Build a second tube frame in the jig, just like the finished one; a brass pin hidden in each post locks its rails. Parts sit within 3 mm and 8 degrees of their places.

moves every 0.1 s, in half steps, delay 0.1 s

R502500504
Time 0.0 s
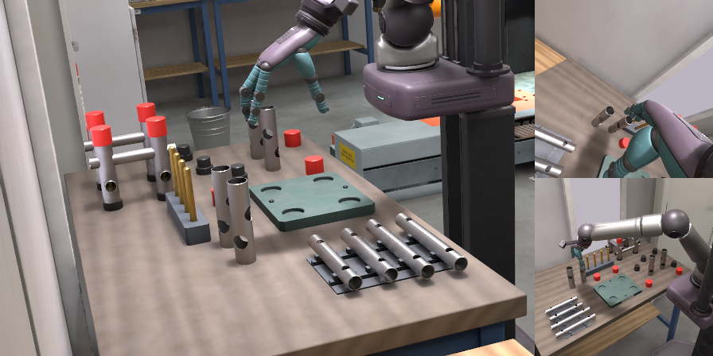C518 R504577571500600500402500480096t515488623i521606624m504606625r487607622l472604602e582503650

hold
Ri501500500r500489501l500498501
Ri502500500m501500500r500458494l502476507
Ri502500500m502500500r502437467l506446496
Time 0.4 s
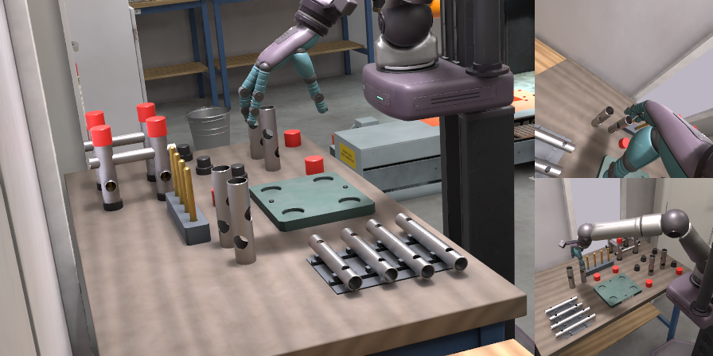C518 R504576571500600500402500480096t515488623i522605624m504606625r487589622l472597606e582503650

Rm502500500r503450448l507440468
Rl505462455
Rl501489465
Rl500500486
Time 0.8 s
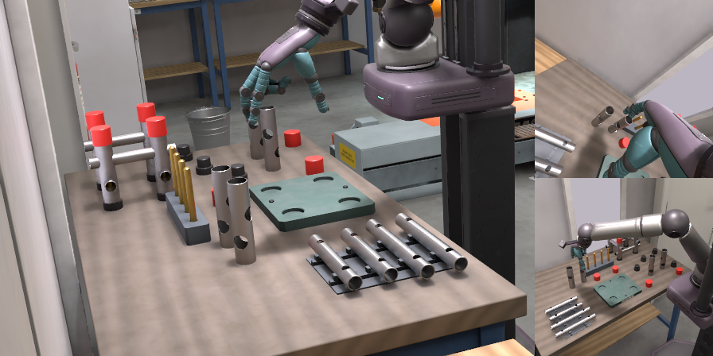C518 R504576571500600500402500480096t515488623i523606624m506606625r490539571l479538566e582503650

Rt500501500i500499500m500499500r500501495l500501494
R501490512500504500500t500512501i500485501m500488500
R496474524500510500500
R487478551500520500500t500514501i501487500m500488500
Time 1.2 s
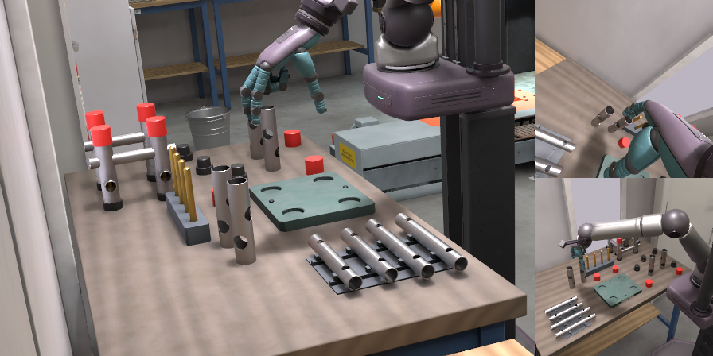C518 R504575572500600500402500482082t515497624i523593625m506597625r490540566l478539560e583502651

R477502584500528500500t500512500i501489500m500488500
R469530610500534500500t500513500i500488500m500488500
R464548624500536502500t500512500i500489500m500488500
R462554631500538502500t500504500i500495500m500495500
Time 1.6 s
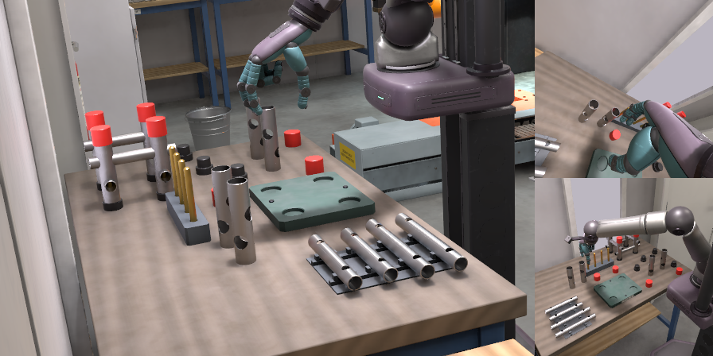C518 R499577586500600500400500498053t515512624i524579625m506582625r490540566l479539560e584499654

R462558633500538502500t500503500i500497500m500495500
R462558633500540500500t500503500m500496500
R462558635500540500500t500499500i500499500m500499500
R460558633500540500500t500509499i500495499m500496499r500500499l500501499
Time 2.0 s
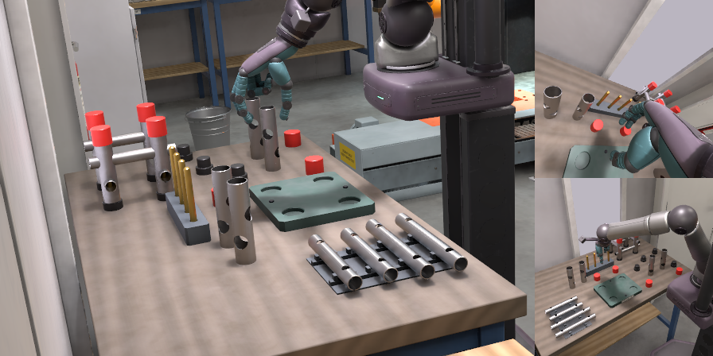C518 R493586606500600500402500519046t515516624i524576625m506577625r490540566l479539560e585499656

R462560633500540500500t500501500i500499500m500499500
R460560633500540500500t500510499i499496500m500494499r500500498
R462560633500540500500t500498500i500503500m500501500r500500501l501500501
R462558635500538500500r500500501
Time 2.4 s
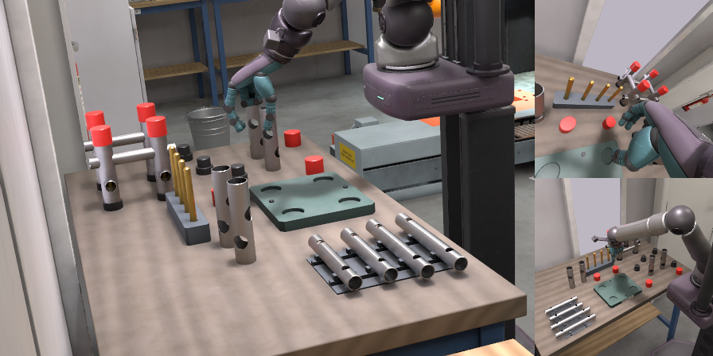C518 R486596627500600500408500540036t515522624i523573625m506574625r490540565l479539559e583500653

R462558635500538502500
R462558633500538502500
R462558633500540502500
R462562629502540500500
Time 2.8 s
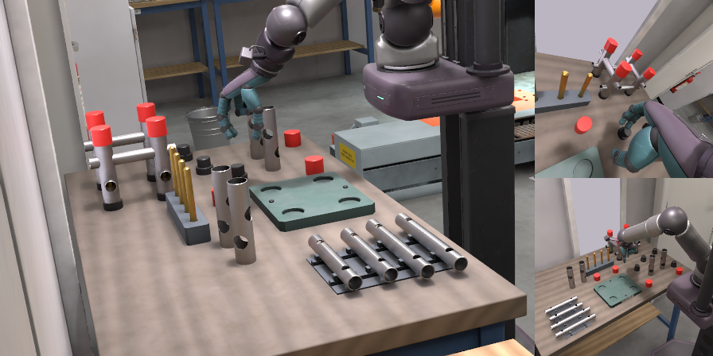C518 R480605647500600500419500558043t515518624i524576625m506576625r490540566l479539560e576503650

R465568620500538500500
R474572596500532500500
R484574565500526500500
R494560534500518500500
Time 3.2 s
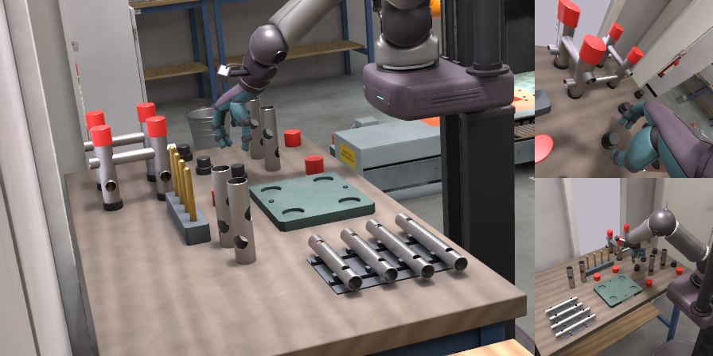C518 R475616663500600500431500572043t515518624i524576625m506576625r490540566l479539560e566509644

hold
hold
hold
R500502504
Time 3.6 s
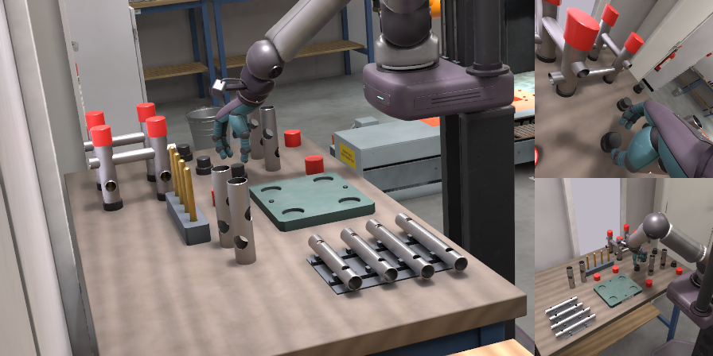C518 R474620665500600500434500575043t515518624i524576625m506576625r490540566l479539560e564512642

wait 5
R502500504
hold
hold
hold
R506518504
R508532503
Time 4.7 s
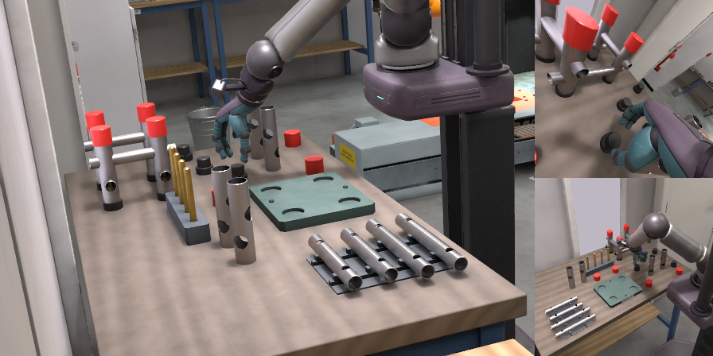C518 R474620665500600500434500575043t515518624i524576625m506576625r490540566l479539560e564513642

R508544503
R504542502
R502530502
hold
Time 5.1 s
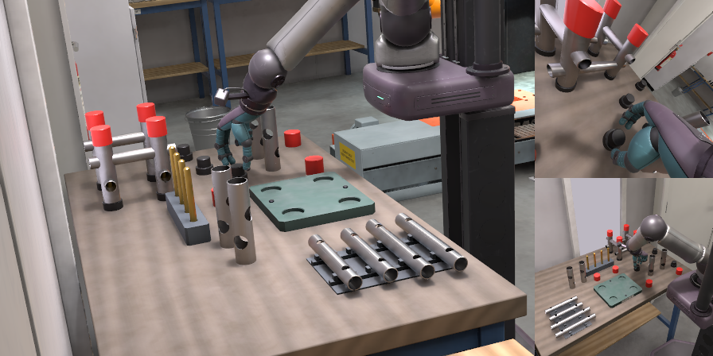C518 R475626665500600500434500575043t515518624i524576625m506576625r490540566l479539560e562516639

hold
hold
hold
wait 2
Rt500512500i500489500m500489500
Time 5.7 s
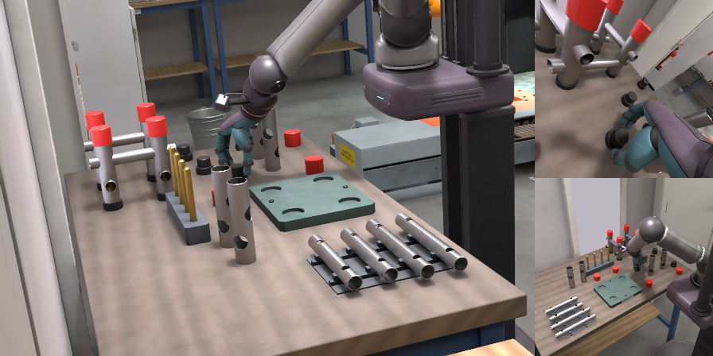C518 R475627665500600500434500575043t515518624i524576625m506576625r490540566l479539560e562517639

hold
Rt500507500i500493500m500493500
Rt501508498i499497499m500497499r500500499l500500499
Rt502522493i498491497m500492496r500500497l500500497
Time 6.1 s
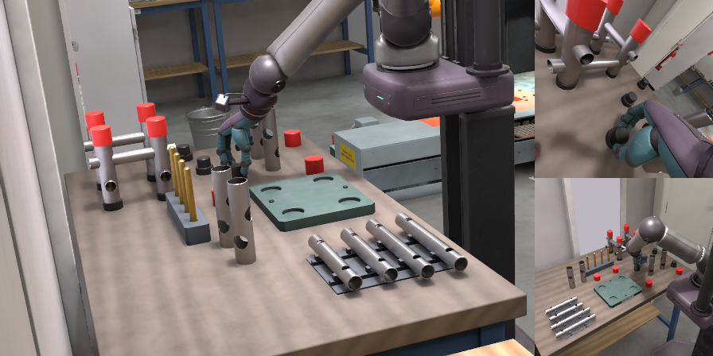C518 R475627665500600500434500575025t515527624i524568625m506567625r490540566l479539560e562517639

Rt504534485i498484494m500485493
R504488500t503526490i498486496m500489495r500500497l501500497
R506464496t502521492i498487496m500490496r500500497l501500498
R518446473500498500500r500500497l501500498
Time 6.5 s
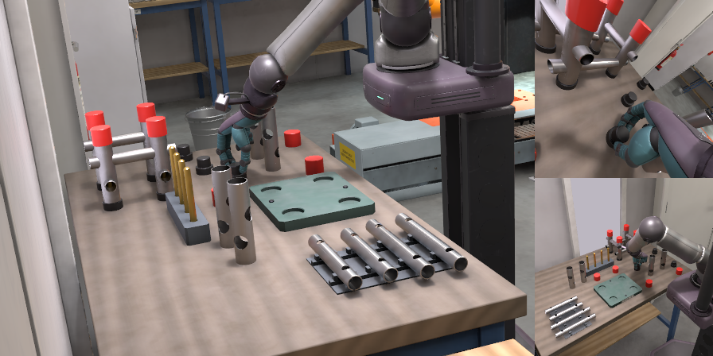C518 R475626664500600500434500575022t515530623i524568625m506566624r490540562l479539556e563516640

R536442440r500500497l500500498
R554452406
R565462384r500501497l500500498
R570474375t503525491i498486496m499489496l500501498
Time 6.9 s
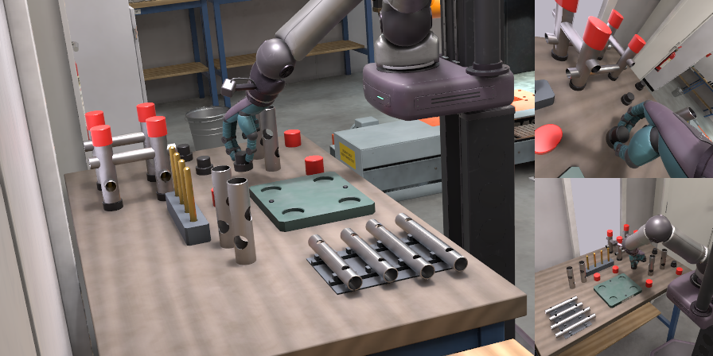C518 R481618655500600500434500575022t515530623i523568625m506566624r491540559l479540554e570512641

R570484375t503529488i498484495m499487495
R560504396t504532486i498482494m499485494r499501498l500501499
R542530429t503529488i498483495m500487495l500501499
R524542462t503529488r499501499l500501499
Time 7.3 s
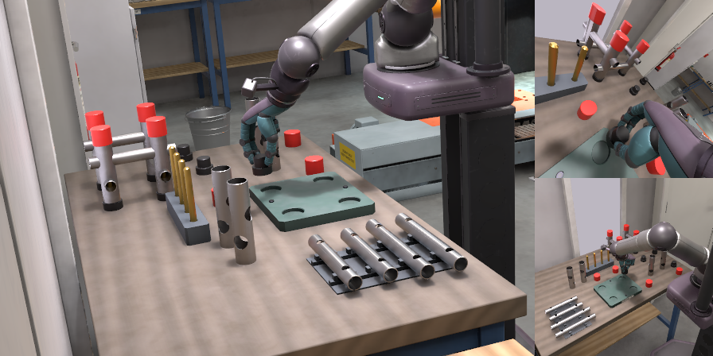C518 R491617635500600500434500575021t515530623i524568625m505565624r490541557l478541552e583515639

R511534485t503528489r500502499l500501499
R506518498500500500500t502520493i498488496m500491496l500501499
Rt502518494i498489497m500493497
Rt502517495
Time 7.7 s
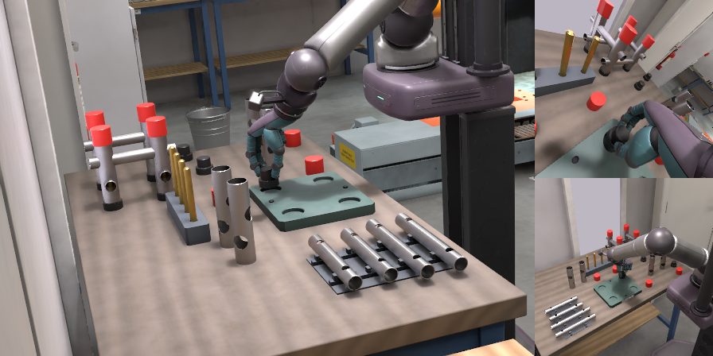C518 R492621633500600500434500575022t515530623i524568625m506566624r490543556l478542551e583518638

Rt502517495
hold
Rt502519494
Rt502523492i498486496m500490496
Rt503524492i498485496m500489497
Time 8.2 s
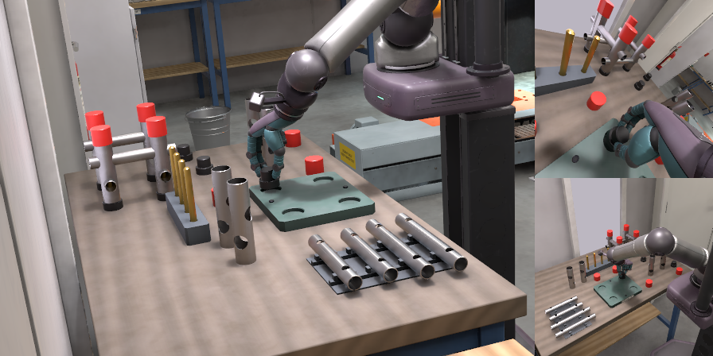C518 R493621633500600500434500575022t515530623i524568625m506565624r490543556l478542551e583518637

hold
Rm500489496
hold
R502502502t502520494i499488497m500492497
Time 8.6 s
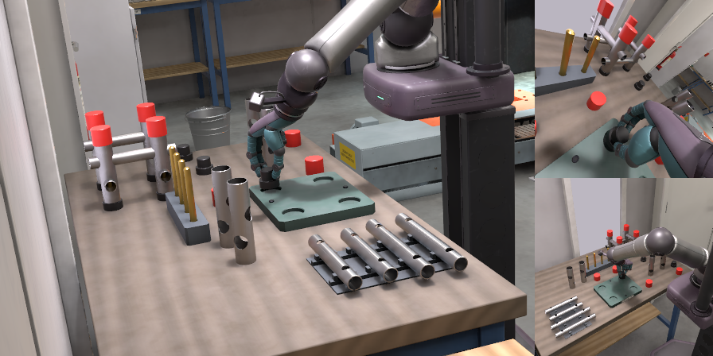C518 R493621633500600500434500575022t515529624i524567625m506565625r490543556l478542551e583518638

R502506500t502519494
R504510500t501518494i498489497m500493497
R504512502t501517495
R502512502t501516495i498490497
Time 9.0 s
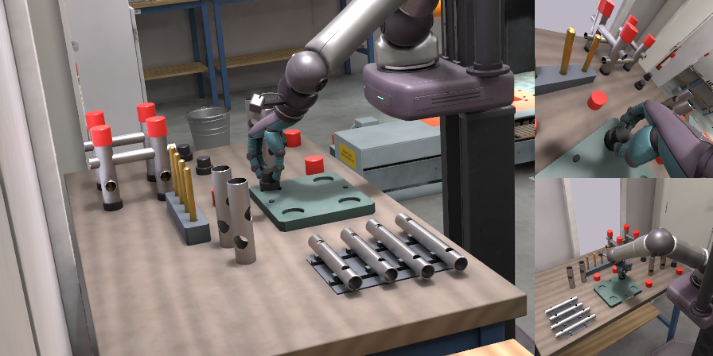C518 R493622632500600500434500575022t515529624i524567625m506565625r490543556l478542551e583519637

R502512502m500494498
R502512502
R502512502t502517495
R500510504t502518494m500493497
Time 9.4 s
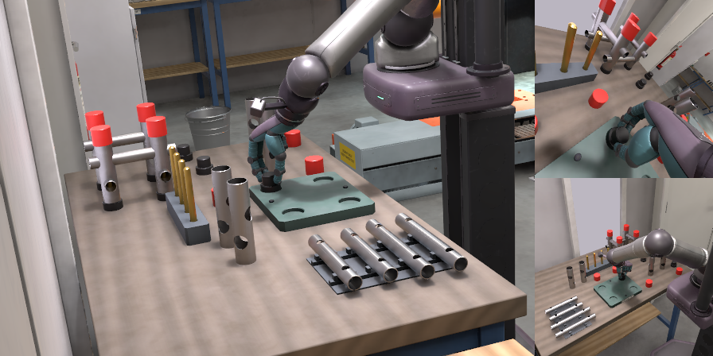C518 R493624632500600500434500575022t514529624i524567625m506565625r490543556l478542551e582520636

R500506504i498489497
hold
Rt503520494
Ri499488497m500492498
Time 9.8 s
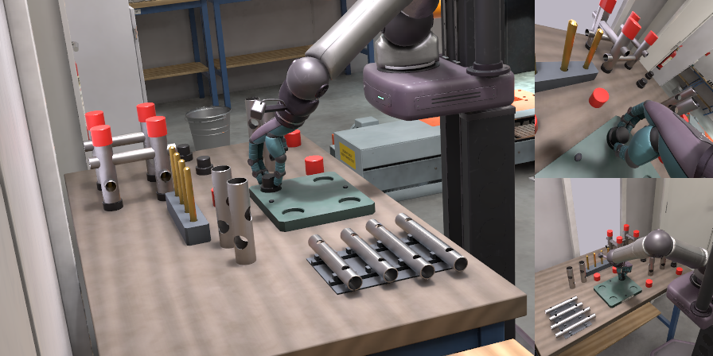C518 R493625632500600500434500575022t514529624i524567625m505565625r490543556l478542551e582520636

R502502502t503522493m500491497
Rt504525491i498486496m500490496
Rt502513496i499493498m500495498
Rt499500500i499500500m500501500
Rt500498500i500502500m500503500
Rt500496500i500504500m500504500
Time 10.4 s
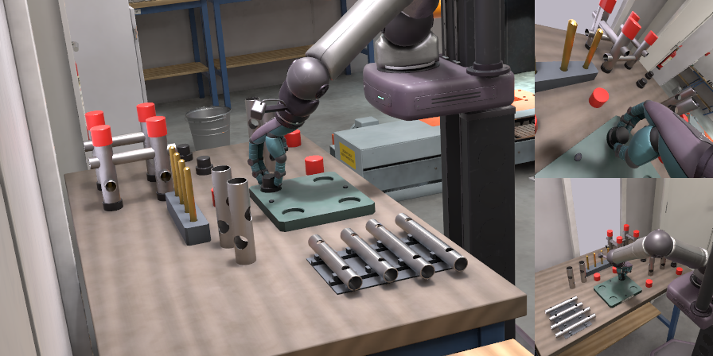C518 R493625632500600500434500575024t514527624i524568625m505566625r490543556l478542551e582520636

Ri500504500m500504500
Rt500497500
Rt500497500i500501500m500502500r500498504l500498503
Rt501498500m501502500r500499504l501497505
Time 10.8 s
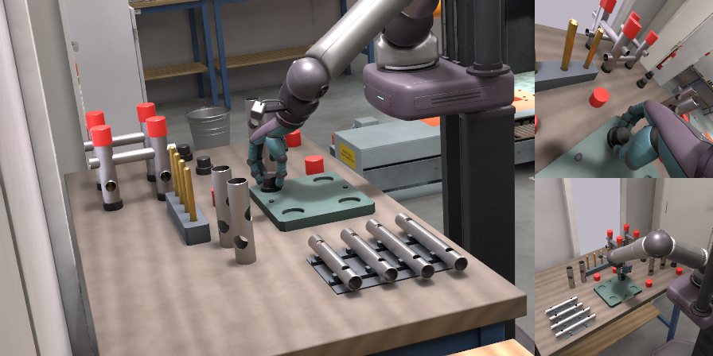C518 R493625632500600500434500575032t514524624i524572625m505570625r490543556l478542551e582520636

Rr500498507l500499503
Rr500500504l501499505
Rr500500503
Rr500500502l501499504
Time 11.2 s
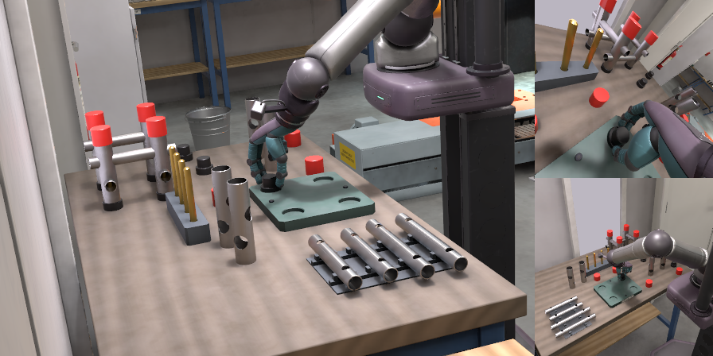C518 R493625632500600500434500575034t515522624i524572625m506572625r490541562l478540555e582520636

Rr500500502l500500502
hold
Rr500499501
R500488504t500495500i500504500m500505500r500499501
R500466504
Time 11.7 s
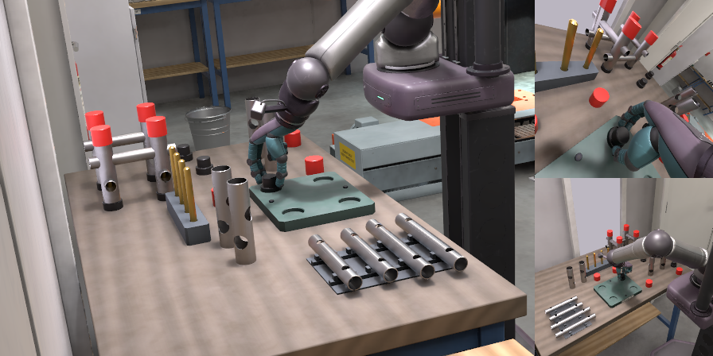C518 R493624632500600500434500575036t515521624i524573625m506573625r490540565l479539559e582520636

R491444517
R475436542
R454444571
R436464598
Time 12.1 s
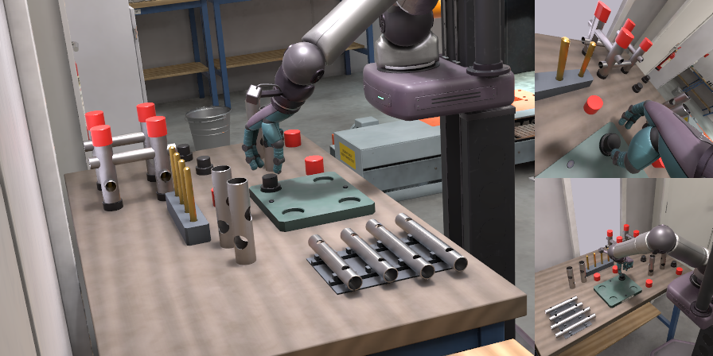C518 R491617635500600500434500575043t515518624i524576625m506577625r490540566l479539559e582516639

R425482611
R419494619
R419498619
R419500621
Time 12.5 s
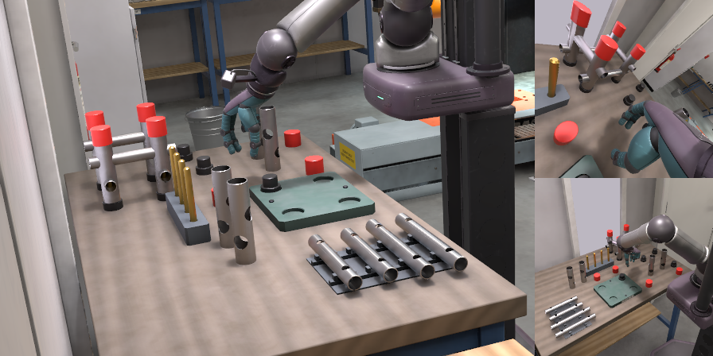C518 R477613654500600500434500575043t515518624i524576625m506577625r490540566l479539559e570510643

R419500621
R419498621
R421504619
R423512613
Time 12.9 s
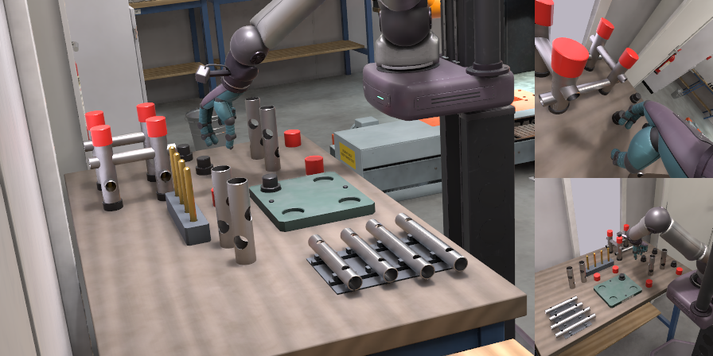C518 R464613673500600500434500575043t515518624i524576625m506577625r490540566l479539559e556509647

R438528594500502500500
R458542565
R480546537
R493532516
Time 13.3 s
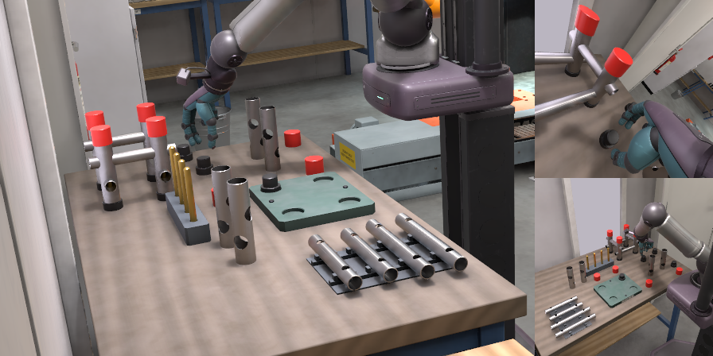C518 R456618685501600500434500575043t515518624i524576625m506577625r490540566l479539559e543511650

hold
hold
hold
hold
hold
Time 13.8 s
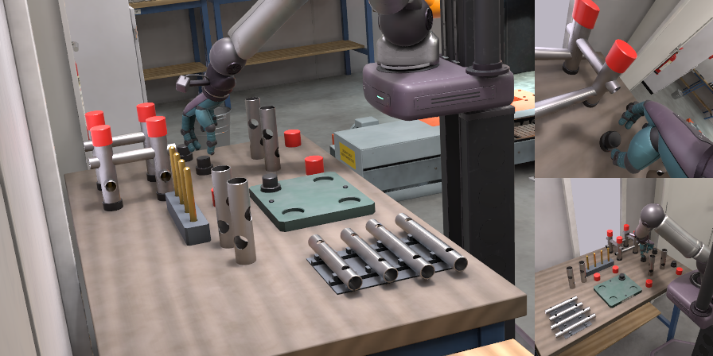C518 R455620685501600500434500575043t515518624i524576625m506577625r490540566l479539559e542513649

hold
R500518502
R500532502498498502500
R500544502
R502542502
R502530502
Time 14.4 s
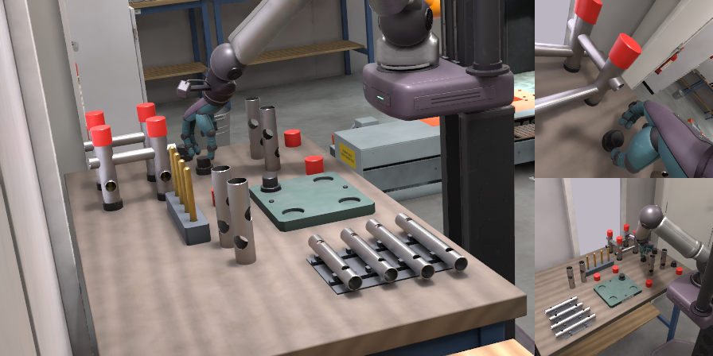C518 R455624685500600500434500575043t515518624i524576625m506577625r490540566l479539559e541515648

hold
hold
hold
hold
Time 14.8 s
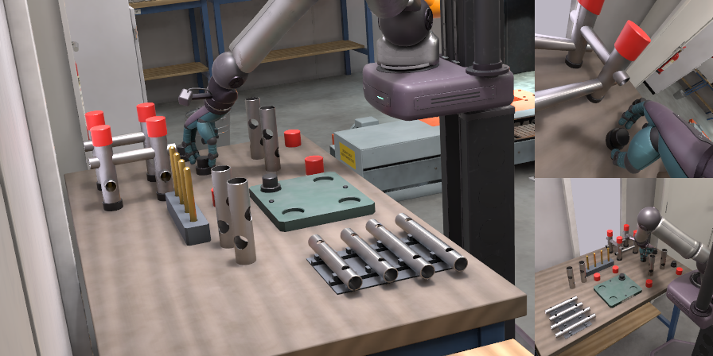C518 R455628685500600500434500575043t515518624i524576625m506577625r490540566l479539559e539517647

Rt500512500i500488500m500489500
hold
Rt500507501i500496500m500493501
Rt501507499i499497499m500498499r500500499l500500499
Rt502521493i498490496m499492496r500500497l500500497
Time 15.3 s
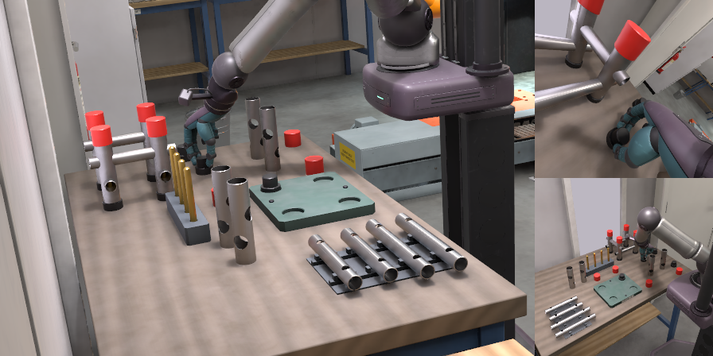C518 R455628685500600500434500575026t515526624i524567626m506567625r490540566l479539559e539517647

Rt503525491i498487496m499490495l501500497
R502486502500502500500t502522492i498487496r500500497
R504462502500506500500t503523492i498485496m500488496r500500497l501501498
R510428495500512500500l501501498
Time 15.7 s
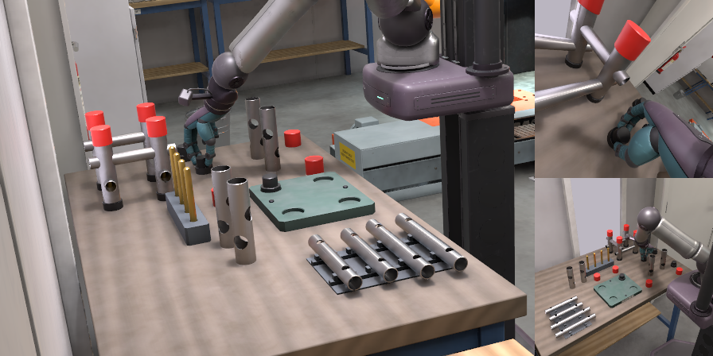C518 R455627685500600500434500575022t515529623i524567625m506567624r490540562l479539557e539517647

R521398489500520500500r500500497l500500498
R542386473500524500500t502523492m500489496l500500498
R566392458500528500500r500501497l500500498
R589414442500528498500t503524491l500501498
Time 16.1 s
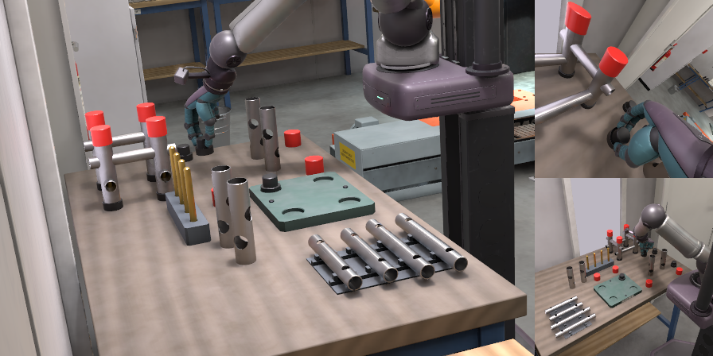C518 R458614683499600500441500580022t515529624i524566625m506566624r490540559l479540554e548510649

R606440429500530498500t503526490i498485495m500488495l500501498
R617466421502530498500r499501499
R625486418502530498500t503525491l500501499
R627496416500530498500t503524492i497486496m499489496r499501499
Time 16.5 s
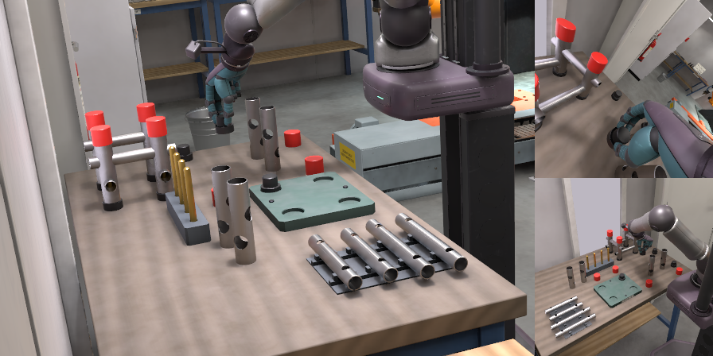C518 R475602671500600500456500590022t515529624i525566625m506566624r490541557l478541551e569506647

R627502416500530500500t503523492i497487496r500501499
R627504416500530500500t503522492m500490496r500501499
R629506414500530498500t503520493i498488496
R627512416500530498500m500491497
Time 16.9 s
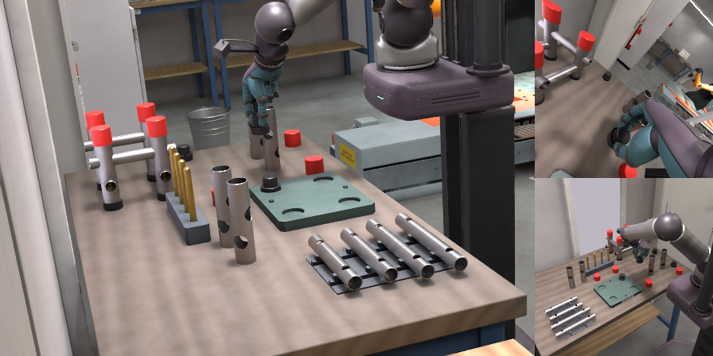C518 R492601659499600500469500595022t515529624i524566625m506566624r490542556l478542551e581507646

R625524416500530498500r500501500e563534484
R612550427500528498500
R592580440500528498500t503522492i498487496m500490496
R566598460500526498500
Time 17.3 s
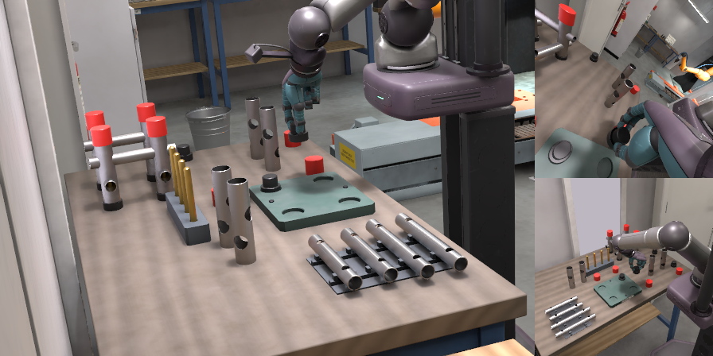C518 R512606645499600500486500599022t515529624i524566625m506566625r490543556l478542551e594512644

R539598478500522498500
R519576491500514498500t503523492m500489496
R510546497
R506522502
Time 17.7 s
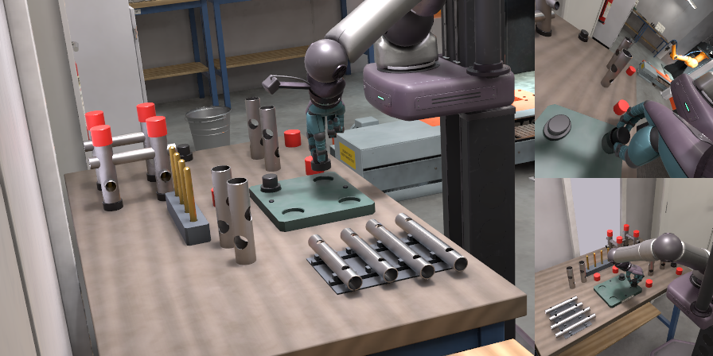C518 R518618640500600500497500600022t515529624i525566625m506566625r490543556l478542551e593519639

hold
hold
hold
hold
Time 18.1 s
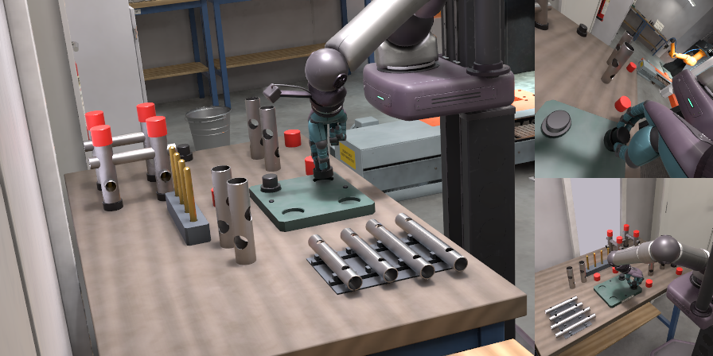C518 R519621640501600500498500600022t515529624i525566625m507566625r490543556l478542551e593521638

R500502502
R500506502
R500510502
R500512502
R502512502
R502512502
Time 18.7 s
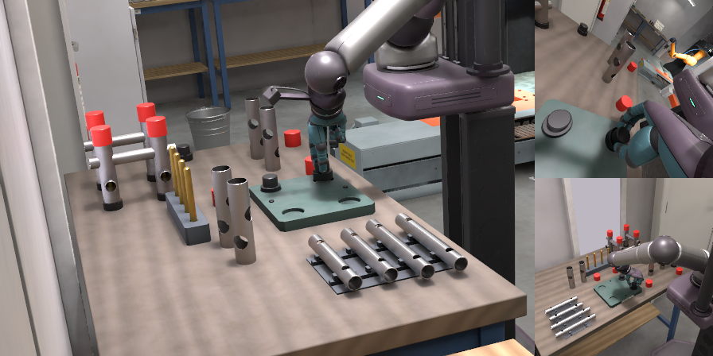C518 R519623640500600500498500600022t515529624i525566625m507566625r490543556l478542551e592522637

R502512502
R502512502
R502512502
R502508502t503516496i497490498m499493498
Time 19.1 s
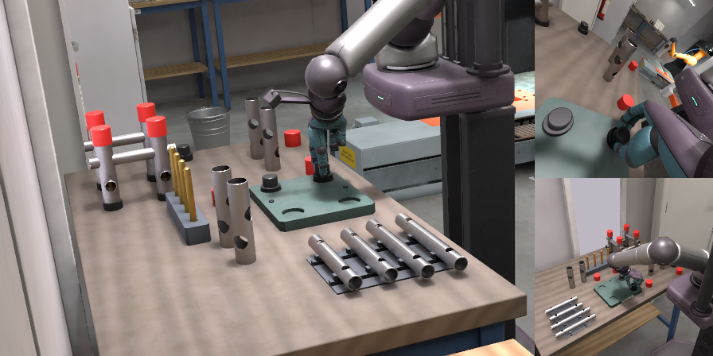C518 R519624640501600500498500600022t515529624i525566625m507566625r490543556l478542551e592523636

Rt503515496i497491498
hold
Rm500494498
hold
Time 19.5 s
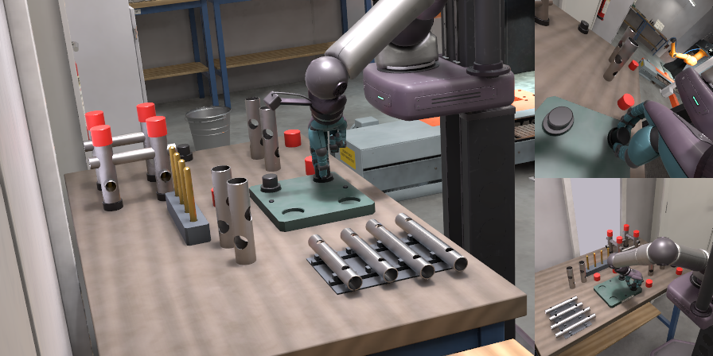C518 R519625640500600500498500600023t515528624i523566625m506566625r490543556l478542551e592523636

hold
Rt501508498i500495499m500497499
Rt499500500i500499500m499500500
Rt500498500i500502500m500502500
Rt500496500i499504500m500504500
Rt500496500i499505500m500505500
Rm500503500
Ri500502500r500499502l500499501
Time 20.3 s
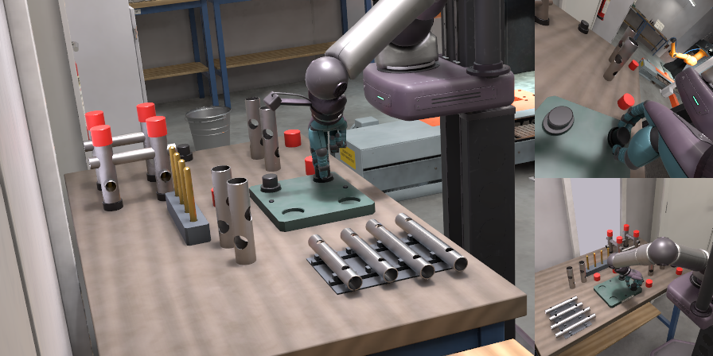C518 R519625640501600500498500600033t515523624i523571626m506571625r490543556l478542551e592523636

Rm501501500r500498503l501498503
Ri501500500r500497504l501498506
Rr500499506l500500504
Rr500500504l500500502
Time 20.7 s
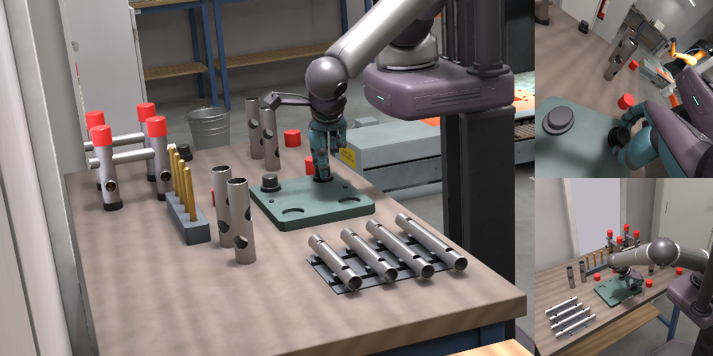C518 R519625640501600500498500600035t515522624i523572626m506572625r490541559l479540554e592523636

Rr500500504l500500502
hold
Rr500500502
Rl500500501
R502488504t500495500i500504499m500504500r500500501
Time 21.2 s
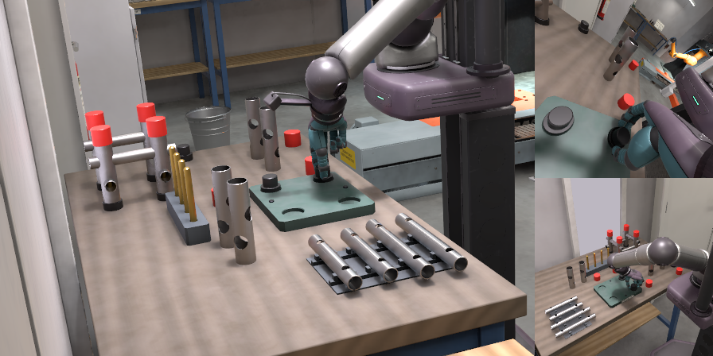C518 R519625640501600500498500600035t515522624i524572626m507572625r490541565l478540558e592523636

R500462504500498500500l501500501
R500426508500494500500i500503500
R497392514500488500500
R492372529500482500500l500499501
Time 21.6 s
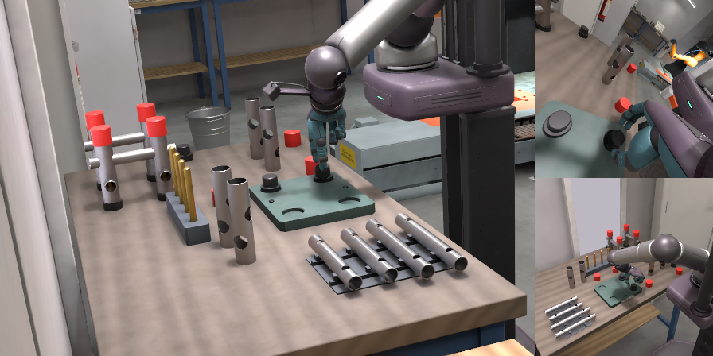C518 R518616640501600500495500600043t515517624i524576625m507576625r490540566l479540559e593517640

R485368547500478500500e520424569
R474378572500476502500e514426571
R466398598500476502500e506432572
R457426619500476500500
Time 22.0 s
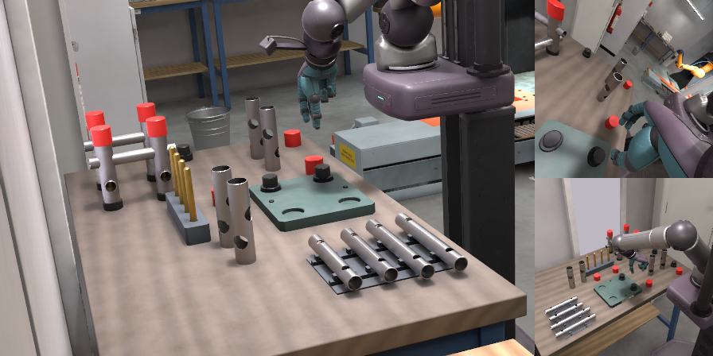C518 R515596649500600500483500599043t515517624i524576625m507576625r490540566l479539560e597504653

R452454635500476500500
R449478643502476500500
R449496645502476502500
R449506647502476502500
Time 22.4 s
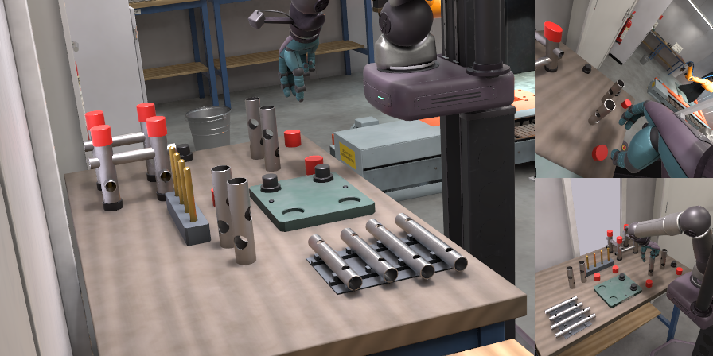C518 R507590670501600500470501595043t515517624i524576625m507576625r490540566l479539560e594495663

R447512648500476502500
R447512650500476502500
R447512650500476502500
R447516648500476502500
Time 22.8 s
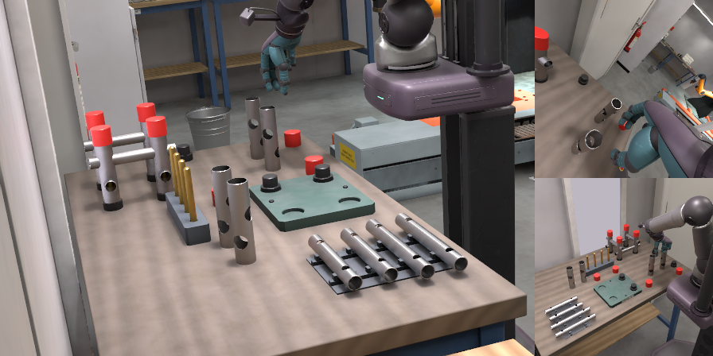C518 R498591693501600499458501591043t515517624i524576625m507576625r490540566l479539560e586490668

R449526645500474502500
R451542639500476502500
R456564627502476504500e377508494
R463588607502476504500e358526479
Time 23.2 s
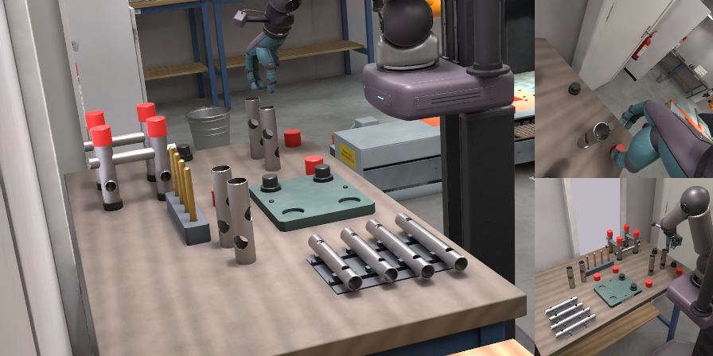C518 R490597714501600499446501584043t515517624i524576625m507576625r490540566l479539560e570487672

R471612584502476504500e344544472
R480620559500478502500
R490612539500484502500
R497586520500488502500
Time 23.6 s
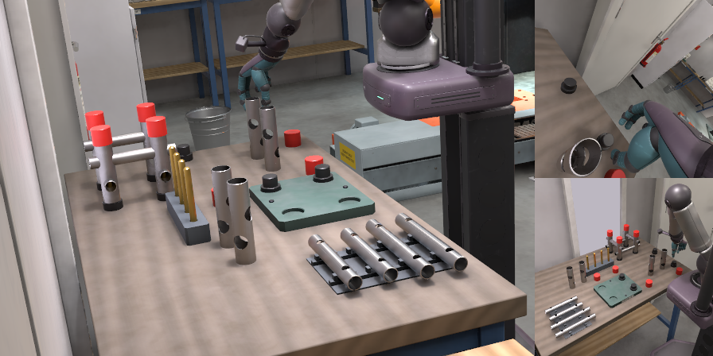C518 R486614725500600500436500577043t515517624i524576625m507576625r490540566l479539560e547494669

R503554510
hold
R502512504498500500500
hold
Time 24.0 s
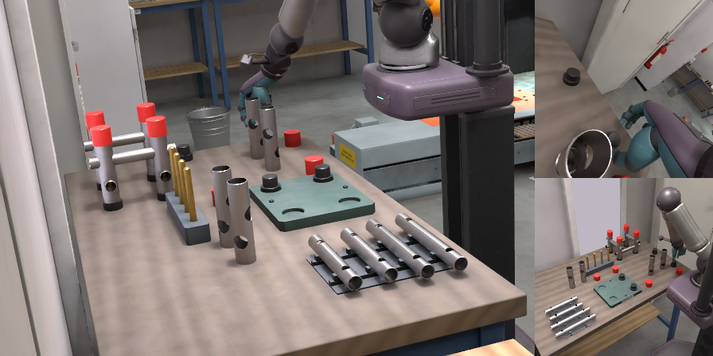C518 R486620726500600500434500575043t515517624i524576625m507576625r490540566l479539560e540498667

hold
hold
R500520504
R500534502
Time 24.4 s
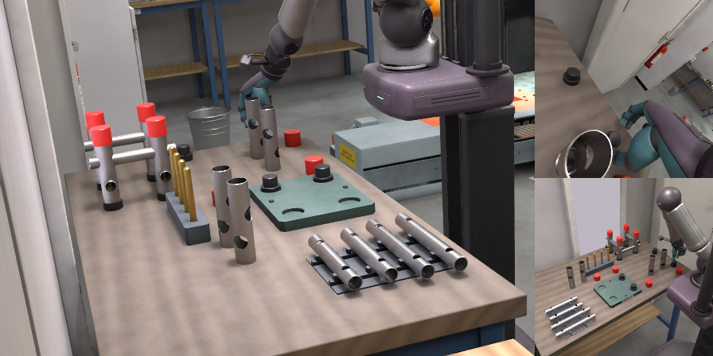C518 R486621726500600500434500575043t515517624i524576625m507576625r490540566l479539560e539499668

R500544502
R502544502
R502532504
R502518504500500500500
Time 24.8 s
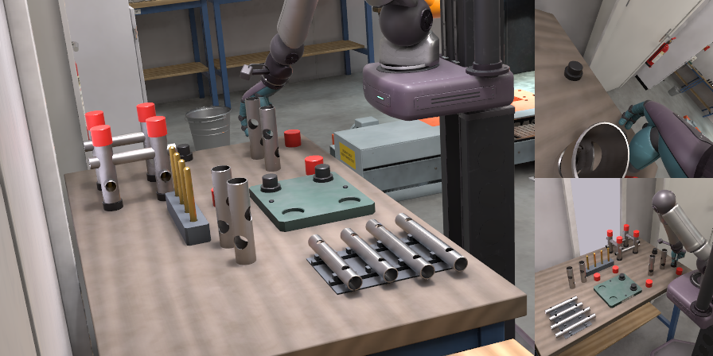C518 R486627726500600500434500575043t515517624i524576625m507576625r490540566l479539560e533504665

hold
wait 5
R500504504
hold
hold
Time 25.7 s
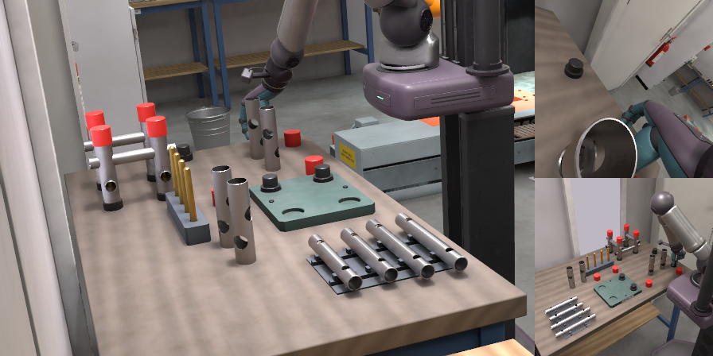C518 R486628726500600500434500575043t515517624i524576625m507576625r490540566l479539560e532505665

hold
R502502502
hold
Rt500506500i500494500m500494500
Rt500512500i500488500m500488500
hold
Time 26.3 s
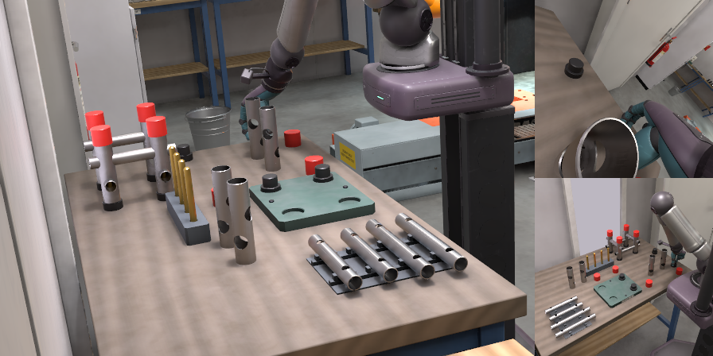C518 R486628726500600500434500575037t515520624i524572626m507573625r490540566l479539560e532505665

Rt501509499i499495499m500496499r500500499l500501499
Rt501510497i499497498m499497498r500500498l500501498
Rt501513497i499494498m499494498r500500497l501500497
Rt501512497i499492498r500500497l501500497
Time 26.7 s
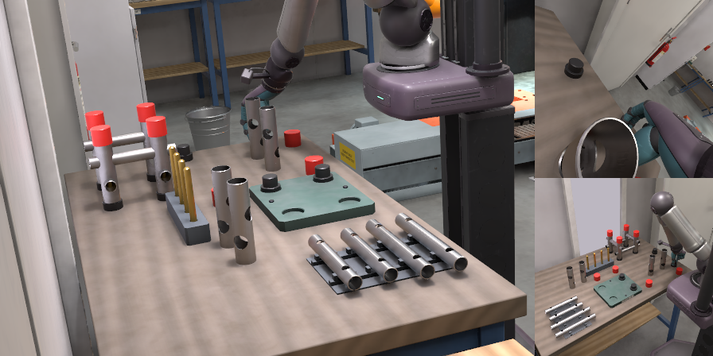C518 R486628726500600500434500575024t515528624i524567625m506567625r490540565l478539558e532505665

Rt501512497i499491498m500494498
Rt501514497i499491498m500494498r500501498e507506486
Rt501515496i499491498l500501499
R502500504t502516496i499490498m500493498e511508479
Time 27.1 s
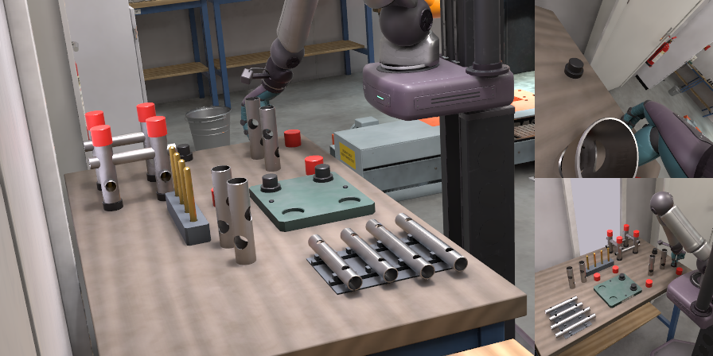C518 R486628726500600500434500575023t514527624i524566625m506566625r490541562l479539556e532505665

R502480502t502518495r500500499
R502452502500504500500t502519494i498489497m500492497r500500498l500500499
R502416496500508500500t503520494m500491497
R505386492500512500500t503521493i498488496r500501498l500500498
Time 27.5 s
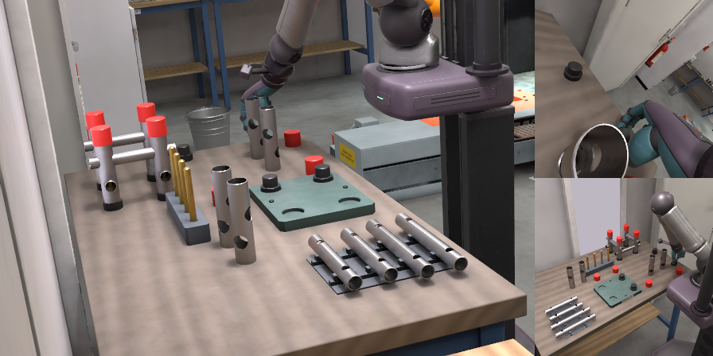C518 R485622726500600500435500576023t514528624i524566626m506565625r490541560l479540554e538500666

R511368479500514500500t503522493i498487496m500490496l500501498
R516362465500516500500t503523493m499489496r499501498e665416576
R525368446500518498500t503524492i498486496r499501498l500501498e660428596
R532376430500518498500t503523493i498487496m499490496e641436636
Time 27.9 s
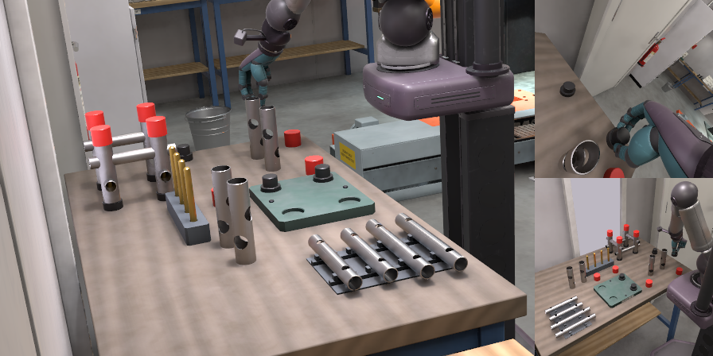C518 R487600720500600500442500581022t514528624i524565625m506565625r490542558l478541552e563486677

R539392413500518498500t503521493i498488496m500491496r500501498e602448664
R544408399500518500500t503520494i498489497m500492497e555462675
R547430385500518500500t503519495e518480629
R550448373500518500500t502518495i499490497e505494550
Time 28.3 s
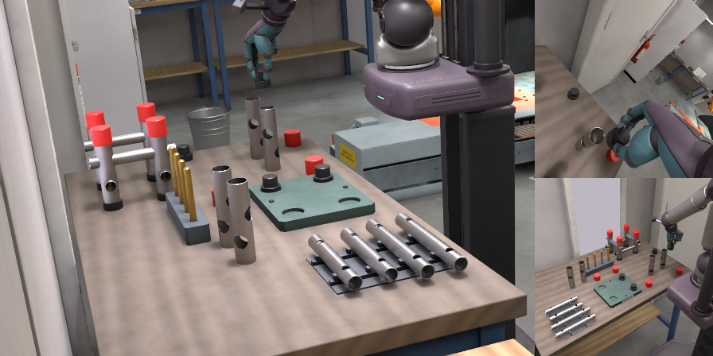C518 R493585705500600500450500587022t515528624i523566626m506565625r490543556l478542551e576479704

R554466362500518500500m500493498e516506463
R559480358500518500500t502517495e528512404
R561496356500516498500
R559506356500516498500t502516495i499491497m500494497
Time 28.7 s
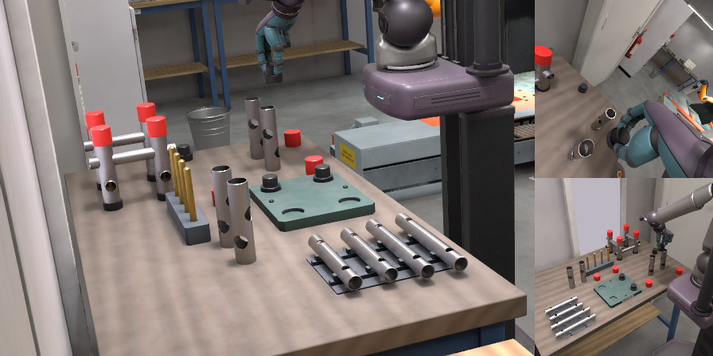C518 R501581684499600501459499591023t514527624i524565626m506565625r490543556l478542551e579479698

R557512356498516498500t502515496
R557516356498518498500
R557518356498518498500t502519494i498490497m500492497
R557518356498516498500t503521494i498488497m500491497e532558376
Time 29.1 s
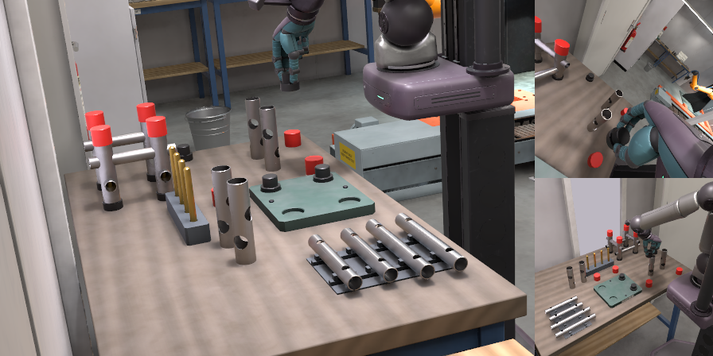C518 R508582664500600500466499594023t514527624i524565625m506565625r490543556l478542551e583483684

R557518354500516498500t503522493
R557520354500516498500i498488496
R557524356498516498500t503521494
R555534358498516498500t503519494i498489496m499492497
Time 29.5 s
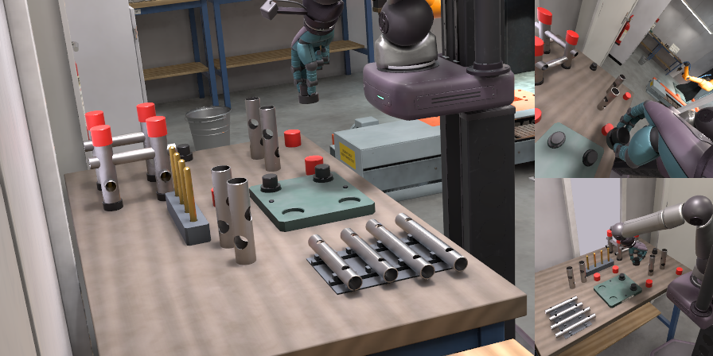C518 R517584638500600501476499597022t514528624i524565625m506565625r490543556l478542551e589493663

R554548364498518500500i498489497
R552568373500518500500i498490497
R545592389500518498500i498489497m500492497
R538612405498516498500
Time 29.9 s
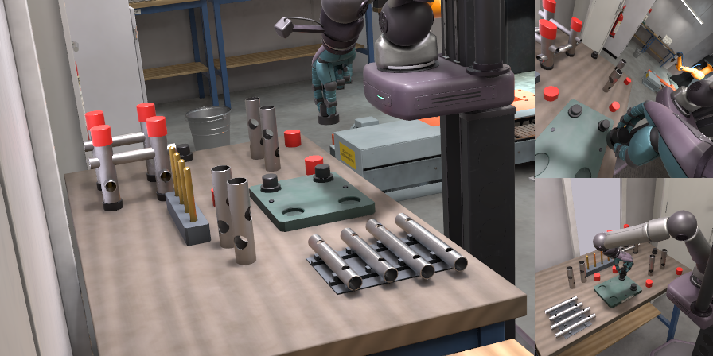C518 R525592618499600501486499599022t514528624i524565625m506565625r490543556l478542551e589505649

R530630430498516498500
R521640451498516498500
R514630471498514498500
R509608485498512500500
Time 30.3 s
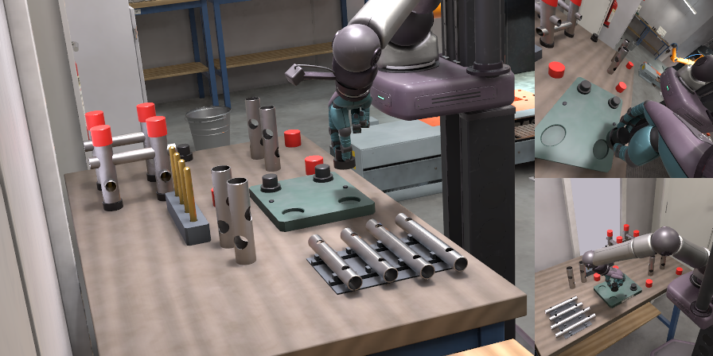C518 R528612608500600501494499600022t515528624i524566625m506565625r490543556l478542551e587519638

R506572496
R504540502
hold
hold
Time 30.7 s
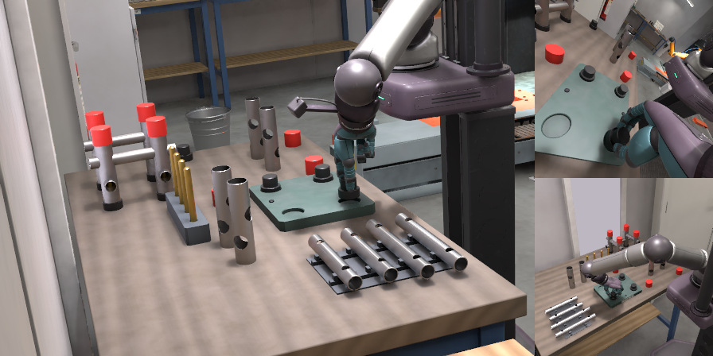C518 R529621607500600500497500600022t515528624i524566625m506565625r490543556l478542551e586524634

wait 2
R502502502
R502504502
R502508502
R502510502
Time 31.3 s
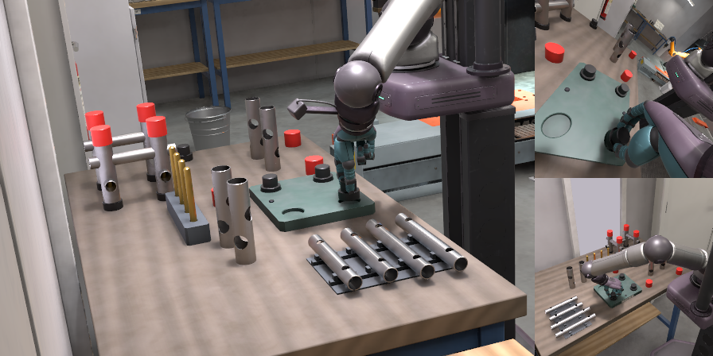C518 R529622607500600500497500600022t515528624i524566625m506565625r490543556l478542551e586524634

R502512502
R502512502
R502512502
R502512502
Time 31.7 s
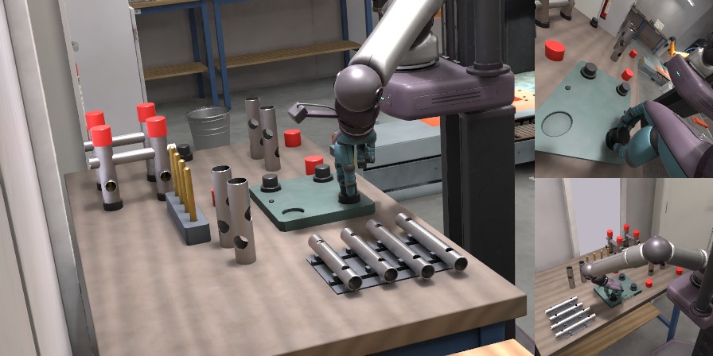C518 R529623607500600500497500600022t515528624i524566625m506565625r490543556l478542551e586525634

R502512504
hold
hold
hold
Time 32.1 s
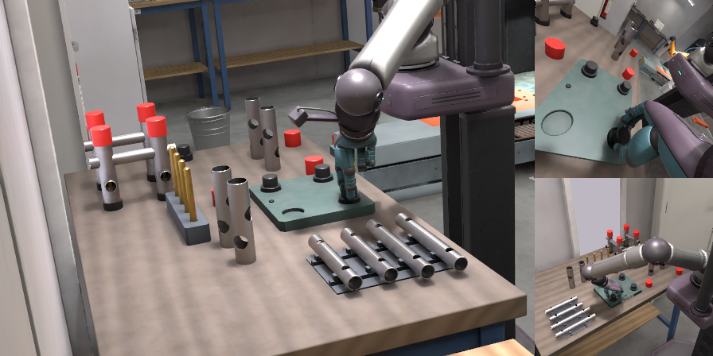C518 R529625607500600500497500600022t515528624i524565625m506565625r490543556l478542551e585526633

Rt501512497i499493498m500495498
Rt500502500i500499500m500499500
Rt500498500i500502500m500502500
Rt500497500i500504500m500504500
Rt500496500i500506500m500506500r500499501l500499501
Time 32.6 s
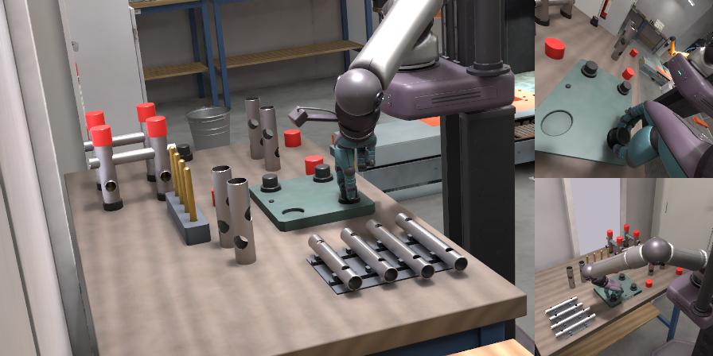C518 R529625607500600500497500600027t514525624i524568625m506566624r490543556l478542551e585526633

R500502502t500496500m500507501r500500503l500500503
Rt501498500m500507501r500499504l500499503
Rm500502501r500497505l501497504
Rm500499500r500497504l501498505
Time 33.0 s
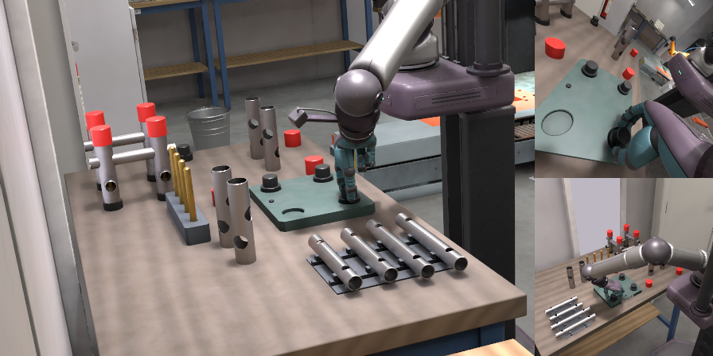C518 R529625607500600500497500600036t515522624i524572626m506574625r490541560l478540555e585526633

Rr500498504
Rr500500502l500501503
Rr500500502
hold
Rr500500502
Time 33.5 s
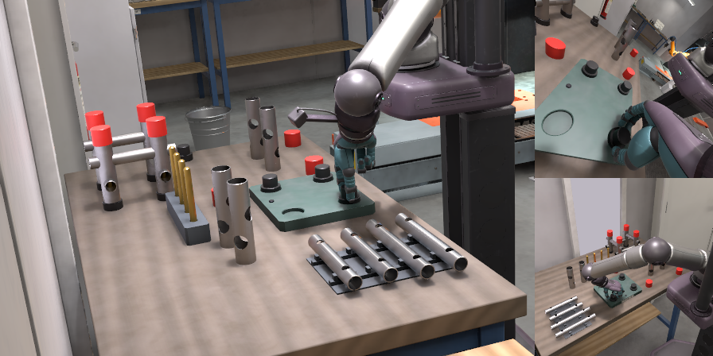C518 R529625607500600500497500600035t515522624i524572626m506572625r490540566l478540559e585526633

Rr500501501
hold
R502498504t500496500i500503500m500503500
R502480504i500504500m500504500
R500456506
R485436523
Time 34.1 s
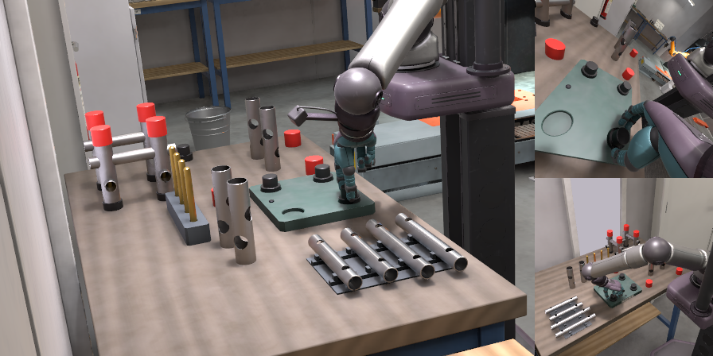C518 R529623607500600500497500600042t515518624i524576626m506576625r490540566l478540559e586524634

R463428550500502500500e489462523
R439438578
R422454599500504500500
R415468610
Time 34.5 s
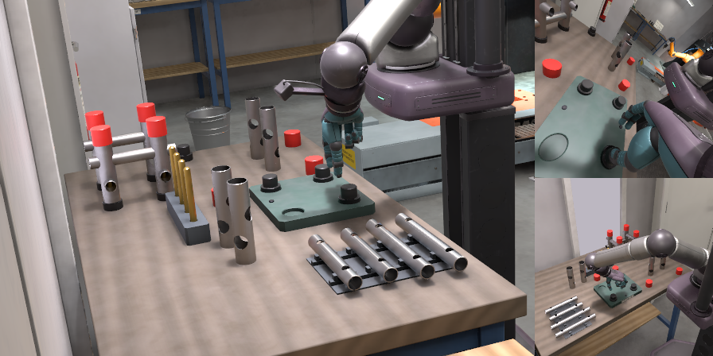C518 R521613616500600500498500600043t515518624i524576626m506576625r490540566l478540559e584517639

R411476616
R409478618500502500500
R409480618
R409480618500502500500
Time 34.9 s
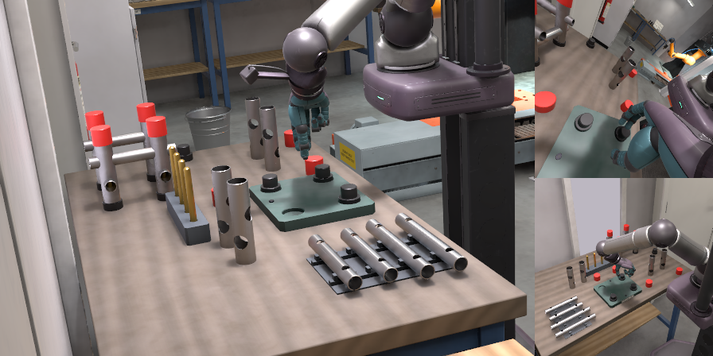C518 R506609634500600499499501600043t515518624i524576626m506576625r490540566l478540559e577511642

R409480618502504500500
R409478618
R409480618
R409480618500502502500
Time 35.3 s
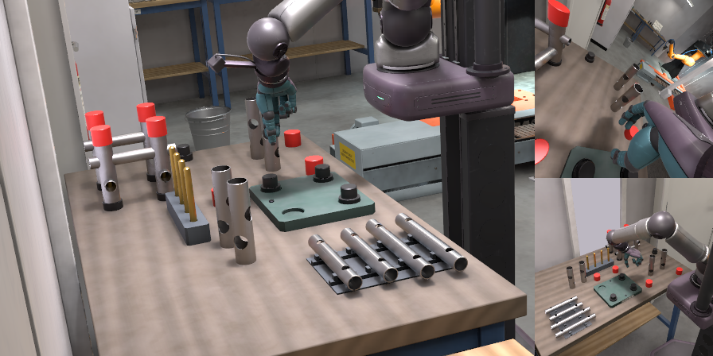C518 R494606649501600500501500600043t515518624i524576626m506576625r490540566l478540559e570509644

R409480618500502502500
R409478618
R409478620500502502500
R407478618500502502500
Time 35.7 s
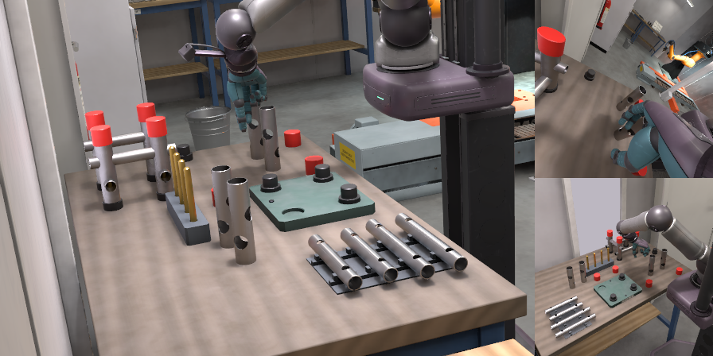C518 R479603667501600500502500600043t515518624i524576626m506576625r490540566l478540559e560507647

R409480618500504500500
R409480618
R409480618
R409486618500502502500
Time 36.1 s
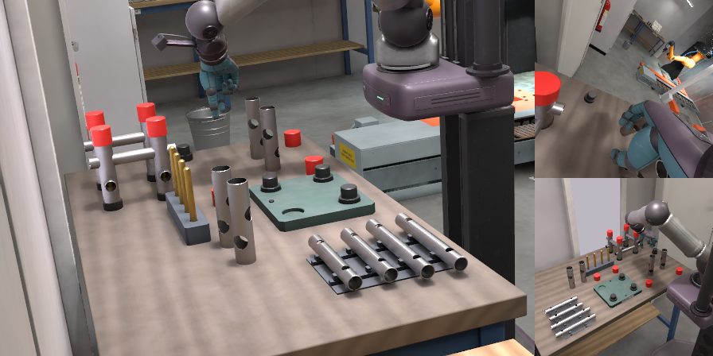C518 R462599688501600500504500600043t515518624i524576626m506576625r490540566l478540559e544508653

R409494618500502502500
R413518614
R418546605500502502500
R435580586500502502500
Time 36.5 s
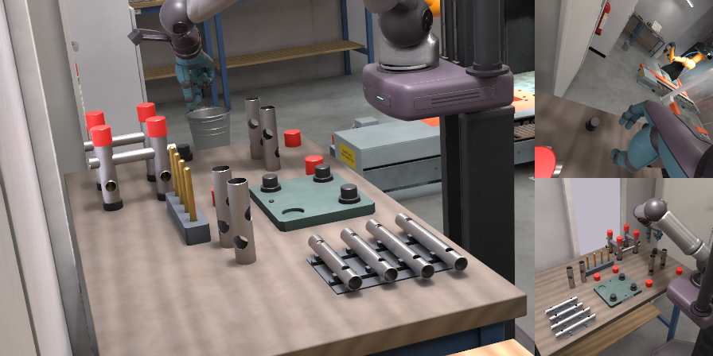C518 R450599703501600500505500600043t515518624i524576626m506576625r490540566l478540559e533511657

R454604565
R472608540500502502500
R487596521
R495566510500502502500
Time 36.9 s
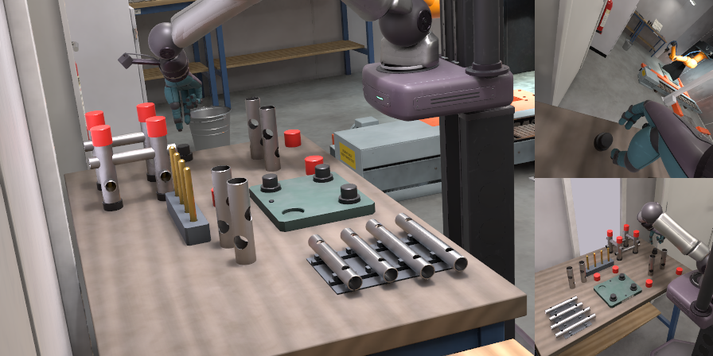C518 R442614713501600500506500600043t515518624i524576626m506576625r490540566l478540559e519521661

hold
R502516504
hold
hold
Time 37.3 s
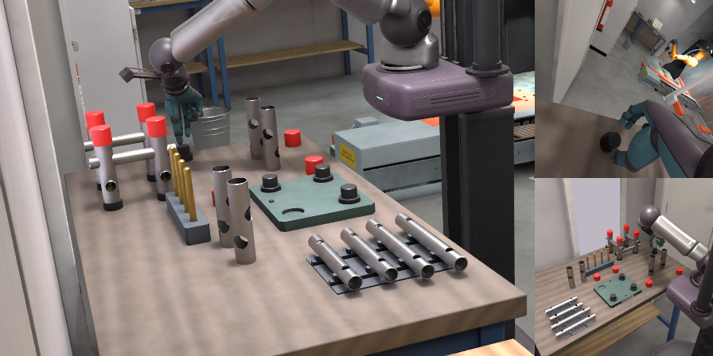C518 R441620714500600500507500600043t515518624i524576626m506576625r490540566l478540559e516525660

hold
R502518502
R502532502
R500542502
R500542500
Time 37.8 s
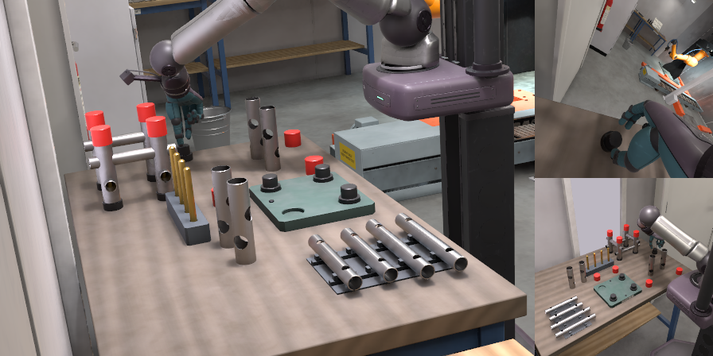C518 R441623714500600500507500600043t515518624i524576626m506576625r490540566l478540559e515527660

R502530502
hold
hold
hold
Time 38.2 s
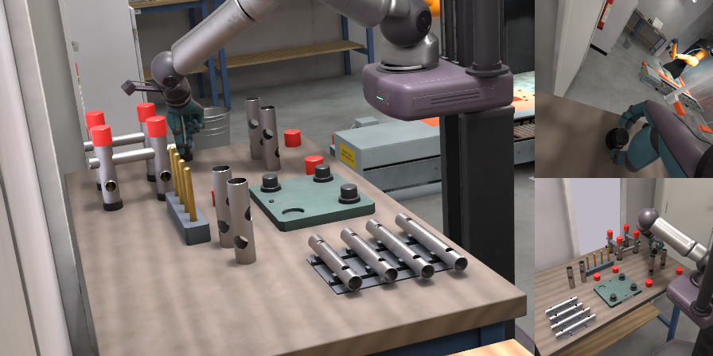C518 R441627713500600500507500600043t515518624i524576626m506576625r490540566l478540559e514530660

hold
Rt500512500i500488500m500488500
Rt500506499i500497499m500498499
Rt501519496i499491498m500492498r500500498l501500498
Rt500503500i500495500m500495500r500500501l501499500
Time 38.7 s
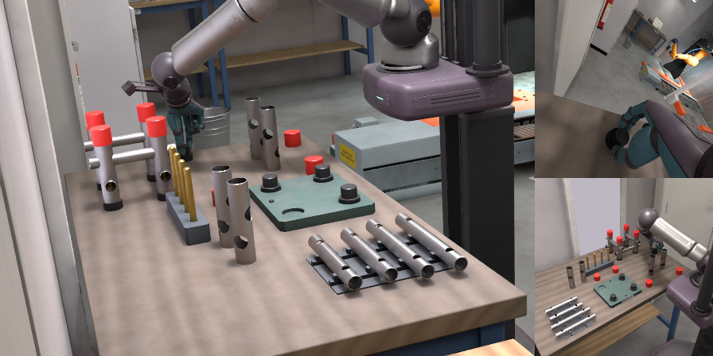C518 R441627713500600500507500600029t515525624i524569626m506569625r490540566l478540559e514530660

Rt500495501i500502501m500497501r500500501
Rt501505499i499498499m500499499r500500501
Rt502524492i498492497m500494496r500500497l500501498
Rt502526491i498488496m500491495l501500497
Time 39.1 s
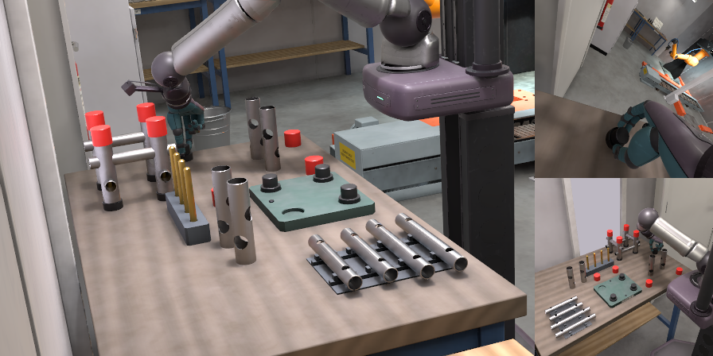C518 R441627713500600500507500600025t515528624i523569625m506568624r490540566l479539559e514530660

R502488500500498500500t502521492m500489496r500500497l501500497
R506464494500494500500t502521493i499485496m500488496r500500497l501500498
R518448471500486500500r500500497l500500498
R538448436498478500500r500500497l500500498
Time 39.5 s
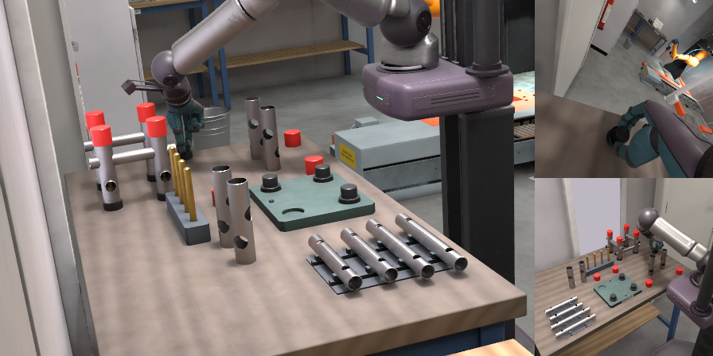C518 R441625713500600500505500600022t515530623i524568625m507567624r490540562l479539556e516527659

R556460404500472500500t503523492i498487497r500500497l500500498
R567474382500470500500
R572482373500468500500r500501498l500501498
R572486369500468500500
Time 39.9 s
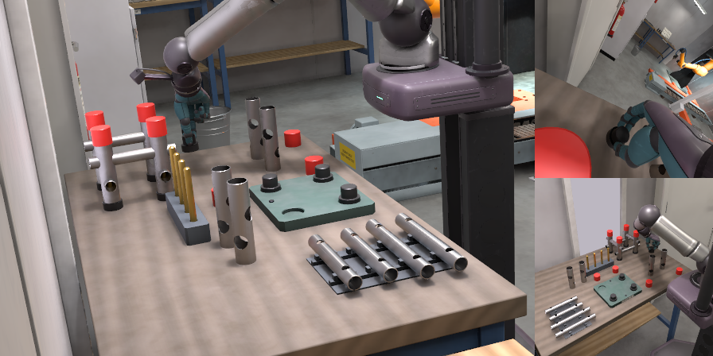C518 R449618698500600500490500600022t515530623i524568625m507567624r490540559l479539553e531519652

R574488369500468498500
R574488369500468498500t503522492i498488496r499501499l500501499
R574488369500468498500m499490497
R574488369498468500500
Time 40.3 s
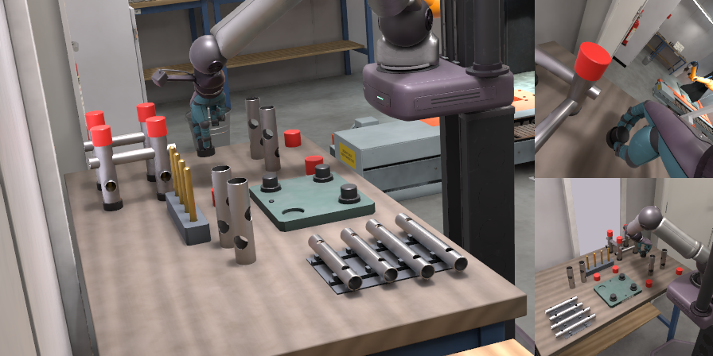C518 R461616677500600500473500596022t515529623i524568625m507566624r490541557l478541552e547514646

R574488369500466500500r500501499l500501499
R574488369500466500500
R574488369500468500500
R574488369500468500500
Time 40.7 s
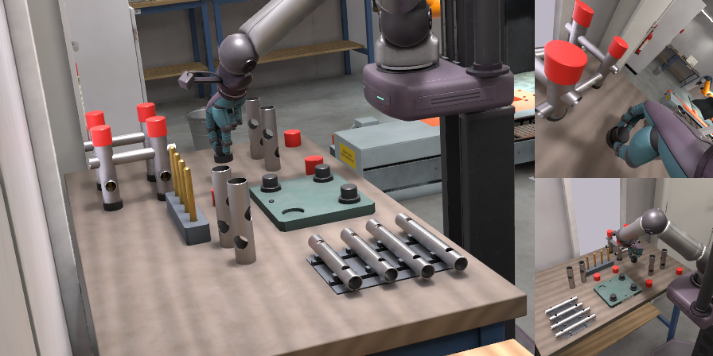C518 R472614656500600500456500590022t515530623i524568625m506566624r490542556l478542551e561511644

R574488369498468500500
R574488367498466500500
R574488369498466498500
R576488369500468498500
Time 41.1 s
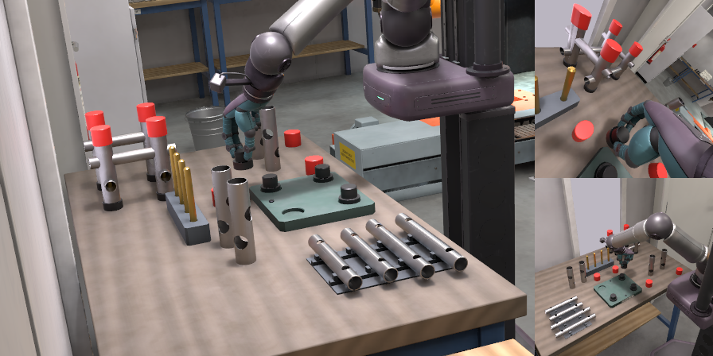C518 R483612635500600500441500581022t516530623i524568625m506566624r490542556l478542551e572510643

R574488369500468500500
R574488369500468500500
R572502375500468500500
R565528386498468500500
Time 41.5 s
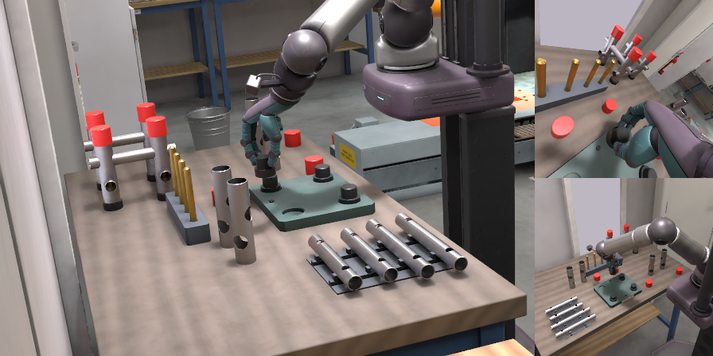C518 R493610616500600501429500571022t516530623i524568625m506566624r490542556l478542551e578511642

R551554413498472500500
R535568444498476500500
R518560473t502524492i498486496m500489496r500501499
R509540491t502522492i498487496m500490496
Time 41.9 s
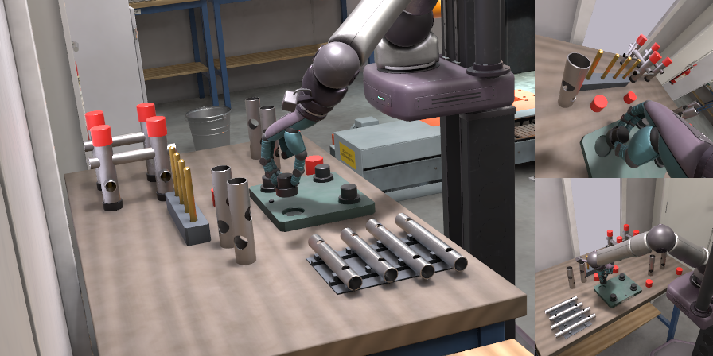C518 R501616600500600500419500559022t516530623i524568625m506566624r490542556l478542551e582517638

R504520500500496500500
Rt502522493i499488497
Rt502521493m500491497
hold
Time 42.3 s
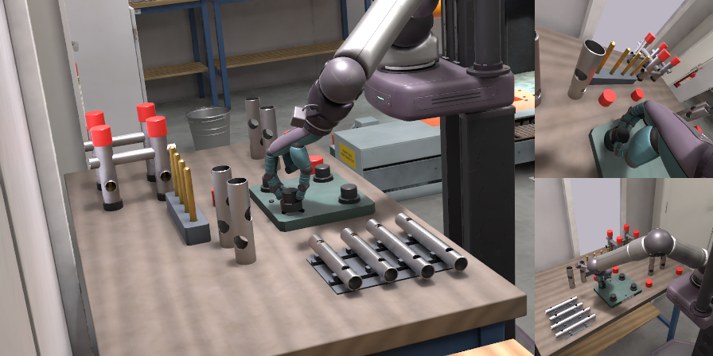C518 R502621599500600501417500555022t516530623i523568625m506566624r490543556l478542551e582519637

hold
Rt502520493
hold
R502498502t501519494i498489497
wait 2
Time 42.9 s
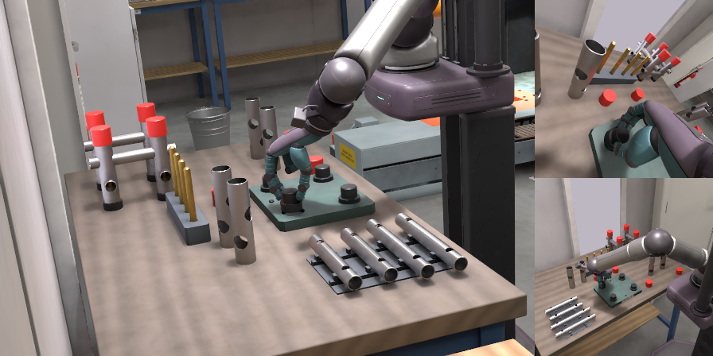C518 R502621599500600501417500555023t515529624i524568625m506566625r490543556l478542551e582519637

hold
R502502502
R504506502t502520494
R504508502
R502510502
R502512502
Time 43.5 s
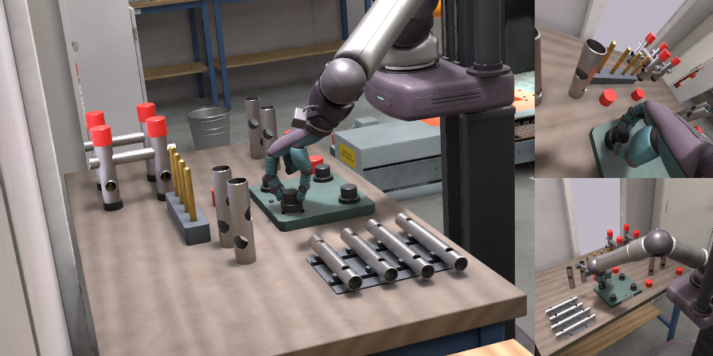C518 R503622599500600501417500555023t515529624i524568625m506566625r490543556l478542551e582520636

R500512504
R502512504
R502510504
Rt503523491i499488496m499490496
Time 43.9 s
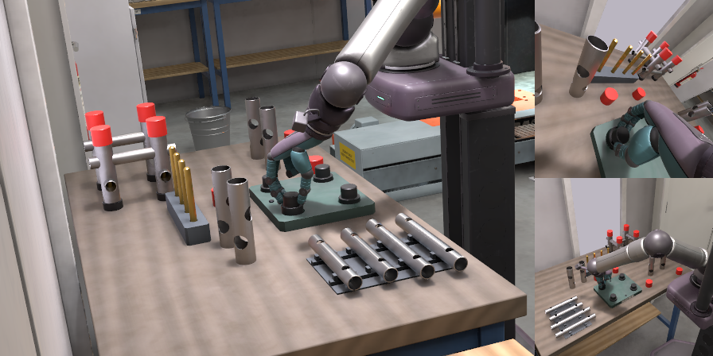C518 R503623599500600501417500555023t515529624i523568625m506566625r490543556l478542551e582520636

R500508502t503527490i498486496m499489496
Rt504530488i498485496m500487495
Rt505532486i498484495m500486494
hold
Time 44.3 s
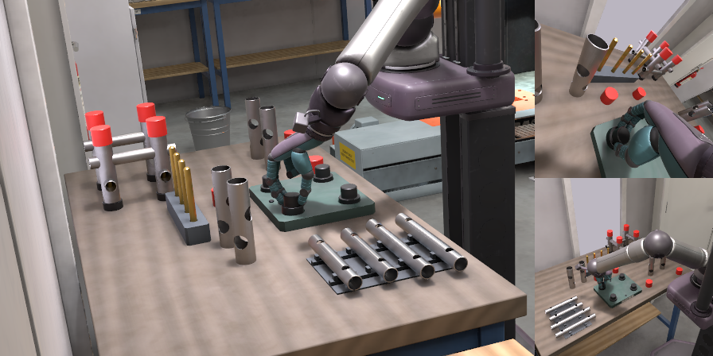C518 R503623599500600501417500555022t514529624i523567625m506566624r490543556l478542551e582521636

Rt505531487m500487495
R500502502t505529488i498485495m500488495
R500490502t505528489i498486496
R500486502t505527490m500489496
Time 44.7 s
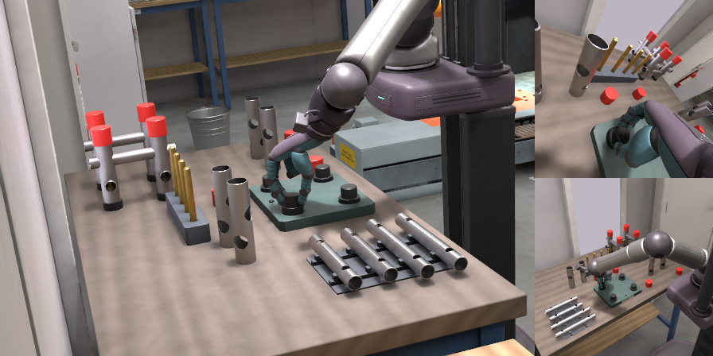C518 R503623599500600501417500555022t515530624i524567625m506566624r490543556l478542551e582521636

Rt504526490i498487496
Rt502518494i498490497m500493497
Rt502516495i498491498m500494498
R502498504t501515495
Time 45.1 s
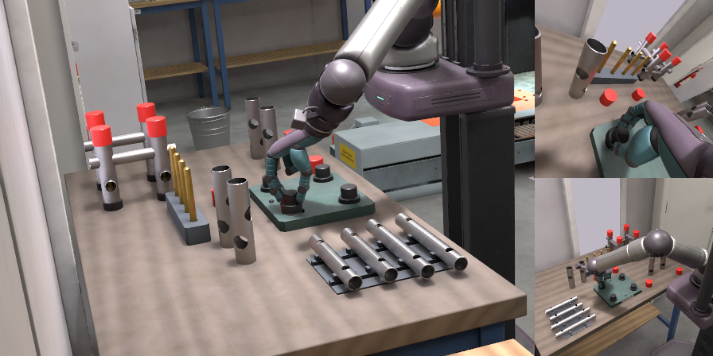C518 R503622599500600501417500555022t516529624i524568625m506566624r490543556l478542551e582520636

hold
Rt501517495i499489497
Rt502519494i499488497m499492497
Rt502522492i499487496m499491496
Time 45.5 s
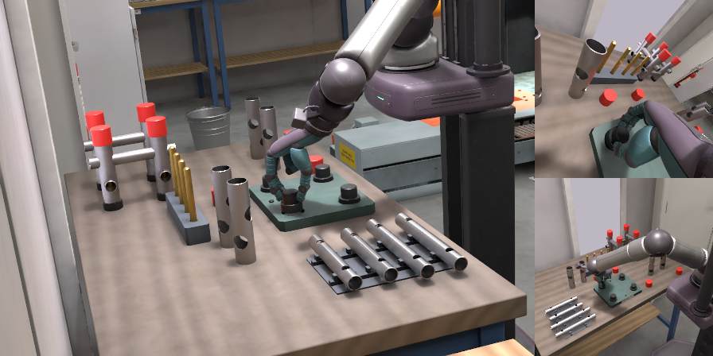C518 R503621599500600501417500555023t516529624i524568625m506566625r490543556l478542551e582520637

Rt502524492i498485496m500489496
hold
hold
Rt502523492i498486496
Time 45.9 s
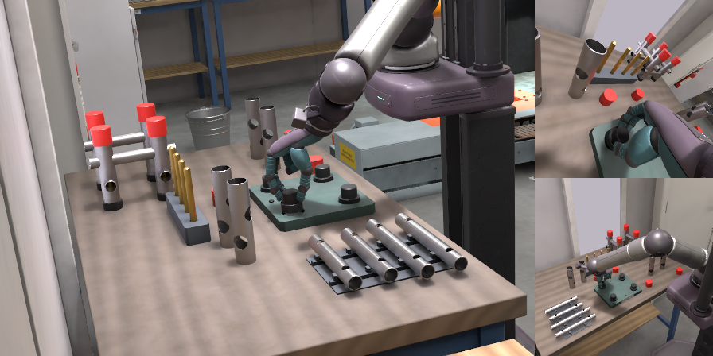C518 R503621599500600501417500555022t516529624i524568625m506566624r490543556l478542551e582520637

Rt502521493i498487496m499491497
Rt502520494i498488497
R504504502t501519494m500492497
R504508502i498489497
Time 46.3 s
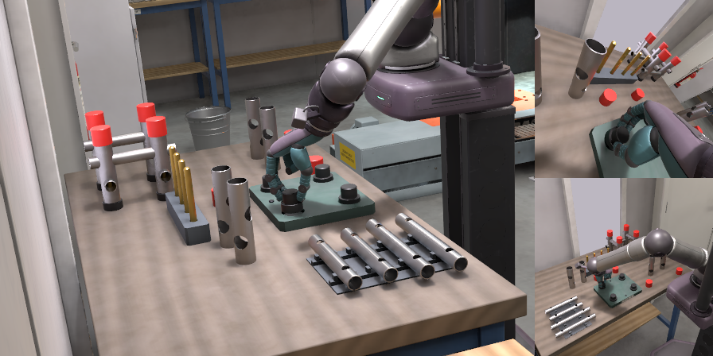C518 R503622599500600501417500555022t516529624i524568625m506566625r490543556l478542551e582520637

R504510502t501518495m500493498
R502512502t501517495
R502512504
R500512504i498490497
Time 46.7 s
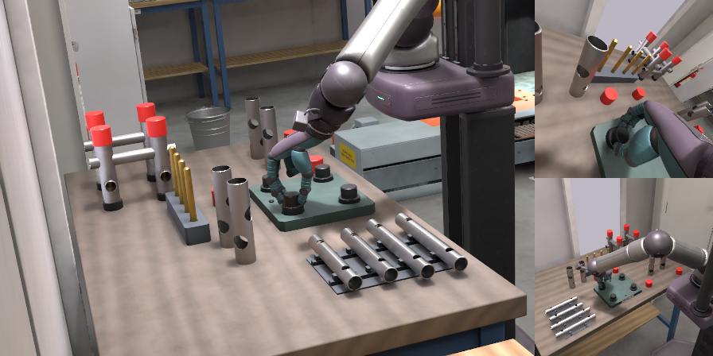C518 R503623599500600501417500555023t515529624i524567625m506566625r490543556l478542551e582520636

R502512502
Rt503520494i498488497m500491497
hold
Rt503518495i499489497m500493497
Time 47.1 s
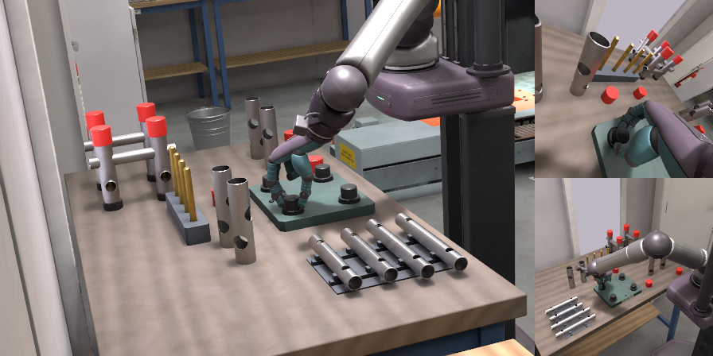C518 R503624599500600501417500555022t515529624i523568625m505566625r490543556l478542551e582521636

Rt502516495i499490497
Rm501494498
hold
Rt501508498i499495499m500497499
Rt500500501i500500501m499500500
Rt500498500i500502500m499502500
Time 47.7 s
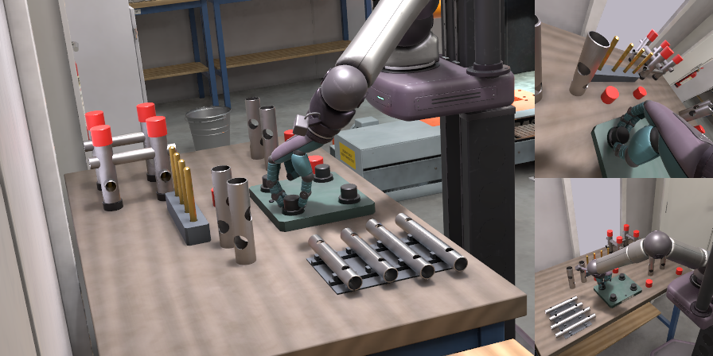C518 R503624599500600501417500555024t515528624i524568626m506567625r490543556l478542551e582521636

Rt500496500i500504500m500504500
Rt500496499i500504499m500504499
Rm500503500
Rt500497500i500501500r500499504l500499503
Ri500499500r500499503
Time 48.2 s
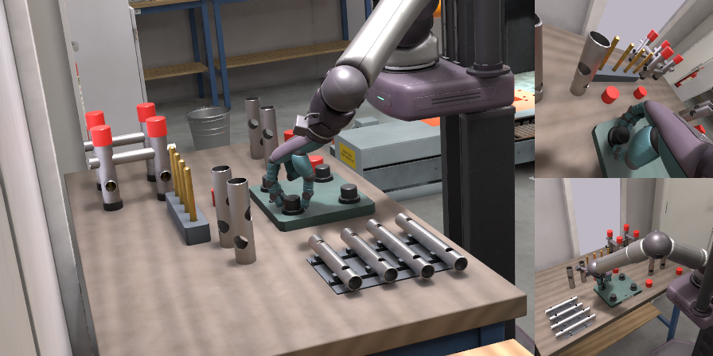C518 R503625598500600501417500555033t515524624i524572625m505571624r490543556l478542551e582521635

Ri500499500m501501500r500498507l501498506
Rr500499504l500499503
Rl501498503
Rr500500502l501499503
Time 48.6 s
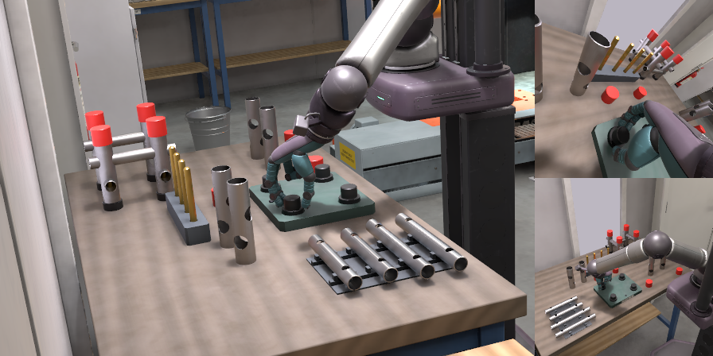C518 R503624599500600501417500555035t515522624i524572625m506572625r490541562l478539556e582521635

hold
Rr500500502
Rr500500502l500500501
R502486504t500493500i500506500m500506500
R500462504498496500500e502486508
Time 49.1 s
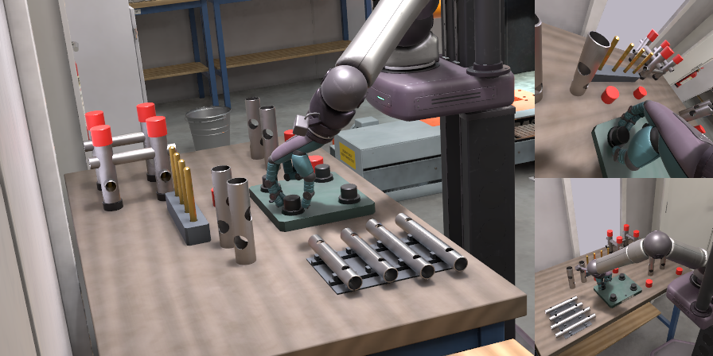C518 R503624599500600501417500555038t515521624i524573625m506574625r490541565l479539559e582521636

R498430496498486500500t500495500
R491404483498472500500
R478394461500460500500
R464400438500454500500
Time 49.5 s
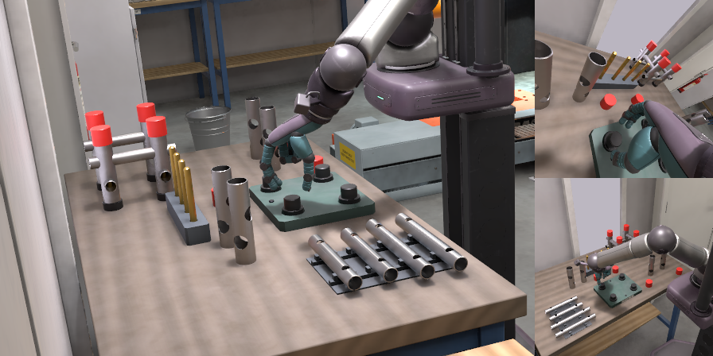C518 R502612596501600500411501545047t515516624i524578625m506578625r490541566l479539559e583514641

R453414417500450500500
R446426403500448500500
R441432395498448502500
R439436394498448502500
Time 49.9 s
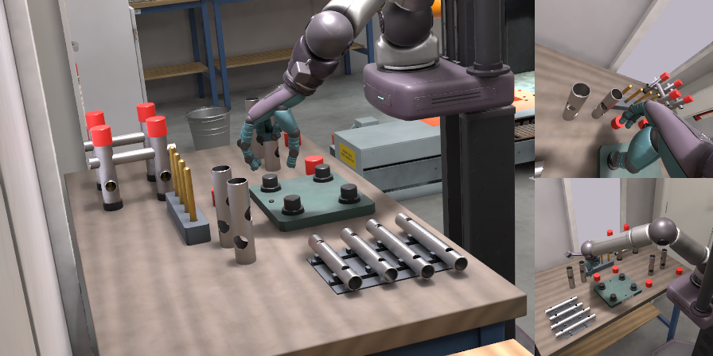C518 R493599581501600501402501519047t515516624i524578625m506578625r490541566l479539559e575511642

R439442394498448502500
R439448396498448500500
R448472411498454500500
R464506440498464500500
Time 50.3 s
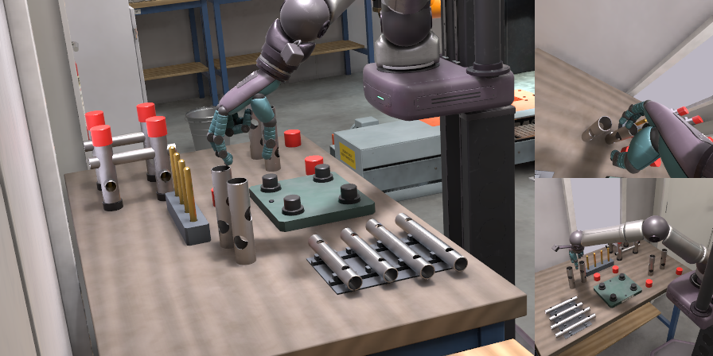C518 R484591565501600501400501491047t515516624i524578625m506578625r490541566l479539559e563515640

R482528469498476500500
R495528488498486500500
hold
R502506502
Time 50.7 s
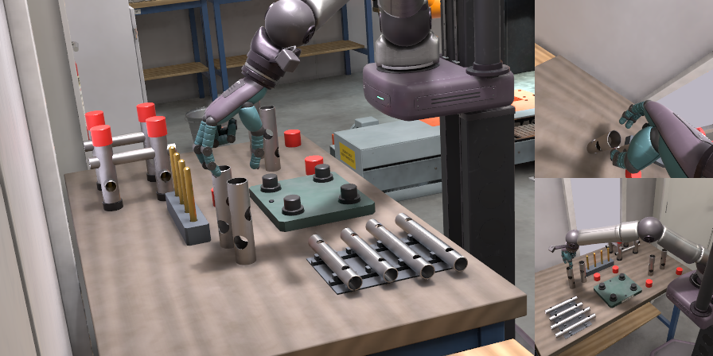C518 R481594560501600501402501481047t515516624i524578625m506578625r490541566l479539559e560518639

hold
hold
R502524504498500502500
R504548504
R504564504
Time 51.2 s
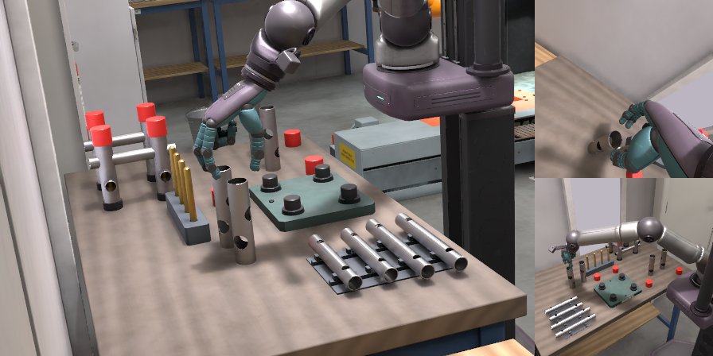C518 R481596560500600500402500481047t515516624i524578625m506578625r490541566l479539559e560519638

R504562504
R502542504
R502524504
R502508504
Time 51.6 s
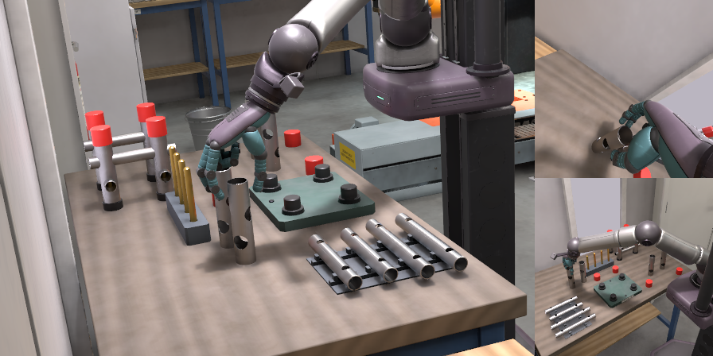C518 R481605560500600500402500480047t515516624i524578625m506578625r490541566l479539559e560522636

hold
hold
hold
Rt500513500i500488500m500489500
hold
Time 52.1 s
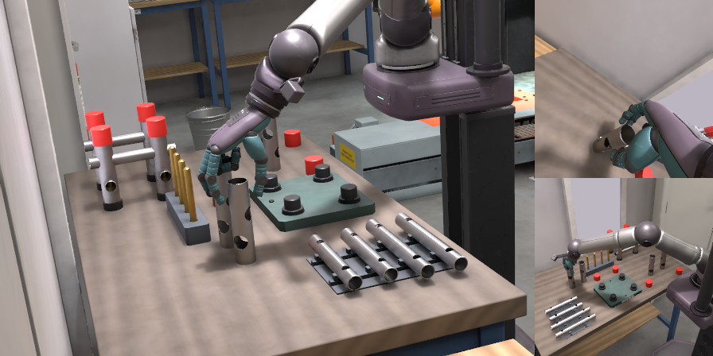C518 R481605560500600500402500481046t515516624i524577625m506578625r490541566l479539559e560522636

Rt500512500i500488500m500488500
Rt501503499i499499499m500500499
Rt502518494i498494497m500495497r500500498l500501498
Rt504532487i498487495m499489494r500500497l501500497
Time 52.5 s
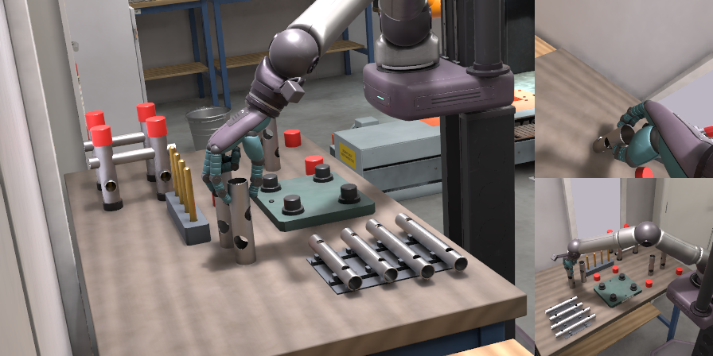C518 R481605560500600500402500481029t515525625i524568625m506569625r490541566l479539559e560522636

Rt504535485i498482494m499484493l501500497
Rt503532486i498481494r500500497l501501497
R502486506500496500500t503533486i497479494m500482493r500500497l501500498
R505462510500490500500l500500498
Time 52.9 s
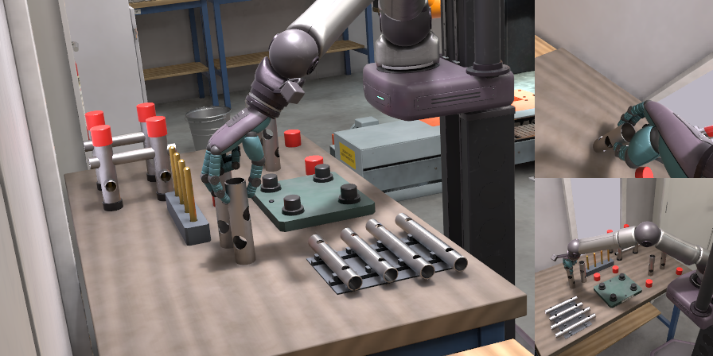C518 R481605560500600500402500481025t515529623i525569625m505569624r490541562l479540555e560522636

R516442529500478500500r500500497l500500498
R532434560500466500500
R550436589500458500500
R561444608500452500500t504533486i497481494m500484494r500501498l500501498
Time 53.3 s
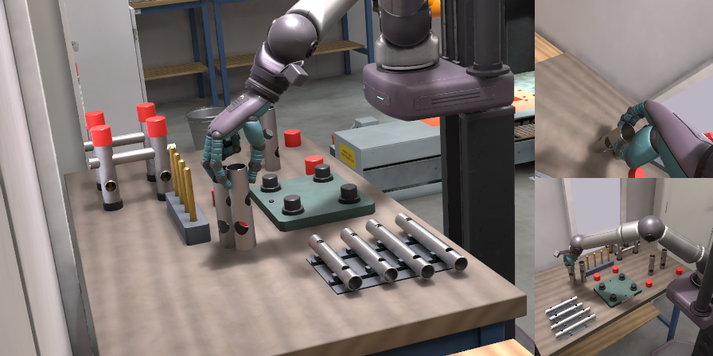C518 R483598563500600500404500472025t515528624i524568625m506568624r490540559l479540553e561514641

R566450620500450500500
R570456624500450500500t504532487
R570462624500450500500t504531487i497482494m499484494r499501499l500501499
R570472620500450500500
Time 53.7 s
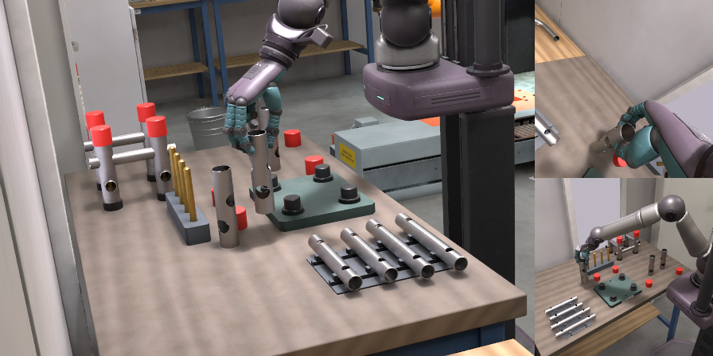C518 R493589583500600500417500445025t515528624i524568625m507569625r490541557l479541551e564491666

R556492601500456500500t504531488r499501499
R540520570500464500500r500501499
R522534539500476500500
R511530517t503530488m499485494
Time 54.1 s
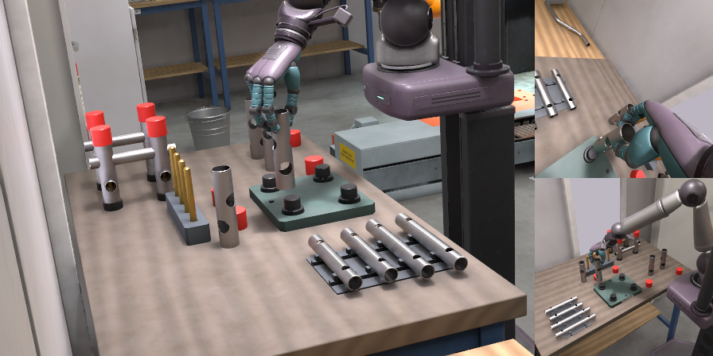C518 R502589598500600500432500427025t515528624i524568625m506568625r490542556l478541551e561485680

hold
hold
hold
hold
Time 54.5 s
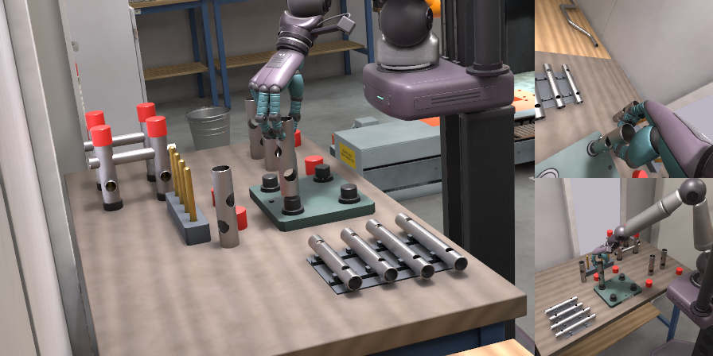C518 R502591599500600500434500425025t514528624i524568625m505568625r490543556l478541551e560485680

hold
R504504502500502500500
R506508502500504500500
R506512502
R504512504
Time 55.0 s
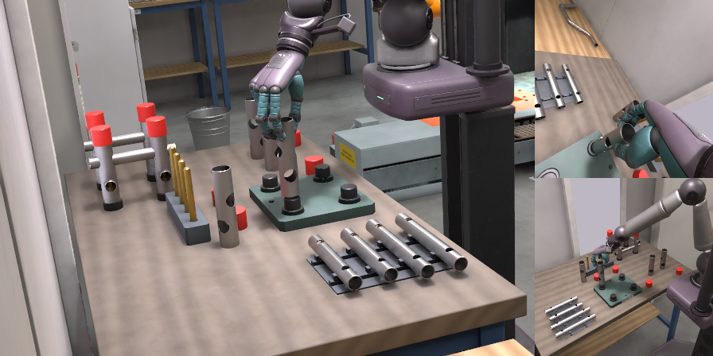C518 R503592599500600500434500425025t514528624i524568625m505568625r490543556l478541551e560486679

R502514504
R502514504
R502514502
R502514502
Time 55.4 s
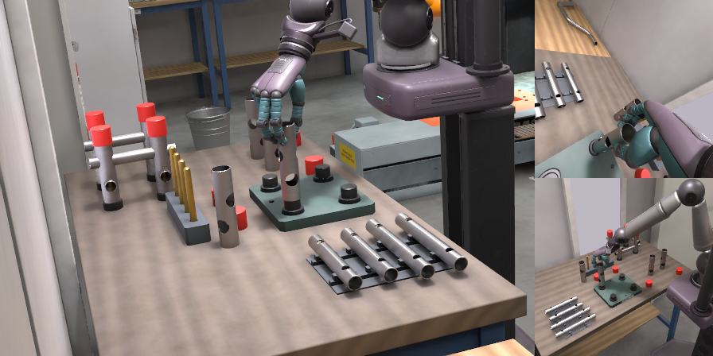C518 R503594599500600500433500426025t514528624i524568625m505568625r490543556l478541551e560486678

R502514504
R502514504
R502514504
R502514502
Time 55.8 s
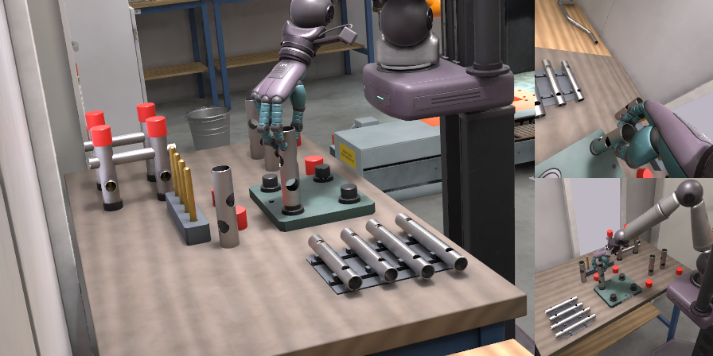C518 R503597599500600500433500426025t514528624i524568625m505568625r490543556l478541551e560487676

hold
hold
hold
hold
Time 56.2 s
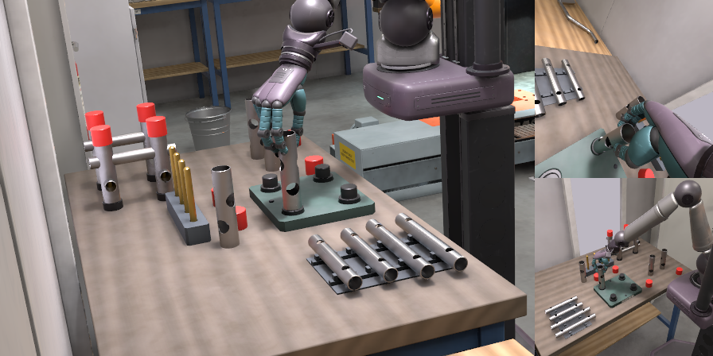C518 R503598599500600500433500426025t514528624i524568625m505568625r490543556l478541551e559487676

R502502504t502524492i498486496m501489496
Rt501508498i499495499m500496499
Rt500499500i500501500m500501500
Rt500497500i500503500m499503500
Rt500496500i500505500m500505500
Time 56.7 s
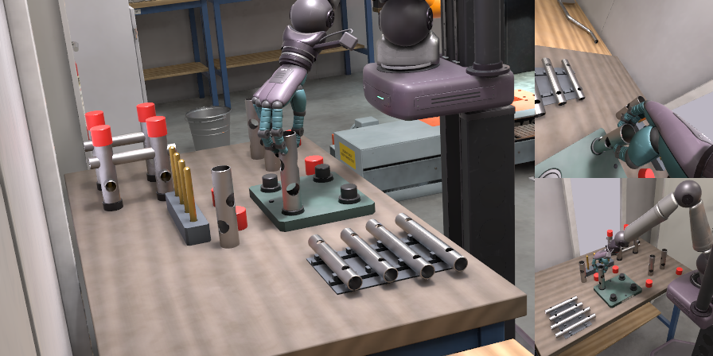C518 R503598599500600500433500426029t514525624i524569625m505569625r490543556l478541551e559487676

Rt501491500i500508500m500508500r500500503l500500503
R502500502t501493500i500504500m501505500r500499504l500499503
Rt501496500m501501500r500498507l501498506
Rr500499504l500499504
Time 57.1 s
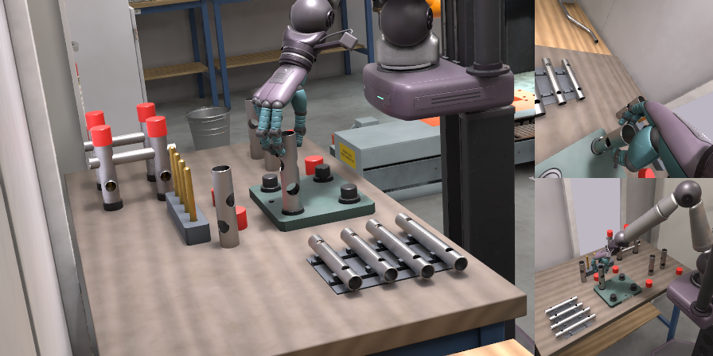C518 R503598599500600500433500426043t515518624i524576625m506576625r490542559l478541553e559487675

Rt500501500r500501503l500500503
Rr500500502l500500502
Rr500500502
hold
Rr500499501l501500501
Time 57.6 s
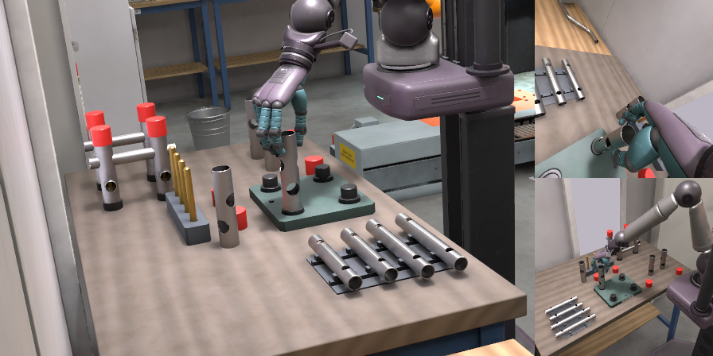C518 R503598599500600500433500426042t515519624i524575625m506575625r490541565l479540559e559487675

Rr500499501
R502496502t500497500i500503500m500503500r500499501
R502476502
R500450502
R494418496500492500500
R479400487500484500500
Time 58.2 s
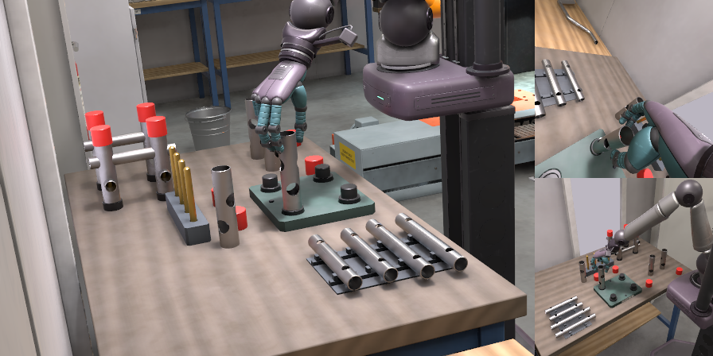C518 R503594598500600500433500426047t515516624i524578625m506578625r490540566l479540559e560486679

R450420469500474500500
R421454449500468500500
R400490434500464500500
R389516427500464500500
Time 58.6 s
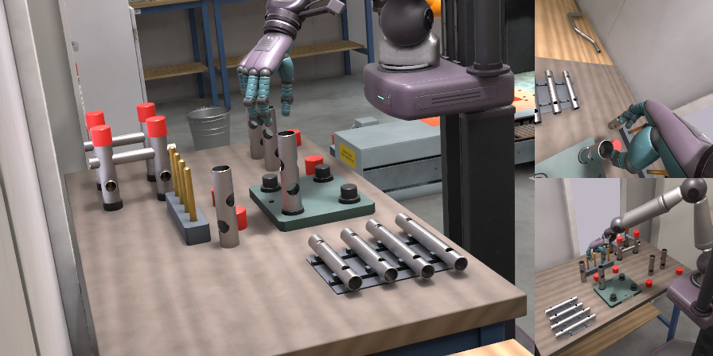C518 R495582593500600501444501417047t515516624i524578625m506578625r490540566l479540559e549488681

R391534429498464500500
R402546438498466500500
R429556456496472500500
R458560475498480500500
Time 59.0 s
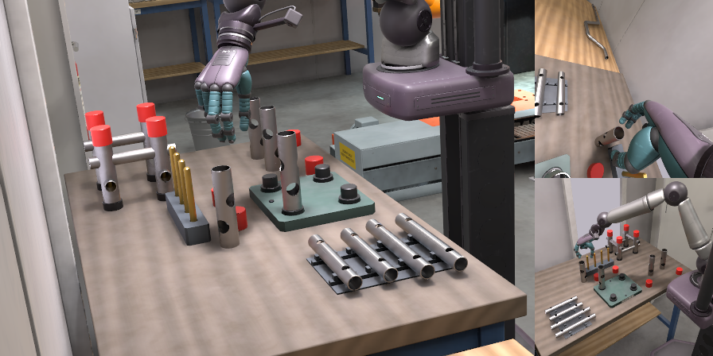C518 R478587581500600501461501408047t515516624i524578625m506578625r490540566l479540559e530500676

R483546489498488502500
R496526498498494502500
hold
hold
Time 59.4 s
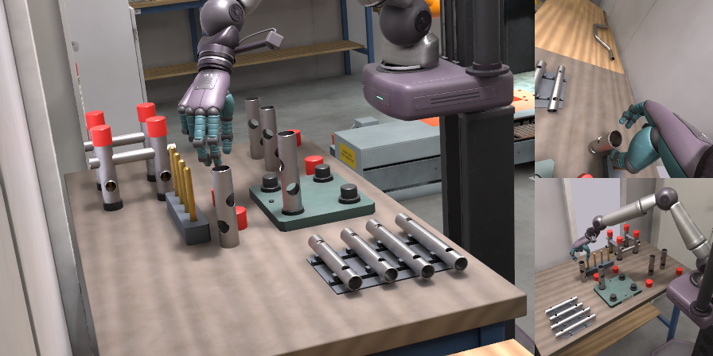C518 R474594579500600500467500405047t515516624i524578625m506578625r490540566l479540559e525504675

hold
hold
R502524502
R502548502500500498500
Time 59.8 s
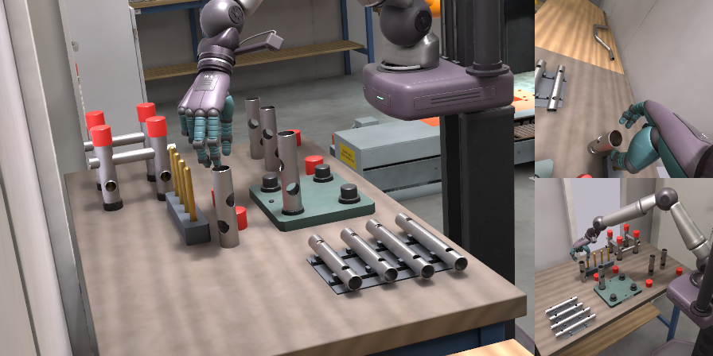C518 R474595579500600500468500405047t515516624i524578625m506578625r490540566l479540559e524504675

R502564502
R500562502
R502544504
hold
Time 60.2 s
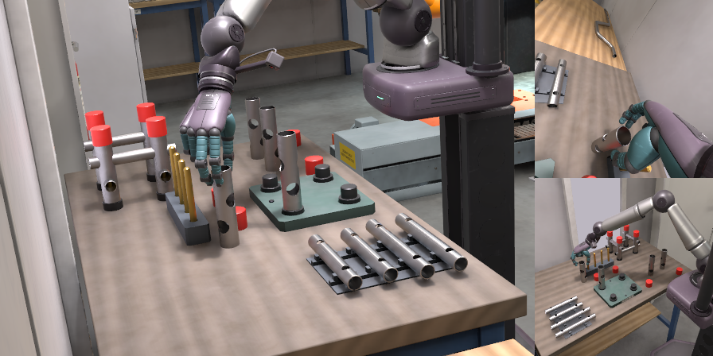C518 R474603579501600500468500405047t515516624i524578625m506578625r490540566l479540559e522507673

hold
hold
hold
Rt500506500i500494500m500495500
R502500502t500512500i500488500m500489500
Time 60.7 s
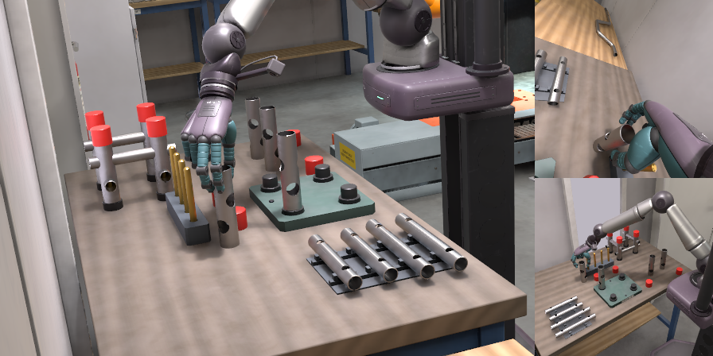C518 R474605579501600500468500405045t515517624i524577625m506577625r490540566l479540559e521509673

Rt500512500i500488500m500489500
Rt500501500i500499500m500499500
Rt501510498i499496499m500497499r500500499
Rt502525492i498489496m500490496r500500497l500500498
Rt504536485i498481494m499483493
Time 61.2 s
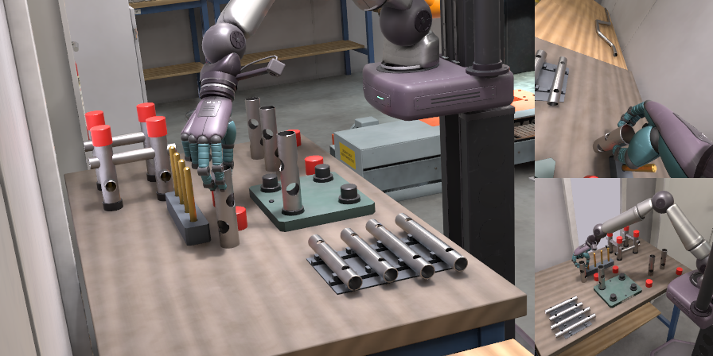C518 R474605579501600500468500405028t515526624i524569625m506569625r490540565l479540559e521509673

Rr500500497l500500497
R502496504500498500500t504535486i497480494m499482493r500500497
R502478506500494500500l501501498
R503454510500486500500t504534485m500482493r500500497l501501498
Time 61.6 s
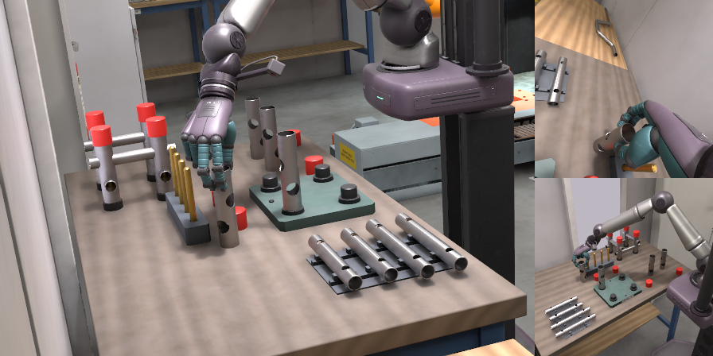C518 R474605579501600500468500405025t515528624i524568625m505568624r490540561l479540556e521509673

R510430527498476502500
R517418551498466502500t504533486i498481494m501484494r500501497l500500498
R529428582500458500500
R537446604500454500500t503531487i498482494m500484494l500500498
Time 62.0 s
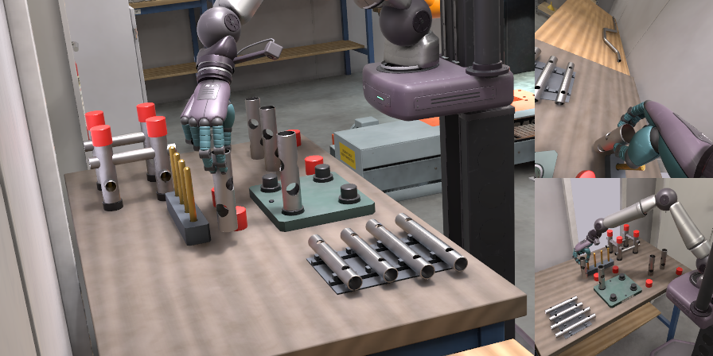C518 R475597582500600500478500402025t515528624i524568625m505568625r490540559l479541554e520505679

R541464618500452500500t503530488m499484494r499501498l500501498
R544474624500452500500t503529489i497483495m499485494e494480595
R546478625500450498500i497484495r500501499e500482590
R546480627500450498500t503528489r500502499e503484586
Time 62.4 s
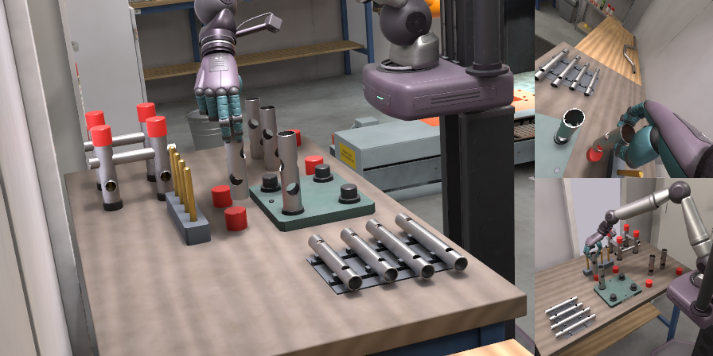C518 R481589601499600500506500400025t515528624i525568625m506568625r490542556l478541551e520499700

R546480627500450498500t503528490m500486494e507488584
R546482627500452498500
R546492621500452498500i497484495
R541506612500456498500
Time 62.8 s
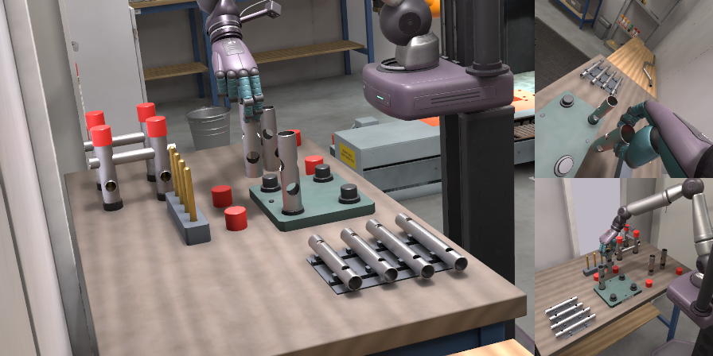C518 R488586620499600500532500405025t515527624i525567625m506568625r490543556l478542551e523496714

R529528582500464498500
R519542551500474498500
R509538523500484500500t504530489
hold
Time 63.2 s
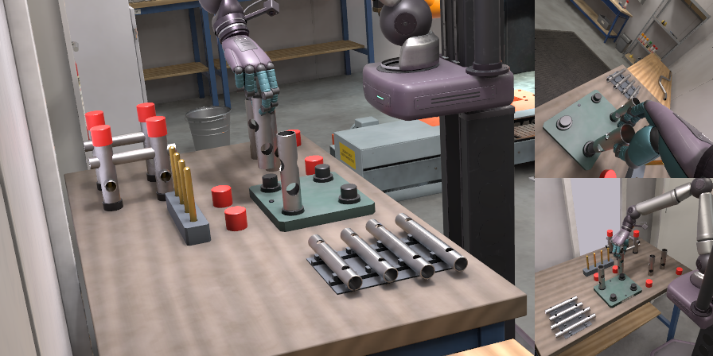C518 R492590632500600499549500413025t515527624i524567625m506568625r490543556l478542551e521498720

R504508506500496500500
hold
hold
hold
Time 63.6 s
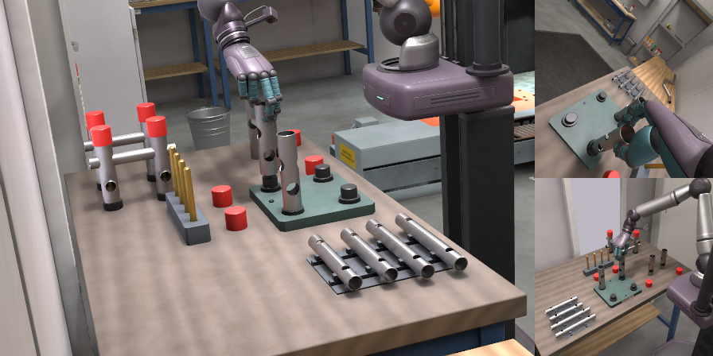C518 R493591632500600500551500414025t515527624i524568625m506568625r490543556l478542551e521498720

R502502504
R502504504
R502508504500502500500
R502512504
R502514504
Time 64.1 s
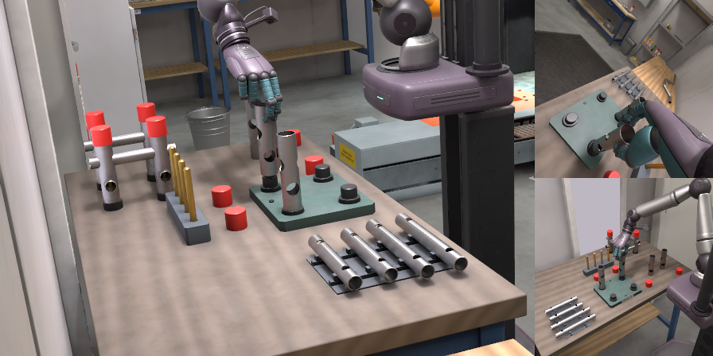C518 R493592633500600500551500414025t515527624i524568625m506568625r490543556l478542551e520498720

R502514504
R502514504
R502514504
R502514502
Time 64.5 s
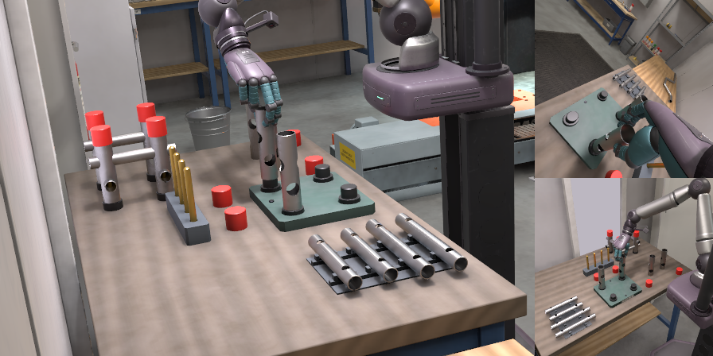C518 R493595633500600500551500414025t515527624i524568625m506568625r490543556l478542551e519499720

R502514502
R502514502
R502514504
R502514504
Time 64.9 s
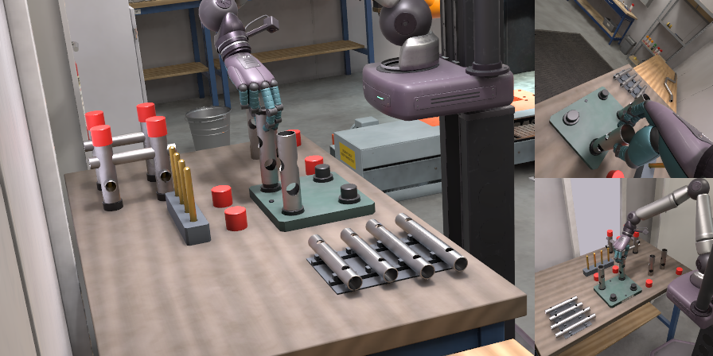C518 R493597633500600500551500414025t515527624i524568625m506568625r490543556l478542551e518500719

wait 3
R502502502t503523492i498487496m500489496
Rt501508498i499496499m500496499
Rt500499500i500501500m500501500
Rt500497500i500503500m500503500
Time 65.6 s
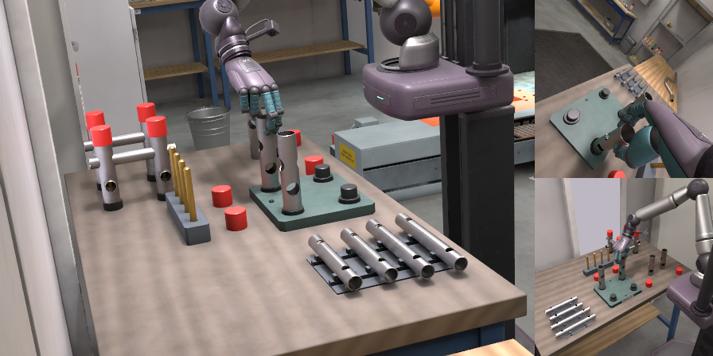C518 R493598633500600500551500414026t515527624i524568625m506568625r490543556l478542551e517501719

R502502504t500496500i500505500m500505500
Rt500492500i500508500m500508500r500498504l500500503
Ri500505500m500506500l500499503
Rt500496500i500502500m500501500r500498507l501498506
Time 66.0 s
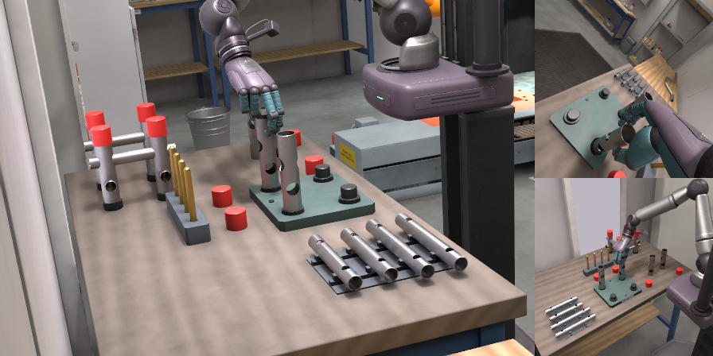C518 R493598633500600500551500414040t514520624i524575625m506575625r490542558l478541553e517501719

Rt501500500r500500504l500499503
Rr500500502l500500503
Rr500500502l500500502
hold
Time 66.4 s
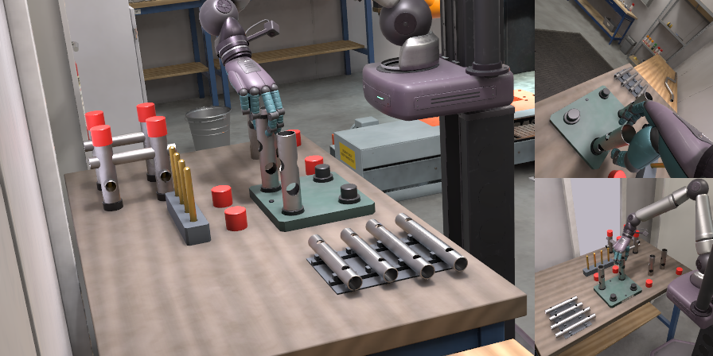C518 R493598633500600500551500414042t515518624i524576625m506575625r490541563l478540557e517501719

Rr500500502
Rr500500502l500500501
hold
R502496502t500497500i499503500m500503500
R502476502l501499501
R502448504500498500500
R503416516500488500500
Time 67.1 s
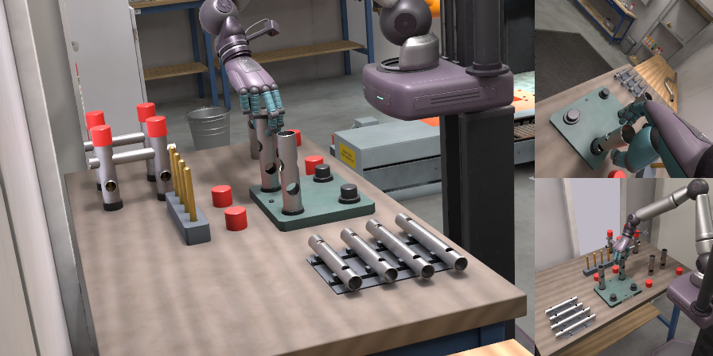C518 R493597632500600500551500414046t515516624i523578625m506577625r490541566l479539560e519500720

R502400532500474500500
R502416568500462500500
R502448602500454500500
R504484628500452500500
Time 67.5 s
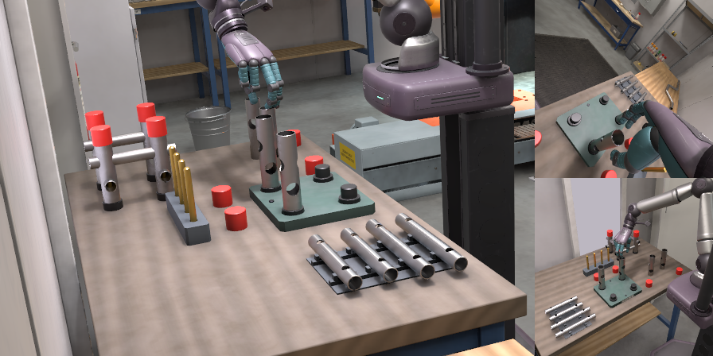C518 R493583638500600500562500422047t515516624i523578625m506578625r490541566l479539560e525496724

R505506640500450500500
R505520646500450500500
R505526646502448498500
R505536640502448498500
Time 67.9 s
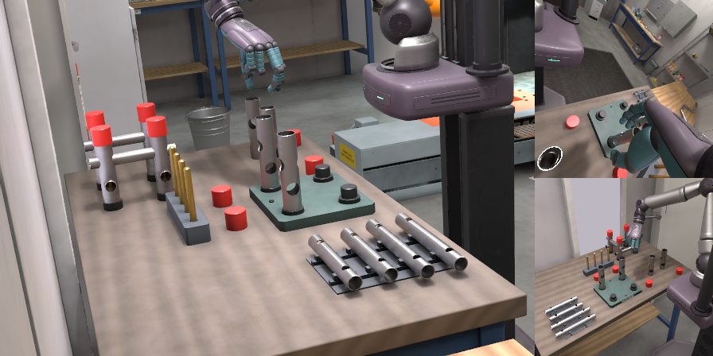C518 R493582656499600499578500438047t515516624i523578625m506578625r490541566l479539560e527496730

R504544628502450498500
R504554596502460500500
R504560562500470500500
R504548530500482500500
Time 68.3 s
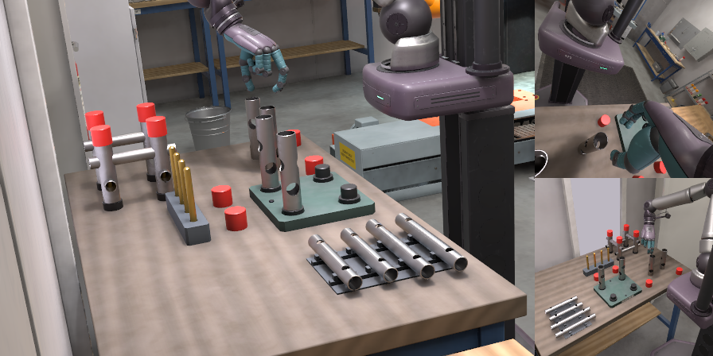C518 R493589677500600500593500462047t515516624i523578625m506578625r490541566l479539560e526499738

hold
hold
hold
hold
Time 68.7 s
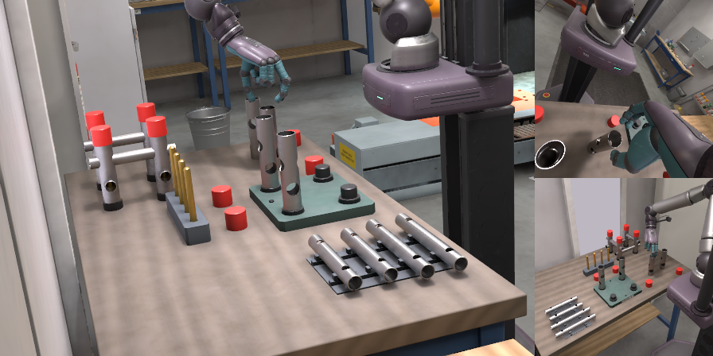C518 R493594679500600500595500468047t515516624i523578625m506578625r490541566l479539560e524501739

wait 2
R502526504
R502548504502500500500
R502564504
R502562502
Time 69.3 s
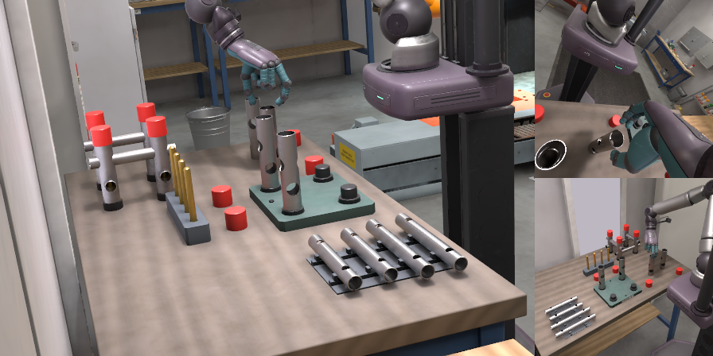C518 R493598680500600500595500468047t515516624i523578625m506578625r490541566l479539560e521503739

R502544502
hold
hold
hold
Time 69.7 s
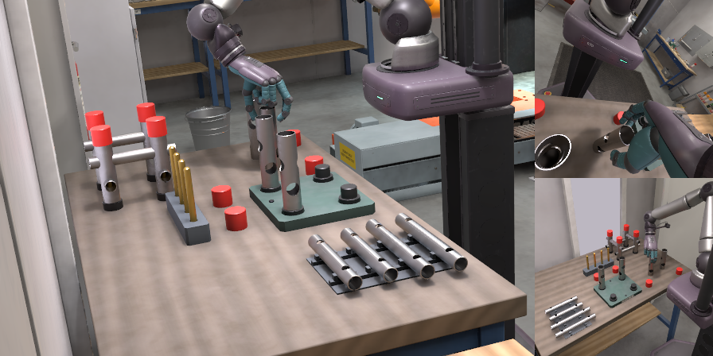C518 R493605680500600501595500468047t515516624i523578625m506578625r490541566l479539560e518506739

hold
Rt500506500i500494500m500495500
Rt500512500i500488500m500489500
Rt500512500i500488500m500489500
Rt500502500i500499500m500499500
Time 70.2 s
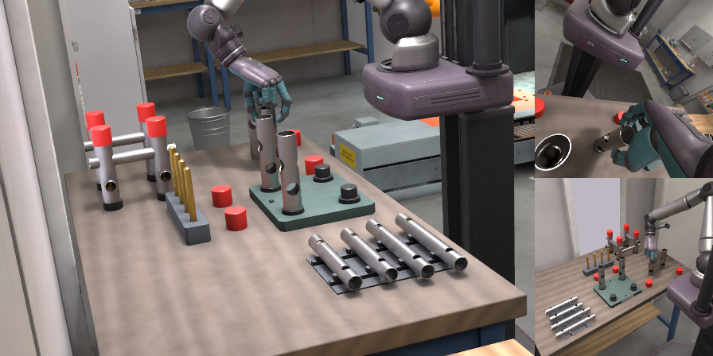C518 R493605680500600501595500468032t515523624i523570625m506570625r490541566l479539560e518506739

Rt501514496i499495498m500496498r500500498l500500498
Rt503528490i499488496m500489495r500500497
R502498502t504535485i498482494m499483493l501500497
R504482502500506500500t503532486m499483493r500500497
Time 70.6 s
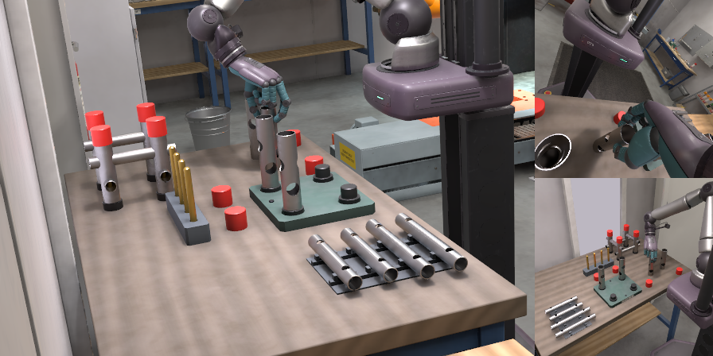C518 R493605680500600501595500468027t516527623i523569625m506570625r490541564l479539558e518506739

R508462496500514500500t503533486i497480494m499480492r500500497l501501497
R519448479498526500500
R532442460498538500500r500500497l500500498
R544450441498546500500t503534486l500500498
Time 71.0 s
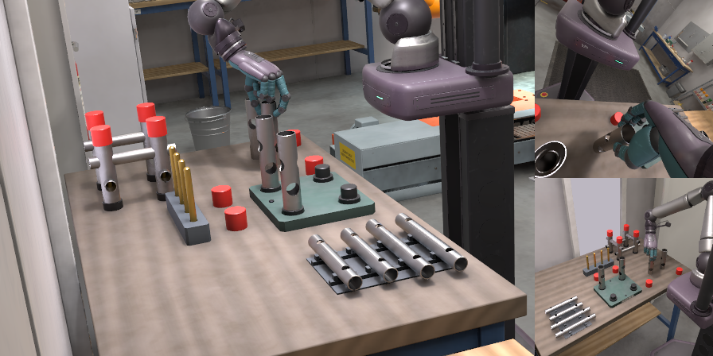C518 R495599678500600500592500460025t516528623i523568625m505569624r490541561l479540555e524501739

R552458427500550500500
R555466420500550500500i498482494m500482493r500501498l500501498
R557470418498552500500
R559470418498552500500
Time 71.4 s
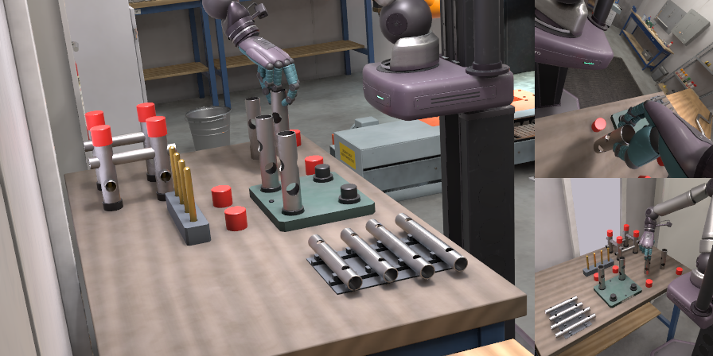C518 R502593666500600501578501437025t516528624i523567625m505569625r490541558l479540553e532494735

R559470418498552500500t502533486r499501499l500501499
R559470418498552500500
R559474418498552500500
R557484420498550500500r500501499l500501499
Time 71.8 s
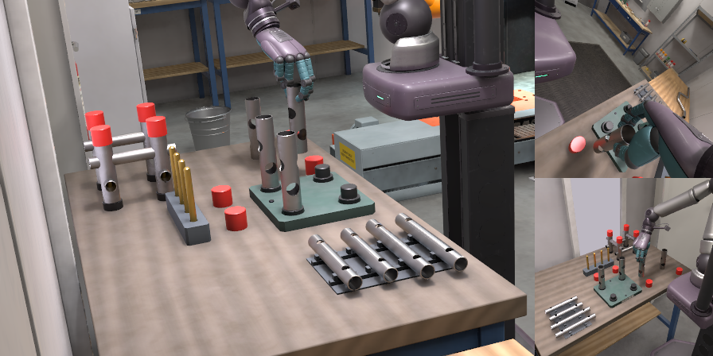C518 R510588654500600501560501420025t515528624i523567625m505569625r490542557l478541552e540489731

R552500429498548500500
R539520447498540500500
R524534470498530500500
R511532489
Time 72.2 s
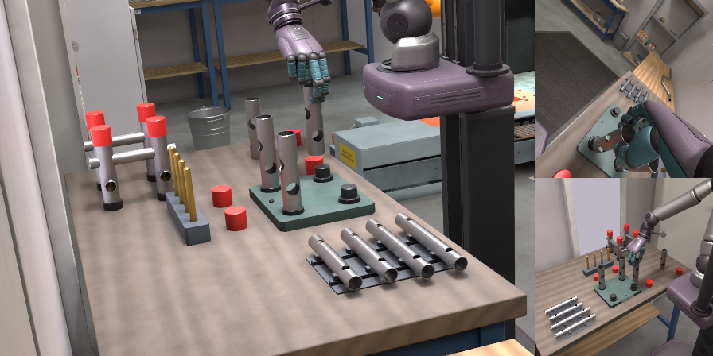C518 R518588641500600500535500406025t515528624i523567625m505569625r490543556l478542551e547484724

hold
hold
hold
hold
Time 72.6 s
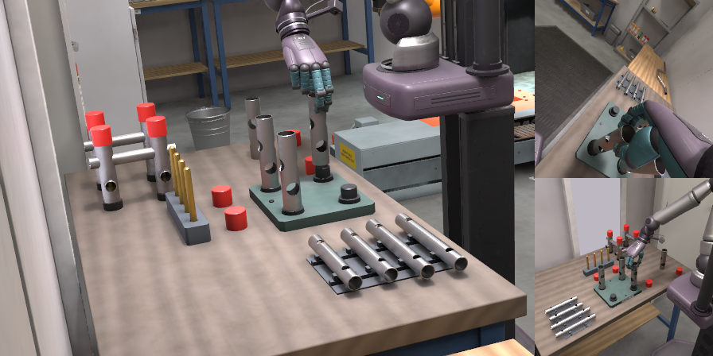C518 R519591640500600500530500405025t515528624i523567625m505569625r490543556l478542551e546485724

hold
R502502504498502500500
R504504502498504500500t502532487i498483495
R504508502
R504510502
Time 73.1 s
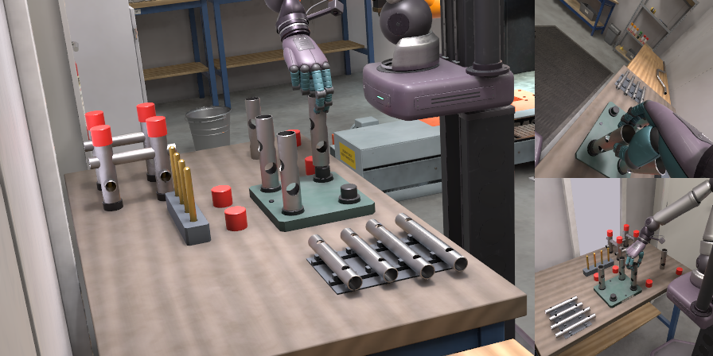C518 R519592640500600499529499404025t515528624i523567625m505569625r490543556l478542551e545485725

R504512502
R504514504
R502514504
R502514504t502531488m500483493
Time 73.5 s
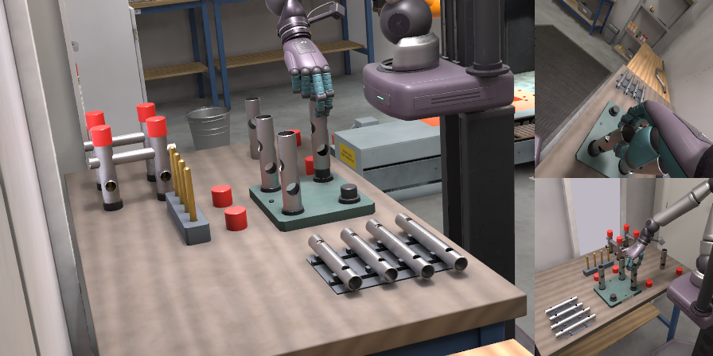C518 R519594640500600499529499404025t515528624i523567625m505569625r490543556l478542551e544486725

R502514504
R502514504t502530488i499484495
R502514504
R502514502
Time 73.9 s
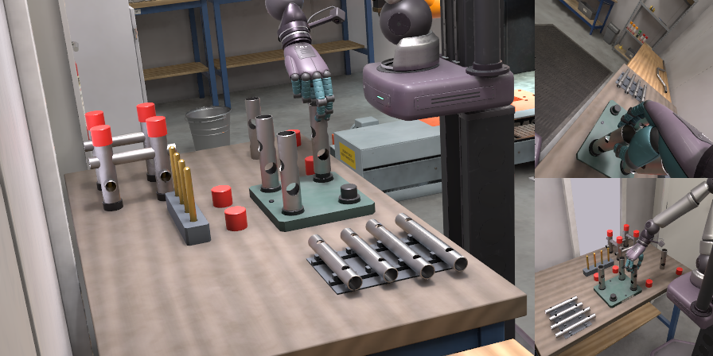C518 R519596640500600499529499404025t514527624i523567625m505569625r490543556l478542551e541487725

R504512502
hold
R502504504t505529489i497485495
hold
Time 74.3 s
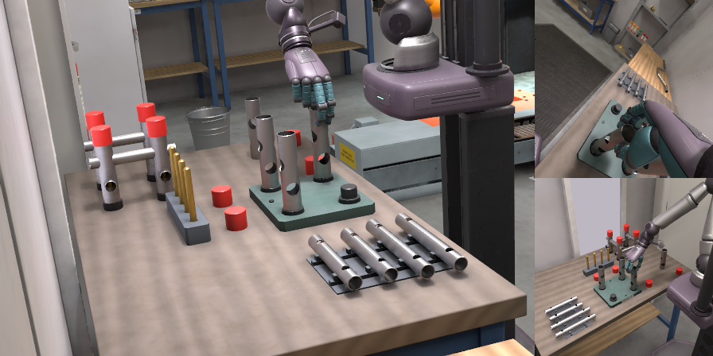C518 R519598640500600499529499404025t513528623i525566625m505569625r490543556l478542551e539487725

hold
Rt502515496i498492498m500491497
Rt499500500i501500500m500500501
Rt499498500i500502500m500502500
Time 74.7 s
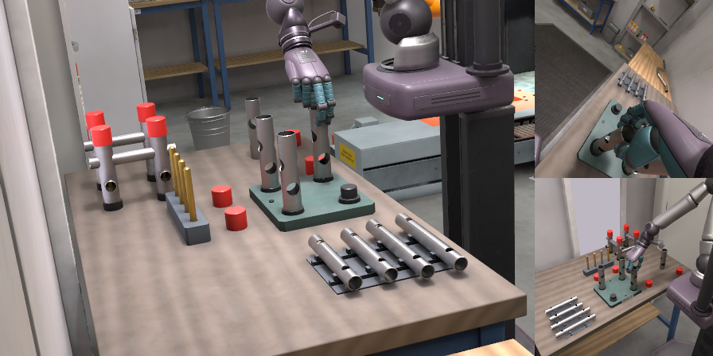C518 R519598640500600499529499404026t513526624i524567625m505569625r490543556l478542551e539488725

Rt500497500i500504500m500504500
Rt501492500i500508500m500508500r500499502l500499501
Rt502492500i500507500m501508500r500497503l501497503
Rt502496500i499504500m501502500r500498506l500499504
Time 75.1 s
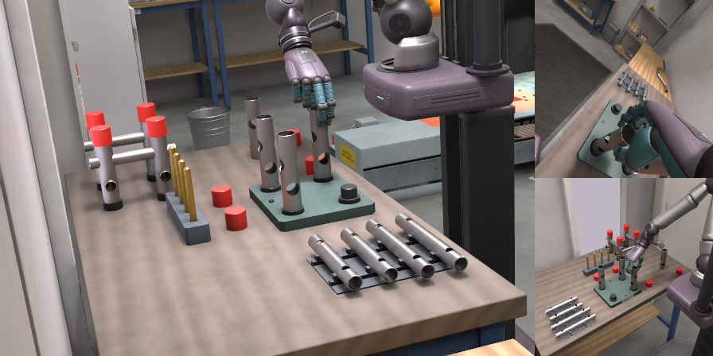C518 R519598640500600499529499404039t513520624i525573625m505575625r490542557l478541551e539488725

Rr500499504l500499503
Rr500500503l501499505
Rm500499500r500500502
Rr500500502l501500504
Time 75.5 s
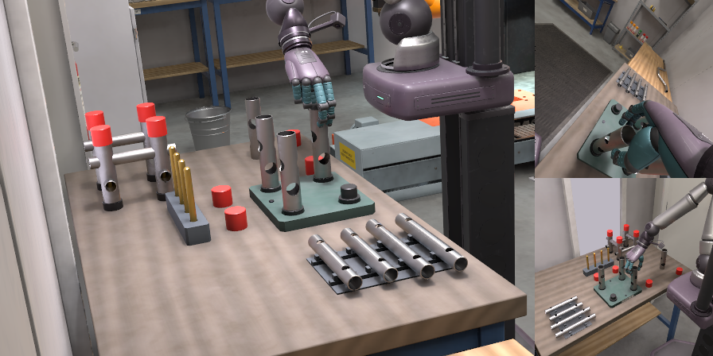C518 R519598640500600499529499404042t515518624i524575625m506576625r490540562l479539557e539488725

Rr500500502l500500502
Rr500500502
Rr500500502
hold
R502488504t500497500i500503500m500503500
R502464504e537482484
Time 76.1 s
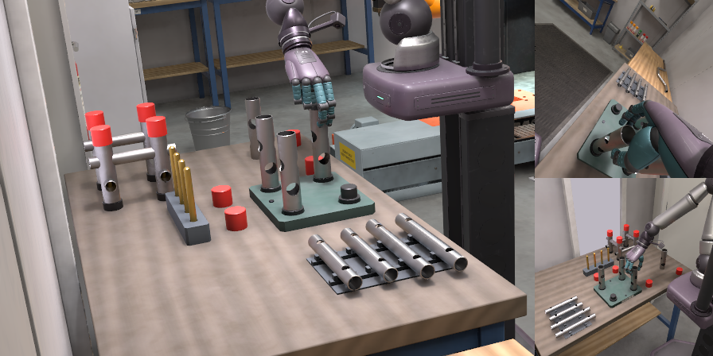C518 R519598640500600499529499404042t515518624i524575625m506575625r490540566l479539560e539487725

R497436512e569470486
R488414531500502500500e595464486
R474420562502504500500e594470494
R456444593e570482504
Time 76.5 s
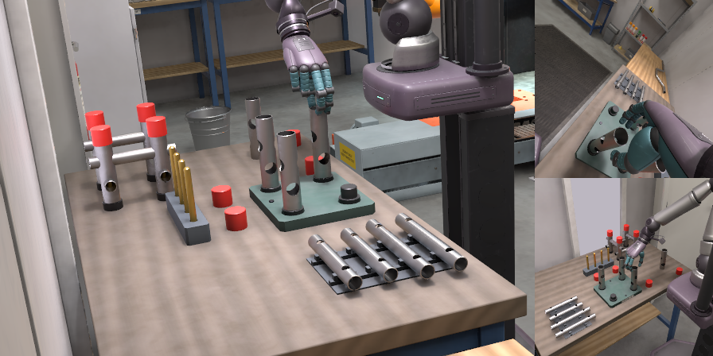C518 R518588642500600499528499404048t515515624i524578625m506578625r490540566l479539560e554482724

R443472618500504500500
R436488630500504500500
R432494634500506500500
R434496636
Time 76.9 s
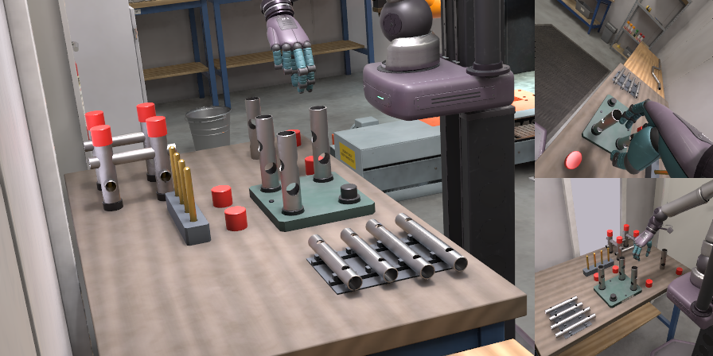C518 R509583659500600499526499403048t515515624i524578625m506578625r490540566l479539560e560481726

R434498636502504498500
R432498636502504500500
R432498636502504500500
R432498636502506500500
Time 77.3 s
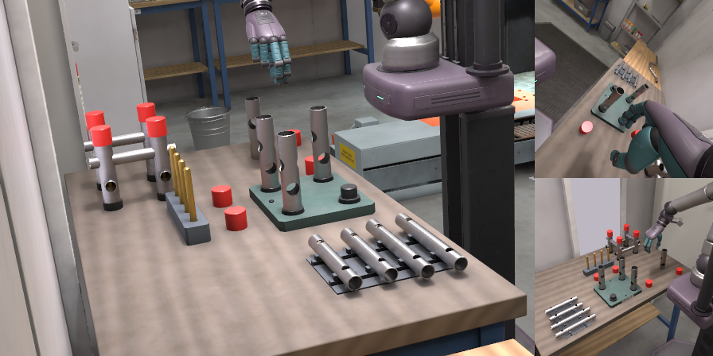C518 R499582677500600499524499403048t515515624i524578625m506578625r490540566l479539560e558483732

R438514628
R443540616502504500500
R458562591502504500500
R472572558
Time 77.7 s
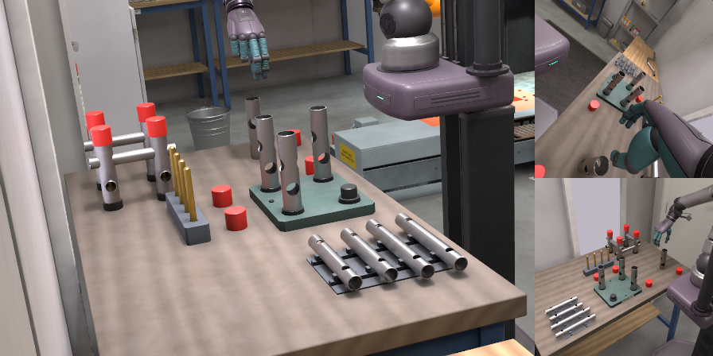C518 R489584697500600500521500402048t515515624i524578625m506578625r490540566l479539560e554487741

R488562531
hold
hold
hold
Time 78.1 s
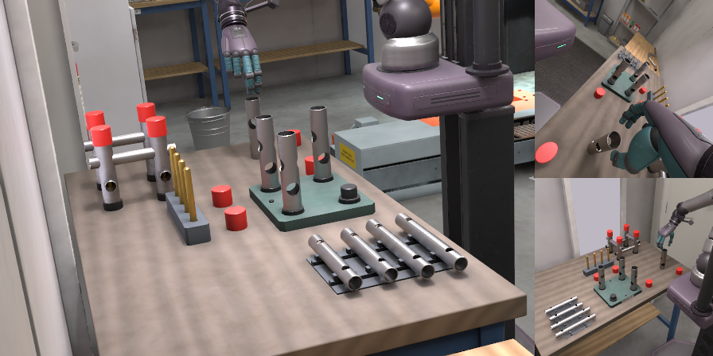C518 R485594704500600500520500402048t515515624i524578625m506578625r490540566l479539560e547492748

hold
hold
R502526502498502500500
R502550502
R502566502
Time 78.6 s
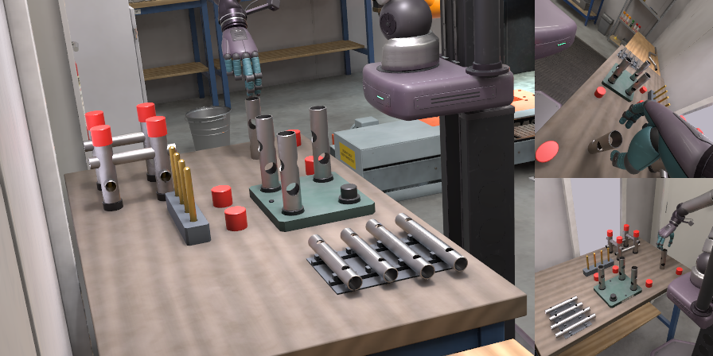C518 R485595704500600500519500402048t515515624i524578625m506578625r490540566l479539560e546493749

R502564502
R502544502
R502524502
hold
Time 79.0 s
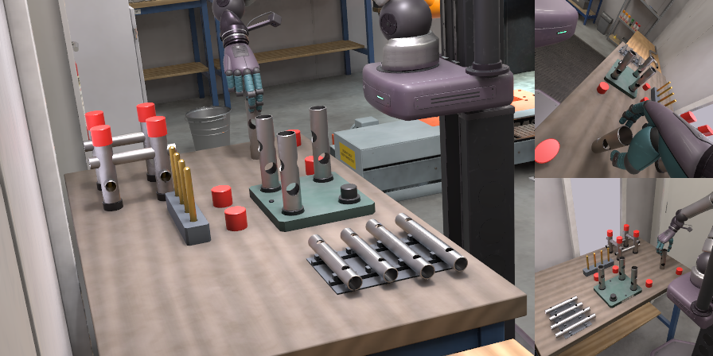C518 R485604704500600500519500402048t515515624i524578625m506578625r490540566l479539560e541497752

hold
hold
Rt500506500i500494500m500494500
Rt500512500i500488500m500488500
Rt500512500i500488500m500488500
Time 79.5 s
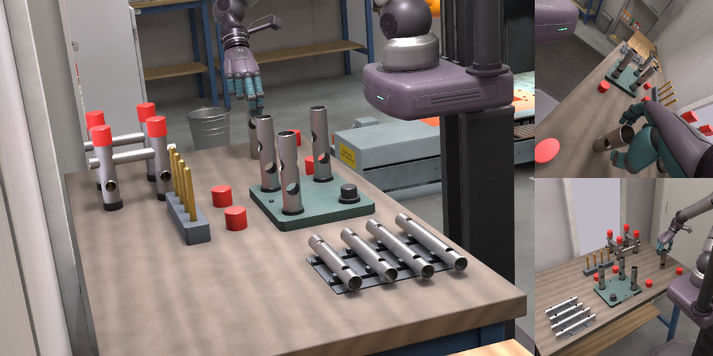C518 R485605704500600500519500402042t515518624i524575625m506575625r490540566l479539560e541497752

Rt500509500i500495500m500495500
Rt500499500i500500499
Rt501513496i499494498m500493497r500500499l500500499
Rt503527491i498486496m499486494r500500497l501500497
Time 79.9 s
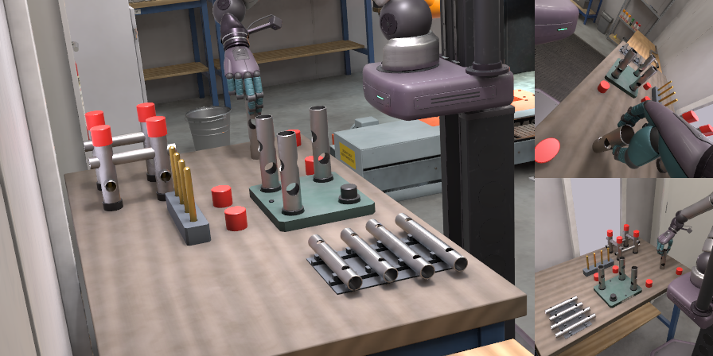C518 R485605704500600500519500402028t515525624i524568625m506568625r490540566l479539559e541497752

Rt504537485i498481494m499482492
Rt504535485r500500497l501501497
Rt504536485i497481494m500481492r500500497l501500497e488490473
Rl500500498e485478449
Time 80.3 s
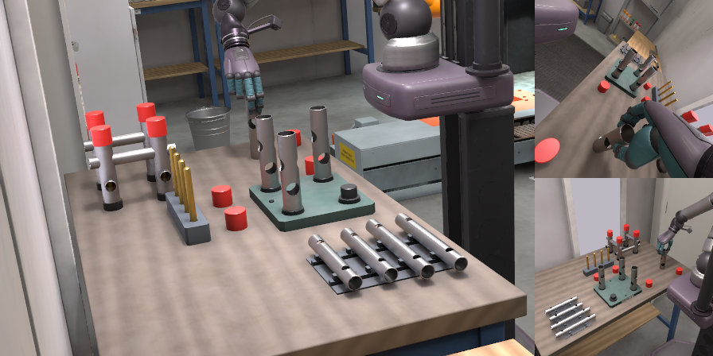C518 R485605704500600500519500402025t515527624i524567625m506567625r490540562l479540556e541497752

Ri497480494r500500497l500500498e482472431
R502502502e481472423
Rt503533486i498482494m500483493r500501497l500501498e481476423
Rt503531488i497484495m500484494l500501498e481480423
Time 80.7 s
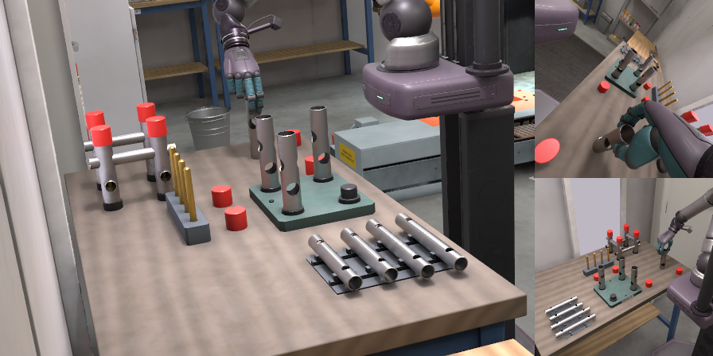C518 R485605704500600500519500402025t515526624i524566625m506567625r490540559l479540553e539492741

Rt503529489i497485495m499485494e481484425
Rt502528490r500501499l500501499e481486425
Rt502527491i498486496m499486495l500501499e481490427
Rt502526491r499501499e482492429
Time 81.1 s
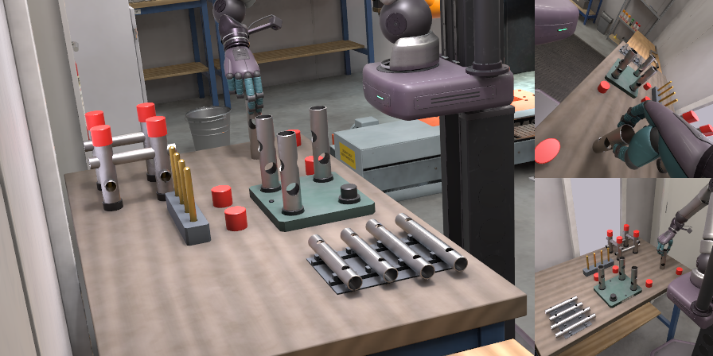C518 R485605704500600500519500402025t515526624i524567625m505567625r490541557l478541551e537490730

Rr499501499e482496429
Rm500487495r499501499e482498431
Rr500502499e482500431
Re482504429
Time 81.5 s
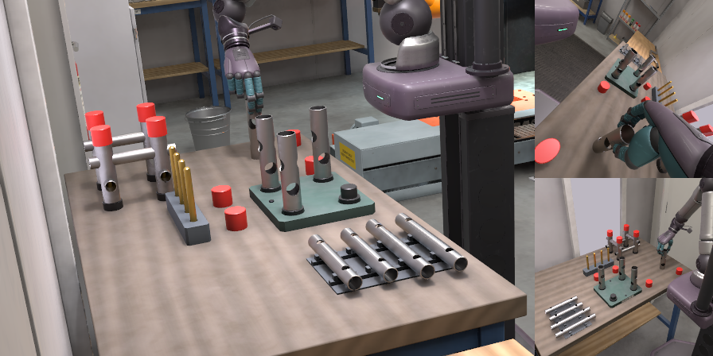C518 R485605704500600500519500402025t515526624i524567625m505567625r490542556l478542551e534489720

Re482506429
Re481508427
R500486502500502500500e496502440
R502460500500506500500e521490459
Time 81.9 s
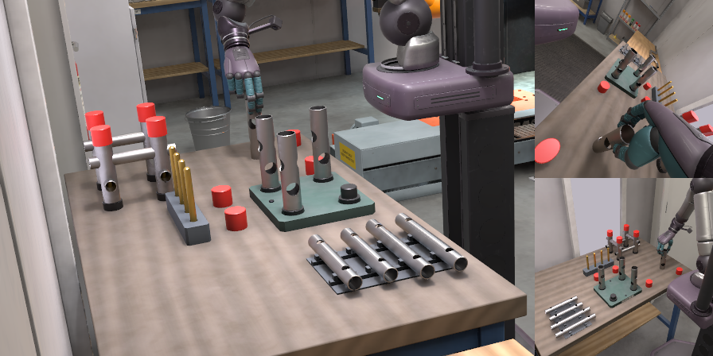C518 R485605704500600500519500402025t515526624i524567625m505567625r490543556l478541551e532490712

R504424496500512500500
R509390487500520500500
R516372471500524500500
R523366454500528500500
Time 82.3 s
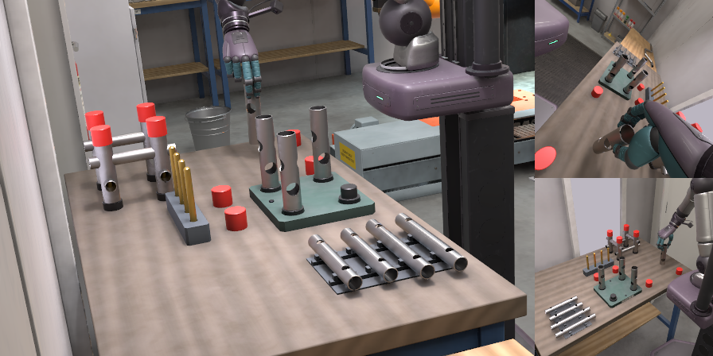C518 R486590702500600500510500401025t515526624i524567625m505567625r490543556l478541551e544484707

R534376434500528500500
R543390415500530500500
R550408399500530500500
R555426386498530500500
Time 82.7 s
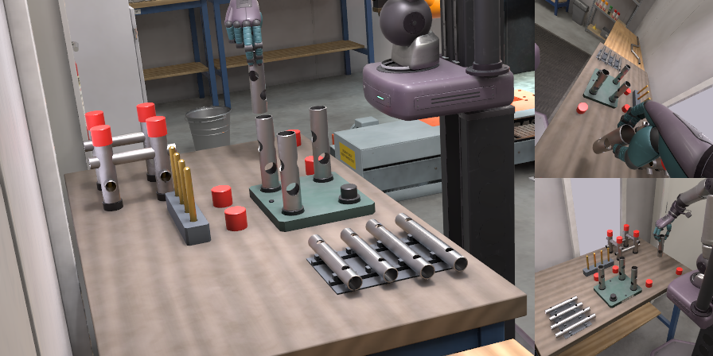C518 R491572690500600501494501400025t515526624i524567625m505567625r490543556l478541551e567479708

R558442376498528500500
R562456372498530500500
R564464368498530500500
R564468368498530500500
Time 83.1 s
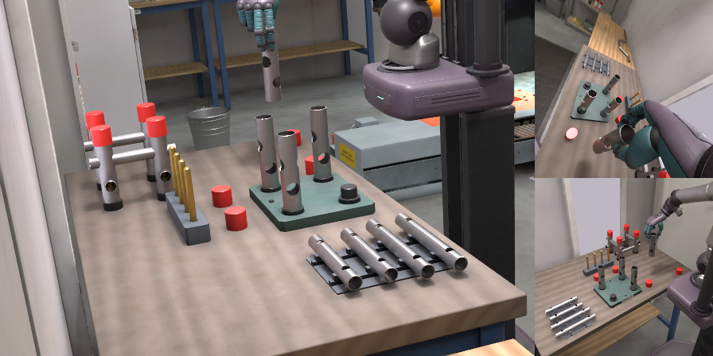C518 R499564672500600501481501402025t515526624i524567625m505567625r490543556l478541551e580479712

R564470366498530500500
R566470366498530500500
R566472366498530500500
R566474366498530500500
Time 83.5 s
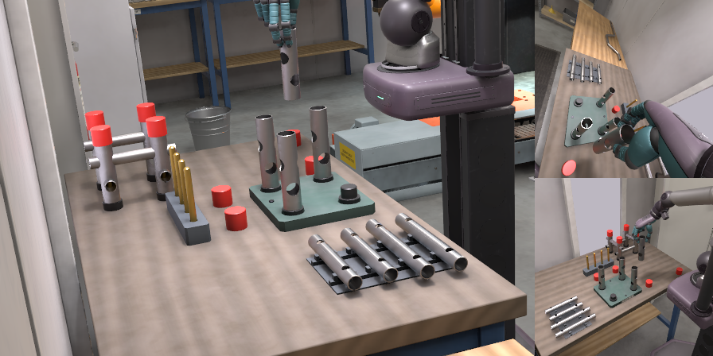C518 R509560651500600501465501406025t515526624i524567625m505567625r490543556l478541551e590480718

R566484364498530500500t501526491
R566496364498530500500
R564518368498530500500
R560542374498530500500
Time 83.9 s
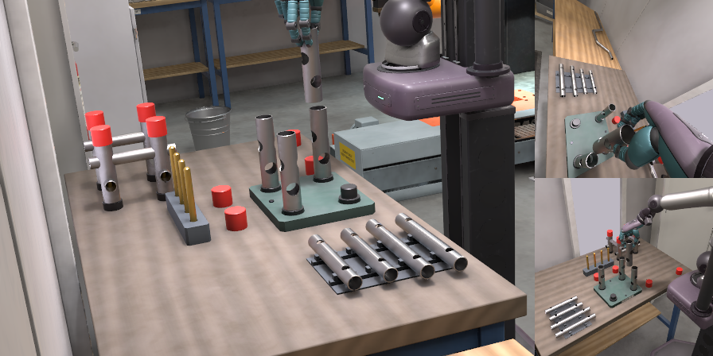C518 R520558627500600502449502414025t514526624i524567625m505567625r490543556l478541551e587480717

R553572390496530500500
R544598407496530500500
R536618430496528500500
R527630452496528500500e398512404
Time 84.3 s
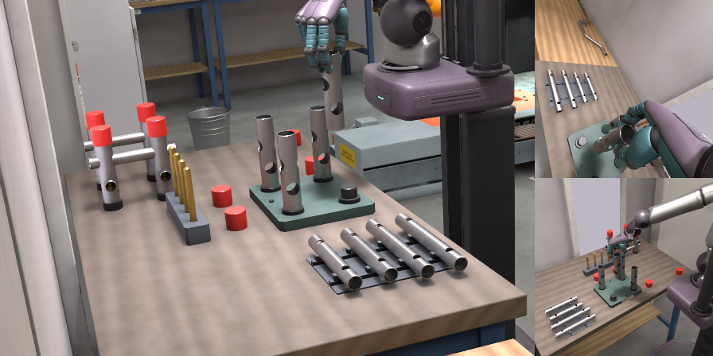C518 R527572611500600502436501424025t514526624i524567625m505567625r490543556l478541551e571479708

R518626473496524500500
R511608487498520502500
R506578498
R502544502498508502500
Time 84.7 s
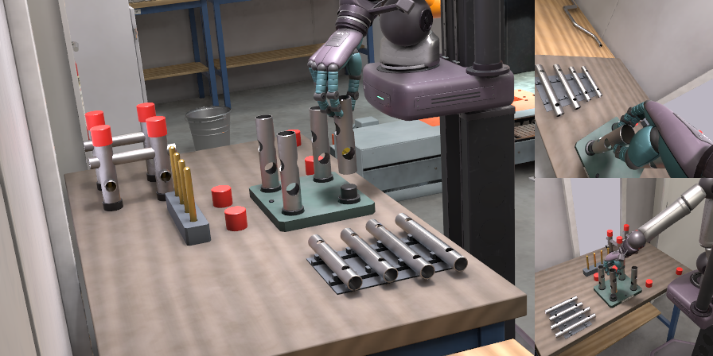C518 R529589607500600500427501431025t514526624i524567625m505567625r490543556l478541551e562481696

hold
hold
hold
hold
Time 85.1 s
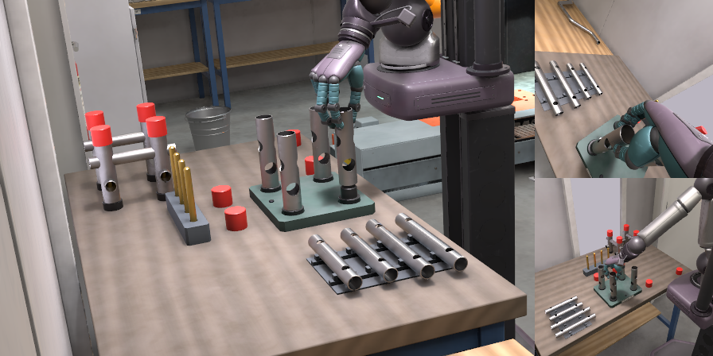C518 R529591607500600500426500432025t514526624i524567625m505567625r490543556l478541551e561481694

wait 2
R502502502
R502504500500498500500
R502508498500496500500
R502510498
R502514500500496500500
R502514502
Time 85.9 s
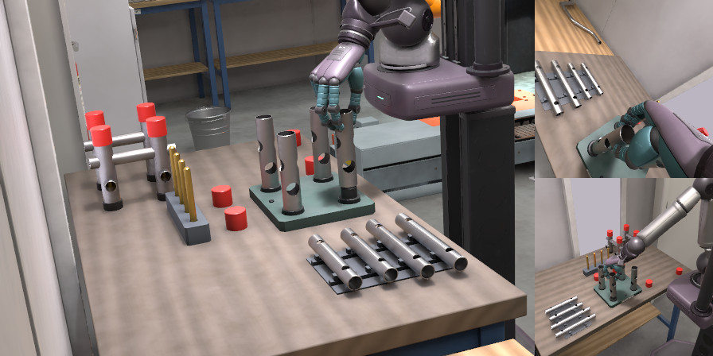C518 R529592606500600500427500431025t514526624i524567625m505567625r490543556l478541551e561481693

R502516504
R502516504
R502516502
R502516502
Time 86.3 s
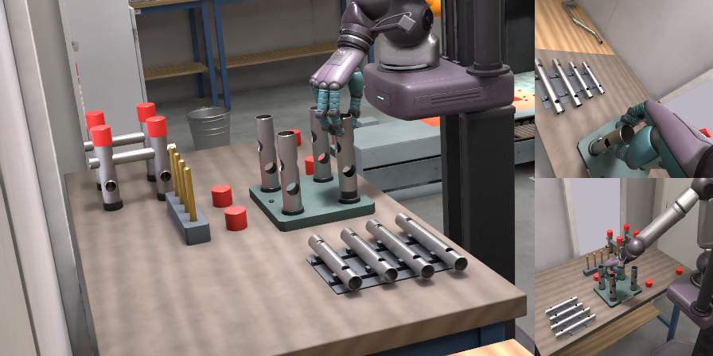C518 R529595606500600500428500431025t514526624i524567625m505567625r490543556l478541551e560482692

R502516502
R502516504
R502514504
R502510504
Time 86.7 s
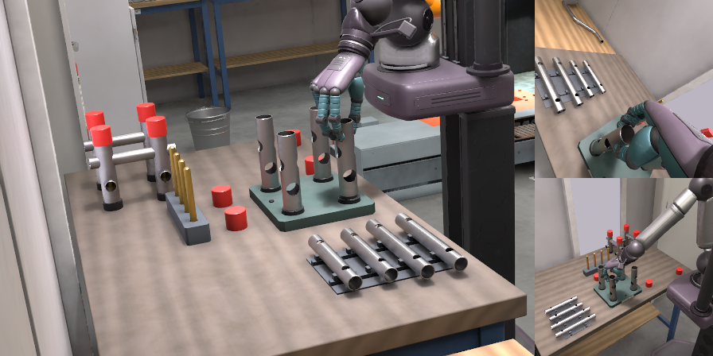C518 R529597606500600500428500431025t514526624i524567625m505567625r490543556l478541551e559482690

hold
hold
hold
hold
hold
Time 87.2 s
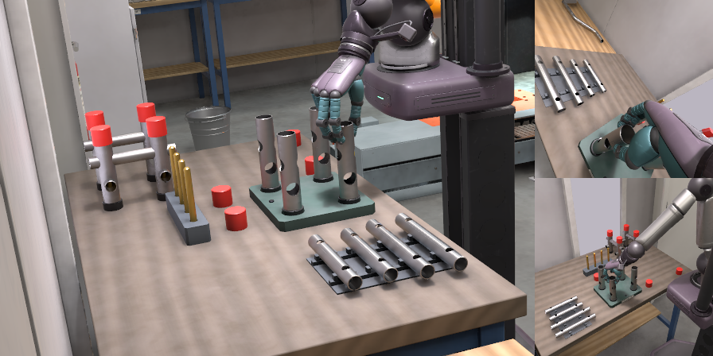C518 R529598606500600500428500431025t514526624i524567625m505567625r490543556l478541551e559483689

R502504502
R502506504
hold
Ri498485495m501486494
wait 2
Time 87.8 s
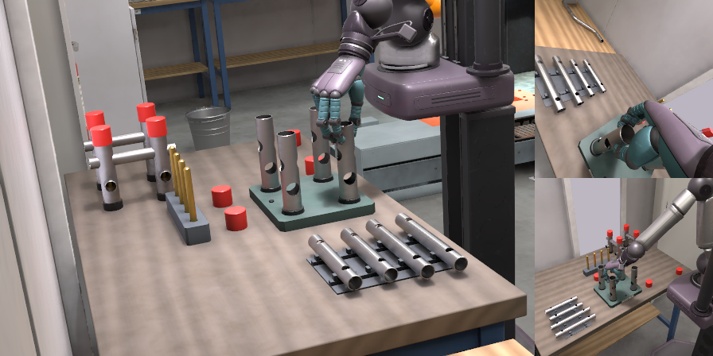C518 R529598606500600500428500431025t514526624i524566625m506567625r490543556l478541551e559483689

R502502502t502528490
hold
hold
R502502504
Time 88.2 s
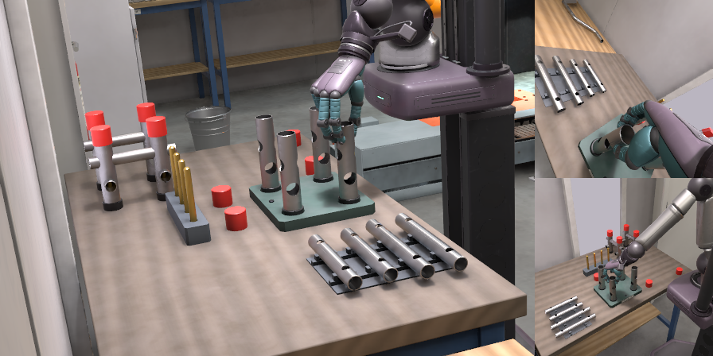C518 R529598606500600500428500431025t514526624i524566625m507567625r490543556l478541551e559483689

hold
Rt504528491
R502502502
hold
Rt503526491i497487496m499488495
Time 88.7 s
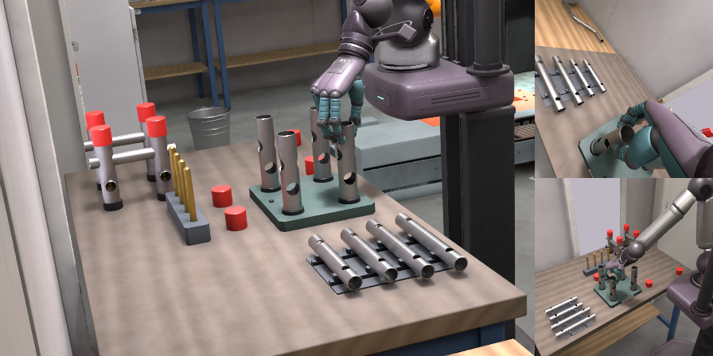C518 R529598606500600500428500431026t514526624i524566625m507567625r490543556l478541551e559483689

Rt501512497i499494498m500494498
Rt500499500i500501500m500501500
Rt500497500i501502500m500503500
Rt500496500i500504500m500504500
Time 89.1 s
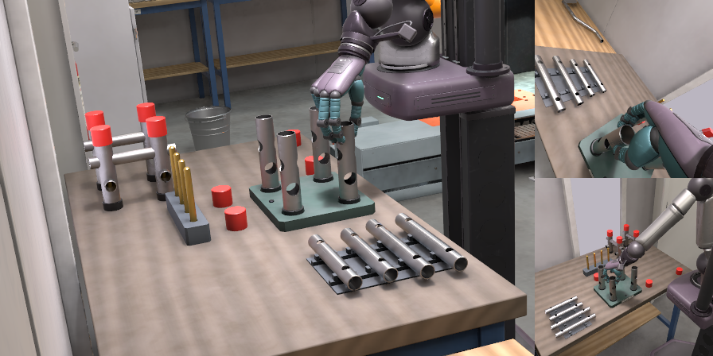C518 R529598606500600500428500431030t514523624i524568625m507568625r490543556l478541551e559483689

Rt500493500i500508500m500508500r500499502l500499502
Rt501495500i500506500m500506500r500498506l501498505
Rt501498500r500498504l500499504
Ri499501500m499500500r500497504
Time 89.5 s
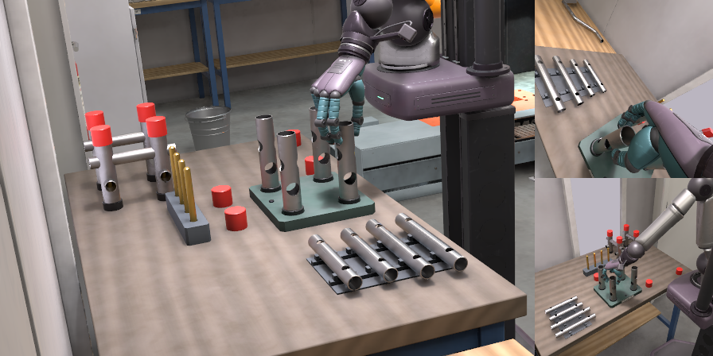C518 R529598606500600500428500431042t515518624i524575625m507575625r490541560l478540555e559483689

Rr500498504l500500502
hold
hold
R502484504r500500502l500500502
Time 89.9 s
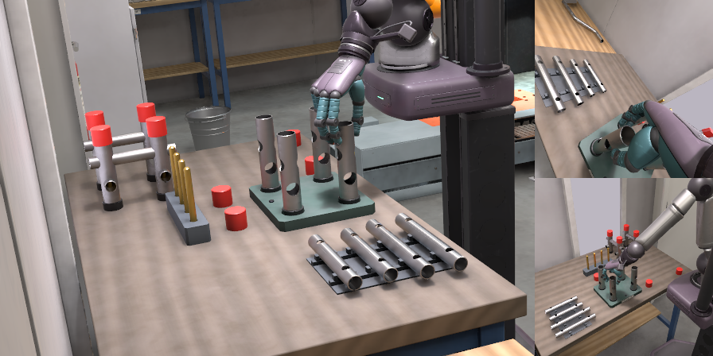C518 R529598606500600500428500431042t515518624i523575625m506575625r490539564l478540557e559483689

R502462504
R502432504r500501501
R504416504r500501501l501500501
R504416502
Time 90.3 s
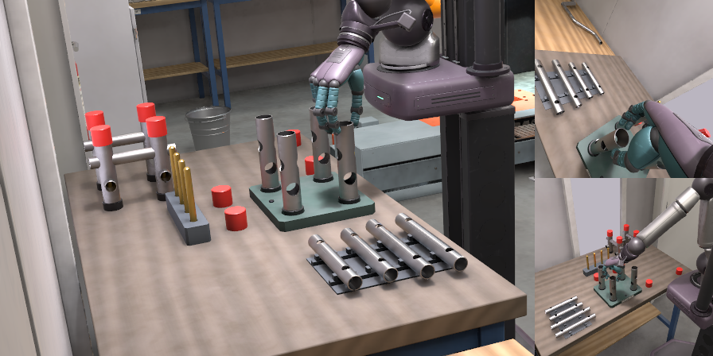C518 R529589606500600500428500431042t515518624i523575625m506575625r490540566l478540559e562481695

R504430504
R502454502l500499501
R502476502
hold
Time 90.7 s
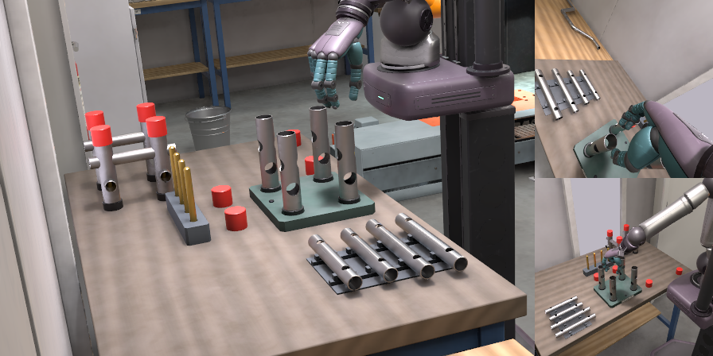C518 R529581606500600500428500431042t515518624i523575625m506575625r490540566l479539560e565480700

hold
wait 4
R500498502
hold
hold
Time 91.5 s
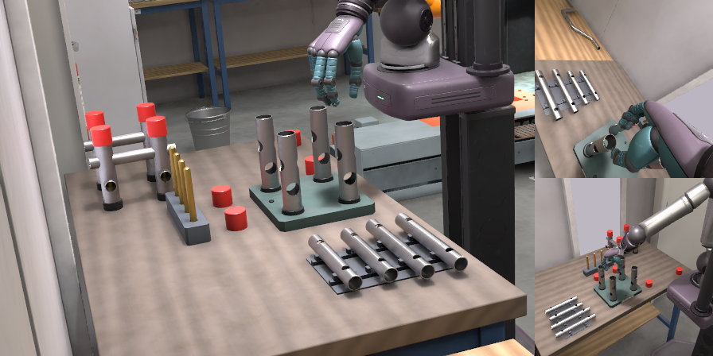C518 R529580606500600500428500431042t515518624i523575625m506575625r490540566l478539560e565480701

R502500504
hold
hold
B497502501
B489507503
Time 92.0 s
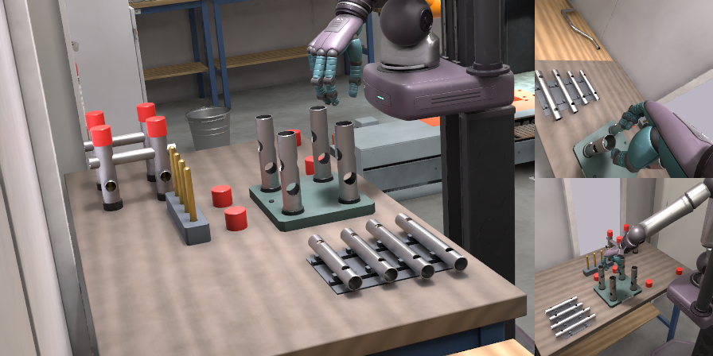C518 R529580606500600500428500431042t515518624i523575625m506575625r490540566l478539560e566479701

B477514506
B465521509
B456526512
B450530514
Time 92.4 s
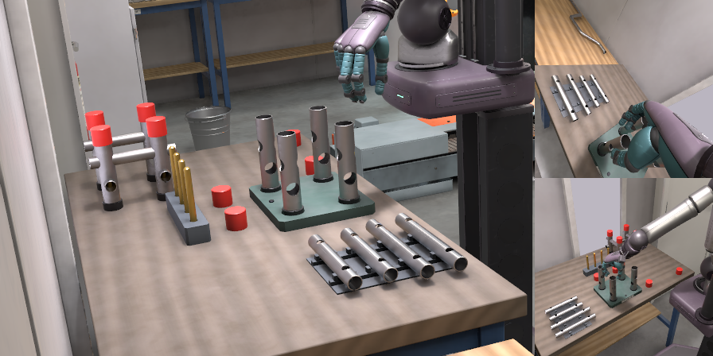C518 R547579600500600500430500429042t515518624i523575625m506575625r490540566l478539560e580480694

B448532514
B448532514
B452529513
B458525511
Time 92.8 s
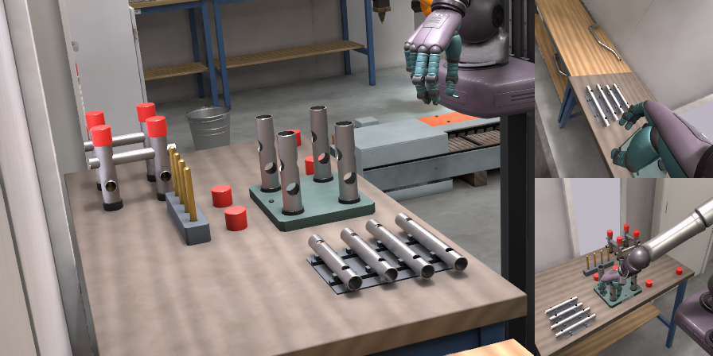C518 R573580590500600500433500426042t515518624i523575625m506575625r490540566l478539560e599480686

B468520509
B479513506
B491506503
hold
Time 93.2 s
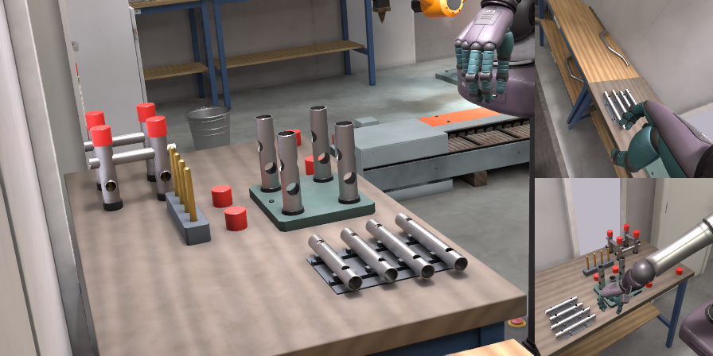C518 R590579585500600500434500425042t515518624i523575625m506575625r490540566l478539560e617480681

hold
hold
hold
hold
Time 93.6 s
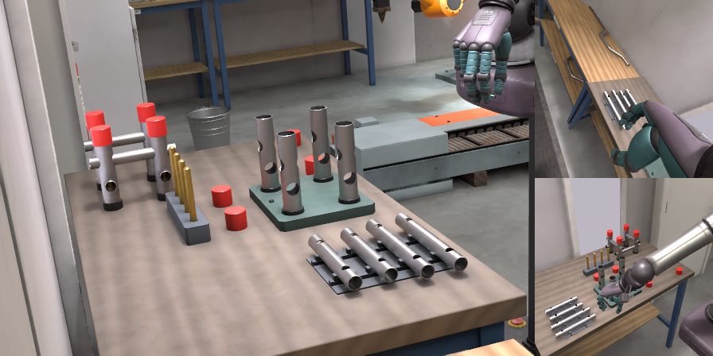C518 R589580585500600500434500425042t515518624i523575625m506575625r490540566l478539560e616480681

hold
hold
R496482498498504500500t500505500i500496500m500495500
R487468491498508498500
R466482470494516496500i500496500m500495500
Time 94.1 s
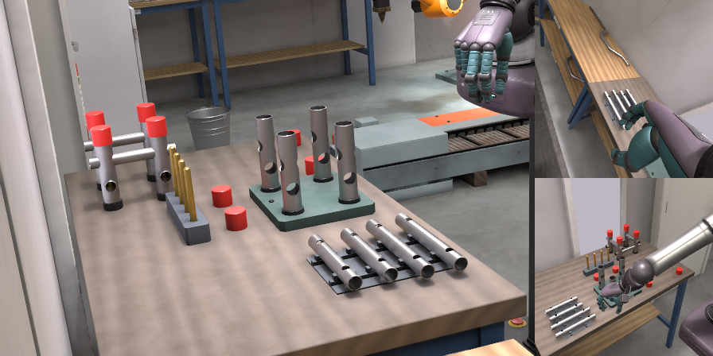C518 R589579585500600500434500425040t515519624i523574625m506574625r490540566l478539560e616480681

R445514449494524494500t500503500i500499500
R426546432492528495500t501514497i500494499m500493498r500500498l501501498
R419564423490530495500t500504499i500498500m500497499r500500499l500500499
R417572423490530495500t501513497i499493499m500494498r500500498l500500498
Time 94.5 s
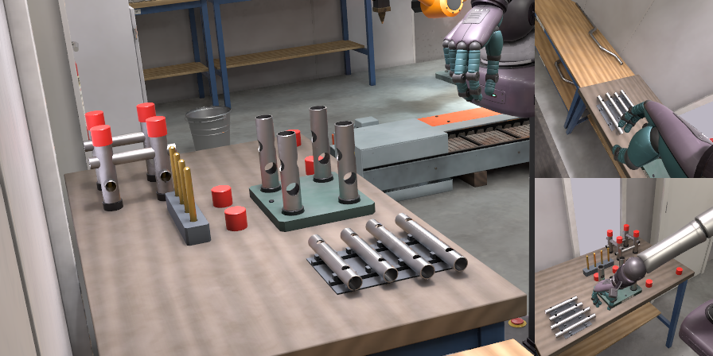C518 R580580576503600496425500434022t516530623i523568625m506566624r490540565l479539559e609483671

R417576423490530495500t499493502i500502501m500504501r500500501l500500501
R417578423490532495500t499493502
R419582425490532495500
R426592432488532495500
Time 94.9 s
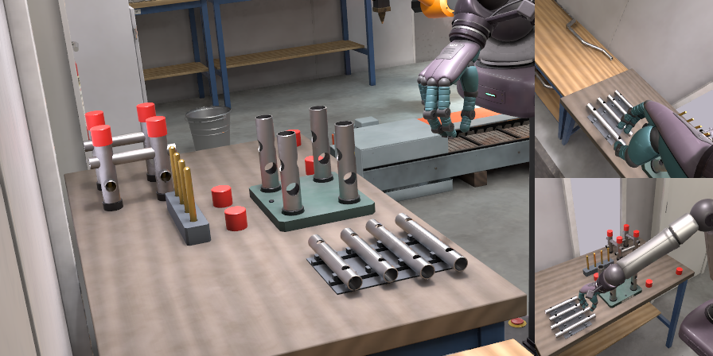C518 R567592563505599491415500447027t515526624i523569625m506568625r490540566l479539559e601492654

R436602442488532497500
R451612455488530497500
R466616468490528497500e491570416
R479604481492524497500
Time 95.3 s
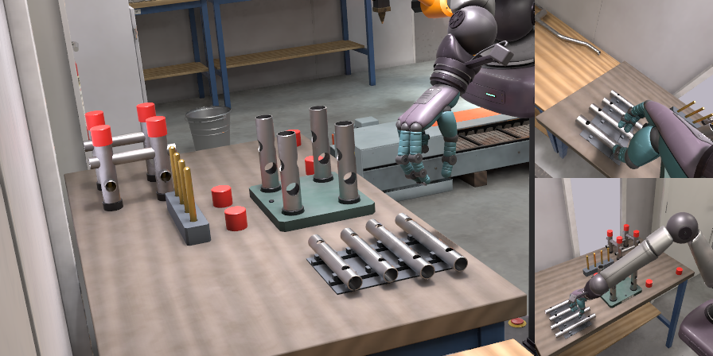C518 R558605555506599485408500461029t515525624i523569626m506569625r490540566l479539560e598500643

R490584493494518496500
R496554498
hold
hold
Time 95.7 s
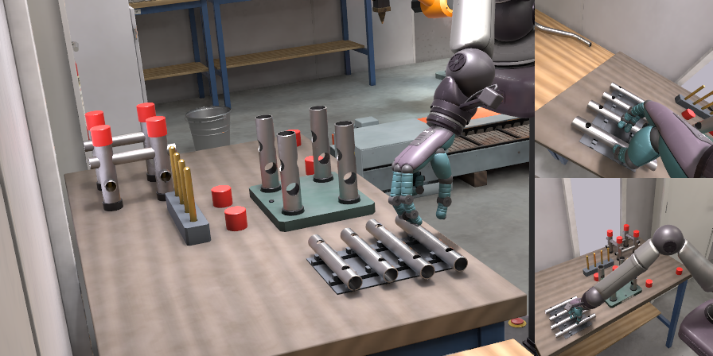C518 R555620552506598481404501471029t515525624i523569626m506569625r490540566l479539560e597509633

R502504504
hold
hold
R502518504
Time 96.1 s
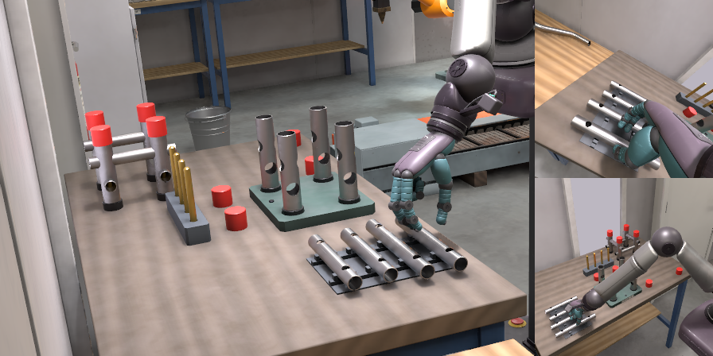C518 R555621552506598480404500471029t515525624i523569626m506569625r490540566l479539560e598509632

R502534506498500502500
R502546506
R502542504
R502530504
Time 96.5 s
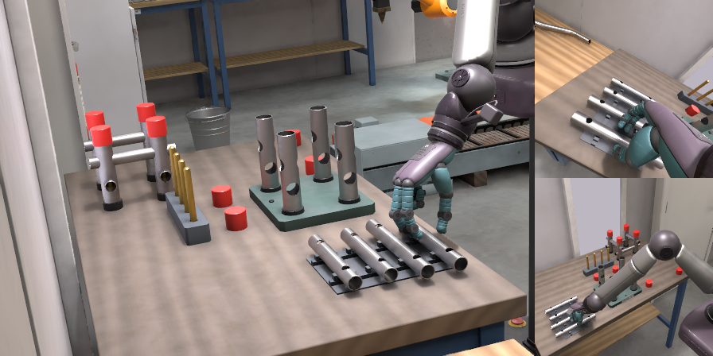C518 R555626552506598480404500471029t515525624i523569626m506569625r490540566l479539560e599512629

hold
hold
hold
hold
Rt501506500i498492500m498492500
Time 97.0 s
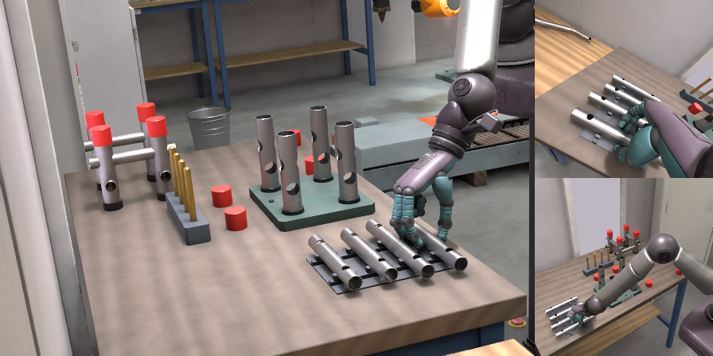C518 R555628552505598480404499471029t515525624i523569626m506569625r490540566l479539560e600513628

hold
hold
Ri499495499m499494500
Rt501506499i499493498m499492499
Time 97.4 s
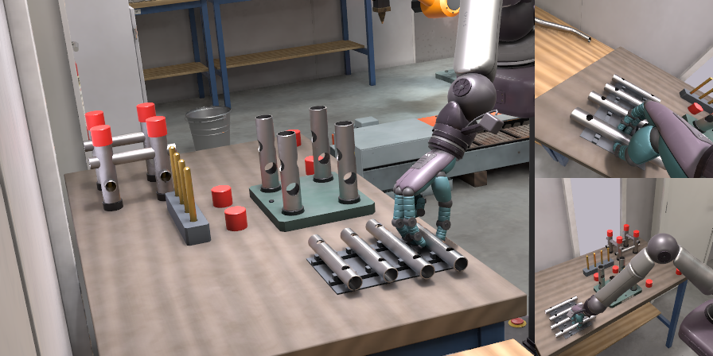C518 R555628552505598480404499471021t515527625i521563626m504563626r490540566l479539560e600513628

R502502502t501509498i499491497m500491498
Rt502512497i499490497m501491496
Rt502515496i499490497
Rt502517495i499490497m502493495
hold
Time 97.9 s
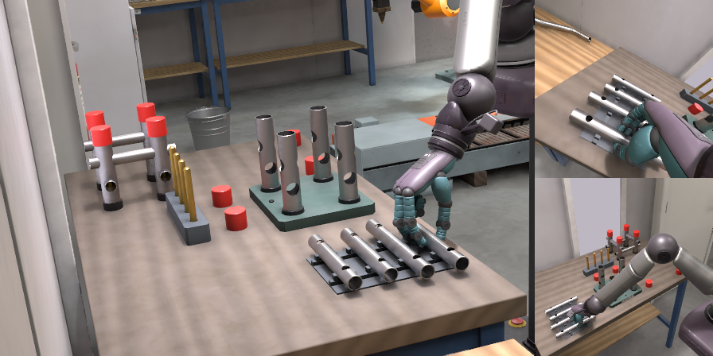C518 R555628552505598480404499471018t515527625i520561625m504561626r490540566l479539560e600513628

hold
hold
R502478504
R502452504500500498500
R500414502502500496500
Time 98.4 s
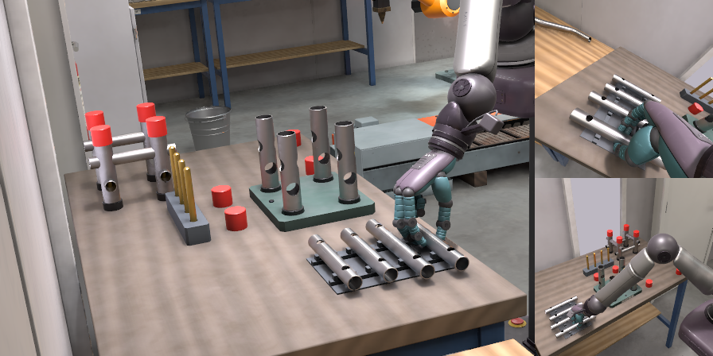C518 R555627552506598480404500471018t515528625i520561626m505561625r490540566l479539560e600512629

R498386502502500494500
R498364504503500492500
R499354508503500490500
R494352524503500490500e476440594
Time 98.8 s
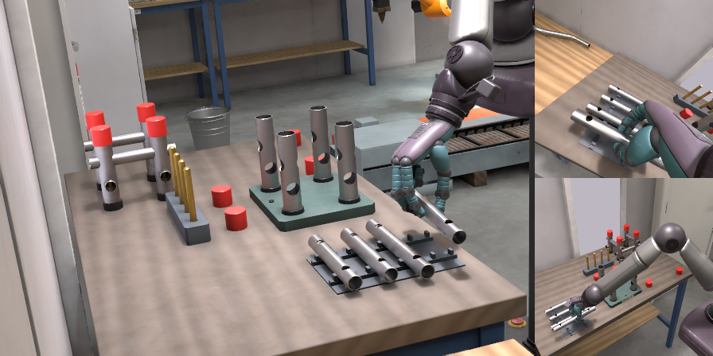C518 R555610552509598481404503472018t516527625i520561625m505561625r490540566l479539560e596503640

R485358543503500490500e480442597
R473382576503500490500
R462408603503500490500
R454440625503500490500
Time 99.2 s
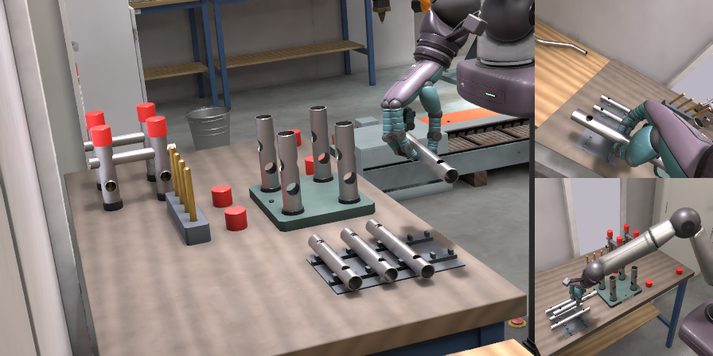C518 R552589559514598483404509472018t516527625i520561625m505561625r490540566l479539560e593494656

R448462637501500490500
R447478644501500490500
R445486646503500490500
R447490646503500490500
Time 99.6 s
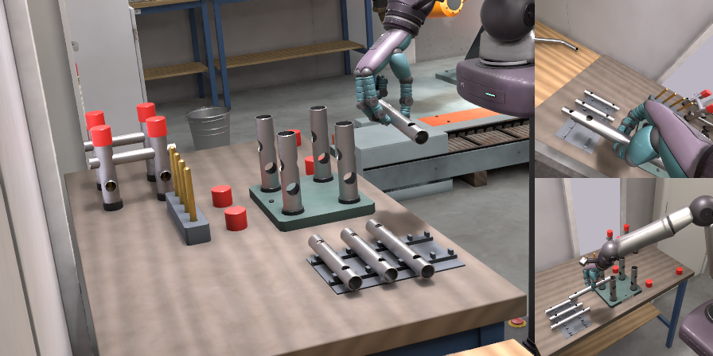C518 R544582580519597483405514472018t516527625i520561625m505561625r490540566l479539560e594487672

R445490646503500490500
R445490648503500490500e507484586
R445490648503500490500
R445490648503500490500
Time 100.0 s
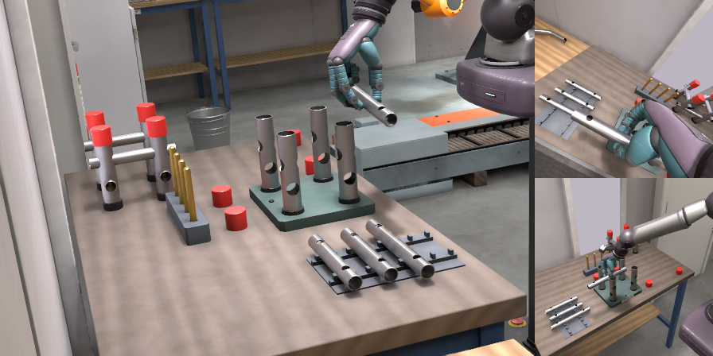C518 R537581600524596485406519473018t516527625i520561626m505561625r490540566l479539560e595485682

R445490646503500490500
R445490646503500490500
R447492646503500490500
R447490648503500490500
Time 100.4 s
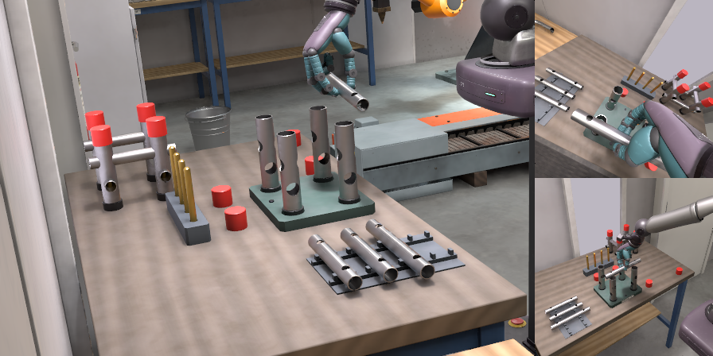C518 R527579626530595487407526473018t516528625i520561626m505561625r490540566l479539560e597483695

R445490648503500490500
R445490648503500490500
R445494646503500490500e483514553
R447506644501500490500
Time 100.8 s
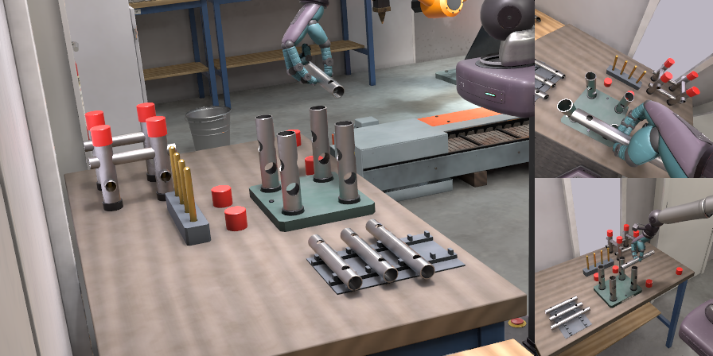C518 R518578649535593489409531474018t516528625i520561626m505561625r490540566l479539560e596484702

R449522639501500490500
R454556623503500490500
R462590601503500490500
R476622566503500490500
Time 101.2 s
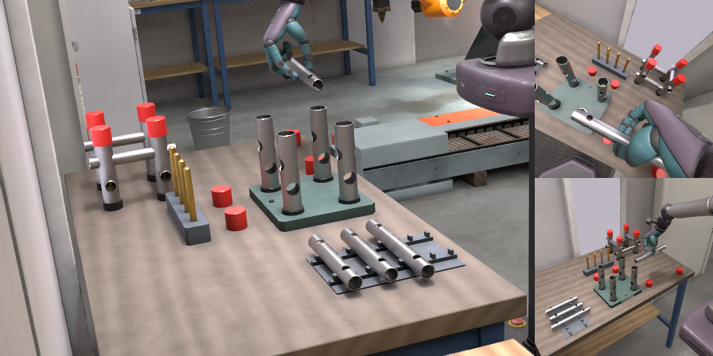C518 R510582670540591490411537474018t516528625i520561626m505561625r490540566l479539560e588489711

R486640537503500490500
R497642514503500492500
R500634506503500492500
R504608498
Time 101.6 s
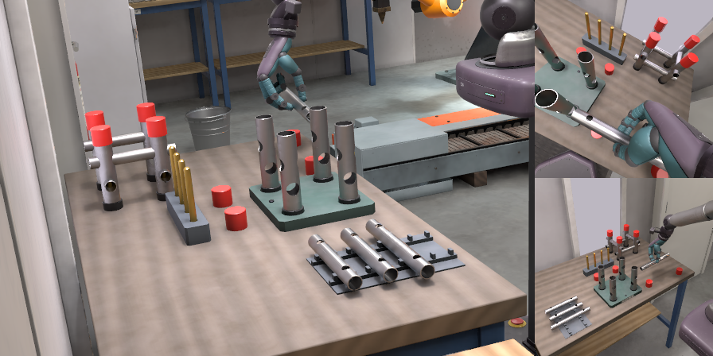C518 R508603676546589491413542475018t516528625i520561626m505561625r490540566l479539560e576498714

R504580494502500496500
R504546494
R504524496
hold
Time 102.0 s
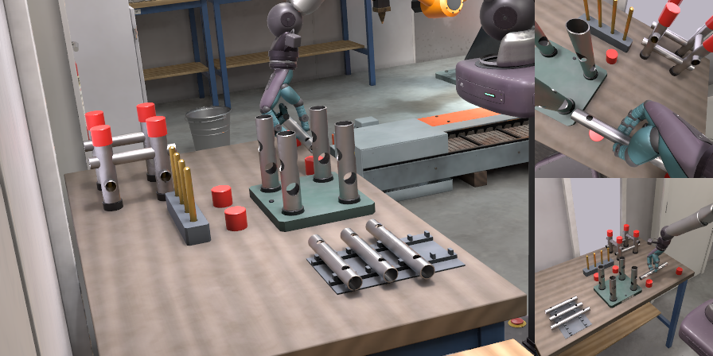C518 R508615675548587492414545475018t516528625i520561626m505561625r490540566l479539560e570502713

hold
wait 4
R500498498
hold
hold
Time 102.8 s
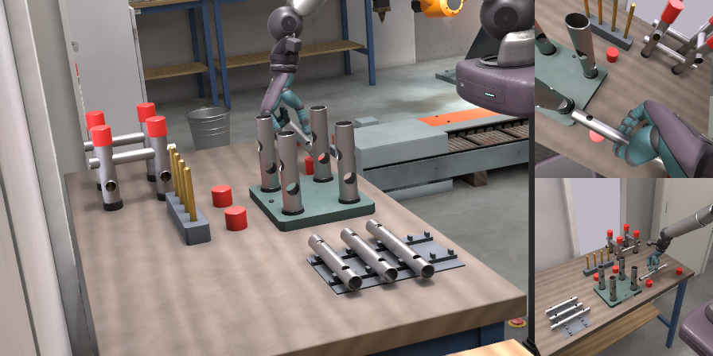C518 R508616675548587492414545475018t516528625i520561626m505561625r490540566l479539560e570502713

R502500500
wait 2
R500502496498500492500
R500504492495500484500
R497506488491500479500
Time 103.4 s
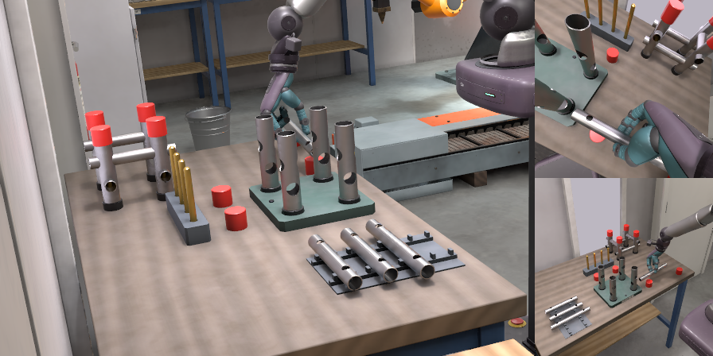C518 R508616675549587491415546475018t516528625i520561626m505561625r490540566l479539560e569503713

R497508488491498477500
R501506488493500482500
R503504486
R507502486
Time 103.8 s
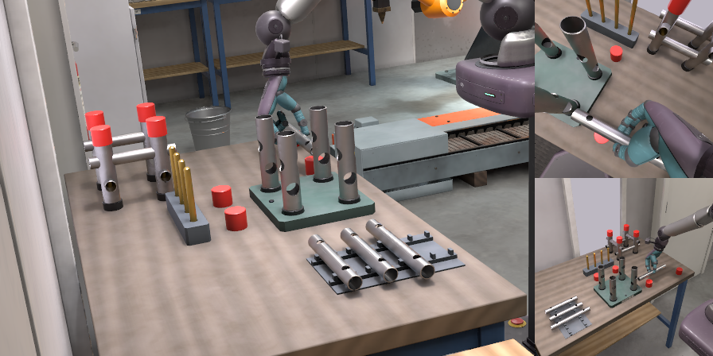C518 R508616672559580488421554473018t516528625i520561626m505561625r490540566l479539560e565508714

R505500488
R503500492
hold
hold
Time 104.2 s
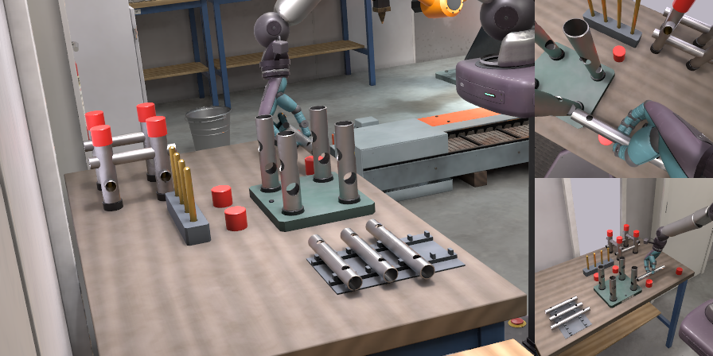C518 R509617670560579488421555473018t516528625i520561626m505561625r490540566l479539560e564508714

hold
R502500496
R503500492498498500500
R503500490
R503502492
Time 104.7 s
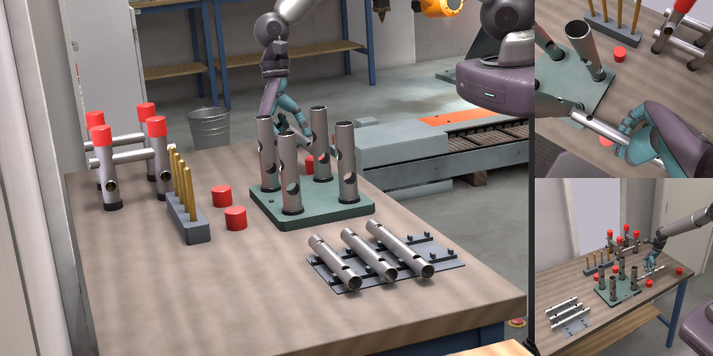C518 R509616670560579488421555472018t516528625i520561626m505561625r490540566l479539560e564508713

R503504492e498502504
R505506492
R505508492
R505508492
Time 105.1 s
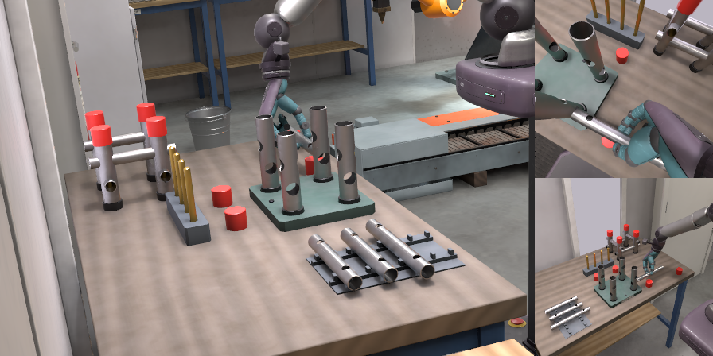C518 R509617668560579488421555471018t516528625i520561626m505561625r490540566l479539560e564508714

R505506490
R505504490
R503502492
hold
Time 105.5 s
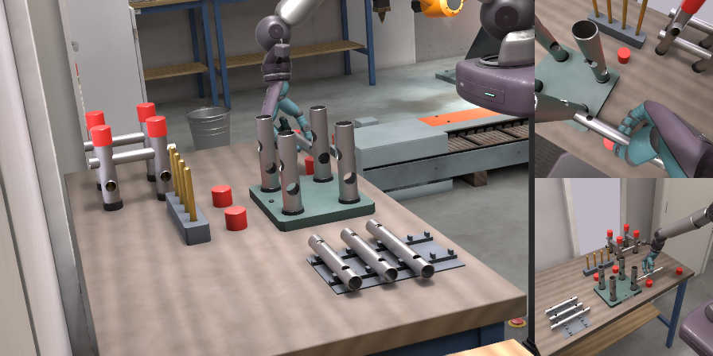C518 R510618667560579487421555472018t516528625i520561626m505561625r490540566l479539560e563509713

hold
R502500500
hold
hold
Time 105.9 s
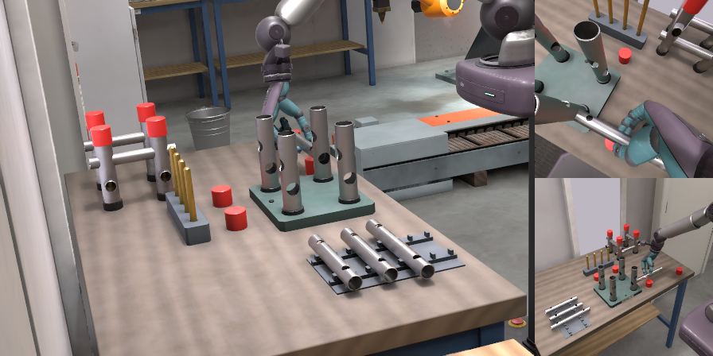C518 R510618666560579487421555472018t516528625i520561626m505561625r490540566l479539560e563509713

R507498490500502500500
R511498479
R512498471
R510498471
R508498473
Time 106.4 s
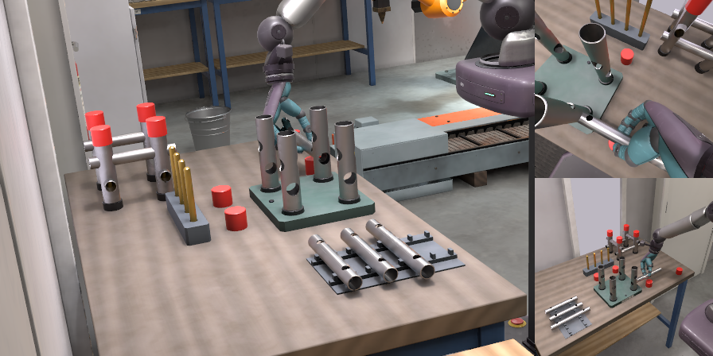C518 R511618664560579487421555472018t516528625i520561626m505561625r490540566l479539560e563508712

R509500477
R507500484
hold
hold
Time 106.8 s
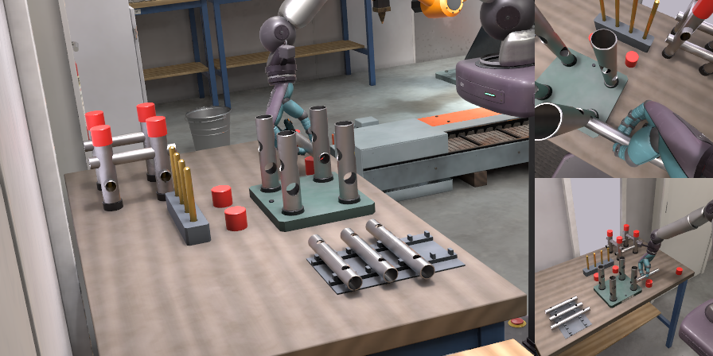C518 R512618660560579487421555472018t516528625i520561626m505561625r490540566l479539560e563507710

hold
hold
R505500486500500498500
R510500467
R517500445
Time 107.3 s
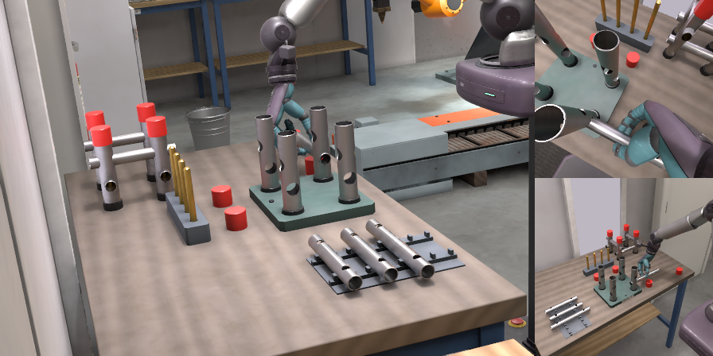C518 R512617658560579487421555472018t516528625i520561626m505561625r490540566l479539560e563507708

R520500433502500500500
R520498439
R517500451
R510500471
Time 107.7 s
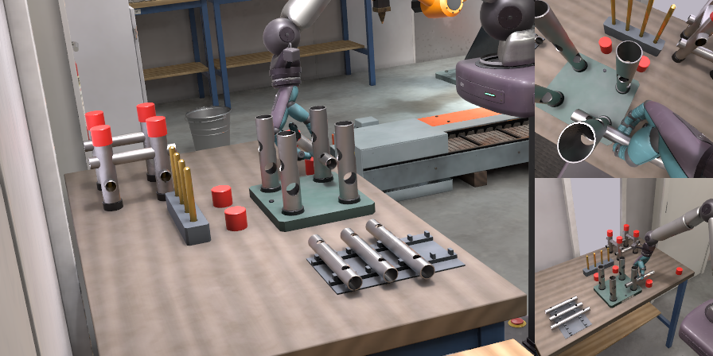C518 R515617649560579488422556473018t516528625i520561626m505561625r490540566l479539560e563507702

hold
hold
hold
R502500500
hold
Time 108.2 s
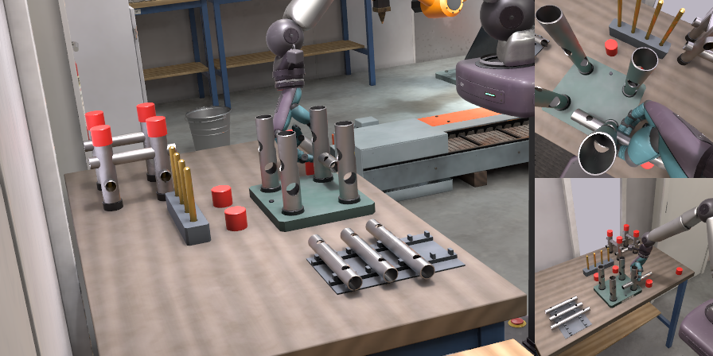C518 R516617646560579488422556473018t516528625i520561626m505561625r490540566l479539560e562506701

Rt499502500i501499500m499500501
Rt500501500i501500500m499500500
Rt500499500i500501500m500501500
Rt500498500i499502500m501502499
Rt500495499i499504499m501504499
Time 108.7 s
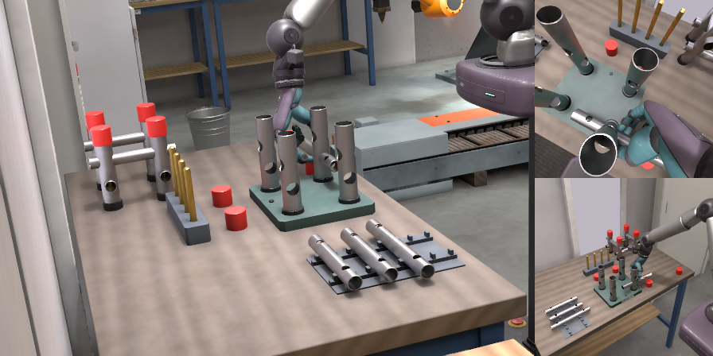C518 R516617646560579488422556473022t515526625i520563626m505563625r490540566l479539560e562506701

Rt500493500i501509500m501509500
Rt500497500i502508500
Ri503505500
hold
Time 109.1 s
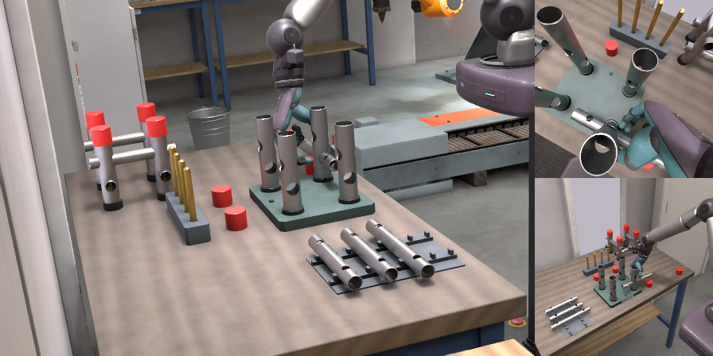C518 R516617646560579488422556473036t515521625i521572626m506572625r490540566l479539560e562506701

hold
Ri501500500
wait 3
R502502504
R499502518500504502500
R494502536502510506500
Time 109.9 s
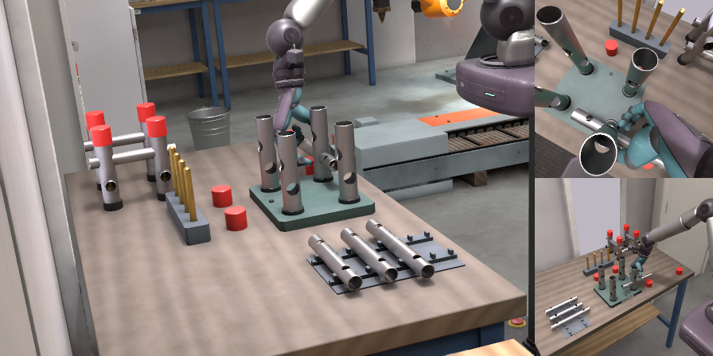C518 R516617647560579487421556473036t515521625i524572625m506572625r490540566l479539560e563506702

R488502563505518510500
R483502583509524513500
R482504597509528513500
R482504599509528515500
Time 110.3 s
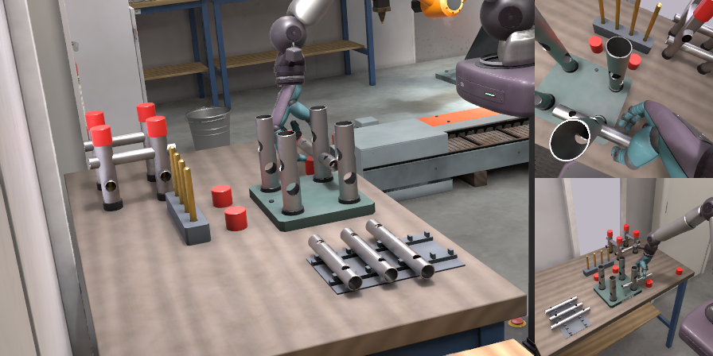C518 R513618657554583484416552484036t515521625i524572625m506572625r490540566l479539560e566503704

R485504587509524513500
R488504569507520510500
R493502543504512506500
R497502522
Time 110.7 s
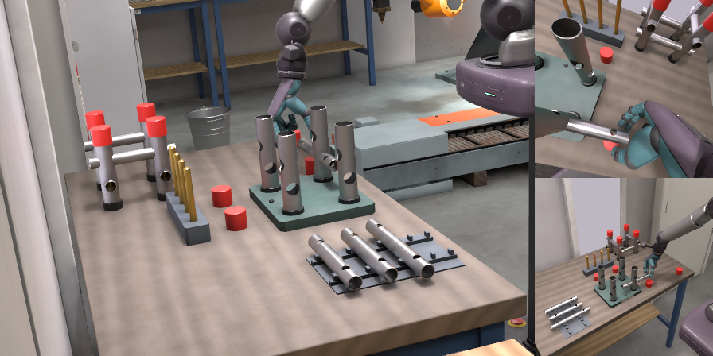C518 R510618669547586481412547495036t515521625i524572625m506572625r490540566l479539560e569501706

hold
hold
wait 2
R504500500502502502500
hold
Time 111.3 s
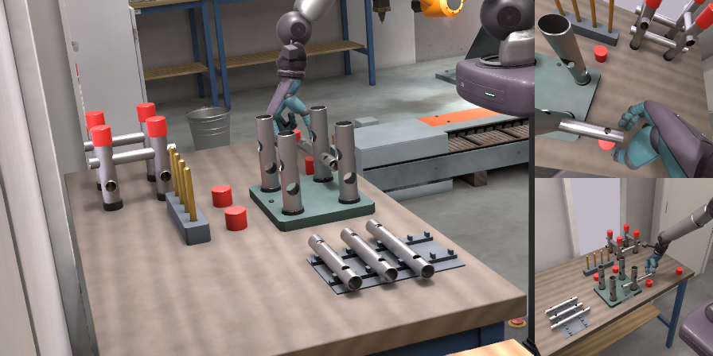C518 R510618670546587481411546497036t515521625i524572625m506572625r490540566l479539560e570500706

hold
R504502500
hold
hold
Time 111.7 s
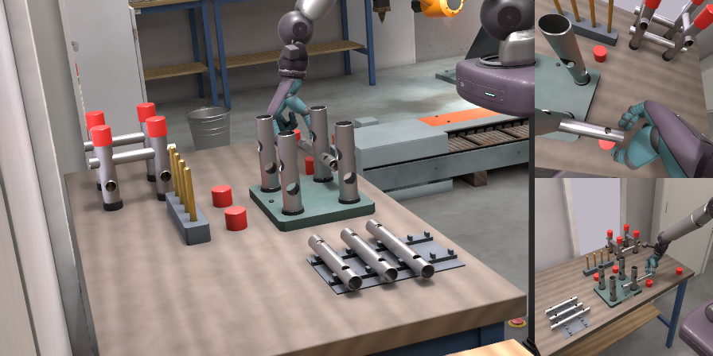C518 R510618670545587481411546498036t515521625i524572625m506572625r490540566l479539560e571499705

hold
Rt501509500i497494500
Rt501510500i498493501
Ri499493501
Ri500492500
Rt500502499i499490498
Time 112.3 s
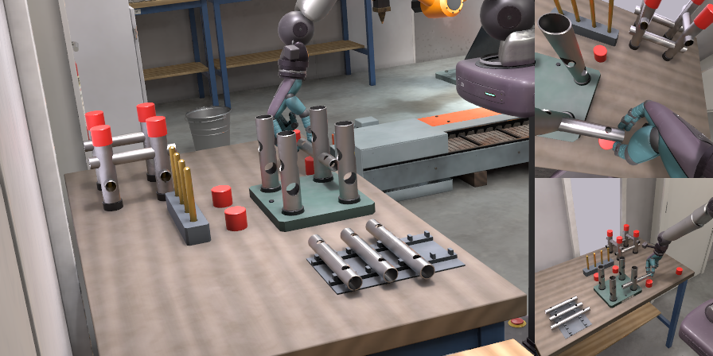C518 R510618670545587482411546498024t516530625i522566627m506572625r490540566l479539560e571499705

Rt500504499i499489498
Rt500507498i499488497
Rt500510497i499487496
Rt501514496i499486496
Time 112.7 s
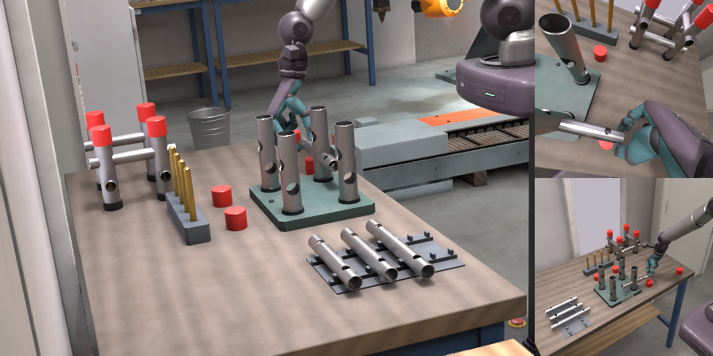C518 R510618670545587482411546498024t516528625i521561627m506572625r490540566l479539560e570499705

Rt501517495
hold
hold
R500500500
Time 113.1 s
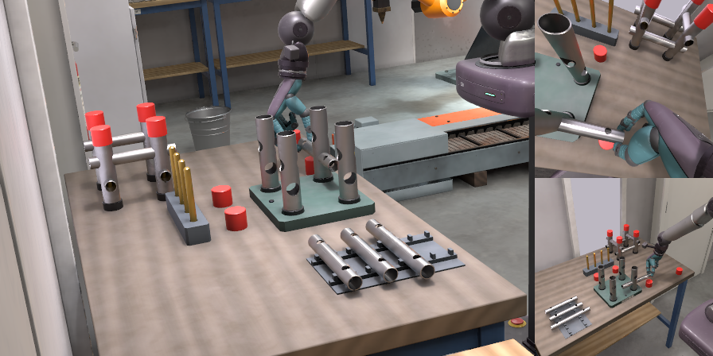C518 R510618670545587482411546498023t515529624i521562627m506572625r490540566l479539560e571499705

R500498496
R503496482
R508498467
R511498457
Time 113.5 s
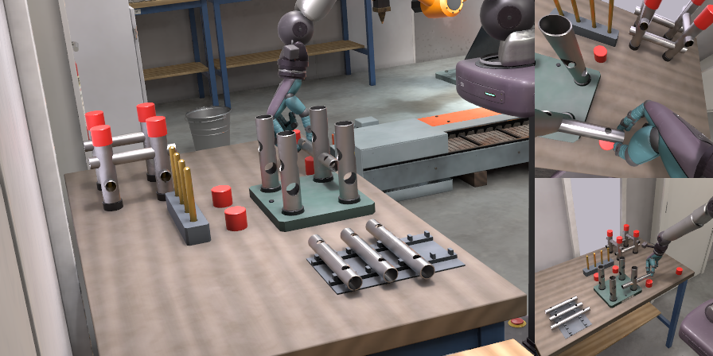C518 R510618669545587481411546498023t515530624i521562627m506572625r490540566l479539560e571499704

R513500457e503496484
R512500465
R510502475
hold
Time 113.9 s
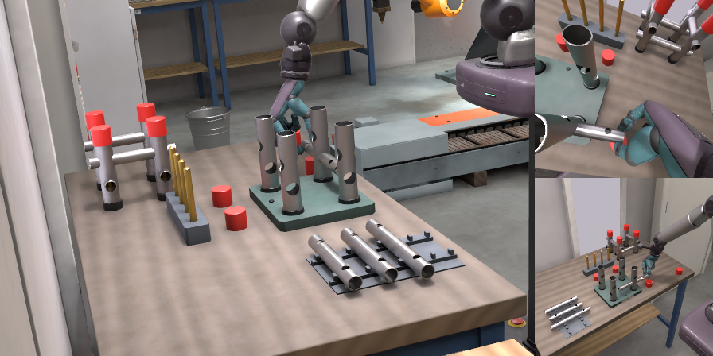C518 R512618663545587482411546498023t515530624i521562627m506572625r490540566l479539560e571499701

hold
hold
hold
R502500496
R503502492
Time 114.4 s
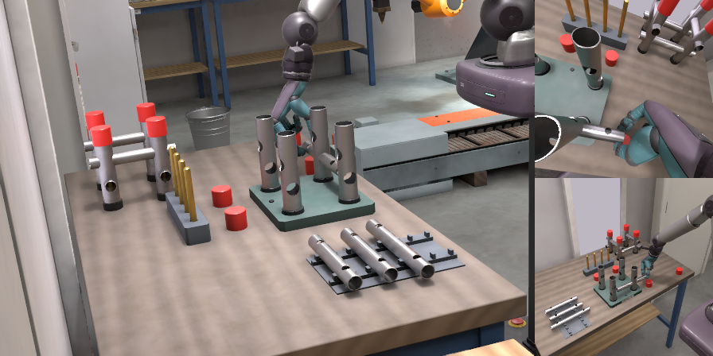C518 R512618661545587482411546498023t515530624i521562627m506572625r490540566l479539560e571499701

R505502490
R505502492
hold
hold
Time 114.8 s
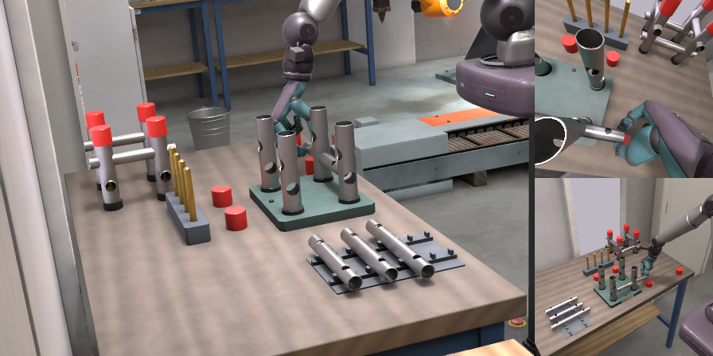C518 R513618660545587482411546498023t515530624i521562627m506572625r490540566l479539560e571499700

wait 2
R502500498
R504500496
R504500494
R505498492
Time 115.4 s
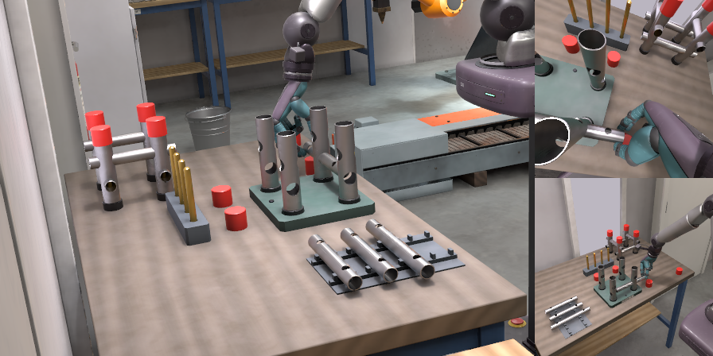C518 R513618659545587482411546498023t515530624i521562627m506572625r490540566l479539560e571499700

R505498492
R505496492
R503498492
R503498492
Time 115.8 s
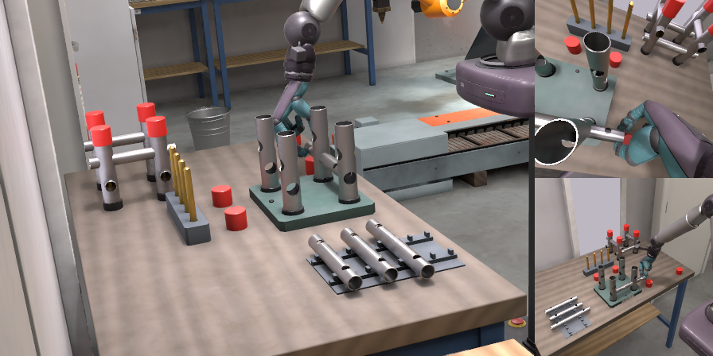C518 R514617658545587482411546498022t515530624i521562627m506572625r490540566l479539560e571498699

R504500494
hold
hold
hold
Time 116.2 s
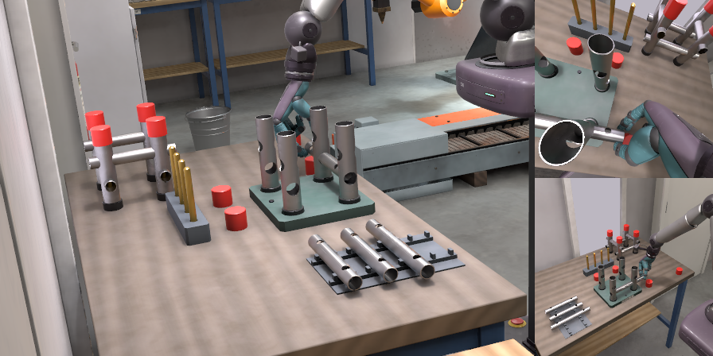C518 R514617657545587482411546498022t515530624i521562627m506572625r490540566l479539560e571498698

R505502490
R507502482
R510502475
R510500473
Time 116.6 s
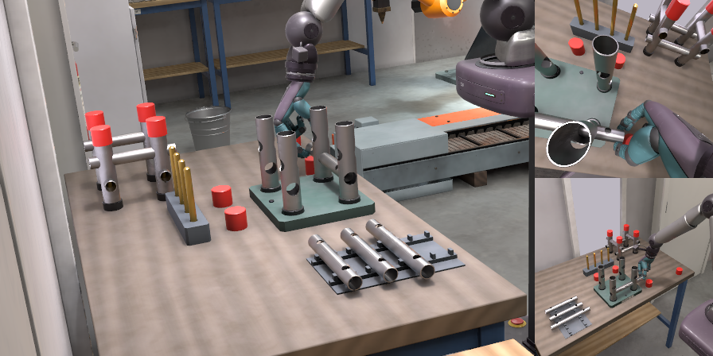C518 R514617654545587482411546498022t515530624i521562627m506572625r490540566l479539560e571498697

R510500475
R508500475
R509500477
R507500482
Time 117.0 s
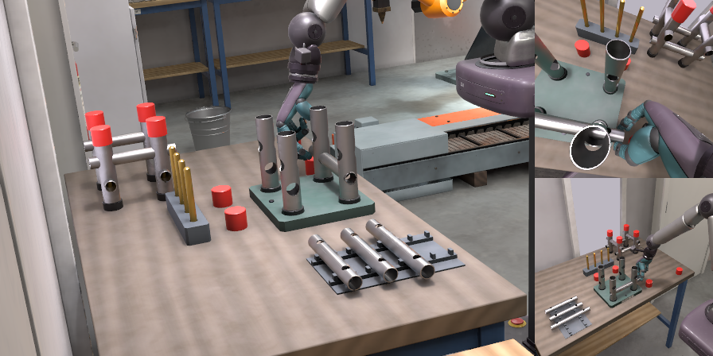C518 R516617650545587482411546498022t515530624i521562627m506572625r490540566l479539560e571498694

R507500488496500506500
R506500494495500514500
R506500498493500520500
R506500498493500522500
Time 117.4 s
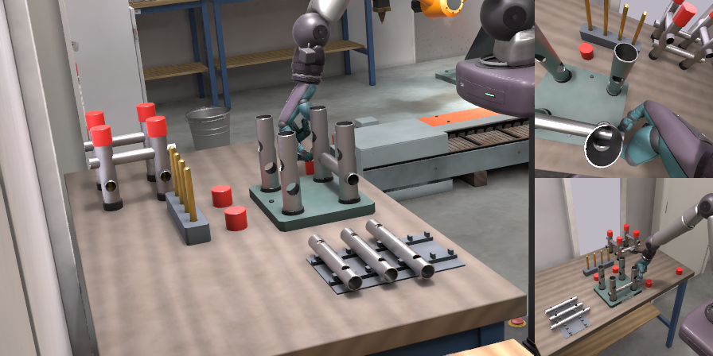C518 R516617649540589480409541498022t515530624i521562627m506572625r490540566l479539560e573496693

R508500500493500522500
R508500500494500524500
R506500500492500525500
R506500500492500525500
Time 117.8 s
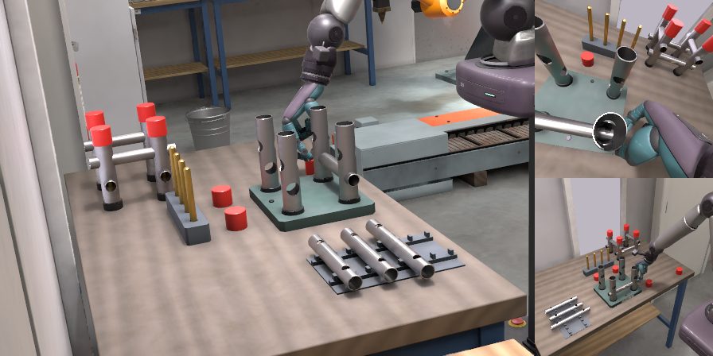C518 R517617648529593477404529496022t515530624i521562627m506572625r490540566l479539560e576494692

R506500500492500525500
R506500500494500524500
R508500500494498524500
R508500500493500522500
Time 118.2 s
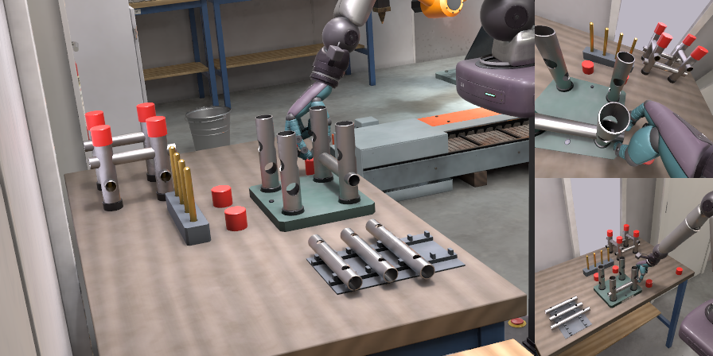C518 R517617648516595473401516495022t515530624i521562627m506572625r490540566l479539560e579492689

R508500500491500523500
R506500500492500525500
R506502500492500525500
R508502500494500524500
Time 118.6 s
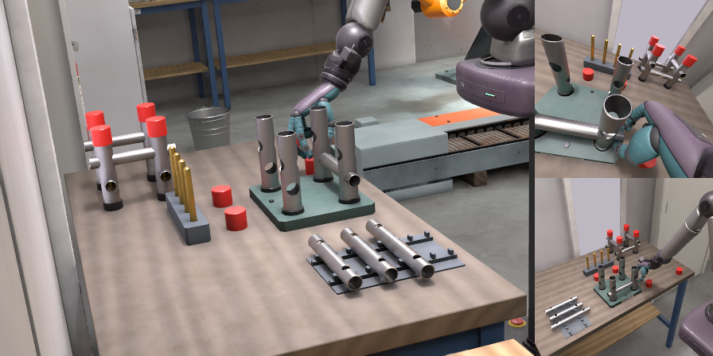C518 R517617647504595469400503495022t515530624i521562627m506572625r490540566l479539560e580492686

R508502500494500524500
R506502502494500524500e502502474
R506502502494500524500
R504502504493500522500
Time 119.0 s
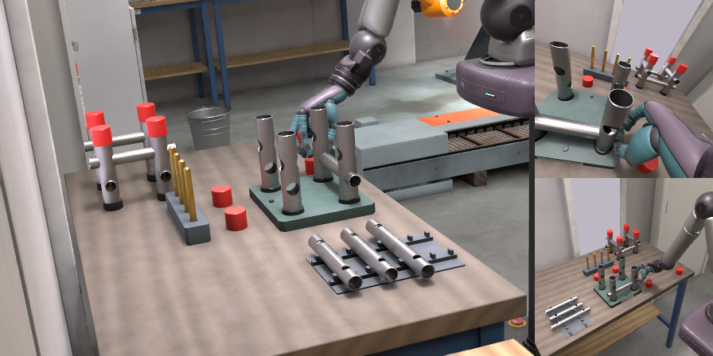C518 R517617647492594466401489495022t515530624i521562627m506572625r490540566l479539560e580493681

R504502504495500516500
hold
hold
hold
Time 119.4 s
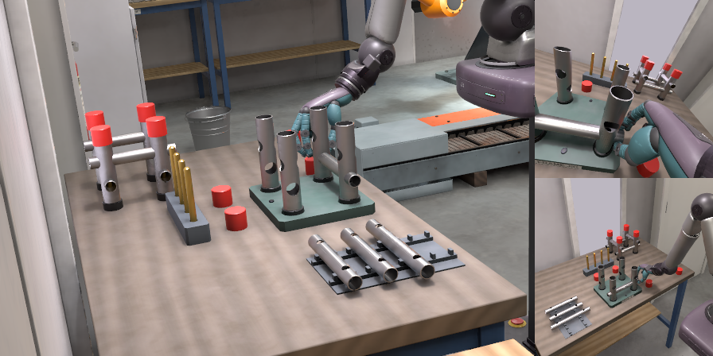C518 R517617647485592464402482496022t515530624i521562627m506572625r490540566l479539560e579494680

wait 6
Rt500501500i500492498
Rt500501500i500499500
Rt500498500i499502500m500502500
Rt500497500i499505500m500505500
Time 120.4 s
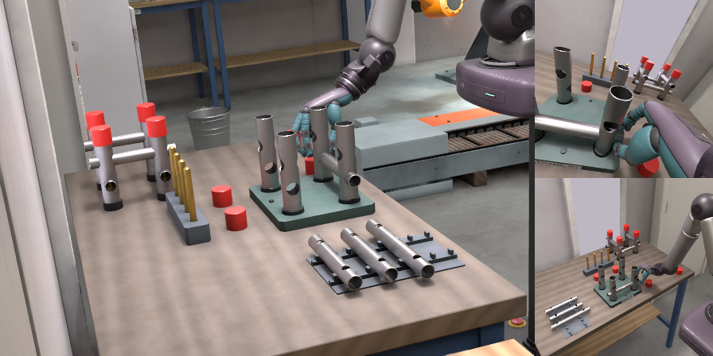C518 R517617647485592464402482496025t515528625i522563627m506572625r490540566l479539560e578494680

Rt500495500i499510499
Ri501509498m500499500
Ri502504499m500495500
Ri503500499m500494500
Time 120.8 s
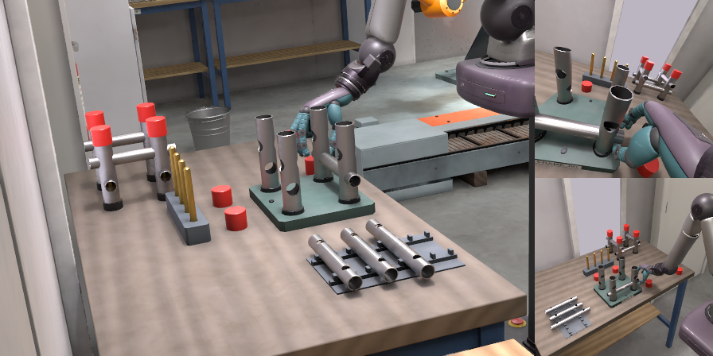C518 R517617647485592464402482496035t515523625i521572626m506575625r490540566l479539560e578494680

Ri502498500
hold
Ri500499500
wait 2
R499482514
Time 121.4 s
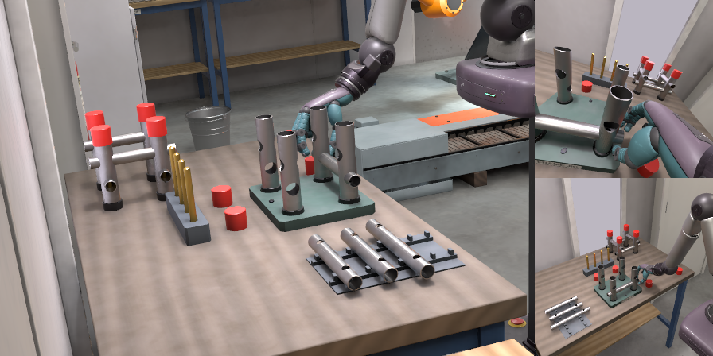C518 R517617647485592464402482495032t515523625i523571626m506570625r490540566l479539560e578494680

R495456522500498500500
R495418522502498500500
R497390514504496498500
R502370500504494496500
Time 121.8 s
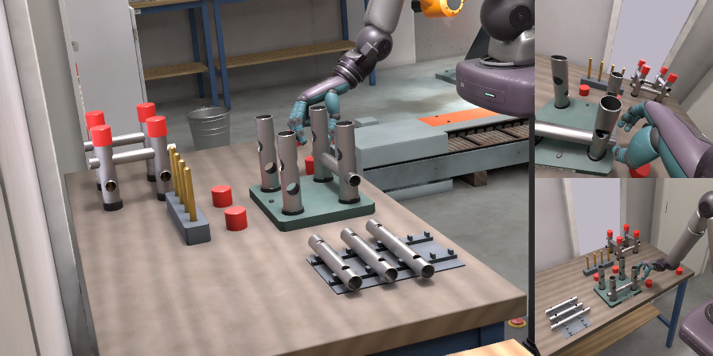C518 R517609650485592464402482495032t515523625i523570626m506570625r490540566l479539560e583490683

R505364486506494496500
R511376457506494496500
R520398429506494498500
R523436414506494498500
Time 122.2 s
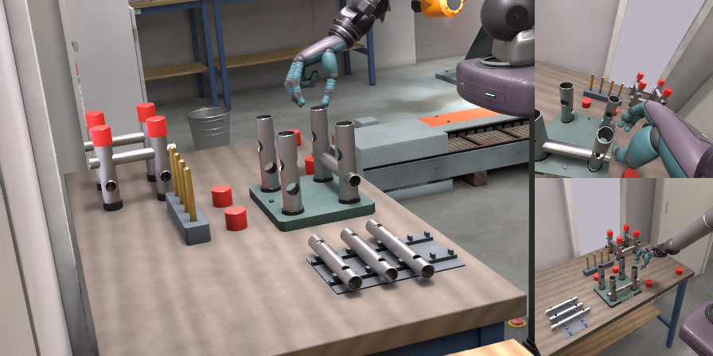C518 R518587645489593466402485491032t515523625i523570626m506570625r490540566l479539560e606481691

R523468414
R521490423502496498500
R521498427502498498500
R521502423502496498500
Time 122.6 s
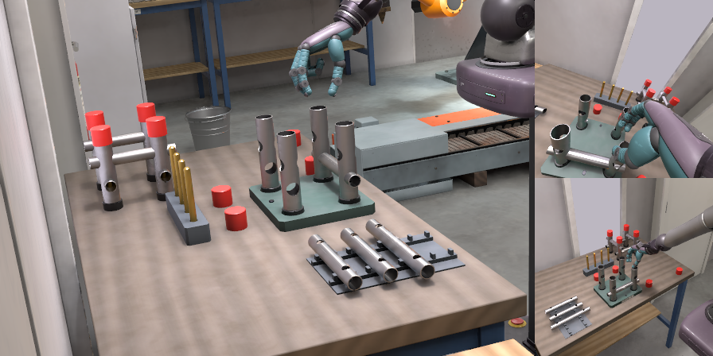C518 R521583632491594468402487488032t515523625i523570626m506570625r490540566l479539560e611480684

R523502414502496498500
R526504406502496498500
R529506392504496498500
R534506378504494498500
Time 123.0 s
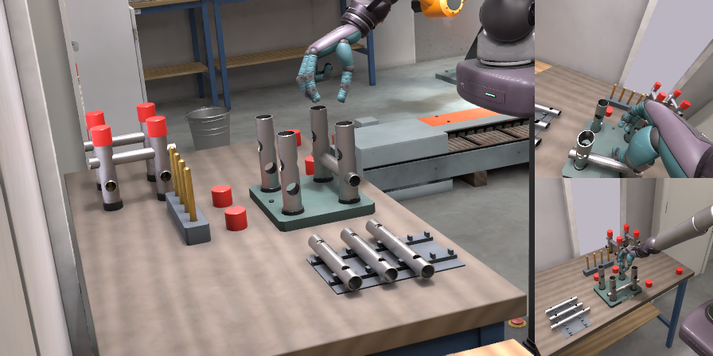C518 R525584618493595469402488486032t515523625i523570626m506570625r490540566l479539560e613482672

R536508366506494496500
R537506359504494496500e517524421
R537508357504494496500e513528425
R539508357504494498500e511532427
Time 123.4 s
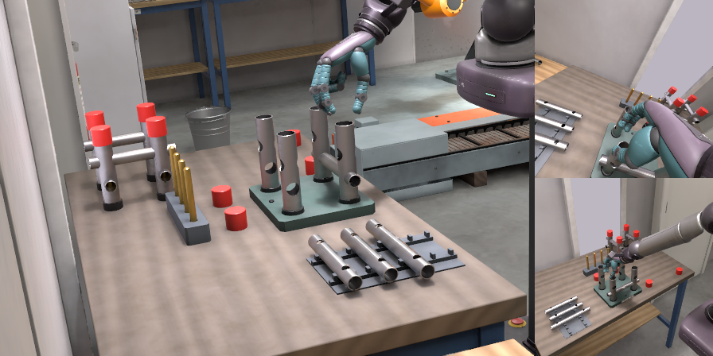C518 R529585599496596471402491483032t515523625i523570626m506570625r490540566l479539560e616485662

R539508357504494498500e510536427
R539508357506494498500e506538428
R539508359504494496500e502542428
R539512359504494496500
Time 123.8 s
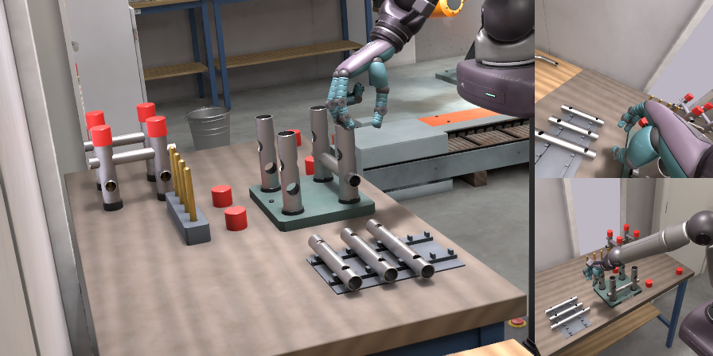C518 R536586573499597474402493479032t515523625i523570626m506570625r490540566l479539560e617492647

R536530366504494496500
R534552376504494496500
R526586404504494496500
R518612435504494496500
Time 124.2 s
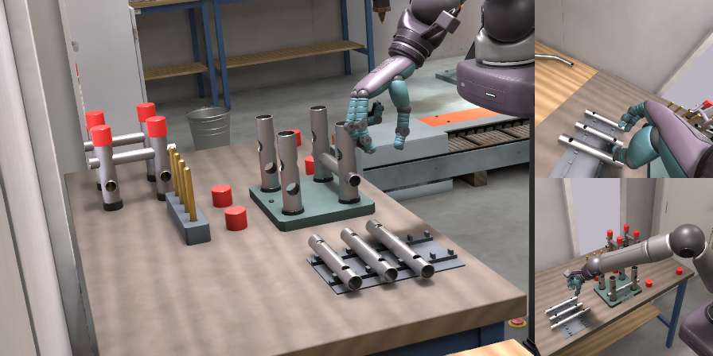C518 R541593553502597477403496476032t515523625i523570626m506570625r490540566l479539560e616502634

R510630465504494496500
R505636486504494496500
R502622496
R502598500502496498500
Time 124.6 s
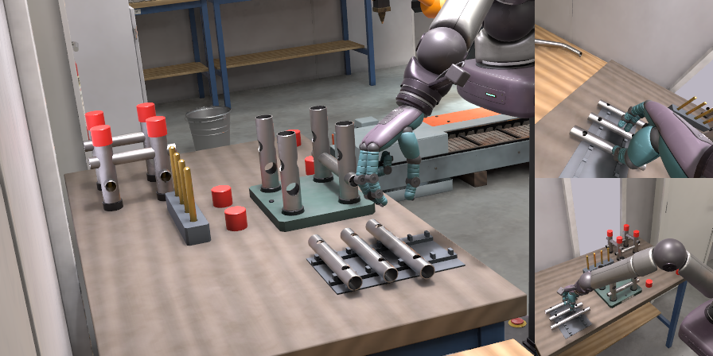C518 R542613548505598480404499473032t515523625i523570626m506570625r490540566l479539560e613513624

R502564502
hold
hold
hold
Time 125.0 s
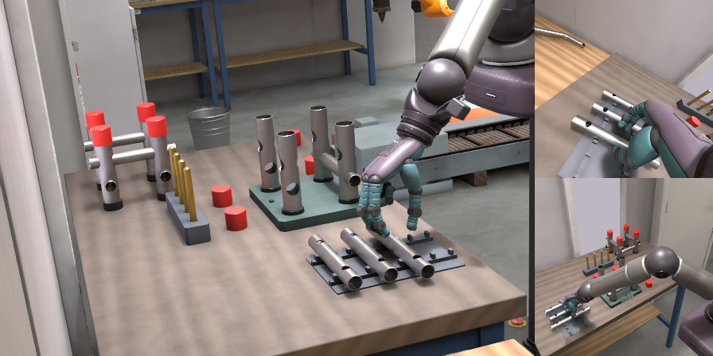C518 R542621548506598480404500472032t515523625i523570626m506570625r490540566l479539560e612517621

hold
hold
R500516502t500502500i500499500m500499500
R500532502500498500500
R500544502
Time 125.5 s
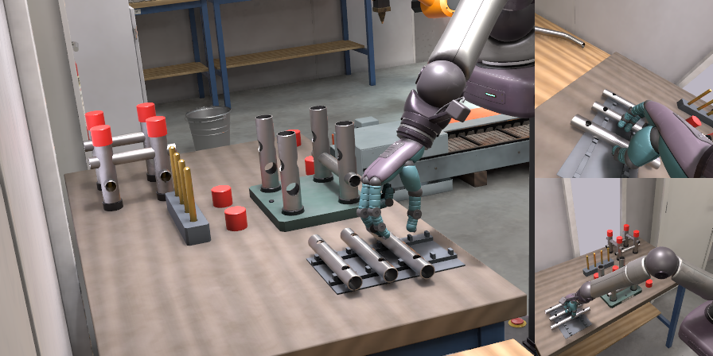C518 R542622548506598480404500472031t515524625i523570626m506570625r490540566l479539560e612518621

R502542504
R502528504
R502516504
hold
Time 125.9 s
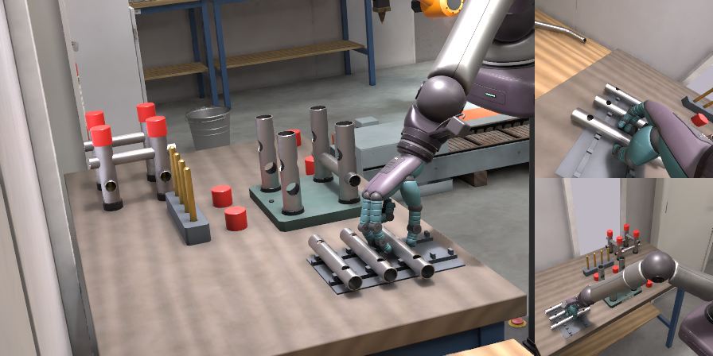C518 R542628548506598480404500471030t515525625i523570626m506569625r490540566l479539560e611522619

hold
hold
Rt501505500i498494500m498493500
Ri498491500m497492501
Rm498491500
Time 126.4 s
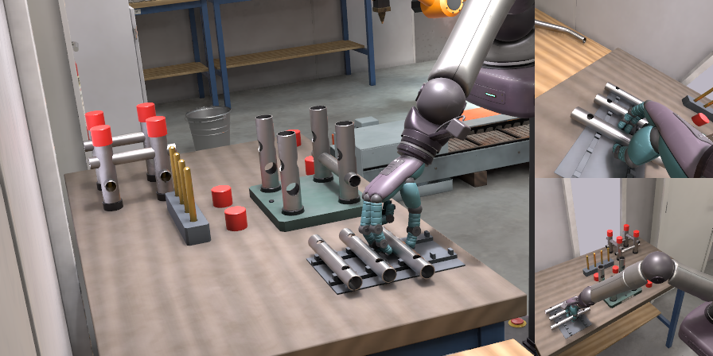C518 R542628548506598480404500471024t516527625i522566626m505566626r490540566l479539560e611522618

Rt500503500m500491499
Rt500506498i499494498m501490497
Rt500509498i498492498m501490496
Rt501512497i498492497m501492495
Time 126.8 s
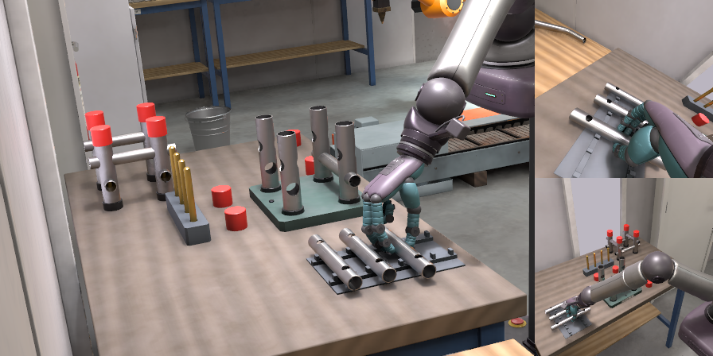C518 R542628548506598480404500471019t515527625i521561626m504561626r490540566l479539560e611522619

Rt501515496i499492497m501494496
Rt502518495i500492497m501495496
hold
hold
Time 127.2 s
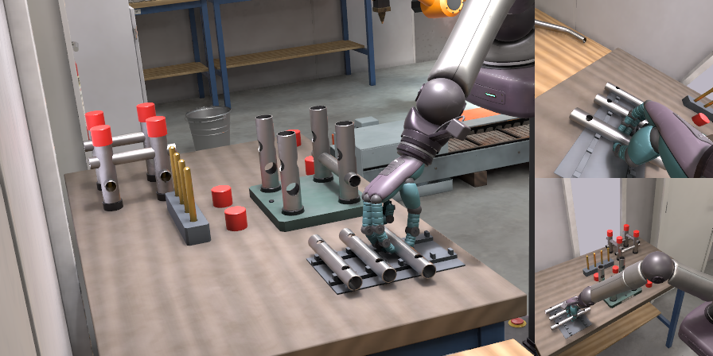C518 R542628548506598480404500471019t516528625i520562625m505562625r490540566l479539560e611522618

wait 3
R500498502
hold
hold
R500476502
R500450502
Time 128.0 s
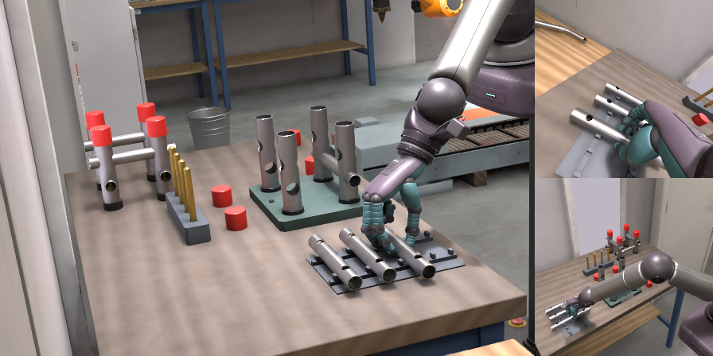C518 R542628548506598480404500471019t516528625i520562625m505562625r490540566l479539560e611521619

R500416502500500496500
R500390504502500494500
R496368506501500492500
R495358514503500490500
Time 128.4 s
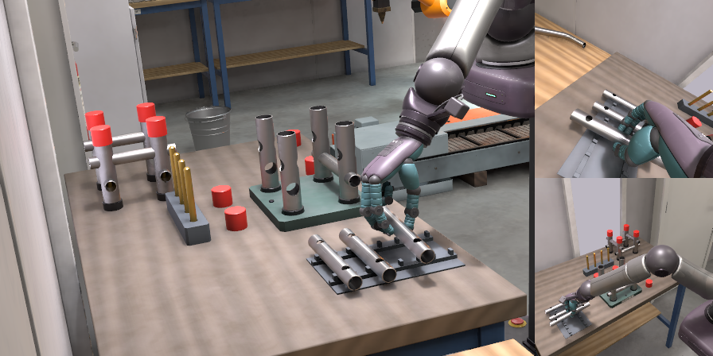C518 R542618548507598480404501471019t516528625i520562625m505561625r490540566l479539560e610515623

R482364537503500490500
R470378564503500490500
R454408593503500490500
R443436616503500490500
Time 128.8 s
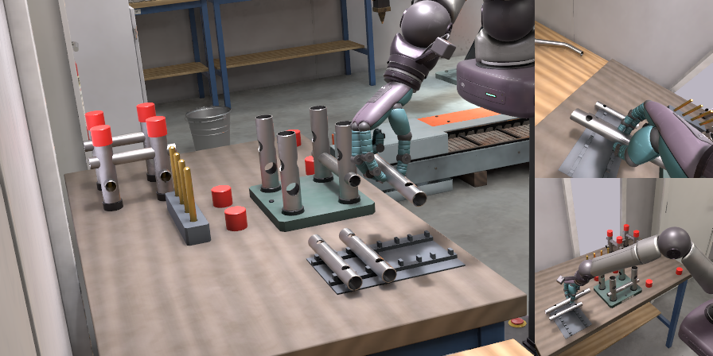C518 R539595554513598482404508472019t516528625i520562625m505561625r490540566l479539560e605501638

R436460628503500490500
R432472634503500488500
R432478636503498490500
R432480636501498490500
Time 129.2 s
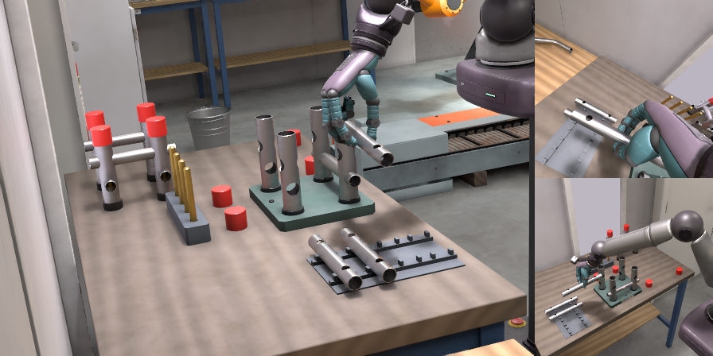C518 R529588574519597484405514472019t516528625i520562625m505561625r490540566l479539560e598494651

R432482636501500490500
R432482638503500490500
R432482638503500490500
R432482638503500490500
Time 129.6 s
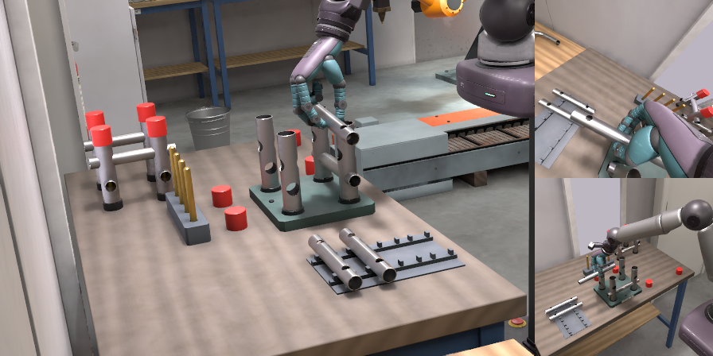C518 R518585595524596485406519472018t516528625i520562625m505561625r490540566l479539560e592491663

R432482636503500490500
R432482636503500490500
R432482636503500488500
R432482638503500488500
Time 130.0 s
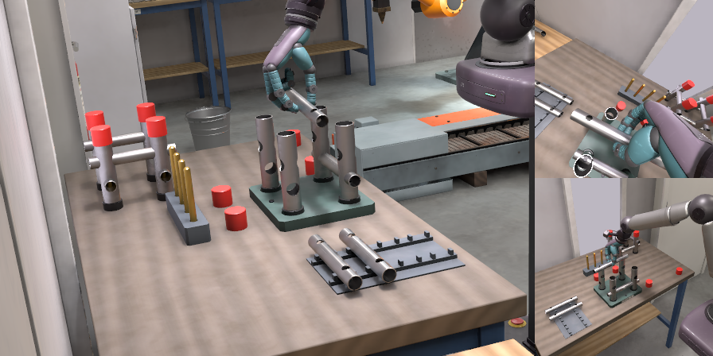C518 R509583613529595487407524472018t516528625i520562625m505561625r490540566l479539560e588490671

R430482639501500490500
R432482638501500490500
R432482638503500490500
R432486638503500490500
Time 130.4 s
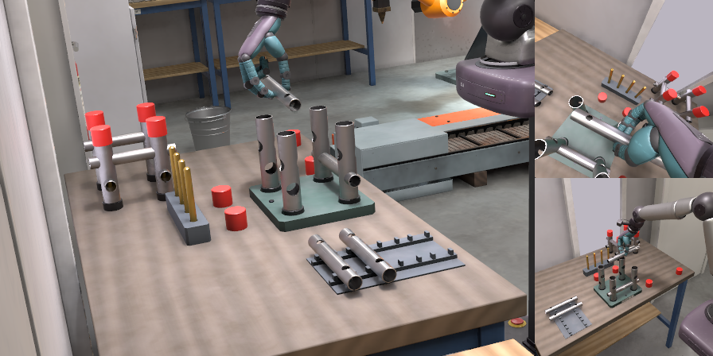C518 R497580637535593488409531473018t516528625i520562625m505561625r490540566l479539560e581492681

R432498636503500490500
R434516632503500490500
R443552614503500490500
R456588591503500490500
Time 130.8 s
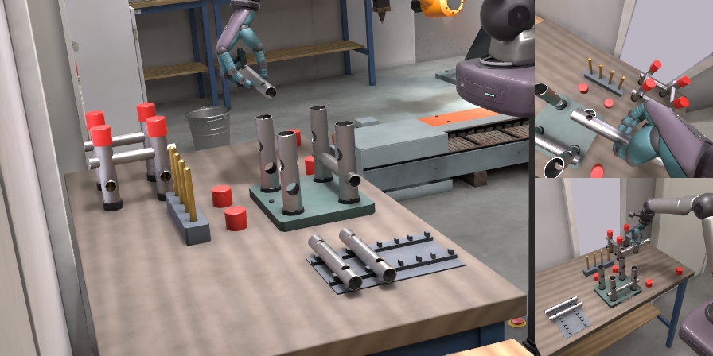C518 R486580658540591490411537473018t516528625i520562625m505561625r490540566l479539560e571498687

R472620560503500490500
R484638533503500490500
R495640514503500492500
R498630504501500492500
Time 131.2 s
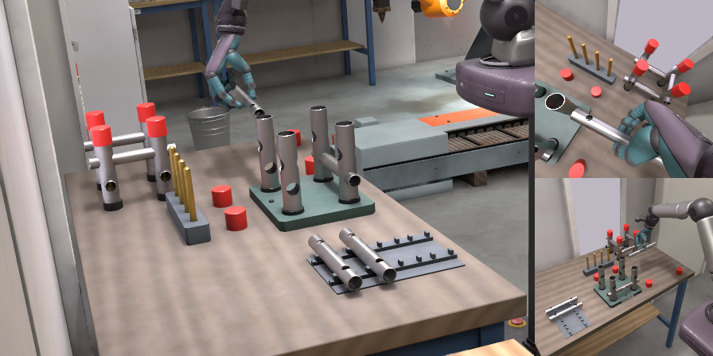C518 R481598668546588492413543474018t516528625i520562625m505562625r490540566l479539560e561508689

R502604498502500494500
R504578496
R504546496
hold
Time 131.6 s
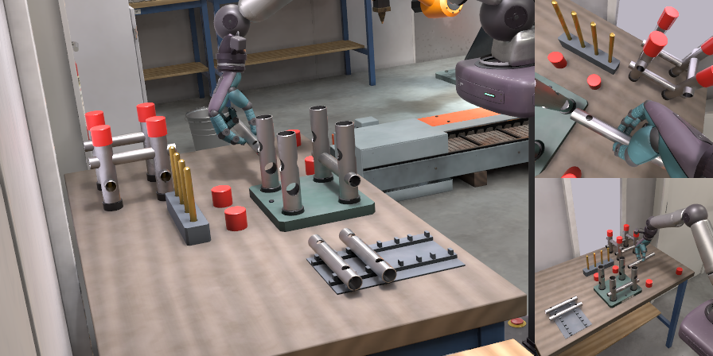C518 R481614668549587493415546474018t516528625i520562625m505562625r490540566l479539560e556514689

hold
R502502500
hold
hold
hold
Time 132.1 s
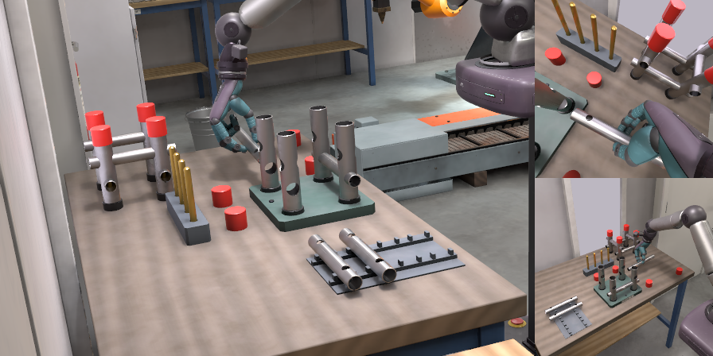C518 R482616667549587493415546474018t516528625i520562625m505562625r490540566l479539560e555515689

R502500500
hold
R502502500
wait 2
R501502492495502490500
R501504484491502483500
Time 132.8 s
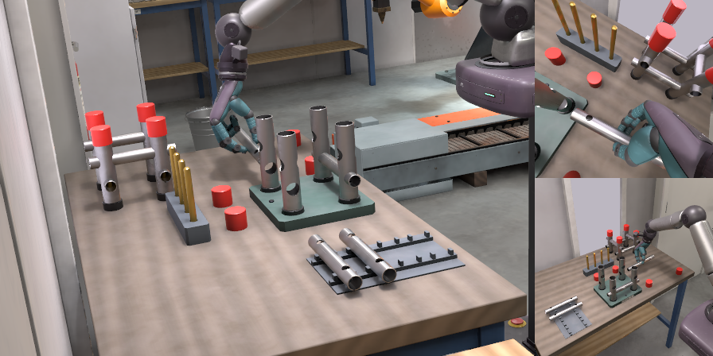C518 R482616667550586492415546474018t516528625i520562625m505562625r490540566l479539560e555515689

R501506480491502483500
R503504482
R505502484
R505500486
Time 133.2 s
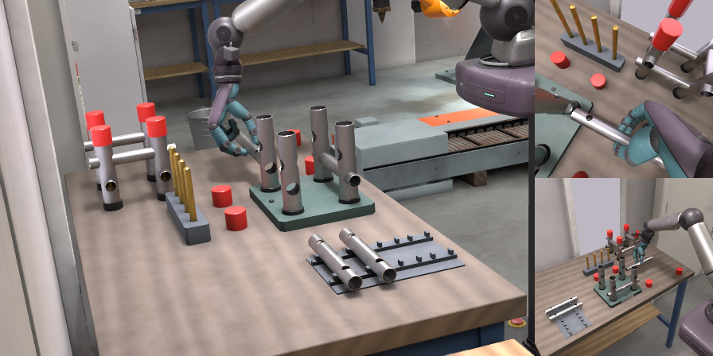C518 R482616664556582489419552473018t516528625i520562625m505562625r490540566l479539560e553519689

hold
R504500496
hold
hold
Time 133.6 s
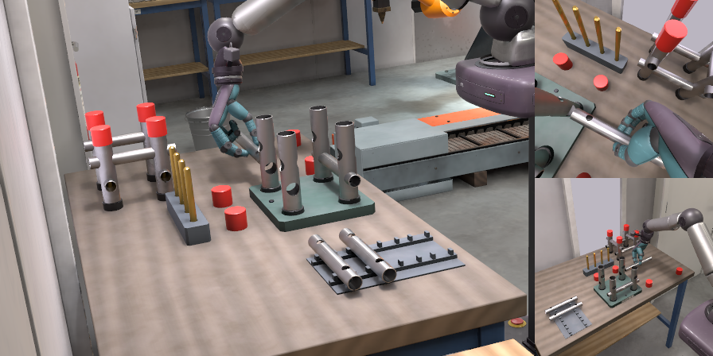C518 R482616662556582489419552473018t516528625i520562625m505562625r490540566l479539560e553519688

hold
R502500498
R504502494
R503502492
R503502492
R504502494
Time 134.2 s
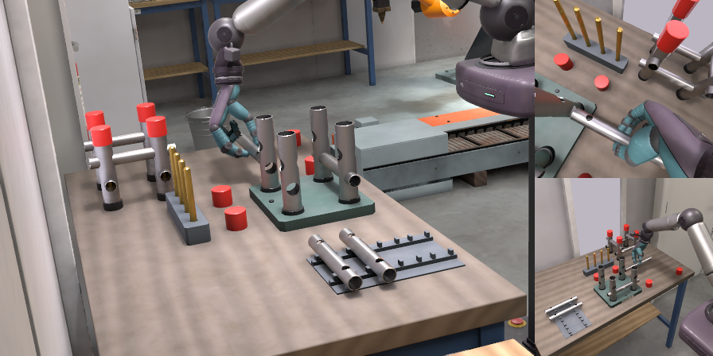C518 R483616661556582489419552473018t516528625i520562625m505562625r490540566l479539560e553519687

R506504494
R505508492
R505508492
R505506490
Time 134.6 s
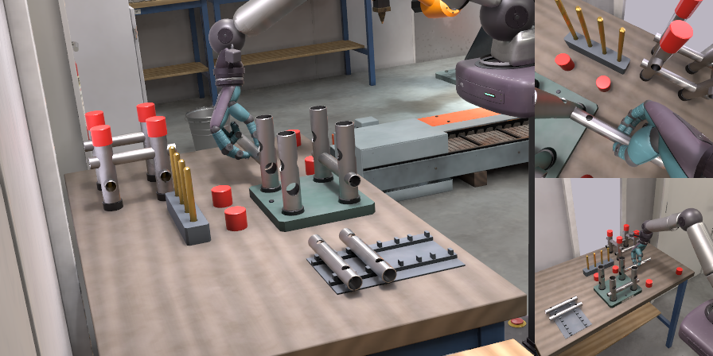C518 R483617660556582489419552473018t516528625i520562625m505562625r490540566l479539560e553519687

R505504490
hold
hold
hold
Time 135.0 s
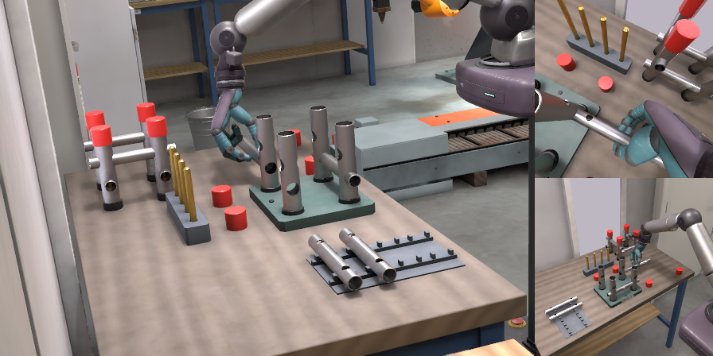C518 R484618659556582488419552473018t516528625i520562625m505562625r490540566l479539560e553519686

hold
hold
R502498496
R504498494
R503498492
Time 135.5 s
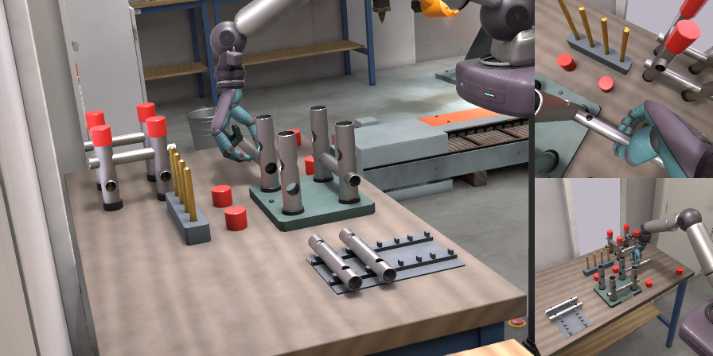C518 R484618658556582488419552473018t516528625i520562625m505562625r490540566l479539560e553519686

R504498496
hold
hold
hold
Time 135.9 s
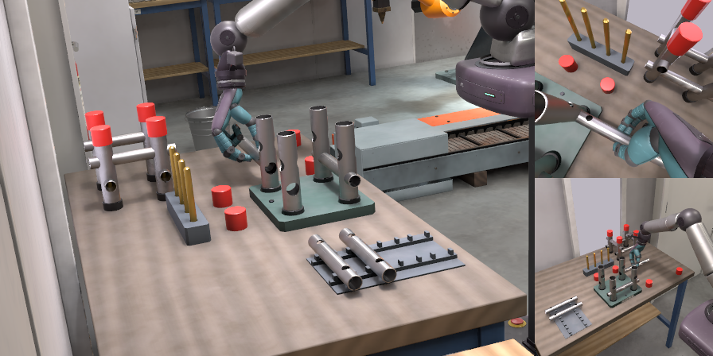C518 R484617657556582489419552473018t516528625i520562625m505562625r490540566l479539560e553519686

R504500494498498500500
R507500488
R509500479
R509500477
R509500477
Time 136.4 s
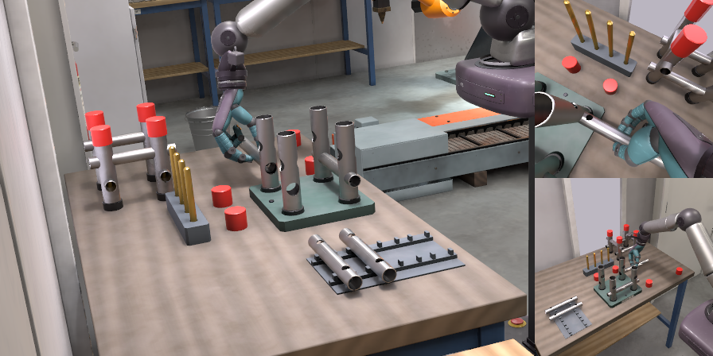C518 R485617655556582488419552472018t516528625i520562625m505562625r490540566l479539560e553518685

R509500479
R507500486
R505500492
hold
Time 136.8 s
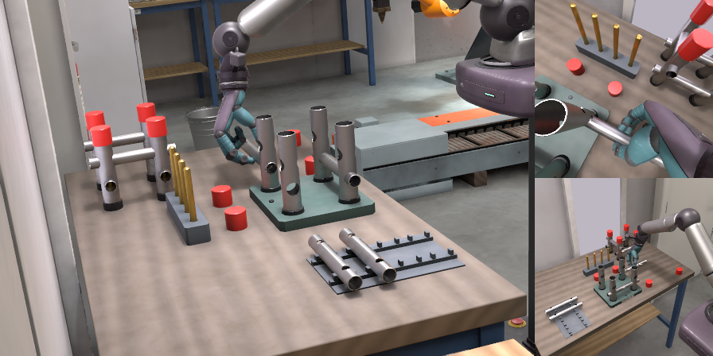C518 R485617652556582488419552472018t516528625i520562625m505562625r490540566l479539560e554518684

hold
hold
R507498486500502500500
R512498467
R519498445
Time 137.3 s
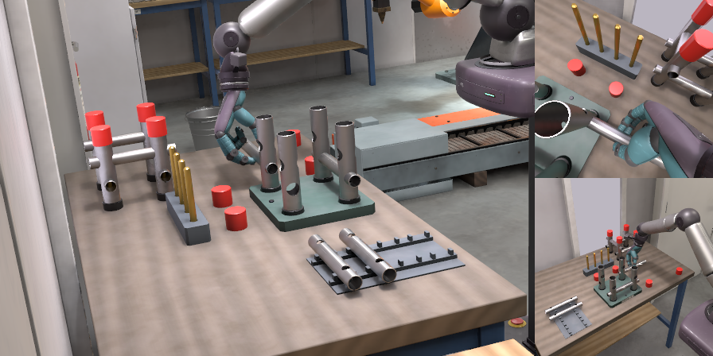C518 R486617651556582488419552472018t516528625i520562625m505562625r490540566l479539560e554518683

R522498435
R520500439
R517500451
R510500469
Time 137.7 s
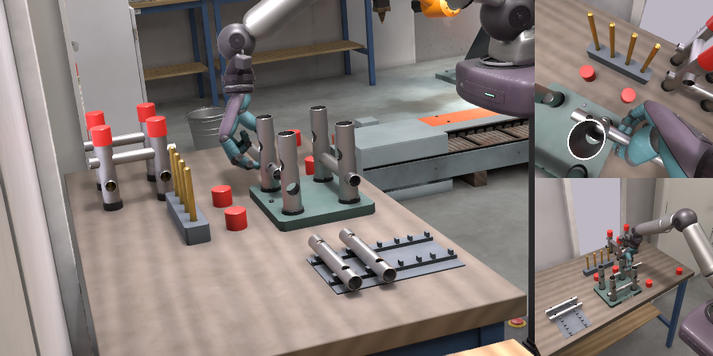C518 R489617640556582488419552473018t516528625i520562625m505562625r490540566l479539560e555517678

hold
hold
hold
hold
R502500502t499501500i500499500m500499500
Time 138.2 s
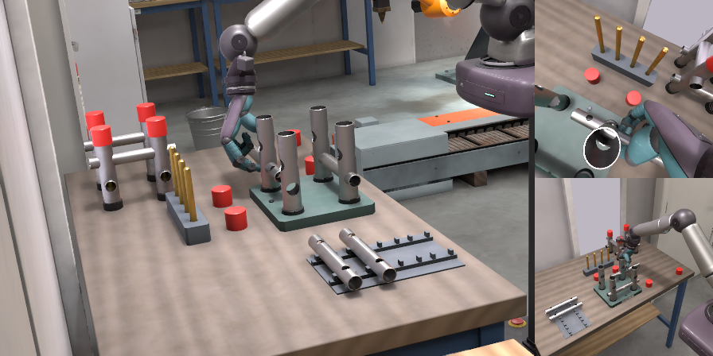C518 R490617638556582488419552473018t516528625i520562625m505562625r490540566l479539560e556517677

Rt501500500i500499500m500499500
Rt500498500i500502500m500502500
Rt500497500i499504500m500504500
Rt499493500i500509500m500509500
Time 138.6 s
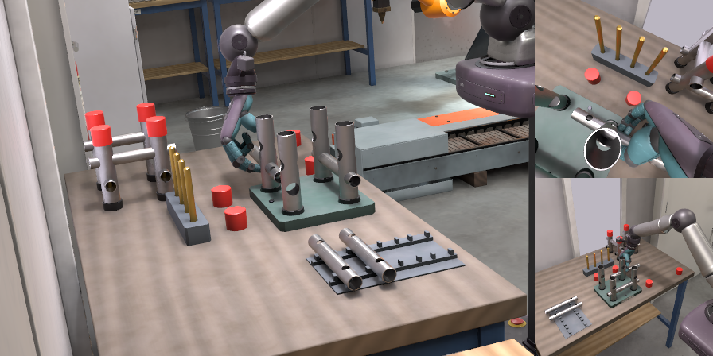C518 R490617638556582488419552473023t516526625i520564626m505564625r490540566l479539560e556517677

Rt499495500i502507500m501508500
Ri503504500
hold
Rt500501500i502500500m501500500
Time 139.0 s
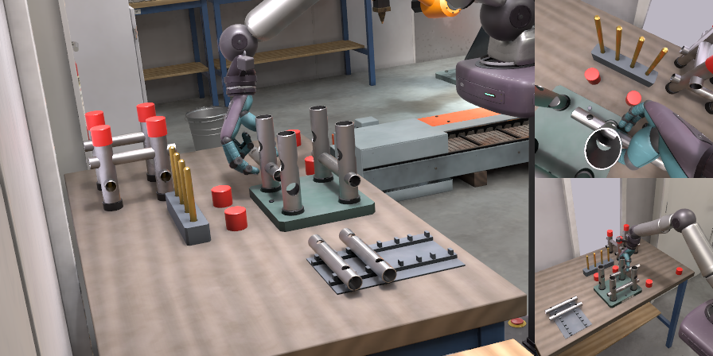C518 R490617638556582488419552473035t515521625i523571626m506572625r490540566l479539560e556517677

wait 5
R501500510502502500500
R496502526502508502500
R491502551504514504500
R485504575506522506500
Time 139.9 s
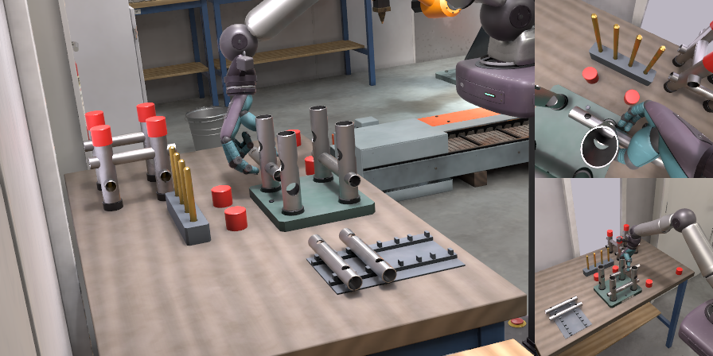C518 R489617641555582487418552476035t516522625i524571626m506572625r490540566l479539560e556516677

R482504591508526507500
R480504599508528507500
R480504593507526510500
R483504579506522508500
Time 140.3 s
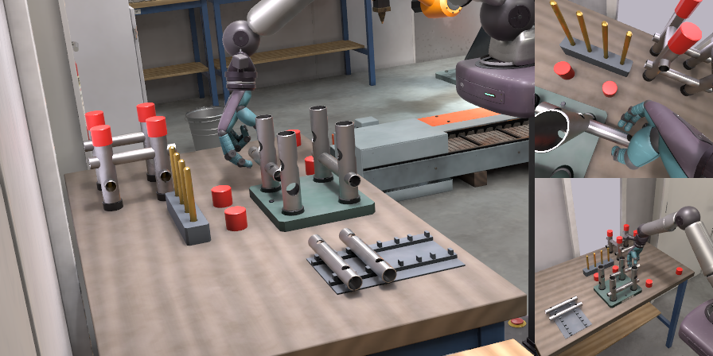C518 R485618655550585483413549490035t516522625i524571626m506572625r490540566l479539560e557513681

R490504557504516506500
R494502532
hold
hold
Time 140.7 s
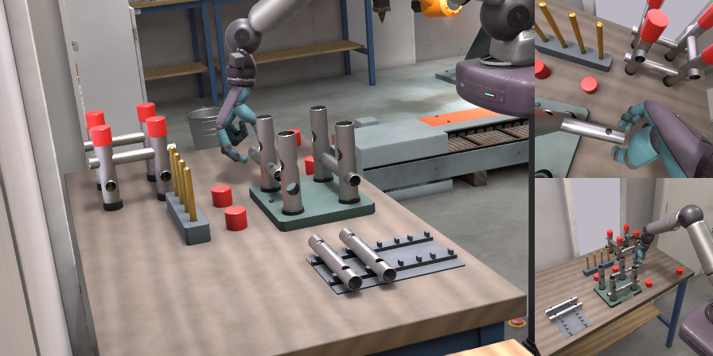C518 R484618662547587481412547497035t516522625i524571626m506572625r490540566l479539560e557513683

hold
hold
R506502500
R508502500
R510502499
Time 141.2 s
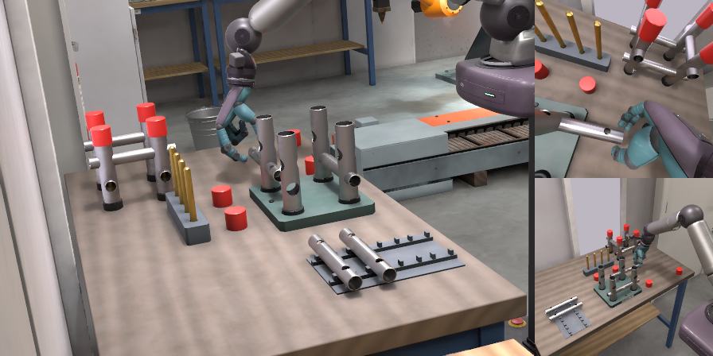C518 R484618662546587481412547497035t516522625i524571626m506572625r490540566l479539560e558512683

hold
R504500502
hold
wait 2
Rt501509500i497493500
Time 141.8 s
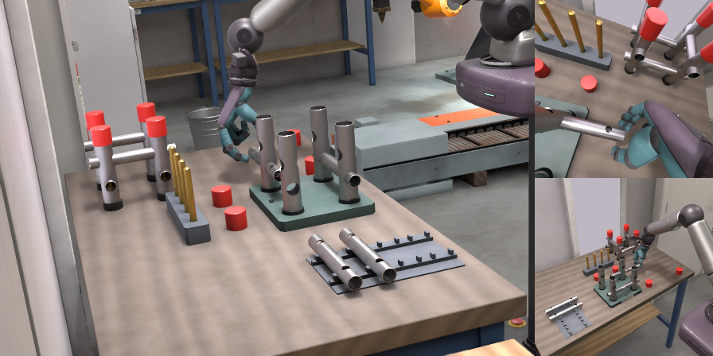C518 R485618662546587481412547497035t516522625i524571626m506572625r490540566l479539560e558512683

Ri498493501
Ri498493501
Ri499492499
Rt500504499i499488497
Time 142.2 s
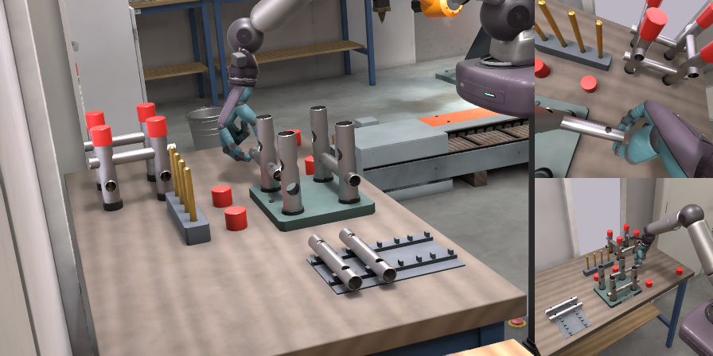C518 R485618662546587481412547497024t516529625i521565627m506572625r490540566l479539560e558512683

Rt500506498i499487497
Rt500509497
Rt500513496
Rt501516496
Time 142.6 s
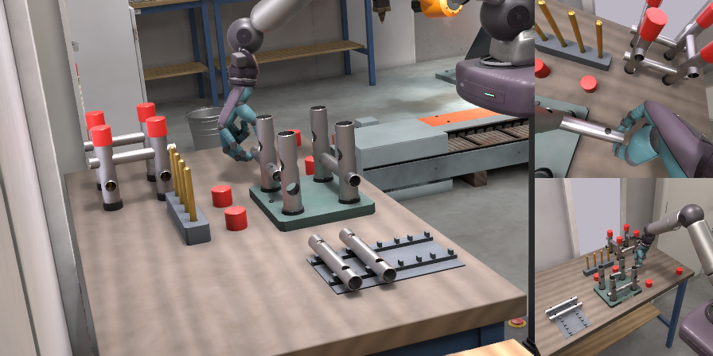C518 R485618662546587481412547497023t516528625i521562627m506572625r490540566l479539560e558512683

Rt501518495
hold
hold
hold
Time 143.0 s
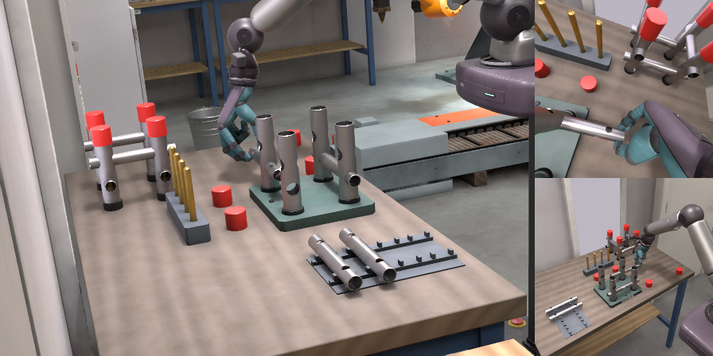C518 R485618662546587481412547497021t515531624i521564627m506572625r490540566l479539560e558512683

hold
R498500498
R496498492
R501498480
R508498465
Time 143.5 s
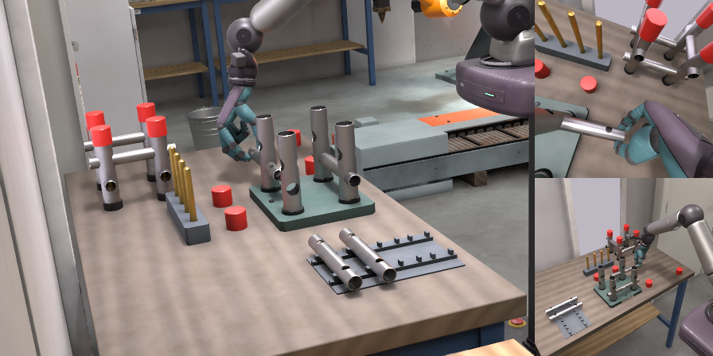C518 R484618662546587481412547497021t515532624i521564627m506572625r490540566l479539560e558512683

R513500457
R515500455
R512502465
R510502475
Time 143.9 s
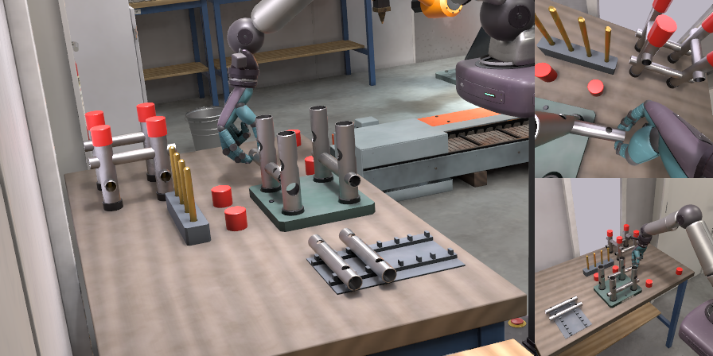C518 R485618656546587482412547497021t514532624i521564627m506572625r490540566l479539560e559512679

R507502486
R506502494500500500500
hold
hold
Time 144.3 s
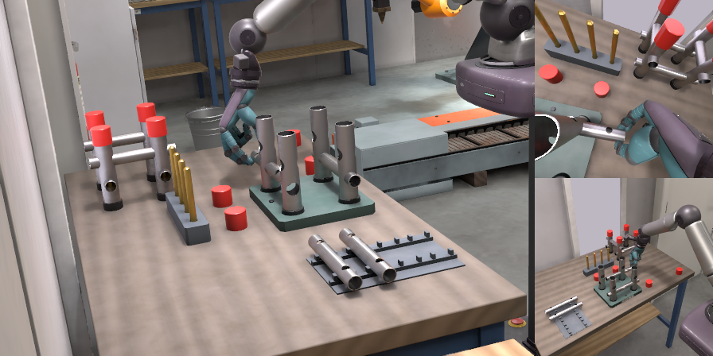C518 R486618653546587482412547497021t514532624i521564627m506572625r490540566l479539560e559511678

hold
R504502494
R505502490
R507502488
R507502490
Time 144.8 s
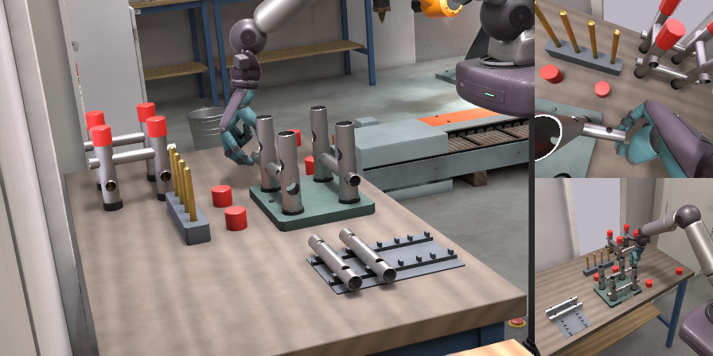C518 R486618653546587482412547497021t514532624i521564627m506572625r490540566l479539560e559511678

hold
R504502496
hold
hold
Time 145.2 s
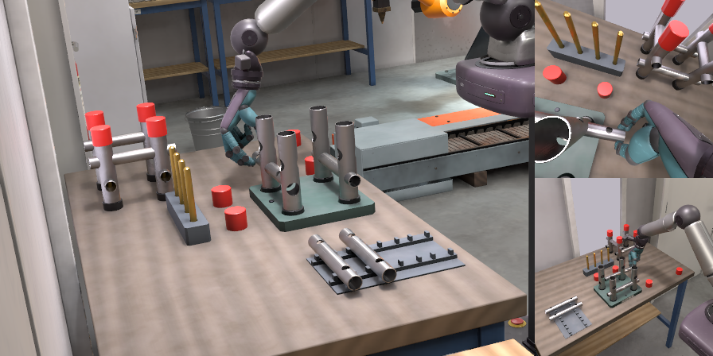C518 R487618651546587482412547497021t514532624i521564627m506572625r490540566l479539560e560511677

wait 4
R504502500
R504500496
R506498494
R505498492
R505498492
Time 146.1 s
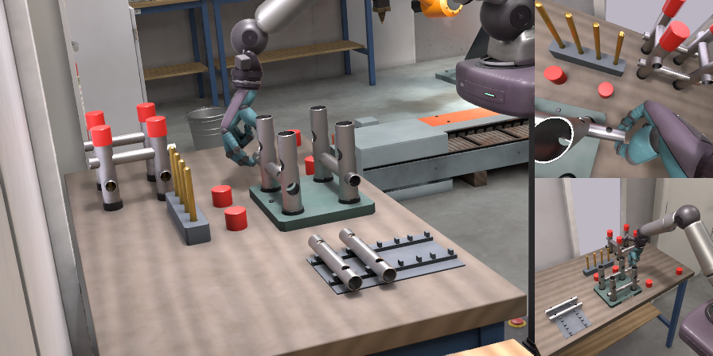C518 R487617651546587482412547497021t514532624i521565628m506572625r490540566l479539560e560511677

R505498492
R505500490
hold
hold
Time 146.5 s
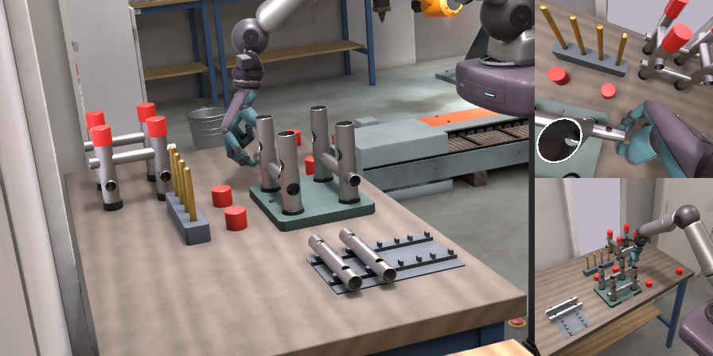C518 R488617649546587482412547497021t515532624i521565628m506572625r490540566l479539560e560511676

hold
hold
R505500492
R509500483
R510500475
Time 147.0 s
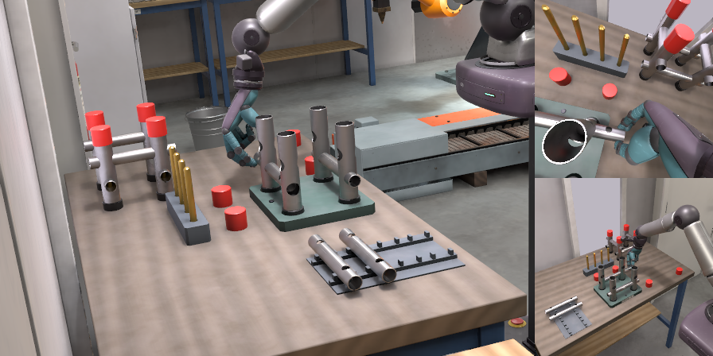C518 R488617648546587482412547497021t515532624i521565628m506572625r490540566l479539560e561511675

R510500473
R508500475
R508500475
R509500479
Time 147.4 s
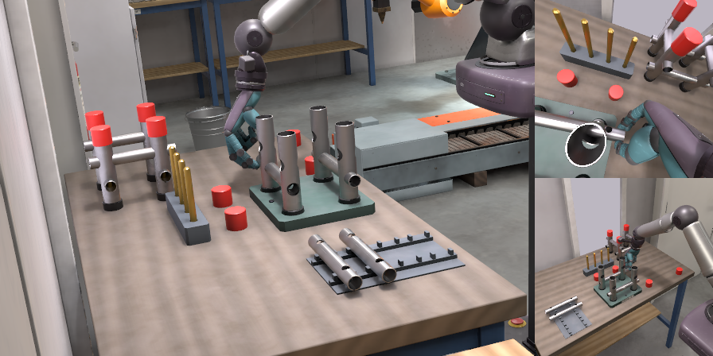C518 R489617644546587482412547497021t515532624i521565628m506572625r490540566l479539560e561510674

R507500482500500502500
R507500488499500508500
R508498494495500516500
R508498498493500522500
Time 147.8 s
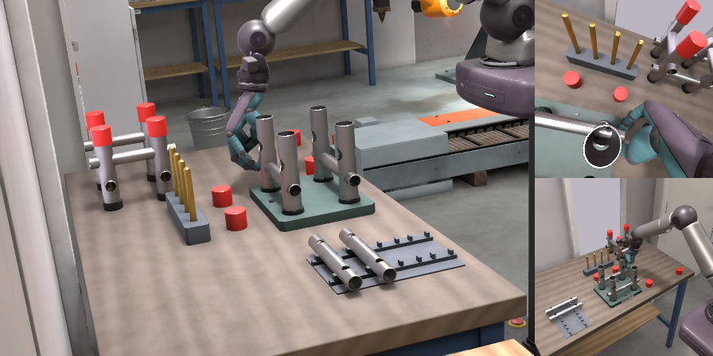C518 R490617641543588481410544497021t515532624i521565628m506572625r490540566l479539560e563509672

R506500500492500525500
R506500500492500525500
R506500500492500525500
R506498502492500525500
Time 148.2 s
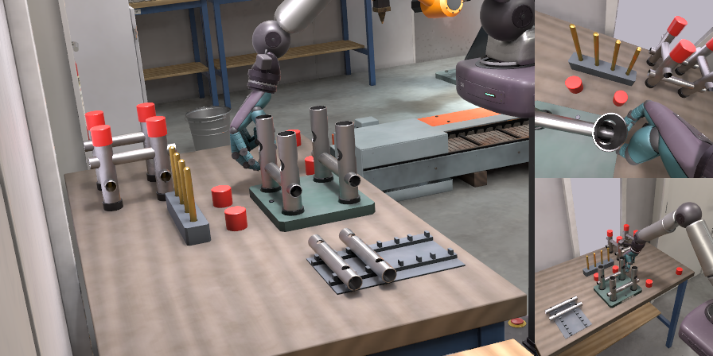C518 R490617640531592477405531496021t515532624i521565628m506572625r490540566l479539560e566505674

R506500502492500527500
R506500502492500527500
R508500500494500526500
R508500501494500524500
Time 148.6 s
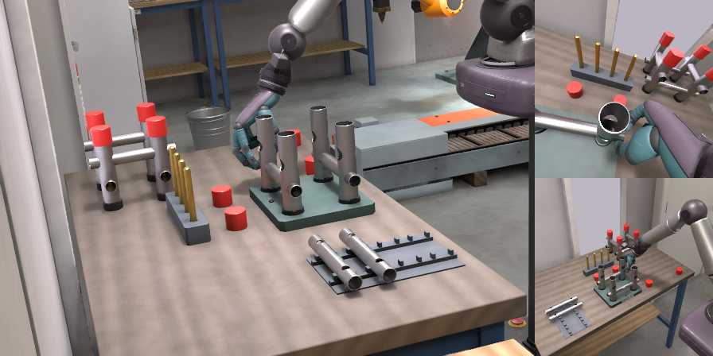C518 R491617640518595473402517494021t515532624i521565628m506572625r490540566l479539560e568503679

R508500500492500525500
R506502500492500525500
R506502500492500525500
R506502502492500525500
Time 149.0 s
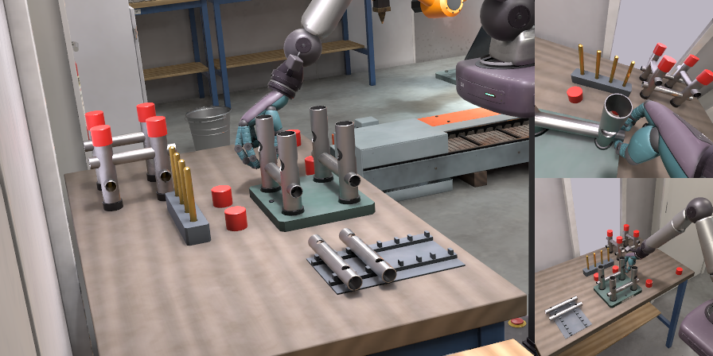C518 R491617639506595470400504494021t515532624i521565628m506572625r490540566l479539560e567502685

R506502502492500527500
R506502502492500527500
R506502502492500527500
R506502502492500525500
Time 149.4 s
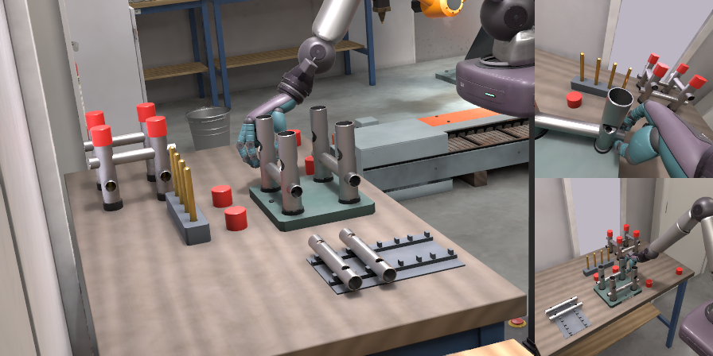C518 R491617639492594466401490494021t515532624i521565628m506572625r490540566l479539560e565503693

R506502502492500525500
hold
hold
hold
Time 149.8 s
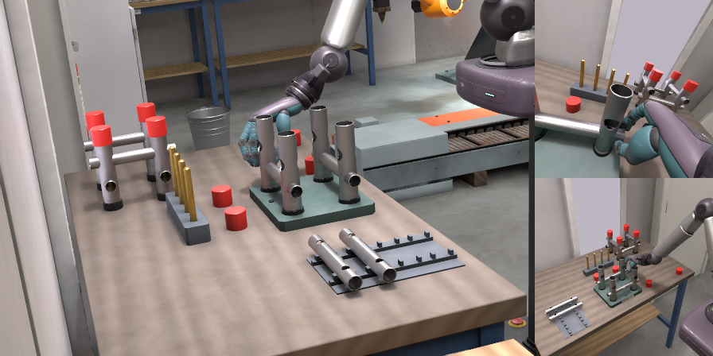C518 R491617639483591463402479495021t515532624i521565628m506572625r490540566l479539560e563506698

hold
R502500502
hold
Rt499499500i500490497
Rt499500500i500497499
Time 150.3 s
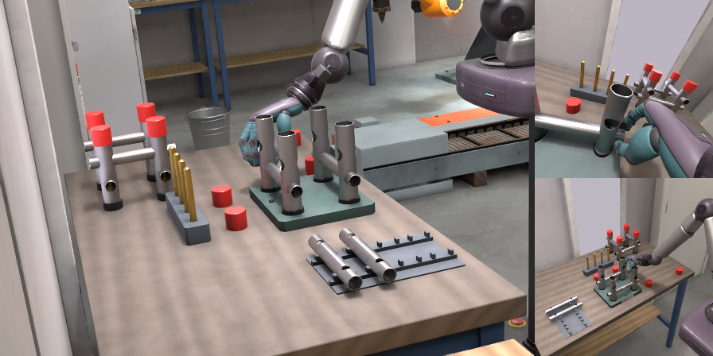C518 R491617639482591462402479495022t515531624i521564627m506572625r490540566l479539560e563506698

Rt500499500i500502500m500501500
Rt501500499i499505500m500504500
Rt501497500i499506500m500506500
Rt501494500i500509499m500502500
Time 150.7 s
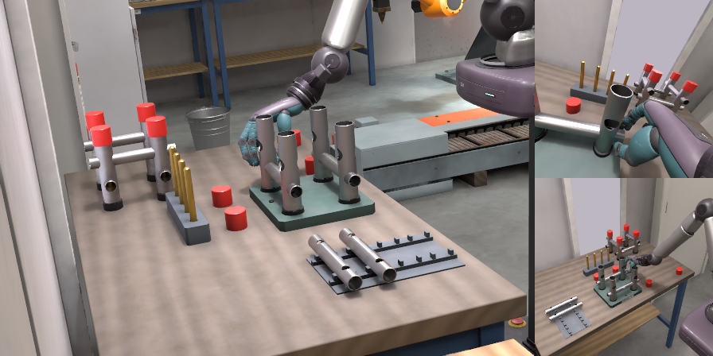C518 R491617639482591462402479495028t515529624i520568627m506575625r490540566l479539560e563506698

Ri502505499m500497500
Rt500497500i503501499m500494500
Ri502498499
Rt500499500i501498499
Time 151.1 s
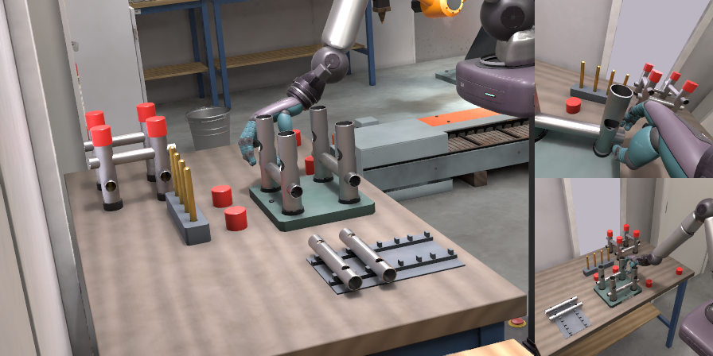C518 R491617639482591462402479495033t515524624i523572626m506571625r490540566l479539560e563506698

hold
Ri501499500
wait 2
R499484512
R495464520
R495432522
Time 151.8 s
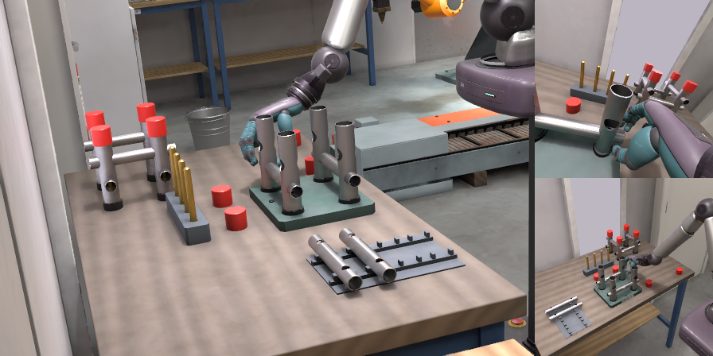C518 R491617639482591462402479495032t515523624i524570625m506571625r490540566l479539560e563506699

R499408514
R500388508
R502378502
R502378502
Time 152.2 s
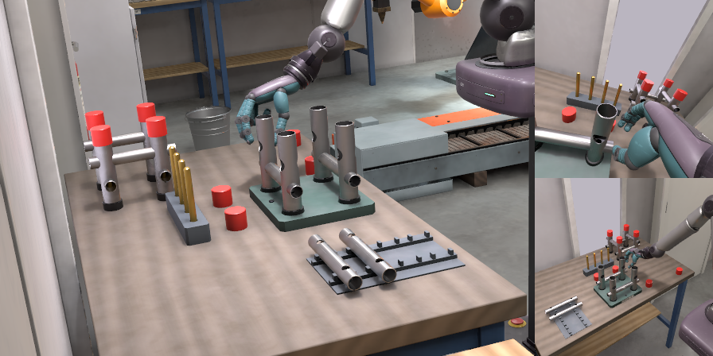C518 R490602642482591462402479495032t515523624i524570625m506571625r490540566l479539560e575495699

R502382500
R502400500
R502422502
R502452502
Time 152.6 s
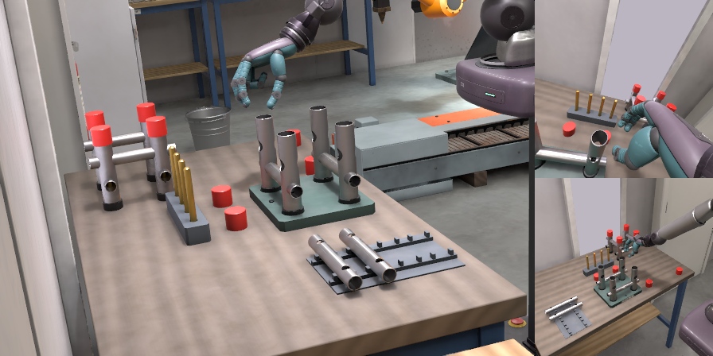C518 R490586642482591462402479495032t515523624i524570625m506571625r490540566l479539560e585489697

R502476502
hold
hold
hold
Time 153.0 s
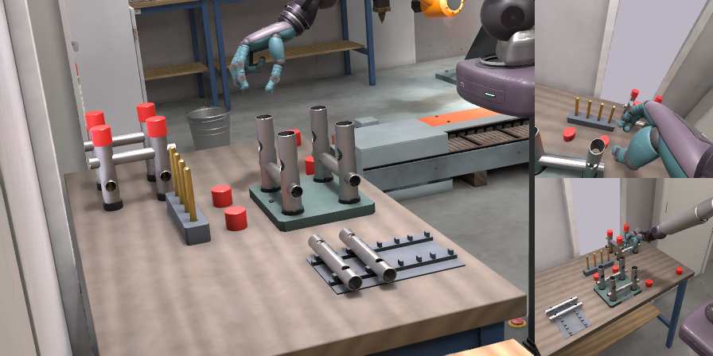C518 R491580642482591462402479495032t515523624i524570625m506571625r490540566l479539560e589487696

R502500502
B501501500
B505508500
B512521500
B519534501
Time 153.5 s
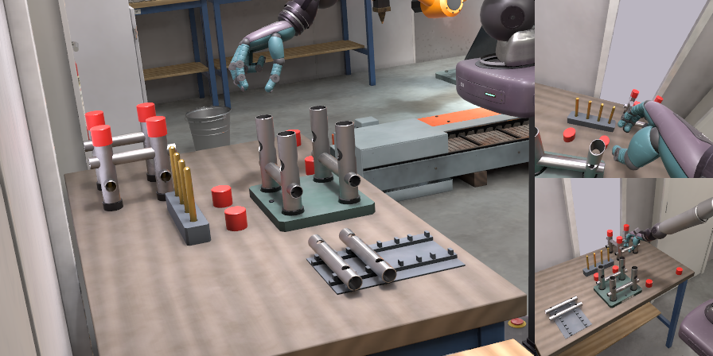C518 R490579641482591462402479495032t515523624i524570625m506571625r490540566l479539560e588487692

B524543501
B524544501
B521538500
B514526500
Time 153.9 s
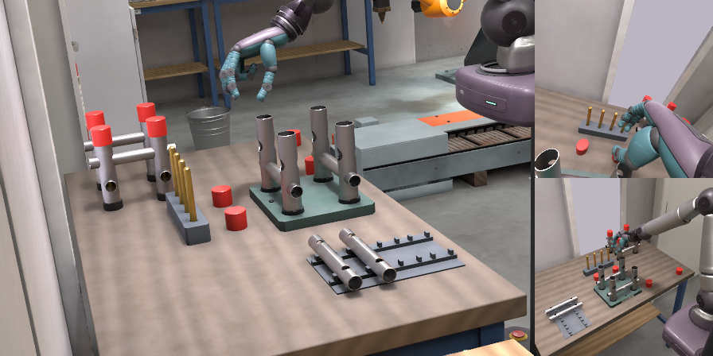C518 R485580619483591463402479495032t515523624i524570625m506571625r490540566l479539560e584487672

B506511500
hold
hold
hold
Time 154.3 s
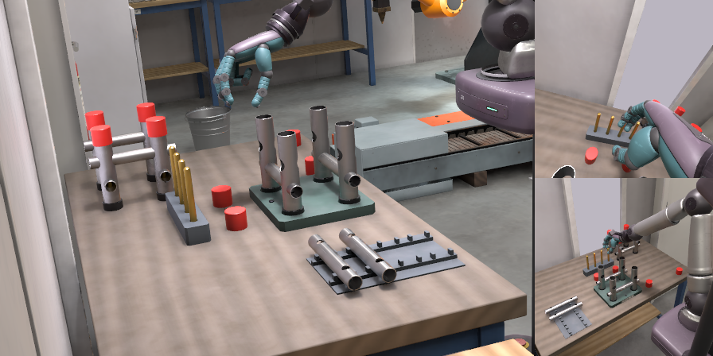C518 R485579615482591462402479495032t515523624i524570625m506571625r490540566l479539560e583487670

hold
hold
hold
hold
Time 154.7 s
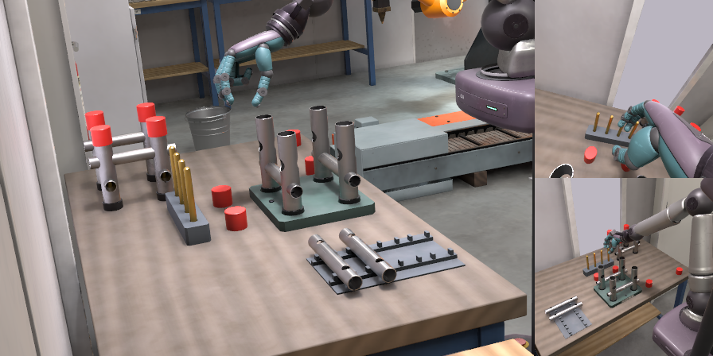C518 R485580615482591462402479495032t515523624i524570625m506571625r490540566l479539560e583487669

R506480496502498500500i500499500
R513464483504498498500t500505499i499497499m500497499r500500499l500500499
R529476456508496498500t500499500i500499500m500499500r499500500l501500500
R546504431512494495500t500506499i500497499m500497499r500500499l500500499
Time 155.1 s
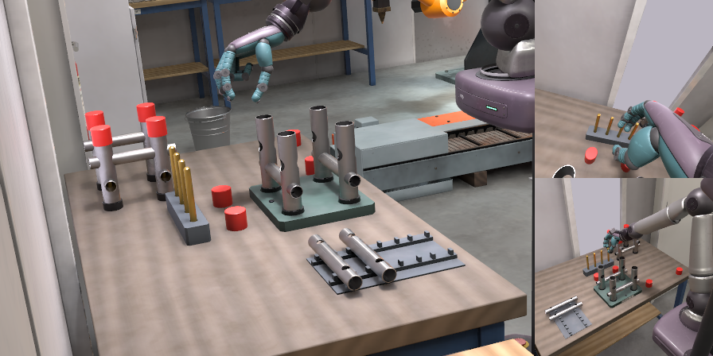C518 R486576613483592464402480493028t515525624i523568625m506569625r490540566l479539559e587485665

R559532410514494495500t501512498i499494499m500494499r500500497l500500497
R562546402516494495500t500499500i500501500m500500501r500500501l500500501e535502388
R566552398516494495500t500495501m500502501l500500501e537510383
R570558395518492495500r500500502e540518377
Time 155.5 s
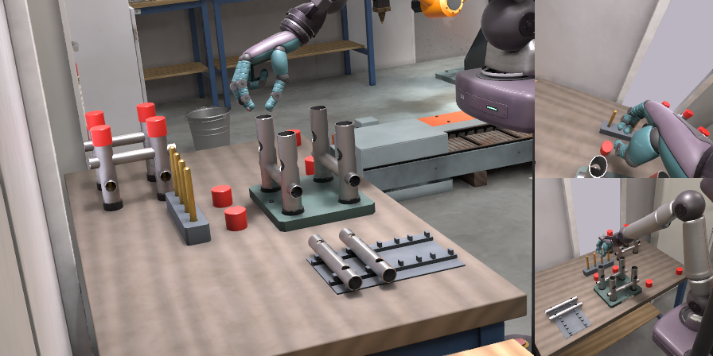C518 R495582599488595471402484489025t515527623i523568625m506568625r490540566l478539559e591485649

R575564387518492495500e546526371
R575564387518492495500m500501500e552532375
R575564387516492495500e555538380
R573562387516492495500
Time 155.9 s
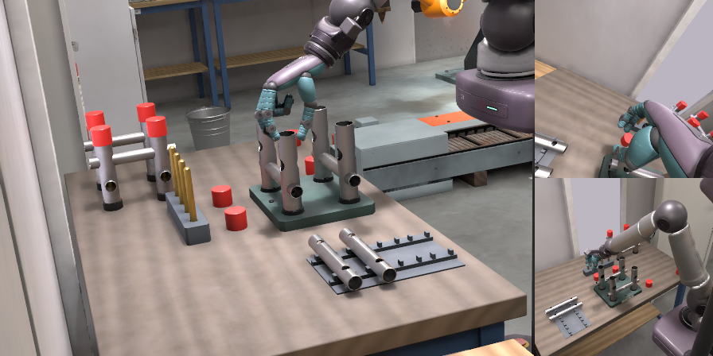C518 R506592581492598479402488483029t515525624i524569625m506569625r490540566l478539559e598490629

R573562387516492495500
R573564389518492495500
R573566389518492495500
R573566389518490495500
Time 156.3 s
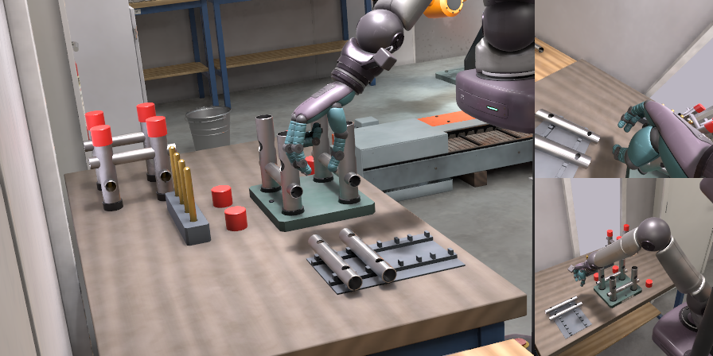C518 R518602564496599488403493478029t515525624i524569625m506569625r490540566l478539559e606498612

R572568393516492495500
R566574400516492495500
R553576423514494495500
R535576450512494495500
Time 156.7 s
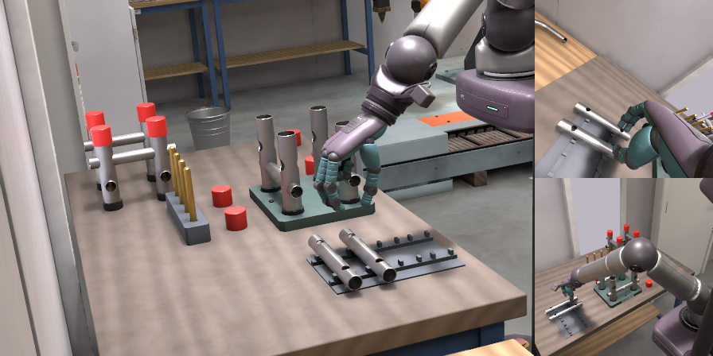C518 R528613548499600497404498473029t515525624i524569625m506569625r490540566l478539559e612509599

R518560475
R507536492
hold
hold
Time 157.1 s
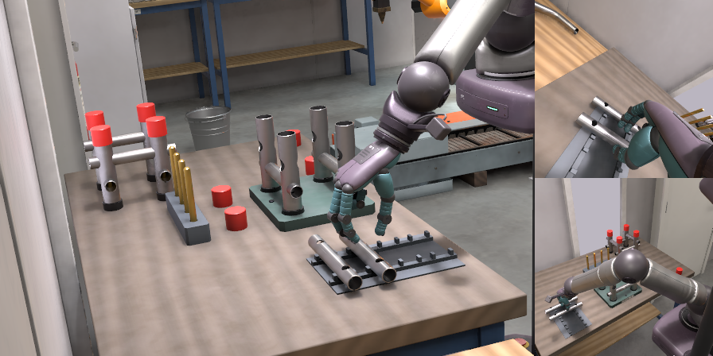C518 R530621544500600500404500472029t515525624i524569625m506569625r490540566l478539559e612514595

R502502502
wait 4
R500500504
hold
hold
hold
R502502502
R498516502
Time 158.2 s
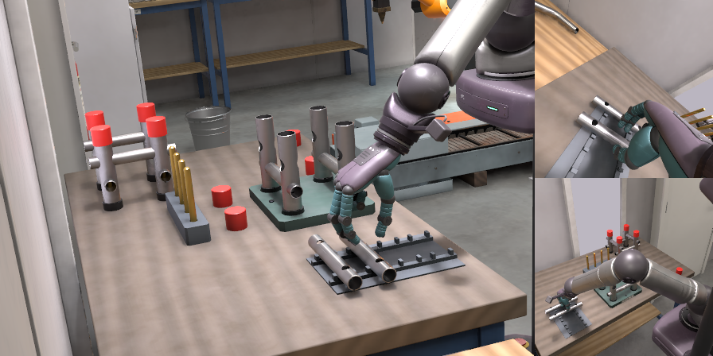C518 R530621545500600500404500472029t515525624i524569625m506569625r490540566l478539559e612514595

R496532500
R496542500
R498542500
R500530502
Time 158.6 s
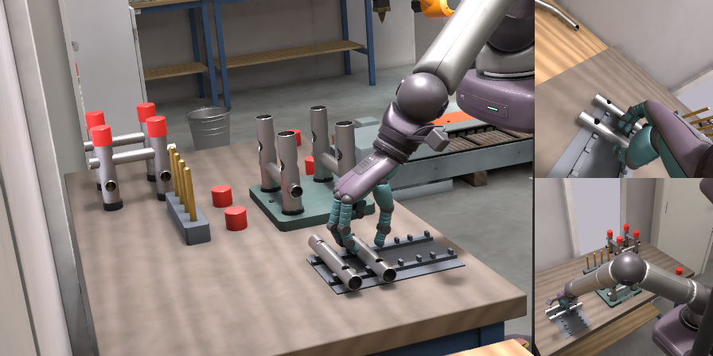C518 R529626544500600500404500472029t515525624i524569625m506569625r490540566l478539559e611518593

hold
hold
hold
hold
Rt500505501i497493501m498493500
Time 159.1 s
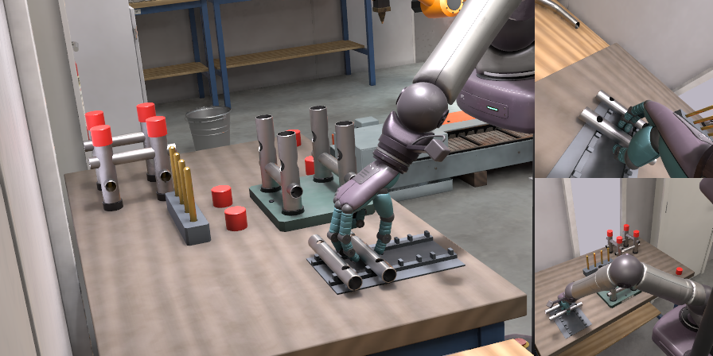C518 R529628544500600500404500472029t515525624i524569625m506569625r490540566l478539559e610519592

Rm498492500
Rt500505500i498493500m498493500
Ri500495499m499495499
Rt501506498i500493498m499493498
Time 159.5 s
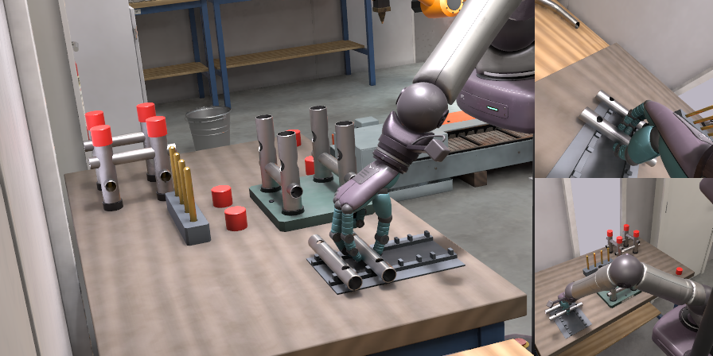C518 R529628544500600500404500472021t515527625i521563626m504563626r490540566l478539559e610519592

Rt501508497i500491497m500492497
Rt501511497i499490497m501491497
Rt502514496i499490496m501491496
Rt502518496i499490497m501491496
Rt502521496
hold
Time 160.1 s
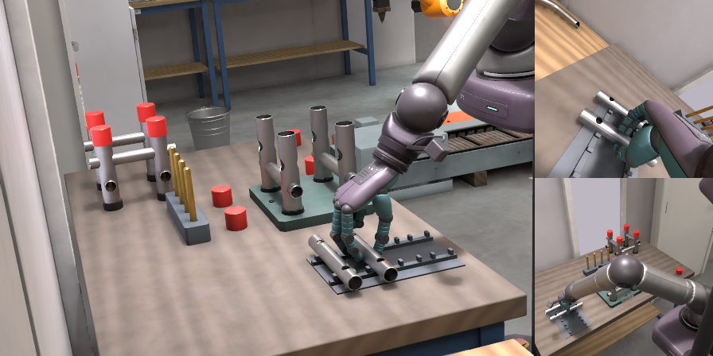C518 R529628544500600500404500472019t515527625i521561625m504561625r490540566l478539559e610519592

hold
R502502502
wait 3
R502480502500502500500
R502454504498506498500
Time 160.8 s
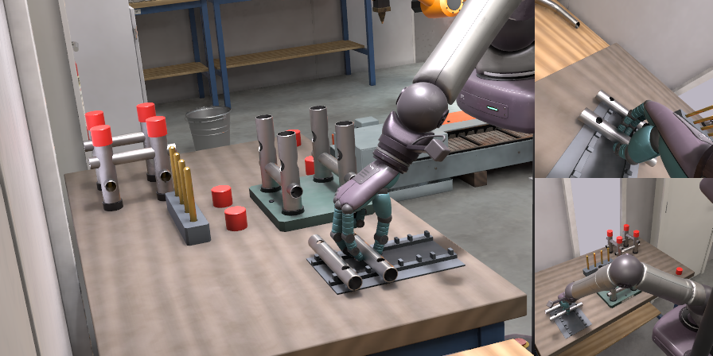C518 R529628544500600500404500472018t515528626i521561626m504561626r490540566l478539559e610519592

R500418508498516496500
R501392514496526492500
R504374526493536490500
R506366540493542488500
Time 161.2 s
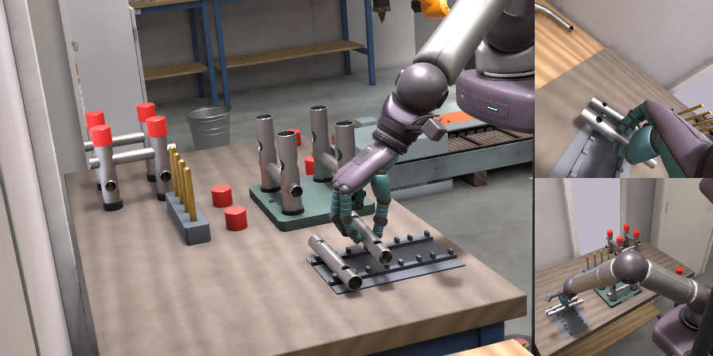C518 R530618545502600499402502478018t516528626i521562626m504561626r490540566l478539559e612514596

R512370561493546486500
R515378581493546486500
R521396605493546484500
R524416621493546484500
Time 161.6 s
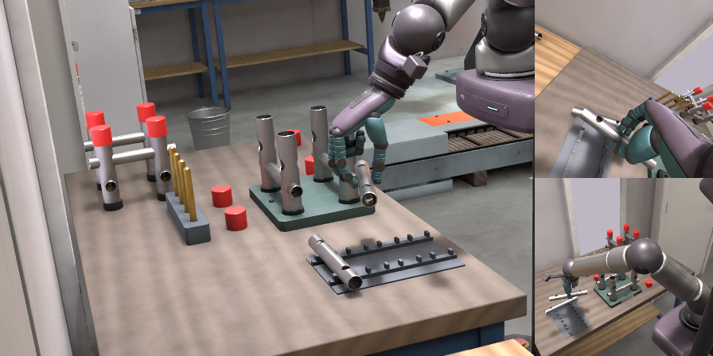C518 R531596554508599493400508504018t516528626i521561626m504561625r490540566l478539559e618500608

R527440637493546484500
R527462645493548486500
R529480650495548486500
R532492652495548486500
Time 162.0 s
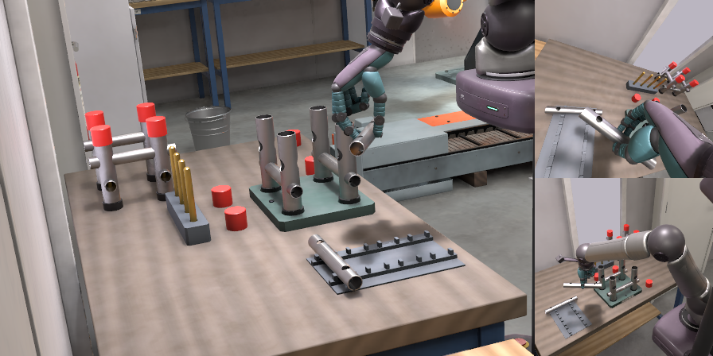C518 R535586571513598487405516525018t516528626i521561626m504561625r490540566l478539559e622493618

R532500652495546486500
R532504654493546486500
R532506654493546484500
R532508654493546484500
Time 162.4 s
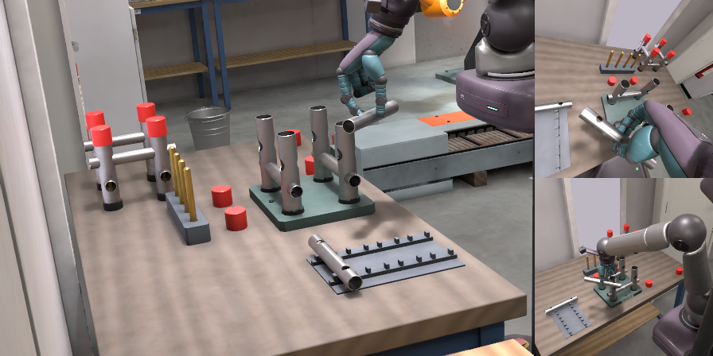C518 R539585595515597480415524548018t516528626i521561626m504561625r490540566l478539559e624486631

R530508652493546486500
R529508648493546486500
R529508636495542486500
R528508621495536488500
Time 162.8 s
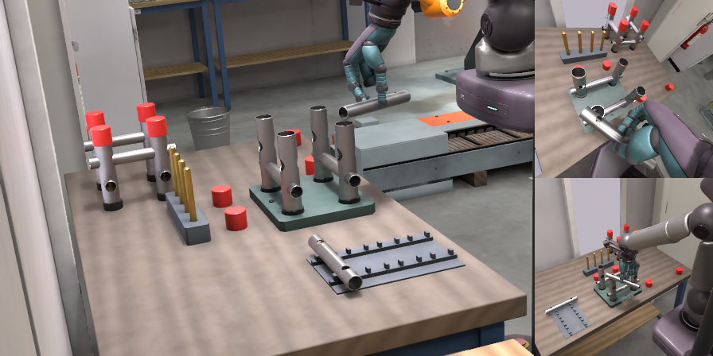C518 R545586621516594470434533568017t516529626i521561626m504561625r490540566l478539559e624480652

R523512609497534488500e451494677
R521528611495536488500e464502636
R521546615495538488500e495502554
R520560595495536490500e517498447
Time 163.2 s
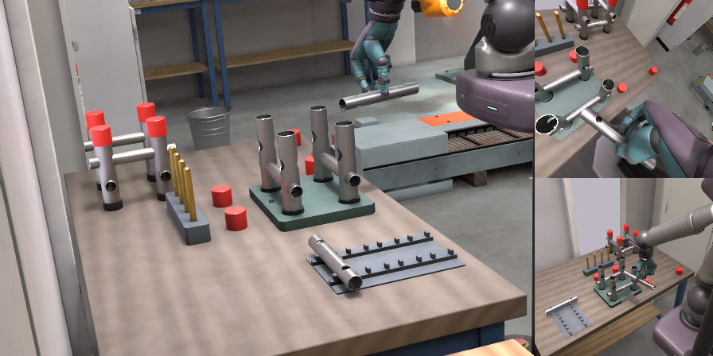C518 R548587636516592465449538577017t516529626i521561626m504561625r490540566l478539559e618479672

R516568567495532490500e517502351
R507570544498528494500e498514312
R496566526498524496500e474524335
R491562519498520496500e457526382
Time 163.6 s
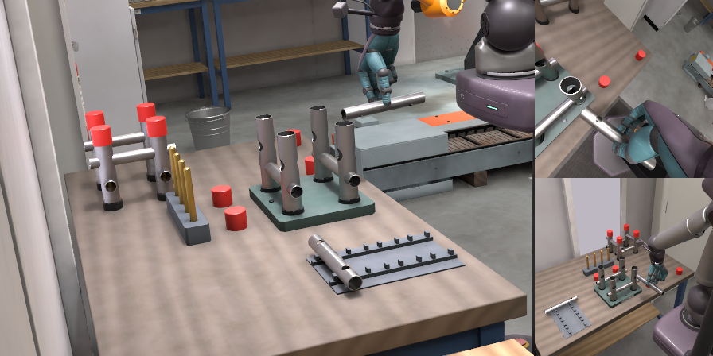C518 R551598649514590459467543584017t516529626i521561626m504561625r490540566l478539559e619480649

R491544513e462518430
Re478512467
R496512504
R500506502500502500500
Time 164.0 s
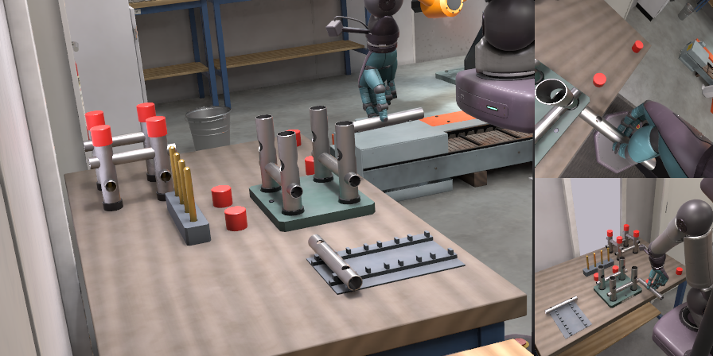C518 R550604650513590458474544586017t516529626i521561626m504561625r490540566l478539559e614483640

hold
R500502502
hold
hold
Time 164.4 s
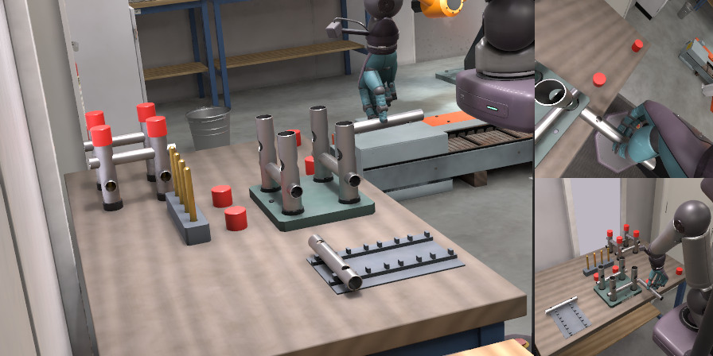C518 R550604650512590458475544586017t516529626i521561626m504561625r490540566l478539559e614483639

hold
R498504502
hold
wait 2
R498502504496498500500
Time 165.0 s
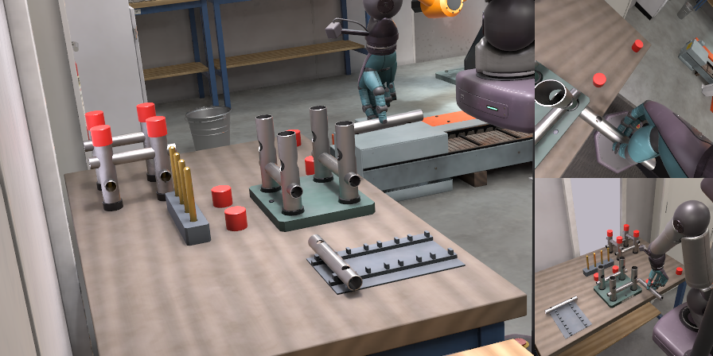C518 R550604650512590458475544586017t516529626i521561626m504561625r490540566l478539559e613483639

R494502504492496500500
R492502506490494501500
R492502506488494501500
R492502504488494501500
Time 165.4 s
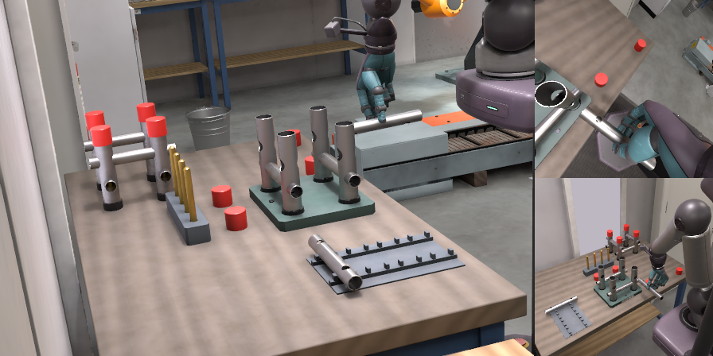C518 R549604651514588454473548583017t516529626i521561626m504561625r490540566l478539559e612482641

R492502504486494501500
R492504504486494501500
R492504504488496501500
R488504503490496501500
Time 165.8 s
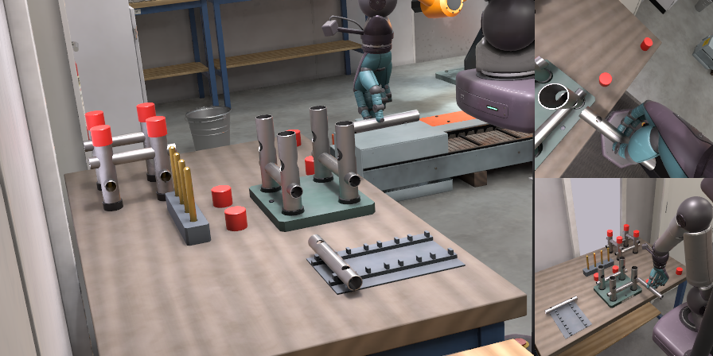C518 R548604651515584448470554579017t516529626i521561626m504561625r490540566l478539559e609482644

R486502499
R486502499
R488502499
hold
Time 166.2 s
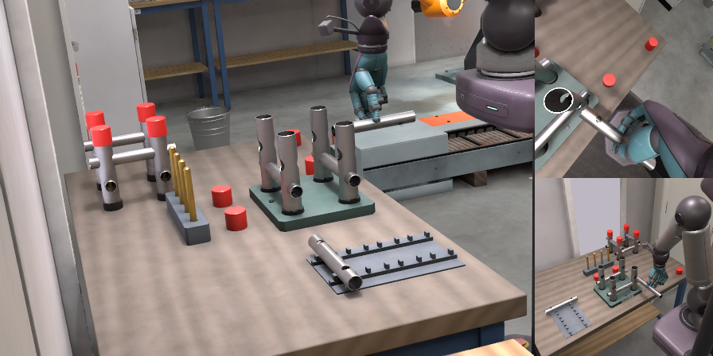C518 R546604650515583446469556577017t516529626i521562626m504561625r490540566l478539559e607482643

hold
hold
hold
R496502500500502502500
R494502500
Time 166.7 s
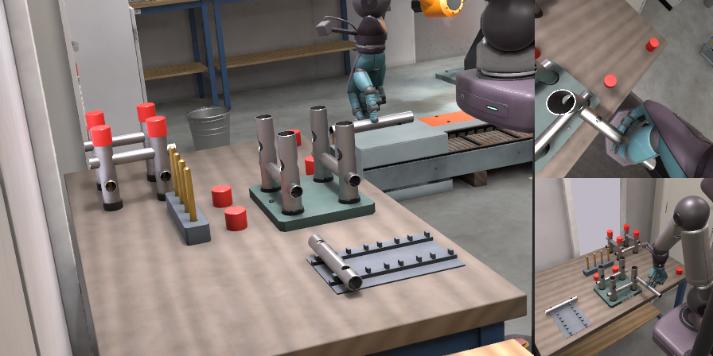C518 R545605650515583446469555577017t516529626i521562626m504561625r490540566l478539559e607482643

R492502499
R492502499
R492504500
R492506500
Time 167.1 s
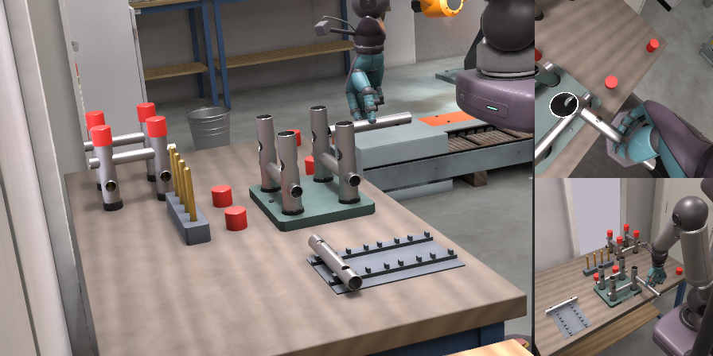C518 R544605649514583446469555578017t516529626i521561626m504561625r490540566l478539559e606483642

R492508500
R492510499
R490508499
R490506499
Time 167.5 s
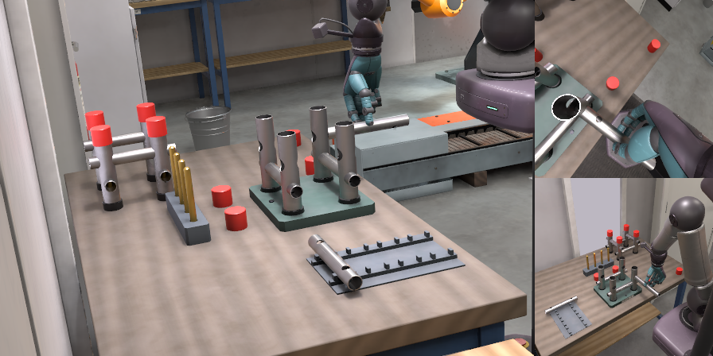C518 R543606649514583446469555578017t516529626i521561626m504561625r490540566l478539559e605483641

hold
hold
hold
hold
R490500499
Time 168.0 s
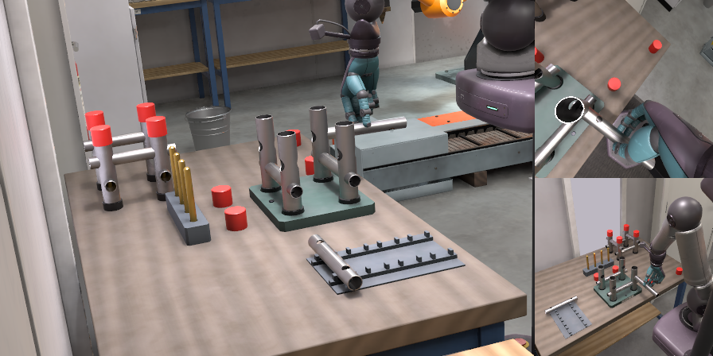C518 R541606649514583446469555578017t516529626i521561626m504561625r490540566l478539559e603484640

R478498495
R472498494
R472500494
R474500496
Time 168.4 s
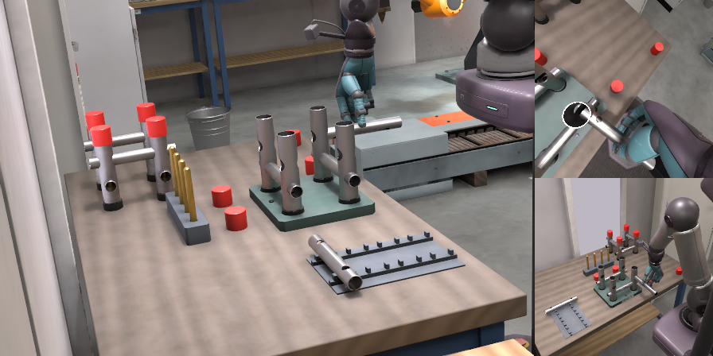C518 R538605648514583446469555578017t516529626i521561626m504561625r490540566l478539559e601485638

R478502495498500500500
R484502497
hold
hold
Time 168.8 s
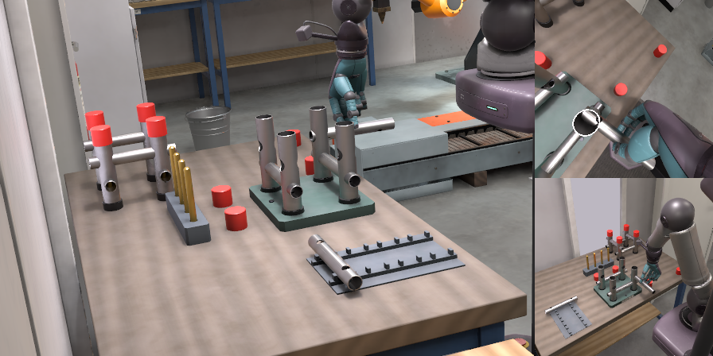C518 R535606647514583446469556577017t516529626i521561626m504561625r490540566l478539559e599486637

hold
R500500502
hold
R498500502
R490500499
R478500495
R463500490
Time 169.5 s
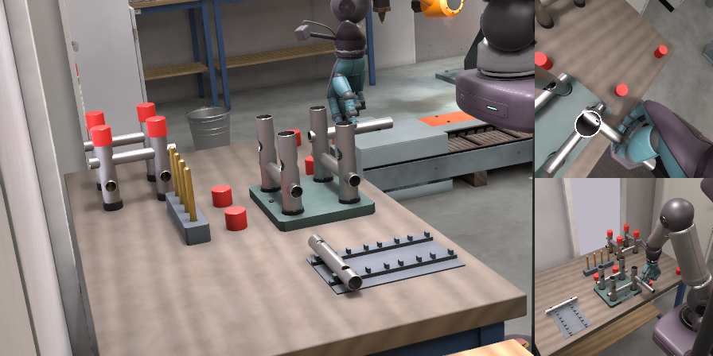C518 R534605647514583446469556577017t516529626i521561626m504561625r490540566l478539559e598486637

R453500489
R455500489
R465500492
R480500495
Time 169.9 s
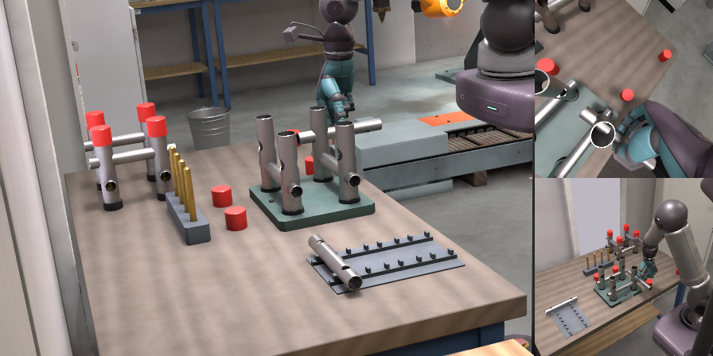C518 R527605644514583446469556577017t516529626i521561626m504561625r490540566l478539559e593489633

hold
hold
hold
hold
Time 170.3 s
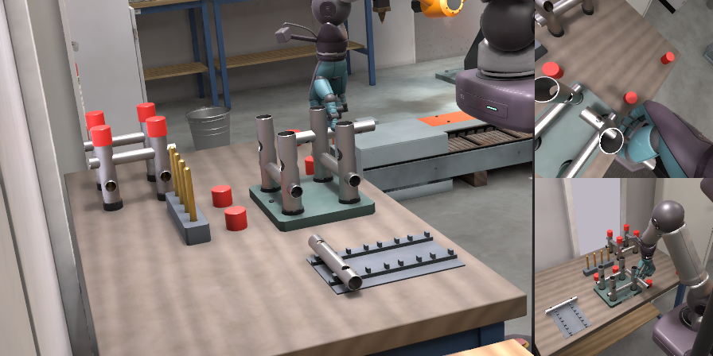C518 R525605644514583446469556577017t516529626i521561626m504561625r490540566l478539559e593490633

Rt499501499i500499500m500501500
Rt500501500i500499500m500499500
Rt500498500i500502500m500502500
Rt500496500i499504500m500504500
Rt500491499i500510499m500511499
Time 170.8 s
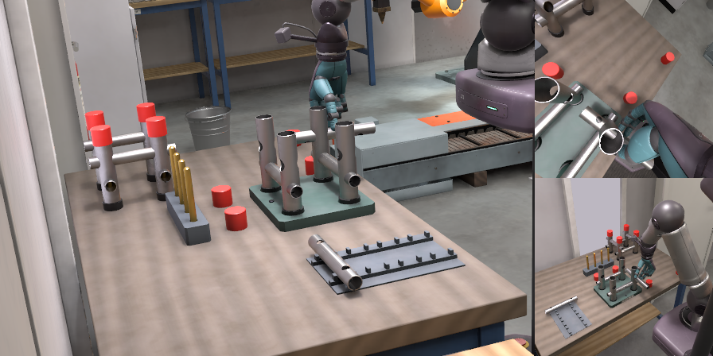C518 R525605644514583446469556577021t516527626i521563626m504562626r490540566l478539559e593490633

Rt499493499i502509500m501509500
Rt499497499i503505500
Ri502501500m502501500
Rt500502500
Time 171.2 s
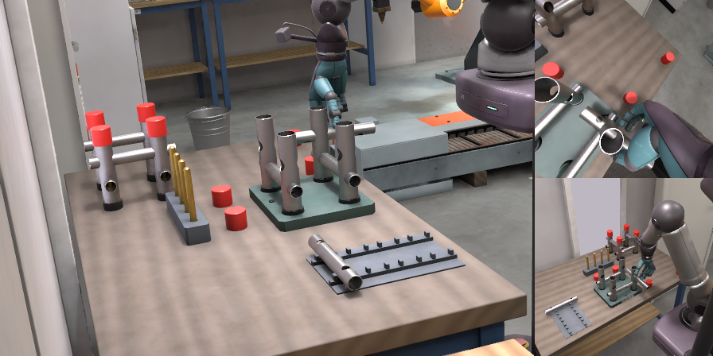C518 R525605644514583446469556577036t515520625i523572626m506572625r490540566l478539559e593490633

Rm501500500
Rt500501500i501500500
hold
R506502504502502502500
R516504505502508504500
R533504508504516506500
R549506511504526508500
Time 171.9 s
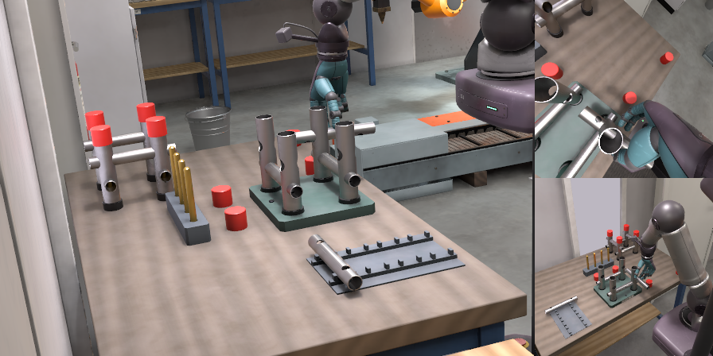C518 R526605644512584446470555578035t515521625i524572626m506572625r490540566l478539559e595489633

R563506514507532510500
R571508516507538512500
R573508515507538514500
R571508516507538514500
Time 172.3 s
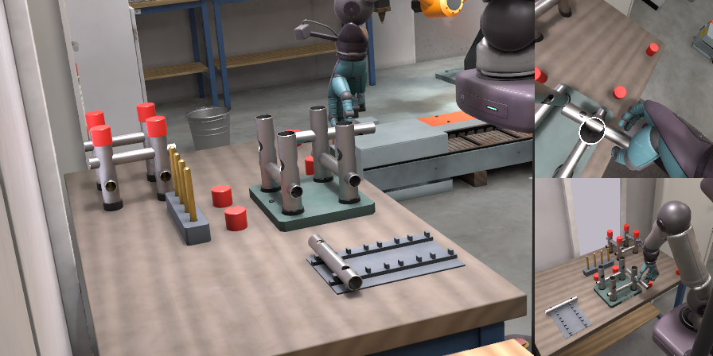C518 R535606646498586448482551584035t515521625i524572626m506572625r490540566l478539559e605486633

R563508514507534512500
R553508511506528508500
R537506510504520506500
R520506507
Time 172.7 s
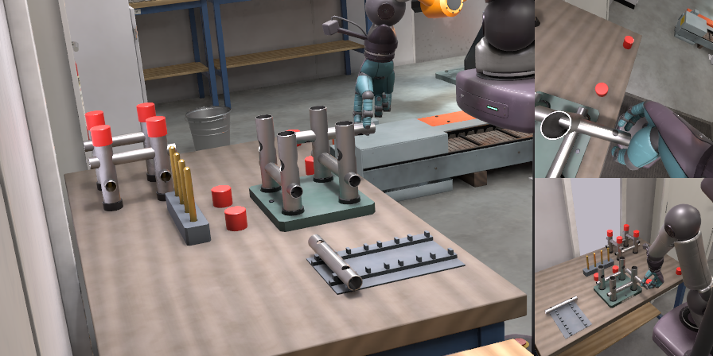C518 R543607648485587453493547588035t515521625i524572626m506572625r490540566l478539559e613485633

hold
hold
hold
R500502502
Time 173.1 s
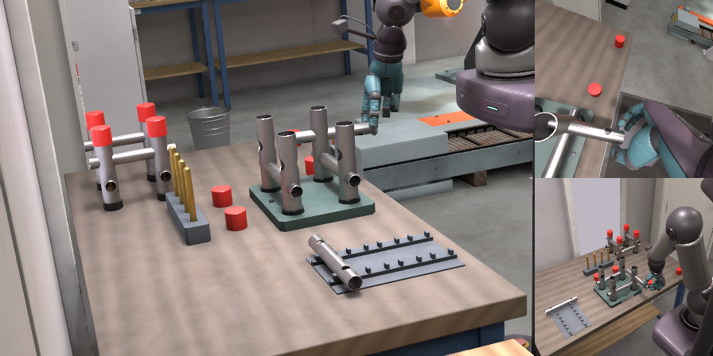C518 R545607648482587454497546589035t515521625i524572626m506572625r490540566l478539559e616485632

hold
hold
R502504500500502500500
R502504498500502498500
R502504498
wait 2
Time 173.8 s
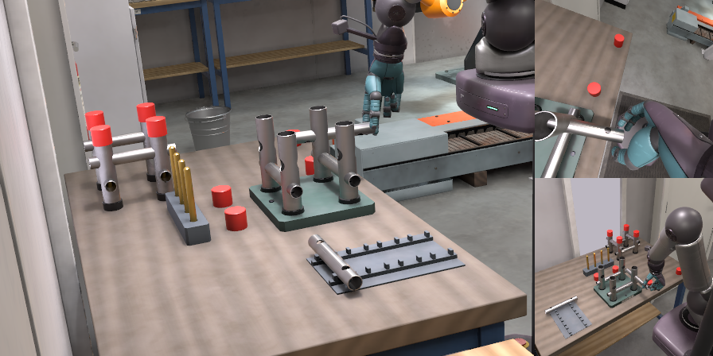C518 R546607648482587455498546589035t515521625i524572626m506572625r490540566l478539559e616486631

hold
Rt501510500i498493501
hold
Ri498492500
Ri499491499
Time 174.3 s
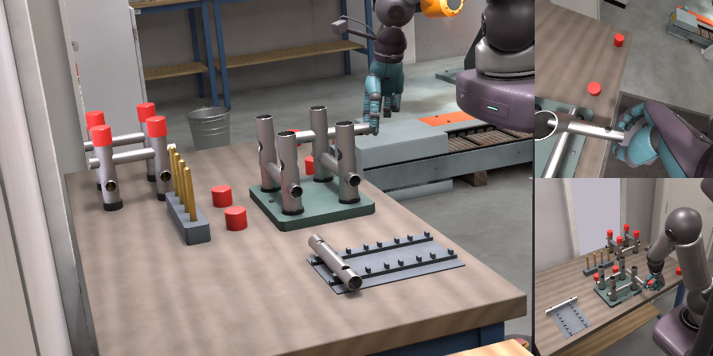C518 R546607648482587455498546589024t516529625i522566627m506572625r490540566l478539559e616486631

Rt500503500i498488498
Rt500505499i498488497
Rt500508498i499488497
Rt501512496
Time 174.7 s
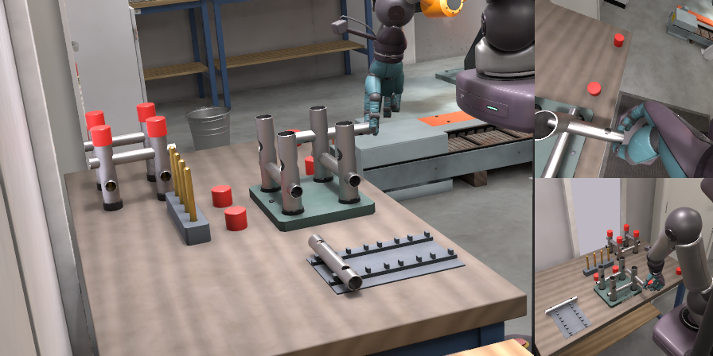C518 R546607648482587455498546589024t516527626i521561627m506572625r490540566l478539559e616486631

Rt501513496
Rt501515495
hold
hold
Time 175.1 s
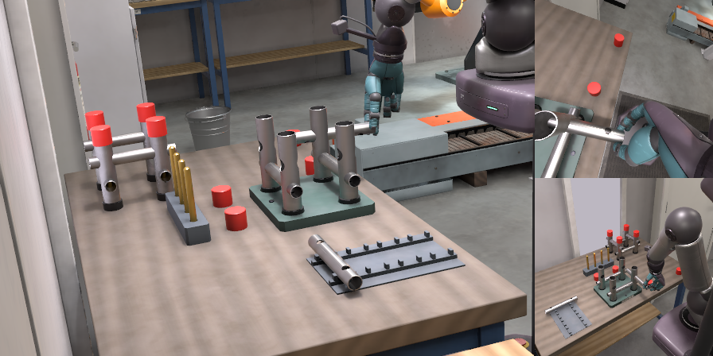C518 R546607648482587455498546589023t516529624i521562627m506572625r490540566l478539559e616486631

R498502504
R494502504
R486500501
R478502497
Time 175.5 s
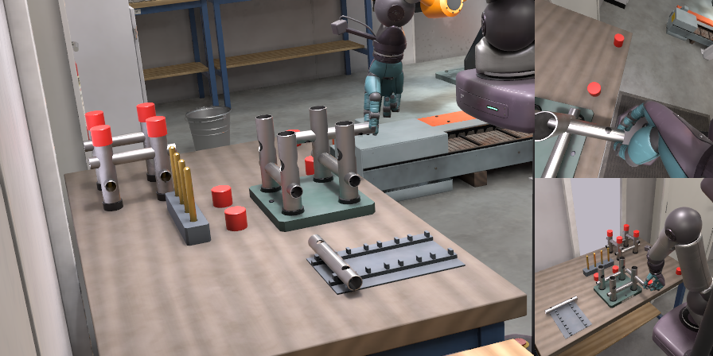C518 R546607648482587455498546589022t515530624i521563627m506572625r490540566l478539559e616486631

R472502494
R472502494
R476502496
R484502499
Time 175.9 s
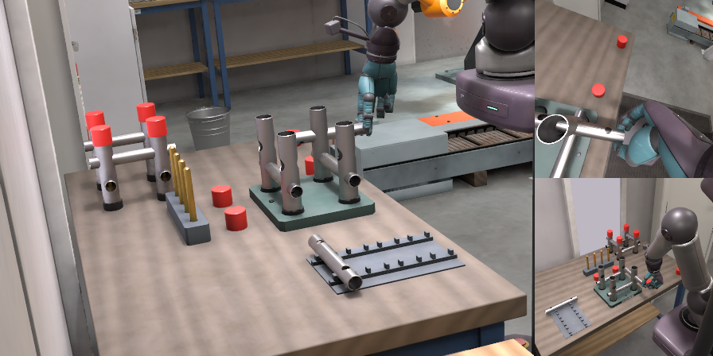C518 R541607647482587455498546589022t515530624i521563627m506572625r490540566l478539559e613487629

R490502501
hold
hold
hold
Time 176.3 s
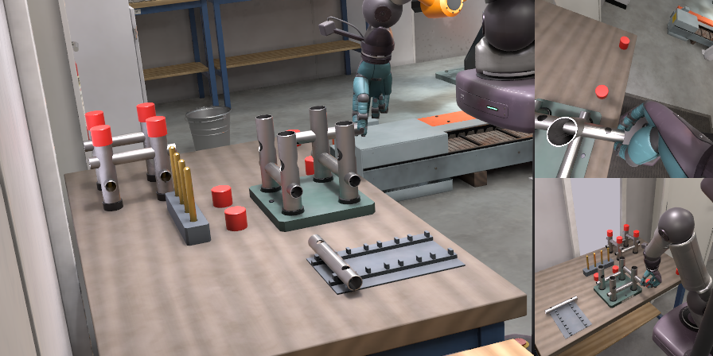C518 R540607646482587455498546589022t515530624i521563627m506572625r490540566l478539559e612487628

R498502500
R494502498
R492504499
R492504499
hold
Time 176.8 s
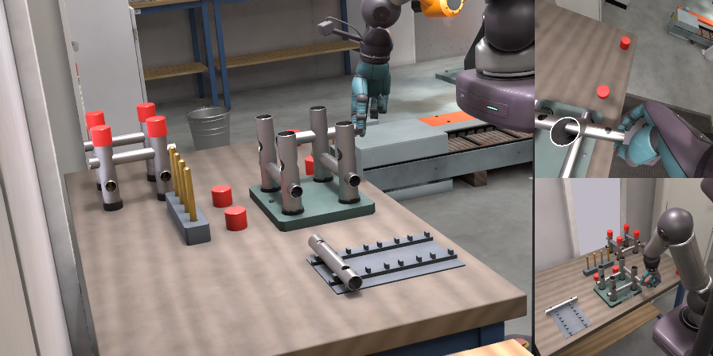C518 R539607646482587455498546589022t515530624i521563627m506572625r490540566l478539559e611488628

R496502502
hold
hold
hold
R498502500
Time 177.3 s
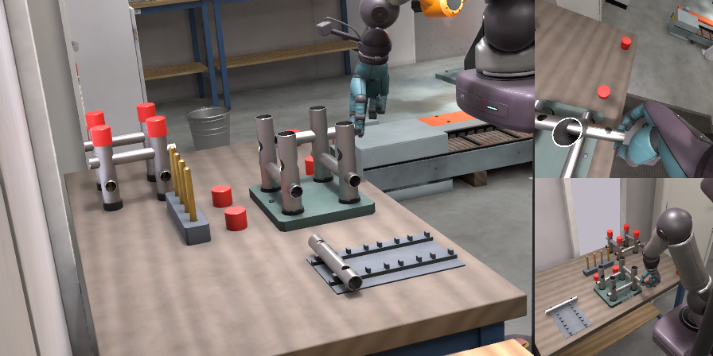C518 R538607646482587455498546589022t515530624i521563627m506572625r490540566l478539559e611488627

R496502500
R494502500
R492500500
R492498499
R490498499
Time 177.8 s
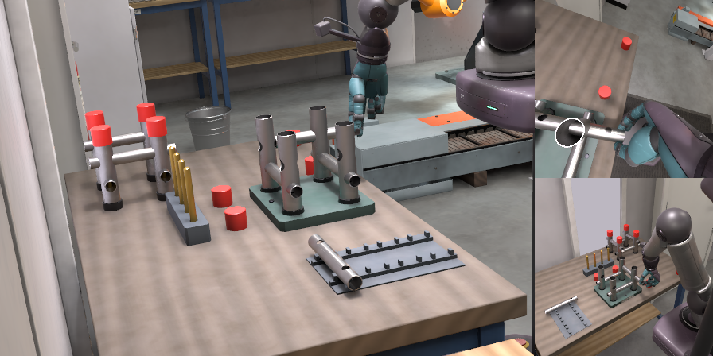C518 R537606646482587455498546589022t515530624i521563627m506572625r490540566l478539559e610488627

R490500499
R490502499
R492502500
hold
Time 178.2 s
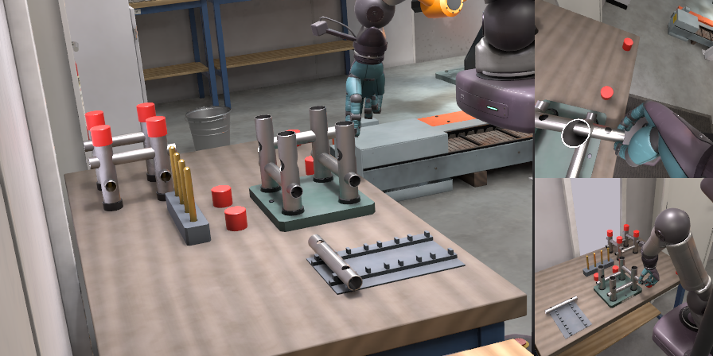C518 R536606645482587455498546589022t515530624i521563627m506572625r490540566l478539559e609489626

hold
hold
R492500500
R484500497
R476502496498500500500
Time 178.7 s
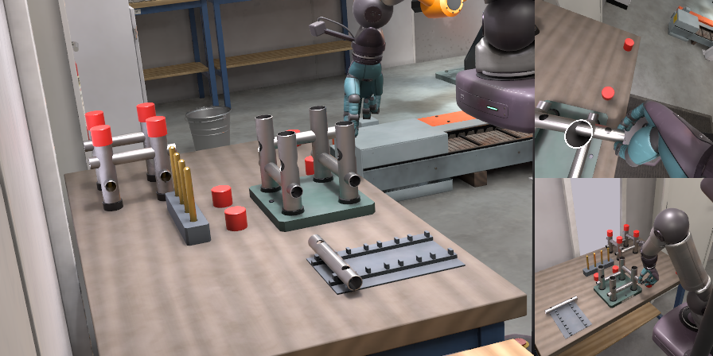C518 R535606645482587455498546589022t515530624i521563627m506572625r490540566l478539559e608489626

R474502494
R474502494
R476502496
R478502495
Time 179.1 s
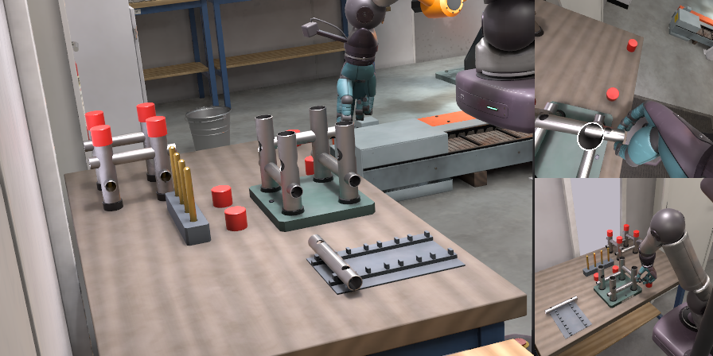C518 R530606643482587454498546589022t515530624i521563627m506572625r490540566l478539559e605490624

R482502497
R488500497506500504500
R492500499512500505500
R498500498518500507500
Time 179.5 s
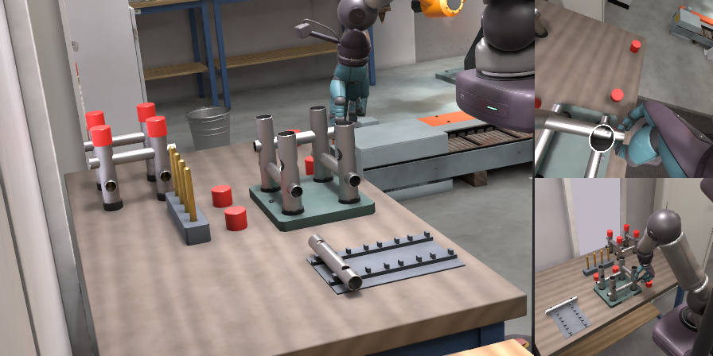C518 R528606643482588455498545589022t515530624i521563627m506572625r490540566l478539559e604492622

R500500498522500507500
R500500498523500509500
R500500498523500509500
R500502498523500509500
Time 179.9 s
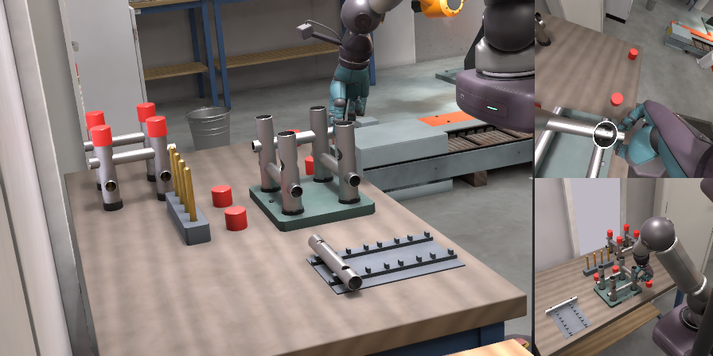C518 R527606643479591464497536593022t515530624i521563627m506572625r490540566l478539559e608495616

R500502498522500507500
R500502498522500507500
R498500498522498507500
R500500498522500507500
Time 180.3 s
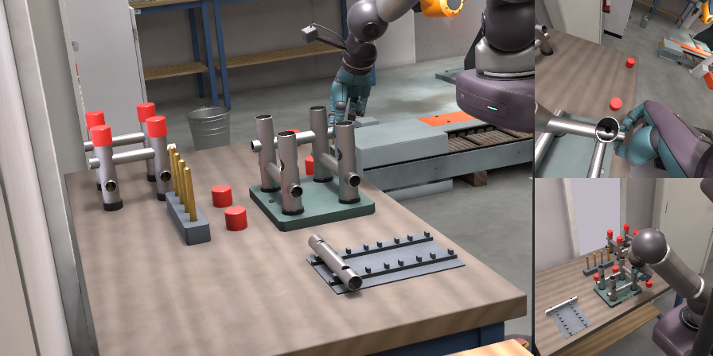C518 R527606642475594476496524597022t515530624i521563627m506572625r490540566l478539559e612501608

R500502498522500507500
R500502498522500507500
R500502498523500509500
R500502498523500509500
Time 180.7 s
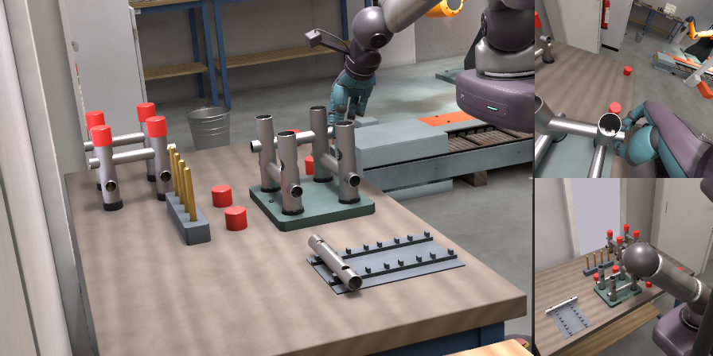C518 R526606642472595488495511599022t515530624i521563627m506572625r490540566l478539559e616508600

R500502498522500507500
R500502498522500507500
R500500498522498507500
R502502498523500509500
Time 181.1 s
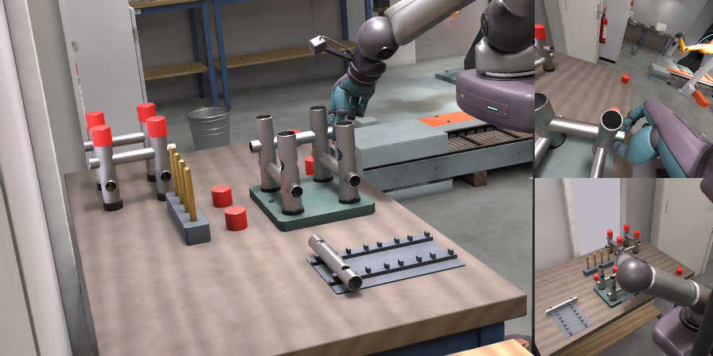C518 R526606642468595499495499600022t515530624i521563627m506572625r490540566l478539559e621517593

R502502498522500507500
R502502500516500505500
hold
hold
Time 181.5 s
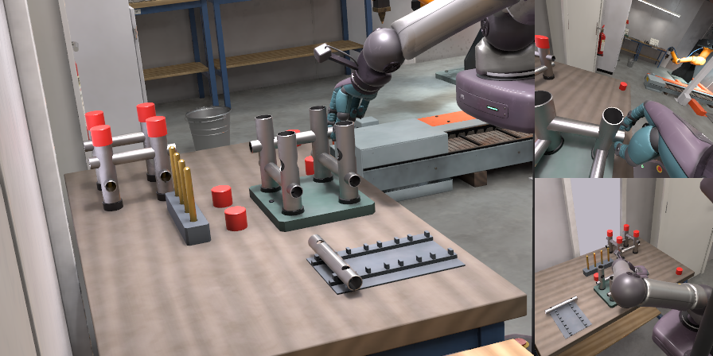C518 R526606642465593511495486599022t515530624i521563627m506572625r490540566l478539559e625526588

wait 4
R502502502
hold
hold
Rt500501500i500494498
Rt499500500i500499500
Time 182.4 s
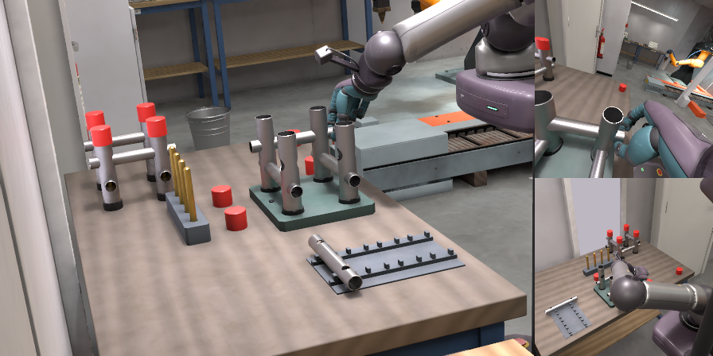C518 R526606642464593512495485599022t515530624i521563627m506572625r490540566l478539559e625527588

Rt500498500i499502500m500502500
R502502502t500497500i499505500m500505500
Rt500496500i499505500m500504500
Rt500497500i500505499m500499500
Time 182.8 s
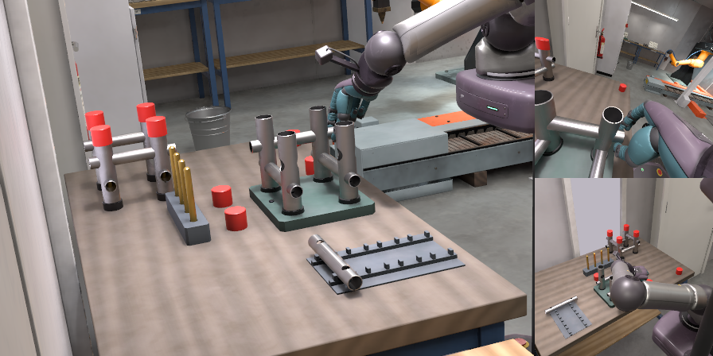C518 R526606642464593512495485599027t515528624i520566627m506574625r490540566l478539559e625527588

Rt500498500i501506499m500495500
Rt500498500i502503499
Ri503501499
Ri502499499
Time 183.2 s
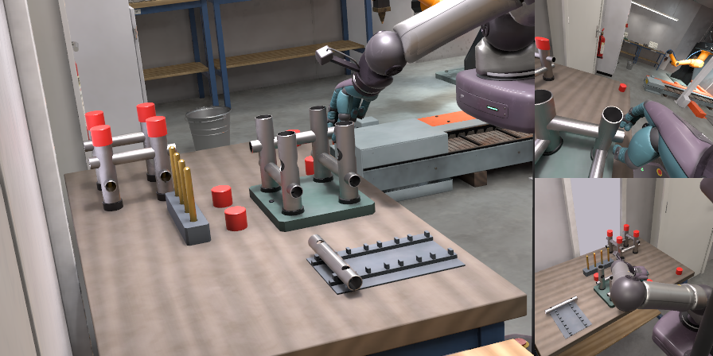C518 R526606642464593512495485599032t515524624i521572626m506572625r490540566l478539559e626527588

hold
hold
R512480505500496500500i500499500
R520456507500492498500
R520424501502478496500
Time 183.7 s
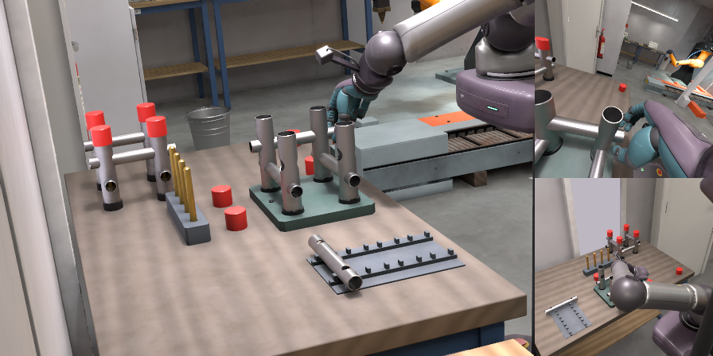C518 R526606642464593512494485599032t515523624i523571625m506571625r490540566l478539559e626526588

R511400487504466494500
R502394462505456492500
R494402436507452490500
R488426411507450490500
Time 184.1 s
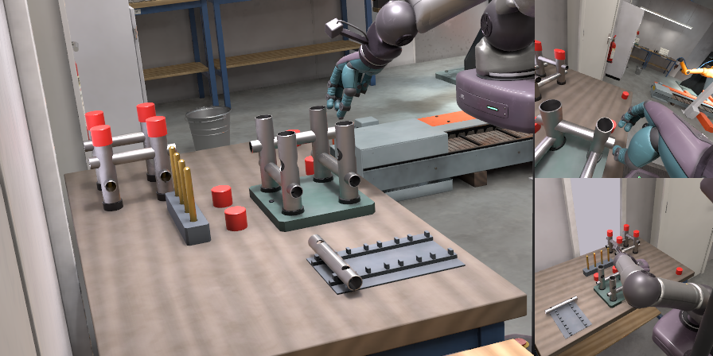C518 R529590638466594507476484596032t515523624i523570625m506571625r490540566l478539559e637514598

R485452391507450490500
R484480379507448490500
R482500371507448490500
R482512369507448490500
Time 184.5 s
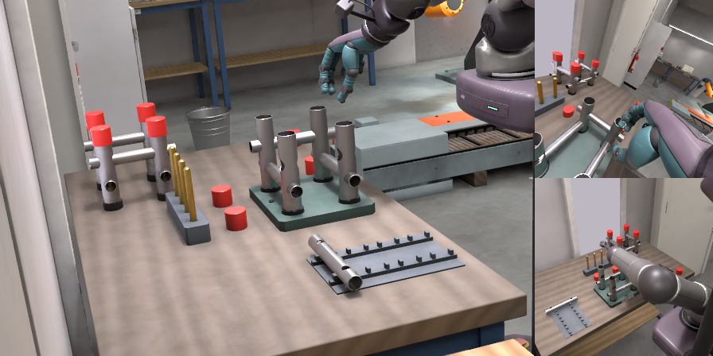C518 R526582621471596502450482585032t515523624i523570625m506571625r490540566l478539559e641509602

R482518367505448490500
R484522367505448490500
R484522369505448490500
R484522369505450490500
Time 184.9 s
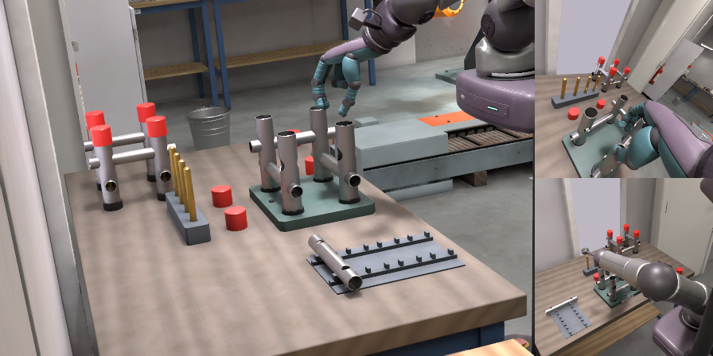C518 R524585603476597499430483569032t515523624i523570625m506571625r490540566l478539559e639509602

R484522369505450490500
R484522369505448490500
R482522369505448490500
R482522369505448490500
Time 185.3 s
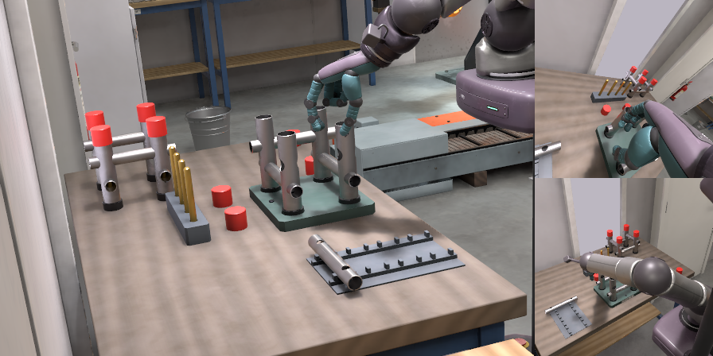C518 R521589579483598497411486543032t515523624i523570625m506571625r490540566l478539559e631508600

R482526369505448490500
R484536373505448490500
R484550379505448490500
R487570393503450490500
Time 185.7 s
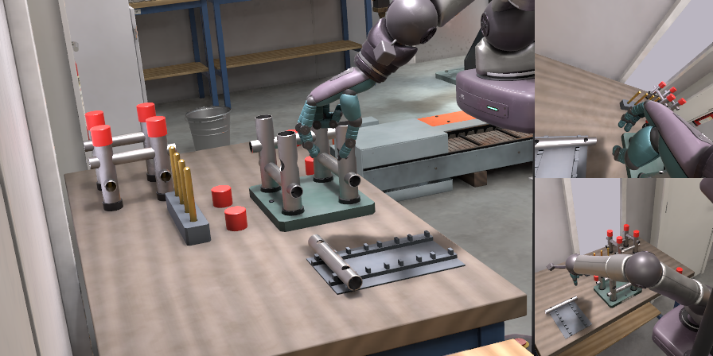C518 R519593558490599497402490516032t515523624i523570625m506571625r490540566l478539559e621511598

R488588407503450490500
R492606430503450490500
R493614452505452490500
R496606474503460492500
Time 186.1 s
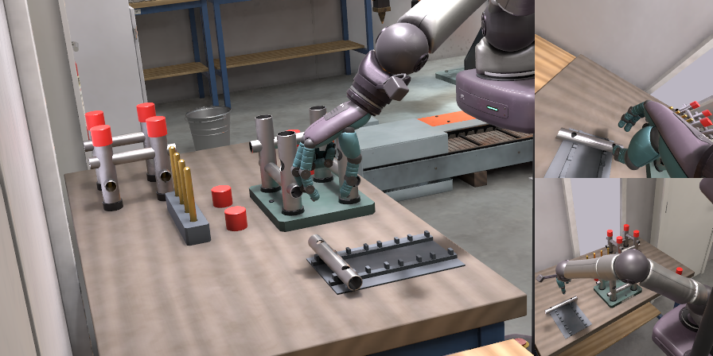C518 R517607543496600499401496489032t515523624i523570625m506571625r490540566l478539559e608516595

R497588488502470494500
R500558496500480496500
hold
hold
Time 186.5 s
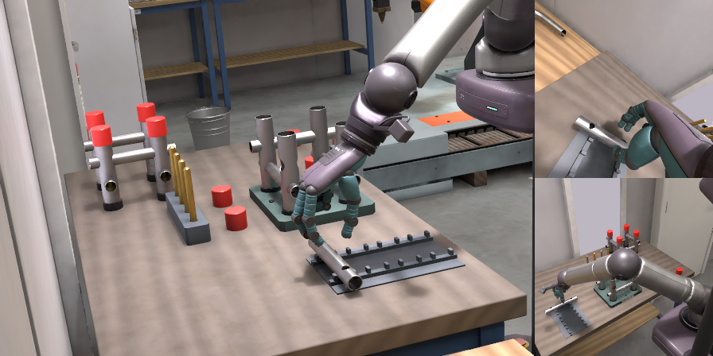C518 R516619540500600500404500473032t515523624i523570625m506571625r490540566l478539559e602519594

hold
hold
hold
R500518504t501503500i500499500m500498500
R502534504t501508499i500496499m500496499r500500498l501500499
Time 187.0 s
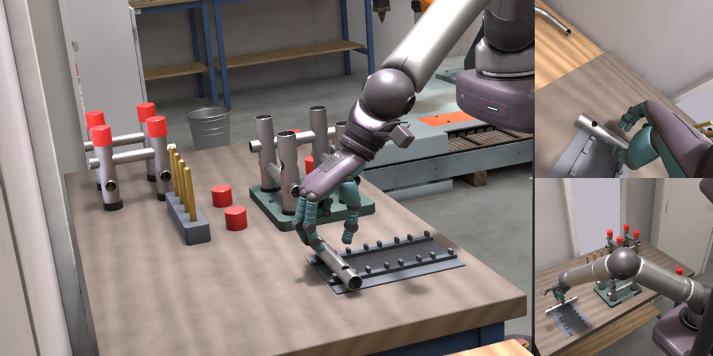C518 R516621540500600500404500471032t515523624i523570625m506571625r490540566l478539559e601519594

R502546504t501503500i500498500m500498500r500501500l501500500
R502544504500502500500t500498500i501500500m500501500r500500501
R500530502r500500501l500500501
Ri500501500m500501500
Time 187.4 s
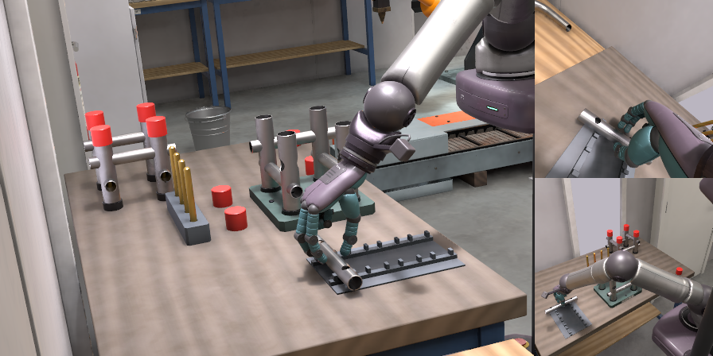C518 R516627541500600500404500472027t515526624i524568625m506569625r490540566l479539559e600523592

R500506502500500500500
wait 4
R502500502
R502498502
hold
hold
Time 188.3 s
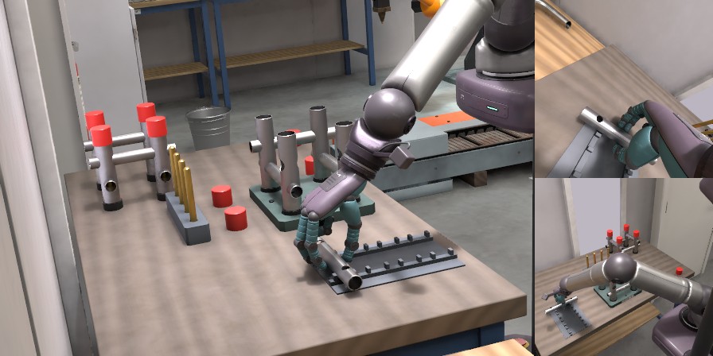C518 R516628540500600500404500472030t515525624i523569625m506570625r490540566l479539560e600524592

hold
Rt501506500i498493500m498493500
Rm498491500
Ri498493500
Ri499494500m499494500
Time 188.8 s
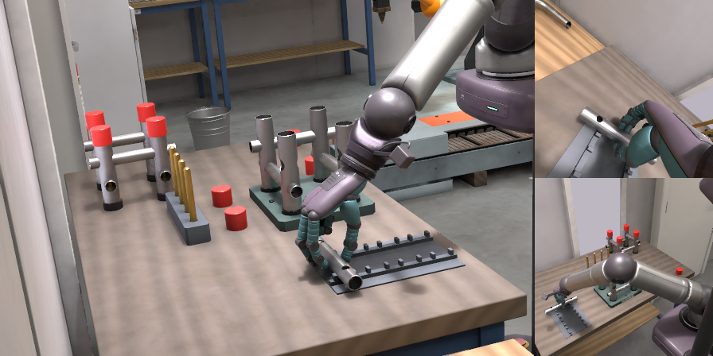C518 R516628540500600500404500472021t516528624i522564626m504564626r490540566l479539560e600524592

Rt500506500i498492499m499493499
Rt500508500i499490499m499492498
Rt501512499i499490497m500491496
Rt502515497i500492497m501492495
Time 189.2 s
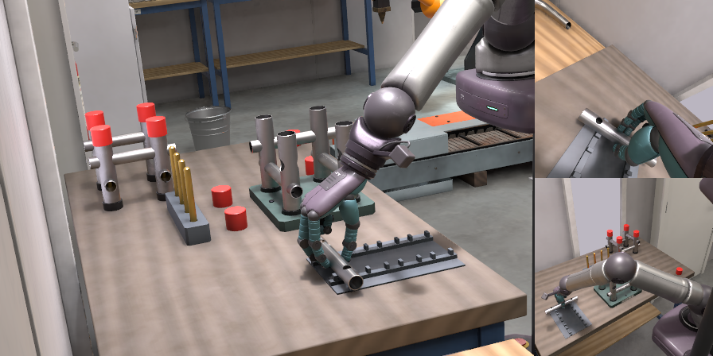C518 R516628540500600500404500472019t515526626i520561627m503561626r490540566l479539560e600524592

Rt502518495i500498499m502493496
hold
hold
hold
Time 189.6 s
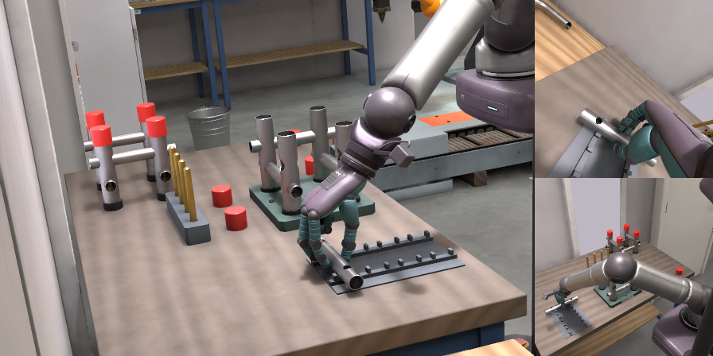C518 R516628541500600500404500472019t515529625i521563627m504562626r490540566l479539560e600524592

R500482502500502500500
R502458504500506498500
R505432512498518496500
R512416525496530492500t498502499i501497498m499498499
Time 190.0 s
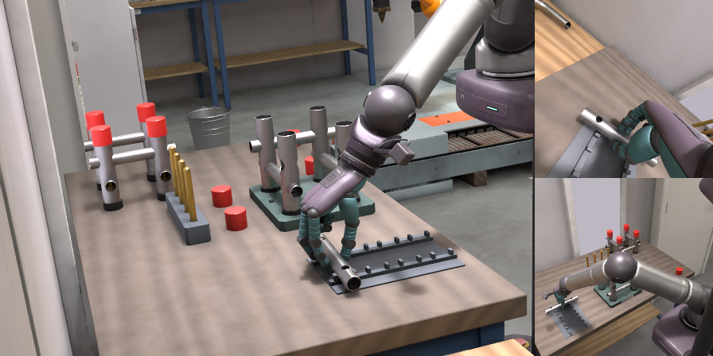C518 R516626541501600500404501473019t516529625i521563627m504562626r490540566l479539560e600523592

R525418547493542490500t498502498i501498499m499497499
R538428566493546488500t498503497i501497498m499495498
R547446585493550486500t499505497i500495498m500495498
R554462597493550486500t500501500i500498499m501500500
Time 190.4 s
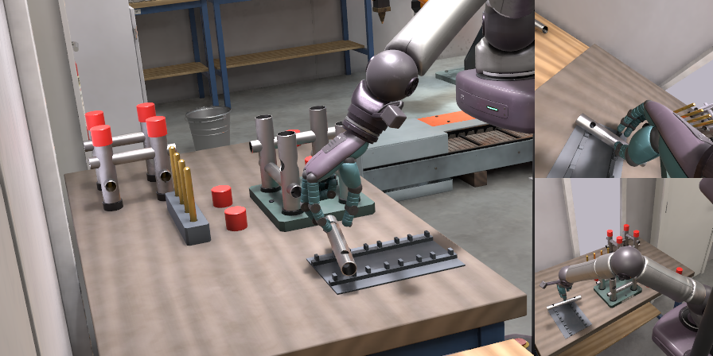C518 R519614546505600497401505491014t514531623i522561625m503560625r490540566l479539560e606515596

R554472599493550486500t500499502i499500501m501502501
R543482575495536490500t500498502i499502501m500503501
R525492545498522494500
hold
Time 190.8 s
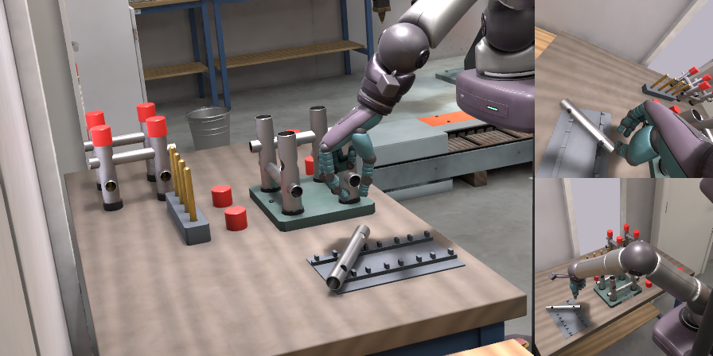C518 R528608561510599490402512518014t514531624i521560625m504560625r490540566l479539560e615506602

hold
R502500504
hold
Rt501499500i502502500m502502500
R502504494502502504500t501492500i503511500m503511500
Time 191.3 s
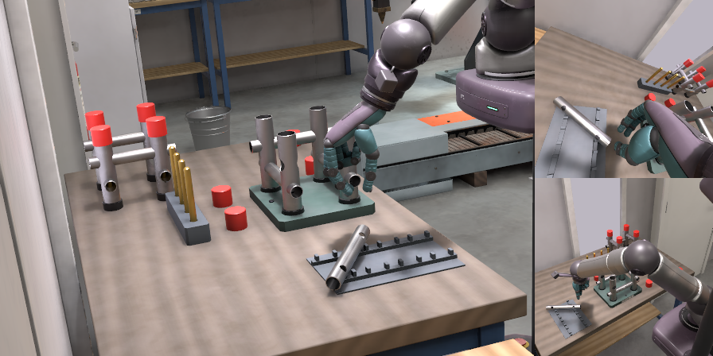C518 R529608562511599490403513521015t514530624i521561625m504561625r490540566l479539560e615506602

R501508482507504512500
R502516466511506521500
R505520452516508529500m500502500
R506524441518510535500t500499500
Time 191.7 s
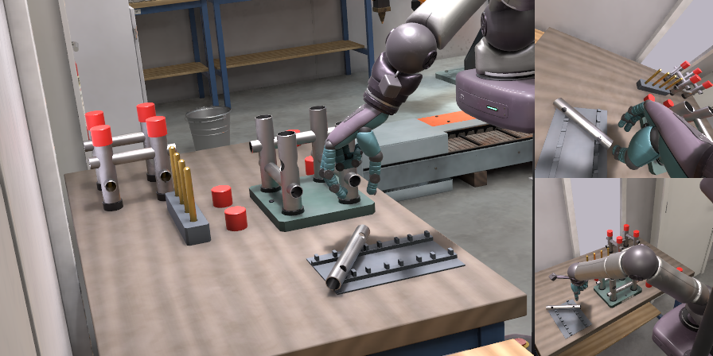C518 R529608560506600493403508522033t515523624i523571625m507571625r490540566l479539560e618510598

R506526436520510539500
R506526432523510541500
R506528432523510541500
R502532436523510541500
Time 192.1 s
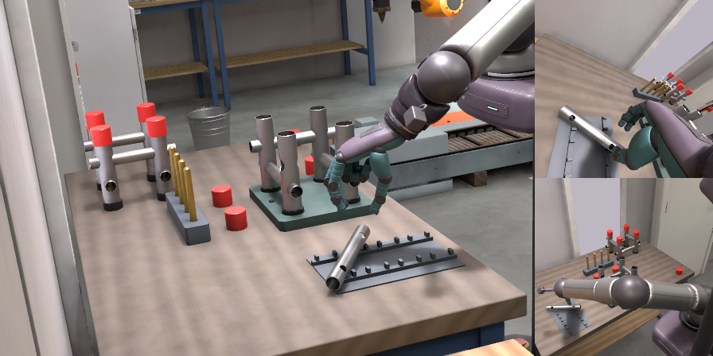C518 R528613549484599506405483528034t515522624i524572625m506572625r490540566l479539560e631532586

R499540446520510539500
R496542462518510535500
R495540480514508527500
R496530492509504519500
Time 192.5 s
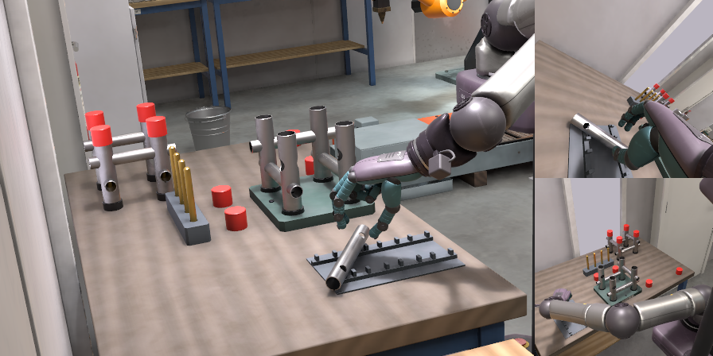C518 R527618541465592518413461530034t515522624i524572625m506572625r490540566l479539560e633552580

hold
hold
hold
R500502502
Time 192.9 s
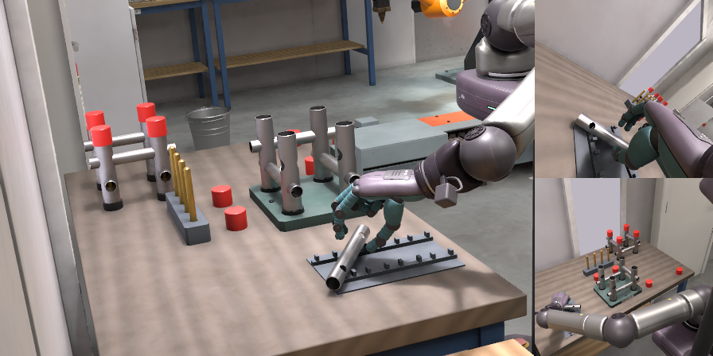C518 R526621540460589521416455529034t515522624i524572625m506572625r490540566l479539560e633556580

hold
hold
R496512506
R489526509
R485538511500502500500
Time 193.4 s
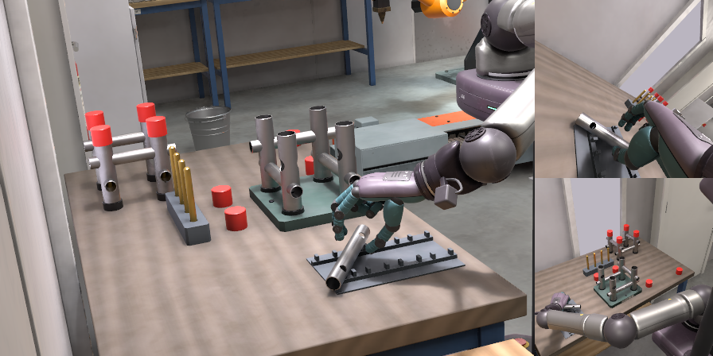C518 R526622540460589521416455529034t515522624i524572625m506572625r490540566l479539560e633556580

R483540511
R487532509
hold
hold
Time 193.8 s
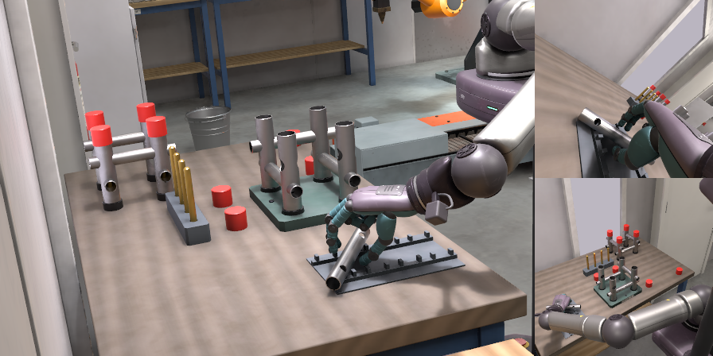C518 R523628542460589522416455530034t515522624i524572625m506572625r490540566l479539560e630561579

hold
hold
Rt501508500i498492500m498491500
Ri498493501
Rt501506500i498492500m498491500
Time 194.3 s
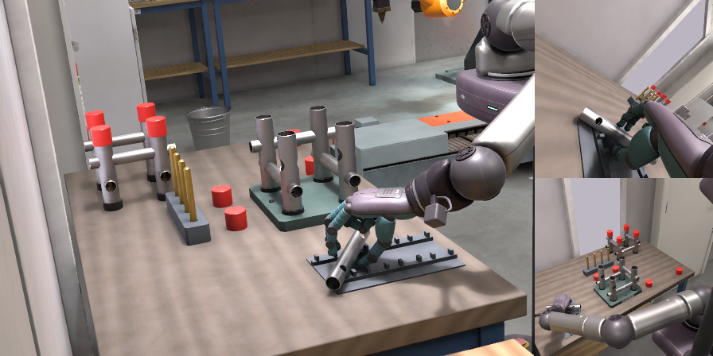C518 R523628542460589522416455530026t515526624i522568626m505567625r490540566l479539560e630561579

Ri499495500m499494500
Rt500504500i499495499m499492499
Rt500506499i499493498m500490497
Rt501508499i499491498m501489496
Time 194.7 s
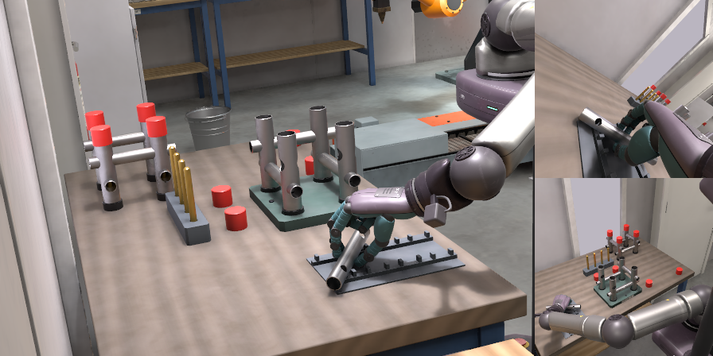C518 R523628542460589522416455530020t516528625i521563626m503563627r490540566l479539560e630561579

Rt501510497i500490497m502488494
Rt501512496i500489497
Rt501515495
hold
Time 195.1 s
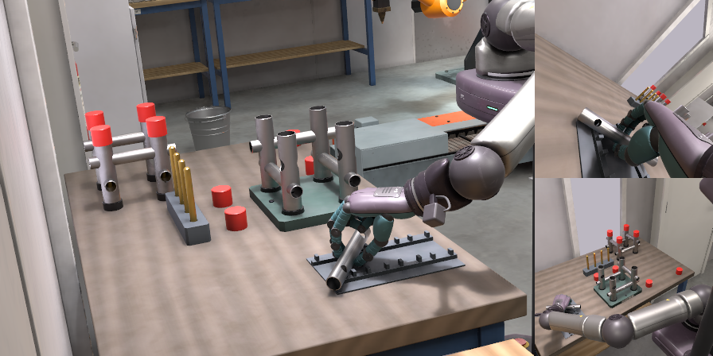C518 R523628542460589522416455530018t516527625i521560625m505560625r490540566l479539560e630561579

hold
R504488502498498496500
R504476502498494492500
R502470502497488484500t498504500i500501500m499501500
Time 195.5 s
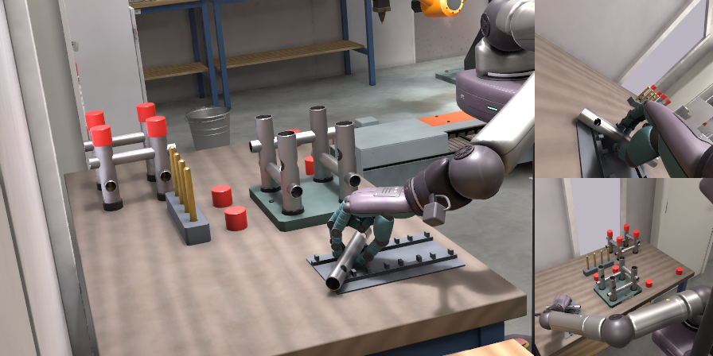C518 R523627542461590521415456530018t516526625i521560625m505559625r490540566l479539560e630559579

R502474506496482474500t498508500m498503501
R504480508496476466500t498512499i500502500m497504501
R506484508496472462500t500515498i499500499m498501500
R510488507496470460500t500515496i499497498m500497499
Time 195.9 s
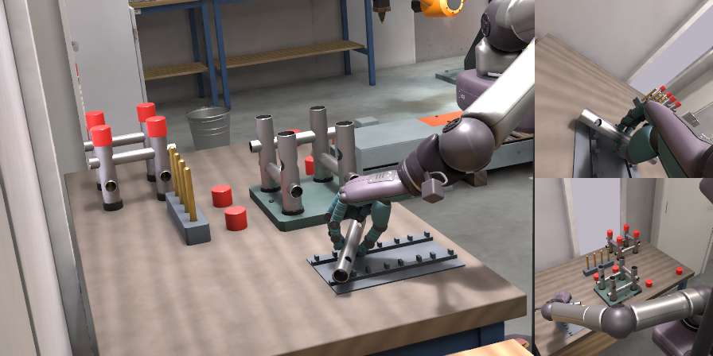C518 R524623542474595516406471520020t514530625i521565626m502565626r490540566l479539560e628546581

R512492507495470458500t501513495i499493497m502492497
R513496509495470458500
R513498509495470456500
R511498509495470456500
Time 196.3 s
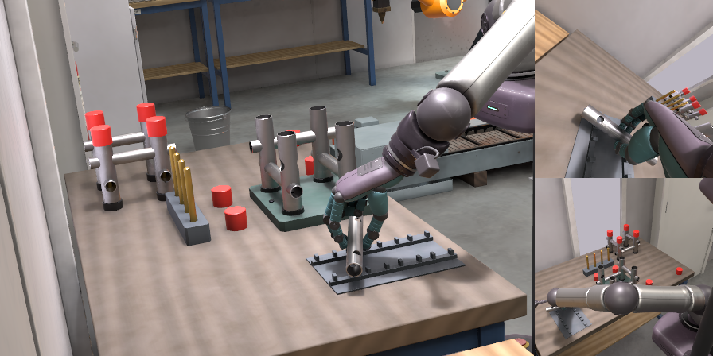C518 R526623543494599511400494505018t515531624i520565625m503564626r490540566l479539560e619530586

R510498507493470456500
R510498507493472458500
R510500505493472458500
R508504505494472460500
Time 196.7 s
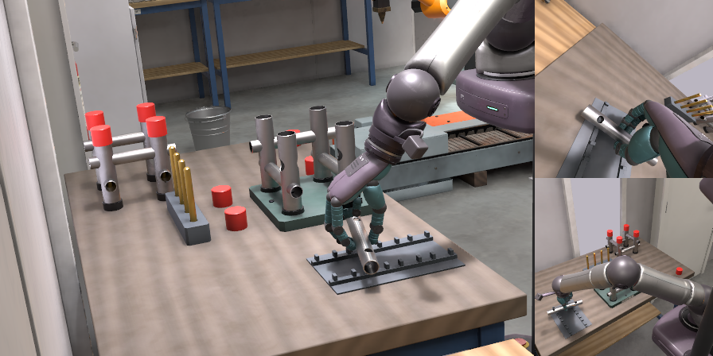C518 R529623544516598509402517489018t515531624i520565625m503564626r490540566l479539560e604520593

R504508504496474464500
R502510502496478470500
R500512502497484478500
R500508502497490486500
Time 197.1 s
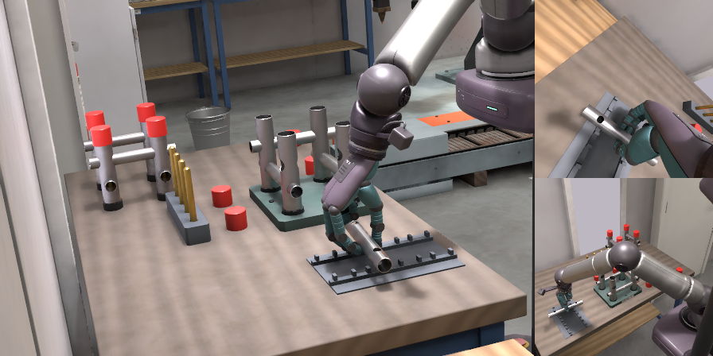C518 R530625544530595510408532478018t515531624i520565625m503564626r490540566l479539560e594518597

hold
hold
R500500502
hold
hold
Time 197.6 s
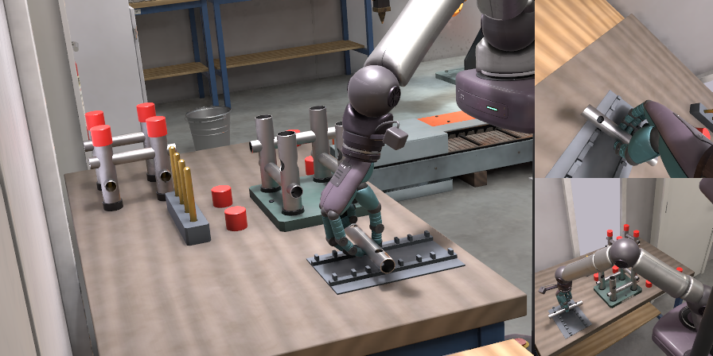C518 R530625544534593511410536474018t515531624i520565625m503564626r490540566l479539560e590518599

hold
R502502502498498504500
R502504504499496508500
R502508504499494510500t498499500
R502508504499494512500
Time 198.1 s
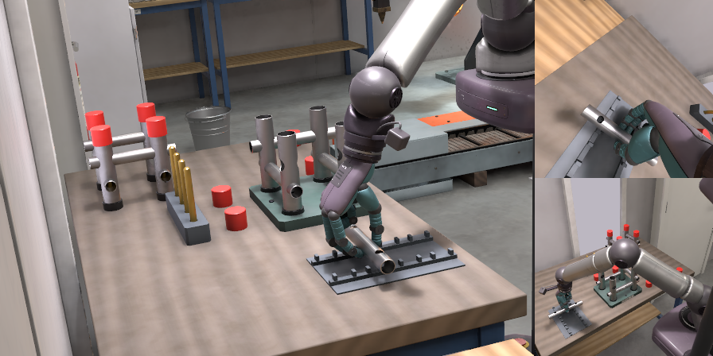C518 R530626544531594511410533473019t515530624i520564625m503564626r490540566l479539560e591518599

R502512504t498499500
R502512502t499504499i500495498
R502514502t500509499i500496499
R502514502t501513498
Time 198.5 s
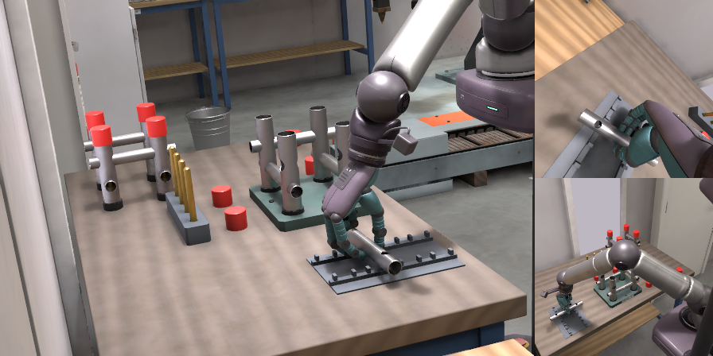C518 R530628544528596511409530471020t514526625i520560624m504561625r490540566l479539560e592518598

hold
hold
Rt500503499
Rt500505498
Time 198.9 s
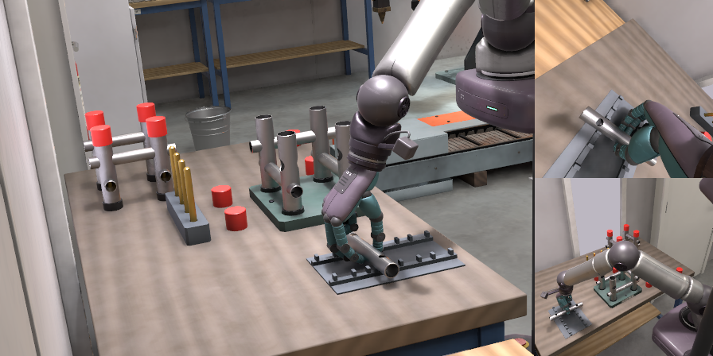C518 R529629544527596511409529471019t514528625i520562624m504562625r490540566l479539560e592519598

Rt501507497
Rt501510496
R502502504t501508497i500496499m500497499
Rt500502500i500499500m500499500
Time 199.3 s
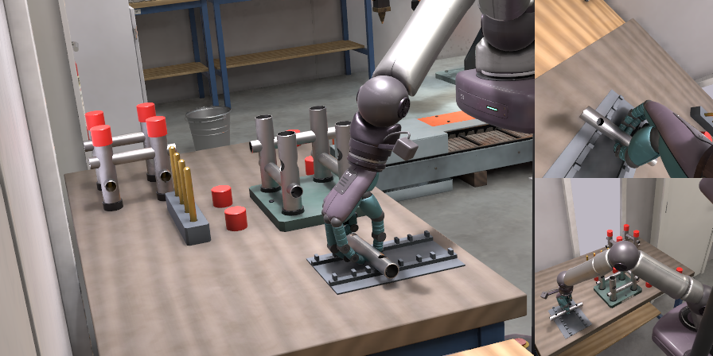C518 R530629544528596511409530471019t514528624i520562625m503562625r490540566l479539560e592519597

Rt500498501i500501500m500501500
Rt500496501i500503500m500503500
Rt500494501i499504500m500505500
Rt500495500i501507500m501508499
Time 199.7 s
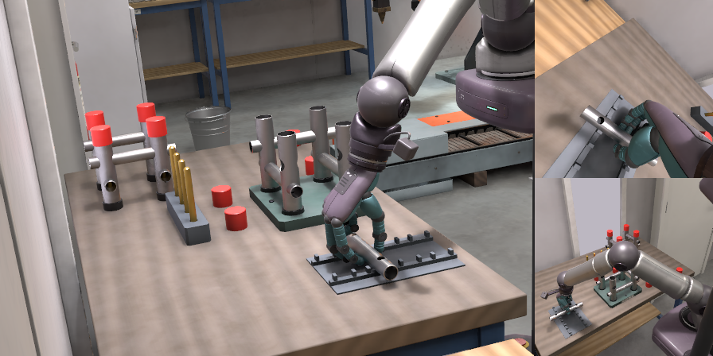C518 R530629544528595511409530471024t514525624i520565625m503565626r490540566l479539560e592519598

Rt501498500i503506501m502505500
Ri503503501m502503500
Ri502501500
Rm501500500
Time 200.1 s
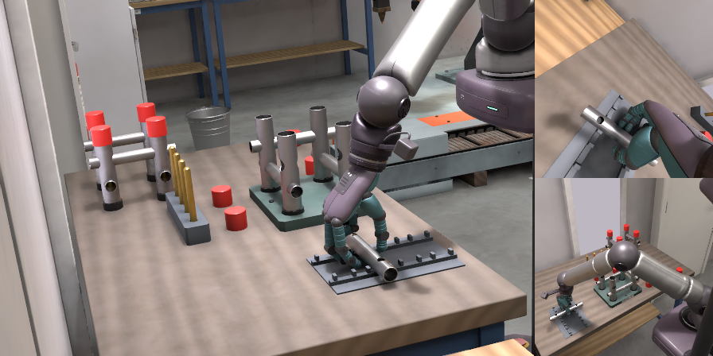C518 R530629544528596511409530471033t515522625i523571625m506571625r490540566l479539560e592519597

Ri501500500
R502500502497500508500
R504500502495500516500
R506498504492502527500
R508498503488502533500
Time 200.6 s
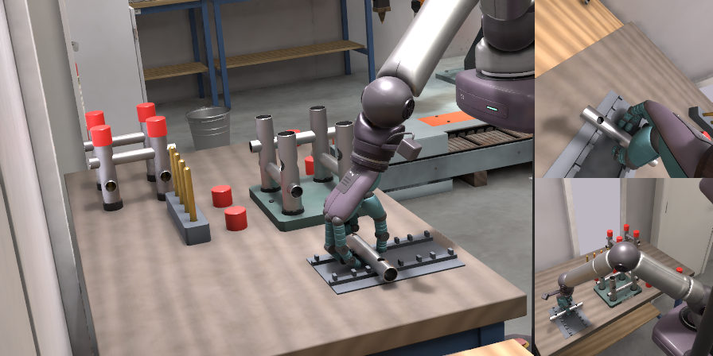C518 R530629544521597509407523471033t515522625i524571626m506571625r490540566l479539560e596518596

R508498505486502539500
R508498505485502543500
R508498505485502543500
R508498503485502541500
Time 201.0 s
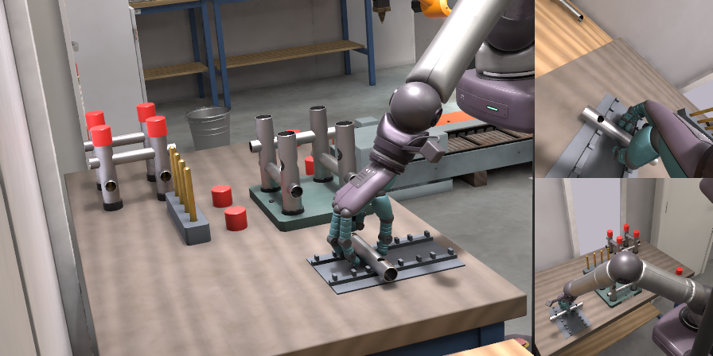C518 R530629545500600501404500471033t515522625i524571626m506571625r490540566l479539560e611520591

R506498504488502535500
R504498502490502529500
R504496502
R502498502497500510500
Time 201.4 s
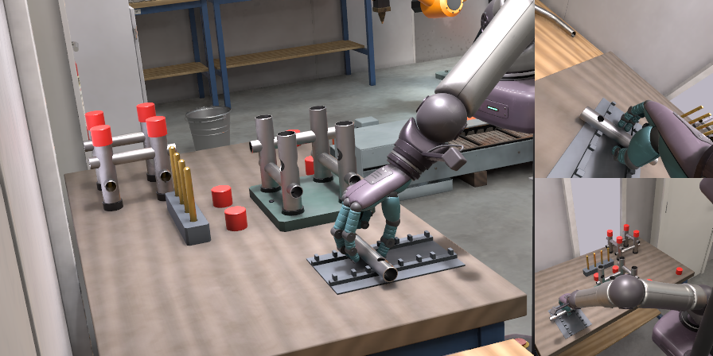C518 R530629545485599496405484472033t515522625i524571626m506571625r490540566l479539560e624527587

hold
hold
hold
Rt501508500i497493500m498492500
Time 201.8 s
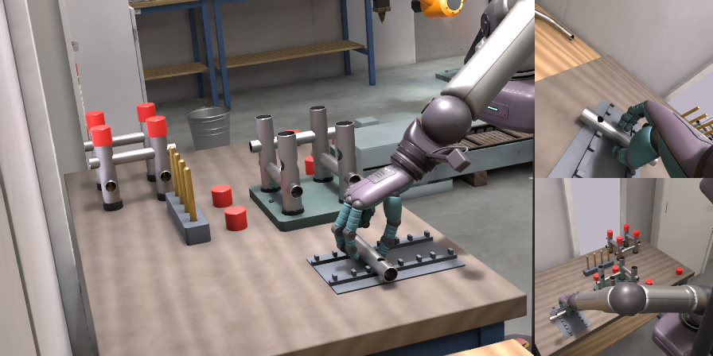C518 R530628545482598495406481472033t515522625i524571626m506571625r490540566l479539560e628530586

Ri497492500m498490500
Ri498492500
Rt500503500m499495500
Rt500505499i500494499m500494499
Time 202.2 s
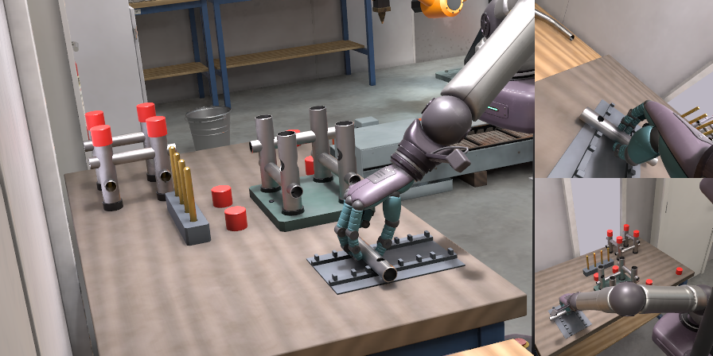C518 R530628544482598495406481472020t516528625i521563626m504563626r490540566l479539560e628530586

Rt500507498i500492498m500492497
Rt501509497i499490497m501490496
Rt501511497i499489497m501490495
Rt501514496i499489496m501489494
Rt501516496
hold
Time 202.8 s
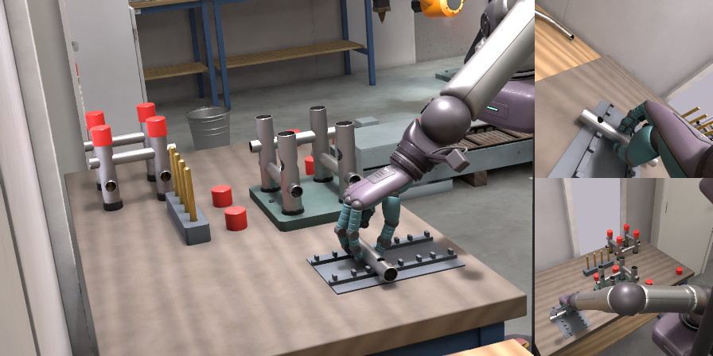C518 R529628544482598495406481472018t516527625i521561625m504561625r490540566l479539560e628530586

hold
R504482504498502500500
R504462506498506498500
R509442513496516494500
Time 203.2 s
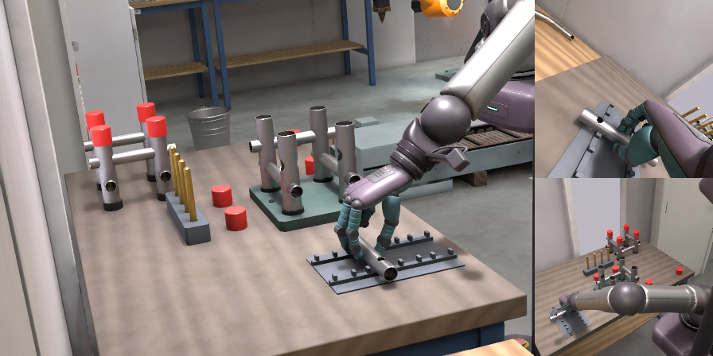C518 R530628545482598495406481473018t516527625i521561625m505561625r490540566l479539560e628529586

R510434525493526490500t498505499i500501500m499501501
R517442545493536486500t498508499i501501501m499502502
R524456563491542483500t498511498m498503503
R531466574491546481500t500513497i501498500m499500501
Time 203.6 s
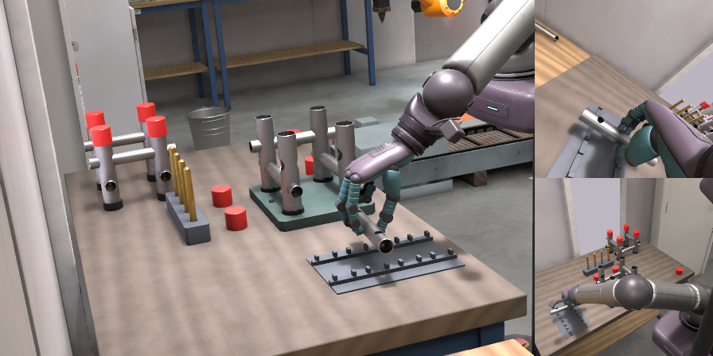C518 R532618549486599494402485487020t515528625i521563626m503564627r490540566l479539560e630523590

R533472582491546481500t501513496i500495498m500495498
R535476584491546481500i499492497m502492496
R535478586491546483500
R535478586491546483500
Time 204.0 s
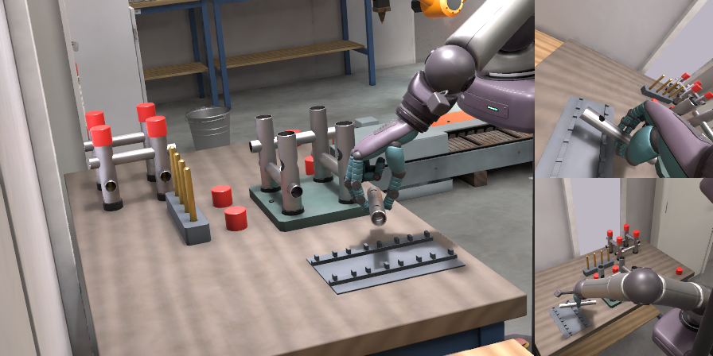C518 R537614561494599491401496512019t515530624i522564626m504564627r490540566l479539560e633516595

R536478588491546483500
R536478588491546481500
R536478588491546481500
R535478586491546481500
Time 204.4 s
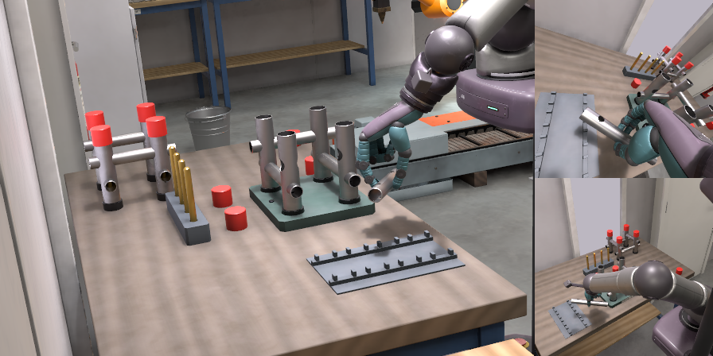C518 R543610574501599486407506536019t515530624i521563626m504564627r490540566l479539560e636510601

R535480586491546481500
R533480586491546481500
R535480586491546481500
R535480586491546481500
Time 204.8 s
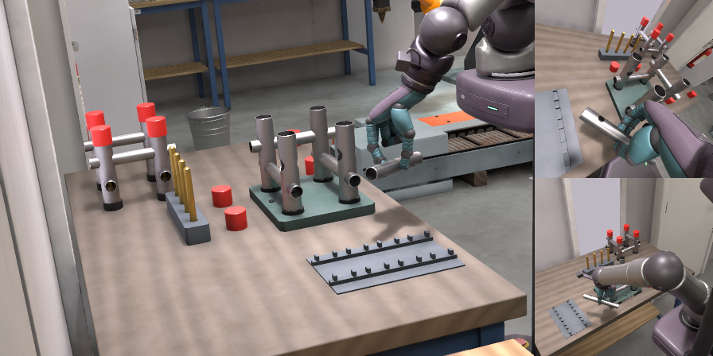C518 R548607587507598480420518558019t515530624i521563626m504564627r490540566l479539560e637503607

R536480588491546483500
R536480588491546483500
R536480588491546481500
R536480588491546481500
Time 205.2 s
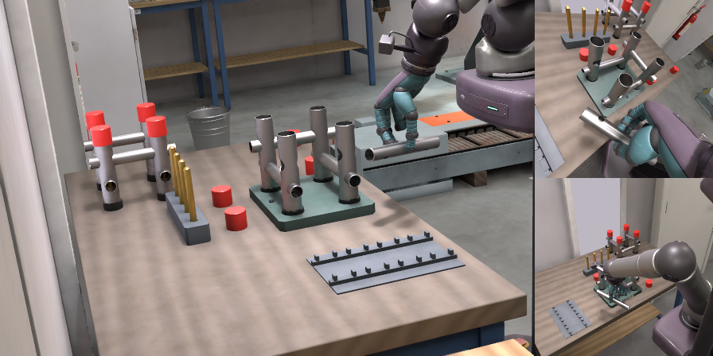C518 R554603602510595471442529576019t515530624i521563626m504564627r490540566l479539560e637496616

R535484586491544481500
R533498576493542482500
R528514564493538484500
R515526543493532486500
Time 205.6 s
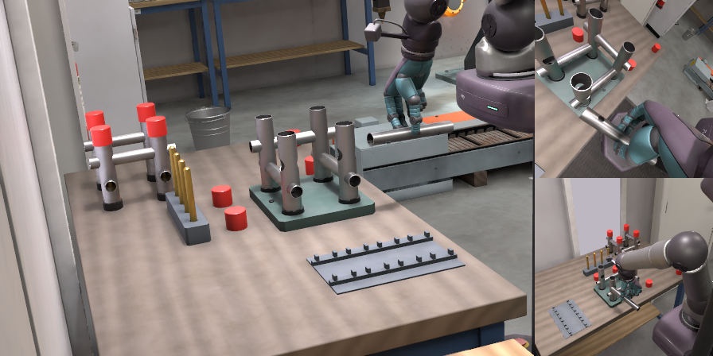C518 R559601613512593465462537585019t515530624i521563626m504564627r490540566l479539560e637492622

R504530526495524490500
R499524512
hold
hold
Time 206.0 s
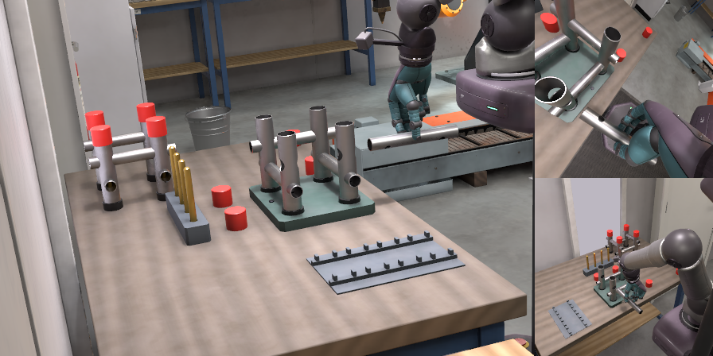C518 R560605617512591461475541588019t515530624i521563626m504564627r490540566l479539560e633492621

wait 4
R498502500
hold
hold
hold
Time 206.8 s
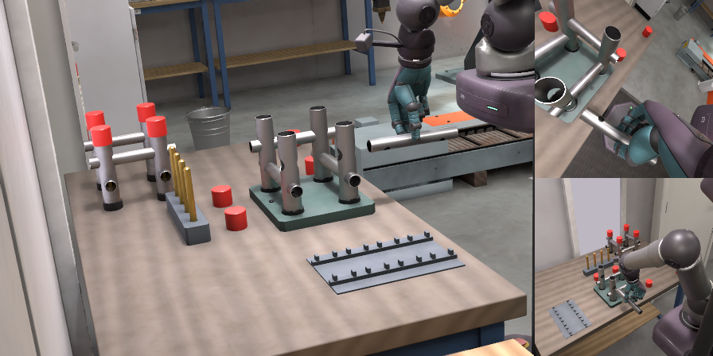C518 R560605616512591461475541588019t515530624i521563626m504564627r490540566l479539560e632492620

hold
R490498499506500500500
R480498493512500499500
R475498492
R477500491
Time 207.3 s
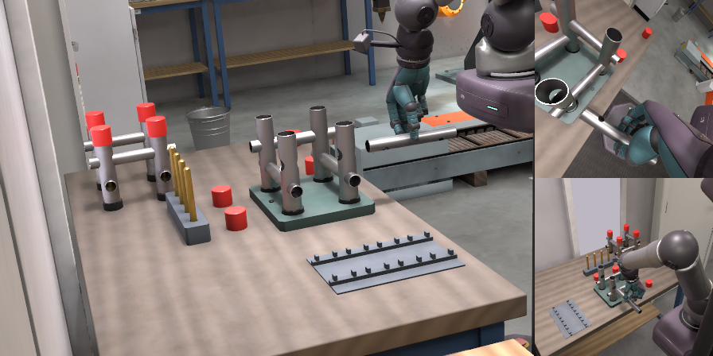C518 R558605616512593464475538589019t515530624i521563626m504564627r490540566l479539560e632495616

R482500497
R486500499
hold
hold
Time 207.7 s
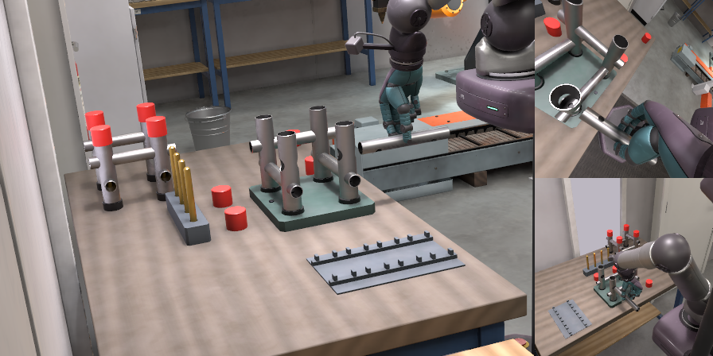C518 R555605615512593466475536590019t515530624i521563626m504564627r490540566l479539560e630496614

hold
R500502502
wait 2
R498502502500500502500
R494500500
R492500500
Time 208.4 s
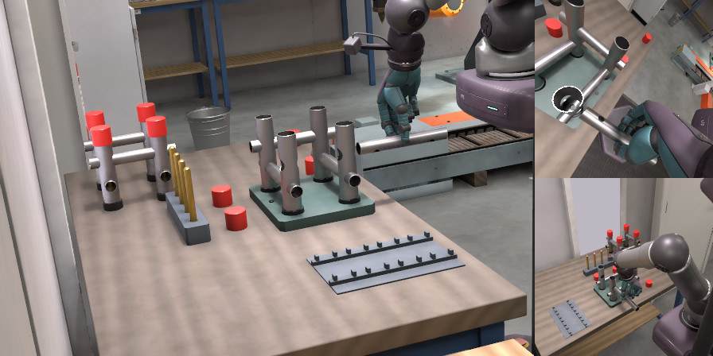C518 R555605615512593466475536590019t515530624i521563626m504564627r490540566l479539560e630496614

R492500500
R492504500
R492508500
R492510500
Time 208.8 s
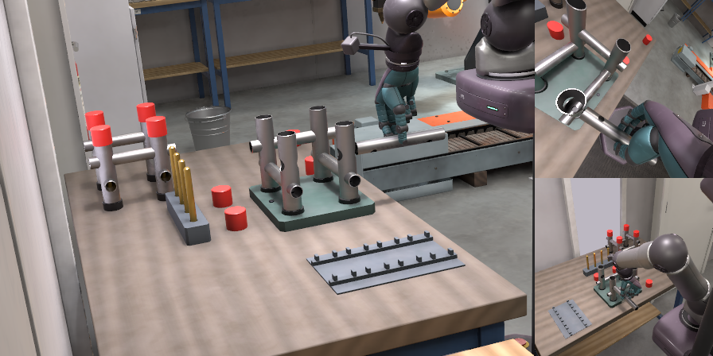C518 R554605614511593466475536590019t515530624i521563626m504564627r490540566l479539560e629496613

R492508500
R490506499t499501500
R490504499t499502500
hold
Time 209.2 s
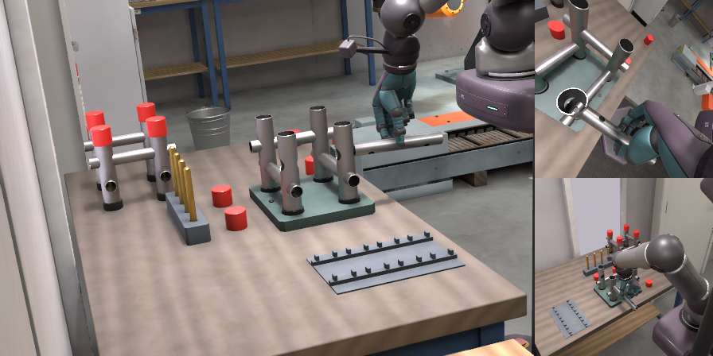C518 R552606614512593466475536590019t514529625i521563626m504563626r490540566l479539560e628497612

Rt500508498
Rt501513497
R500500502t502516496
hold
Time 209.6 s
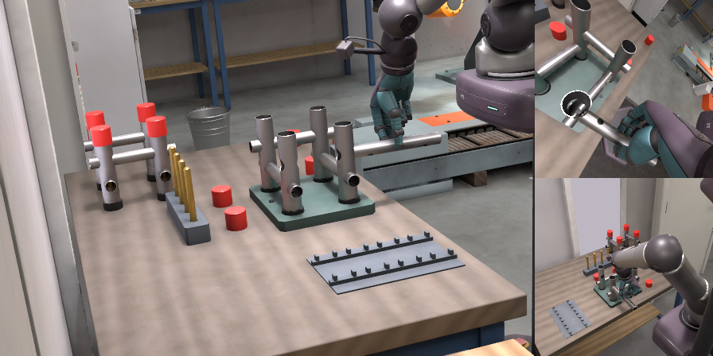C518 R551606614511593466475536590019t514527625i521561625m504562626r490540566l479539560e627498611

hold
R494500502500498500500t500504499
R492500500t501506498
R492500500t501508498
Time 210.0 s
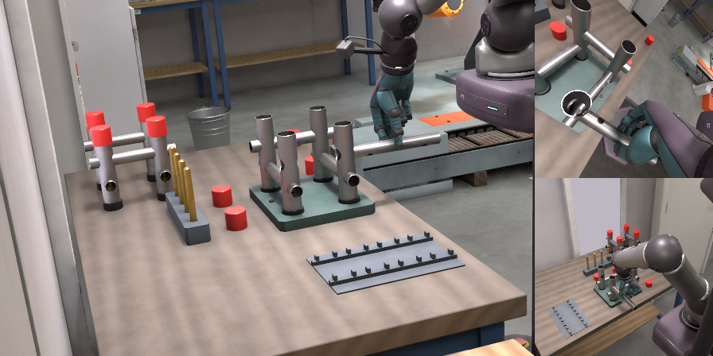C518 R551606614512593466475536590019t514528625i521562625m504563626r490540566l479539560e627498611

Rt502512497
R498500502t503515496
Rt503518496
hold
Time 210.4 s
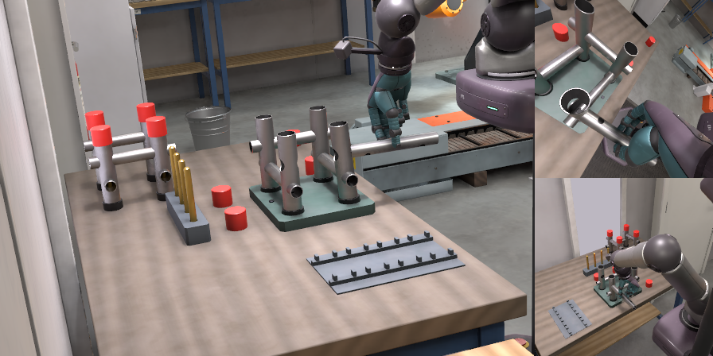C518 R550606613512593466474536590019t514528624i521562625m504562626r490540566l479539560e626498611

hold
Rt499501500
Rt499501499
Rt499503499
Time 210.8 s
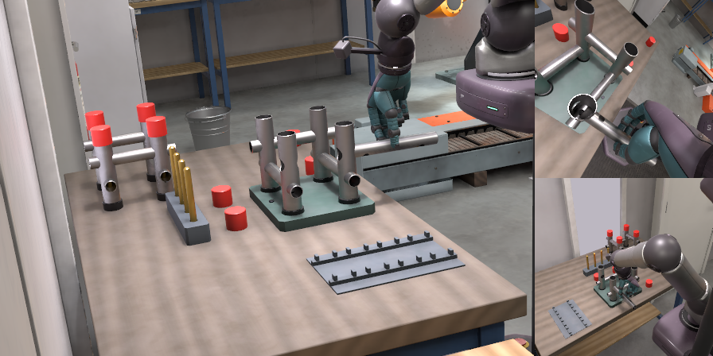C518 R550606613512593466474536590020t515528625i521562625m504562626r490540566l479539560e626498611

R500500502t500508497
R494500500498500498500t501512497
R486500497t501515496
R480500495
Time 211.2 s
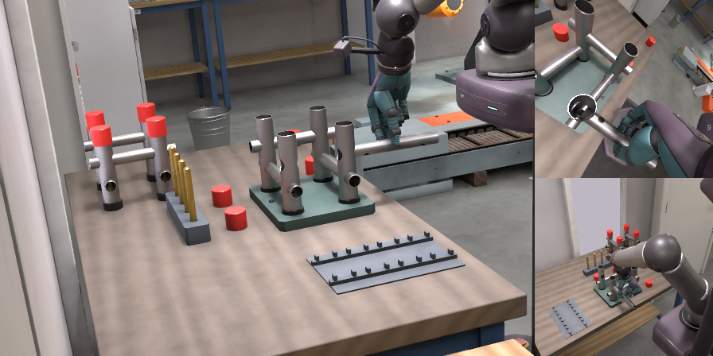C518 R550606613512593466474536590019t515527624i521561625m504561625r490540566l479539560e626498611

R476500496
R476500496
R478500495
R484500497
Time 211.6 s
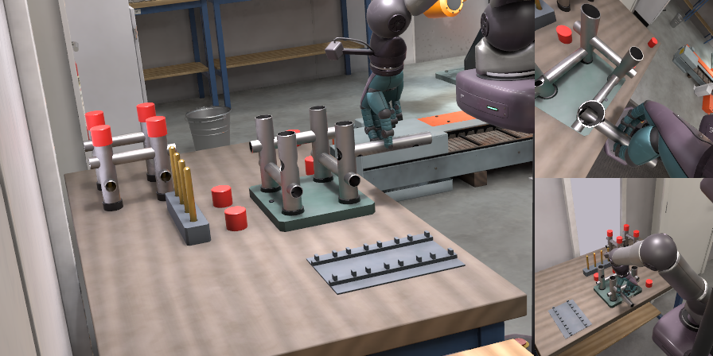C518 R546606612513593466475536590019t515528624i521562625m504562626r490540566l479539560e622499609

hold
hold
hold
hold
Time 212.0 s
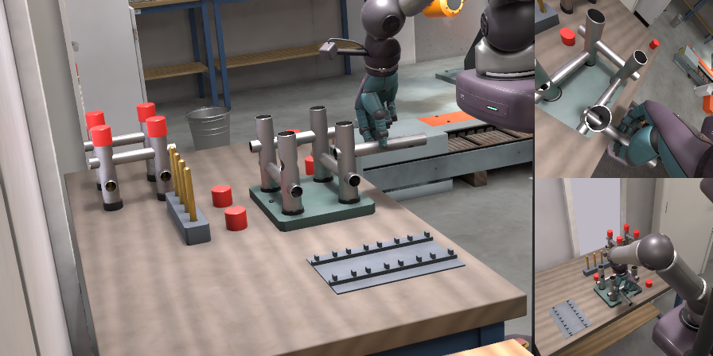C518 R544606611513593466475537590019t515528624i521562625m504562626r490540566l479539560e621499609

R490500501500502502500
R478500497e493512486
R463500492
R453500489
R455500489
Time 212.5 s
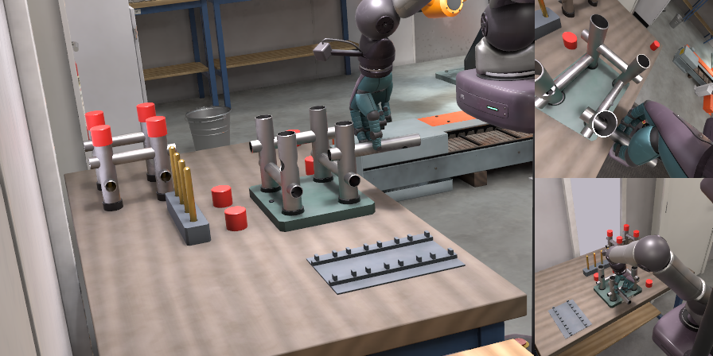C518 R540606610512593466475536590019t515528624i521562625m504562626r490540566l479539560e618502606

R463500492
hold
hold
hold
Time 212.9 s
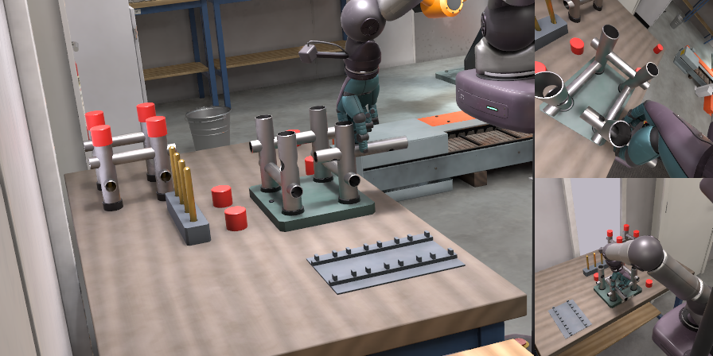C518 R535606609512593466475536590019t515528624i521562626m504562626r490540566l479539560e615503605

R498500502
hold
hold
Rt499502500i500495499m500496499
Rt500501500i500498500m500499500
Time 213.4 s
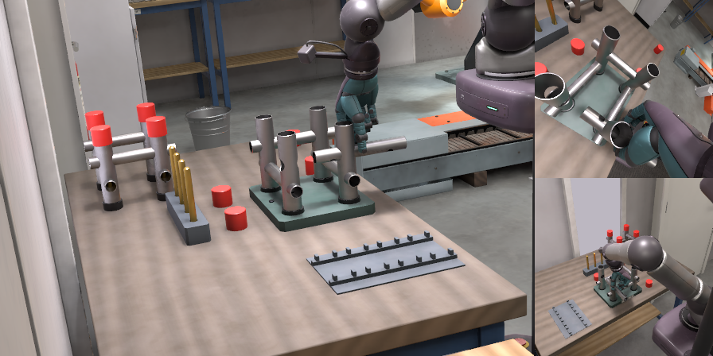C518 R535606609512593466475536590019t515528624i521563626m504562626r490540566l479539560e615504604

Rt500499500i500501500m500501500
Rt500498500i500504500m500504500
Rt500496500i499505500m500505500
Rt500493499i501508499m501509499
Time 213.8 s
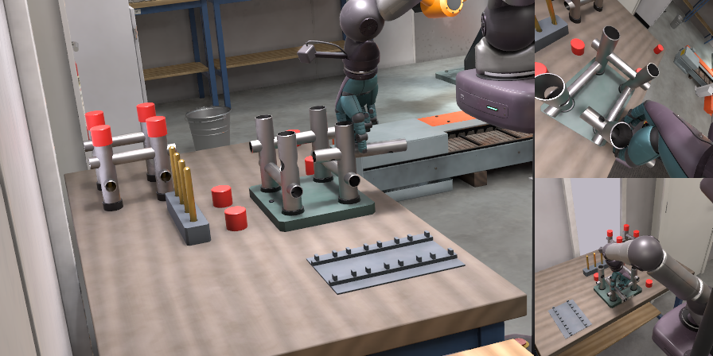C518 R535606609512593466475536590023t515526625i521564626m504564626r490540566l479539560e615504605

Rt500496499m501507499
Rt500499500i502504500
R502502502m501501500
hold
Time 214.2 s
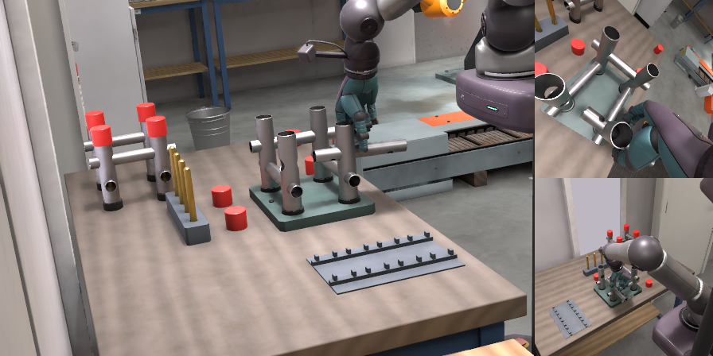C518 R535606609512593466475536590036t515521624i523572625m505573625r490540566l479539560e615504605

Ri501500500
hold
R504502504
R516502507498506504500
R533502512495514508500
R557504516489524513500
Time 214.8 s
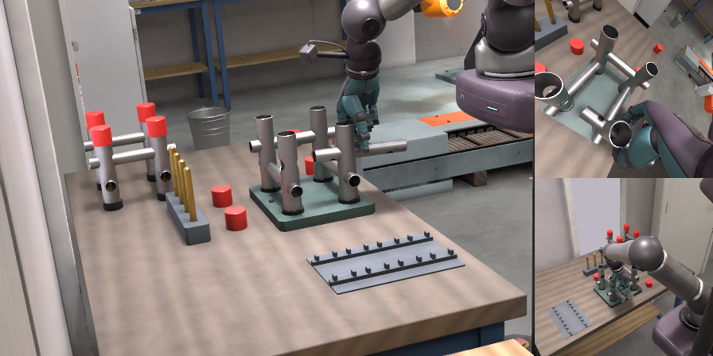C518 R536606609509593465477536590036t515522625i524572625m506573625r490540566l479539560e617503605

R575506521485532517500
R588508525483538519500
R590508526485538521500
R578508523487534519500
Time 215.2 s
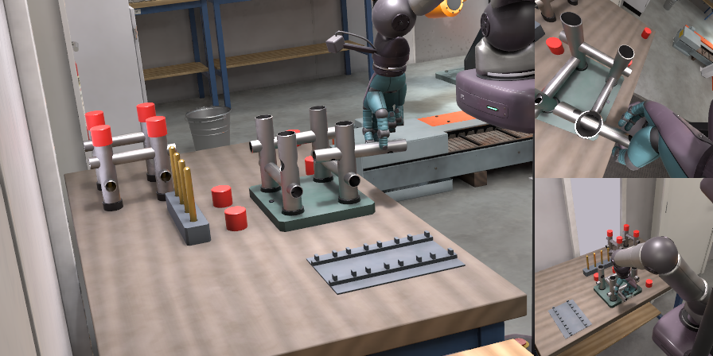C518 R548606612493590457490542590036t515522625i524572625m506573625r490540566l479539560e629498611

R563506518489528515500
R539506514493518508500
R521504509
hold
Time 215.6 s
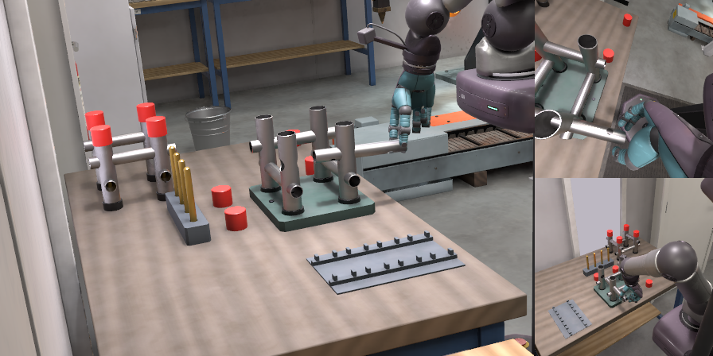C518 R556607614482587454498546589036t515522625i524572625m506573625r490540566l479539560e638497615

hold
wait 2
R500502498
R502504496
R502504496
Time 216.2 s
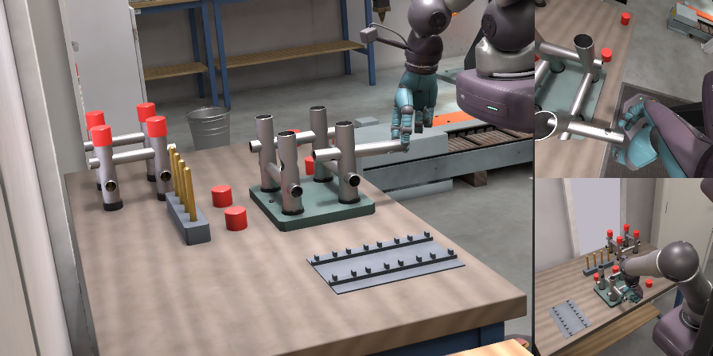C518 R556607614481587454498546589036t515522625i524572625m506573625r490540566l479539560e639497615

hold
hold
hold
Rt501508500i497494500
Rt501510500i498493501
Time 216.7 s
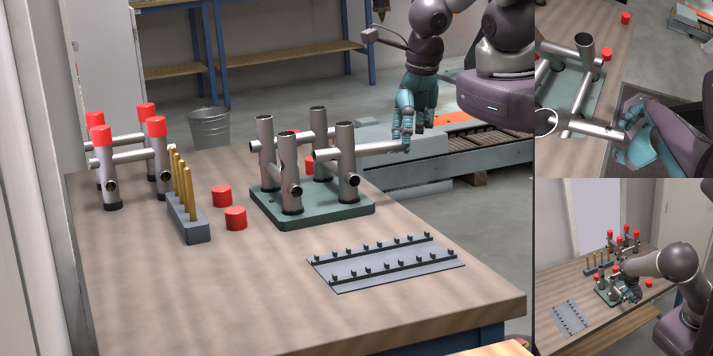C518 R556607613482587454498546589033t515523625i523571626m506573625r490540566l479539560e639497615

Rt501508500i498493501
Ri499492500
Ri499490499
Rt501504499i499488498
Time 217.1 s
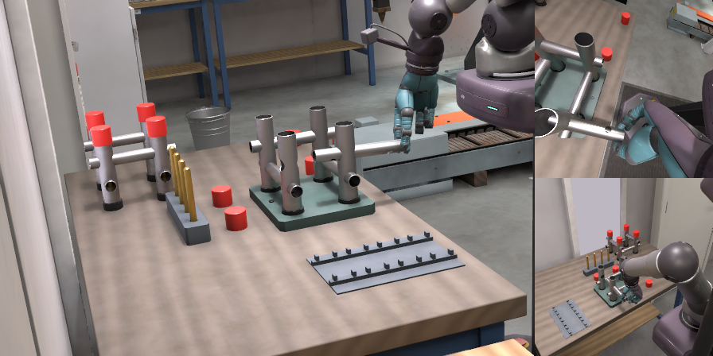C518 R556607613482587454498546589024t516529625i521564627m506573625r490540566l479539560e639497615

Rt501506498i500489497
Rt501510497
Rt501513496
Rt501517496
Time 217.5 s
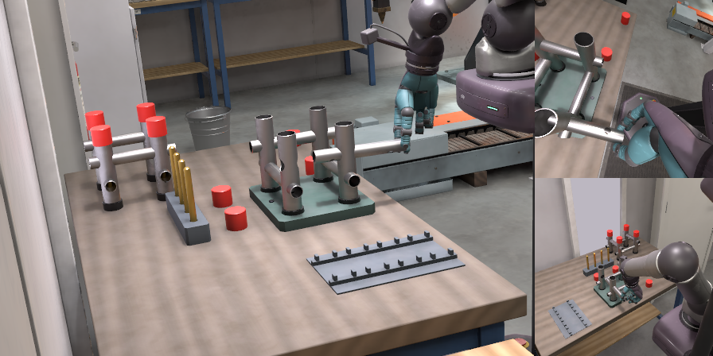C518 R556607613482587454498546589023t516529624i522562627m506573625r490540566l479539560e639497615

hold
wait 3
R498500502
R494498504
R486496501
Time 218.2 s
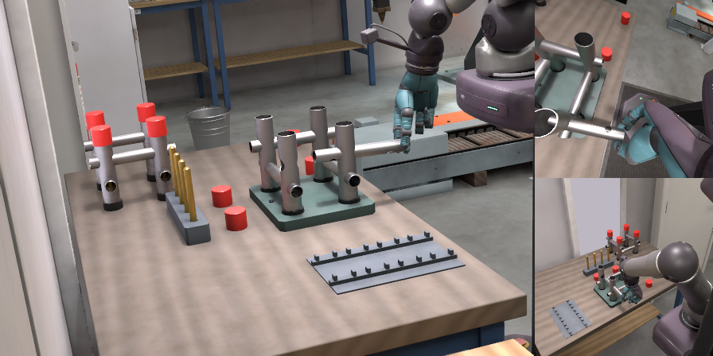C518 R556607613482587454498546589022t515532624i522564627m506573625r490540566l479539560e639497615

R476498497
R472500494
R472502494
R478502495
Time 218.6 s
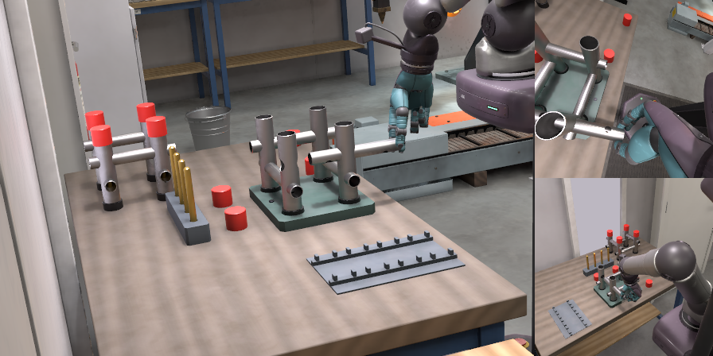C518 R552606613482587454498546589021t515532624i522564627m506573625r490540566l479539560e636498613

R484502497
hold
hold
hold
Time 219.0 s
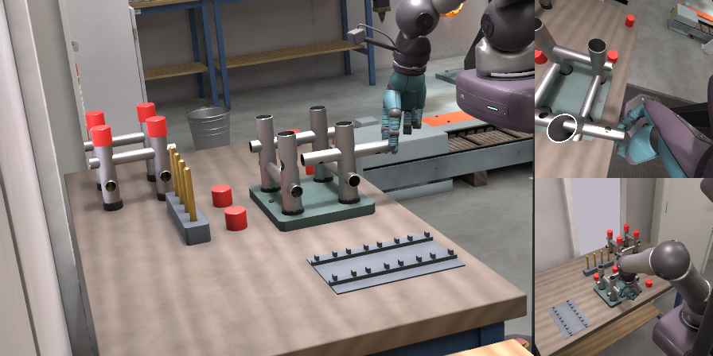C518 R550606612482587454498546589021t515532624i522564627m506573625r490540566l479539560e634498612

hold
R496502502
R494504502
R492504500
hold
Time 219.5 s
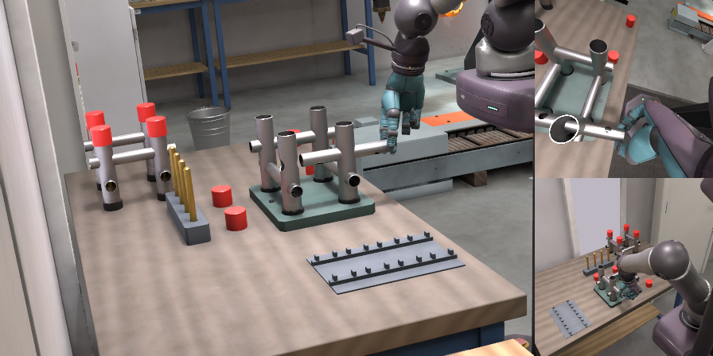C518 R549607612482587454498546589021t515532624i522564627m506573625r490540566l479539560e634498612

R496502500
hold
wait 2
R498502502
R496504502
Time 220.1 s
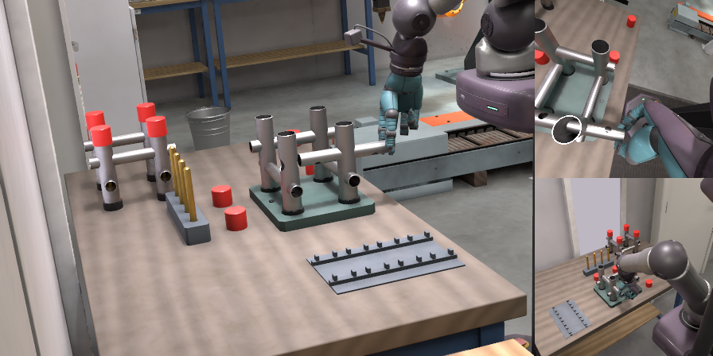C518 R549607612482587454498546589021t515532624i522564627m506573625r490540566l479539560e633498611

R494502500
R492500500
R490498499
R490498499
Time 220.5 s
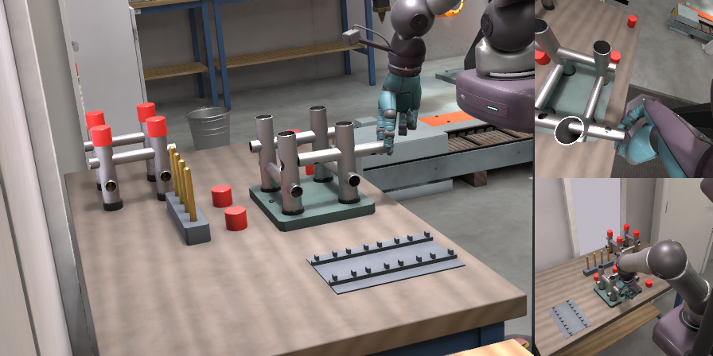C518 R548606612482587454498546589021t515532624i522564627m506573625r490540566l479539560e632499611

R490498499
R490500499
hold
hold
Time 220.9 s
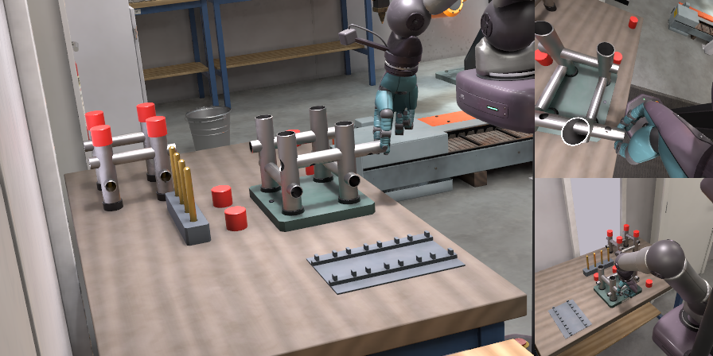C518 R546606611482587454498546589021t515532624i522565627m506573625r490540566l479539560e631499610

R498502502
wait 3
R492502500498500500500
R484502497496500500500
R476502496494500498500
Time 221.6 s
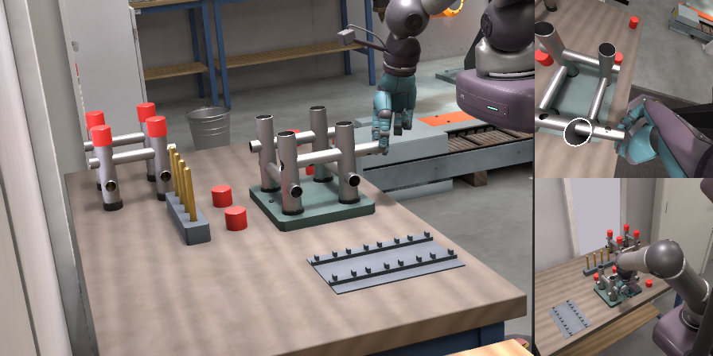C518 R545606611482587454498546589021t515532624i522564627m506573625r490540566l479539560e630499610

R474502494494500498500
R474502494
R474502496
R478502495498500500500
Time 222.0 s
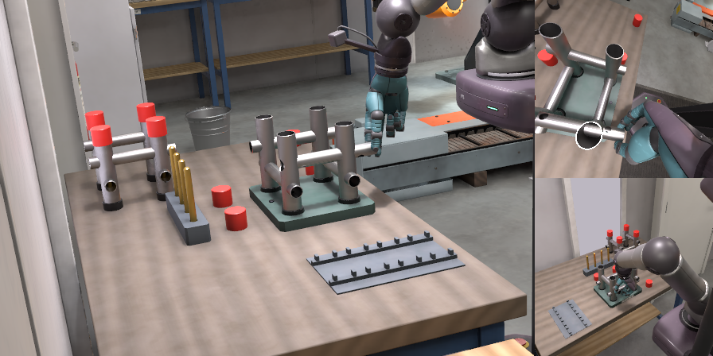C518 R541606610482586452499549587021t515532624i522564627m506573625r490540566l479539560e625499609

R480500497500500502500
R486500497512500505500
R492500495527500508500
R496500492539498512500
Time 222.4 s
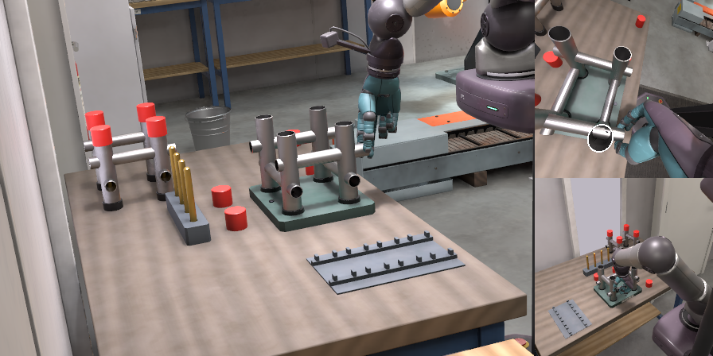C518 R538606609482586453498548588021t515532624i522564627m506573625r490540566l479539560e624500608

R498500492543500513500
R498500494545500513500
R498502494545500513500
R498502494545500513500
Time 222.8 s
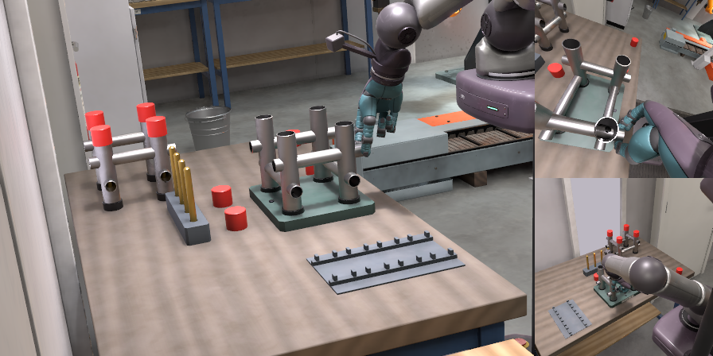C518 R537606608476593472496528596021t515532624i522564627m506573625r490540566l479539560e632511598

R498502494545500515500
R498502494545500515500
R500504494543500513500e536592462
R502504496531500510500
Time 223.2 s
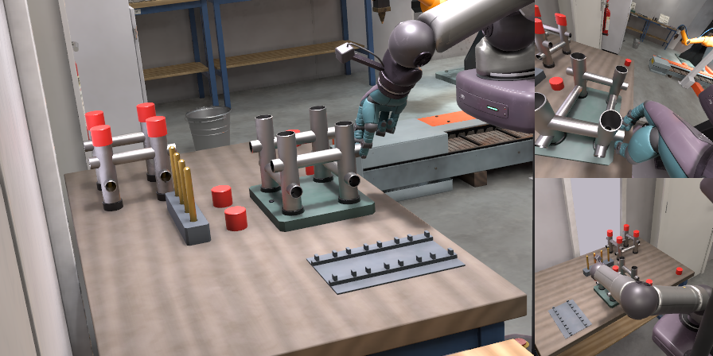C518 R536606608468595499495500600021t515532624i522564627m506573625r490540566l479539560e639529589

hold
R502502502
hold
R500502502502500500500
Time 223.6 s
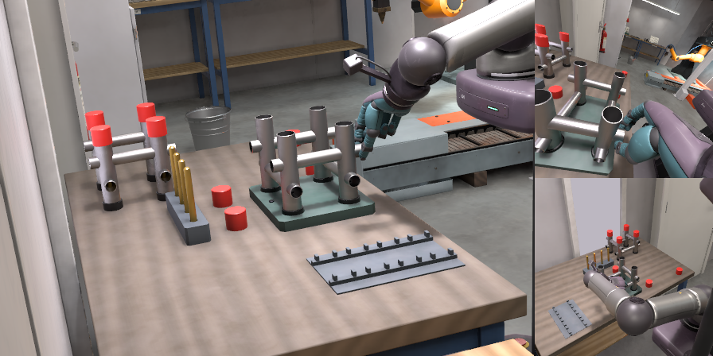C518 R536606608465593508495489599021t515532624i522564627m506573625r490540566l479539560e641534587

hold
hold
Rt500499500i499491498
Rt500499500i500497499
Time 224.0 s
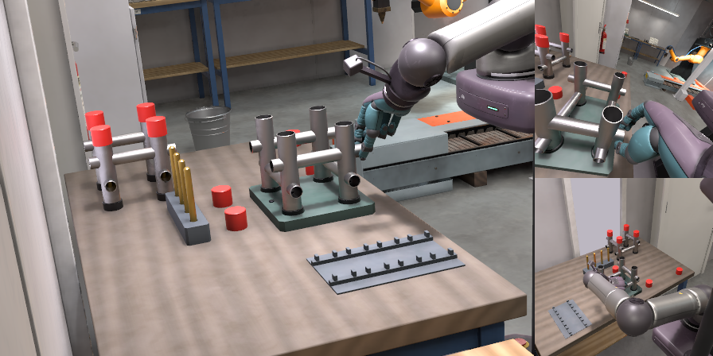C518 R536607608465593509495488599021t515532624i522564627m506573625r490540566l479539560e641535587

Ri500501500m500501500
Rt500499500i500504500m500504500
Rt500497500i499506500m500506500
Rt500493500i500509499m500503500
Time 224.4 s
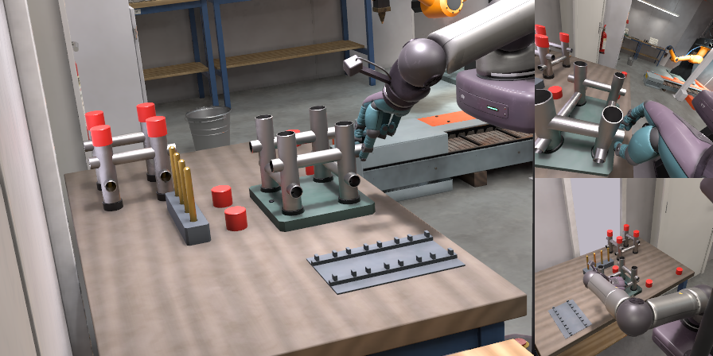C518 R536607608465593509495488599026t515530625i522567627m506575625r490540566l479539560e641535587

Ri501505499m500497500
Ri502501499m500493500
Ri501498499
hold
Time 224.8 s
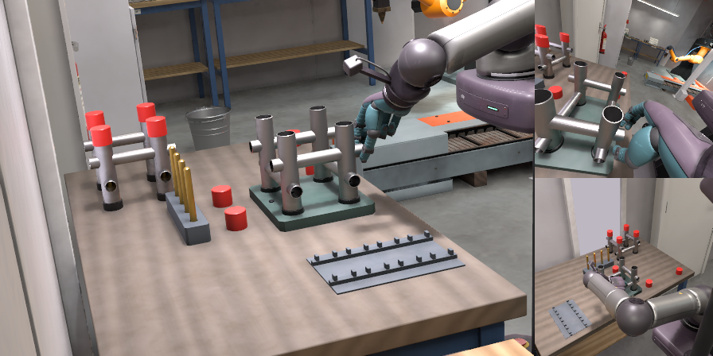C518 R536607608465593509495488599035t514523625i523572626m506574625r490540566l479539560e641535587

Ri500499500
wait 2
R512482507500498498500
R519458509500494498500
R511422509502482494500
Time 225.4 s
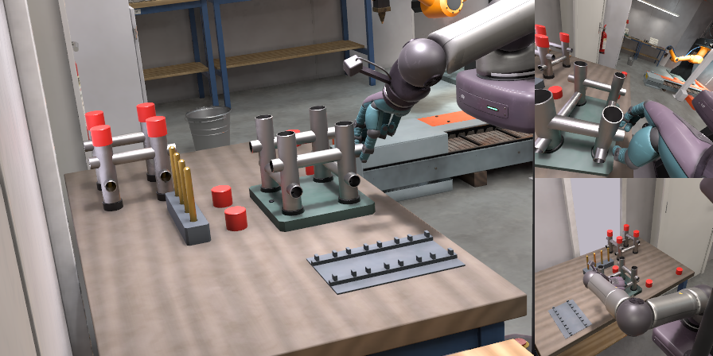C518 R537605608466593509494488599033t514523625i523571626m506571625r490540566l479539560e642533588

R493398508501470492500
R458388509503462488500
R429396510505458486500
R398420510505456486500
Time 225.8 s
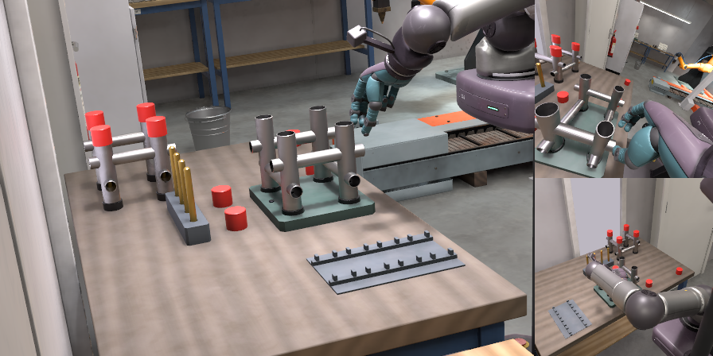C518 R536592609468595506481488598033t514523625i523571626m506571625r490540566l479539560e644524593

R376446512505456488500
R365474512505454488500
R359494513505454488500
R357508513505454488500
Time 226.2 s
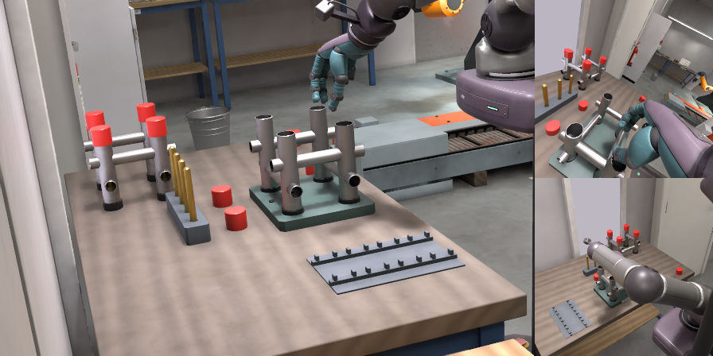C518 R516582610476597501455488588033t514523625i523571626m506571625r490540566l479539560e626513596

R355514513503456488500
R355516513503456488500
R354516511503456488500
R354516511503454488500
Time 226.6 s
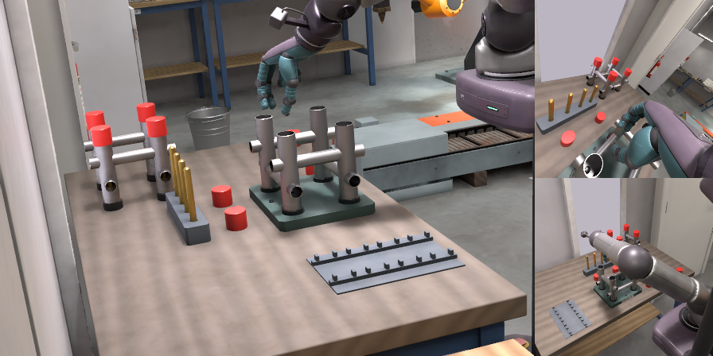C518 R497583611483599500437490577033t514523625i523571626m506571625r490540566l479539560e610511598

R354516511503454488500
R355516513503454488500
R356518511503454488500
R362526511503456488500
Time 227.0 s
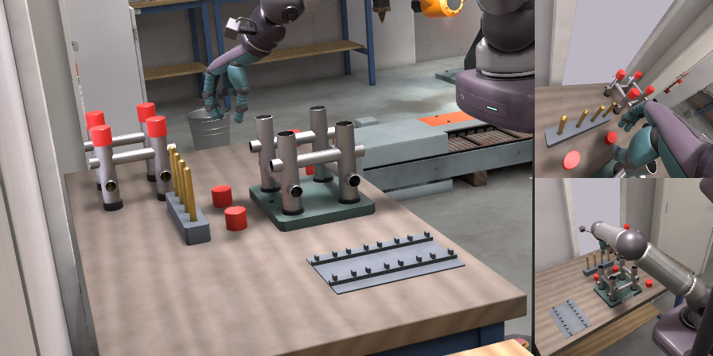C518 R471586613492600499417494556033t514523625i523571626m506571625r490540566l479539560e582512608

R374536510501458488500
R408550508501466490500
R444556505500474492500
R476546503
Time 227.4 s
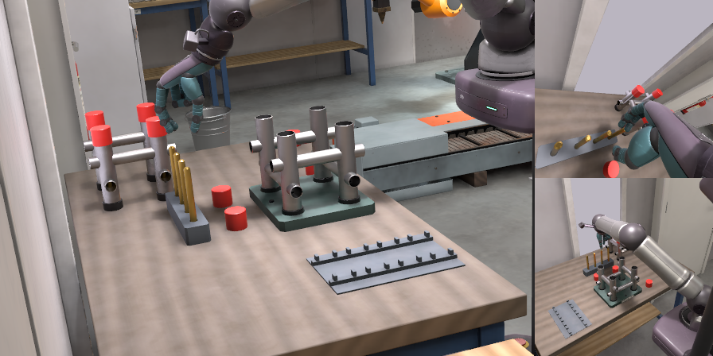C518 R453591614499600501407499537033t514523625i523571626m506571625r490540566l479539560e565519617

R492528502
hold
hold
hold
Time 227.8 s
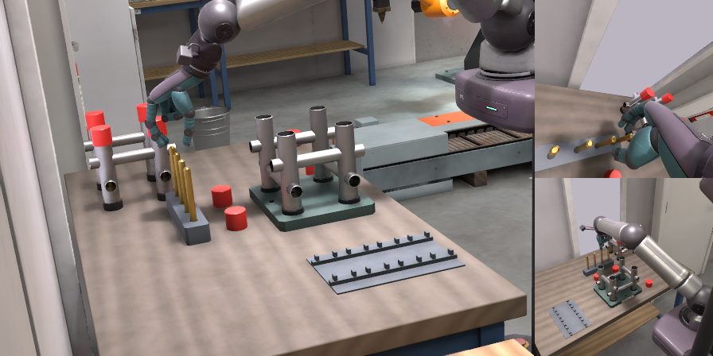C518 R451595614501600500405501532033t514523625i523571626m506571625r490540566l479539560e563520618

hold
hold
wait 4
R504516500500498500500t501504499i500497499m500498499
R504532498500498502500t502514497i500492498m500494498r500500498l500500498
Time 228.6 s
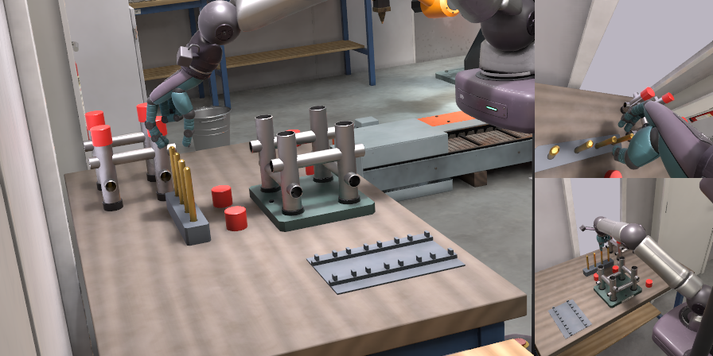C518 R451596614501600500405501533032t514523625i523571626m506571625r490540566l479539560e563521618

R504542498t501506499i500497499m500497499r500500499l501500500
R504540500t501514496i499493498m500494498r500500498l500500498
R502528502t499500500i500501500m500500501r500500501l500500501
Rt500508498i500496499m500496499r500501498l500500499
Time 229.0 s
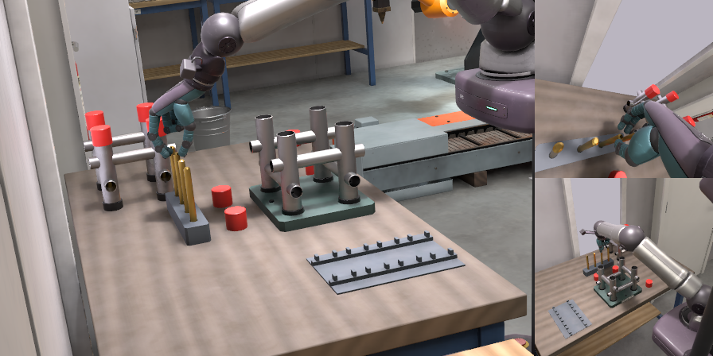C518 R451602613500600500405500532012t516537621i523563624m506564623r490540565l479539558e562523616

Rt499490503i501504502m500503502r500500501l500500501
Rr500500501
hold
hold
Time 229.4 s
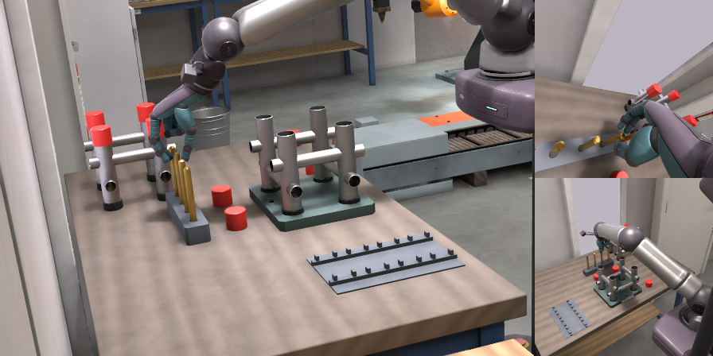C518 R451603613500600500405500532023t515529624i524566625m506567625r490540565l478539559e562523616

hold
Rt500499500
Rt500506500i500495500m500495500
Rt500505500
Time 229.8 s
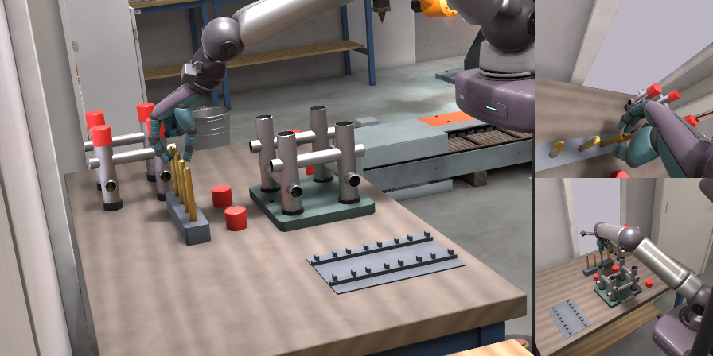C518 R451603613500600500405500532023t515528624i524566626m506566625r490540566l478539559e562523616

Rt500505500i500494500m500495500
Rt500504500i500494500m500495500
Rt500504500i500494500m500495500
Rt500504500i500494500m500495500
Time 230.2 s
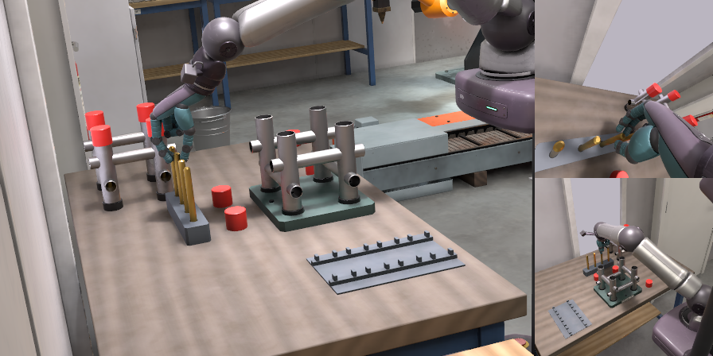C518 R451603613500600500405500532009t515534624i524558626m506559626r490540566l478539559e562523616

Rt500505500i500494500m500495500
Rt500503500i500494500m500494500
Rt500502499i499498499m500499499
Rt501507498i499497498m500498498r500500499l501500499
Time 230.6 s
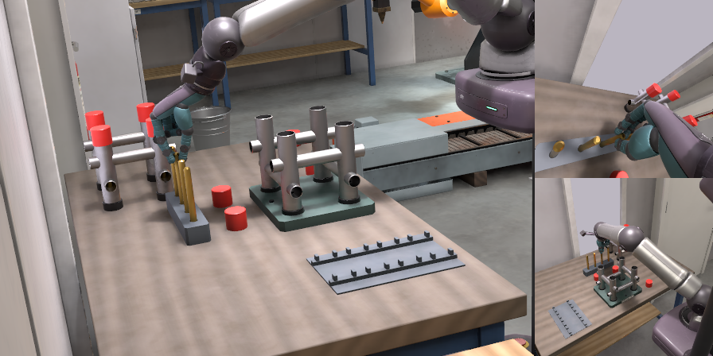C518 R451603613500600500405500532004t515535625i524553626m506555626r490540566l478539559e562523616

Rt501510497m500498498r500500497l501500497
Ri499496498m500496498
R502488502r500500497
R502466502t501507498m500495498r500500497l500500498
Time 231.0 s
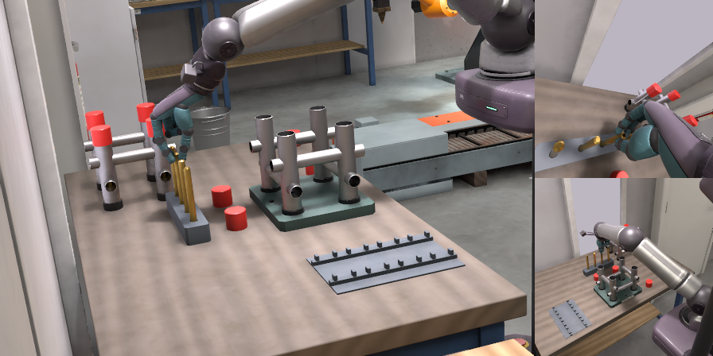C518 R451603613500600500405500532003t515537624i524554625m506556625r490540563l479539556e562523616

R502436504l500500498
R506406506i499496499r500500497l500501498
R519384513
R537372520
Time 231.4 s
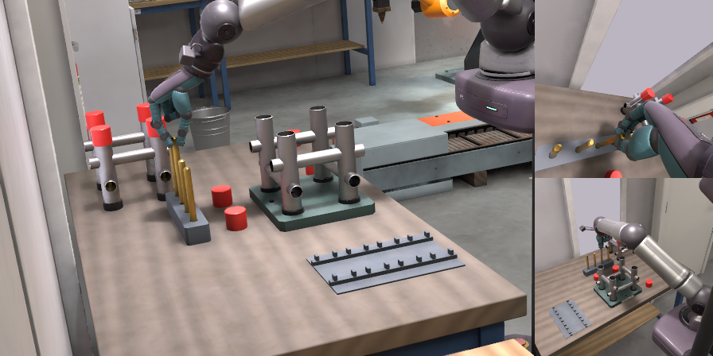C518 R451593614500600500405500532003t515537625i524554626m507556626r490540560l479540554e564520617

R560376530r500501499l500501498e565420520
R582386537
R599400546
R611412551r499501499
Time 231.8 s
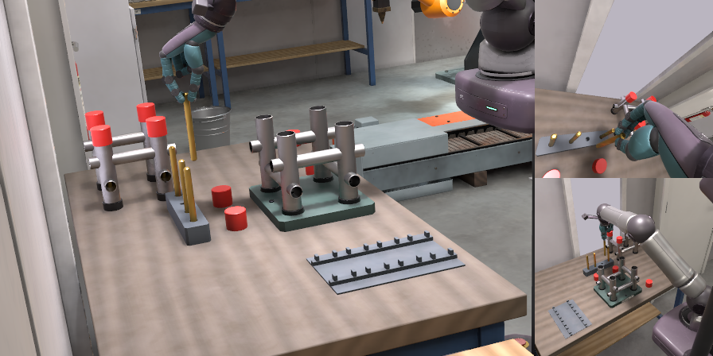C518 R463572618499600500405499532003t515537625i524554626m507556626r490541558l478541552e577504621

R616420555500500498500
R620426557
R618434555
R612448553
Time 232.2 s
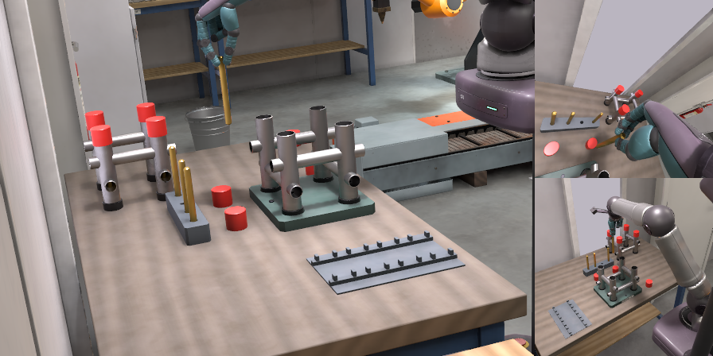C518 R481559627499600500405499532003t515537625i524554626m507556626r490542558l478541552e595490629

R589478545
R560512530
R531530516
R512526507
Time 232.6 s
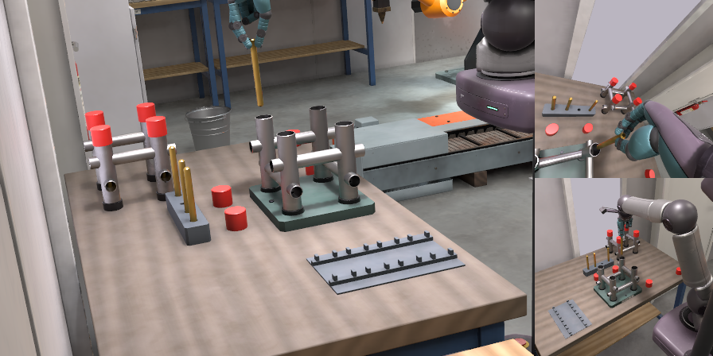C518 R492558632500600500405500532003t515537625i524554626m507556625r490542558l478541552e604485636

hold
hold
hold
hold
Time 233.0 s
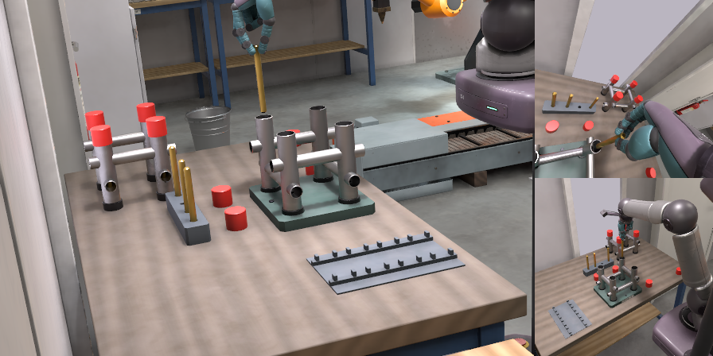C518 R492560632500600500405500532003t515537625i524554626m507556626r490542558l478541552e605485636

R502514500
R502528500
R502538500
R502542500
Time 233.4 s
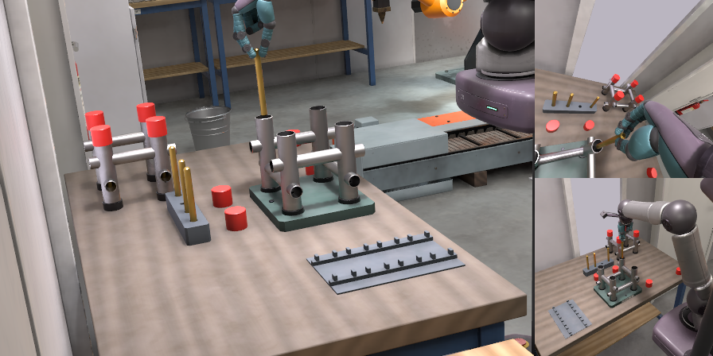C518 R492563632500600500405500532003t515537625i524554626m507556626r490542558l478541552e604486635

R502544500
R502544500
R502540500
R502534502
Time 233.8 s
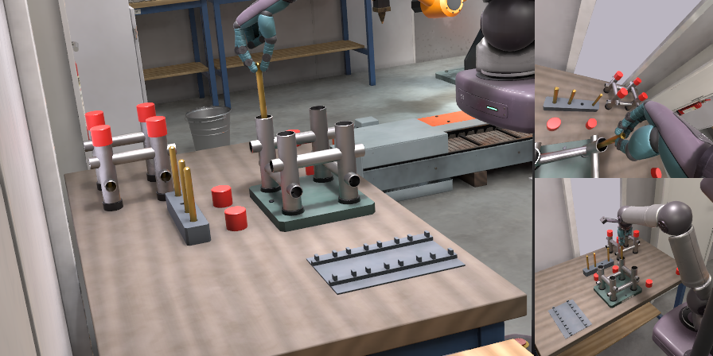C518 R493569631500600500405500532003t515537625i524554626m507556626r490542558l478541552e602487632

R502528502
R502524502
hold
hold
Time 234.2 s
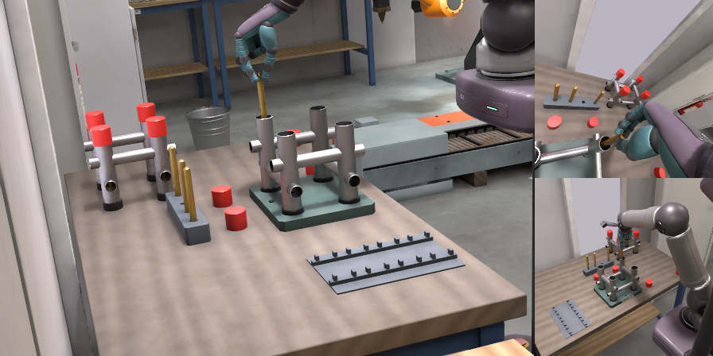C518 R493573631500600500405500532003t515537625i524554626m507556626r490542558l478541552e601488631

hold
hold
R502508506
R502516508
R502526508
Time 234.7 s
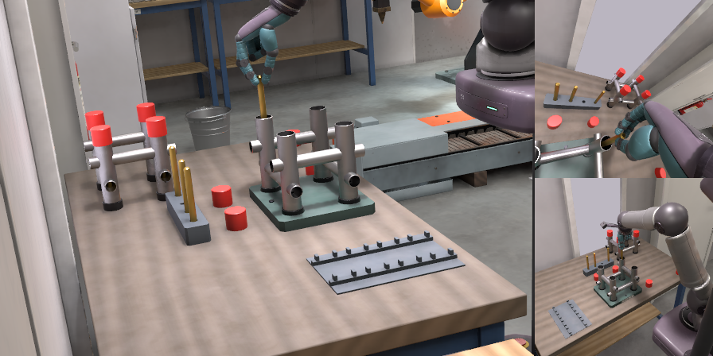C518 R493575632500600500405500532003t515537625i524554626m507556625r490542558l478541552e601488631

R502532506
R502538506
R502540504
R500542504
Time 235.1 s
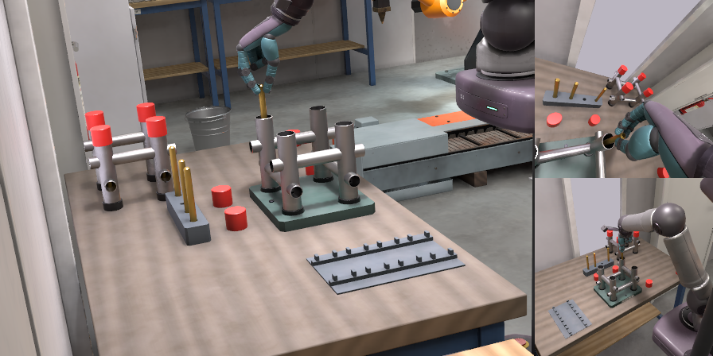C518 R493580632500600500405500532003t515537625i524554626m507556625r490542558l478541552e599489629

R500540502
R500540502
R502540504
R502534504
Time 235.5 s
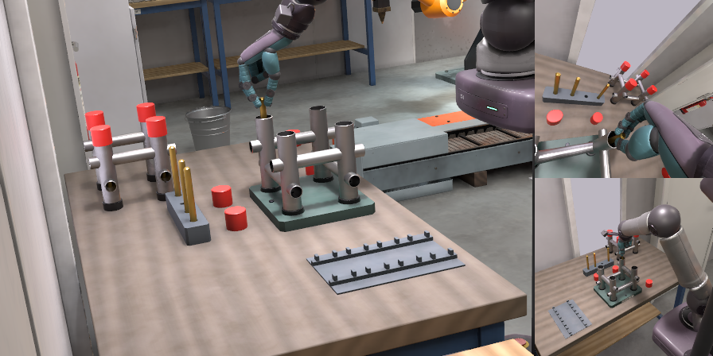C518 R493586632500600500405500532003t515537625i524554626m507556625r490542558l478541552e596491627

R502526504
hold
hold
hold
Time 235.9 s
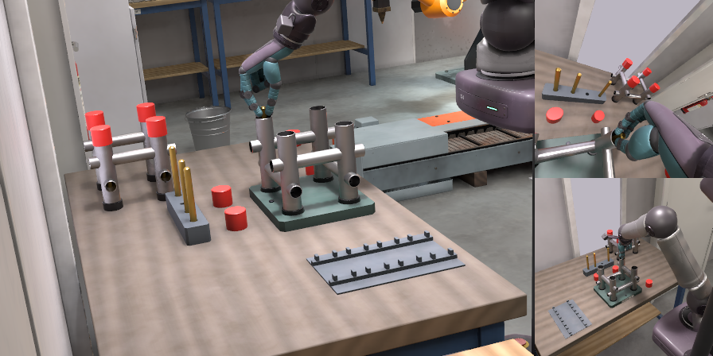C518 R493589632500600500405500532003t515537625i524554626m507556625r490542558l478541552e595492626

hold
R502502502t500506498i499498499m500497498
Rt500502500i500499500m500499500
Rt500499500i500501500m500501500
Rt500497500i500503500m500503500
Rt500495500i500505500m500505500
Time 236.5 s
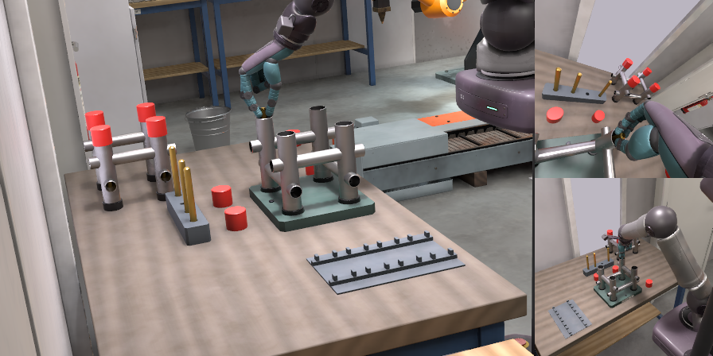C518 R493590632500600500405500532005t515536625i524555626m507557626r490542558l478541552e595492626

Rt500490500i500513500m500509500r500500503l500500502
Rt500493500i500509500m500507500r500500504l500500503
Rt500497500m500504500r500499503l500499503
Rr500500502l500499502
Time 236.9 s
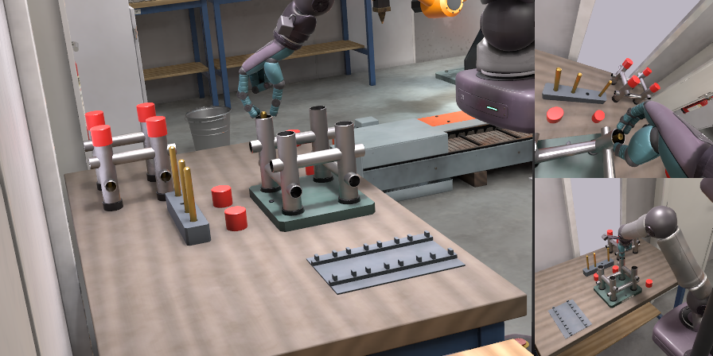C518 R493590632500600500405500532023t515527625i524566626m507566626r490541561l478541555e595492626

Rm500499500r500500502l501498504
Ri499499500r500500502
Rr500500502
Rr500500502l500500502
Rr500500502
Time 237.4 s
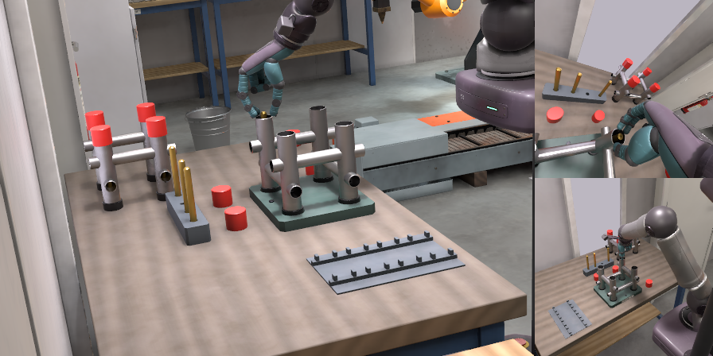C518 R493590632500600500405500532022t515528625i523565626m507565626r490541565l478539560e595492626

hold
Rr500499501
hold
R500498502t500498500i500502500m500502500
R500478502
R496458500498496500500
R477446483498488500500
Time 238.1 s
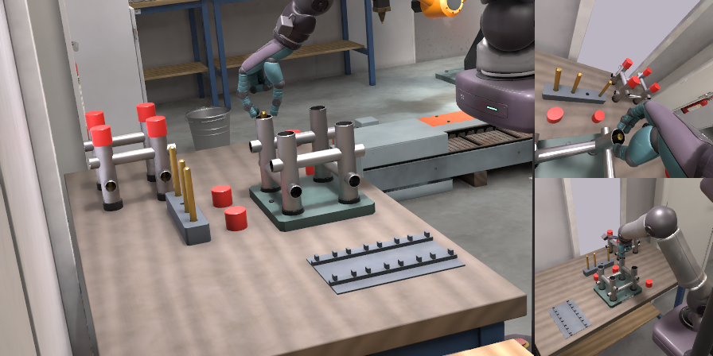C518 R493588632500600500405500532025t515526625i523567626m507567626r490540566l478539560e596491627

R454450465500478500500
R426474444500470500500
R410498431500466500500
R401516424500466500500
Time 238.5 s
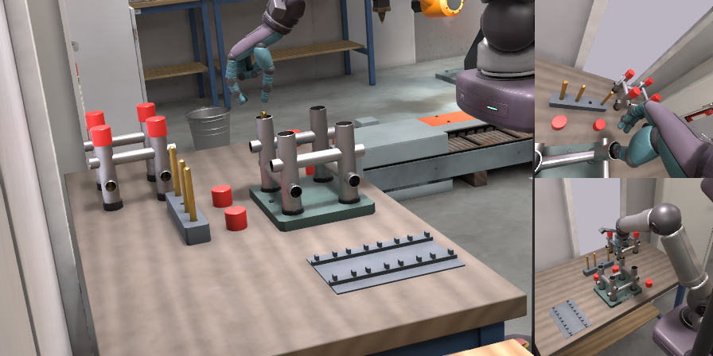C518 R485581626500600500402500520026t515526625i523567626m507567626r490540566l478539560e590492630

R397524420498464500500
R397526420498464502500
R397528420498464502500e402564498
R401536426498466502500
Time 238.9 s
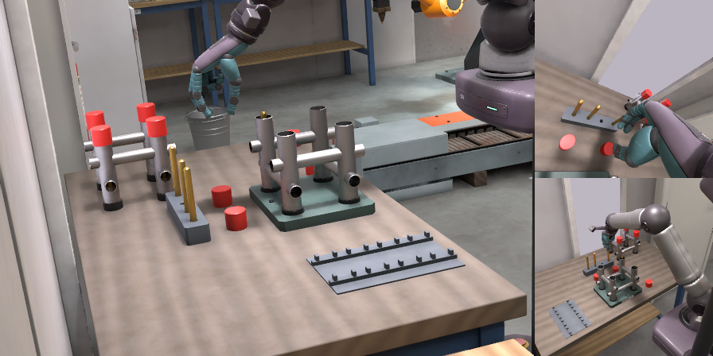C518 R469585613501600501400501501026t515526625i523567626m507567626r490540566l478539560e575500629

R412546431498468502500
R437556452498474500500
R464558472498480502500
R485544489
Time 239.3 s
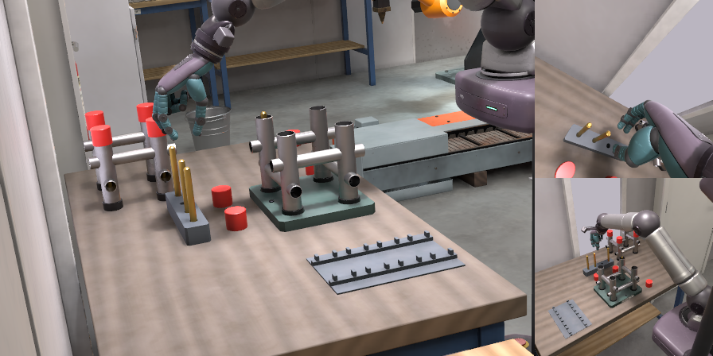C518 R455591603501600501401501485026t515526625i523567626m507567626r490540566l478539560e562511630

R496526496498494502500
hold
hold
hold
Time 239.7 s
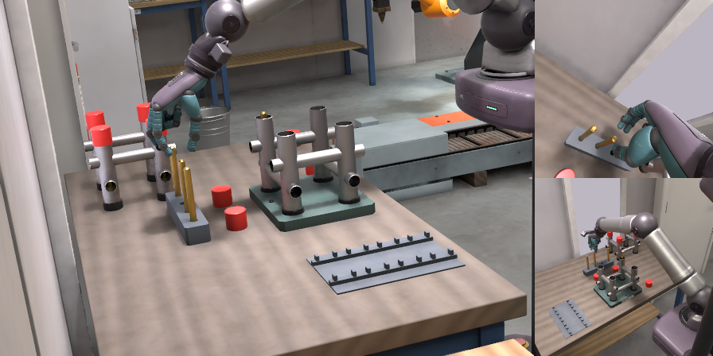C518 R454596602500600500402500481026t515526625i523567626m507567626r490540566l478539560e561512630

hold
R502516502
R504530502500498500500
R504540502
R502538502
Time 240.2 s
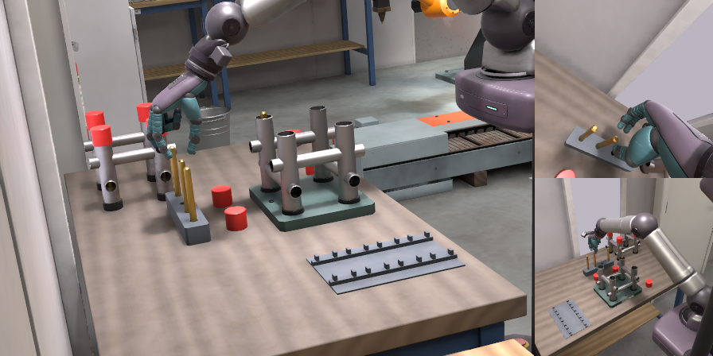C518 R454598602500600500402500481026t515526625i523567626m507567626r490540566l478539560e560513630

R502528502
hold
hold
hold
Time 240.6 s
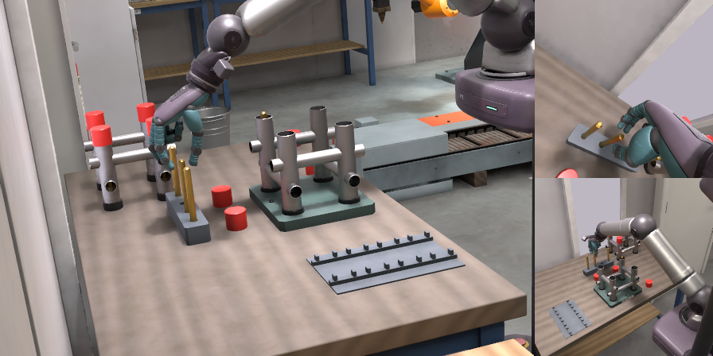C518 R454602602500600500402500480026t515526625i523567626m507567626r490540566l478539560e559514630

hold
Rt500507500i500494500m500494500
hold
Rt500507500i500493500m500494500
Rt500506499i500493499m500494499
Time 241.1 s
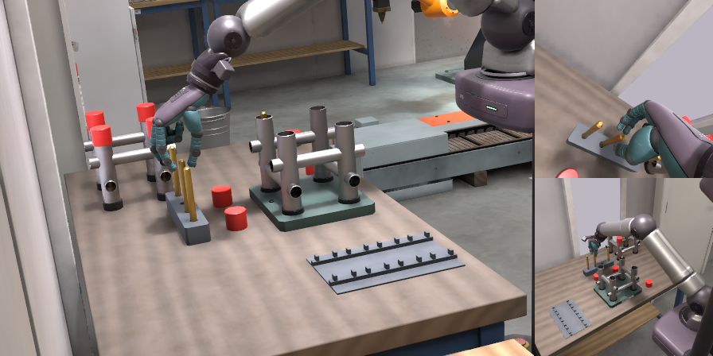C518 R455603601500600500402500480015t515532625i523562626m507562626r490540566l478539560e559514630

Rt500505499i500493499m500494499
Rt500505500i500494500m500494500
Rt500499500i501500500m500498500
Rt500504499i500499499m499499499l501500499
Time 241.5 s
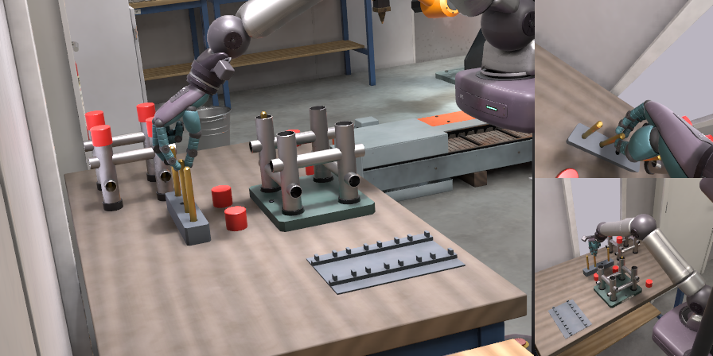C518 R454603601500600500402500480006t515535625i524556626m507557626r490540566l478539560e559514630

Rt501508497i499498498m499498498r500500497l501500497
Rt500505498i499499499m500499499
R502488504t500505498i499497499m500498499r500500497l501500497
R502466504t500504499r500500497l500500498
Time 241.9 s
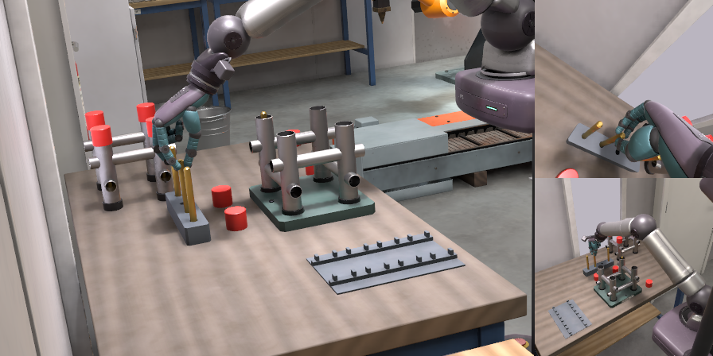C518 R454603601500600500402500480005t515536624i524556625m506556625r490540563l479539557e559514630

R504434502m500497499l500501498
R510402501r500501498
R524382501t500506498l500501498
R544370501r500501498
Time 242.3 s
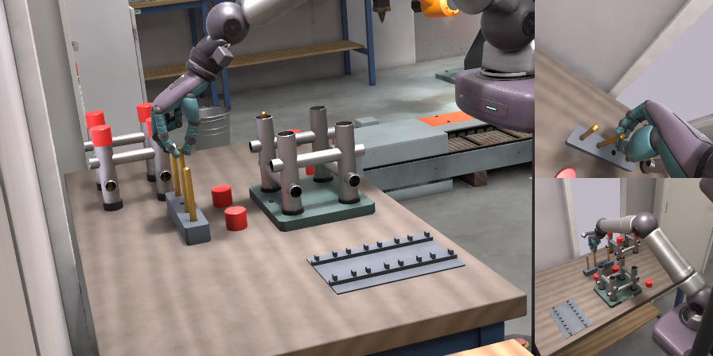C518 R455595601500600500402500480005t515536624i523555625m506556625r490540561l479540555e561511630

R570374500t501507498i500496499m500497499l500501498
R596386498r500501498
R616402495
R628414494i499497499r500501499
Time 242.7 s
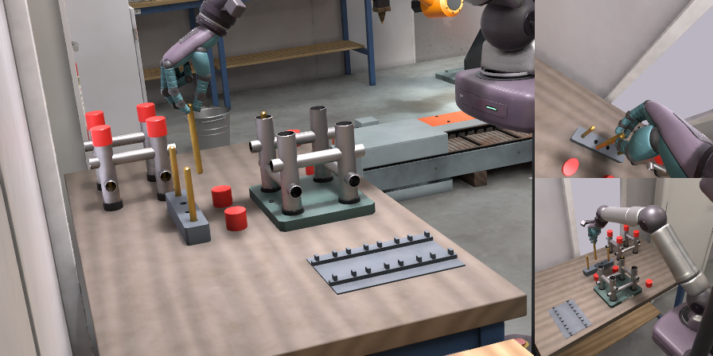C518 R466573601500600500402500480004t515537624i524555625m506556625r490541558l478541553e577497634

R634422496
R636426496
R634436496
R626450496
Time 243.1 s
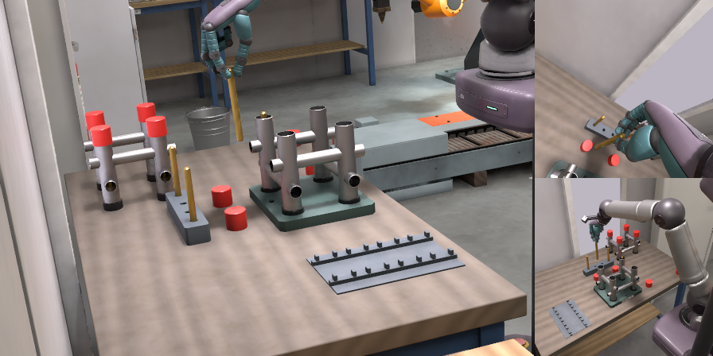C518 R486560599500600500402500480004t515537624i524555625m506556625r490542558l478541553e596486639

R602476498
R568510500
R538528502
R516526501
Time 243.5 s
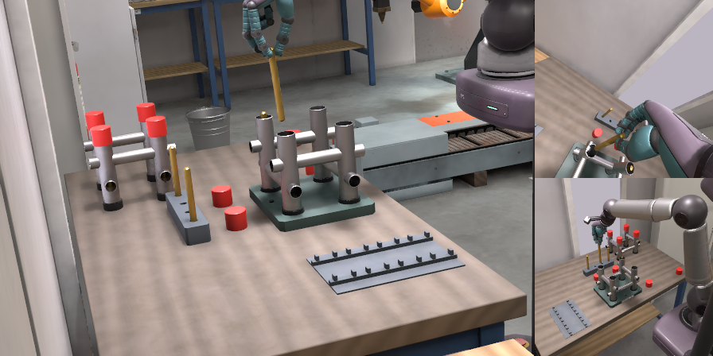C518 R502557599500600500402500480004t515537624i524555625m506556625r490542558l478541553e605482644

hold
hold
hold
hold
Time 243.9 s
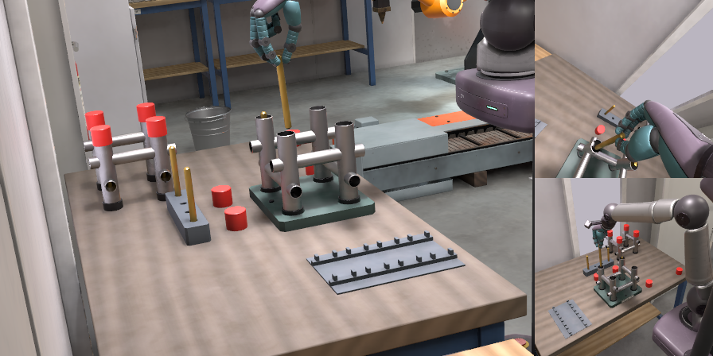C518 R503559599500600500402500480004t515537624i524555625m506556625r490542558l478541553e605482644

R500514502
R498526502
R498538502
R498542502t500506498m500496498
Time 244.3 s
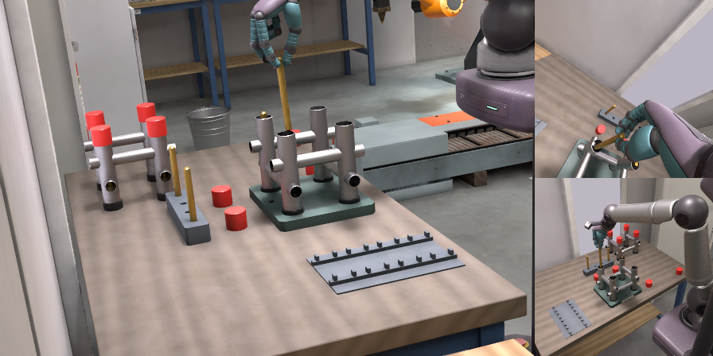C518 R503561599500600500402500480004t515537624i524555625m506556625r490542558l478541553e605483644

R498542502
R498542502
R498538502
R500534502
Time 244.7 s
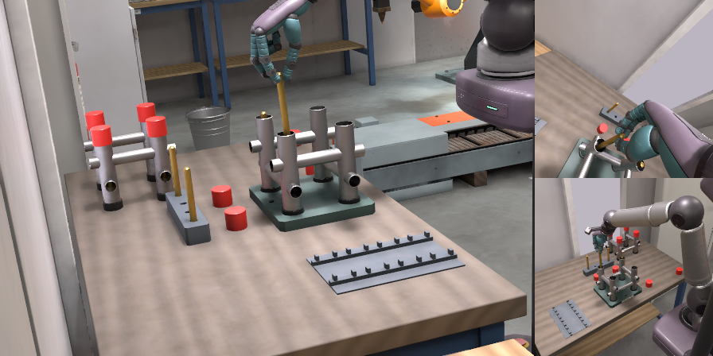C518 R502568598500600500402500480004t515536624i524555625m507556625r490542558l478541553e603484641

R500530504
R502524504
R500516504
hold
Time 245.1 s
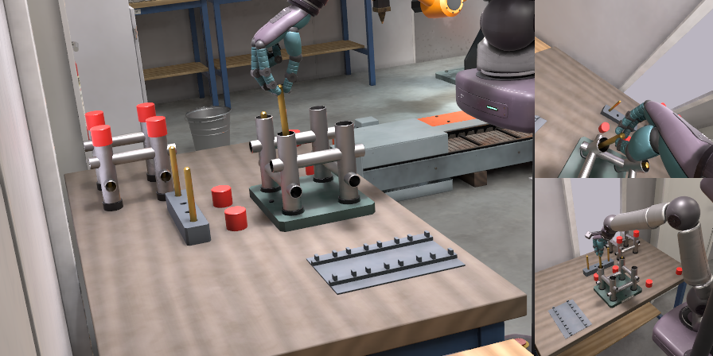C518 R502573598500600500402500480004t515536624i524555625m507556625r490542558l478541553e601484640

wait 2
R502500502
hold
R504502502
R508506503
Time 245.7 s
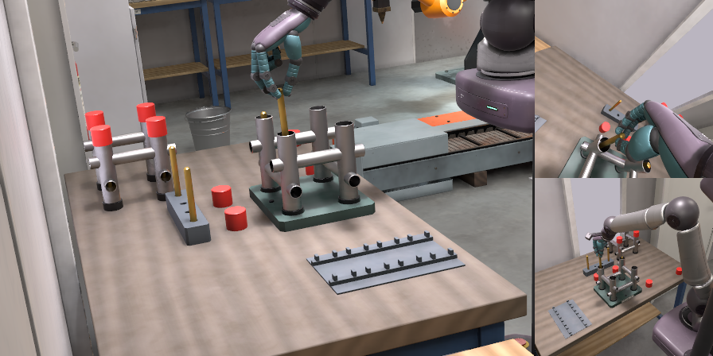C518 R502574598500600500402500480004t515536624i524555625m507556625r490542558l478541553e601485639

R512514505
R510524505
R506532506
R502538504
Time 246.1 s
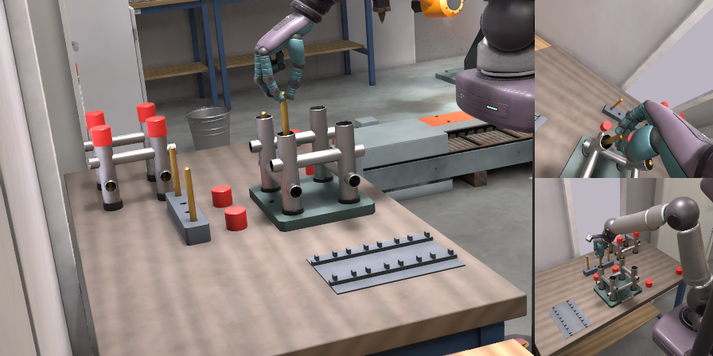C518 R503577599500600500402500480004t515536624i524555625m507556625r490542558l478541553e601485639

R502542504
R502542504
R502542504
R502540502
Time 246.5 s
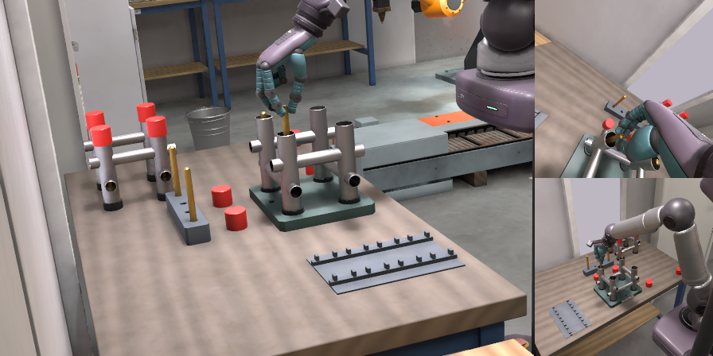C518 R503583599500600500402500480004t515536624i524555625m507556625r490542558l478541553e599486636

R502540502
R502534502
R502524502
R502514504
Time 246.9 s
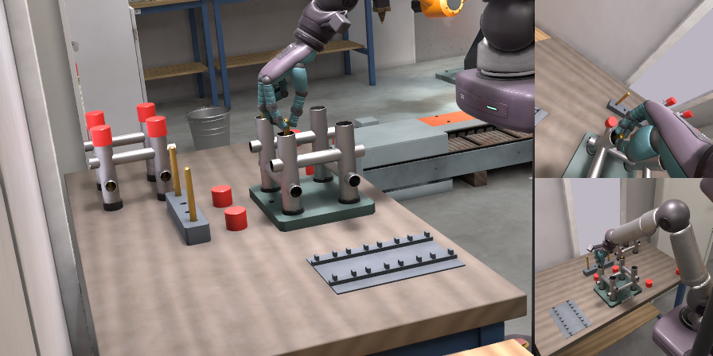C518 R503588599500600500402500480004t515536624i524555625m507556625r490542558l478541553e597487635

hold
hold
R500502502
hold
hold
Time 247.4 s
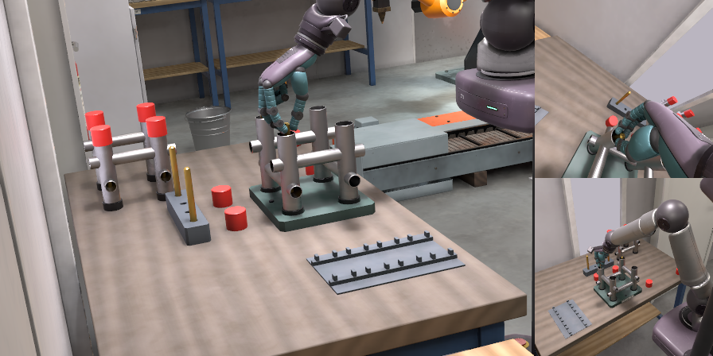C518 R503590599500600500402500480004t515536624i524555625m507556625r490542558l478541553e597488634

Rt500505499i499498500
Rt500502500i500499500m500499500
Rt500499500i500501500m500501500
Rt500497500i500503500m500503500
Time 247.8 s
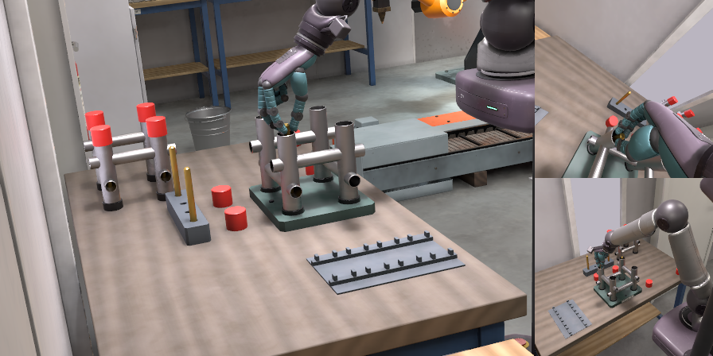C518 R503590599500600500402500480005t515535624i524555626m507556625r490542558l478541553e597488634

Rt500495500i500505500m500505500
Rt500493500i500509500m500509500r500498503l500499502
Rt500496500m500507500r500499505l500499504
Rm500504500
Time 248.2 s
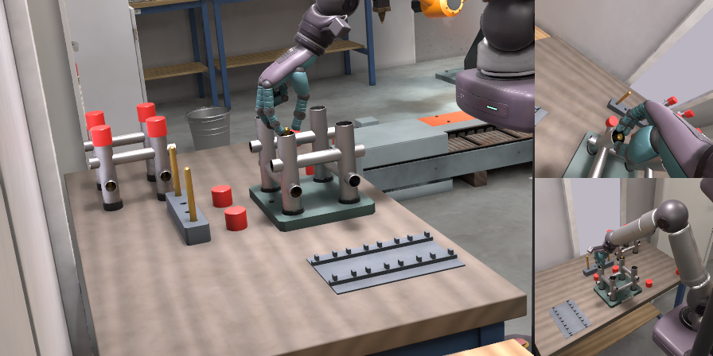C518 R503589599500600500402500480020t515529624i524564625m507565625r490541561l478540555e597488634

Rr500500503l500500503
Rr500500502
Rr500500502l500500502
Rr500500502
Rl501500501
Rr500499501l501499501
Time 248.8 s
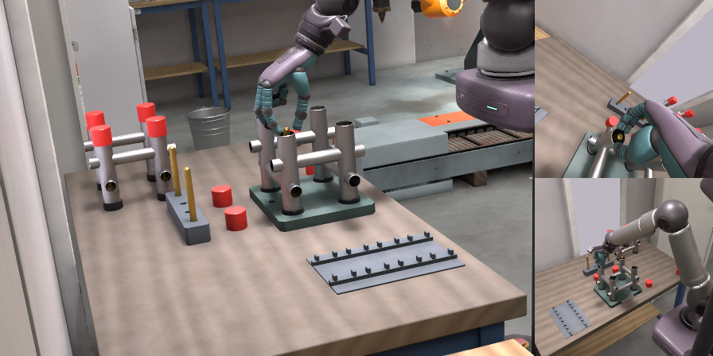C518 R503590599500600500402500480021t515529624i524565625m507566625r490540566l479539559e597488634

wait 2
R502474502t500498500i500502500m500502500
R494450500498498500500
R462444494498492502500t500498500e491496519
R423458489500486500500
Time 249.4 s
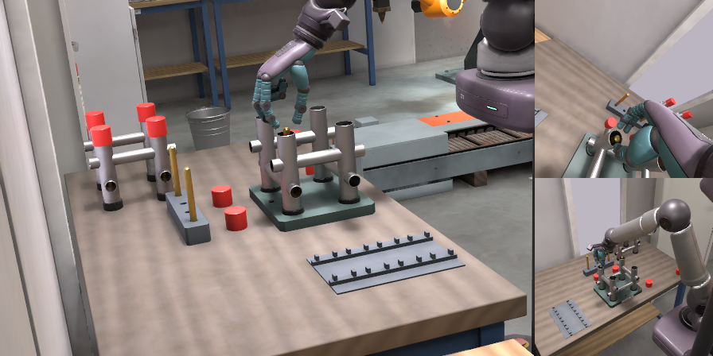C518 R502585598500600500402500480025t515527624i524567625m507567625r490540566l479539559e598487635

R387486481500482500500
R364508476500480500500
R356524475498480500500
R354530475498480500500
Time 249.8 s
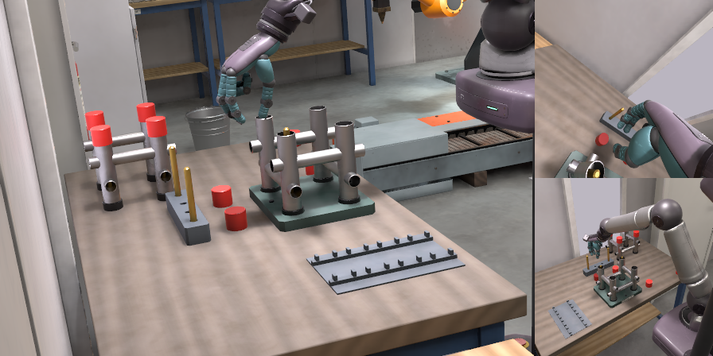C518 R482583594500600500405500469026t515527624i524567625m507567625r490540566l479539559e582493635

R360538477498480502500
R370546478498480502500
R403558486498482502500
R439562492
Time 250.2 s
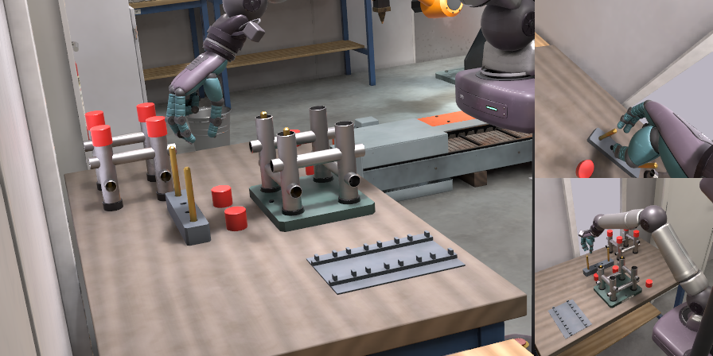C518 R463588591500600500408501460026t515527624i524567625m507567625r490540566l479539559e567504635

R474548498498492502500
R492528500
R498512502
hold
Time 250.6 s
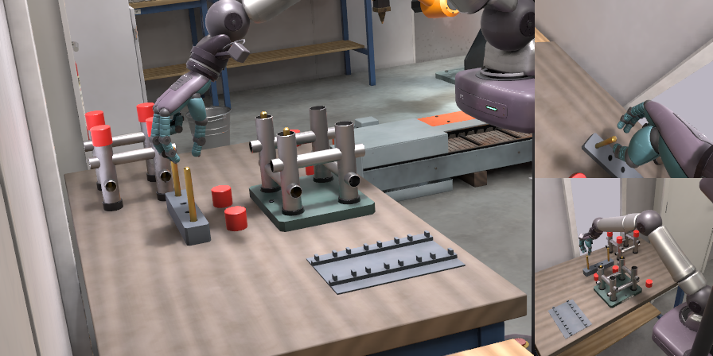C518 R458595590500600500410500456026t515527624i524567625m507568625r490540566l479539559e558512636

hold
hold
R502516500
R504530500500500498500
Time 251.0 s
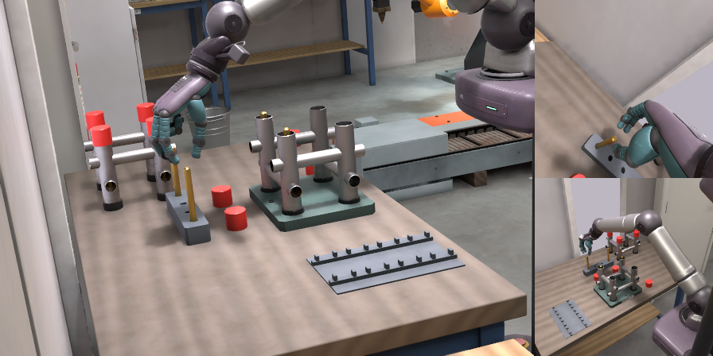C518 R458596590500600500410499456026t515527624i524567625m507568625r490540566l479539559e558512636

R504542500
R504540500
R502528502
hold
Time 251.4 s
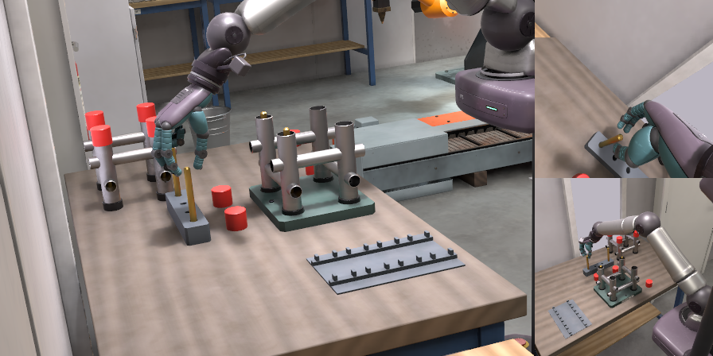C518 R458602589501600500410500456026t515527624i524567625m507568625r490540566l479539559e556514635

hold
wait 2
Rt500506500i500495500m499495500
hold
Ri500494500m500495500
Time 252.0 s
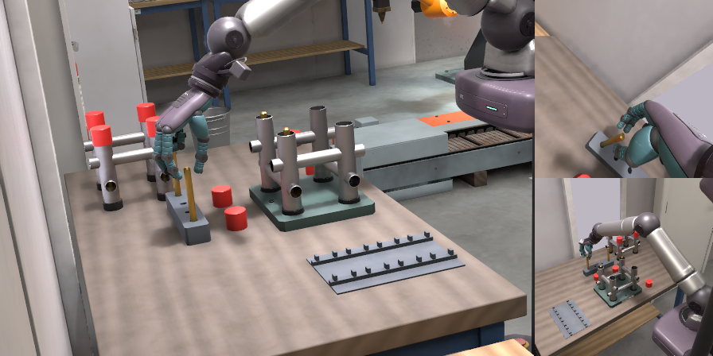C518 R458603589501600500410500456020t515529624i524565626m506565625r490540566l479539559e556515635

Rt500505500i500494500m500495500
Rt500504500i500494500m500495500
Rt500504500i500494500m500495500
Rt500505500i500494500m500495500
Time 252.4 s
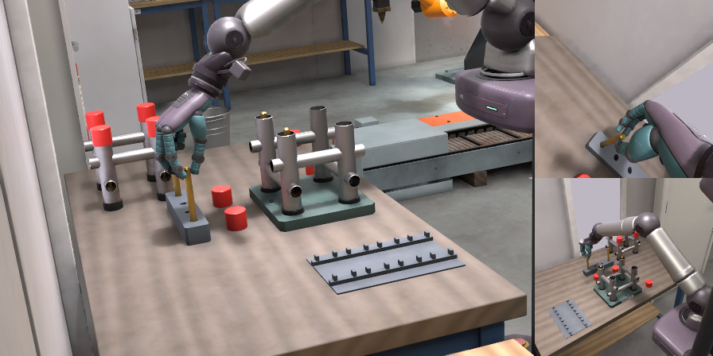C518 R458603589501600500410500456009t515535625i524558626m506559625r490540566l479539559e556515635

Rt500503500i499494500m500495500
Rt500503499i499498499m500499499
Rt501508497i499497498m500497498r500501498l500500498
R502490502t501509497r500500497
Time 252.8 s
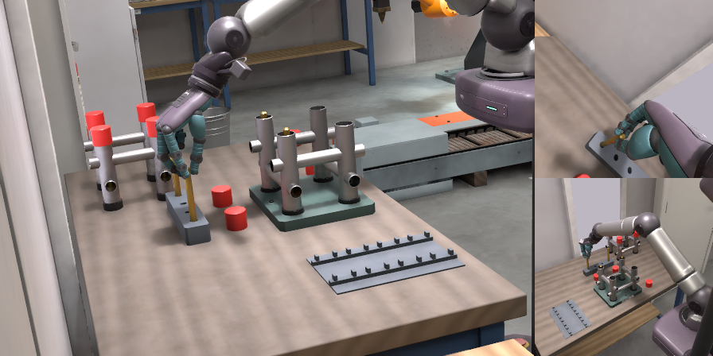C518 R458603589501600500410500456004t515535625i524554626m506556626r490540566l479539559e556515635

R502468502t501509497i499496498m500495498r500500497l501500497
R502438502500498502500t501508498i499495499r500500497
R504408504500494502500r500500497l501501498
R510384505500492500500r500500497l500500498
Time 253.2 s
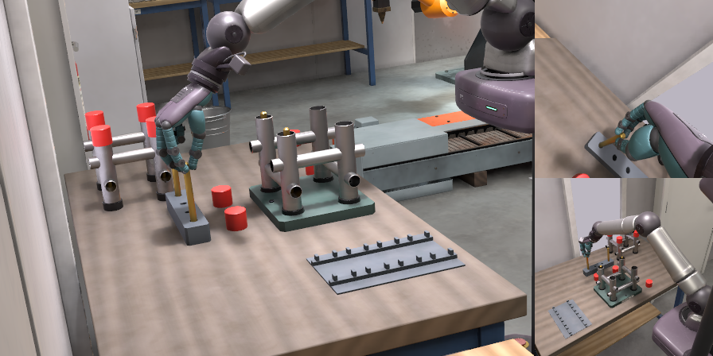C518 R458597589500600500410500455003t515537624i524554626m507556626r490540562l479539556e558512636

R519366509500488500500
R535362510500486500500r500501498l500500498
R551364515500486500500
R571374520500486500500
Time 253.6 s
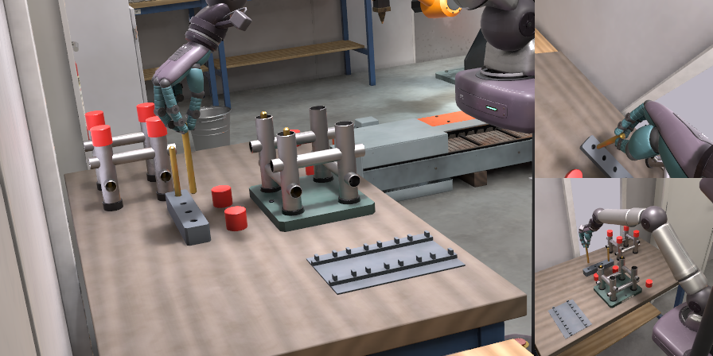C518 R461577590500600500413500450003t515537625i524553626m507556626r490541559l479540554e564503641

R590386524500486500500r499501499l500501499
R608406527500486500500
R622426530500484500500
R632448534500484498500
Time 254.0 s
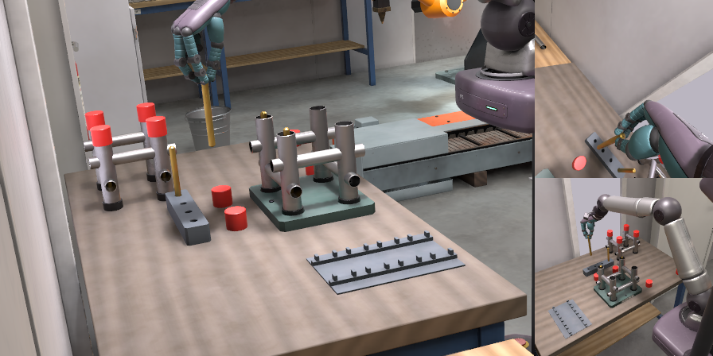C518 R475559593499600500417499444003t515537625i524553626m507556626r490542558l478541553e578491648

R640466535500484498500
R645478537500486498500
R647486537502486500500
R647492537502486500500
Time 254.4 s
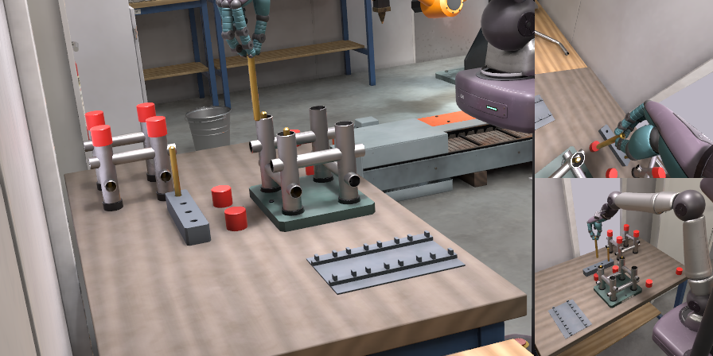C518 R497554598500600500422499437003t515537625i524553626m507556626r490542558l478541553e597482657

R647494537500486500500
R638502535500486498500
R626514532500486498500
R598530526502488498500
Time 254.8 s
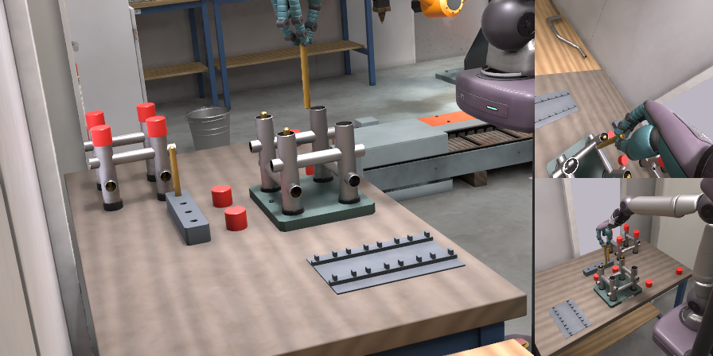C518 R519553604499600500427499431003t515537625i524553626m507556626r490542558l478541553e616479664

R563544516
R533542510500494498500
R512530505
hold
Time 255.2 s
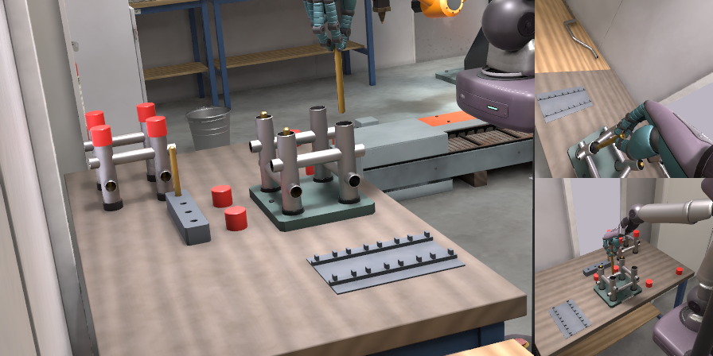C518 R529558606500600500430500428003t515537625i524553626m507556626r490542558l478541553e620478666

R502506504500500500500
hold
hold
hold
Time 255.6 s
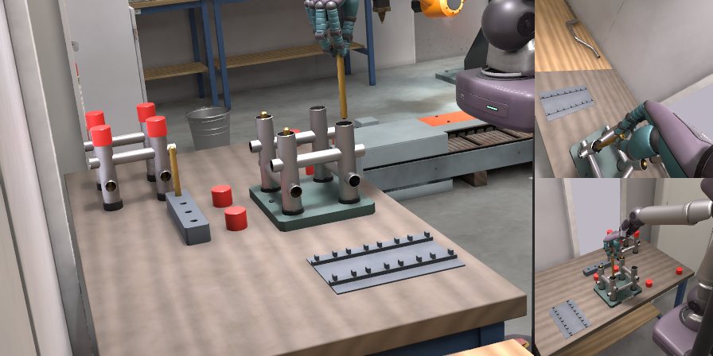C518 R529560606500600500431500428003t515537625i524553626m507556626r490542558l478541553e620478666

R502514500
R502528500
R502540500
R502542500
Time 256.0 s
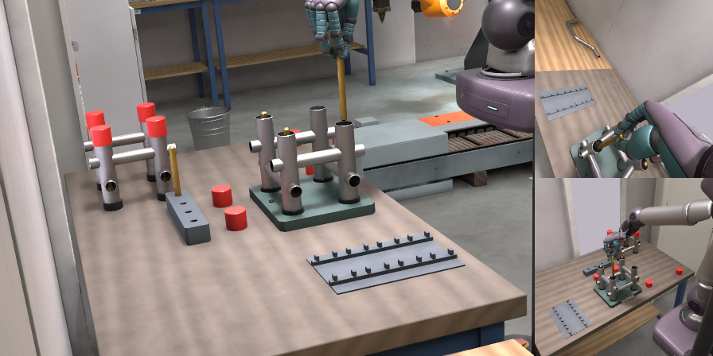C518 R530562606500600500431500428003t515537625i524553626m507556626r490542558l478541553e619478665

R502544500
R502544500
R502540502
R502534502
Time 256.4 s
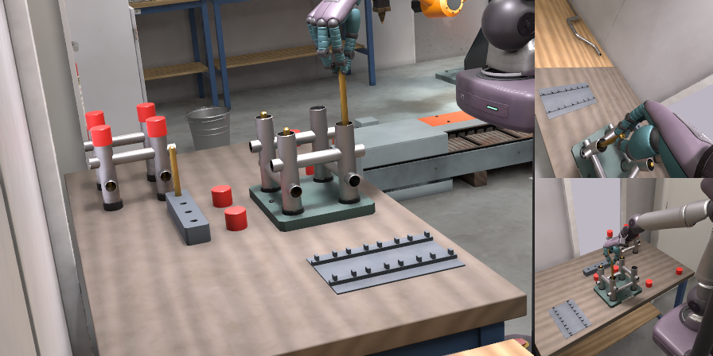C518 R530569606500600500431500428003t515537625i524553626m507556626r490542558l478541553e616479664

R500528502
R500524504
hold
R502510504
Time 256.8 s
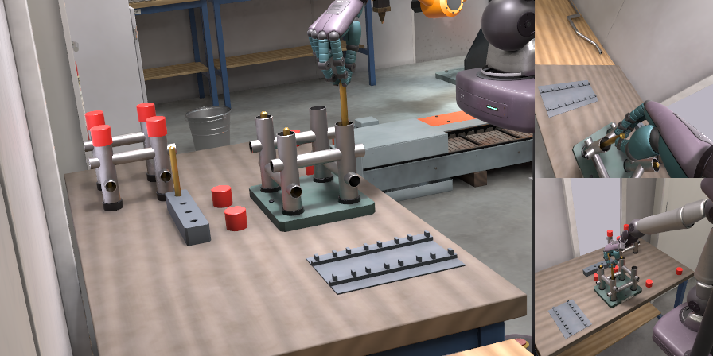C518 R529573606500600500431500428003t515537625i524553626m507556626r490542558l478541553e614479663

R502504502
hold
hold
R500508506
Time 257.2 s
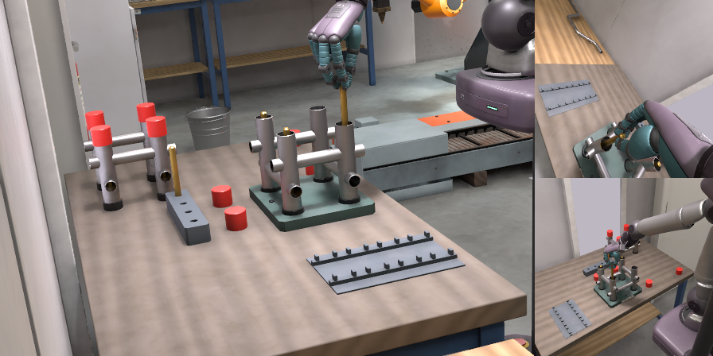C518 R530574606500600500431500428003t515537625i524553626m507556626r490542558l478541553e614479663

R499516508
R499526510
R498532506
R500538504
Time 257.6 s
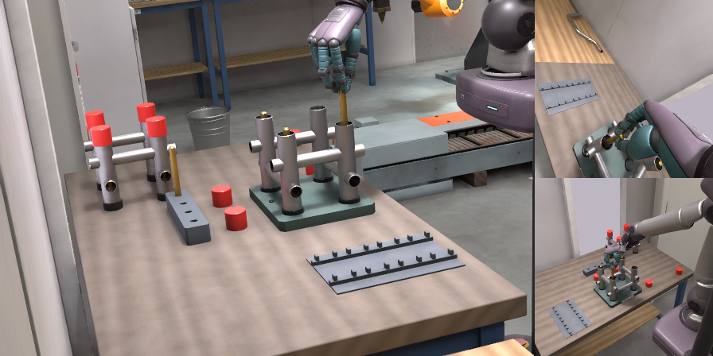C518 R529576607500600500431500428003t515537625i524553626m507556626r490542558l478541553e613479663

R502540504
R502540504
R502540504
R502540502
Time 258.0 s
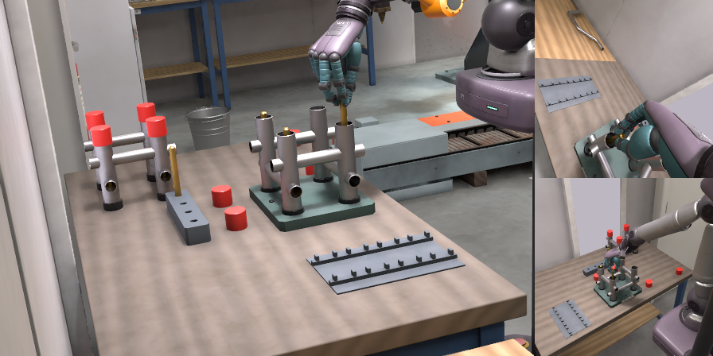C518 R529583607500600500431500428003t515537625i524553626m507556626r490542558l478541553e608479662

R502540502
R500534502
R500526504
hold
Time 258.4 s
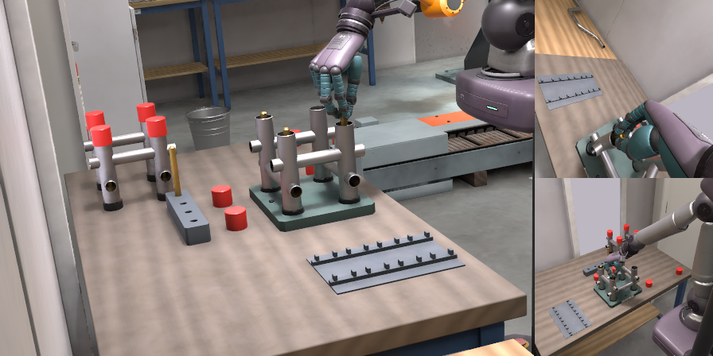C518 R529588607500600500431500428003t515537625i524553626m507556626r490542558l478541553e604480661

R502510504
hold
hold
hold
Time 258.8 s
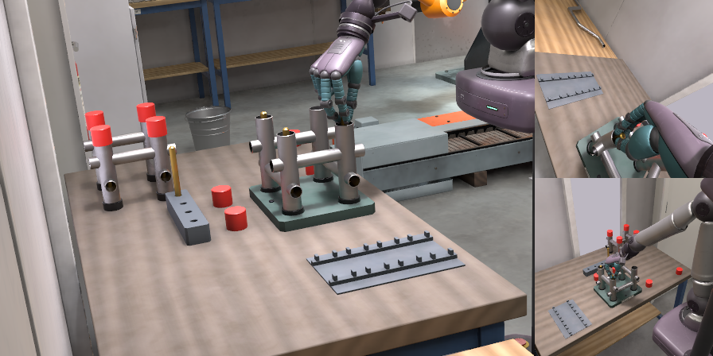C518 R529589607500600500431500428003t515537625i524553626m507556626r490542558l478541553e604480661

hold
Rt501504499i499499499m500497499
Rt500501500i500499500m500499500
Rt500498500i500502500m500502500
Rt500496500i500504500m500504500
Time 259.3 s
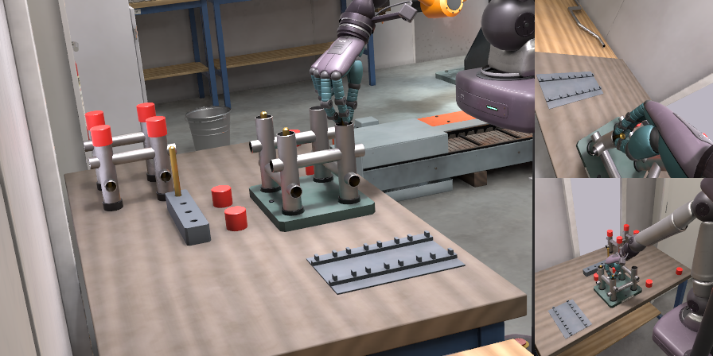C518 R529590607500600500431500428005t515535625i525554626m507557626r490542558l478541553e603480661

Rt500490499i500513499m500510499r500500502l500500502
Rt500492499i500511499m500508499r500499504l500499504
Rt500496500m500504500r500499504
Ri499502500r500499505l500500503
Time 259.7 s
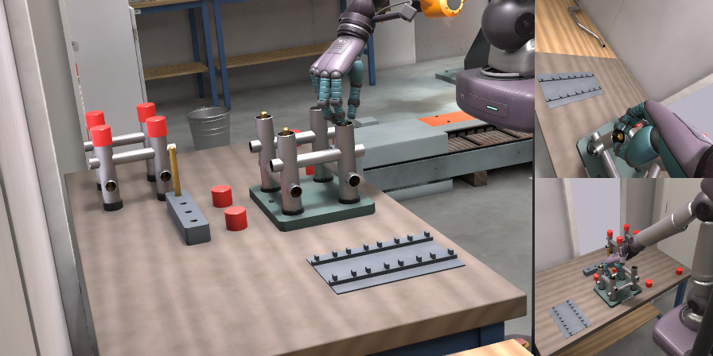C518 R529589607500600500431500428023t515527624i524566625m507566625r490541562l478540556e603480661

Rt500501500r500499503l501500502
Rr500500502
Ri500499500r500500502l500500501
Rl500500501
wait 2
R500478502t500498500i500502500m500502499l501499501
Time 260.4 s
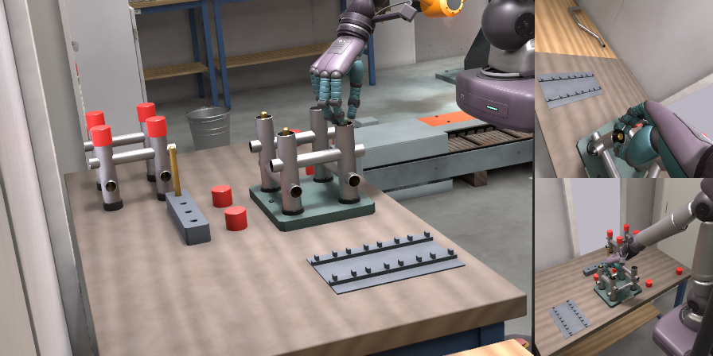C518 R529589607500600500431500428022t515528624i524565625m507565626r490540566l478540559e603480661

R496456504
R469442510m500502500
R439446518500502500500
R403468526500504500500
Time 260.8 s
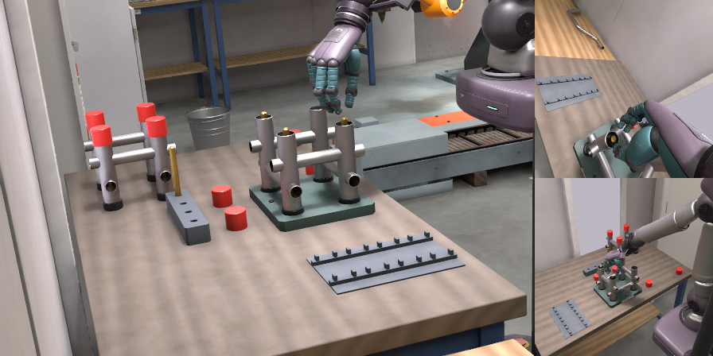C518 R526582607500600500431500428026t515526624i524567625m507568625r490540566l479539560e606480661

R382490531e431516480
R370508534500504500500
R368514534500504500500
R366518534
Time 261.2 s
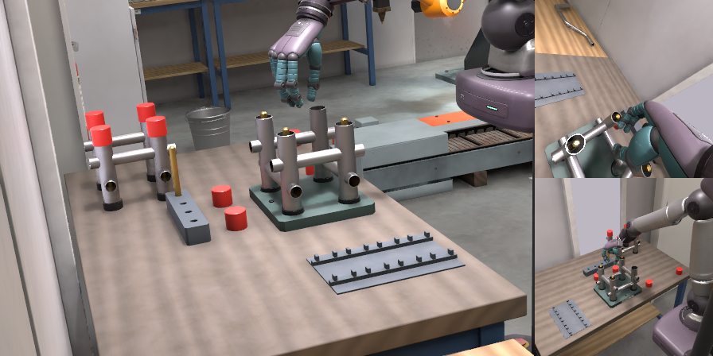C518 R506581612500600500429501429026t515526624i524567625m507568625r490540566l479539560e593483658

R366518534498504502500
R366518534498504502500
R366518534
R366516534500504502500
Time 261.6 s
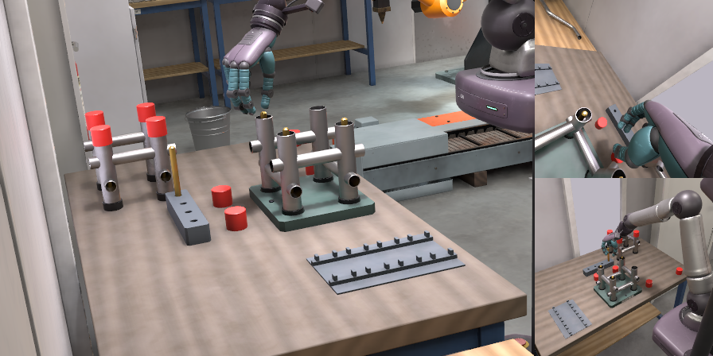C518 R485584617500600500428500431026t515526624i524567625m507568625r490540566l479539560e577490657

R366518536500504502500
R366518534500506500500
R368520534
R374526532
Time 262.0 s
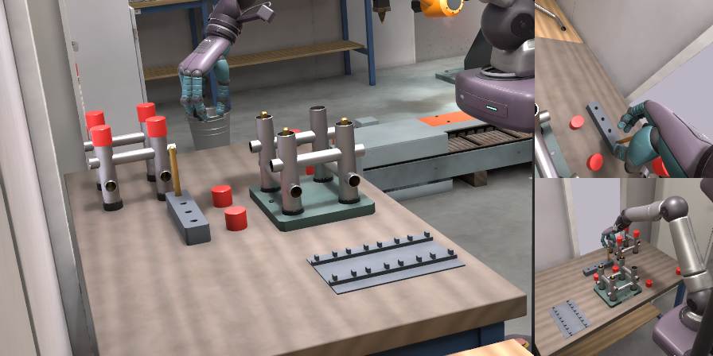C518 R466586621501600500427501432026t515526624i524567625m507568625r490540566l479539560e565498657

R388536529500504502500
R419548523
R453552515
R478542507
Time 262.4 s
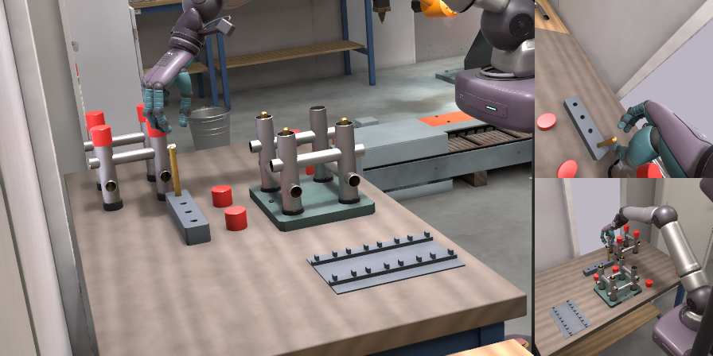C518 R448593626501600500425501434026t515526624i524567625m507568625r490540566l479539560e550514657

hold
hold
hold
hold
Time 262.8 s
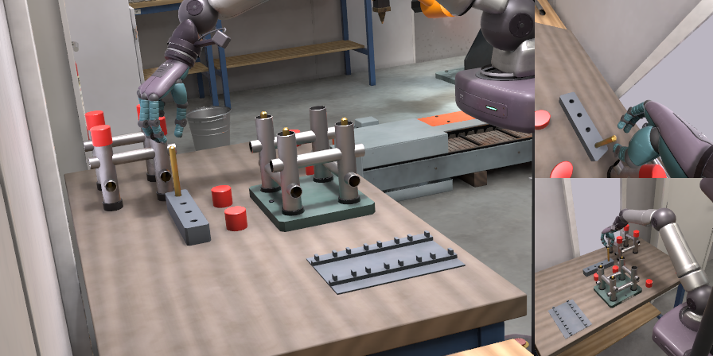C518 R447596626500600500425500434026t515526624i524567625m507568625r490540566l479539560e549516657

R506516498
R506532496498502500500
R506542496
R504540498
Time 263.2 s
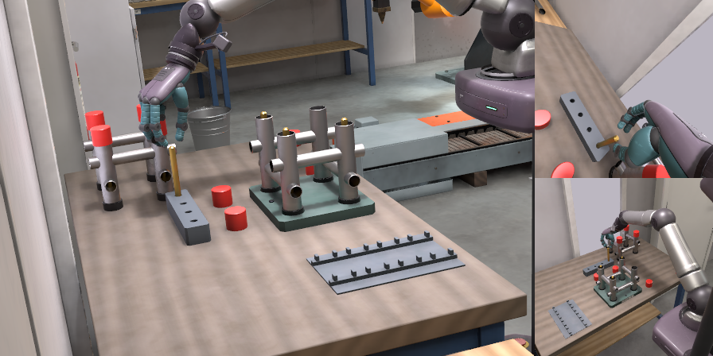C518 R447599625500600500425500434026t515526624i524567625m507568625r490540566l479539560e548517657

R504528500500500500500
hold
hold
hold
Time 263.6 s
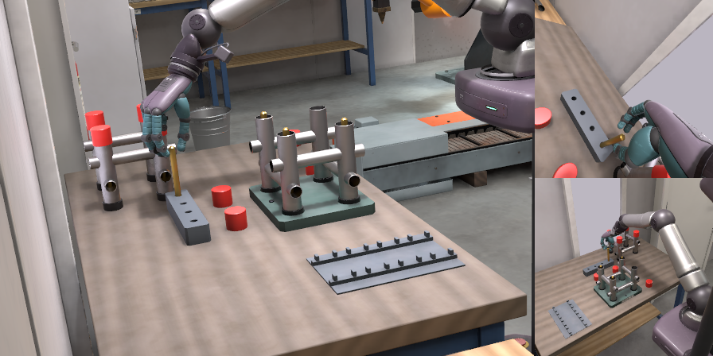C518 R448603625500600500425500434026t515526624i524567625m507568625r490540566l479539560e547518657

R502502502
hold
Rt500505500i500496500m500495500
hold
Rt500505500i500496500m500495500
Rt500504500i500496500m500495500
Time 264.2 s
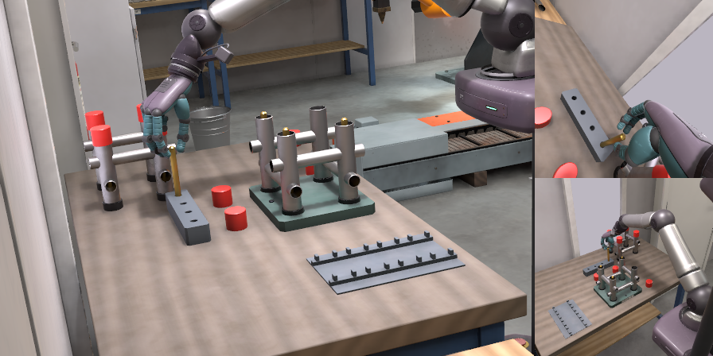C518 R448603625500600500425500434018t515530624i524564625m507563625r490540566l479539560e547518657

Rt500504500i500496500m500495500
Rt500504500i500496500m500495500
Rt500504500i500495500m500494500
Rt500504500i500495500m500494500
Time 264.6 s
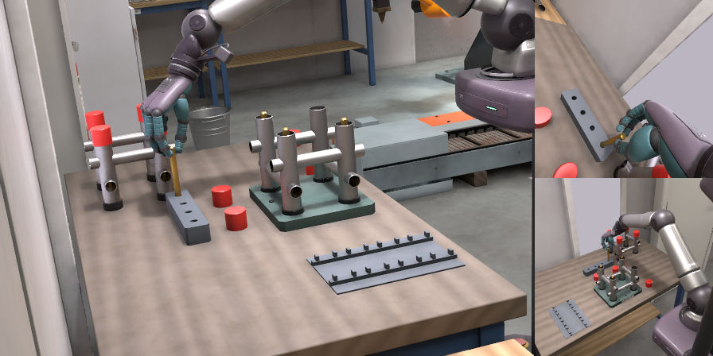C518 R448603625500600500425500434009t515535624i524559625m507558626r490540566l479539560e547518657

Rt500499500i500495500m500500499
Ri500495500
Rt500503499i500497500m499497499
Rt500508498i499499499m499494499r500500499l500500499
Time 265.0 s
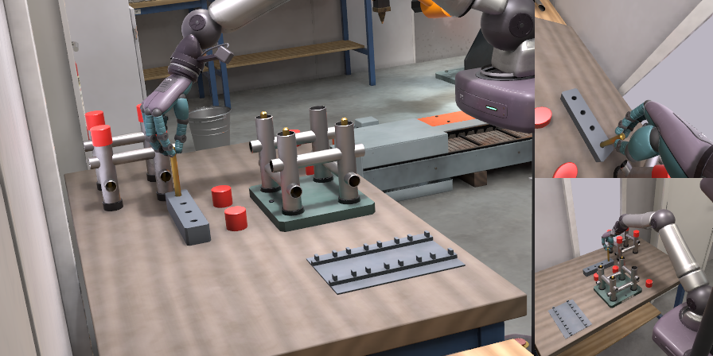C518 R448603625500600500425500434006t515534625i524553626m507557625r490540566l479539560e547518657

R502498502r500500497l500500498
R502480502l501500497
R502454502r500500497
R504420502500494500500i500498499r500500497l501501498
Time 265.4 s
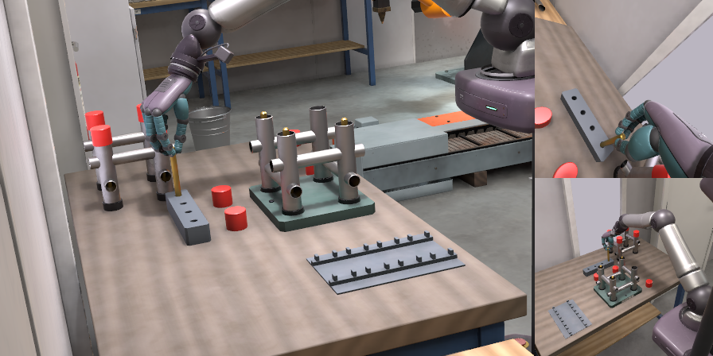C518 R448602625500600500425500434004t515535625i523554625m506555626r490540564l479539557e548517657

R508394501500486500500l500501498e520472499
R516374503500480500500t500507498r500501498e524466504
R526364506500474500500t500508498m500495498r500501498l500501498e529464508
R543362509500472500500m500494497r500501498
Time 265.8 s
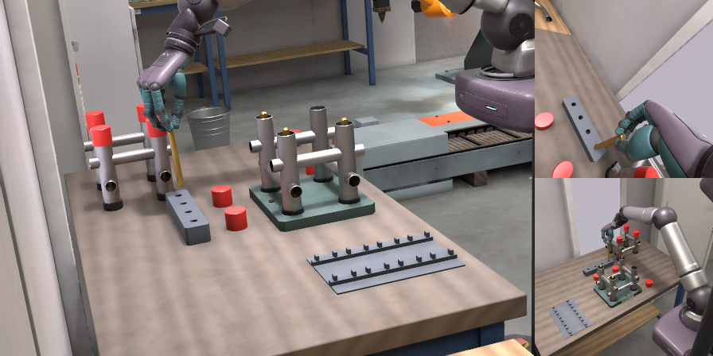C518 R449585625500600500430500429004t515536624i524554625m506555626r490540561l479540555e552512658

R559366514500472500500r500501498l500501498
R581380519500470500500r500501498
R600396522500470500500
R618418525500470500500
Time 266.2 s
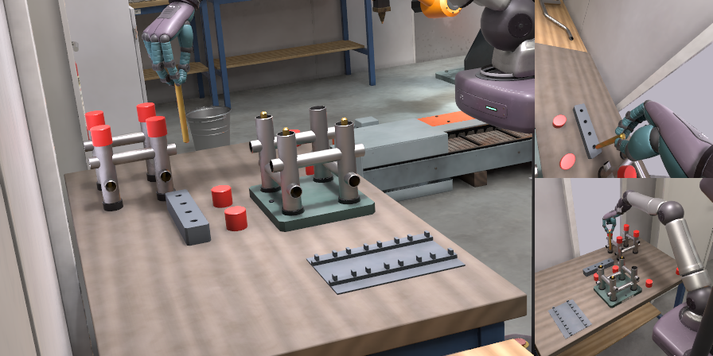C518 R456567627500600500440500420004t516536625i524554625m506555626r490541559l478541553e557505660

R630436528500472498500
R640458529500470498500
R644474531500470498500
R648484529500470498500
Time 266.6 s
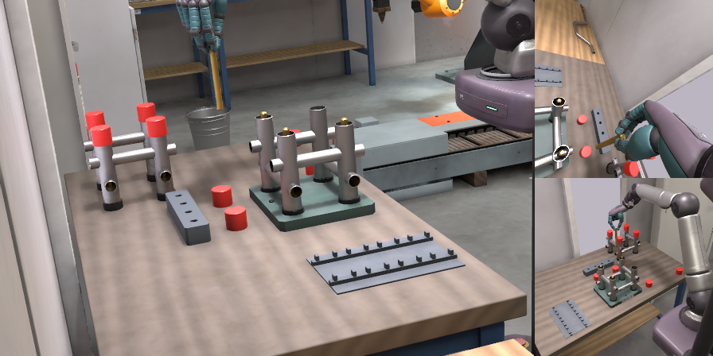C518 R478555632499600500455500411004t516536625i524554625m506555626r490542558l478541553e576490666

R648490529500470498500
R648494531500470500500
R646498531500472500500
R636508530500472498500
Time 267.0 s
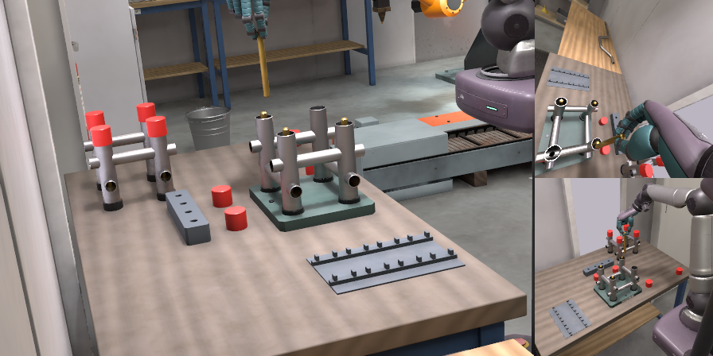C518 R500553636499600500470500405004t516536625i524554625m506555626r490542558l478541553e594483668

R618522525500474498500
R583538517500480498500
R549548511500486498500
R522538505
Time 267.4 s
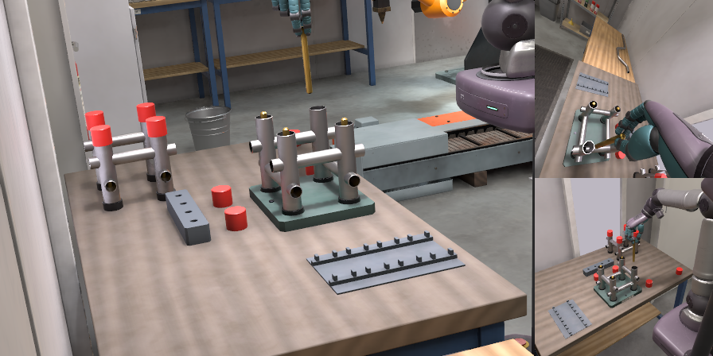C518 R518556640499600500482500402004t516536625i524554625m506555626r490542558l478541553e603480668

R510524503t498508498r500501499
R504510502
hold
hold
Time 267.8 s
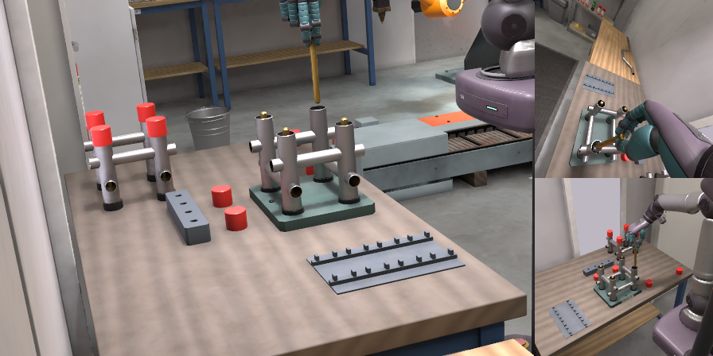C518 R519560640500600500485500401004t515536625i524554625m506555626r490542558l478541553e603480668

hold
R502514500
R502528500
R502540500
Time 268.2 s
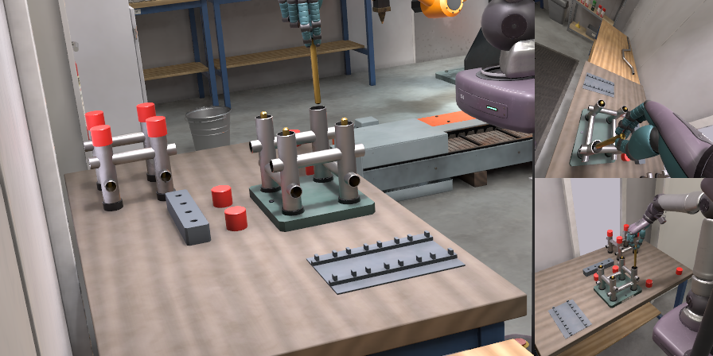C518 R519561640500600500485500401004t515536625i524554625m506555626r490542557l478541553e602480668

R502544500
R502546500
R502546500
R502540500
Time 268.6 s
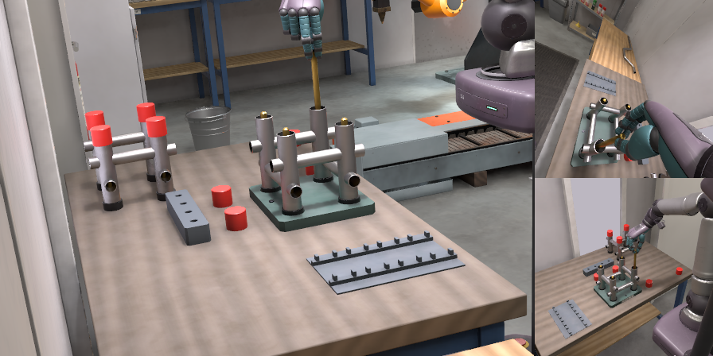C518 R519567640500600500485500401004t515536625i524554625m506555626r490542557l478541553e599481669

R502536502
R502528502
R502524502
hold
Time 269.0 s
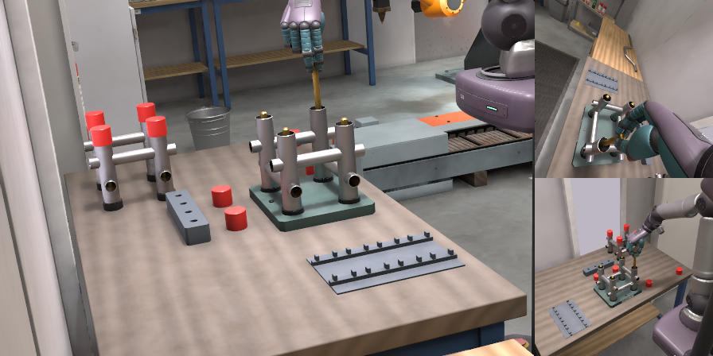C518 R519573640500600500485500401004t515536625i524554625m506555626r490542557l478541553e597482669

hold
hold
R502502502
hold
hold
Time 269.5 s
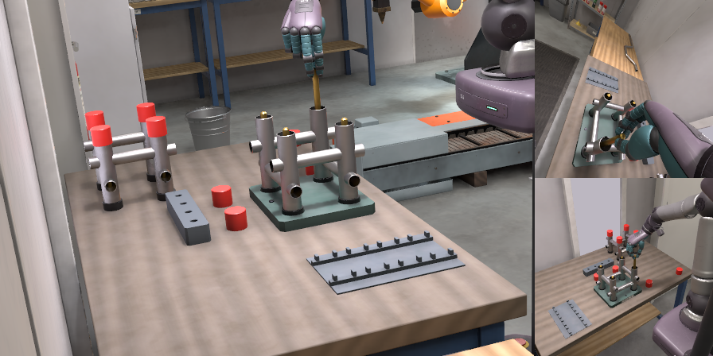C518 R519574640500600500485500401004t515536625i524554625m506555626r490542557l478541553e597482669

R502508504
R504516504
R504526504
R502532504
R502536502
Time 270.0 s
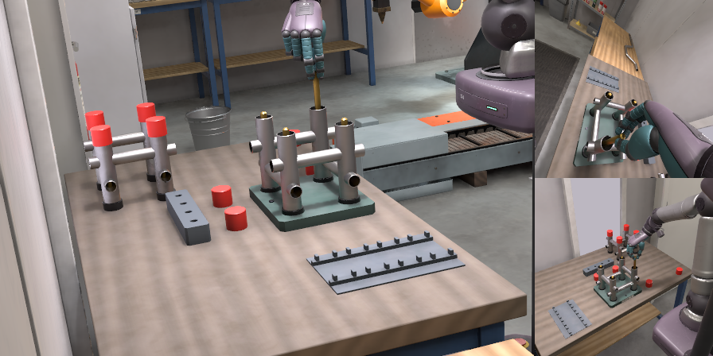C518 R519576640500600500485500401004t515536625i524554625m506555626r490542557l478541553e596482670

R502538502
R502540502
R502540502
R502538502
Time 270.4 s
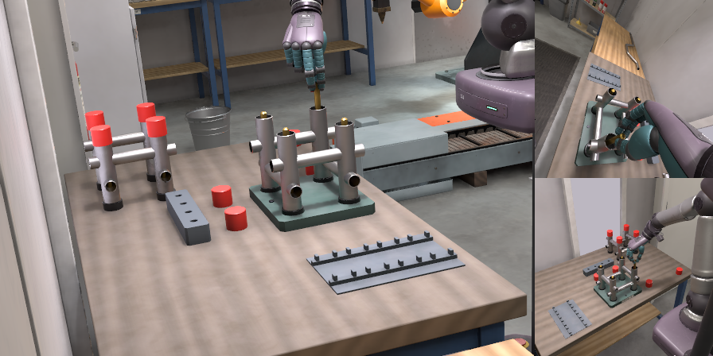C518 R519583640500600500485500401004t515536625i524554625m506555626r490542557l478541553e592483670

R502538502
R502532502
R502524502
R502516500
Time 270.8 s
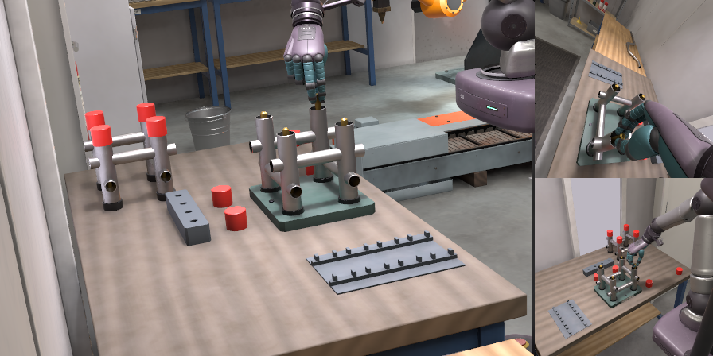C518 R519588640500600500485500401004t515536625i524554625m506555626r490542557l478541553e589484671

R502508500
hold
hold
R502502502t499506498i500499500m500495498
Rt500502499m500498499
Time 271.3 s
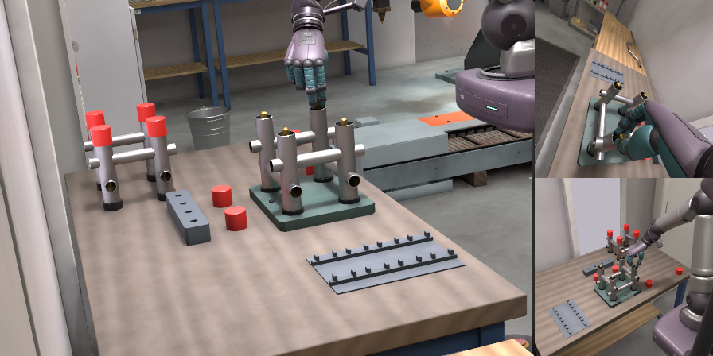C518 R519590640500600500485500401004t515536625i524554625m506555626r490542557l478541553e589485671

Rt500499500i500501500m500501500
Rt500497500i500503500m500503500
Rt500495500i500506500m500505500
Rt500492499i500510500m500510499r500498503l500498502
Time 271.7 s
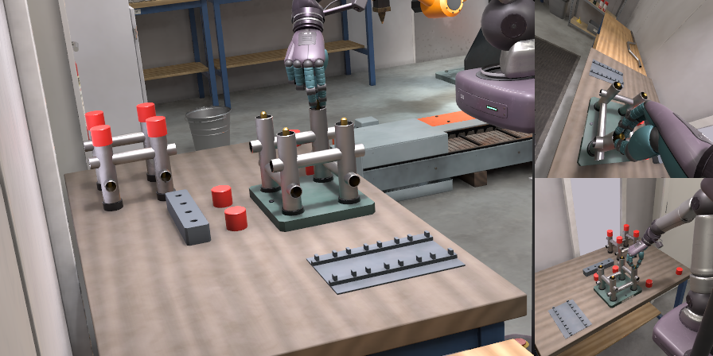C518 R519590640500600500485500401008t515533625i524556625m507557626r490542557l478541553e589485671

Rt500495499i500508500m500508499r500498504l501498503
Rm500504499r500497504l501498503
Rr500500505l500500504
Rt500501500
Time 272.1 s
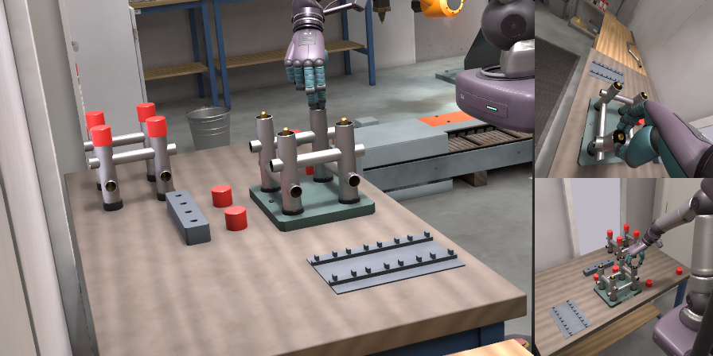C518 R519590640500600500485500401022t515528624i524565625m507566625r490540561l479539555e589485671

Rr500501503l500500503
hold
hold
R502478502t500487500i500513500m500513500
R500458506t500484500i500516500m500516500
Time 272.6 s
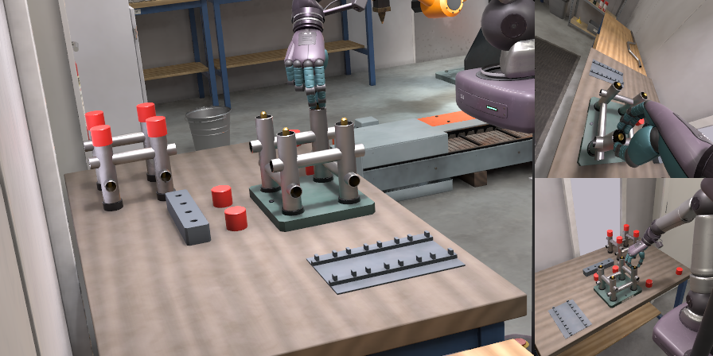C518 R519590640500600500485500401022t515529624i524565625m507566625r490540565l479539559e589485671

R498448532500498500500
R494458563500496500500
R488490593500494500500
R485524609500494500500
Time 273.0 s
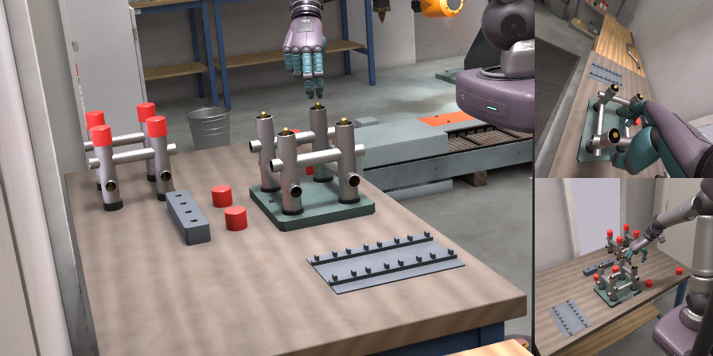C518 R519582645500600500486500401053t515513624i524581625m507581625r490540565l479539559e592483672

R486564603500494500500e448524529
R489592587500494500500
R494616564500494500500
R497626546500494500500
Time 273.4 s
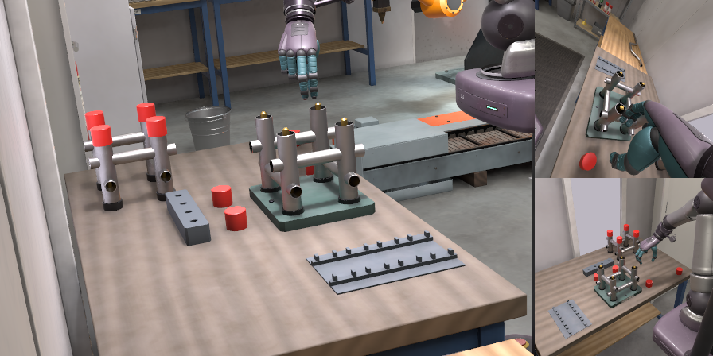C518 R516592661500600500489500401054t515512624i524581625m507581625r490540565l479539559e582488677

R500630530500494500500
R501626518
R503610510502496502500
R502586506
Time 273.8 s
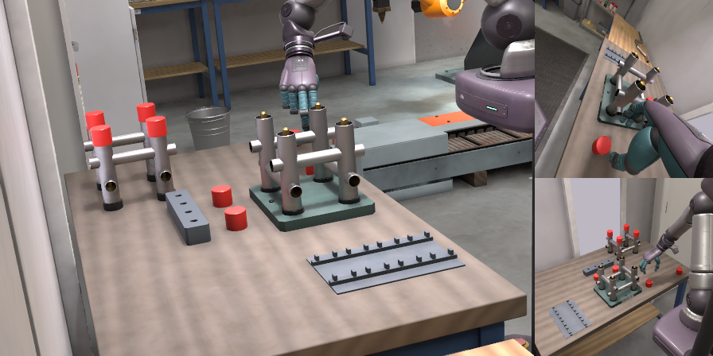C518 R516612666500600500492500400054t515512624i524581625m507581625r490540565l479539559e570497683

R502556502500498502500
hold
hold
hold
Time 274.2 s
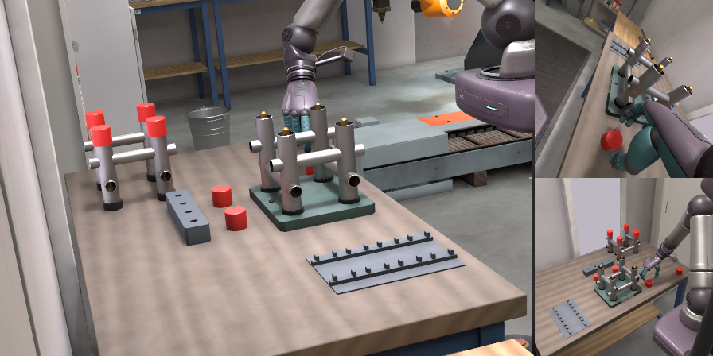C518 R516620666500600500493500400054t515512624i524581625m507581625r490540565l479539559e566500685

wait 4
R502500498
hold
hold
R502518498
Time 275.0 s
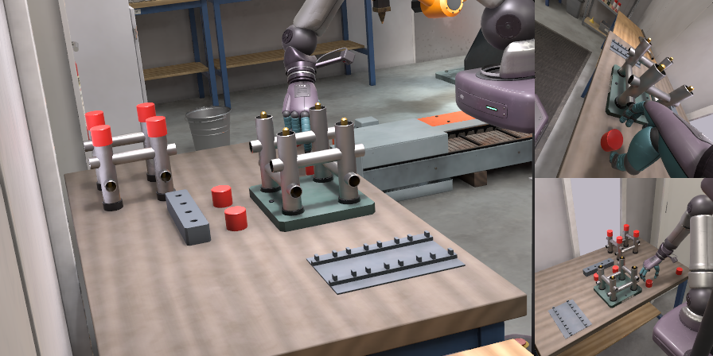C518 R516621666500600500493500400054t515512624i524581625m507581625r490540565l479539559e566500685

R502536500502500498500
R502546500
R502544500
R502530500
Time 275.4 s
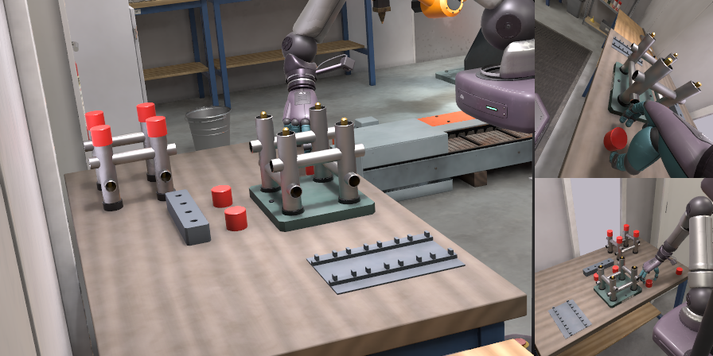C518 R516626666501600500493500400054t515512624i524581625m507581625r490540565l479539559e563503686

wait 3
R502502500
hold
Rt500507500i500494500m500494500
Rt500513500i500488500m500488500
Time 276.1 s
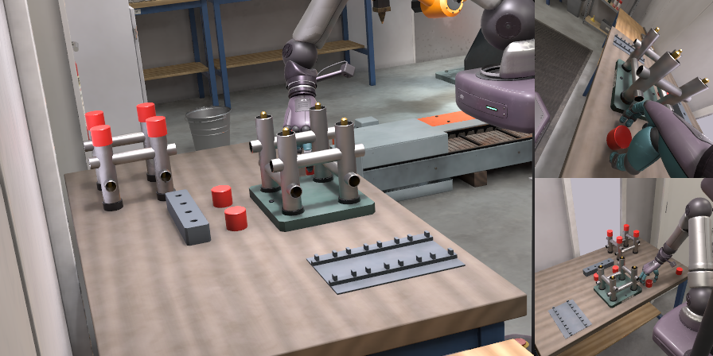C518 R516628666501600501493501400053t515513624i524581625m507581625r490540565l479539559e562504687

Ri500488500m500488500
Rt500503500i499499500m500499500
Rt501514497i499495499m499495498r500500499l500501499
Rt503529491i498488497m499488496r500500497l501500497
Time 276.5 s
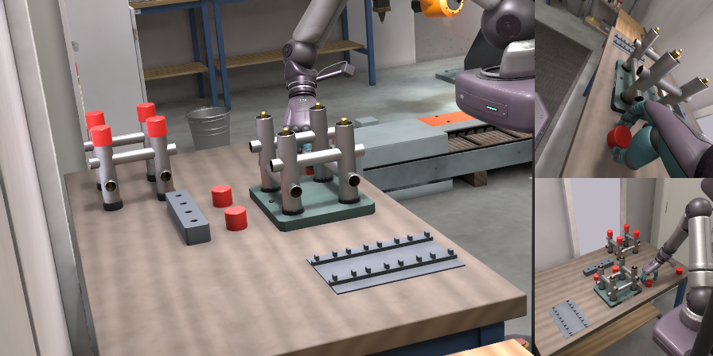C518 R516628666501600501493501400036t515522624i524572625m507573625r490540565l479539559e562504687

R502498500t504536486i498481494m499483493l501500497
R502476500t503533487r500500497l501500497e515480485
R502448500t503535486i498479494m500480493r500500497l500500498e531464478
R502412498l500500498e552446471
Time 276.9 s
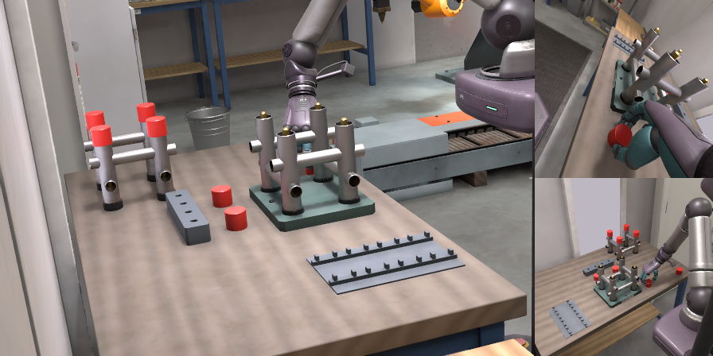C518 R516626666501600500493501400030t516526624i524571625m505571624r491540562l479539556e563502686

R504384494m500481494r499500497l500501498e570438466
R503366490l500501498e582434461
R505358484t502533487i497482495m500483494r500501497l500501498
R506358474498498500500t502531488i497484495m500484494l500501498
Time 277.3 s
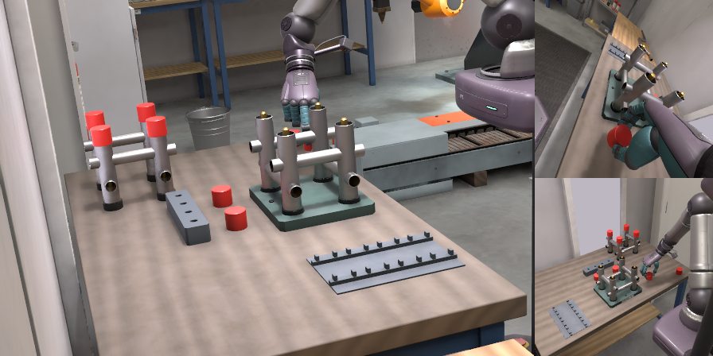C518 R516608665500600501493501400030t516525624i525570625m506570625r490540559l479540553e575493680

R508360461t502529490i497484496m500485495r500501498
R508370439t502528490i498485496m499486495r500501499l500501499
R511384421500500500500t502528491l500501499
R514406399t502527491r499501499
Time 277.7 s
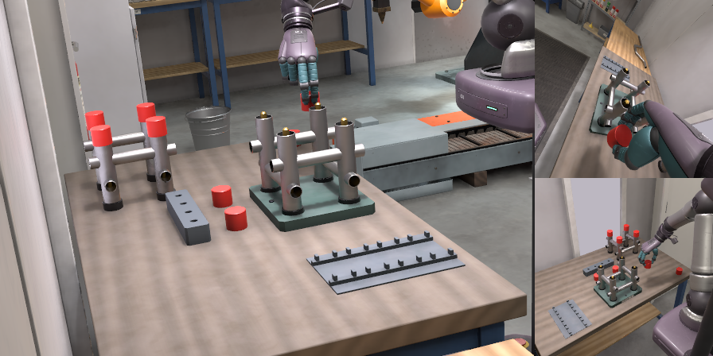C518 R516587658500600500494500400031t515525624i524570625m506571625r490542557l478541551e587485674

R517430391i497486496r499501499
R514474409
R510512439
R506526470
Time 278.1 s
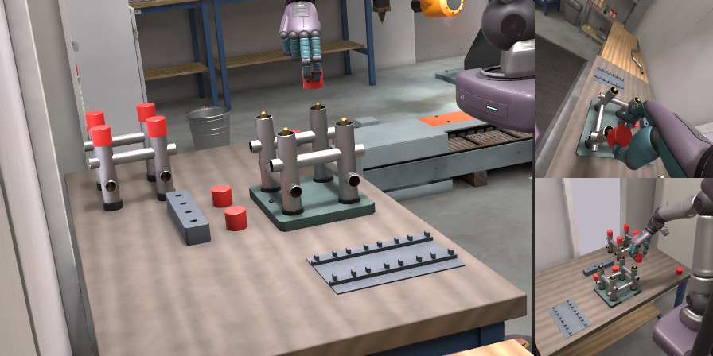C518 R519577642500600500494500400031t515525624i523571625m506571625r490543556l478542551e593483670

Rt501529490i499484496
hold
hold
hold
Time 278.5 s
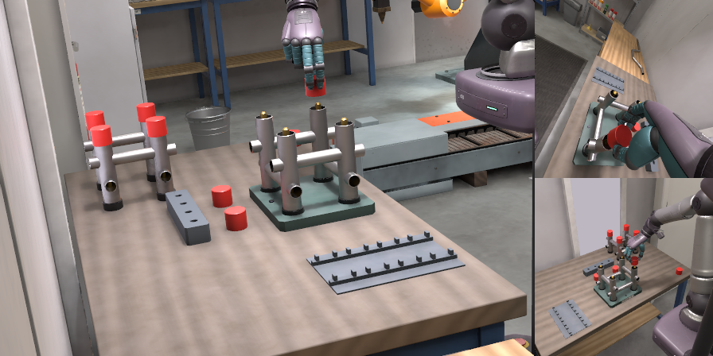C518 R519579640500600500494500400031t515525624i525570625m506571625r490543556l478542551e592483670

R502514502t502528491i497485496
R502526504
R502534504t502527491i498486496
R502534504
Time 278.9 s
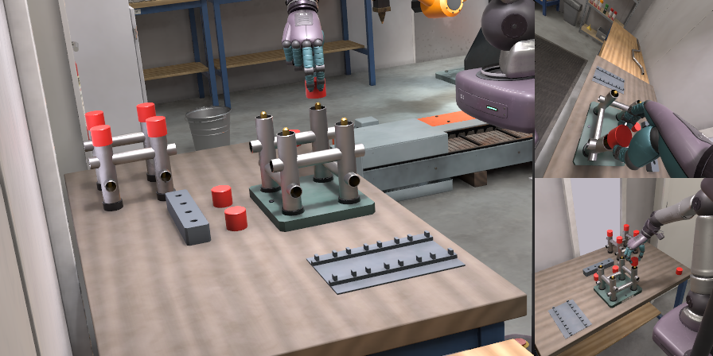C518 R519582640500600500494500400031t514524624i524570625m506571625r490543556l478542551e590484670

R502530502
R502524502
R502522502t502529490i497485496
R502518502
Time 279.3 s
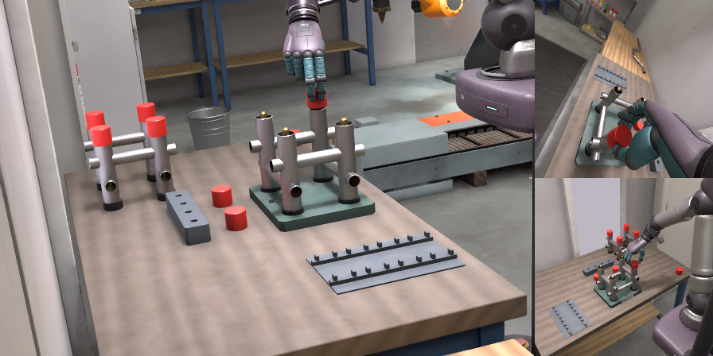C518 R519586640500600500494500400031t514525624i524570625m506571625r490543556l478542551e588485671

R502514500
hold
hold
R502502502
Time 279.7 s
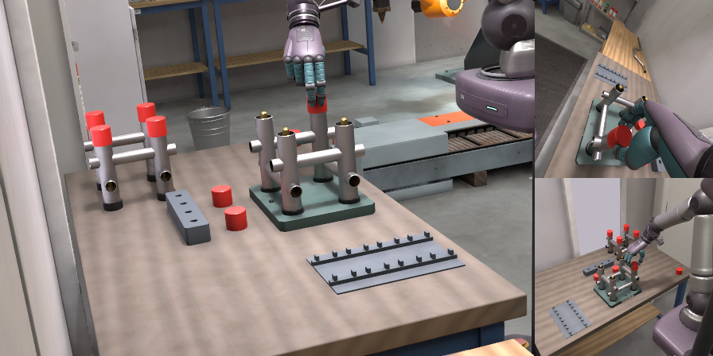C518 R519588640500600500494500400031t514525624i523570625m505571625r490543556l478542551e587485671

hold
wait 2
R502508502
R502516500
R500522500
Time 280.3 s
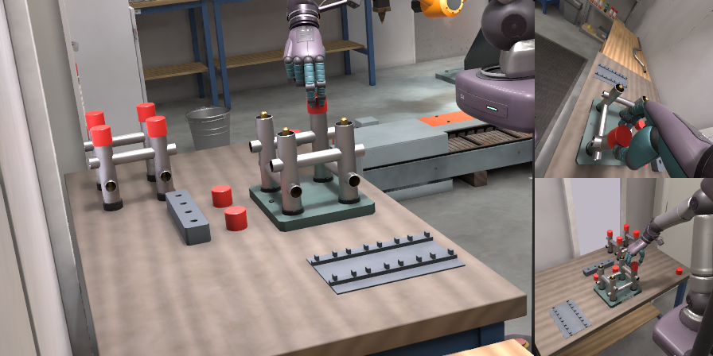C518 R519588640500600500494500400031t514525624i523570625m505571625r490543556l478542551e587485671

R500524500
R502522502
R502520502
R502522502
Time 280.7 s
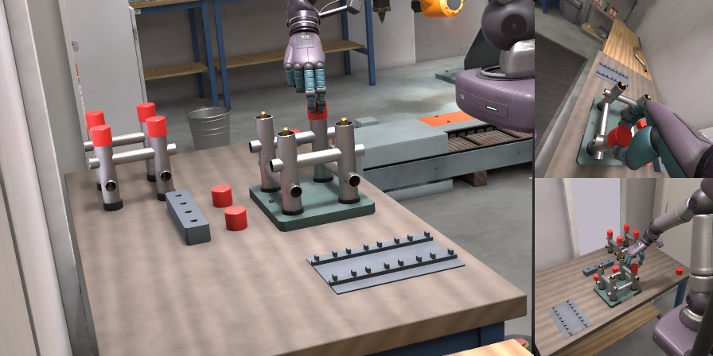C518 R519591640500600500494500400031t514525624i523570625m505571625r490543556l478542551e585486671

R502526502t503530490i498484496m500485495
R502526502t503531489
Rt504533488i499483496m500485495
hold
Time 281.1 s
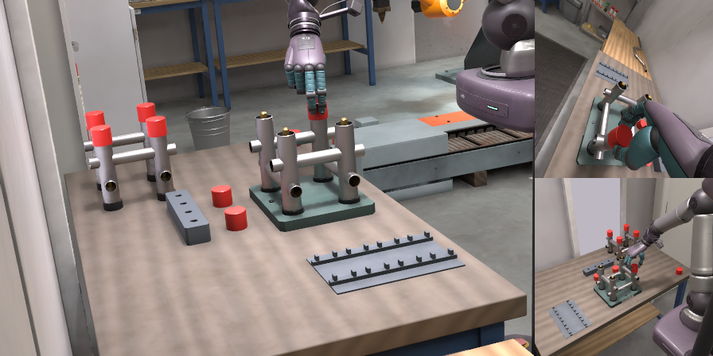C518 R519592640500600500494500400031t514525624i523570625m505570624r490543556l478542551e585486672

Rm500485495
R502516502t504532488i497484496
R502510502
R502506502
R500502502t504531489i498485496m500486495
hold
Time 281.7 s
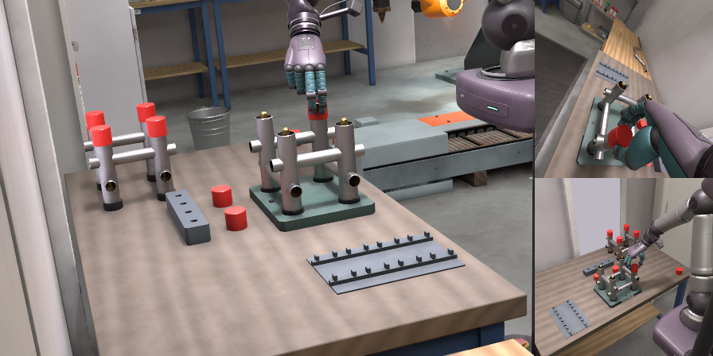C518 R519592640500600500494500400030t514524624i524570625m505570624r490543556l478542551e585486672

hold
hold
R502502502t503530490m500486496
hold
hold
hold
R502502502
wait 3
Rt503529490i498486496m500487495
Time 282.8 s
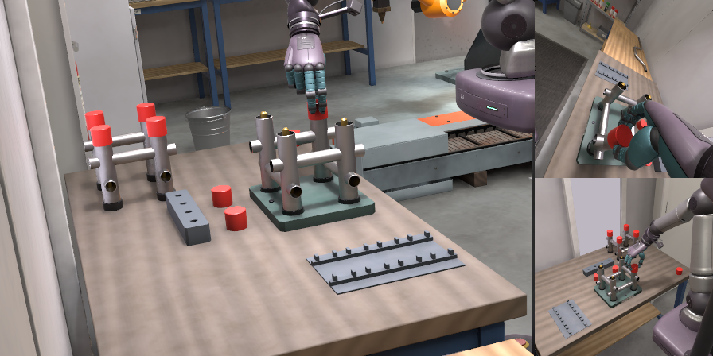C518 R519592640500600500494500400031t515524624i525570625m505570625r490543556l478542551e585486672

Rt501514497i499493499m500493498
Rt500499500i500501500m500500501
Rt500498500i500502500m500502500
Rt500496500i500504500m500504500
Rt500492500i500508500m500509500r500499502l500499502
Ri499507500r500499504l500499503
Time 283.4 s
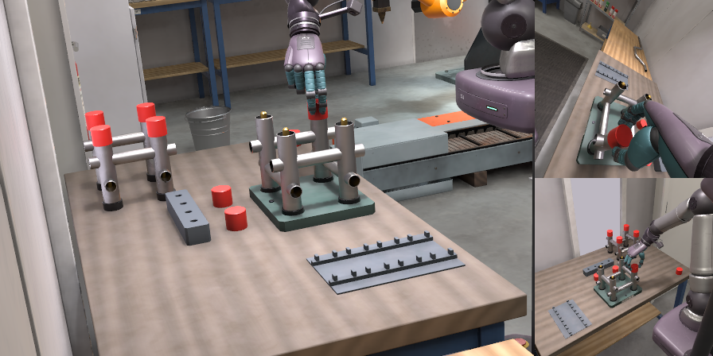C518 R519592640500600500494500400041t515519624i525575625m506575625r490542556l478542551e585486672

Rt500496500i499503500m501503500r501497505l501498506
R502500500r500499506l501499504
Rl500500503
Rr500501503l500500502
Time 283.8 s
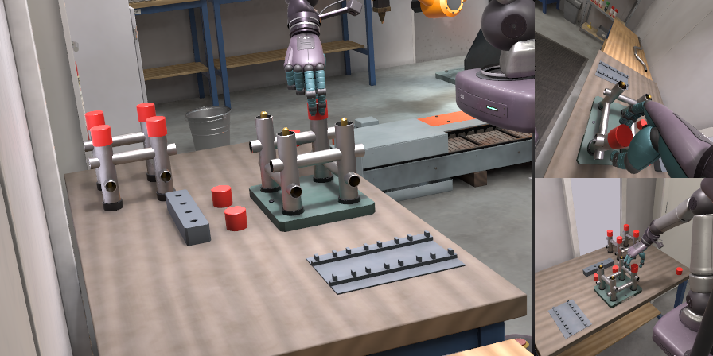C518 R519592640500600500494500400048t514515624i524578625m506579625r490540562l478540556e585486672

Rr500500502
Rr500500502
Rl500500501
Rr500500501
Rt501499500i500502500m500501500
R502488502t501497500i500503500m500503500
R500464500i500503500l501499501
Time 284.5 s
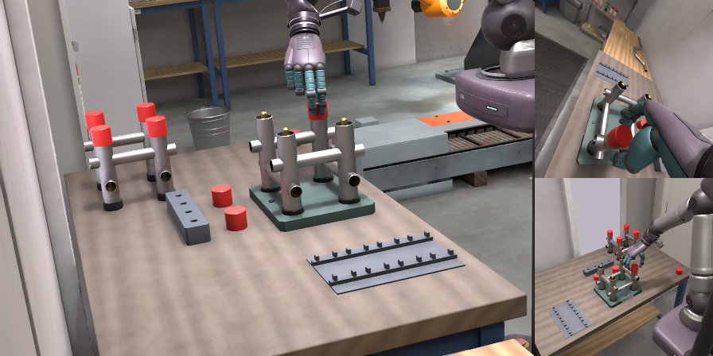C518 R519591640500600500494500400051t515514624i524580625m506580625r490540566l478540559e585486671

R485446487
R464442462
R438460436
R417482415
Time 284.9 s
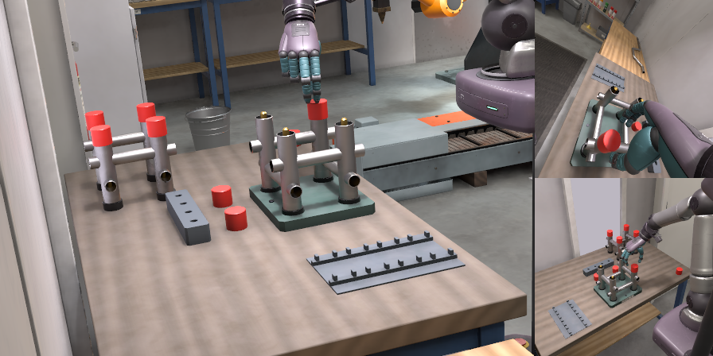C518 R514583636500600500494500400054t515512624i524581625m507581625r490540566l479539560e586486670

R404502406
R400514400
R400522400
R402532400
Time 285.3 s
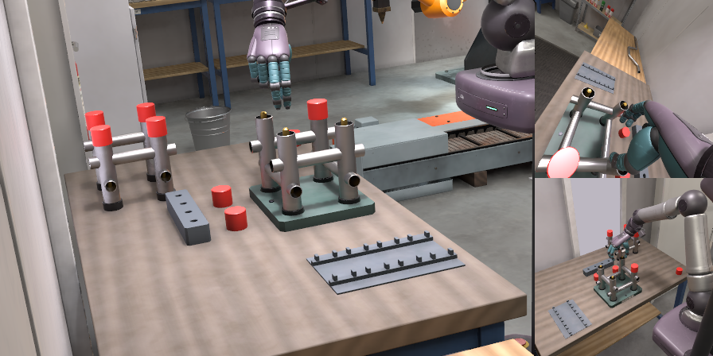C518 R498584620501600500494500400054t515512624i524581625m506581625r490540566l479539560e572493666

R406546404
R410566411
R421588423
R434608436
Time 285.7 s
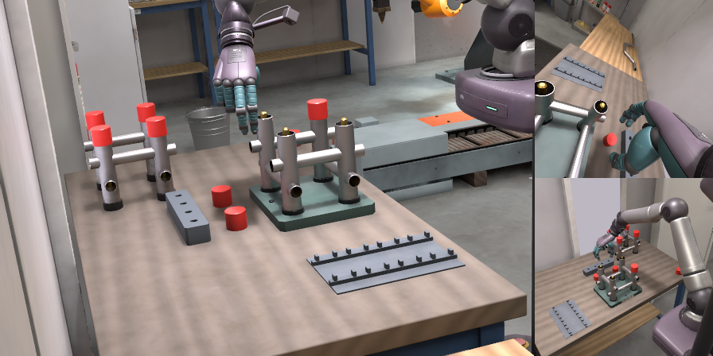C518 R485591607501600500494500400054t515512624i524581625m506581625r490540566l479539560e561501660

R451622451e434588462
R466632466498502502500e442584472
R479624481e453572481
R491606491
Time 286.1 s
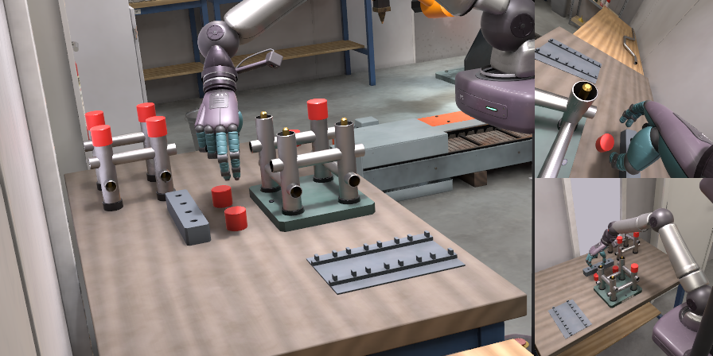C518 R477609599501600500494500400054t515512624i524581625m506581625r490540566l479539560e549516654

R496574498
R500542500
hold
hold
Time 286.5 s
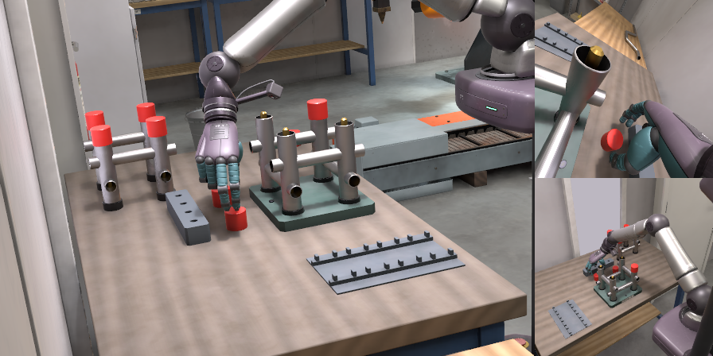C518 R476621598500600500493500400054t515512624i524581625m506581625r490540566l479539560e544524653

hold
hold
R502518502
R504532502
R504542502
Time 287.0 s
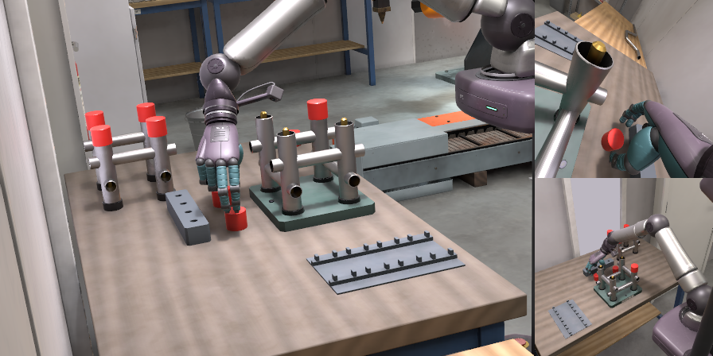C518 R476622598500600500493500400054t515512624i524581625m506581625r490540566l479539560e544524653

R502540502
R502528502
hold
hold
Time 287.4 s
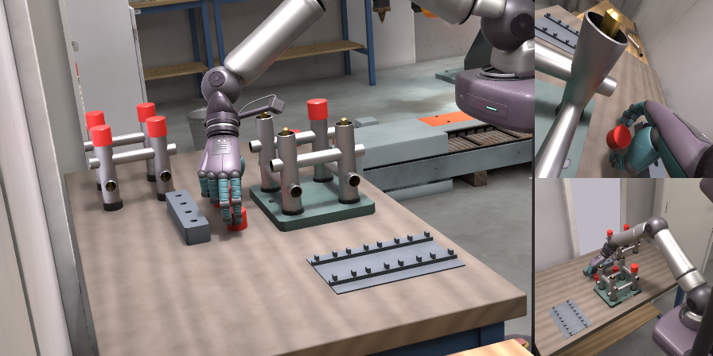C518 R476628598500600500493500400054t515512624i524581625m506581625r490540566l479539560e542527653

hold
hold
R502502502t500507500i500494500m500494500
Rt500513500i500488500m500488500
Ri500488500m500488500
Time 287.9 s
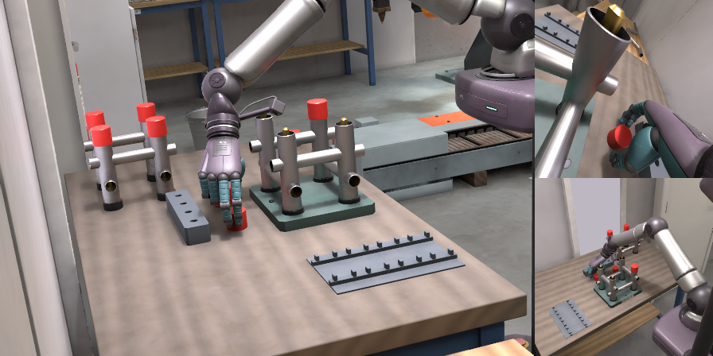C518 R476628598500600500493500400042t515518624i524575626m506576625r490540566l479539560e542528653

Rt500503500i500498500m500499500
Rt501515497i499494499m500494498r500500498l500500498
Rt502530490i498487496m499488495r500500497
R502496500t504536486i498481494m499482493l501500497
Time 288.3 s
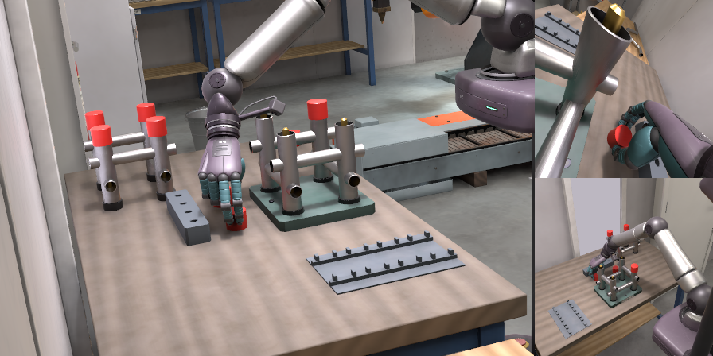C518 R476628598500600500493500400033t515524624i524571626m507572625r490540565l479539559e542528653

R502476500i498481494r500500497
R502448500t503535486i497479494m500480493r500500497l501501497
R504412502500498500500r500500497
R506382502r500500497l500500498
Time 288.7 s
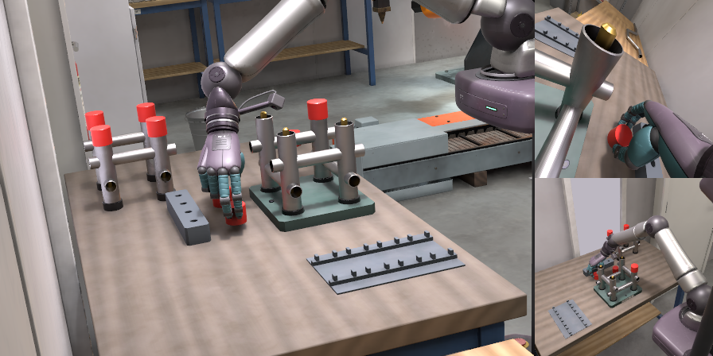C518 R477622598500600500494500400030t516525624i524570625m506571625r490540561l479540555e544524654

R512364503t503533487i498481495m499483494r500501497l500500498
R520356503t503531488i498483495m499484494l500500498e554422497
R530356502t502528490i498484495m500485495r500501498l500501498
R542358501t502526492i498485496m500486496r500501498
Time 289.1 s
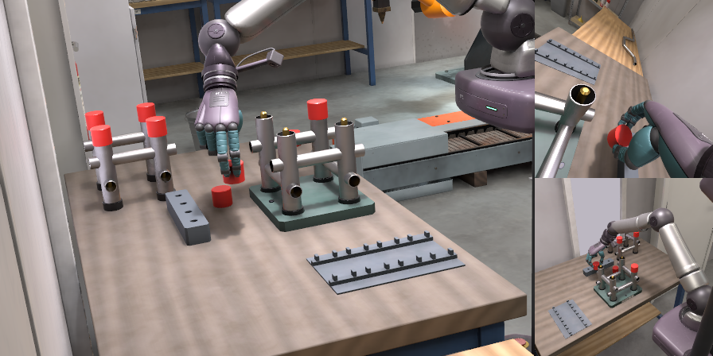C518 R479600598500600500494500400031t516525624i524570625m506571625r490541558l479540552e552512654

R560370502t501525492m500487496l500501499
R582384503i498486497r499501499l500501499
R602406504t501524493i499487497m500488496r499501499
R613430505
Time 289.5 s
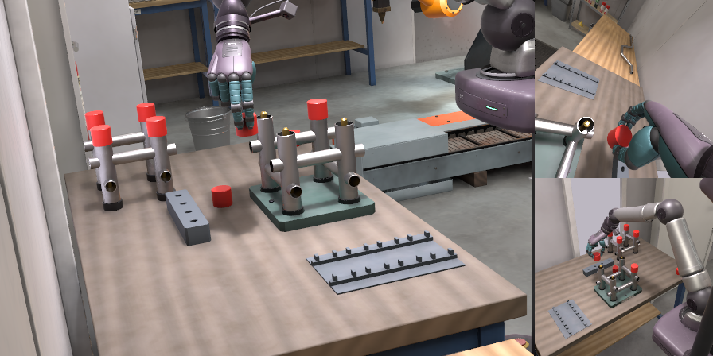C518 R490581598500600500494500400031t515524624i524570626m506570625r490542556l478541551e565498656

R592474504502500498500
R564512504
R534526502
hold
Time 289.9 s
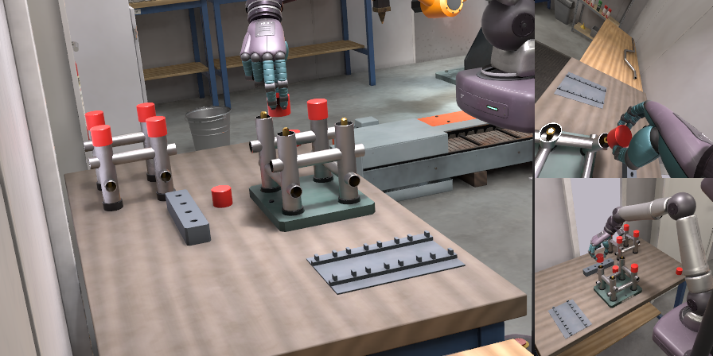C518 R502579599500600501494501400031t515524624i525570625m506570625r490542556l478541551e574492657

hold
Rt502525492r500501500
hold
hold
R502512504t503527491i497486496m500487495
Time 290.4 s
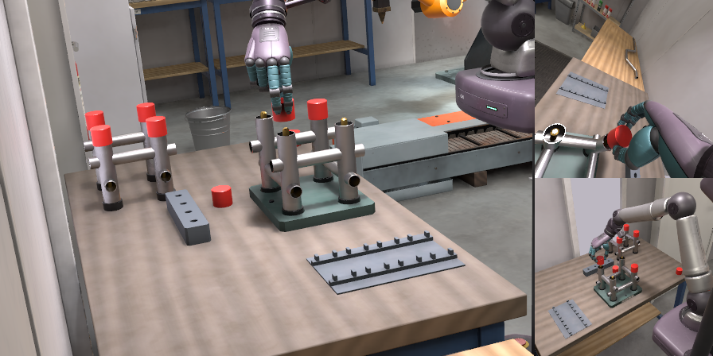C518 R502580599500600501494501400031t515524624i525570626m506570625r490543556l478541551e574492657

R502524504
R502532504
R500534502
R500530502t502528490i498485495
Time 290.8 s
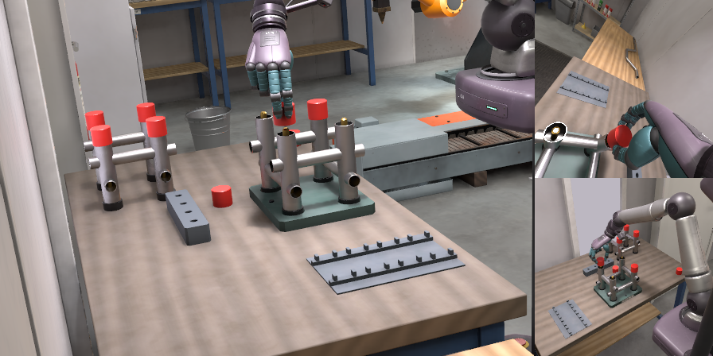C518 R503582599501600501494501400031t515524624i523570625m506570625r490543556l478541551e573493658

R502524502
R502520502
R502518502t503530490i498484496m500485495
Rt503532488i498483495m500484494
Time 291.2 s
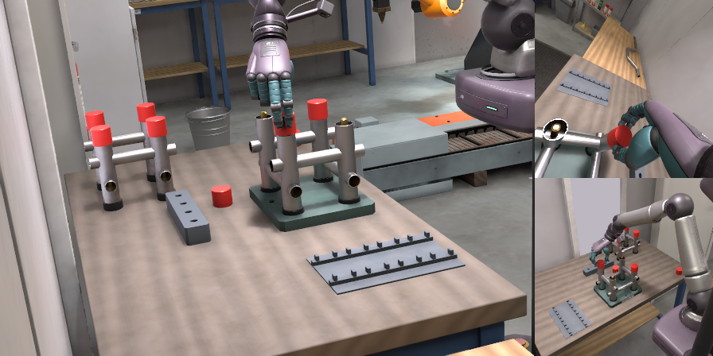C518 R502587599501600501494501400031t515524624i523570625m506570625r490543556l478541551e571494657

hold
Rt503532489m499485495
Rt502531490
hold
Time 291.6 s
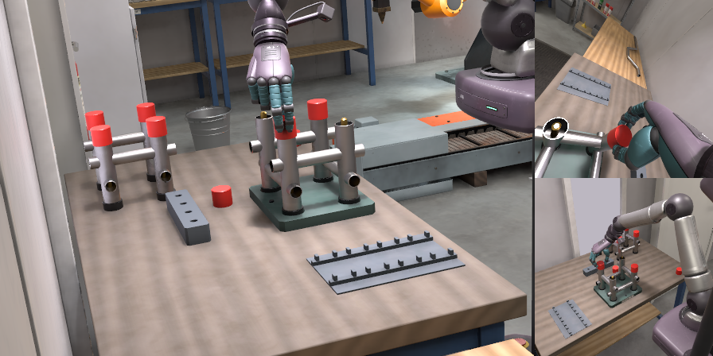C518 R502588599501600501494501400031t515524624i524570625m506570625r490543556l478541551e571494657

Rt502529490i498485496m500486495
R502502502t502527491m500487495
R502510502t502526491i498486496
R502516504t502526492
R502522504
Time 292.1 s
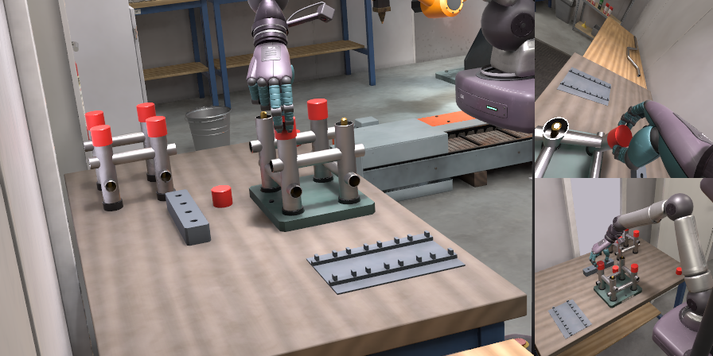C518 R503588599501600501494501400031t515524624i523570625m506570625r490543556l478541551e570494657

R502522502t502528491i498485496
R502522502
R502522502
R502522502
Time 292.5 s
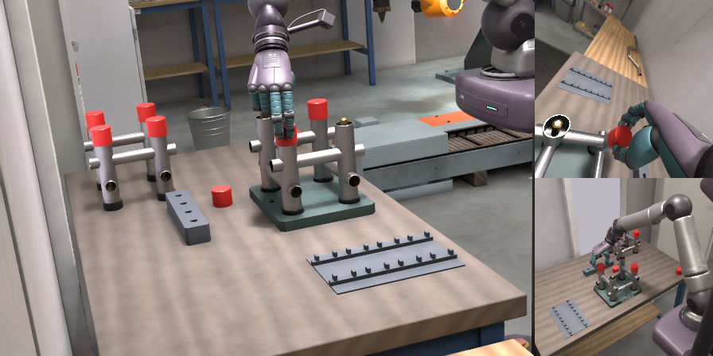C518 R503591599500600500494500400031t515524624i523570625m506570625r490543556l478541551e569495658

R502526502t502530490m500486496
R502526502500500500500t502531489i498484495m500486495
Rt503532489m500485495
R502522504t503532488
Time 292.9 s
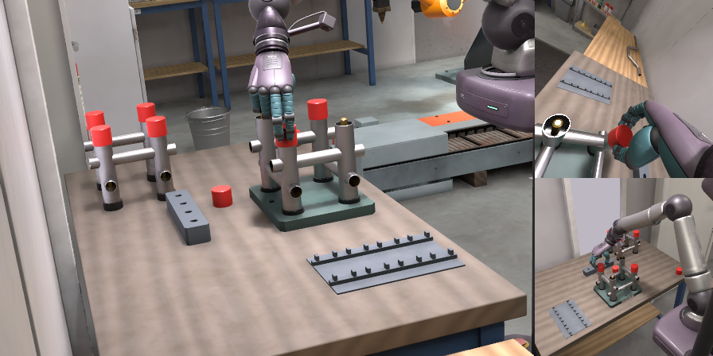C518 R502592599500600500494500400030t515524624i523570625m505570624r490543556l478541551e569496658

Rt504534487i498483496m500484495
R502516504t504536486i498482495
R502510504m500483494
R502506504
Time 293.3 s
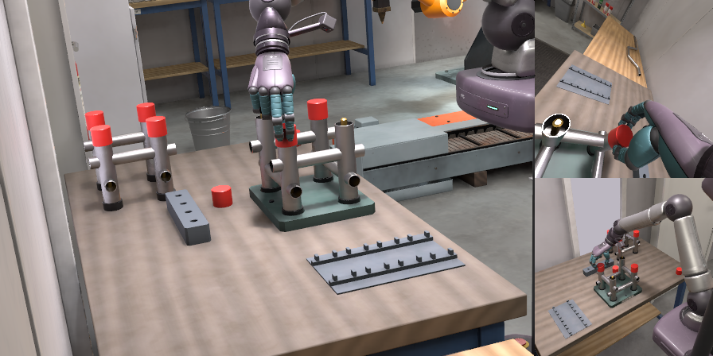C518 R502592599500600500494500400030t515524624i523570625m505570624r490543556l478541551e569495658

R502502504t504535486m500484494
Rt503534487i498483495
hold
Rt503533488i498483496m500485495
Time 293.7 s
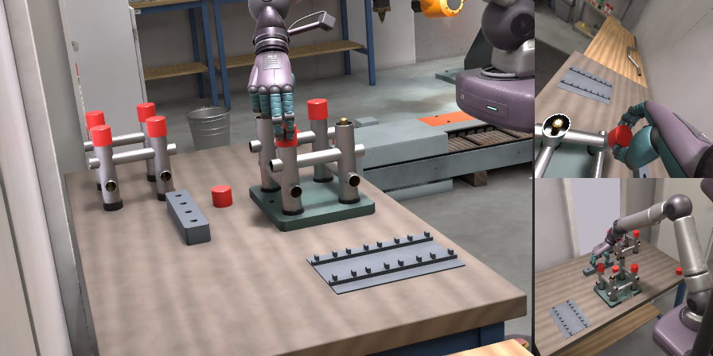C518 R502592599500600500494500400030t515524624i523570625m506570624r490543556l478541551e569495658

hold
Rt503531489i498484496m500486495
Rt503530490i498485496
R502500502500500500500t503529490m500487496
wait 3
Rt502525492i499487496m500488496
Rt501511498i499495499m500495499
Rt500499500i500501500m500501500
Rt500497500i500503500m500503500
Rt500496500i500505500m500505500
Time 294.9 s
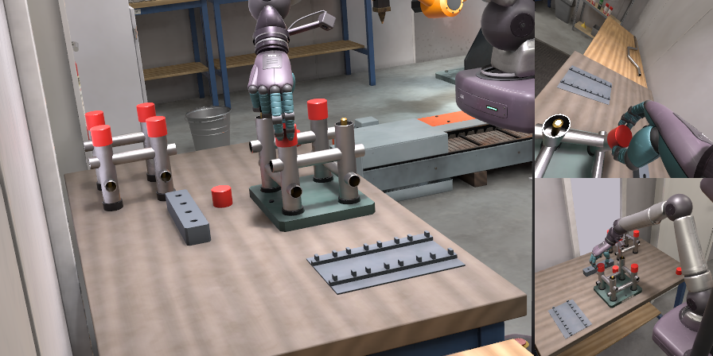C518 R503591599500600500494500400035t515522624i524572625m506572625r490543556l478541551e569495658

Rt500492500i500508500m500509500r500498503l500500502
Ri500505500m500506500r500497504l500499503
Rt500496500m501502500r500498507l501498506
hold
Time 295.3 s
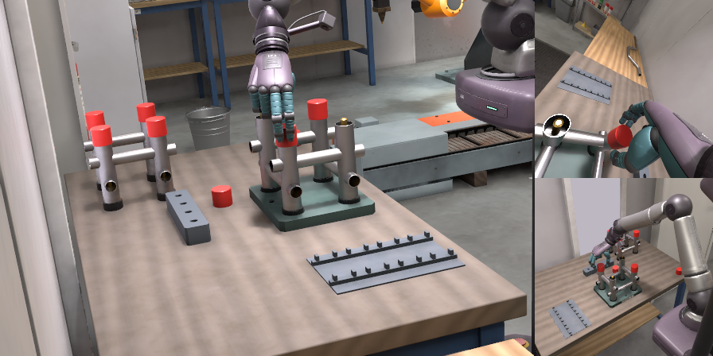C518 R503592599500600500494500400049t515515624i524578625m506579625r490541559l478541553e569495658

Rt500501500r500500504l500500503
Rr500500502l500500502
Rr500500502l500500502
hold
Rr500500501
hold
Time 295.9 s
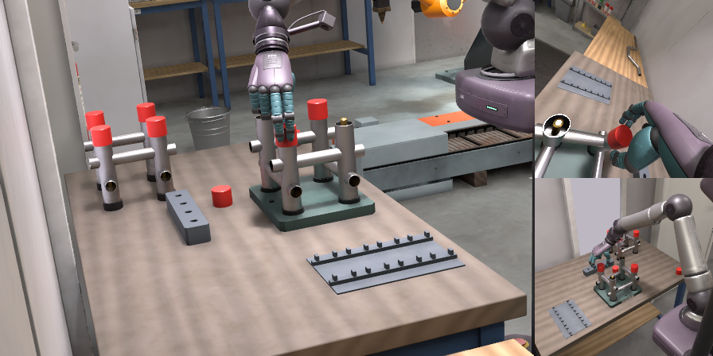C518 R503592599500600500494500400048t515515624i524578625m506578625r490540566l478539559e569495658

Rt500497500i500503500m500503500
R500482502
R498460504
R479446521
R457446545
R428468571
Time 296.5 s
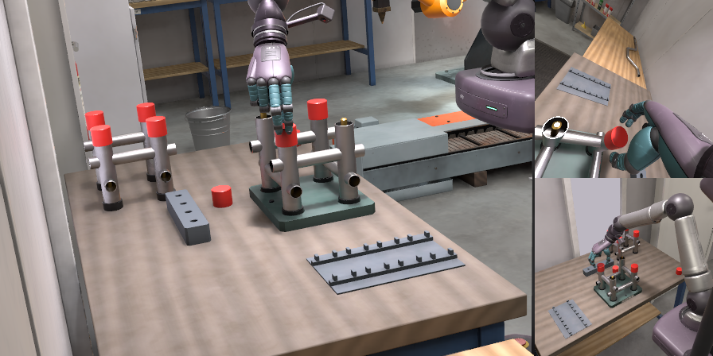C518 R502587599500600500494500400053t515513624i524581625m507581625r490540566l478539559e571494658

R409492590
R400514596
R398530599
R404550594
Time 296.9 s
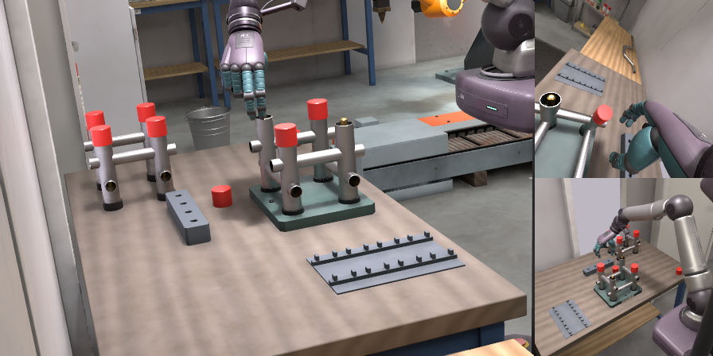C518 R487584613500600500494500400053t515513624i524581625m507581625r490540566l478539559e562501663

R411572588
R426596573
R442616560
R458628541
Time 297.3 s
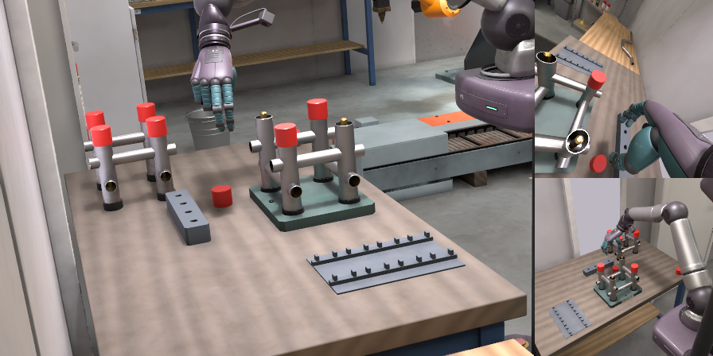C518 R474593625501600500494500400053t515513624i524581625m507581625r490540566l478539559e553510667

R472634530e450576505
R485622517e462564500
R495602508
R498566502
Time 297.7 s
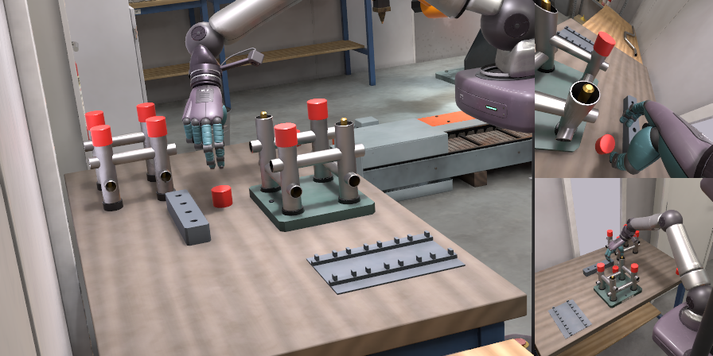C518 R468615630501600500494500400053t515513624i524581625m507581625r490540566l478539559e543525668

R500536502
hold
hold
hold
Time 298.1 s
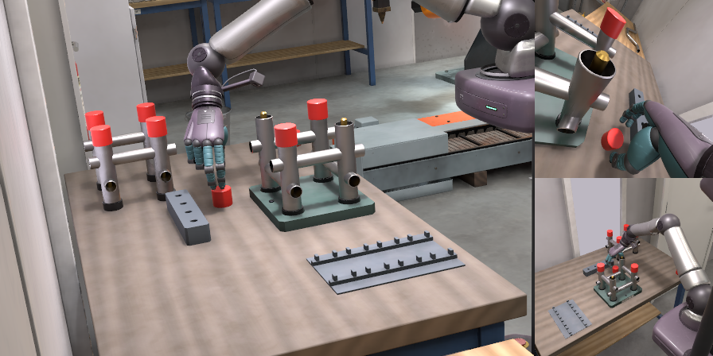C518 R468621631500600500494500400053t515513624i524581625m507581625r490540566l478539559e542527669

R504518498500502502500
R506532498
R506542498
R504540500
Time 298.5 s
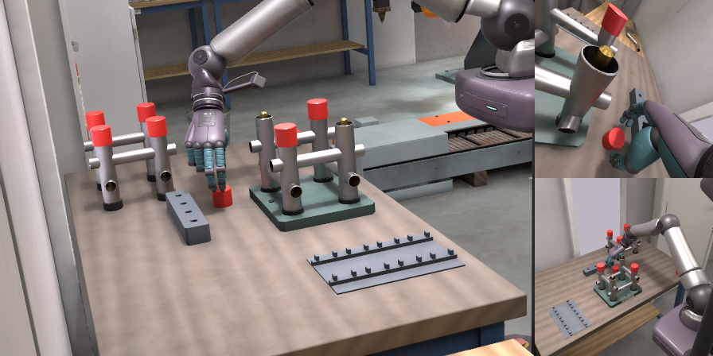C518 R468624630500600500493500400053t515513624i524581625m507581625r490540566l478539559e541528669

R502528500
hold
hold
hold
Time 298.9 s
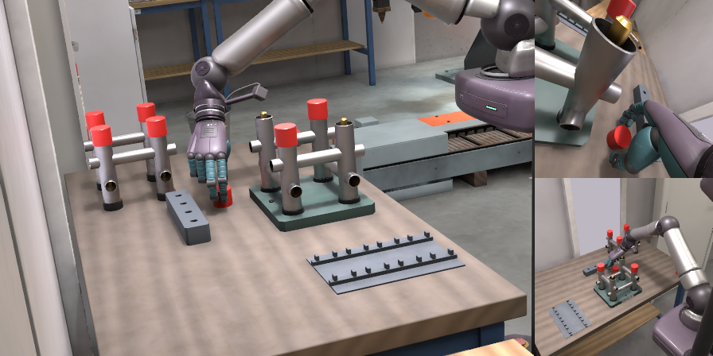C518 R468628630500600500493500400053t515513624i524581625m507581625r490540566l478539559e540530669

hold
Rt500513500i500488500m500489500
Rm500488500
Rt500512500i500488500m500488500
Rt501507498i499497499m500497499r500500499
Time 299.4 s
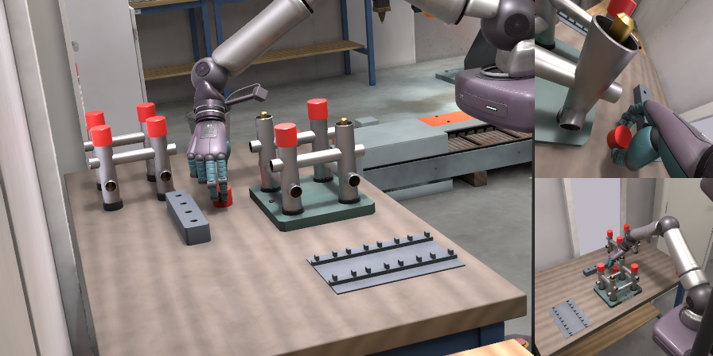C518 R468628630500600500493500400034t515522625i524571625m507572625r490540566l478539559e540530669

Rt502522494i499491498m499492497r500500497l501500498
Rt504535487i498485495m499486494
R502488502t503536486i498482495m499484494r500500497l501500497
R502464502t503537486i497479494m500481493r500500497
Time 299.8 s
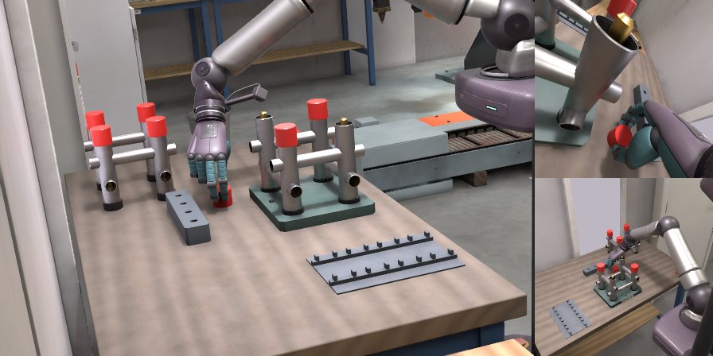C518 R468628630500600500493500400031t516525624i524571625m506571625r490540563l479539557e540530669

R504430502l501500498
R506398502t504536486r500500497l500500498
R510374501t504534487i498482495m499483494l500500498
R514362501t504530489i498484495m499485494r500501497l500500498
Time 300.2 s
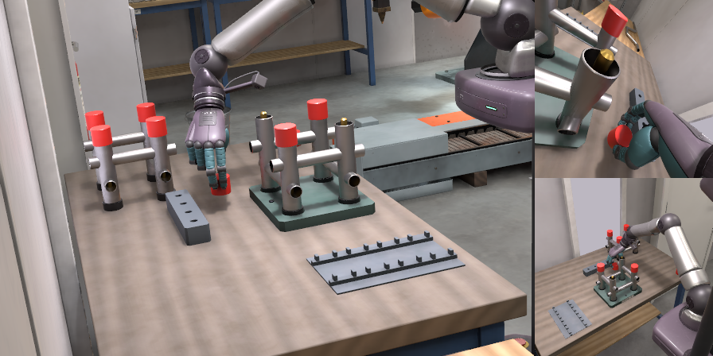C518 R469620630499600500493500400030t514525624i524570625m506571625r490540560l479540555e543525669

R522358503500500498500t503527491i498486496m500486495l500501498
R530358502t503525492m500487496r500501498l500501498
R546364505i498487496m500488496r500501498
R564374506t503524493i498488497l500501499e578414495
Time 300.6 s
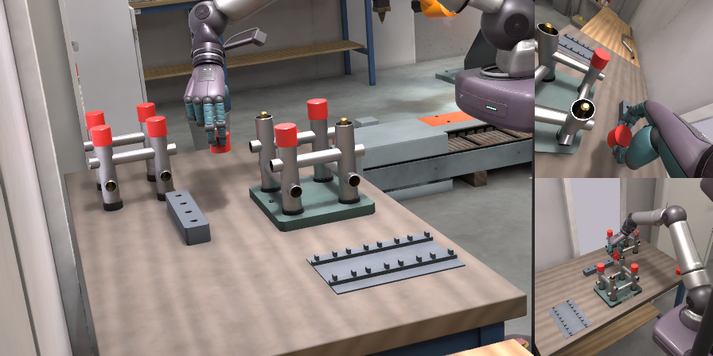C518 R472595631500600500493500400031t515524624i524570625m506571625r490541557l478541552e553510669

R587392509r500501499
R605412510
R601450508t502526492i498486497r499502499
R577494507t503527491i498485496m500487495
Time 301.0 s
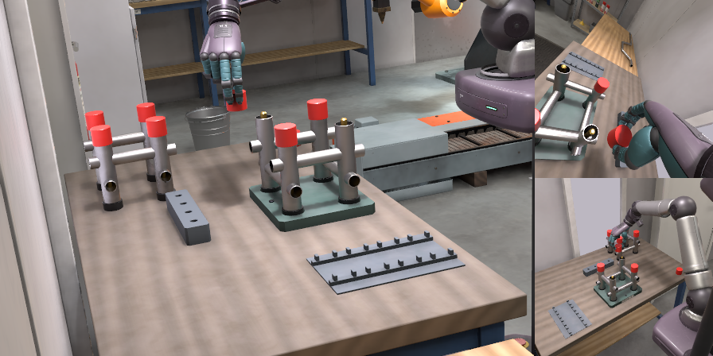C518 R483579632500600500493500400031t515524624i524570625m506571625r490542556l478541551e564499669

R546522503t503529490m500486495
hold
R510514501
hold
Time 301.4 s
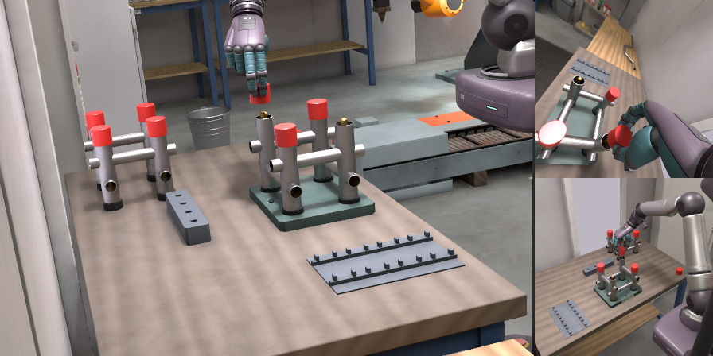C518 R492579632500600500493500400031t515524624i524570625m506571625r490543556l478541551e571494670

hold
hold
hold
R502514502
R502524504
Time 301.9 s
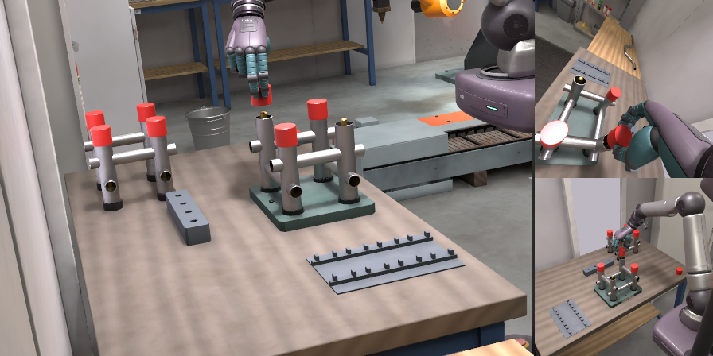C518 R493580632500600500493500400031t515524624i524570625m506571625r490543556l478541551e571494670

R502534504
R502534502
R502530502
R502524500
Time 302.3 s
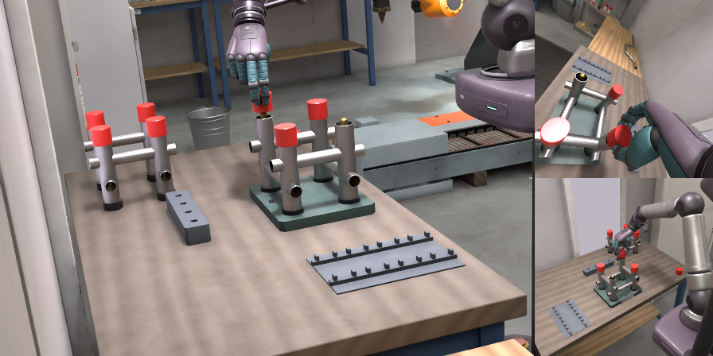C518 R493584633500600500493500400031t515524624i524570625m506571625r490543556l478541551e569495670

R502520502t502528491
R502518500
R502514502
hold
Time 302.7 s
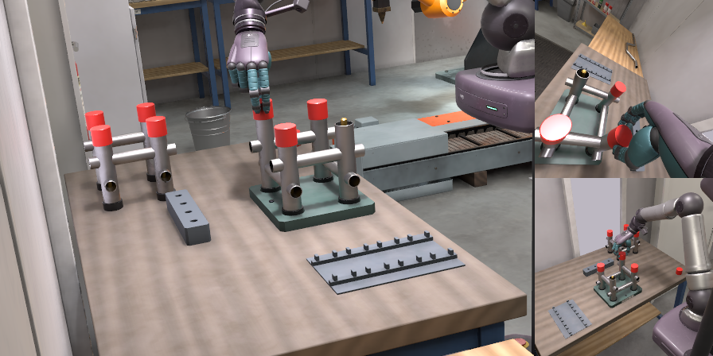C518 R493587632500600500493500400031t515524624i524570625m506571625r490543556l478541551e568496670

hold
hold
hold
R502508500t503527491m500487496
R502516500
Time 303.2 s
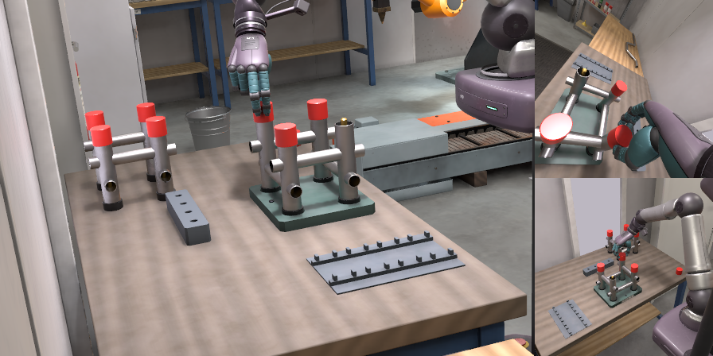C518 R493588633500600500493500400031t515524624i524570625m506571625r490543556l478541551e568496671

R502522500
R502522500
R502522500
R502520500
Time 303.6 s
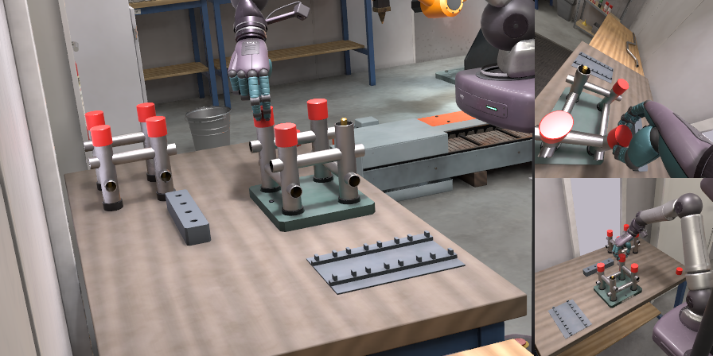C518 R493591632500600500493500400031t515524624i524570625m507571625r490543556l478541551e566497671

R502522502
R502526502
R502526502
Rt503530490m499486495
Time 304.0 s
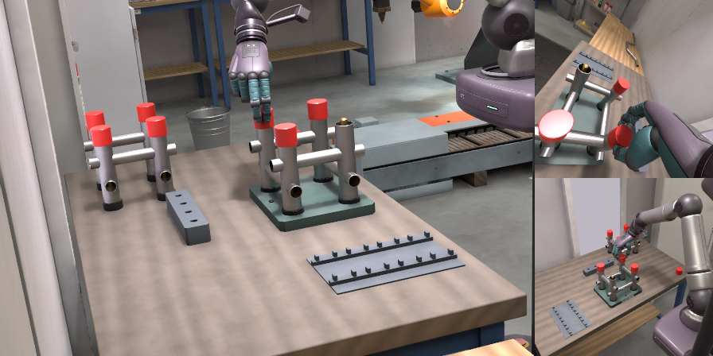C518 R492592632500600500493500400031t515524624i524569625m507570625r490543556l478541551e566497671

Rt503532489i498485496
Rt504533488i498484496m499485495
R502516502
R502510502
R502506502
R502504502
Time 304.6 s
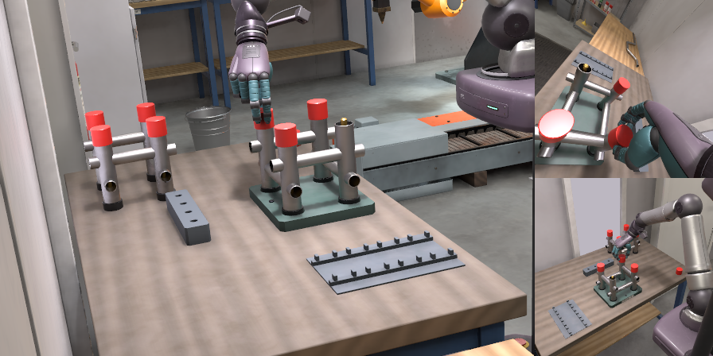C518 R493592632500600500493500400030t515524624i524569625m505570624r490543556l478541551e566497671

R502504502
R502504502t503531489
hold
Rt503530490i498485496m500486496
hold
Rt503528490i498486496m500487495
R502500502t503528491m500487495
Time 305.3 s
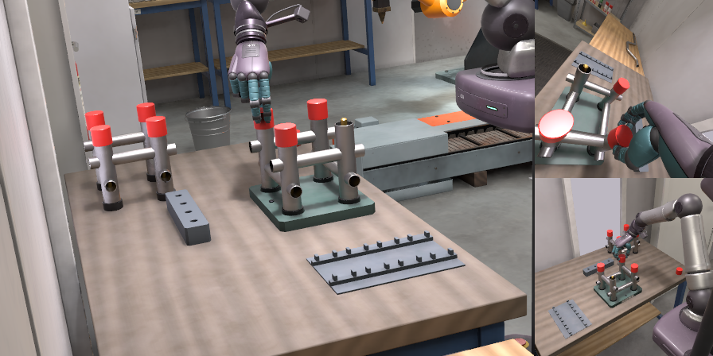C518 R493592632500600500493500400031t515524624i524569625m505570625r490543556l478541551e566497671

hold
Rm500487496
hold
Rt503524493i498489497m500489497
Rt501510498i499495499m500495499
R502502500t500499500i500501500m500501500
Rt500497500i500503500m500503500
Rt500496500i500505500m500504500
Rt500492500i500508500m500509500r500498504l500499502
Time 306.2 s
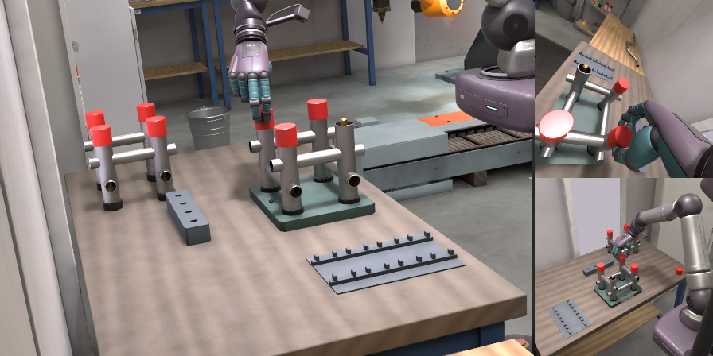C518 R493592632500600500493500400036t515521624i524572625m506573625r490543556l478541551e566497671

Ri500505500m500506500l501498505
Rt500496500m501502500r500498507l500499504
Rr500500504
Rt501501500r500500503l500500502
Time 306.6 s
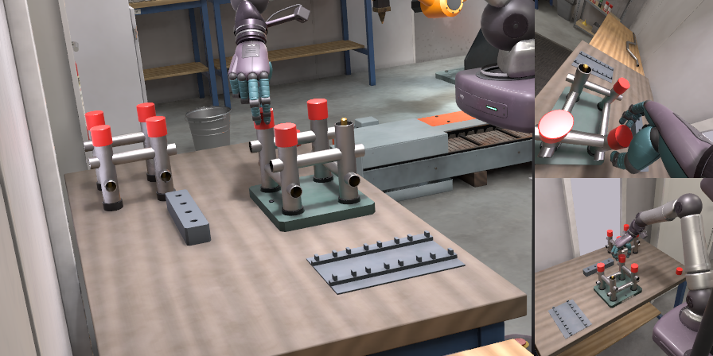C518 R493592632500600500493500400049t514514624i524578625m506578625r490541562l478540556e566497671

Rr500500502
Rr500500502l501500502
Rr500500502l501500502
hold
Rr500499501
R502500502t500497500i500503500m500504500r500499501l500499501
R502482502
R502460504i500503500m500503500
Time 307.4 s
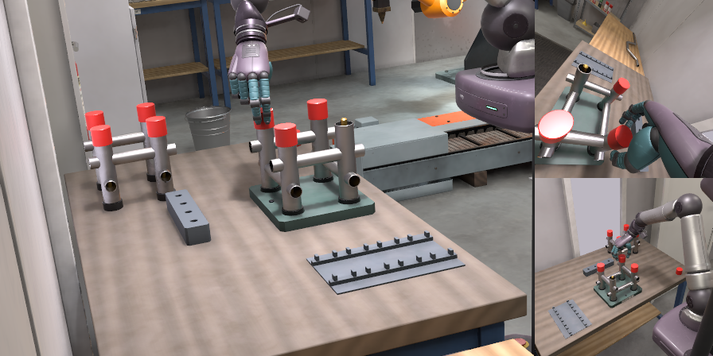C518 R493592632500600500493500400050t515514624i524579625m507580625r490540566l478539559e566497671

R505436524
R509426550
R513452583
R517492611
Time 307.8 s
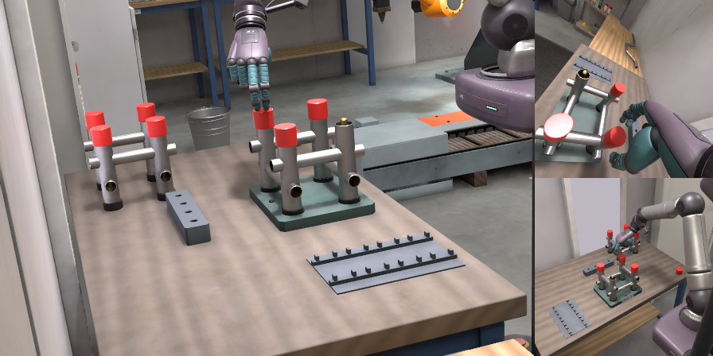C518 R493582636500600500493500400054t515513624i524581625m507581625r490540566l478539560e571494672

R520530627
R522548633
R522554635
R522556635
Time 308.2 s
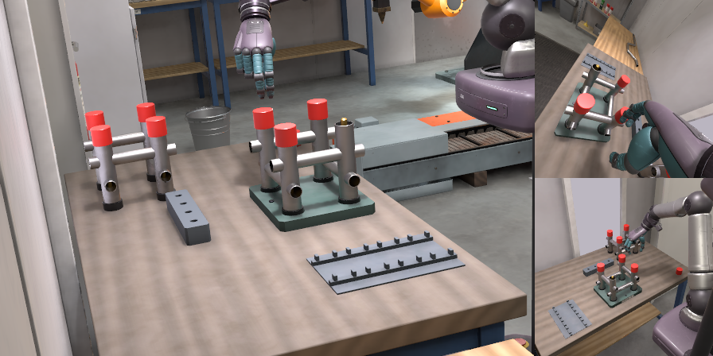C518 R495584653500600500493500400054t515512624i524581625m507581625r490540566l478539560e572494678

R523558637
R523558637502498500500
R523558637e483528549
R522558635
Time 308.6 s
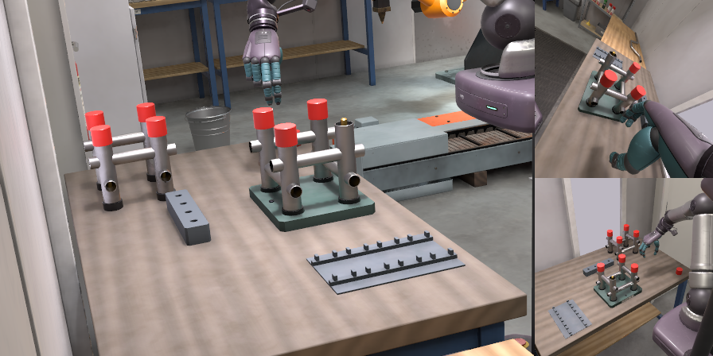C518 R499594677500600500494500400054t515512624i524581625m507581625r490540566l478539560e569498689

R522558635
R522558635
R522558635
R522558635
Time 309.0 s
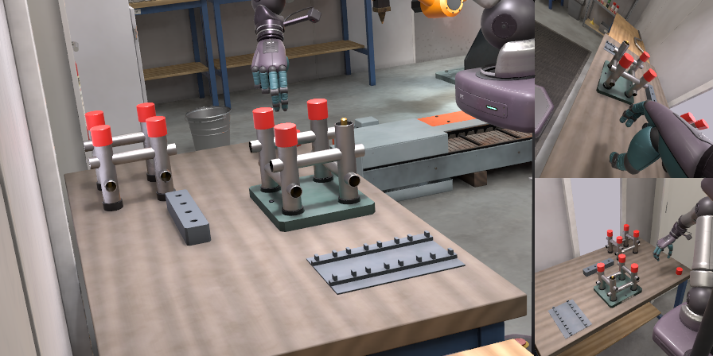C518 R502603698500600500494500400054t515512624i524581625m507581625r490540566l478539560e566505698

R522564629
R519570619
R516572589
R511570555
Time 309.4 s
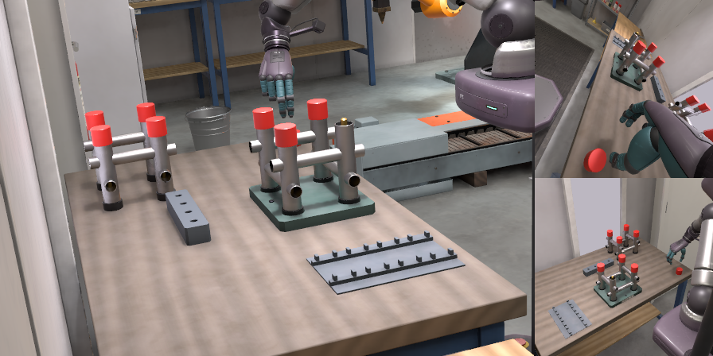C518 R505612716500600500494500400054t515512624i524581625m507581625r490540566l478539560e564512706

R508554526
hold
R502514502
hold
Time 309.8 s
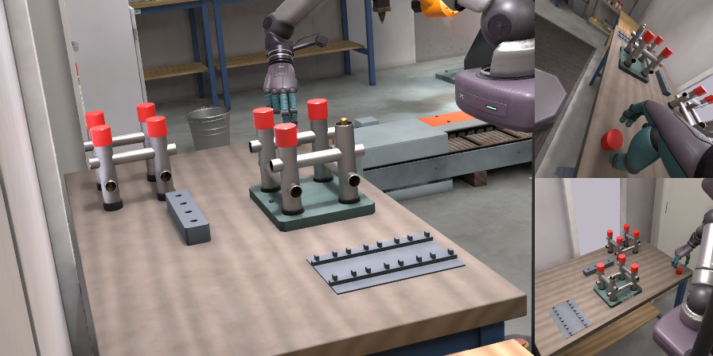C518 R506621723501600500494500400054t515512624i524581625m507581625r490540566l478539560e562519711

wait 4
R502500498
hold
hold
R504516496
R504532494498502502500
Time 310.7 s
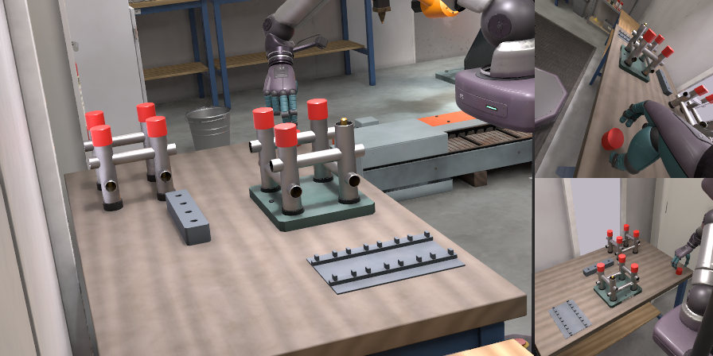C518 R506621723500600501494501400054t515512624i524581625m507581625r490540566l478539560e562519711

R504542494
R502540496
R502528498500500500500e490512499
hold
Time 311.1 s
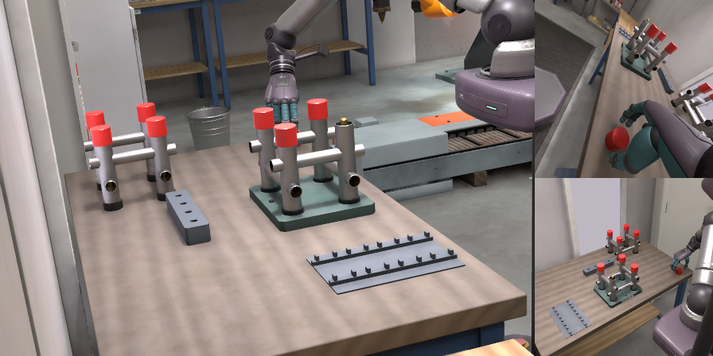C518 R506627723500600500493500400054t515512624i524581625m507581625r490540566l478539560e561522713

hold
hold
hold
Rt500507500i500494500m500494500
Rt500513500i500488500m500488500
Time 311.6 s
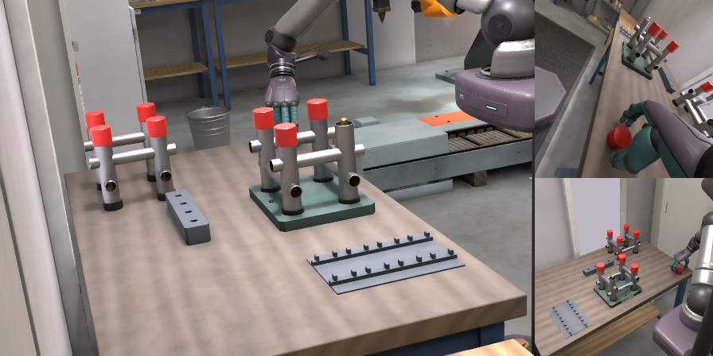C518 R506628723500600500493500400054t515513624i524581625m507581625r490540566l478539560e560522712

Rt500512500i500488500m500488500
Rt500503500i500498500m500499500
Rt501515497i499494499m499494498r500500498l501501498
Rt503529490i498487496m499488495r500500497
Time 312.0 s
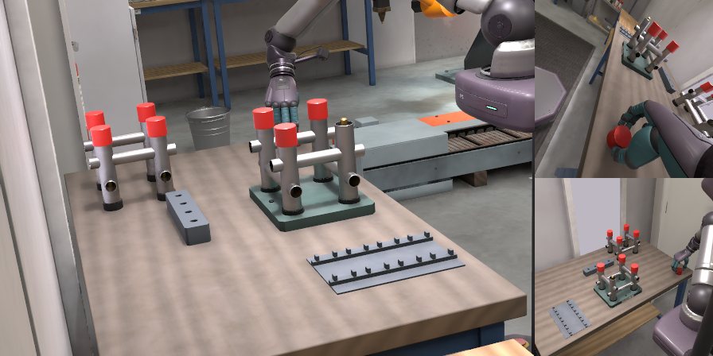C518 R506628723500600500493500400034t515523624i524572625m506572625r490540566l478539559e560522712

R502498498t504536485i498481494m499482493l501501497
R502476498t504534486r500500497
R502448496t503535486i497479494m500480493r500500497l500500498
R503412490r500500497l500500498
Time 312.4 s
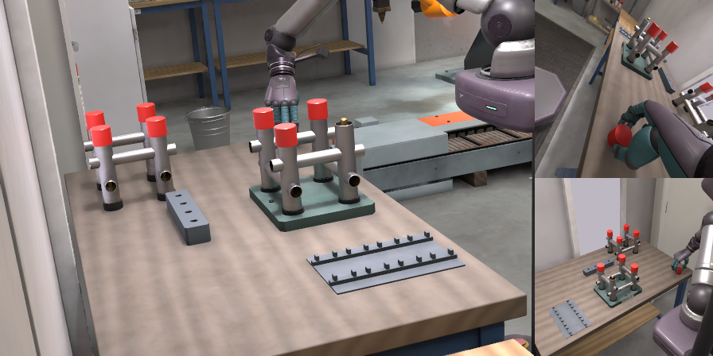C518 R506626723500600500493500400030t515526624i524571625m505571625r490540562l479540556e560522712

R507384482r500500497l500500498
R508370467t504534487i498481495m500482494r500501497l500501498
R513366453t504531488i498482495m500483494r500501497l500501498
R516372433t503529489i498483495m500484494l500501498
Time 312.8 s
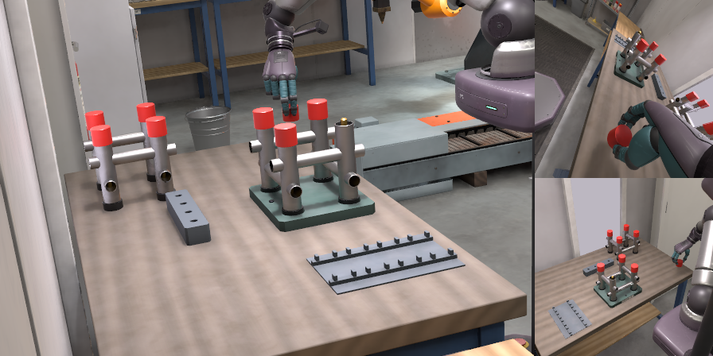C518 R506606719500600500494500400030t515525624i524571625m506571625r490541558l478541553e567509706

R519382417t503527491i498485496m499485495r500501498l500501498
R524398398t503526492m499486495
R525416384t503525492i498486496r500501499e555428422
R528434372m500487495r500502499
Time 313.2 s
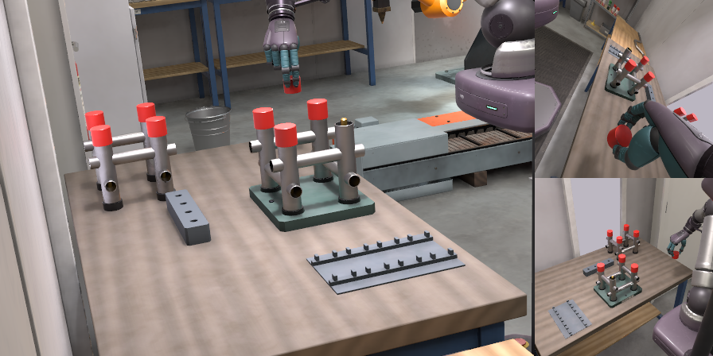C518 R509591707500600500493500400031t515525624i524570625m505571625r490541557l478542551e573500699

R530450364t503524493i498487497m500487496
R531464358t503527491i498486496m500486495
R533474356t503529490i497485496
R531478356
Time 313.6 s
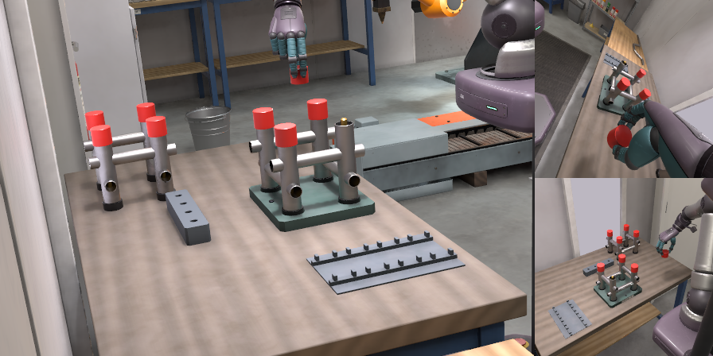C518 R514582682500600500493500400031t515524624i524570625m506571625r490543556l478542551e584489685

R531482356t503530490i498484496m500485495
R531482356t503531489
R533484354
R533484354
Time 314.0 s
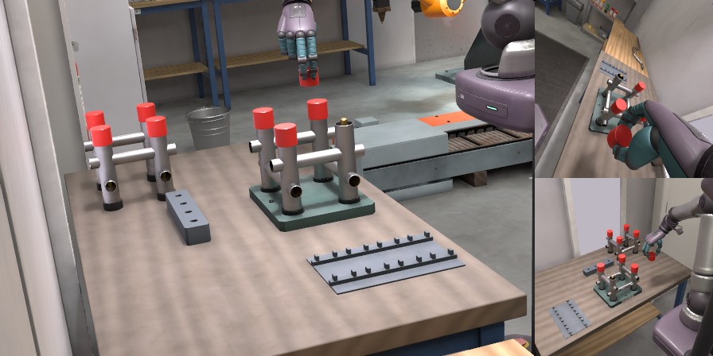C518 R518579660500600500493500400031t515525624i524570625m506571625r490543556l478542551e591484677

R533484356t504530490
R533484356
R531484356t503528491i497485496
R531484356
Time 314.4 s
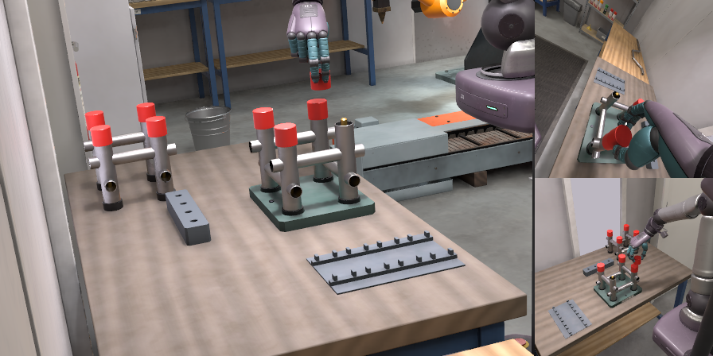C518 R523576637500600500493500400031t515524624i524570625m506570625r490543556l478542551e597482671

R531484356t503527491m500486495
R531490360
R530498368
R524520400
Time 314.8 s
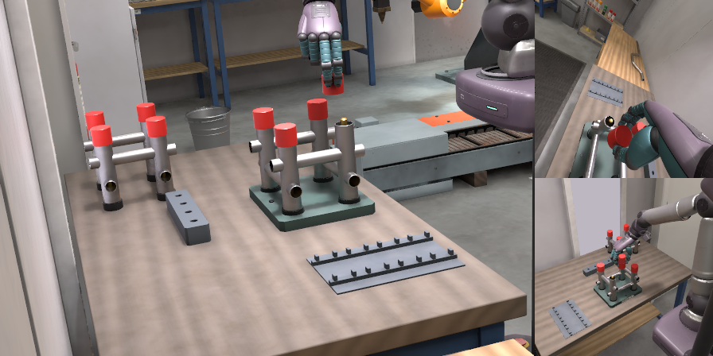C518 R527574614500600501494501400031t515524624i523570625m506570625r490543556l478542551e598481667

R516538437
R508538471
R503524490
hold
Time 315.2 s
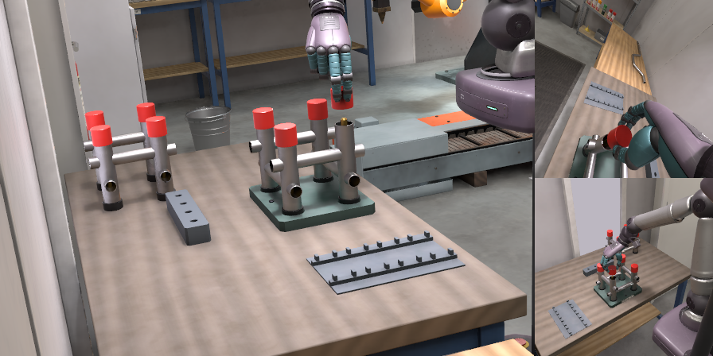C518 R529579606500600500493500400031t515524624i523570625m506570625r490543556l478542551e595482666

hold
hold
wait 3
R500502506
hold
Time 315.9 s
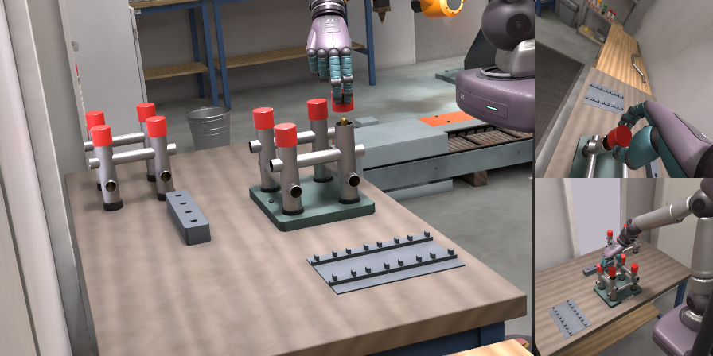C518 R529580606500600500493500400031t515524624i523570625m506570625r490543556l478542551e595482666

hold
hold
hold
R504512504
R504524506
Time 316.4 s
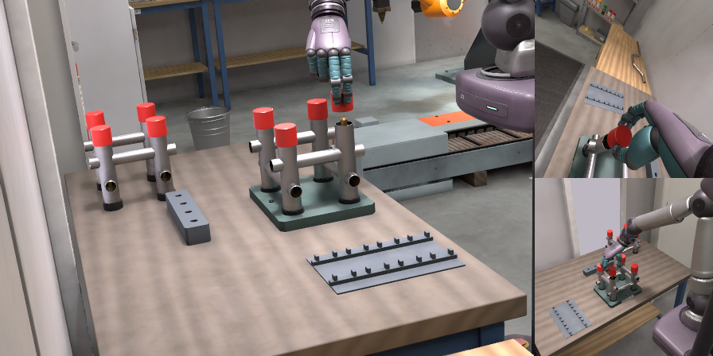C518 R529580606500600500493500400031t515524624i523570625m506570625r490543556l478542551e594482666

R504532506
R502532504
R502528502
R502524502
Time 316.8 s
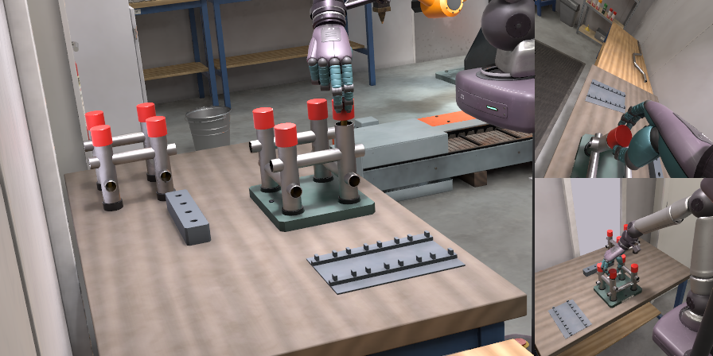C518 R529584607500600500493500400031t515524624i523570625m506570625r490543556l478542551e593483666

R502522502
R502518502
R502512502
hold
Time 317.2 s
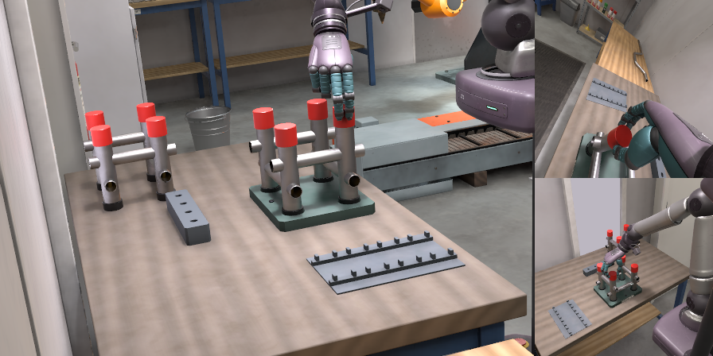C518 R529587607500600500494500400031t515524624i523570625m506570625r490543556l478542551e590484666

hold
hold
R500510502
R500518502
R500524502
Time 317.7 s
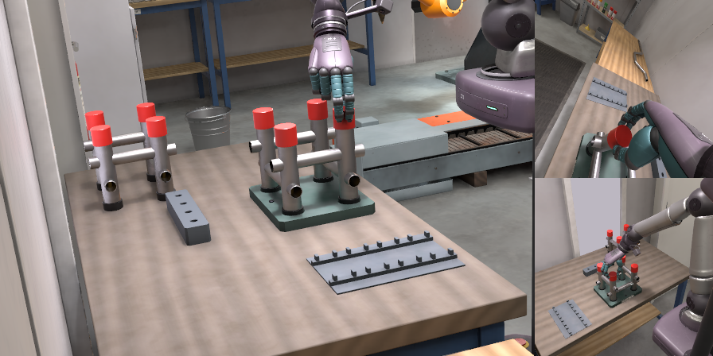C518 R529589607500600500493500400031t515524624i523570625m506570625r490543556l478542551e589484666

R500526502
R500524502
R500522502
R502524504
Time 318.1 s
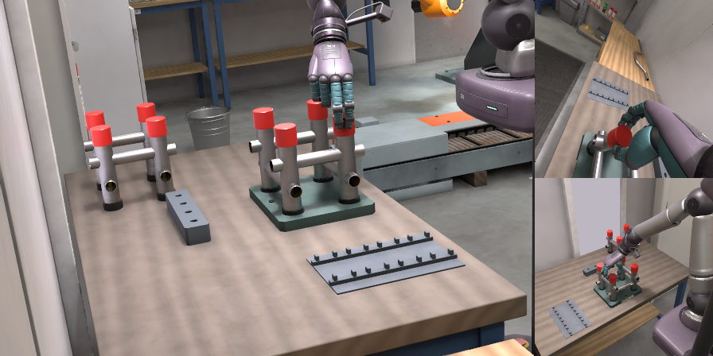C518 R529591607500600500493500400031t515524624i523570625m506570625r490543556l478542551e587485666

R502526504t503529490
R502526504t503531489m500486495
Rt504533488i498484496m500485495
Rt504534487i498483495
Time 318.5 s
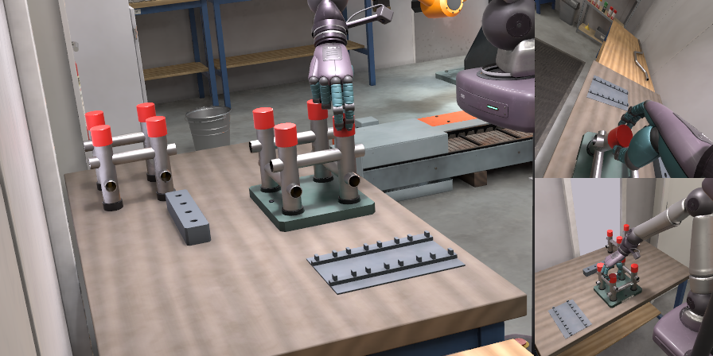C518 R529592607499600499493499400030t515524624i523570625m506570624r490543556l478542551e586485666

Rt504535487m500484495
R502516504
R502512504
R502506504
R502504504
Rt504533488
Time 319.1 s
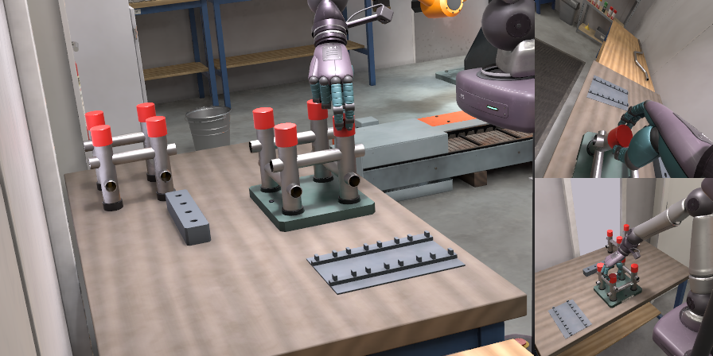C518 R529592607500600500493500400030t515524624i524570625m506570624r490543556l478542551e587485666

R502504502
Rt503532488i498485496m500485495
hold
Rt503531489m500486495
hold
R502502502500500500500
hold
hold
hold
R502502502
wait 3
Rt503529490i498486496
Rt501515496i499493498m500493498
Rt500499500i500501500m500500501
Rt500498500i500502500m500502500
Rt500496500i500504500m500504500
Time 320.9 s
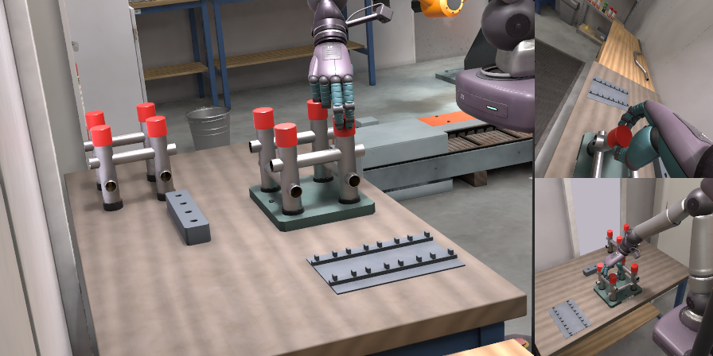C518 R529592606500600500493500400033t515523624i524570625m506571625r490543556l478542551e587485666

Rt500492500i500508500m500508500r500498502l500499502
Rm500509500r500499504l501498503
Rt500496500i500503500m500503500r500497504l501498506
Rr500499505l500500504
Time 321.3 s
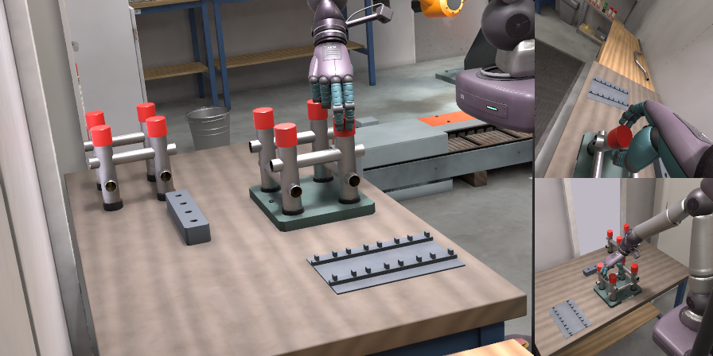C518 R529592606500600500493500400049t515515624i524578625m506580625r490542559l478540554e587485666

Rt500501500r500500504l500500502
Rr500500504l500500502
hold
Rr500500502
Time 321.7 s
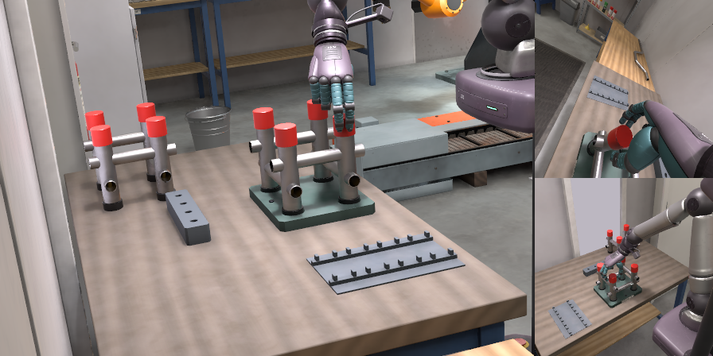C518 R529592606500600500493500400048t515515624i524578625m506578625r490541563l478540557e587485666

Rr500500502l501500501
hold
Rt500499500i500502500m500502500
R502490502t500493500i500508500m500507500l500499501
R502474504
R504448506i500505500
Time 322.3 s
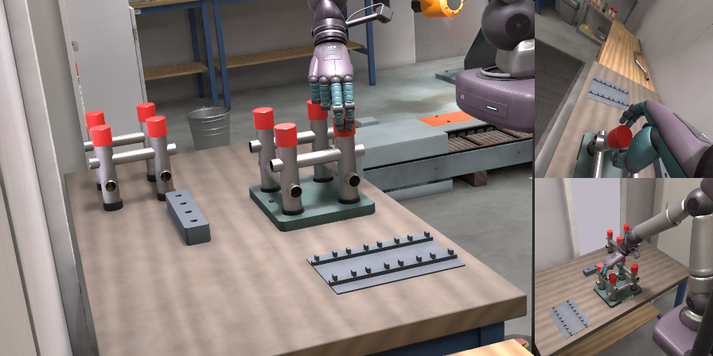C518 R529591606500600500493500400056t515512624i524583625m506582625r490540566l479539559e588484666

R508422507
R517406513
R529402518
R535414522
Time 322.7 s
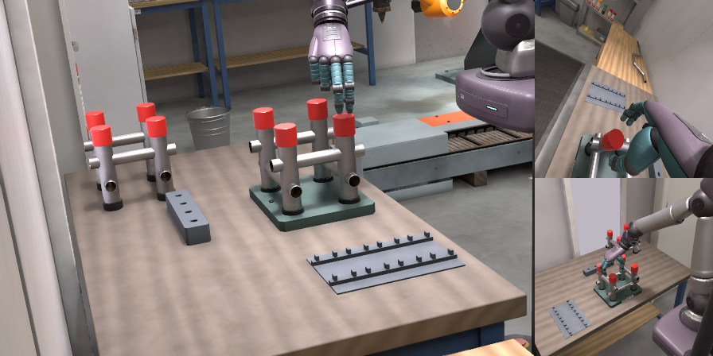C518 R530579608500600500493500400062t515509624i524586625m506585625r490540566l479539560e598481666

R533432520
R525454516
hold
hold
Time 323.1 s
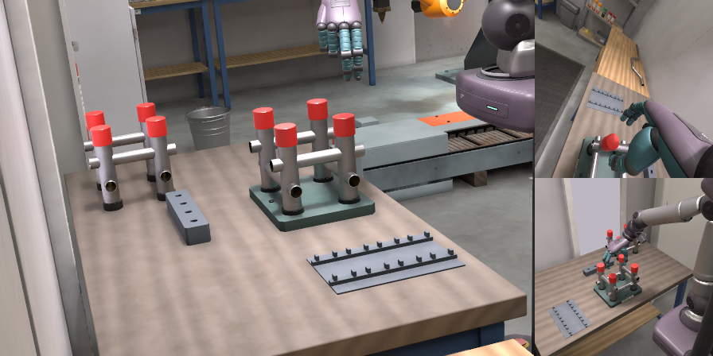C518 R535568610499600500493500400062t515509624i524586625m506585625r490540566l479539560e608479666

hold
hold
hold
hold
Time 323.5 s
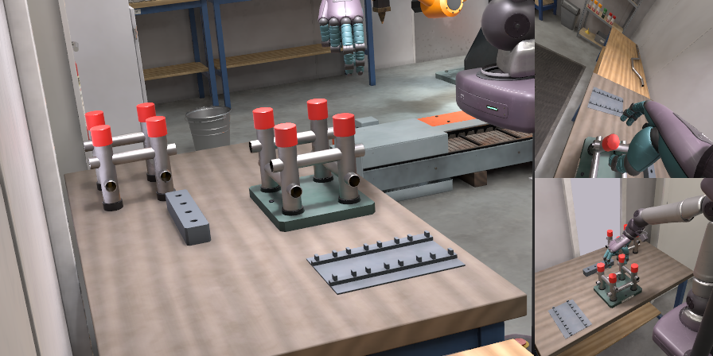C518 R535567611500600500493500400062t515509624i524586625m506585625r490540566l479539560e608479666

hold
hold
hold
hold
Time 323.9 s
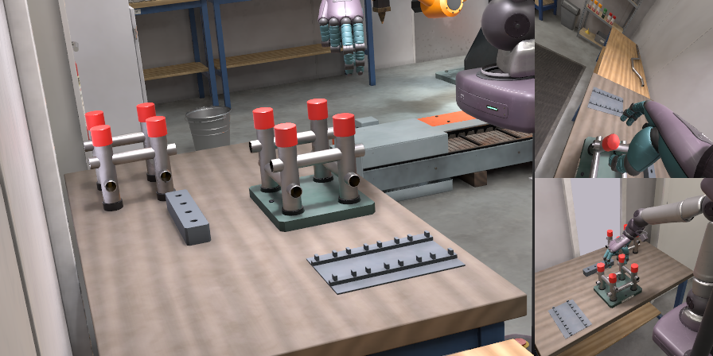C518 R535567611500600500493500400062t515509624i524586625m506585625r490540566l479539560e608479666

hold
hold
hold
hold
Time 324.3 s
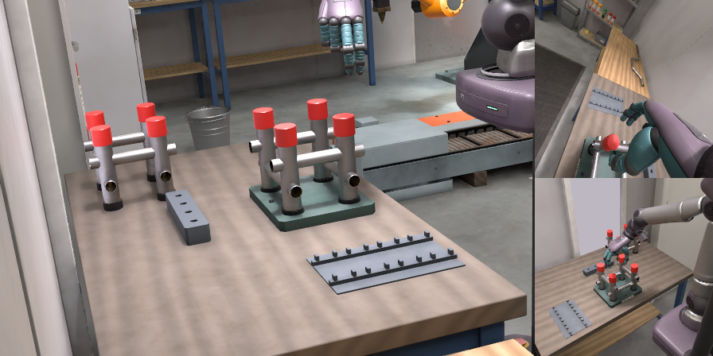C518 R535568611500600500493500400062t515509624i524586625m506585625r490540566l479539560e608479666

done
